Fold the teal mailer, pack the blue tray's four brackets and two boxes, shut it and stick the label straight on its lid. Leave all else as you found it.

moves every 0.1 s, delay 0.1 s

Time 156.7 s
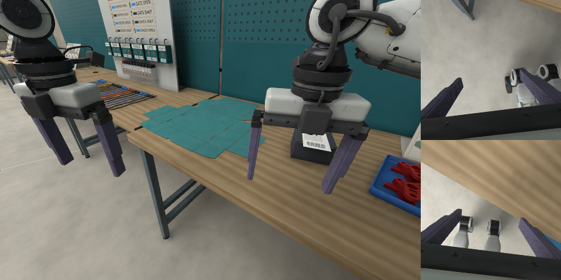C532 R537564312500600500597500474128e596517269 L436563322500600500597500474128e384500268 E515532

hold
E490500
E466500
E434500
E403500
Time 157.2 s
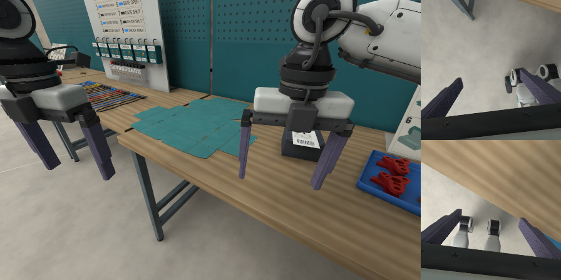C532 R526564316500600500599500486128e590517281 L425563313500600500599500486128e380500253 E508532

E382500
E377499
E388499
E414500
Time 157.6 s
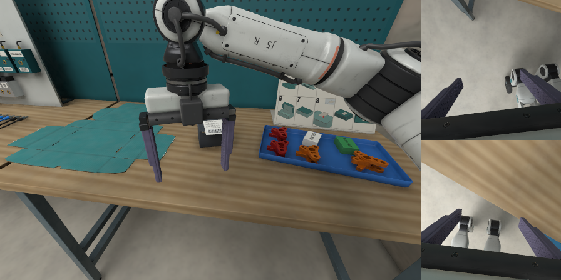C532 R479564317500600500593500537128e552517318 L393563265500600500593500537128e382500190 E479531

E449500
hold
hold
hold
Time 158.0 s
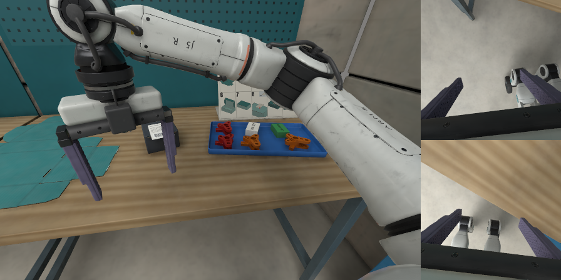C532 R464564312500600500585500552128e535517325 L388563245500600500585500552128e391500170 E469531

hold
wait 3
B501500505
B502500513
B503500521
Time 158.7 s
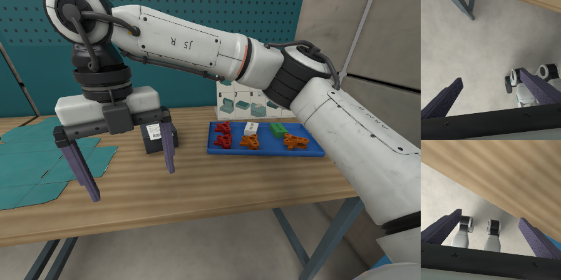C532 R463564312500600500585500553128e535517325 L388563245500600500585500553128e391500170 E468531

B504500529
L500500499 B505500537
R499500500 B506500544
B507501551
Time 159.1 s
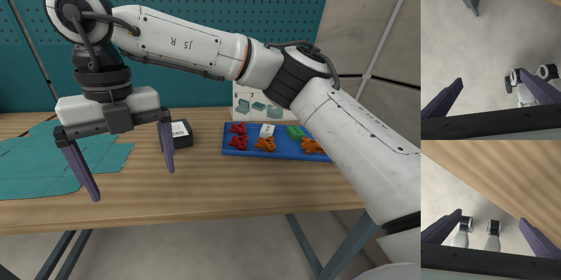C532 R464564312500600500585500553128e535517325 L388563245500600500585500553128e391500170 E468531

B507501557
R499500499 B508500562
L500500499 B509500567
B510501571
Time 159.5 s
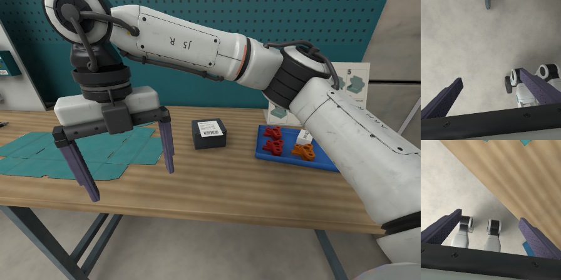C532 R463564312500600500585500553128e531517326 L388563245500600500585500553128e392500167 E468531

B510501575
B510501578
B511501579
B511501579
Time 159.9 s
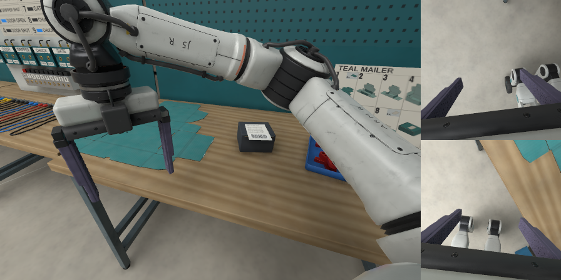C532 R463564312500600500585500553128e530517327 L388563244500600500585500553128e392500166 E468531

B511500580
B510500579
B510501577
B510501574
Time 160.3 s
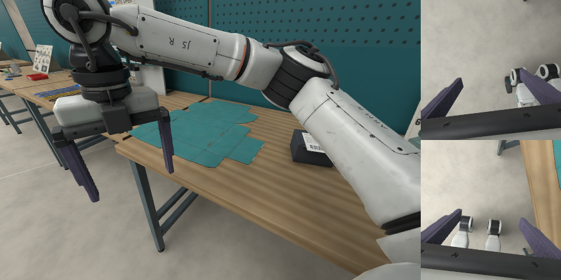C532 R463564312500600500585500553128e534517325 L388563244500600500585500553128e391500169 E468531

B510501571
B509500567
B508500561
B507501555
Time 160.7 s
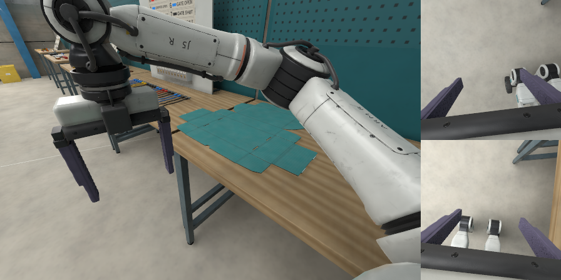C532 R463564312500600500585500553128e534517325 L388564244500600500585500553128e391500169 E468531

B507501549
R500500500 B506500543
L500500501 B505500536
B504500528
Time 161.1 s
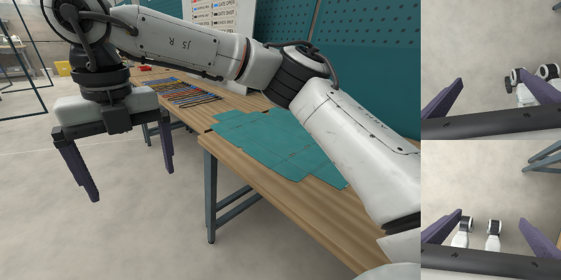C532 R463564312500600500585500553128e534517325 L388564244500600500585500553128e391500169 E468531

R501500500 B503500520
R501500501 B501500511
L501499501 B501500504
B507500500
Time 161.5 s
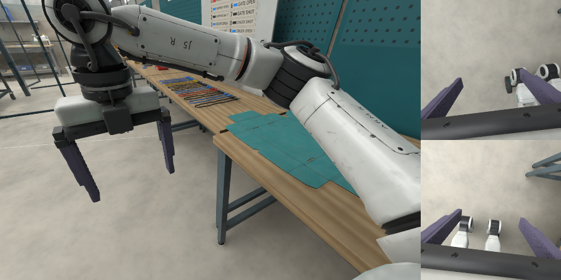C532 R463564312500600500585500553128e535517325 L388564245500600500585500553128e391500170 E468531

B516500500
B526500500
B535500500
B544500501
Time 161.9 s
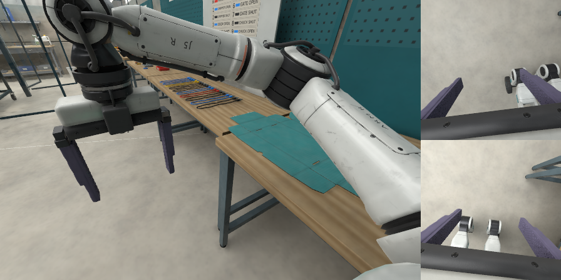C531 R463564312500600500585500553128e533517328 L388563245500600500585500553128e390500172 E468531

B551500501
B556500501
B561500501
B564500501
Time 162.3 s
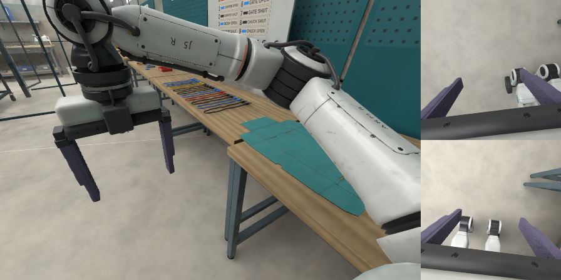C532 R463564312500600500585500553128e533517329 L388563245500600500585500553128e389500173 E468531

B566500501
B566500501
B564500501
B561500500
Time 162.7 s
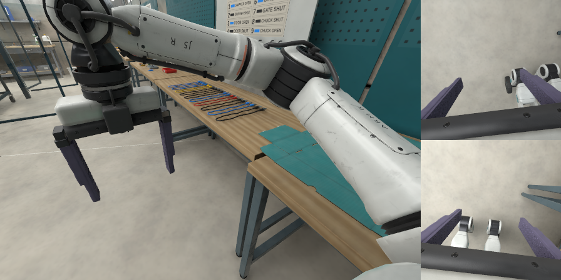C532 R463564312500600500585500553128e533517328 L388563245500600500585500553128e389500173 E468531

B558500500
B552500501
B545500501
B537500500
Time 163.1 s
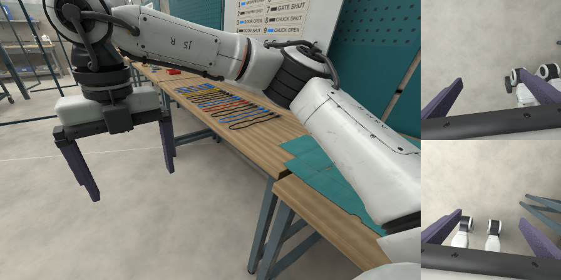C532 R463564312500600500585500553128e535517325 L388563245500600500585500553128e391500170 E468532

B529500500
B519500500
B509500500
B503500499
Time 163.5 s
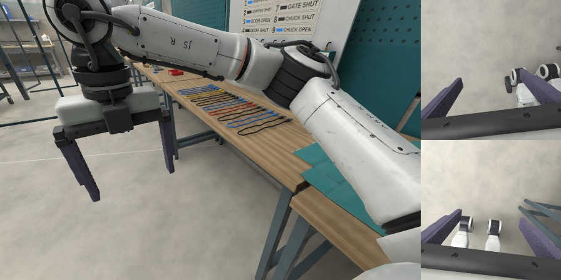C532 R463564312500600500585500553128e535517325 L388563245500600500585500553128e391500170 E468532

B501500494
B502500487
B504500480
R501500500 B506500473
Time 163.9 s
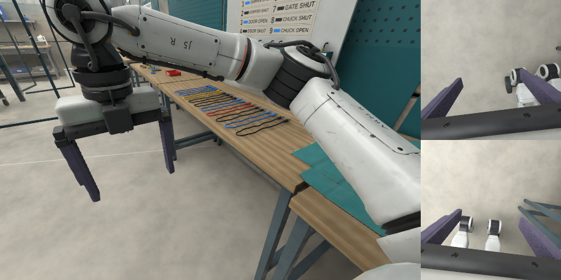C532 R463564312500600500585500553128e536517325 L388563245500600500585500553128e390500171 E468531

B508500467
L500500501 B509500461
R500500501 B509499456
B510499450
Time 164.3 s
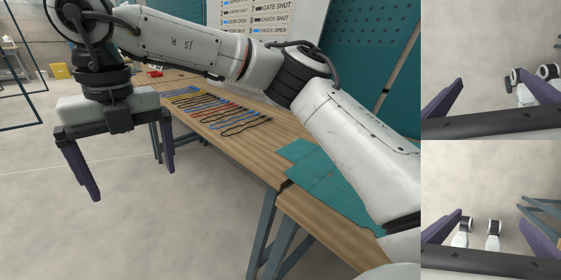C532 R464564312500600500585500553128e537517325 L388563245500600500585500553128e390500173 E468531

B511500445
B512500440
B513499436
R501500500 L501500501 B514499432
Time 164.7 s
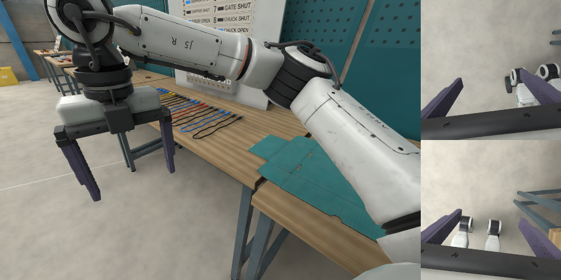C532 R464564312500600500585500553128e538517326 L388563245500600500585500553128e390500174 E468531

B515499428
B516499425
B516499423
B516499421
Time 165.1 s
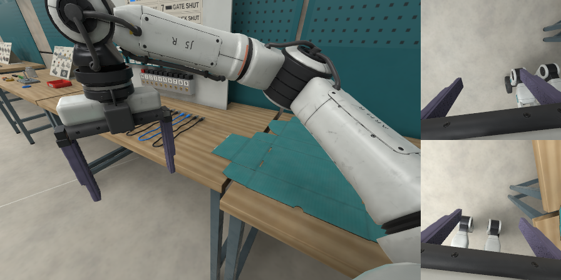C532 R464564312500600500585500553128e538517325 L388563245500600500585500553128e389500175 E468531

R501500500 L500500500 B516499420
B516498419
B517498418
B517499418
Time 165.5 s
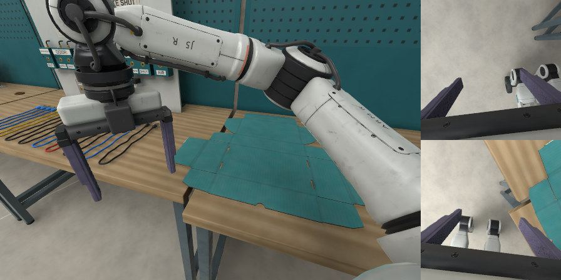C532 R464564312500600500585500553128e539518326 L388564245500600500585500553128e389500175 E468531

B517499418
B516499420
B516499422
R500500500 B515499424
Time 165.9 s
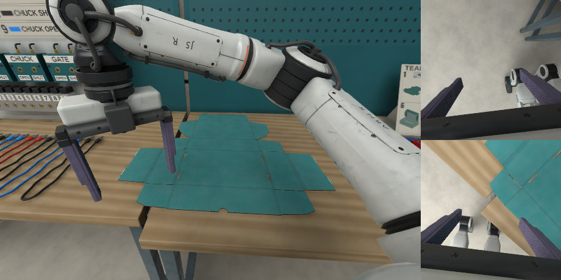C532 R464564312500600500585500553128e535518325 L388563245500600499585500553128e391500171 E468531

B515499426
B515499429
B514499433
B513499438
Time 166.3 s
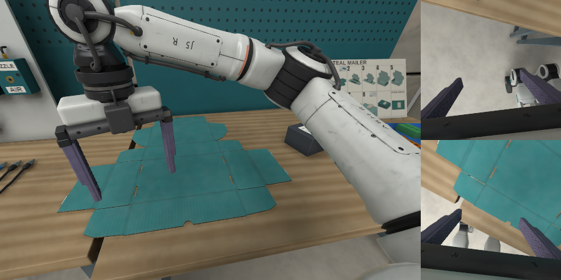C532 R464564312500600500585500553128e538518325 L388563245500600500585500553128e390500174 E468531

B512499442
B510500447
R499500500 B509500452
L500500499 B509500458
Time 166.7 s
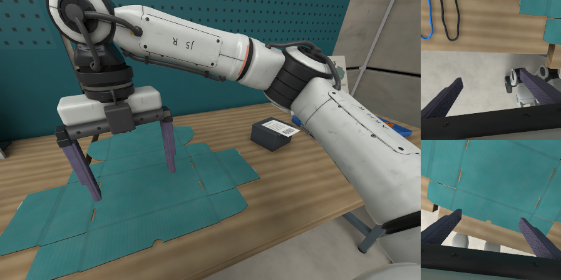C532 R464564312500600500585500553128e537518325 L388563245500600499585500553128e390500173 E468532

B508499464
R500500500 B506500470
L500499499 B505500476
B504500482
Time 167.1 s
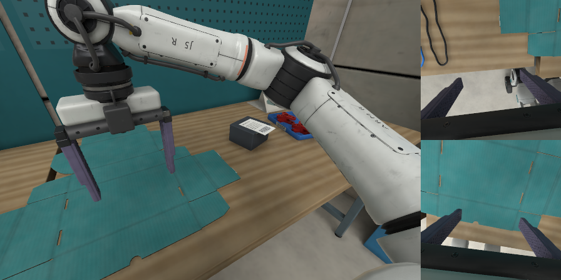C532 R464564312500600500585500553128e536518325 L388563245500600500585500553128e390500171 E468532

R499500500 L499500499 B502500489
B501500495
L500500499
hold
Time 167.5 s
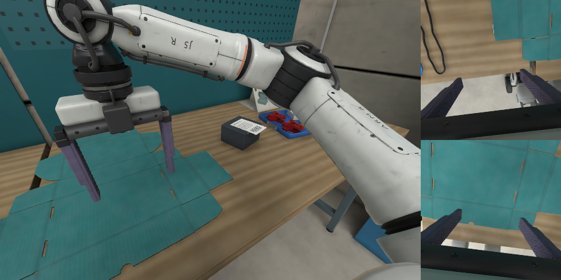C532 R463564312500600500585500553128e535518326 L388563245500600500585500553128e391500170 E468531

hold
hold
E507503
E529511
E561522
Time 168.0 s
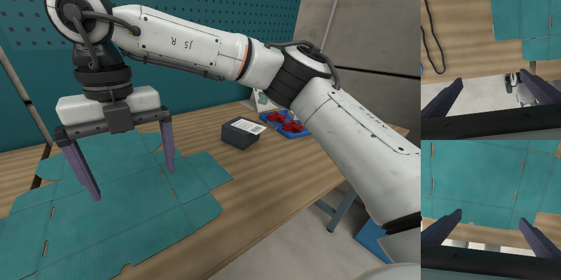C532 R465564313500600500586500551128e536517325 L388563247500600500586500551128e390500172 E469532

E588532
E600536
E591533
E563523
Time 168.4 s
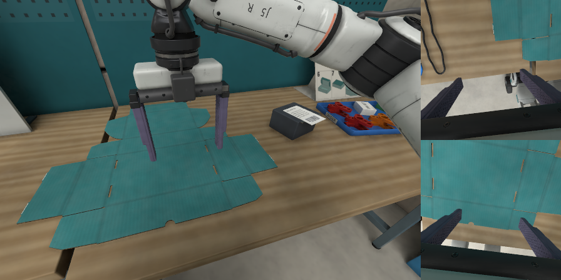C538 R493561321500600500597500522128e565515310 L399561281500600500597500522128e378497209 E487538

hold
hold
hold
hold
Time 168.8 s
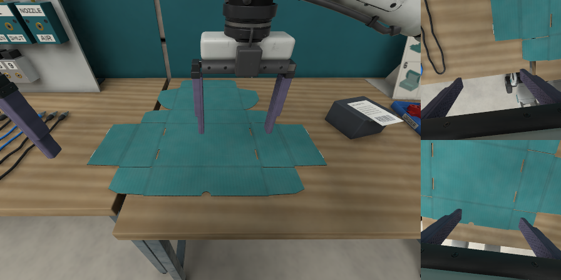C543 R513560321500600500600500501128e581513295 L413559303500600500600500501128e377496237 E500543

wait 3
L500499500
R500501500e501498501 L500496500e500496500
Re502496501 L500492500e500492500
Re502495501 L500490500e500489500
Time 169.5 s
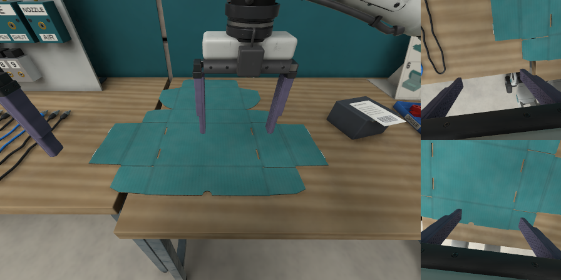C543 R513560321500600500600500500128e581513295 L413559303500600500600500500128e377495237 E500543

Re503494502 L500487500e500487500
Re503492502 L500484500e500484500
Re503491502 L500483500e500482500
Re503490502 L500482500e500481500
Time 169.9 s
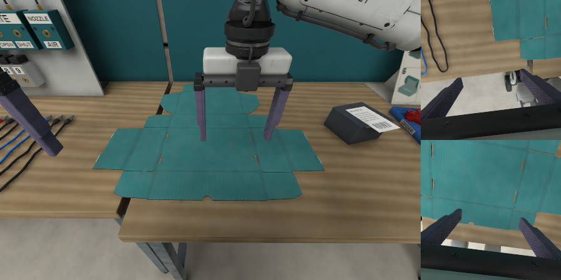C543 R513567321500600500600500500128e583516296 L413559303500600500600500501128e377494237 E500543

Re503490502 L500481500e500480500
Re503490502 L500480500e500480500
Re503490501 L500481500e500481500
Re502490501 L500482500e500482500
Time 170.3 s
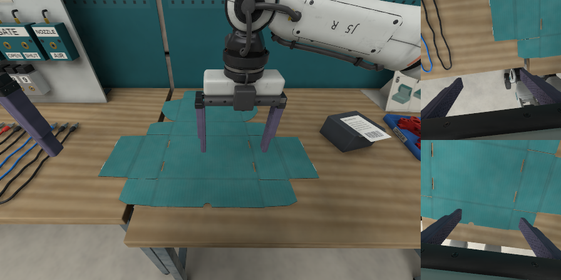C543 R513576321500600500600500500128e584521296 L413559303500600500600500500128e377494237 E500543

Re502492501 L500484500e500484500
Re501493501 L500486500e500486500
R500499500e501494501 L500489500e500489500
Re501496501 L500493500e500492500
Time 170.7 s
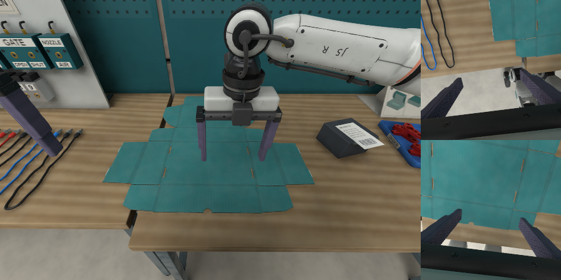C543 R513583321500600500600500500128e584524297 L413559303500600500600500500128e377495237 E500543

L500496500
hold
hold
hold
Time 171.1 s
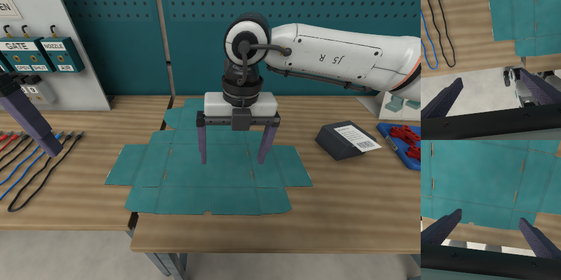C543 R513585321500600500600500500128e584525297 L413559303500600500600500500128e377495237 E500543

hold
hold
R502505508502500500494
R503511517505500500484
R505516525507500500500
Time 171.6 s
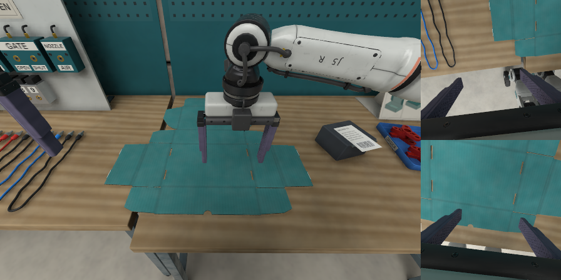C543 R514587324500600504600500500124e585526297 L413559303500600500600500500128e377495237 E500543

R506519530508500500478
R506520532509501500500
R506520531509501500490
R506521528509500500500
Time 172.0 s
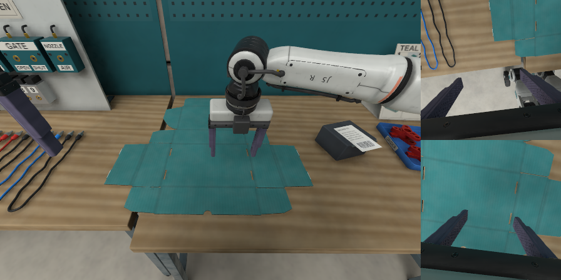C543 R517596338500599516600500500092e586530297 L413559303500600500600500500128e377495237 E500543

R506522526508500500500
R504525520506500500500
R502527513504500500500
R500524507
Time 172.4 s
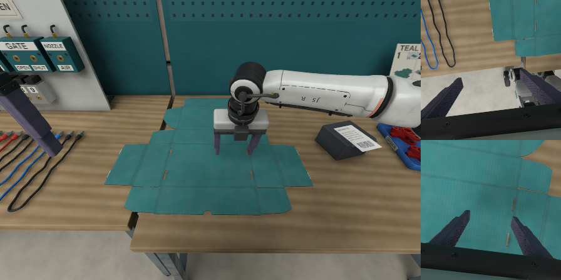C543 R518607347500597525600500500092e586536298 L413559303500600500600500500128e377495237 E500543

R499516502501500501503
R500508500
hold
R500500500501500500495
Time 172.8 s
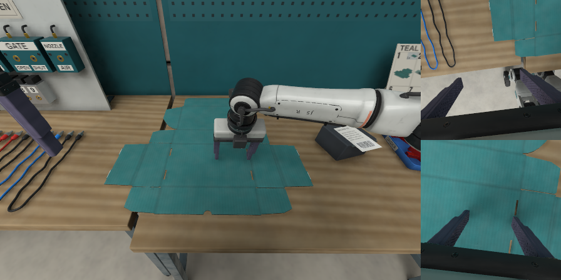C543 R518612348500597525600501500095e586538298 L413559303500600500600500500128e377495237 E500543

hold
hold
R500500500500500500505
hold
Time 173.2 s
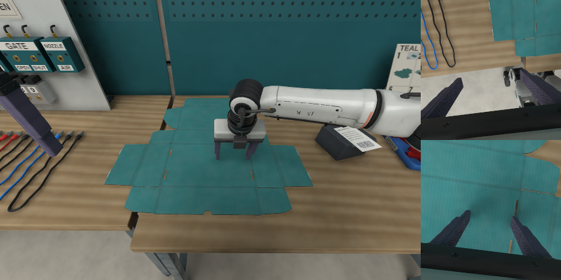C543 R518612348500596526600500500090e586538298 L413559303500600500600500500128e377495237 E500543

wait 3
R500501500
hold
R500502500
R500503500
R500504500
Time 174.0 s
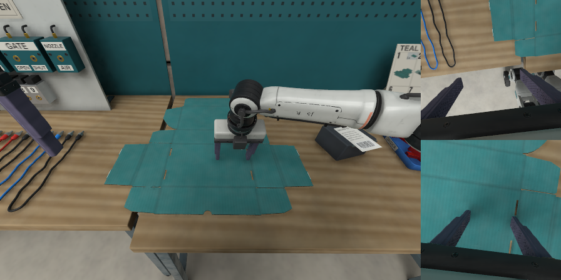C543 R518612348500596526600500500090e586539298 L413559303500600500600500500128e377495237 E500543

R500503500
R500503500
R500503500
R500503500
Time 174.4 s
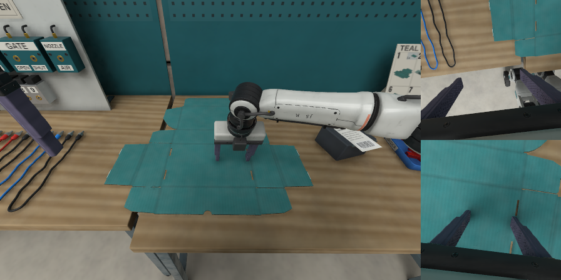C543 R518614348500596526600500500090e586539298 L413559303500600500600500500128e377495237 E500543

R500504500
R500500500
hold
hold
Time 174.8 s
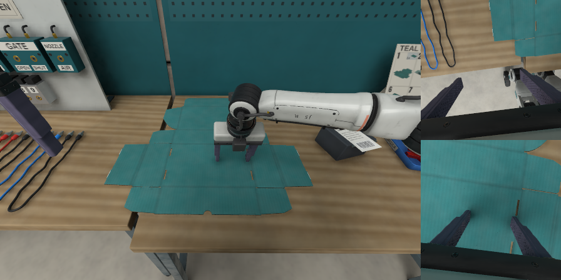C543 R518614348500597526600500500090e586539298 L413559303500600500600500500128e377495237 E500543

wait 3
E497499
E480492
E451480
E418466
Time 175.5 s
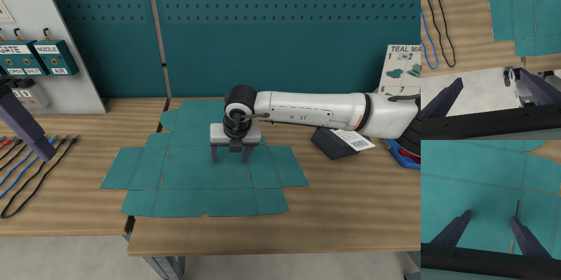C541 R509614348498597526600500508090e580540304 L408559295500600500600500508128e377496227 E495541

E390455
E376449
E377449
E394456
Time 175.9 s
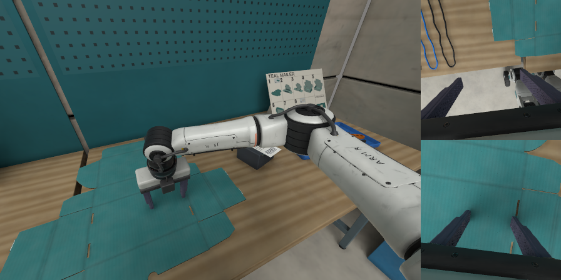C529 R450619336485596522583500555090e534545332 L387564241500600500583500556128e393501166 E466529

E425469
hold
hold
hold
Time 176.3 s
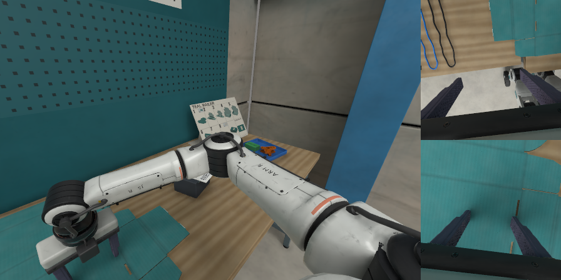C523 R424622319480597517567500574090e506547336 L387566211500600500566500575128e412503140 E452523

hold
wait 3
E506503
E527515
E559532
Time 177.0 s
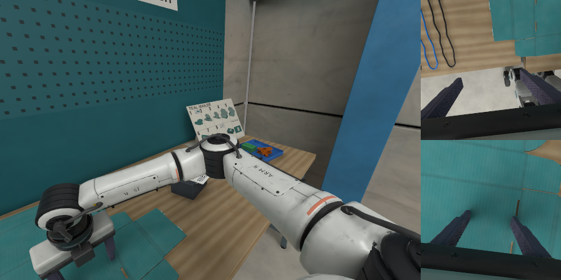C523 R424622319480596517567500574090e506547336 L387566211500600500566500575128e412503140 E452523

E592551
E617565
E629572
E625570
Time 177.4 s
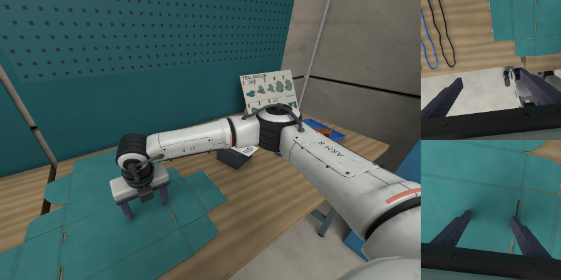C536 R467616343489596524591500541090e550542326 L391561259500600500591500542128e385498184 E475536

E607560
E575542
hold
hold
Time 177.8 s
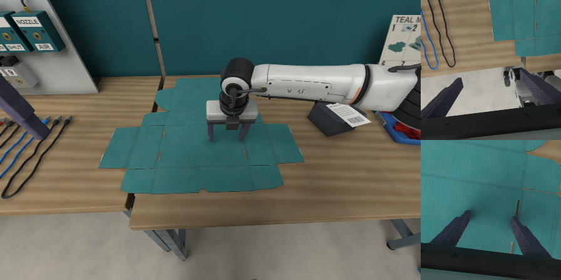C550 R517611349499597526600500501090e585537300 L413556303500600500600500501128e377493237 E499550

hold
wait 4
R500502500
R500504500
R500507500
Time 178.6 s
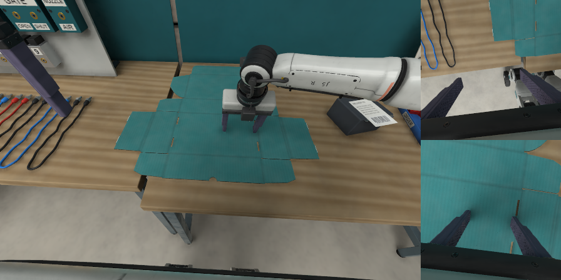C552 R524611348501596526600500495090e589536295 L417556309500600500600500495128e378492245 E503552

R500508500
R500509500
R500509500499500500500
hold
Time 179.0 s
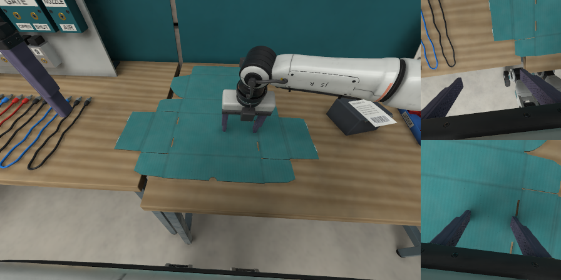C552 R524611349501596527600500495090e589537295 L417556309500600500600500495128e378492246 E503552

hold
R500509498
R500509495
R500509490
R499509484
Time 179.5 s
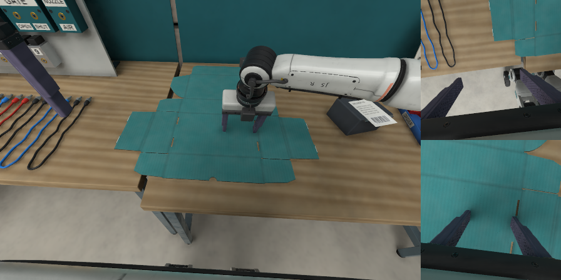C552 R524611348501596527600500495090e589537295 L417556309500600500600500495128e378492245 E503552

R499509481
R499509481
R500509481
R500510480
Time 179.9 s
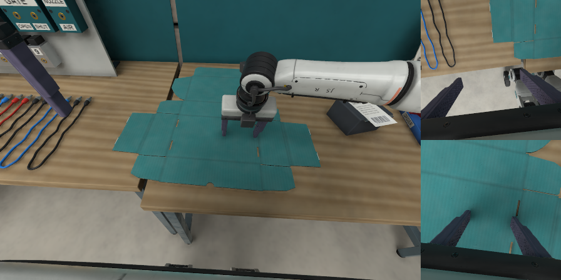C552 R524611342502596528600500494090e591536294 L417556309500600500600500495128e378492245 E503552

R500510480
R500510481
R500510481
R499510480
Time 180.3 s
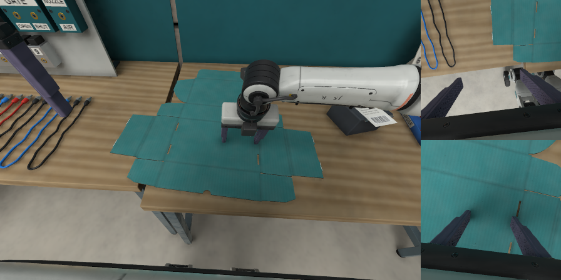C552 R523611336501596528600500494090e593536293 L417556309500600500600500495128e378492245 E503552

R499509479
R500510479
R500510481
R500509482
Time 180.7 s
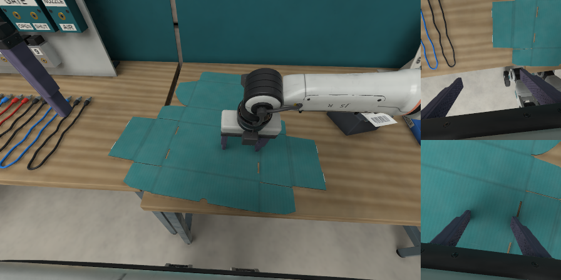C552 R523611329502596528600500494090e595536293 L417556309500600500600500495128e378492245 E503552

R500509484
R500510487
R500509490
hold
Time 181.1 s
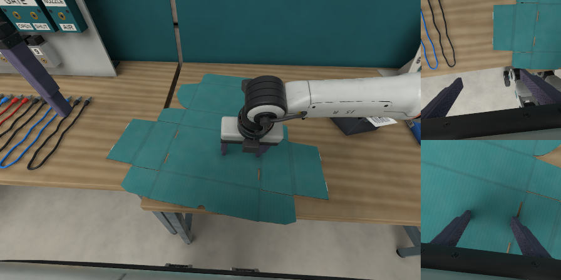C552 R523611324502596528600500494090e595536292 L417556309500600500600500495128e378492245 E503552

hold
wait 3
R501511496
R501513496
R501515497
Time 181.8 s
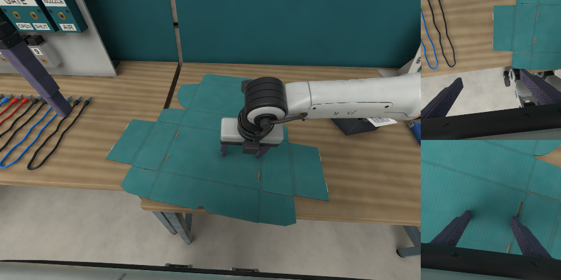C552 R523611324501596528600500494090e595536293 L417556309500600500600500495128e378492245 E503552

R501516497
R501517497
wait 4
R501516497
hold
hold
hold
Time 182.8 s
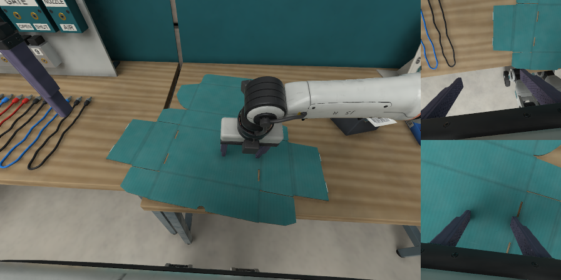C552 R523611324502596528600500494090e595536293 L417556309500600500600500495128e378492246 E503552

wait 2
L498501501
L495502500500499499500
L491504499500499498500
L488506498500499498500e492509490
L486508497501499497500
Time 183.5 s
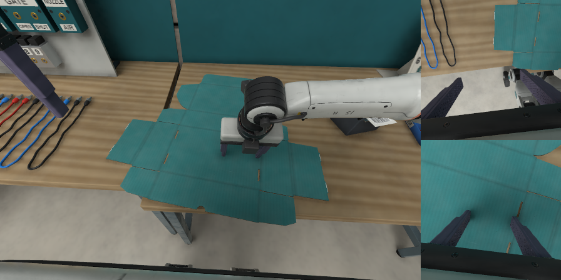C552 R523611324502596528600500494090e595536293 L414557308502600500600498497128e375496243 E503552

L486511495501499496500e488516486
L485514494500499495500
L487517494500500494500e487524486
R501517497 L490521494500502494500
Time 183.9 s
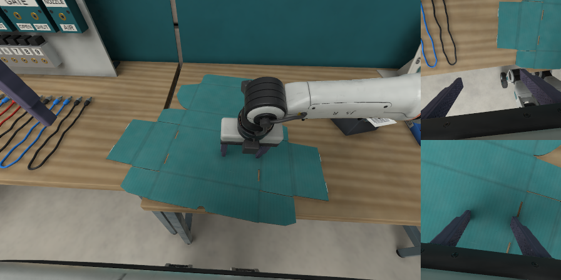C552 R523611324501596528600500494090e595537293 L408562305509600502600491498128e369506236 E503552

L496524494500504493500e488532491
L502527495500506492500
L509529497500508491500e491539499
L518530499500510491500e494539505
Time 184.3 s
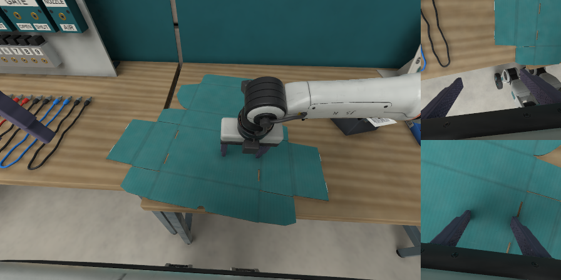C552 R523611324501596528600500494090e595536293 L407571303520598502598480492128e365519234 E503552

L526530500501513492500e497542512
Re500509501 L534528502501516492500e500543518
L541525503502519492500e504541525
L548520505504522493500e509536531
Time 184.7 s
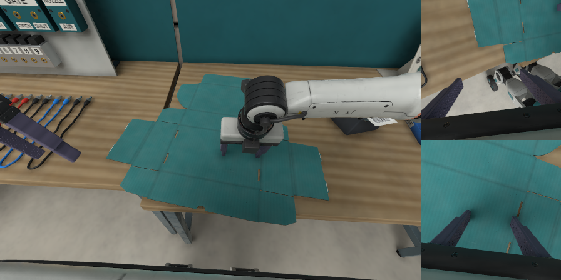C552 R523611324502596528600500494090e595537293 L420585302535594497589466469128e364541241 E503552

L552517504504523495500e513532536
L553513503505525497500e516524540
L553509501507527498500e519518542
L551506500508527500500e522511543
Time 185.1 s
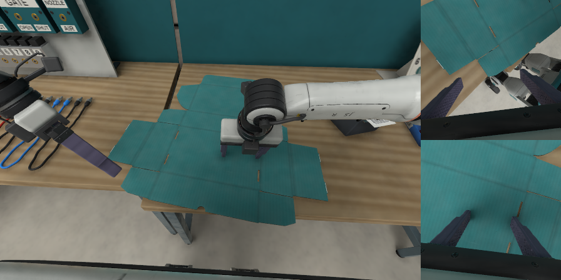C552 R523611324502596528600500494090e595537293 L440592303538592491571464440128e369552255 E503552

L548503498508527502500e524503542
L543502496509527503500e526497541
L537502495509526504500e526492537
L531502495509524506500e527488534
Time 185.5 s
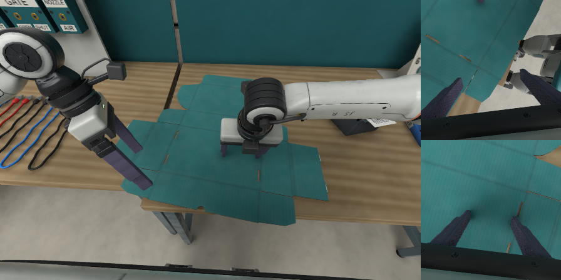C552 R523611324502596528600500494090e595537293 L464593302529595488535477409128e383552279 E503552

L526501496509522507500e527483531
L521502496509521507500e525482526
L516502498509519507500e523482521
L512502498508516507500e522482518
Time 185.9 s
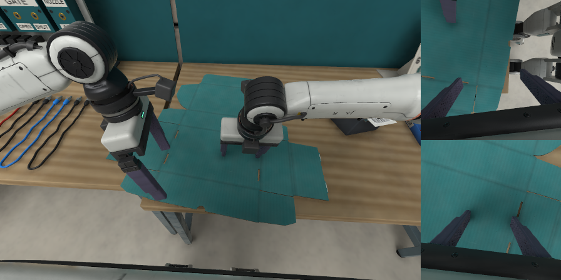C552 R523611324502596528600500494090e595537293 L474594299514599494504493400128e395545291 E503552

L508502499506513507500e520483515
L505501501505511506500
R501516497 L503500502504509505500e512488507
L502501501503506504500
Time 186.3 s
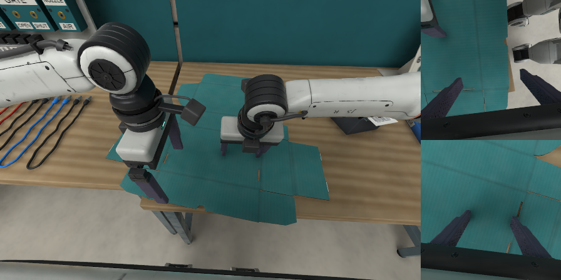C552 R523610324502596527600500494090e595536293 L478594299503600502484502401128e402538296 E503552

L502502501502503502500
R501517497
R501518497
hold
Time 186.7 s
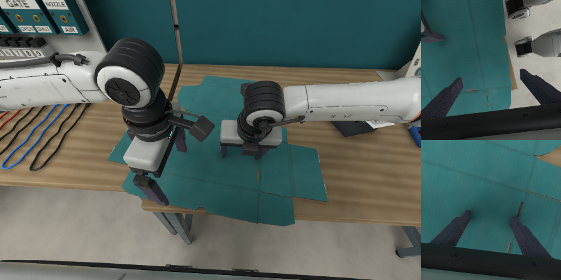C552 R523613324502596528600500494090e595538293 L478596299501600505480505402128e403539297 E503552

R501517497
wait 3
L500501502
hold
hold
L501511503
L502521504
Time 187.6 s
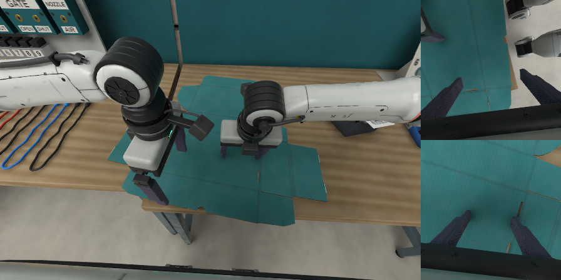C552 R523613324502596528600500494090e595538293 L478597299501600505480505402128e403539297 E503552

L502525503
L501525503
L501525503
L501522503
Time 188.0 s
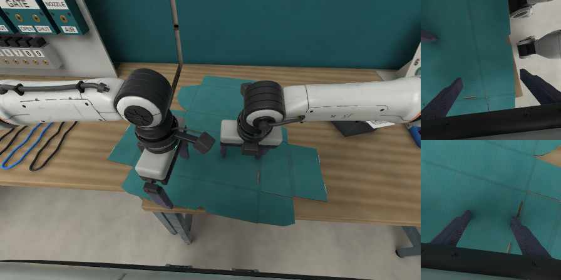C552 R523613324502596528600500494090e595538293 L479609300500600504480504402128e403546296 E503552

L501514502
hold
hold
hold
L500501501
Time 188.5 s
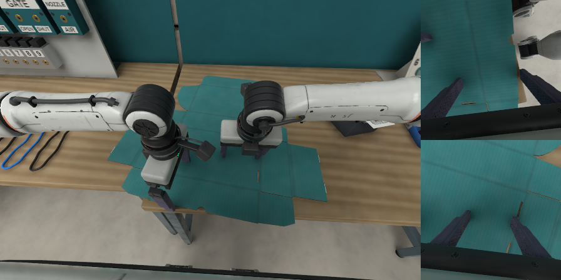C552 R523613324502596528600500494090e595538293 L479612300501600504480504402128e404548296 E503552

L500502501
L500503501
L500503501
L500503501
hold
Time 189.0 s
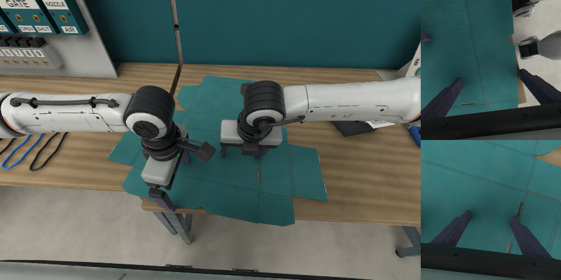C552 R523613324502596528600500494090e595538293 L479613300501600504480504402128e403548296 E503552

L500502501
L499503501
L499503501
L500501501
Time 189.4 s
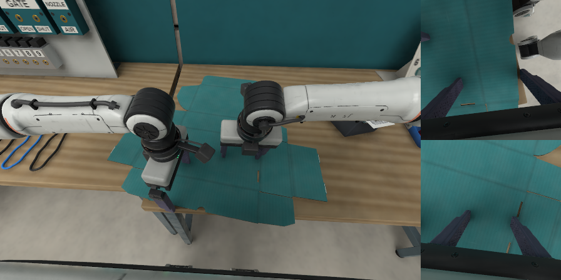C552 R523613324502596528600500494090e595538293 L479614300501600505480505402128e403549296 E503552

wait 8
L501500502
L501500503
L500500504
hold
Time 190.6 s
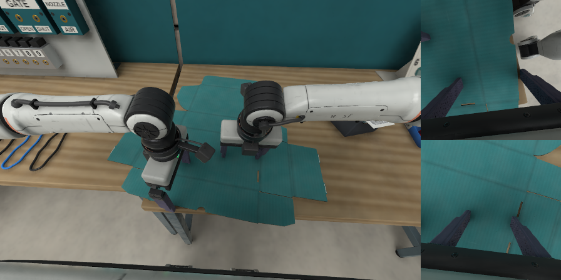C552 R523613324502596528600500494090e595538293 L479613301501600504480504402128e403549296 E503552

L501501503
L501501503
L501501503
L501501504
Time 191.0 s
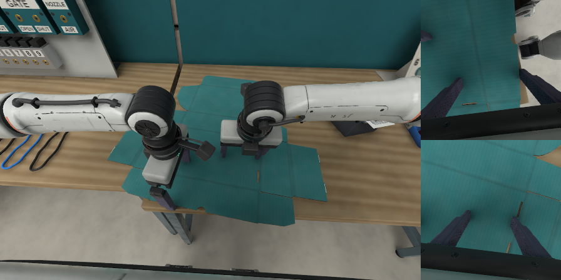C552 R523613324502596528600500494090e595538293 L479613301501600504480504402128e404549296 E503552

hold
L500501504
hold
L500501501500500500500
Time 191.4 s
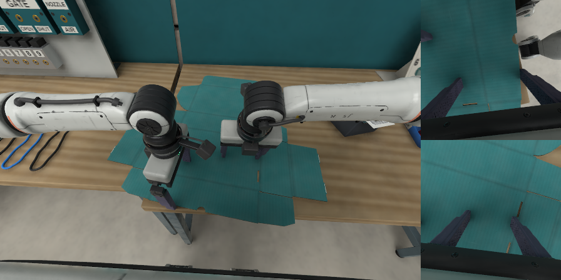C552 R523613324502596528600500494090e595538293 L479613302501600504480504402128e404549296 E503552

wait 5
L500501502
L500501503
hold
L501500504
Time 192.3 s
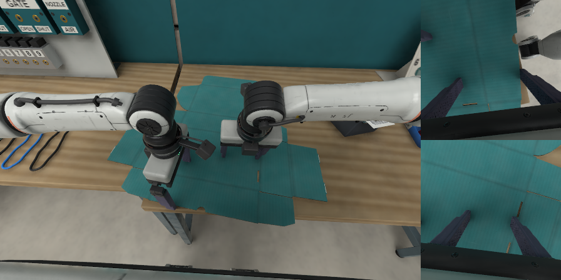C552 R523613324502596528600500494090e595538293 L479614302501600504480504402128e404549296 E503552

hold
L501500504501500499500
hold
hold
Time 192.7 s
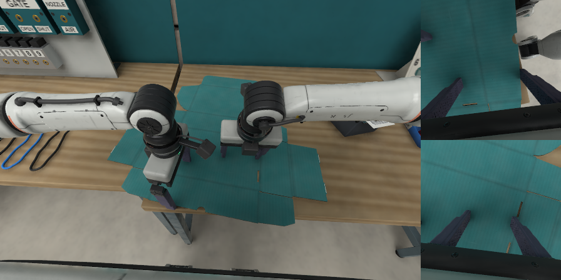C552 R523613324502596528600500494090e595538293 L479613302501600504480504402128e403549296 E503552

hold
L500500504
L500498504
L501497504
L501496504
L501496504
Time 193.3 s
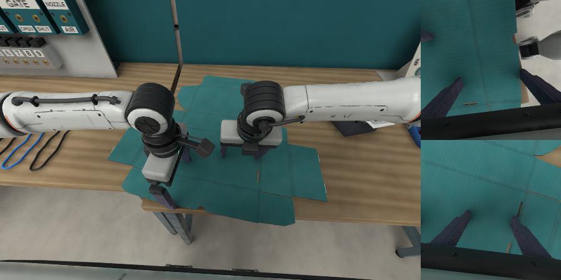C552 R523613324502596528600500494090e595538293 L479613302501600504480504402128e403548296 E503552

L501495504
L501494504
L500495502
L500495502
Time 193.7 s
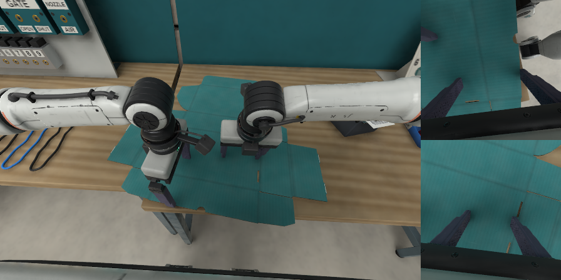C552 R523613324502596528600500494090e595538293 L479610303501600504480505402128e403547296 E503552

L501495504
L501495505
L501495505
L501495505
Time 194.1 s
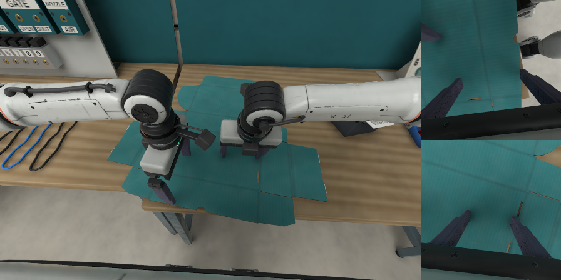C552 R523613324502596528600500494090e595538293 L479608304501600504480505402128e404546297 E503552

L501495505
L501495506
L501495506
L501495505
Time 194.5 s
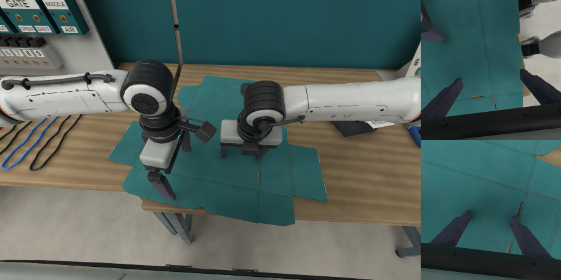C552 R523613324502596528600500494090e595538293 L480605305501600504480505402128e404545297 E503552

L501495506
L501496507
L501497506
hold
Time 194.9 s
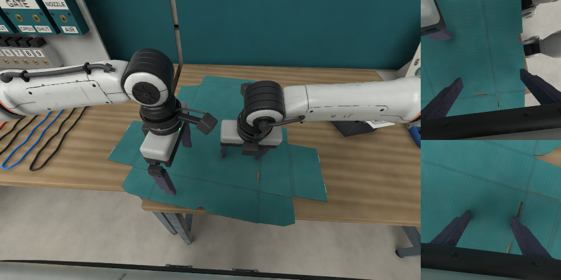C552 R523613324502596528600500494090e595538293 L480602308501600504480505402128e405543298 E503552

hold
hold
L501507494
L501513487500501501500
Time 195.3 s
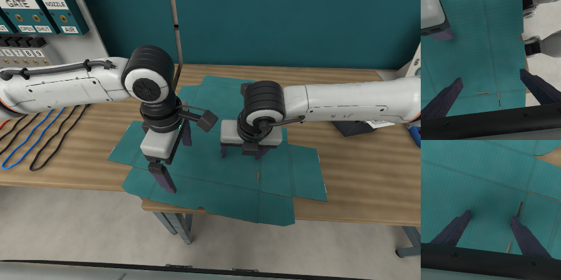C552 R523613324502596528600500494090e595538293 L480603307501600504480505402128e405544297 E503552

L500515484
L500515485
L500517491
L500518497
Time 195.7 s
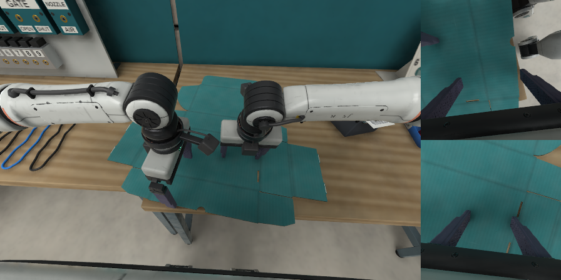C552 R523613324502596528600500494090e595538293 L481609301501600505479505402128e405546297 E503552

L500512500
hold
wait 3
L500502501
hold
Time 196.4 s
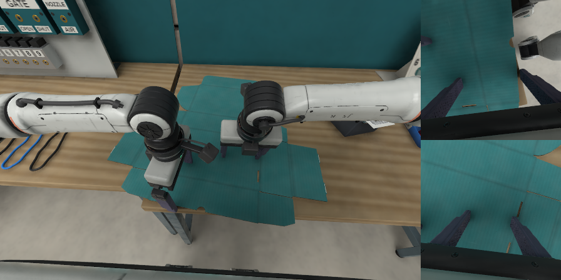C552 R523613324502596528600500494090e595538293 L480613300501600505479505402128e405549297 E503552

L500503501
hold
L500503501
hold
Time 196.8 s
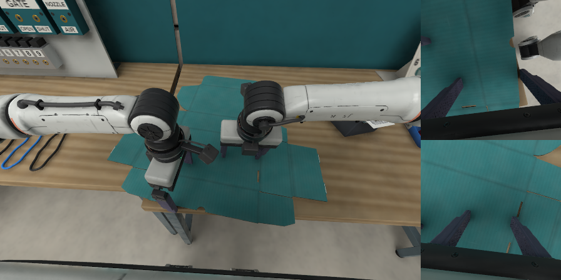C552 R523613324502596528600500494090e595538293 L480614300501600505479505402128e405549296 E503552

L500501501
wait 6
L501501502
hold
L501501503
L501501504
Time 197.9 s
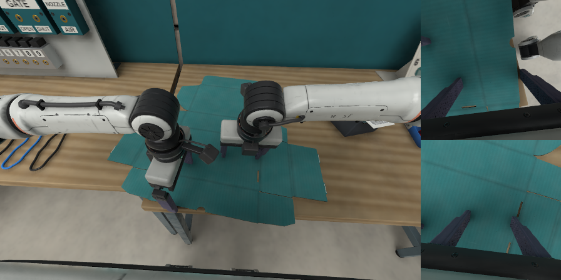C552 R523613324502596528600500494090e595538293 L481614300500600504479504402128e405549297 E503552

L501501504
L501501504
hold
L501501504
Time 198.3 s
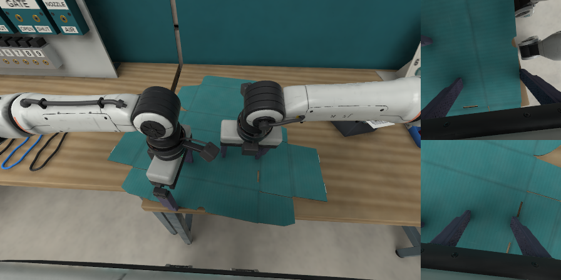C552 R523613324502596528600500494090e595538293 L481614301500600504479504402128e405549297 E503552

hold
L501500504
L500500501500500500500
hold
hold
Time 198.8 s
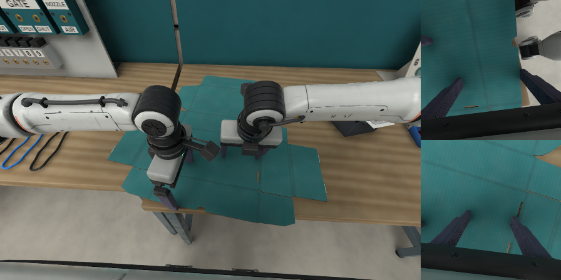C552 R523613324502596528600500494090e595538293 L481613301500600504479504402128e406549297 E503552

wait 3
L501501502
L501501503
hold
hold
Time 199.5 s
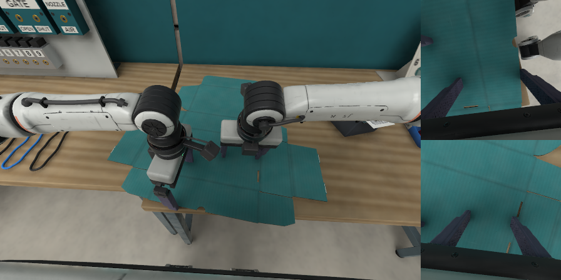C552 R523613324502596528600500494090e595538293 L481613301500600504479504402128e406549297 E503552

L501501504
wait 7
L501500504
L501499504
L501498504
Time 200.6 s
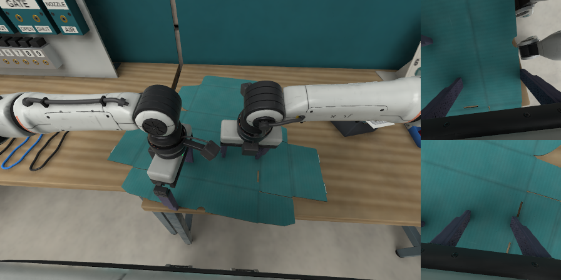C552 R523613324502596528600500494090e595538293 L481614302500600503479503402128e406549297 E503552

L501497504
hold
hold
hold
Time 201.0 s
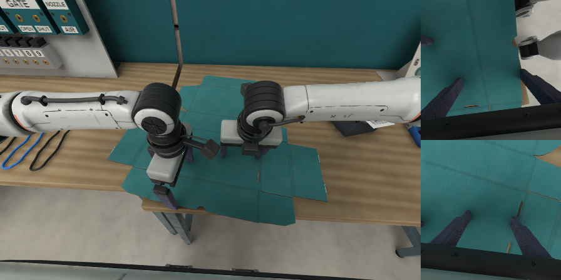C552 R523613324502596528600500494090e595538293 L481613302500600503479503402128e406549297 E503552

hold
hold
L501500505
hold
hold
L502500506
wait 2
L501499506
L501498506
L501497506
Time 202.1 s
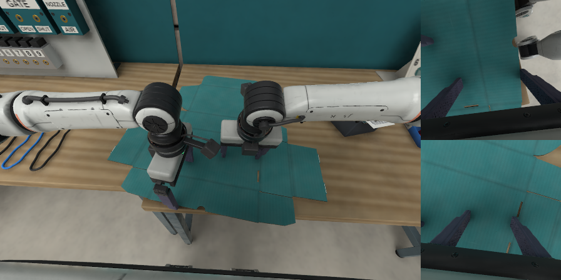C552 R523613324502596528600500494090e595538293 L481613302500600503479503402128e406549297 E503552

L502497505
hold
L502498505
hold
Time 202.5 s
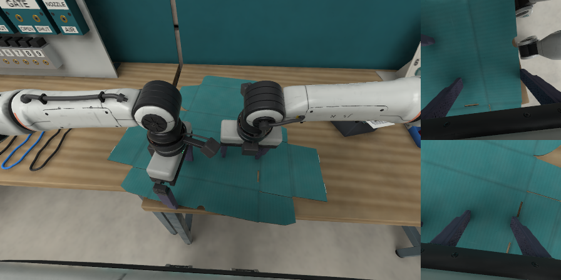C552 R523613324502596528600500494090e595538293 L481612302500600503479503402128e406549297 E503552

hold
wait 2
L502498506
L502497506
L502496506
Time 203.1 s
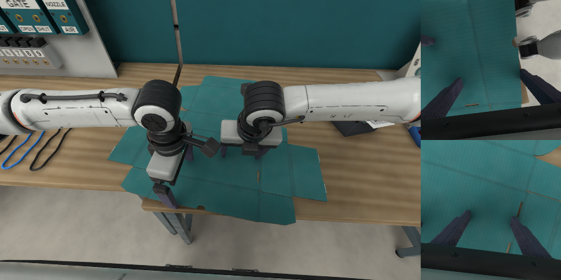C552 R523613324502596528600500494090e595538293 L481611302500600503478503402128e406548297 E503552

hold
hold
hold
L502498506
L502496506
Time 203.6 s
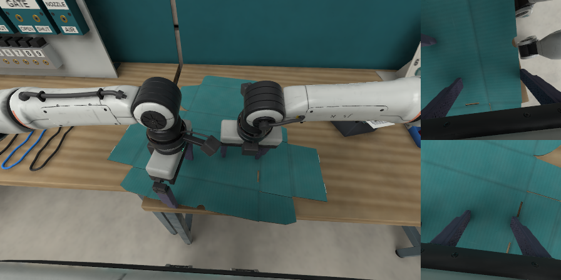C552 R523613324502596528600500494090e595538293 L481611302500600503478503402128e406548298 E503552

L502496506
L502496506
L502496506
hold
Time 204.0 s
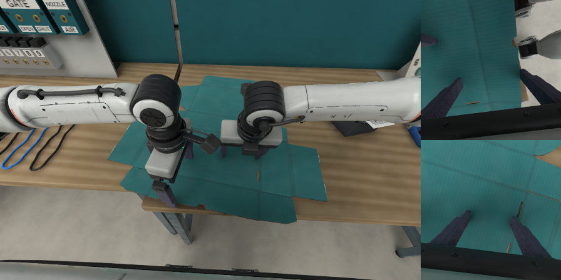C552 R523613324502596528600500494090e595538293 L481609302500600503478503402128e406547298 E503552

hold
hold
L501498506
L502495506
L502493506
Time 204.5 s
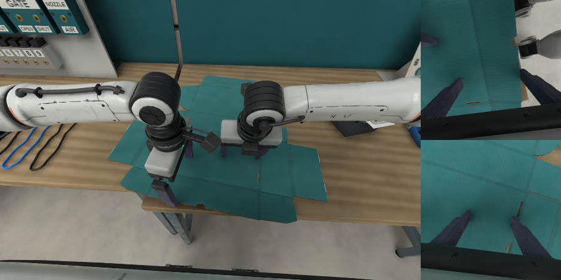C552 R523613324502596528600500494090e595538293 L481608302500600503478503402128e406547298 E503552

L502492507
L501492505
L501493504
L501494505
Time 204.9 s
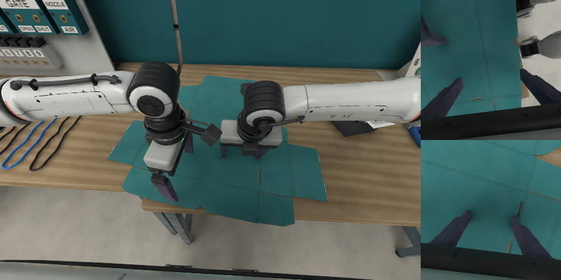C552 R523613324502596528600500494090e595538293 L482605304500600504479504402128e407545298 E503552

L501494507
L501494508
L502494509
L502494509
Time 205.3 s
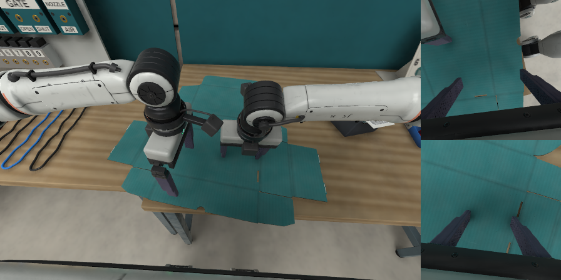C552 R523613324502596528600500494090e595538293 L482602307500600504479504402128e407543299 E503552

L502495508
L502496508
L502496508
L501497507
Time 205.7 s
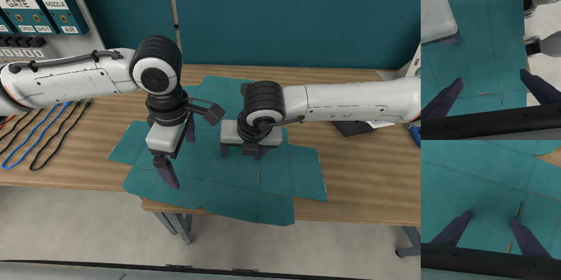C552 R523613324502596528600500494090e595538293 L483599310500600504479504402128e408542299 E503552

hold
hold
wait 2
R499517495
R498517494
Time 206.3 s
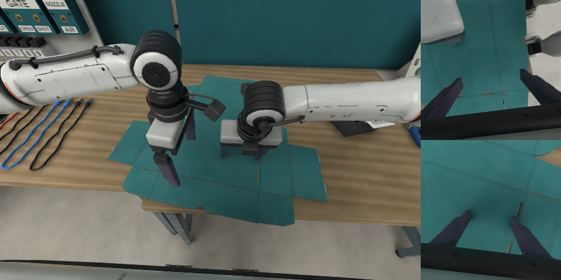C552 R523613324502596528600500494090e595538293 L483599311500600504479504402128e409542299 E503552

R495517493
R493517491
R491517489
R492516490
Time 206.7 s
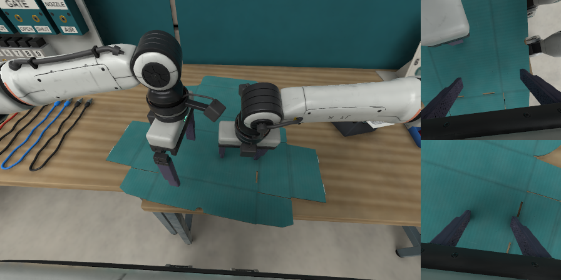C552 R521613323502596528600500494090e594538293 L483599311500600504479504402128e409542299 E503552

R493516490
R493516490
R491517489
R493516491
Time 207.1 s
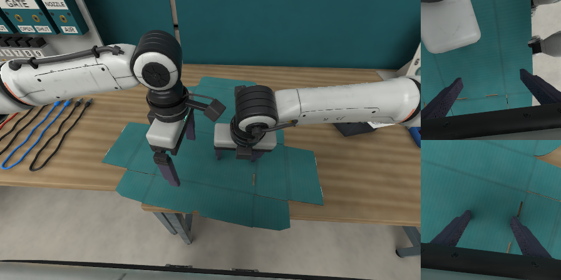C552 R518613321502596529600500494090e591538294 L483599311500600504479504402128e409542299 E503552

R495517492
R496516493
R497516493
hold
R497517493
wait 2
R496517494
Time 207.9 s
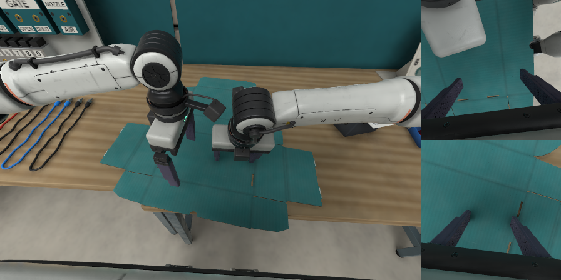C552 R518613321502596529600500494090e591538295 L483599311500600504479504402128e408542299 E503552

R495516495
R494516495
R493516496
hold
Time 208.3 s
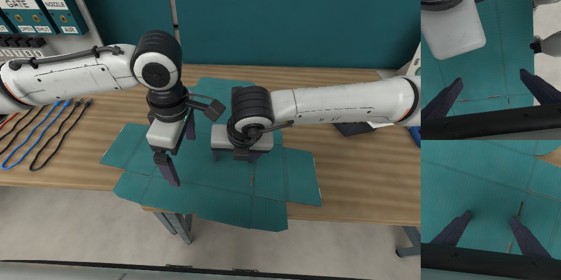C552 R517613321502596528600500494090e590538295 L483599311500600504479504402128e408542299 E503552

hold
R498516497
R500516498
R501516498
hold
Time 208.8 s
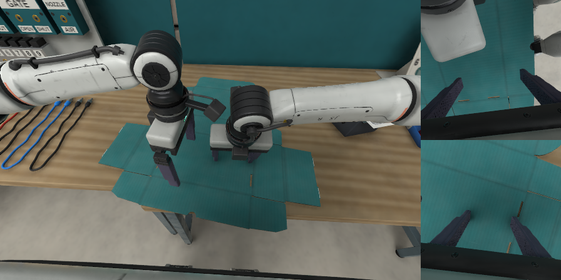C552 R517613321502596527600500494090e590538295 L483599311500600504479504402128e409542299 E503552

R502516498
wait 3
L498502497502500500500
L495503492503500499500
R502517498 L491505488504499498500
L490506485506499498500
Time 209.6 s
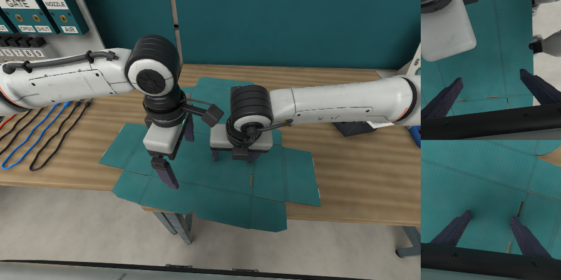C552 R517613321501596527600500494090e590538295 L481599308501600508479508403128e405542297 E503552

L489507483506500499500
L489507482505500499500
L490506483505500499500
L491505485506500499500
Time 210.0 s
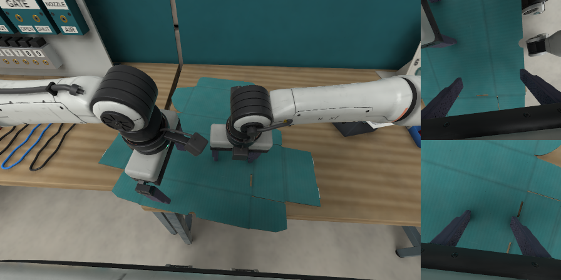C552 R517613321501596527600500494090e590538295 L477602301503599517480517403128e400544295 E503552

L493509490504500499500
L495515495502500500500
L499519500501500500500
L501521503
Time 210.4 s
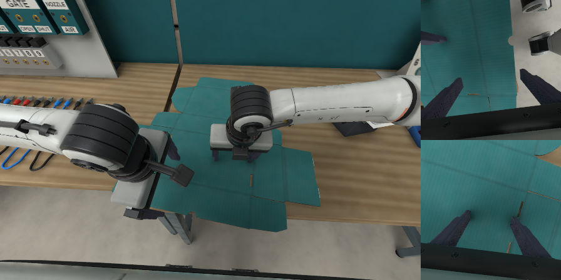C552 R517613321501596527600500494090e590538295 L474607296505597524480525405128e396548292 E503552

L501517505
L501511504
L501506503
hold
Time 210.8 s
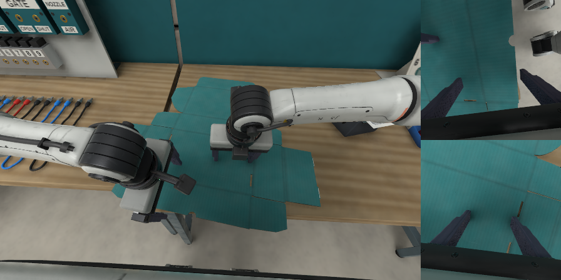C552 R517613321501596527600500494090e590538295 L474613297505597524480525405128e396551291 E503552

hold
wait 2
L500501502
L500501503
L500501504
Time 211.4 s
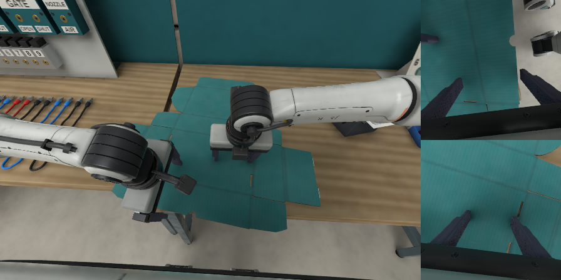C552 R517613321501596527600500494090e590538295 L474613297505597524480525405128e396551291 E503552

L501501505
L501501505
L501501504
L500500504
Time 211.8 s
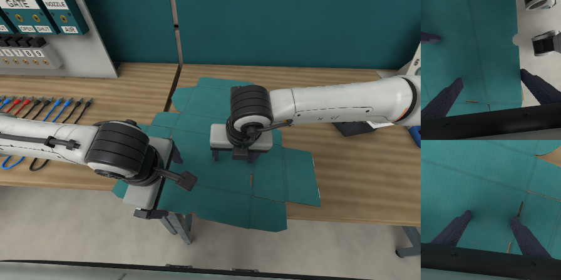C552 R517613321501596527600500494090e590538295 L474613299505597524480525405128e396551291 E503552

hold
L501500504
L500501501
hold
hold
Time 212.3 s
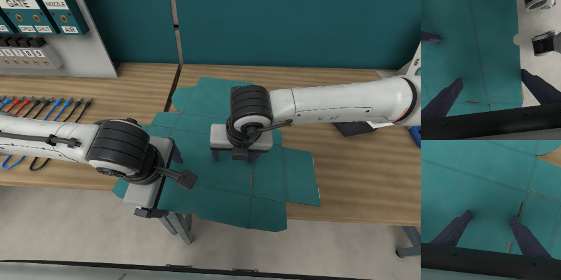C552 R517613321501596527600500494090e590538295 L474613299505597524480525405128e396551291 E503552

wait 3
L501500502
hold
L501499502499500501500
L501497502498500501500
L501496503497500500500
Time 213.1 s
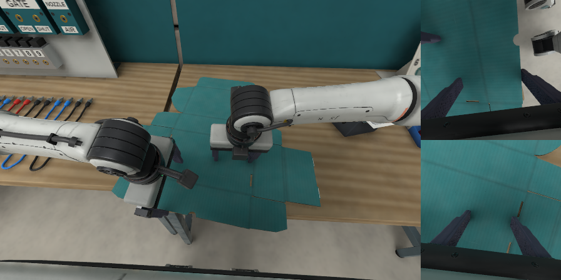C552 R517613321501596527600500494090e590538295 L474613299504597523480523405128e397550291 E503552

L501495503497500500500
L501494504497500501500
L501493505496500501500
L501492506496500501500
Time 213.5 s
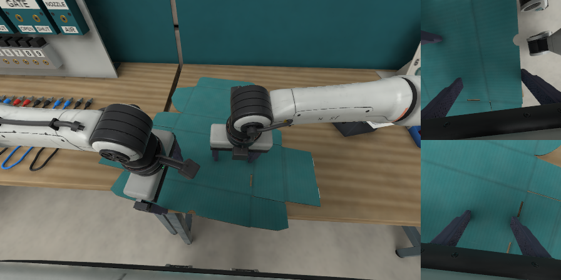C552 R517613321501596527600500494090e590538295 L474610299503599517480517404128e397548292 E503552

L501491507496500501500
L501491508496500501500
L501490509496500501500
L502490510496500501500
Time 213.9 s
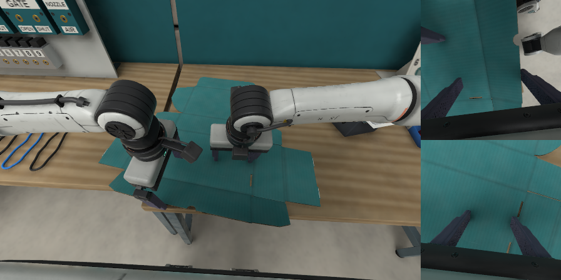C552 R517613321502596527600500494090e590538295 L475606301501600509479509403128e399546294 E503552

L502491511495500501500
L503491512495500501500
L503491514495500501500
L503491516
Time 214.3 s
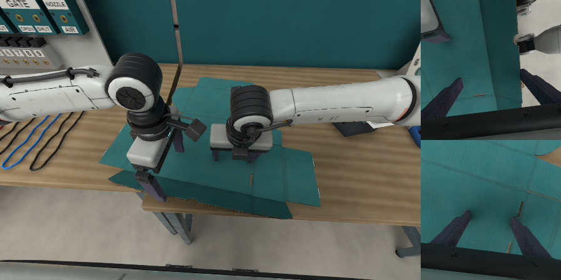C552 R517613321502596527600500494090e590538295 L475602304499600500479500402128e402544296 E503552

L503491517
L504494520
L504498522
L504501522
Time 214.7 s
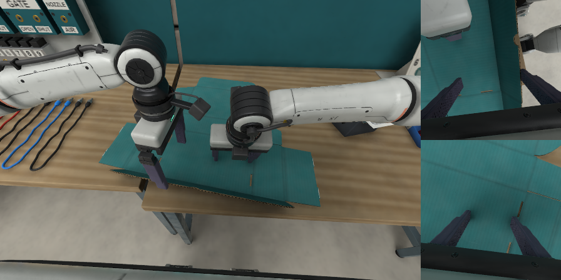C552 R517613321502596528600500494090e590538295 L477598311499600499479498402128e404542297 E503552

L503503519
L503503518
L503503518
L504503517
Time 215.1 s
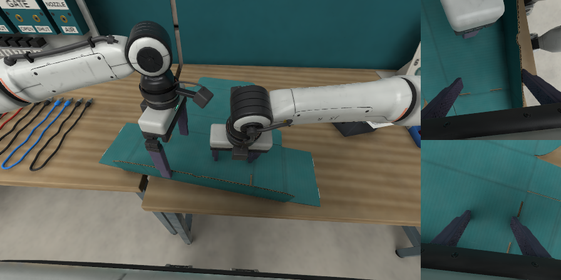C552 R517613321502596527600500494090e590538295 L478598317499600499479499402128e406542298 E503552

L503503515
L503502514
L503502513
L503501511
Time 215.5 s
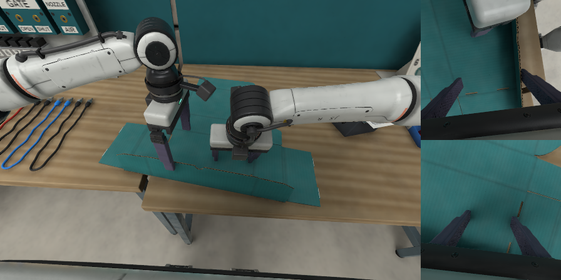C552 R517613321502596527600500494090e590538295 L479599322499600499479499402128e409542299 E503552

L503501509
hold
hold
hold
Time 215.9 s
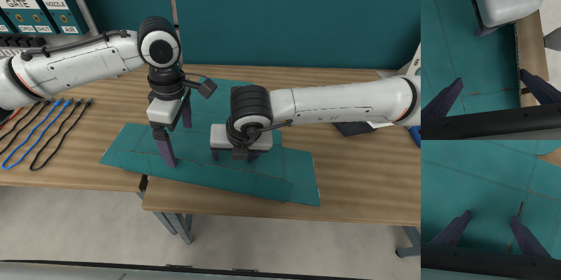C552 R517613321502596527600500494090e590538295 L479599323499600500479500402128e409542300 E503552

L501501503500499499500
hold
hold
L501501501
L500501498
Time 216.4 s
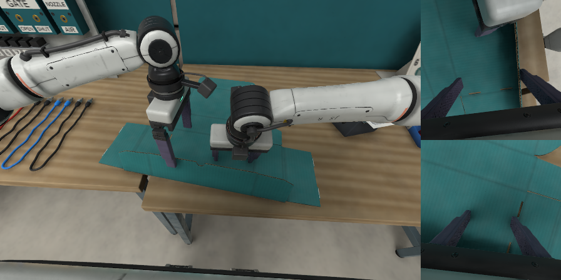C552 R517613321502596527600500494090e590538295 L479599323500600500479500402128e409542300 E503552

L499501496
L499502496
L500502498
hold
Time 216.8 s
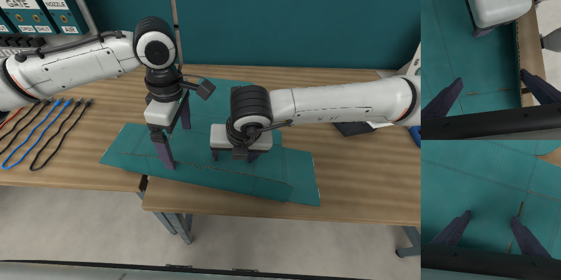C552 R517613321502596527600500494090e590538295 L479599321500600500480500402128e408542299 E503552

hold
hold
L500502500
L500502497
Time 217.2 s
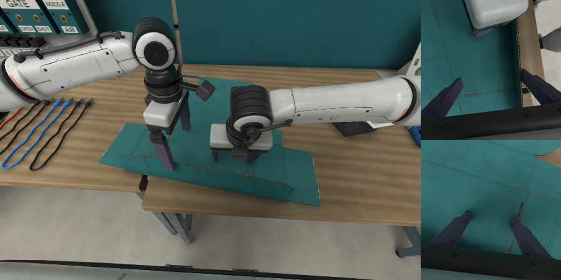C552 R517613321502596527600500494090e590538295 L479599320500600500480500402128e408542299 E503552

L499502495
L499502496
L500502499
hold
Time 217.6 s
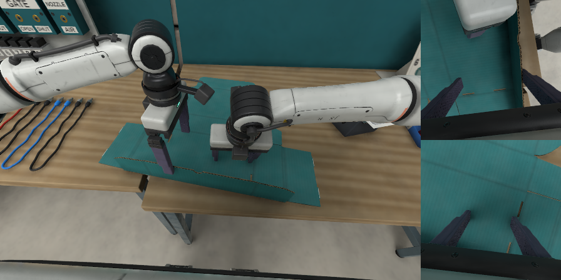C552 R517613321502596527600500494090e590538295 L478599318500600500480500402128e407543298 E503552

hold
L500502499e500496500
L499502496
L499501496
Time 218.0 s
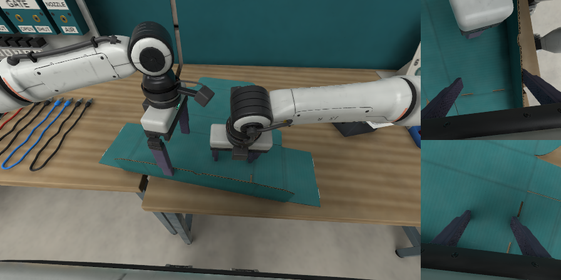C552 R517613321502596527600500494090e590538295 L478599317500600500480500402128e406542298 E503552

L499500497
hold
hold
hold
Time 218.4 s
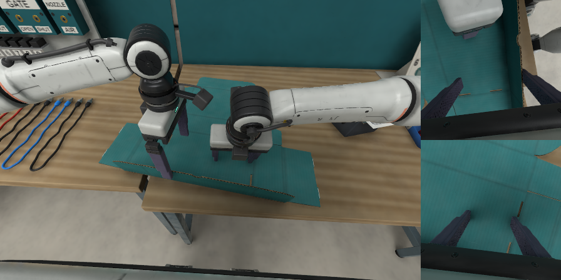C552 R517613321502596527600500494090e590538295 L478599315500600500480500402128e405542298 E503552

L499502496
L498504490
L498505488
L498506488
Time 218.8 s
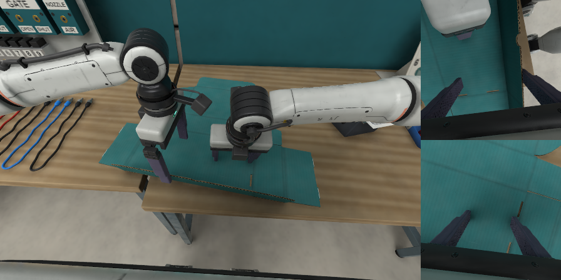C552 R517613321502596527600500494090e590538295 L477600312500600501480501402128e404543297 E503552

L497506488
L497506489
L498504493
hold
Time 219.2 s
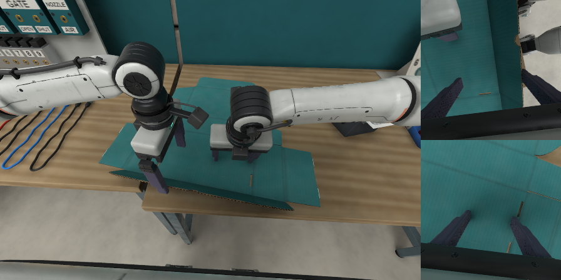C552 R517613321502596527600500494090e590538295 L476602307500600500480501402128e402544296 E503552

hold
hold
L502497507
L503493513
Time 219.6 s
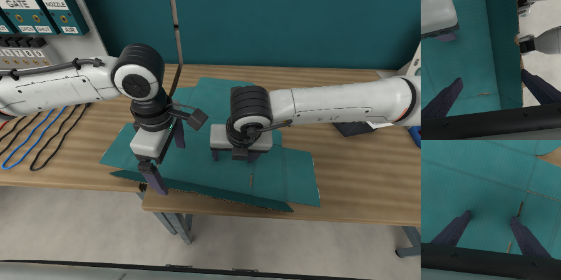C552 R517613321502596527600500494090e590538295 L476601307500600500480500402128e402544296 E503552

L503493518
L504495521
L505496523
L505498524
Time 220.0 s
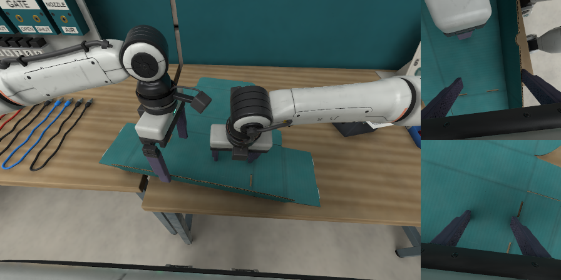C552 R517613321502596527600500494090e590538295 L477599314500600500480500402128e405542297 E503552

L505501523
L505503522
L504506520501500500500
L504509519
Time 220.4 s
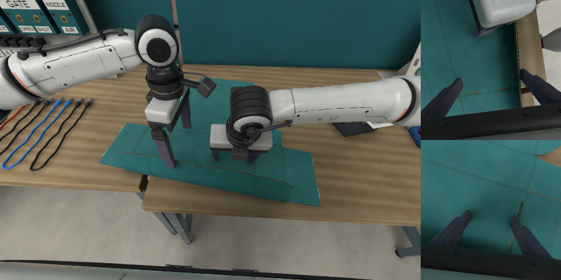C552 R517613321502596527600500494090e590538295 L479599324500600499479499402128e410542300 E503552

L503511517
L503511515
L503511512
L502511510
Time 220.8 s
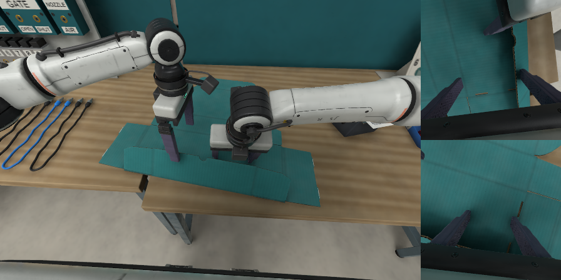C552 R517613321502596527600500494090e590538295 L480602330500600499480499402128e413543301 E503552

L502509507
L501508506
L501507505
hold
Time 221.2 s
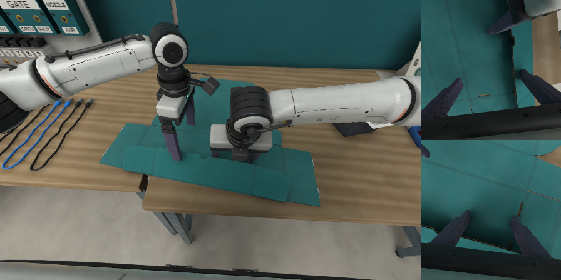C552 R517613321502596528600500494090e590538295 L481604331499600498479498402128e414544301 E503552

hold
hold
hold
hold
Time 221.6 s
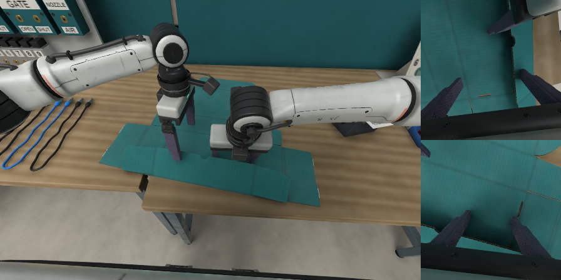C552 R517613321502596528600500494090e590538295 L481604331499600498479498402128e414544301 E503552

hold
hold
L500500499
L499496495
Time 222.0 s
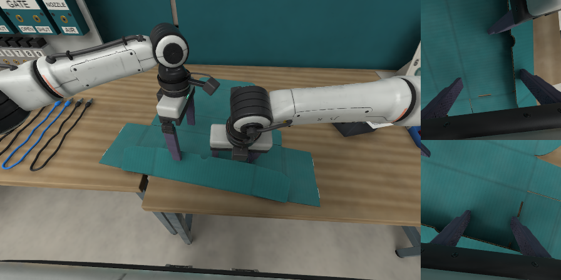C552 R517613321502596527600500494090e590538295 L481603331499600499479499402128e413544301 E503552

L499493490
L498491487e491493497
L497491485
L496494483
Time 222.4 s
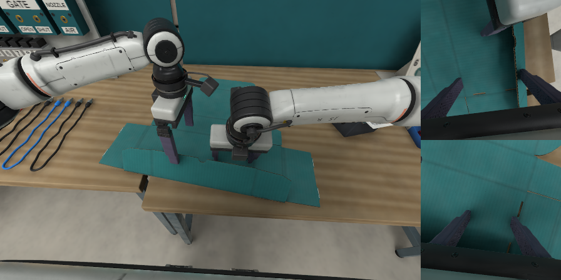C552 R517613321502596527600500494090e590539295 L480600325500600500480500402128e410542300 E503552

L497497483
L497499484
L497501485
L497502486
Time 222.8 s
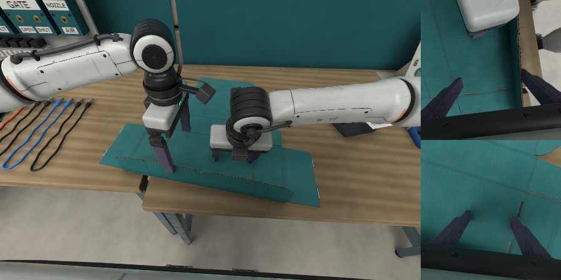C552 R517613321502596527600500494090e590539295 L478599317500600501480501402128e407542298 E503552

L497502488
L497502490
L499502495
hold
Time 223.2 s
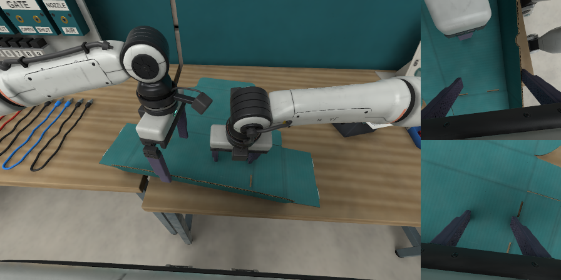C552 R517613321502596527600500494090e590539295 L477599313500600501480501402128e405543297 E503552

L500501501
hold
L500501502
L501500508
L503499514
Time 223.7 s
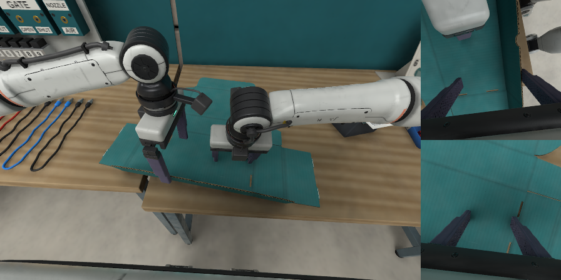C552 R517613321502596527600500494090e590539295 L477599314500600500480500402128e405543298 E503552

L504499518
L504499520
L504501522
L505503522
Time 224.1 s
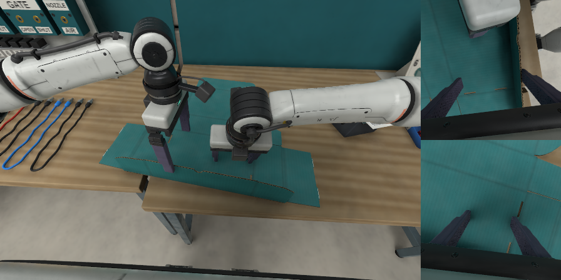C552 R517613321502596527600500494090e590539295 L479598322500600500480500402128e408542299 E503552

L504506520
L504507516
L503508512
L502508510
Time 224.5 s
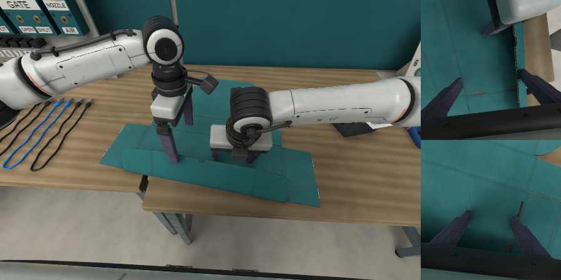C552 R517613321502596527600500494090e590539295 L480601328500600500480500402128e412543301 E503552

hold
hold
hold
hold
hold
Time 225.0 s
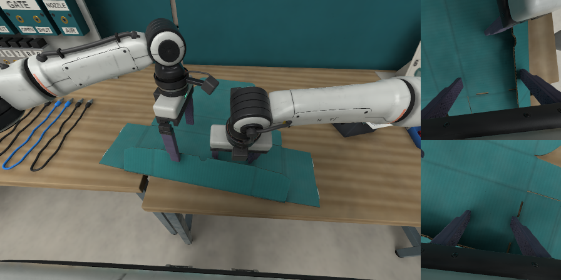C552 R517613321502596527600500494090e590539295 L480601329500600500480500402128e412543301 E503552

hold
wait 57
L501504504
L502506506
L502507507
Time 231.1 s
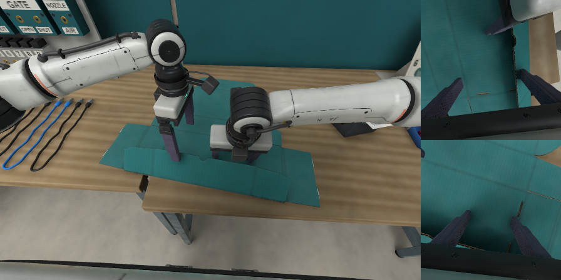C552 R517613321502596527600500494090e590539295 L481602330500600499480499402128e413544301 E503552

L501506506
L500504505
hold
hold
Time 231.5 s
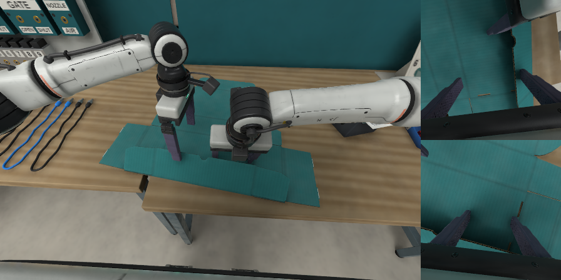C552 R517613321502596528600500494090e590539295 L481603331500600499480499402128e413544301 E503552

hold
hold
L500504505
L501506506
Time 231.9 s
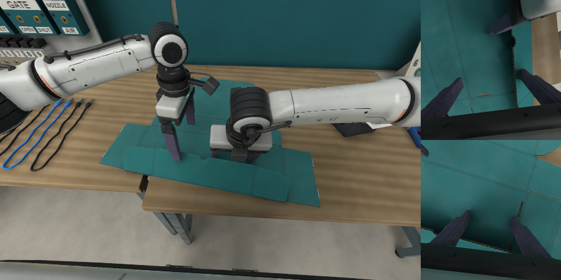C552 R517613321502596528600500494090e590539295 L481603331500600499480499402128e413544301 E503552

L501507506
L501508506
hold
hold
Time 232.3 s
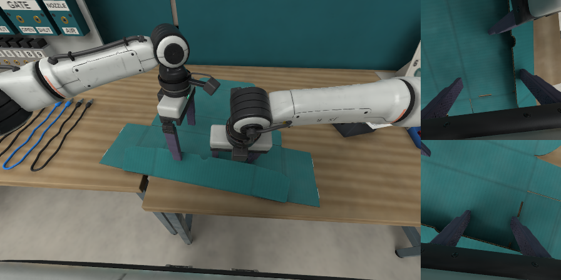C552 R517613321502596528600500494090e590539295 L481604332500600498480498402128e414545301 E503552

L500506505
hold
hold
hold
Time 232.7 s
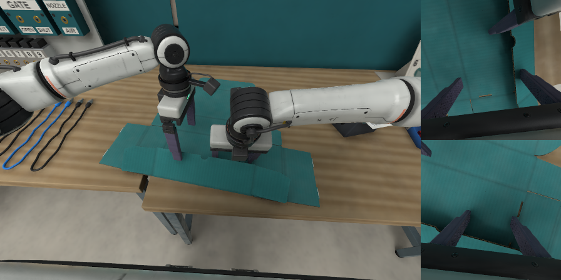C552 R517613321502596528600500494090e590539295 L481605332500600498480498402128e414545301 E503552

hold
hold
hold
hold
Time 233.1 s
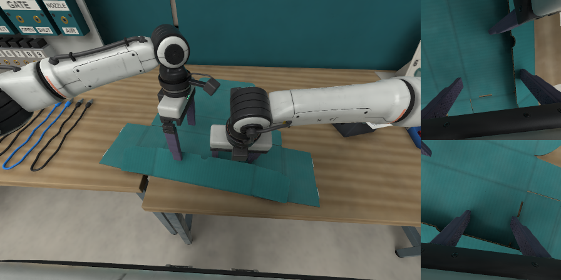C552 R517613321502596528600500494090e590539295 L481605332500600498480498402128e414545301 E503552

hold
hold
hold
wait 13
L499499500
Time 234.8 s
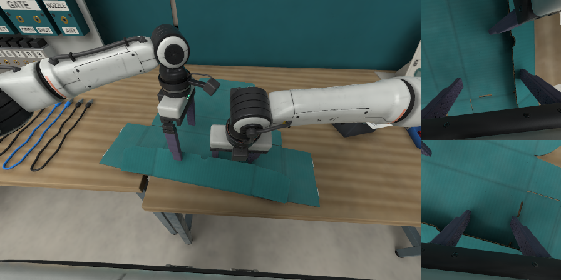C552 R517613321502596528600500494090e590539295 L481605332500600498480498402128e414545301 E503552

L498494495e492493498
L497491491
L497490487
L497491485
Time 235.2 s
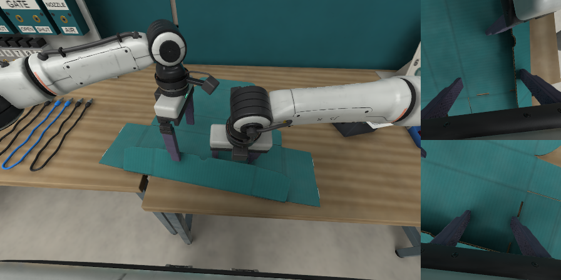C552 R517613321502596527600500494090e590538295 L480601328500600500480500402128e411542300 E503552

L497493483
L497496482
L496498483
L496501485
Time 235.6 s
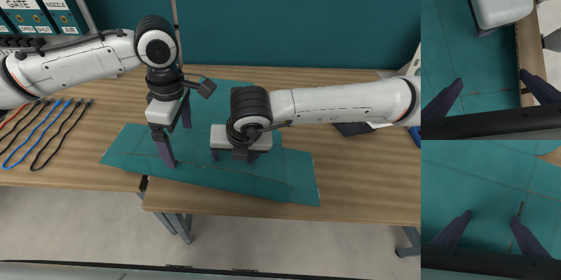C552 R517613321502596527600500494090e590538295 L479598321500600501480501402128e408541299 E503552

L497503487
L497502490
L498500492
L499500496
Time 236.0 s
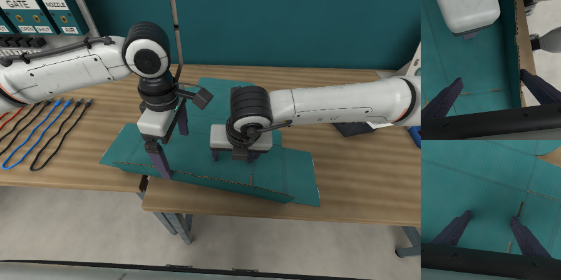C552 R517613321502596527600500494090e590538295 L477598314500600501480501402128e405542297 E503552

hold
hold
L498491502500498500500
L495480503500495500500
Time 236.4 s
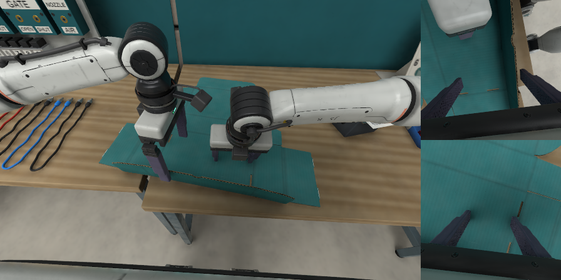C552 R517613321502596527600500494090e590538295 L477598313500600500480500402128e405542297 E503552

L493477505499492500500
L493480507499489500500e496482499
L493489511500487500500e495480497
L493498514500485501500
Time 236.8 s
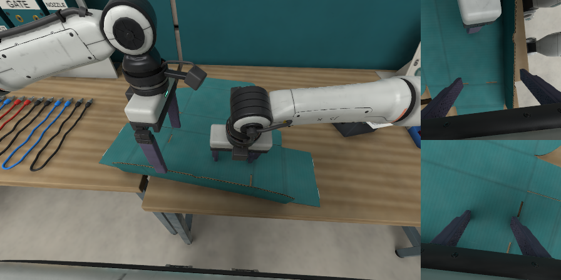C552 R517613321502596527600500494090e590539295 L474588315500600500494500400128e402534296 E503552

L494502515499485500500
L495503515500485500500
L494503515500485500500
L494503514500485500500
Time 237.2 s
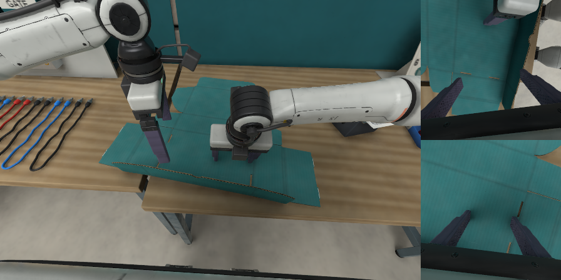C552 R517613321502596527600500494090e590538295 L471588320500600500515500401128e402534296 E503552

L494503514500485500500
L494503514500485500500
L494503514500485500500
L494503514500485501500e500497500
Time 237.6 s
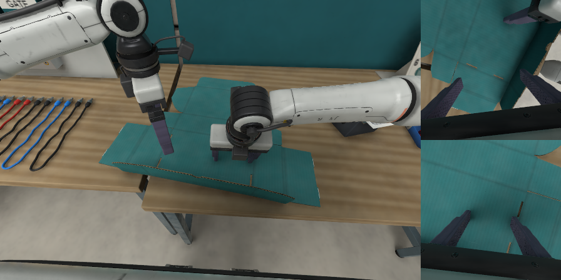C552 R517613321502596527600500494090e590538295 L468589327500600500540500409128e401534296 E503552

L494503514500485501500
L494503514500485500500
L494504514500485500500
L494504514500485500500
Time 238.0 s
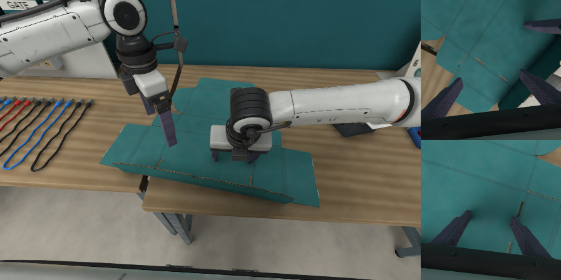C552 R517613321502596527600500494090e590539295 L465590333500600500561500421128e401535296 E503552

L495506515500486500500
L496508518500486500500
L498510521500485499500
L499512524500485499500
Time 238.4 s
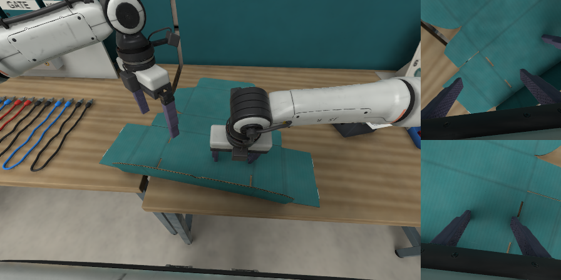C552 R517613321502596527600500494090e590539295 L463593339500600500577500437128e403536297 E503552

L499514527500485499500
L500515528499485499500
L500514527499485499500
L499514527500485499500
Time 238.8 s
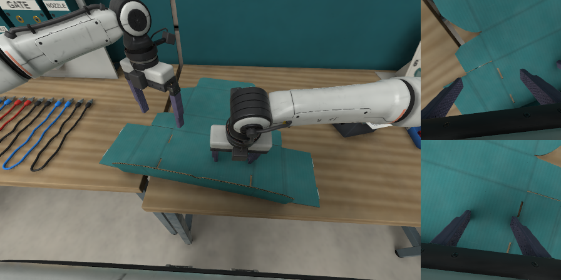C552 R517613321502596527600500494090e590539295 L463598351502600498590497457128e409539300 E503552

L499515526501486499500
L500516523500487499500
L501519517500491499500
L501523511501495500500
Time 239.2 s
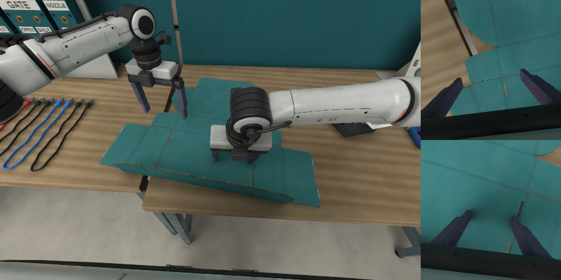C552 R517613321502596527600500494090e590539295 L462605361504600498597496476128e416542302 E503552

L501523506501497500500
L502518502
L501511501
hold
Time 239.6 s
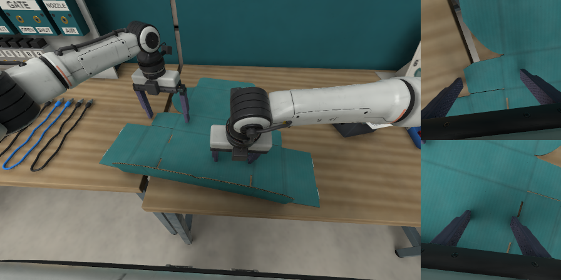C552 R517613321502596527600500494090e590539295 L463613362504600499598496480128e417545302 E503552

hold
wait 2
L501502501
L501503501
hold
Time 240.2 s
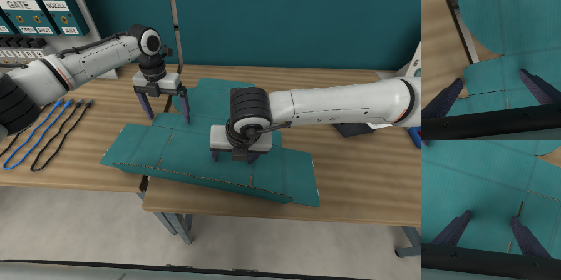C552 R517613321502596527600500494090e590539295 L463614362504600499598496480128e416546302 E503552

L500503501
L501504501
L501504501
L500501501
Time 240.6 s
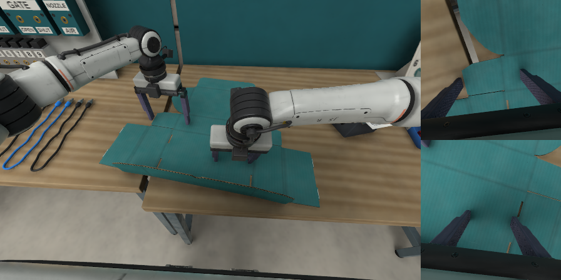C552 R517613321502596527600500494090e590539295 L463614362504600499598496480128e417546302 E503552

hold
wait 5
L501502501
L502501500
L502501500
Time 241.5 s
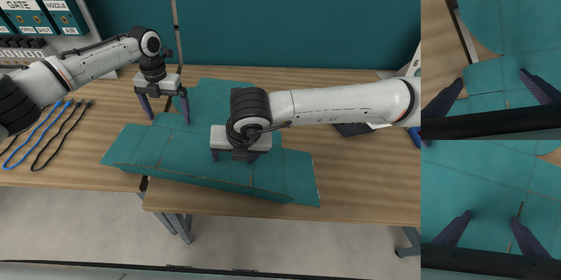C552 R517613321502596527600500494090e590539295 L463614362504600499598496480128e416546302 E503552

L502501501
hold
L502502501
L503502501
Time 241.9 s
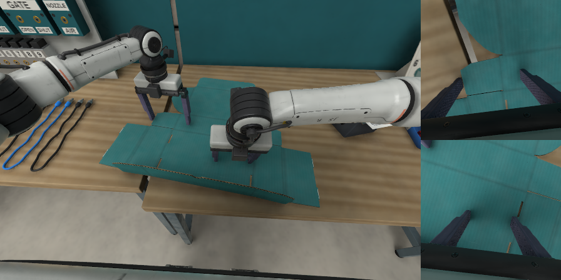C552 R517613321502596527600500494090e590539295 L464614362504600499598496480128e417546302 E503552

L503501501
L503501501
L504501501
L505501501
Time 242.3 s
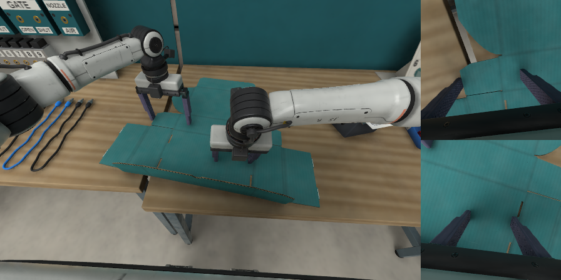C552 R517613321502596527600500494090e590539295 L464614362504600499598496480128e417546302 E503552

L500501501
hold
hold
hold
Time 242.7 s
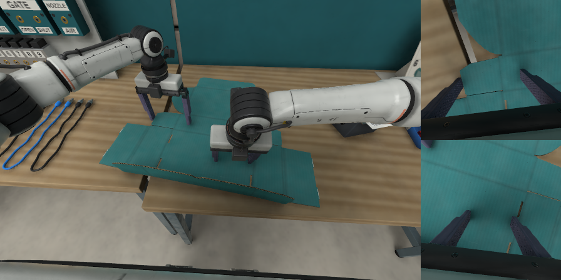C552 R517613321502596527600500494090e590539295 L464614362504600499598496480128e417546302 E503552

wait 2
L501502502
L502502501
L504501501
hold
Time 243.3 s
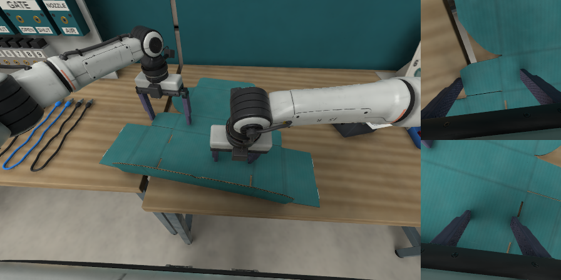C552 R517613321502596527600500494090e590539295 L464614362504600499598496480128e417546302 E503552

L504501500
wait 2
L505501500
hold
L504501500
L504500500
L505499500
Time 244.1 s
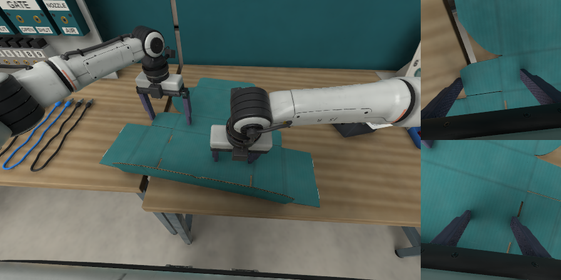C552 R517613321502596527600500494090e590539295 L464614362503600500598497480128e418546302 E503552

L505498500
L505497500
L505497500
L505496500
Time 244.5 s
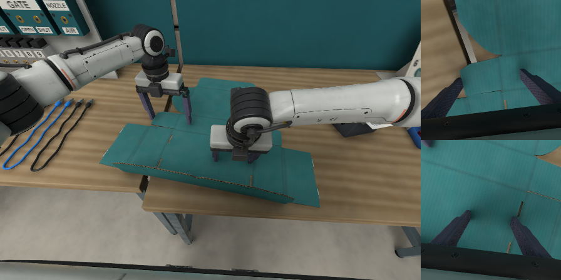C552 R517613321502596527600500494090e590539295 L464613362503600500598497480128e418545302 E503552

L505496500
L505496500
L505496500
L505496500
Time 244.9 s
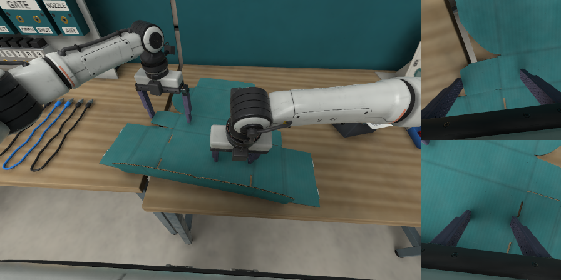C552 R517613321502596527600500494090e590539295 L464611362503600500598497480128e418545302 E503552

hold
hold
L504500501
hold
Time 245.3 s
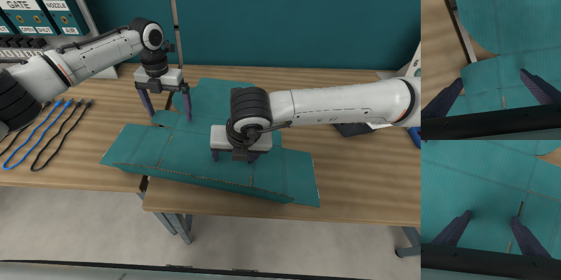C552 R517613321502596527600500494090e590539295 L465610362503600500598497480128e418544302 E503552

hold
hold
L504500500
L505497500
L505495500
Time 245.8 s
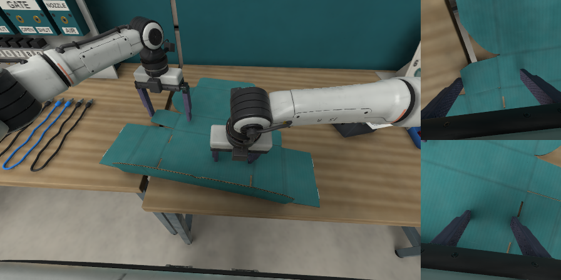C552 R517613321502596527600500494090e590539295 L465609362503600500598497480128e418544302 E503552

L505494500
L505493500
L505493500
L505493500
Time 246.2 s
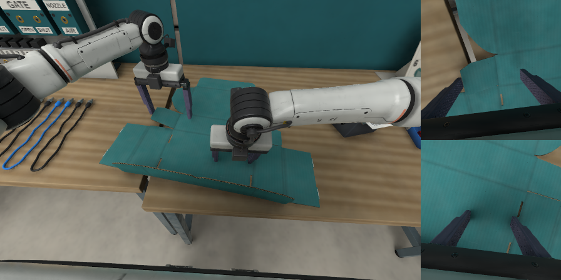C552 R517613321502596527600500494090e590539295 L466606362504600499598496480128e418542303 E503552

L505493501
L505494501
L505494501
L503494500
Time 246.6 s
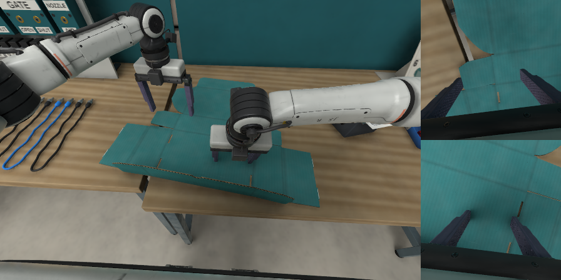C552 R517613321502596527600500494090e590539295 L468602361504600499598496480128e419541303 E503552

L505494500
L507495500
L508495500
L508496500
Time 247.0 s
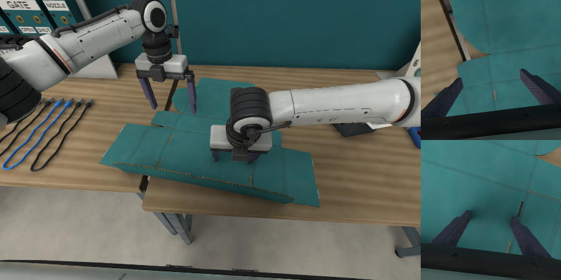C552 R517613321502596527600500494090e590539295 L470599361504600499598496480128e420540304 E503552

L507496500
L506498500
hold
L501501501
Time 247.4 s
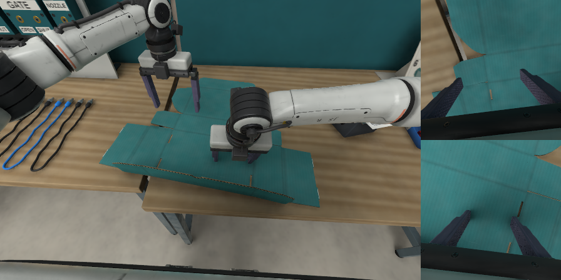C552 R517613321502596527600500494090e590539295 L473598360504600499598496480128e422539304 E503552

hold
hold
L496503503499500499491
L490506504499500498475
L485508505499500497500
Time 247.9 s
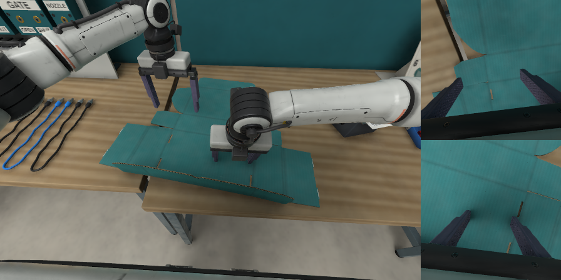C552 R517613321502596527600500494090e590539295 L471599361506600499598494480128e420540304 E503552

L482508506499501497460
L481509506499500497460
L481510505499500496464
L482509505499500496500
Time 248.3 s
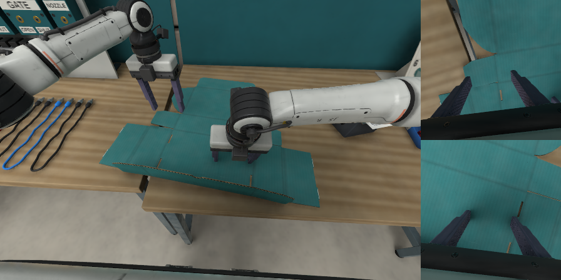C552 R517613321502596527600500494090e590539295 L463602362510599497597489480077e416542302 E503552

L483508505499500497489
L485510504499500497500
L487513504499500497500
L492517503
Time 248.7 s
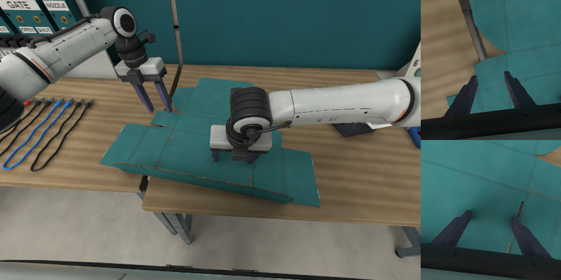C552 R517613321502596527600500494090e590539295 L455606364517599496596483479060e411545300 E503552

L497520502
L500517501
L502511501
L502506501
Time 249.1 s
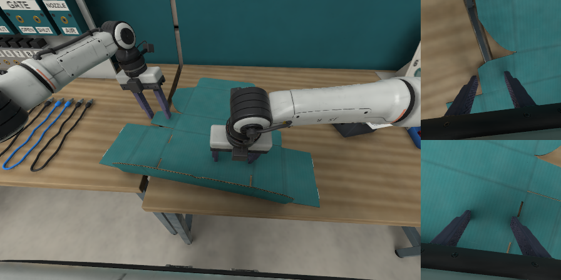C552 R517613321502596527600500494090e590539295 L455613364517599496596483480060e411548299 E503552

hold
hold
hold
L503501500
L506501499
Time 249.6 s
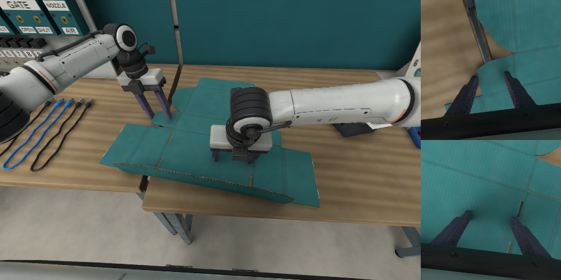C552 R517613321502596527600500494090e590539295 L455613364517599496596483480060e411548299 E503552

hold
hold
L503499501
L503495501
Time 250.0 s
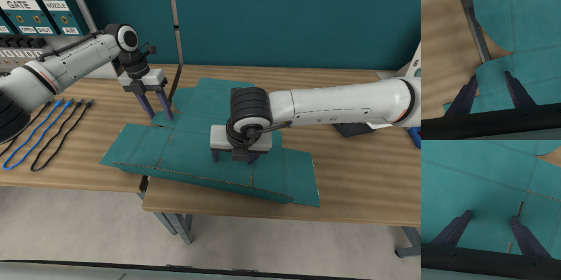C552 R517613321502596527600500494090e590539295 L456613364516599496597483480060e411548300 E503552

L504493500500500500500e500493502
L505492500500500501500
L506491500500500502500
L507489500500501503500
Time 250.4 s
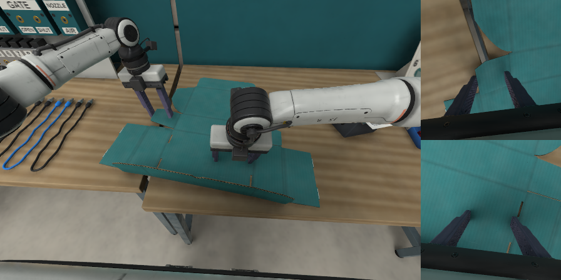C552 R517613321502596527600500494090e590539295 L457609363514599497597485480060e411546300 E503552

L508489499501501504500
L509490499501500505500
L511490499500500505500
L512491499500500505500
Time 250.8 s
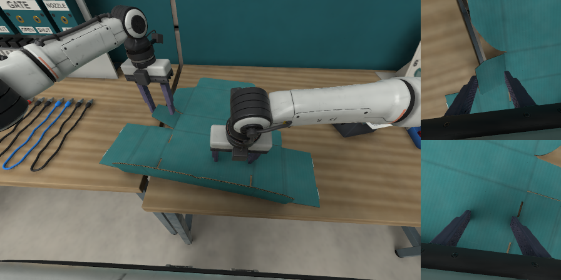C552 R517613321502596527600500494090e590539295 L459604363507600498598493480060e414543301 E503552

L513491499501500505500
L514492499501501504500
L517497498500501502500
L518502497
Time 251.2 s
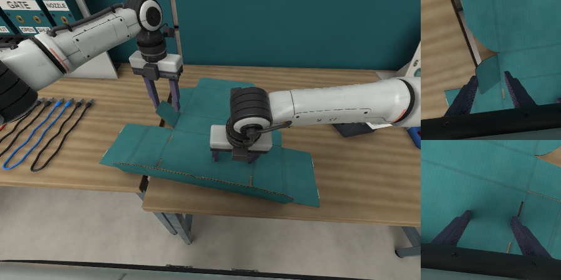C552 R517613321502596527600500494090e590539295 L466599362499600500598501479060e420539304 E503552

L519504497
L519502497
L519499497
L518498497
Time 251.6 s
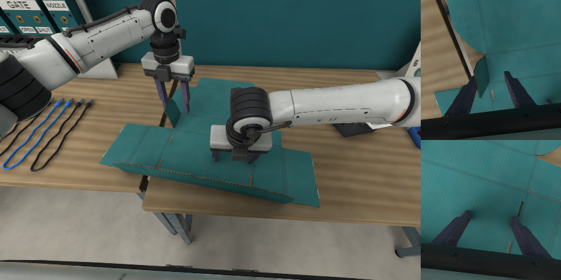C552 R517613321502596527600500494090e590539295 L474600360500600499598500479060e425540305 E503552

L519500497
L519503498e512498502
L518506498
L516508498
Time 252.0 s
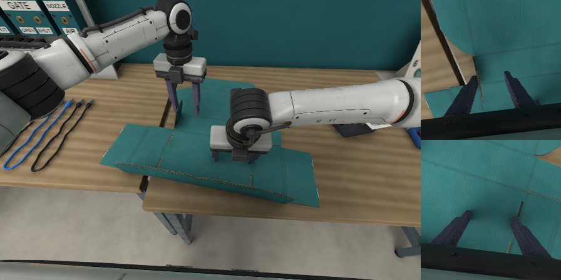C552 R517614321502596527600500494090e590539295 L482601358500600499598500479060e430540306 E503552

L514509497
L513509498
L511509499
L508508500
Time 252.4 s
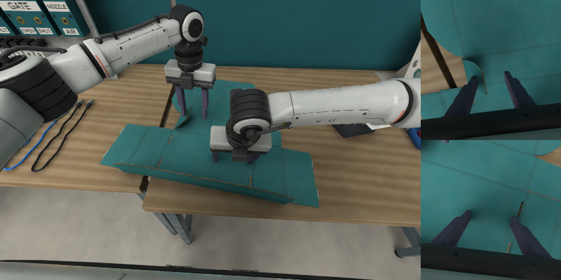C552 R517614321502596527600500494090e590539295 L488604357499600499598500479060e434542306 E503552

L504505501
hold
hold
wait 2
L501503501
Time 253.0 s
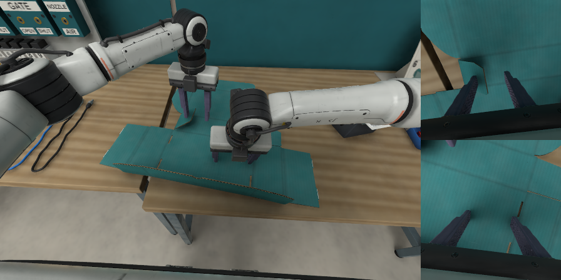C552 R517614321502596527600500494090e590539295 L489605357500600499598500479060e434542306 E503552

L503504501
L504505501
L503505501
L503506501
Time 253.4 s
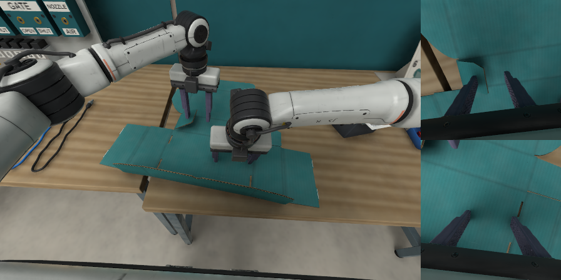C552 R517614321502596527600500494090e590539295 L490606356500600499598500479060e435543306 E503552

L503507501
L502506501
hold
hold
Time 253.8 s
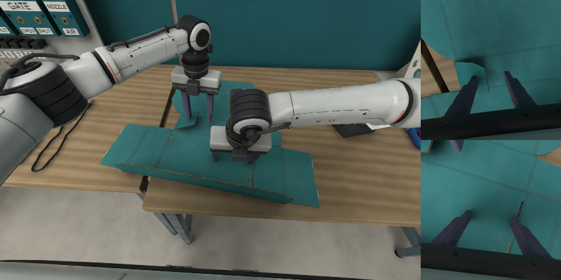C552 R517614321502596527600500494090e590539295 L490608356500600499598500479060e436544306 E503552

hold
hold
hold
hold
hold
L500502501
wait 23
L497497502
L493491502
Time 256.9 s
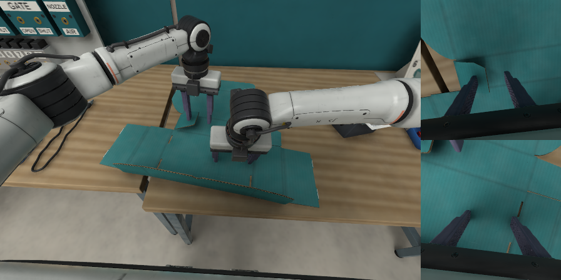C552 R517614321502596527600500494090e590539295 L490608356500600499598500479060e436544306 E503552

L488488503
L485488504
L484490506
L483492506
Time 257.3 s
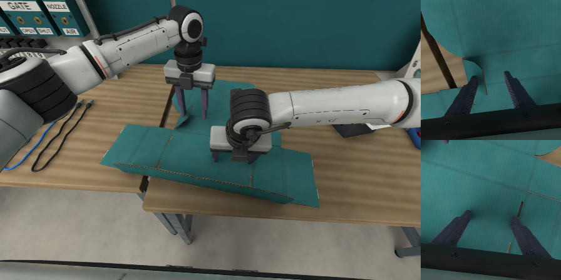C552 R517614321502596527600500494090e590539295 L485602357500600500598500479060e431541306 E503552

L482495506
L481498506e487495498
L483500505
L485502505
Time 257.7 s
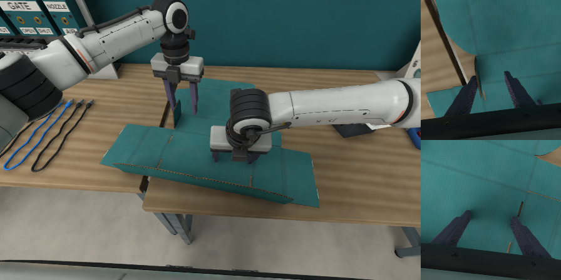C552 R517614321501596527600500494090e590539295 L477600359500600499598500479060e427540305 E503552

L489503504
L491504503
L495503502
hold
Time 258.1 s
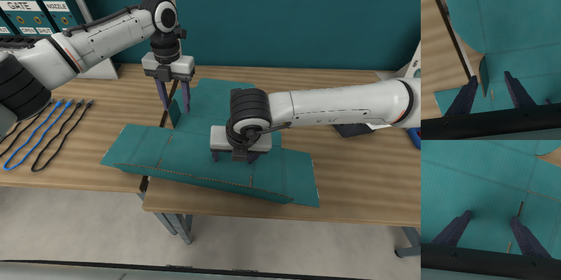C552 R517614321502596527600500494090e590539295 L472600360500600499598500479060e423540304 E503552

hold
L499507501498500501488
L497513501495500501475
L497516500494500501500
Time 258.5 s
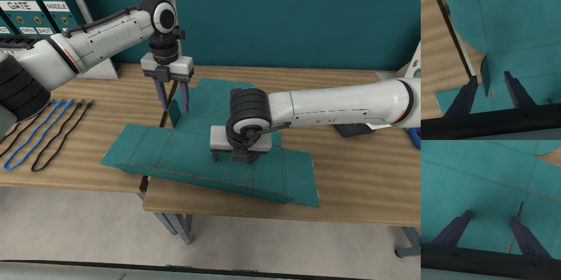C552 R517614321502596527600500494090e590539295 L471602360499600497598500479059e425541305 E503552

L497516500494500502473
L496516500494500502500
L497514500494500501500
L498509501
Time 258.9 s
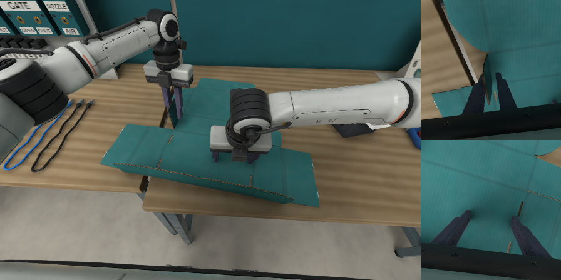C552 R517614321502596527600500494090e590539295 L469608360497599488598500479022e431543305 E503552

hold
hold
hold
L500502501500500500497
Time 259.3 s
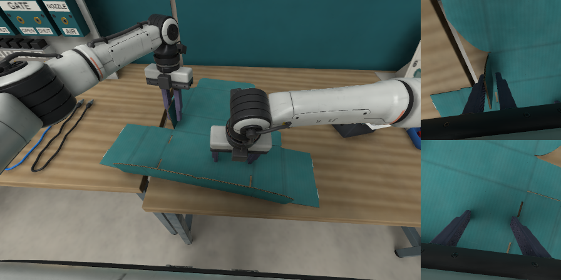C552 R517614321502596527600500494090e590539295 L469609360497599486598500479022e431543305 E503552

hold
hold
L501501502499500500497
hold
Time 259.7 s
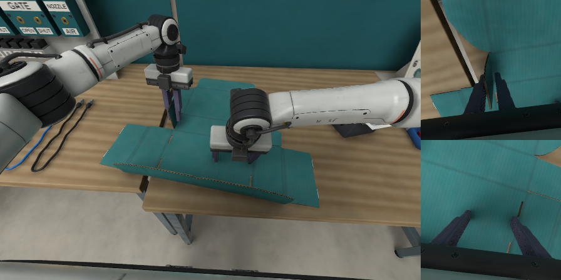C552 R517614321502596527600500494090e590539295 L469610360497599486598500479016e432543305 E503552

L501501501500500500497
hold
L500501501500500501497
hold
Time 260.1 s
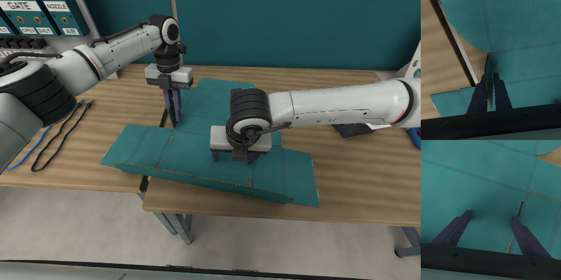C552 R517614321502596527600500494090e590539295 L469609359497599486598500479010e432543305 E503552

L500502502500500500497
hold
L499502502499500500497
hold
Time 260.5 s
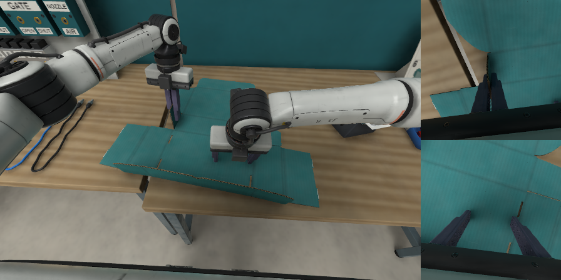C552 R517614321501596527600500494090e590539295 L469609360497599486598500479002e432544306 E503552

hold
hold
L499502502500500501500
L499502502500500501507
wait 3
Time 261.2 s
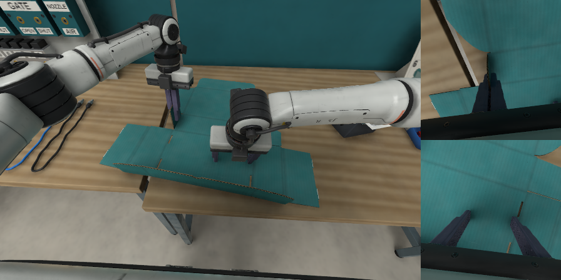C552 R517614321502596527600500494090e590539295 L469609360497599486598500479002e432544306 E503552

hold
hold
L498501501501500500500
L498501501504500500500
L499501501505500500500
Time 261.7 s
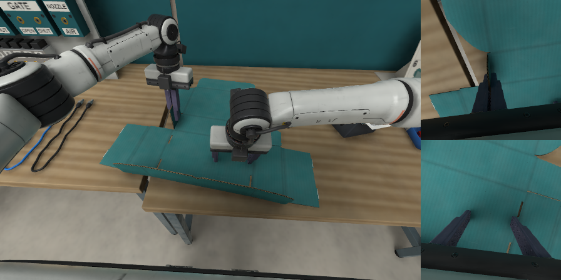C552 R517614321501596527600500494090e590539295 L469609359498599489598500479003e429544305 E503552

L499501500506500499500
L498501500508500499500
L498500500509500498500
L498500499510500498500e473499493
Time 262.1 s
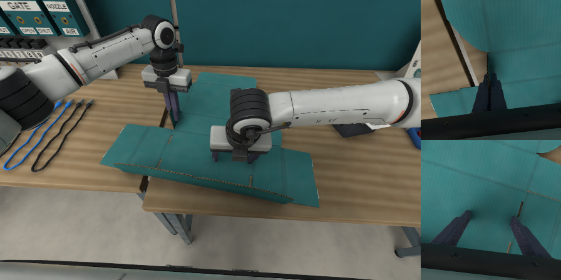C552 R517614321501596527600500494090e590539295 L469609359500600499598500479003e422545304 E503552

L498500499511500498500
L498499498512500498500
L498499498512500498500
R502516498 L498499498513500498500
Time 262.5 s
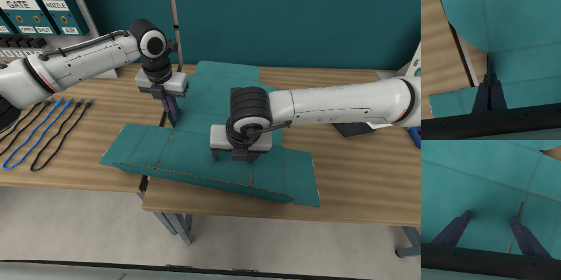C552 R517613321501596527600500494090e590539295 L469607357503599516598500479003e410544300 E503552

L498499498513500498500
L498500497512500498500
L498500497511500498500
L498501497511500498500
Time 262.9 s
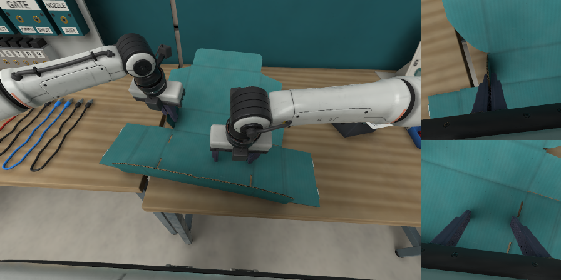C552 R517613321501596527600500494090e590539295 L469606356507594535598500479003e401546295 E503552

L498501498510500498500
L498502499506500499500
hold
hold
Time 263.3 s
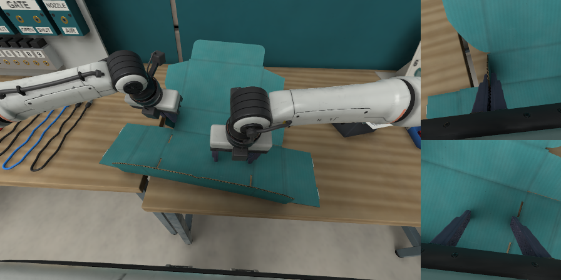C552 R517613321501596527600500494090e590539295 L468605355510589545598500479003e395547291 E503552

L499503498500500501508
L498503496
L498504492
L498504489
L498506487
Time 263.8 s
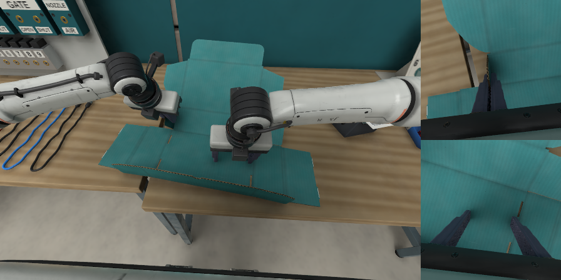C552 R517613320501596527600500495090e590538295 L468605354509588546598500480003e394548290 E503552

L499508487
L499510485
R503516500 L500511485
L500512485
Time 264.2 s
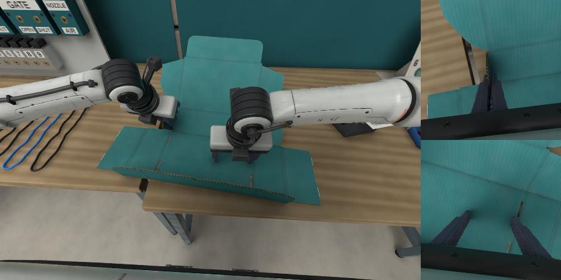C552 R517613320501596527600500496090e590538295 L467606350509587548598500480003e391549288 E503552

L500513485
L500513486
L500513487
L501512490
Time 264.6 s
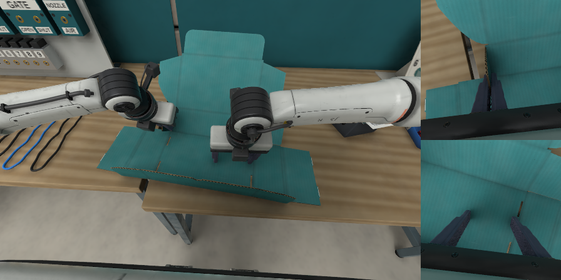C552 R517613320501596527600500496090e590538295 L466607347509587548598500481003e390549287 E503552

hold
hold
hold
hold
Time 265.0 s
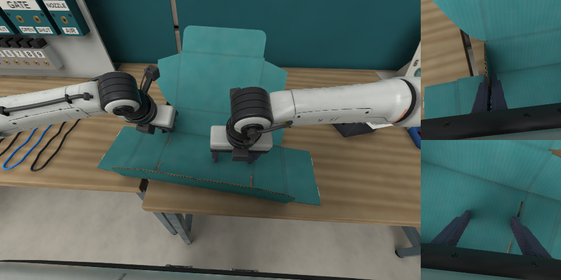C552 R517613320501596527600500496090e590538295 L466608346509588547598500481003e390550287 E503552

hold
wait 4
L501505499498500500490
L501503501498498500500
Le502496503
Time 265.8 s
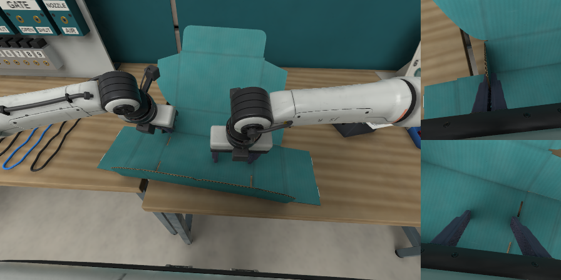C552 R517613320501596527600500496090e590538295 L466608346508588546598500482003e391549287 E503552

hold
hold
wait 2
L501503501501500500500
L501503500503500500500
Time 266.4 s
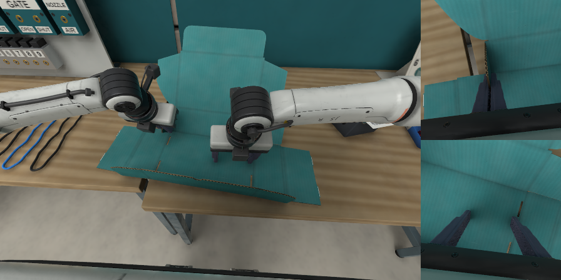C552 R517613320501596527600500496090e590538295 L466608346508589546598500483002e391548287 E503552

L500503500505501499500
L500503500506501499500
L500503500507500499500
L500503499508500499500
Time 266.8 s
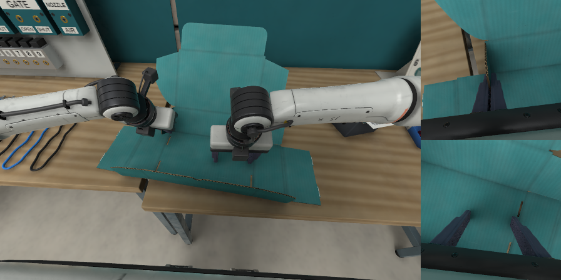C552 R517613320501596527600500496090e590538295 L466608345509585553599500483002e389550285 E503552

L500503499509501499500
L500503499509501499500
L500503500508500499500
L500503500508500499500
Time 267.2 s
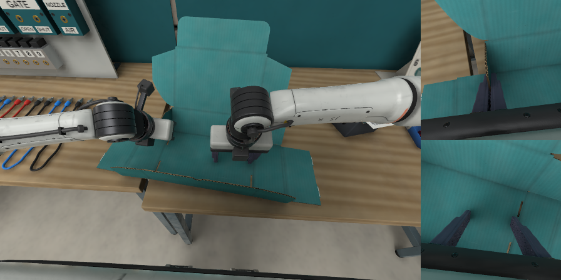C552 R517613320501596527600500496090e590538295 L466609344511577563598500483002e386552282 E503552

L500503500508501499500
L500503501507501499500
L500503501505500499500
L500503501504500500500
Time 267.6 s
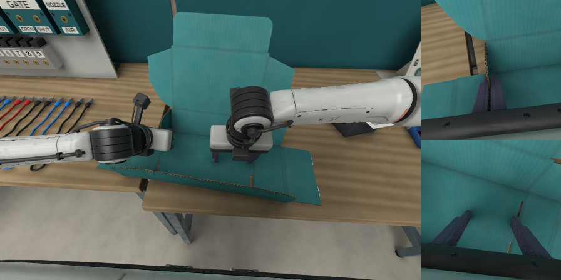C552 R517613320501596527600500496090e591538295 L466609344513569571598500482002e384556279 E503552

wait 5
L500503502
hold
hold
R507510498497505501496
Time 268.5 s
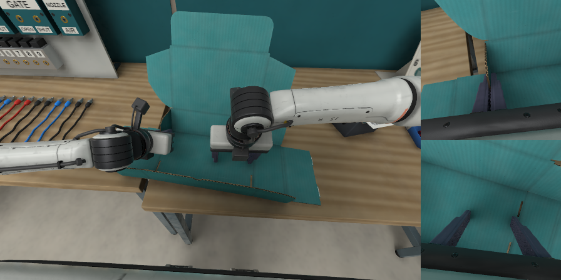C552 R517613320501596527600500496090e590538295 L466610344513566574598500483002e384557278 E503552

R512503496496509501490
R518494493495512502500 L500503502
R518486494494513504486
R517485496494513505500
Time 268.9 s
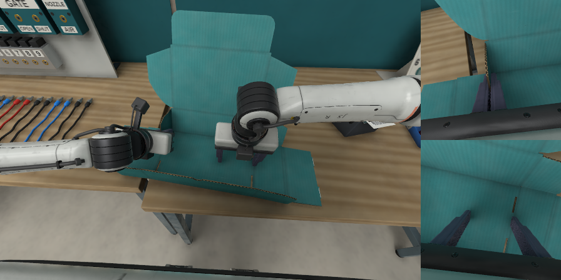C552 R522611318501598521599502483076e596537292 L466609344513566574598500482002e384557278 E503552

R517490497495513506497
R516493498495512507500
R515495499495512508496
R516495500496512508500
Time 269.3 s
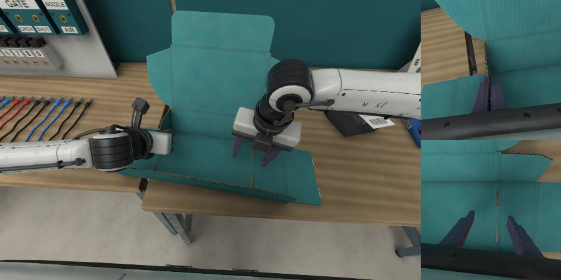C552 R528606317496599514594508467072e604537287 L466609344513566574598500482002e384557278 E503552

R516495500496512508497
R516495499495512508500
R516494499495511508497
R516494499496511508500
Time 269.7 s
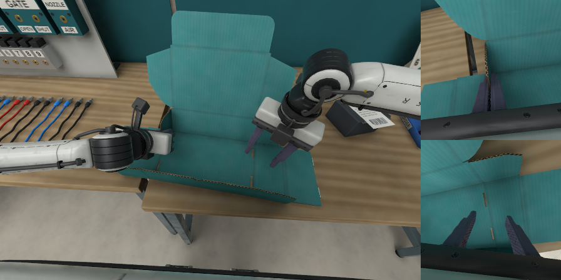C552 R537603316484598509583518447062e616538277 L466610344513566574598500482002e384557278 E503552

R516494499496512508496
R516495500495512508500
R516495501495511508496
R516495500496511508500
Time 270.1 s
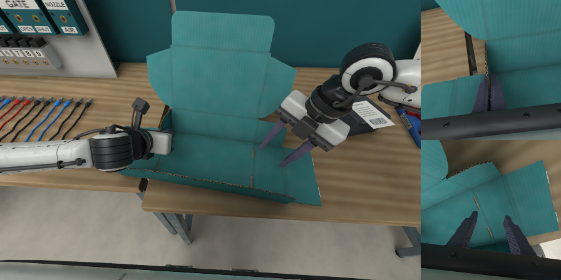C552 R544600316473596506569523432054e624539267 L466610344513566574598500482002e384557278 E503552

R516494499496512508497
R516494499495512508500
R516494500495511507500
R513495503494511506500
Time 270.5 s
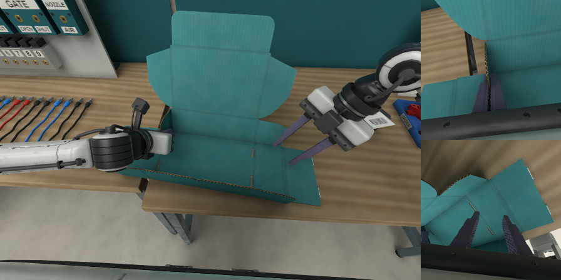C552 R551598316462592505552526419051e630539258 L466610344513566574598500482002e384557278 E503552

R511496505493511506497
R508498506491510505507
R507500507490510504500
R505500508489509503500e496499508
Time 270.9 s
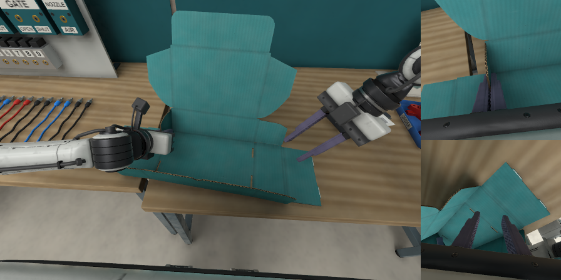C552 R556596318455589501536519409048e630540257 L466610344513566574598500482002e384557278 E503552

R505500509489509504497
R505500508489510504507
R505500508490510503500
R505499509490509503500 L499503501500500500500
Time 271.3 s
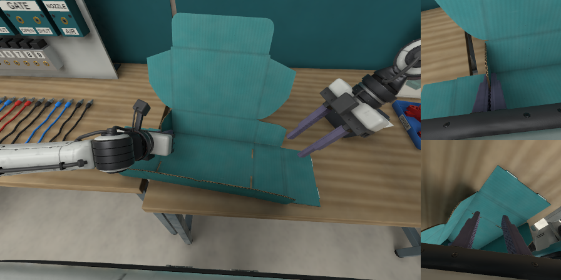C552 R558597321449586493521504402045e628541261 L466611344513566574598500482002e384557278 E503552

R505499509489509504500
R505499509489510504500
R505498509490510503497
R504498509490509503507
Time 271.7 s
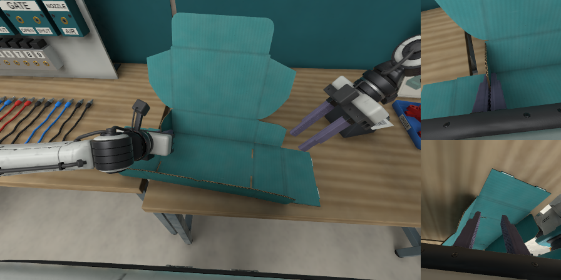C552 R561596325443581487506488401045e626542264 L466611344513566574598500482002e384557277 E503552

R504499510490509504500
R505500510489510504500
R505500510489510503497
R503501511491509503500
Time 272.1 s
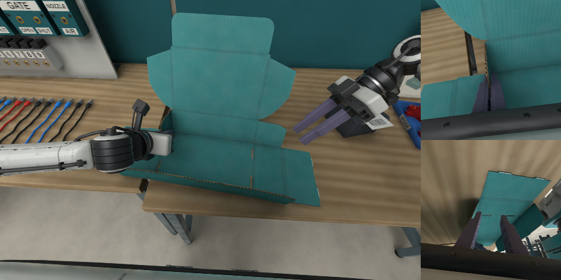C552 R563595329436575483493472404042e623544269 L466611344513566574598500482002e384557277 E503552

R501503513492508503494
R498508516494505502500
R494512519497503501492
R493512518
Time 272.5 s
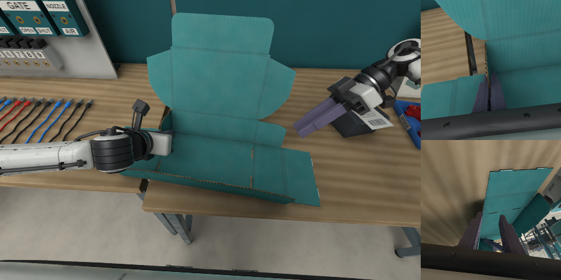C552 R563597335432571481486462409036e619545273 L466611344513566574598500482002e384557277 E503552

R495510513
R497506507
R499503503
hold
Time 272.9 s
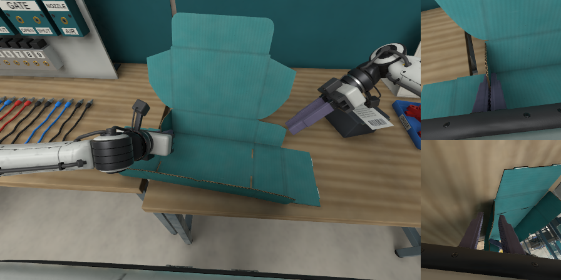C552 R560601340431570481485461409034e614547278 L466611344513566574598500482002e384557277 E503552

hold
R492505498500500500495
R484510496500500499490e502500498
R481512495501500499500
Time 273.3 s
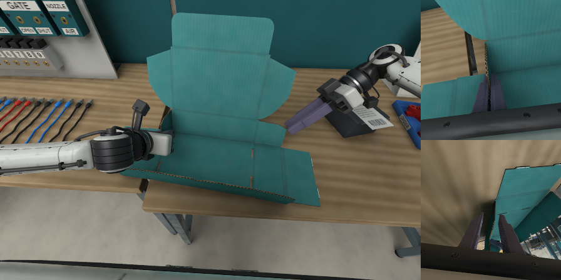C552 R558603340432570481485461409034e614547278 L466611344513566574598500482002e384557277 E503552

R482510496501500500485
R482511496
R483511496
R489507497
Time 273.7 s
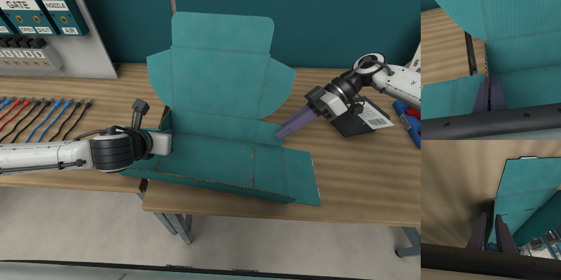C552 R550607338432571482484462409019e614549278 L466610344513566574598500482002e384557277 E503552

hold
hold
hold
R500501501500500500497
hold
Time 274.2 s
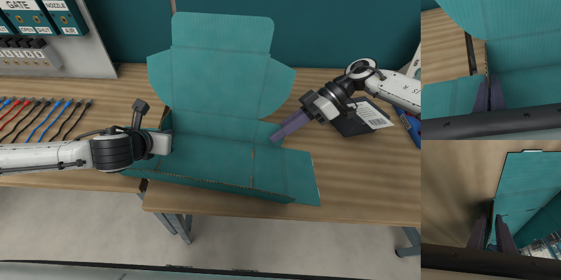C552 R548609337432571482484462409019e614549278 L466610344513566574598500482002e384557277 E503552

R500500500
hold
hold
R500500500500500500497
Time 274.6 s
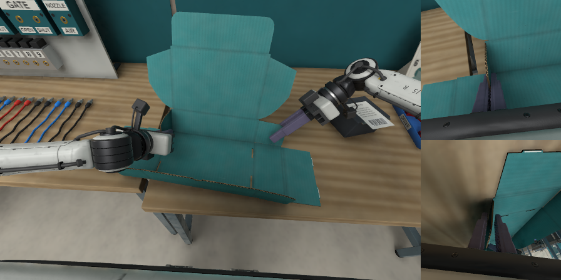C552 R548608337432571482484462409016e614549278 L466610344513566574598500482002e384557277 E503552

hold
R500501501500500500497
hold
R499500500500500500497
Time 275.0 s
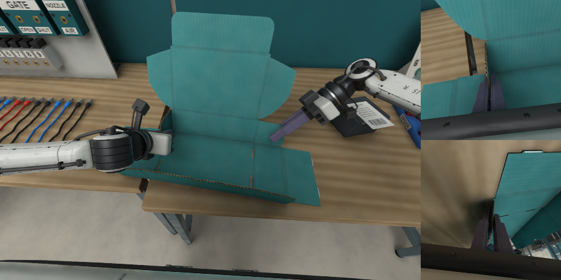C552 R548609337432571482484462409010e614549278 L466610344513566574598500482002e384557277 E503552

hold
R500500500500500500497
hold
hold
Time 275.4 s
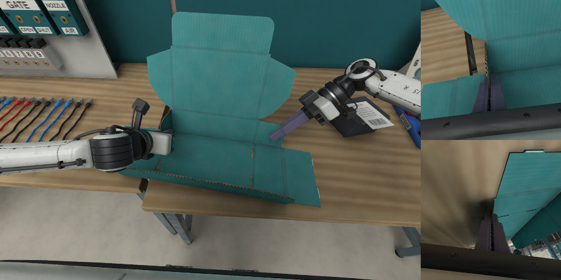C552 R548608337432571483484463408002e614549277 L466610344513566574598500482002e384557277 E503552

hold
hold
R500500500499500500507
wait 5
R500500499499503499500
R500499498499506497500
R500498496499509496500
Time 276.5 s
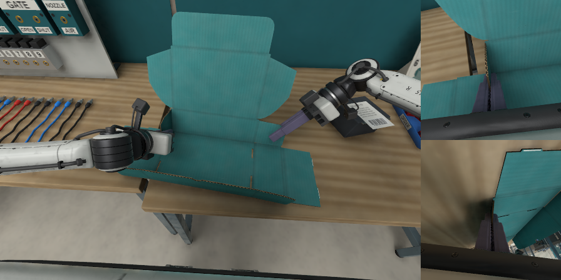C552 R548608337432572485481463409002e615549276 L466610344513566574598500482002e384557277 E503552

R499498495499511496500
R499498494498513494500 L499503500
R498498495498516493500
R498498494498517493500
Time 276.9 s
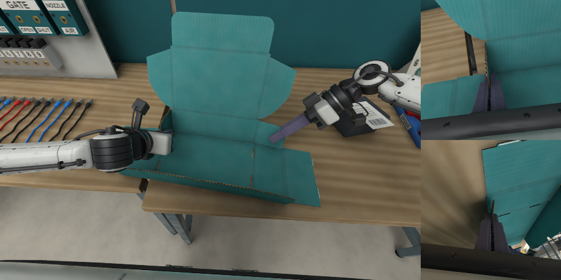C552 R547607334437578499457465417002e623545268 L466610344514566574598500482002e384557277 E503552

R498498494498516493500
R497498495498516493500
R496498495498516493500
R496498495498516493500
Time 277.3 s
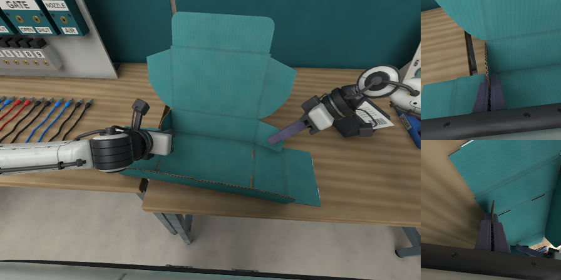C552 R546606332446583511437468429002e626542264 L466610344514566574598500482002e384557277 E503552

R496498496498516493500e500489501
R495498496498516493500
R494498496497517493500
R494499496497517494500
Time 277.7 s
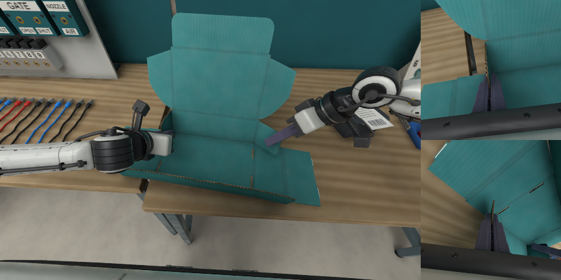C552 R543606330461589523416476451002e626537265 L466611344514566574598500482002e384557277 E503552

R494499496498516494500
R494499496498516493500e488490516
R493498497498516493500
R493499498497516493500
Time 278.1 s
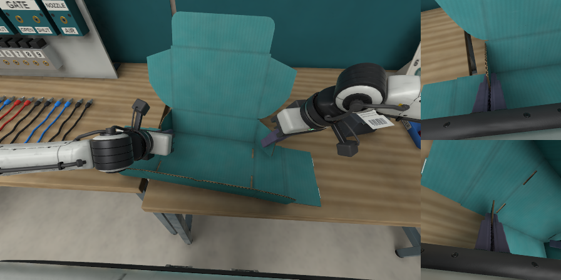C552 R540604328477592530405484475002e621533271 L466610344514566574598500482002e384557277 E503552

R493500499497517493500
R494500499498517493500
R494500499498516494500
R495501500498515494500
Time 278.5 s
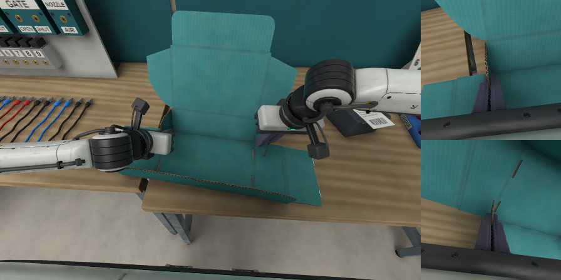C552 R537603328494594532400493500002e611530281 L466610344514566574598500482002e384557277 E503552

R495501500498513495500
R496501500499510496500
R497501500499507497500
R499501500499503498500
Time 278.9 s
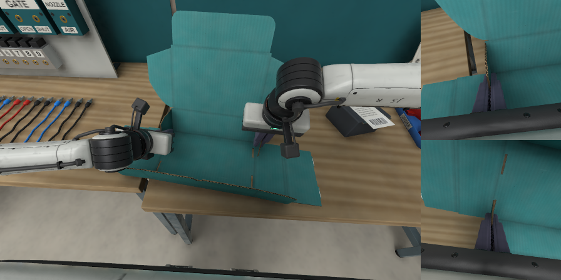C552 R535604328505595531401499516002e604529287 L466610344514566574598500481002e384557277 E503552

R500501500499501499500
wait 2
R501501500499500499515
R501501500499500499507
hold
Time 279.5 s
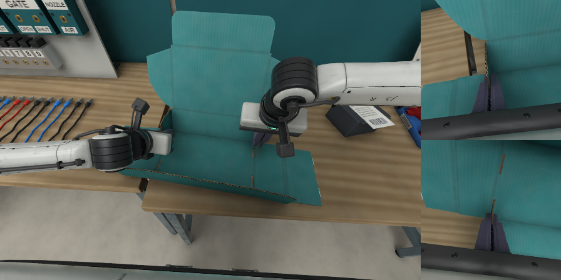C552 R535604328505595531401500517011e603529288 L466610344514566574598500482002e384557277 E503552

hold
hold
hold
hold
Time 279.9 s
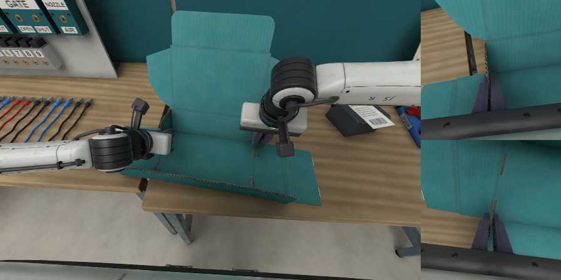C552 R535604328506595531401501517009e603529288 L466610344514566574598500482002e384557277 E503552

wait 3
R499503500
R499509500
R499514500e500504501
R500514500
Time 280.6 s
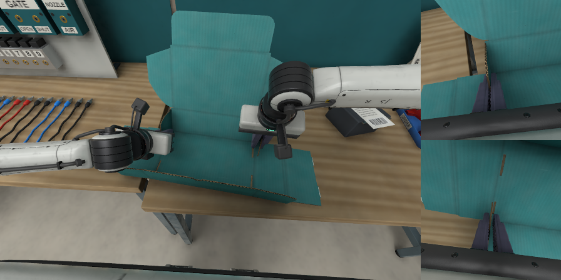C552 R535607328506595531401501517009e602530288 L466610344514566574598500482002e384557277 E503552

R500510500
R500505500
hold
hold
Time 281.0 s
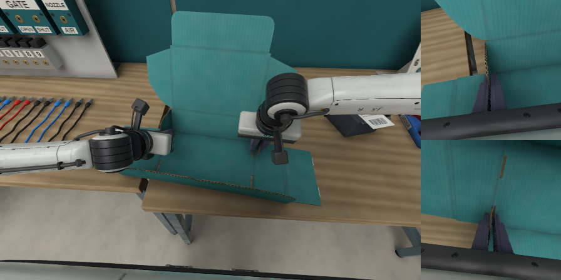C552 R535610328506595531401501517009e602532288 L466610344514566574598500482002e384557277 E503552

hold
R500500500500500500491
hold
hold
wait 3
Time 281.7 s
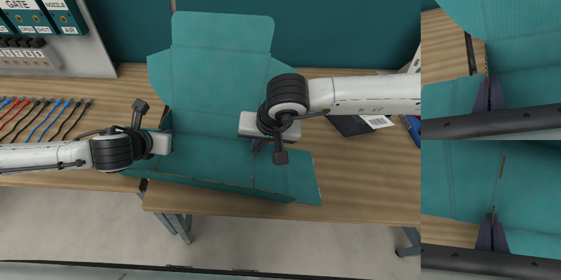C552 R535610328505595531401500517002e602532288 L466610344514566574598500482002e384557277 E503552

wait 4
L500500500500500500500
hold
hold
hold
L500500500500500500518
hold
hold
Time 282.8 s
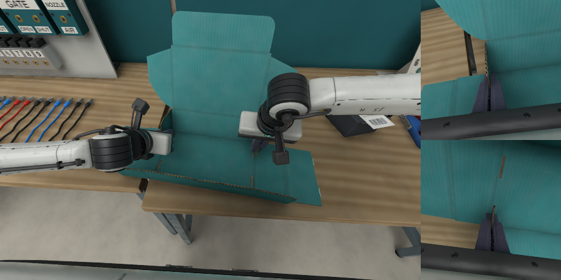C552 R535610328505595530401500517002e603532288 L466610343514566573598500481002e384557277 E503552

hold
hold
L500500500
hold
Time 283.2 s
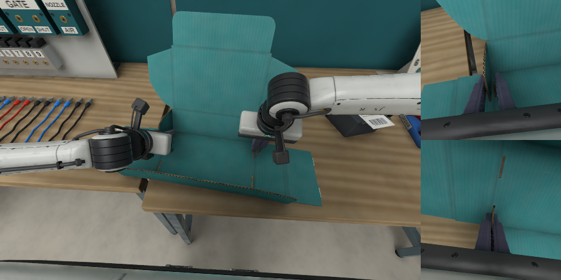C552 R535610328505595530401500517002e603532288 L466610344514566574598500481020e384557277 E503552

hold
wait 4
L500499500500499501500
L500499499
hold
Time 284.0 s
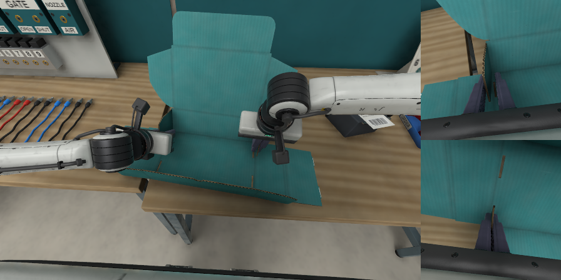C552 R535610328505595530401500517002e603532288 L466610343513566574598501482020e384557278 E503552

hold
L498496496499500500504
L496492491497500500500
L496486488495500501500
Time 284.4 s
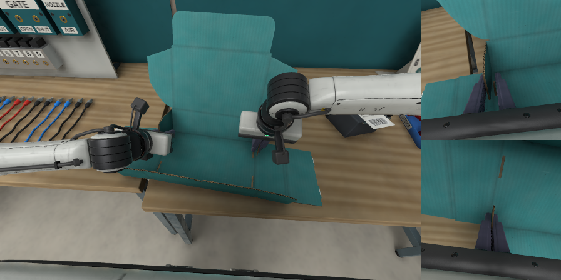C552 R535610328505595530401500517002e603532288 L465608341513568572598500482022e383555277 E503552

L497481485494500501505
L497479484494500501500
L497478484494500502500
L496477483494500502500
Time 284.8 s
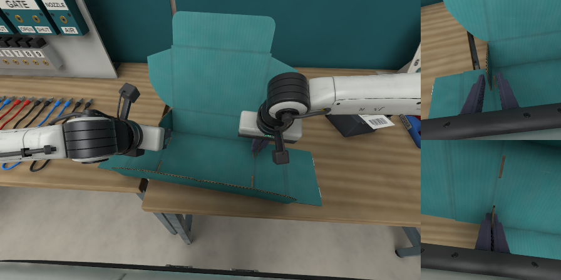C552 R535610328505595530401500517002e603532288 L464600335512573567598500482027e382551277 E503552

L496477483494500501503
L497482487495500501500
L499489492497500501500
L500495497
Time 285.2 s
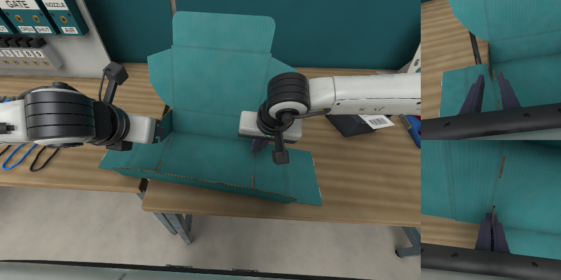C552 R535610328505595530401500517002e603532288 L463591328511579561598501482030e381545278 E503552

L500498499499499500500e500495502
hold
L500501500500500500500
hold
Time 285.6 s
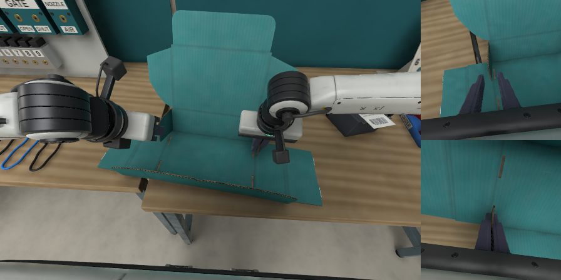C552 R535609328505595530401500517002e603532288 L463589328510579560598501483030e381543278 E503552

hold
hold
R500500500502500499500
R500501500504500499500
R500502500506500498500
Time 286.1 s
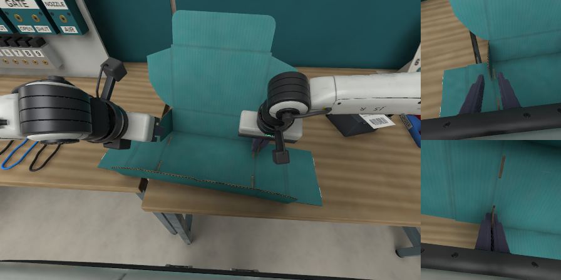C552 R535609328505595532401500517002e603532288 L463590328510579560598501482030e381543278 E503552

R500502500507500498500
R500502499507500498500
R501502499507500498500
R501502499507500498500
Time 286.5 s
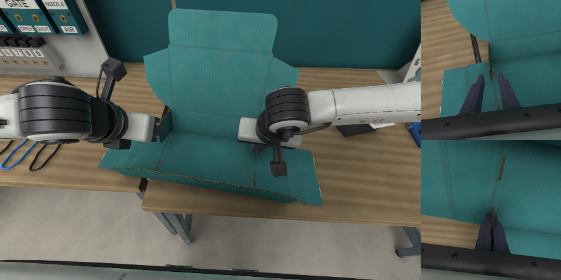C552 R535610327507591541402500517002e602533288 L463590328510579560598501482030e381543278 E503552

R500502499507500498500
R499502500506500498500
R499502500505500499500
R500502500505500499500
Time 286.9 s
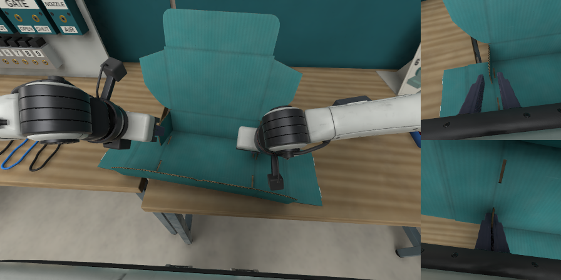C552 R535611327509587549402500517002e601534289 L463590328510579560598501482030e381543278 E503552

R500502500505500499500
R500502500504500499500
R500501500504500499500
R501502500505500499500
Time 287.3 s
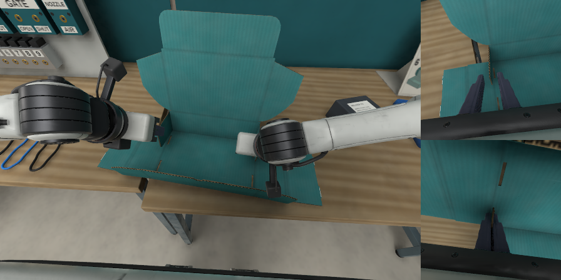C552 R535612327509584554402500517002e601535289 L463590328510579560598501482030e381543278 E503552

R501503500505500499500
R500500500500500500500
R500500500499500500500
hold
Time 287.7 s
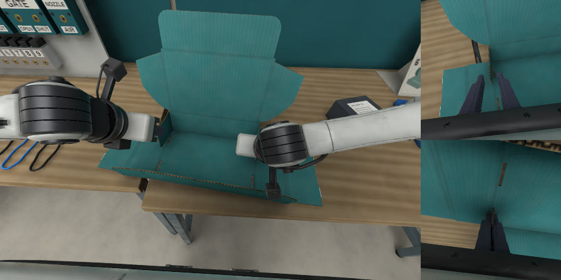C552 R535612327509584554402500517002e601535289 L463590328510579560598501482030e381543278 E503552

hold
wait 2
R500501500
R500504500
R500506500
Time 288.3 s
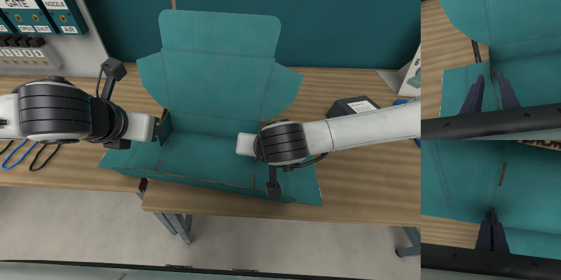C552 R535612327509584553402500517002e601535289 L463590328510579560598501482030e381543278 E503552

R500507500
R500508500
R500509500
R500510500
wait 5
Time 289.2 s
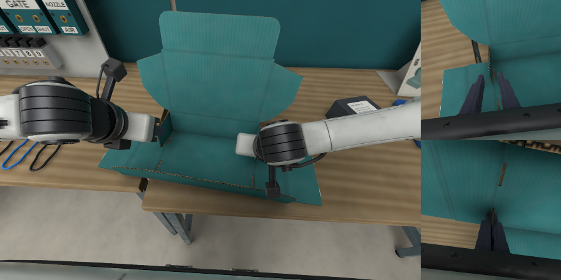C552 R535612327509584554402500517002e601536290 L463590328510579560598501482030e381543279 E503552

R500509500
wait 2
L498499499498497499500
L496498496496494497505
L493498495494492496500
L491498494493490496500
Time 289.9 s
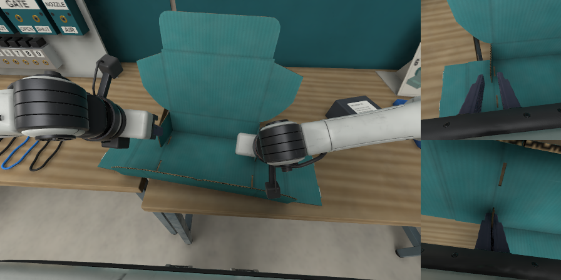C552 R535612327509584554402500517002e601536290 L461589326509582557599496490030e381543278 E503552

L491497492493488495500
R500510500 L491497491492488495500
L491497492492489495500
L491497493492489495500
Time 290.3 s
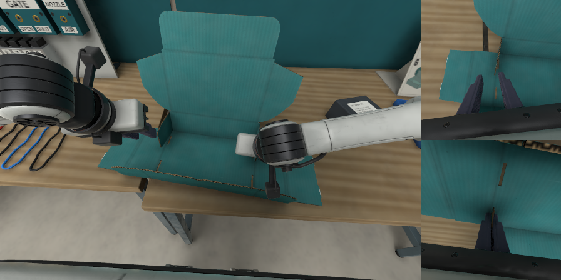C552 R535612327509584554402500517002e601536290 L457588323506587550599489507035e380542277 E503552

L491498492492488495500
L492498492492488496500
L492497492493489496500
L492497492493489495500
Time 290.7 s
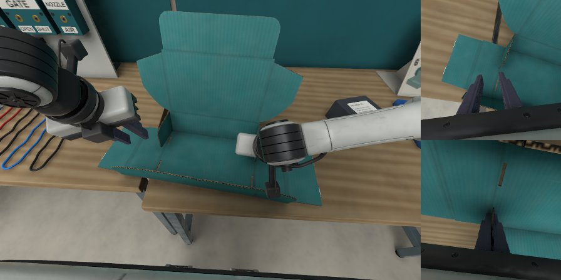C552 R535612327509584554402500517002e601536290 L453586318505592539594483528035e378540275 E503552

L492498493493488495500
L493500493494488495500
L494502494495487496500
L495503494495487496500
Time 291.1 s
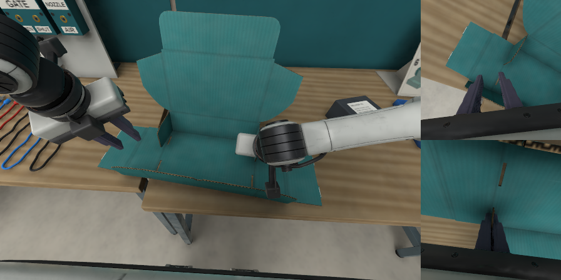C552 R535612327509584554402500517002e601536290 L450585315505594532587480545035e377540273 E503552

L496503494496487496500
L495503494496486497500
L495503494496486497500
L496503495496487496500
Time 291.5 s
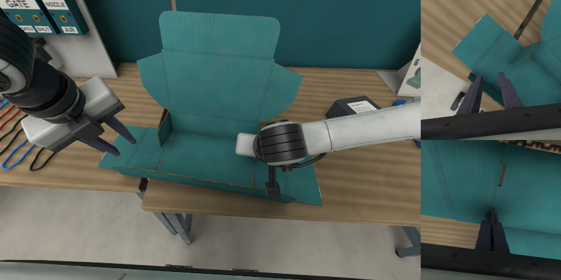C552 R535612327509584554402500517002e601536290 L448586312504596528574478563035e376540272 E503552

L496503495496487496500e496497494
L496503495496487496500
L496503494496487496500
L496504494496486496500
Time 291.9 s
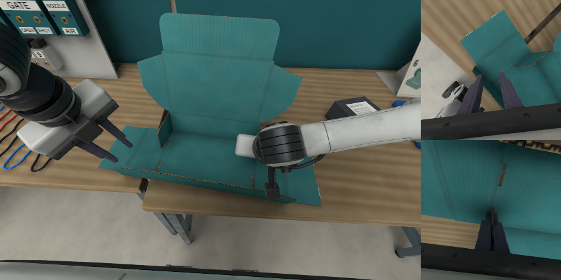C552 R535613327509584554402500517002e601536290 L446588308506597522556478580035e374540268 E503552

L497504495496486497500
L497503494496487497500
L496502494496487496500
L496503495496487496500
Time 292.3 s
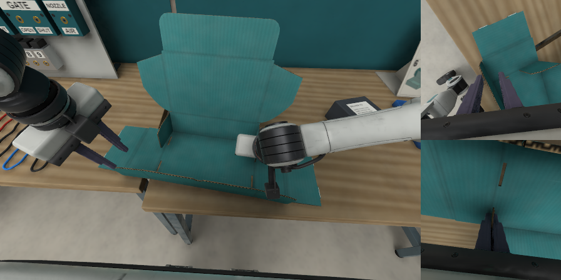C552 R535613327509584554402500517002e601536290 L444590305507598518536481591035e372540266 E503552

L497503495496488496500
L497503496497490497500
L498502497497492498500
L499501498498494498500
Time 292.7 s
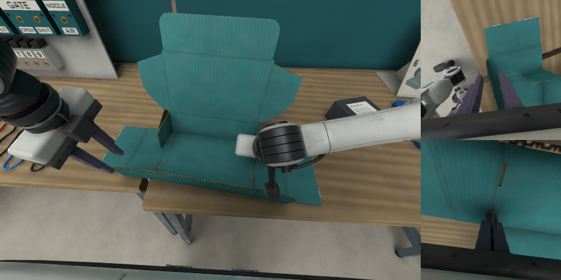C552 R535613327509584554402500517002e601536290 L443591303509599514520484597035e371540263 E503552

L499501499499497499500
hold
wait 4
L500501502
hold
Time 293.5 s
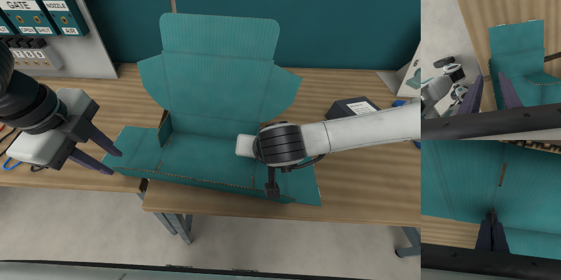C552 R535613327509584554402500517002e601536290 L443591303509599514518485597035e370540262 E503552

hold
hold
L501510502500500500495
L502520503500500500490
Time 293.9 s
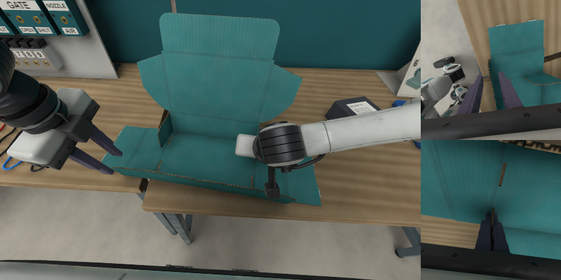C552 R535613327509584554402500517002e601536290 L443592303509599514518485597035e370541262 E503552

L503523504
L502522505500500500494
L501522504
L502520504
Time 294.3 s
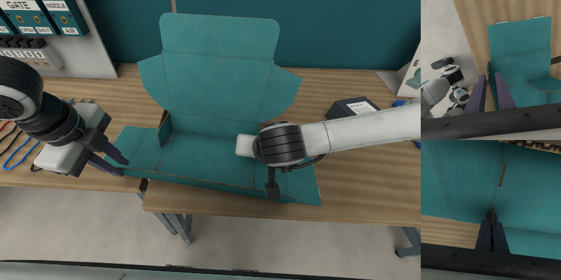C552 R535613327509584554402500517002e601536290 L444601304509599514518485597020e371544262 E503552

L501512503
hold
L500501500
hold
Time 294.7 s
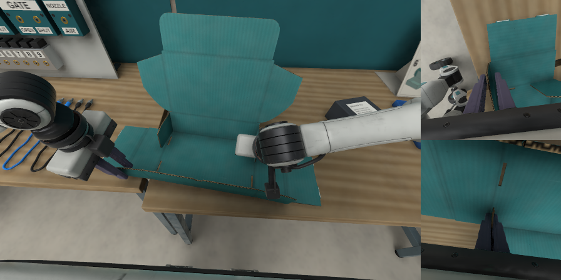C552 R535613327509584554402500517002e601536290 L444605305509599514518484597020e371545262 E503552

hold
hold
L500501501500500500497
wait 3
L500500501499500500497
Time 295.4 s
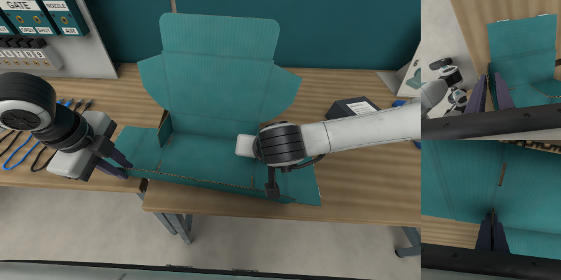C552 R535613327509584554402500517002e601536290 L444606305509599514518484597017e371545262 E503552

hold
L500500501500500500497
hold
L500501501500500500497
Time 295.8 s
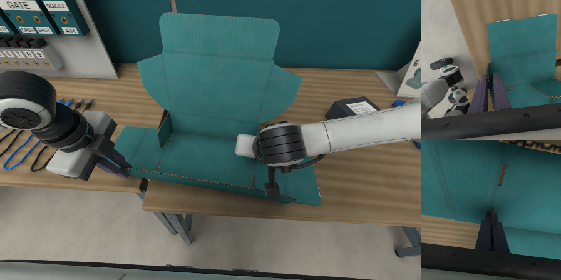C552 R535613327509584554402500517002e601536290 L444605305509599514518485597011e371545262 E503552

hold
L500501501500500500497
hold
hold
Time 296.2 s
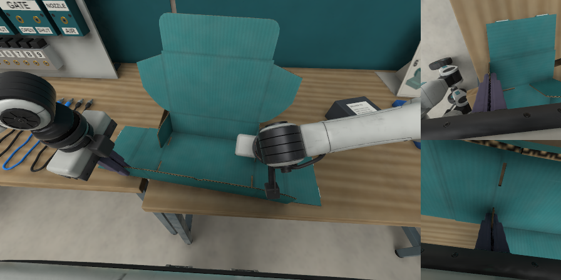C552 R535613327509584554402500517002e601536290 L444605305510599514517484597002e371545262 E503552

hold
hold
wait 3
L500501502499503501500
L500500504499507501500
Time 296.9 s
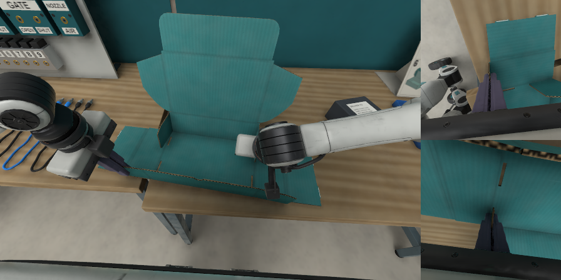C552 R535613327509584554401500517002e601536290 L444605305510599514519484597002e371546262 E503552

L501500505500511502500
L502500507500514503500
L503500508500517503500
L504500508500519503500e506498511
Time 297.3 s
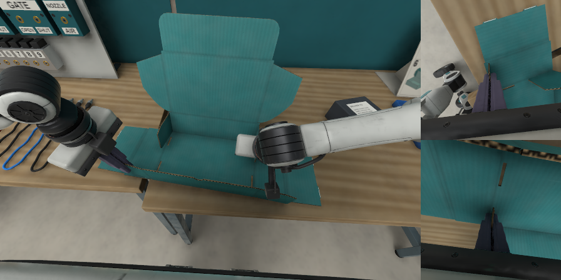C552 R535613327509584554401500517002e601536290 L445605308509599513535484592002e372546264 E503552

L504500508500519503500
L505500508500519504500
L506500507500519504500
L506501507500519503500
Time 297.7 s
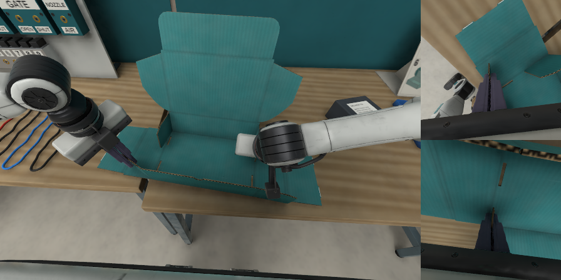C552 R535612327509584554401500517002e601536290 L447604312508599511563486577002e375545270 E503552

L506501507500520504500
L507501506500520504500
L507501505500519504500
L507501504500519504500
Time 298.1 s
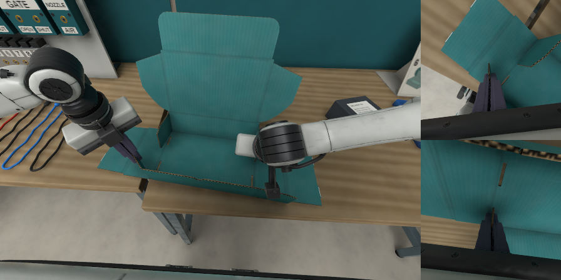C552 R535612327509584554401500517002e601536290 L450603314507599510580488559002e378546274 E503552

L508502504500519504500
L508502504499519504500
L508501503499520504500
L508501501500520504500
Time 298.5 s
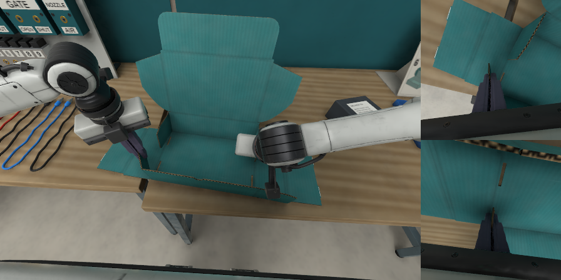C552 R534612327509584554401500517002e601536290 L454603316505600509595493530002e383546280 E503552

L508501500500519504500e508496510
L508502500500519504500
L507502499500519504500
L507502499499520504500
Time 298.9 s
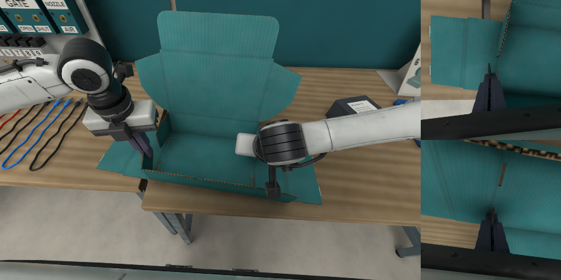C552 R534612327509584554401500516002e601536290 L458602317503600509600497503002e386545284 E503552

L507502498499520504500
L507502498499519504500
L507503497499520504500
L506503496499520504500
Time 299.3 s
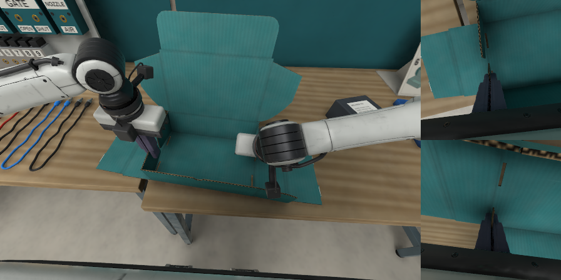C552 R534612327509584554401500516002e601536290 L462602316502600509598501478002e389545287 E503552

L506503496499519504500
L505504495499520504500
L505504495499520504500
L504505494500520504500
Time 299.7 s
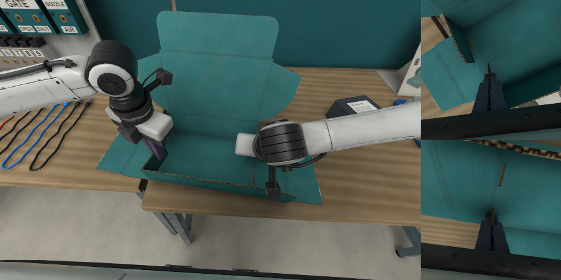C552 R534612327509584554401500516002e600536290 L466602315500600510586505449002e394544290 E503552

L503504494500520504500
L503505494499520505500
L503504494499520504507e505496504
L502504493499519504500
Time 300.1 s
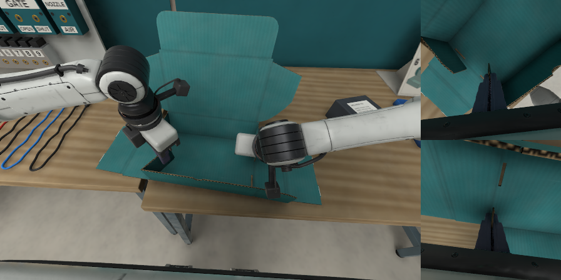C552 R534612327509584554401500516002e600536290 L469602313498599511570509429002e397544292 E503552

L501504493500519504500
L500504492500519504500
L499504493499516503500
L498504495499511503500
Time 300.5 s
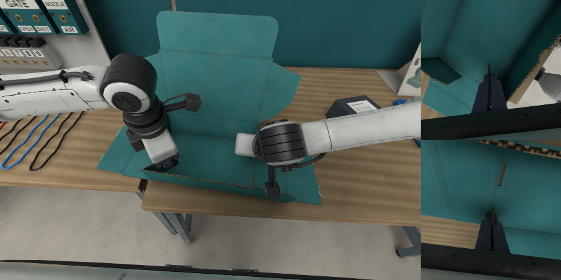C552 R534612327509584554401500516002e600536290 L472603309497599513548513413003e399543294 E503552

R503510501 L497504497499506502500
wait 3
L495503501
hold
hold
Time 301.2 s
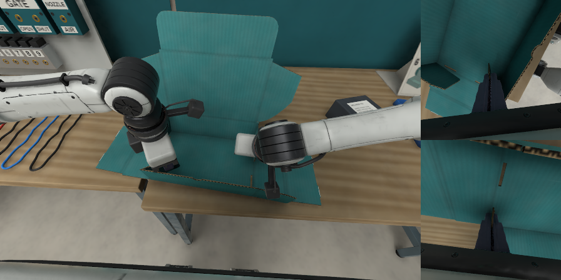C552 R534612327509584554401500517002e600536290 L472603309497599513541514410002e400543294 E503552

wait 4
L494503503498496500500
L493503505498491499500
L492502506499487499500
L491502507499484499500
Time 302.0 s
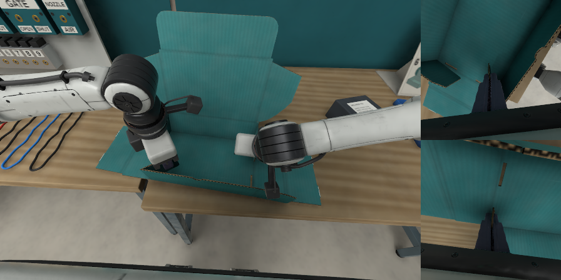C552 R534612327509584554401500516002e600536290 L471603310497599512550512414003e399543294 E503552

L490503508498482498500
L490503507498482498500
L490503506499483498500
L490502505499483498500
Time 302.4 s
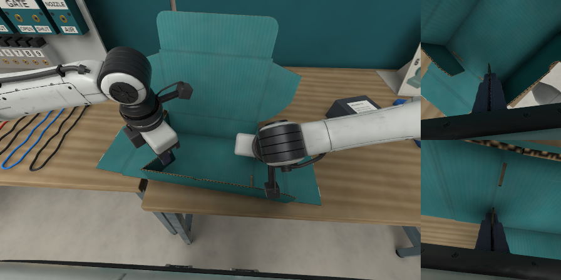C552 R534612327509584554401500517002e600536290 L469602313498599511572509431002e396544292 E503552

L490503504499482498500
L490503504498482498500
L490503503498483498500
L489503503498482498500
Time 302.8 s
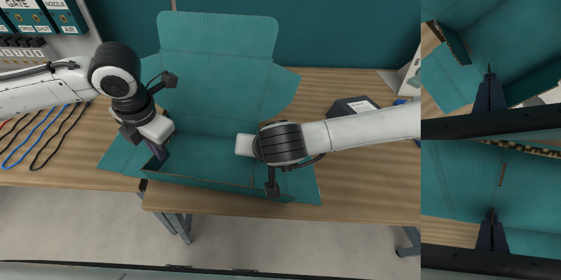C552 R534612327509584554401500517002e600536290 L465602315500600510588505453002e393545290 E503552

L489504503498482498500e493498494
L490504502498483498500
L491504501499485499500
L492504501499487499500
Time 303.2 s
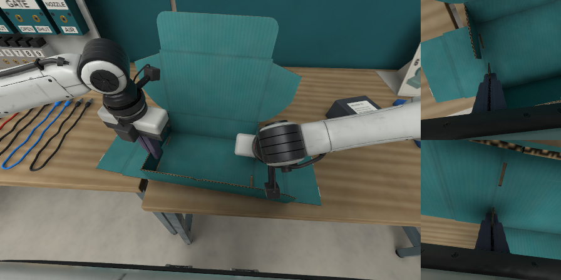C552 R534612327509584554401500517002e600536290 L462602316501600509597501475002e390544287 E503552

L494504501499490499500
L496504500499494500524
hold
hold
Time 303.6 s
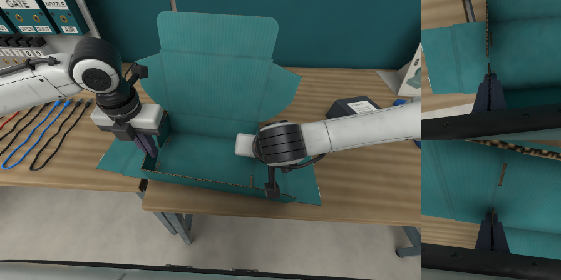C552 R534612327509584554401500517002e601536290 L460602317502600508600499490002e388545286 E503552

hold
hold
hold
hold
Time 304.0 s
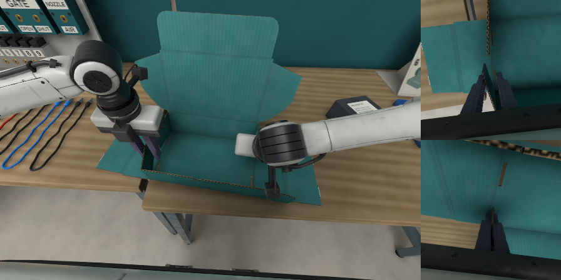C552 R534612327509584554401500517002e601536290 L459603316502600508600499490026e389545286 E503552

hold
L500490501
L499479500
L498471499
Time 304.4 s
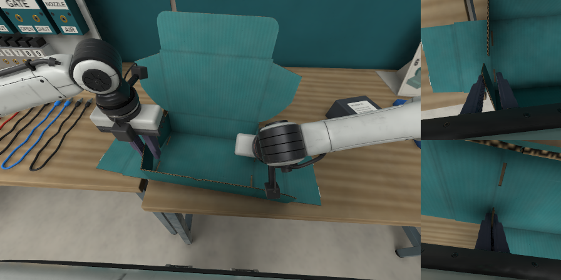C552 R534612327509584554401500517002e601536290 L459600316502600508600499490026e389543286 E503552

L496468500499500499497
L487476505498501498500
L477489511497502496500
L470498515496503494500
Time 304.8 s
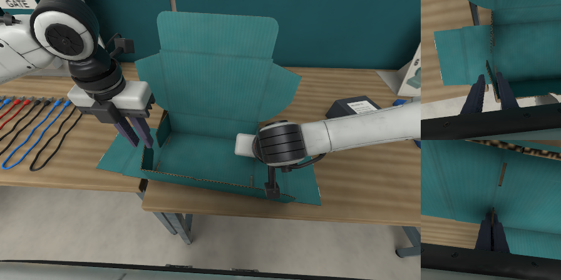C552 R534612327509584554401500517002e600536290 L456588317503600507599498490026e387539285 E503552

L467503517495504494500
L465505517495504494497
L465505517496504494500
L465508517497503495497
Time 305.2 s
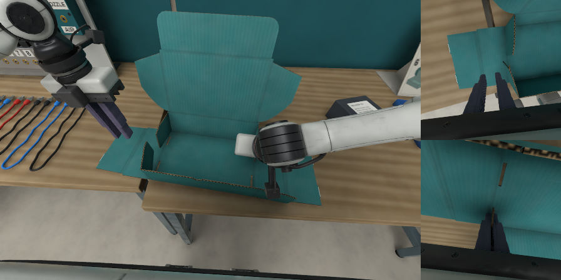C552 R534612327509584554401500517002e601536290 L440589324515599499598485484020e377541274 E503552

L466510518498501496500e492500488
L465512518499500496497
L465513518500500496500
L465515517500500497497
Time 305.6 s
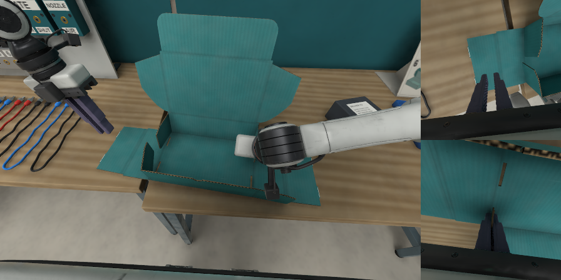C552 R534613327509584554401500517002e601537290 L424594331522597495596477483014e374543269 E503552

R503511501 L469516516500500497500
L480520511500500498497
L491523506
L499522503500500501497
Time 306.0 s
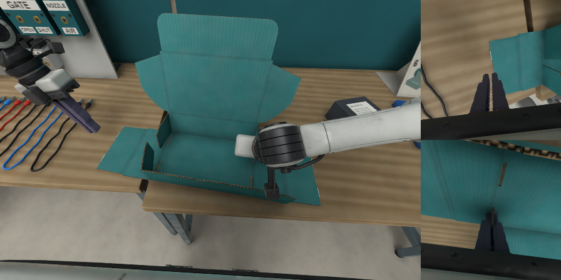C552 R534613327509584554401500517002e601537290 L413602337527596495595472483007e374545269 E503552

L502518502
L501510501
hold
L500501501
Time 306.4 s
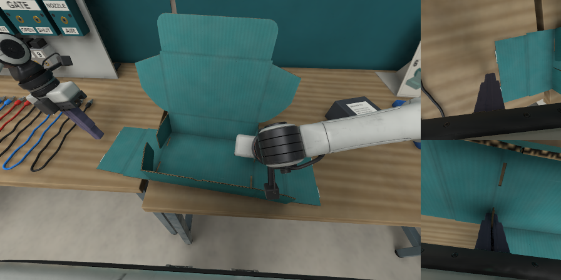C552 R534613327509584554401500517002e601537290 L413608337527596495595473483000e375546269 E503552

hold
hold
R503511501501501501500
R503510501501501502500
R503510501501501502500
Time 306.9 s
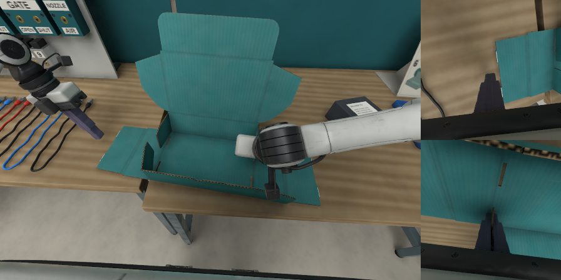C552 R534613327508584554401499517002e601537290 L413608337526596495595473483000e375546269 E503552

R503511501501501502500
R503511501501501503500
R503510501501501503500
R503511501501501503500
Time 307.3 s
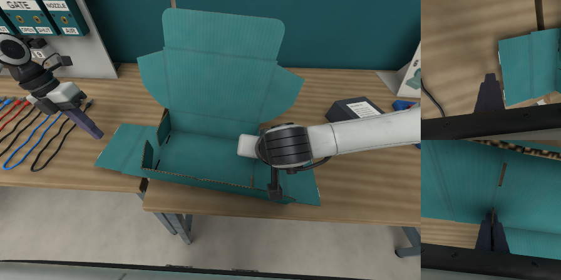C552 R534613327505584555402495516002e604537288 L413608337526596495595473483000e375546269 E503552

hold
hold
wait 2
L503505500
L505509499
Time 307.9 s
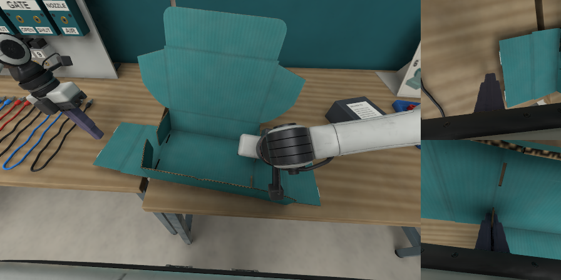C552 R534613327504584555402494516002e604537288 L413609337526596495595473483000e375547268 E503552

L506509499
L506508500
L506508500
L506509500
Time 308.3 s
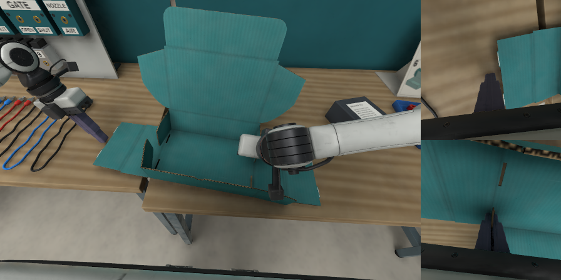C552 R534613327504584555402494516002e604537288 L415612336526596495595473483000e375548268 E503552

L504506500
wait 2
L501500501
hold
L502501501
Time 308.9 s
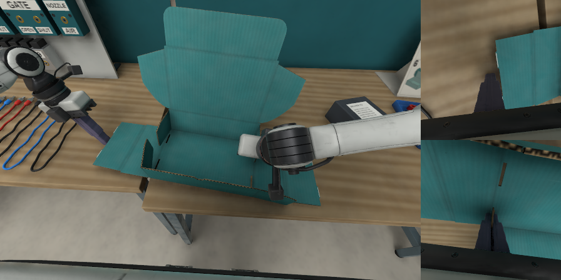C552 R534613327504584555402494516002e604537288 L416613336526596495595473483000e375548268 E503552

L503501501
L503501500
L503501500
L503501500
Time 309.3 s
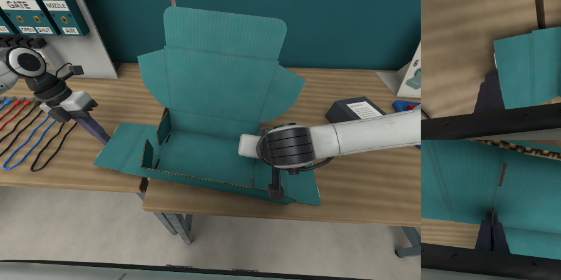C552 R534613327504584555402494516002e604537288 L417614336526596495595473483000e375549269 E503552

L504501500
L504501501
L503501501
L503500501
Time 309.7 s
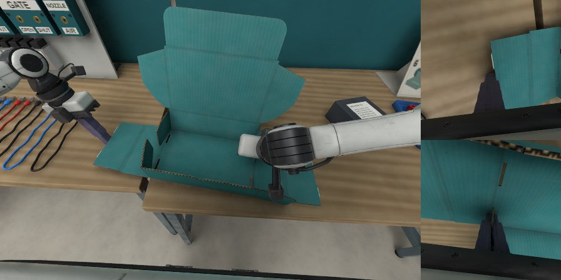C552 R534613327504584555402494516002e604537288 L419614336526596495595473483000e375549269 E503552

hold
L500501501
L500501501
hold
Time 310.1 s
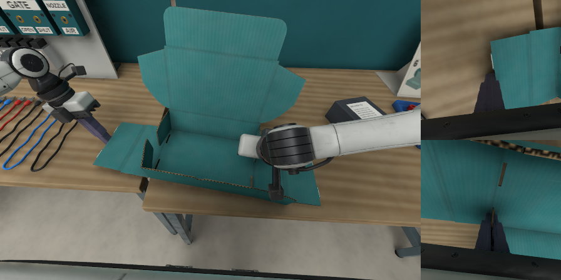C552 R534613327504584555402494516002e604537288 L419614336526596495595473483000e375549269 E503552

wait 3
L502499500
L503498500
L503498500
hold
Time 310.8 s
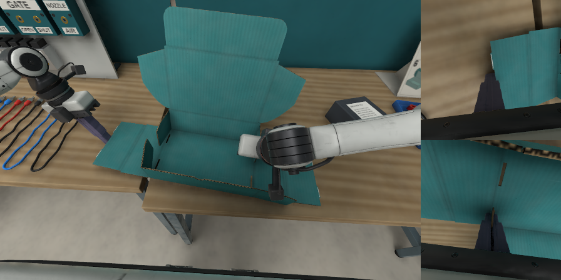C552 R534613327504584555402494516002e604537288 L419613336526596495595473483000e375549269 E503552

hold
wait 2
R503512501500501500500
R503512501500501499500
R503513501500501498500
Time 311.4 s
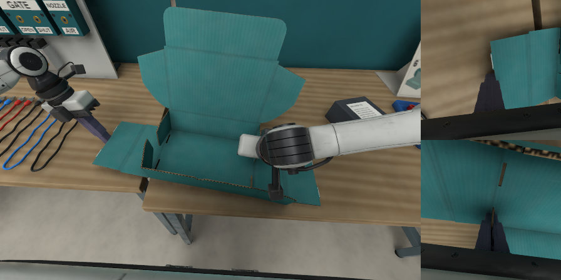C552 R534613327505584555402495517002e604537288 L419613336526596495595474483000e375549269 E503552

R503513501500501497500
R503513501500501497500
R503513501500501497500
hold
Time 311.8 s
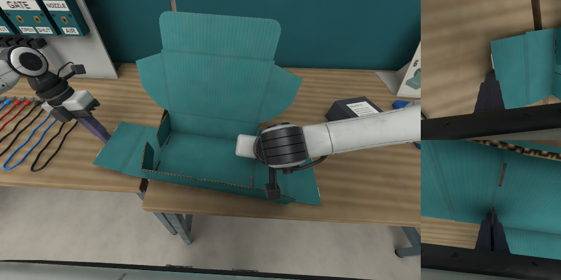C552 R534613327508584554401499517002e601537290 L419613336526596495595473483000e375549269 E503552

R503512501
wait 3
L502500501499500499500
L503498501499499499500
L504496500500499499500
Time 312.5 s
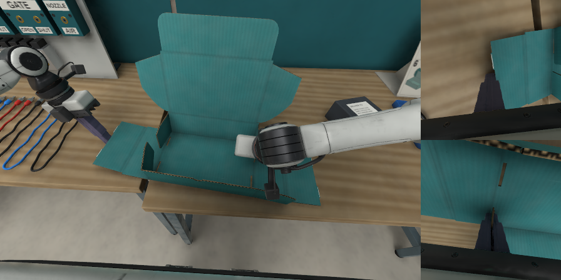C552 R534613327509584554401500517002e601537290 L419613336527596495595473483000e375549269 E503552

L504495500
L503495500
L503495500
L503495500
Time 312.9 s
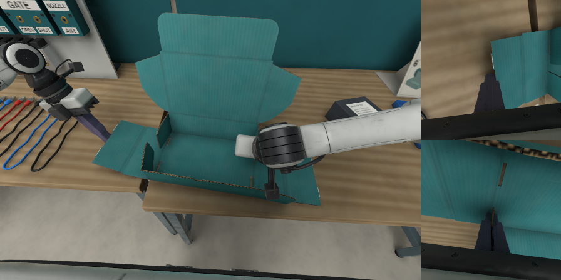C552 R534613327509584554401500517002e601537290 L420610335527596495595472484000e375548269 E503552

L504496500
L504496500
L504495501
L504495501
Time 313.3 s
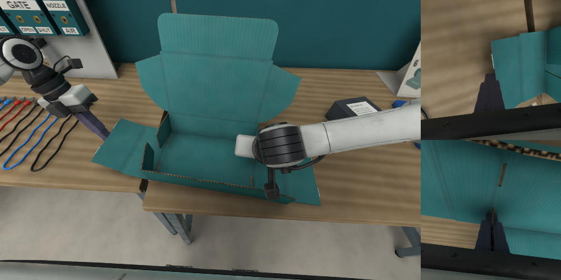C552 R534613327509584554401500517002e601537290 L421608335527596495595472484000e375547269 E503552

L504495501
L504495501
L504496501500500500500
L504496500
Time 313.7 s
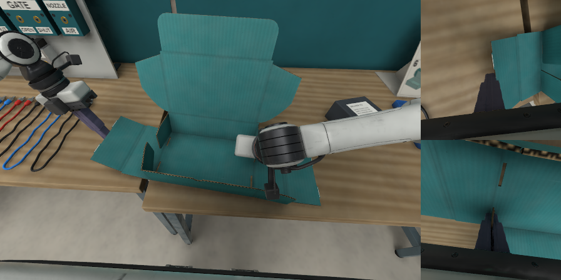C552 R534613327509584554401500517002e601537290 L421605335527596495595472484000e375547269 E503552

L504495500
L504495500500500501500
L503496500
L503496500
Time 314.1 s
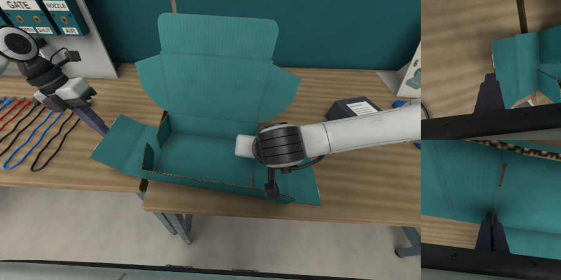C552 R534613327509584554401500517002e601537290 L422603335526596496595474484000e375546270 E503552

L503496500
L504495500500500501500
L504495500
L503496500499500501500
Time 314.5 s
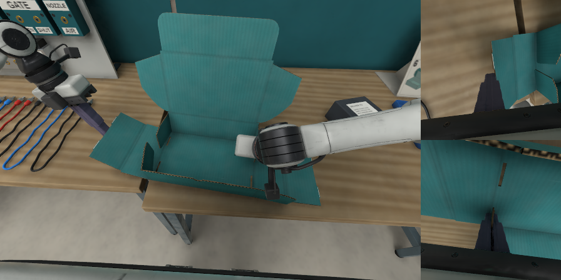C552 R534613327509584554401499517002e601537290 L423601335525597496595475484000e375545270 E503552

L503496500499500501500
L503496501500500501500
L504495501500500501500
L503495501500500501500
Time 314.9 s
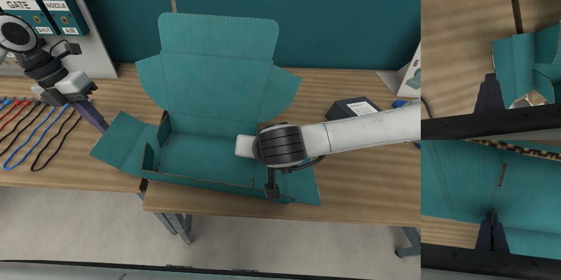C552 R534613327509584554401499517002e601537290 L424599335523597496596476484000e376545271 E503552

L503496501500500501500
L503496500500500501500
L504496500500500501500
L504496501500500501500
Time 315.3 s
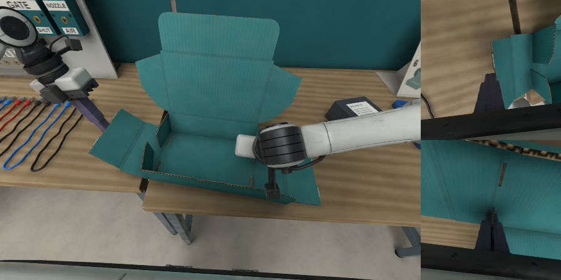C552 R534613327508584554401499517002e601537290 L425596334522598496596478484000e376544272 E503552

L504497501500500501500
L504497501500500501500
L504496501500500501500
L503496501500500502500
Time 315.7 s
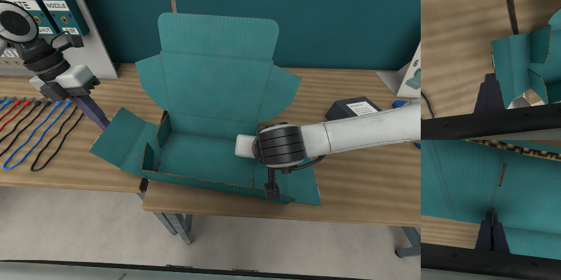C552 R534613327509584554401500517002e601537290 L427595334520598497597480484000e377544273 E503552

L503497501
L504497501500500501500
L504497501500500502500
L504496501500500502500
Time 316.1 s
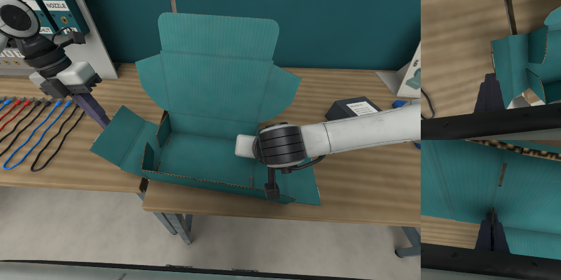C552 R534613327509584554401499517002e601537290 L428593334518598497597482484000e378543274 E503552

L504497501500500501500
L504497501500500502500
L504497501
L504497501500500501500
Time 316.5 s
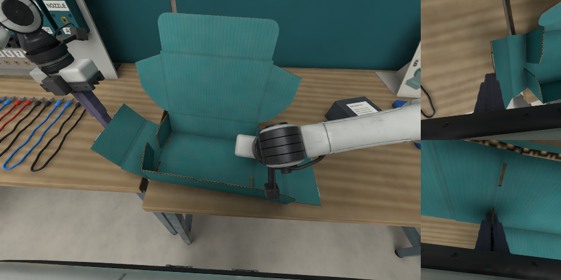C552 R534613327509584554401499517002e601537290 L429591334514599497598485483000e379542276 E503552

L504497501501500501500
L505497501501500502500
L505497501
L504497501499500501500
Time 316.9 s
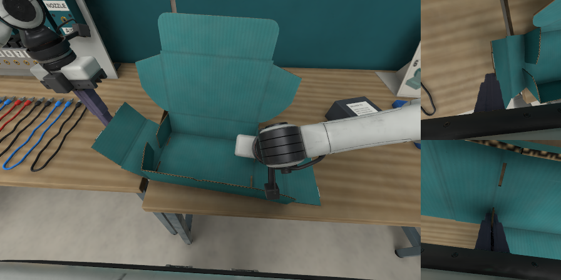C552 R534613327509584554401499517002e601537290 L431589334512599498598488483000e380542277 E503552

L504497501499500501500
L504498501500500502500
L504498501
L504497501500500501500
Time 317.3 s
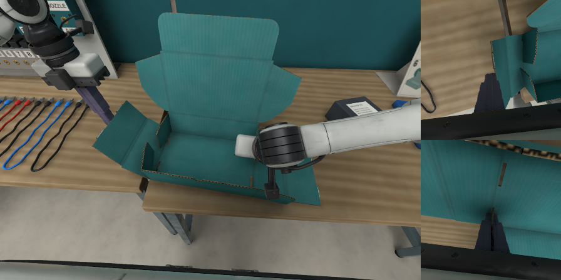C552 R534613327509584554401500517002e601537290 L432587333510600498598490483000e381541279 E503552

L503498501500500501500
hold
hold
hold
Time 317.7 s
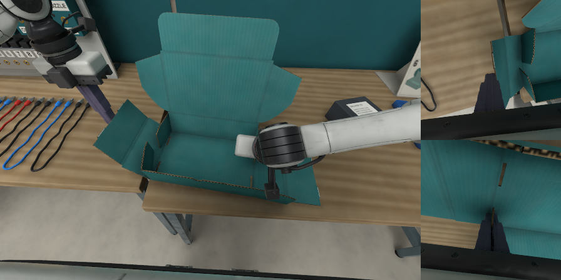C552 R534613327509584554401499517002e601537290 L433586333509600498598491483000e382541279 E503552

hold
L505498500500500501500
L509494500500500502512
L511492500500500503500e506492507
L510491500501500504527
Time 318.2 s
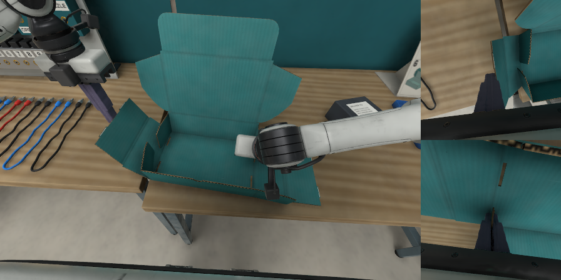C552 R534613327509584554401499517002e601537290 L436584333506600499598494483000e384540281 E503552

L509490500501500504500e506487508
R503513501 L509492500500500504529
Re499508500 L510492500e507489506
L510493500500500501515
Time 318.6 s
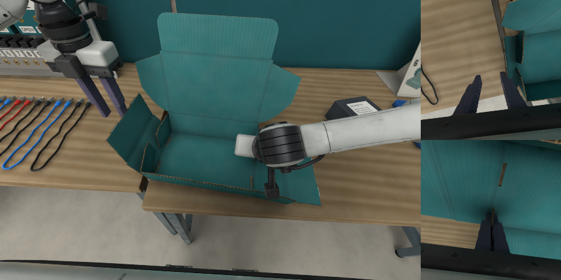C552 R534612327509584554401500517002e601537290 L440579332500600500599500483042e387533285 E503552

L510494501e505491504
L511497500500500500513
L511498500e504492503
L512499500499500500506
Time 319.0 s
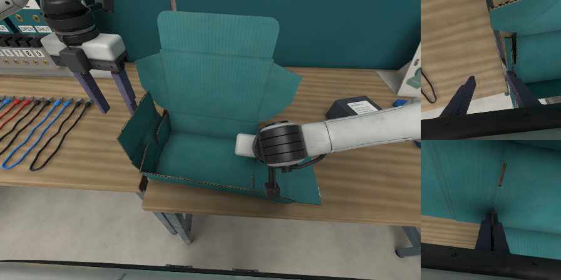C552 R534612327509583554401500517002e601537290 L445577331500600500599500483069e389530286 E503552

L513500499
L513501499
L514502499
L514502499
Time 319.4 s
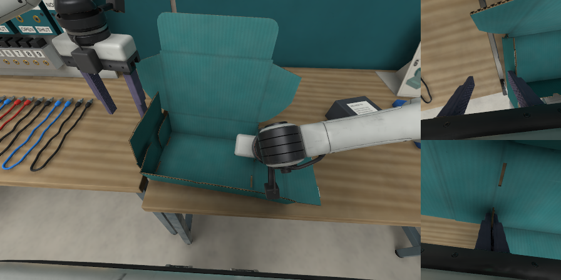C552 R534612327509583554401500517002e601537290 L450577331500600500599500483075e392529289 E503552

L511502500
L507501501
hold
hold
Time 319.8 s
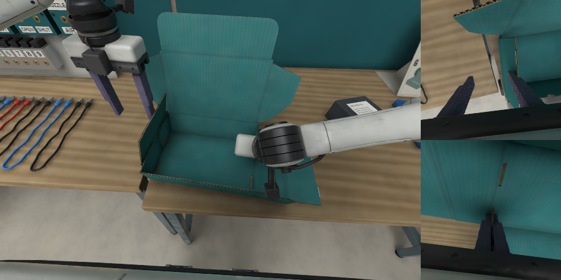C552 R534612327509583554401500517002e601537290 L453577330500600499599500483075e394529290 E503552

hold
L504501501
L507502500e502496501
L509503500
L510504499
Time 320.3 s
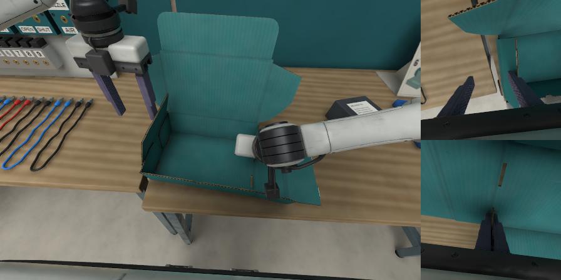C552 R534612327509583554401500517002e601537290 L456577330500600500599500483075e395528291 E503552

L511505499
L510506499
L509507500
L509508500
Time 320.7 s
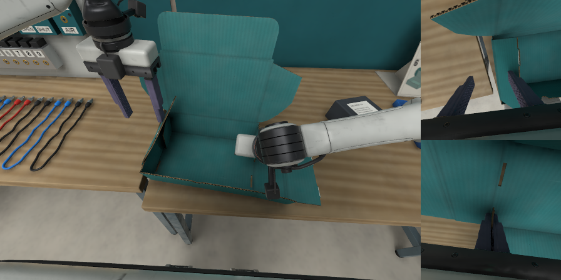C552 R534612327509583554401500517002e601537290 L459579329500600500599500483075e396529292 E503552

L508508500
L507507500500500500500
L505506500
hold
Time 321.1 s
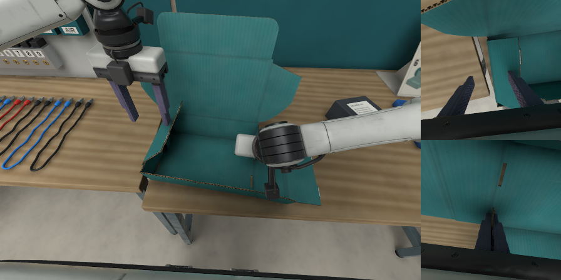C552 R534612327509583554401500517002e601537290 L462581328500600500599500483075e398530294 E503552

L501503501
hold
hold
hold
L503504501
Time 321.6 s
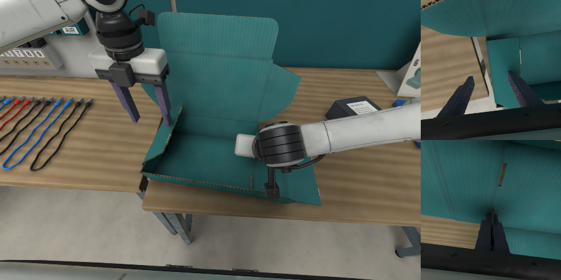C552 R534612327509583554401500517002e601537290 L463582328500600500599500483075e398530294 E503552

L505508501
L506510500
L506511500
L506512501
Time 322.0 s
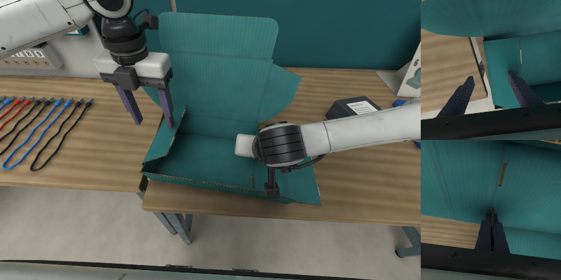C552 R534612327509583554401500517002e601537290 L465584328500600500599500483075e400532295 E503552

L504512501
L503512501
L502513501
L502512501
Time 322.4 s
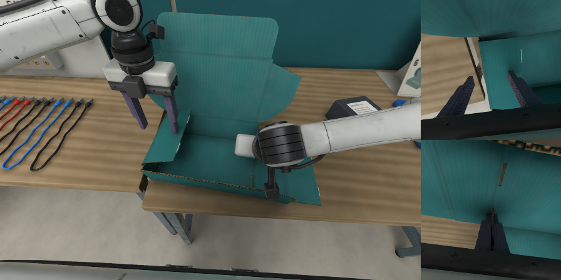C552 R534612327509583554401500517002e601537290 L467589328500600500599499483076e400534295 E503552

L501511501500500500496
L501512502
L502512502499500501490
L503512501
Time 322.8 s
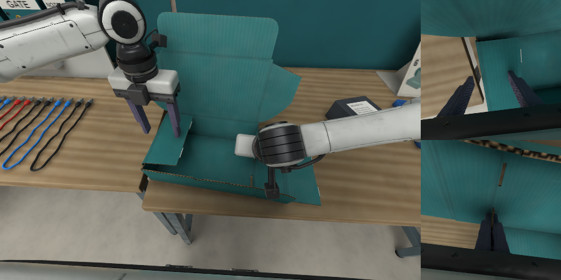C552 R534612327509583554401500517002e601537290 L468593328501600500599499483075e401536295 E503552

L502511501500500501485
L500511501
L499512502500500501496
L499511502
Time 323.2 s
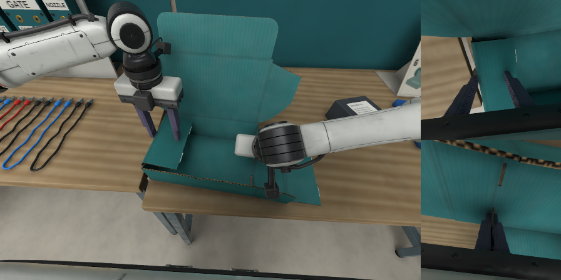C552 R534612327509583554401500517002e601537290 L469596327501600500599499483057e401538296 E503552

L499508502
hold
hold
hold
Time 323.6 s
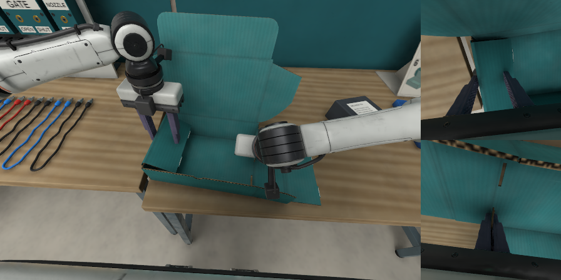C552 R534612327509583554401500517002e601537290 L468598328501600500599499483056e401538296 E503552

L500506502500500500503
L500509502500500500493
L498510502
L497509502499500501486
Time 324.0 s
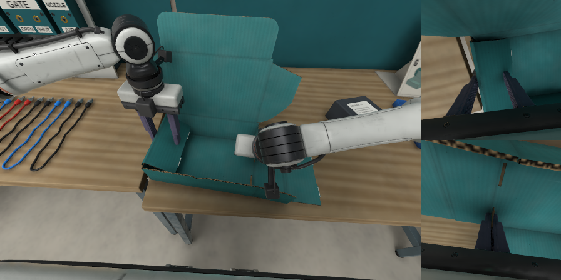C552 R534612327509583554401500517002e601537290 L468600328501600500599499483057e400539295 E503552

L496508502
L496508502500500501478
L497508502
L499508501500500500491
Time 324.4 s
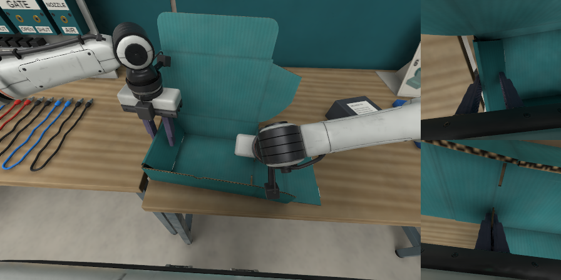C552 R534612327509583554401500517002e601537290 L467603328500600500599500483036e400540295 E503552

L498507501500500500494
L500507501
L500506501
hold
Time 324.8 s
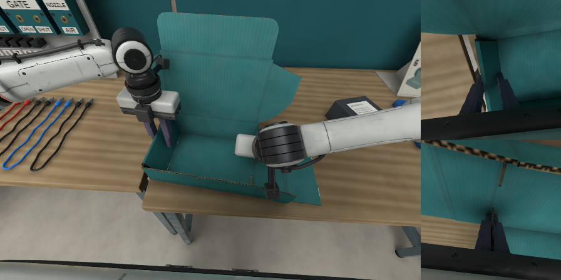C552 R534612327509583554401500517002e601537290 L466604328500600500599500483030e399541294 E503552

L500503501
hold
hold
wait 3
L498503501499500500490
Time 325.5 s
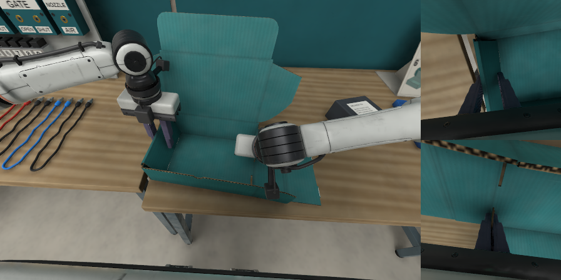C552 R534612327509583554401500517002e601537290 L466605328500600500599500483031e399541294 E503552

L496504502499500500490
L495503502500500500490
L495501502
L496500502500500501490
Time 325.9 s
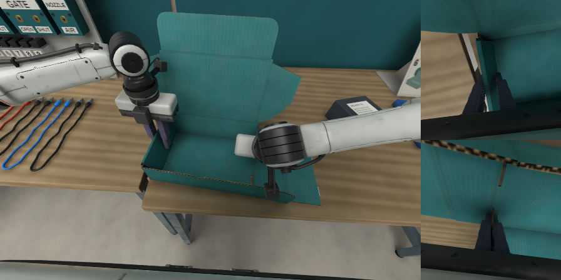C552 R534612327509583555401500517002e601537290 L464606328501600500598499483021e397542293 E503552

L496500502500499501490
L498500502500500501494e500495500
hold
hold
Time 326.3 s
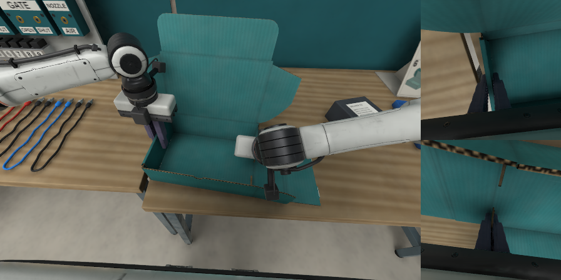C552 R534613327509583555401500517002e601537290 L463607328501600500599499483011e397542293 E503552

L499501502
L499501501499500500495
L499500501500500500495
L500500501
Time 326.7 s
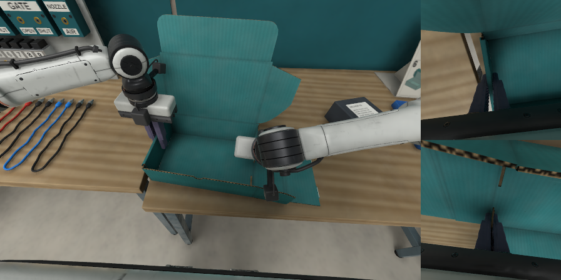C552 R534613327509583555401500517002e600537290 L463607328500600500599500483009e397542293 E503552

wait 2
L500501502499500500504
L500502502
L500503502
L500504502
L500505502
L500506502
L500507502
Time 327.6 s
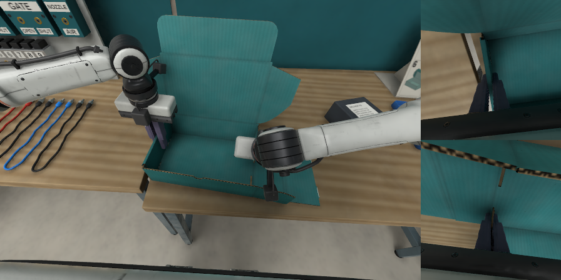C551 R534614328509583555401500517002e600538291 L463607329500600500599500483009e397542293 E503552

L500508501
L500509501
L500510501
L499511501
L499512501
L499513501
L499514501
hold
hold
R503514501 L499515501499500500507
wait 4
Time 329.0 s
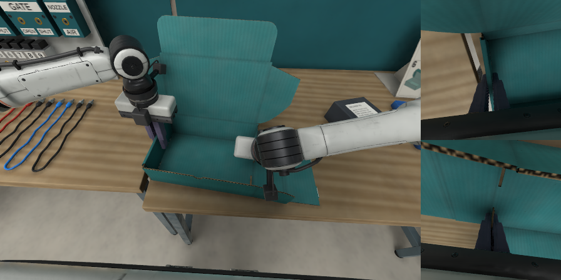C551 R534613328509583555401500517002e600538291 L463608329500600500599500483009e397542293 E503552

L499512501
hold
hold
L499512501
hold
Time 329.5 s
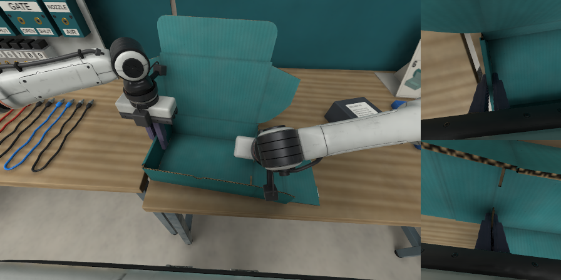C551 R534613328509583555401500517002e600538291 L463608329500600500599500483009e397543293 E503552

L499511501
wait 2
R503512501498501500523
R503511501
R503508501
R503506501
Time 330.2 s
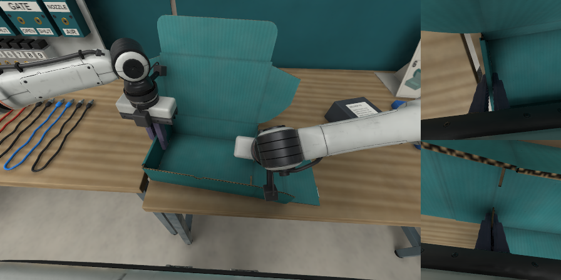C551 R534613328509583555401500517002e600538291 L463609329500600500599500483009e397543293 E503552

R503506501
hold
hold
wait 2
R499497496
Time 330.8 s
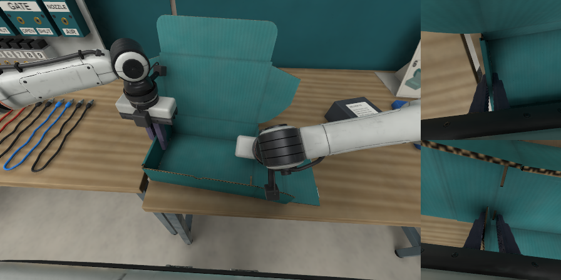C552 R535613327510583555402500517025e601537290 L463609329500600500599500483009e397543293 E503552

R498487489
R495473484
R494466481500499500500
R493466482499498501500
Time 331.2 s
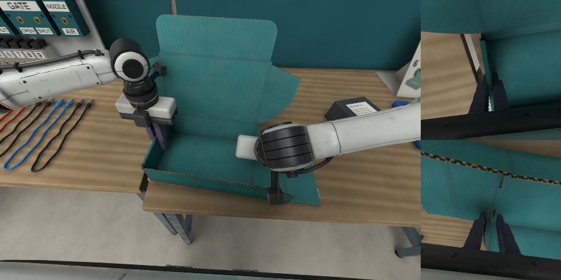C552 R533605321509583554401500517025e600532290 L463609329500600500599500483009e397543293 E503552

R493471485499496501503e502481497
R491480490499492502500
R489489495499489503496
R489494497499487504500
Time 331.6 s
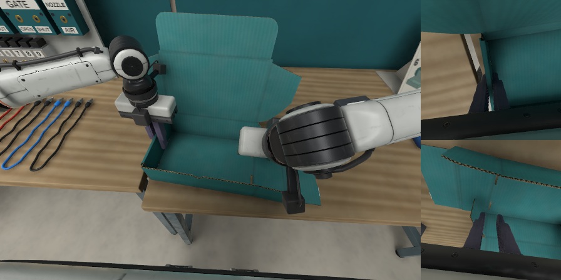C552 R531593315503584554401498510025e602526288 L463608329500600500599500483009e397542293 E503552

R489496497499486504491
R489497498499486504500
R489497498499485504497
R489496498499485504500
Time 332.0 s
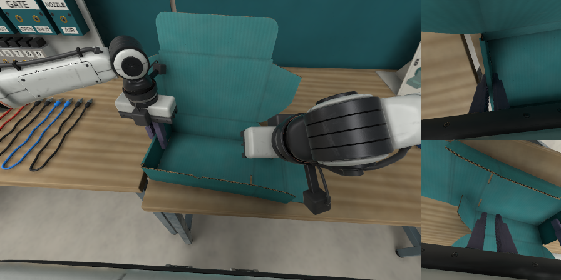C552 R525590313485584552401491486017e611527282 L463608329500600500599500483009e397542293 E503552

R489495498499486504500e515499487
R489495497499486505500
R489495496499485505496
R488496495498485504500
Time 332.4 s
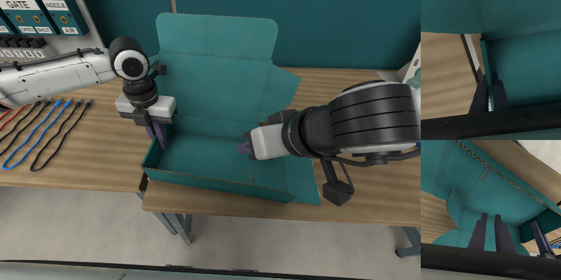C552 R520588312469583545408484465013e617528276 L463608329500600500599500483009e397542293 E503552

R488496496499486504500
R488496496499486504500
R488496496499486504497
R486497497501486505507
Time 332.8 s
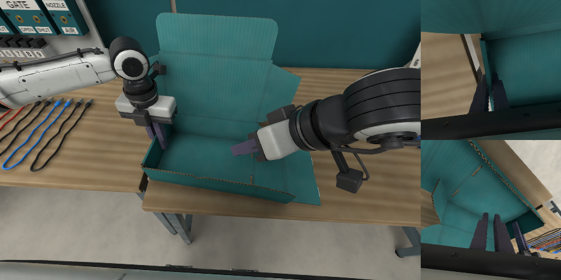C552 R516586310456582537417479448013e619529273 L463608329500600500599500483009e397542293 E503552

R484498499503487505500e502503498
R480499501505488505500
R476501503507488506500
R475502503508489506500
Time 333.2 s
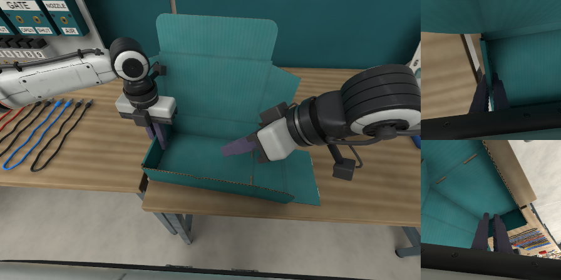C552 R507585309442576530433477429010e619532274 L463609329500600500599500483009e397543293 E503552

R475501502508489506503
R475501502508489506503
R475502503509489506494e492509508
R475502503509489506500
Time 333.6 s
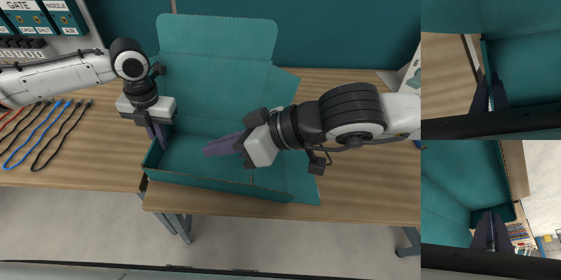C552 R496585309430566528449482416013e616537278 L463609329500600500599500483009e397542293 E503552

R476502503508489506487
R477503502508489506500
R476502502508489507500
R476501502508489507500
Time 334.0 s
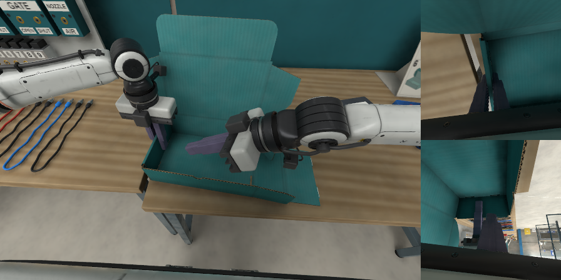C552 R486586310422557524464488408000e613540281 L463609329500600500599500483009e397543293 E503552

R475500502508490506500e487502511
R473502503507491505500
R470504505505493503500
R469507506502496502500
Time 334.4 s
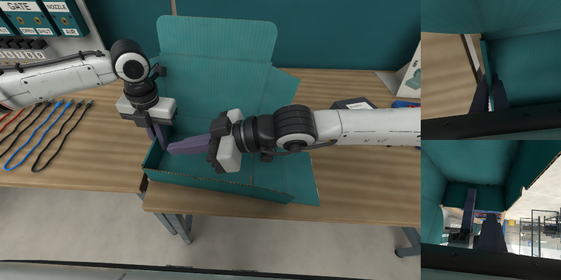C552 R473587311413547516481498402000e603543288 L463609329500600500599500483009e397543293 E503552

R470506508
R476505508
R483503506
R491502504
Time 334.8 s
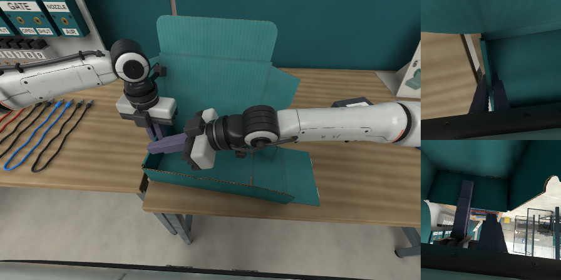C552 R461589313412545514484499401000e593548293 L463609329500600500599500483009e397543293 E503552

R497501502
hold
hold
hold
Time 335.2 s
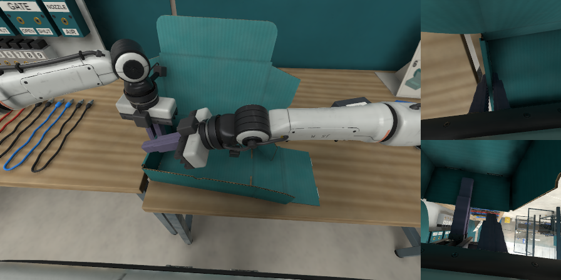C552 R460589314412545515483499401000e592548293 L463609329500600500599500483009e397543293 E503552

R500501501
R500502501
R500502502
hold
hold
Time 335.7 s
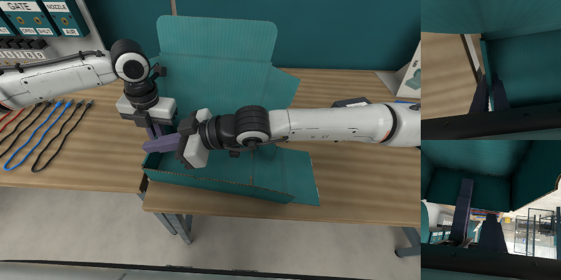C552 R460590314412545515483499401000e592548293 L463609329500600500599500483009e397543293 E503552

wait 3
R499502501
R499503501
R499503501
R500503501
R500503502
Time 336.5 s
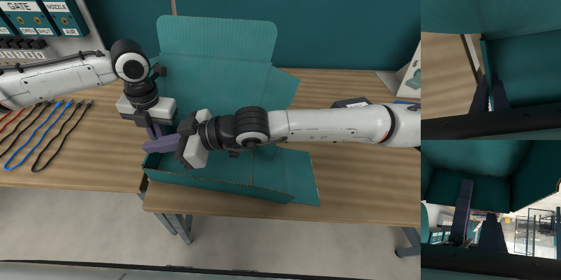C552 R459590314412545515483499401000e592549293 L463609329500600500599500483009e397543293 E503552

R500503502e499499501
R499503501
R499503501
R500503501
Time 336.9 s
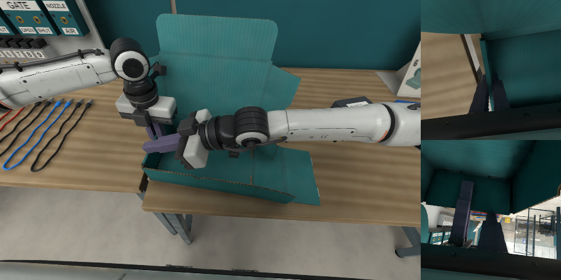C552 R459590314412545515483499401000e592548293 L463609329500600500599500483009e397543293 E503552

R500504501
R501505501
R500501501 L500501501500500500500
hold
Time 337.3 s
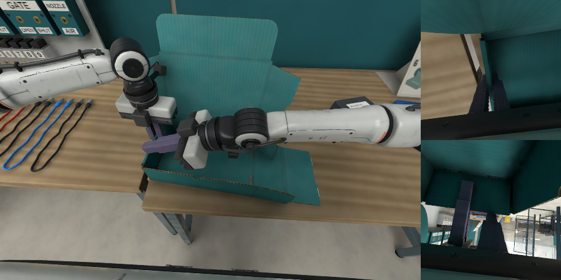C552 R459591314412544515483499401000e592549293 L463609329500600500599500483009e397543293 E503552

hold
hold
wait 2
R501502500
R501505500
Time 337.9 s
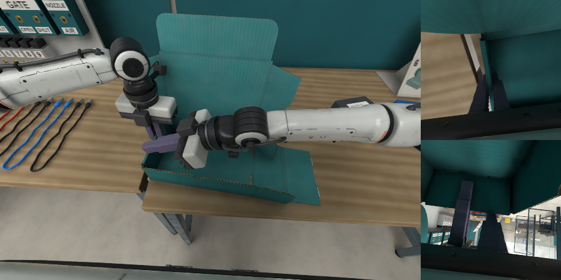C552 R459591314412545515483499401000e592549293 L463609328500600500599500483009e397542292 E503552

R501507500
R501510500
R501513500
R502515500
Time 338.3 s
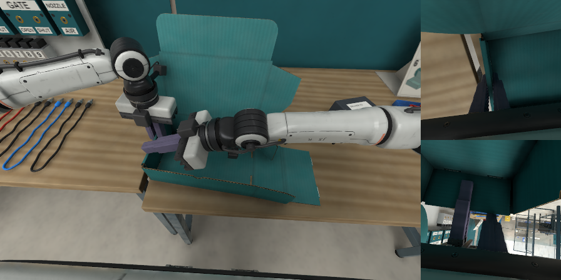C552 R459591314411543515483499401000e592550293 L463609329500600500599500483009e397543293 E503552

R503516500
R503517500
R503518500
hold
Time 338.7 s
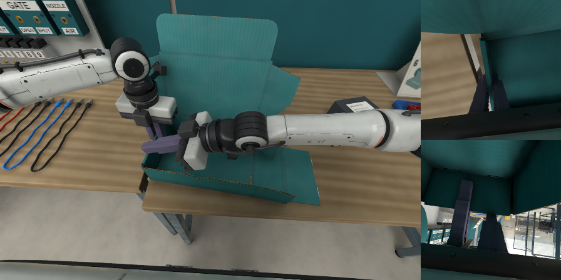C552 R459591314410542515484500401000e592551292 L463609329500600500599500483009e397543293 E503552

R503519500
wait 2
R504519500
hold
R504520500
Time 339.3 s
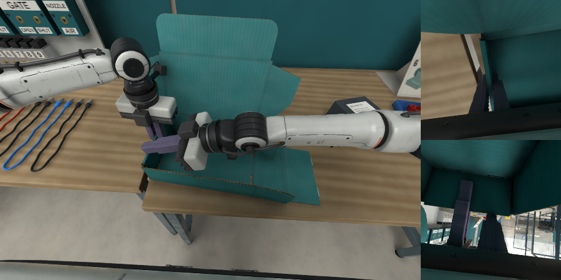C552 R458591314410541515484500401000e592552292 L463609329500600500599500483009e397543293 E503552

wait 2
R504516500
R505513499
R505510499
R505507499
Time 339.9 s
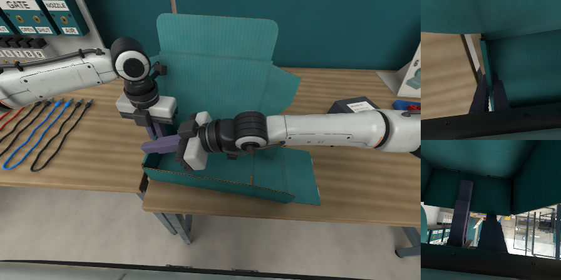C552 R459591314411542515483499401000e592551292 L463609329500600500599500483009e397542293 E503552

hold
hold
hold
L498501501500500500509
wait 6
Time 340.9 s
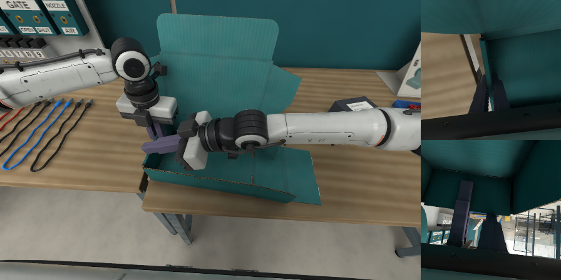C552 R459591314411543515483499401000e592551292 L463609328500600500599500483009e397542293 E503552

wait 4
R503504500
R503502500
R503500500
R502498501
hold
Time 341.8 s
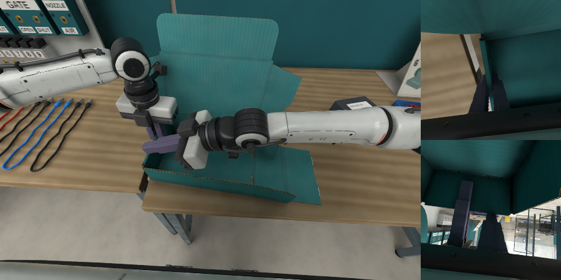C552 R459591314412545515483499401000e592549292 L463609328500600500599500483009e397542293 E503552

hold
hold
hold
hold
R500499499
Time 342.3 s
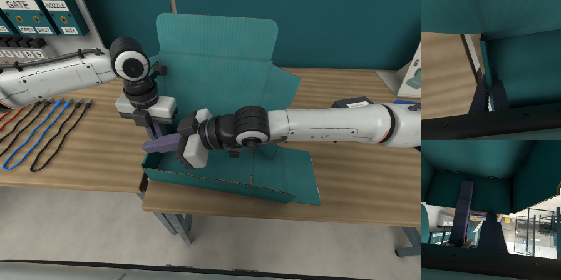C552 R460590314412545515483499401000e592549292 L463609328500600500599500483009e397542292 E503552

hold
L500501500
hold
hold
R500500500
R501499500
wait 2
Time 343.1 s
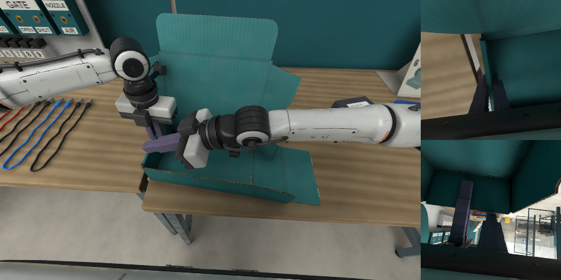C552 R460590314412545515483499401000e593549292 L463609328500600500599500483009e397542292 E503552

hold
R500501500
hold
R500502500
R500503500
hold
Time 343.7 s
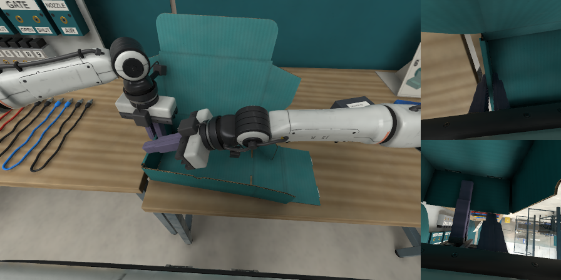C552 R460590314412545515483499401000e593549292 L463609328500600500599500483009e397542292 E503552

R500502500
R500502500
R500503500
hold
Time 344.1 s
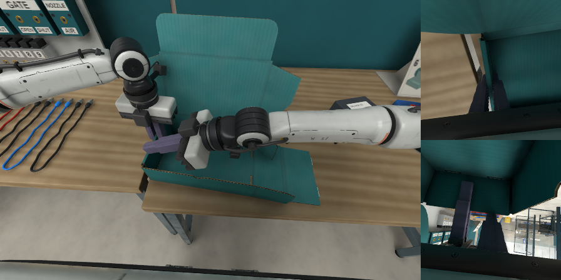C552 R460591314412545515483499401000e593550292 L463609329500600500599500483009e397542292 E503552

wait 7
L501501500500500500514
L501501500500500500505
hold
L502501500
hold
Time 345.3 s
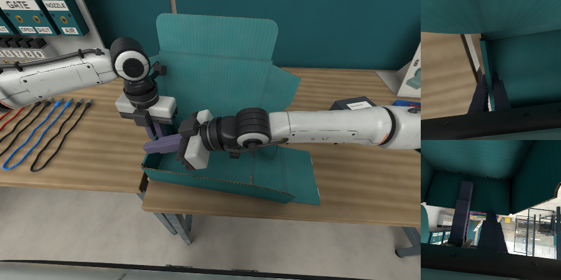C552 R460591314412545515483499401000e593550292 L463609328500600500599500483023e397543293 E503552

hold
hold
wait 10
L499499500
hold
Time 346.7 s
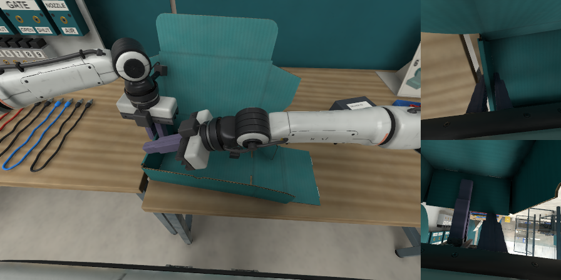C552 R460591314412545515483499401000e593550292 L463609328500600500599500483014e397543293 E503552

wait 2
R501505500
R501507500
R501510500
R501512500
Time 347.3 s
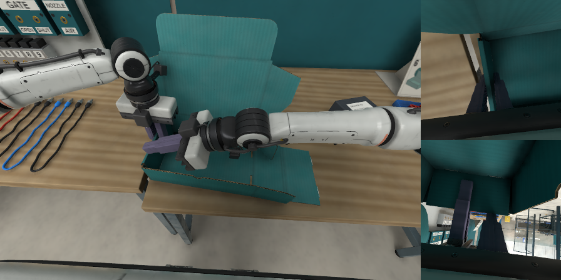C552 R460591314411544515483499401000e593551292 L463609328500600500599500483014e397543293 E503552

hold
R501513500
R501514500
hold
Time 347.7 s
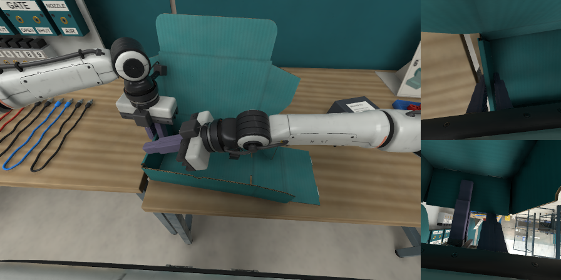C552 R460591314411543515483500401000e593551292 L463609329500600500599500483014e397543293 E503552

R500515500
hold
hold
R501515500
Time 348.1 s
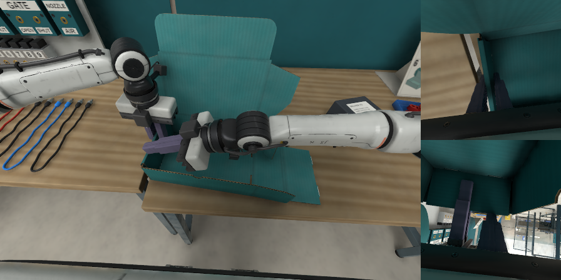C552 R460591314411542515483500401000e593552292 L463609329500600500599500483014e397543293 E503552

hold
hold
hold
hold
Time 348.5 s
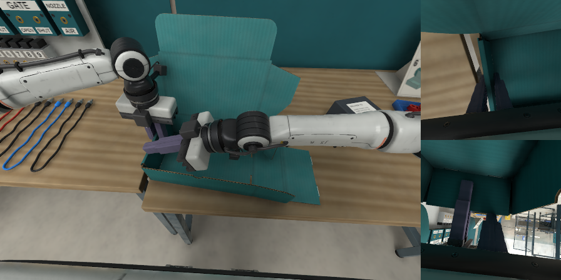C552 R460591314411542515484500401000e593552292 L463609328500600500599500483014e397543293 E503552

hold
hold
hold
L499501501500500500495
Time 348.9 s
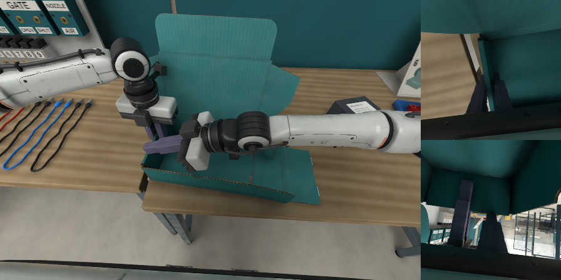C552 R460591314411542515484500401000e593552292 L463609328500600500599500483014e397543293 E503552

hold
hold
hold
hold
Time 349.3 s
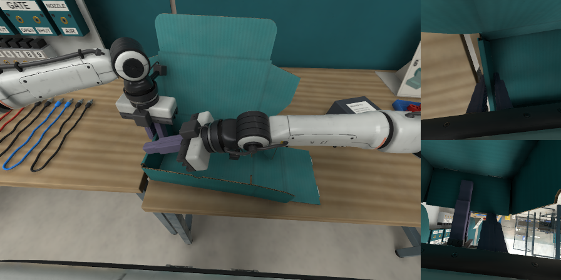C552 R460591314411542515483500401000e593552292 L463609329500600500599500483012e396543292 E503552

hold
hold
L500501501500500500497
L500501500
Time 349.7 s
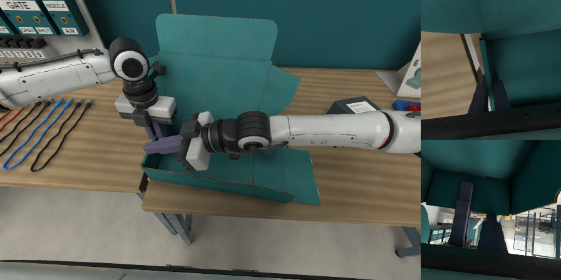C552 R460591314411542515483500401000e593551292 L463609329500600500599500483009e396543292 E503552

hold
hold
hold
R498512501
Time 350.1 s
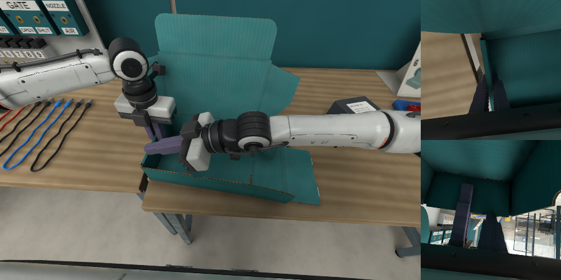C552 R460592314411543515483500401000e593551292 L462609329500600500599500483009e396543292 E503552

R498512501
R498512501
R498513501
hold
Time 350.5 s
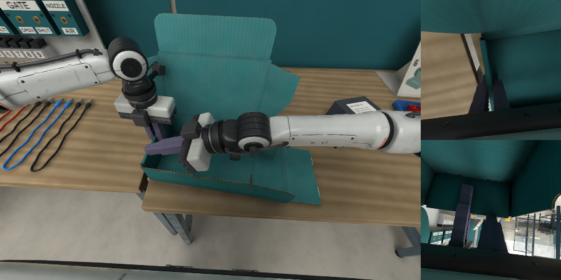C552 R460592314411543515483500401000e593551292 L462609329501600500599499483009e396543292 E503552

R498513501
R498511501
R498507501 L501501500
R498502500
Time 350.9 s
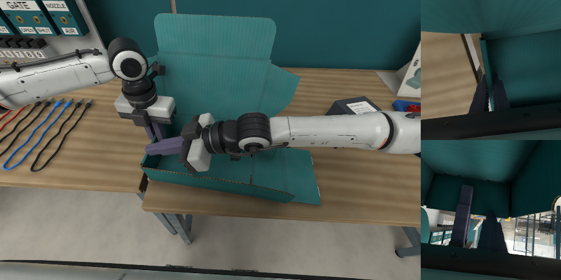C552 R461592314411544515483499401000e593551292 L462609329501600500599499483009e396543292 E503552

R498498500
R498493500
R498489500
R500493500
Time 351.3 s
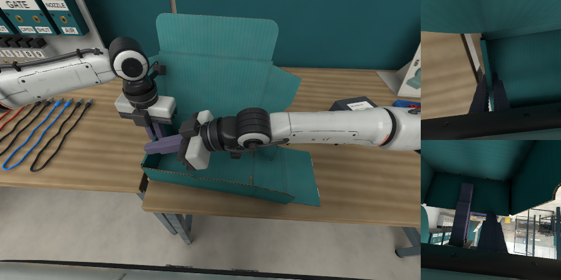C552 R460590314412545515483499401000e593549292 L463608328500600500599500483009e397542292 E503552

R500497500
hold
hold
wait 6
R500501500500503499500
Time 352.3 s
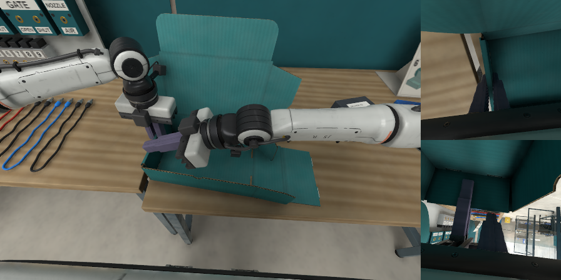C552 R460589314412545514483499401000e593549292 L463609328500600500599500483009e397542292 E503552

R500501500499507498500
R500500502498510497500
R500499503498512496500
R500500503498513496500e488513501
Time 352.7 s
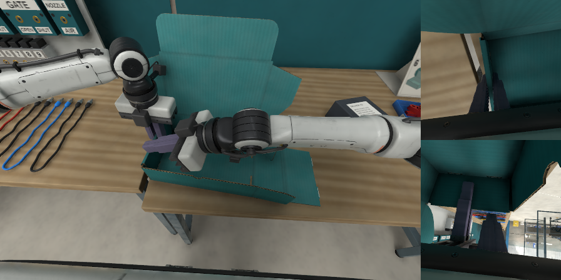C552 R460589314417550525469498405000e591557291 L463609328500600500599500483009e397542292 E503552

R500500503498513496500
R499500502498513496500
R500500502497514496500
R500500501497513496500
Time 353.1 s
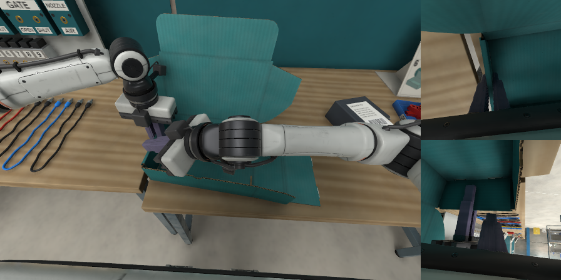C552 R460589315427556539450496413000e584561292 L463609328500600500599500483009e397543292 E503552

R500500501498513496500
R500500501498513496500
R501500501498513495500
R501500502498513495500
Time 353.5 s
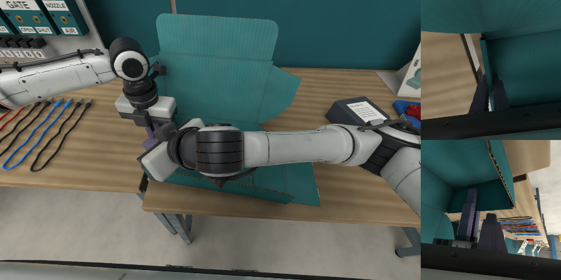C552 R461589315440562551434497425000e573562295 L463609328500600500599500483009e397543292 E503552

R501500501498513496500e474494506
R501500501498512496500
R501500501498510497500
R501500500498508498500
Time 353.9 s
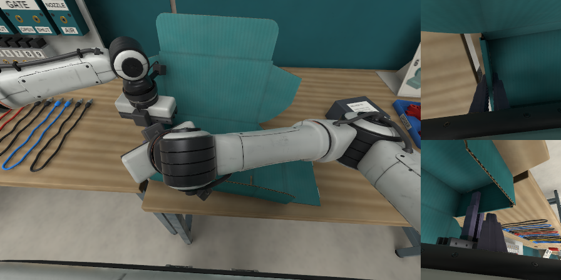C552 R461589316453566558421499438000e563560296 L463608328500600500599500483009e397542292 E503552

R501500500499506498500
hold
hold
hold
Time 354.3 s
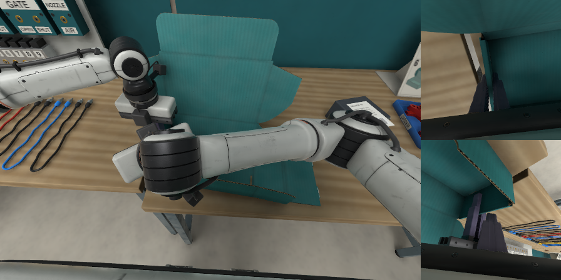C552 R461589316458568560418500443000e560560297 L463608328500600500599500483009e397542292 E503552

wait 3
R499501500
R499502500
R499502500
R500502500
R500502500
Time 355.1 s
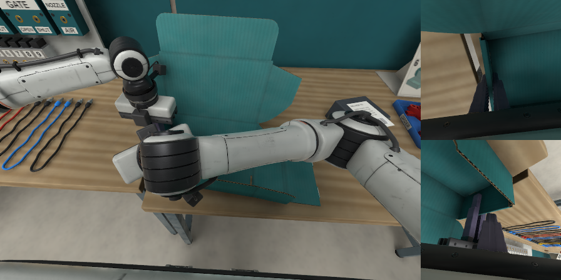C552 R461589316458568560418500442000e559560296 L463608328500600500599500483009e397542292 E503552

R500502501
R500502501
R500502501
R499502500
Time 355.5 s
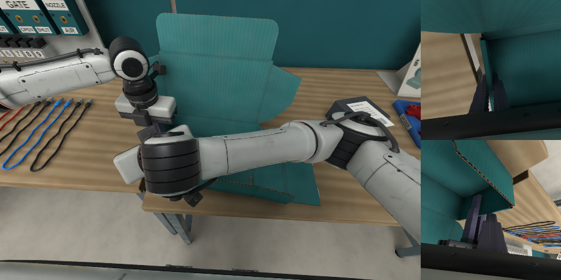C552 R461590316458568560418500442000e560560296 L463608328500600500599500483009e397542292 E503552

R499502500
R499502500
R500502500
R500503499
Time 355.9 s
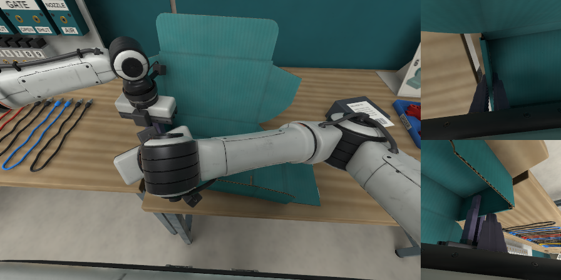C552 R461591316458568560418500442000e559561296 L463608328500600500599500483009e397542292 E503552

R500504500
R500500500 L500500500
hold
hold
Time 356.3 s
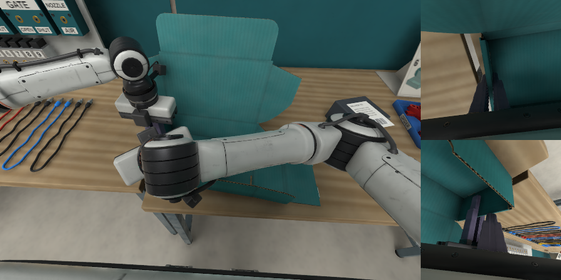C552 R461591316458568560418500442000e559561296 L463608328500600500599500483009e397542292 E503552

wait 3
R500502500
R500505500
R501507499
R501508499
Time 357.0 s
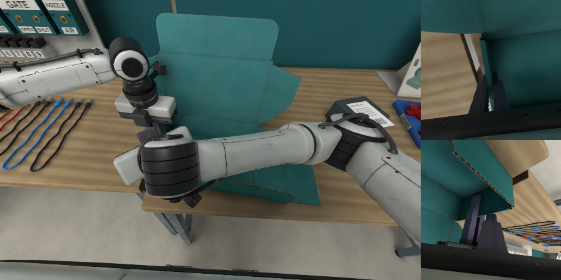C552 R460591316457567561418500442000e560561296 L463608328500600500599500483009e397542292 E503552

R501509500
R501510500
hold
R501511500
hold
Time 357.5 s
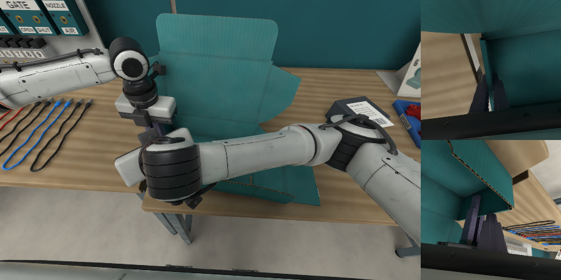C552 R460591316457566561418500442000e560562296 L463608328500600500599500483009e397543292 E503552

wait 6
R501514500
R501515500
R501516500
R501517500
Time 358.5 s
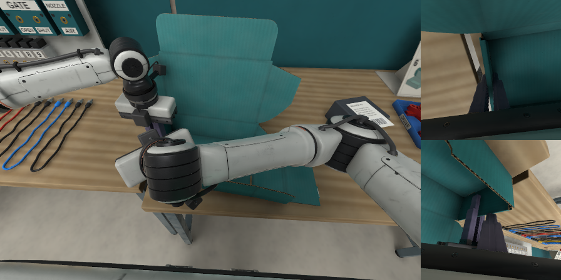C552 R460591316456565562418500442000e560562296 L463608329500600500599500483009e397543293 E503552

hold
R501518500
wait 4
R501517500
hold
hold
R501518500
R501521500
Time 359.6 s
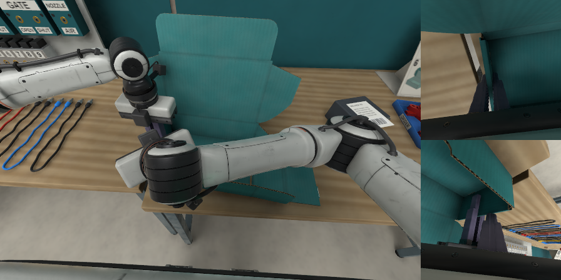C552 R460591316456565562418500442000e560562296 L463608329500600500599500483009e397543293 E503552

R501522500
R501523500
R501524500
hold
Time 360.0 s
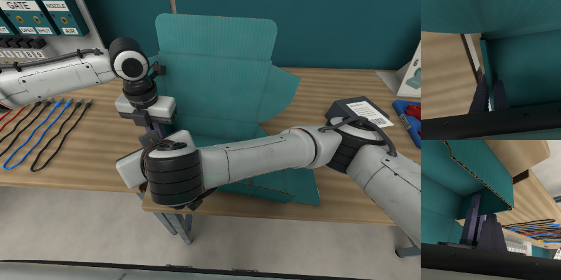C552 R460591316456564563418500442000e560563296 L462608329500600500599500483009e397543293 E503552

R502525500
hold
hold
hold
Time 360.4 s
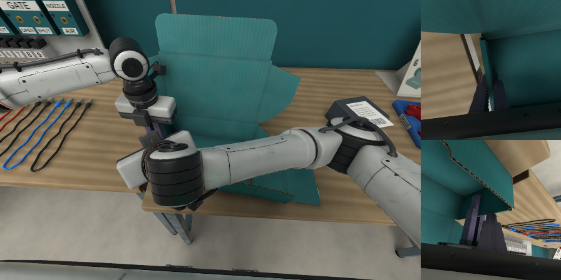C552 R460591316455563563418500442000e560563296 L463608329500600500599500483009e397543293 E503552

R501525500
hold
hold
hold
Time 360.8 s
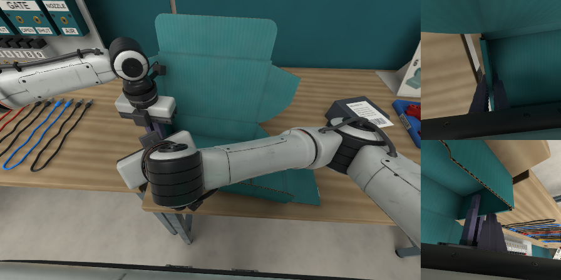C552 R460591316455564563418500442000e560563296 L462608329500600500599500483009e397543293 E503552

hold
L500500500500500500504
L501500500
hold
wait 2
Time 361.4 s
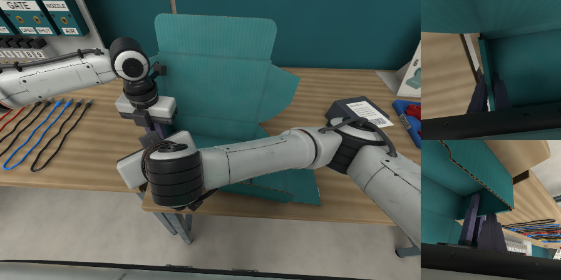C552 R460591317455564563418500442000e560563296 L463608329500600500599500483013e397543293 E503552

hold
hold
hold
hold
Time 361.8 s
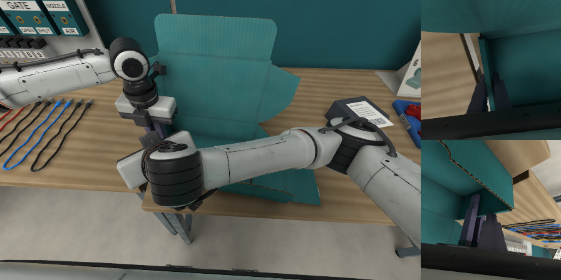C552 R460591317456564563418500442000e560563296 L463608328500600500599500483013e397543293 E503552

R501525500
hold
hold
hold
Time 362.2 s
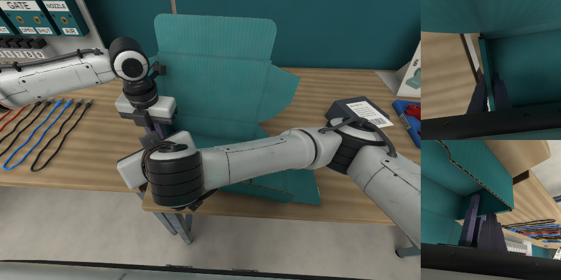C552 R460591317455564563418500442000e560563296 L463608329500600500599500483013e397543293 E503552

R501523500
R501521500
R501518500
R500514500495500496500
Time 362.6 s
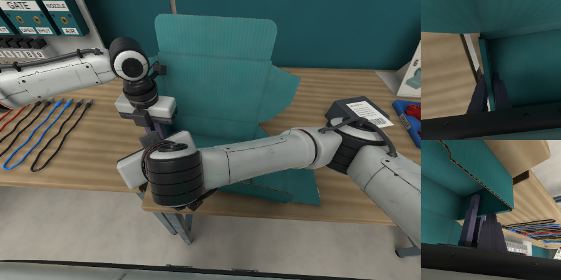C552 R460591316456564563418500442000e560563296 L463608328500600500599500483013e397543293 E503552

R500510500
R500507501
R500503501
R500499501
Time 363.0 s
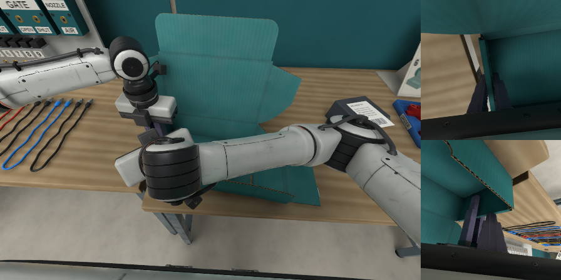C552 R460591316457567561418500442000e559561296 L463608328500600500599500483013e397542292 E503552

R500496501
R500493500 L500501500
R500494500
R499497500
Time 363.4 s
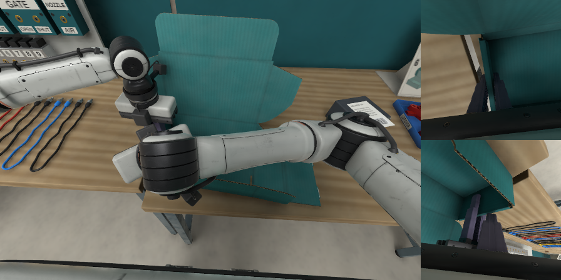C552 R461589316458568560418500443000e559560296 L463608328500600500599500483013e397542292 E503552

R499499500
hold
hold
hold
R506499498499497499500
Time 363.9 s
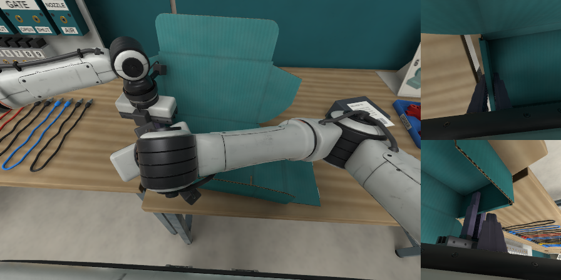C552 R460588316458568560418500443000e559560297 L463608328500600500599500483013e397542292 E503552

R513497494497494497514
R520496491495491495507
R523495488494488494508
R524494487494487494500
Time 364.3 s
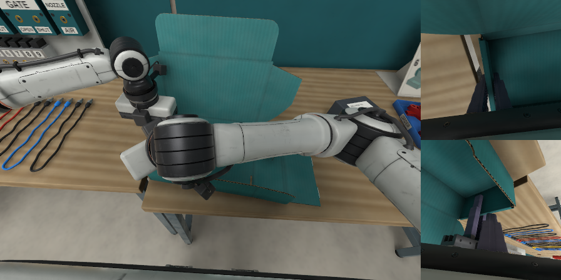C552 R467587313456574551425501434000e568557297 L463608328500600500599500483013e397542292 E503552

R525494488494488494503
R526494488494488493500
R527495488494487493500
R528495489494488493500
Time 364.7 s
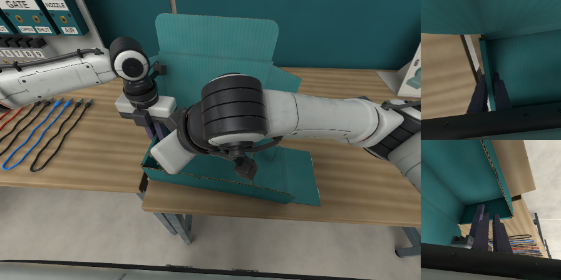C552 R478584307455582536440502420008e580553296 L463608328500600500599500483013e397542292 E503552

R531496489494489494507
R536498489496490494500
R540500489497491494505
R542500489497491494500
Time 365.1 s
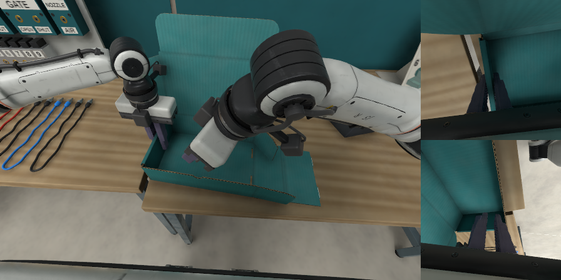C552 R493582303458588523454501411020e594550291 L463608328500600500599500483013e397542292 E503552

R544500489497491494504
R544501489498492493500
R543501489498492493505
R543501490497492494500
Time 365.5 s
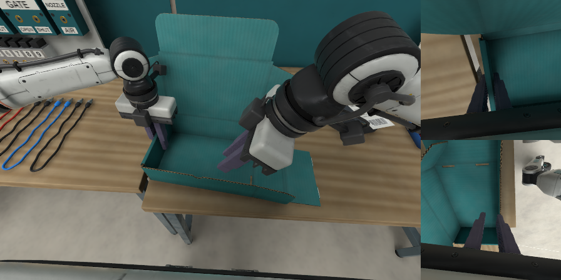C552 R510582298462591515465501406024e605549285 L463608328500600500599500483013e397542292 E503552

R544502490497492494504
R541501490498492494500
R535500491498494495500
R527500493498495496500
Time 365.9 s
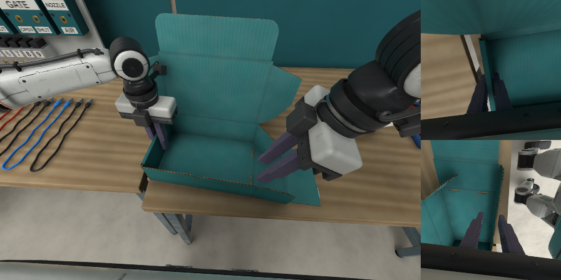C552 R531582293469595507478501402033e621547271 L463608328500600500599500483013e397542292 E503552

R519500495499496497500
R510500497
R503500499500500499504
hold
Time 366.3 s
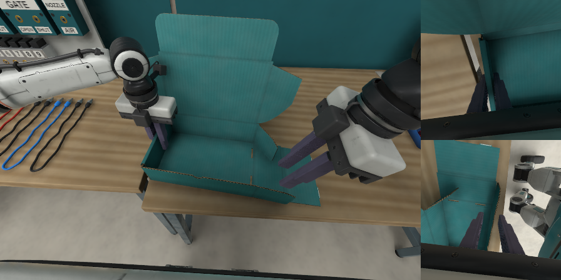C552 R538582291472596505483500402033e623546267 L463608328500600500599500483013e397542292 E503552

hold
hold
hold
hold
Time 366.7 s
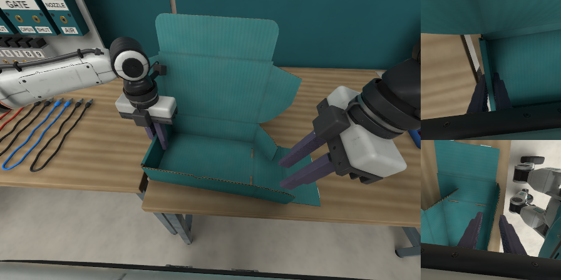C552 R538582291473596505482500402037e623546267 L463608328500600500599500483013e397542292 E503552

hold
L500500500500500500496
R500501500500500500503 L499500500
hold
L500500500500500500497
R500500500500500500495 L500500500
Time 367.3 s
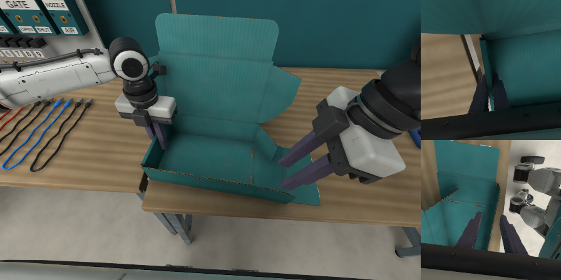C552 R538582291473596505482500402040e623546267 L463608328500600500599500483009e397542292 E503552

hold
hold
R500500500500500500504
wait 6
L500500502500499500500
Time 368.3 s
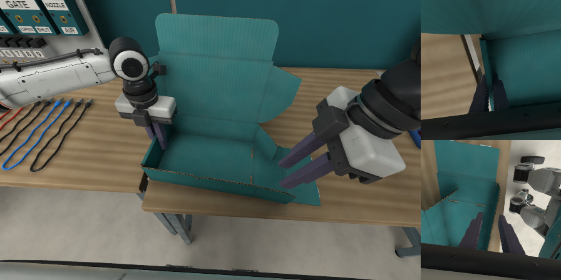C552 R538582291473596505482500402034e623546267 L463608328500600500599500483009e397543292 E503552

L501500503500498500500
L501500504500497500500
L501500505500496500500
L501500506500496500500
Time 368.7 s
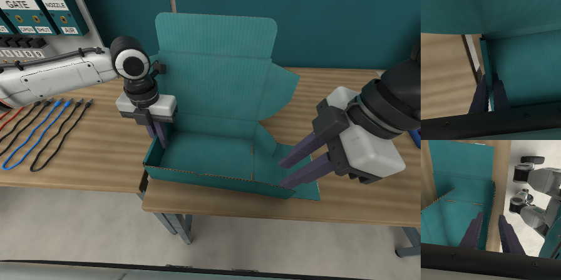C552 R538582291473596505482500402034e623546267 L463608330500600500599500487009e398543293 E503552

L501500506500496500500
L500500506500496500500
L501500505500496500500
L501500504500497500500
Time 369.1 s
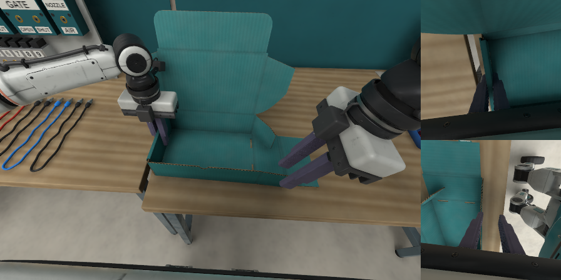C552 R538582291473596505482500402034e623546267 L464608332500600500600500493009e399543294 E503552

L501500503500498500500
hold
L500500500
hold
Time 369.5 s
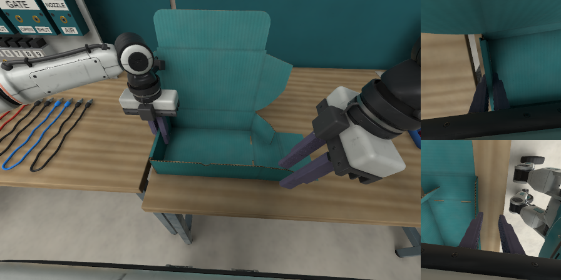C552 R538582291473596505482500402034e623546267 L464608333500600500600500494009e400543294 E503552

hold
L500502500
L500504500
L500507500
L500508500
L500509500
hold
L500510500
R500500501
L500509500
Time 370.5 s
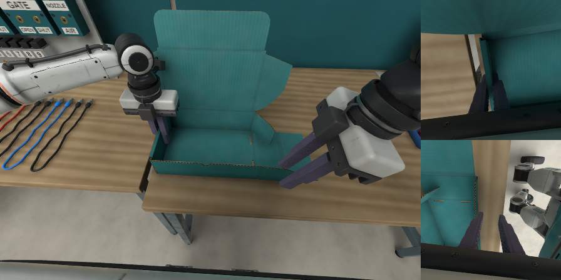C552 R538582291473596505482500402034e623546268 L464609334500600500600500494009e400543294 E503552

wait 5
R503502504500499498500
R507504508500498496500
R510506511501497493500
R513508513502496492500
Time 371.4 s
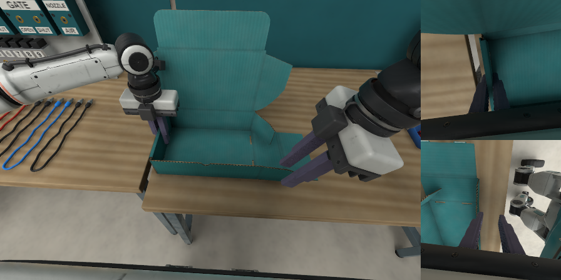C552 R540583293475597505484501401034e623546268 L464609334500600500600500494009e400543294 E503552

R514508514502495491500
R514508514502496491503
R511511513502496493500
R509515511502497494494
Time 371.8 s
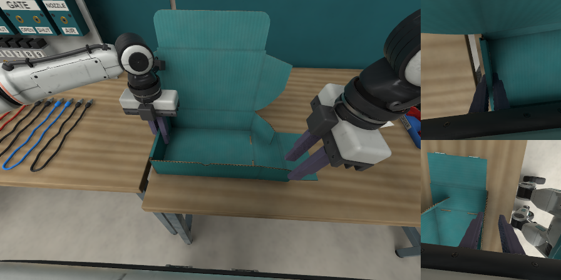C552 R546587299489599507492506401034e620546271 L464609334500600500600500494009e400543294 E503552

R505520508
R501525504500500499486
R499528502
R497527503
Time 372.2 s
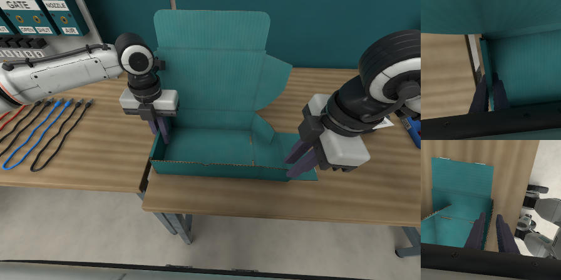C552 R548597302493599508494507400023e620551270 L464608334500600500600500494009e400543294 E503552

R498521503
R499514503e501502498
R500507502
R500502501500500500503
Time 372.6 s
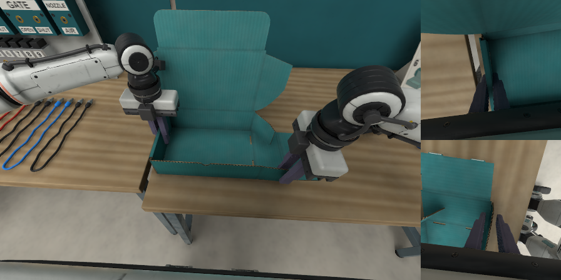C552 R547605303493599508494508400023e620553270 L464609334500600500600500494009e400543294 E503552

hold
hold
hold
R500500501500500500496
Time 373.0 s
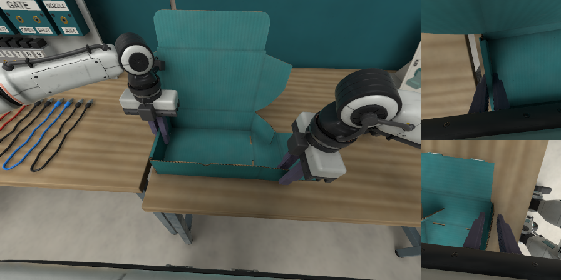C552 R547605303493599508494508400026e620553270 L464609334500600500600500494009e400543294 E503552

hold
hold
R500500501500500500505
R500500501500500500515
R500501502
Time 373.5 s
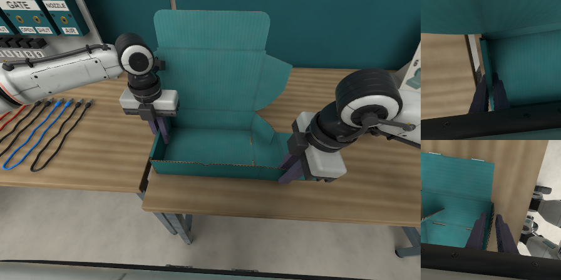C552 R547605303493599508494508401021e620553270 L464609334500600500600500494009e400543294 E503552

R500501502
R500501501500500500492
hold
hold
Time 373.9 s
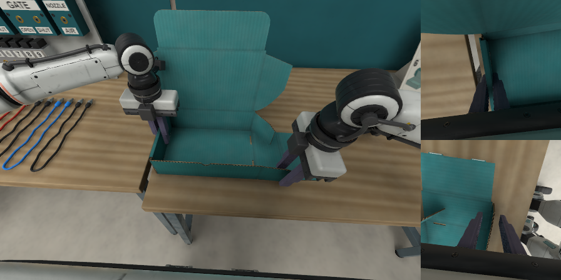C552 R547605303493599509494508401037e620553269 L464609334500600500600500494009e400543294 E503552

hold
hold
hold
hold
R500500501500500500497
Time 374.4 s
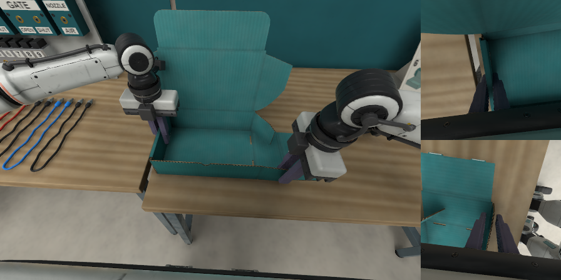C552 R547605303493599509494508401022e620553269 L464609334500600500600500494009e400543294 E503552

R500500501500500500496
R500500501499500500497
hold
R499501501500500500497
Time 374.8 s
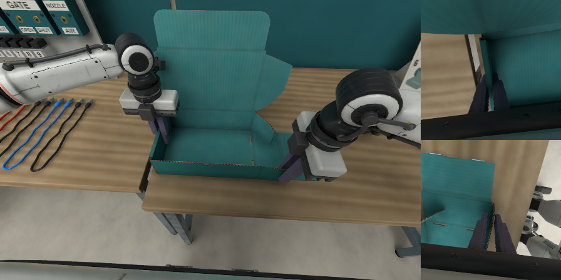C552 R547605303493599508494508400016e620553270 L464609334500600500600500494009e400543294 E503552

hold
R500501501500500500497
hold
R500500501500500500497
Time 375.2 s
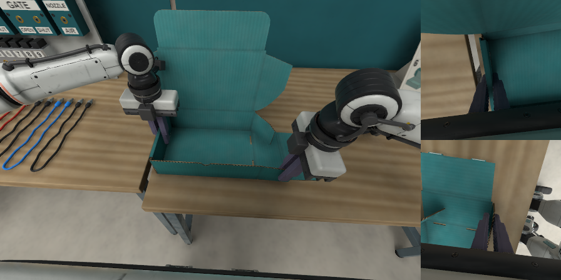C552 R547605303493599509494508401010e620553270 L464609334500600500600500494009e400543294 E503552

hold
R500500501500500500497
hold
R500501500
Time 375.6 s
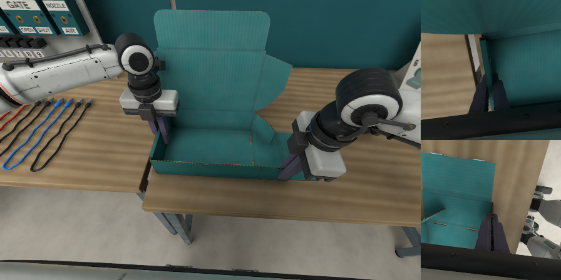C552 R547605303493599509494508401002e620553270 L464609334500600500600500494009e400543294 E503552

hold
hold
R500501500499499500508
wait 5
R500501502500497499500
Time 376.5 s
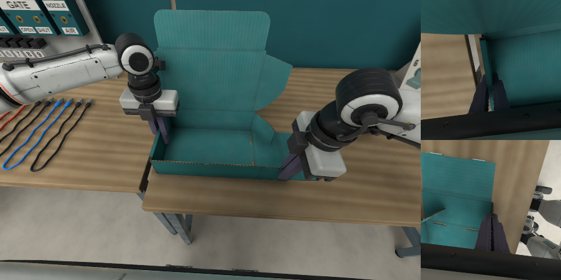C552 R547605303493599509494508401002e620553270 L464609334500600500600500494009e400543294 E503552

R500501503500493499500
R500501505499489499500
R499500507499485499500
R499501508500483498500
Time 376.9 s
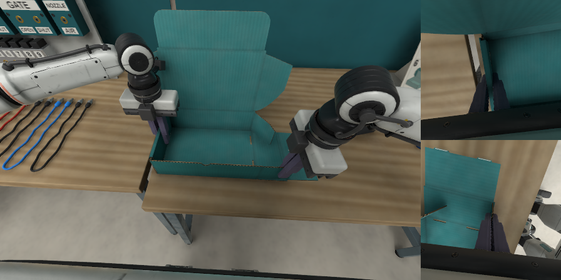C552 R547605304493599508503508400002e620552270 L464609334500600500600500494009e400543294 E503552

R498501509500482498500
R497501509500481498500
R496501509500481498500
R496501509500481498500
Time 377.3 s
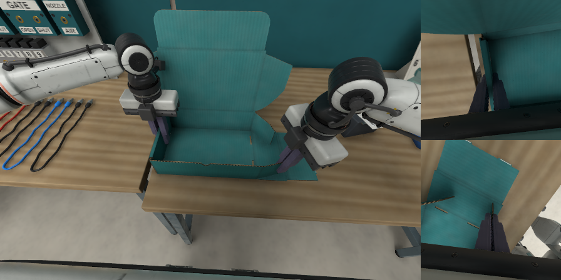C552 R547605309493600506533508406002e617552274 L464609334500600500600500494009e400543294 E503552

R495502508500481498500
R495502508500481498500
R494502507500480498500
R494502506500480498500
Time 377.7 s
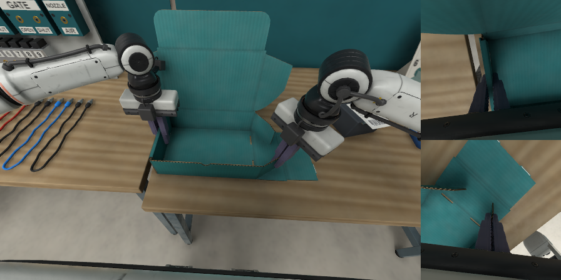C552 R545604312494600504558507419002e614551277 L464609334500600500600500494009e400543294 E503552

R493502506500481498500
R493502506500481498508
R493502505500481498500
R492502504500481498500
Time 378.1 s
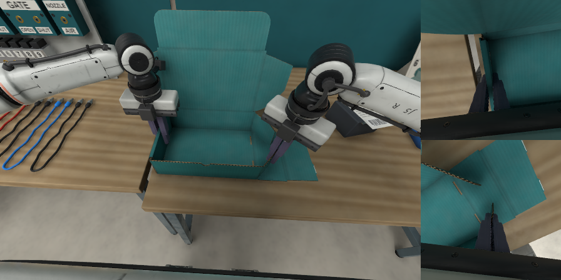C552 R542604315496600503576505435002e611551280 L464609334500600500600500494009e400543294 E503552

R492502504500480498500
R492502504500480498500
R492502503500481498500
R491502503500481499500
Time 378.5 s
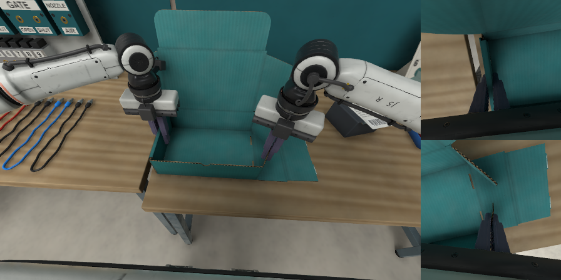C552 R538604317498600502593503463003e606550284 L464609334500600500600500494009e400543294 E503552

R490502502500481499500
R490502501500481498500 L499509500
R490502500500480498500
R490502500500481499500
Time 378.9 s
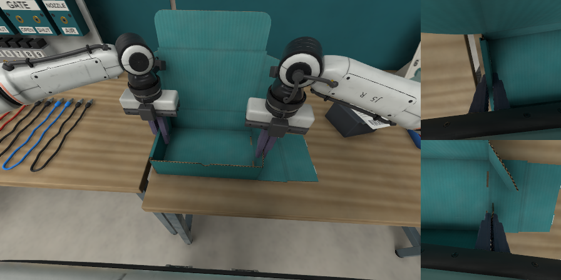C552 R534604318500600501599501490003e601549288 L464609334500600500600500494009e400543294 E503552

R491502499500481499500
R491503499500481498500
R491503499499481498500
R492503498499481499500
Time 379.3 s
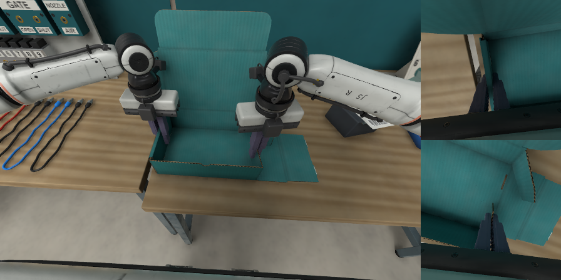C552 R530604318501600502599499514003e598549290 L464609334500600500600500494009e400543294 E503552

R493502497500481499500
R492502497500481498500 L499510500
R493502496500481498500
R494502496500481499500
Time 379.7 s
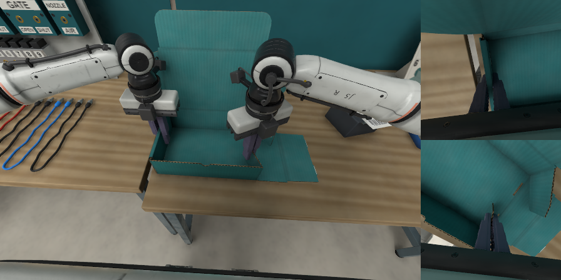C552 R526604317503600502591496541003e594548292 L464609334500600500600500494009e400543294 E503552

R494502495499481499500
R494503494499481498500
R495503494500481498500e496492503
R496503494500481498500e498486503
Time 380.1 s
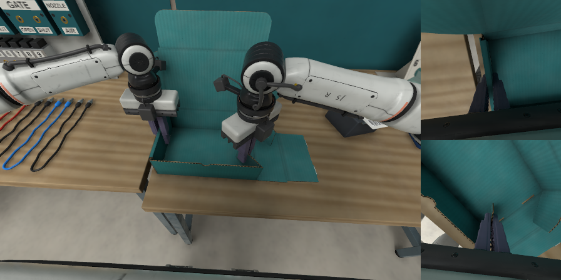C552 R522604314505600503573494568003e591546294 L464609334500600500600500494009e400543295 E503552

R497503494499481498500
R498503494499484498500
R499502495499487499500
R501502497
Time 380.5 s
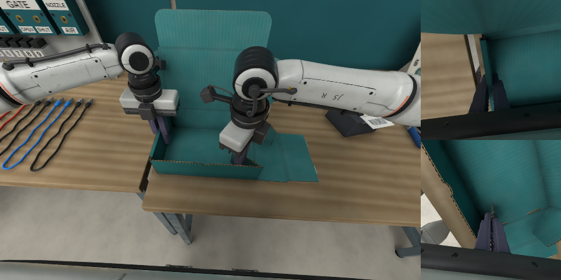C552 R520604312506600504556493583003e590543295 L464608334500600500600500494009e400543295 E503552

hold
R503502500500499499500
hold
hold
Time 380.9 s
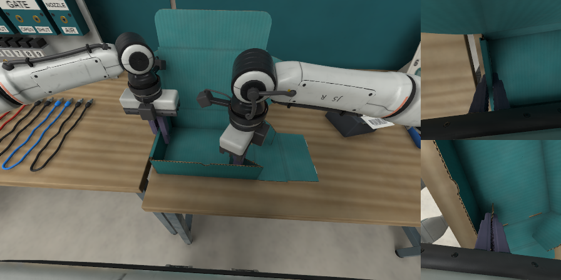C552 R520604311506600505551493586002e590543295 L464608334500600500600500494009e400543295 E503552

hold
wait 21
R505502503499505500500
R507502505499512500500
R508501506499516501500
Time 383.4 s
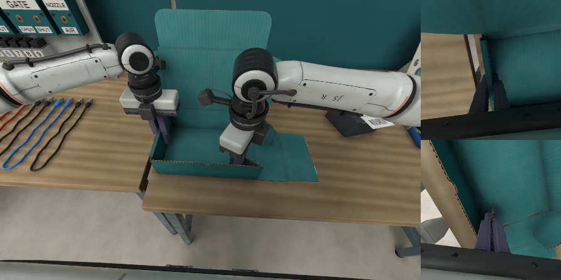C552 R520604312505600504558493581002e590543295 L464608334500600500600500494009e400543295 E503552

R509501506499517501500
R509501506500517501500
R509501506499518501500
R510501506499518501500
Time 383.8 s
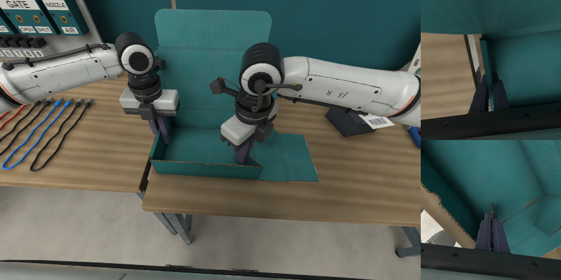C552 R523604315504600503578495563003e593544293 L464608334500600500600500494009e400543294 E503552

R510502505499518501500
R510502504499518501500
R510502504499518501500
R510502503499518501500
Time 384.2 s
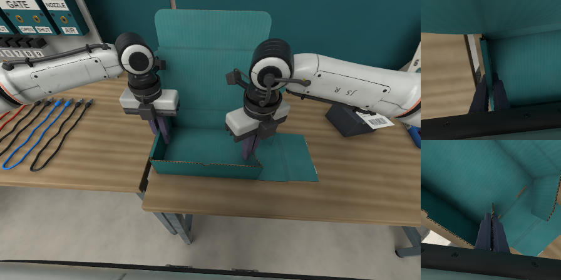C552 R527604317502600502592497539002e596544292 L464608334500600500600500494009e400543294 E503552

R510502503499518501500
R509502502499517501500
R509502501499516501500
R508502501500514501500
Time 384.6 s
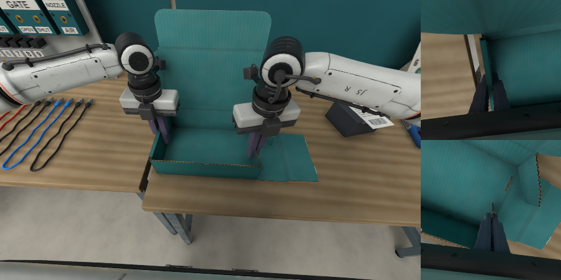C552 R530604318501600501599499513002e599545290 L464608334500600500600500494009e400543294 E503552

R508501500499513501500
R507501500499513501500
R507501500500511501500
R505501500500509501500
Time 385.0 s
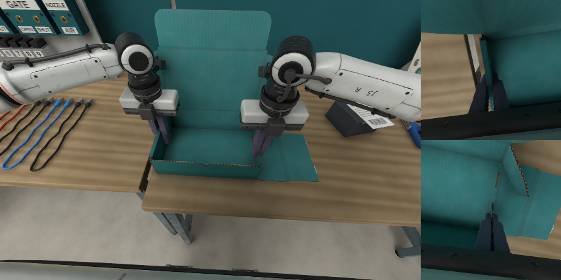C552 R533604318500600502600501494002e602545288 L464608334500600500600500494009e400543294 E503552

R504501500499507500514
R502501500499504500511
hold
hold
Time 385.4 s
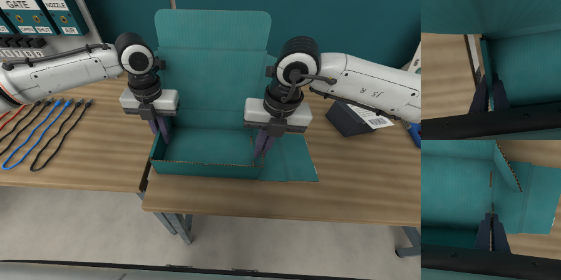C552 R534604318499600501599501487016e603545287 L464608334500600500600500494009e400543294 E503552

R500501501500500500509
hold
hold
hold
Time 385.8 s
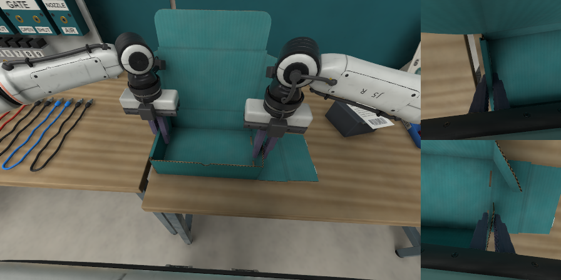C552 R534604318499600501599501487025e603545287 L464608334500600500600500494009e400543294 E503552

hold
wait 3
R500490501
R501478501
R502471503501499500500
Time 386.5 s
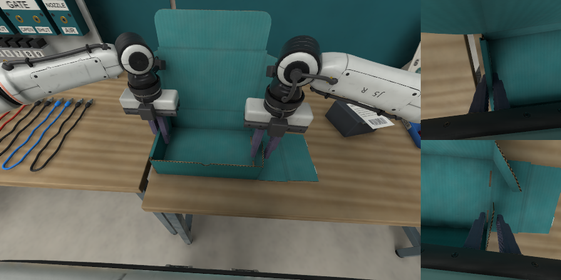C552 R534600318499600501599501487025e603543288 L464608334500600500600500494009e400543294 E503552

R506470508503499500497
R513480516507499499508
R521492525511498498500
R525498531514497498500
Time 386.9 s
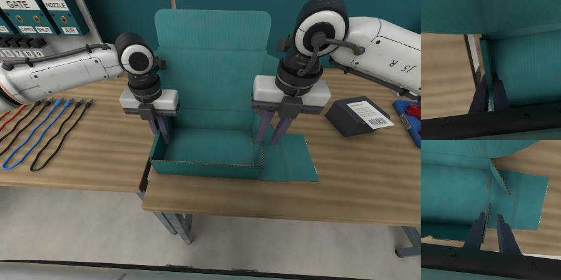C552 R539590323500600510599501489025e607539286 L464608334500600500600500494009e400543295 E503552

R526500533514497499500
R525504531513498499497
R522509529512498498500
R513521524508498499500
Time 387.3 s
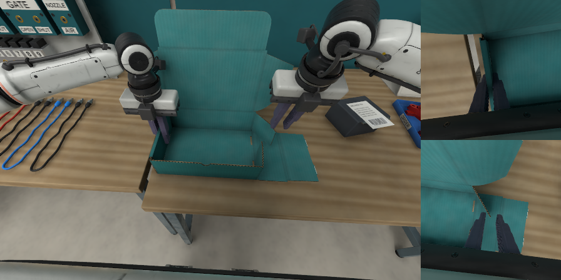C552 R549590335501596527600501493023e613539281 L464608334500600500600500494009e400543294 E503552

R505532519503499500497
R501529514
R500519508500500499497
R500510503
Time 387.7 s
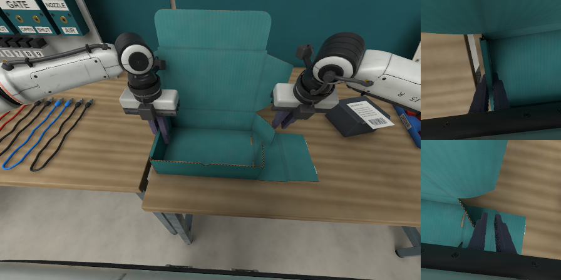C552 R552601343501594534600501495016e614544279 L464608334500600500600500494009e400543294 E503552

R500504502501501500497
hold
R500500501500500500497
hold
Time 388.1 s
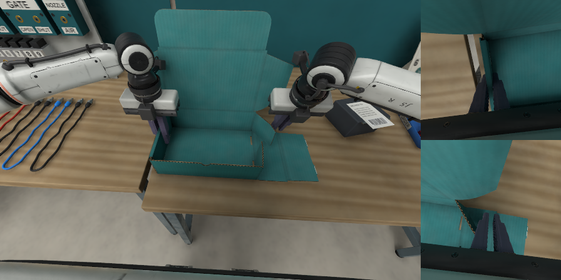C552 R553603344502594535600500494005e613545279 L464608334500600500600500494009e400543294 E503552

R499501501500500500497
R496501499
R491501496
R488500490
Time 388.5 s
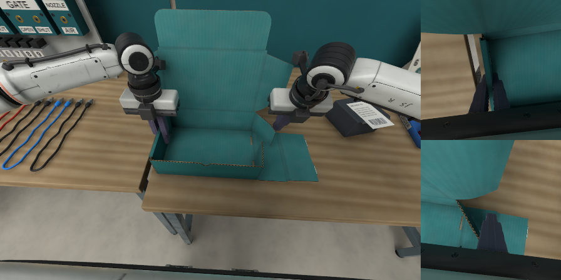C552 R551603343502594535600500494000e613545280 L464608334500600500600500494009e400543294 E503552

R485500486
R484501486
R484501488
R483501491
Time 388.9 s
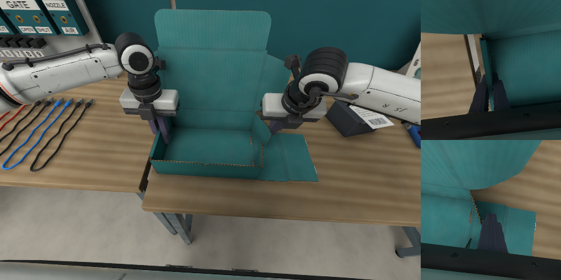C552 R545603338502594535600500494000e611546282 L464608334500600500600500494009e400543294 E503552

R481501494
R481500496
R483500499
R484500501
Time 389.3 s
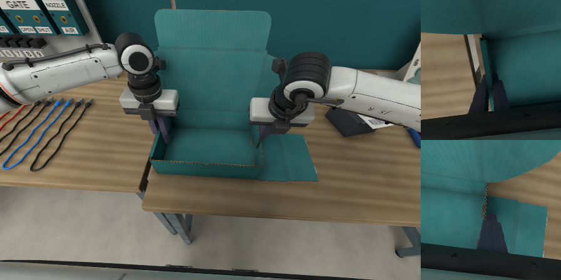C552 R537603335502594535600500494000e605546286 L464608334500600500600500494009e400543294 E503552

R484501502
R483501504
R483500506
R484500507
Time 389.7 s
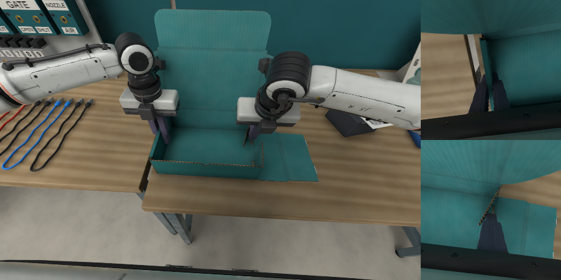C552 R530603336502594535600500494000e599547290 L464608334500600500600500494009e400543294 E503552

R486500508
R489500509
R490500509
R493501508
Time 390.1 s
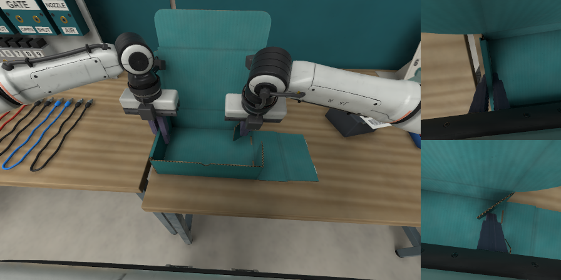C552 R525603338502594535600500494000e595546292 L464608334500600500600500494009e400543294 E503552

R495501507
R496501505
R497501503
hold
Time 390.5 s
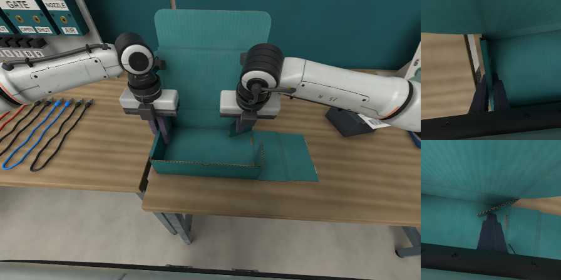C552 R522603341502594535600500494000e592546293 L464608334500600500600500494009e400543294 E503552

hold
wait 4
R500502501
hold
hold
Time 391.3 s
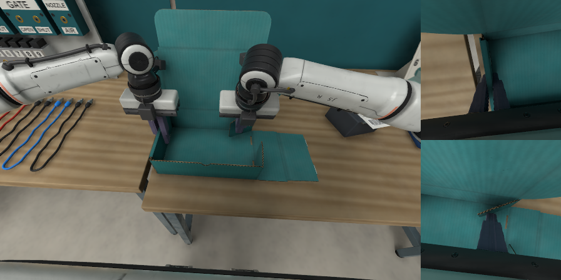C552 R522603341502594535600500494000e592546293 L464608334500600500600500494009e400543294 E503552

hold
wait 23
R504501496
R510501491
R519501488
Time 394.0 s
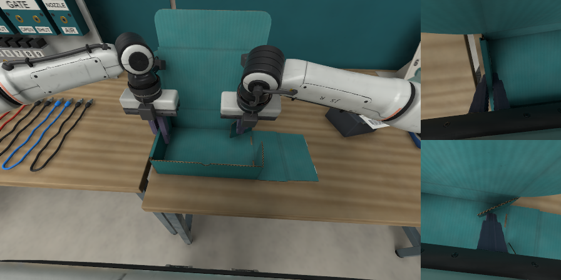C552 R523603340502594535600500494000e593546293 L464608334500600500600500494009e400543294 E503552

R526501487499500500500
R530501492
R532502497
R531502498496500502500
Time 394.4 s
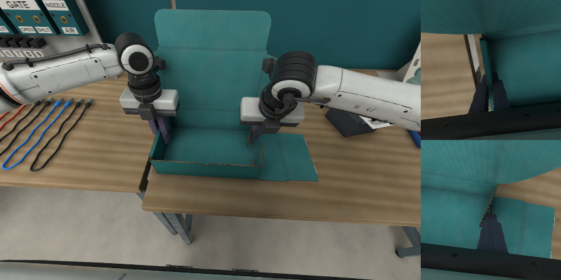C552 R535603335501594535600500494000e603546287 L464608334500600500600500494009e400543294 E503552

R530502496493500505500
R530502494492500506500
R530502494492499506500
R530502494493499506500
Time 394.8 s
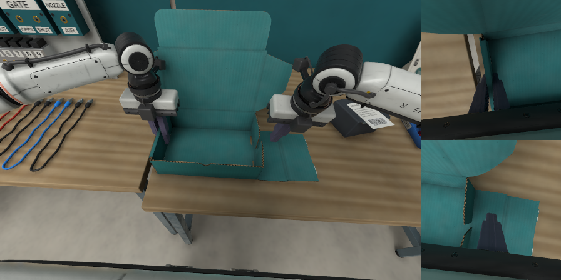C552 R549604333494597525600507495000e615546277 L464608334500600500600500494009e400543294 E503552

R531502495494499506500
R530503495494499505500
R530503495493499505500
R530502495493499506500
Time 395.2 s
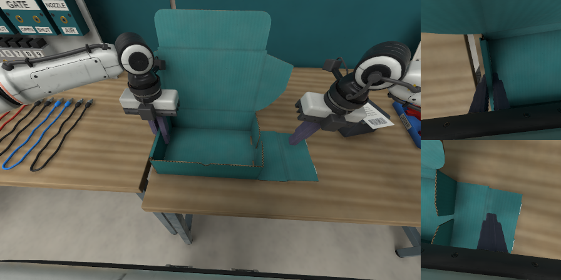C552 R563604330485598516599516495000e624545267 L464608334500600500600500494009e400543294 E503552

R530501495494499506500
R530502495494499505500
R530502495494499505500
R526504496495499504500
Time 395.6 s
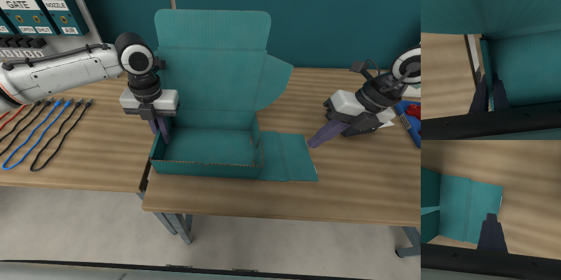C552 R578605327475597505597526495000e630545257 L464608334500600500600500494009e400543294 E503552

R520507497496499503500
R512510499
R507511501
R503508501
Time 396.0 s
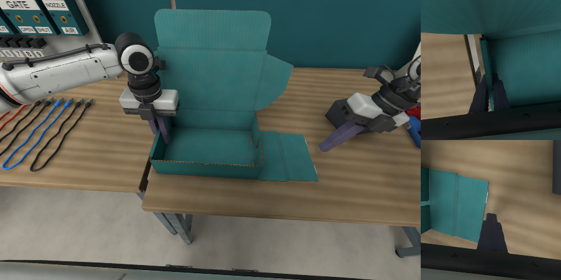C552 R585608326472596502596528495000e631545255 L464608334500600500600500494009e400543294 E503552

hold
hold
R500500501
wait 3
L498510500500499499500
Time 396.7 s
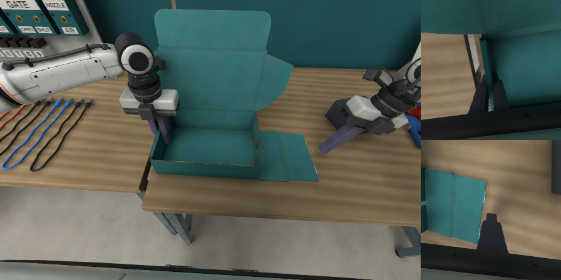C552 R585609326472596502596528495000e631546255 L464608334500600500600500494009e400543294 E503552

L498510500500499498500
L498511500499499497500
L498511500499499497500
L498511500499499497500
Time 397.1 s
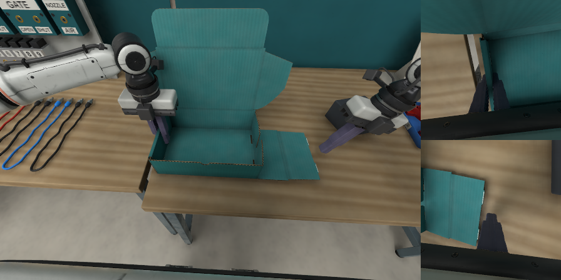C552 R585609326472596502596528495000e631546255 L464608334504600500600496494009e398544293 E503552

hold
L498510500499499498500
L498511500
hold
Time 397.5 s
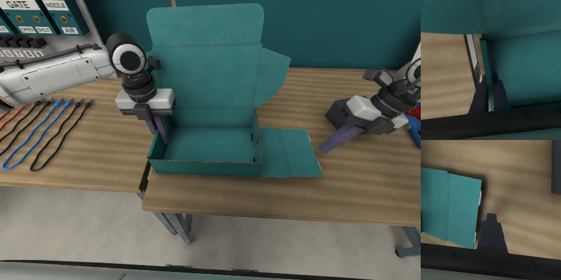C552 R585609326472596502596528495000e631546255 L464608334507600500600493494009e396544292 E503552

hold
hold
R496504502
R492507502
R491507502e498499504
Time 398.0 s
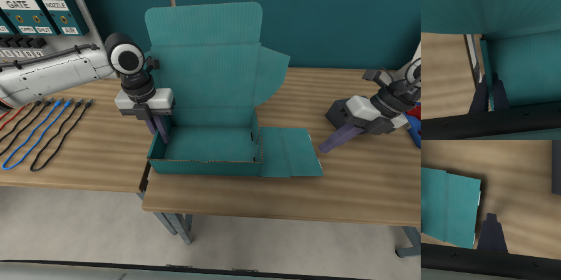C552 R584610326472596502596528495000e630546256 L464608334507600500600493494009e396544292 E503552

R492506502
R494504502
hold
hold
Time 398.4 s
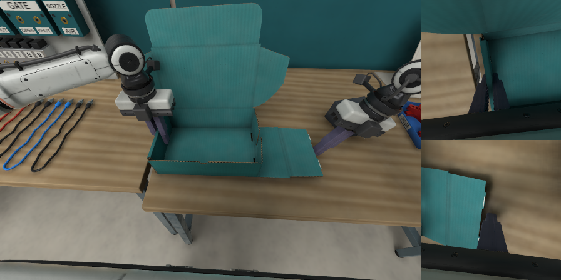C552 R581612327472596502596528495000e630547257 L464609334507600500600493494009e396544292 E503552

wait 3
R499501501
R497501501
hold
R497500501
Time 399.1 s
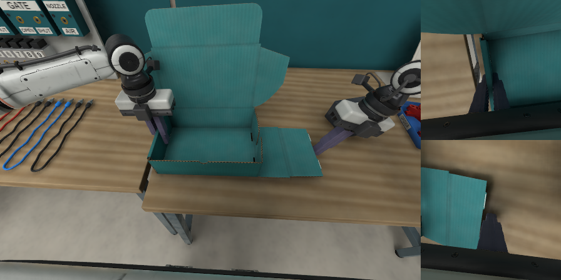C552 R580612327472596502596528495000e629547257 L464609334507600500600493494009e396544292 E503552

R497501501
R497501501
R497501501
R497501501
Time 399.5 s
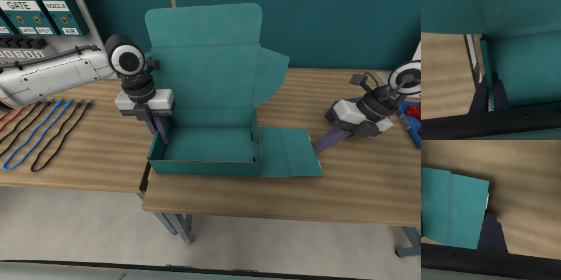C552 R579612327472596502596528495000e629547258 L464609334507600500600493494009e396544292 E503552

R498500501
R498500501
hold
hold
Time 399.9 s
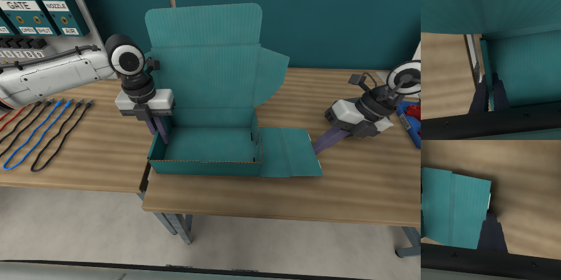C552 R578612327472596502596528495000e629547258 L464609334507600500600493494009e396544292 E503552

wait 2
R498499501
R497498501
R497499501
hold
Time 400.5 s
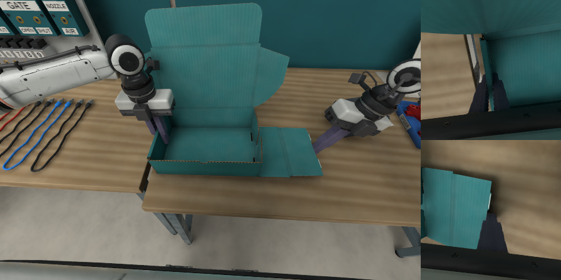C552 R578612327473596502596528495000e629547258 L463609334507600500600493494009e396544292 E503552

R497501501
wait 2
L499512499500500501500
L499513499500500502500
L499514499499499503500
L499514499499499503500
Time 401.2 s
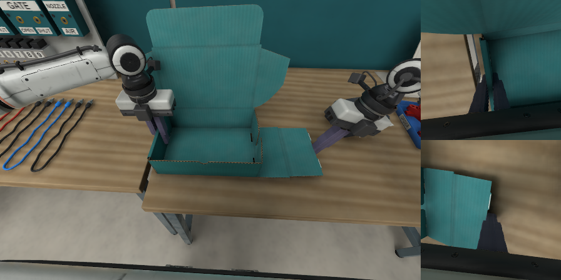C552 R578612327473596502596528495000e629547258 L464609334505600500600495494009e398544293 E503552

L499514499499499503500
L499515499499500503500
L499514499
L499514499499499501500
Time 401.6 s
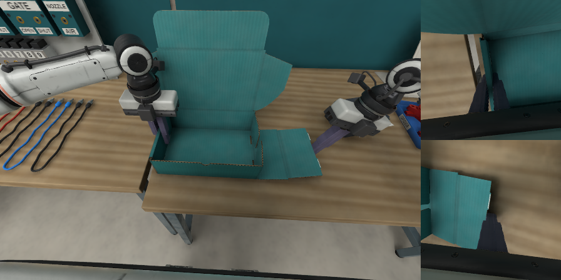C552 R578612327472596502596528495000e629547258 L464609334500600501600500494009e400544295 E503552

hold
hold
hold
R499500501
R500499501
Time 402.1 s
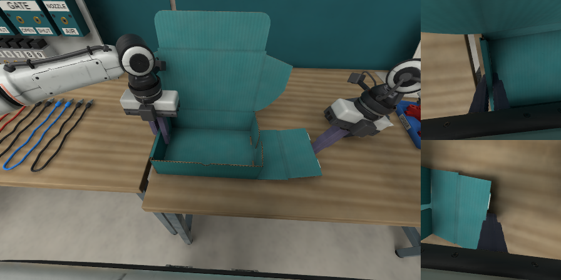C552 R578612327472596502596528495000e629547258 L464609334500600501600500494009e400543295 E503552

R500498501
R500496501
R499495501
R499495501
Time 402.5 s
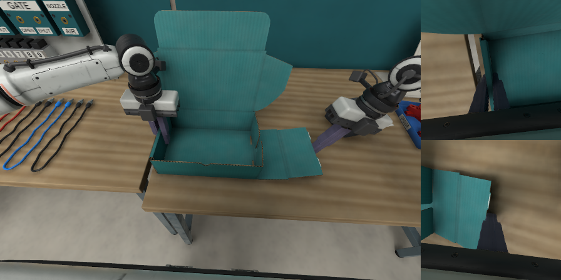C552 R578610327472596502596528495000e629546258 L464609334500600501600500494009e400543295 E503552

R498495501
R498495501
R497495501
R497496502
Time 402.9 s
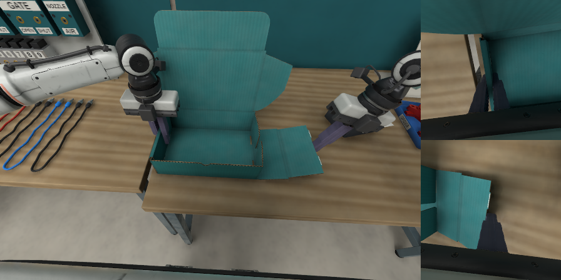C552 R577607327472596502596528495000e629546258 L464609334500600501600500494009e400543295 E503552

R497496502
R498495502
R498495502
R497496502500500499500
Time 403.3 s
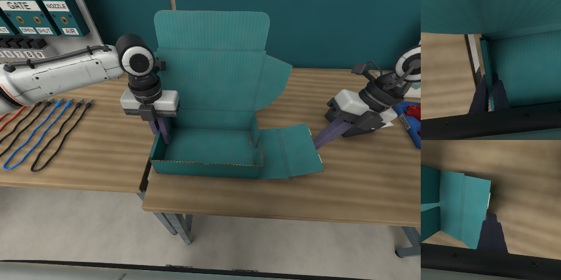C552 R576605327472596502596528495000e629545259 L464609334500600501600500494009e400543295 E503552

R497496502
R498496501
R498496501
R498496501499500499500
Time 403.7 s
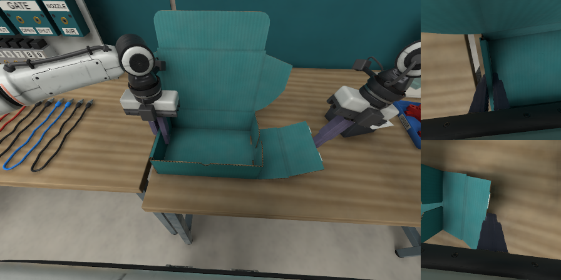C552 R575603327473596502596527495000e628544260 L464609334500600501600500494009e400543295 E503552

R497496501
R497496502500500499500
R497496502500500499500
R497496502500500499500
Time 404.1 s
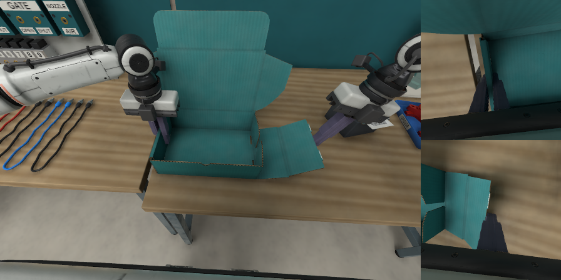C552 R574600327475597502597525495000e628544261 L464609334500600501600500494009e400543295 E503552

R497496501500500499500
R497496501500500499500
R497497501499500499500
R497497502499500499500
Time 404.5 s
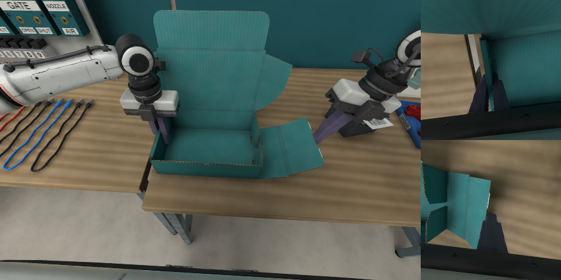C552 R573598327477597502597524495000e627543262 L464609334500600501600500494009e400543295 E503552

R496497502500500498500
R496496502
R496496502500500499500
R496497502
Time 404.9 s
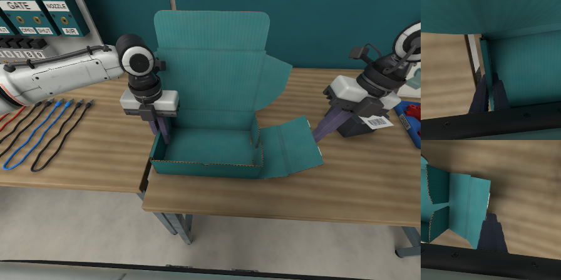C552 R572596327479598502598521494000e626542264 L464609334500600501600500494009e400543295 E503552

R496497502499500499500
R496496502
R496497502500500499500
R496497502500500498500
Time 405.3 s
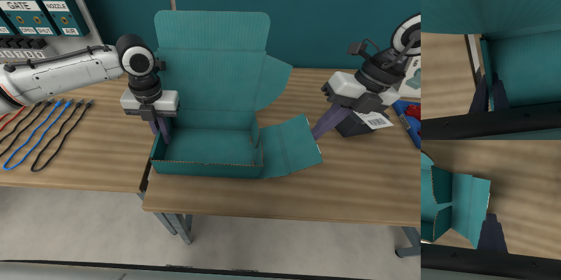C552 R571594327481598501598520494000e625542266 L464609334500600501600500494009e400543295 E503552

R496497501500500498500
R496497501500500498500
R496497501
R496497501499500498500
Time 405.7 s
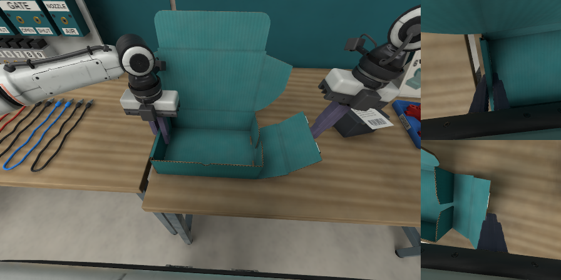C552 R569592327483599502598517494000e624541267 L464609334500600501600500494009e400543295 E503552

R496497501
R496498501500500498500
R496498501
R495497501499500499500
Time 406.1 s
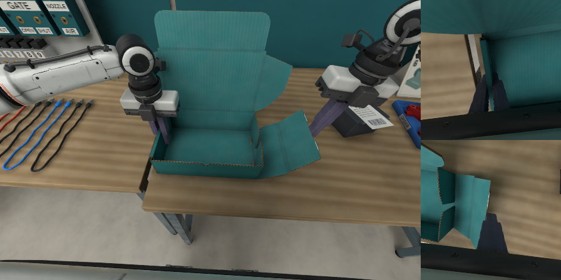C552 R568591327486599502599514494000e623540269 L464609334500600501600500494009e400543295 E503552

R495497501499499499500
R496498501499499498500
R496498501
R496497502500500499500
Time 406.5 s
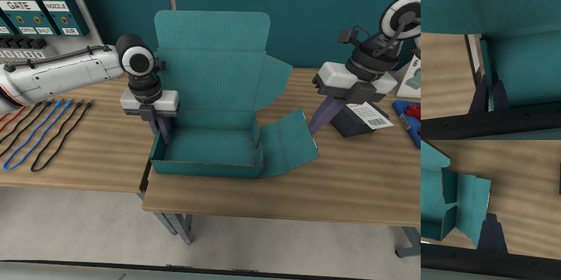C552 R566589327489599501599511495000e621539271 L464609334500600501600500494009e400543295 E503552

R496497502500500499500
R496498501500500498500
R496499501
R497500501499500499500
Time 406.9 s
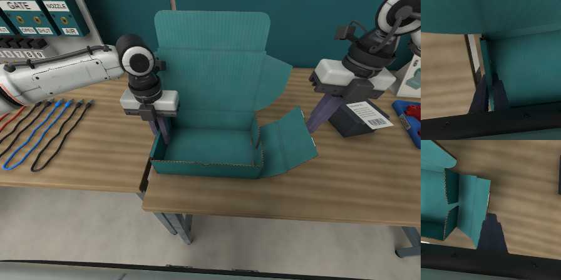C552 R565587327491600501599509495000e620538273 L464609334500600501600500494009e400543295 E503552

hold
R499501501
hold
R498500502
R493496502500500499500
R490493502500500498512
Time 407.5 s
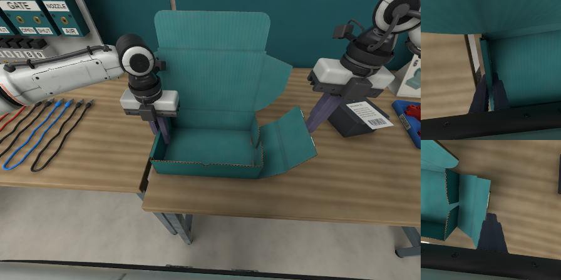C552 R564587327491600501599509494000e619538274 L464609334500600501600500494009e400543295 E503552

R490491502499500496500
R491491502499500496527e490489511 Le499505499
R491490502500500496500
R491491502500500496523e491487508
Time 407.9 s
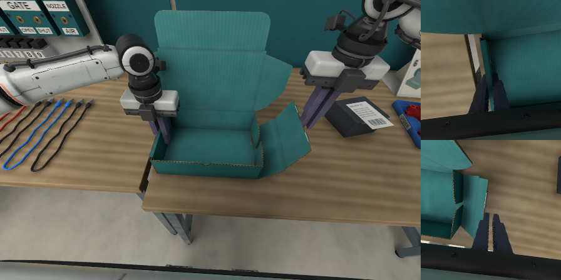C552 R560583328496600500600504494019e616535278 L464609334500600501600500494009e400543295 E503552

R490493501
R490494502499500500515e494491505
R490496502
R488498503500500500513
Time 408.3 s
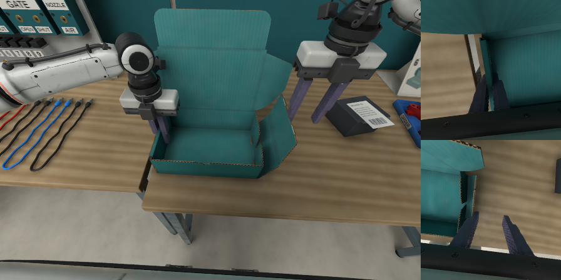C552 R556579328500600500600500494057e611530282 L464609334500600501600500494009e400543295 E503552

R487498503
R487499502500500500505
R487500502 L499515499
R487501502
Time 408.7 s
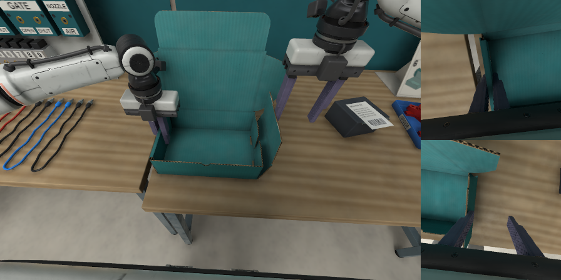C552 R550578328500600500600500494075e608529285 L464609334500600501600500494009e400543295 E503552

R487502502
R488502502
R491502502
R494502502
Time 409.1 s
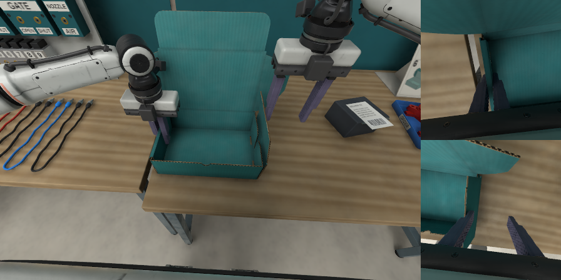C552 R545578328500600500600500494075e605529287 L464609334500600501600500494009e400543295 E503552

hold
R499502502
hold
hold
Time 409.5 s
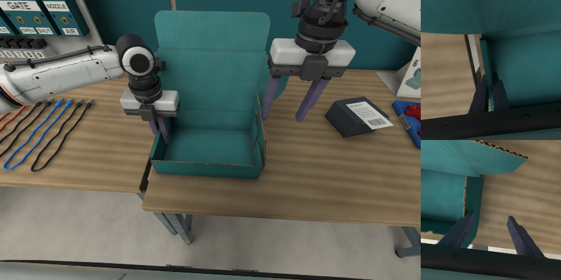C552 R544578328500600500600500494075e604529287 L464609334500600501600500494009e400543295 E503552

hold
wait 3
R499501503
hold
hold
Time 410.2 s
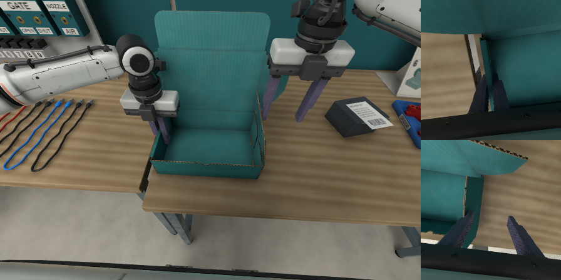C552 R544578329500600500600500494075e604529287 L464609334500600501600500494009e400543295 E503552

hold
R497502502
R493503503
R491504503
R490504502
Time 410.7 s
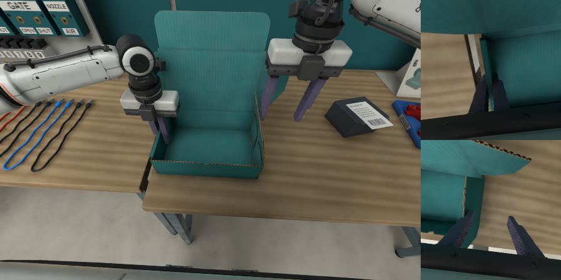C552 R542578329500600500600500494074e602529289 L464609334500600501600500494009e400543295 E503552

R491505502
R491506502
R490507502
R490507502
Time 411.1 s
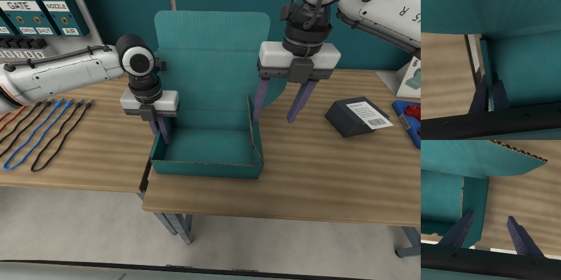C552 R538580329500600500600500494074e600530290 L464609334500600501600500494009e400543295 E503552

R491508502
R492508502
R492509502
R493509501
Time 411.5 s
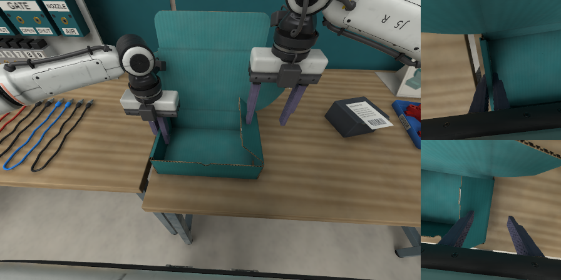C552 R535582329500600500600500494074e598530291 L464609334500600501600500494009e400543295 E503552

R493510501
R493512501
R494513501
R495513501
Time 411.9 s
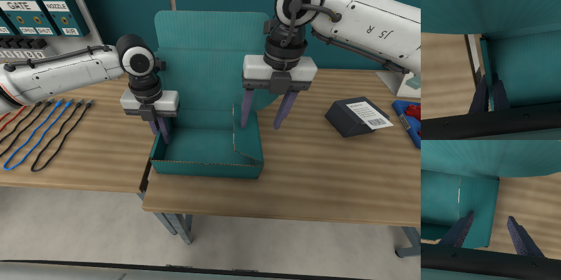C552 R532586329500600500600500494074e596532292 L464609334500600501600500494009e400543295 E503552

R497512501
R498512501
R499511501
R499510502500499500497
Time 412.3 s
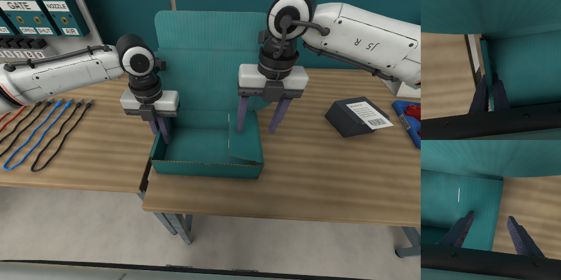C552 R530592329499600500600501494075e595535293 L464609334500600501600500494009e400543295 E503552

R498510502
R498511502499500500491
R497511501
R497510501500500499486
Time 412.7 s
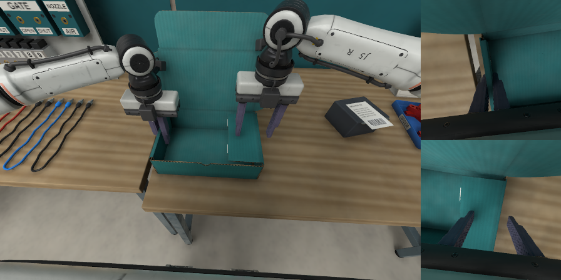C552 R530595330499600500600501494075e595537293 L464609334500600501600500494009e400543295 E503552

R498510501
R499510501500500500496
R500509501
R501508501
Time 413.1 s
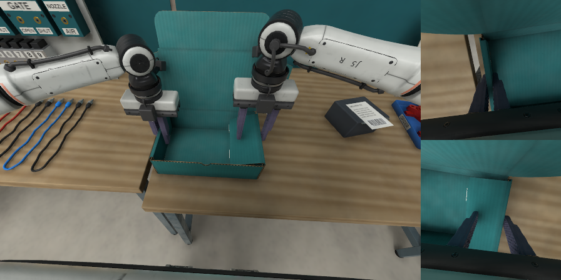C552 R529599330499600501600501494057e595538293 L464609334500600501600500494009e400543295 E503552

R501506502
hold
hold
R500506502499500499503
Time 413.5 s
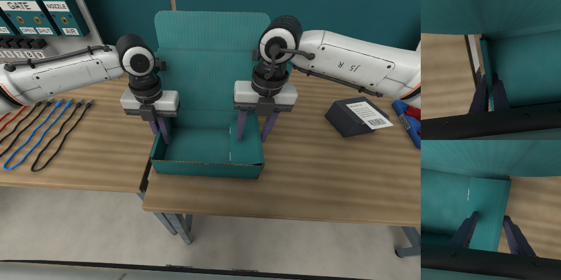C552 R529600330499600501600501494057e595539293 L464609334500600501600500494009e400543295 E503552

R500509502499500499492
R501510502
R503510501500500500486
R504509501
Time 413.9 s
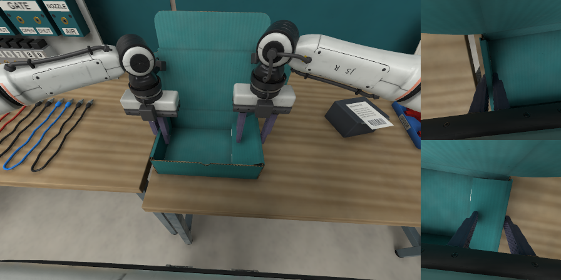C552 R529603330499600500600501494057e595540293 L464609334500600501600500494009e400543295 E503552

R504508501500500499479
R505507501
R505506502500500500487
R504506502
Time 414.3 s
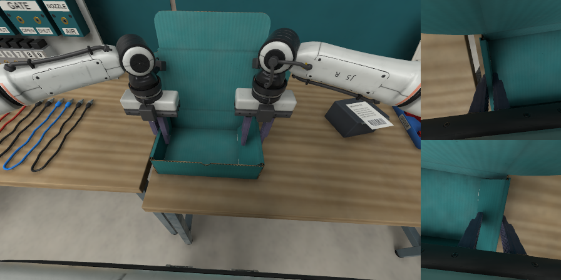C552 R531605330500600500600500494032e597541292 L464609334500600501600500494009e400543295 E503552

R504506501500500499490
R505506501499500499492
R503507501499500500491
R504508501
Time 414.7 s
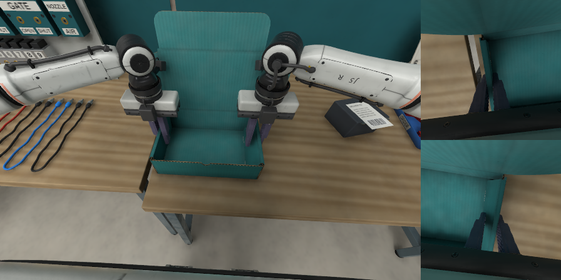C552 R532606330499600500600501495023e598542291 L464609334500600501600500494009e400543295 E503552

R506509501
R507508501
R508507501 L498514499
R507508501500500497490
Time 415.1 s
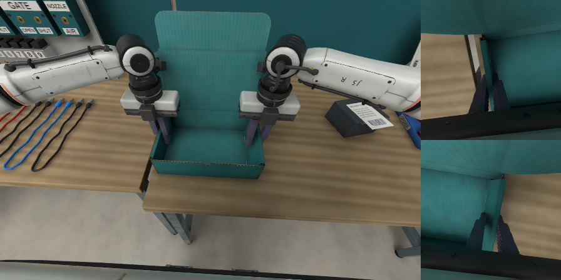C552 R533607330496600500600504494020e599543291 L464609334500600501600500494009e400543295 E503552

hold
R507509501
hold
hold
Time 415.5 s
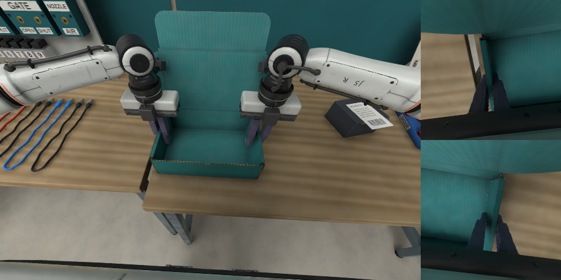C552 R533607330496600501600504495018e599543290 L464609334500600501600500494009e400543295 E503552

R506506501
R506504501
R505503501
R505501501
R505501501
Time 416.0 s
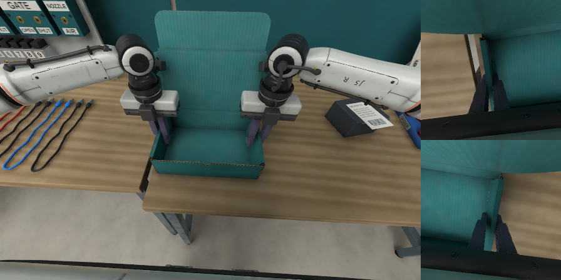C552 R533607329497600501600503494017e599542290 L464609334500600501600500494009e400543295 E503552

hold
R505501501
hold
R505501501499500497490
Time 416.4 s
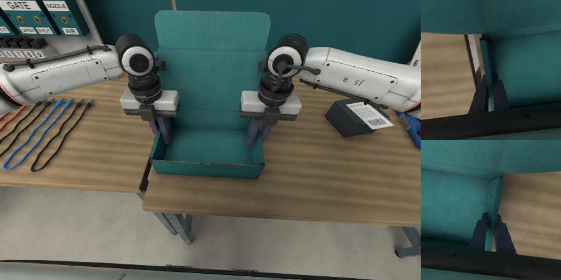C552 R533607329497600501600503494015e599542290 L464609334500600501600500494009e400543295 E503552

hold
hold
R504501501500500498497
hold
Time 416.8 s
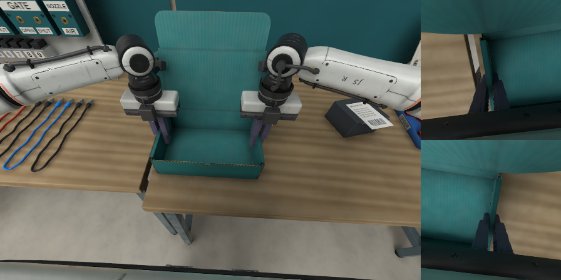C552 R534607329500600500600500494009e599542291 L464609334500600501600500494009e400543295 E503552

R502501501500500500500
R500501501
hold
hold
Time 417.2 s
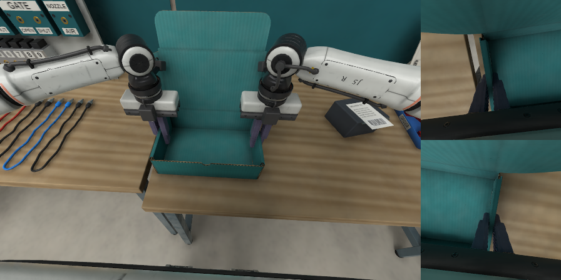C552 R534607329500600500600500494009e598542291 L464609334500600501600500494009e400543295 E503552

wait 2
R500500501500500500506
R500499501499499500509
hold
R500498502500500500500
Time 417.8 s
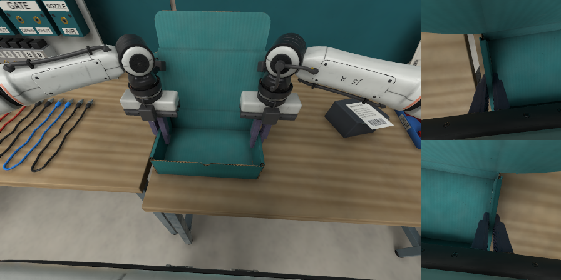C552 R534607329500600499600500495009e598542291 L464609334500600501600500494009e400543295 E503552

R500497502
R500498501
hold
hold
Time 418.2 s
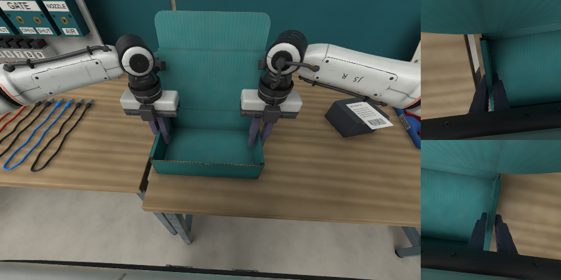C552 R534605329500600500600500495018e598541291 L464609334500600501600500494009e400543295 E503552

R499496501
R499491500
R499486500
R500482500500500500503
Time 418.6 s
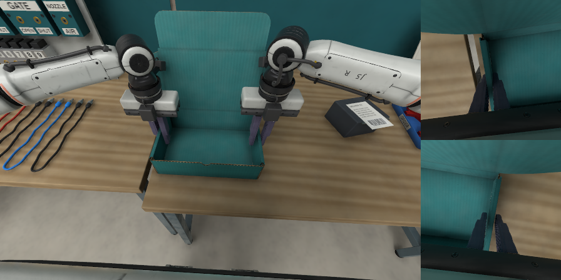C552 R534603329500600500600500495018e598540291 L464609334500600501600500494009e400543295 E503552

R500480500
R501482499499500499482
R498484500
R494487499
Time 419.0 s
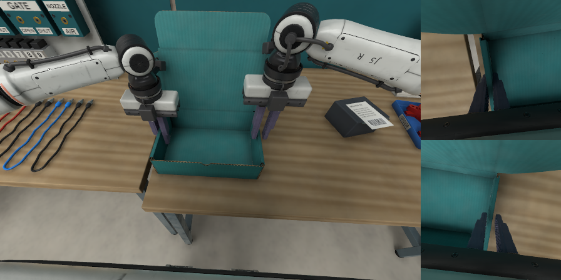C552 R534594328500600500600500495021e598536291 L464609334500600501600500494009e400543295 E503552

R493494499
R495502500500500500500
R497504501
hold
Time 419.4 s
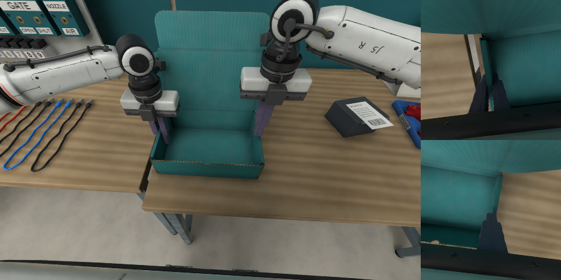C552 R532591327500600500600500495000e597535292 L464609334500600501600500494009e400543295 E503552

hold
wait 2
R500502501
R500503501
hold
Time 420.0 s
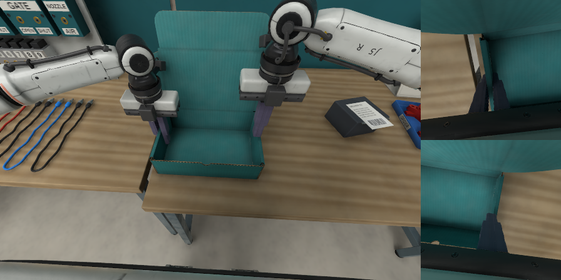C552 R532592327500600500600500495000e597535292 L464609334500600501600500494009e400543295 E503552

R500502502
R500503502
R500503501
R500503501
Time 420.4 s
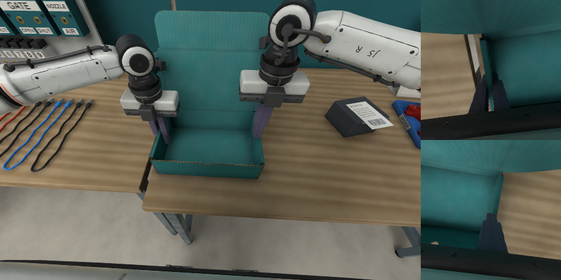C552 R532593327500600500600500495000e597536292 L464609334500600501600500494009e400543295 E503552

R500503501
R500503501
R500503501
R499503501
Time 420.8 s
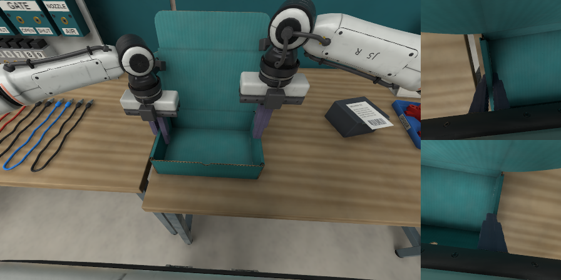C552 R532593327500600500600500495000e597536292 L464609334500600501600500494009e400543295 E503552

R499503501
R499503501
hold
R500501501
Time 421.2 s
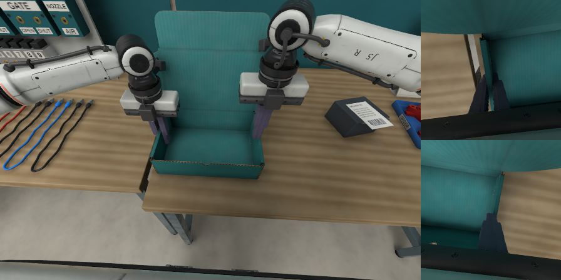C552 R532594327500600500600500495000e597536292 L464609334500600501600500494009e400543295 E503552

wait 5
R499502501
R499505501
R499508501
R500510501
R500512501 L498515499
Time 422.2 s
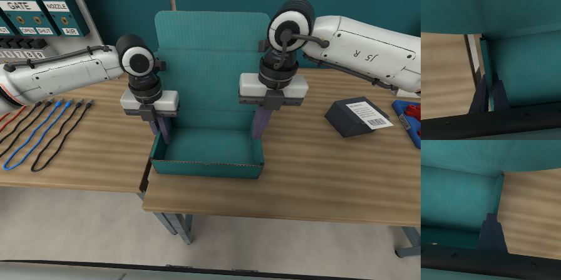C552 R532594328500600500600500495000e597536292 L464609334500600501600500494009e400543295 E503552

R500513501
R500514501
hold
R500515501
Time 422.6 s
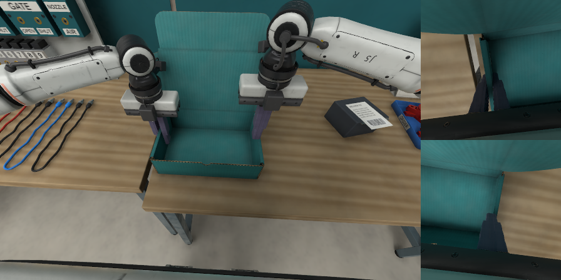C551 R532594328500600501600500495000e597537292 L464609335500600501600500494009e400543295 E503552

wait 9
R500512501
R500508502
R500505501
R499501501
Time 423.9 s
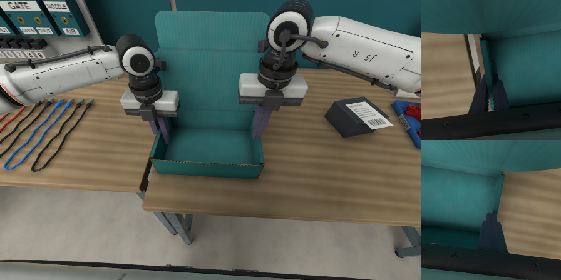C552 R532594328501600500600499495000e597536292 L464609334500600501600500494009e400543295 E503552

R499498501
R499495501
L498514499
R500499502
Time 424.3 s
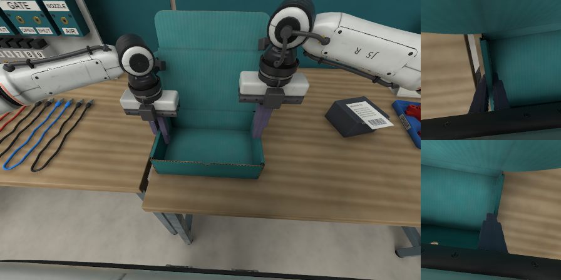C552 R531592327500600500600500495000e597535292 L464609334500600501600500494009e400543295 E503552

hold
hold
R502495500500500500514 L497507498
R505488498500500500510 L497498498
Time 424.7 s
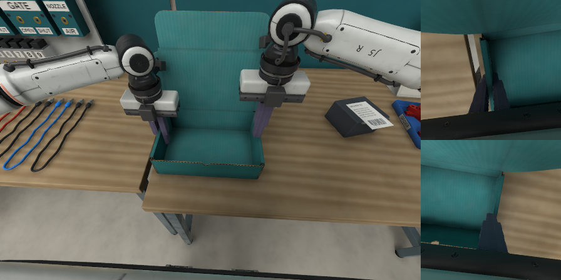C552 R532591327500600500600500495000e597535291 L464609334500600501600500494009e400543294 E503552

R508481495 L496486497
R510476492500500500507 L497473497
R511473492e509479493 L498469497
R511474492499500500508e509476492 L498470498
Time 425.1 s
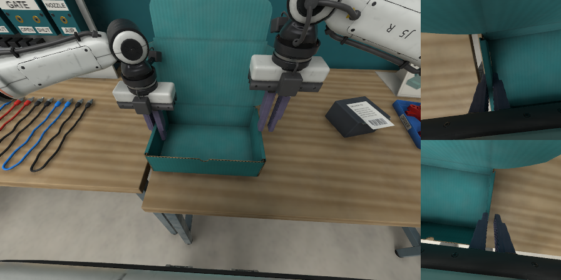C552 R536581324500600500600500495014e601529289 L463599332500600500600500495009e399539294 E503552

R511474493e509479491 L498470499
R512474493500500500514e509478490 L498470499
R512474493 L498470498
R511475493e506481490 L498470497
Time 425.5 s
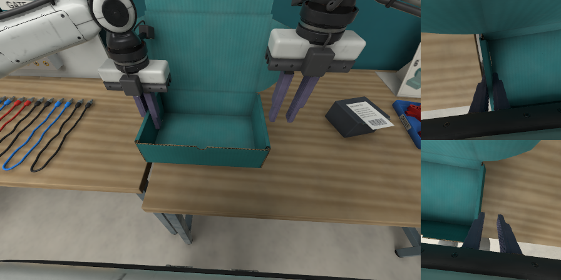C552 R541569321500600500600500495028e605520284 L462586331500600500600500495009e399533294 E503552

R508481494e504482491 L498478497
R505487497 L499485499
R502494499 L499493500
R500499500499500500505e500496499
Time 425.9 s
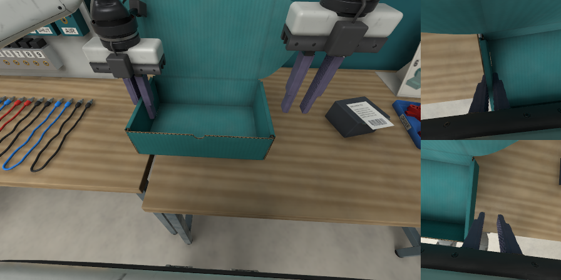C552 R544562319500600500600500495028e607514282 L461578331499600500600501495009e399530294 E503552

L500500500500500499500
hold
hold
R500501500500500500505
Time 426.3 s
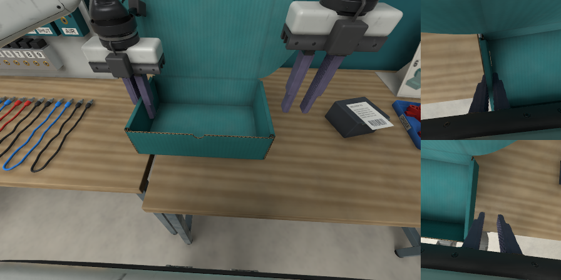C552 R544562319500600499600500495033e606514282 L461579331500600500600500495009e399530293 E503552

R500501500500500500497
hold
hold
hold
R500500499
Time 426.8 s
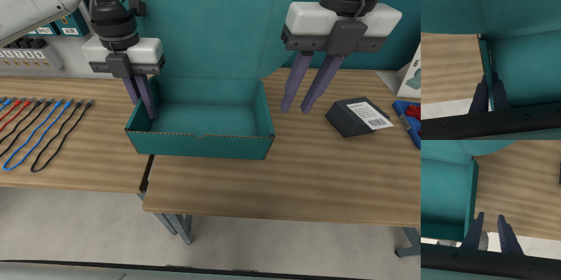C552 R544563319500600499600500495030e606514282 L461579331500600500600500495009e399530293 E503552

R501499498
hold
hold
hold
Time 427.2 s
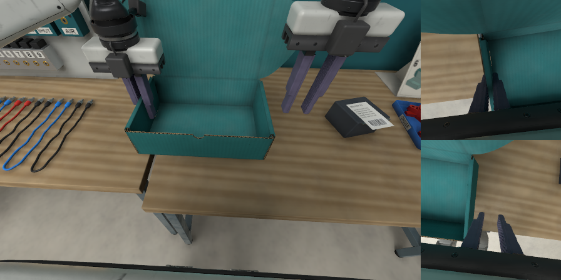C552 R544562319500600499600500495030e607514281 L461579331500600500600500495009e399530293 E503552

B500500499
B499500494
B498500488
B498500481
B497500474
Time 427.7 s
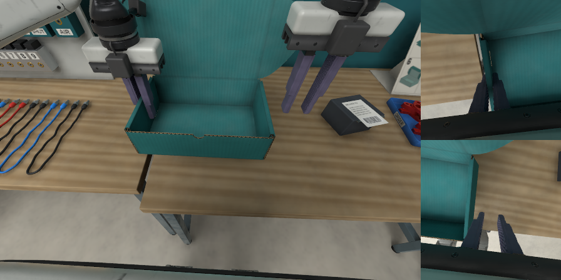C552 R544562319500600499600500495030e607514281 L461579331500600500600500495009e399530294 E503552

L501500501 B496500468
B495500462
R501500499 B495500456
L501500500 B494500450
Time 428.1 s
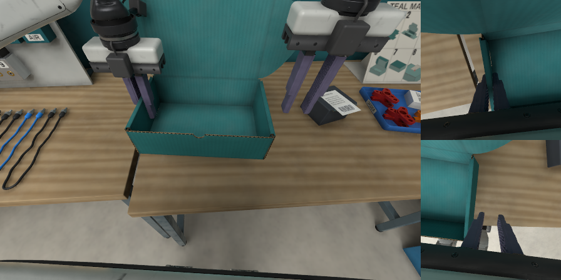C552 R544562318500600499600500495030e607514281 L461579331500600500600500495009e399530294 E503552

B493501445
B492501440
L500499499501501499500 B492500436
L501499500 B492500432
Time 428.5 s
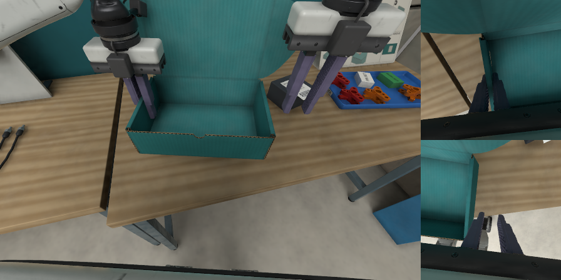C552 R544562318500600499600500495030e607514281 L461579331500600500600500494009e399530294 E503552

B491501428
B491501425
R500499499 B490501423
B490501421
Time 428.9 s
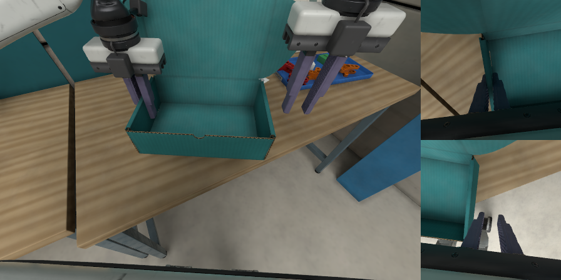C552 R544562318500600500600500495030e605514285 L461579331500600500600500494009e396530291 E503552

B490501419
B490500418
B490500418
B490501418
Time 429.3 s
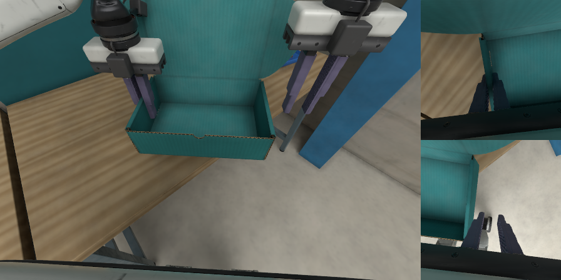C552 R544562318500600499600500495030e605514285 L461579331500600500600500494009e396530291 E503552

B490501419
L500500500 B490501421
B490501422
B491501424
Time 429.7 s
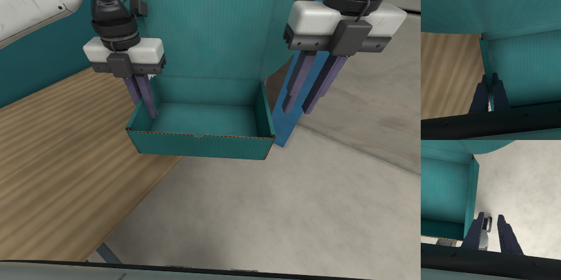C552 R544562318500600499600500495030e607514281 L461579331500600500600500494009e399530294 E503552

B492500428
B492500432
B492501435
B492501439
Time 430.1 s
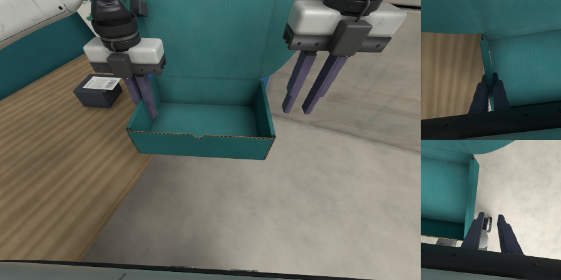C552 R544562318500600499600500495030e607514281 L461579331500600500600500494009e399530294 E503552

B493500445
B494500450
L500500500 B494500455
R499500500 B495500461
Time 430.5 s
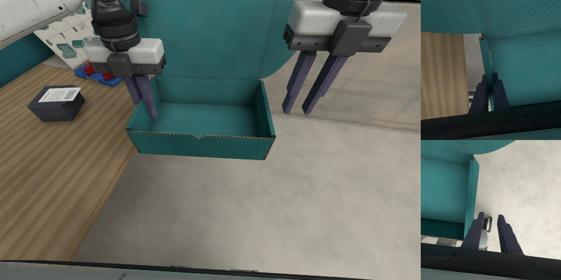C552 R544562318500600499600500495030e607514281 L461579331500600500600500494009e399530294 E503552

R499500500 L499499499 B496500467
B497500473
L499500500500499499500 B498500480
B498500487
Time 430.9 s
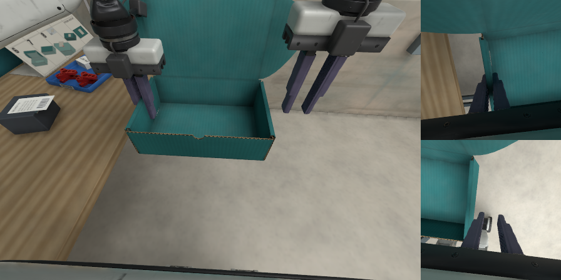C552 R544562318500600500600500495030e607514281 L461579331500600500600500495009e398530293 E503552

R499500501 B499500494
B502500498
B509500500
L500500501 B519500500
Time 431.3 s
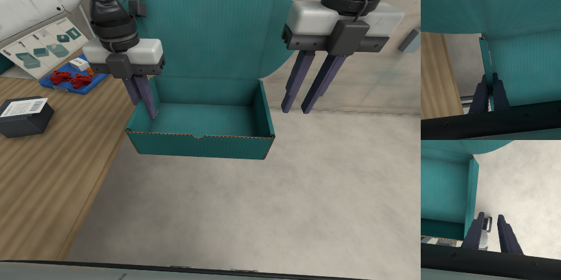C552 R544562319500600500600500495030e607514281 L461579331500600500600500495009e398530293 E503552

B528500500
R500501501 B537500499
B544500499
R500500501500500500500 B551500500
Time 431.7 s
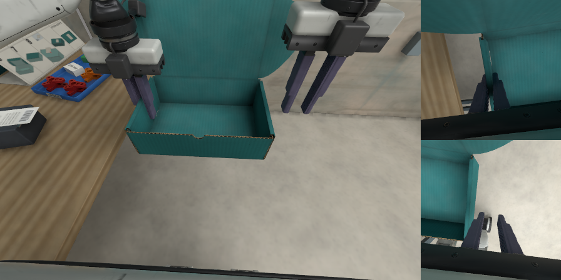C552 R544562319500600500600500495030e607514282 L461579331500600500600500495009e398530294 E503552

B556500500
B560500499
B564500499
B566500499
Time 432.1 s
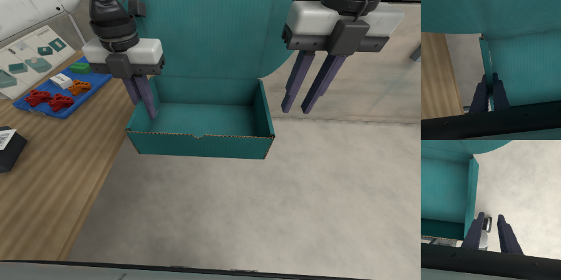C552 R544562319500600500600500495030e606514278 L461579331500600500600500495009e398530290 E503552

B567500499
B566500499
B564500500
B562500500
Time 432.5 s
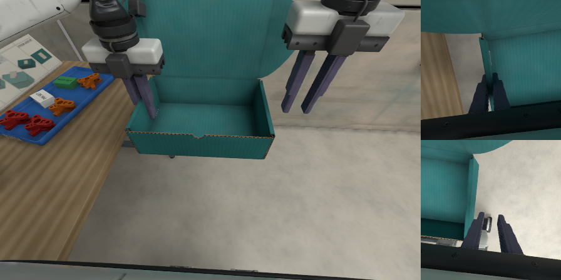C552 R544562319500600500600500495030e606514278 L461579331500600500600500495009e398530290 E503552

B558500499
B552500499
B545500500
B538500500
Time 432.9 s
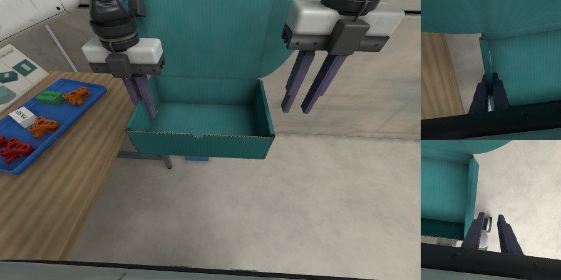C552 R544562319500600499600500495030e606514281 L461579331500600500600500495009e398530293 E503552

B530500499
B522500499
B513500500
hold
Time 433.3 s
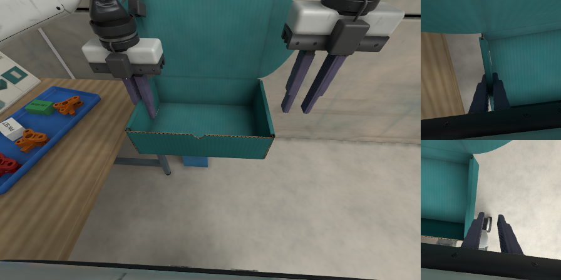C552 R544562319500600499600500495030e606514280 L461579331500600500600500495009e398530292 E503552

B500500504
B500500509
B502500515
B504500521
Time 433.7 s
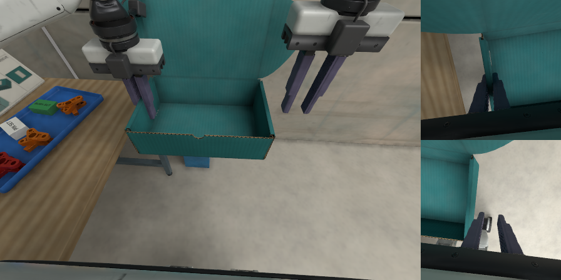C552 R544562319500600500600500495030e607514281 L461579331500600500600500495009e399530294 E503552

L499499500 B505500527
B505500532
R499500500 B505500537
L500500500 B506500542
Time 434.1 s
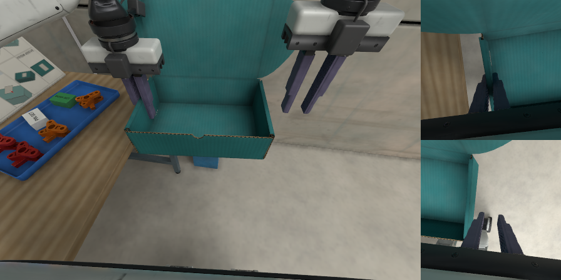C552 R544562319500600500600500495030e607514280 L461579331500600500600500495009e399530294 E503552

B506501547
B507501552
B508500556
B509500560
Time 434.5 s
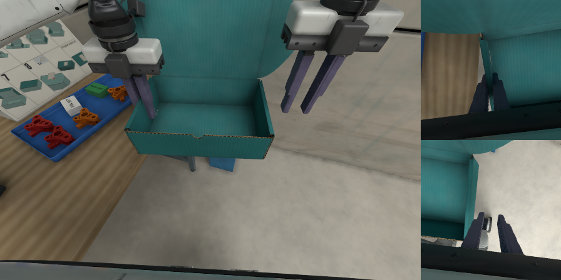C552 R544562319500600500600500495030e606514282 L461579331500600500600500495009e398530293 E503552

B509501564
R499500500 B509501567
B509500570
L500499499 B510500573
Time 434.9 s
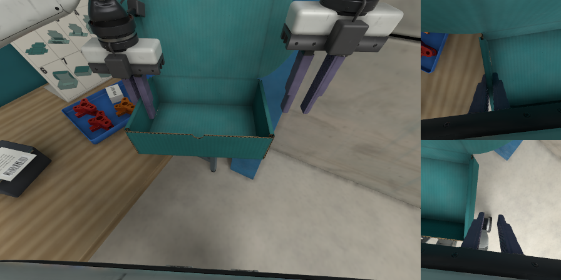C552 R544562319500600499600500495030e606514282 L461579331500600500600500495009e398530293 E503552

B511501576
L499500500 B511501579
B511501580
B511501581
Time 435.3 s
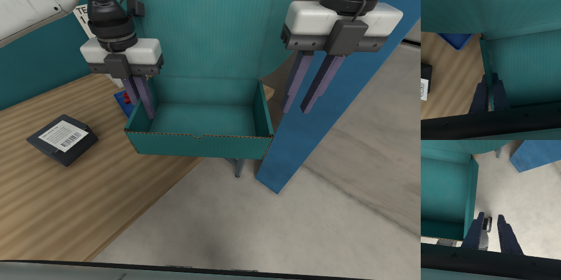C552 R544562319500600499600500495030e608514277 L460579330500600500600500495009e400530295 E503552

B511501582
B511501583
B512501583
B512501583
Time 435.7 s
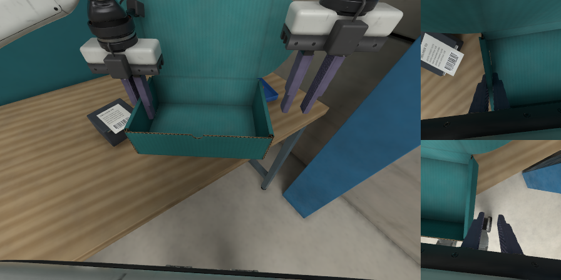C552 R544562319500600499600500495030e606514282 L460579331500600500600500495009e398530293 E503552

L500499500499500500500 B511501582
L500499500 B511501581
B511500580
B511500578
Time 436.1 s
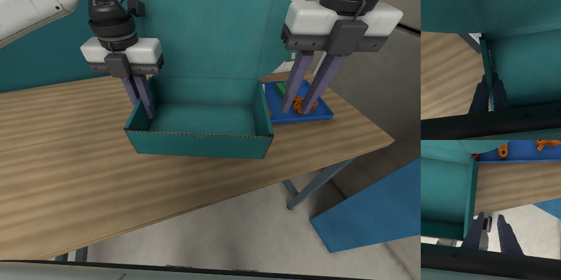C552 R544562319500600499600500495030e606514282 L460579331500600499600500495009e398530293 E503552

B510501576
B510501573
B510501570
B509501567
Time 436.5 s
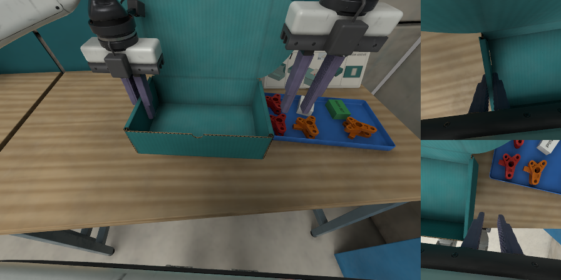C552 R544562319500600499600500495030e608514278 L460579331500600500600500495009e400530295 E503552

L501500500 B509500564
B508500560
B508500556
B507501551
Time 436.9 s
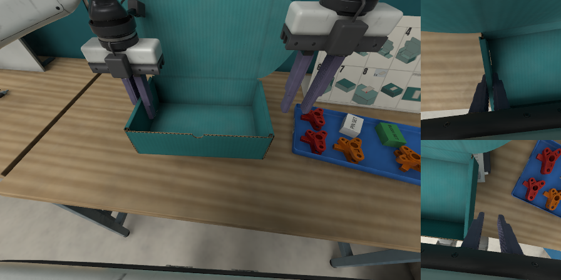C552 R544562319500600499600500495030e606514282 L460579331500600499600500495009e398530293 E503552

B506501547
B506500542
L501499500 B505500537
R501500500 B504500531
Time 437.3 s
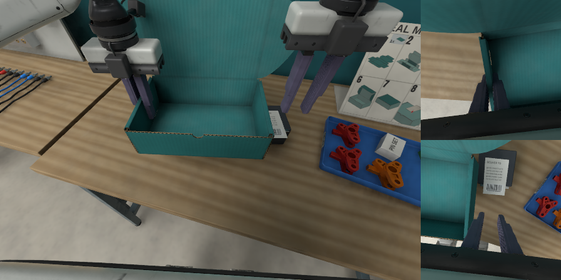C552 R544562319500600499600500495030e607514280 L460579331500600499600500495009e399530294 E503552

B504500525
B503500520
R501500500 B502500515
L501499500 B501500509
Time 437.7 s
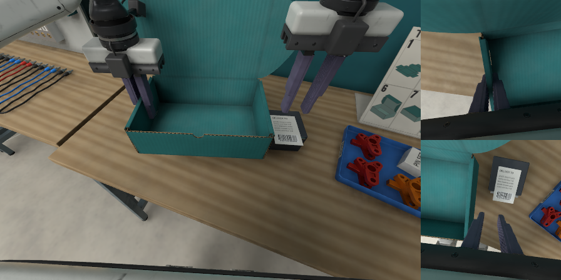C552 R544562319500600499600500495030e607514281 L461579331500600499600500495009e399530294 E503552

hold
R501500500
hold
hold
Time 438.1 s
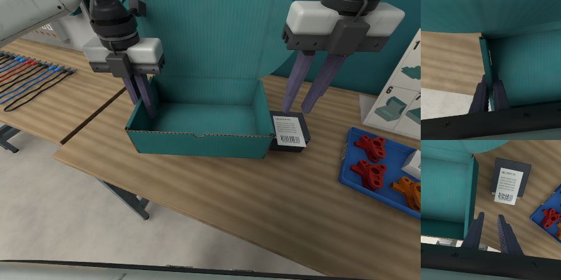C552 R544562319500600500600500495030e607514281 L461579331500600499600500495009e399530294 E503552

hold
L499506498e496497497
L497512496e493496495
L495518495
L494522494501500499500
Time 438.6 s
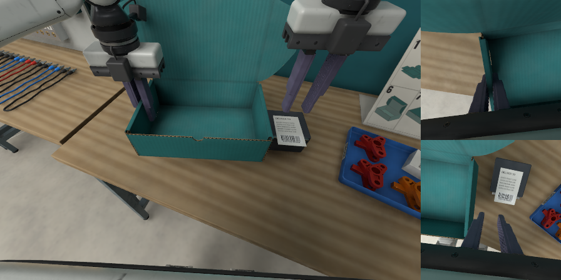C552 R544562319500600500600500495030e607514281 L460582330500600499600500495009e396530292 E503552

L495525493
L496525494501500499500
L497525495
L498525497
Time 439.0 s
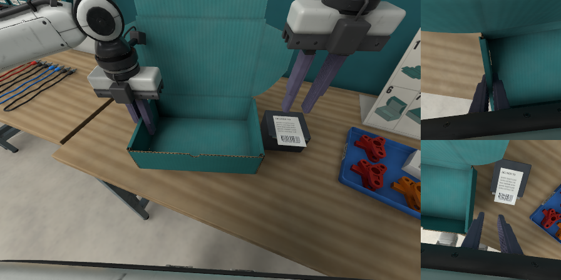C552 R544562319500600500600500495030e607514281 L458592327500600501600500495009e393534290 E503552

L499526498e498508498
L500525499
L500518499
L500511499
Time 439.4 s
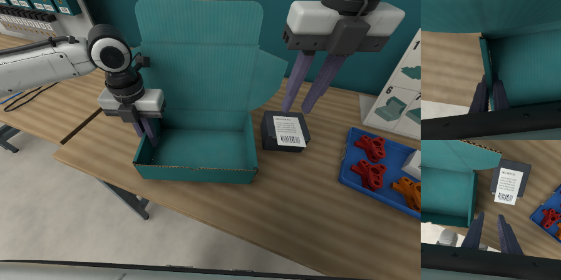C552 R544562319500600500600500495030e607514281 L457605326500600500600500495009e392540289 E503552

L501505500
hold
hold
hold
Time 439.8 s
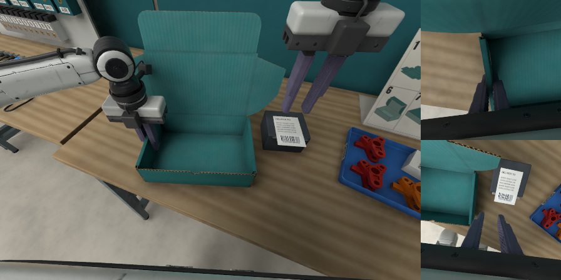C552 R544562319500600500600500495030e607514281 L457607326500600501600500495009e392540289 E503552

hold
hold
L500499499
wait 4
L500501500
hold
L500502500
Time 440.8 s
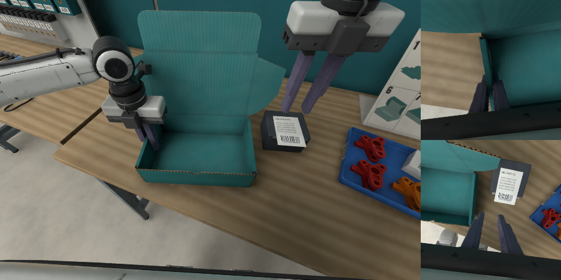C552 R544562319500600500600500495030e607514281 L457607326500600501600500495009e392540289 E503552

L500503501
L500503501
L500502500
L500502500
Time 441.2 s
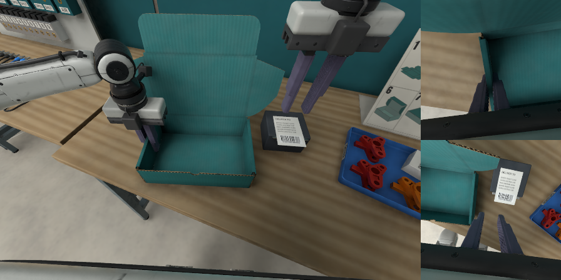C552 R544562319500600500600500495030e607514281 L457609326500600501600500495009e392541289 E503552

L500502500
L500502500
L501502500
L500500500
hold
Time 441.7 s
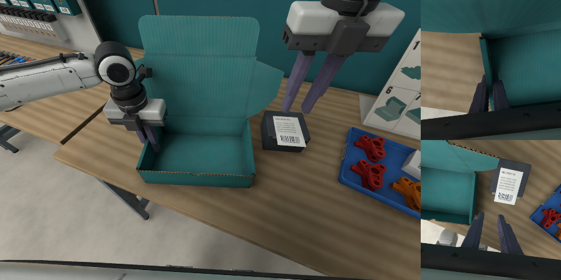C552 R544562319500600500600500495030e607514281 L457609326500600501600500495009e392541288 E503552

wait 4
L501500500500500500505
hold
hold
hold
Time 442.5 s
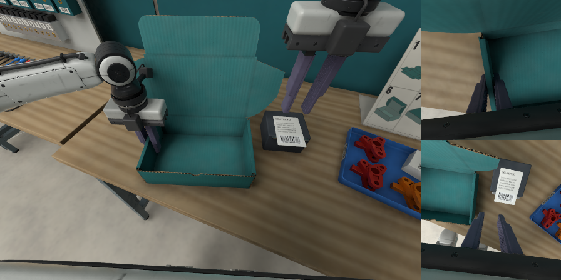C552 R544562319500600500600500495030e607514281 L457609326500600501600500495014e392541289 E503552

L500500500500500500506
hold
hold
hold
L499495499
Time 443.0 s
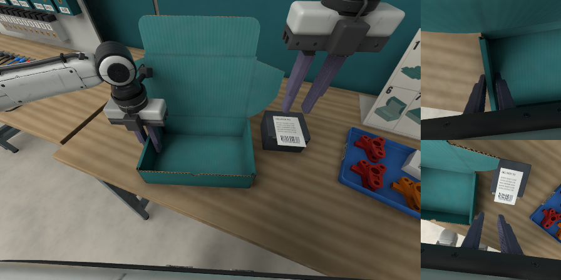C552 R544562319500600500600500495030e607514281 L457609326500600501600500495020e392541289 E503552

L499490499
L500485499
L501482498
L500481497
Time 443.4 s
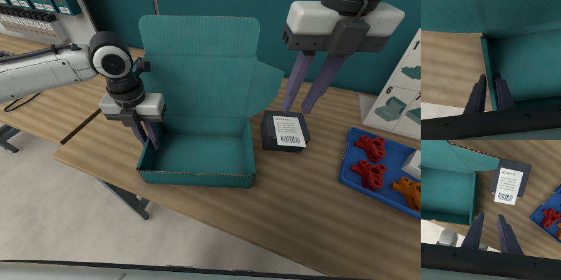C552 R544562319500600500600500495030e607514281 L457604325500600501600500495020e391540288 E503552

L499481497
L499482497
L501482498499499500480
L503484496
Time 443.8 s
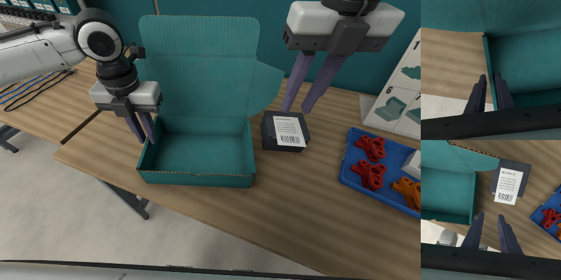C552 R544562319500600500600500495030e607514281 L457596324500600501600500495020e391536288 E503552

L505488495
L505495496
L504502498
L502503499
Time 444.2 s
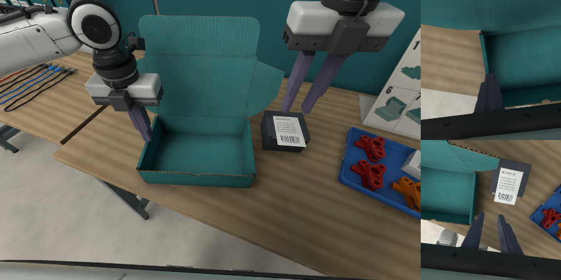C552 R544562319500600500600500495030e607514281 L459592322500600500600500496000e392535289 E503552

hold
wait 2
L500501500
hold
L499502500
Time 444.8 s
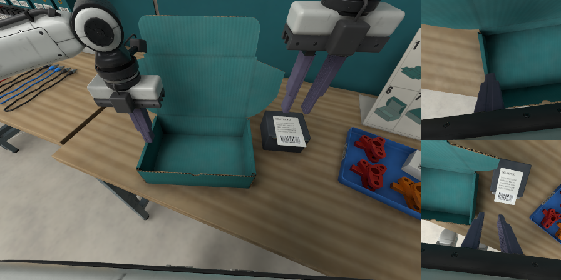C552 R544562319500600500600500495030e607514281 L459592322500600500600500496000e392535289 E503552

L500502501
L500502500
L500502500
L500503500
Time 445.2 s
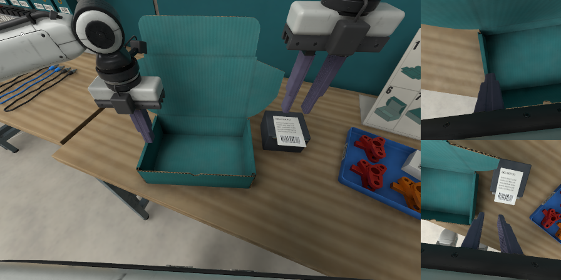C552 R544562319500600500600500495030e607514281 L459593322500600500600500496000e392535289 E503552

L500503500
L500502500
hold
L499502500
hold
L500500500
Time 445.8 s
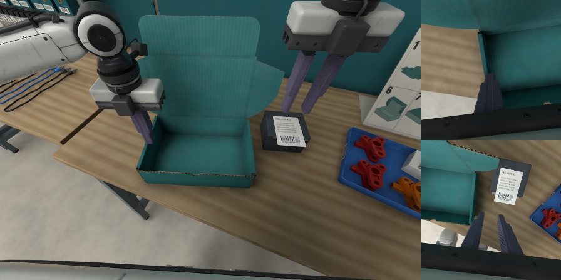C552 R544562319500600500600500495030e607514281 L459594323501600500600499496000e392536289 E503552

hold
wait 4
L499501500
L499503500
L499506500
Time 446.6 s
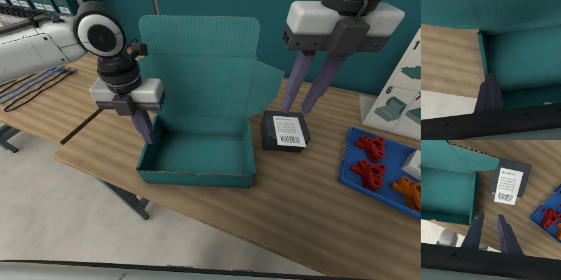C552 R544562319500600500600500495030e607514281 L459594323501600500600500496000e392536289 E503552

L499509500
L499511500
L499512500
L499513500
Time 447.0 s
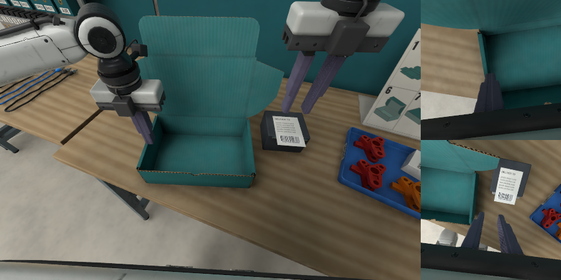C552 R544562319500600500600500495030e606514282 L459595323500600501600500496000e392536290 E503552

hold
L499514500
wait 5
L497504500
L495493501499501500500
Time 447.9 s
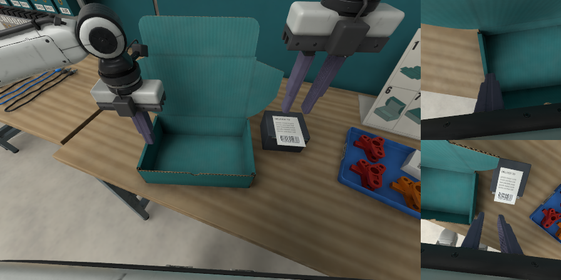C552 R544562319500600500600500495030e607514282 L459594323500600500600500496000e392536290 E503552

L493479501
L492468500500502500514
L489473500500506500507
L487481502500510500509
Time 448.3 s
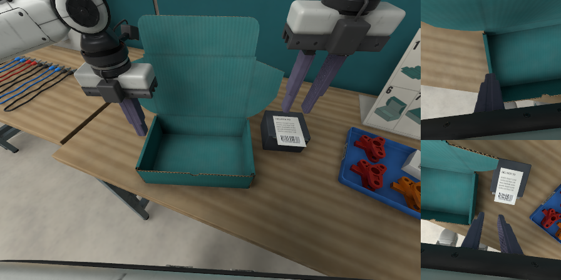C552 R544562319500600500600500495030e606514281 L455584323500600500600500491000e390532288 E503552

L485488502500512500500
L484491501500514500509
L483492501500514501500
L482492501500514501513
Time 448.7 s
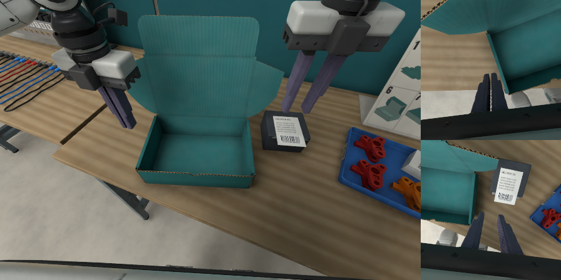C552 R544562319500600500600500495030e607514281 L448579323500600500596500470012e387531284 E503552

L482492501499514500500
L482492501499514500504
L483492500500514500500e492495491
L483492500500514500504
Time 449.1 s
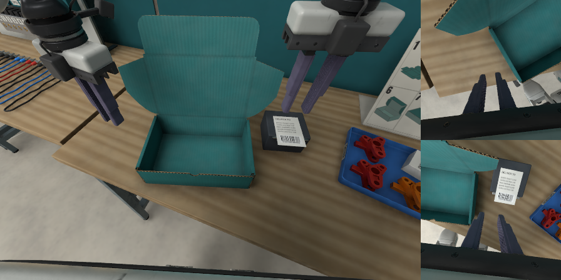C552 R544562319500600500600500495030e607514281 L440575324500600499587499450021e383530280 E503552

L483492500500515501500e492495491
L483492500500514501503
L484493500500512500500e493493490
L486494501500511500500e494491491
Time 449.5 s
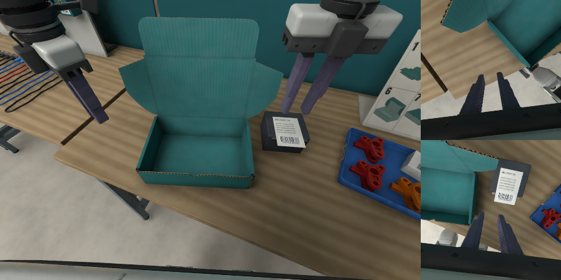C552 R544563319500600500600500495030e607514281 L433572324500600499574500433028e380527276 E503552

L489495501500509500500
L492497500500506500500
L495499500500503501500
L499499501500501501505
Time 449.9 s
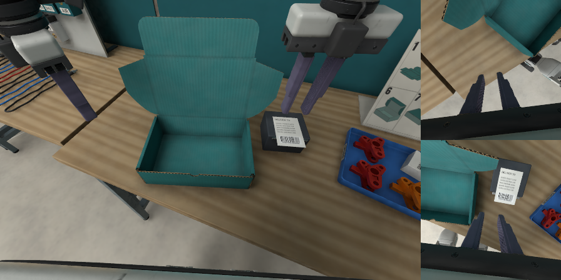C552 R544563319500600500600500495030e607514281 L429571324500600499567500426028e378527274 E503552

hold
L500500500
hold
L500500500500500500497
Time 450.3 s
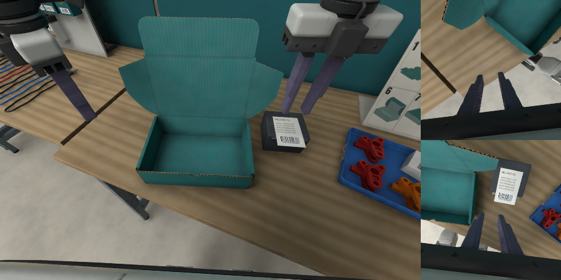C552 R544563319500600500600500495030e607514281 L429571324499600499567500425033e379527275 E503552

hold
hold
E492499
E469496
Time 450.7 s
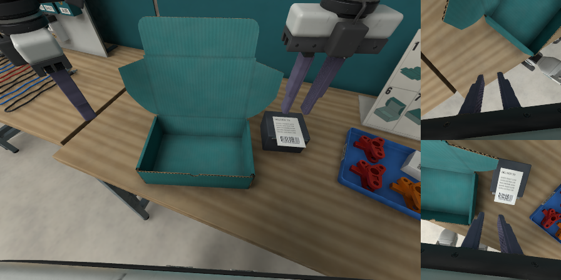C552 R543563319500600500600500495030e606514282 L428571323499600499567500426030e378527274 E502552

E436491
E405487
E385484
E382484
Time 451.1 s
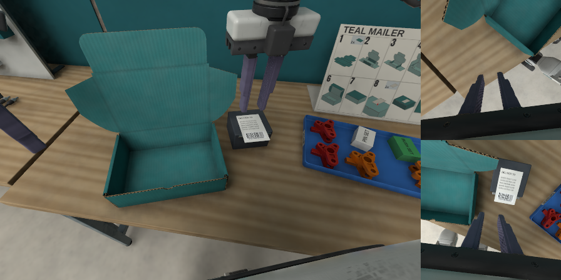C549 R510564328500600500595500530030e582515315 L401572292500600499589500454030e371528228 E482549

E397486
E427490
hold
hold
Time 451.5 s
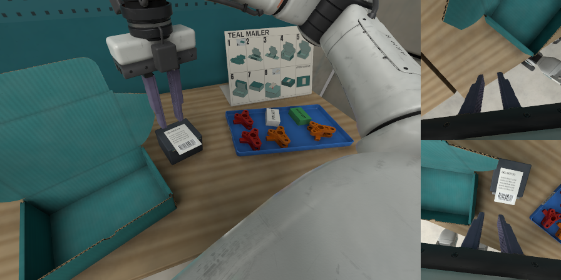C546 R474565324500600500578500563030e545516338 L385573251500600499599500489030e380529181 E461546

hold
hold
hold
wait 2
R510502504500501500504
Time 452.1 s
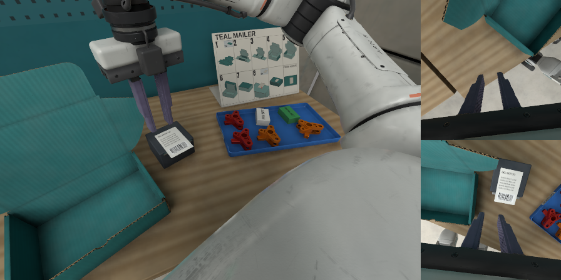C546 R472565323500600500577500564030e543516339 L385573249500600499600500491030e381529178 E460546

R522504509500502500500
R532506514500504500500
R538508517500504500500
R540509518500504500500
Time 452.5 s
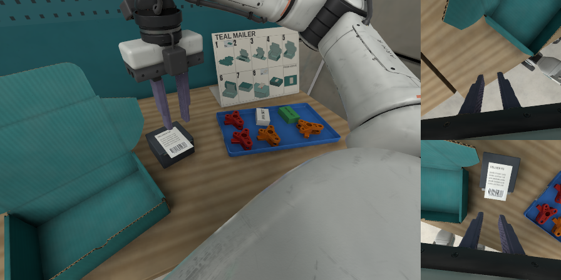C546 R485568329500600500580500560034e557520340 L385573249500600499600500491030e381529178 E460546

R540510519500505499505
R540510518500505499500
R540509517500504500500
R541508518500504500500
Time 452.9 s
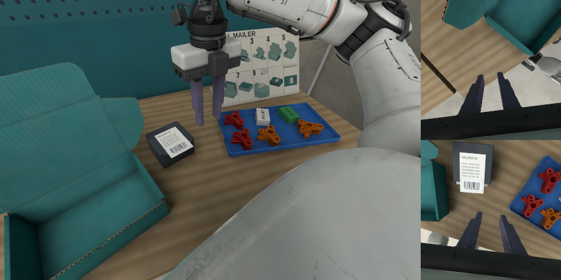C546 R503572337499600500584501555039e576526337 L385573249500600499600500491030e381529178 E460546

R541508518500505499505
R540509517500505499500
R539511517500505499500
R539513516500504499500
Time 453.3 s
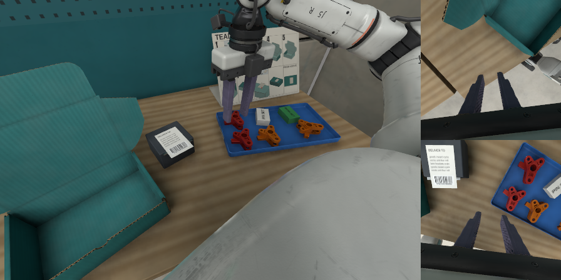C546 R521576345500600500588501548044e591531330 L385573249500600499600500491030e381529178 E460546

R538516515501504499500
R536520515501505500500
R535523515500505500503
R535524515500504499500
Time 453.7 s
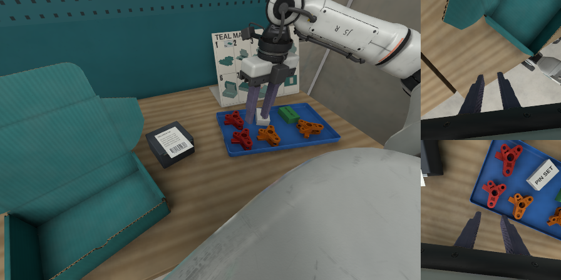C546 R538585352499600500591501542044e604536320 L385573249500600499600500491030e381529178 E460546

R535524514500504499504
R533521513501504500500e516508482
R529517511501503500500 Le501499498
R522513508500503500500
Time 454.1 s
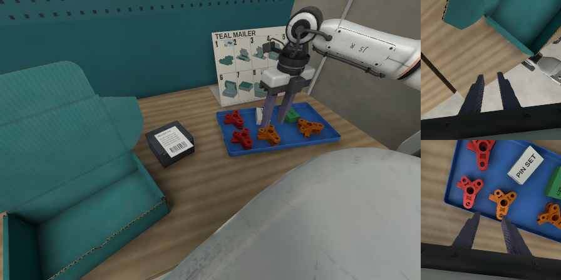C546 R552593358500600500593500537048e611538312 L385572249500600499600500491030e381528178 E460546

R515509506
R508505503
hold
R500500500
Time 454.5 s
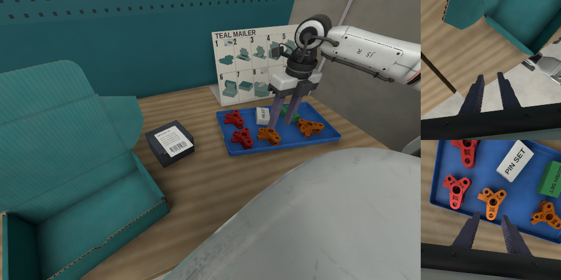C546 R556596359500600500593500535048e612538310 L385572249500600499600500491030e381528178 E460546

hold
R500502500
R501512500
R501523501500501500503
R501528501
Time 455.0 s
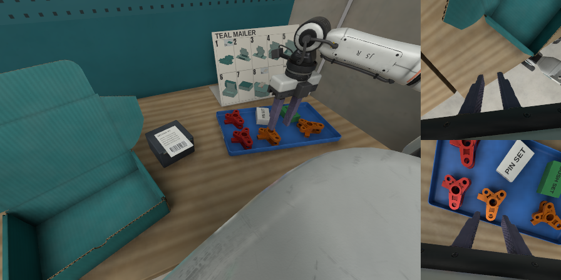C546 R557600360500600500594500535048e613538310 L385572249500600499600500491030e381528178 E460546

R501528501
R501528500e500504499 Le499500500
R501526500501500500495
R500516501
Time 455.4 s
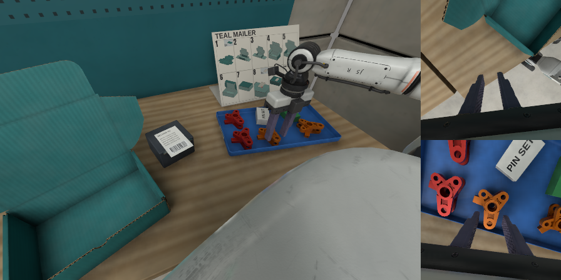C546 R557613360500600500594500535051e613540310 L385572249500600499600500491030e381529178 E460546

hold
R500500500500500500505
hold
hold
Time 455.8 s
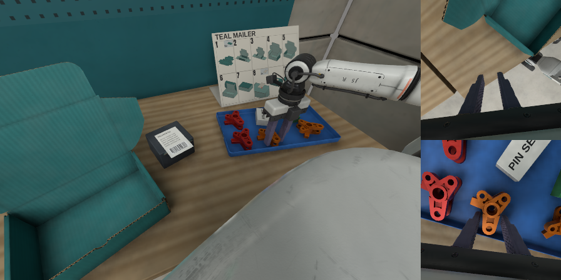C546 R557616360500600500594500535046e613540310 L385573249500600499600500491030e381529178 E460546

hold
R500500500500500500495
hold
R500500500500500500495
hold
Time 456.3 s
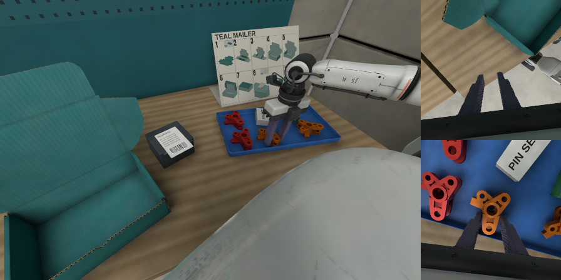C546 R557616360500600500594500535036e613540310 L385573249500600499600500491030e381529178 E460546

R500500500500500500495
hold
R500500500500500500495
hold
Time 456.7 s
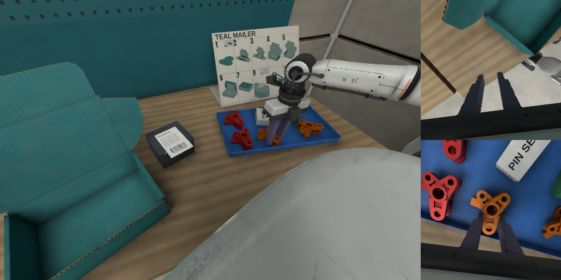C546 R557616360500600500594500535027e613540310 L385573249500600499600500491030e381529178 E460546

R500500500500500500495
hold
R500500500500500500495
hold
R500500500500500500504
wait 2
R500488500
R500476500
R497466498
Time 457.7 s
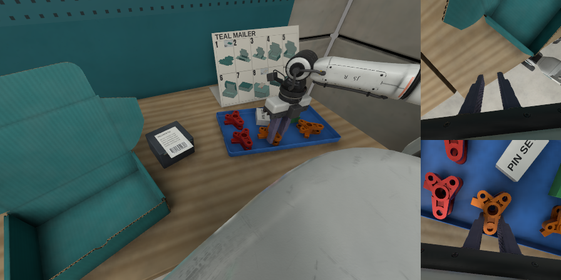C546 R557611360500600500594500535026e613540309 L385573249500600499600500491030e381529178 E460546

R492462496
R482467492500499500500
R472476488499498500500
R464483484499498500500
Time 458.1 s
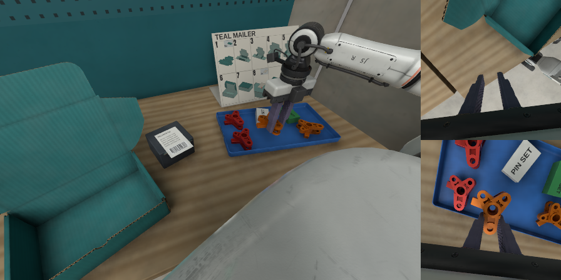C546 R549597356500600500593500536026e610538313 L385573249500600499600500491030e381529178 E460546

R459487481500498500500
R458487480500498500500
R458488480499498500500
R459488479500498501500
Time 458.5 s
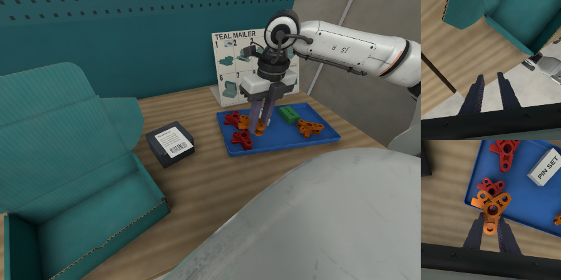C546 R531591348501600500592499539026e601535323 L385573249500600499600500491030e381529178 E460546

R459489478500498501500
R459489479500498501500
R459490480499498501500
R458493480499498501500e463488518
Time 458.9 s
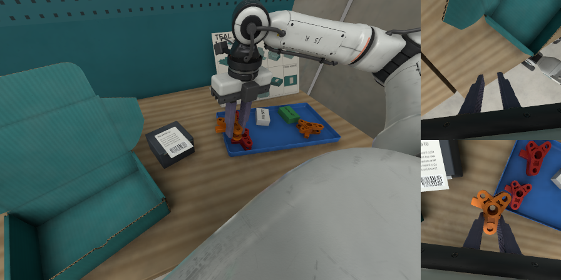C546 R513586338500600500591500541026e586532333 L385573249500600499600500491030e381529178 E460546

R457497478 Le501498499
R457498477500499500500
R458499477
R458501477500499501500
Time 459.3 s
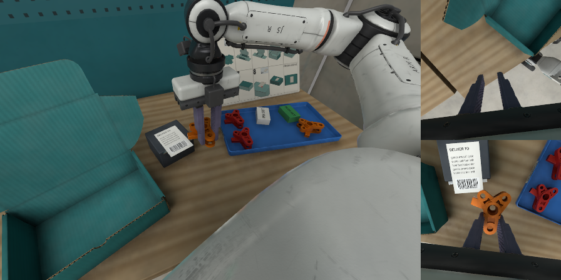C546 R494584328501600500590499543026e567526339 L385571249500600499600500491030e381527178 E460546

R459502477
R460501476
R459499476500499501500e455492500
R458498477
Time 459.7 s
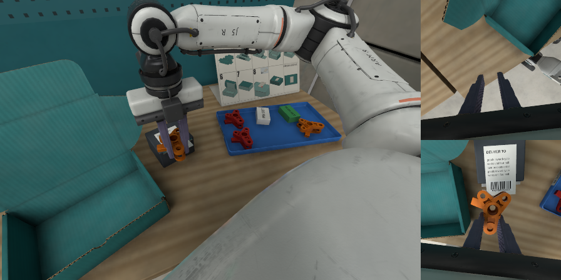C546 R478584318501600500590499544026e551525341 L385571249500600499600500491030e381527178 E460546

R457498478
R457499479500499501500
R458498479
R458498478500499501500
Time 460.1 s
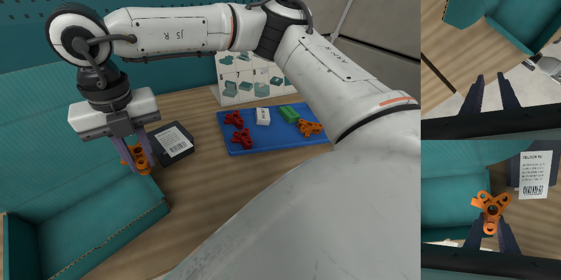C546 R456584307501600500589499545026e525522336 L385572249500600499600500491030e381527178 E460546

R458499477e459495481
R458499477
R458499477500499501500
R457499477
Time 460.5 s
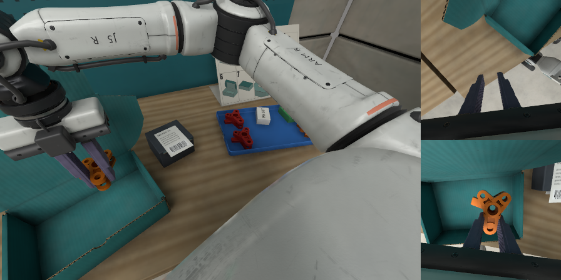C546 R438583297501600500589499546026e506520326 L385571249500600499600500491030e381527178 E460546

R457500478
R458500479501499501500
R461502480
R469511484
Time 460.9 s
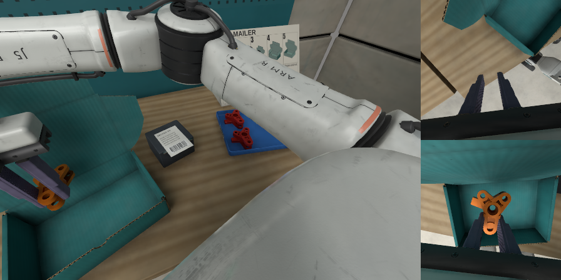C546 R419584286501600500588499547026e489522311 L385571249500600499600500491030e381527178 E460546

R478523488
R488535494
R495543498500499501500
R498542501
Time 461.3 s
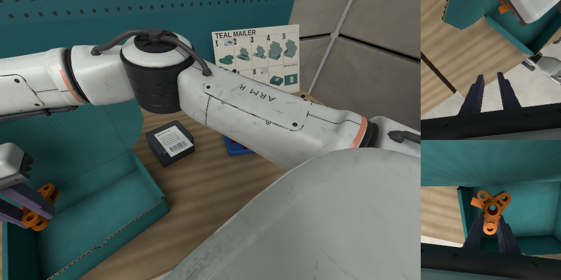C546 R413596283501600500588499547026e484527305 L385571249500600499600500491030e381527178 E460546

R500537501
R501528500
R501520500
R500511500
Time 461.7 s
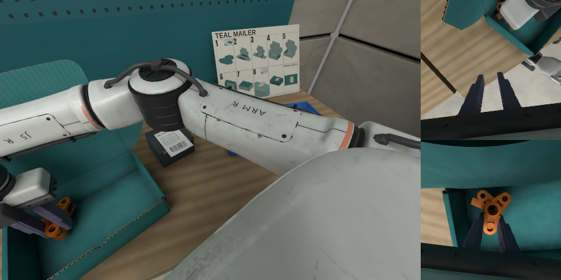C546 R413611283500600500588500547026e484537306 L385571249500600499600500491030e381527178 E460546

hold
hold
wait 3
R500500501
R500502501
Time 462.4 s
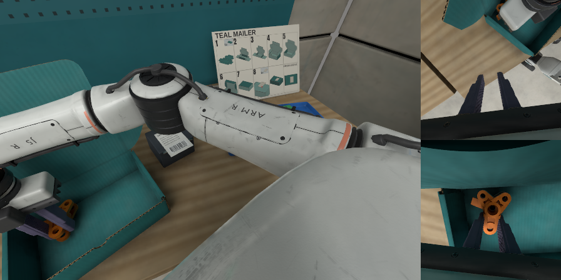C546 R413612283500600500588500548026e484537306 L385571249500600499600500491030e381527178 E460546

R500503500
R500504500
R500504500
R500504500
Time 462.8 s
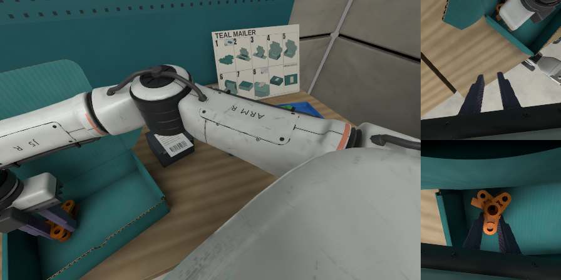C546 R413614283500600500588500547026e484538306 L385571249500600499600500491030e381527178 E460546

R500504499
R500503499
R500500500
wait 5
R500500500500500500515
R500500500500500500513
hold
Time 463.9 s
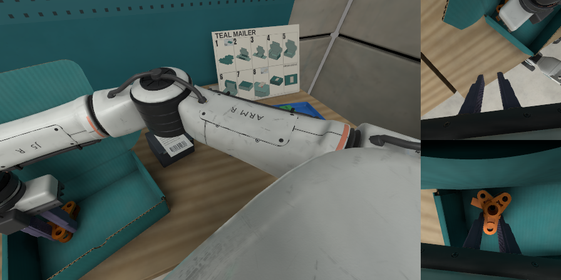C546 R413615283500600500588500548026e484539306 L385571249500600499600500491030e381527178 E460546

hold
hold
hold
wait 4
R500488500
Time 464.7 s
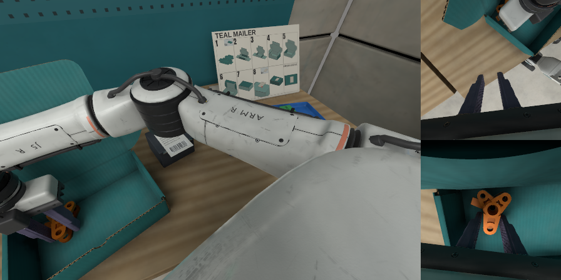C546 R413615283500600500588500548039e484539306 L385571249500600499600500491030e381527178 E460546

R500474500
R500462499
R501455499
R503454501500501500500
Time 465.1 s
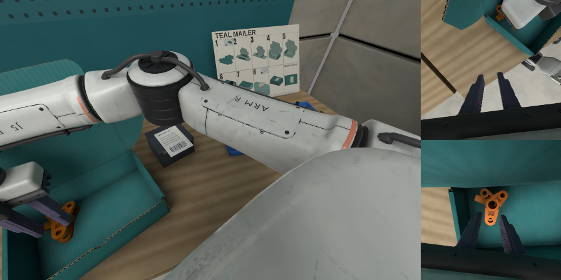C546 R413599283500600500588500548039e484530306 L385571249500600499600500491030e381527178 E460546

R508458503500502500500
R519469508500505500500
R531482512500508499504
R539491516499511499500
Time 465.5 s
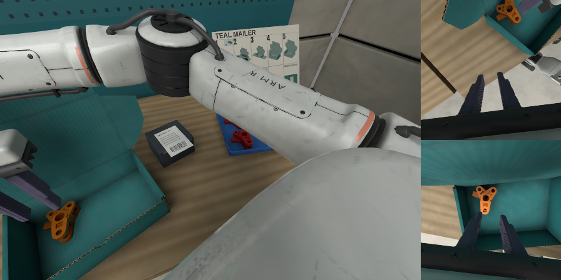C546 R421585286500600501591500541039e491522313 L385571249500600499600500491030e381527178 E460546

R544497518499512500500
R546498520500513500500
R547498520500513499500
R546498519500513498500
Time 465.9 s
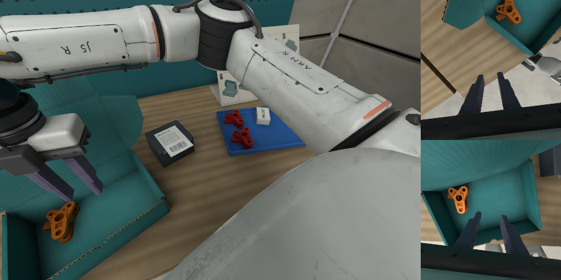C546 R441584295499600501597501522043e509520328 L385571249500600499600500491030e381527178 E460546

R546499517499513499500
R546500517499513499500
R547500518500513499500e545497515
R547499519500513499500
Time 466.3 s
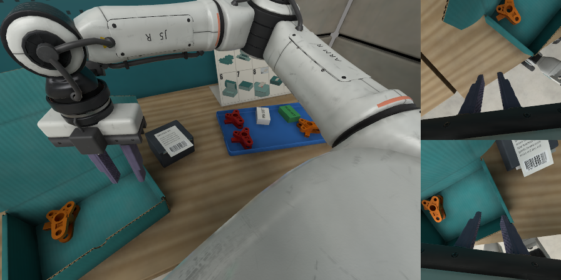C546 R461583303499600501600501503043e529520337 L385571249500600499600500491030e381527178 E460546

R546499519499512499504
R546499519499512499500
R547498518500513498500
R546498518500514499500
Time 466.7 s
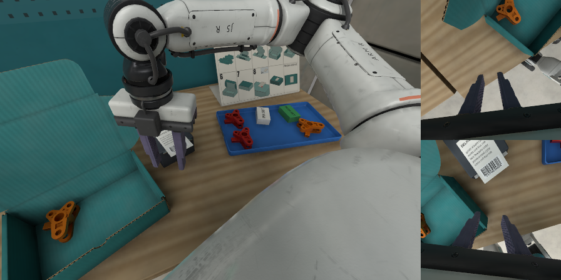C546 R479582310499600500599501486047e546521340 L385571249500600499600500491030e381527178 E460546

R544499518500514499500e550504495
R542500519500515499500
R541502520500516499500
R541502521500517499503
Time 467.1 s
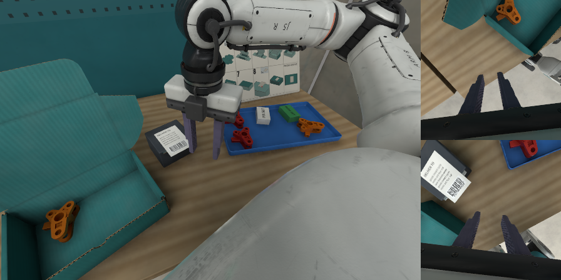C546 R499582319499600500593501464047e569523338 L385571249500600499600500491030e381527178 E460546

R540502521500517499500
R539502522500517499500
R538502522500517499495
R538502522500517499500
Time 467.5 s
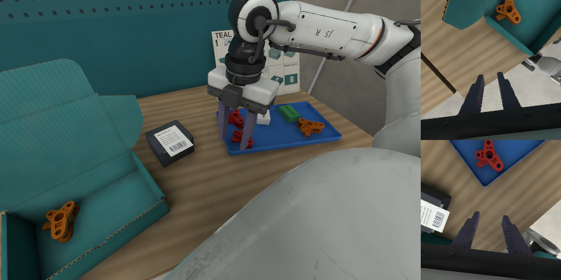C546 R517583328499600500580501440050e589529331 L385571249500600499600500491030e381527178 E460546

R538502522500517499500
R538502522500517499505
R538502521500517499500
R538502521501517500500
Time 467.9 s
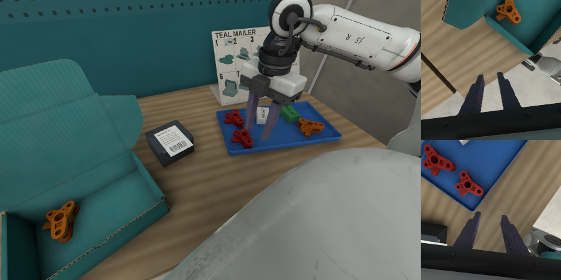C546 R536584339500600500559500419045e606536318 L385571249500600499600500491030e381527178 E460546

R539501521501517500500
R539502520500517499500
R539503519500517499500
R540502520500517499500e511509483
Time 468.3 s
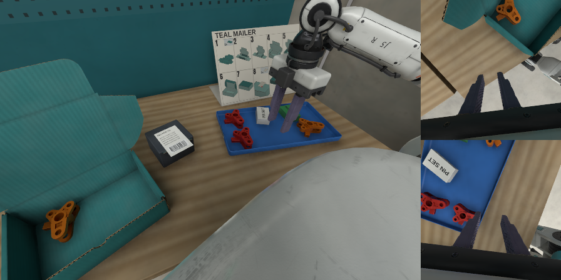C546 R553585348499600500536500407045e614539309 L385571249500600499600500491030e381527178 E460546

R540501520500517499500
R538504521501517499500
R538507521501516499500
R539510521500514500500e505505490
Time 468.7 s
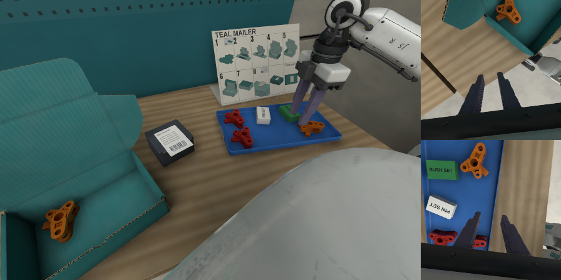C546 R571586358500600500510500401045e617541303 L385571249500600499600500491030e381527178 E460546

R540513522500512500500
R540516523501512499500
R539516522501511499500
R535513520501510499500e500502499
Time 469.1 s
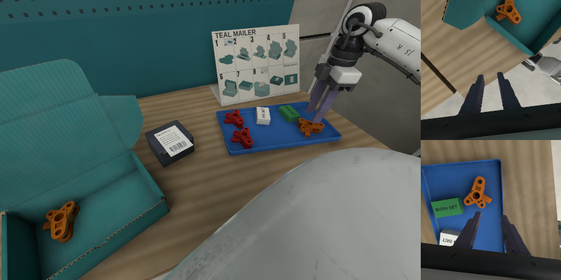C546 R589593367499600499492499400045e618542301 L385571249500600499600500491030e381527178 E460546

R531511518501508499500
R523509514501506500500
R517508510501505499500
R509504506
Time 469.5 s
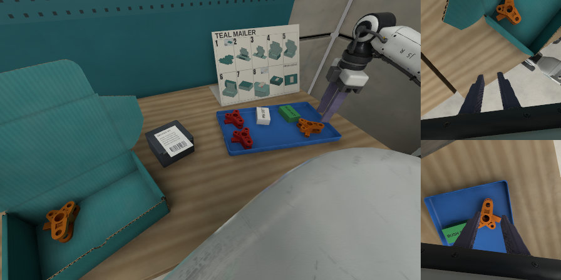C546 R599597373499600500482499402045e618543301 L385571249500600499600500491030e381527178 E460546

hold
R499500500500500500500
hold
R500500500
R500501500
R500511500
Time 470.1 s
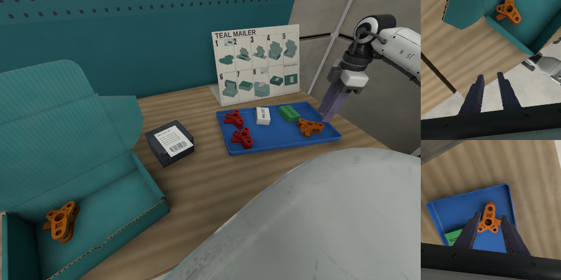C546 R601598374500600500480500402045e618543302 L385571249500600499600500491030e381527178 E460546

R500522500
R500526500
R501526499500500500503e501504497
R501526499
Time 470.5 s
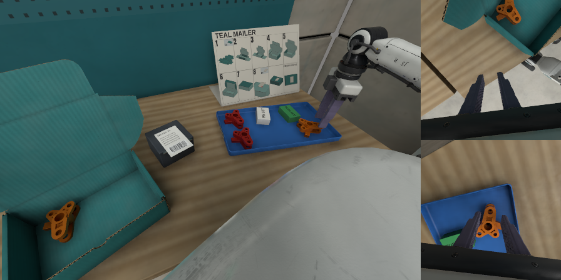C546 R601607374500600500480500402045e618543301 L385571249500600499600500491030e381527178 E460546

R500524500
R500515500
R500505500501500500496
hold
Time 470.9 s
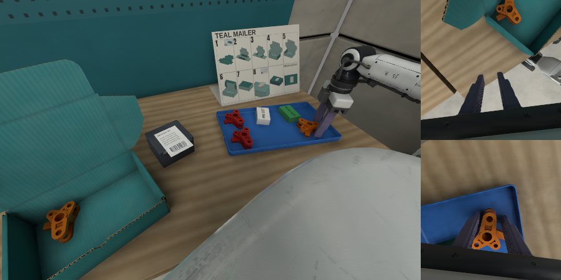C546 R601615374500600500480500402048e618543301 L385571249500600499600500491030e381527178 E460546

hold
R500499500500500500506
hold
hold
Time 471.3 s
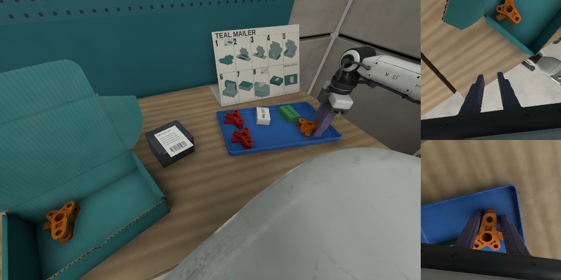C546 R601615374500600500480500402044e618543301 L385571249500600499600500491030e381527178 E460546

hold
R500500500500500500495
hold
R500500500500500500495
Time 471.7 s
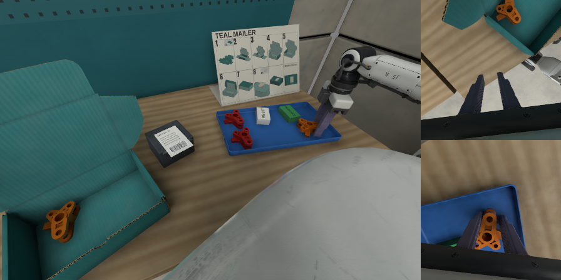C546 R601615374500600500480500402039e618543301 L385571249500600499600500491030e381527178 E460546

hold
R500500500500500500495
hold
R500500500500500500495
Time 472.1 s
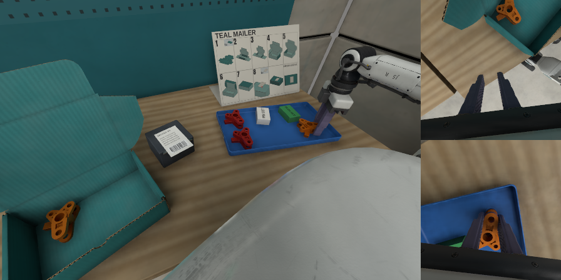C546 R601615374500600500480500402029e618543301 L385571249500600499600500491030e381527178 E460546

hold
R500501500500500500495
hold
R500501500500499500495
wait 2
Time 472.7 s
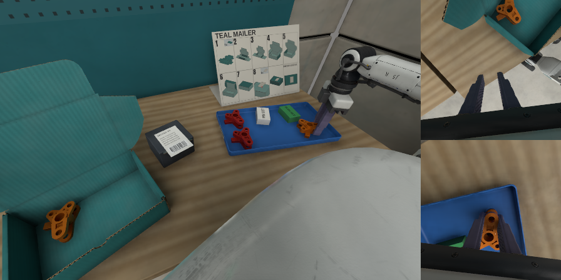C546 R601615374500600500481500402026e618543301 L385571249500600499600500491030e381527178 E460546

R500489500
R500476500
R497464499500501500500
R491459497e499501502
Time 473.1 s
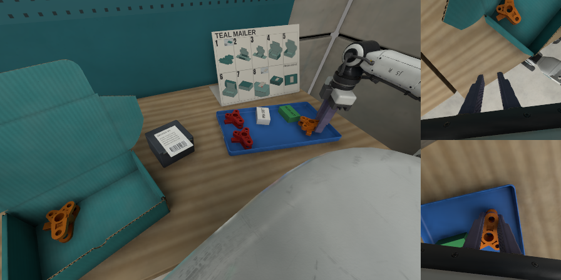C546 R601608374500600500481500402026e618543300 L385571249500600499600500491030e381527178 E460546

R480466491499501500504
R470477485499502500500
R462486481500502500500
R458491478500503501500
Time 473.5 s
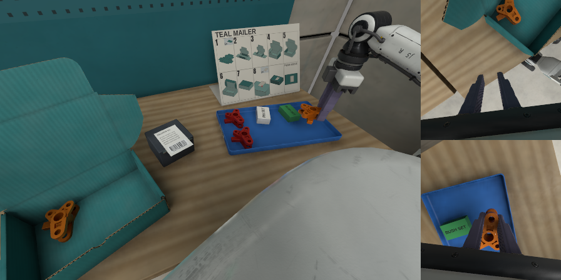C546 R592595370500600500479500402026e618542301 L385571249500600499600500491030e381527178 E460546

R456493476499503501500e498502503
R455493476499503501500
R455493476499503501500
R455493476499503501500
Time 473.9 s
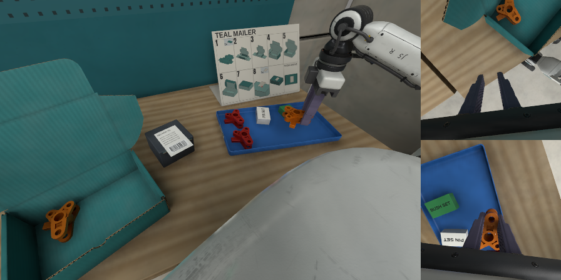C546 R571591358501600501474501403026e617542303 L385571249500600499600500491030e381527178 E460546

R454493476499503501500
R454492476499503501500
R455492476499503501500
R455492476500503501500
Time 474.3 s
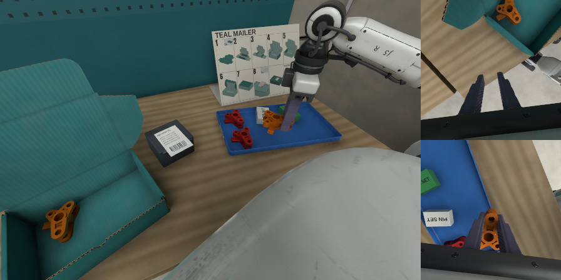C546 R551588348501600500469501405026e612539311 L385571249500600499600500491030e381527178 E460546

R455492477500502501500
R455493477499502501500
R454496476499503501500e471486528
R455498475500503501500
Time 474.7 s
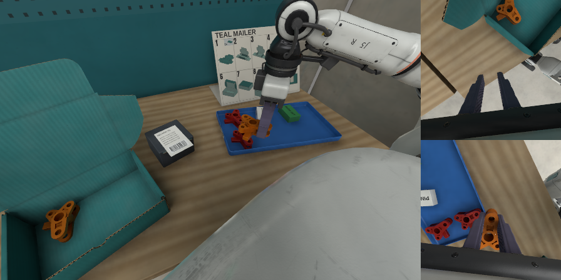C546 R531585337500600500466501406026e601534323 L385571249500600499600500491030e381527178 E460546

R456498473500503501500e464483525
R455498472499503501500
R456498473499503501500
R457500473500503501500e454484519
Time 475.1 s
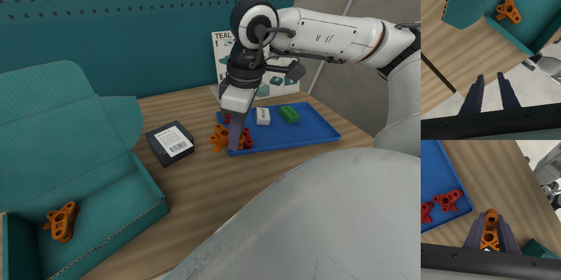C546 R514585326500600501462501408026e587529332 L385572249500600499600500491030e381527178 E460546

R457500472500503501500
R457499471499502501500
R457499472499502501500
R458500473500503501500e447487503
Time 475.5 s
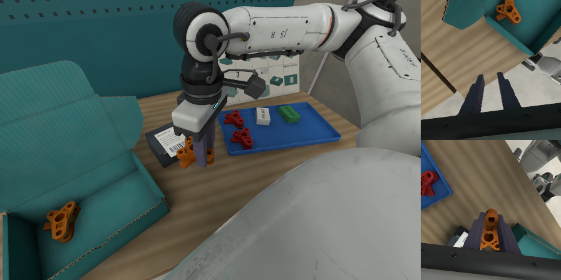C546 R492585312500600500458500409026e559521340 L385572249500600499600500491030e381527178 E460546

R457500473500503501500
R456500473500503501500
R456500473500503501500
R457498473500503501500
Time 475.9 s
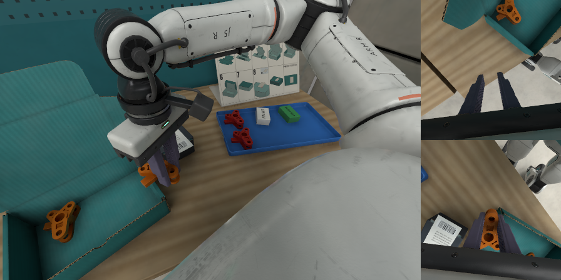C546 R473585300501600500453501412026e534517338 L385572249500600499600500491030e381527178 E460546

R456498473
R456499473500502501500e454494480
R457500473500503501500
R457501473500503501500
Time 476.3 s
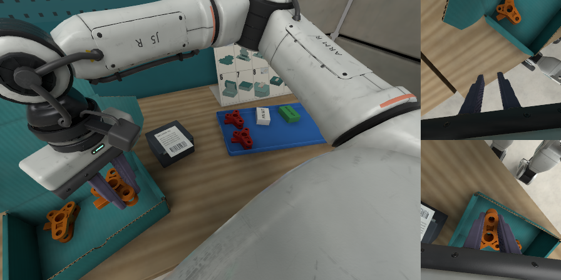C546 R454584287501600500450501413026e512515329 L385572249500600499600500491030e381527178 E460546

R457501474500503501500
R458501475500503502500
R464508479500502502500
R472517484500501501500
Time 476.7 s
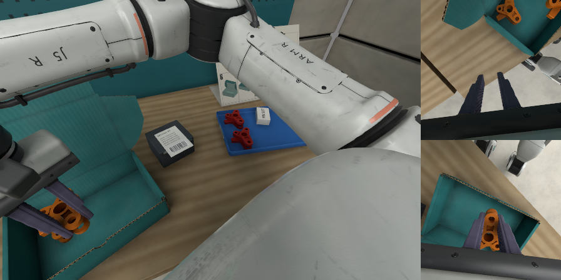C546 R436585275501600500446500416026e496516316 L385572249500600499600500491030e382527178 E460546

R483531492500501501500
R492542499
R498543501
R501537501
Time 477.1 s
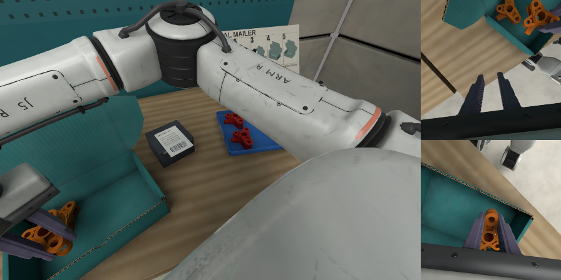C546 R429601272500600500445500416026e490525313 L385572249500600499600500491030e381527178 E460546

R501529500
R500521500
R500511500
R500503500
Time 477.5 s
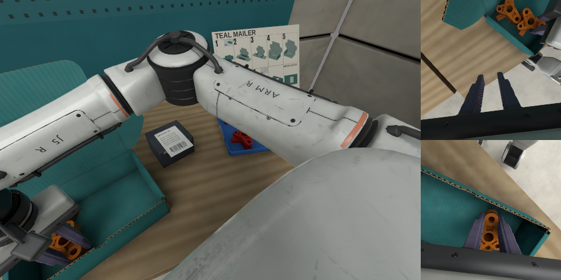C546 R429612271500600500445500416026e490530313 L385572249500600499600500491030e381527178 E460546

hold
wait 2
R500500500
R500501500
R500502500
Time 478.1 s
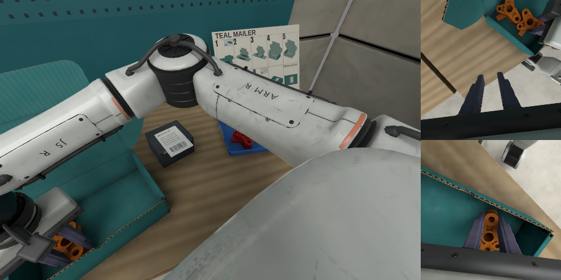C546 R429613271500600500445500416026e490530313 L385572249500600499600500491030e381527178 E460546

R500503500
R500503500
R500504500
R500504500
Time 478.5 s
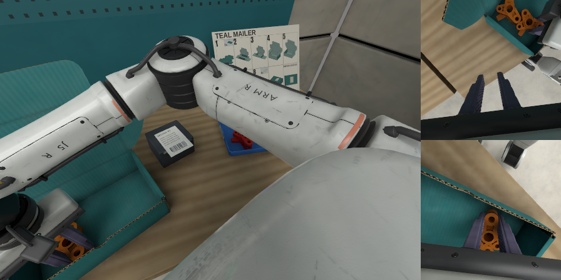C546 R429614272500600500445500416026e490531313 L385572249500600499600500491030e381527178 E460546

R500504500
R500503500
R500503500
R500502500
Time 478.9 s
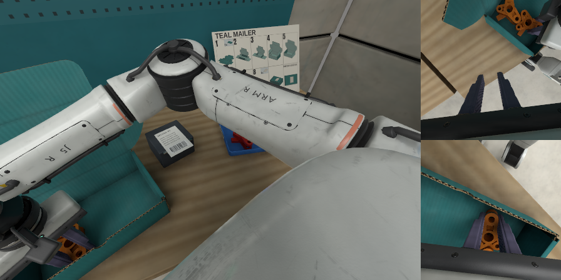C546 R429616272500600500445500416026e489532313 L385572249500600499600500491030e381527178 E460546

R500500500
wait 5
R500500500500500500514
R500500500500500500512
hold
hold
hold
hold
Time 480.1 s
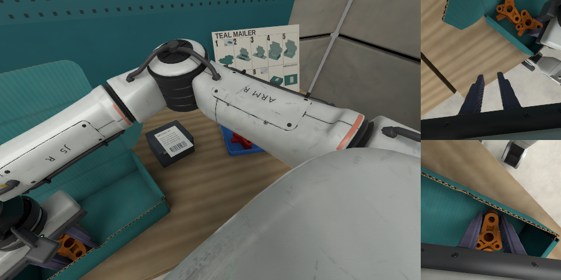C546 R429616272500600500445500416038e489532313 L385572249500600499600500491030e381527178 E460546

hold
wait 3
R500488500
R500474501
R501462501
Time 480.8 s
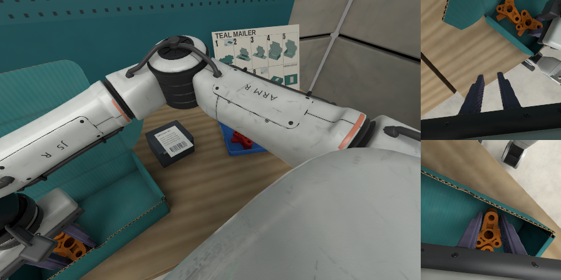C546 R429612272500600500445500416038e490531313 L385572249500600499600500491030e381527178 E460546

R501454500
R502454501500498500500
R504459503500496500500
R511471509500492500500
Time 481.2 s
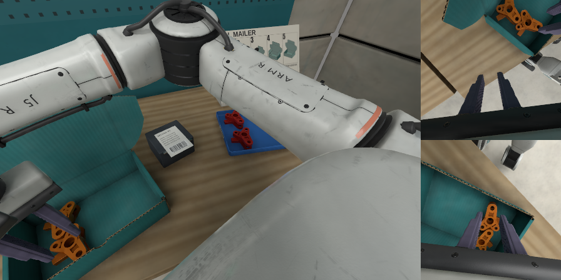C546 R430593272499600500447500415038e492521314 L385572249500600499600500491030e381527178 E460546

R519484514500488499504
R524493518500485499500
R525497519500483500500
R526498519500483500500
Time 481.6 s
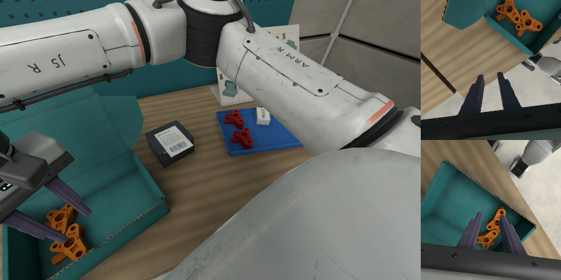C546 R440586280499600500468500405042e502517323 L385572249500600499600500491030e381527178 E460546

R527498519500483499500
R527498519500482499500
R527499519500482499500
R528499519500483499500
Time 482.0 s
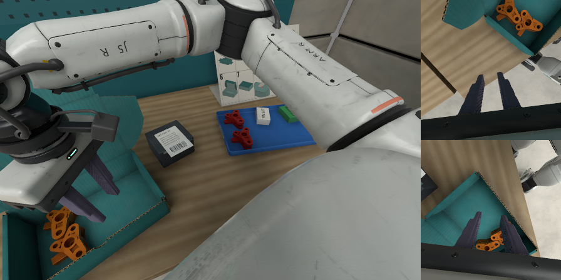C546 R452585288499600500495500400042e515518331 L385572249500600499600500491030e381527178 E460546

R528499519500483499500
R527499519500483499500
R526498519500483499500
R526498519500483499500
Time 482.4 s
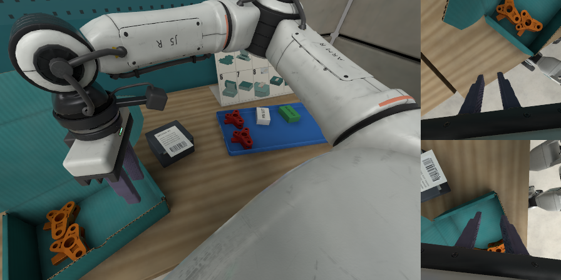C546 R464584297499600500522500402042e528521337 L385572249500600499600500491030e381527178 E460546

R526499519500483499504
R527499520500483500500
R527499520500483500500
R527499520500482499497e533503503
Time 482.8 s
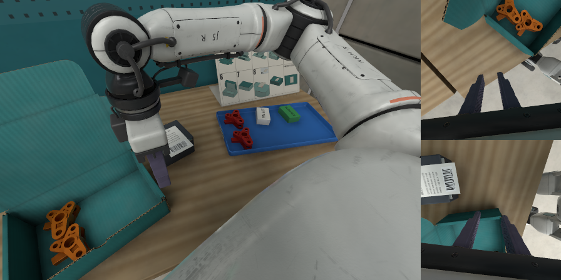C546 R475584305499600500544500410046e539523340 L385572249500600499600500491030e381527178 E460546

R526500520500482499500
R525502521500483499500
R525503522500483499500
R524503522500483500500
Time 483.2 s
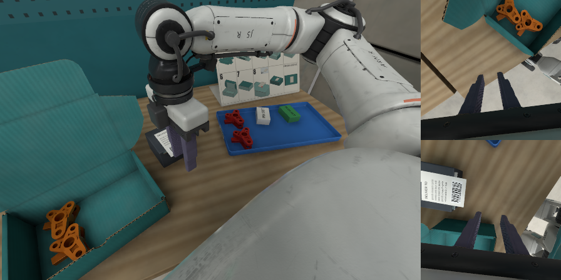C546 R486584314500600499566500425043e554525341 L385571249500600499600500491030e381527178 E460546

R523503522501483500500
R524503522501482499500
R524503522500482499500
R524503522500483500505
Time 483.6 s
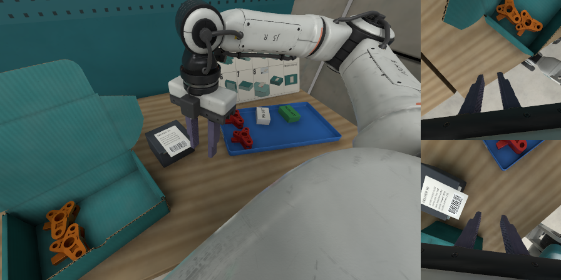C546 R498585325500600500586500449043e572530339 L385571249500600499600500491030e381527178 E460546

R524503522500483500500
R524504521500482499500e525501490
R524504522501482499500
R524502522501483500497
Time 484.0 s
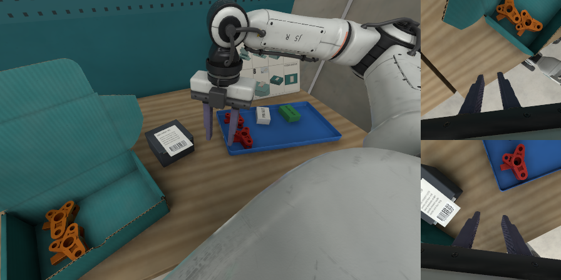C546 R509586335500600500597500474048e583531334 L385571249500600499600500491030e382527178 E460546

R525503521500483500500
R525503521500483500500
R525503521501482500507
R525503521501482499500
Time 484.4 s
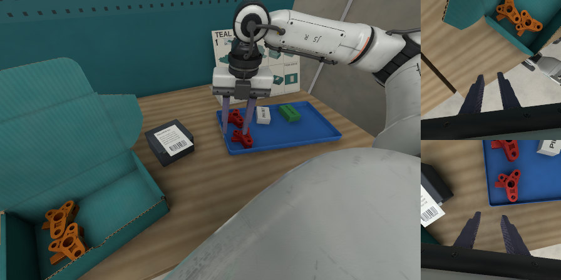C546 R520587345499600500600501501045e593534329 L385570249500600499600500491030e382527178 E460546

R524505521500483499500
R522508520500484500500
R520512518501486500500
R514519513501490500500
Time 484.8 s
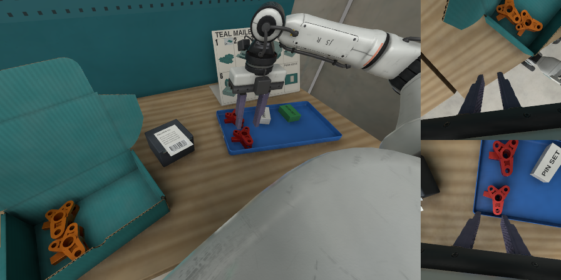C546 R529590353499600499597501523045e598535326 L385570249500600499600500491030e381527178 E460546

R508524507500494499500
R504523504e503499498
R501520501
R500512499
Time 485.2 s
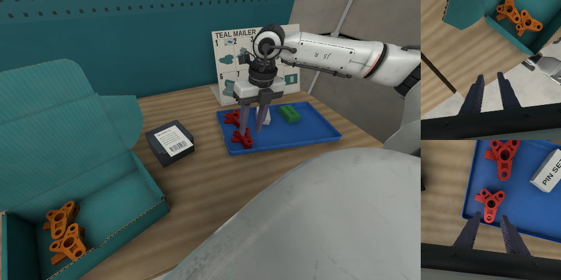C546 R532602356500600499595500530045e600537324 L385572249500600499600500491030e381527178 E460546

hold
hold
hold
hold
R500511501
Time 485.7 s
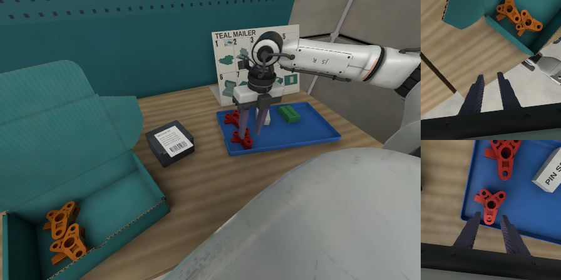C546 R532603355500600500595500530045e600537323 L385572249500600499600500491030e381527178 E460546

R501523501500500500503
R500528501
R500526500
R500515500
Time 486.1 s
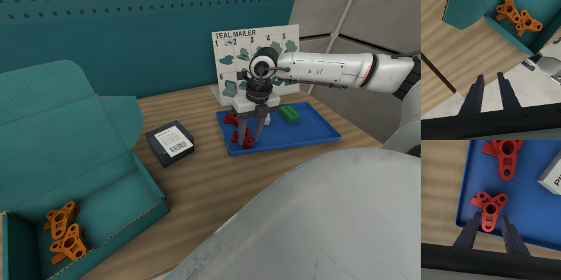C546 R532613356500600499595500530048e600538324 L385572249500600499600500491030e381527178 E460546

R500504500501500501496
hold
R500500500
R500500500500500500506
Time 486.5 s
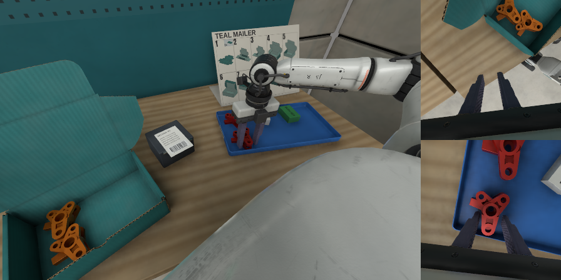C546 R532615356500600500595500530044e600539324 L385572249500600499600500491030e381527178 E460546

hold
hold
R500500500500501500495
hold
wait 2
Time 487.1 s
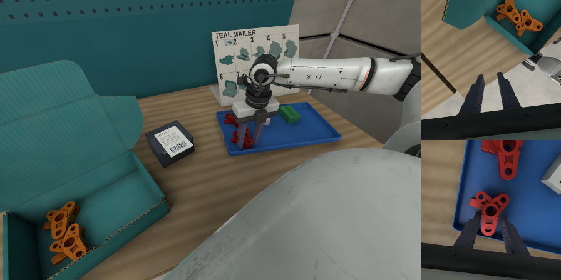C546 R532615356500600500596500529044e600539323 L385572249500600499600500491030e381527178 E460546

R500500500500500500495
hold
R500500500500500500495
hold
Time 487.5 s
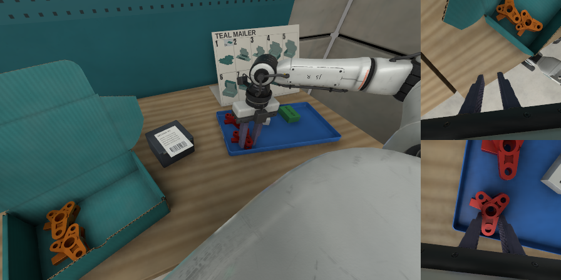C546 R532615356500600500596500529029e600539323 L385572249500600499600500491030e381527178 E460546

R500500500500500500495
hold
R500500500500500500495
hold
R500500500500500500495
hold
R500500500500500500504
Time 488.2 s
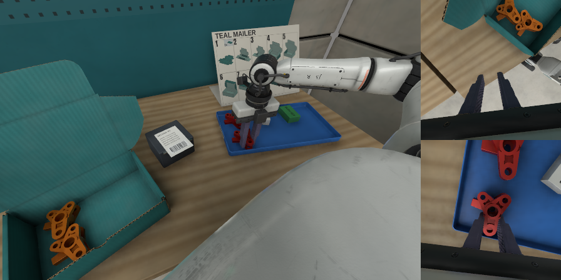C546 R532615356500600500596500529026e600539323 L385572249500600499600500491030e381527178 E460546

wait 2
R500488500
R500475500
R498463499
R495456496
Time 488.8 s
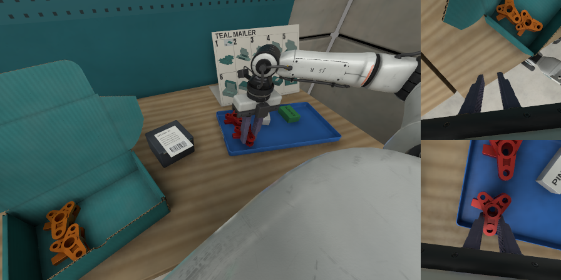C546 R532605355499600500596501529026e601538323 L385572249500600499600500491030e381527178 E460546

R484462489499499500500
R473474482
R465483477500498499500
R460486474e471492519
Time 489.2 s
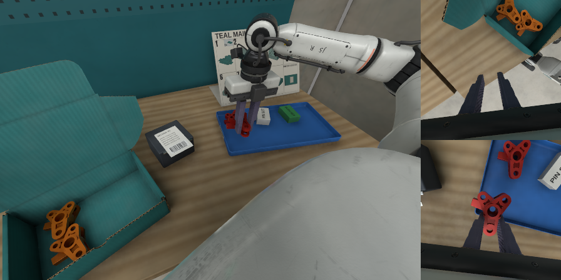C546 R524593350500600500595500530026e596536326 L385572249500600499600500491030e381527178 E460546

R457487473500499500500
R457487473500498501500
R457489474
R456490475499499501500
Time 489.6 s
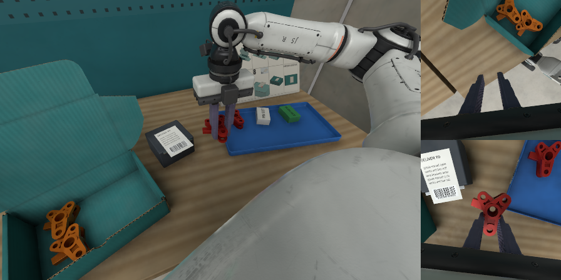C546 R502587336500600501594500533026e576532337 L385571249500600499600500491030e381527178 E460546

R456493475499499500500e455489512
R456496476
R456497477500499501500
R455498477
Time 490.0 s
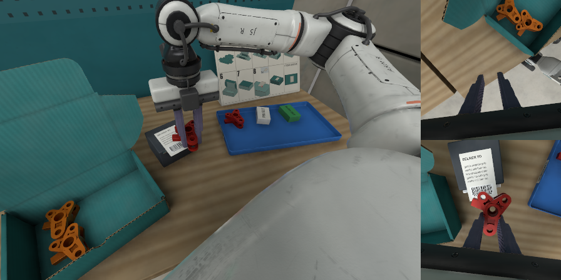C546 R483584325501600500594499534026e555527341 L385571249500600499600500491030e382527178 E460546

R455500476500499501500
R454500476
R454499477500499501500
R455499478500498501500e454494489
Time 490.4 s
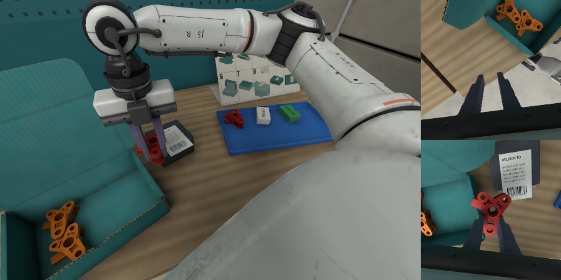C546 R462584314501600500593499536026e532526339 L385571249500600499600500491030e381527178 E460546

R455499477
R455499476
R456500476
R457501478500499501500
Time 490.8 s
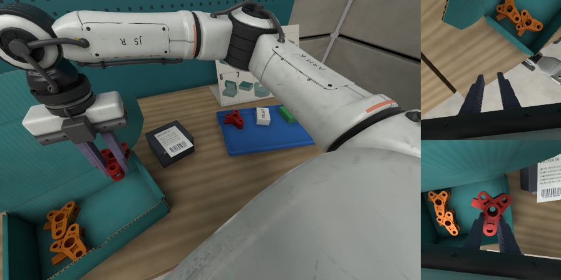C546 R442584303501600500593499537026e512525331 L385572249500600499600500491030e381527178 E460546

R464509482
R472521487
R484535494
R493544498
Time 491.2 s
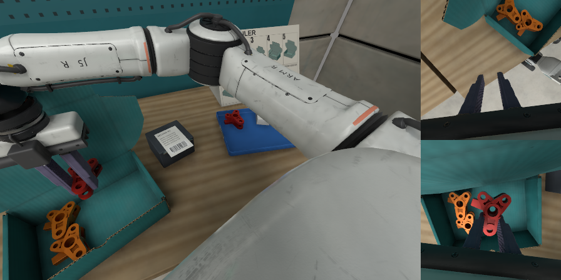C546 R430593297501600499593500538026e500529324 L385572249500600499600500491030e382527178 E460546

R498544500
R500539500
R500531500
R500522501
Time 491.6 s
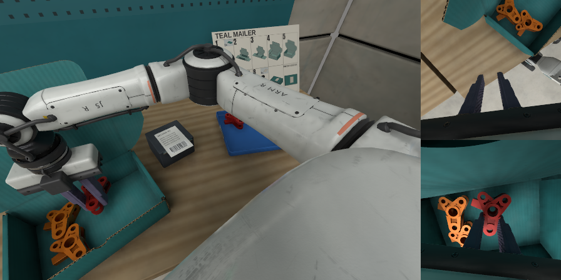C546 R429609297500600499593500538026e500537324 L385572249500600499600500491030e381527178 E460546

R501511501
hold
hold
hold
hold
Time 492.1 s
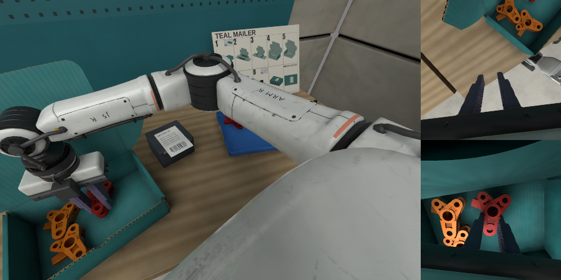C546 R429613297500600499593500538026e500540324 L385572249500600499600500491030e381527178 E460546

R500500500
R500501500
R500503500
R500503500
R500503499
R501503499
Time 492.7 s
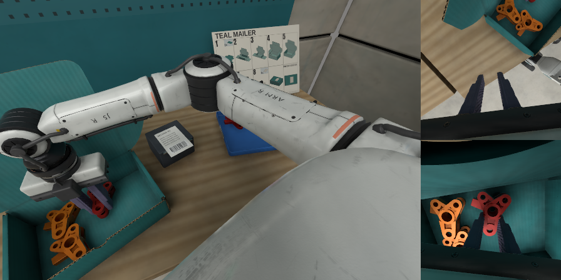C546 R429614297500600499593500538026e500540324 L385572249500600499600500491030e381527178 E460546

R501503500
R500503501
R500500500
hold
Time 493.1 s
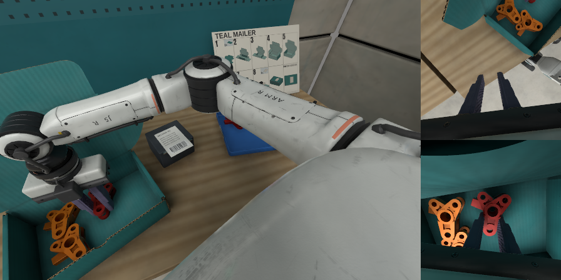C546 R430616297500600500593500538026e500541324 L385572249500600499600500491030e381527178 E460546

hold
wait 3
R500500501500500500515
R500500501500499500512
hold
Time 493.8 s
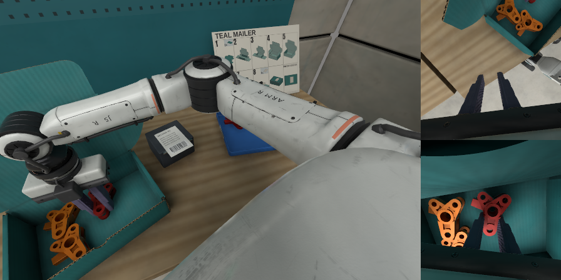C546 R430615297500600500593500538026e500541324 L385572249500600499600500491030e381527178 E460546

hold
hold
hold
hold
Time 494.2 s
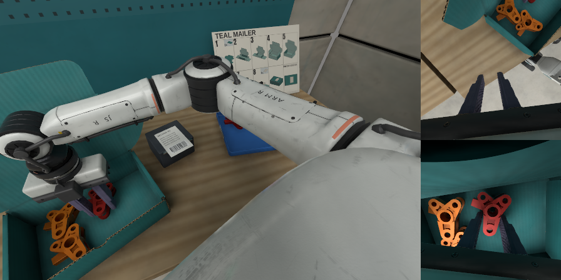C546 R430615297500600500592500538038e500541324 L385572249500600499600500491030e381527178 E460546

hold
R500488500
R500475500
R500463500
R501455501
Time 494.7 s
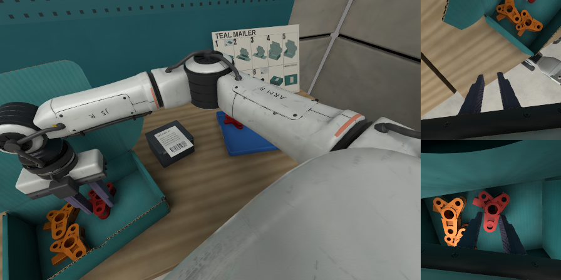C546 R430608297500600500592500538038e500536324 L385572249500600499600500491030e381527178 E460546

R504454502
R509459505
R518471512
R528484519500499500505
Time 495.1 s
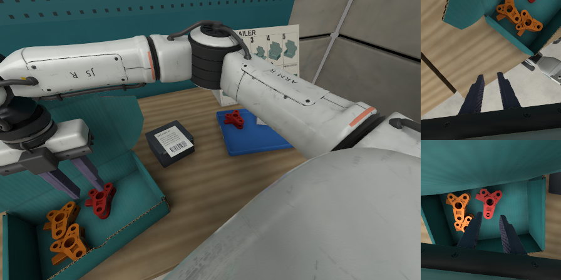C546 R433589299499600500592501539038e505527327 L385572249500600499600500491030e381527178 E460546

R535492523
R539496525500499499503
R541498526
R541499527
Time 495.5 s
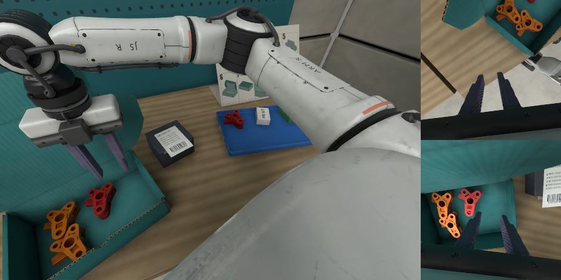C546 R449585309499600500592501540043e522527336 L385572249500600499600500491030e381527178 E460546

R541499527500499500500
R540499527
R541500527500499499500
R541500526500499498503e543501504
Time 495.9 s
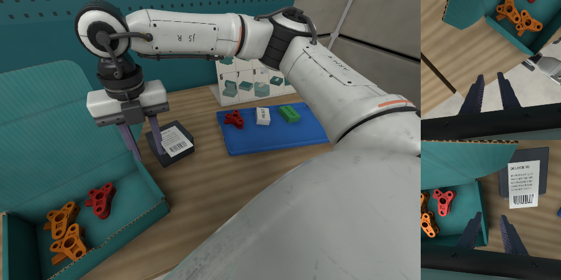C546 R467585322498600500591501541041e542529341 L385572249500600499600500491030e381527178 E460546

R541500526500499499500
R539500527
R537501530500499499500
R535502534
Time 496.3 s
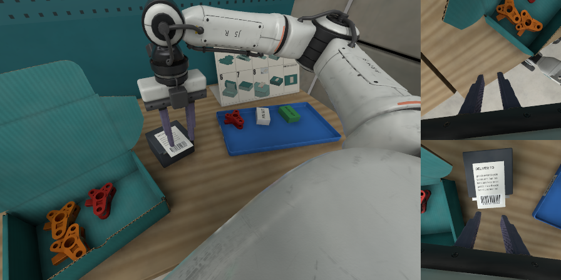C546 R485585334499600500591501542044e561530341 L385572249500600499600500491030e381527178 E460546

R535503536
R534504536
R532504536501499500500
R531504536501499500504e522500492
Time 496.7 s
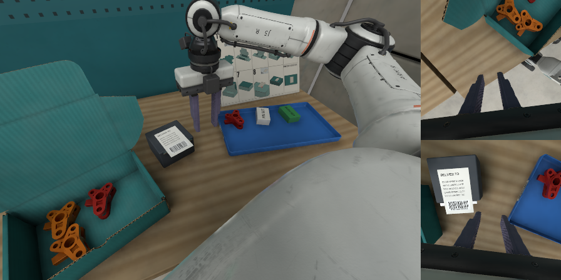C546 R500587350499600500590501543044e575533338 L385572249500600499600500491030e381527178 E460546

R532504536
R532503536
R533504537
R534505538501499499500
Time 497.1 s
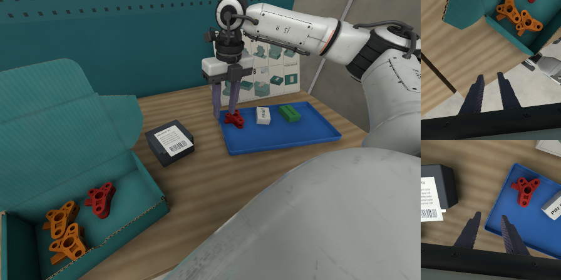C546 R512587364499600500590501544048e581533335 L385571249500600499600500491030e381527178 E460546

R531508536
R526512532
R517520522
R509526511501500500503
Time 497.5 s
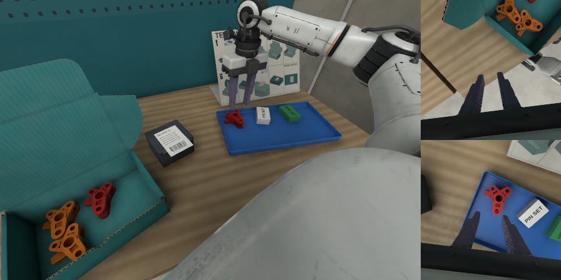C546 R527592381500600500589501545048e585535334 L385571249500600499600500491030e381527178 E460546

R503524504
R500519501
R499511500500500500500
R499503500500500500503
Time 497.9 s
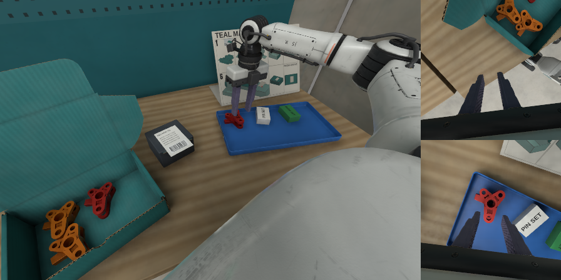C546 R528601383500600500589500545048e585537334 L385571249500600499600500491030e381527178 E460546

R499500499500500500495
hold
R500500500
hold
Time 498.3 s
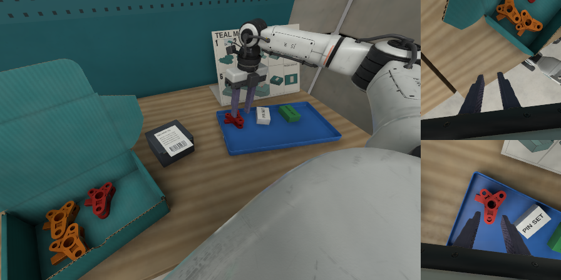C546 R528602383500600500589500545046e585537334 L385571249500600499600500491030e381527178 E460546

hold
R500512501
R499524502500500500503e498502501
R499528502
R500524501
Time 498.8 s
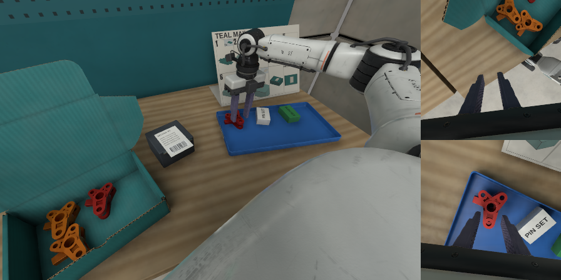C546 R528610384500600500589500545046e585539334 L385572249500600499600500491030e381527178 E460546

R500514500
R500504501500501500495
R500500500
hold
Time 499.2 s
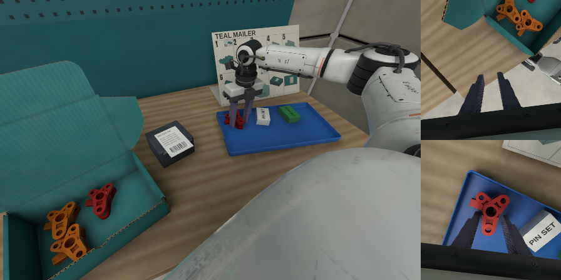C546 R528615384500600500590500544045e584540334 L385572249500600499600500491030e381527178 E460546

hold
hold
hold
R500500500500500500495
hold
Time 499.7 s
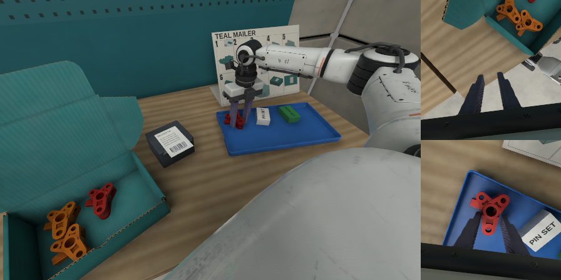C546 R528615384500600500590500544039e584540334 L385572249500600499600500491030e381527178 E460546

R500500500500500500495
hold
R500500500500500500495
hold
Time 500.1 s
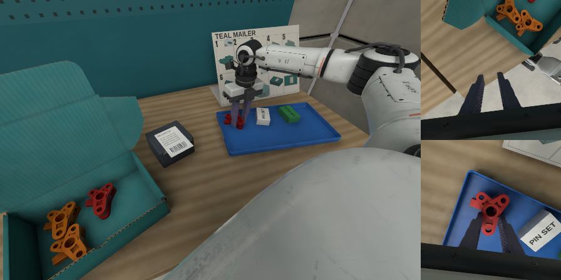C546 R528615384500600500590500544029e584540334 L385572249500600499600500491030e381527178 E460546

R500500500500500500495
hold
R500500500500500500495
hold
R500500500500500500495
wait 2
R500489501500500500504
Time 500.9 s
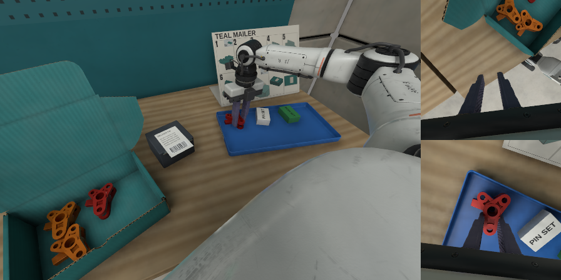C546 R528615384500600500590500544026e584540334 L385572249500600499600500491030e381527178 E460546

R499476500
R498464498
R496459494500499500500
R489464483500497500500
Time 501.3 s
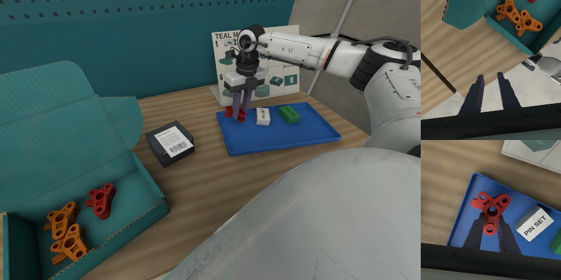C546 R527603383500600500590500544026e584538334 L385572249500600499600500491030e381527178 E460546

R482474472500496500500
R477483465500496500500
R474488461499495500500
R473490460499494500500e493494503
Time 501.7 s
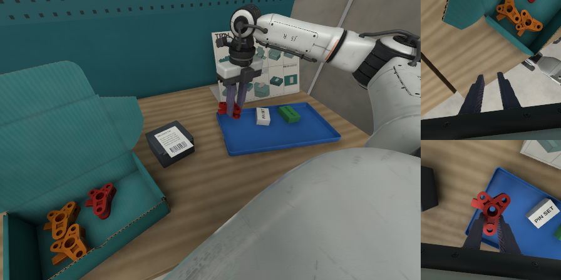C546 R517592368500600501586500551026e584535334 L385572249500600499600500491030e381527178 E460546

R472490460499494500500
R471491460499494500500
R471492460499494500500
R472491459499494500500
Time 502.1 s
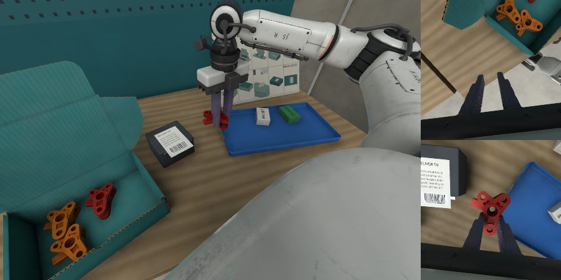C546 R505588350500600501581499558026e578533337 L385572249500600499600500491030e381527178 E460546

R472490459499494501500
R470491460500494501500e473490507
R468493461500494500500
R466496462499494500500
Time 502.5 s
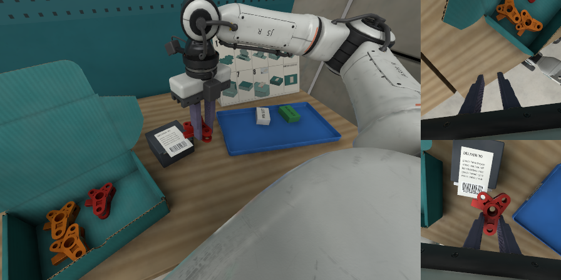C546 R492583332500600501575499566026e565529340 L385571249500600499600500491030e381527178 E460546

R465499464499494501500
R465500465500494501500
R464500464500494500500
R463500463499494500500
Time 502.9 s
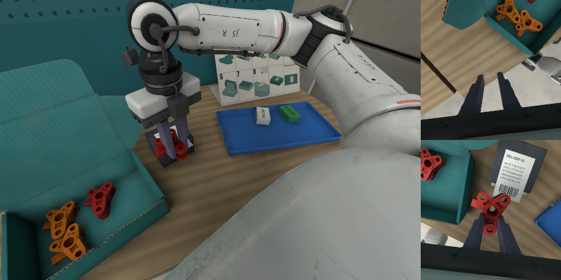C546 R478583317500600501570499572026e551527341 L385571249500600499600500491030e381527178 E460546

R464500463499494501500e454493493
R464500464500494501500
R464501464500493501500
R464501465500493501500
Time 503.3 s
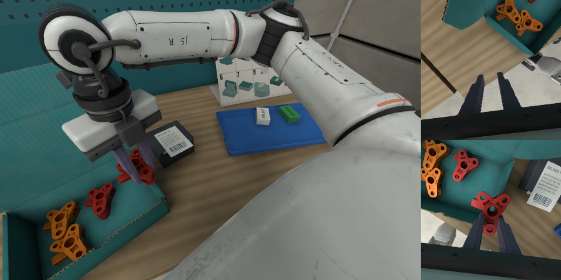C546 R460584299501600501561499579026e524525337 L385572249500600499600500491030e381527178 E460546

R466500467500494501500
R472508472500495501500
R478520478499496501500
R488534487
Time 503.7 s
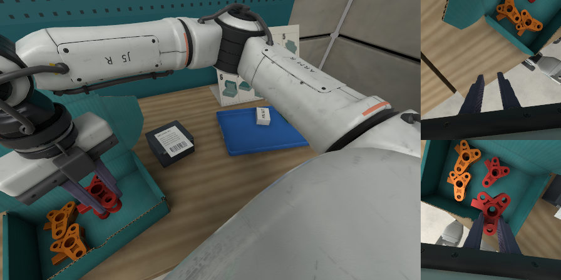C546 R447588286500600500555500584026e508527329 L385572249500600499600500491030e381527178 E460546

R497543495
R501543499
R501538501
R500530502
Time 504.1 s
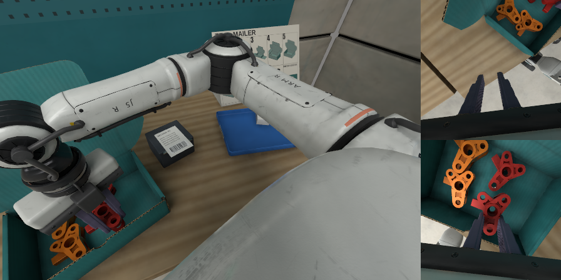C546 R446607285500600500555500584026e507537329 L385572249500600499600500491030e381527178 E460546

R500522502
R500511501
hold
hold
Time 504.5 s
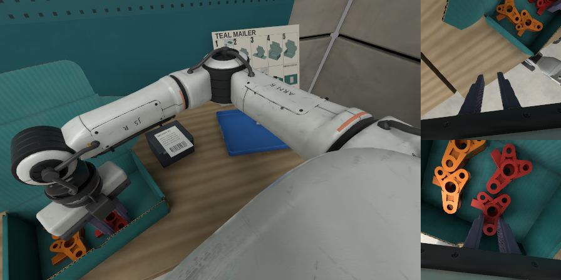C546 R446613285500600500555500584026e507540330 L385572249500600499600500491030e381527178 E460546

hold
R500500500
hold
R500501500
R499502500
R499503500
R500503500
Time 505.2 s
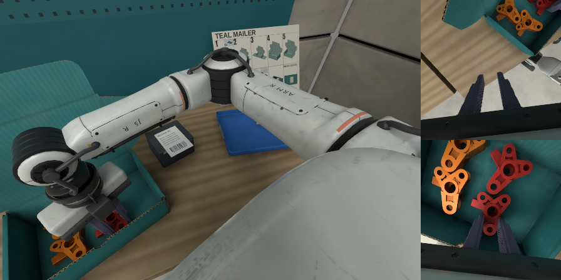C546 R446613285500600500555500584026e507540329 L385572249500600499600500491030e381527178 E460546

R500502500
R500502500
R500503500
R500503500
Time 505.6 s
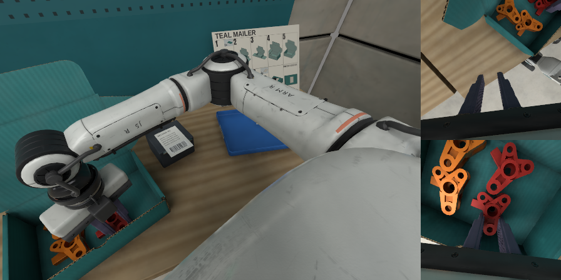C546 R446615285500600500555500584026e507541329 L385572249500600499600500491030e381527178 E460546

hold
R500500500
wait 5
R500500500500500500515
R500500500501500500511
hold
R500500500500500500500
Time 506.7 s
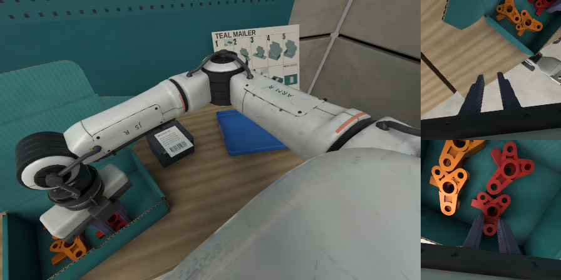C546 R446615285500600501555500584026e507541329 L385572249500600499600500491030e381527178 E460546

hold
hold
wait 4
R500489500
R500476500
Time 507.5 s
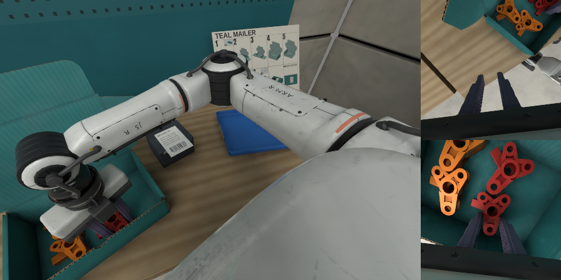C546 R446615285500600500555500584037e507541329 L385572249500600499600500491030e381527178 E460546

R499464500
R499457500
R502456502
R506460506500502500505
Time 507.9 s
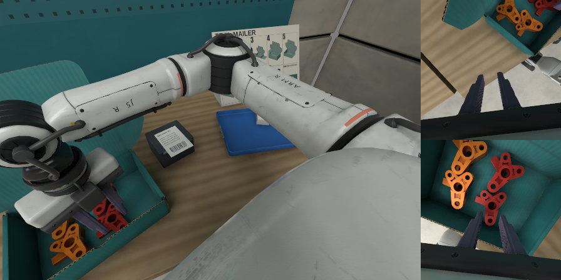C546 R446598285499600500555500584037e508531329 L385572249500600499600500491030e381527178 E460546

R514472515500505500500
R523484523500508499500
R530491530500510499500
R533496534500511500503
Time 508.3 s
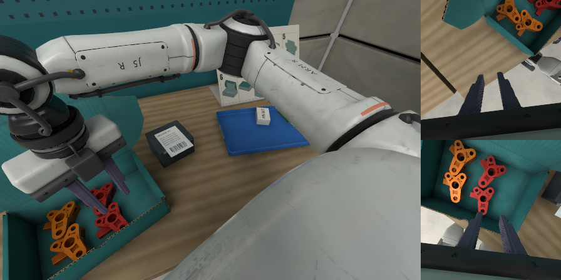C546 R452587291499600500561500580042e515527333 L385572249500600499600500491030e381527178 E460546

R534498534500511500500
R533498533500511499503
R533498533500511499500
R534498534500511499503e544500506
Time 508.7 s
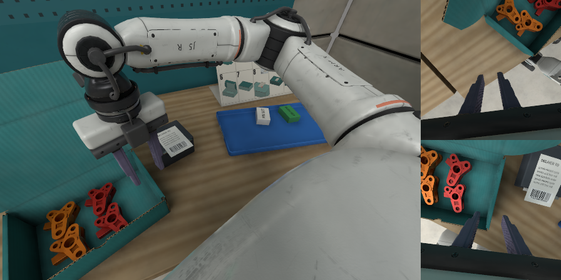C546 R468585308499600500575500566048e539528341 L385572249500600499600500491030e381527178 E460546

R535499534500511499500
R534499533500512499503
R534500534500512499500
R535500535500511500500
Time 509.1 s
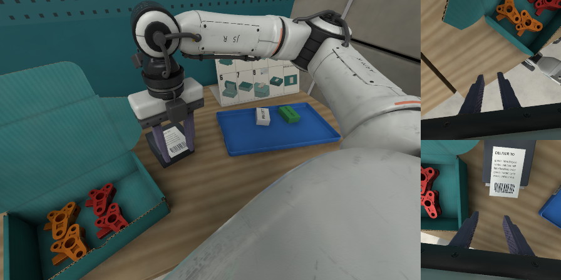C546 R484585324500600500586500552054e559530341 L385572249500600499600500491030e381527178 E460546

R536500535501510500500
R536501534501510499504
R535502533500510499500
R534503534500510500500
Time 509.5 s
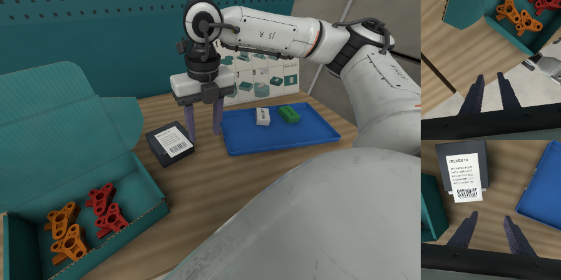C546 R500585339499600500593500537058e576533338 L385572249500600499600500491030e381527178 E460546

R534503534501510500500
R534504534501509499503
R535504533500509499500
R535504532500509500500
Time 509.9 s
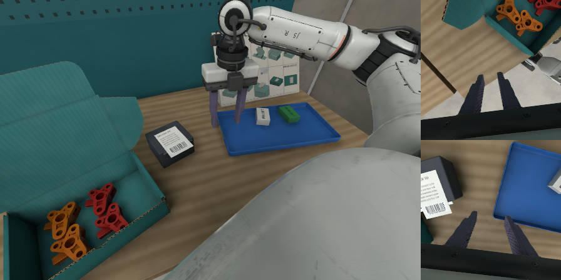C546 R515587355500600500597500523061e587535333 L385572249500600499600500491030e381527178 E460546

R535503532501510500500
R535503533501510499503
R534503534500509499500
R534503534500509500500
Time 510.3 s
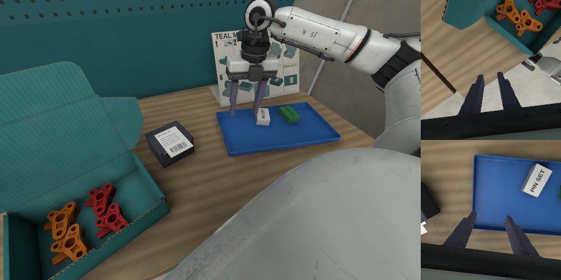C546 R529588367499600500599501510064e592536329 L385572249500600499600500491030e381527178 E460546

R534502534501510500500
R533503533501509499504
R531506530501508499500
R527511526501508500500e500498500 Le500501500
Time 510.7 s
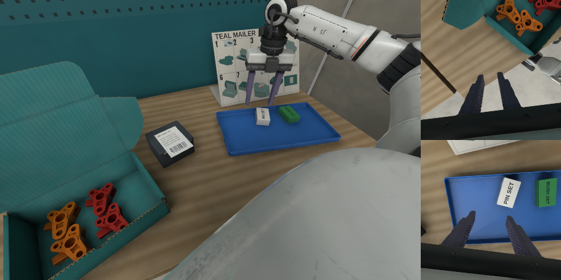C546 R544590383500600500600500496068e594536328 L385572249500600499600500491030e381527178 E460546

R518518519501505500500
R509523511501502499500
R504523504501501499500
R501519501
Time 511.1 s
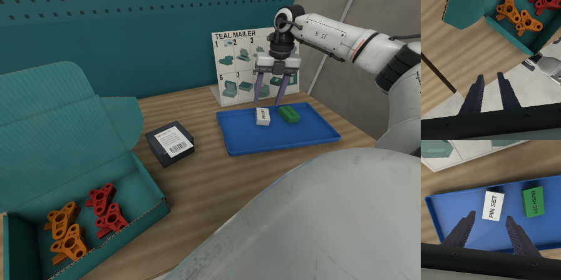C546 R553598391500600500599500488068e594537328 L385572249500600499600500491030e381527178 E460546

R500511500
hold
hold
hold
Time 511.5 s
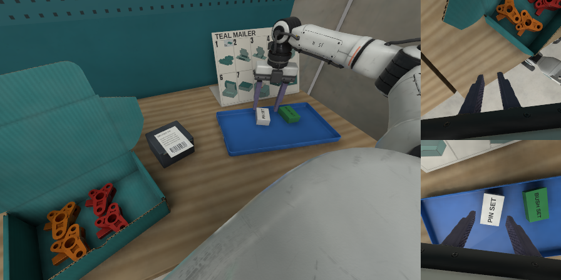C546 R553602391500600501599500488068e594538328 L385572249500600499600500491030e381527178 E460546

hold
R500512501500500500503
R501525501
R501530500
R501526499500501500495
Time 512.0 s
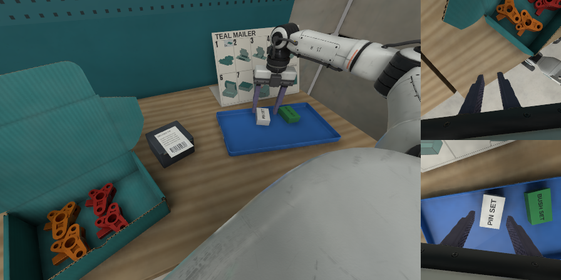C546 R553608392500600500599500488071e594538328 L385572249500600499600500491030e381527178 E460546

R500515499
R500505500
R500500500500500500505
hold
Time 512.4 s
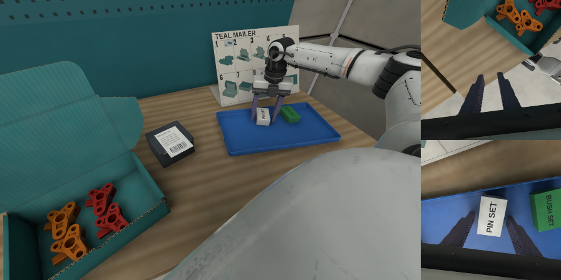C546 R553615391500600500599500487067e594540328 L385572249500600499600500491030e381527178 E460546

hold
hold
R500500500500500500497
hold
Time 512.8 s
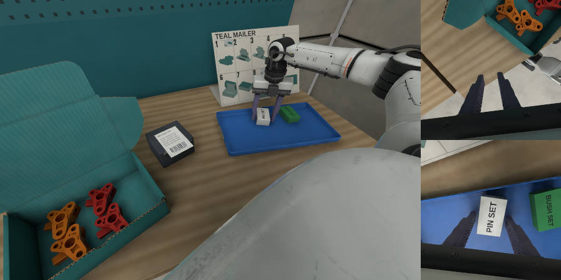C546 R553615391500600500599500487063e594540328 L385572249500600499600500491030e381527178 E460546

R500500500500500500497
hold
R500500500500500500497
hold
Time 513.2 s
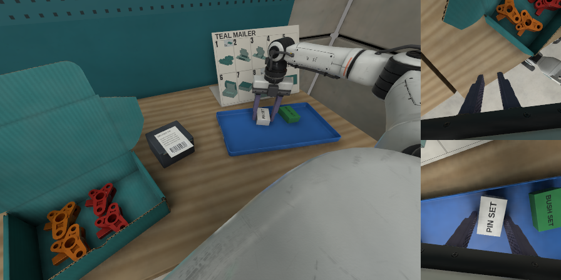C546 R553615391500600500599500487057e594540328 L385572249500600499600500491030e381527178 E460546

R500500500500500500497
hold
R500500500500500500497
hold
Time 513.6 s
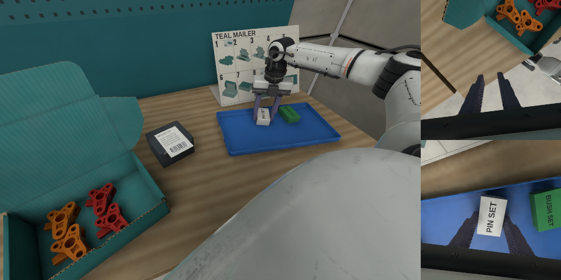C546 R553615391500600500599500487051e594540328 L385572249500600499600500491030e381527178 E460546

R500500500500500500497
hold
R500500500500500500497
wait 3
R500488500
R500475500
R499463500
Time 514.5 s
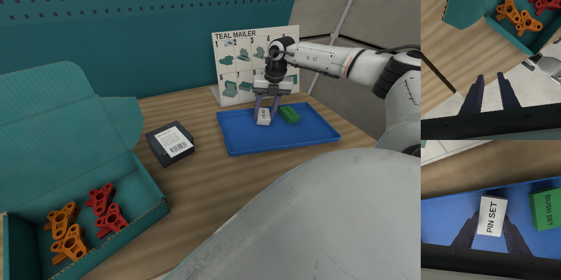C546 R553613391500600500599500487049e594539328 L385572249500600499600500491030e381527178 E460546

R496458497500499500500
R487465489500496500500
R478477480500494500500
R469486473500493500500
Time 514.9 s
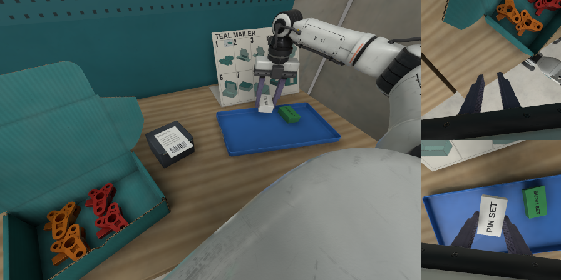C546 R551597389500600501599500489049e595537328 L385572249500600499600500491030e381527178 E460546

R464491469500492500500
R463493467499491500500
R463493467499491500500e492495505 Le500501500
R463493466499491500500
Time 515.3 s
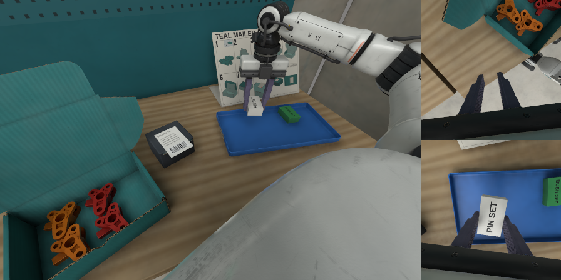C546 R534592374500600501600500503049e593536329 L385572249500600499600500491030e381528178 E460546

R463492466499491501500
R462493466499491501500
R463494466500491500500
R463495466500491500500
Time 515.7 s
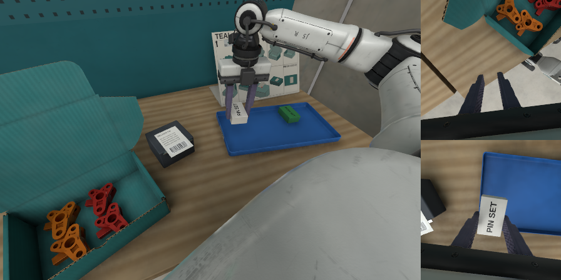C546 R517588359500600501599500517049e586534333 L385572249500600499600500491030e381528178 E460546

R463495467499491500500e476493511
R463494467499490500500
R461493468499491501500
R459495471499491501500
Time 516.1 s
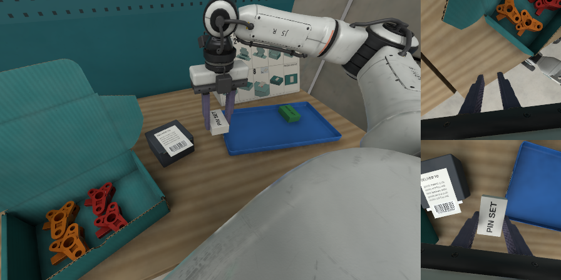C546 R501585344500600501595499532049e572531338 L385571249500600499600500491030e381527178 E460546

R457496475500492500500
R456497477500492500500
R456499477500492501500
R456499477500492501500e456494501
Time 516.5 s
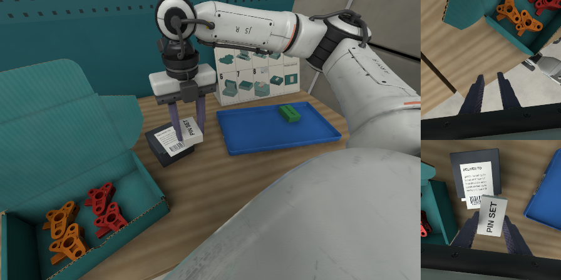C546 R482584332501600501590499543049e552529342 L385571249500600499600500491030e381527178 E460546

R456498477500492501500
R457499478500492501500
R458500478500492500500
R457499478500492500500
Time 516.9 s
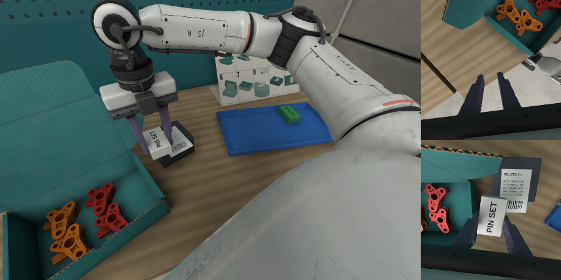C546 R464584323500600501585500553049e537528340 L385572249500600499600500491030e381527178 E460546

R457500478500492501500
R463509482500493501500
R473520487500495501500
R486534494
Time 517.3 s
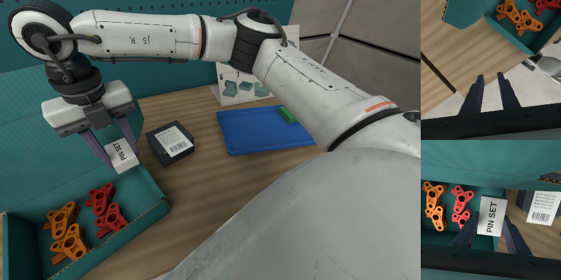C546 R445587313501600500577499563049e515529334 L385572249500600499600500491030e381527178 E460546

R495543500
R500544502
R501539501
R500530500
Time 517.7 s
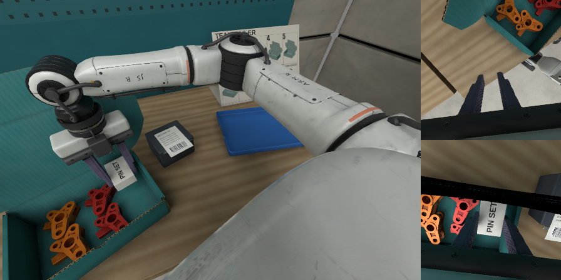C546 R442605312500600500577499564049e514538334 L385572249500600499600500491030e381527178 E460546

R500521500
R500511500
hold
hold
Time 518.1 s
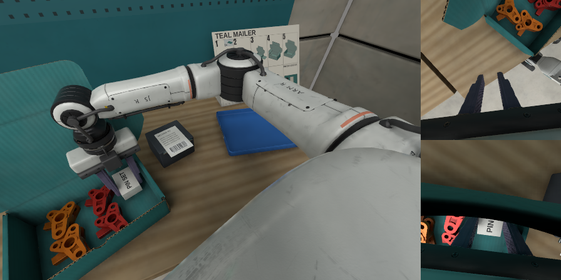C546 R442613312500600500577500564049e514542334 L385572249500600499600500491030e381527178 E460546

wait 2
R500500500
R500501500
R500503500
R500503500
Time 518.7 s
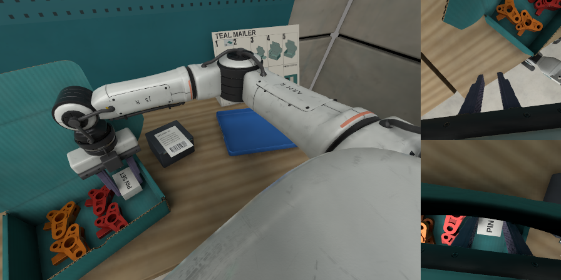C546 R442614312500600500577500564049e514542334 L385572249500600499600500491030e381527178 E460546

R500503499
R500504499
R500504500
R500502500
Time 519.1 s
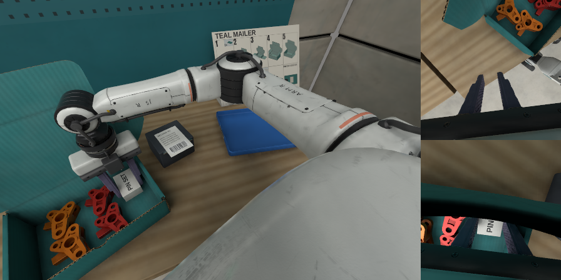C546 R442615312500600500577500564049e514543334 L385572249500600499600500491030e381527178 E460546

R500500500
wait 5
R500500500500500500506
hold
hold
hold
hold
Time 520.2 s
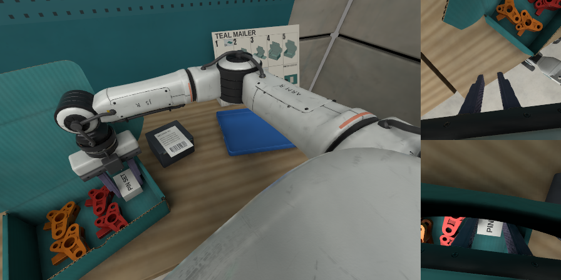C546 R442615312500600500577500564053e514543333 L385572249500600499600500491030e381527178 E460546

hold
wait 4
R500487500
R500473499
R500460501
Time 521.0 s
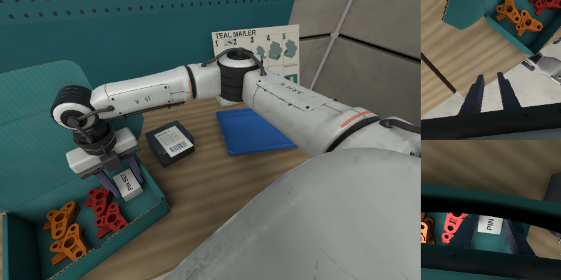C546 R442609312500600500577500564055e514540334 L385572249500600499600500491030e381527178 E460546

R501452503
R504454503500502500500
R509461503500505500504
R516475506500510500500
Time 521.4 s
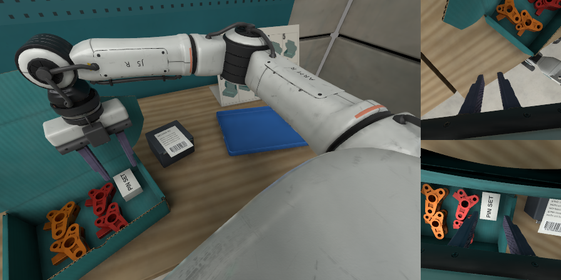C546 R444589313499600501579500561055e516530334 L385572249500600499600500491030e381527178 E460546

R523488509500514499500
R528495510499517499500
R530497511499518500500
R531499512500518500500
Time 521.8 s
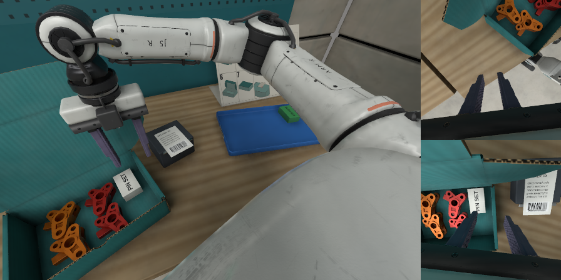C546 R454586317500600500590500543059e524529337 L385572249500600499600500491030e381527178 E460546

R531500511500518499500
R531500511500518499500
R531499511500518500500
R531499511499518500504
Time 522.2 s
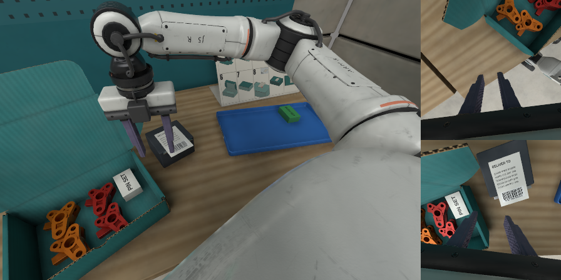C546 R470586323499600501599501512059e543529341 L385572249500600499600500491030e381527178 E460546

R531499511499518499500
R531500511500518499500
R531500511500518499500e533498498
R531499511500518499500
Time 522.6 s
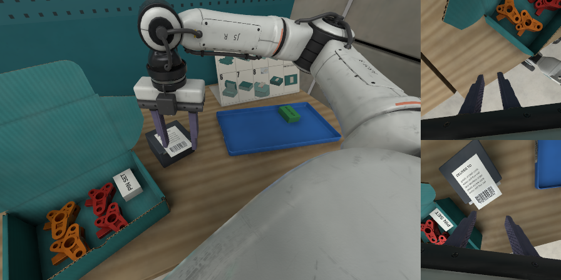C546 R484585328500600500599500484063e557530341 L385572249500600499600500491030e381527178 E460546

R530499511500518500500
R530499512500518500500
R531500512499519499500
R531500511499518499500
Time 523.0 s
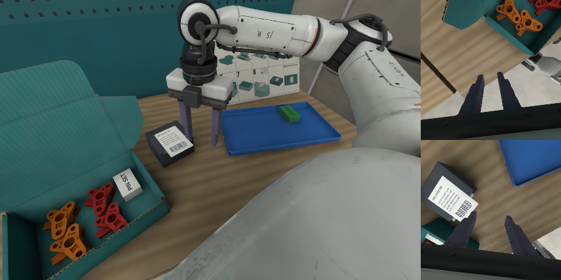C546 R496585333499600500592501460063e568530340 L385572249500600499600500491030e381527178 E460546

R531499511500518500505
R530499512500518500500
R527500512500518499500
R524501513500518499500
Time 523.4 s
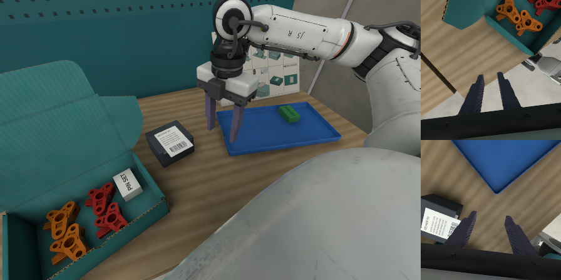C546 R511585338499600500574500433067e585532334 L385572249500600499600500491030e381527178 E460546

R522501514500518500500
R521500514500518500497
R520500514500518499500
R520501514500519499500
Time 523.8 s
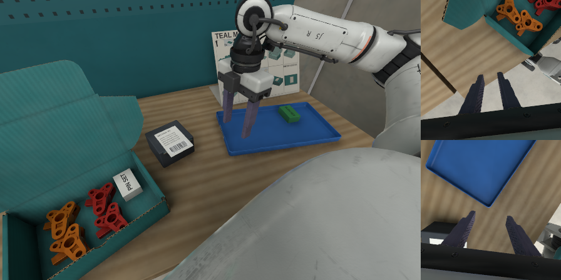C546 R520585345500600500552500415068e592534329 L385572249500600499600500491030e381527178 E460546

R521501514500519500500
R521500515500518500507
R520500515500518499500
R520501514500518499500
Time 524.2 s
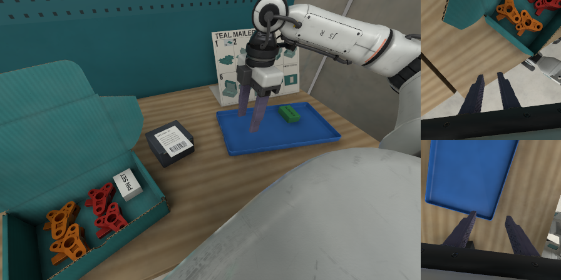C546 R529585351500600499526499403065e598535325 L385572249500600499600500491030e381527178 E460546

R520501514501518500500
R520500515501518500500
R520500515500518500500
R520501515500518500500
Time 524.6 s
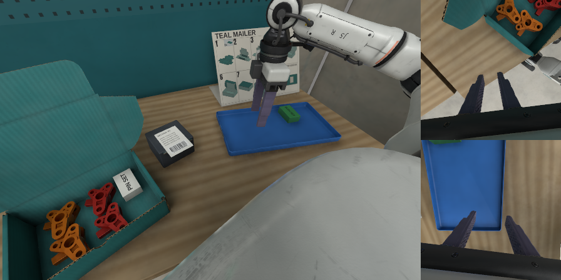C546 R539585358500600499497499400065e602536322 L385572249500600499600500491030e381527178 E460546

R520501514500518499500
R520500514500518499500
R520499514501518500504
R521500514501518500500
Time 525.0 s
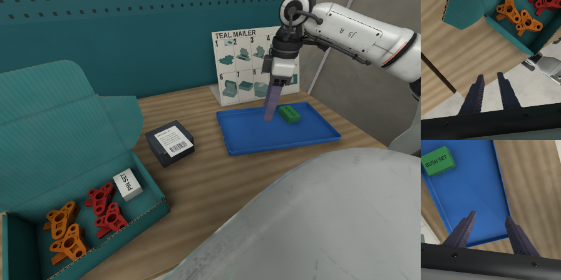C546 R548585364500600500469500405065e605536319 L385572249500600499600500491030e381527178 E460546

R521500514500518500500
R521500515500518500500
R521501515500519499500
R521501514500519499500
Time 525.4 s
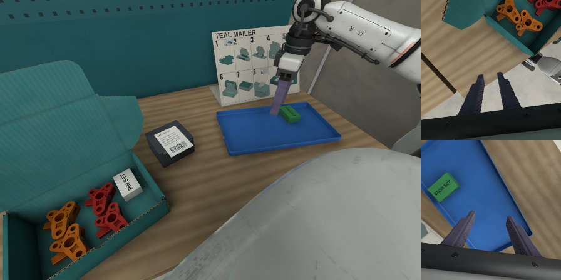C546 R557586371500600499443499418069e606536317 L385572249500600499600500491030e381527178 E460546

R520500514500518500500
R520500514501518500500
R520501515501518499503
R520504517500518499500
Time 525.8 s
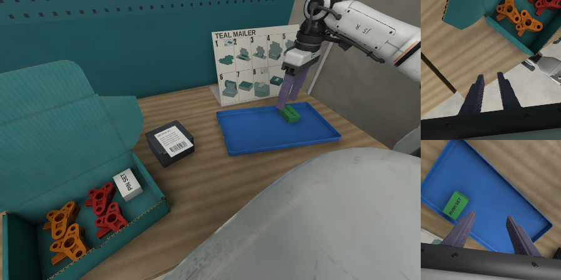C546 R566586377500600500422500437069e607536317 L385572249500600499600500491030e381527178 E460546

R520508519500517500500
R521518525501516500500
R521526529501516500497
R519528529500514499500
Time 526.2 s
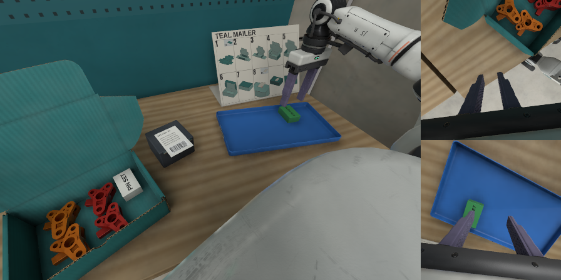C546 R576593388499600499409499459072e604537320 L385572249500600499600500491030e381527178 E460546

R517525526501511499500
R513520521501508500500
R509514516501506500500e491498508 Le501500500
R504508509
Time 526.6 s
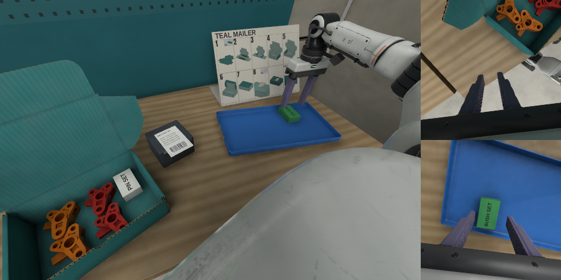C546 R582602397500600499404499473069e599537325 L385571249500600499600500491030e381527178 E460546

hold
hold
hold
R500500500500501500503
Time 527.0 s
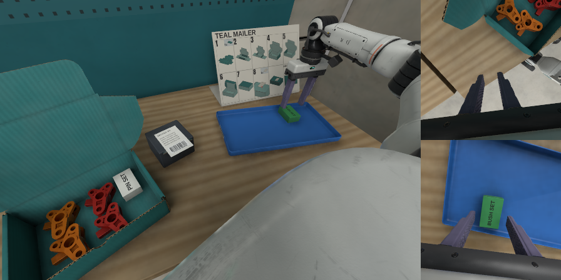C546 R582603398500600500404500473069e598537325 L385571249500600499600500491030e381527178 E460546

hold
R500500500500500500500
R500500500500499500497
hold
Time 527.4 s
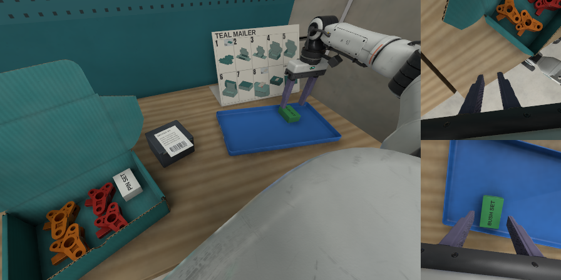C546 R582603398500600500404500473072e598537325 L385571249500600499600500491030e381527178 E460546

hold
R499512500500500500497
R499524500
R499528500
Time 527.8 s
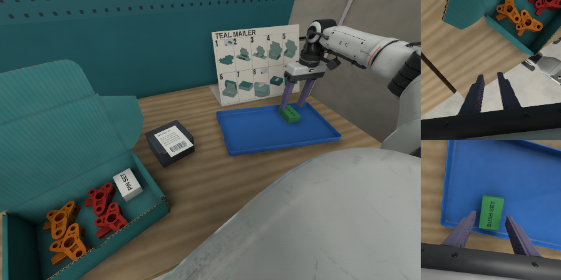C546 R582608398500600500404500473067e598538325 L385571249500600499600500491030e381527178 E460546

R499526500
R500516500
hold
hold
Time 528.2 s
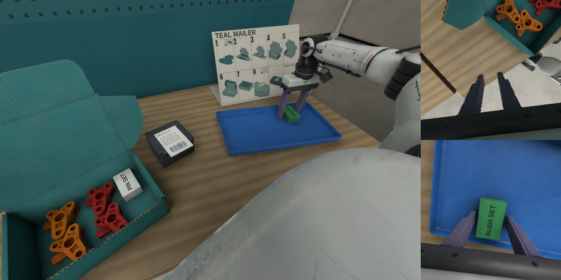C546 R582615398500600499404500473067e598539325 L385571249500600499600500491030e381527178 E460546

hold
R500500500500500500497
hold
hold
hold
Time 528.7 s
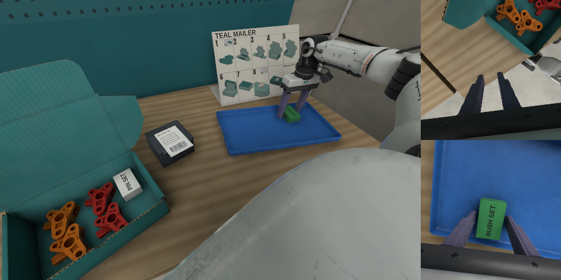C546 R582615398500600500404500473065e598539325 L385571249500600499600500491030e381527178 E460546

R500500500500500500497
hold
R500500500500500500497
hold
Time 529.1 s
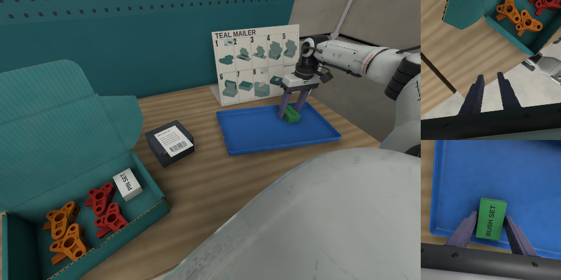C546 R582615398500600500404500473058e598539325 L385571249500600499600500491030e381527178 E460546

R500500500500500500497
hold
R500500500500500500497
hold
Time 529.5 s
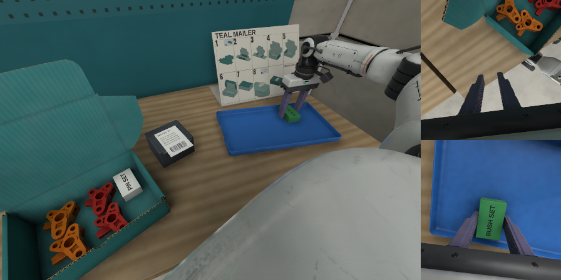C546 R582615398500600500404500473052e598539325 L385571249500600499600500491030e381527178 E460546

R500500500500500500497
hold
R500500500500500500497
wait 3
R500487501
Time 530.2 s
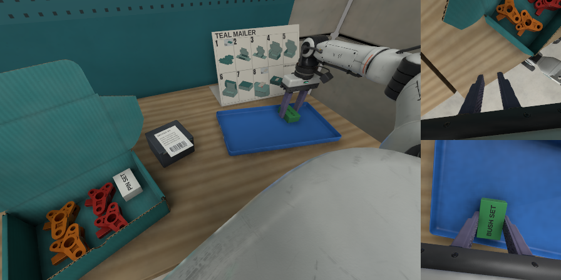C546 R582615398500600500404500473050e598539325 L385571249500600499600500491030e381527178 E460546

R499474501
R497462498
R494457495
R486464488500499500500
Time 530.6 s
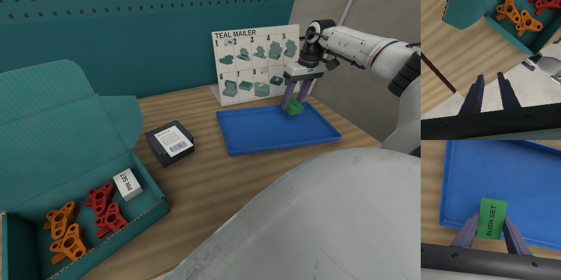C546 R580600397500600500404500473049e599537325 L385571249500600499600500491030e381527178 E460546

R477477480500497500500
R469487472500496500500
R463492467499496500500
R461493465499496500500
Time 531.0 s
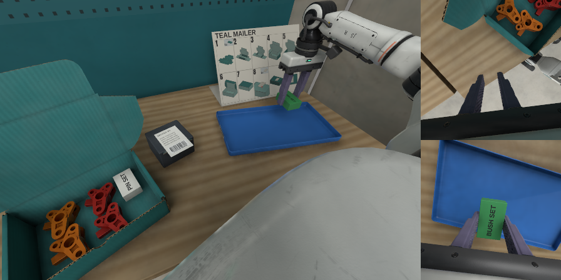C546 R567593386500600501405500468049e603537321 L385571249500600499600500491030e381527178 E460546

R462494465499495500500
R462494466499495501500
R461494466499496501500
R460494465499496501500
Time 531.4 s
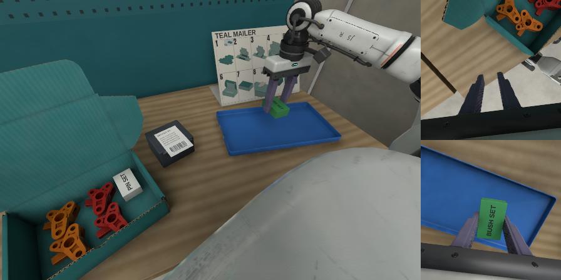C546 R550590371500600501408501462049e604536320 L385571249500600499600500491030e381527178 E460546

R461493464499495500500
R462494464498495500500
R462494465499496501500e488495511
R462494465499496501500
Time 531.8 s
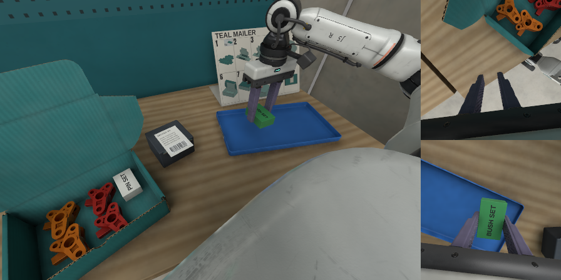C546 R536587357501600501410501456049e601536322 L385572249500600499600500491030e381527178 E460546

R462494466499495501500
R460496467499495500500e475493517
R459497468499496500500
R457497470499497501500
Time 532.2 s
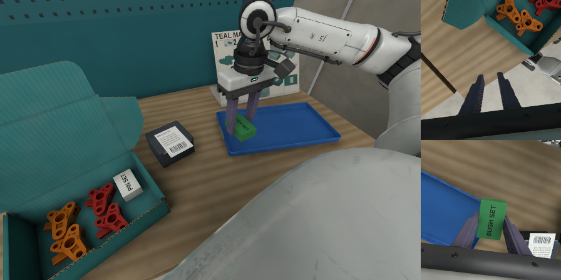C546 R519585342501600501413501450049e593534329 L385572249500600499600500491030e381527178 E460546

R456499471499497501500
R457500473500496500500e458491517
R457499473500496500500
R457498473499497501500
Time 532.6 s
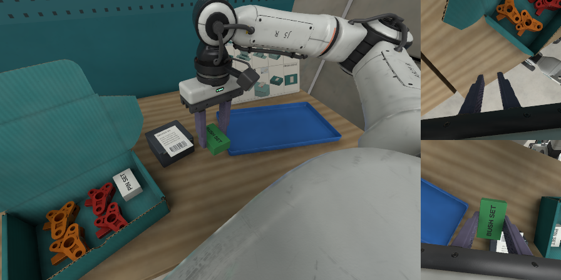C546 R497584327501600501417501445049e570528339 L385571249500600499600500491030e381527178 E460546

R458499473499497501500
R458500472500497501500
R457499472500497501500
R456499473500496500500
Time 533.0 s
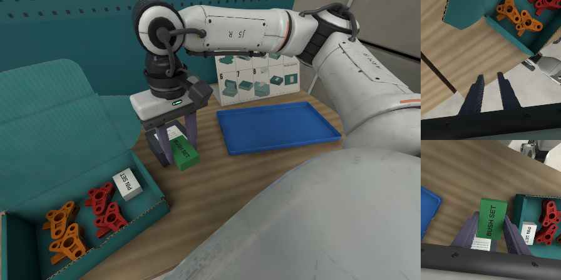C546 R480584316500600500419500442049e553526341 L385571249500600499600500491030e381527178 E460546

R456499473500496500500e450492494
R457500473500497501500
R460503475500497501500
R470515480
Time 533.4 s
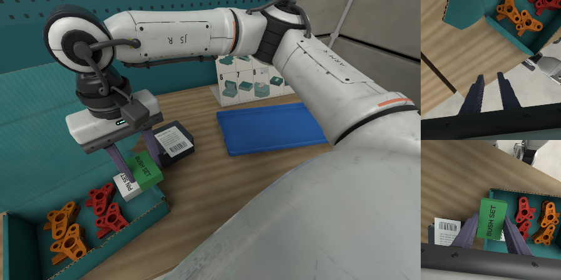C546 R459585303501600500422501437049e525524337 L385572249500600499600500491030e381527178 E460546

R479525486500498501500
R489533493
R497536499
R500530500
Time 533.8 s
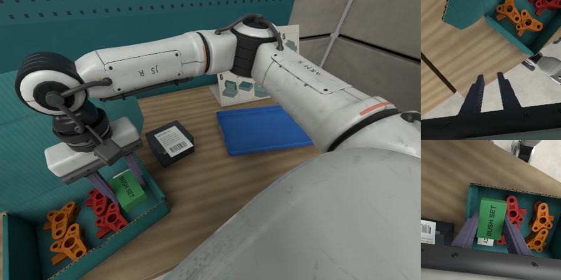C546 R453597299501600500424501435049e518529335 L385572249500600499600500491030e381527178 E460546

R500521499
R500511499
hold
hold
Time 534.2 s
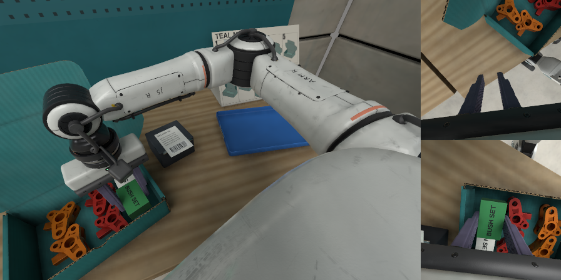C546 R453605299500600500424500435049e518534335 L385572249500600499600500491030e381527178 E460546

hold
hold
R500508500
R501518500
R501521499
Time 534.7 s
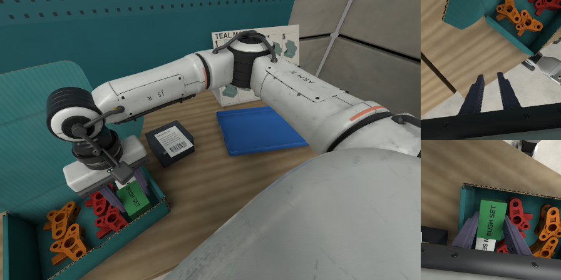C546 R453609299500600500424500435049e518536336 L385572249500600499600500491030e381527178 E460546

R501519499
R500512499
hold
hold
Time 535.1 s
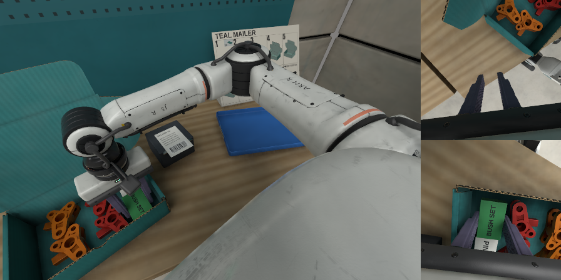C546 R453614298500600500424500435049e518539335 L385572249500600499600500491030e381527178 E460546

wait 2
R501500500
R501501500
R500503500
R500503501
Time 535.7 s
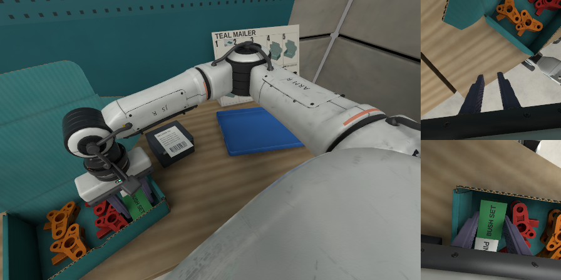C546 R454615298500600500424500435049e518539335 L385572249500600499600500491030e381527178 E460546

R500503501
R500503500
R500503499
R500500500
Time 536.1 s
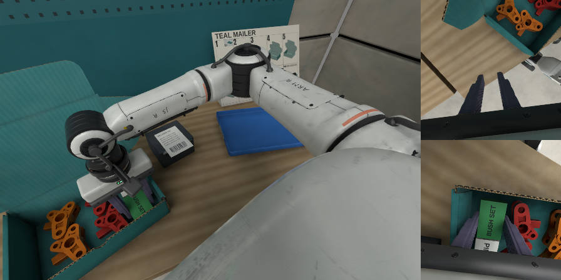C546 R454616299500600500424500435049e518540335 L385572249500600499600500491030e381527178 E460546

hold
hold
hold
hold
hold
R500500500500500500507
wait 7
R501490500 L499499501500501500500
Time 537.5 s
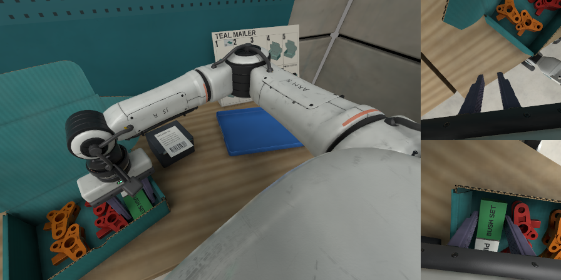C546 R454616299500600500424500435056e518540336 L385572249500600499600500491030e381527178 E460546

R501479500 L497498502500503500500
R500468500 L496496502500505500500
R499460499 L495496502500506500500
R500456500 L495496503500506500500
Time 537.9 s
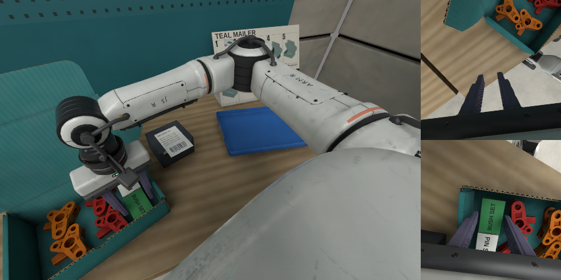C546 R454607299500600500424500435056e519536336 L383571249500600499599500487030e381527179 E460546

R501458501 L495496503500506500504e501495502
R503464503500497500500 L495496503500506500500
R505471505500494500497 L495496503500506500500
R509480509500490500507 L495496503501506500500
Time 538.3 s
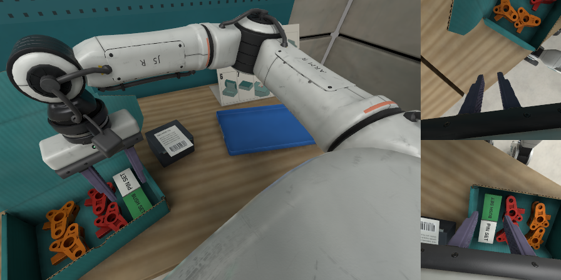C546 R455587299499600500426500433056e521525336 L381568251500600499597499476032e382525181 E460546

R512488513500487499500 L495496503501506500500e500494501
R513490514500486499507 L495497503500506501500
R512491514500485500507 L495497503500506501500
R513491514500485500500 L494497503500506500500
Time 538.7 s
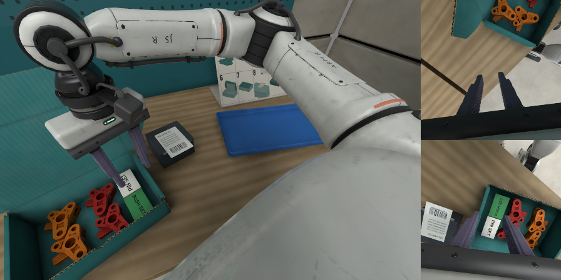C546 R459583304500600500438500421053e526525337 L379568252500600500595500468034e382525181 E460546

R513490514500486500500 L494496503500506500500
R513490514500486500497 L495496503500506500500
R513490514500485499500 L494496503500506500500e502494503
R513490513500485500497 L494496504500506500500
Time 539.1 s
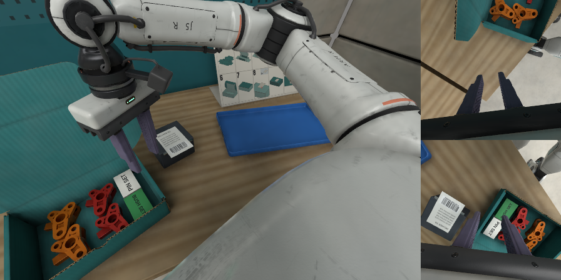C546 R465577311500600500461500408047e534525340 L376566254500600499591500458034e382523183 E460546

R513490514500486500500 L495496504500505500500
R513490514500486500496e514495502 L495497505500505500500
R511491514500485499500e514492501 L495498506500506500500
R507492516500485499500 L496498507500506500500
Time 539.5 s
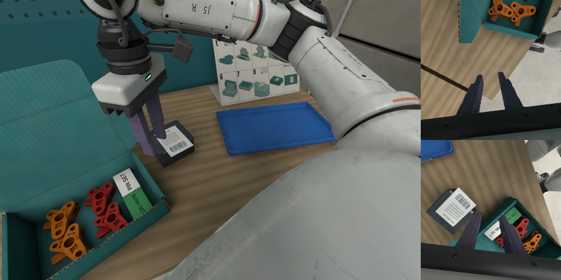C546 R471573317499600500483499402040e541523340 L374564256500600499587499450034e382521186 E460546

R502493517500486500500e506494499 L496498507500506500500
R497494518499486500500 L496498508500506499500e502493509
R494494520499485499497e497493498 L496498509499506499500
R493494521499485500507 L496498510499506500500
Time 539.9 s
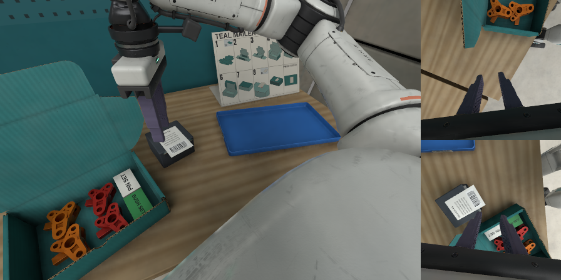C546 R471569325500600498505498400037e542520340 L372563259502600499582498442034e383519190 E460546

R493493520500485500500e496492498 L497499510500506500500
R493492520500485500500 L498499510500506500500
R492492520499486500500e493492497 L497498510500506499500
R493494520499486500500 L497498510499506499500
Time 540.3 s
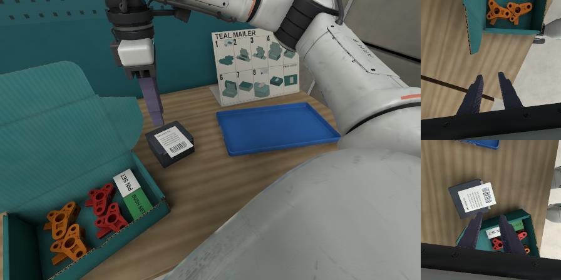C546 R468567333501600497526497403037e540518339 L371563263502600498577497436034e383518194 E460546

R494494521500485500503e492493496 L497498509499506500500
R494494521500485500500 L496499509500506500500e504495511
R493493520499485500497e489492496 L496498509500506499500
R493493518499487500500 L497498509500505499500
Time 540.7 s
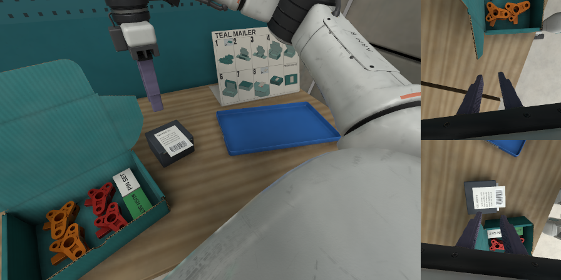C546 R465563344503600496549495413040e535514337 L369561268503600497569495428034e385515201 E460546

R494495516500489500500 L497499508499504500500
R496498513500491500500 L497500506499503500500
R497497509500494500496 L498500504500503500500
R498498504501497500500
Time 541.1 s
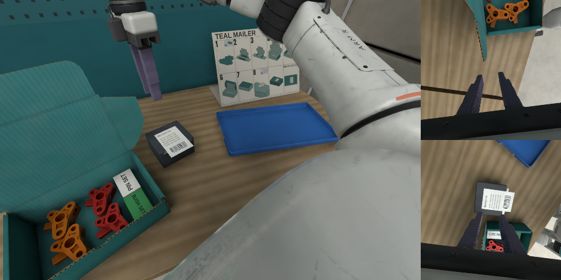C546 R463561350504600495562494422034e530514336 L368561271504600495565494424034e386515205 E460546

R499499501501499500500
hold
hold
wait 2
E508500
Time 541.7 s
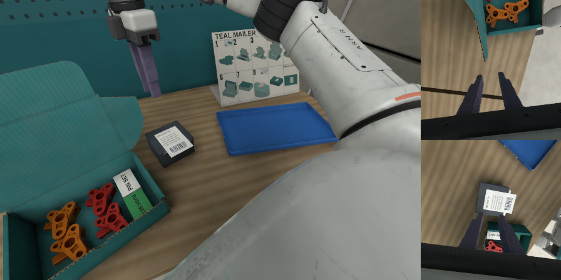C546 R462561351504600495564494423034e530514336 L368561271504600496564494423034e386515205 E460546

E532497
E565494
E596491
E617489
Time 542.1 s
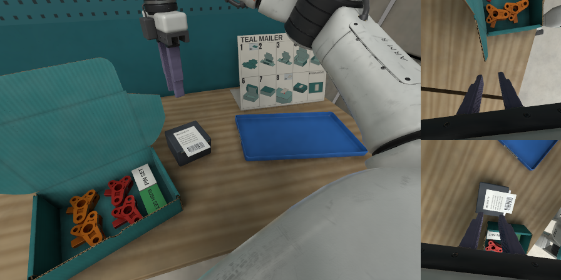C545 R491561356503600495544494411034e554514326 L381562300502600495545494411034e384516232 E473545

E623488
E611489
E584491
hold
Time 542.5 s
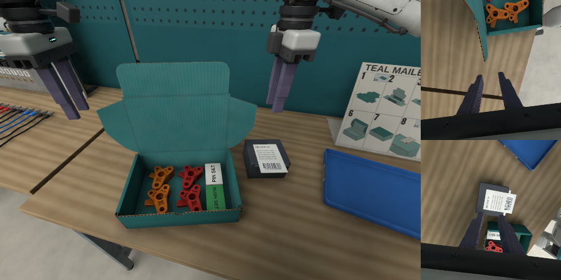C542 R548562347500600494501494400034e591515292 L424563345500600494501494400034e397517282 E499542

hold
hold
hold
hold
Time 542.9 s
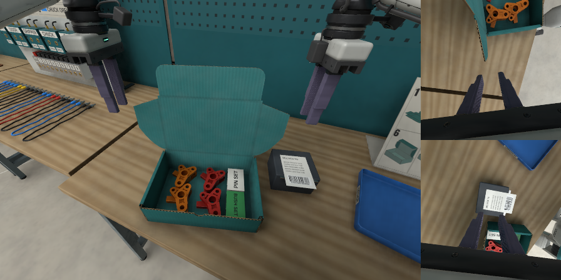C541 R561563341499600494489494401034e598515281 L438563353499600494490494401034e403517294 E506541

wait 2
R490499501500500500497e493495502 L510500499500500500496
R479499503e485490504 L521499499500500500492
R475499503 L524499498499500500500
R476499503499500500500 L523500497499500500488
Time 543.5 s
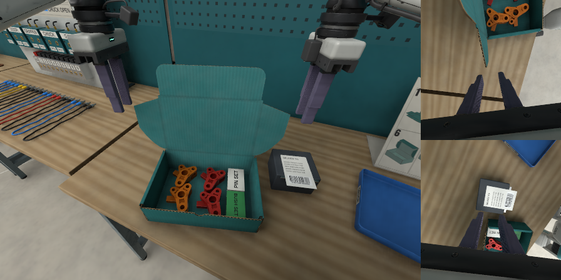C541 R555562341500600494489494401031e593512283 L444562353499600494490494401028e407516296 E506541

R476499503499500501497 L524500498
R477499503 L523499499
R486500502500500500497 L514499499
L504500500
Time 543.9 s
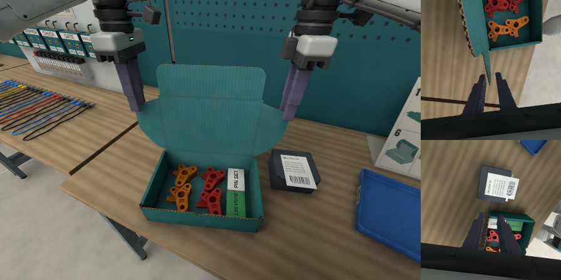C541 R545562342499600493489493401025e585512286 L454562352499600493489493401022e412516298 E506541

R500500500500500500497
hold
hold
hold
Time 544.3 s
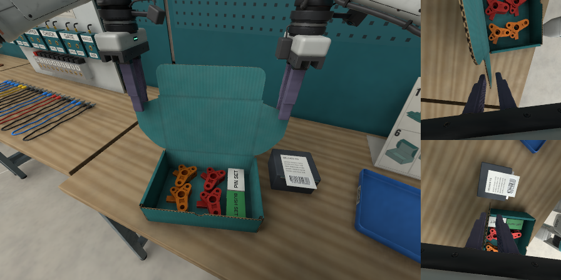C541 R545562342499600493489493401022e585512286 L454562352499600494490493401022e412516298 E506541

hold
L499500500
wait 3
R500500500500500500494 L500500500500500500494
hold
hold
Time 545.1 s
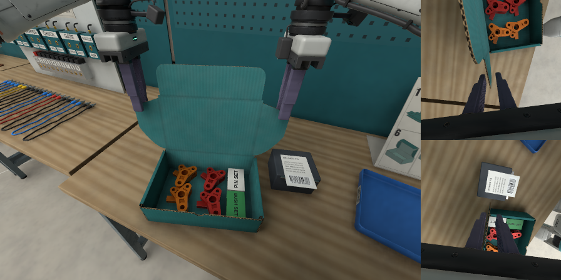C541 R545562342499600493489493401022e585512286 L454562352499600494490493401022e412516298 E506541

L500500500500500500494
hold
R500500500500500500494 L500500500500500500497
hold
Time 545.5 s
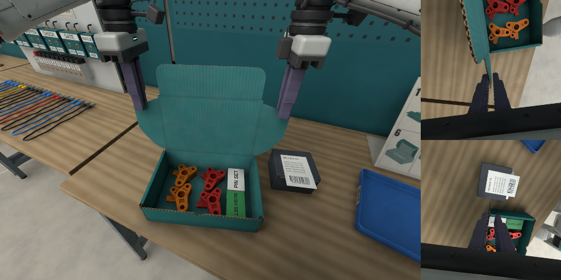C541 R545562342499600493489493401016e585512286 L454562352499600494490493401011e412516298 E506541

R500500500500500500497 L500500500500500500497
hold
R500500500500500500497
hold
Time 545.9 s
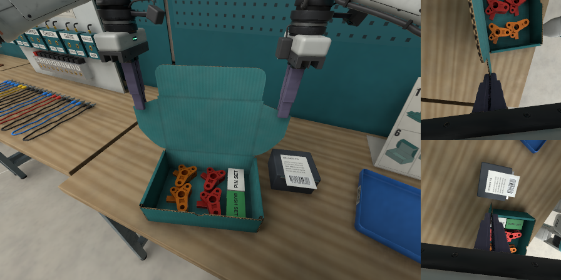C541 R545562343499600493489493401002e585512286 L454562352499600494490494401002e412516298 E506541

hold
L500500500499500500504
hold
R500500499500499500504
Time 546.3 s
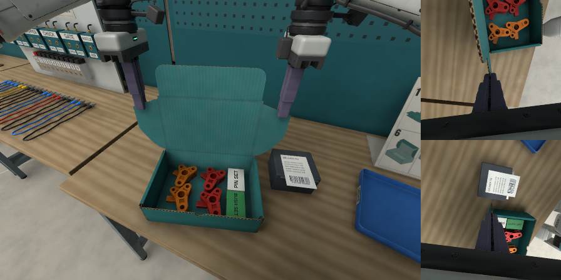C541 R545562343499600493489493401002e585512286 L454562352499600493489493401002e412516298 E506541

hold
hold
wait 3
R499500498500503500500 L500500498500497500500e498496498
R500500497500506500500 L500500497500493501500
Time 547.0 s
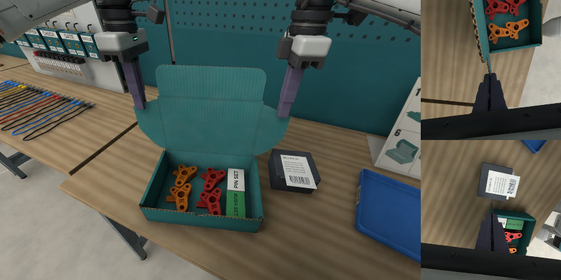C541 R545562342499600493489493401002e586512286 L454562352499600493490493401002e412516297 E506541

R499500496499508500500 L500500496500491501500
R499500495499511499500 L500500495500489501500
R499500494500513499500 L501500494500487501500
R498500493500515499500 L501500493500485501500
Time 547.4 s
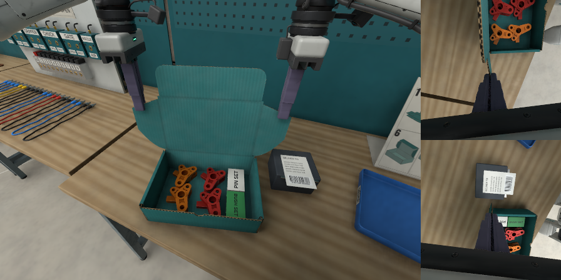C541 R545562341499600494474494404002e588511285 L454562350499600494505494400002e410515297 E506541

R498500493499517499500 L502500492499484501500
R497500493499518499500 L502500492499483501500
R496500493499518499500 L503501492499482502500
R496500493499518499500 L504501492499482502500
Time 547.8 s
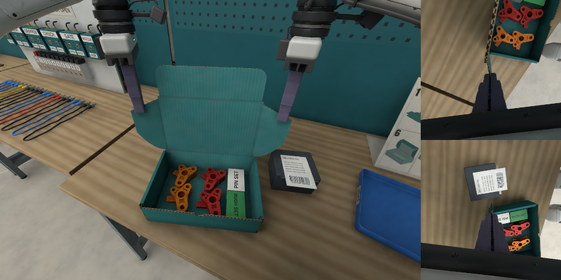C541 R543561337499600494451494413002e590510284 L454562347499600494530494405002e408515295 E506541

R495500493499518499500 L504501492499482502500e499495498
R494500494499518499500 L505500492499482501500
R494500494499518499500 L506500492499482501500
R493500495499518499500 L506500493499482501500
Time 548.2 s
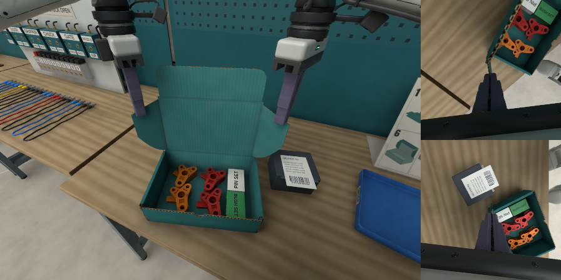C541 R541562335499600494428495430002e590509283 L456562343499600494556495417002e407514294 E506541

R493500495499518499500e495493499 L507500493499483501500
R492500496499518499500 L507500494499483501500
R493500496499515499500 L506500495499486501500
R495500497499511499500 L505500496499489501500
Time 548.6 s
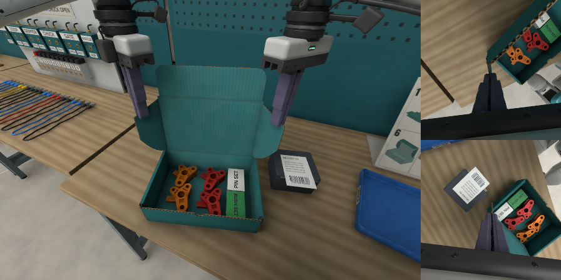C541 R538561333499600494412496453002e589506282 L458562341499600494576497436002e407513294 E506541

R496500498499508499500 L504500496499492501500
R497500499499505500500 L503501497499495500500
L502501498499498500500
R499500500499501500500
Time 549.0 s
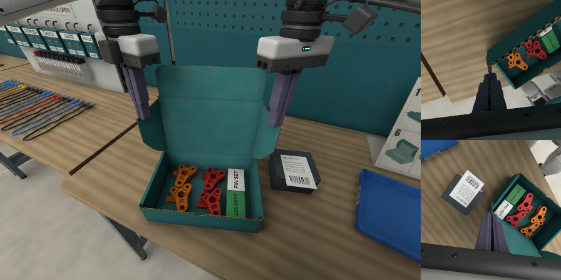C541 R537561332499600494407497462002e588506282 L459562340499600494583497444002e407513294 E506541

hold
hold
R498500499499503500500 L503501498499497500500
R496500499499508500500 L505501497499493500500e502496500
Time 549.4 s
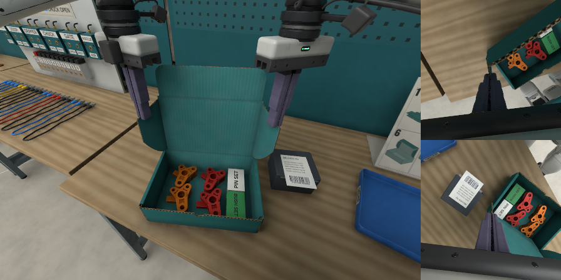C541 R537561332499600494407497463002e588506282 L459562340499600494584497445002e407513294 E506541

R494500498499512499500 L506501496499489501500
R493500498499514499500 L507501496499486501500
R493500499499516499500 L508501496499485501500
R492500499499517499500 L509501496499484501500
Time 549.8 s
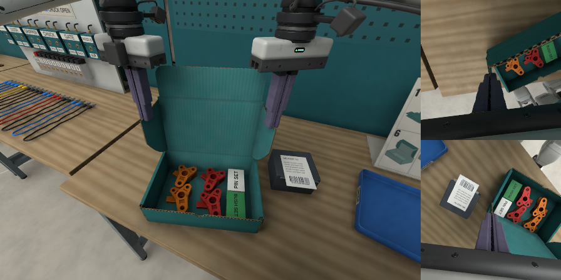C541 R534561331499600494402498483002e586505282 L462562339499600494593499463002e408511294 E506541

R492500500499518499500 L510501497499483501500
R491500500499518499500 L510501497500483501500
R491500501500518499500 L510501498500483501500
R492500501500517500500 L510501499500483501500e506495500
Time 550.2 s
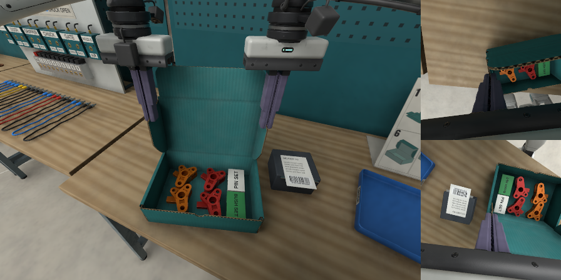C541 R531561331500600493401501511002e583503283 L465562338498600494600501490002e410510295 E506541

R492500502500517500500 L510501500499483500500
R492500502499518499500 L510500500500483500500
R492500503500518499500 L510500501500483501500
R492501503500517499500 L510500502500483501500
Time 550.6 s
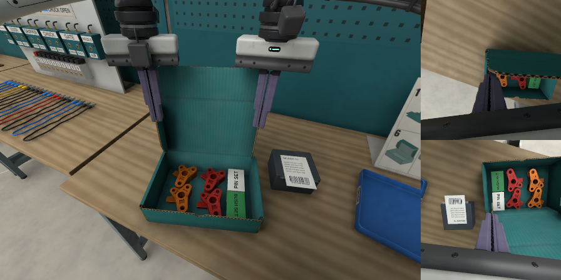C541 R527561332500600493407502538002e580502283 L469562338499600493598502518002e413508295 E506541

R492501504500517499500 L510500502500483501500
R492501504500518499500 L510500503500483500500
R493501505500518500500 L510501503500483500500e509495500
R494501505500517499500 L509501503500483501500
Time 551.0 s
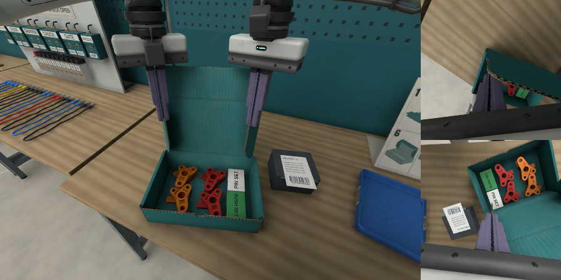C541 R524561333499600493421504562002e575502284 L472562339499600493590504544002e417507296 E506541

R494501505500516499500 L509501504500484501500
R495501506500515500500 L509501504500485500500
R496501506500514500500 L508500504500486500500
R496501505500513499500 L507500504500487500500
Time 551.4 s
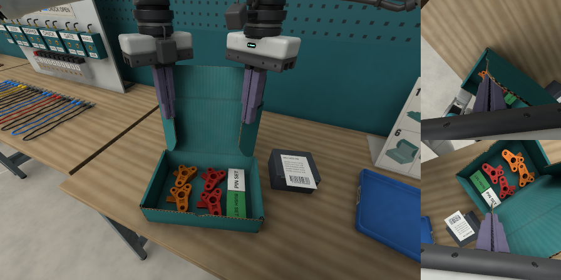C541 R522561335499600493437505578002e572501285 L475562340499600493577506563002e420506296 E506541

R497501505500511499500 L506500503500489500500
R498501504500509500500 L505500503500492500500
R499501503500507500500 L505500502500494500500
R499501502500504500500 L504500502500496500500
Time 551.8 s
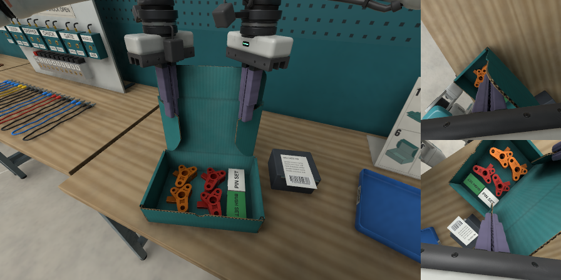C541 R521561338499600493453506588002e569502285 L476562342499600492564506577002e423506297 E506541

hold
L503500500
hold
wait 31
R500500499500496500500 L502500498500504500500
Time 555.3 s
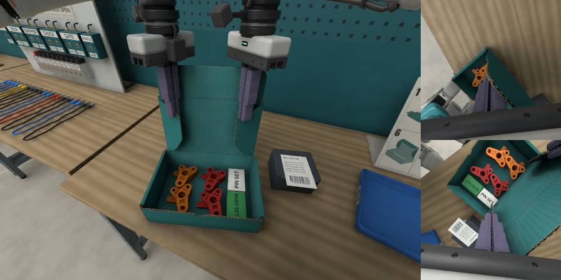C541 R521561338499600493456506589002e569502285 L477562343499600493561506579002e423506297 E506541

R501500497500492500500 L500500497500508499500
R502500496501488501500 L499500496500513499500
R503499495501485501500e508495497 L497500495500516499500
R504500494500483501500 L496500495500518499500
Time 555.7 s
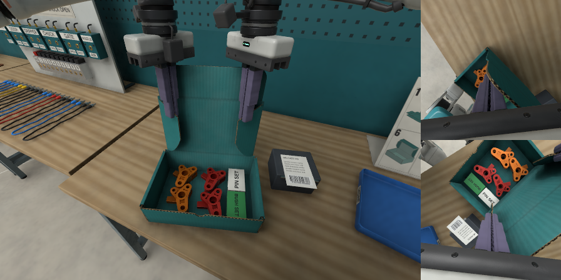C541 R521561337499600493447506584002e571502285 L476562341499600493569506572002e421506297 E506541

R504500494500482501500 L496500494500519499500
R505500494500481502500 L495500495500519499500
R506500495500481502500 L495499496499519498500e494500498
R506500495500481502500 L495500497499519499500
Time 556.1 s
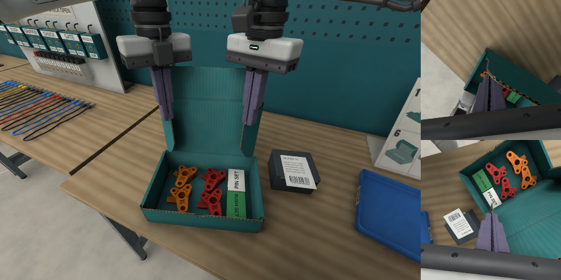C541 R523561334499600493427504568002e575501284 L473562339499600494586504551002e417507296 E506541

R506500495500481501500 L494500497499519499500
R507500496500481501500 L494500498499520498500
R507500496500481501500 L493500498499520498500
R507500497500482501500 L493500498499519498500
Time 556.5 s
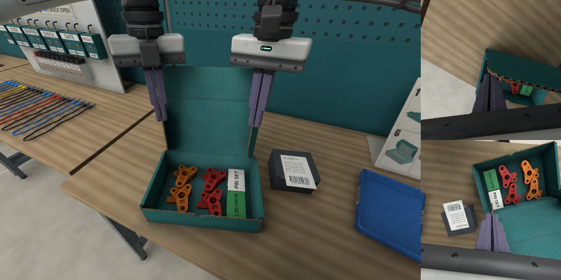C541 R527561332499600493411502545002e579502283 L470562338499600493597503526002e414508295 E506541

R507500497500482502500 L494500499499519499500
R507501498500482502500 L494500500499518499500
R506501499500483501500 L494500500499517499500e495501498
R505501499500486501500 L494500500499516499500
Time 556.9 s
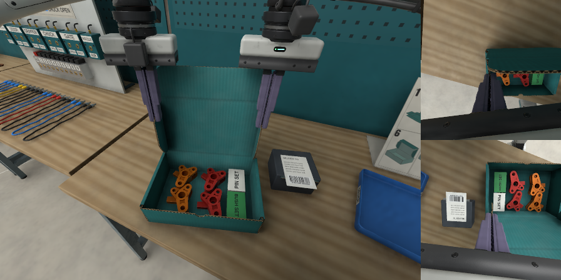C541 R530561331499600493401500516002e584504283 L466562338499600493600501497002e410510295 E506541

R505501500500488501500 L495500500499514499500
R504501500500490501500 L496501500499511499500
R503501500500492501514 L498501500500508499515
L499500500500505500514
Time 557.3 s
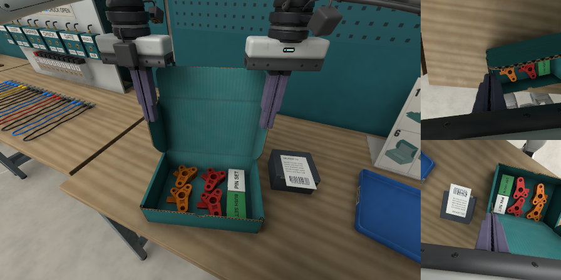C541 R532561331499600493400499501002e585504283 L464562338499600493598500480002e409511294 E506541

hold
R499501500499499500500
hold
R500500500
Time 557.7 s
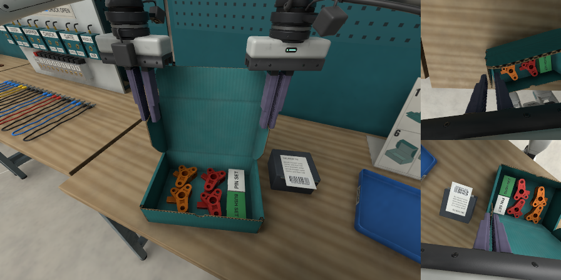C541 R532561331499600493400499497016e585505283 L464562338499600493597500476016e409511294 E506541

R501499500500500500512 L500500500500500500512
hold
hold
hold
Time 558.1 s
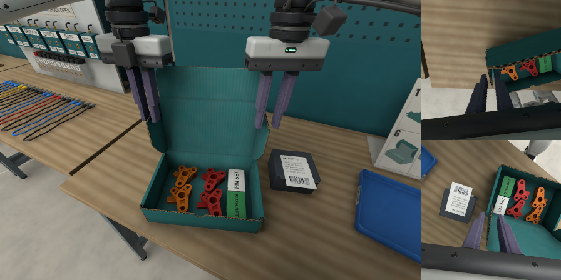C541 R532561331499600493400499496028e585505283 L464562338499600493597500476016e409511294 E506541

hold
hold
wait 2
R501492495 L500498499
R502483490 L500496498
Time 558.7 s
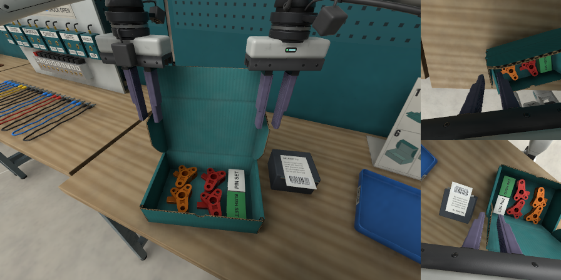C541 R533561330499600493400499497028e586504282 L464562338499600493597500476028e409511294 E506541

R504480488499502502500 L500493497
R507483489496505504500 L500491496
R510489494493507506500 L500490495
R511495498492509508500 L499490495
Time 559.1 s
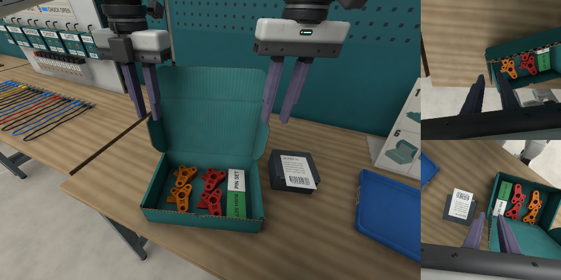C541 R535554326496599490400496500028e589502280 L464559337499600493597499476028e409510294 E506541

R512498499492510508500 L498491496
R512498498492509508500 L498492497
R511497498491509508500 L496493498e498493495
R511497499491509508504 L495494499500499500503
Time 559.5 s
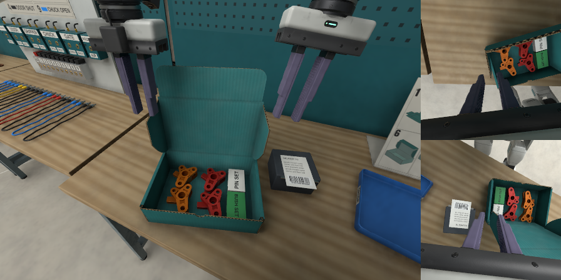C541 R540552325480596479403483517028e595507279 L463554334499600493597499476028e408507292 E506541

R511497499492509508500 L494495501501499500500
R512497499492510508500 L492498501501499500505
R512496499492510508500 L491500502501499500500
R511497500492509508500 L491501503501499500505
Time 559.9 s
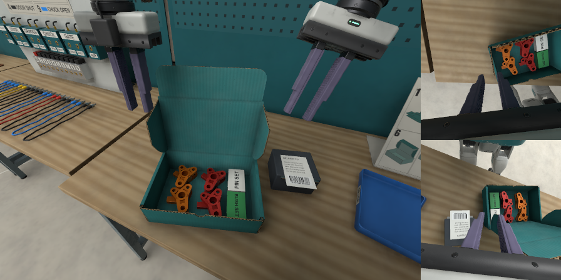C541 R545550325464589471410475534032e600511278 L460553335499600495598500478033e406507291 E506541

R510497501492509508500 L491501503501499500500e493499495
R509497501491510508500 L489502503502499500500
R505496502491509508500 L489501504502498500500
R499497504492509508503 L490502504501498500504
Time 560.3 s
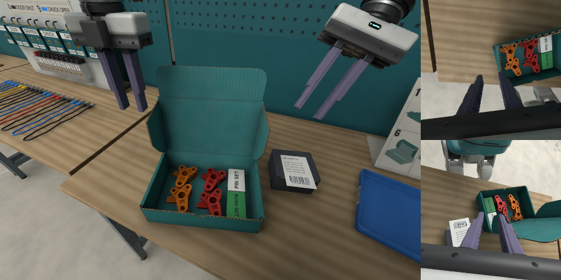C541 R550548325449579466420469551032e603515278 L455553336499600497598500480035e402507289 E506541

R496498506492509508500 L490502504501499500500
R496497506492509508500 L491502504501499500500
R496497506492510508496 L492502505501498500500
R496498507492510508500 L492503506501498500504
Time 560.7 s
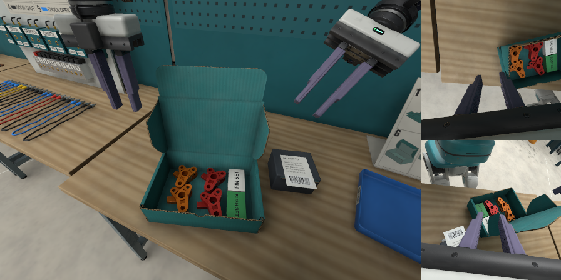C541 R548547327435567465432468566035e604519279 L451554338500600499598500482039e400508288 E506541

R496498507492509508500 L492503507
R496498506492509508506 L493503507
R496497506492510508500 L494503507501499500500
R496497507492510508500e507506496 L494503507501499500504
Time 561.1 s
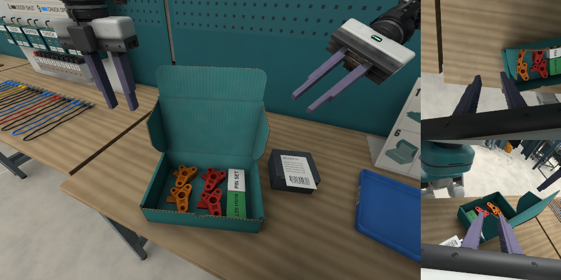C541 R546546330422554468446469579031e607524278 L448556341500600499599500483043e399509288 E506541

R497497507492509508500 L495504508500499500500
R497496507492509508500 L495505509
R497497507492510508500 L495505510500499500500
R497497506492510508500 L494504510500499500504
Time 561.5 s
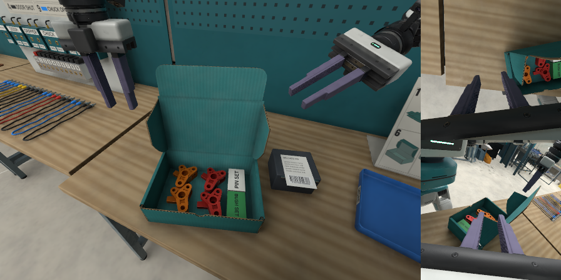C541 R545544333412540474462474589031e610527276 L445557345500600499599500485047e400510289 E506541

R496497507492510509500 L494503509500499500500
R496498508492509509500 L494504509501499500503
R497498508492509508500 L494504509501499500500
R498498508492510508500 L495504509500499500500e503498502
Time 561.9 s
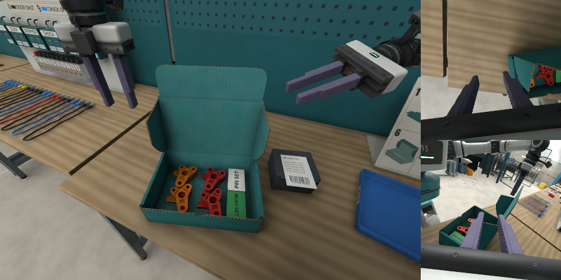C541 R543543336405527483477481595031e614531273 L443559348500600500599500486054e401511290 E506541

R498497508492510508500 L496504509500499501500
R498498508492509508500 L496504509500499501504
R498498508492509508500 L495505508500499500500
R499498508492510508500 L494504508
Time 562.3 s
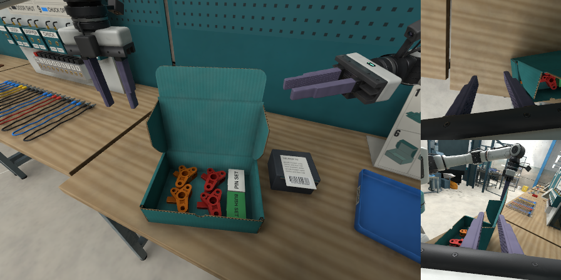C541 R542543340401513496495494600031e619536268 L441561353500600499599500488058e403512291 E506541

R499498507493509508500 L495503508501499500500
R499498507494507507500 L497503508
R499499506495506505500 L498503506500499500500
R499499504496504503500 L498502504500499500505
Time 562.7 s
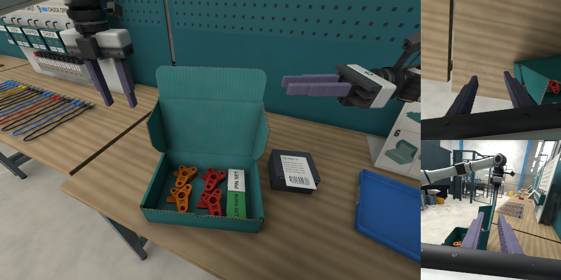C541 R541542343400502507508504600031e622539264 L439563356500600500599500489058e404513292 E506541

R500499502498502502500 L499501502
hold
L500500500
hold
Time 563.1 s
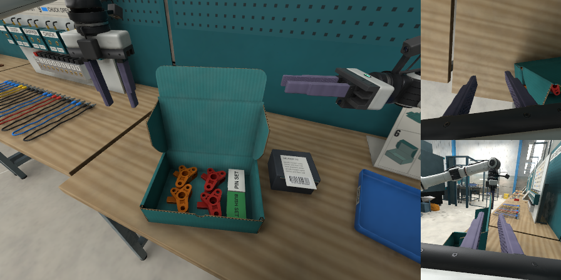C541 R541542344401500510510507599031e623539264 L438563357500600500599500490063e404513292 E506541

hold
hold
R491500501500500500497
R482500501500500500494 L500500500500500500503
R479500502
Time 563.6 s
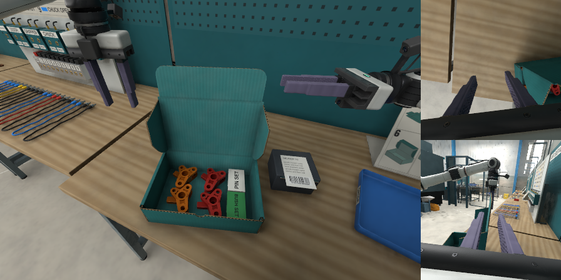C541 R539542344401499510510507599031e622539265 L438563357500600500599500490063e404513292 E506541

R480500502
R480500502
R481500502 L500500500500500500494
R488500501
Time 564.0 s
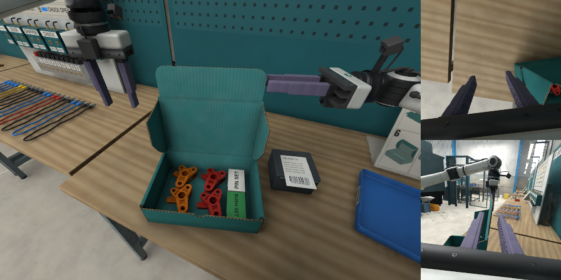C541 R530542345401500510510507599025e620539268 L438563357500600500599500490066e404513292 E506541

R496500501500500500495
hold
hold
hold
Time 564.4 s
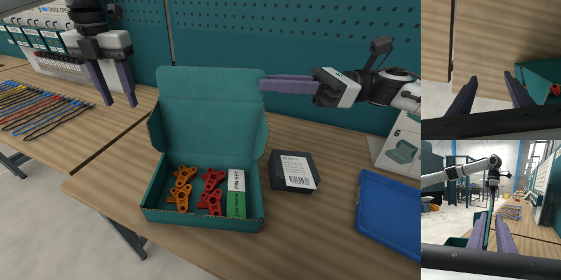C541 R527542346401500510510507599020e619539268 L438563357500600500599500490060e404513292 E506541

hold
R501500500500500500480
hold
R500500500
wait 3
R500500498503500499500
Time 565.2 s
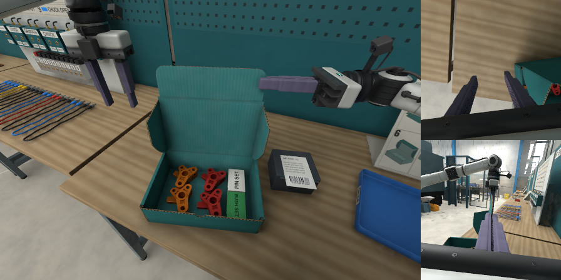C541 R528542346401500510510507599002e619539268 L438563357500600500599500490060e404513292 E506541

R499499497506500499500
R499500496509500499500
R499500495513500498500
R499501495515500498500
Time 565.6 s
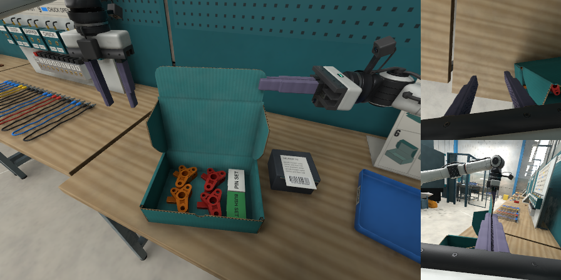C541 R527542344401500510510496599002e620540267 L438563357500600500599500490060e404513292 E506541

R500501495516501498500
R499502493518501498500
R499502492519500498500
R499503492519500498500
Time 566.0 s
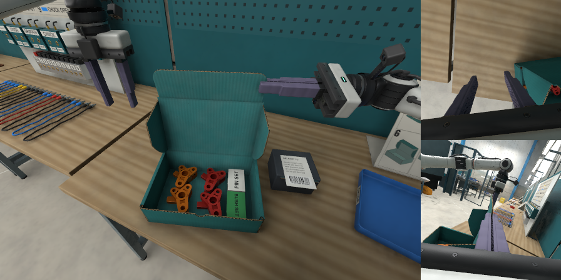C541 R527542341401499510510475596002e622542265 L438563357500600500599500490060e404513293 E506541

R500503493519501498500
R499503492518501498500
R499503492518500497500e505501492
R499504492519500497500
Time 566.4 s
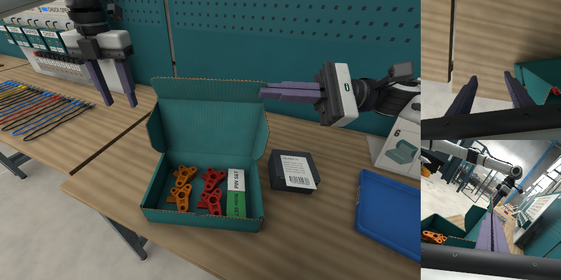C541 R527543338401499510509450586002e624545262 L438563357500600500599500490060e404513293 E506541

R499504492520501498500
R499504492519501498500
R499505492519501497500
R499505492519501497500
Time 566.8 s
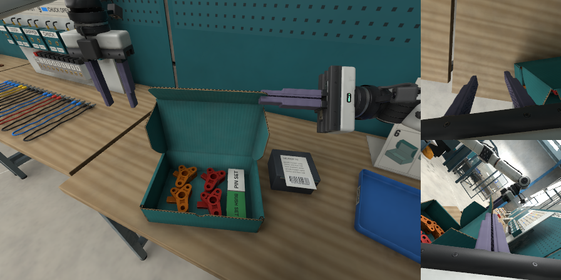C541 R526545333400499510507426567002e626547258 L438563357500600500599500490060e404513292 E506541

R499506493519501498500
R499506494519501498500
R499506494519501497500
R499506493519501497500
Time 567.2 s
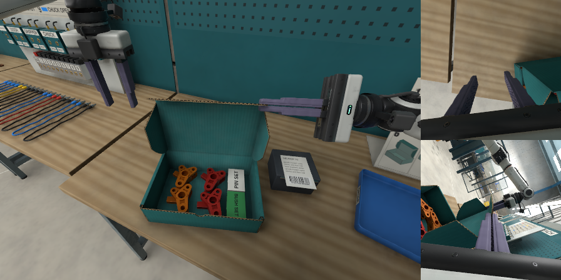C541 R526548330400499510505412547002e627550257 L438563357500600500599500490060e404513292 E506541

R499506493518501498500
R499506493518500498500
R499506494518500498500
R498506494517500498500e502502495
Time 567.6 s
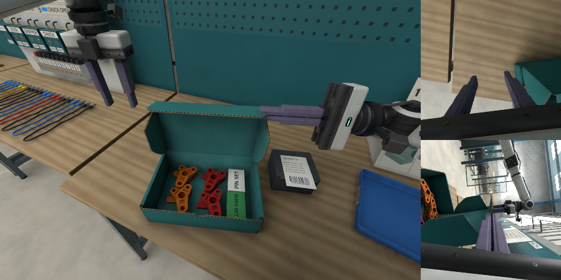C541 R526551327401500510502402521002e628552254 L438563357500600500599500490060e404513292 E506541

R498506494515500498500
R498505495513500499500
R499505495512500499500
R499503495509501499500
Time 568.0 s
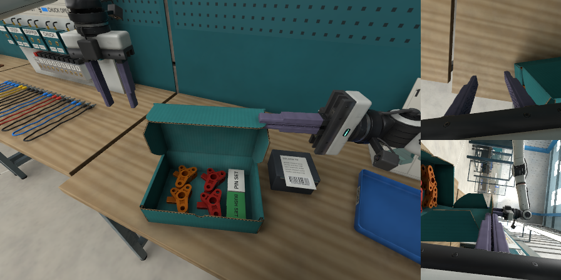C541 R525554325400500510500400498002e628555252 L438563357500600500599500490060e404513292 E506541

R499502496506501499500
R499500498504500500500
hold
hold
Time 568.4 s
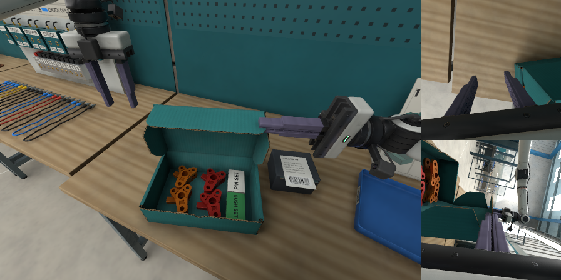C541 R525555323401500511499400490002e629555250 L438563357500600500599500490060e404513292 E506541

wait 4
R499498499
hold
R499499500
hold
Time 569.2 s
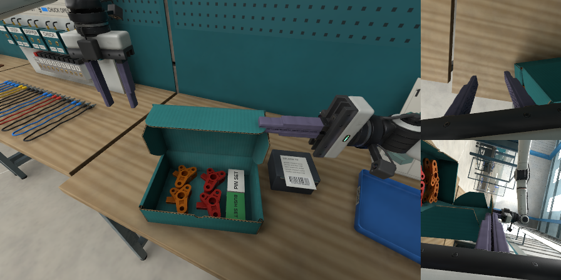C541 R525555323401500510499400491002e629555251 L438563357500600500599500490060e404513292 E506541

R499500499502500500500
R499501497504500500500
R499502495506500499500
R499502495506500499500
R499503495505500500500
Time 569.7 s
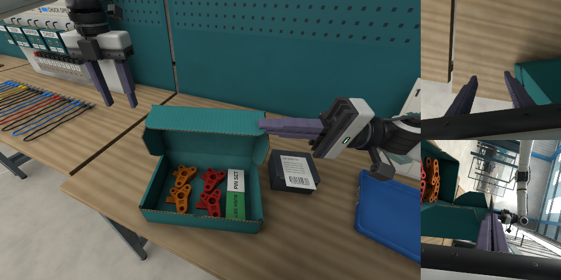C541 R525555322401500511498401485002e629555249 L438563357500600500599500490060e404513292 E506541

R499503495504500500500
R499502495504500500500
R499502495504500500500
R499503495504500499500
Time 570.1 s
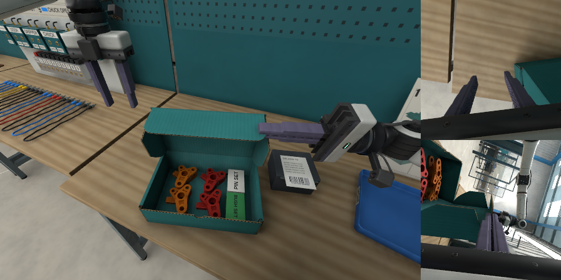C541 R525557320401500511498402480002e630556248 L438563357500600500599500490060e404513292 E506541

R499503494505499499500
R498502494505499500500
R498502495504499500500
R498502495504499500500
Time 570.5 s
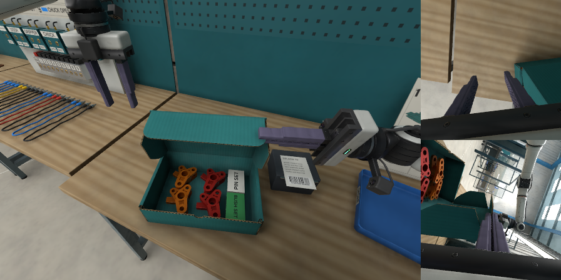C541 R524558318401500511497403475002e630557246 L438563357500600500599500490060e404513292 E506541

R499503495504499499500
R499503495504500499500
R499504495505499500500
R499503495505499500500
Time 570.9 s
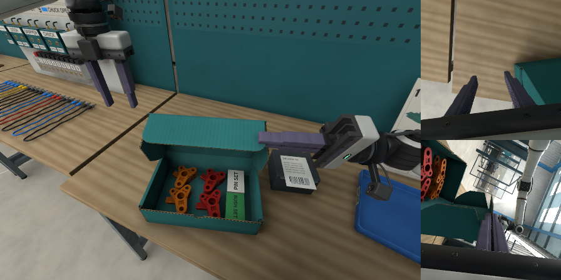C541 R524559316401500511497405470002e631557244 L438563357500600500599500490060e404513292 E506541

R499503495504499499500
R499503495504499499500
R499503495504499500500
R499503495504499500500
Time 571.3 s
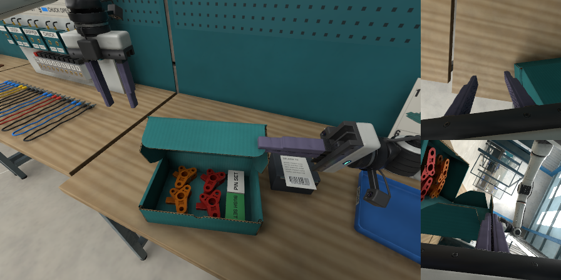C541 R524561314401500511496407465002e631558243 L438563357500600500599500490060e404513292 E506541

R499503495504499499500
R499503495504499499500
R499504495504499499500
R499504495504499500500
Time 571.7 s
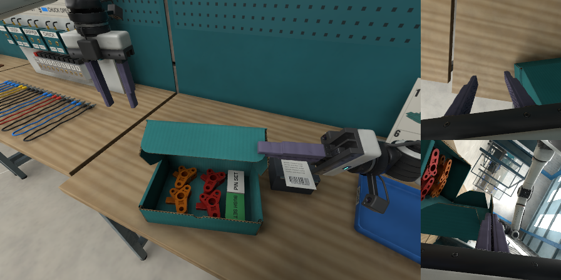C541 R524562312401500511496409460002e632558241 L438563357500600500599500490060e404513292 E506541

R499504495504499500500
R499504495504499499500
R499504495504499499500
R499505494504499499500
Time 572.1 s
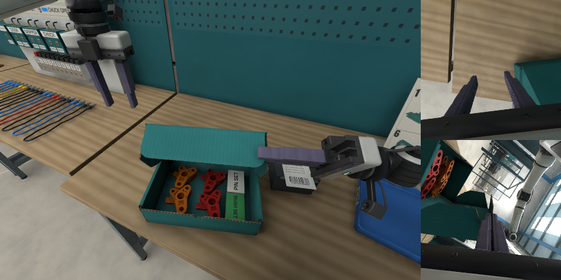C541 R523564310401500511495411455002e632559240 L438563357500600500599500490060e404513292 E506541

R499505494504499499500
R499505495503499499500
R499505495503499499500
R500500500499500500500
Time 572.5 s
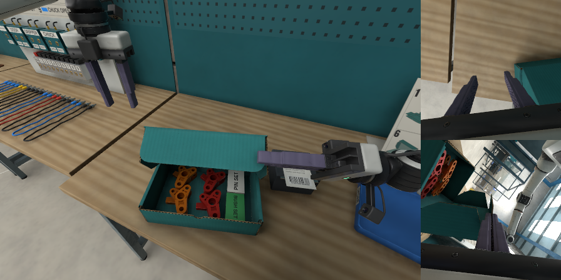C541 R523565309401500511495414450002e632559239 L438563357500600500599500490060e404513292 E506541

hold
R500500500500499500500
hold
hold
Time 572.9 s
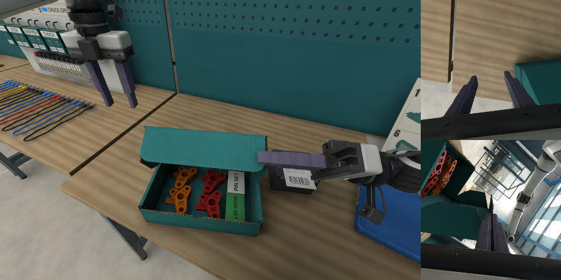C541 R523565309401500512495413451002e632559239 L438563357500600500599500490060e404513292 E506541

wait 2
R499502498502499499500
R499504497503499499500
R499505495504498499500
R500500500500500500500
hold
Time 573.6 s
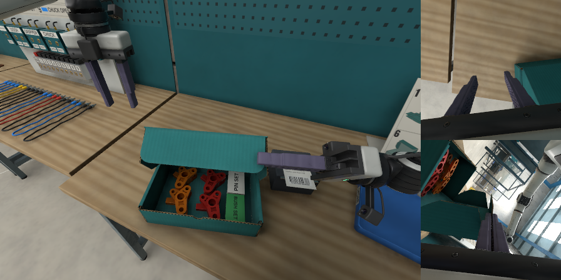C541 R523565308401500512494415447002e632559239 L438563357500600500599500490060e404513292 E506541

hold
hold
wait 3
L502501498499498498500
L505501495498495496500
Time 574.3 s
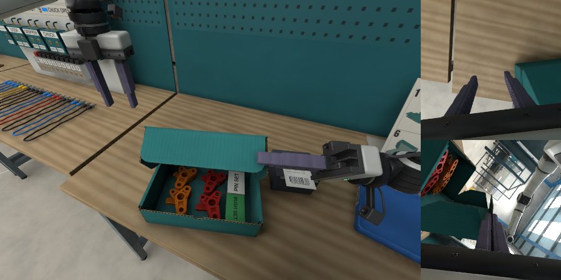C541 R523565309401500512494414449002e632559239 L438563357500600500600500490060e404513292 E506541

L506502491497492495500
L507502489496490494500
L508502490495490493500
L509502490495490492500
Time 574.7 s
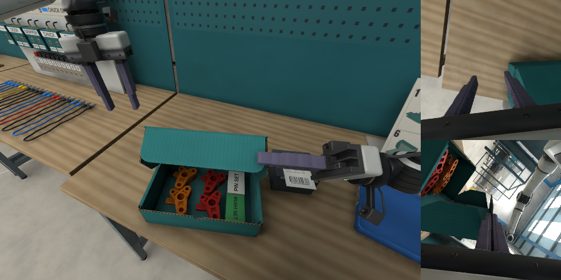C541 R523565309401500512494414449002e632559239 L441564353509600496600491503060e401515292 E506541

L509502490495490492500
L509501490495490493500
L510502490495490493500
L510503490496490493500
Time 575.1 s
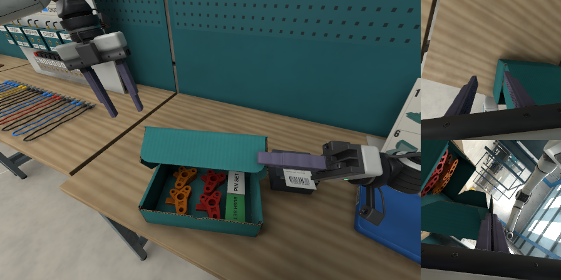C541 R523565309401500512494414449002e632559239 L445565349520598491597482518060e398517290 E506541

L509502491496490493500
L509501490495490492500
L508502490495490492500
L508502490496490493500
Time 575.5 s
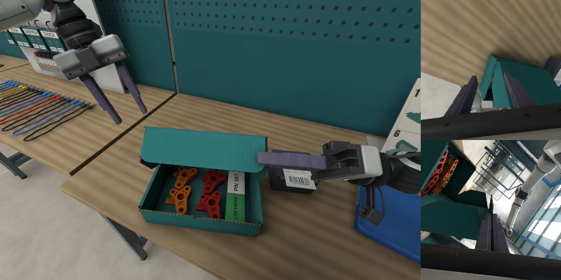C541 R523565309401500512494414449002e632559239 L450566344534593489589472536060e392521287 E506541

L509501491496490493500e488503491
L509501491495490492500
L508502492495490492500
L508503492496490493500
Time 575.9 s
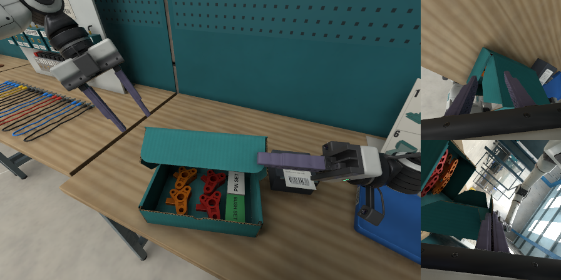C541 R523565309401500512494414449002e632559239 L454567340546588489578466552060e386523283 E506541

L509502491496490493500
L510502491495491493500
L510503492495491493500
L510505493496492494500
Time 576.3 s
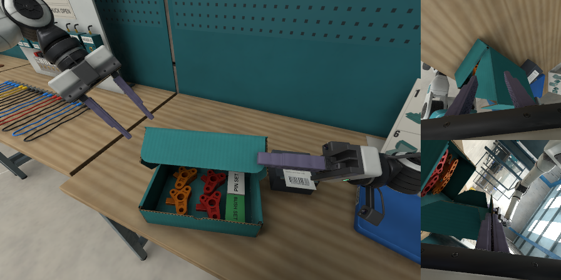C541 R523565309401500512494414449002e632559239 L457568337555583491567462564060e382526279 E506541

L513511494498495496500
L515516496499498498500
L512516498
L509512499
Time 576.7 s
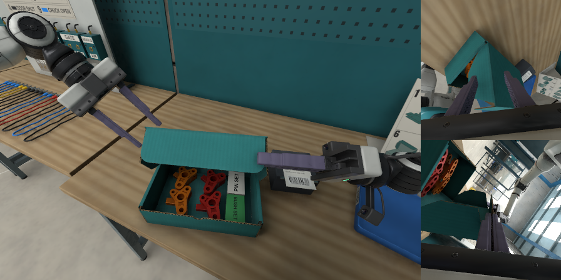C541 R523565309401500512494414449002e632559239 L463572334561579492559461571060e380529277 E506541

L505507499
hold
hold
hold
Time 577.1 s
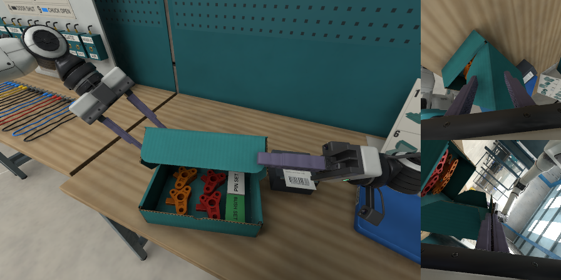C541 R523565309401500512494414449002e632559239 L465576334561579492559461570060e380530278 E506541

R500499501499500500500 L502501499
R500498503498500500500 L505502497501500500500
R500497504498500500500 L505502496
R500498503498500500500 L505501496
R500499502 L505501497
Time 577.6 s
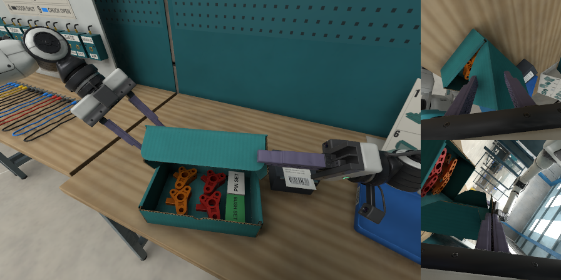C541 R523564310401500512494412452002e632559240 L467576332561579493559460570060e380530278 E506541

L504501498
hold
R500500500 L501500500
hold
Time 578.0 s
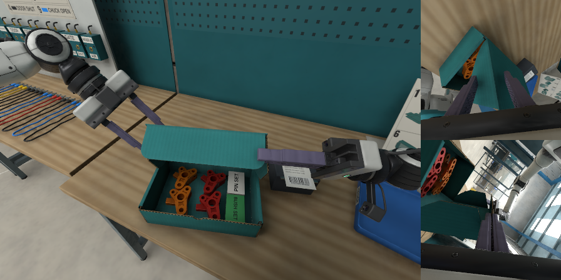C541 R524564310401500512494412453002e632559240 L468577332561579493559460570060e380530278 E506541

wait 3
R500501500
R501501500
hold
hold
R501502500501500500500 L501501499501501500500
R500503498502500500500 L501501499501502499500
R500504497503500500500 L501501499502503499500
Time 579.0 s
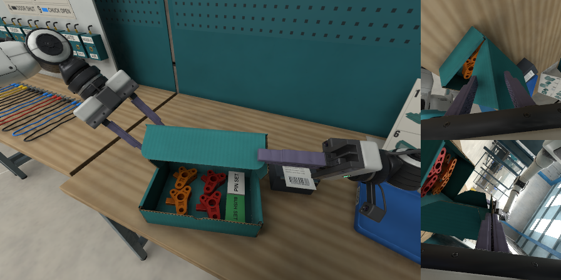C541 R524564310401500512494413452002e632559239 L469577331561579493560460569060e380531278 E506541

R500504497504500500500 L500502499502503500500e499497498
R500505496504500500500 L500502498502503500500
R500505496504500499500 L501501498503503500500
R500500500500500500500 L500500500500500500500
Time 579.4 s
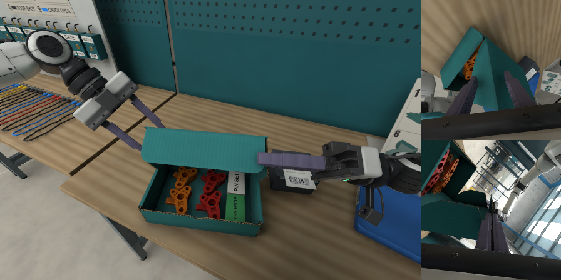C541 R523565308401500512494416447002e632559238 L469577330561579492563457565060e380530277 E506541

L500499501499499500500
R500500500
hold
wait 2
R500500499501499500515 L499498498
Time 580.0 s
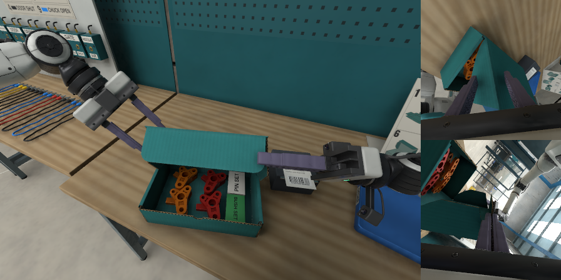C541 R523565309401500512494415448002e632559238 L469577331561579492563457565060e380530277 E506541

R500498498501499500518 L498495496499499500500
R500496496 L498493496498498500500
R499494495501499500532 L499493495498497500500
R500494496 L499494495
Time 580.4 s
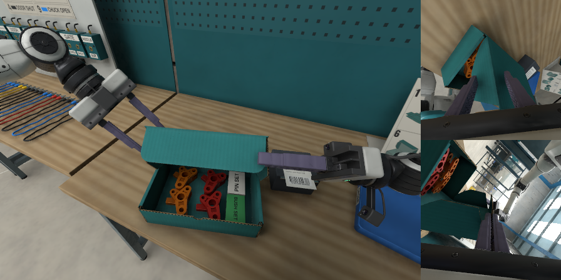C541 R523564308401499512494415447023e633558238 L468575329561579492561458567060e379529276 E506541

R500496498500500500514 L499496497499499500500
R500494496
R500495497499500500510
R499494496500500500500
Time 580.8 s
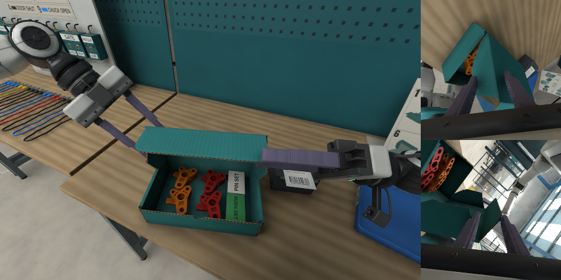C541 R523562306401499512494416447047e633557237 L468573328561579493560459568060e379529275 E506541

R499496497
R500497499500500500500
R500499500
hold
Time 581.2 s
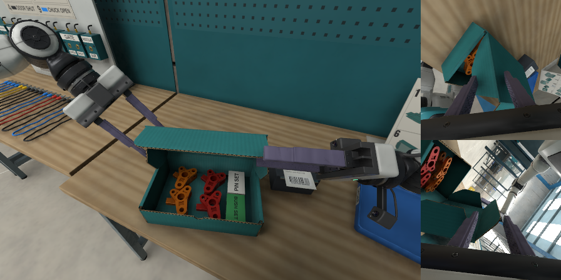C541 R523560305401500512494416447056e634556236 L468573328562578493560459568060e379529275 E506541

hold
hold
R509500499
R519500498500500500503
R525500497501500499500
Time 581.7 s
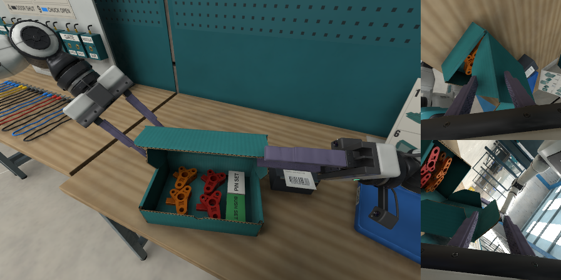C541 R526560305401500512494415447056e635555233 L468573328562578493560459568060e379529275 E506541

R526501496503500499491
R520503499506500497500
R512505501510500495482
R507506502512500495500
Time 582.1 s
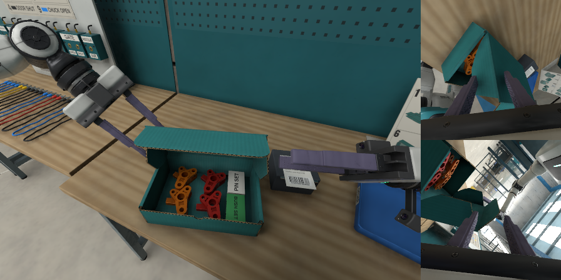C541 R535561304401502512491420441041e636552229 L467573328562578493560459569060e379529275 E506541

R506507502511500495493
R506507502511500494500
R506507502512500494493
R506506502512500494500
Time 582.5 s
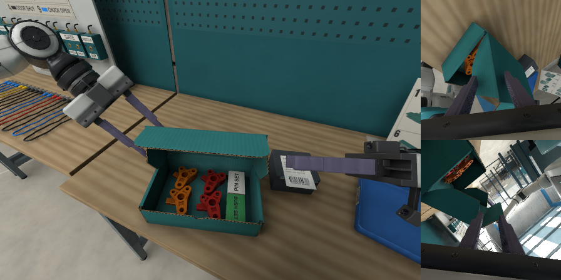C541 R538563305401508513485431429034e636551228 L468573328562578493560459568060e379529275 E506541

R507506503511500494493
R507506503511501495500
R507506503512501495494
R507506502512500494500
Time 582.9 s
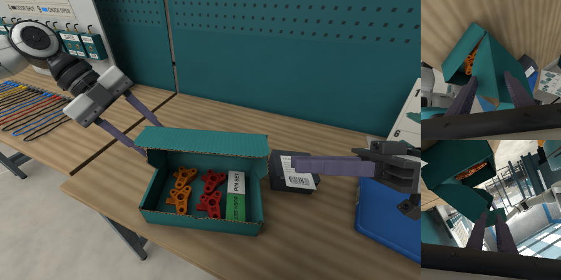C541 R541566306402514516479448417014e637550226 L468573328562578493560459568060e379529275 E506541

R507505503511500494495
R504506504511500494500
R501508506512501494500
R497509507512501495500
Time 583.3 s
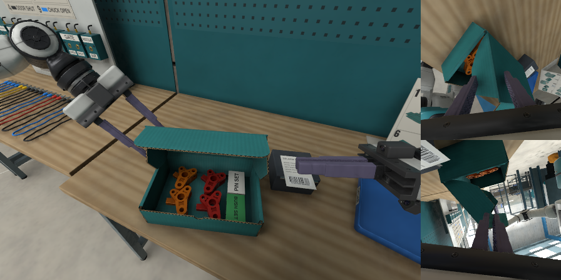C541 R544569308404520520475467409009e637549225 L468573328562578493560459568060e379529275 E506541

R494510507511500495500
R492511508511500494500
R492510508512500494497
R493510508512501495500
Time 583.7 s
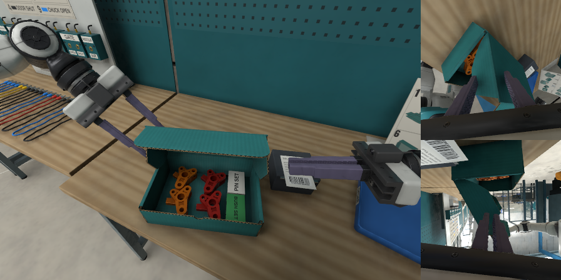C541 R541574311406524524472486405009e636552228 L468573328562578493560459568060e379529275 E506541

R492510509511501495491
R492509508510500495500
R494507506509500495500
R496506504507501496500
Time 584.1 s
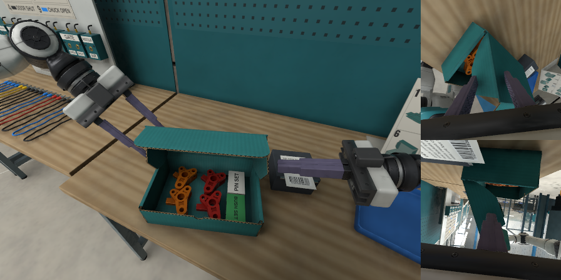C541 R538577315408526528471502404000e635554229 L468573328562578493560459568060e379529275 E506541

R497504503505501498500
R498502502502500499500
hold
hold
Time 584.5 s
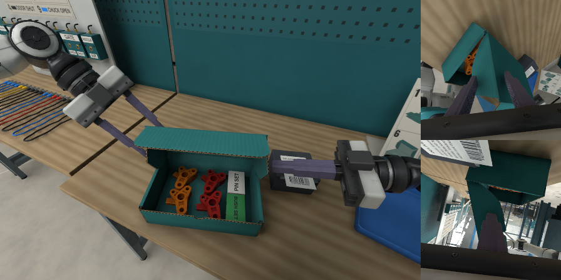C541 R536579316409527531471511405000e635555230 L468573328562578493560459568060e379529275 E506541

hold
R495498500
R490496501e499498506
R489497502
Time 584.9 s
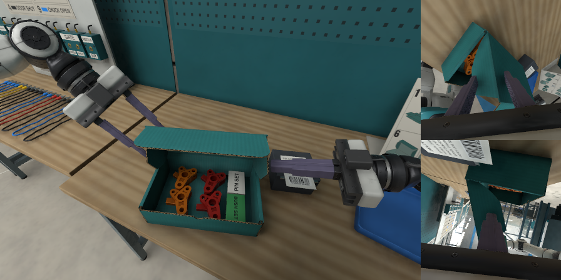C541 R534579316409527531471511405000e635555232 L468574328562578493560459569060e379529275 E506541

R491499502
R493499502
R494499502
R496500501
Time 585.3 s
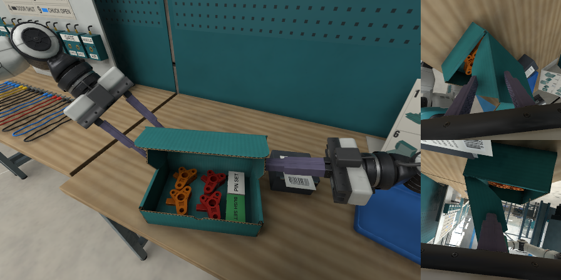C541 R531578317409528531471511405000e634556234 L468574328562578493560459569060e378529275 E506541

R498500501
hold
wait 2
R500501499 L500501499
R500502498 L501502497502502500500
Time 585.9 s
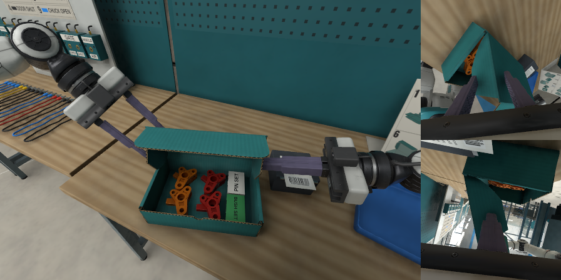C541 R530578317409527531471511405000e634557235 L468574328562578493560459568060e378529275 E506541

R500504497 L500503496503504499500
R499504496 L500503496503505499500
R499504496 L500503497503504500500
R500504496 L500503497503504500500
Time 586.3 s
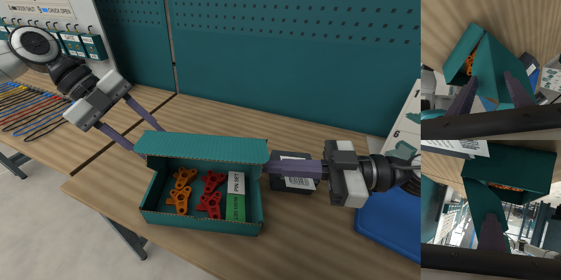C541 R530580316409527531471511405000e634557233 L468575327562578493563456563060e378530274 E506541

R500504497 L500503496503504500500
R500504497 L500504495503504500500
R500504497 L501504495503504500500
R500504497 L501504496503504500500
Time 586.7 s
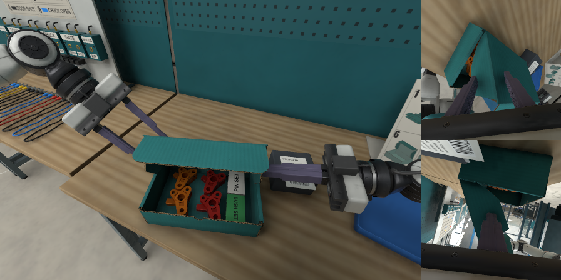C541 R530582314409527531471511405000e634557232 L467576325562578493567452557060e377531273 E506541

R500505497 L501504496502504500500
R500505498 L500504496502504500500
R500505498 L500504496503504500500
R500505498 L500504497503503500500
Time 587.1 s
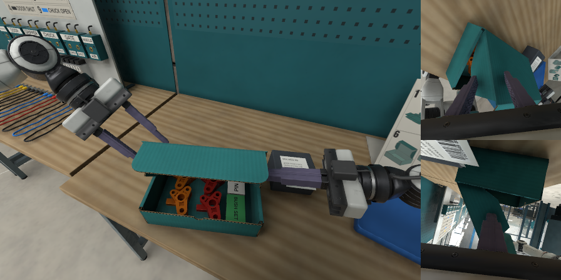C541 R530584313409527531471511405000e634557232 L467578324562578493569450552060e376532272 E506541

R500504497 L501504497502503500500
R499504497 L501504497502504500500
R499504498 L501505497503504500500
R500505498 L501505497503503500500
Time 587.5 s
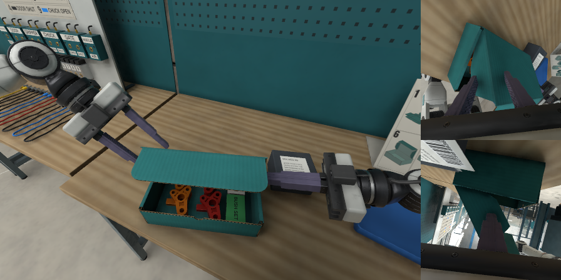C541 R530586312409527531471511405000e635557231 L467579323562578493572448547060e376532272 E506541

R500505498 L501505497502503500500
R500505498 L500505497502504500500
R500505499 L500504496502504500500
R499505499 L501504496502503500500
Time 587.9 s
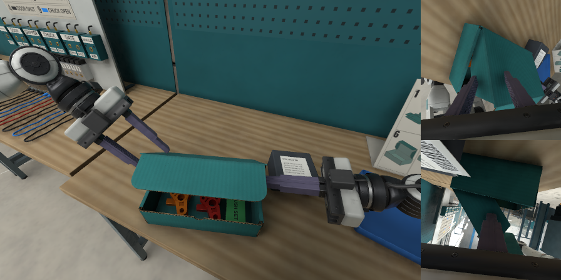C541 R530588311409527531471511405000e634558230 L468581321562578493574446540060e375533271 E506541

R499505498 L501504497502503500500
R500505498 L500505498502503500500
R500504498 L500503498502502500500
L500502499
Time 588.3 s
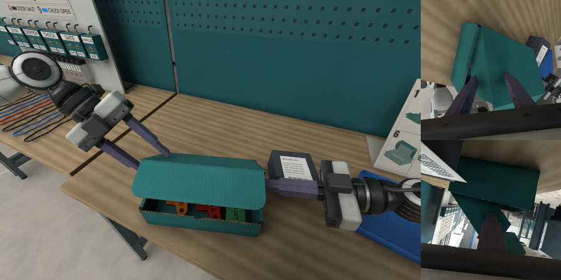C541 R530590311409527531471511405000e634559230 L468583320562578493575444535060e374534270 E506541

hold
hold
hold
R506498498
R513495496
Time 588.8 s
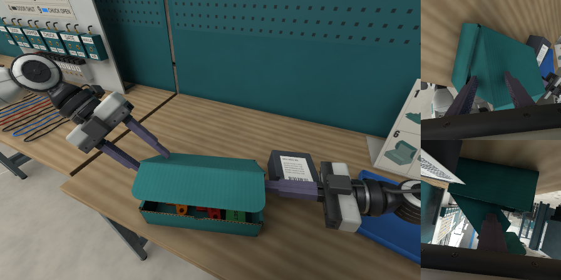C541 R530590310409527531471511405000e635558229 L468583320562578493575444535060e374534270 E506541

R515491491500499500500
R515486487
R509482483500498500500
R502478480500497500500
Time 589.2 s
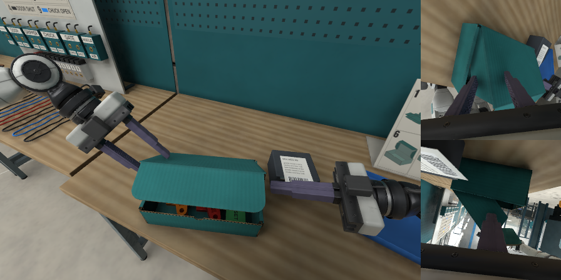C541 R536585306409528530472511405000e637550222 L468583320562578493575444535060e374534270 E506541

R498476479500497500500
R498477480500497500500
R497477480500497500500
R496477479500497501500
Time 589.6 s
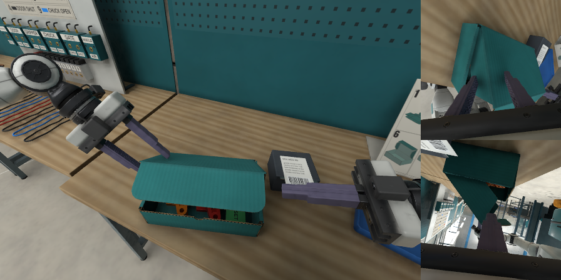C541 R536576298408528526476511404000e638543217 L468583320562578493575444535060e374534270 E506541

R496478479500497501500
R495480482500497500500
R486487489
R477495496
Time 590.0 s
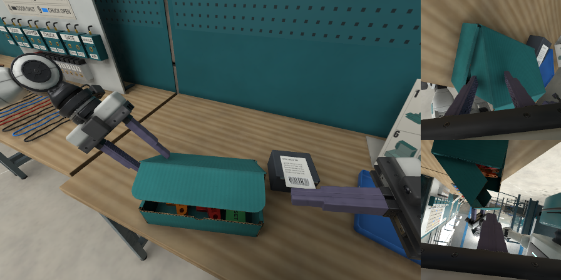C541 R534567289407528523480511403000e637535211 L468583320562578493575444535060e375534270 E506541

R473500501500499501500 L500500500
R471501504
R470503505
R471504505
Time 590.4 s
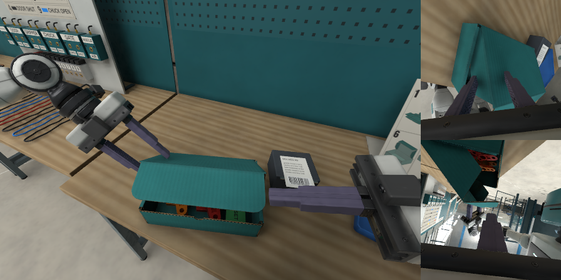C541 R521566289406528521481511402000e637548223 L468583320562579493575444535060e374534270 E506541

R474505505
R478505504
R484505503e496507519
R488505502
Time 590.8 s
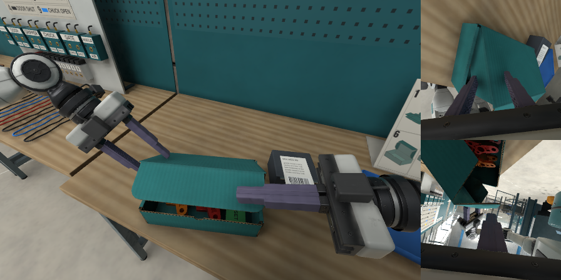C541 R511568290406528521481511402000e635556232 L468583320562579493575444535060e375534270 E506541

hold
R498501500
R500500500
hold
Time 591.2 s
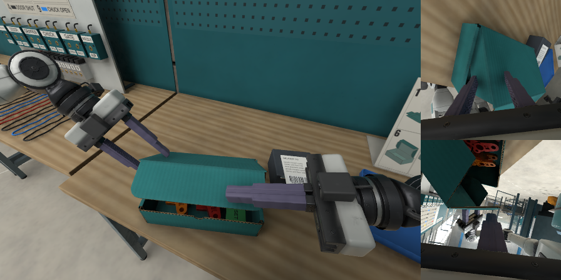C541 R508568291406528522481511402000e634556236 L468582320562578493575444535060e375534270 E506541

hold
R501503501
R501506501
R500507501
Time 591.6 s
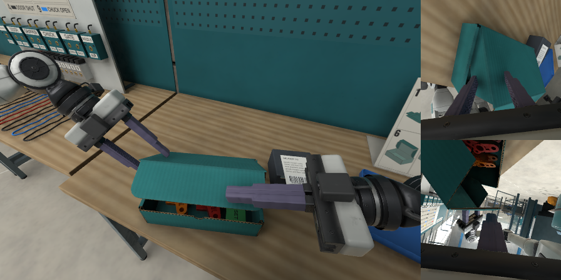C541 R508569291406528522481511402000e634556236 L468582320562578493575444535060e374534270 E506541

R500506501
R500506502
R500506503
R500506503
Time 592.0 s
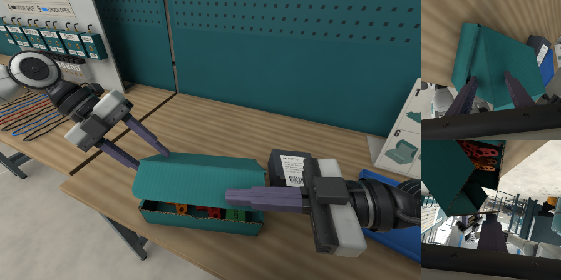C541 R508572292406527521481511402000e633558236 L468582320562578493575444535060e374534270 E506541

R501506504
R501506504
R501505504
R500504504
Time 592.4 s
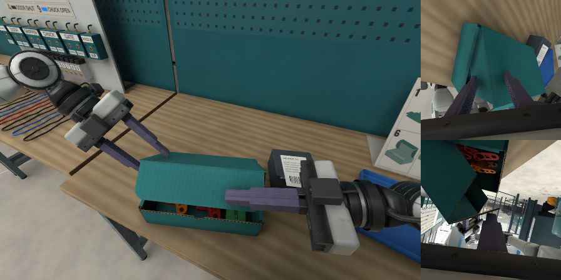C541 R508574293406527521481511402000e633559236 L468582320562578493575444535060e375534270 E506541

R500503504
R500503503
R500503503
hold
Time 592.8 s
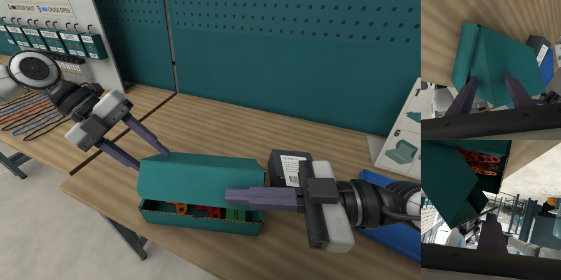C541 R508575294406528521481511402000e633560237 L468582320562578493575444535060e375534270 E506541

hold
hold
L495492502e499495498
L490483506500501500504
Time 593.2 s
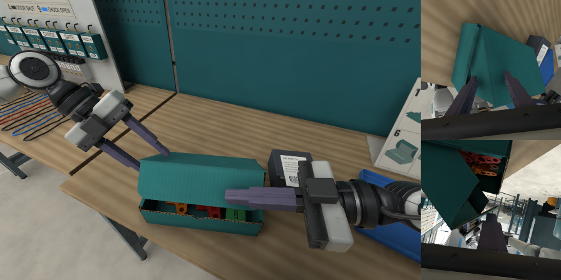C541 R508576294406528521481511402000e633560237 L467581320562579493575444534060e374533270 E506541

L488478511501501501500
L490480514502503503506
L499488516503506506500
L509498518505508509503
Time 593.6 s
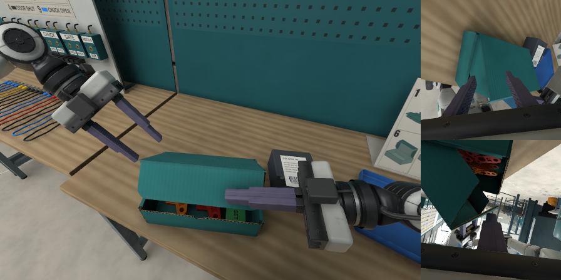C541 R508576294406528522481511402000e633560237 L463573325559581493578446530066e376531272 E506541

L514503520506509510500
L515503520506509510505
L515503520507509510500e528486524
L514504520507509510504
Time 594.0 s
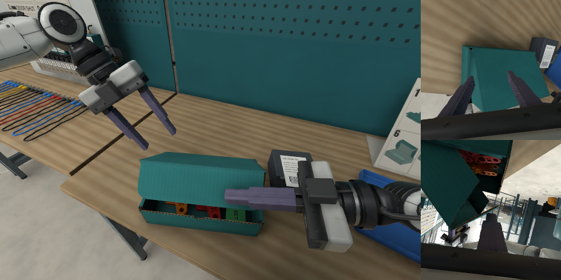C541 R508576294406528521481511402000e633560237 L470574335543590493590458512074e389525286 E506541

L514504520506509511500
L515504521506509510503
L518505519506508510500
L522507515505507510503
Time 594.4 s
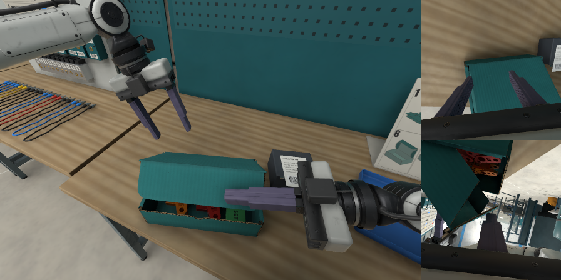C541 R508576294406528521481511402000e633560237 L477576343527596496596473496081e404521295 E506541

L529510510504504509500
L535514506503502508503e541494514
L538515503502501508500
L539513502502501509500
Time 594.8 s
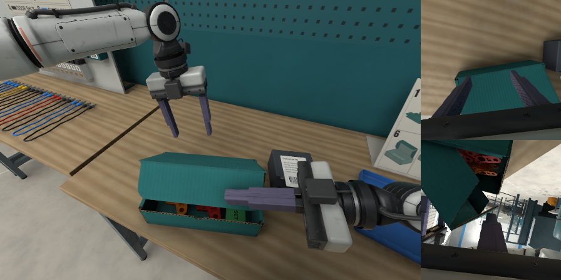C541 R508576294406527521481511402000e632560237 L492582347513599498599487490087e423519302 E506541

L539514502502501509500
L537516502501501507503
L526523502501501505500
L515530501501501503500e521511501
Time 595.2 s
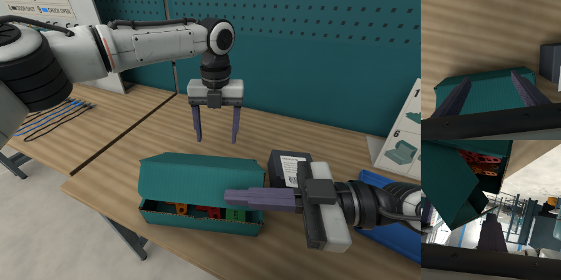C541 R508576294406527521481511402000e632560237 L507590347501600499599499488090e444522305 E506541

L507533500501500501500
R501500500 L502532499
L501526499
L501519500
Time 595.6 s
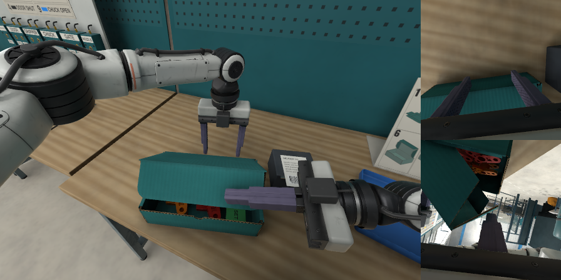C541 R508576294406527521481511402000e633560237 L509603347500600500599500488090e447527305 E506541

L501510500
L500503500
hold
hold
L500499498
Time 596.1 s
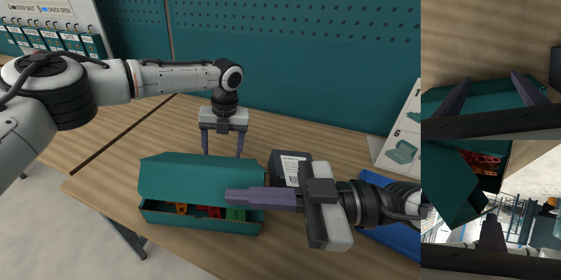C541 R508576294406527521481511402000e633560237 L509605347500600500599500488090e447529306 E506541

L500500496
L500500496
L499500496
L499500497
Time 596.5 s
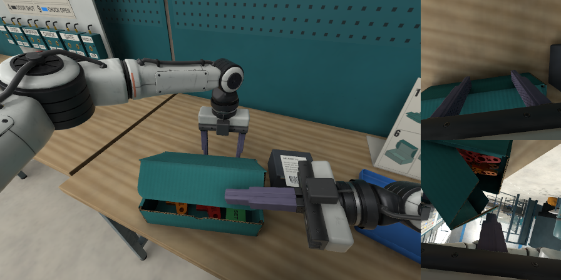C541 R508576294406527521481511402000e633560237 L509605346500600500599500488090e446528306 E506541

L500500497
hold
hold
R501503501
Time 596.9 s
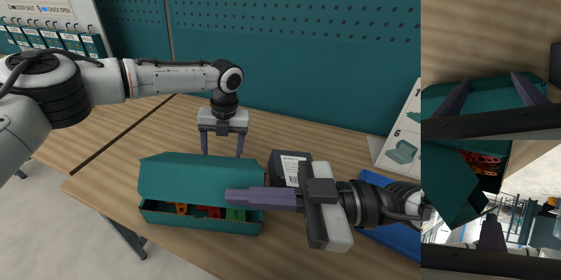C541 R508576294406527521481511402000e633560237 L509605345500600500599500489090e445528306 E506541

R500505502
R500506502
R501507502
R501508502
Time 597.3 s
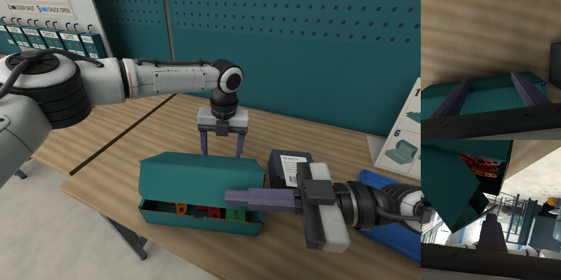C541 R508578295406527521481511402000e632561237 L509605345500600500599500489090e445528306 E506541

R501509503
R501509503
R501509502
R501509502
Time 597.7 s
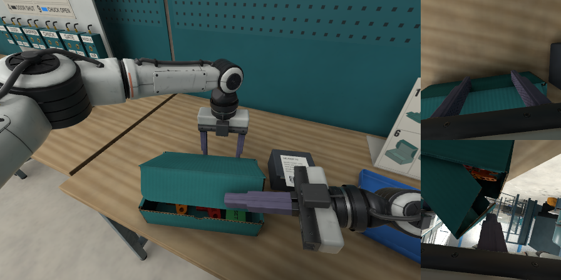C541 R508582295406527521481511402000e632563236 L509605345500600500599500489090e445528306 E506541

R501509503
R501508503
R501506502
R501504501
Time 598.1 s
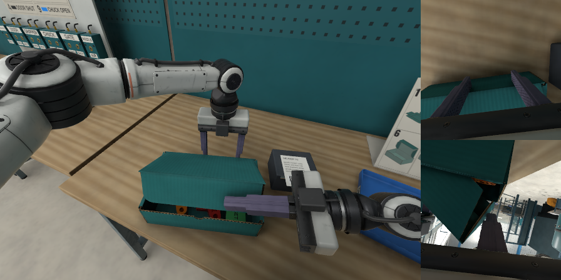C541 R508585296406527521481511402000e631564236 L509605345500600500599500489090e445528306 E506541

R501503501
hold
R501501502
hold
hold
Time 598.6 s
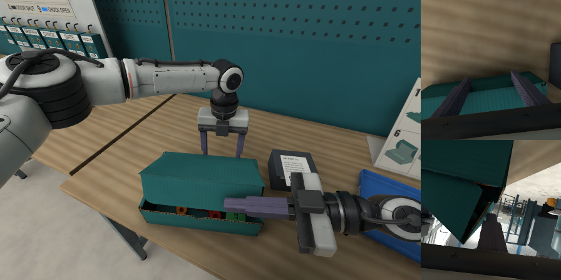C541 R508586295406527521481511402000e631565236 L509605345500600500599500489090e445528306 E506541

R501501502
R501503502
R501505501
R501506501
R501507501
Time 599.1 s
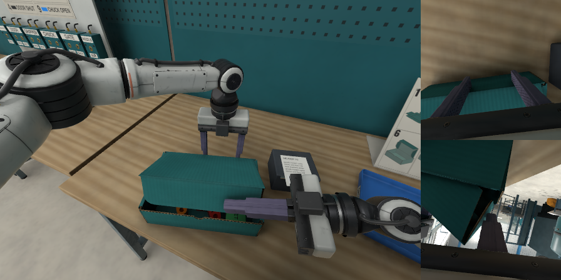C541 R508587295406527521481511402000e631565236 L509605345500600500599500489090e445528306 E506541

R501506501
R501506501
R501506500
R501506500
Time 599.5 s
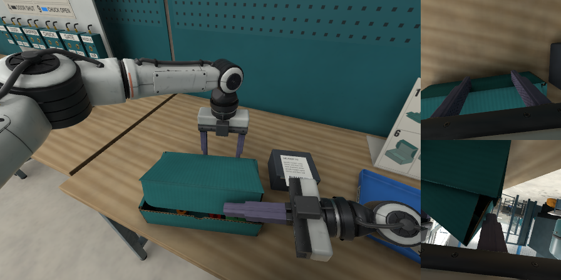C541 R508590295406527521481511402000e631566235 L509605345500600500599500489090e445528306 E506541

R501506500
R501506500
R501506499
R501505500
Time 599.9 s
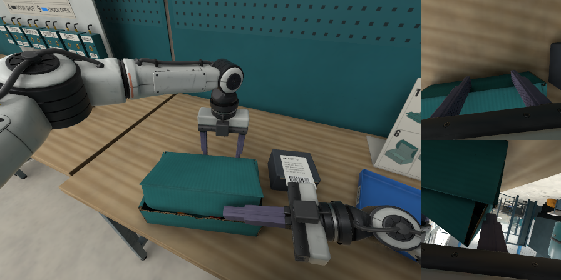C541 R508592294406527521481511402000e631567234 L509605345500600500599500489090e445528306 E506541

R501504501
R501503501
hold
hold
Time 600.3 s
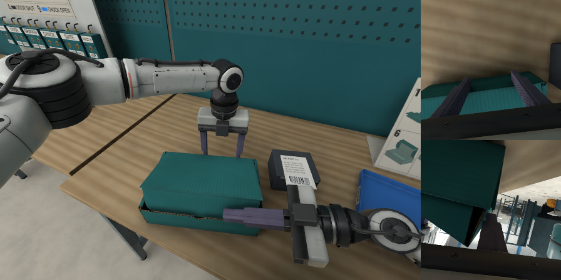C541 R508594294406527521481511402000e630568234 L509605345500600500599500489090e445528306 E506541

L500492499
L499483499
L499473499e500484498
L499468499
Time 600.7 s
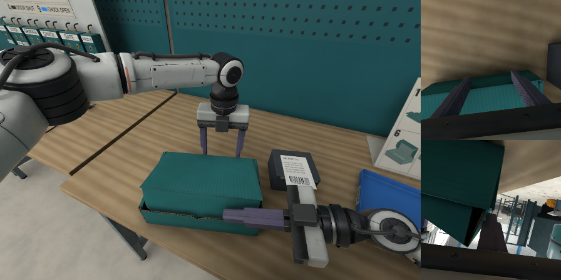C541 R508594294406528521481511402000e630568234 L508599345500600500599500489090e444525305 E506541

L498467497
L495472493
L491480483
L489487474e478485496
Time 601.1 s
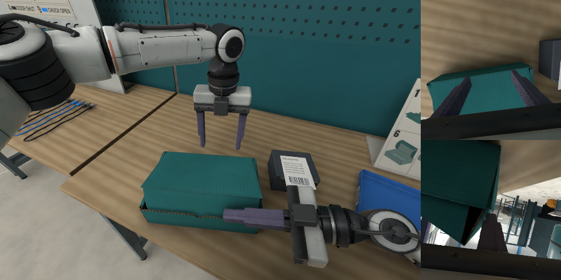C541 R508594294406528521481511402000e630568234 L506587341501600500599499488090e440518304 E506541

L488490470
L488491469
L487493470
L487495470
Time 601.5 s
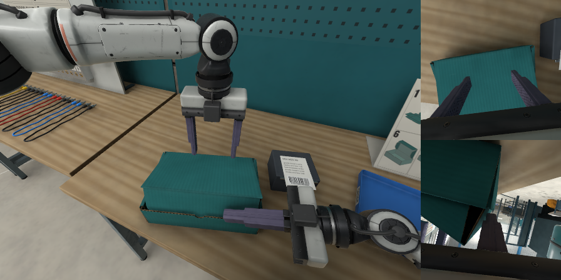C541 R508594294406528521481511402000e630568234 L501583327501600501599500488090e429513301 E506541

L489498469
L491502469e486493494
L492505472
L494506477
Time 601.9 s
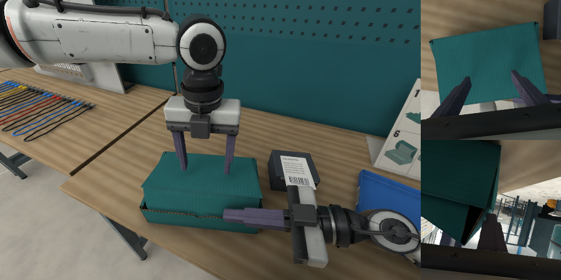C541 R508594294406528521481511402000e630568234 L497583315501600501599500488090e423511300 E506541

L496507485
L498508491
hold
L500502498
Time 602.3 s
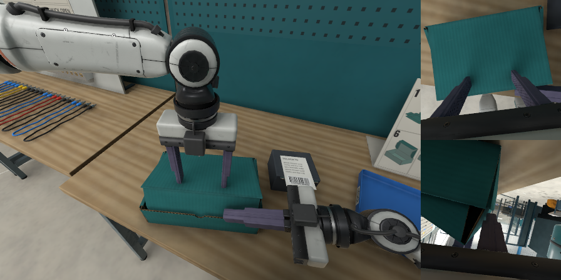C541 R508594294406528521481511402000e631568234 L495586309501600501599500489090e421511299 E506541

hold
hold
R502498492
R506496485
R516494485
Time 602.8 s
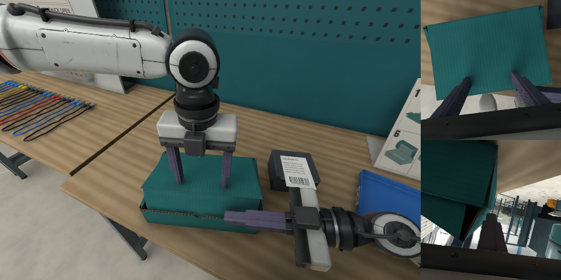C541 R509594292406528522481511402000e631567233 L495586309500600500599500489090e421511299 E506541

R526493487
R532491488
R534489489
R534489490
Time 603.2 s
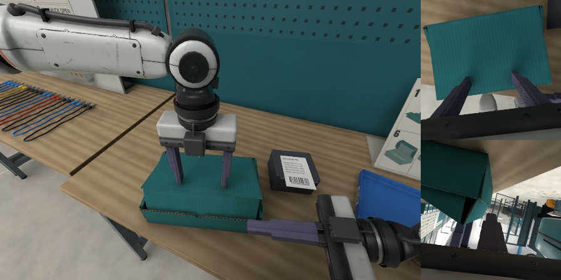C541 R523589285407528522481511403000e637552219 L495586309500600500599500489090e421511299 E506541

R531490491
R524492494
R516494497
R508497498
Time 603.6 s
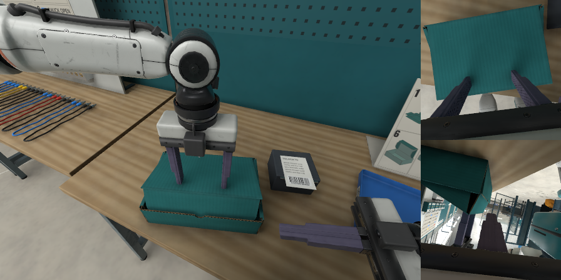C541 R534586283406528522481511403000e638535213 L495586309500600500599500488090e421511299 E506541

hold
hold
hold
L500502499
L500505499
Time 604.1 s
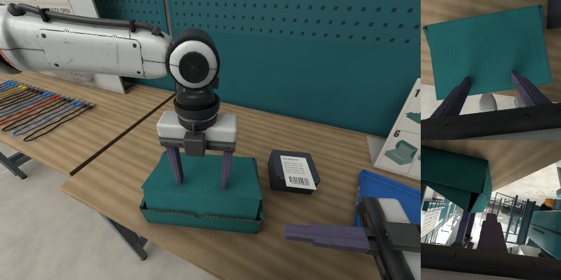C541 R535585282406528522481511402000e637534213 L495586309500600500599500488090e421511299 E506541

L500506499
L500506499
L500506499
L500506500
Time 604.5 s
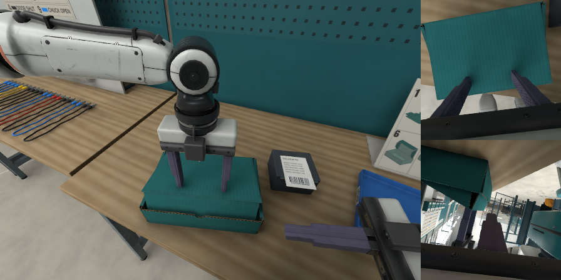C541 R535586282406528522481511402000e638534213 L495589308500600500599500488090e421512299 E506541

L500506500
L500507499
L500507499
L500506499
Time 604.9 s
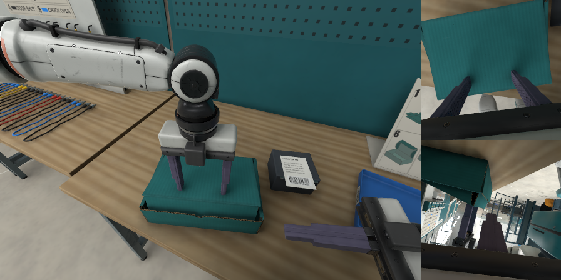C541 R535586282406528522481511402000e637534213 L495591308500600500599500489090e421514300 E506541

L501506499
L501506499
L501506499
L500506499
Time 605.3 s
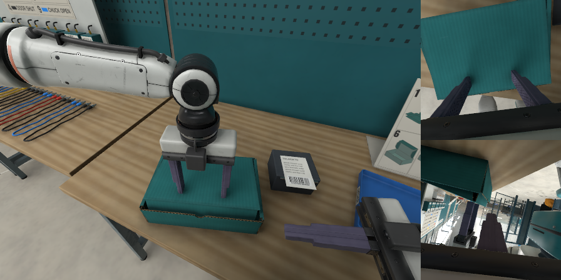C541 R535585282406528522481511402000e637534213 L495593307500600500599500488090e421514300 E506541

L500506499
L500506499
L500506499
L500506500
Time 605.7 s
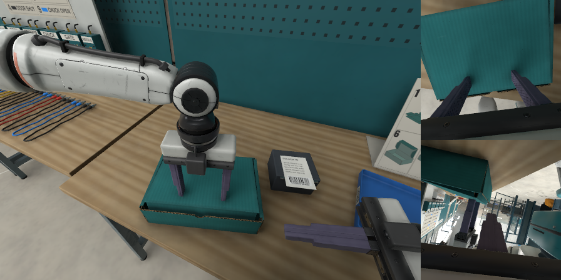C541 R535586282406528522481511402000e637534213 L495596307500600500599500488090e421516301 E506541

L500505500
L500505501
L500505501
hold
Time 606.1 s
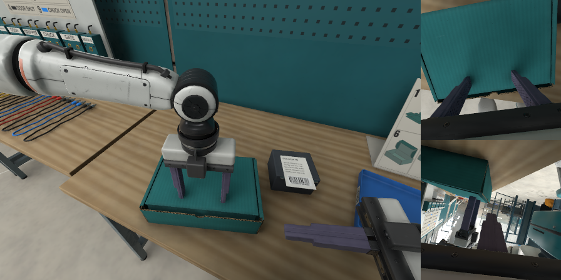C541 R535586282406528522481511402000e637534213 L495598307500600500599500488090e421517301 E506541

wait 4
L499501500
L500502500
hold
L500502500
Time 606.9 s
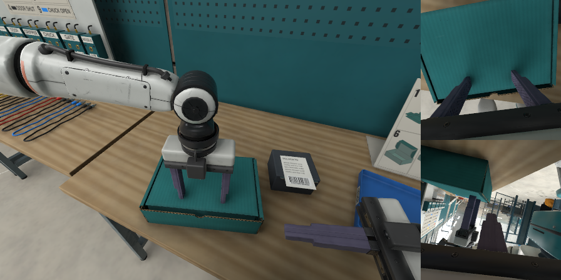C541 R535586282406528522481511402000e637534213 L495599307500600500599500489090e421517301 E506541

L500502500
L500502500
L500502500
L500502500
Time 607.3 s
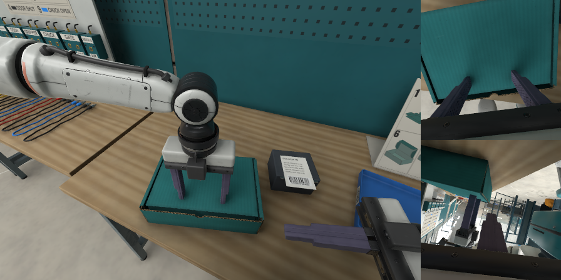C541 R535586282406528522481511402000e637534213 L495599307500600500599500489090e422517301 E506541

hold
hold
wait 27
L500493500
L499484501500500500497e498489496
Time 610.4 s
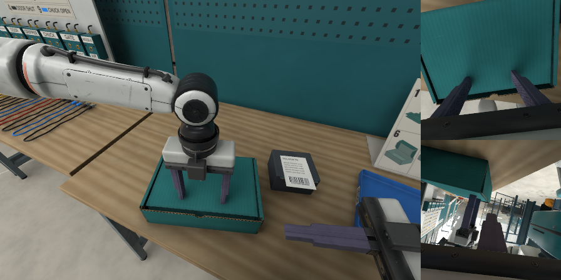C541 R535586282406528522481511402000e637534213 L495598307500600500599500488090e421517301 E506541

L495476503
L490472505500500500494
L481475509500500500494
L474480512500500500494
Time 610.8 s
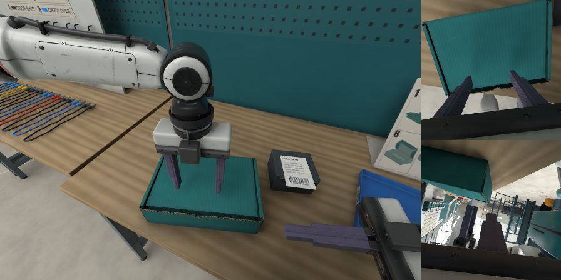C541 R535585282406528522481511402000e637534213 L490587310500600501599500488081e416512298 E506541

L472482514500500500494
L472482514500500500494
L472482514500500500494
L471482514500500501494e481496488
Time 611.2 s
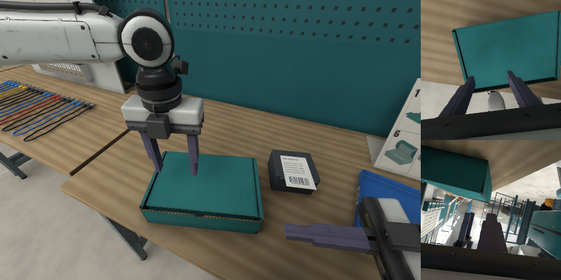C541 R535585282406528522481511402000e637534213 L479580315501600501599499488069e408512294 E506541

L471482515500500501494
L472483514500500501494
L479487510500500500494
L487492506500500500494
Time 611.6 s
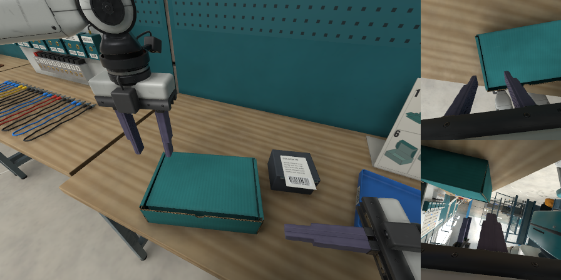C541 R535585282406528522481511402000e638534213 L466572321501600500599499488057e398511288 E506541

L493496503500500501494
L498498501500500501494
L500500500500500501494
L500500500500500500494
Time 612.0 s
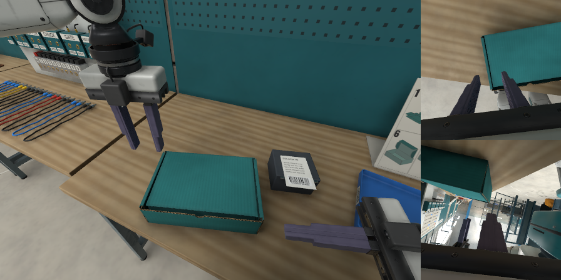C541 R535585282406528522481511402000e637534213 L464570322500600500599500488045e397511288 E506541

L500500500500500500494
L500501500500500500494 B499500500
B492500500
L500500499 B479500500
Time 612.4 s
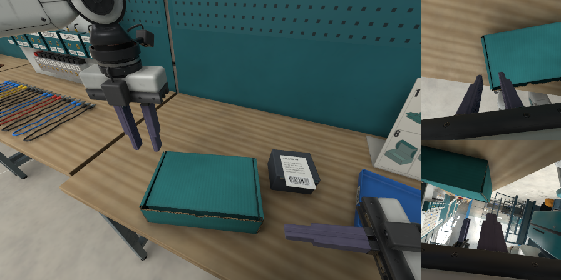C542 R535586282406528521481511402000e637534213 L464571322500600500599500488036e398511287 E506541

B464500500
B452500500
B445500501
B444500501
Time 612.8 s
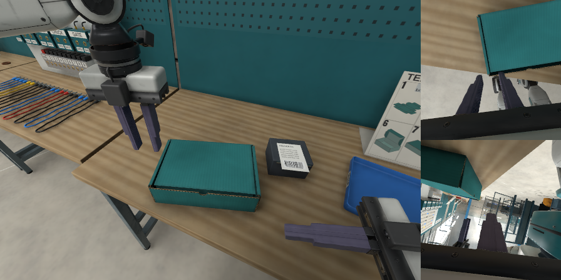C541 R535585282406528521481511402000e638534216 L464571322500600500599500488036e398511291 E506541

B447500500
B453500500
B464500500
B478500500
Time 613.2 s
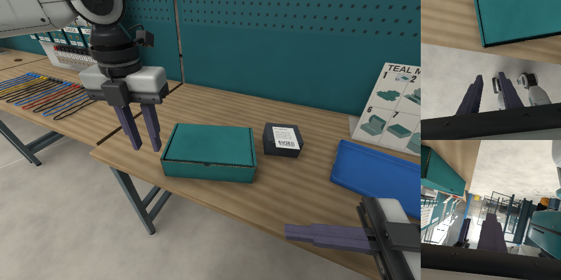C541 R535585283406528522481511403000e638534216 L464570322500600501599500488036e398511290 E506541

hold
hold
hold
hold
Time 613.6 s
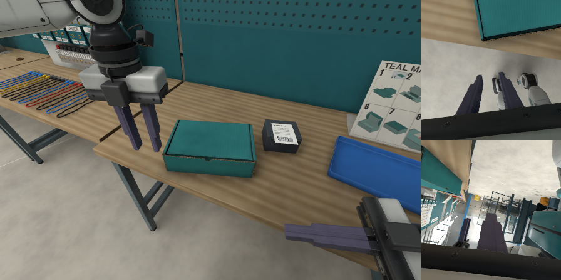C541 R535585282406528522481511402000e637534213 L464571322500600500599500488036e397511287 E506541

hold
hold
R500500501
R502502506498503500500
R504503513495507501500
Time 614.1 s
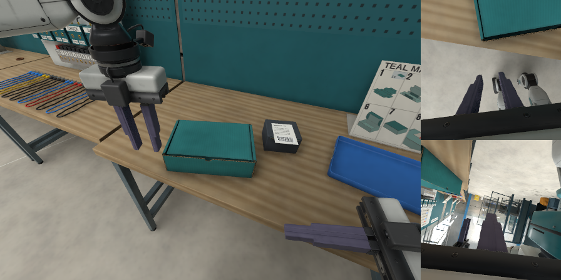C541 R535586283406528522480511403000e637534213 L464571322500600500599500488036e398511288 E506541

R506504520493511502500
R507506524491513502514
R509506525490514502506
R510504525491514503507
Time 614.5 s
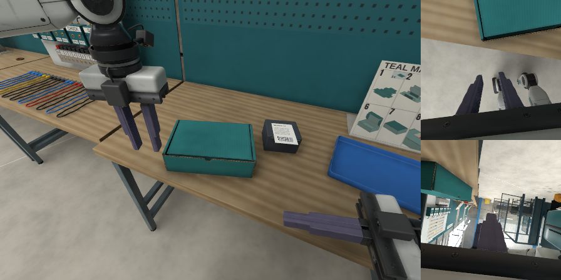C541 R537588292411529534464498407000e638536214 L464571322500600500599500488036e398511288 E506541

R509504524491514503500
R509504524491515504500
R509504524491515505500
R510505523491514505504
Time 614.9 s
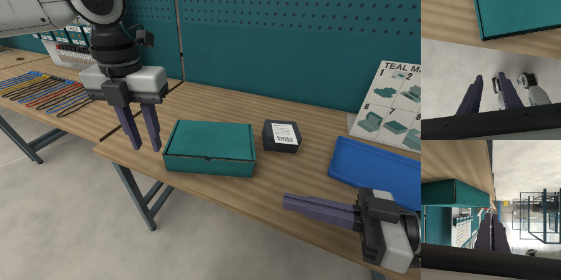C541 R542590303418530549445483418004e638540215 L464571322500600500599500488036e398511288 E506541

R511505522492513505500
R511504522492514505503
R510504522492514506500
R509504521493513506500
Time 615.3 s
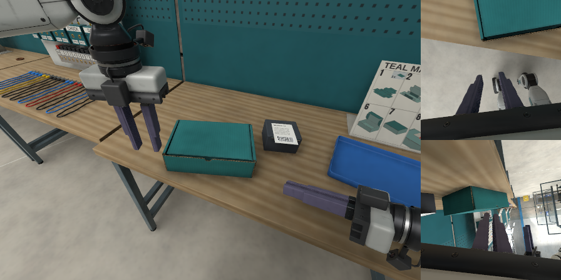C541 R546591311426531560433470433008e638543215 L464571322500600500599500488036e398511288 E506541

R509504520493513506500
R509504519493513507500
R509505518493513507500
R509506518493513507503
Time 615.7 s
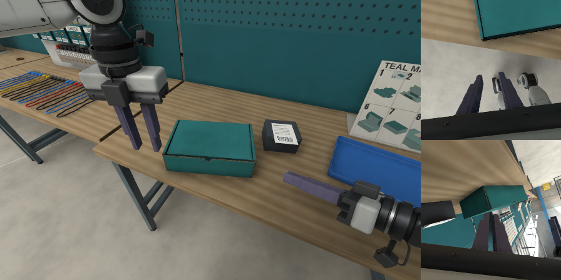C541 R550593320436531570425455451008e637548218 L464571322500600500599500488036e398511288 E506541

R508504517494513508500e498511508
R508503517495513508504
R508503516495513508500
R509504515495513509500
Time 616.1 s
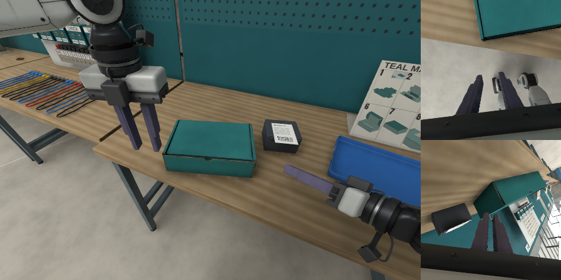C541 R554595328447531579423442471012e637553221 L464570322500600500599500488036e398511288 E506541

R508504514496513509500
R507504514496513509500
R506503513497512509500
R506504512497512509504
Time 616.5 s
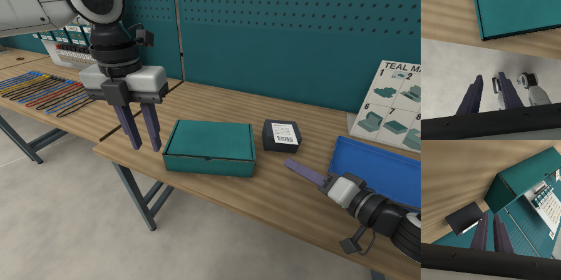C541 R557597335461530587430429493012e634562224 L464570322500600500599500488036e398511288 E506541

R506504512497512509500
R506503512498512509505
R506503511499512510500
R505503510499511510506
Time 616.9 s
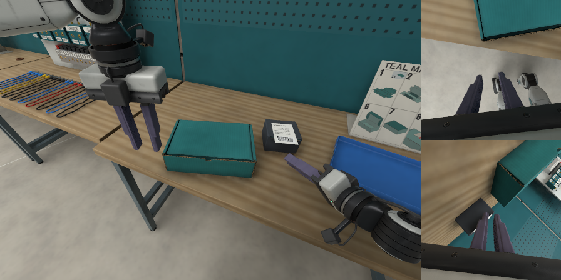C541 R560599341473529592441420508017e631571227 L464570322500600500599500488036e398511288 E506541

R504502509499511510500
R504501509500511510500
R503501509501511510500
R503501508501511510500
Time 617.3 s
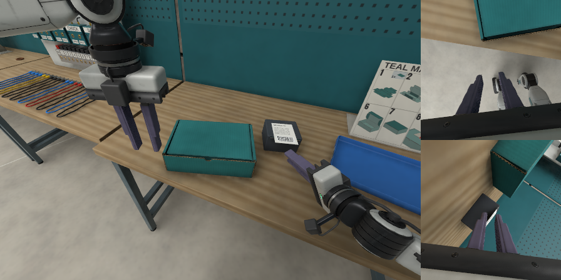C541 R562600345484526595457412517018e625581228 L464570322500600500599500488036e398511288 E506541

R503500507501511510500
R503500506502511510504
R502500506503510510500
R502499506503510510500
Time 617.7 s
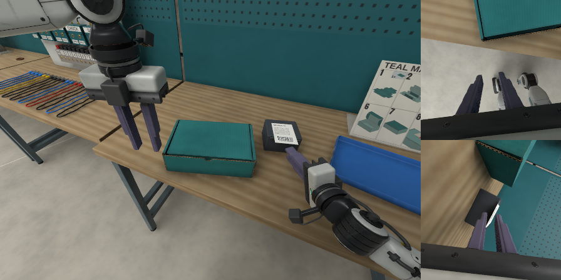C541 R563600348497522597475406521018e617591229 L464570322500600500599500488036e398511288 E506541

R502498504503510510500
R501497503504509510500e481517501
R501498503504508509500
R501498502504507508500
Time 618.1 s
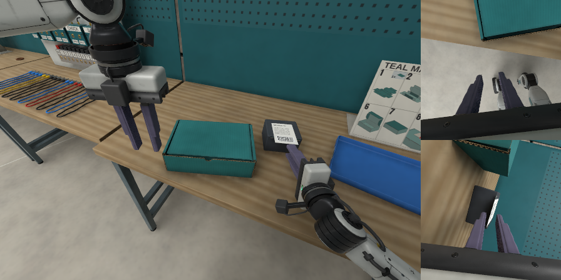C541 R564599350508518598493402518022e609599230 L464570322500600500599500488036e398511288 E506541

R500498501504506506500
R500498501503504504505
R500499501501502502500
hold
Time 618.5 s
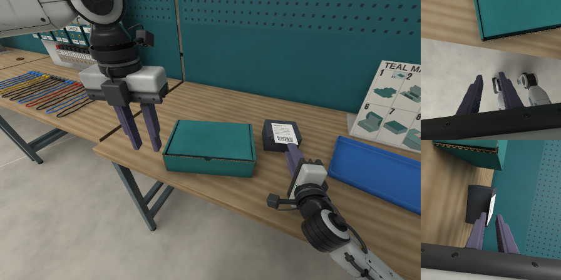C541 R564598351514514598502401514022e604602229 L464571322500600500599500488036e398511288 E506541

R500500500
R500500500500500500497
hold
hold
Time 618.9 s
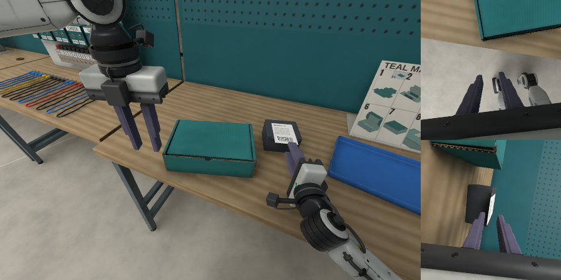C541 R564598351514514598502401514026e604602230 L464571322500600500599500488036e398511288 E506541

hold
R501501507
R502502515500500500496
R502503517
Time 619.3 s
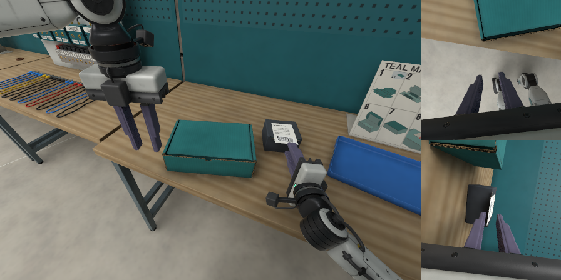C541 R564599353514514598502401514020e603603232 L464571322500600500599500488036e398511288 E506541

R502503516
R501501509
R501500503
hold
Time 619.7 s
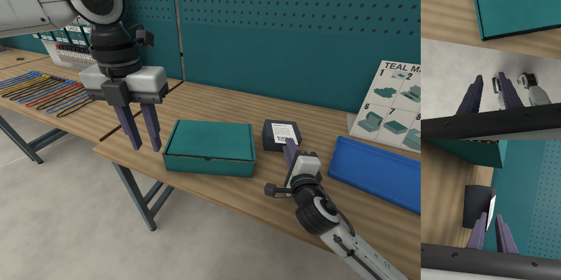C541 R565600358514514598502401514020e602603235 L464571322500600500599500488036e398511288 E506541

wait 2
R500501501
R500501502500500500503
R500501503
R501501504
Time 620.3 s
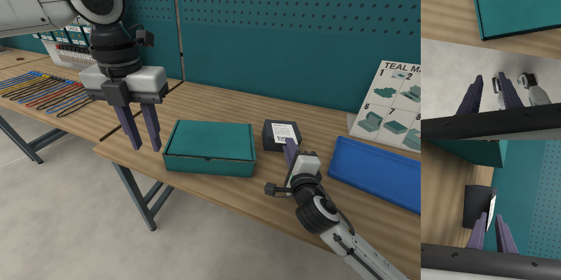C541 R565600359514514598502401514020e602603235 L464571322500600500599500488036e398511288 E506541

R501501505
R501500506500500500494
R500500505
R501501505
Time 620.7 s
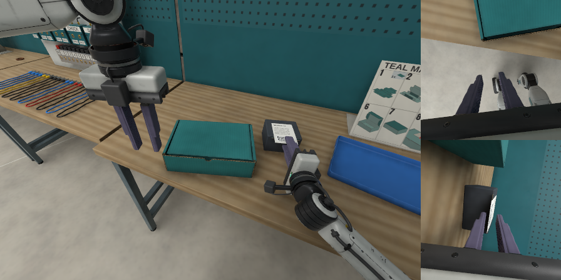C541 R565600361514514598502401514023e601603237 L464571322500600500599500488036e398511288 E506541

R501501504
R501500504
R500501503
R500501502
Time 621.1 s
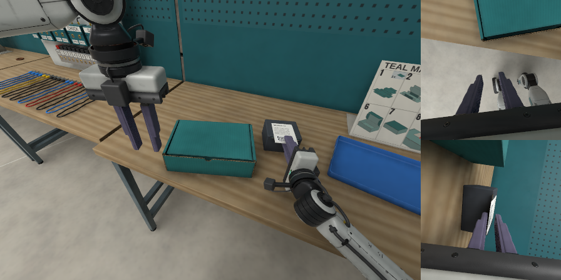C541 R566600363514514598502401514017e601602238 L464571322500600500599500488036e398511288 E506541

hold
hold
hold
R500500500500500500496
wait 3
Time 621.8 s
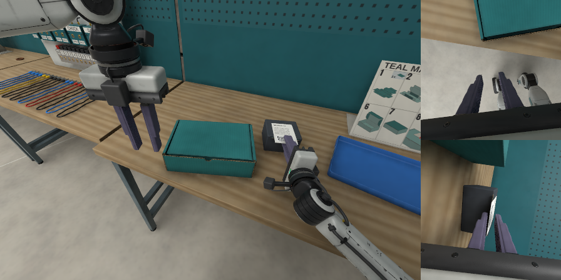C541 R566601363514514598502401514015e600602238 L464571322500600500599500488036e398511288 E506541

R500500500500500500496
R500500500500500500497
R500500500500500500497
hold
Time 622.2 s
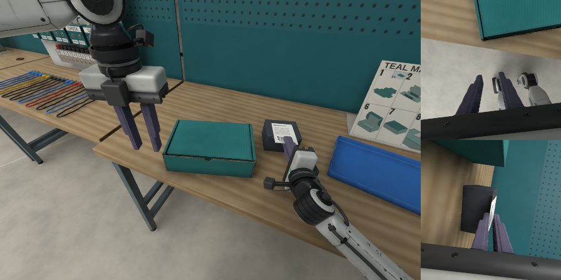C541 R566601363514514598502401514006e600602238 L464571322500600500599500488036e398511288 E506541

R500500500500500500497
hold
hold
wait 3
R500501500
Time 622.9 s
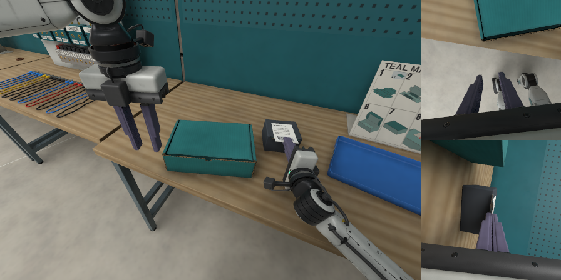C541 R566600364514514598502401513000e601602238 L464571322500600500599500488036e398511288 E506541

R500500500
R500498500
R499496499499500500500
R499494499
R499495499499500501500
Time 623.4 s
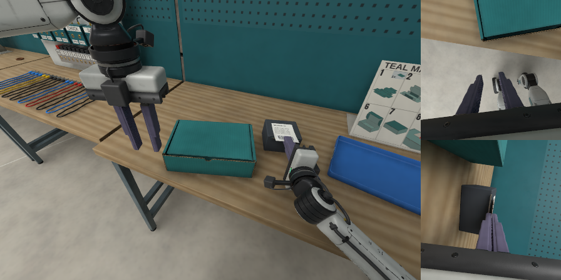C541 R566599363514515598502401514000e601602239 L464571322500600500599500488036e398511287 E506541

R499494498
R500494499499500500500
R501495500
R500495499
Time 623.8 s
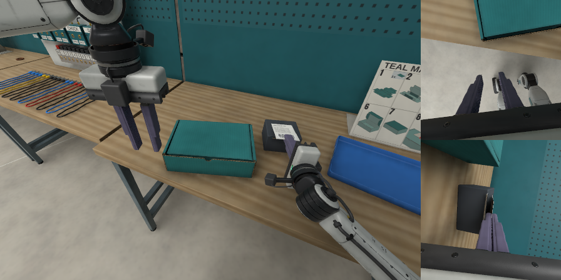C541 R566597363514516598503401516000e602601240 L464571322500600500599500488036e398511288 E506541

R500494499499500500500
R500494499
R500495499
R500495499
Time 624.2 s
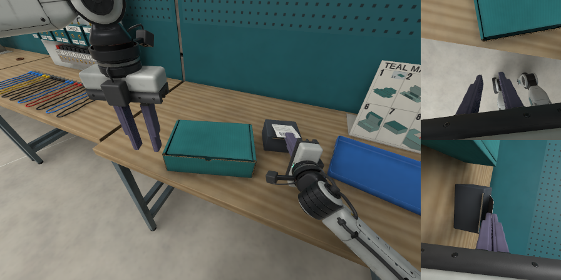C541 R565594362514517598503401517000e602600240 L464571322500600500599500488036e398511288 E506541

R500495500499500500500
R500495500
R500494499
R500494499499500501500
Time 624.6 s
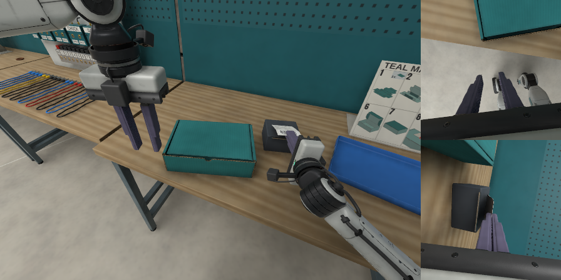C541 R565592362514518597503402518000e603600241 L464571322500600500599500488036e398511288 E506541

R500495500
R500495500
R500495499
R500494499499500500500
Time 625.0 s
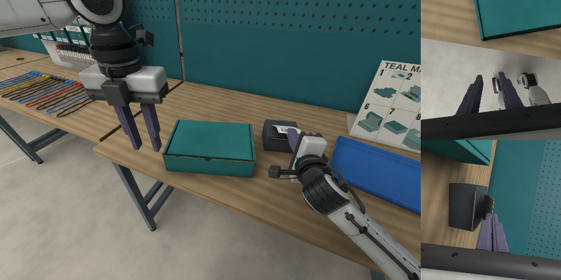C541 R565590362514519597504402519000e603599242 L464571322500600500599500488036e398511288 E506541

R499494500
R499495500499500500500
R500495499
R500495499
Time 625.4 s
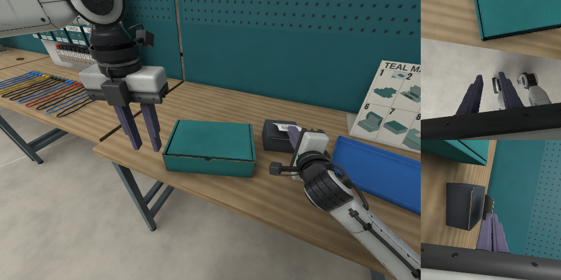C541 R565587362514520597503402520000e604598244 L464571322500600500599500488036e398511288 E506541

R500497500
R500499500
hold
hold
R496497500499500500500 L502501504
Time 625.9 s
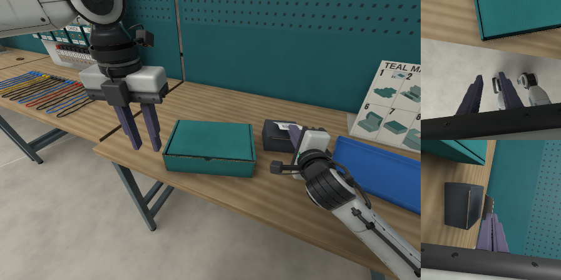C541 R565586362514520597504402520000e604598244 L464571322500600500599500488036e398511288 E506541

R490495500 L505502510501500500503
R484493500 L507504515
R481492499499499500500 L508504518501500500497
R479492499 L509504520
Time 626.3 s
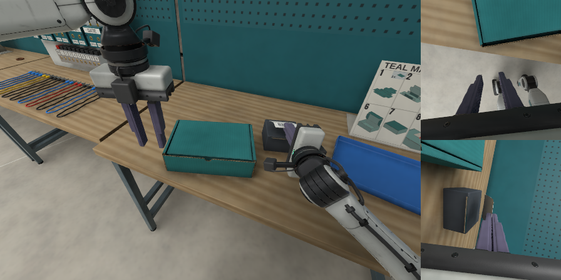C541 R559583361513522597503402522000e600598249 L467572328500600501599500488039e402512291 E506541

R478493499e487501514 L509504520
R477495499499500500500 L509504520502499499500
R477496499 L509504520502499499497
R477497499499499500500 L509504520502500500500
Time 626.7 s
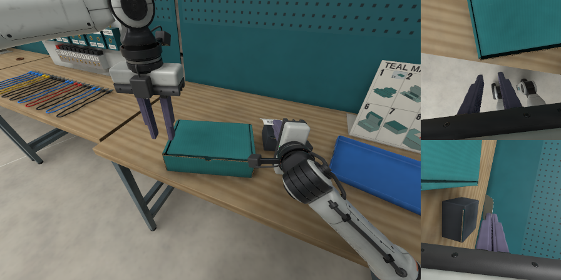C541 R549581361513523596503403523000e593599255 L471574337501600503599500489030e408513295 E506541

R477499499 L509504520
R477501499499499500500 L509504521502500500500e515499506
R477501499 L509505521502500500497
R477501499499500501500 L510504521502500500507
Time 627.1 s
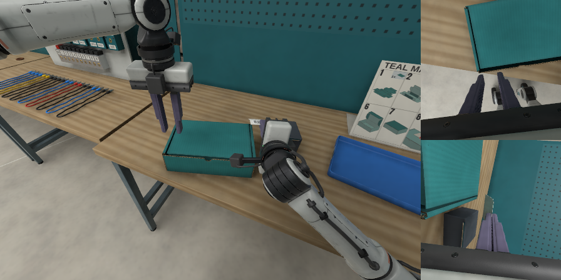C541 R540581360512524596503403524000e587600258 L474575345500600504599500489027e413513297 E506541

R476502500 L509504520
R477501499499499500500 L509504520502500499500
R477500498499499500500 L509505519
R477501498499499500500 L510505519
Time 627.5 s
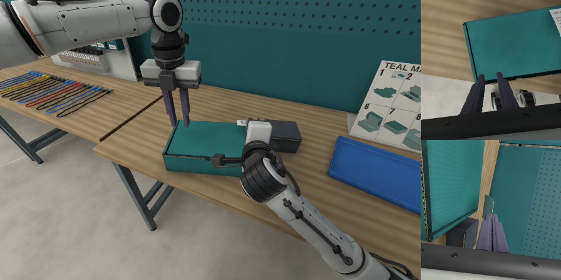C541 R528581360511526596504403526000e576601262 L479578355501600506599500489027e423516301 E506541

R476501499499499500500 L510504520502500500496
R477501499 L510505521
R476501499499500500500 L509505521502499500495
R476501500498499500500 L509505521502499500505
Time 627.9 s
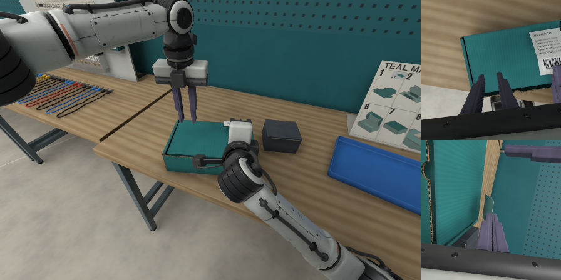C541 R519582359511527596503404527000e570601264 L483580363501600507599500489027e430518303 E506541

R477500499 L509504520502500500500
R479500499 L509504518
R481500499 L508504516502500500500
R485500499499500501500 L506502513
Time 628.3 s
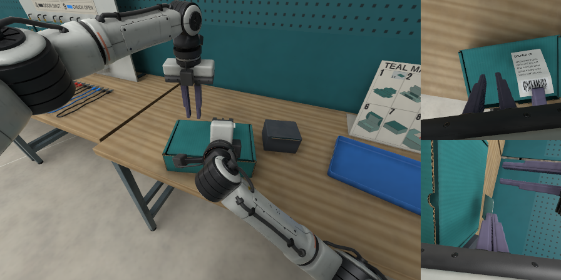C541 R508582359510528595503404528000e560600266 L487582372501600509599500489022e444522305 E506541

R490500500 L504501509
R496500500 L502501505501500500503
R499500500500499500500
hold
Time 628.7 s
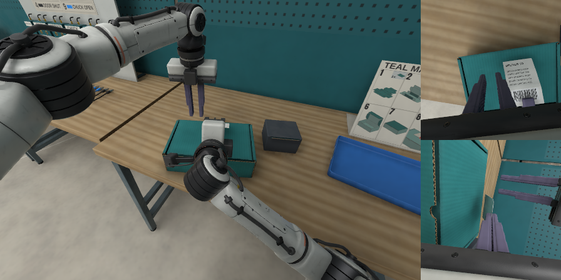C541 R505582359509529595504404529000e558600267 L488582375501599510599500489022e448523305 E506541

L500500500
L500500500500500500496
hold
hold
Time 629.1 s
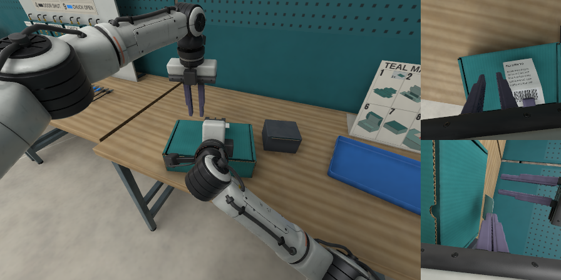C541 R505582359509529595504404529000e558600267 L488582375501599510599500489021e448523305 E506541

hold
R500502499 L502501500
R500503499 L504501499
R500504499 L506501499
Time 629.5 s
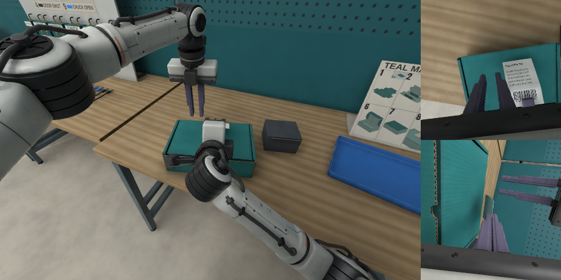C541 R505582358509529595504404529000e558600266 L489582375501599510599500489021e448523305 E506541

R500505499 L508502499
R499505499 L508503499
R499505499 L508503499
R500505499 L508502499
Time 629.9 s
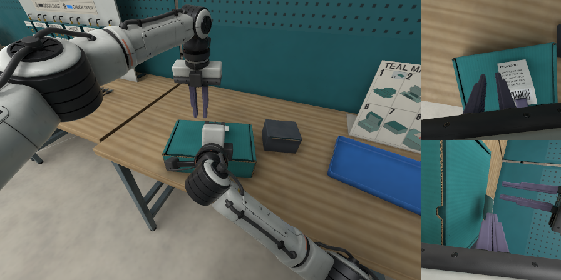C541 R505584358509529595504404529000e558600266 L492583374501599510599500489021e450524304 E506541

R500505499 L508502499
R500505498 L507502499
R500506498 L507503500
R500506498 L508503500
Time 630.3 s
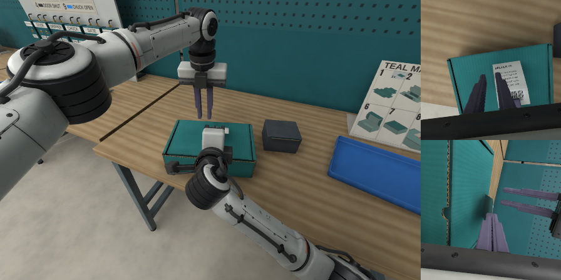C541 R505587357509529595504404529000e559602264 L496584374501599510599500489021e455525304 E506541

R500506498 L509503499
R500505498 L508504499
R500505498 L508504499
R500505498 L507503499
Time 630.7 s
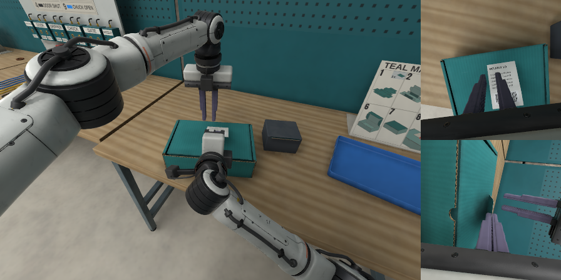C541 R505589356509529595504404529000e559602263 L499586373501599510599500489021e458526303 E506541

R500504498 L508503499
R499504498 L508504499
R499505498 L507505500
R500505498 L506506500
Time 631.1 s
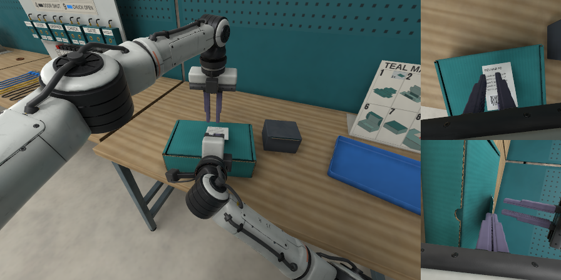C541 R505591356509529595504404529000e560603262 L503588373501599510599500489021e463528302 E506541

R500505498 L505507499
R499505499 L505507499
R500505499 L506506500
R500505499 L505505500
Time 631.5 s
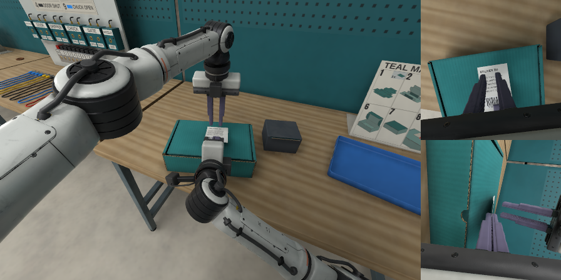C541 R505594355509529595504404529000e560604260 L505591373501599510599500489021e466530301 E506541

R500504499 L504505499
R500504500e502499501 L502504500
R500503500 L502503500
hold
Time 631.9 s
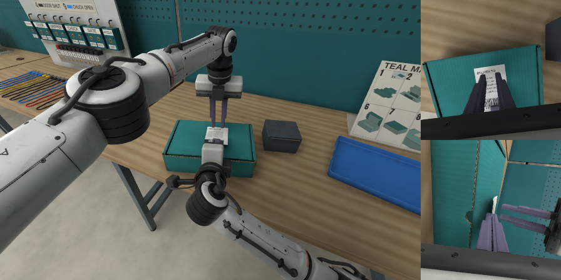C541 R505595355509529595504404529000e561604260 L506593373501599510599500489021e468531301 E506541

R500501500
hold
hold
hold
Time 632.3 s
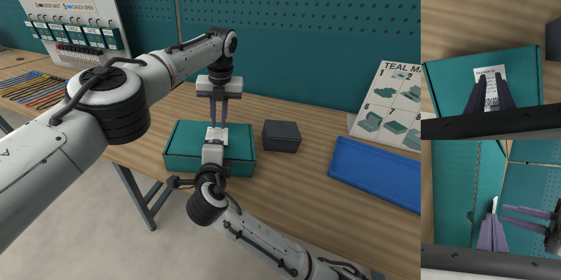C541 R505596355509529595504404529000e561604260 L507593373501599510599500489021e468531301 E506541

hold
L500501500
L500501500501500500500
L500502500
L499502500501500499500
L500502500501500499500e489495503
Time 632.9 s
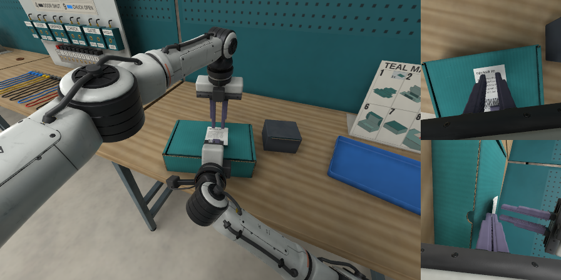C541 R505595355509529595504404529000e561604260 L507593373501599512599500489021e463531303 E506541

L500501500501500500500
L501502499501500500500
L500502500
L500502501501500500500
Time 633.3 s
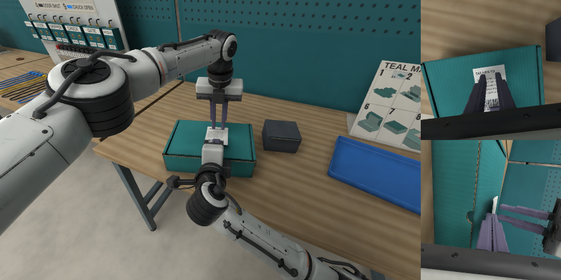C541 R505595355509529595504404529000e561604260 L507594373501599513599500490021e461529303 E506541

L501502500501500500500
L500502500501500500500
L499501500
L500502500501500500500
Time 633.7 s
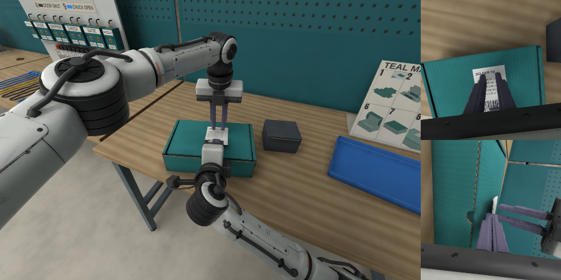C541 R505595355509529595504404529000e561604260 L507595373501599515599500490021e459529304 E506541

L500502500
L499502500501500500500
L499502500
L500502500501500499500
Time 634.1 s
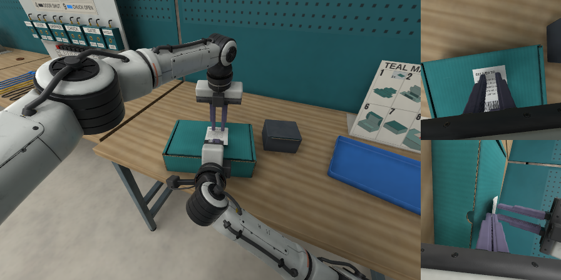C541 R505595355509529595504404529000e561604260 L506596373501599516599501490021e457529304 E506541

L500502500
L500502500
L500503500
L501504500
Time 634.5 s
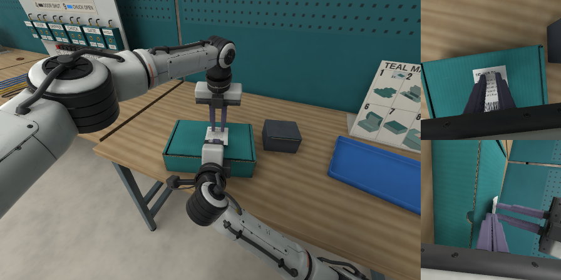C541 R505595355509529595504404529000e561604260 L506597373502599517599500490021e456529304 E506541

L500503500
L500502500
L500503500
L500503500
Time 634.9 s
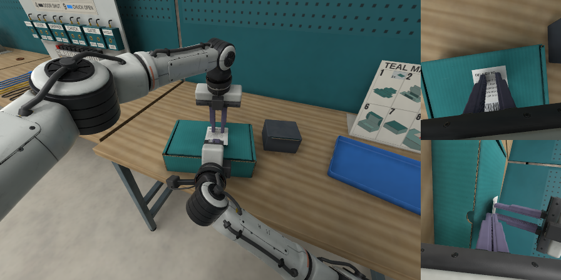C541 R505595355509529595504404529000e561604260 L507598373502599517599500490021e456530304 E506541

L500503500
L500504500
L500505500
L500500500
L500500501
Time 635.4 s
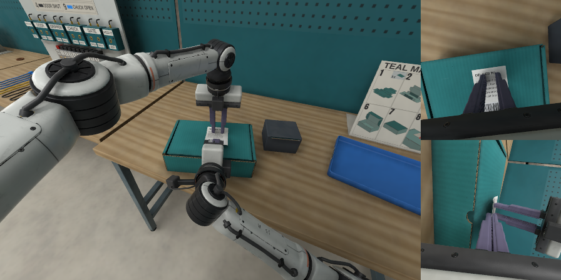C541 R505595355509529595503404529000e561604261 L507598373502598517599500490021e456530305 E506541

hold
R500500500
hold
hold
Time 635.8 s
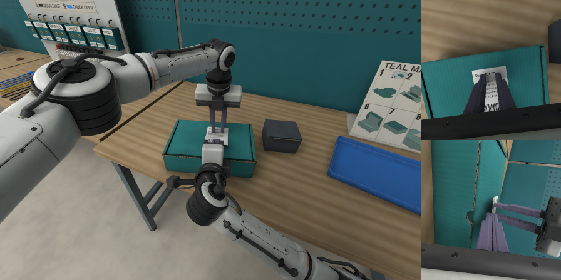C541 R505595355509529595504404529000e561604260 L507598373502599517599500490021e456530304 E506541

hold
L500502500
L500503500
L500505500
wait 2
R500500500500500500507
hold
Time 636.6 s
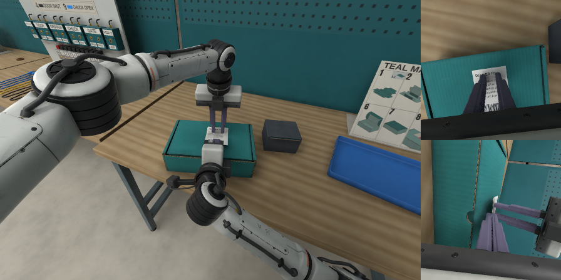C541 R505595355509529595503404529000e561604261 L507598373502598517599500490021e456530305 E506541

hold
hold
hold
hold
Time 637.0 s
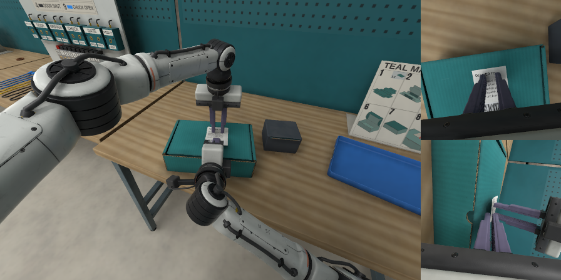C541 R505595355509529595503404529005e561604261 L507598373502598517599500490021e456530305 E506541

hold
R500500498
R500500496
R500500495
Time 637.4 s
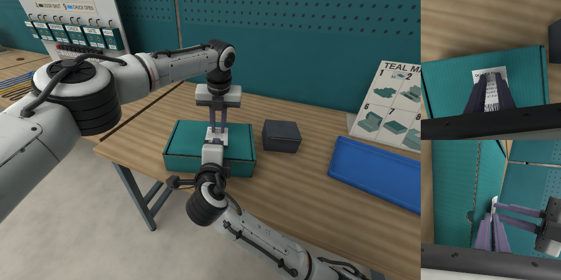C541 R505595354509529595503404529005e561604260 L507598373502598517599500490021e456530305 E506541

R499499495
R499498494
R499498494
R499497494
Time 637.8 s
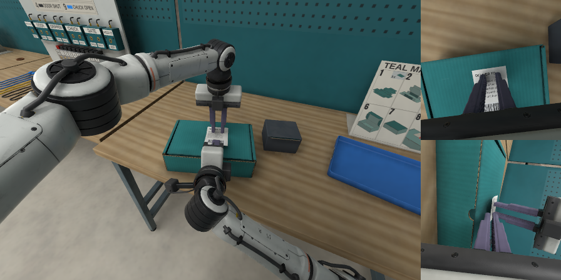C541 R504594351509529595503404529005e561605259 L507598373502598517599500490021e456530305 E506541

R499497493
R500498493
R500498493
R500498493
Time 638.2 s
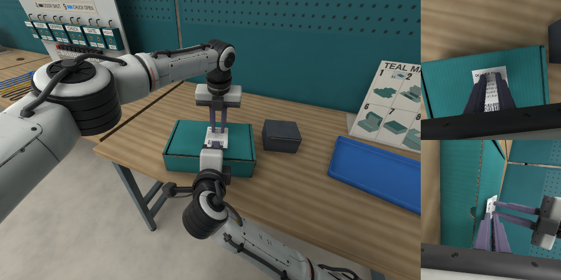C541 R504593348509529595503404529005e561606258 L507598373502598517599500490021e456530305 E506541

R499498493
R499498492
R499498494
hold
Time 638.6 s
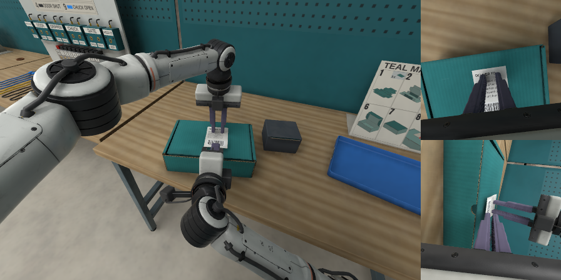C541 R504592344509529595503404529005e560606257 L507598373502598517599500490021e456530305 E506541

R500500500
hold
hold
R501499498 L500503500
R503497496 L500500499
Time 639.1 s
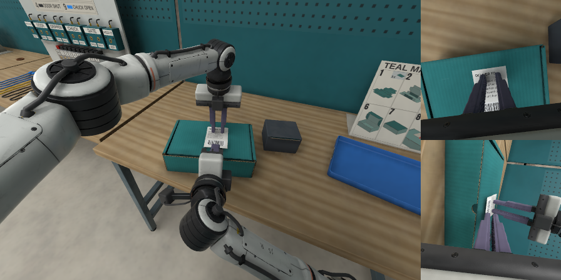C541 R504592344509529595503404529005e560606257 L507598373502598517599500490021e456530305 E506541

R504495493 L500497498
R504493490 L499493498500500501500
R504492488 L499493496498500501500
R504493489 L500497494497500500500
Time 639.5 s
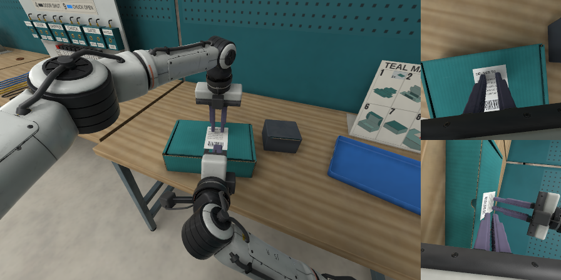C541 R506589339509529595503404529005e561607256 L506596372501599516599501490021e456529304 E506541

R505493489 L499499492497500500500
R505493489 L498499491497500501500
R505493489 L499499491496500501500
R504493489 L500500491496500500500
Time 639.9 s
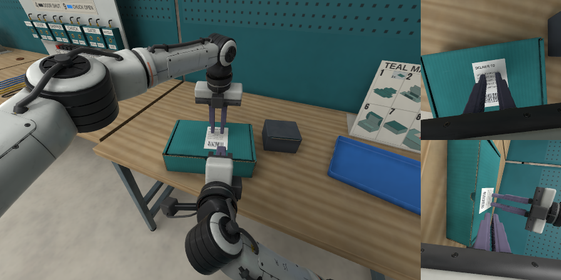C541 R508585334509529595503404529005e562608255 L506596368500599511599501490021e456529304 E506541

R504493489 L499500492496500500500
R504493490 L499499493497500500500
R504495492 L500499494497500500500
R503497495 L499499495
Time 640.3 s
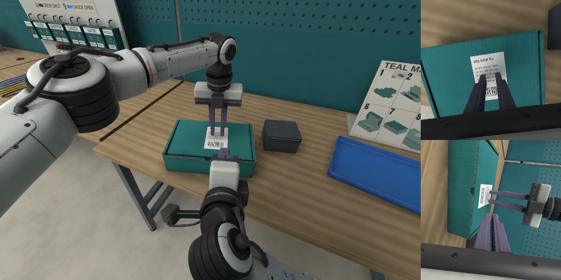C541 R510583330509529595503404529005e562608254 L506595365501600506599500490021e456529304 E506541

L500500497
R500500499
R500500500
hold
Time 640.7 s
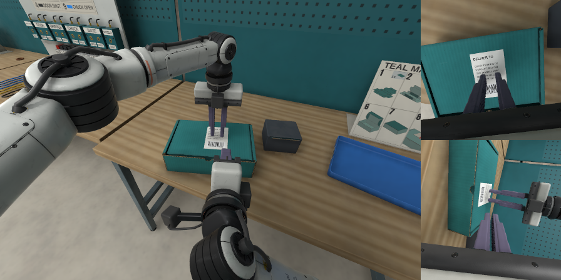C541 R510582329509529595503404529005e562608254 L506595364500600505599500490021e455528304 E506541

L500501500
L499503500
L499505501
L499506501
L499506500
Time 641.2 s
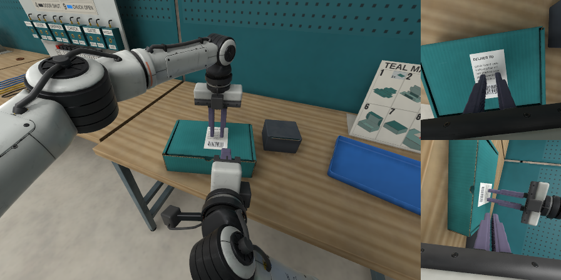C541 R510582329509529595503404529005e562608254 L505596364500600505599500490021e455529305 E506541

hold
hold
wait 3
L500501500
L500503500
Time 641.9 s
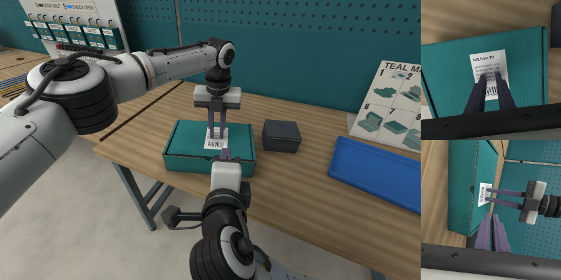C541 R510582329509529595503404529005e562608254 L505598364500600505599500490021e454530305 E506541

L500505500
L500505500
L500505500
hold
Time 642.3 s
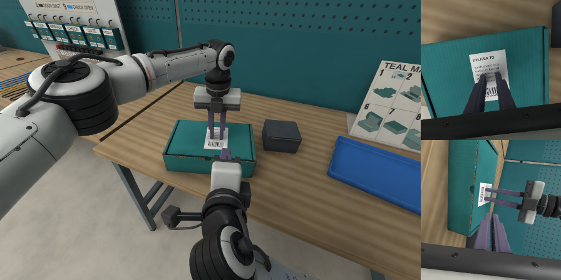C541 R510582329509529595503404529005e562608254 L505599364501600505599500490021e454530305 E506541

L500506500
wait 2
L500503500
L500500500
L500496500
L500492499499500500500
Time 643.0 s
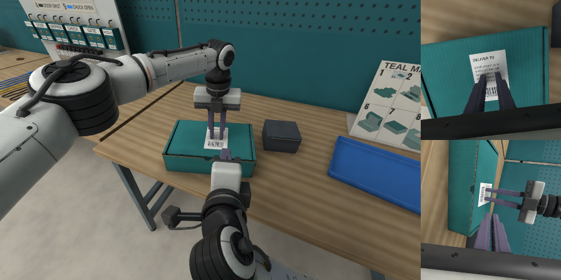C541 R510582329509529595503404529005e562608254 L505599364500600505599500490021e455530305 E506541

L500492496
L500496493499500500500
L499498490498500500500
L500499489
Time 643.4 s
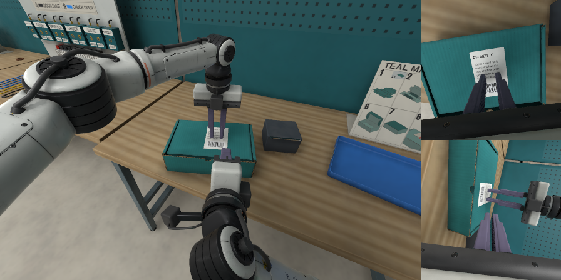C541 R510582329509529595503404529005e562608254 L505596362500600503599500490021e453529305 E506541

L500500489498500501500
L499500489
L499500489498500500500
L499501491
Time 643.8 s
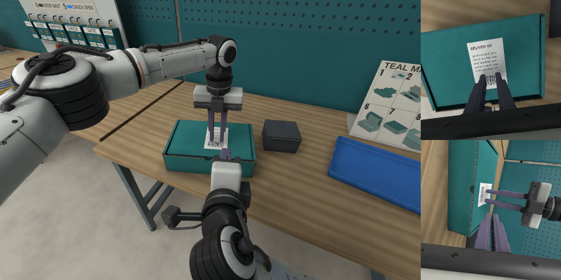C541 R510582329509529595503404529005e562608254 L505596357500600501599501490021e449528305 E506541

L500504493
L499506496499500500500
L499506498
L500505499
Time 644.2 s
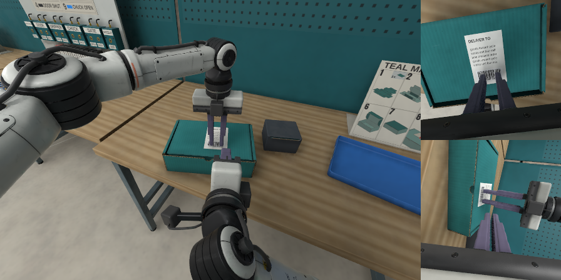C541 R510582329509529595503404529005e562608254 L505597354500600500599500490021e448529306 E506541

L500503500
hold
hold
hold
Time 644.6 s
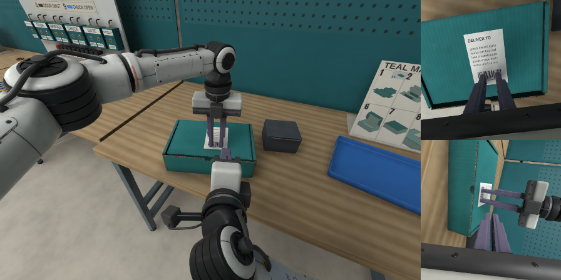C541 R510582329509529595503404529005e562608254 L505599354500600499599500490021e448529306 E506541

L500501500
L500503500
L500504500
L500505500
L500506500
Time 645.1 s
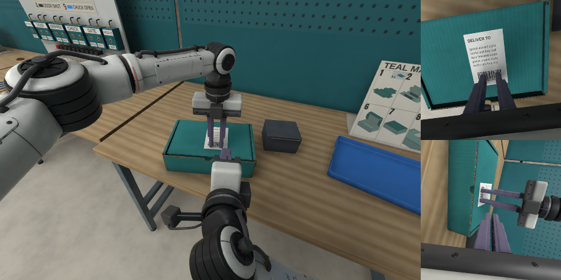C541 R510582329509529595503404529005e562608254 L505599355500600500599500490021e448530306 E506541

hold
L500505500
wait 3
L500501500
L500497500
L501492502500500500500
L501489505501500500505
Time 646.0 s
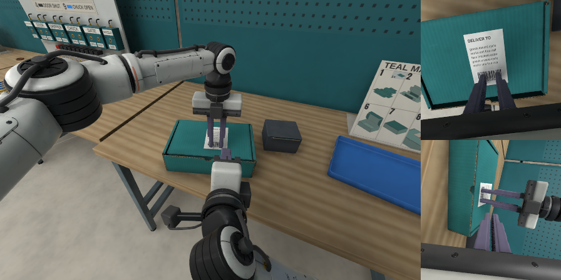C541 R510582329509529595503404529005e562608253 L504599354500600499599500490021e448529306 E506541

L501491509503500500500
R500500500 L501495514504500500504
L502498516504500500500
L503500517505500499506
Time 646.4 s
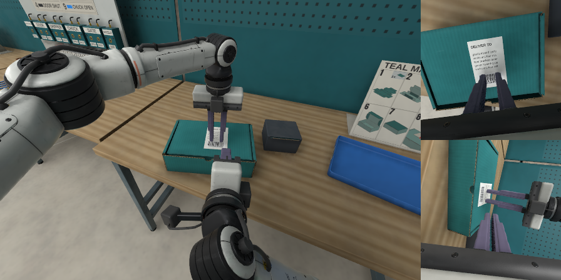C541 R510582329509529595503404529005e562608254 L505595358500600503599501490021e450528305 E506541

L502500518505500499500
L502499517505500499503
L502499517505500500500
L501499518505500500500
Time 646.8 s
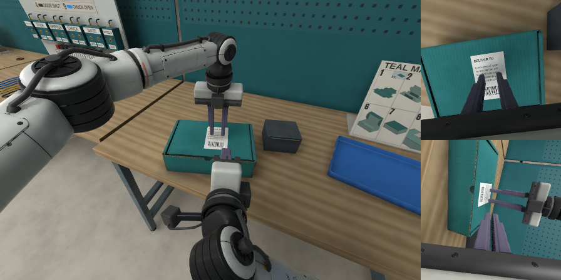C541 R510582329509529595503404529005e562608254 L506595367501599511599500490029e454529305 E506541

L501499518506500499500
L501500517506500499503
L500502513504500500500
L501505510
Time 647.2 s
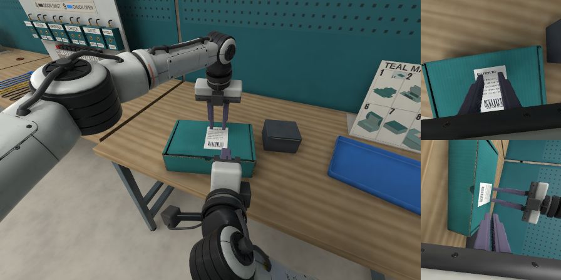C541 R510582329509529595503404529005e562608254 L506594374502598519599500490032e457530304 E506541

L501506506501500500500
L501505503
hold
L501501500
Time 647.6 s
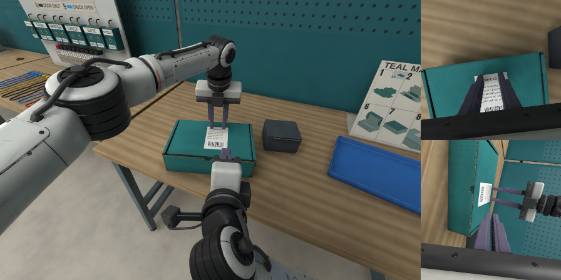C541 R510582329509529595503404529005e562608254 L507597377502598520599500490032e460532304 E506541

hold
hold
L500501500
L500503500
L500504500
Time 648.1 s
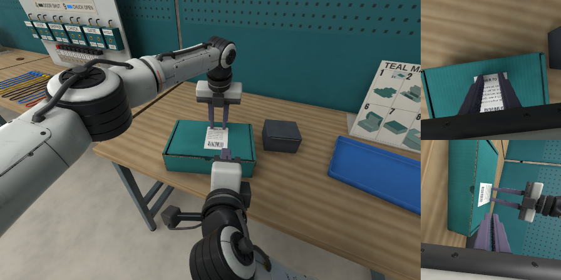C541 R510582329509529595503404529005e562608254 L507597377502598520599501490032e460532304 E506541

L500504500
L500504500
L500505500
L500506500
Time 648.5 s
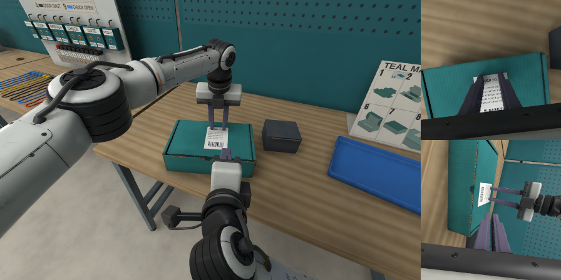C541 R510582329509529595503404529005e562608254 L507598377502598520599500490032e459533304 E506541

hold
hold
L500505500
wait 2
R503499500500500500505 L499499499
R506498500500500500509 L499491499500500500500
R510496499 L498481498
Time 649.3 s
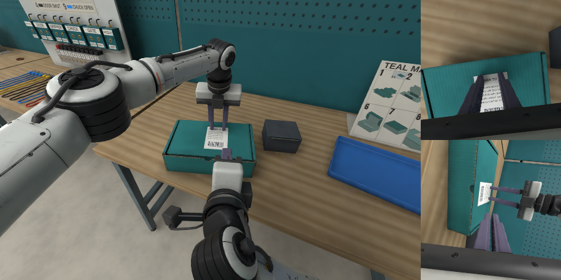C541 R511582329509529595503404529005e563608253 L506596376502598520599500490032e458532304 E506541

R512494498499500500517 L496476495500500500506
R513495498e509498502 L491476493
R513495499499500500510 L487478491499500500511
R513496499498500500500 L485479490
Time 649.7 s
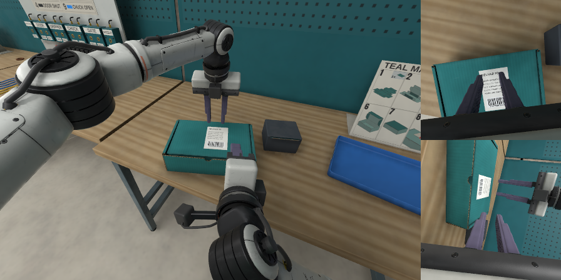C541 R517579328509531595503405530029e567608254 L503586373502598520599500490043e451526305 E506541

R512495499498500500508 L485480489499500500505
R512495499498500501500 L484481489498500500500
R513496499498500501507 L483481490498500500506
R513496499498501500500 L483481489498500500500e481486497
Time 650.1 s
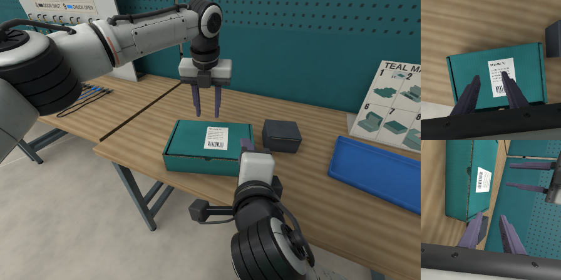C541 R523577328508534594504406534044e570607254 L496577369502598518599500490054e441521304 E506541

R512495499498501500508 L483481489498500500505
R512494498498500500500 L483481489
R513495498498500500508 L484481489498500500505
R513495498498500500500 L483481489498500501500
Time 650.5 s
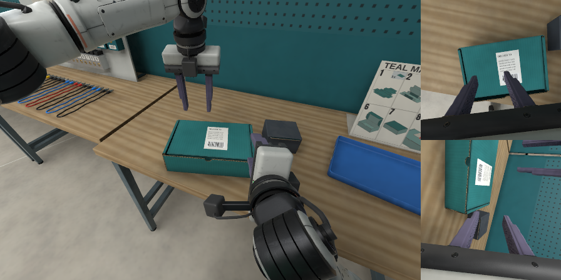C541 R528575327509536593504407536060e571607255 L489570364502599517599500490064e434517303 E506541

R512495499497500500506 L483482489498500501504
R511495499 L485483491
R509496499499501500503 L488485492
R508497499499501500500 L492489493499500500500
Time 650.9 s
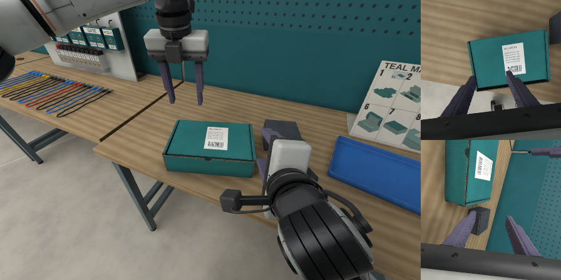C541 R533573327509540591504408539069e573606256 L482561360502599515599500490068e426512301 E506541

R505497500499500500500 L494492495
R503499500499500500500 L496496498499500500500
L499499499499500500505
hold
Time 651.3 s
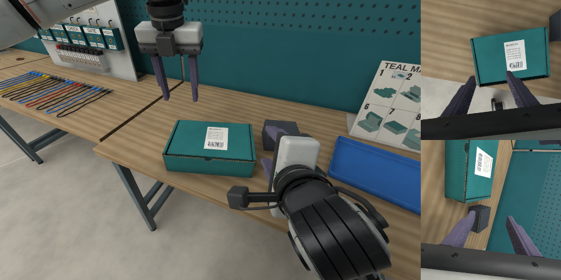C541 R535572327509541591504409541069e573605257 L480559358502599514599500490068e425512300 E506541

hold
hold
L500500500500500500497
hold
hold
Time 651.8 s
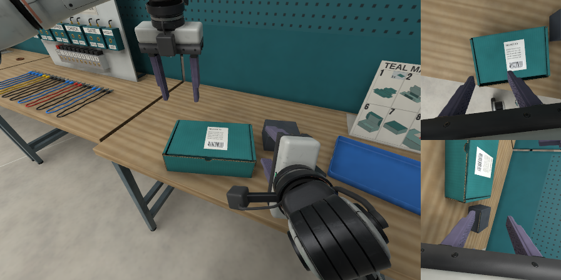C541 R535572327509541591504409540069e573605257 L480559358502599514599500490073e425512300 E506541

hold
hold
hold
hold
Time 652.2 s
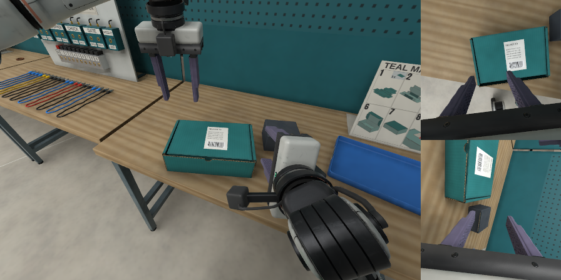C541 R535572327509541591504409540069e573605257 L480559358502599514599500490070e425512300 E506541

hold
hold
hold
hold
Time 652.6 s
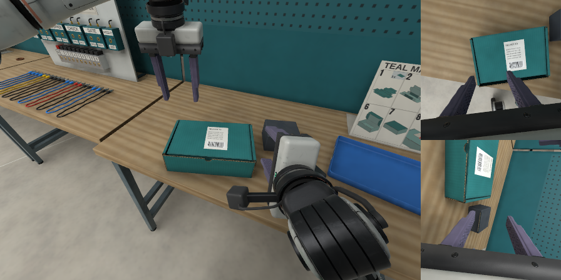C541 R535572327509541591504409540069e573605257 L480559358502599514599500490070e425512300 E506541

hold
hold
hold
hold
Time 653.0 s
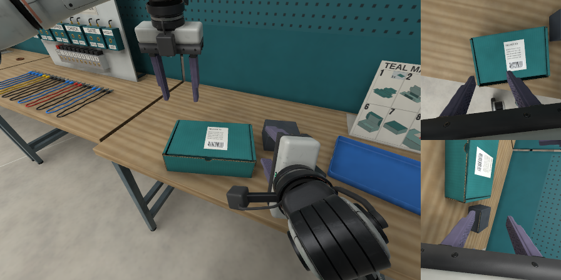C541 R535572327509541591504409540069e573605257 L480559358502599514599500490070e425512300 E506541

done
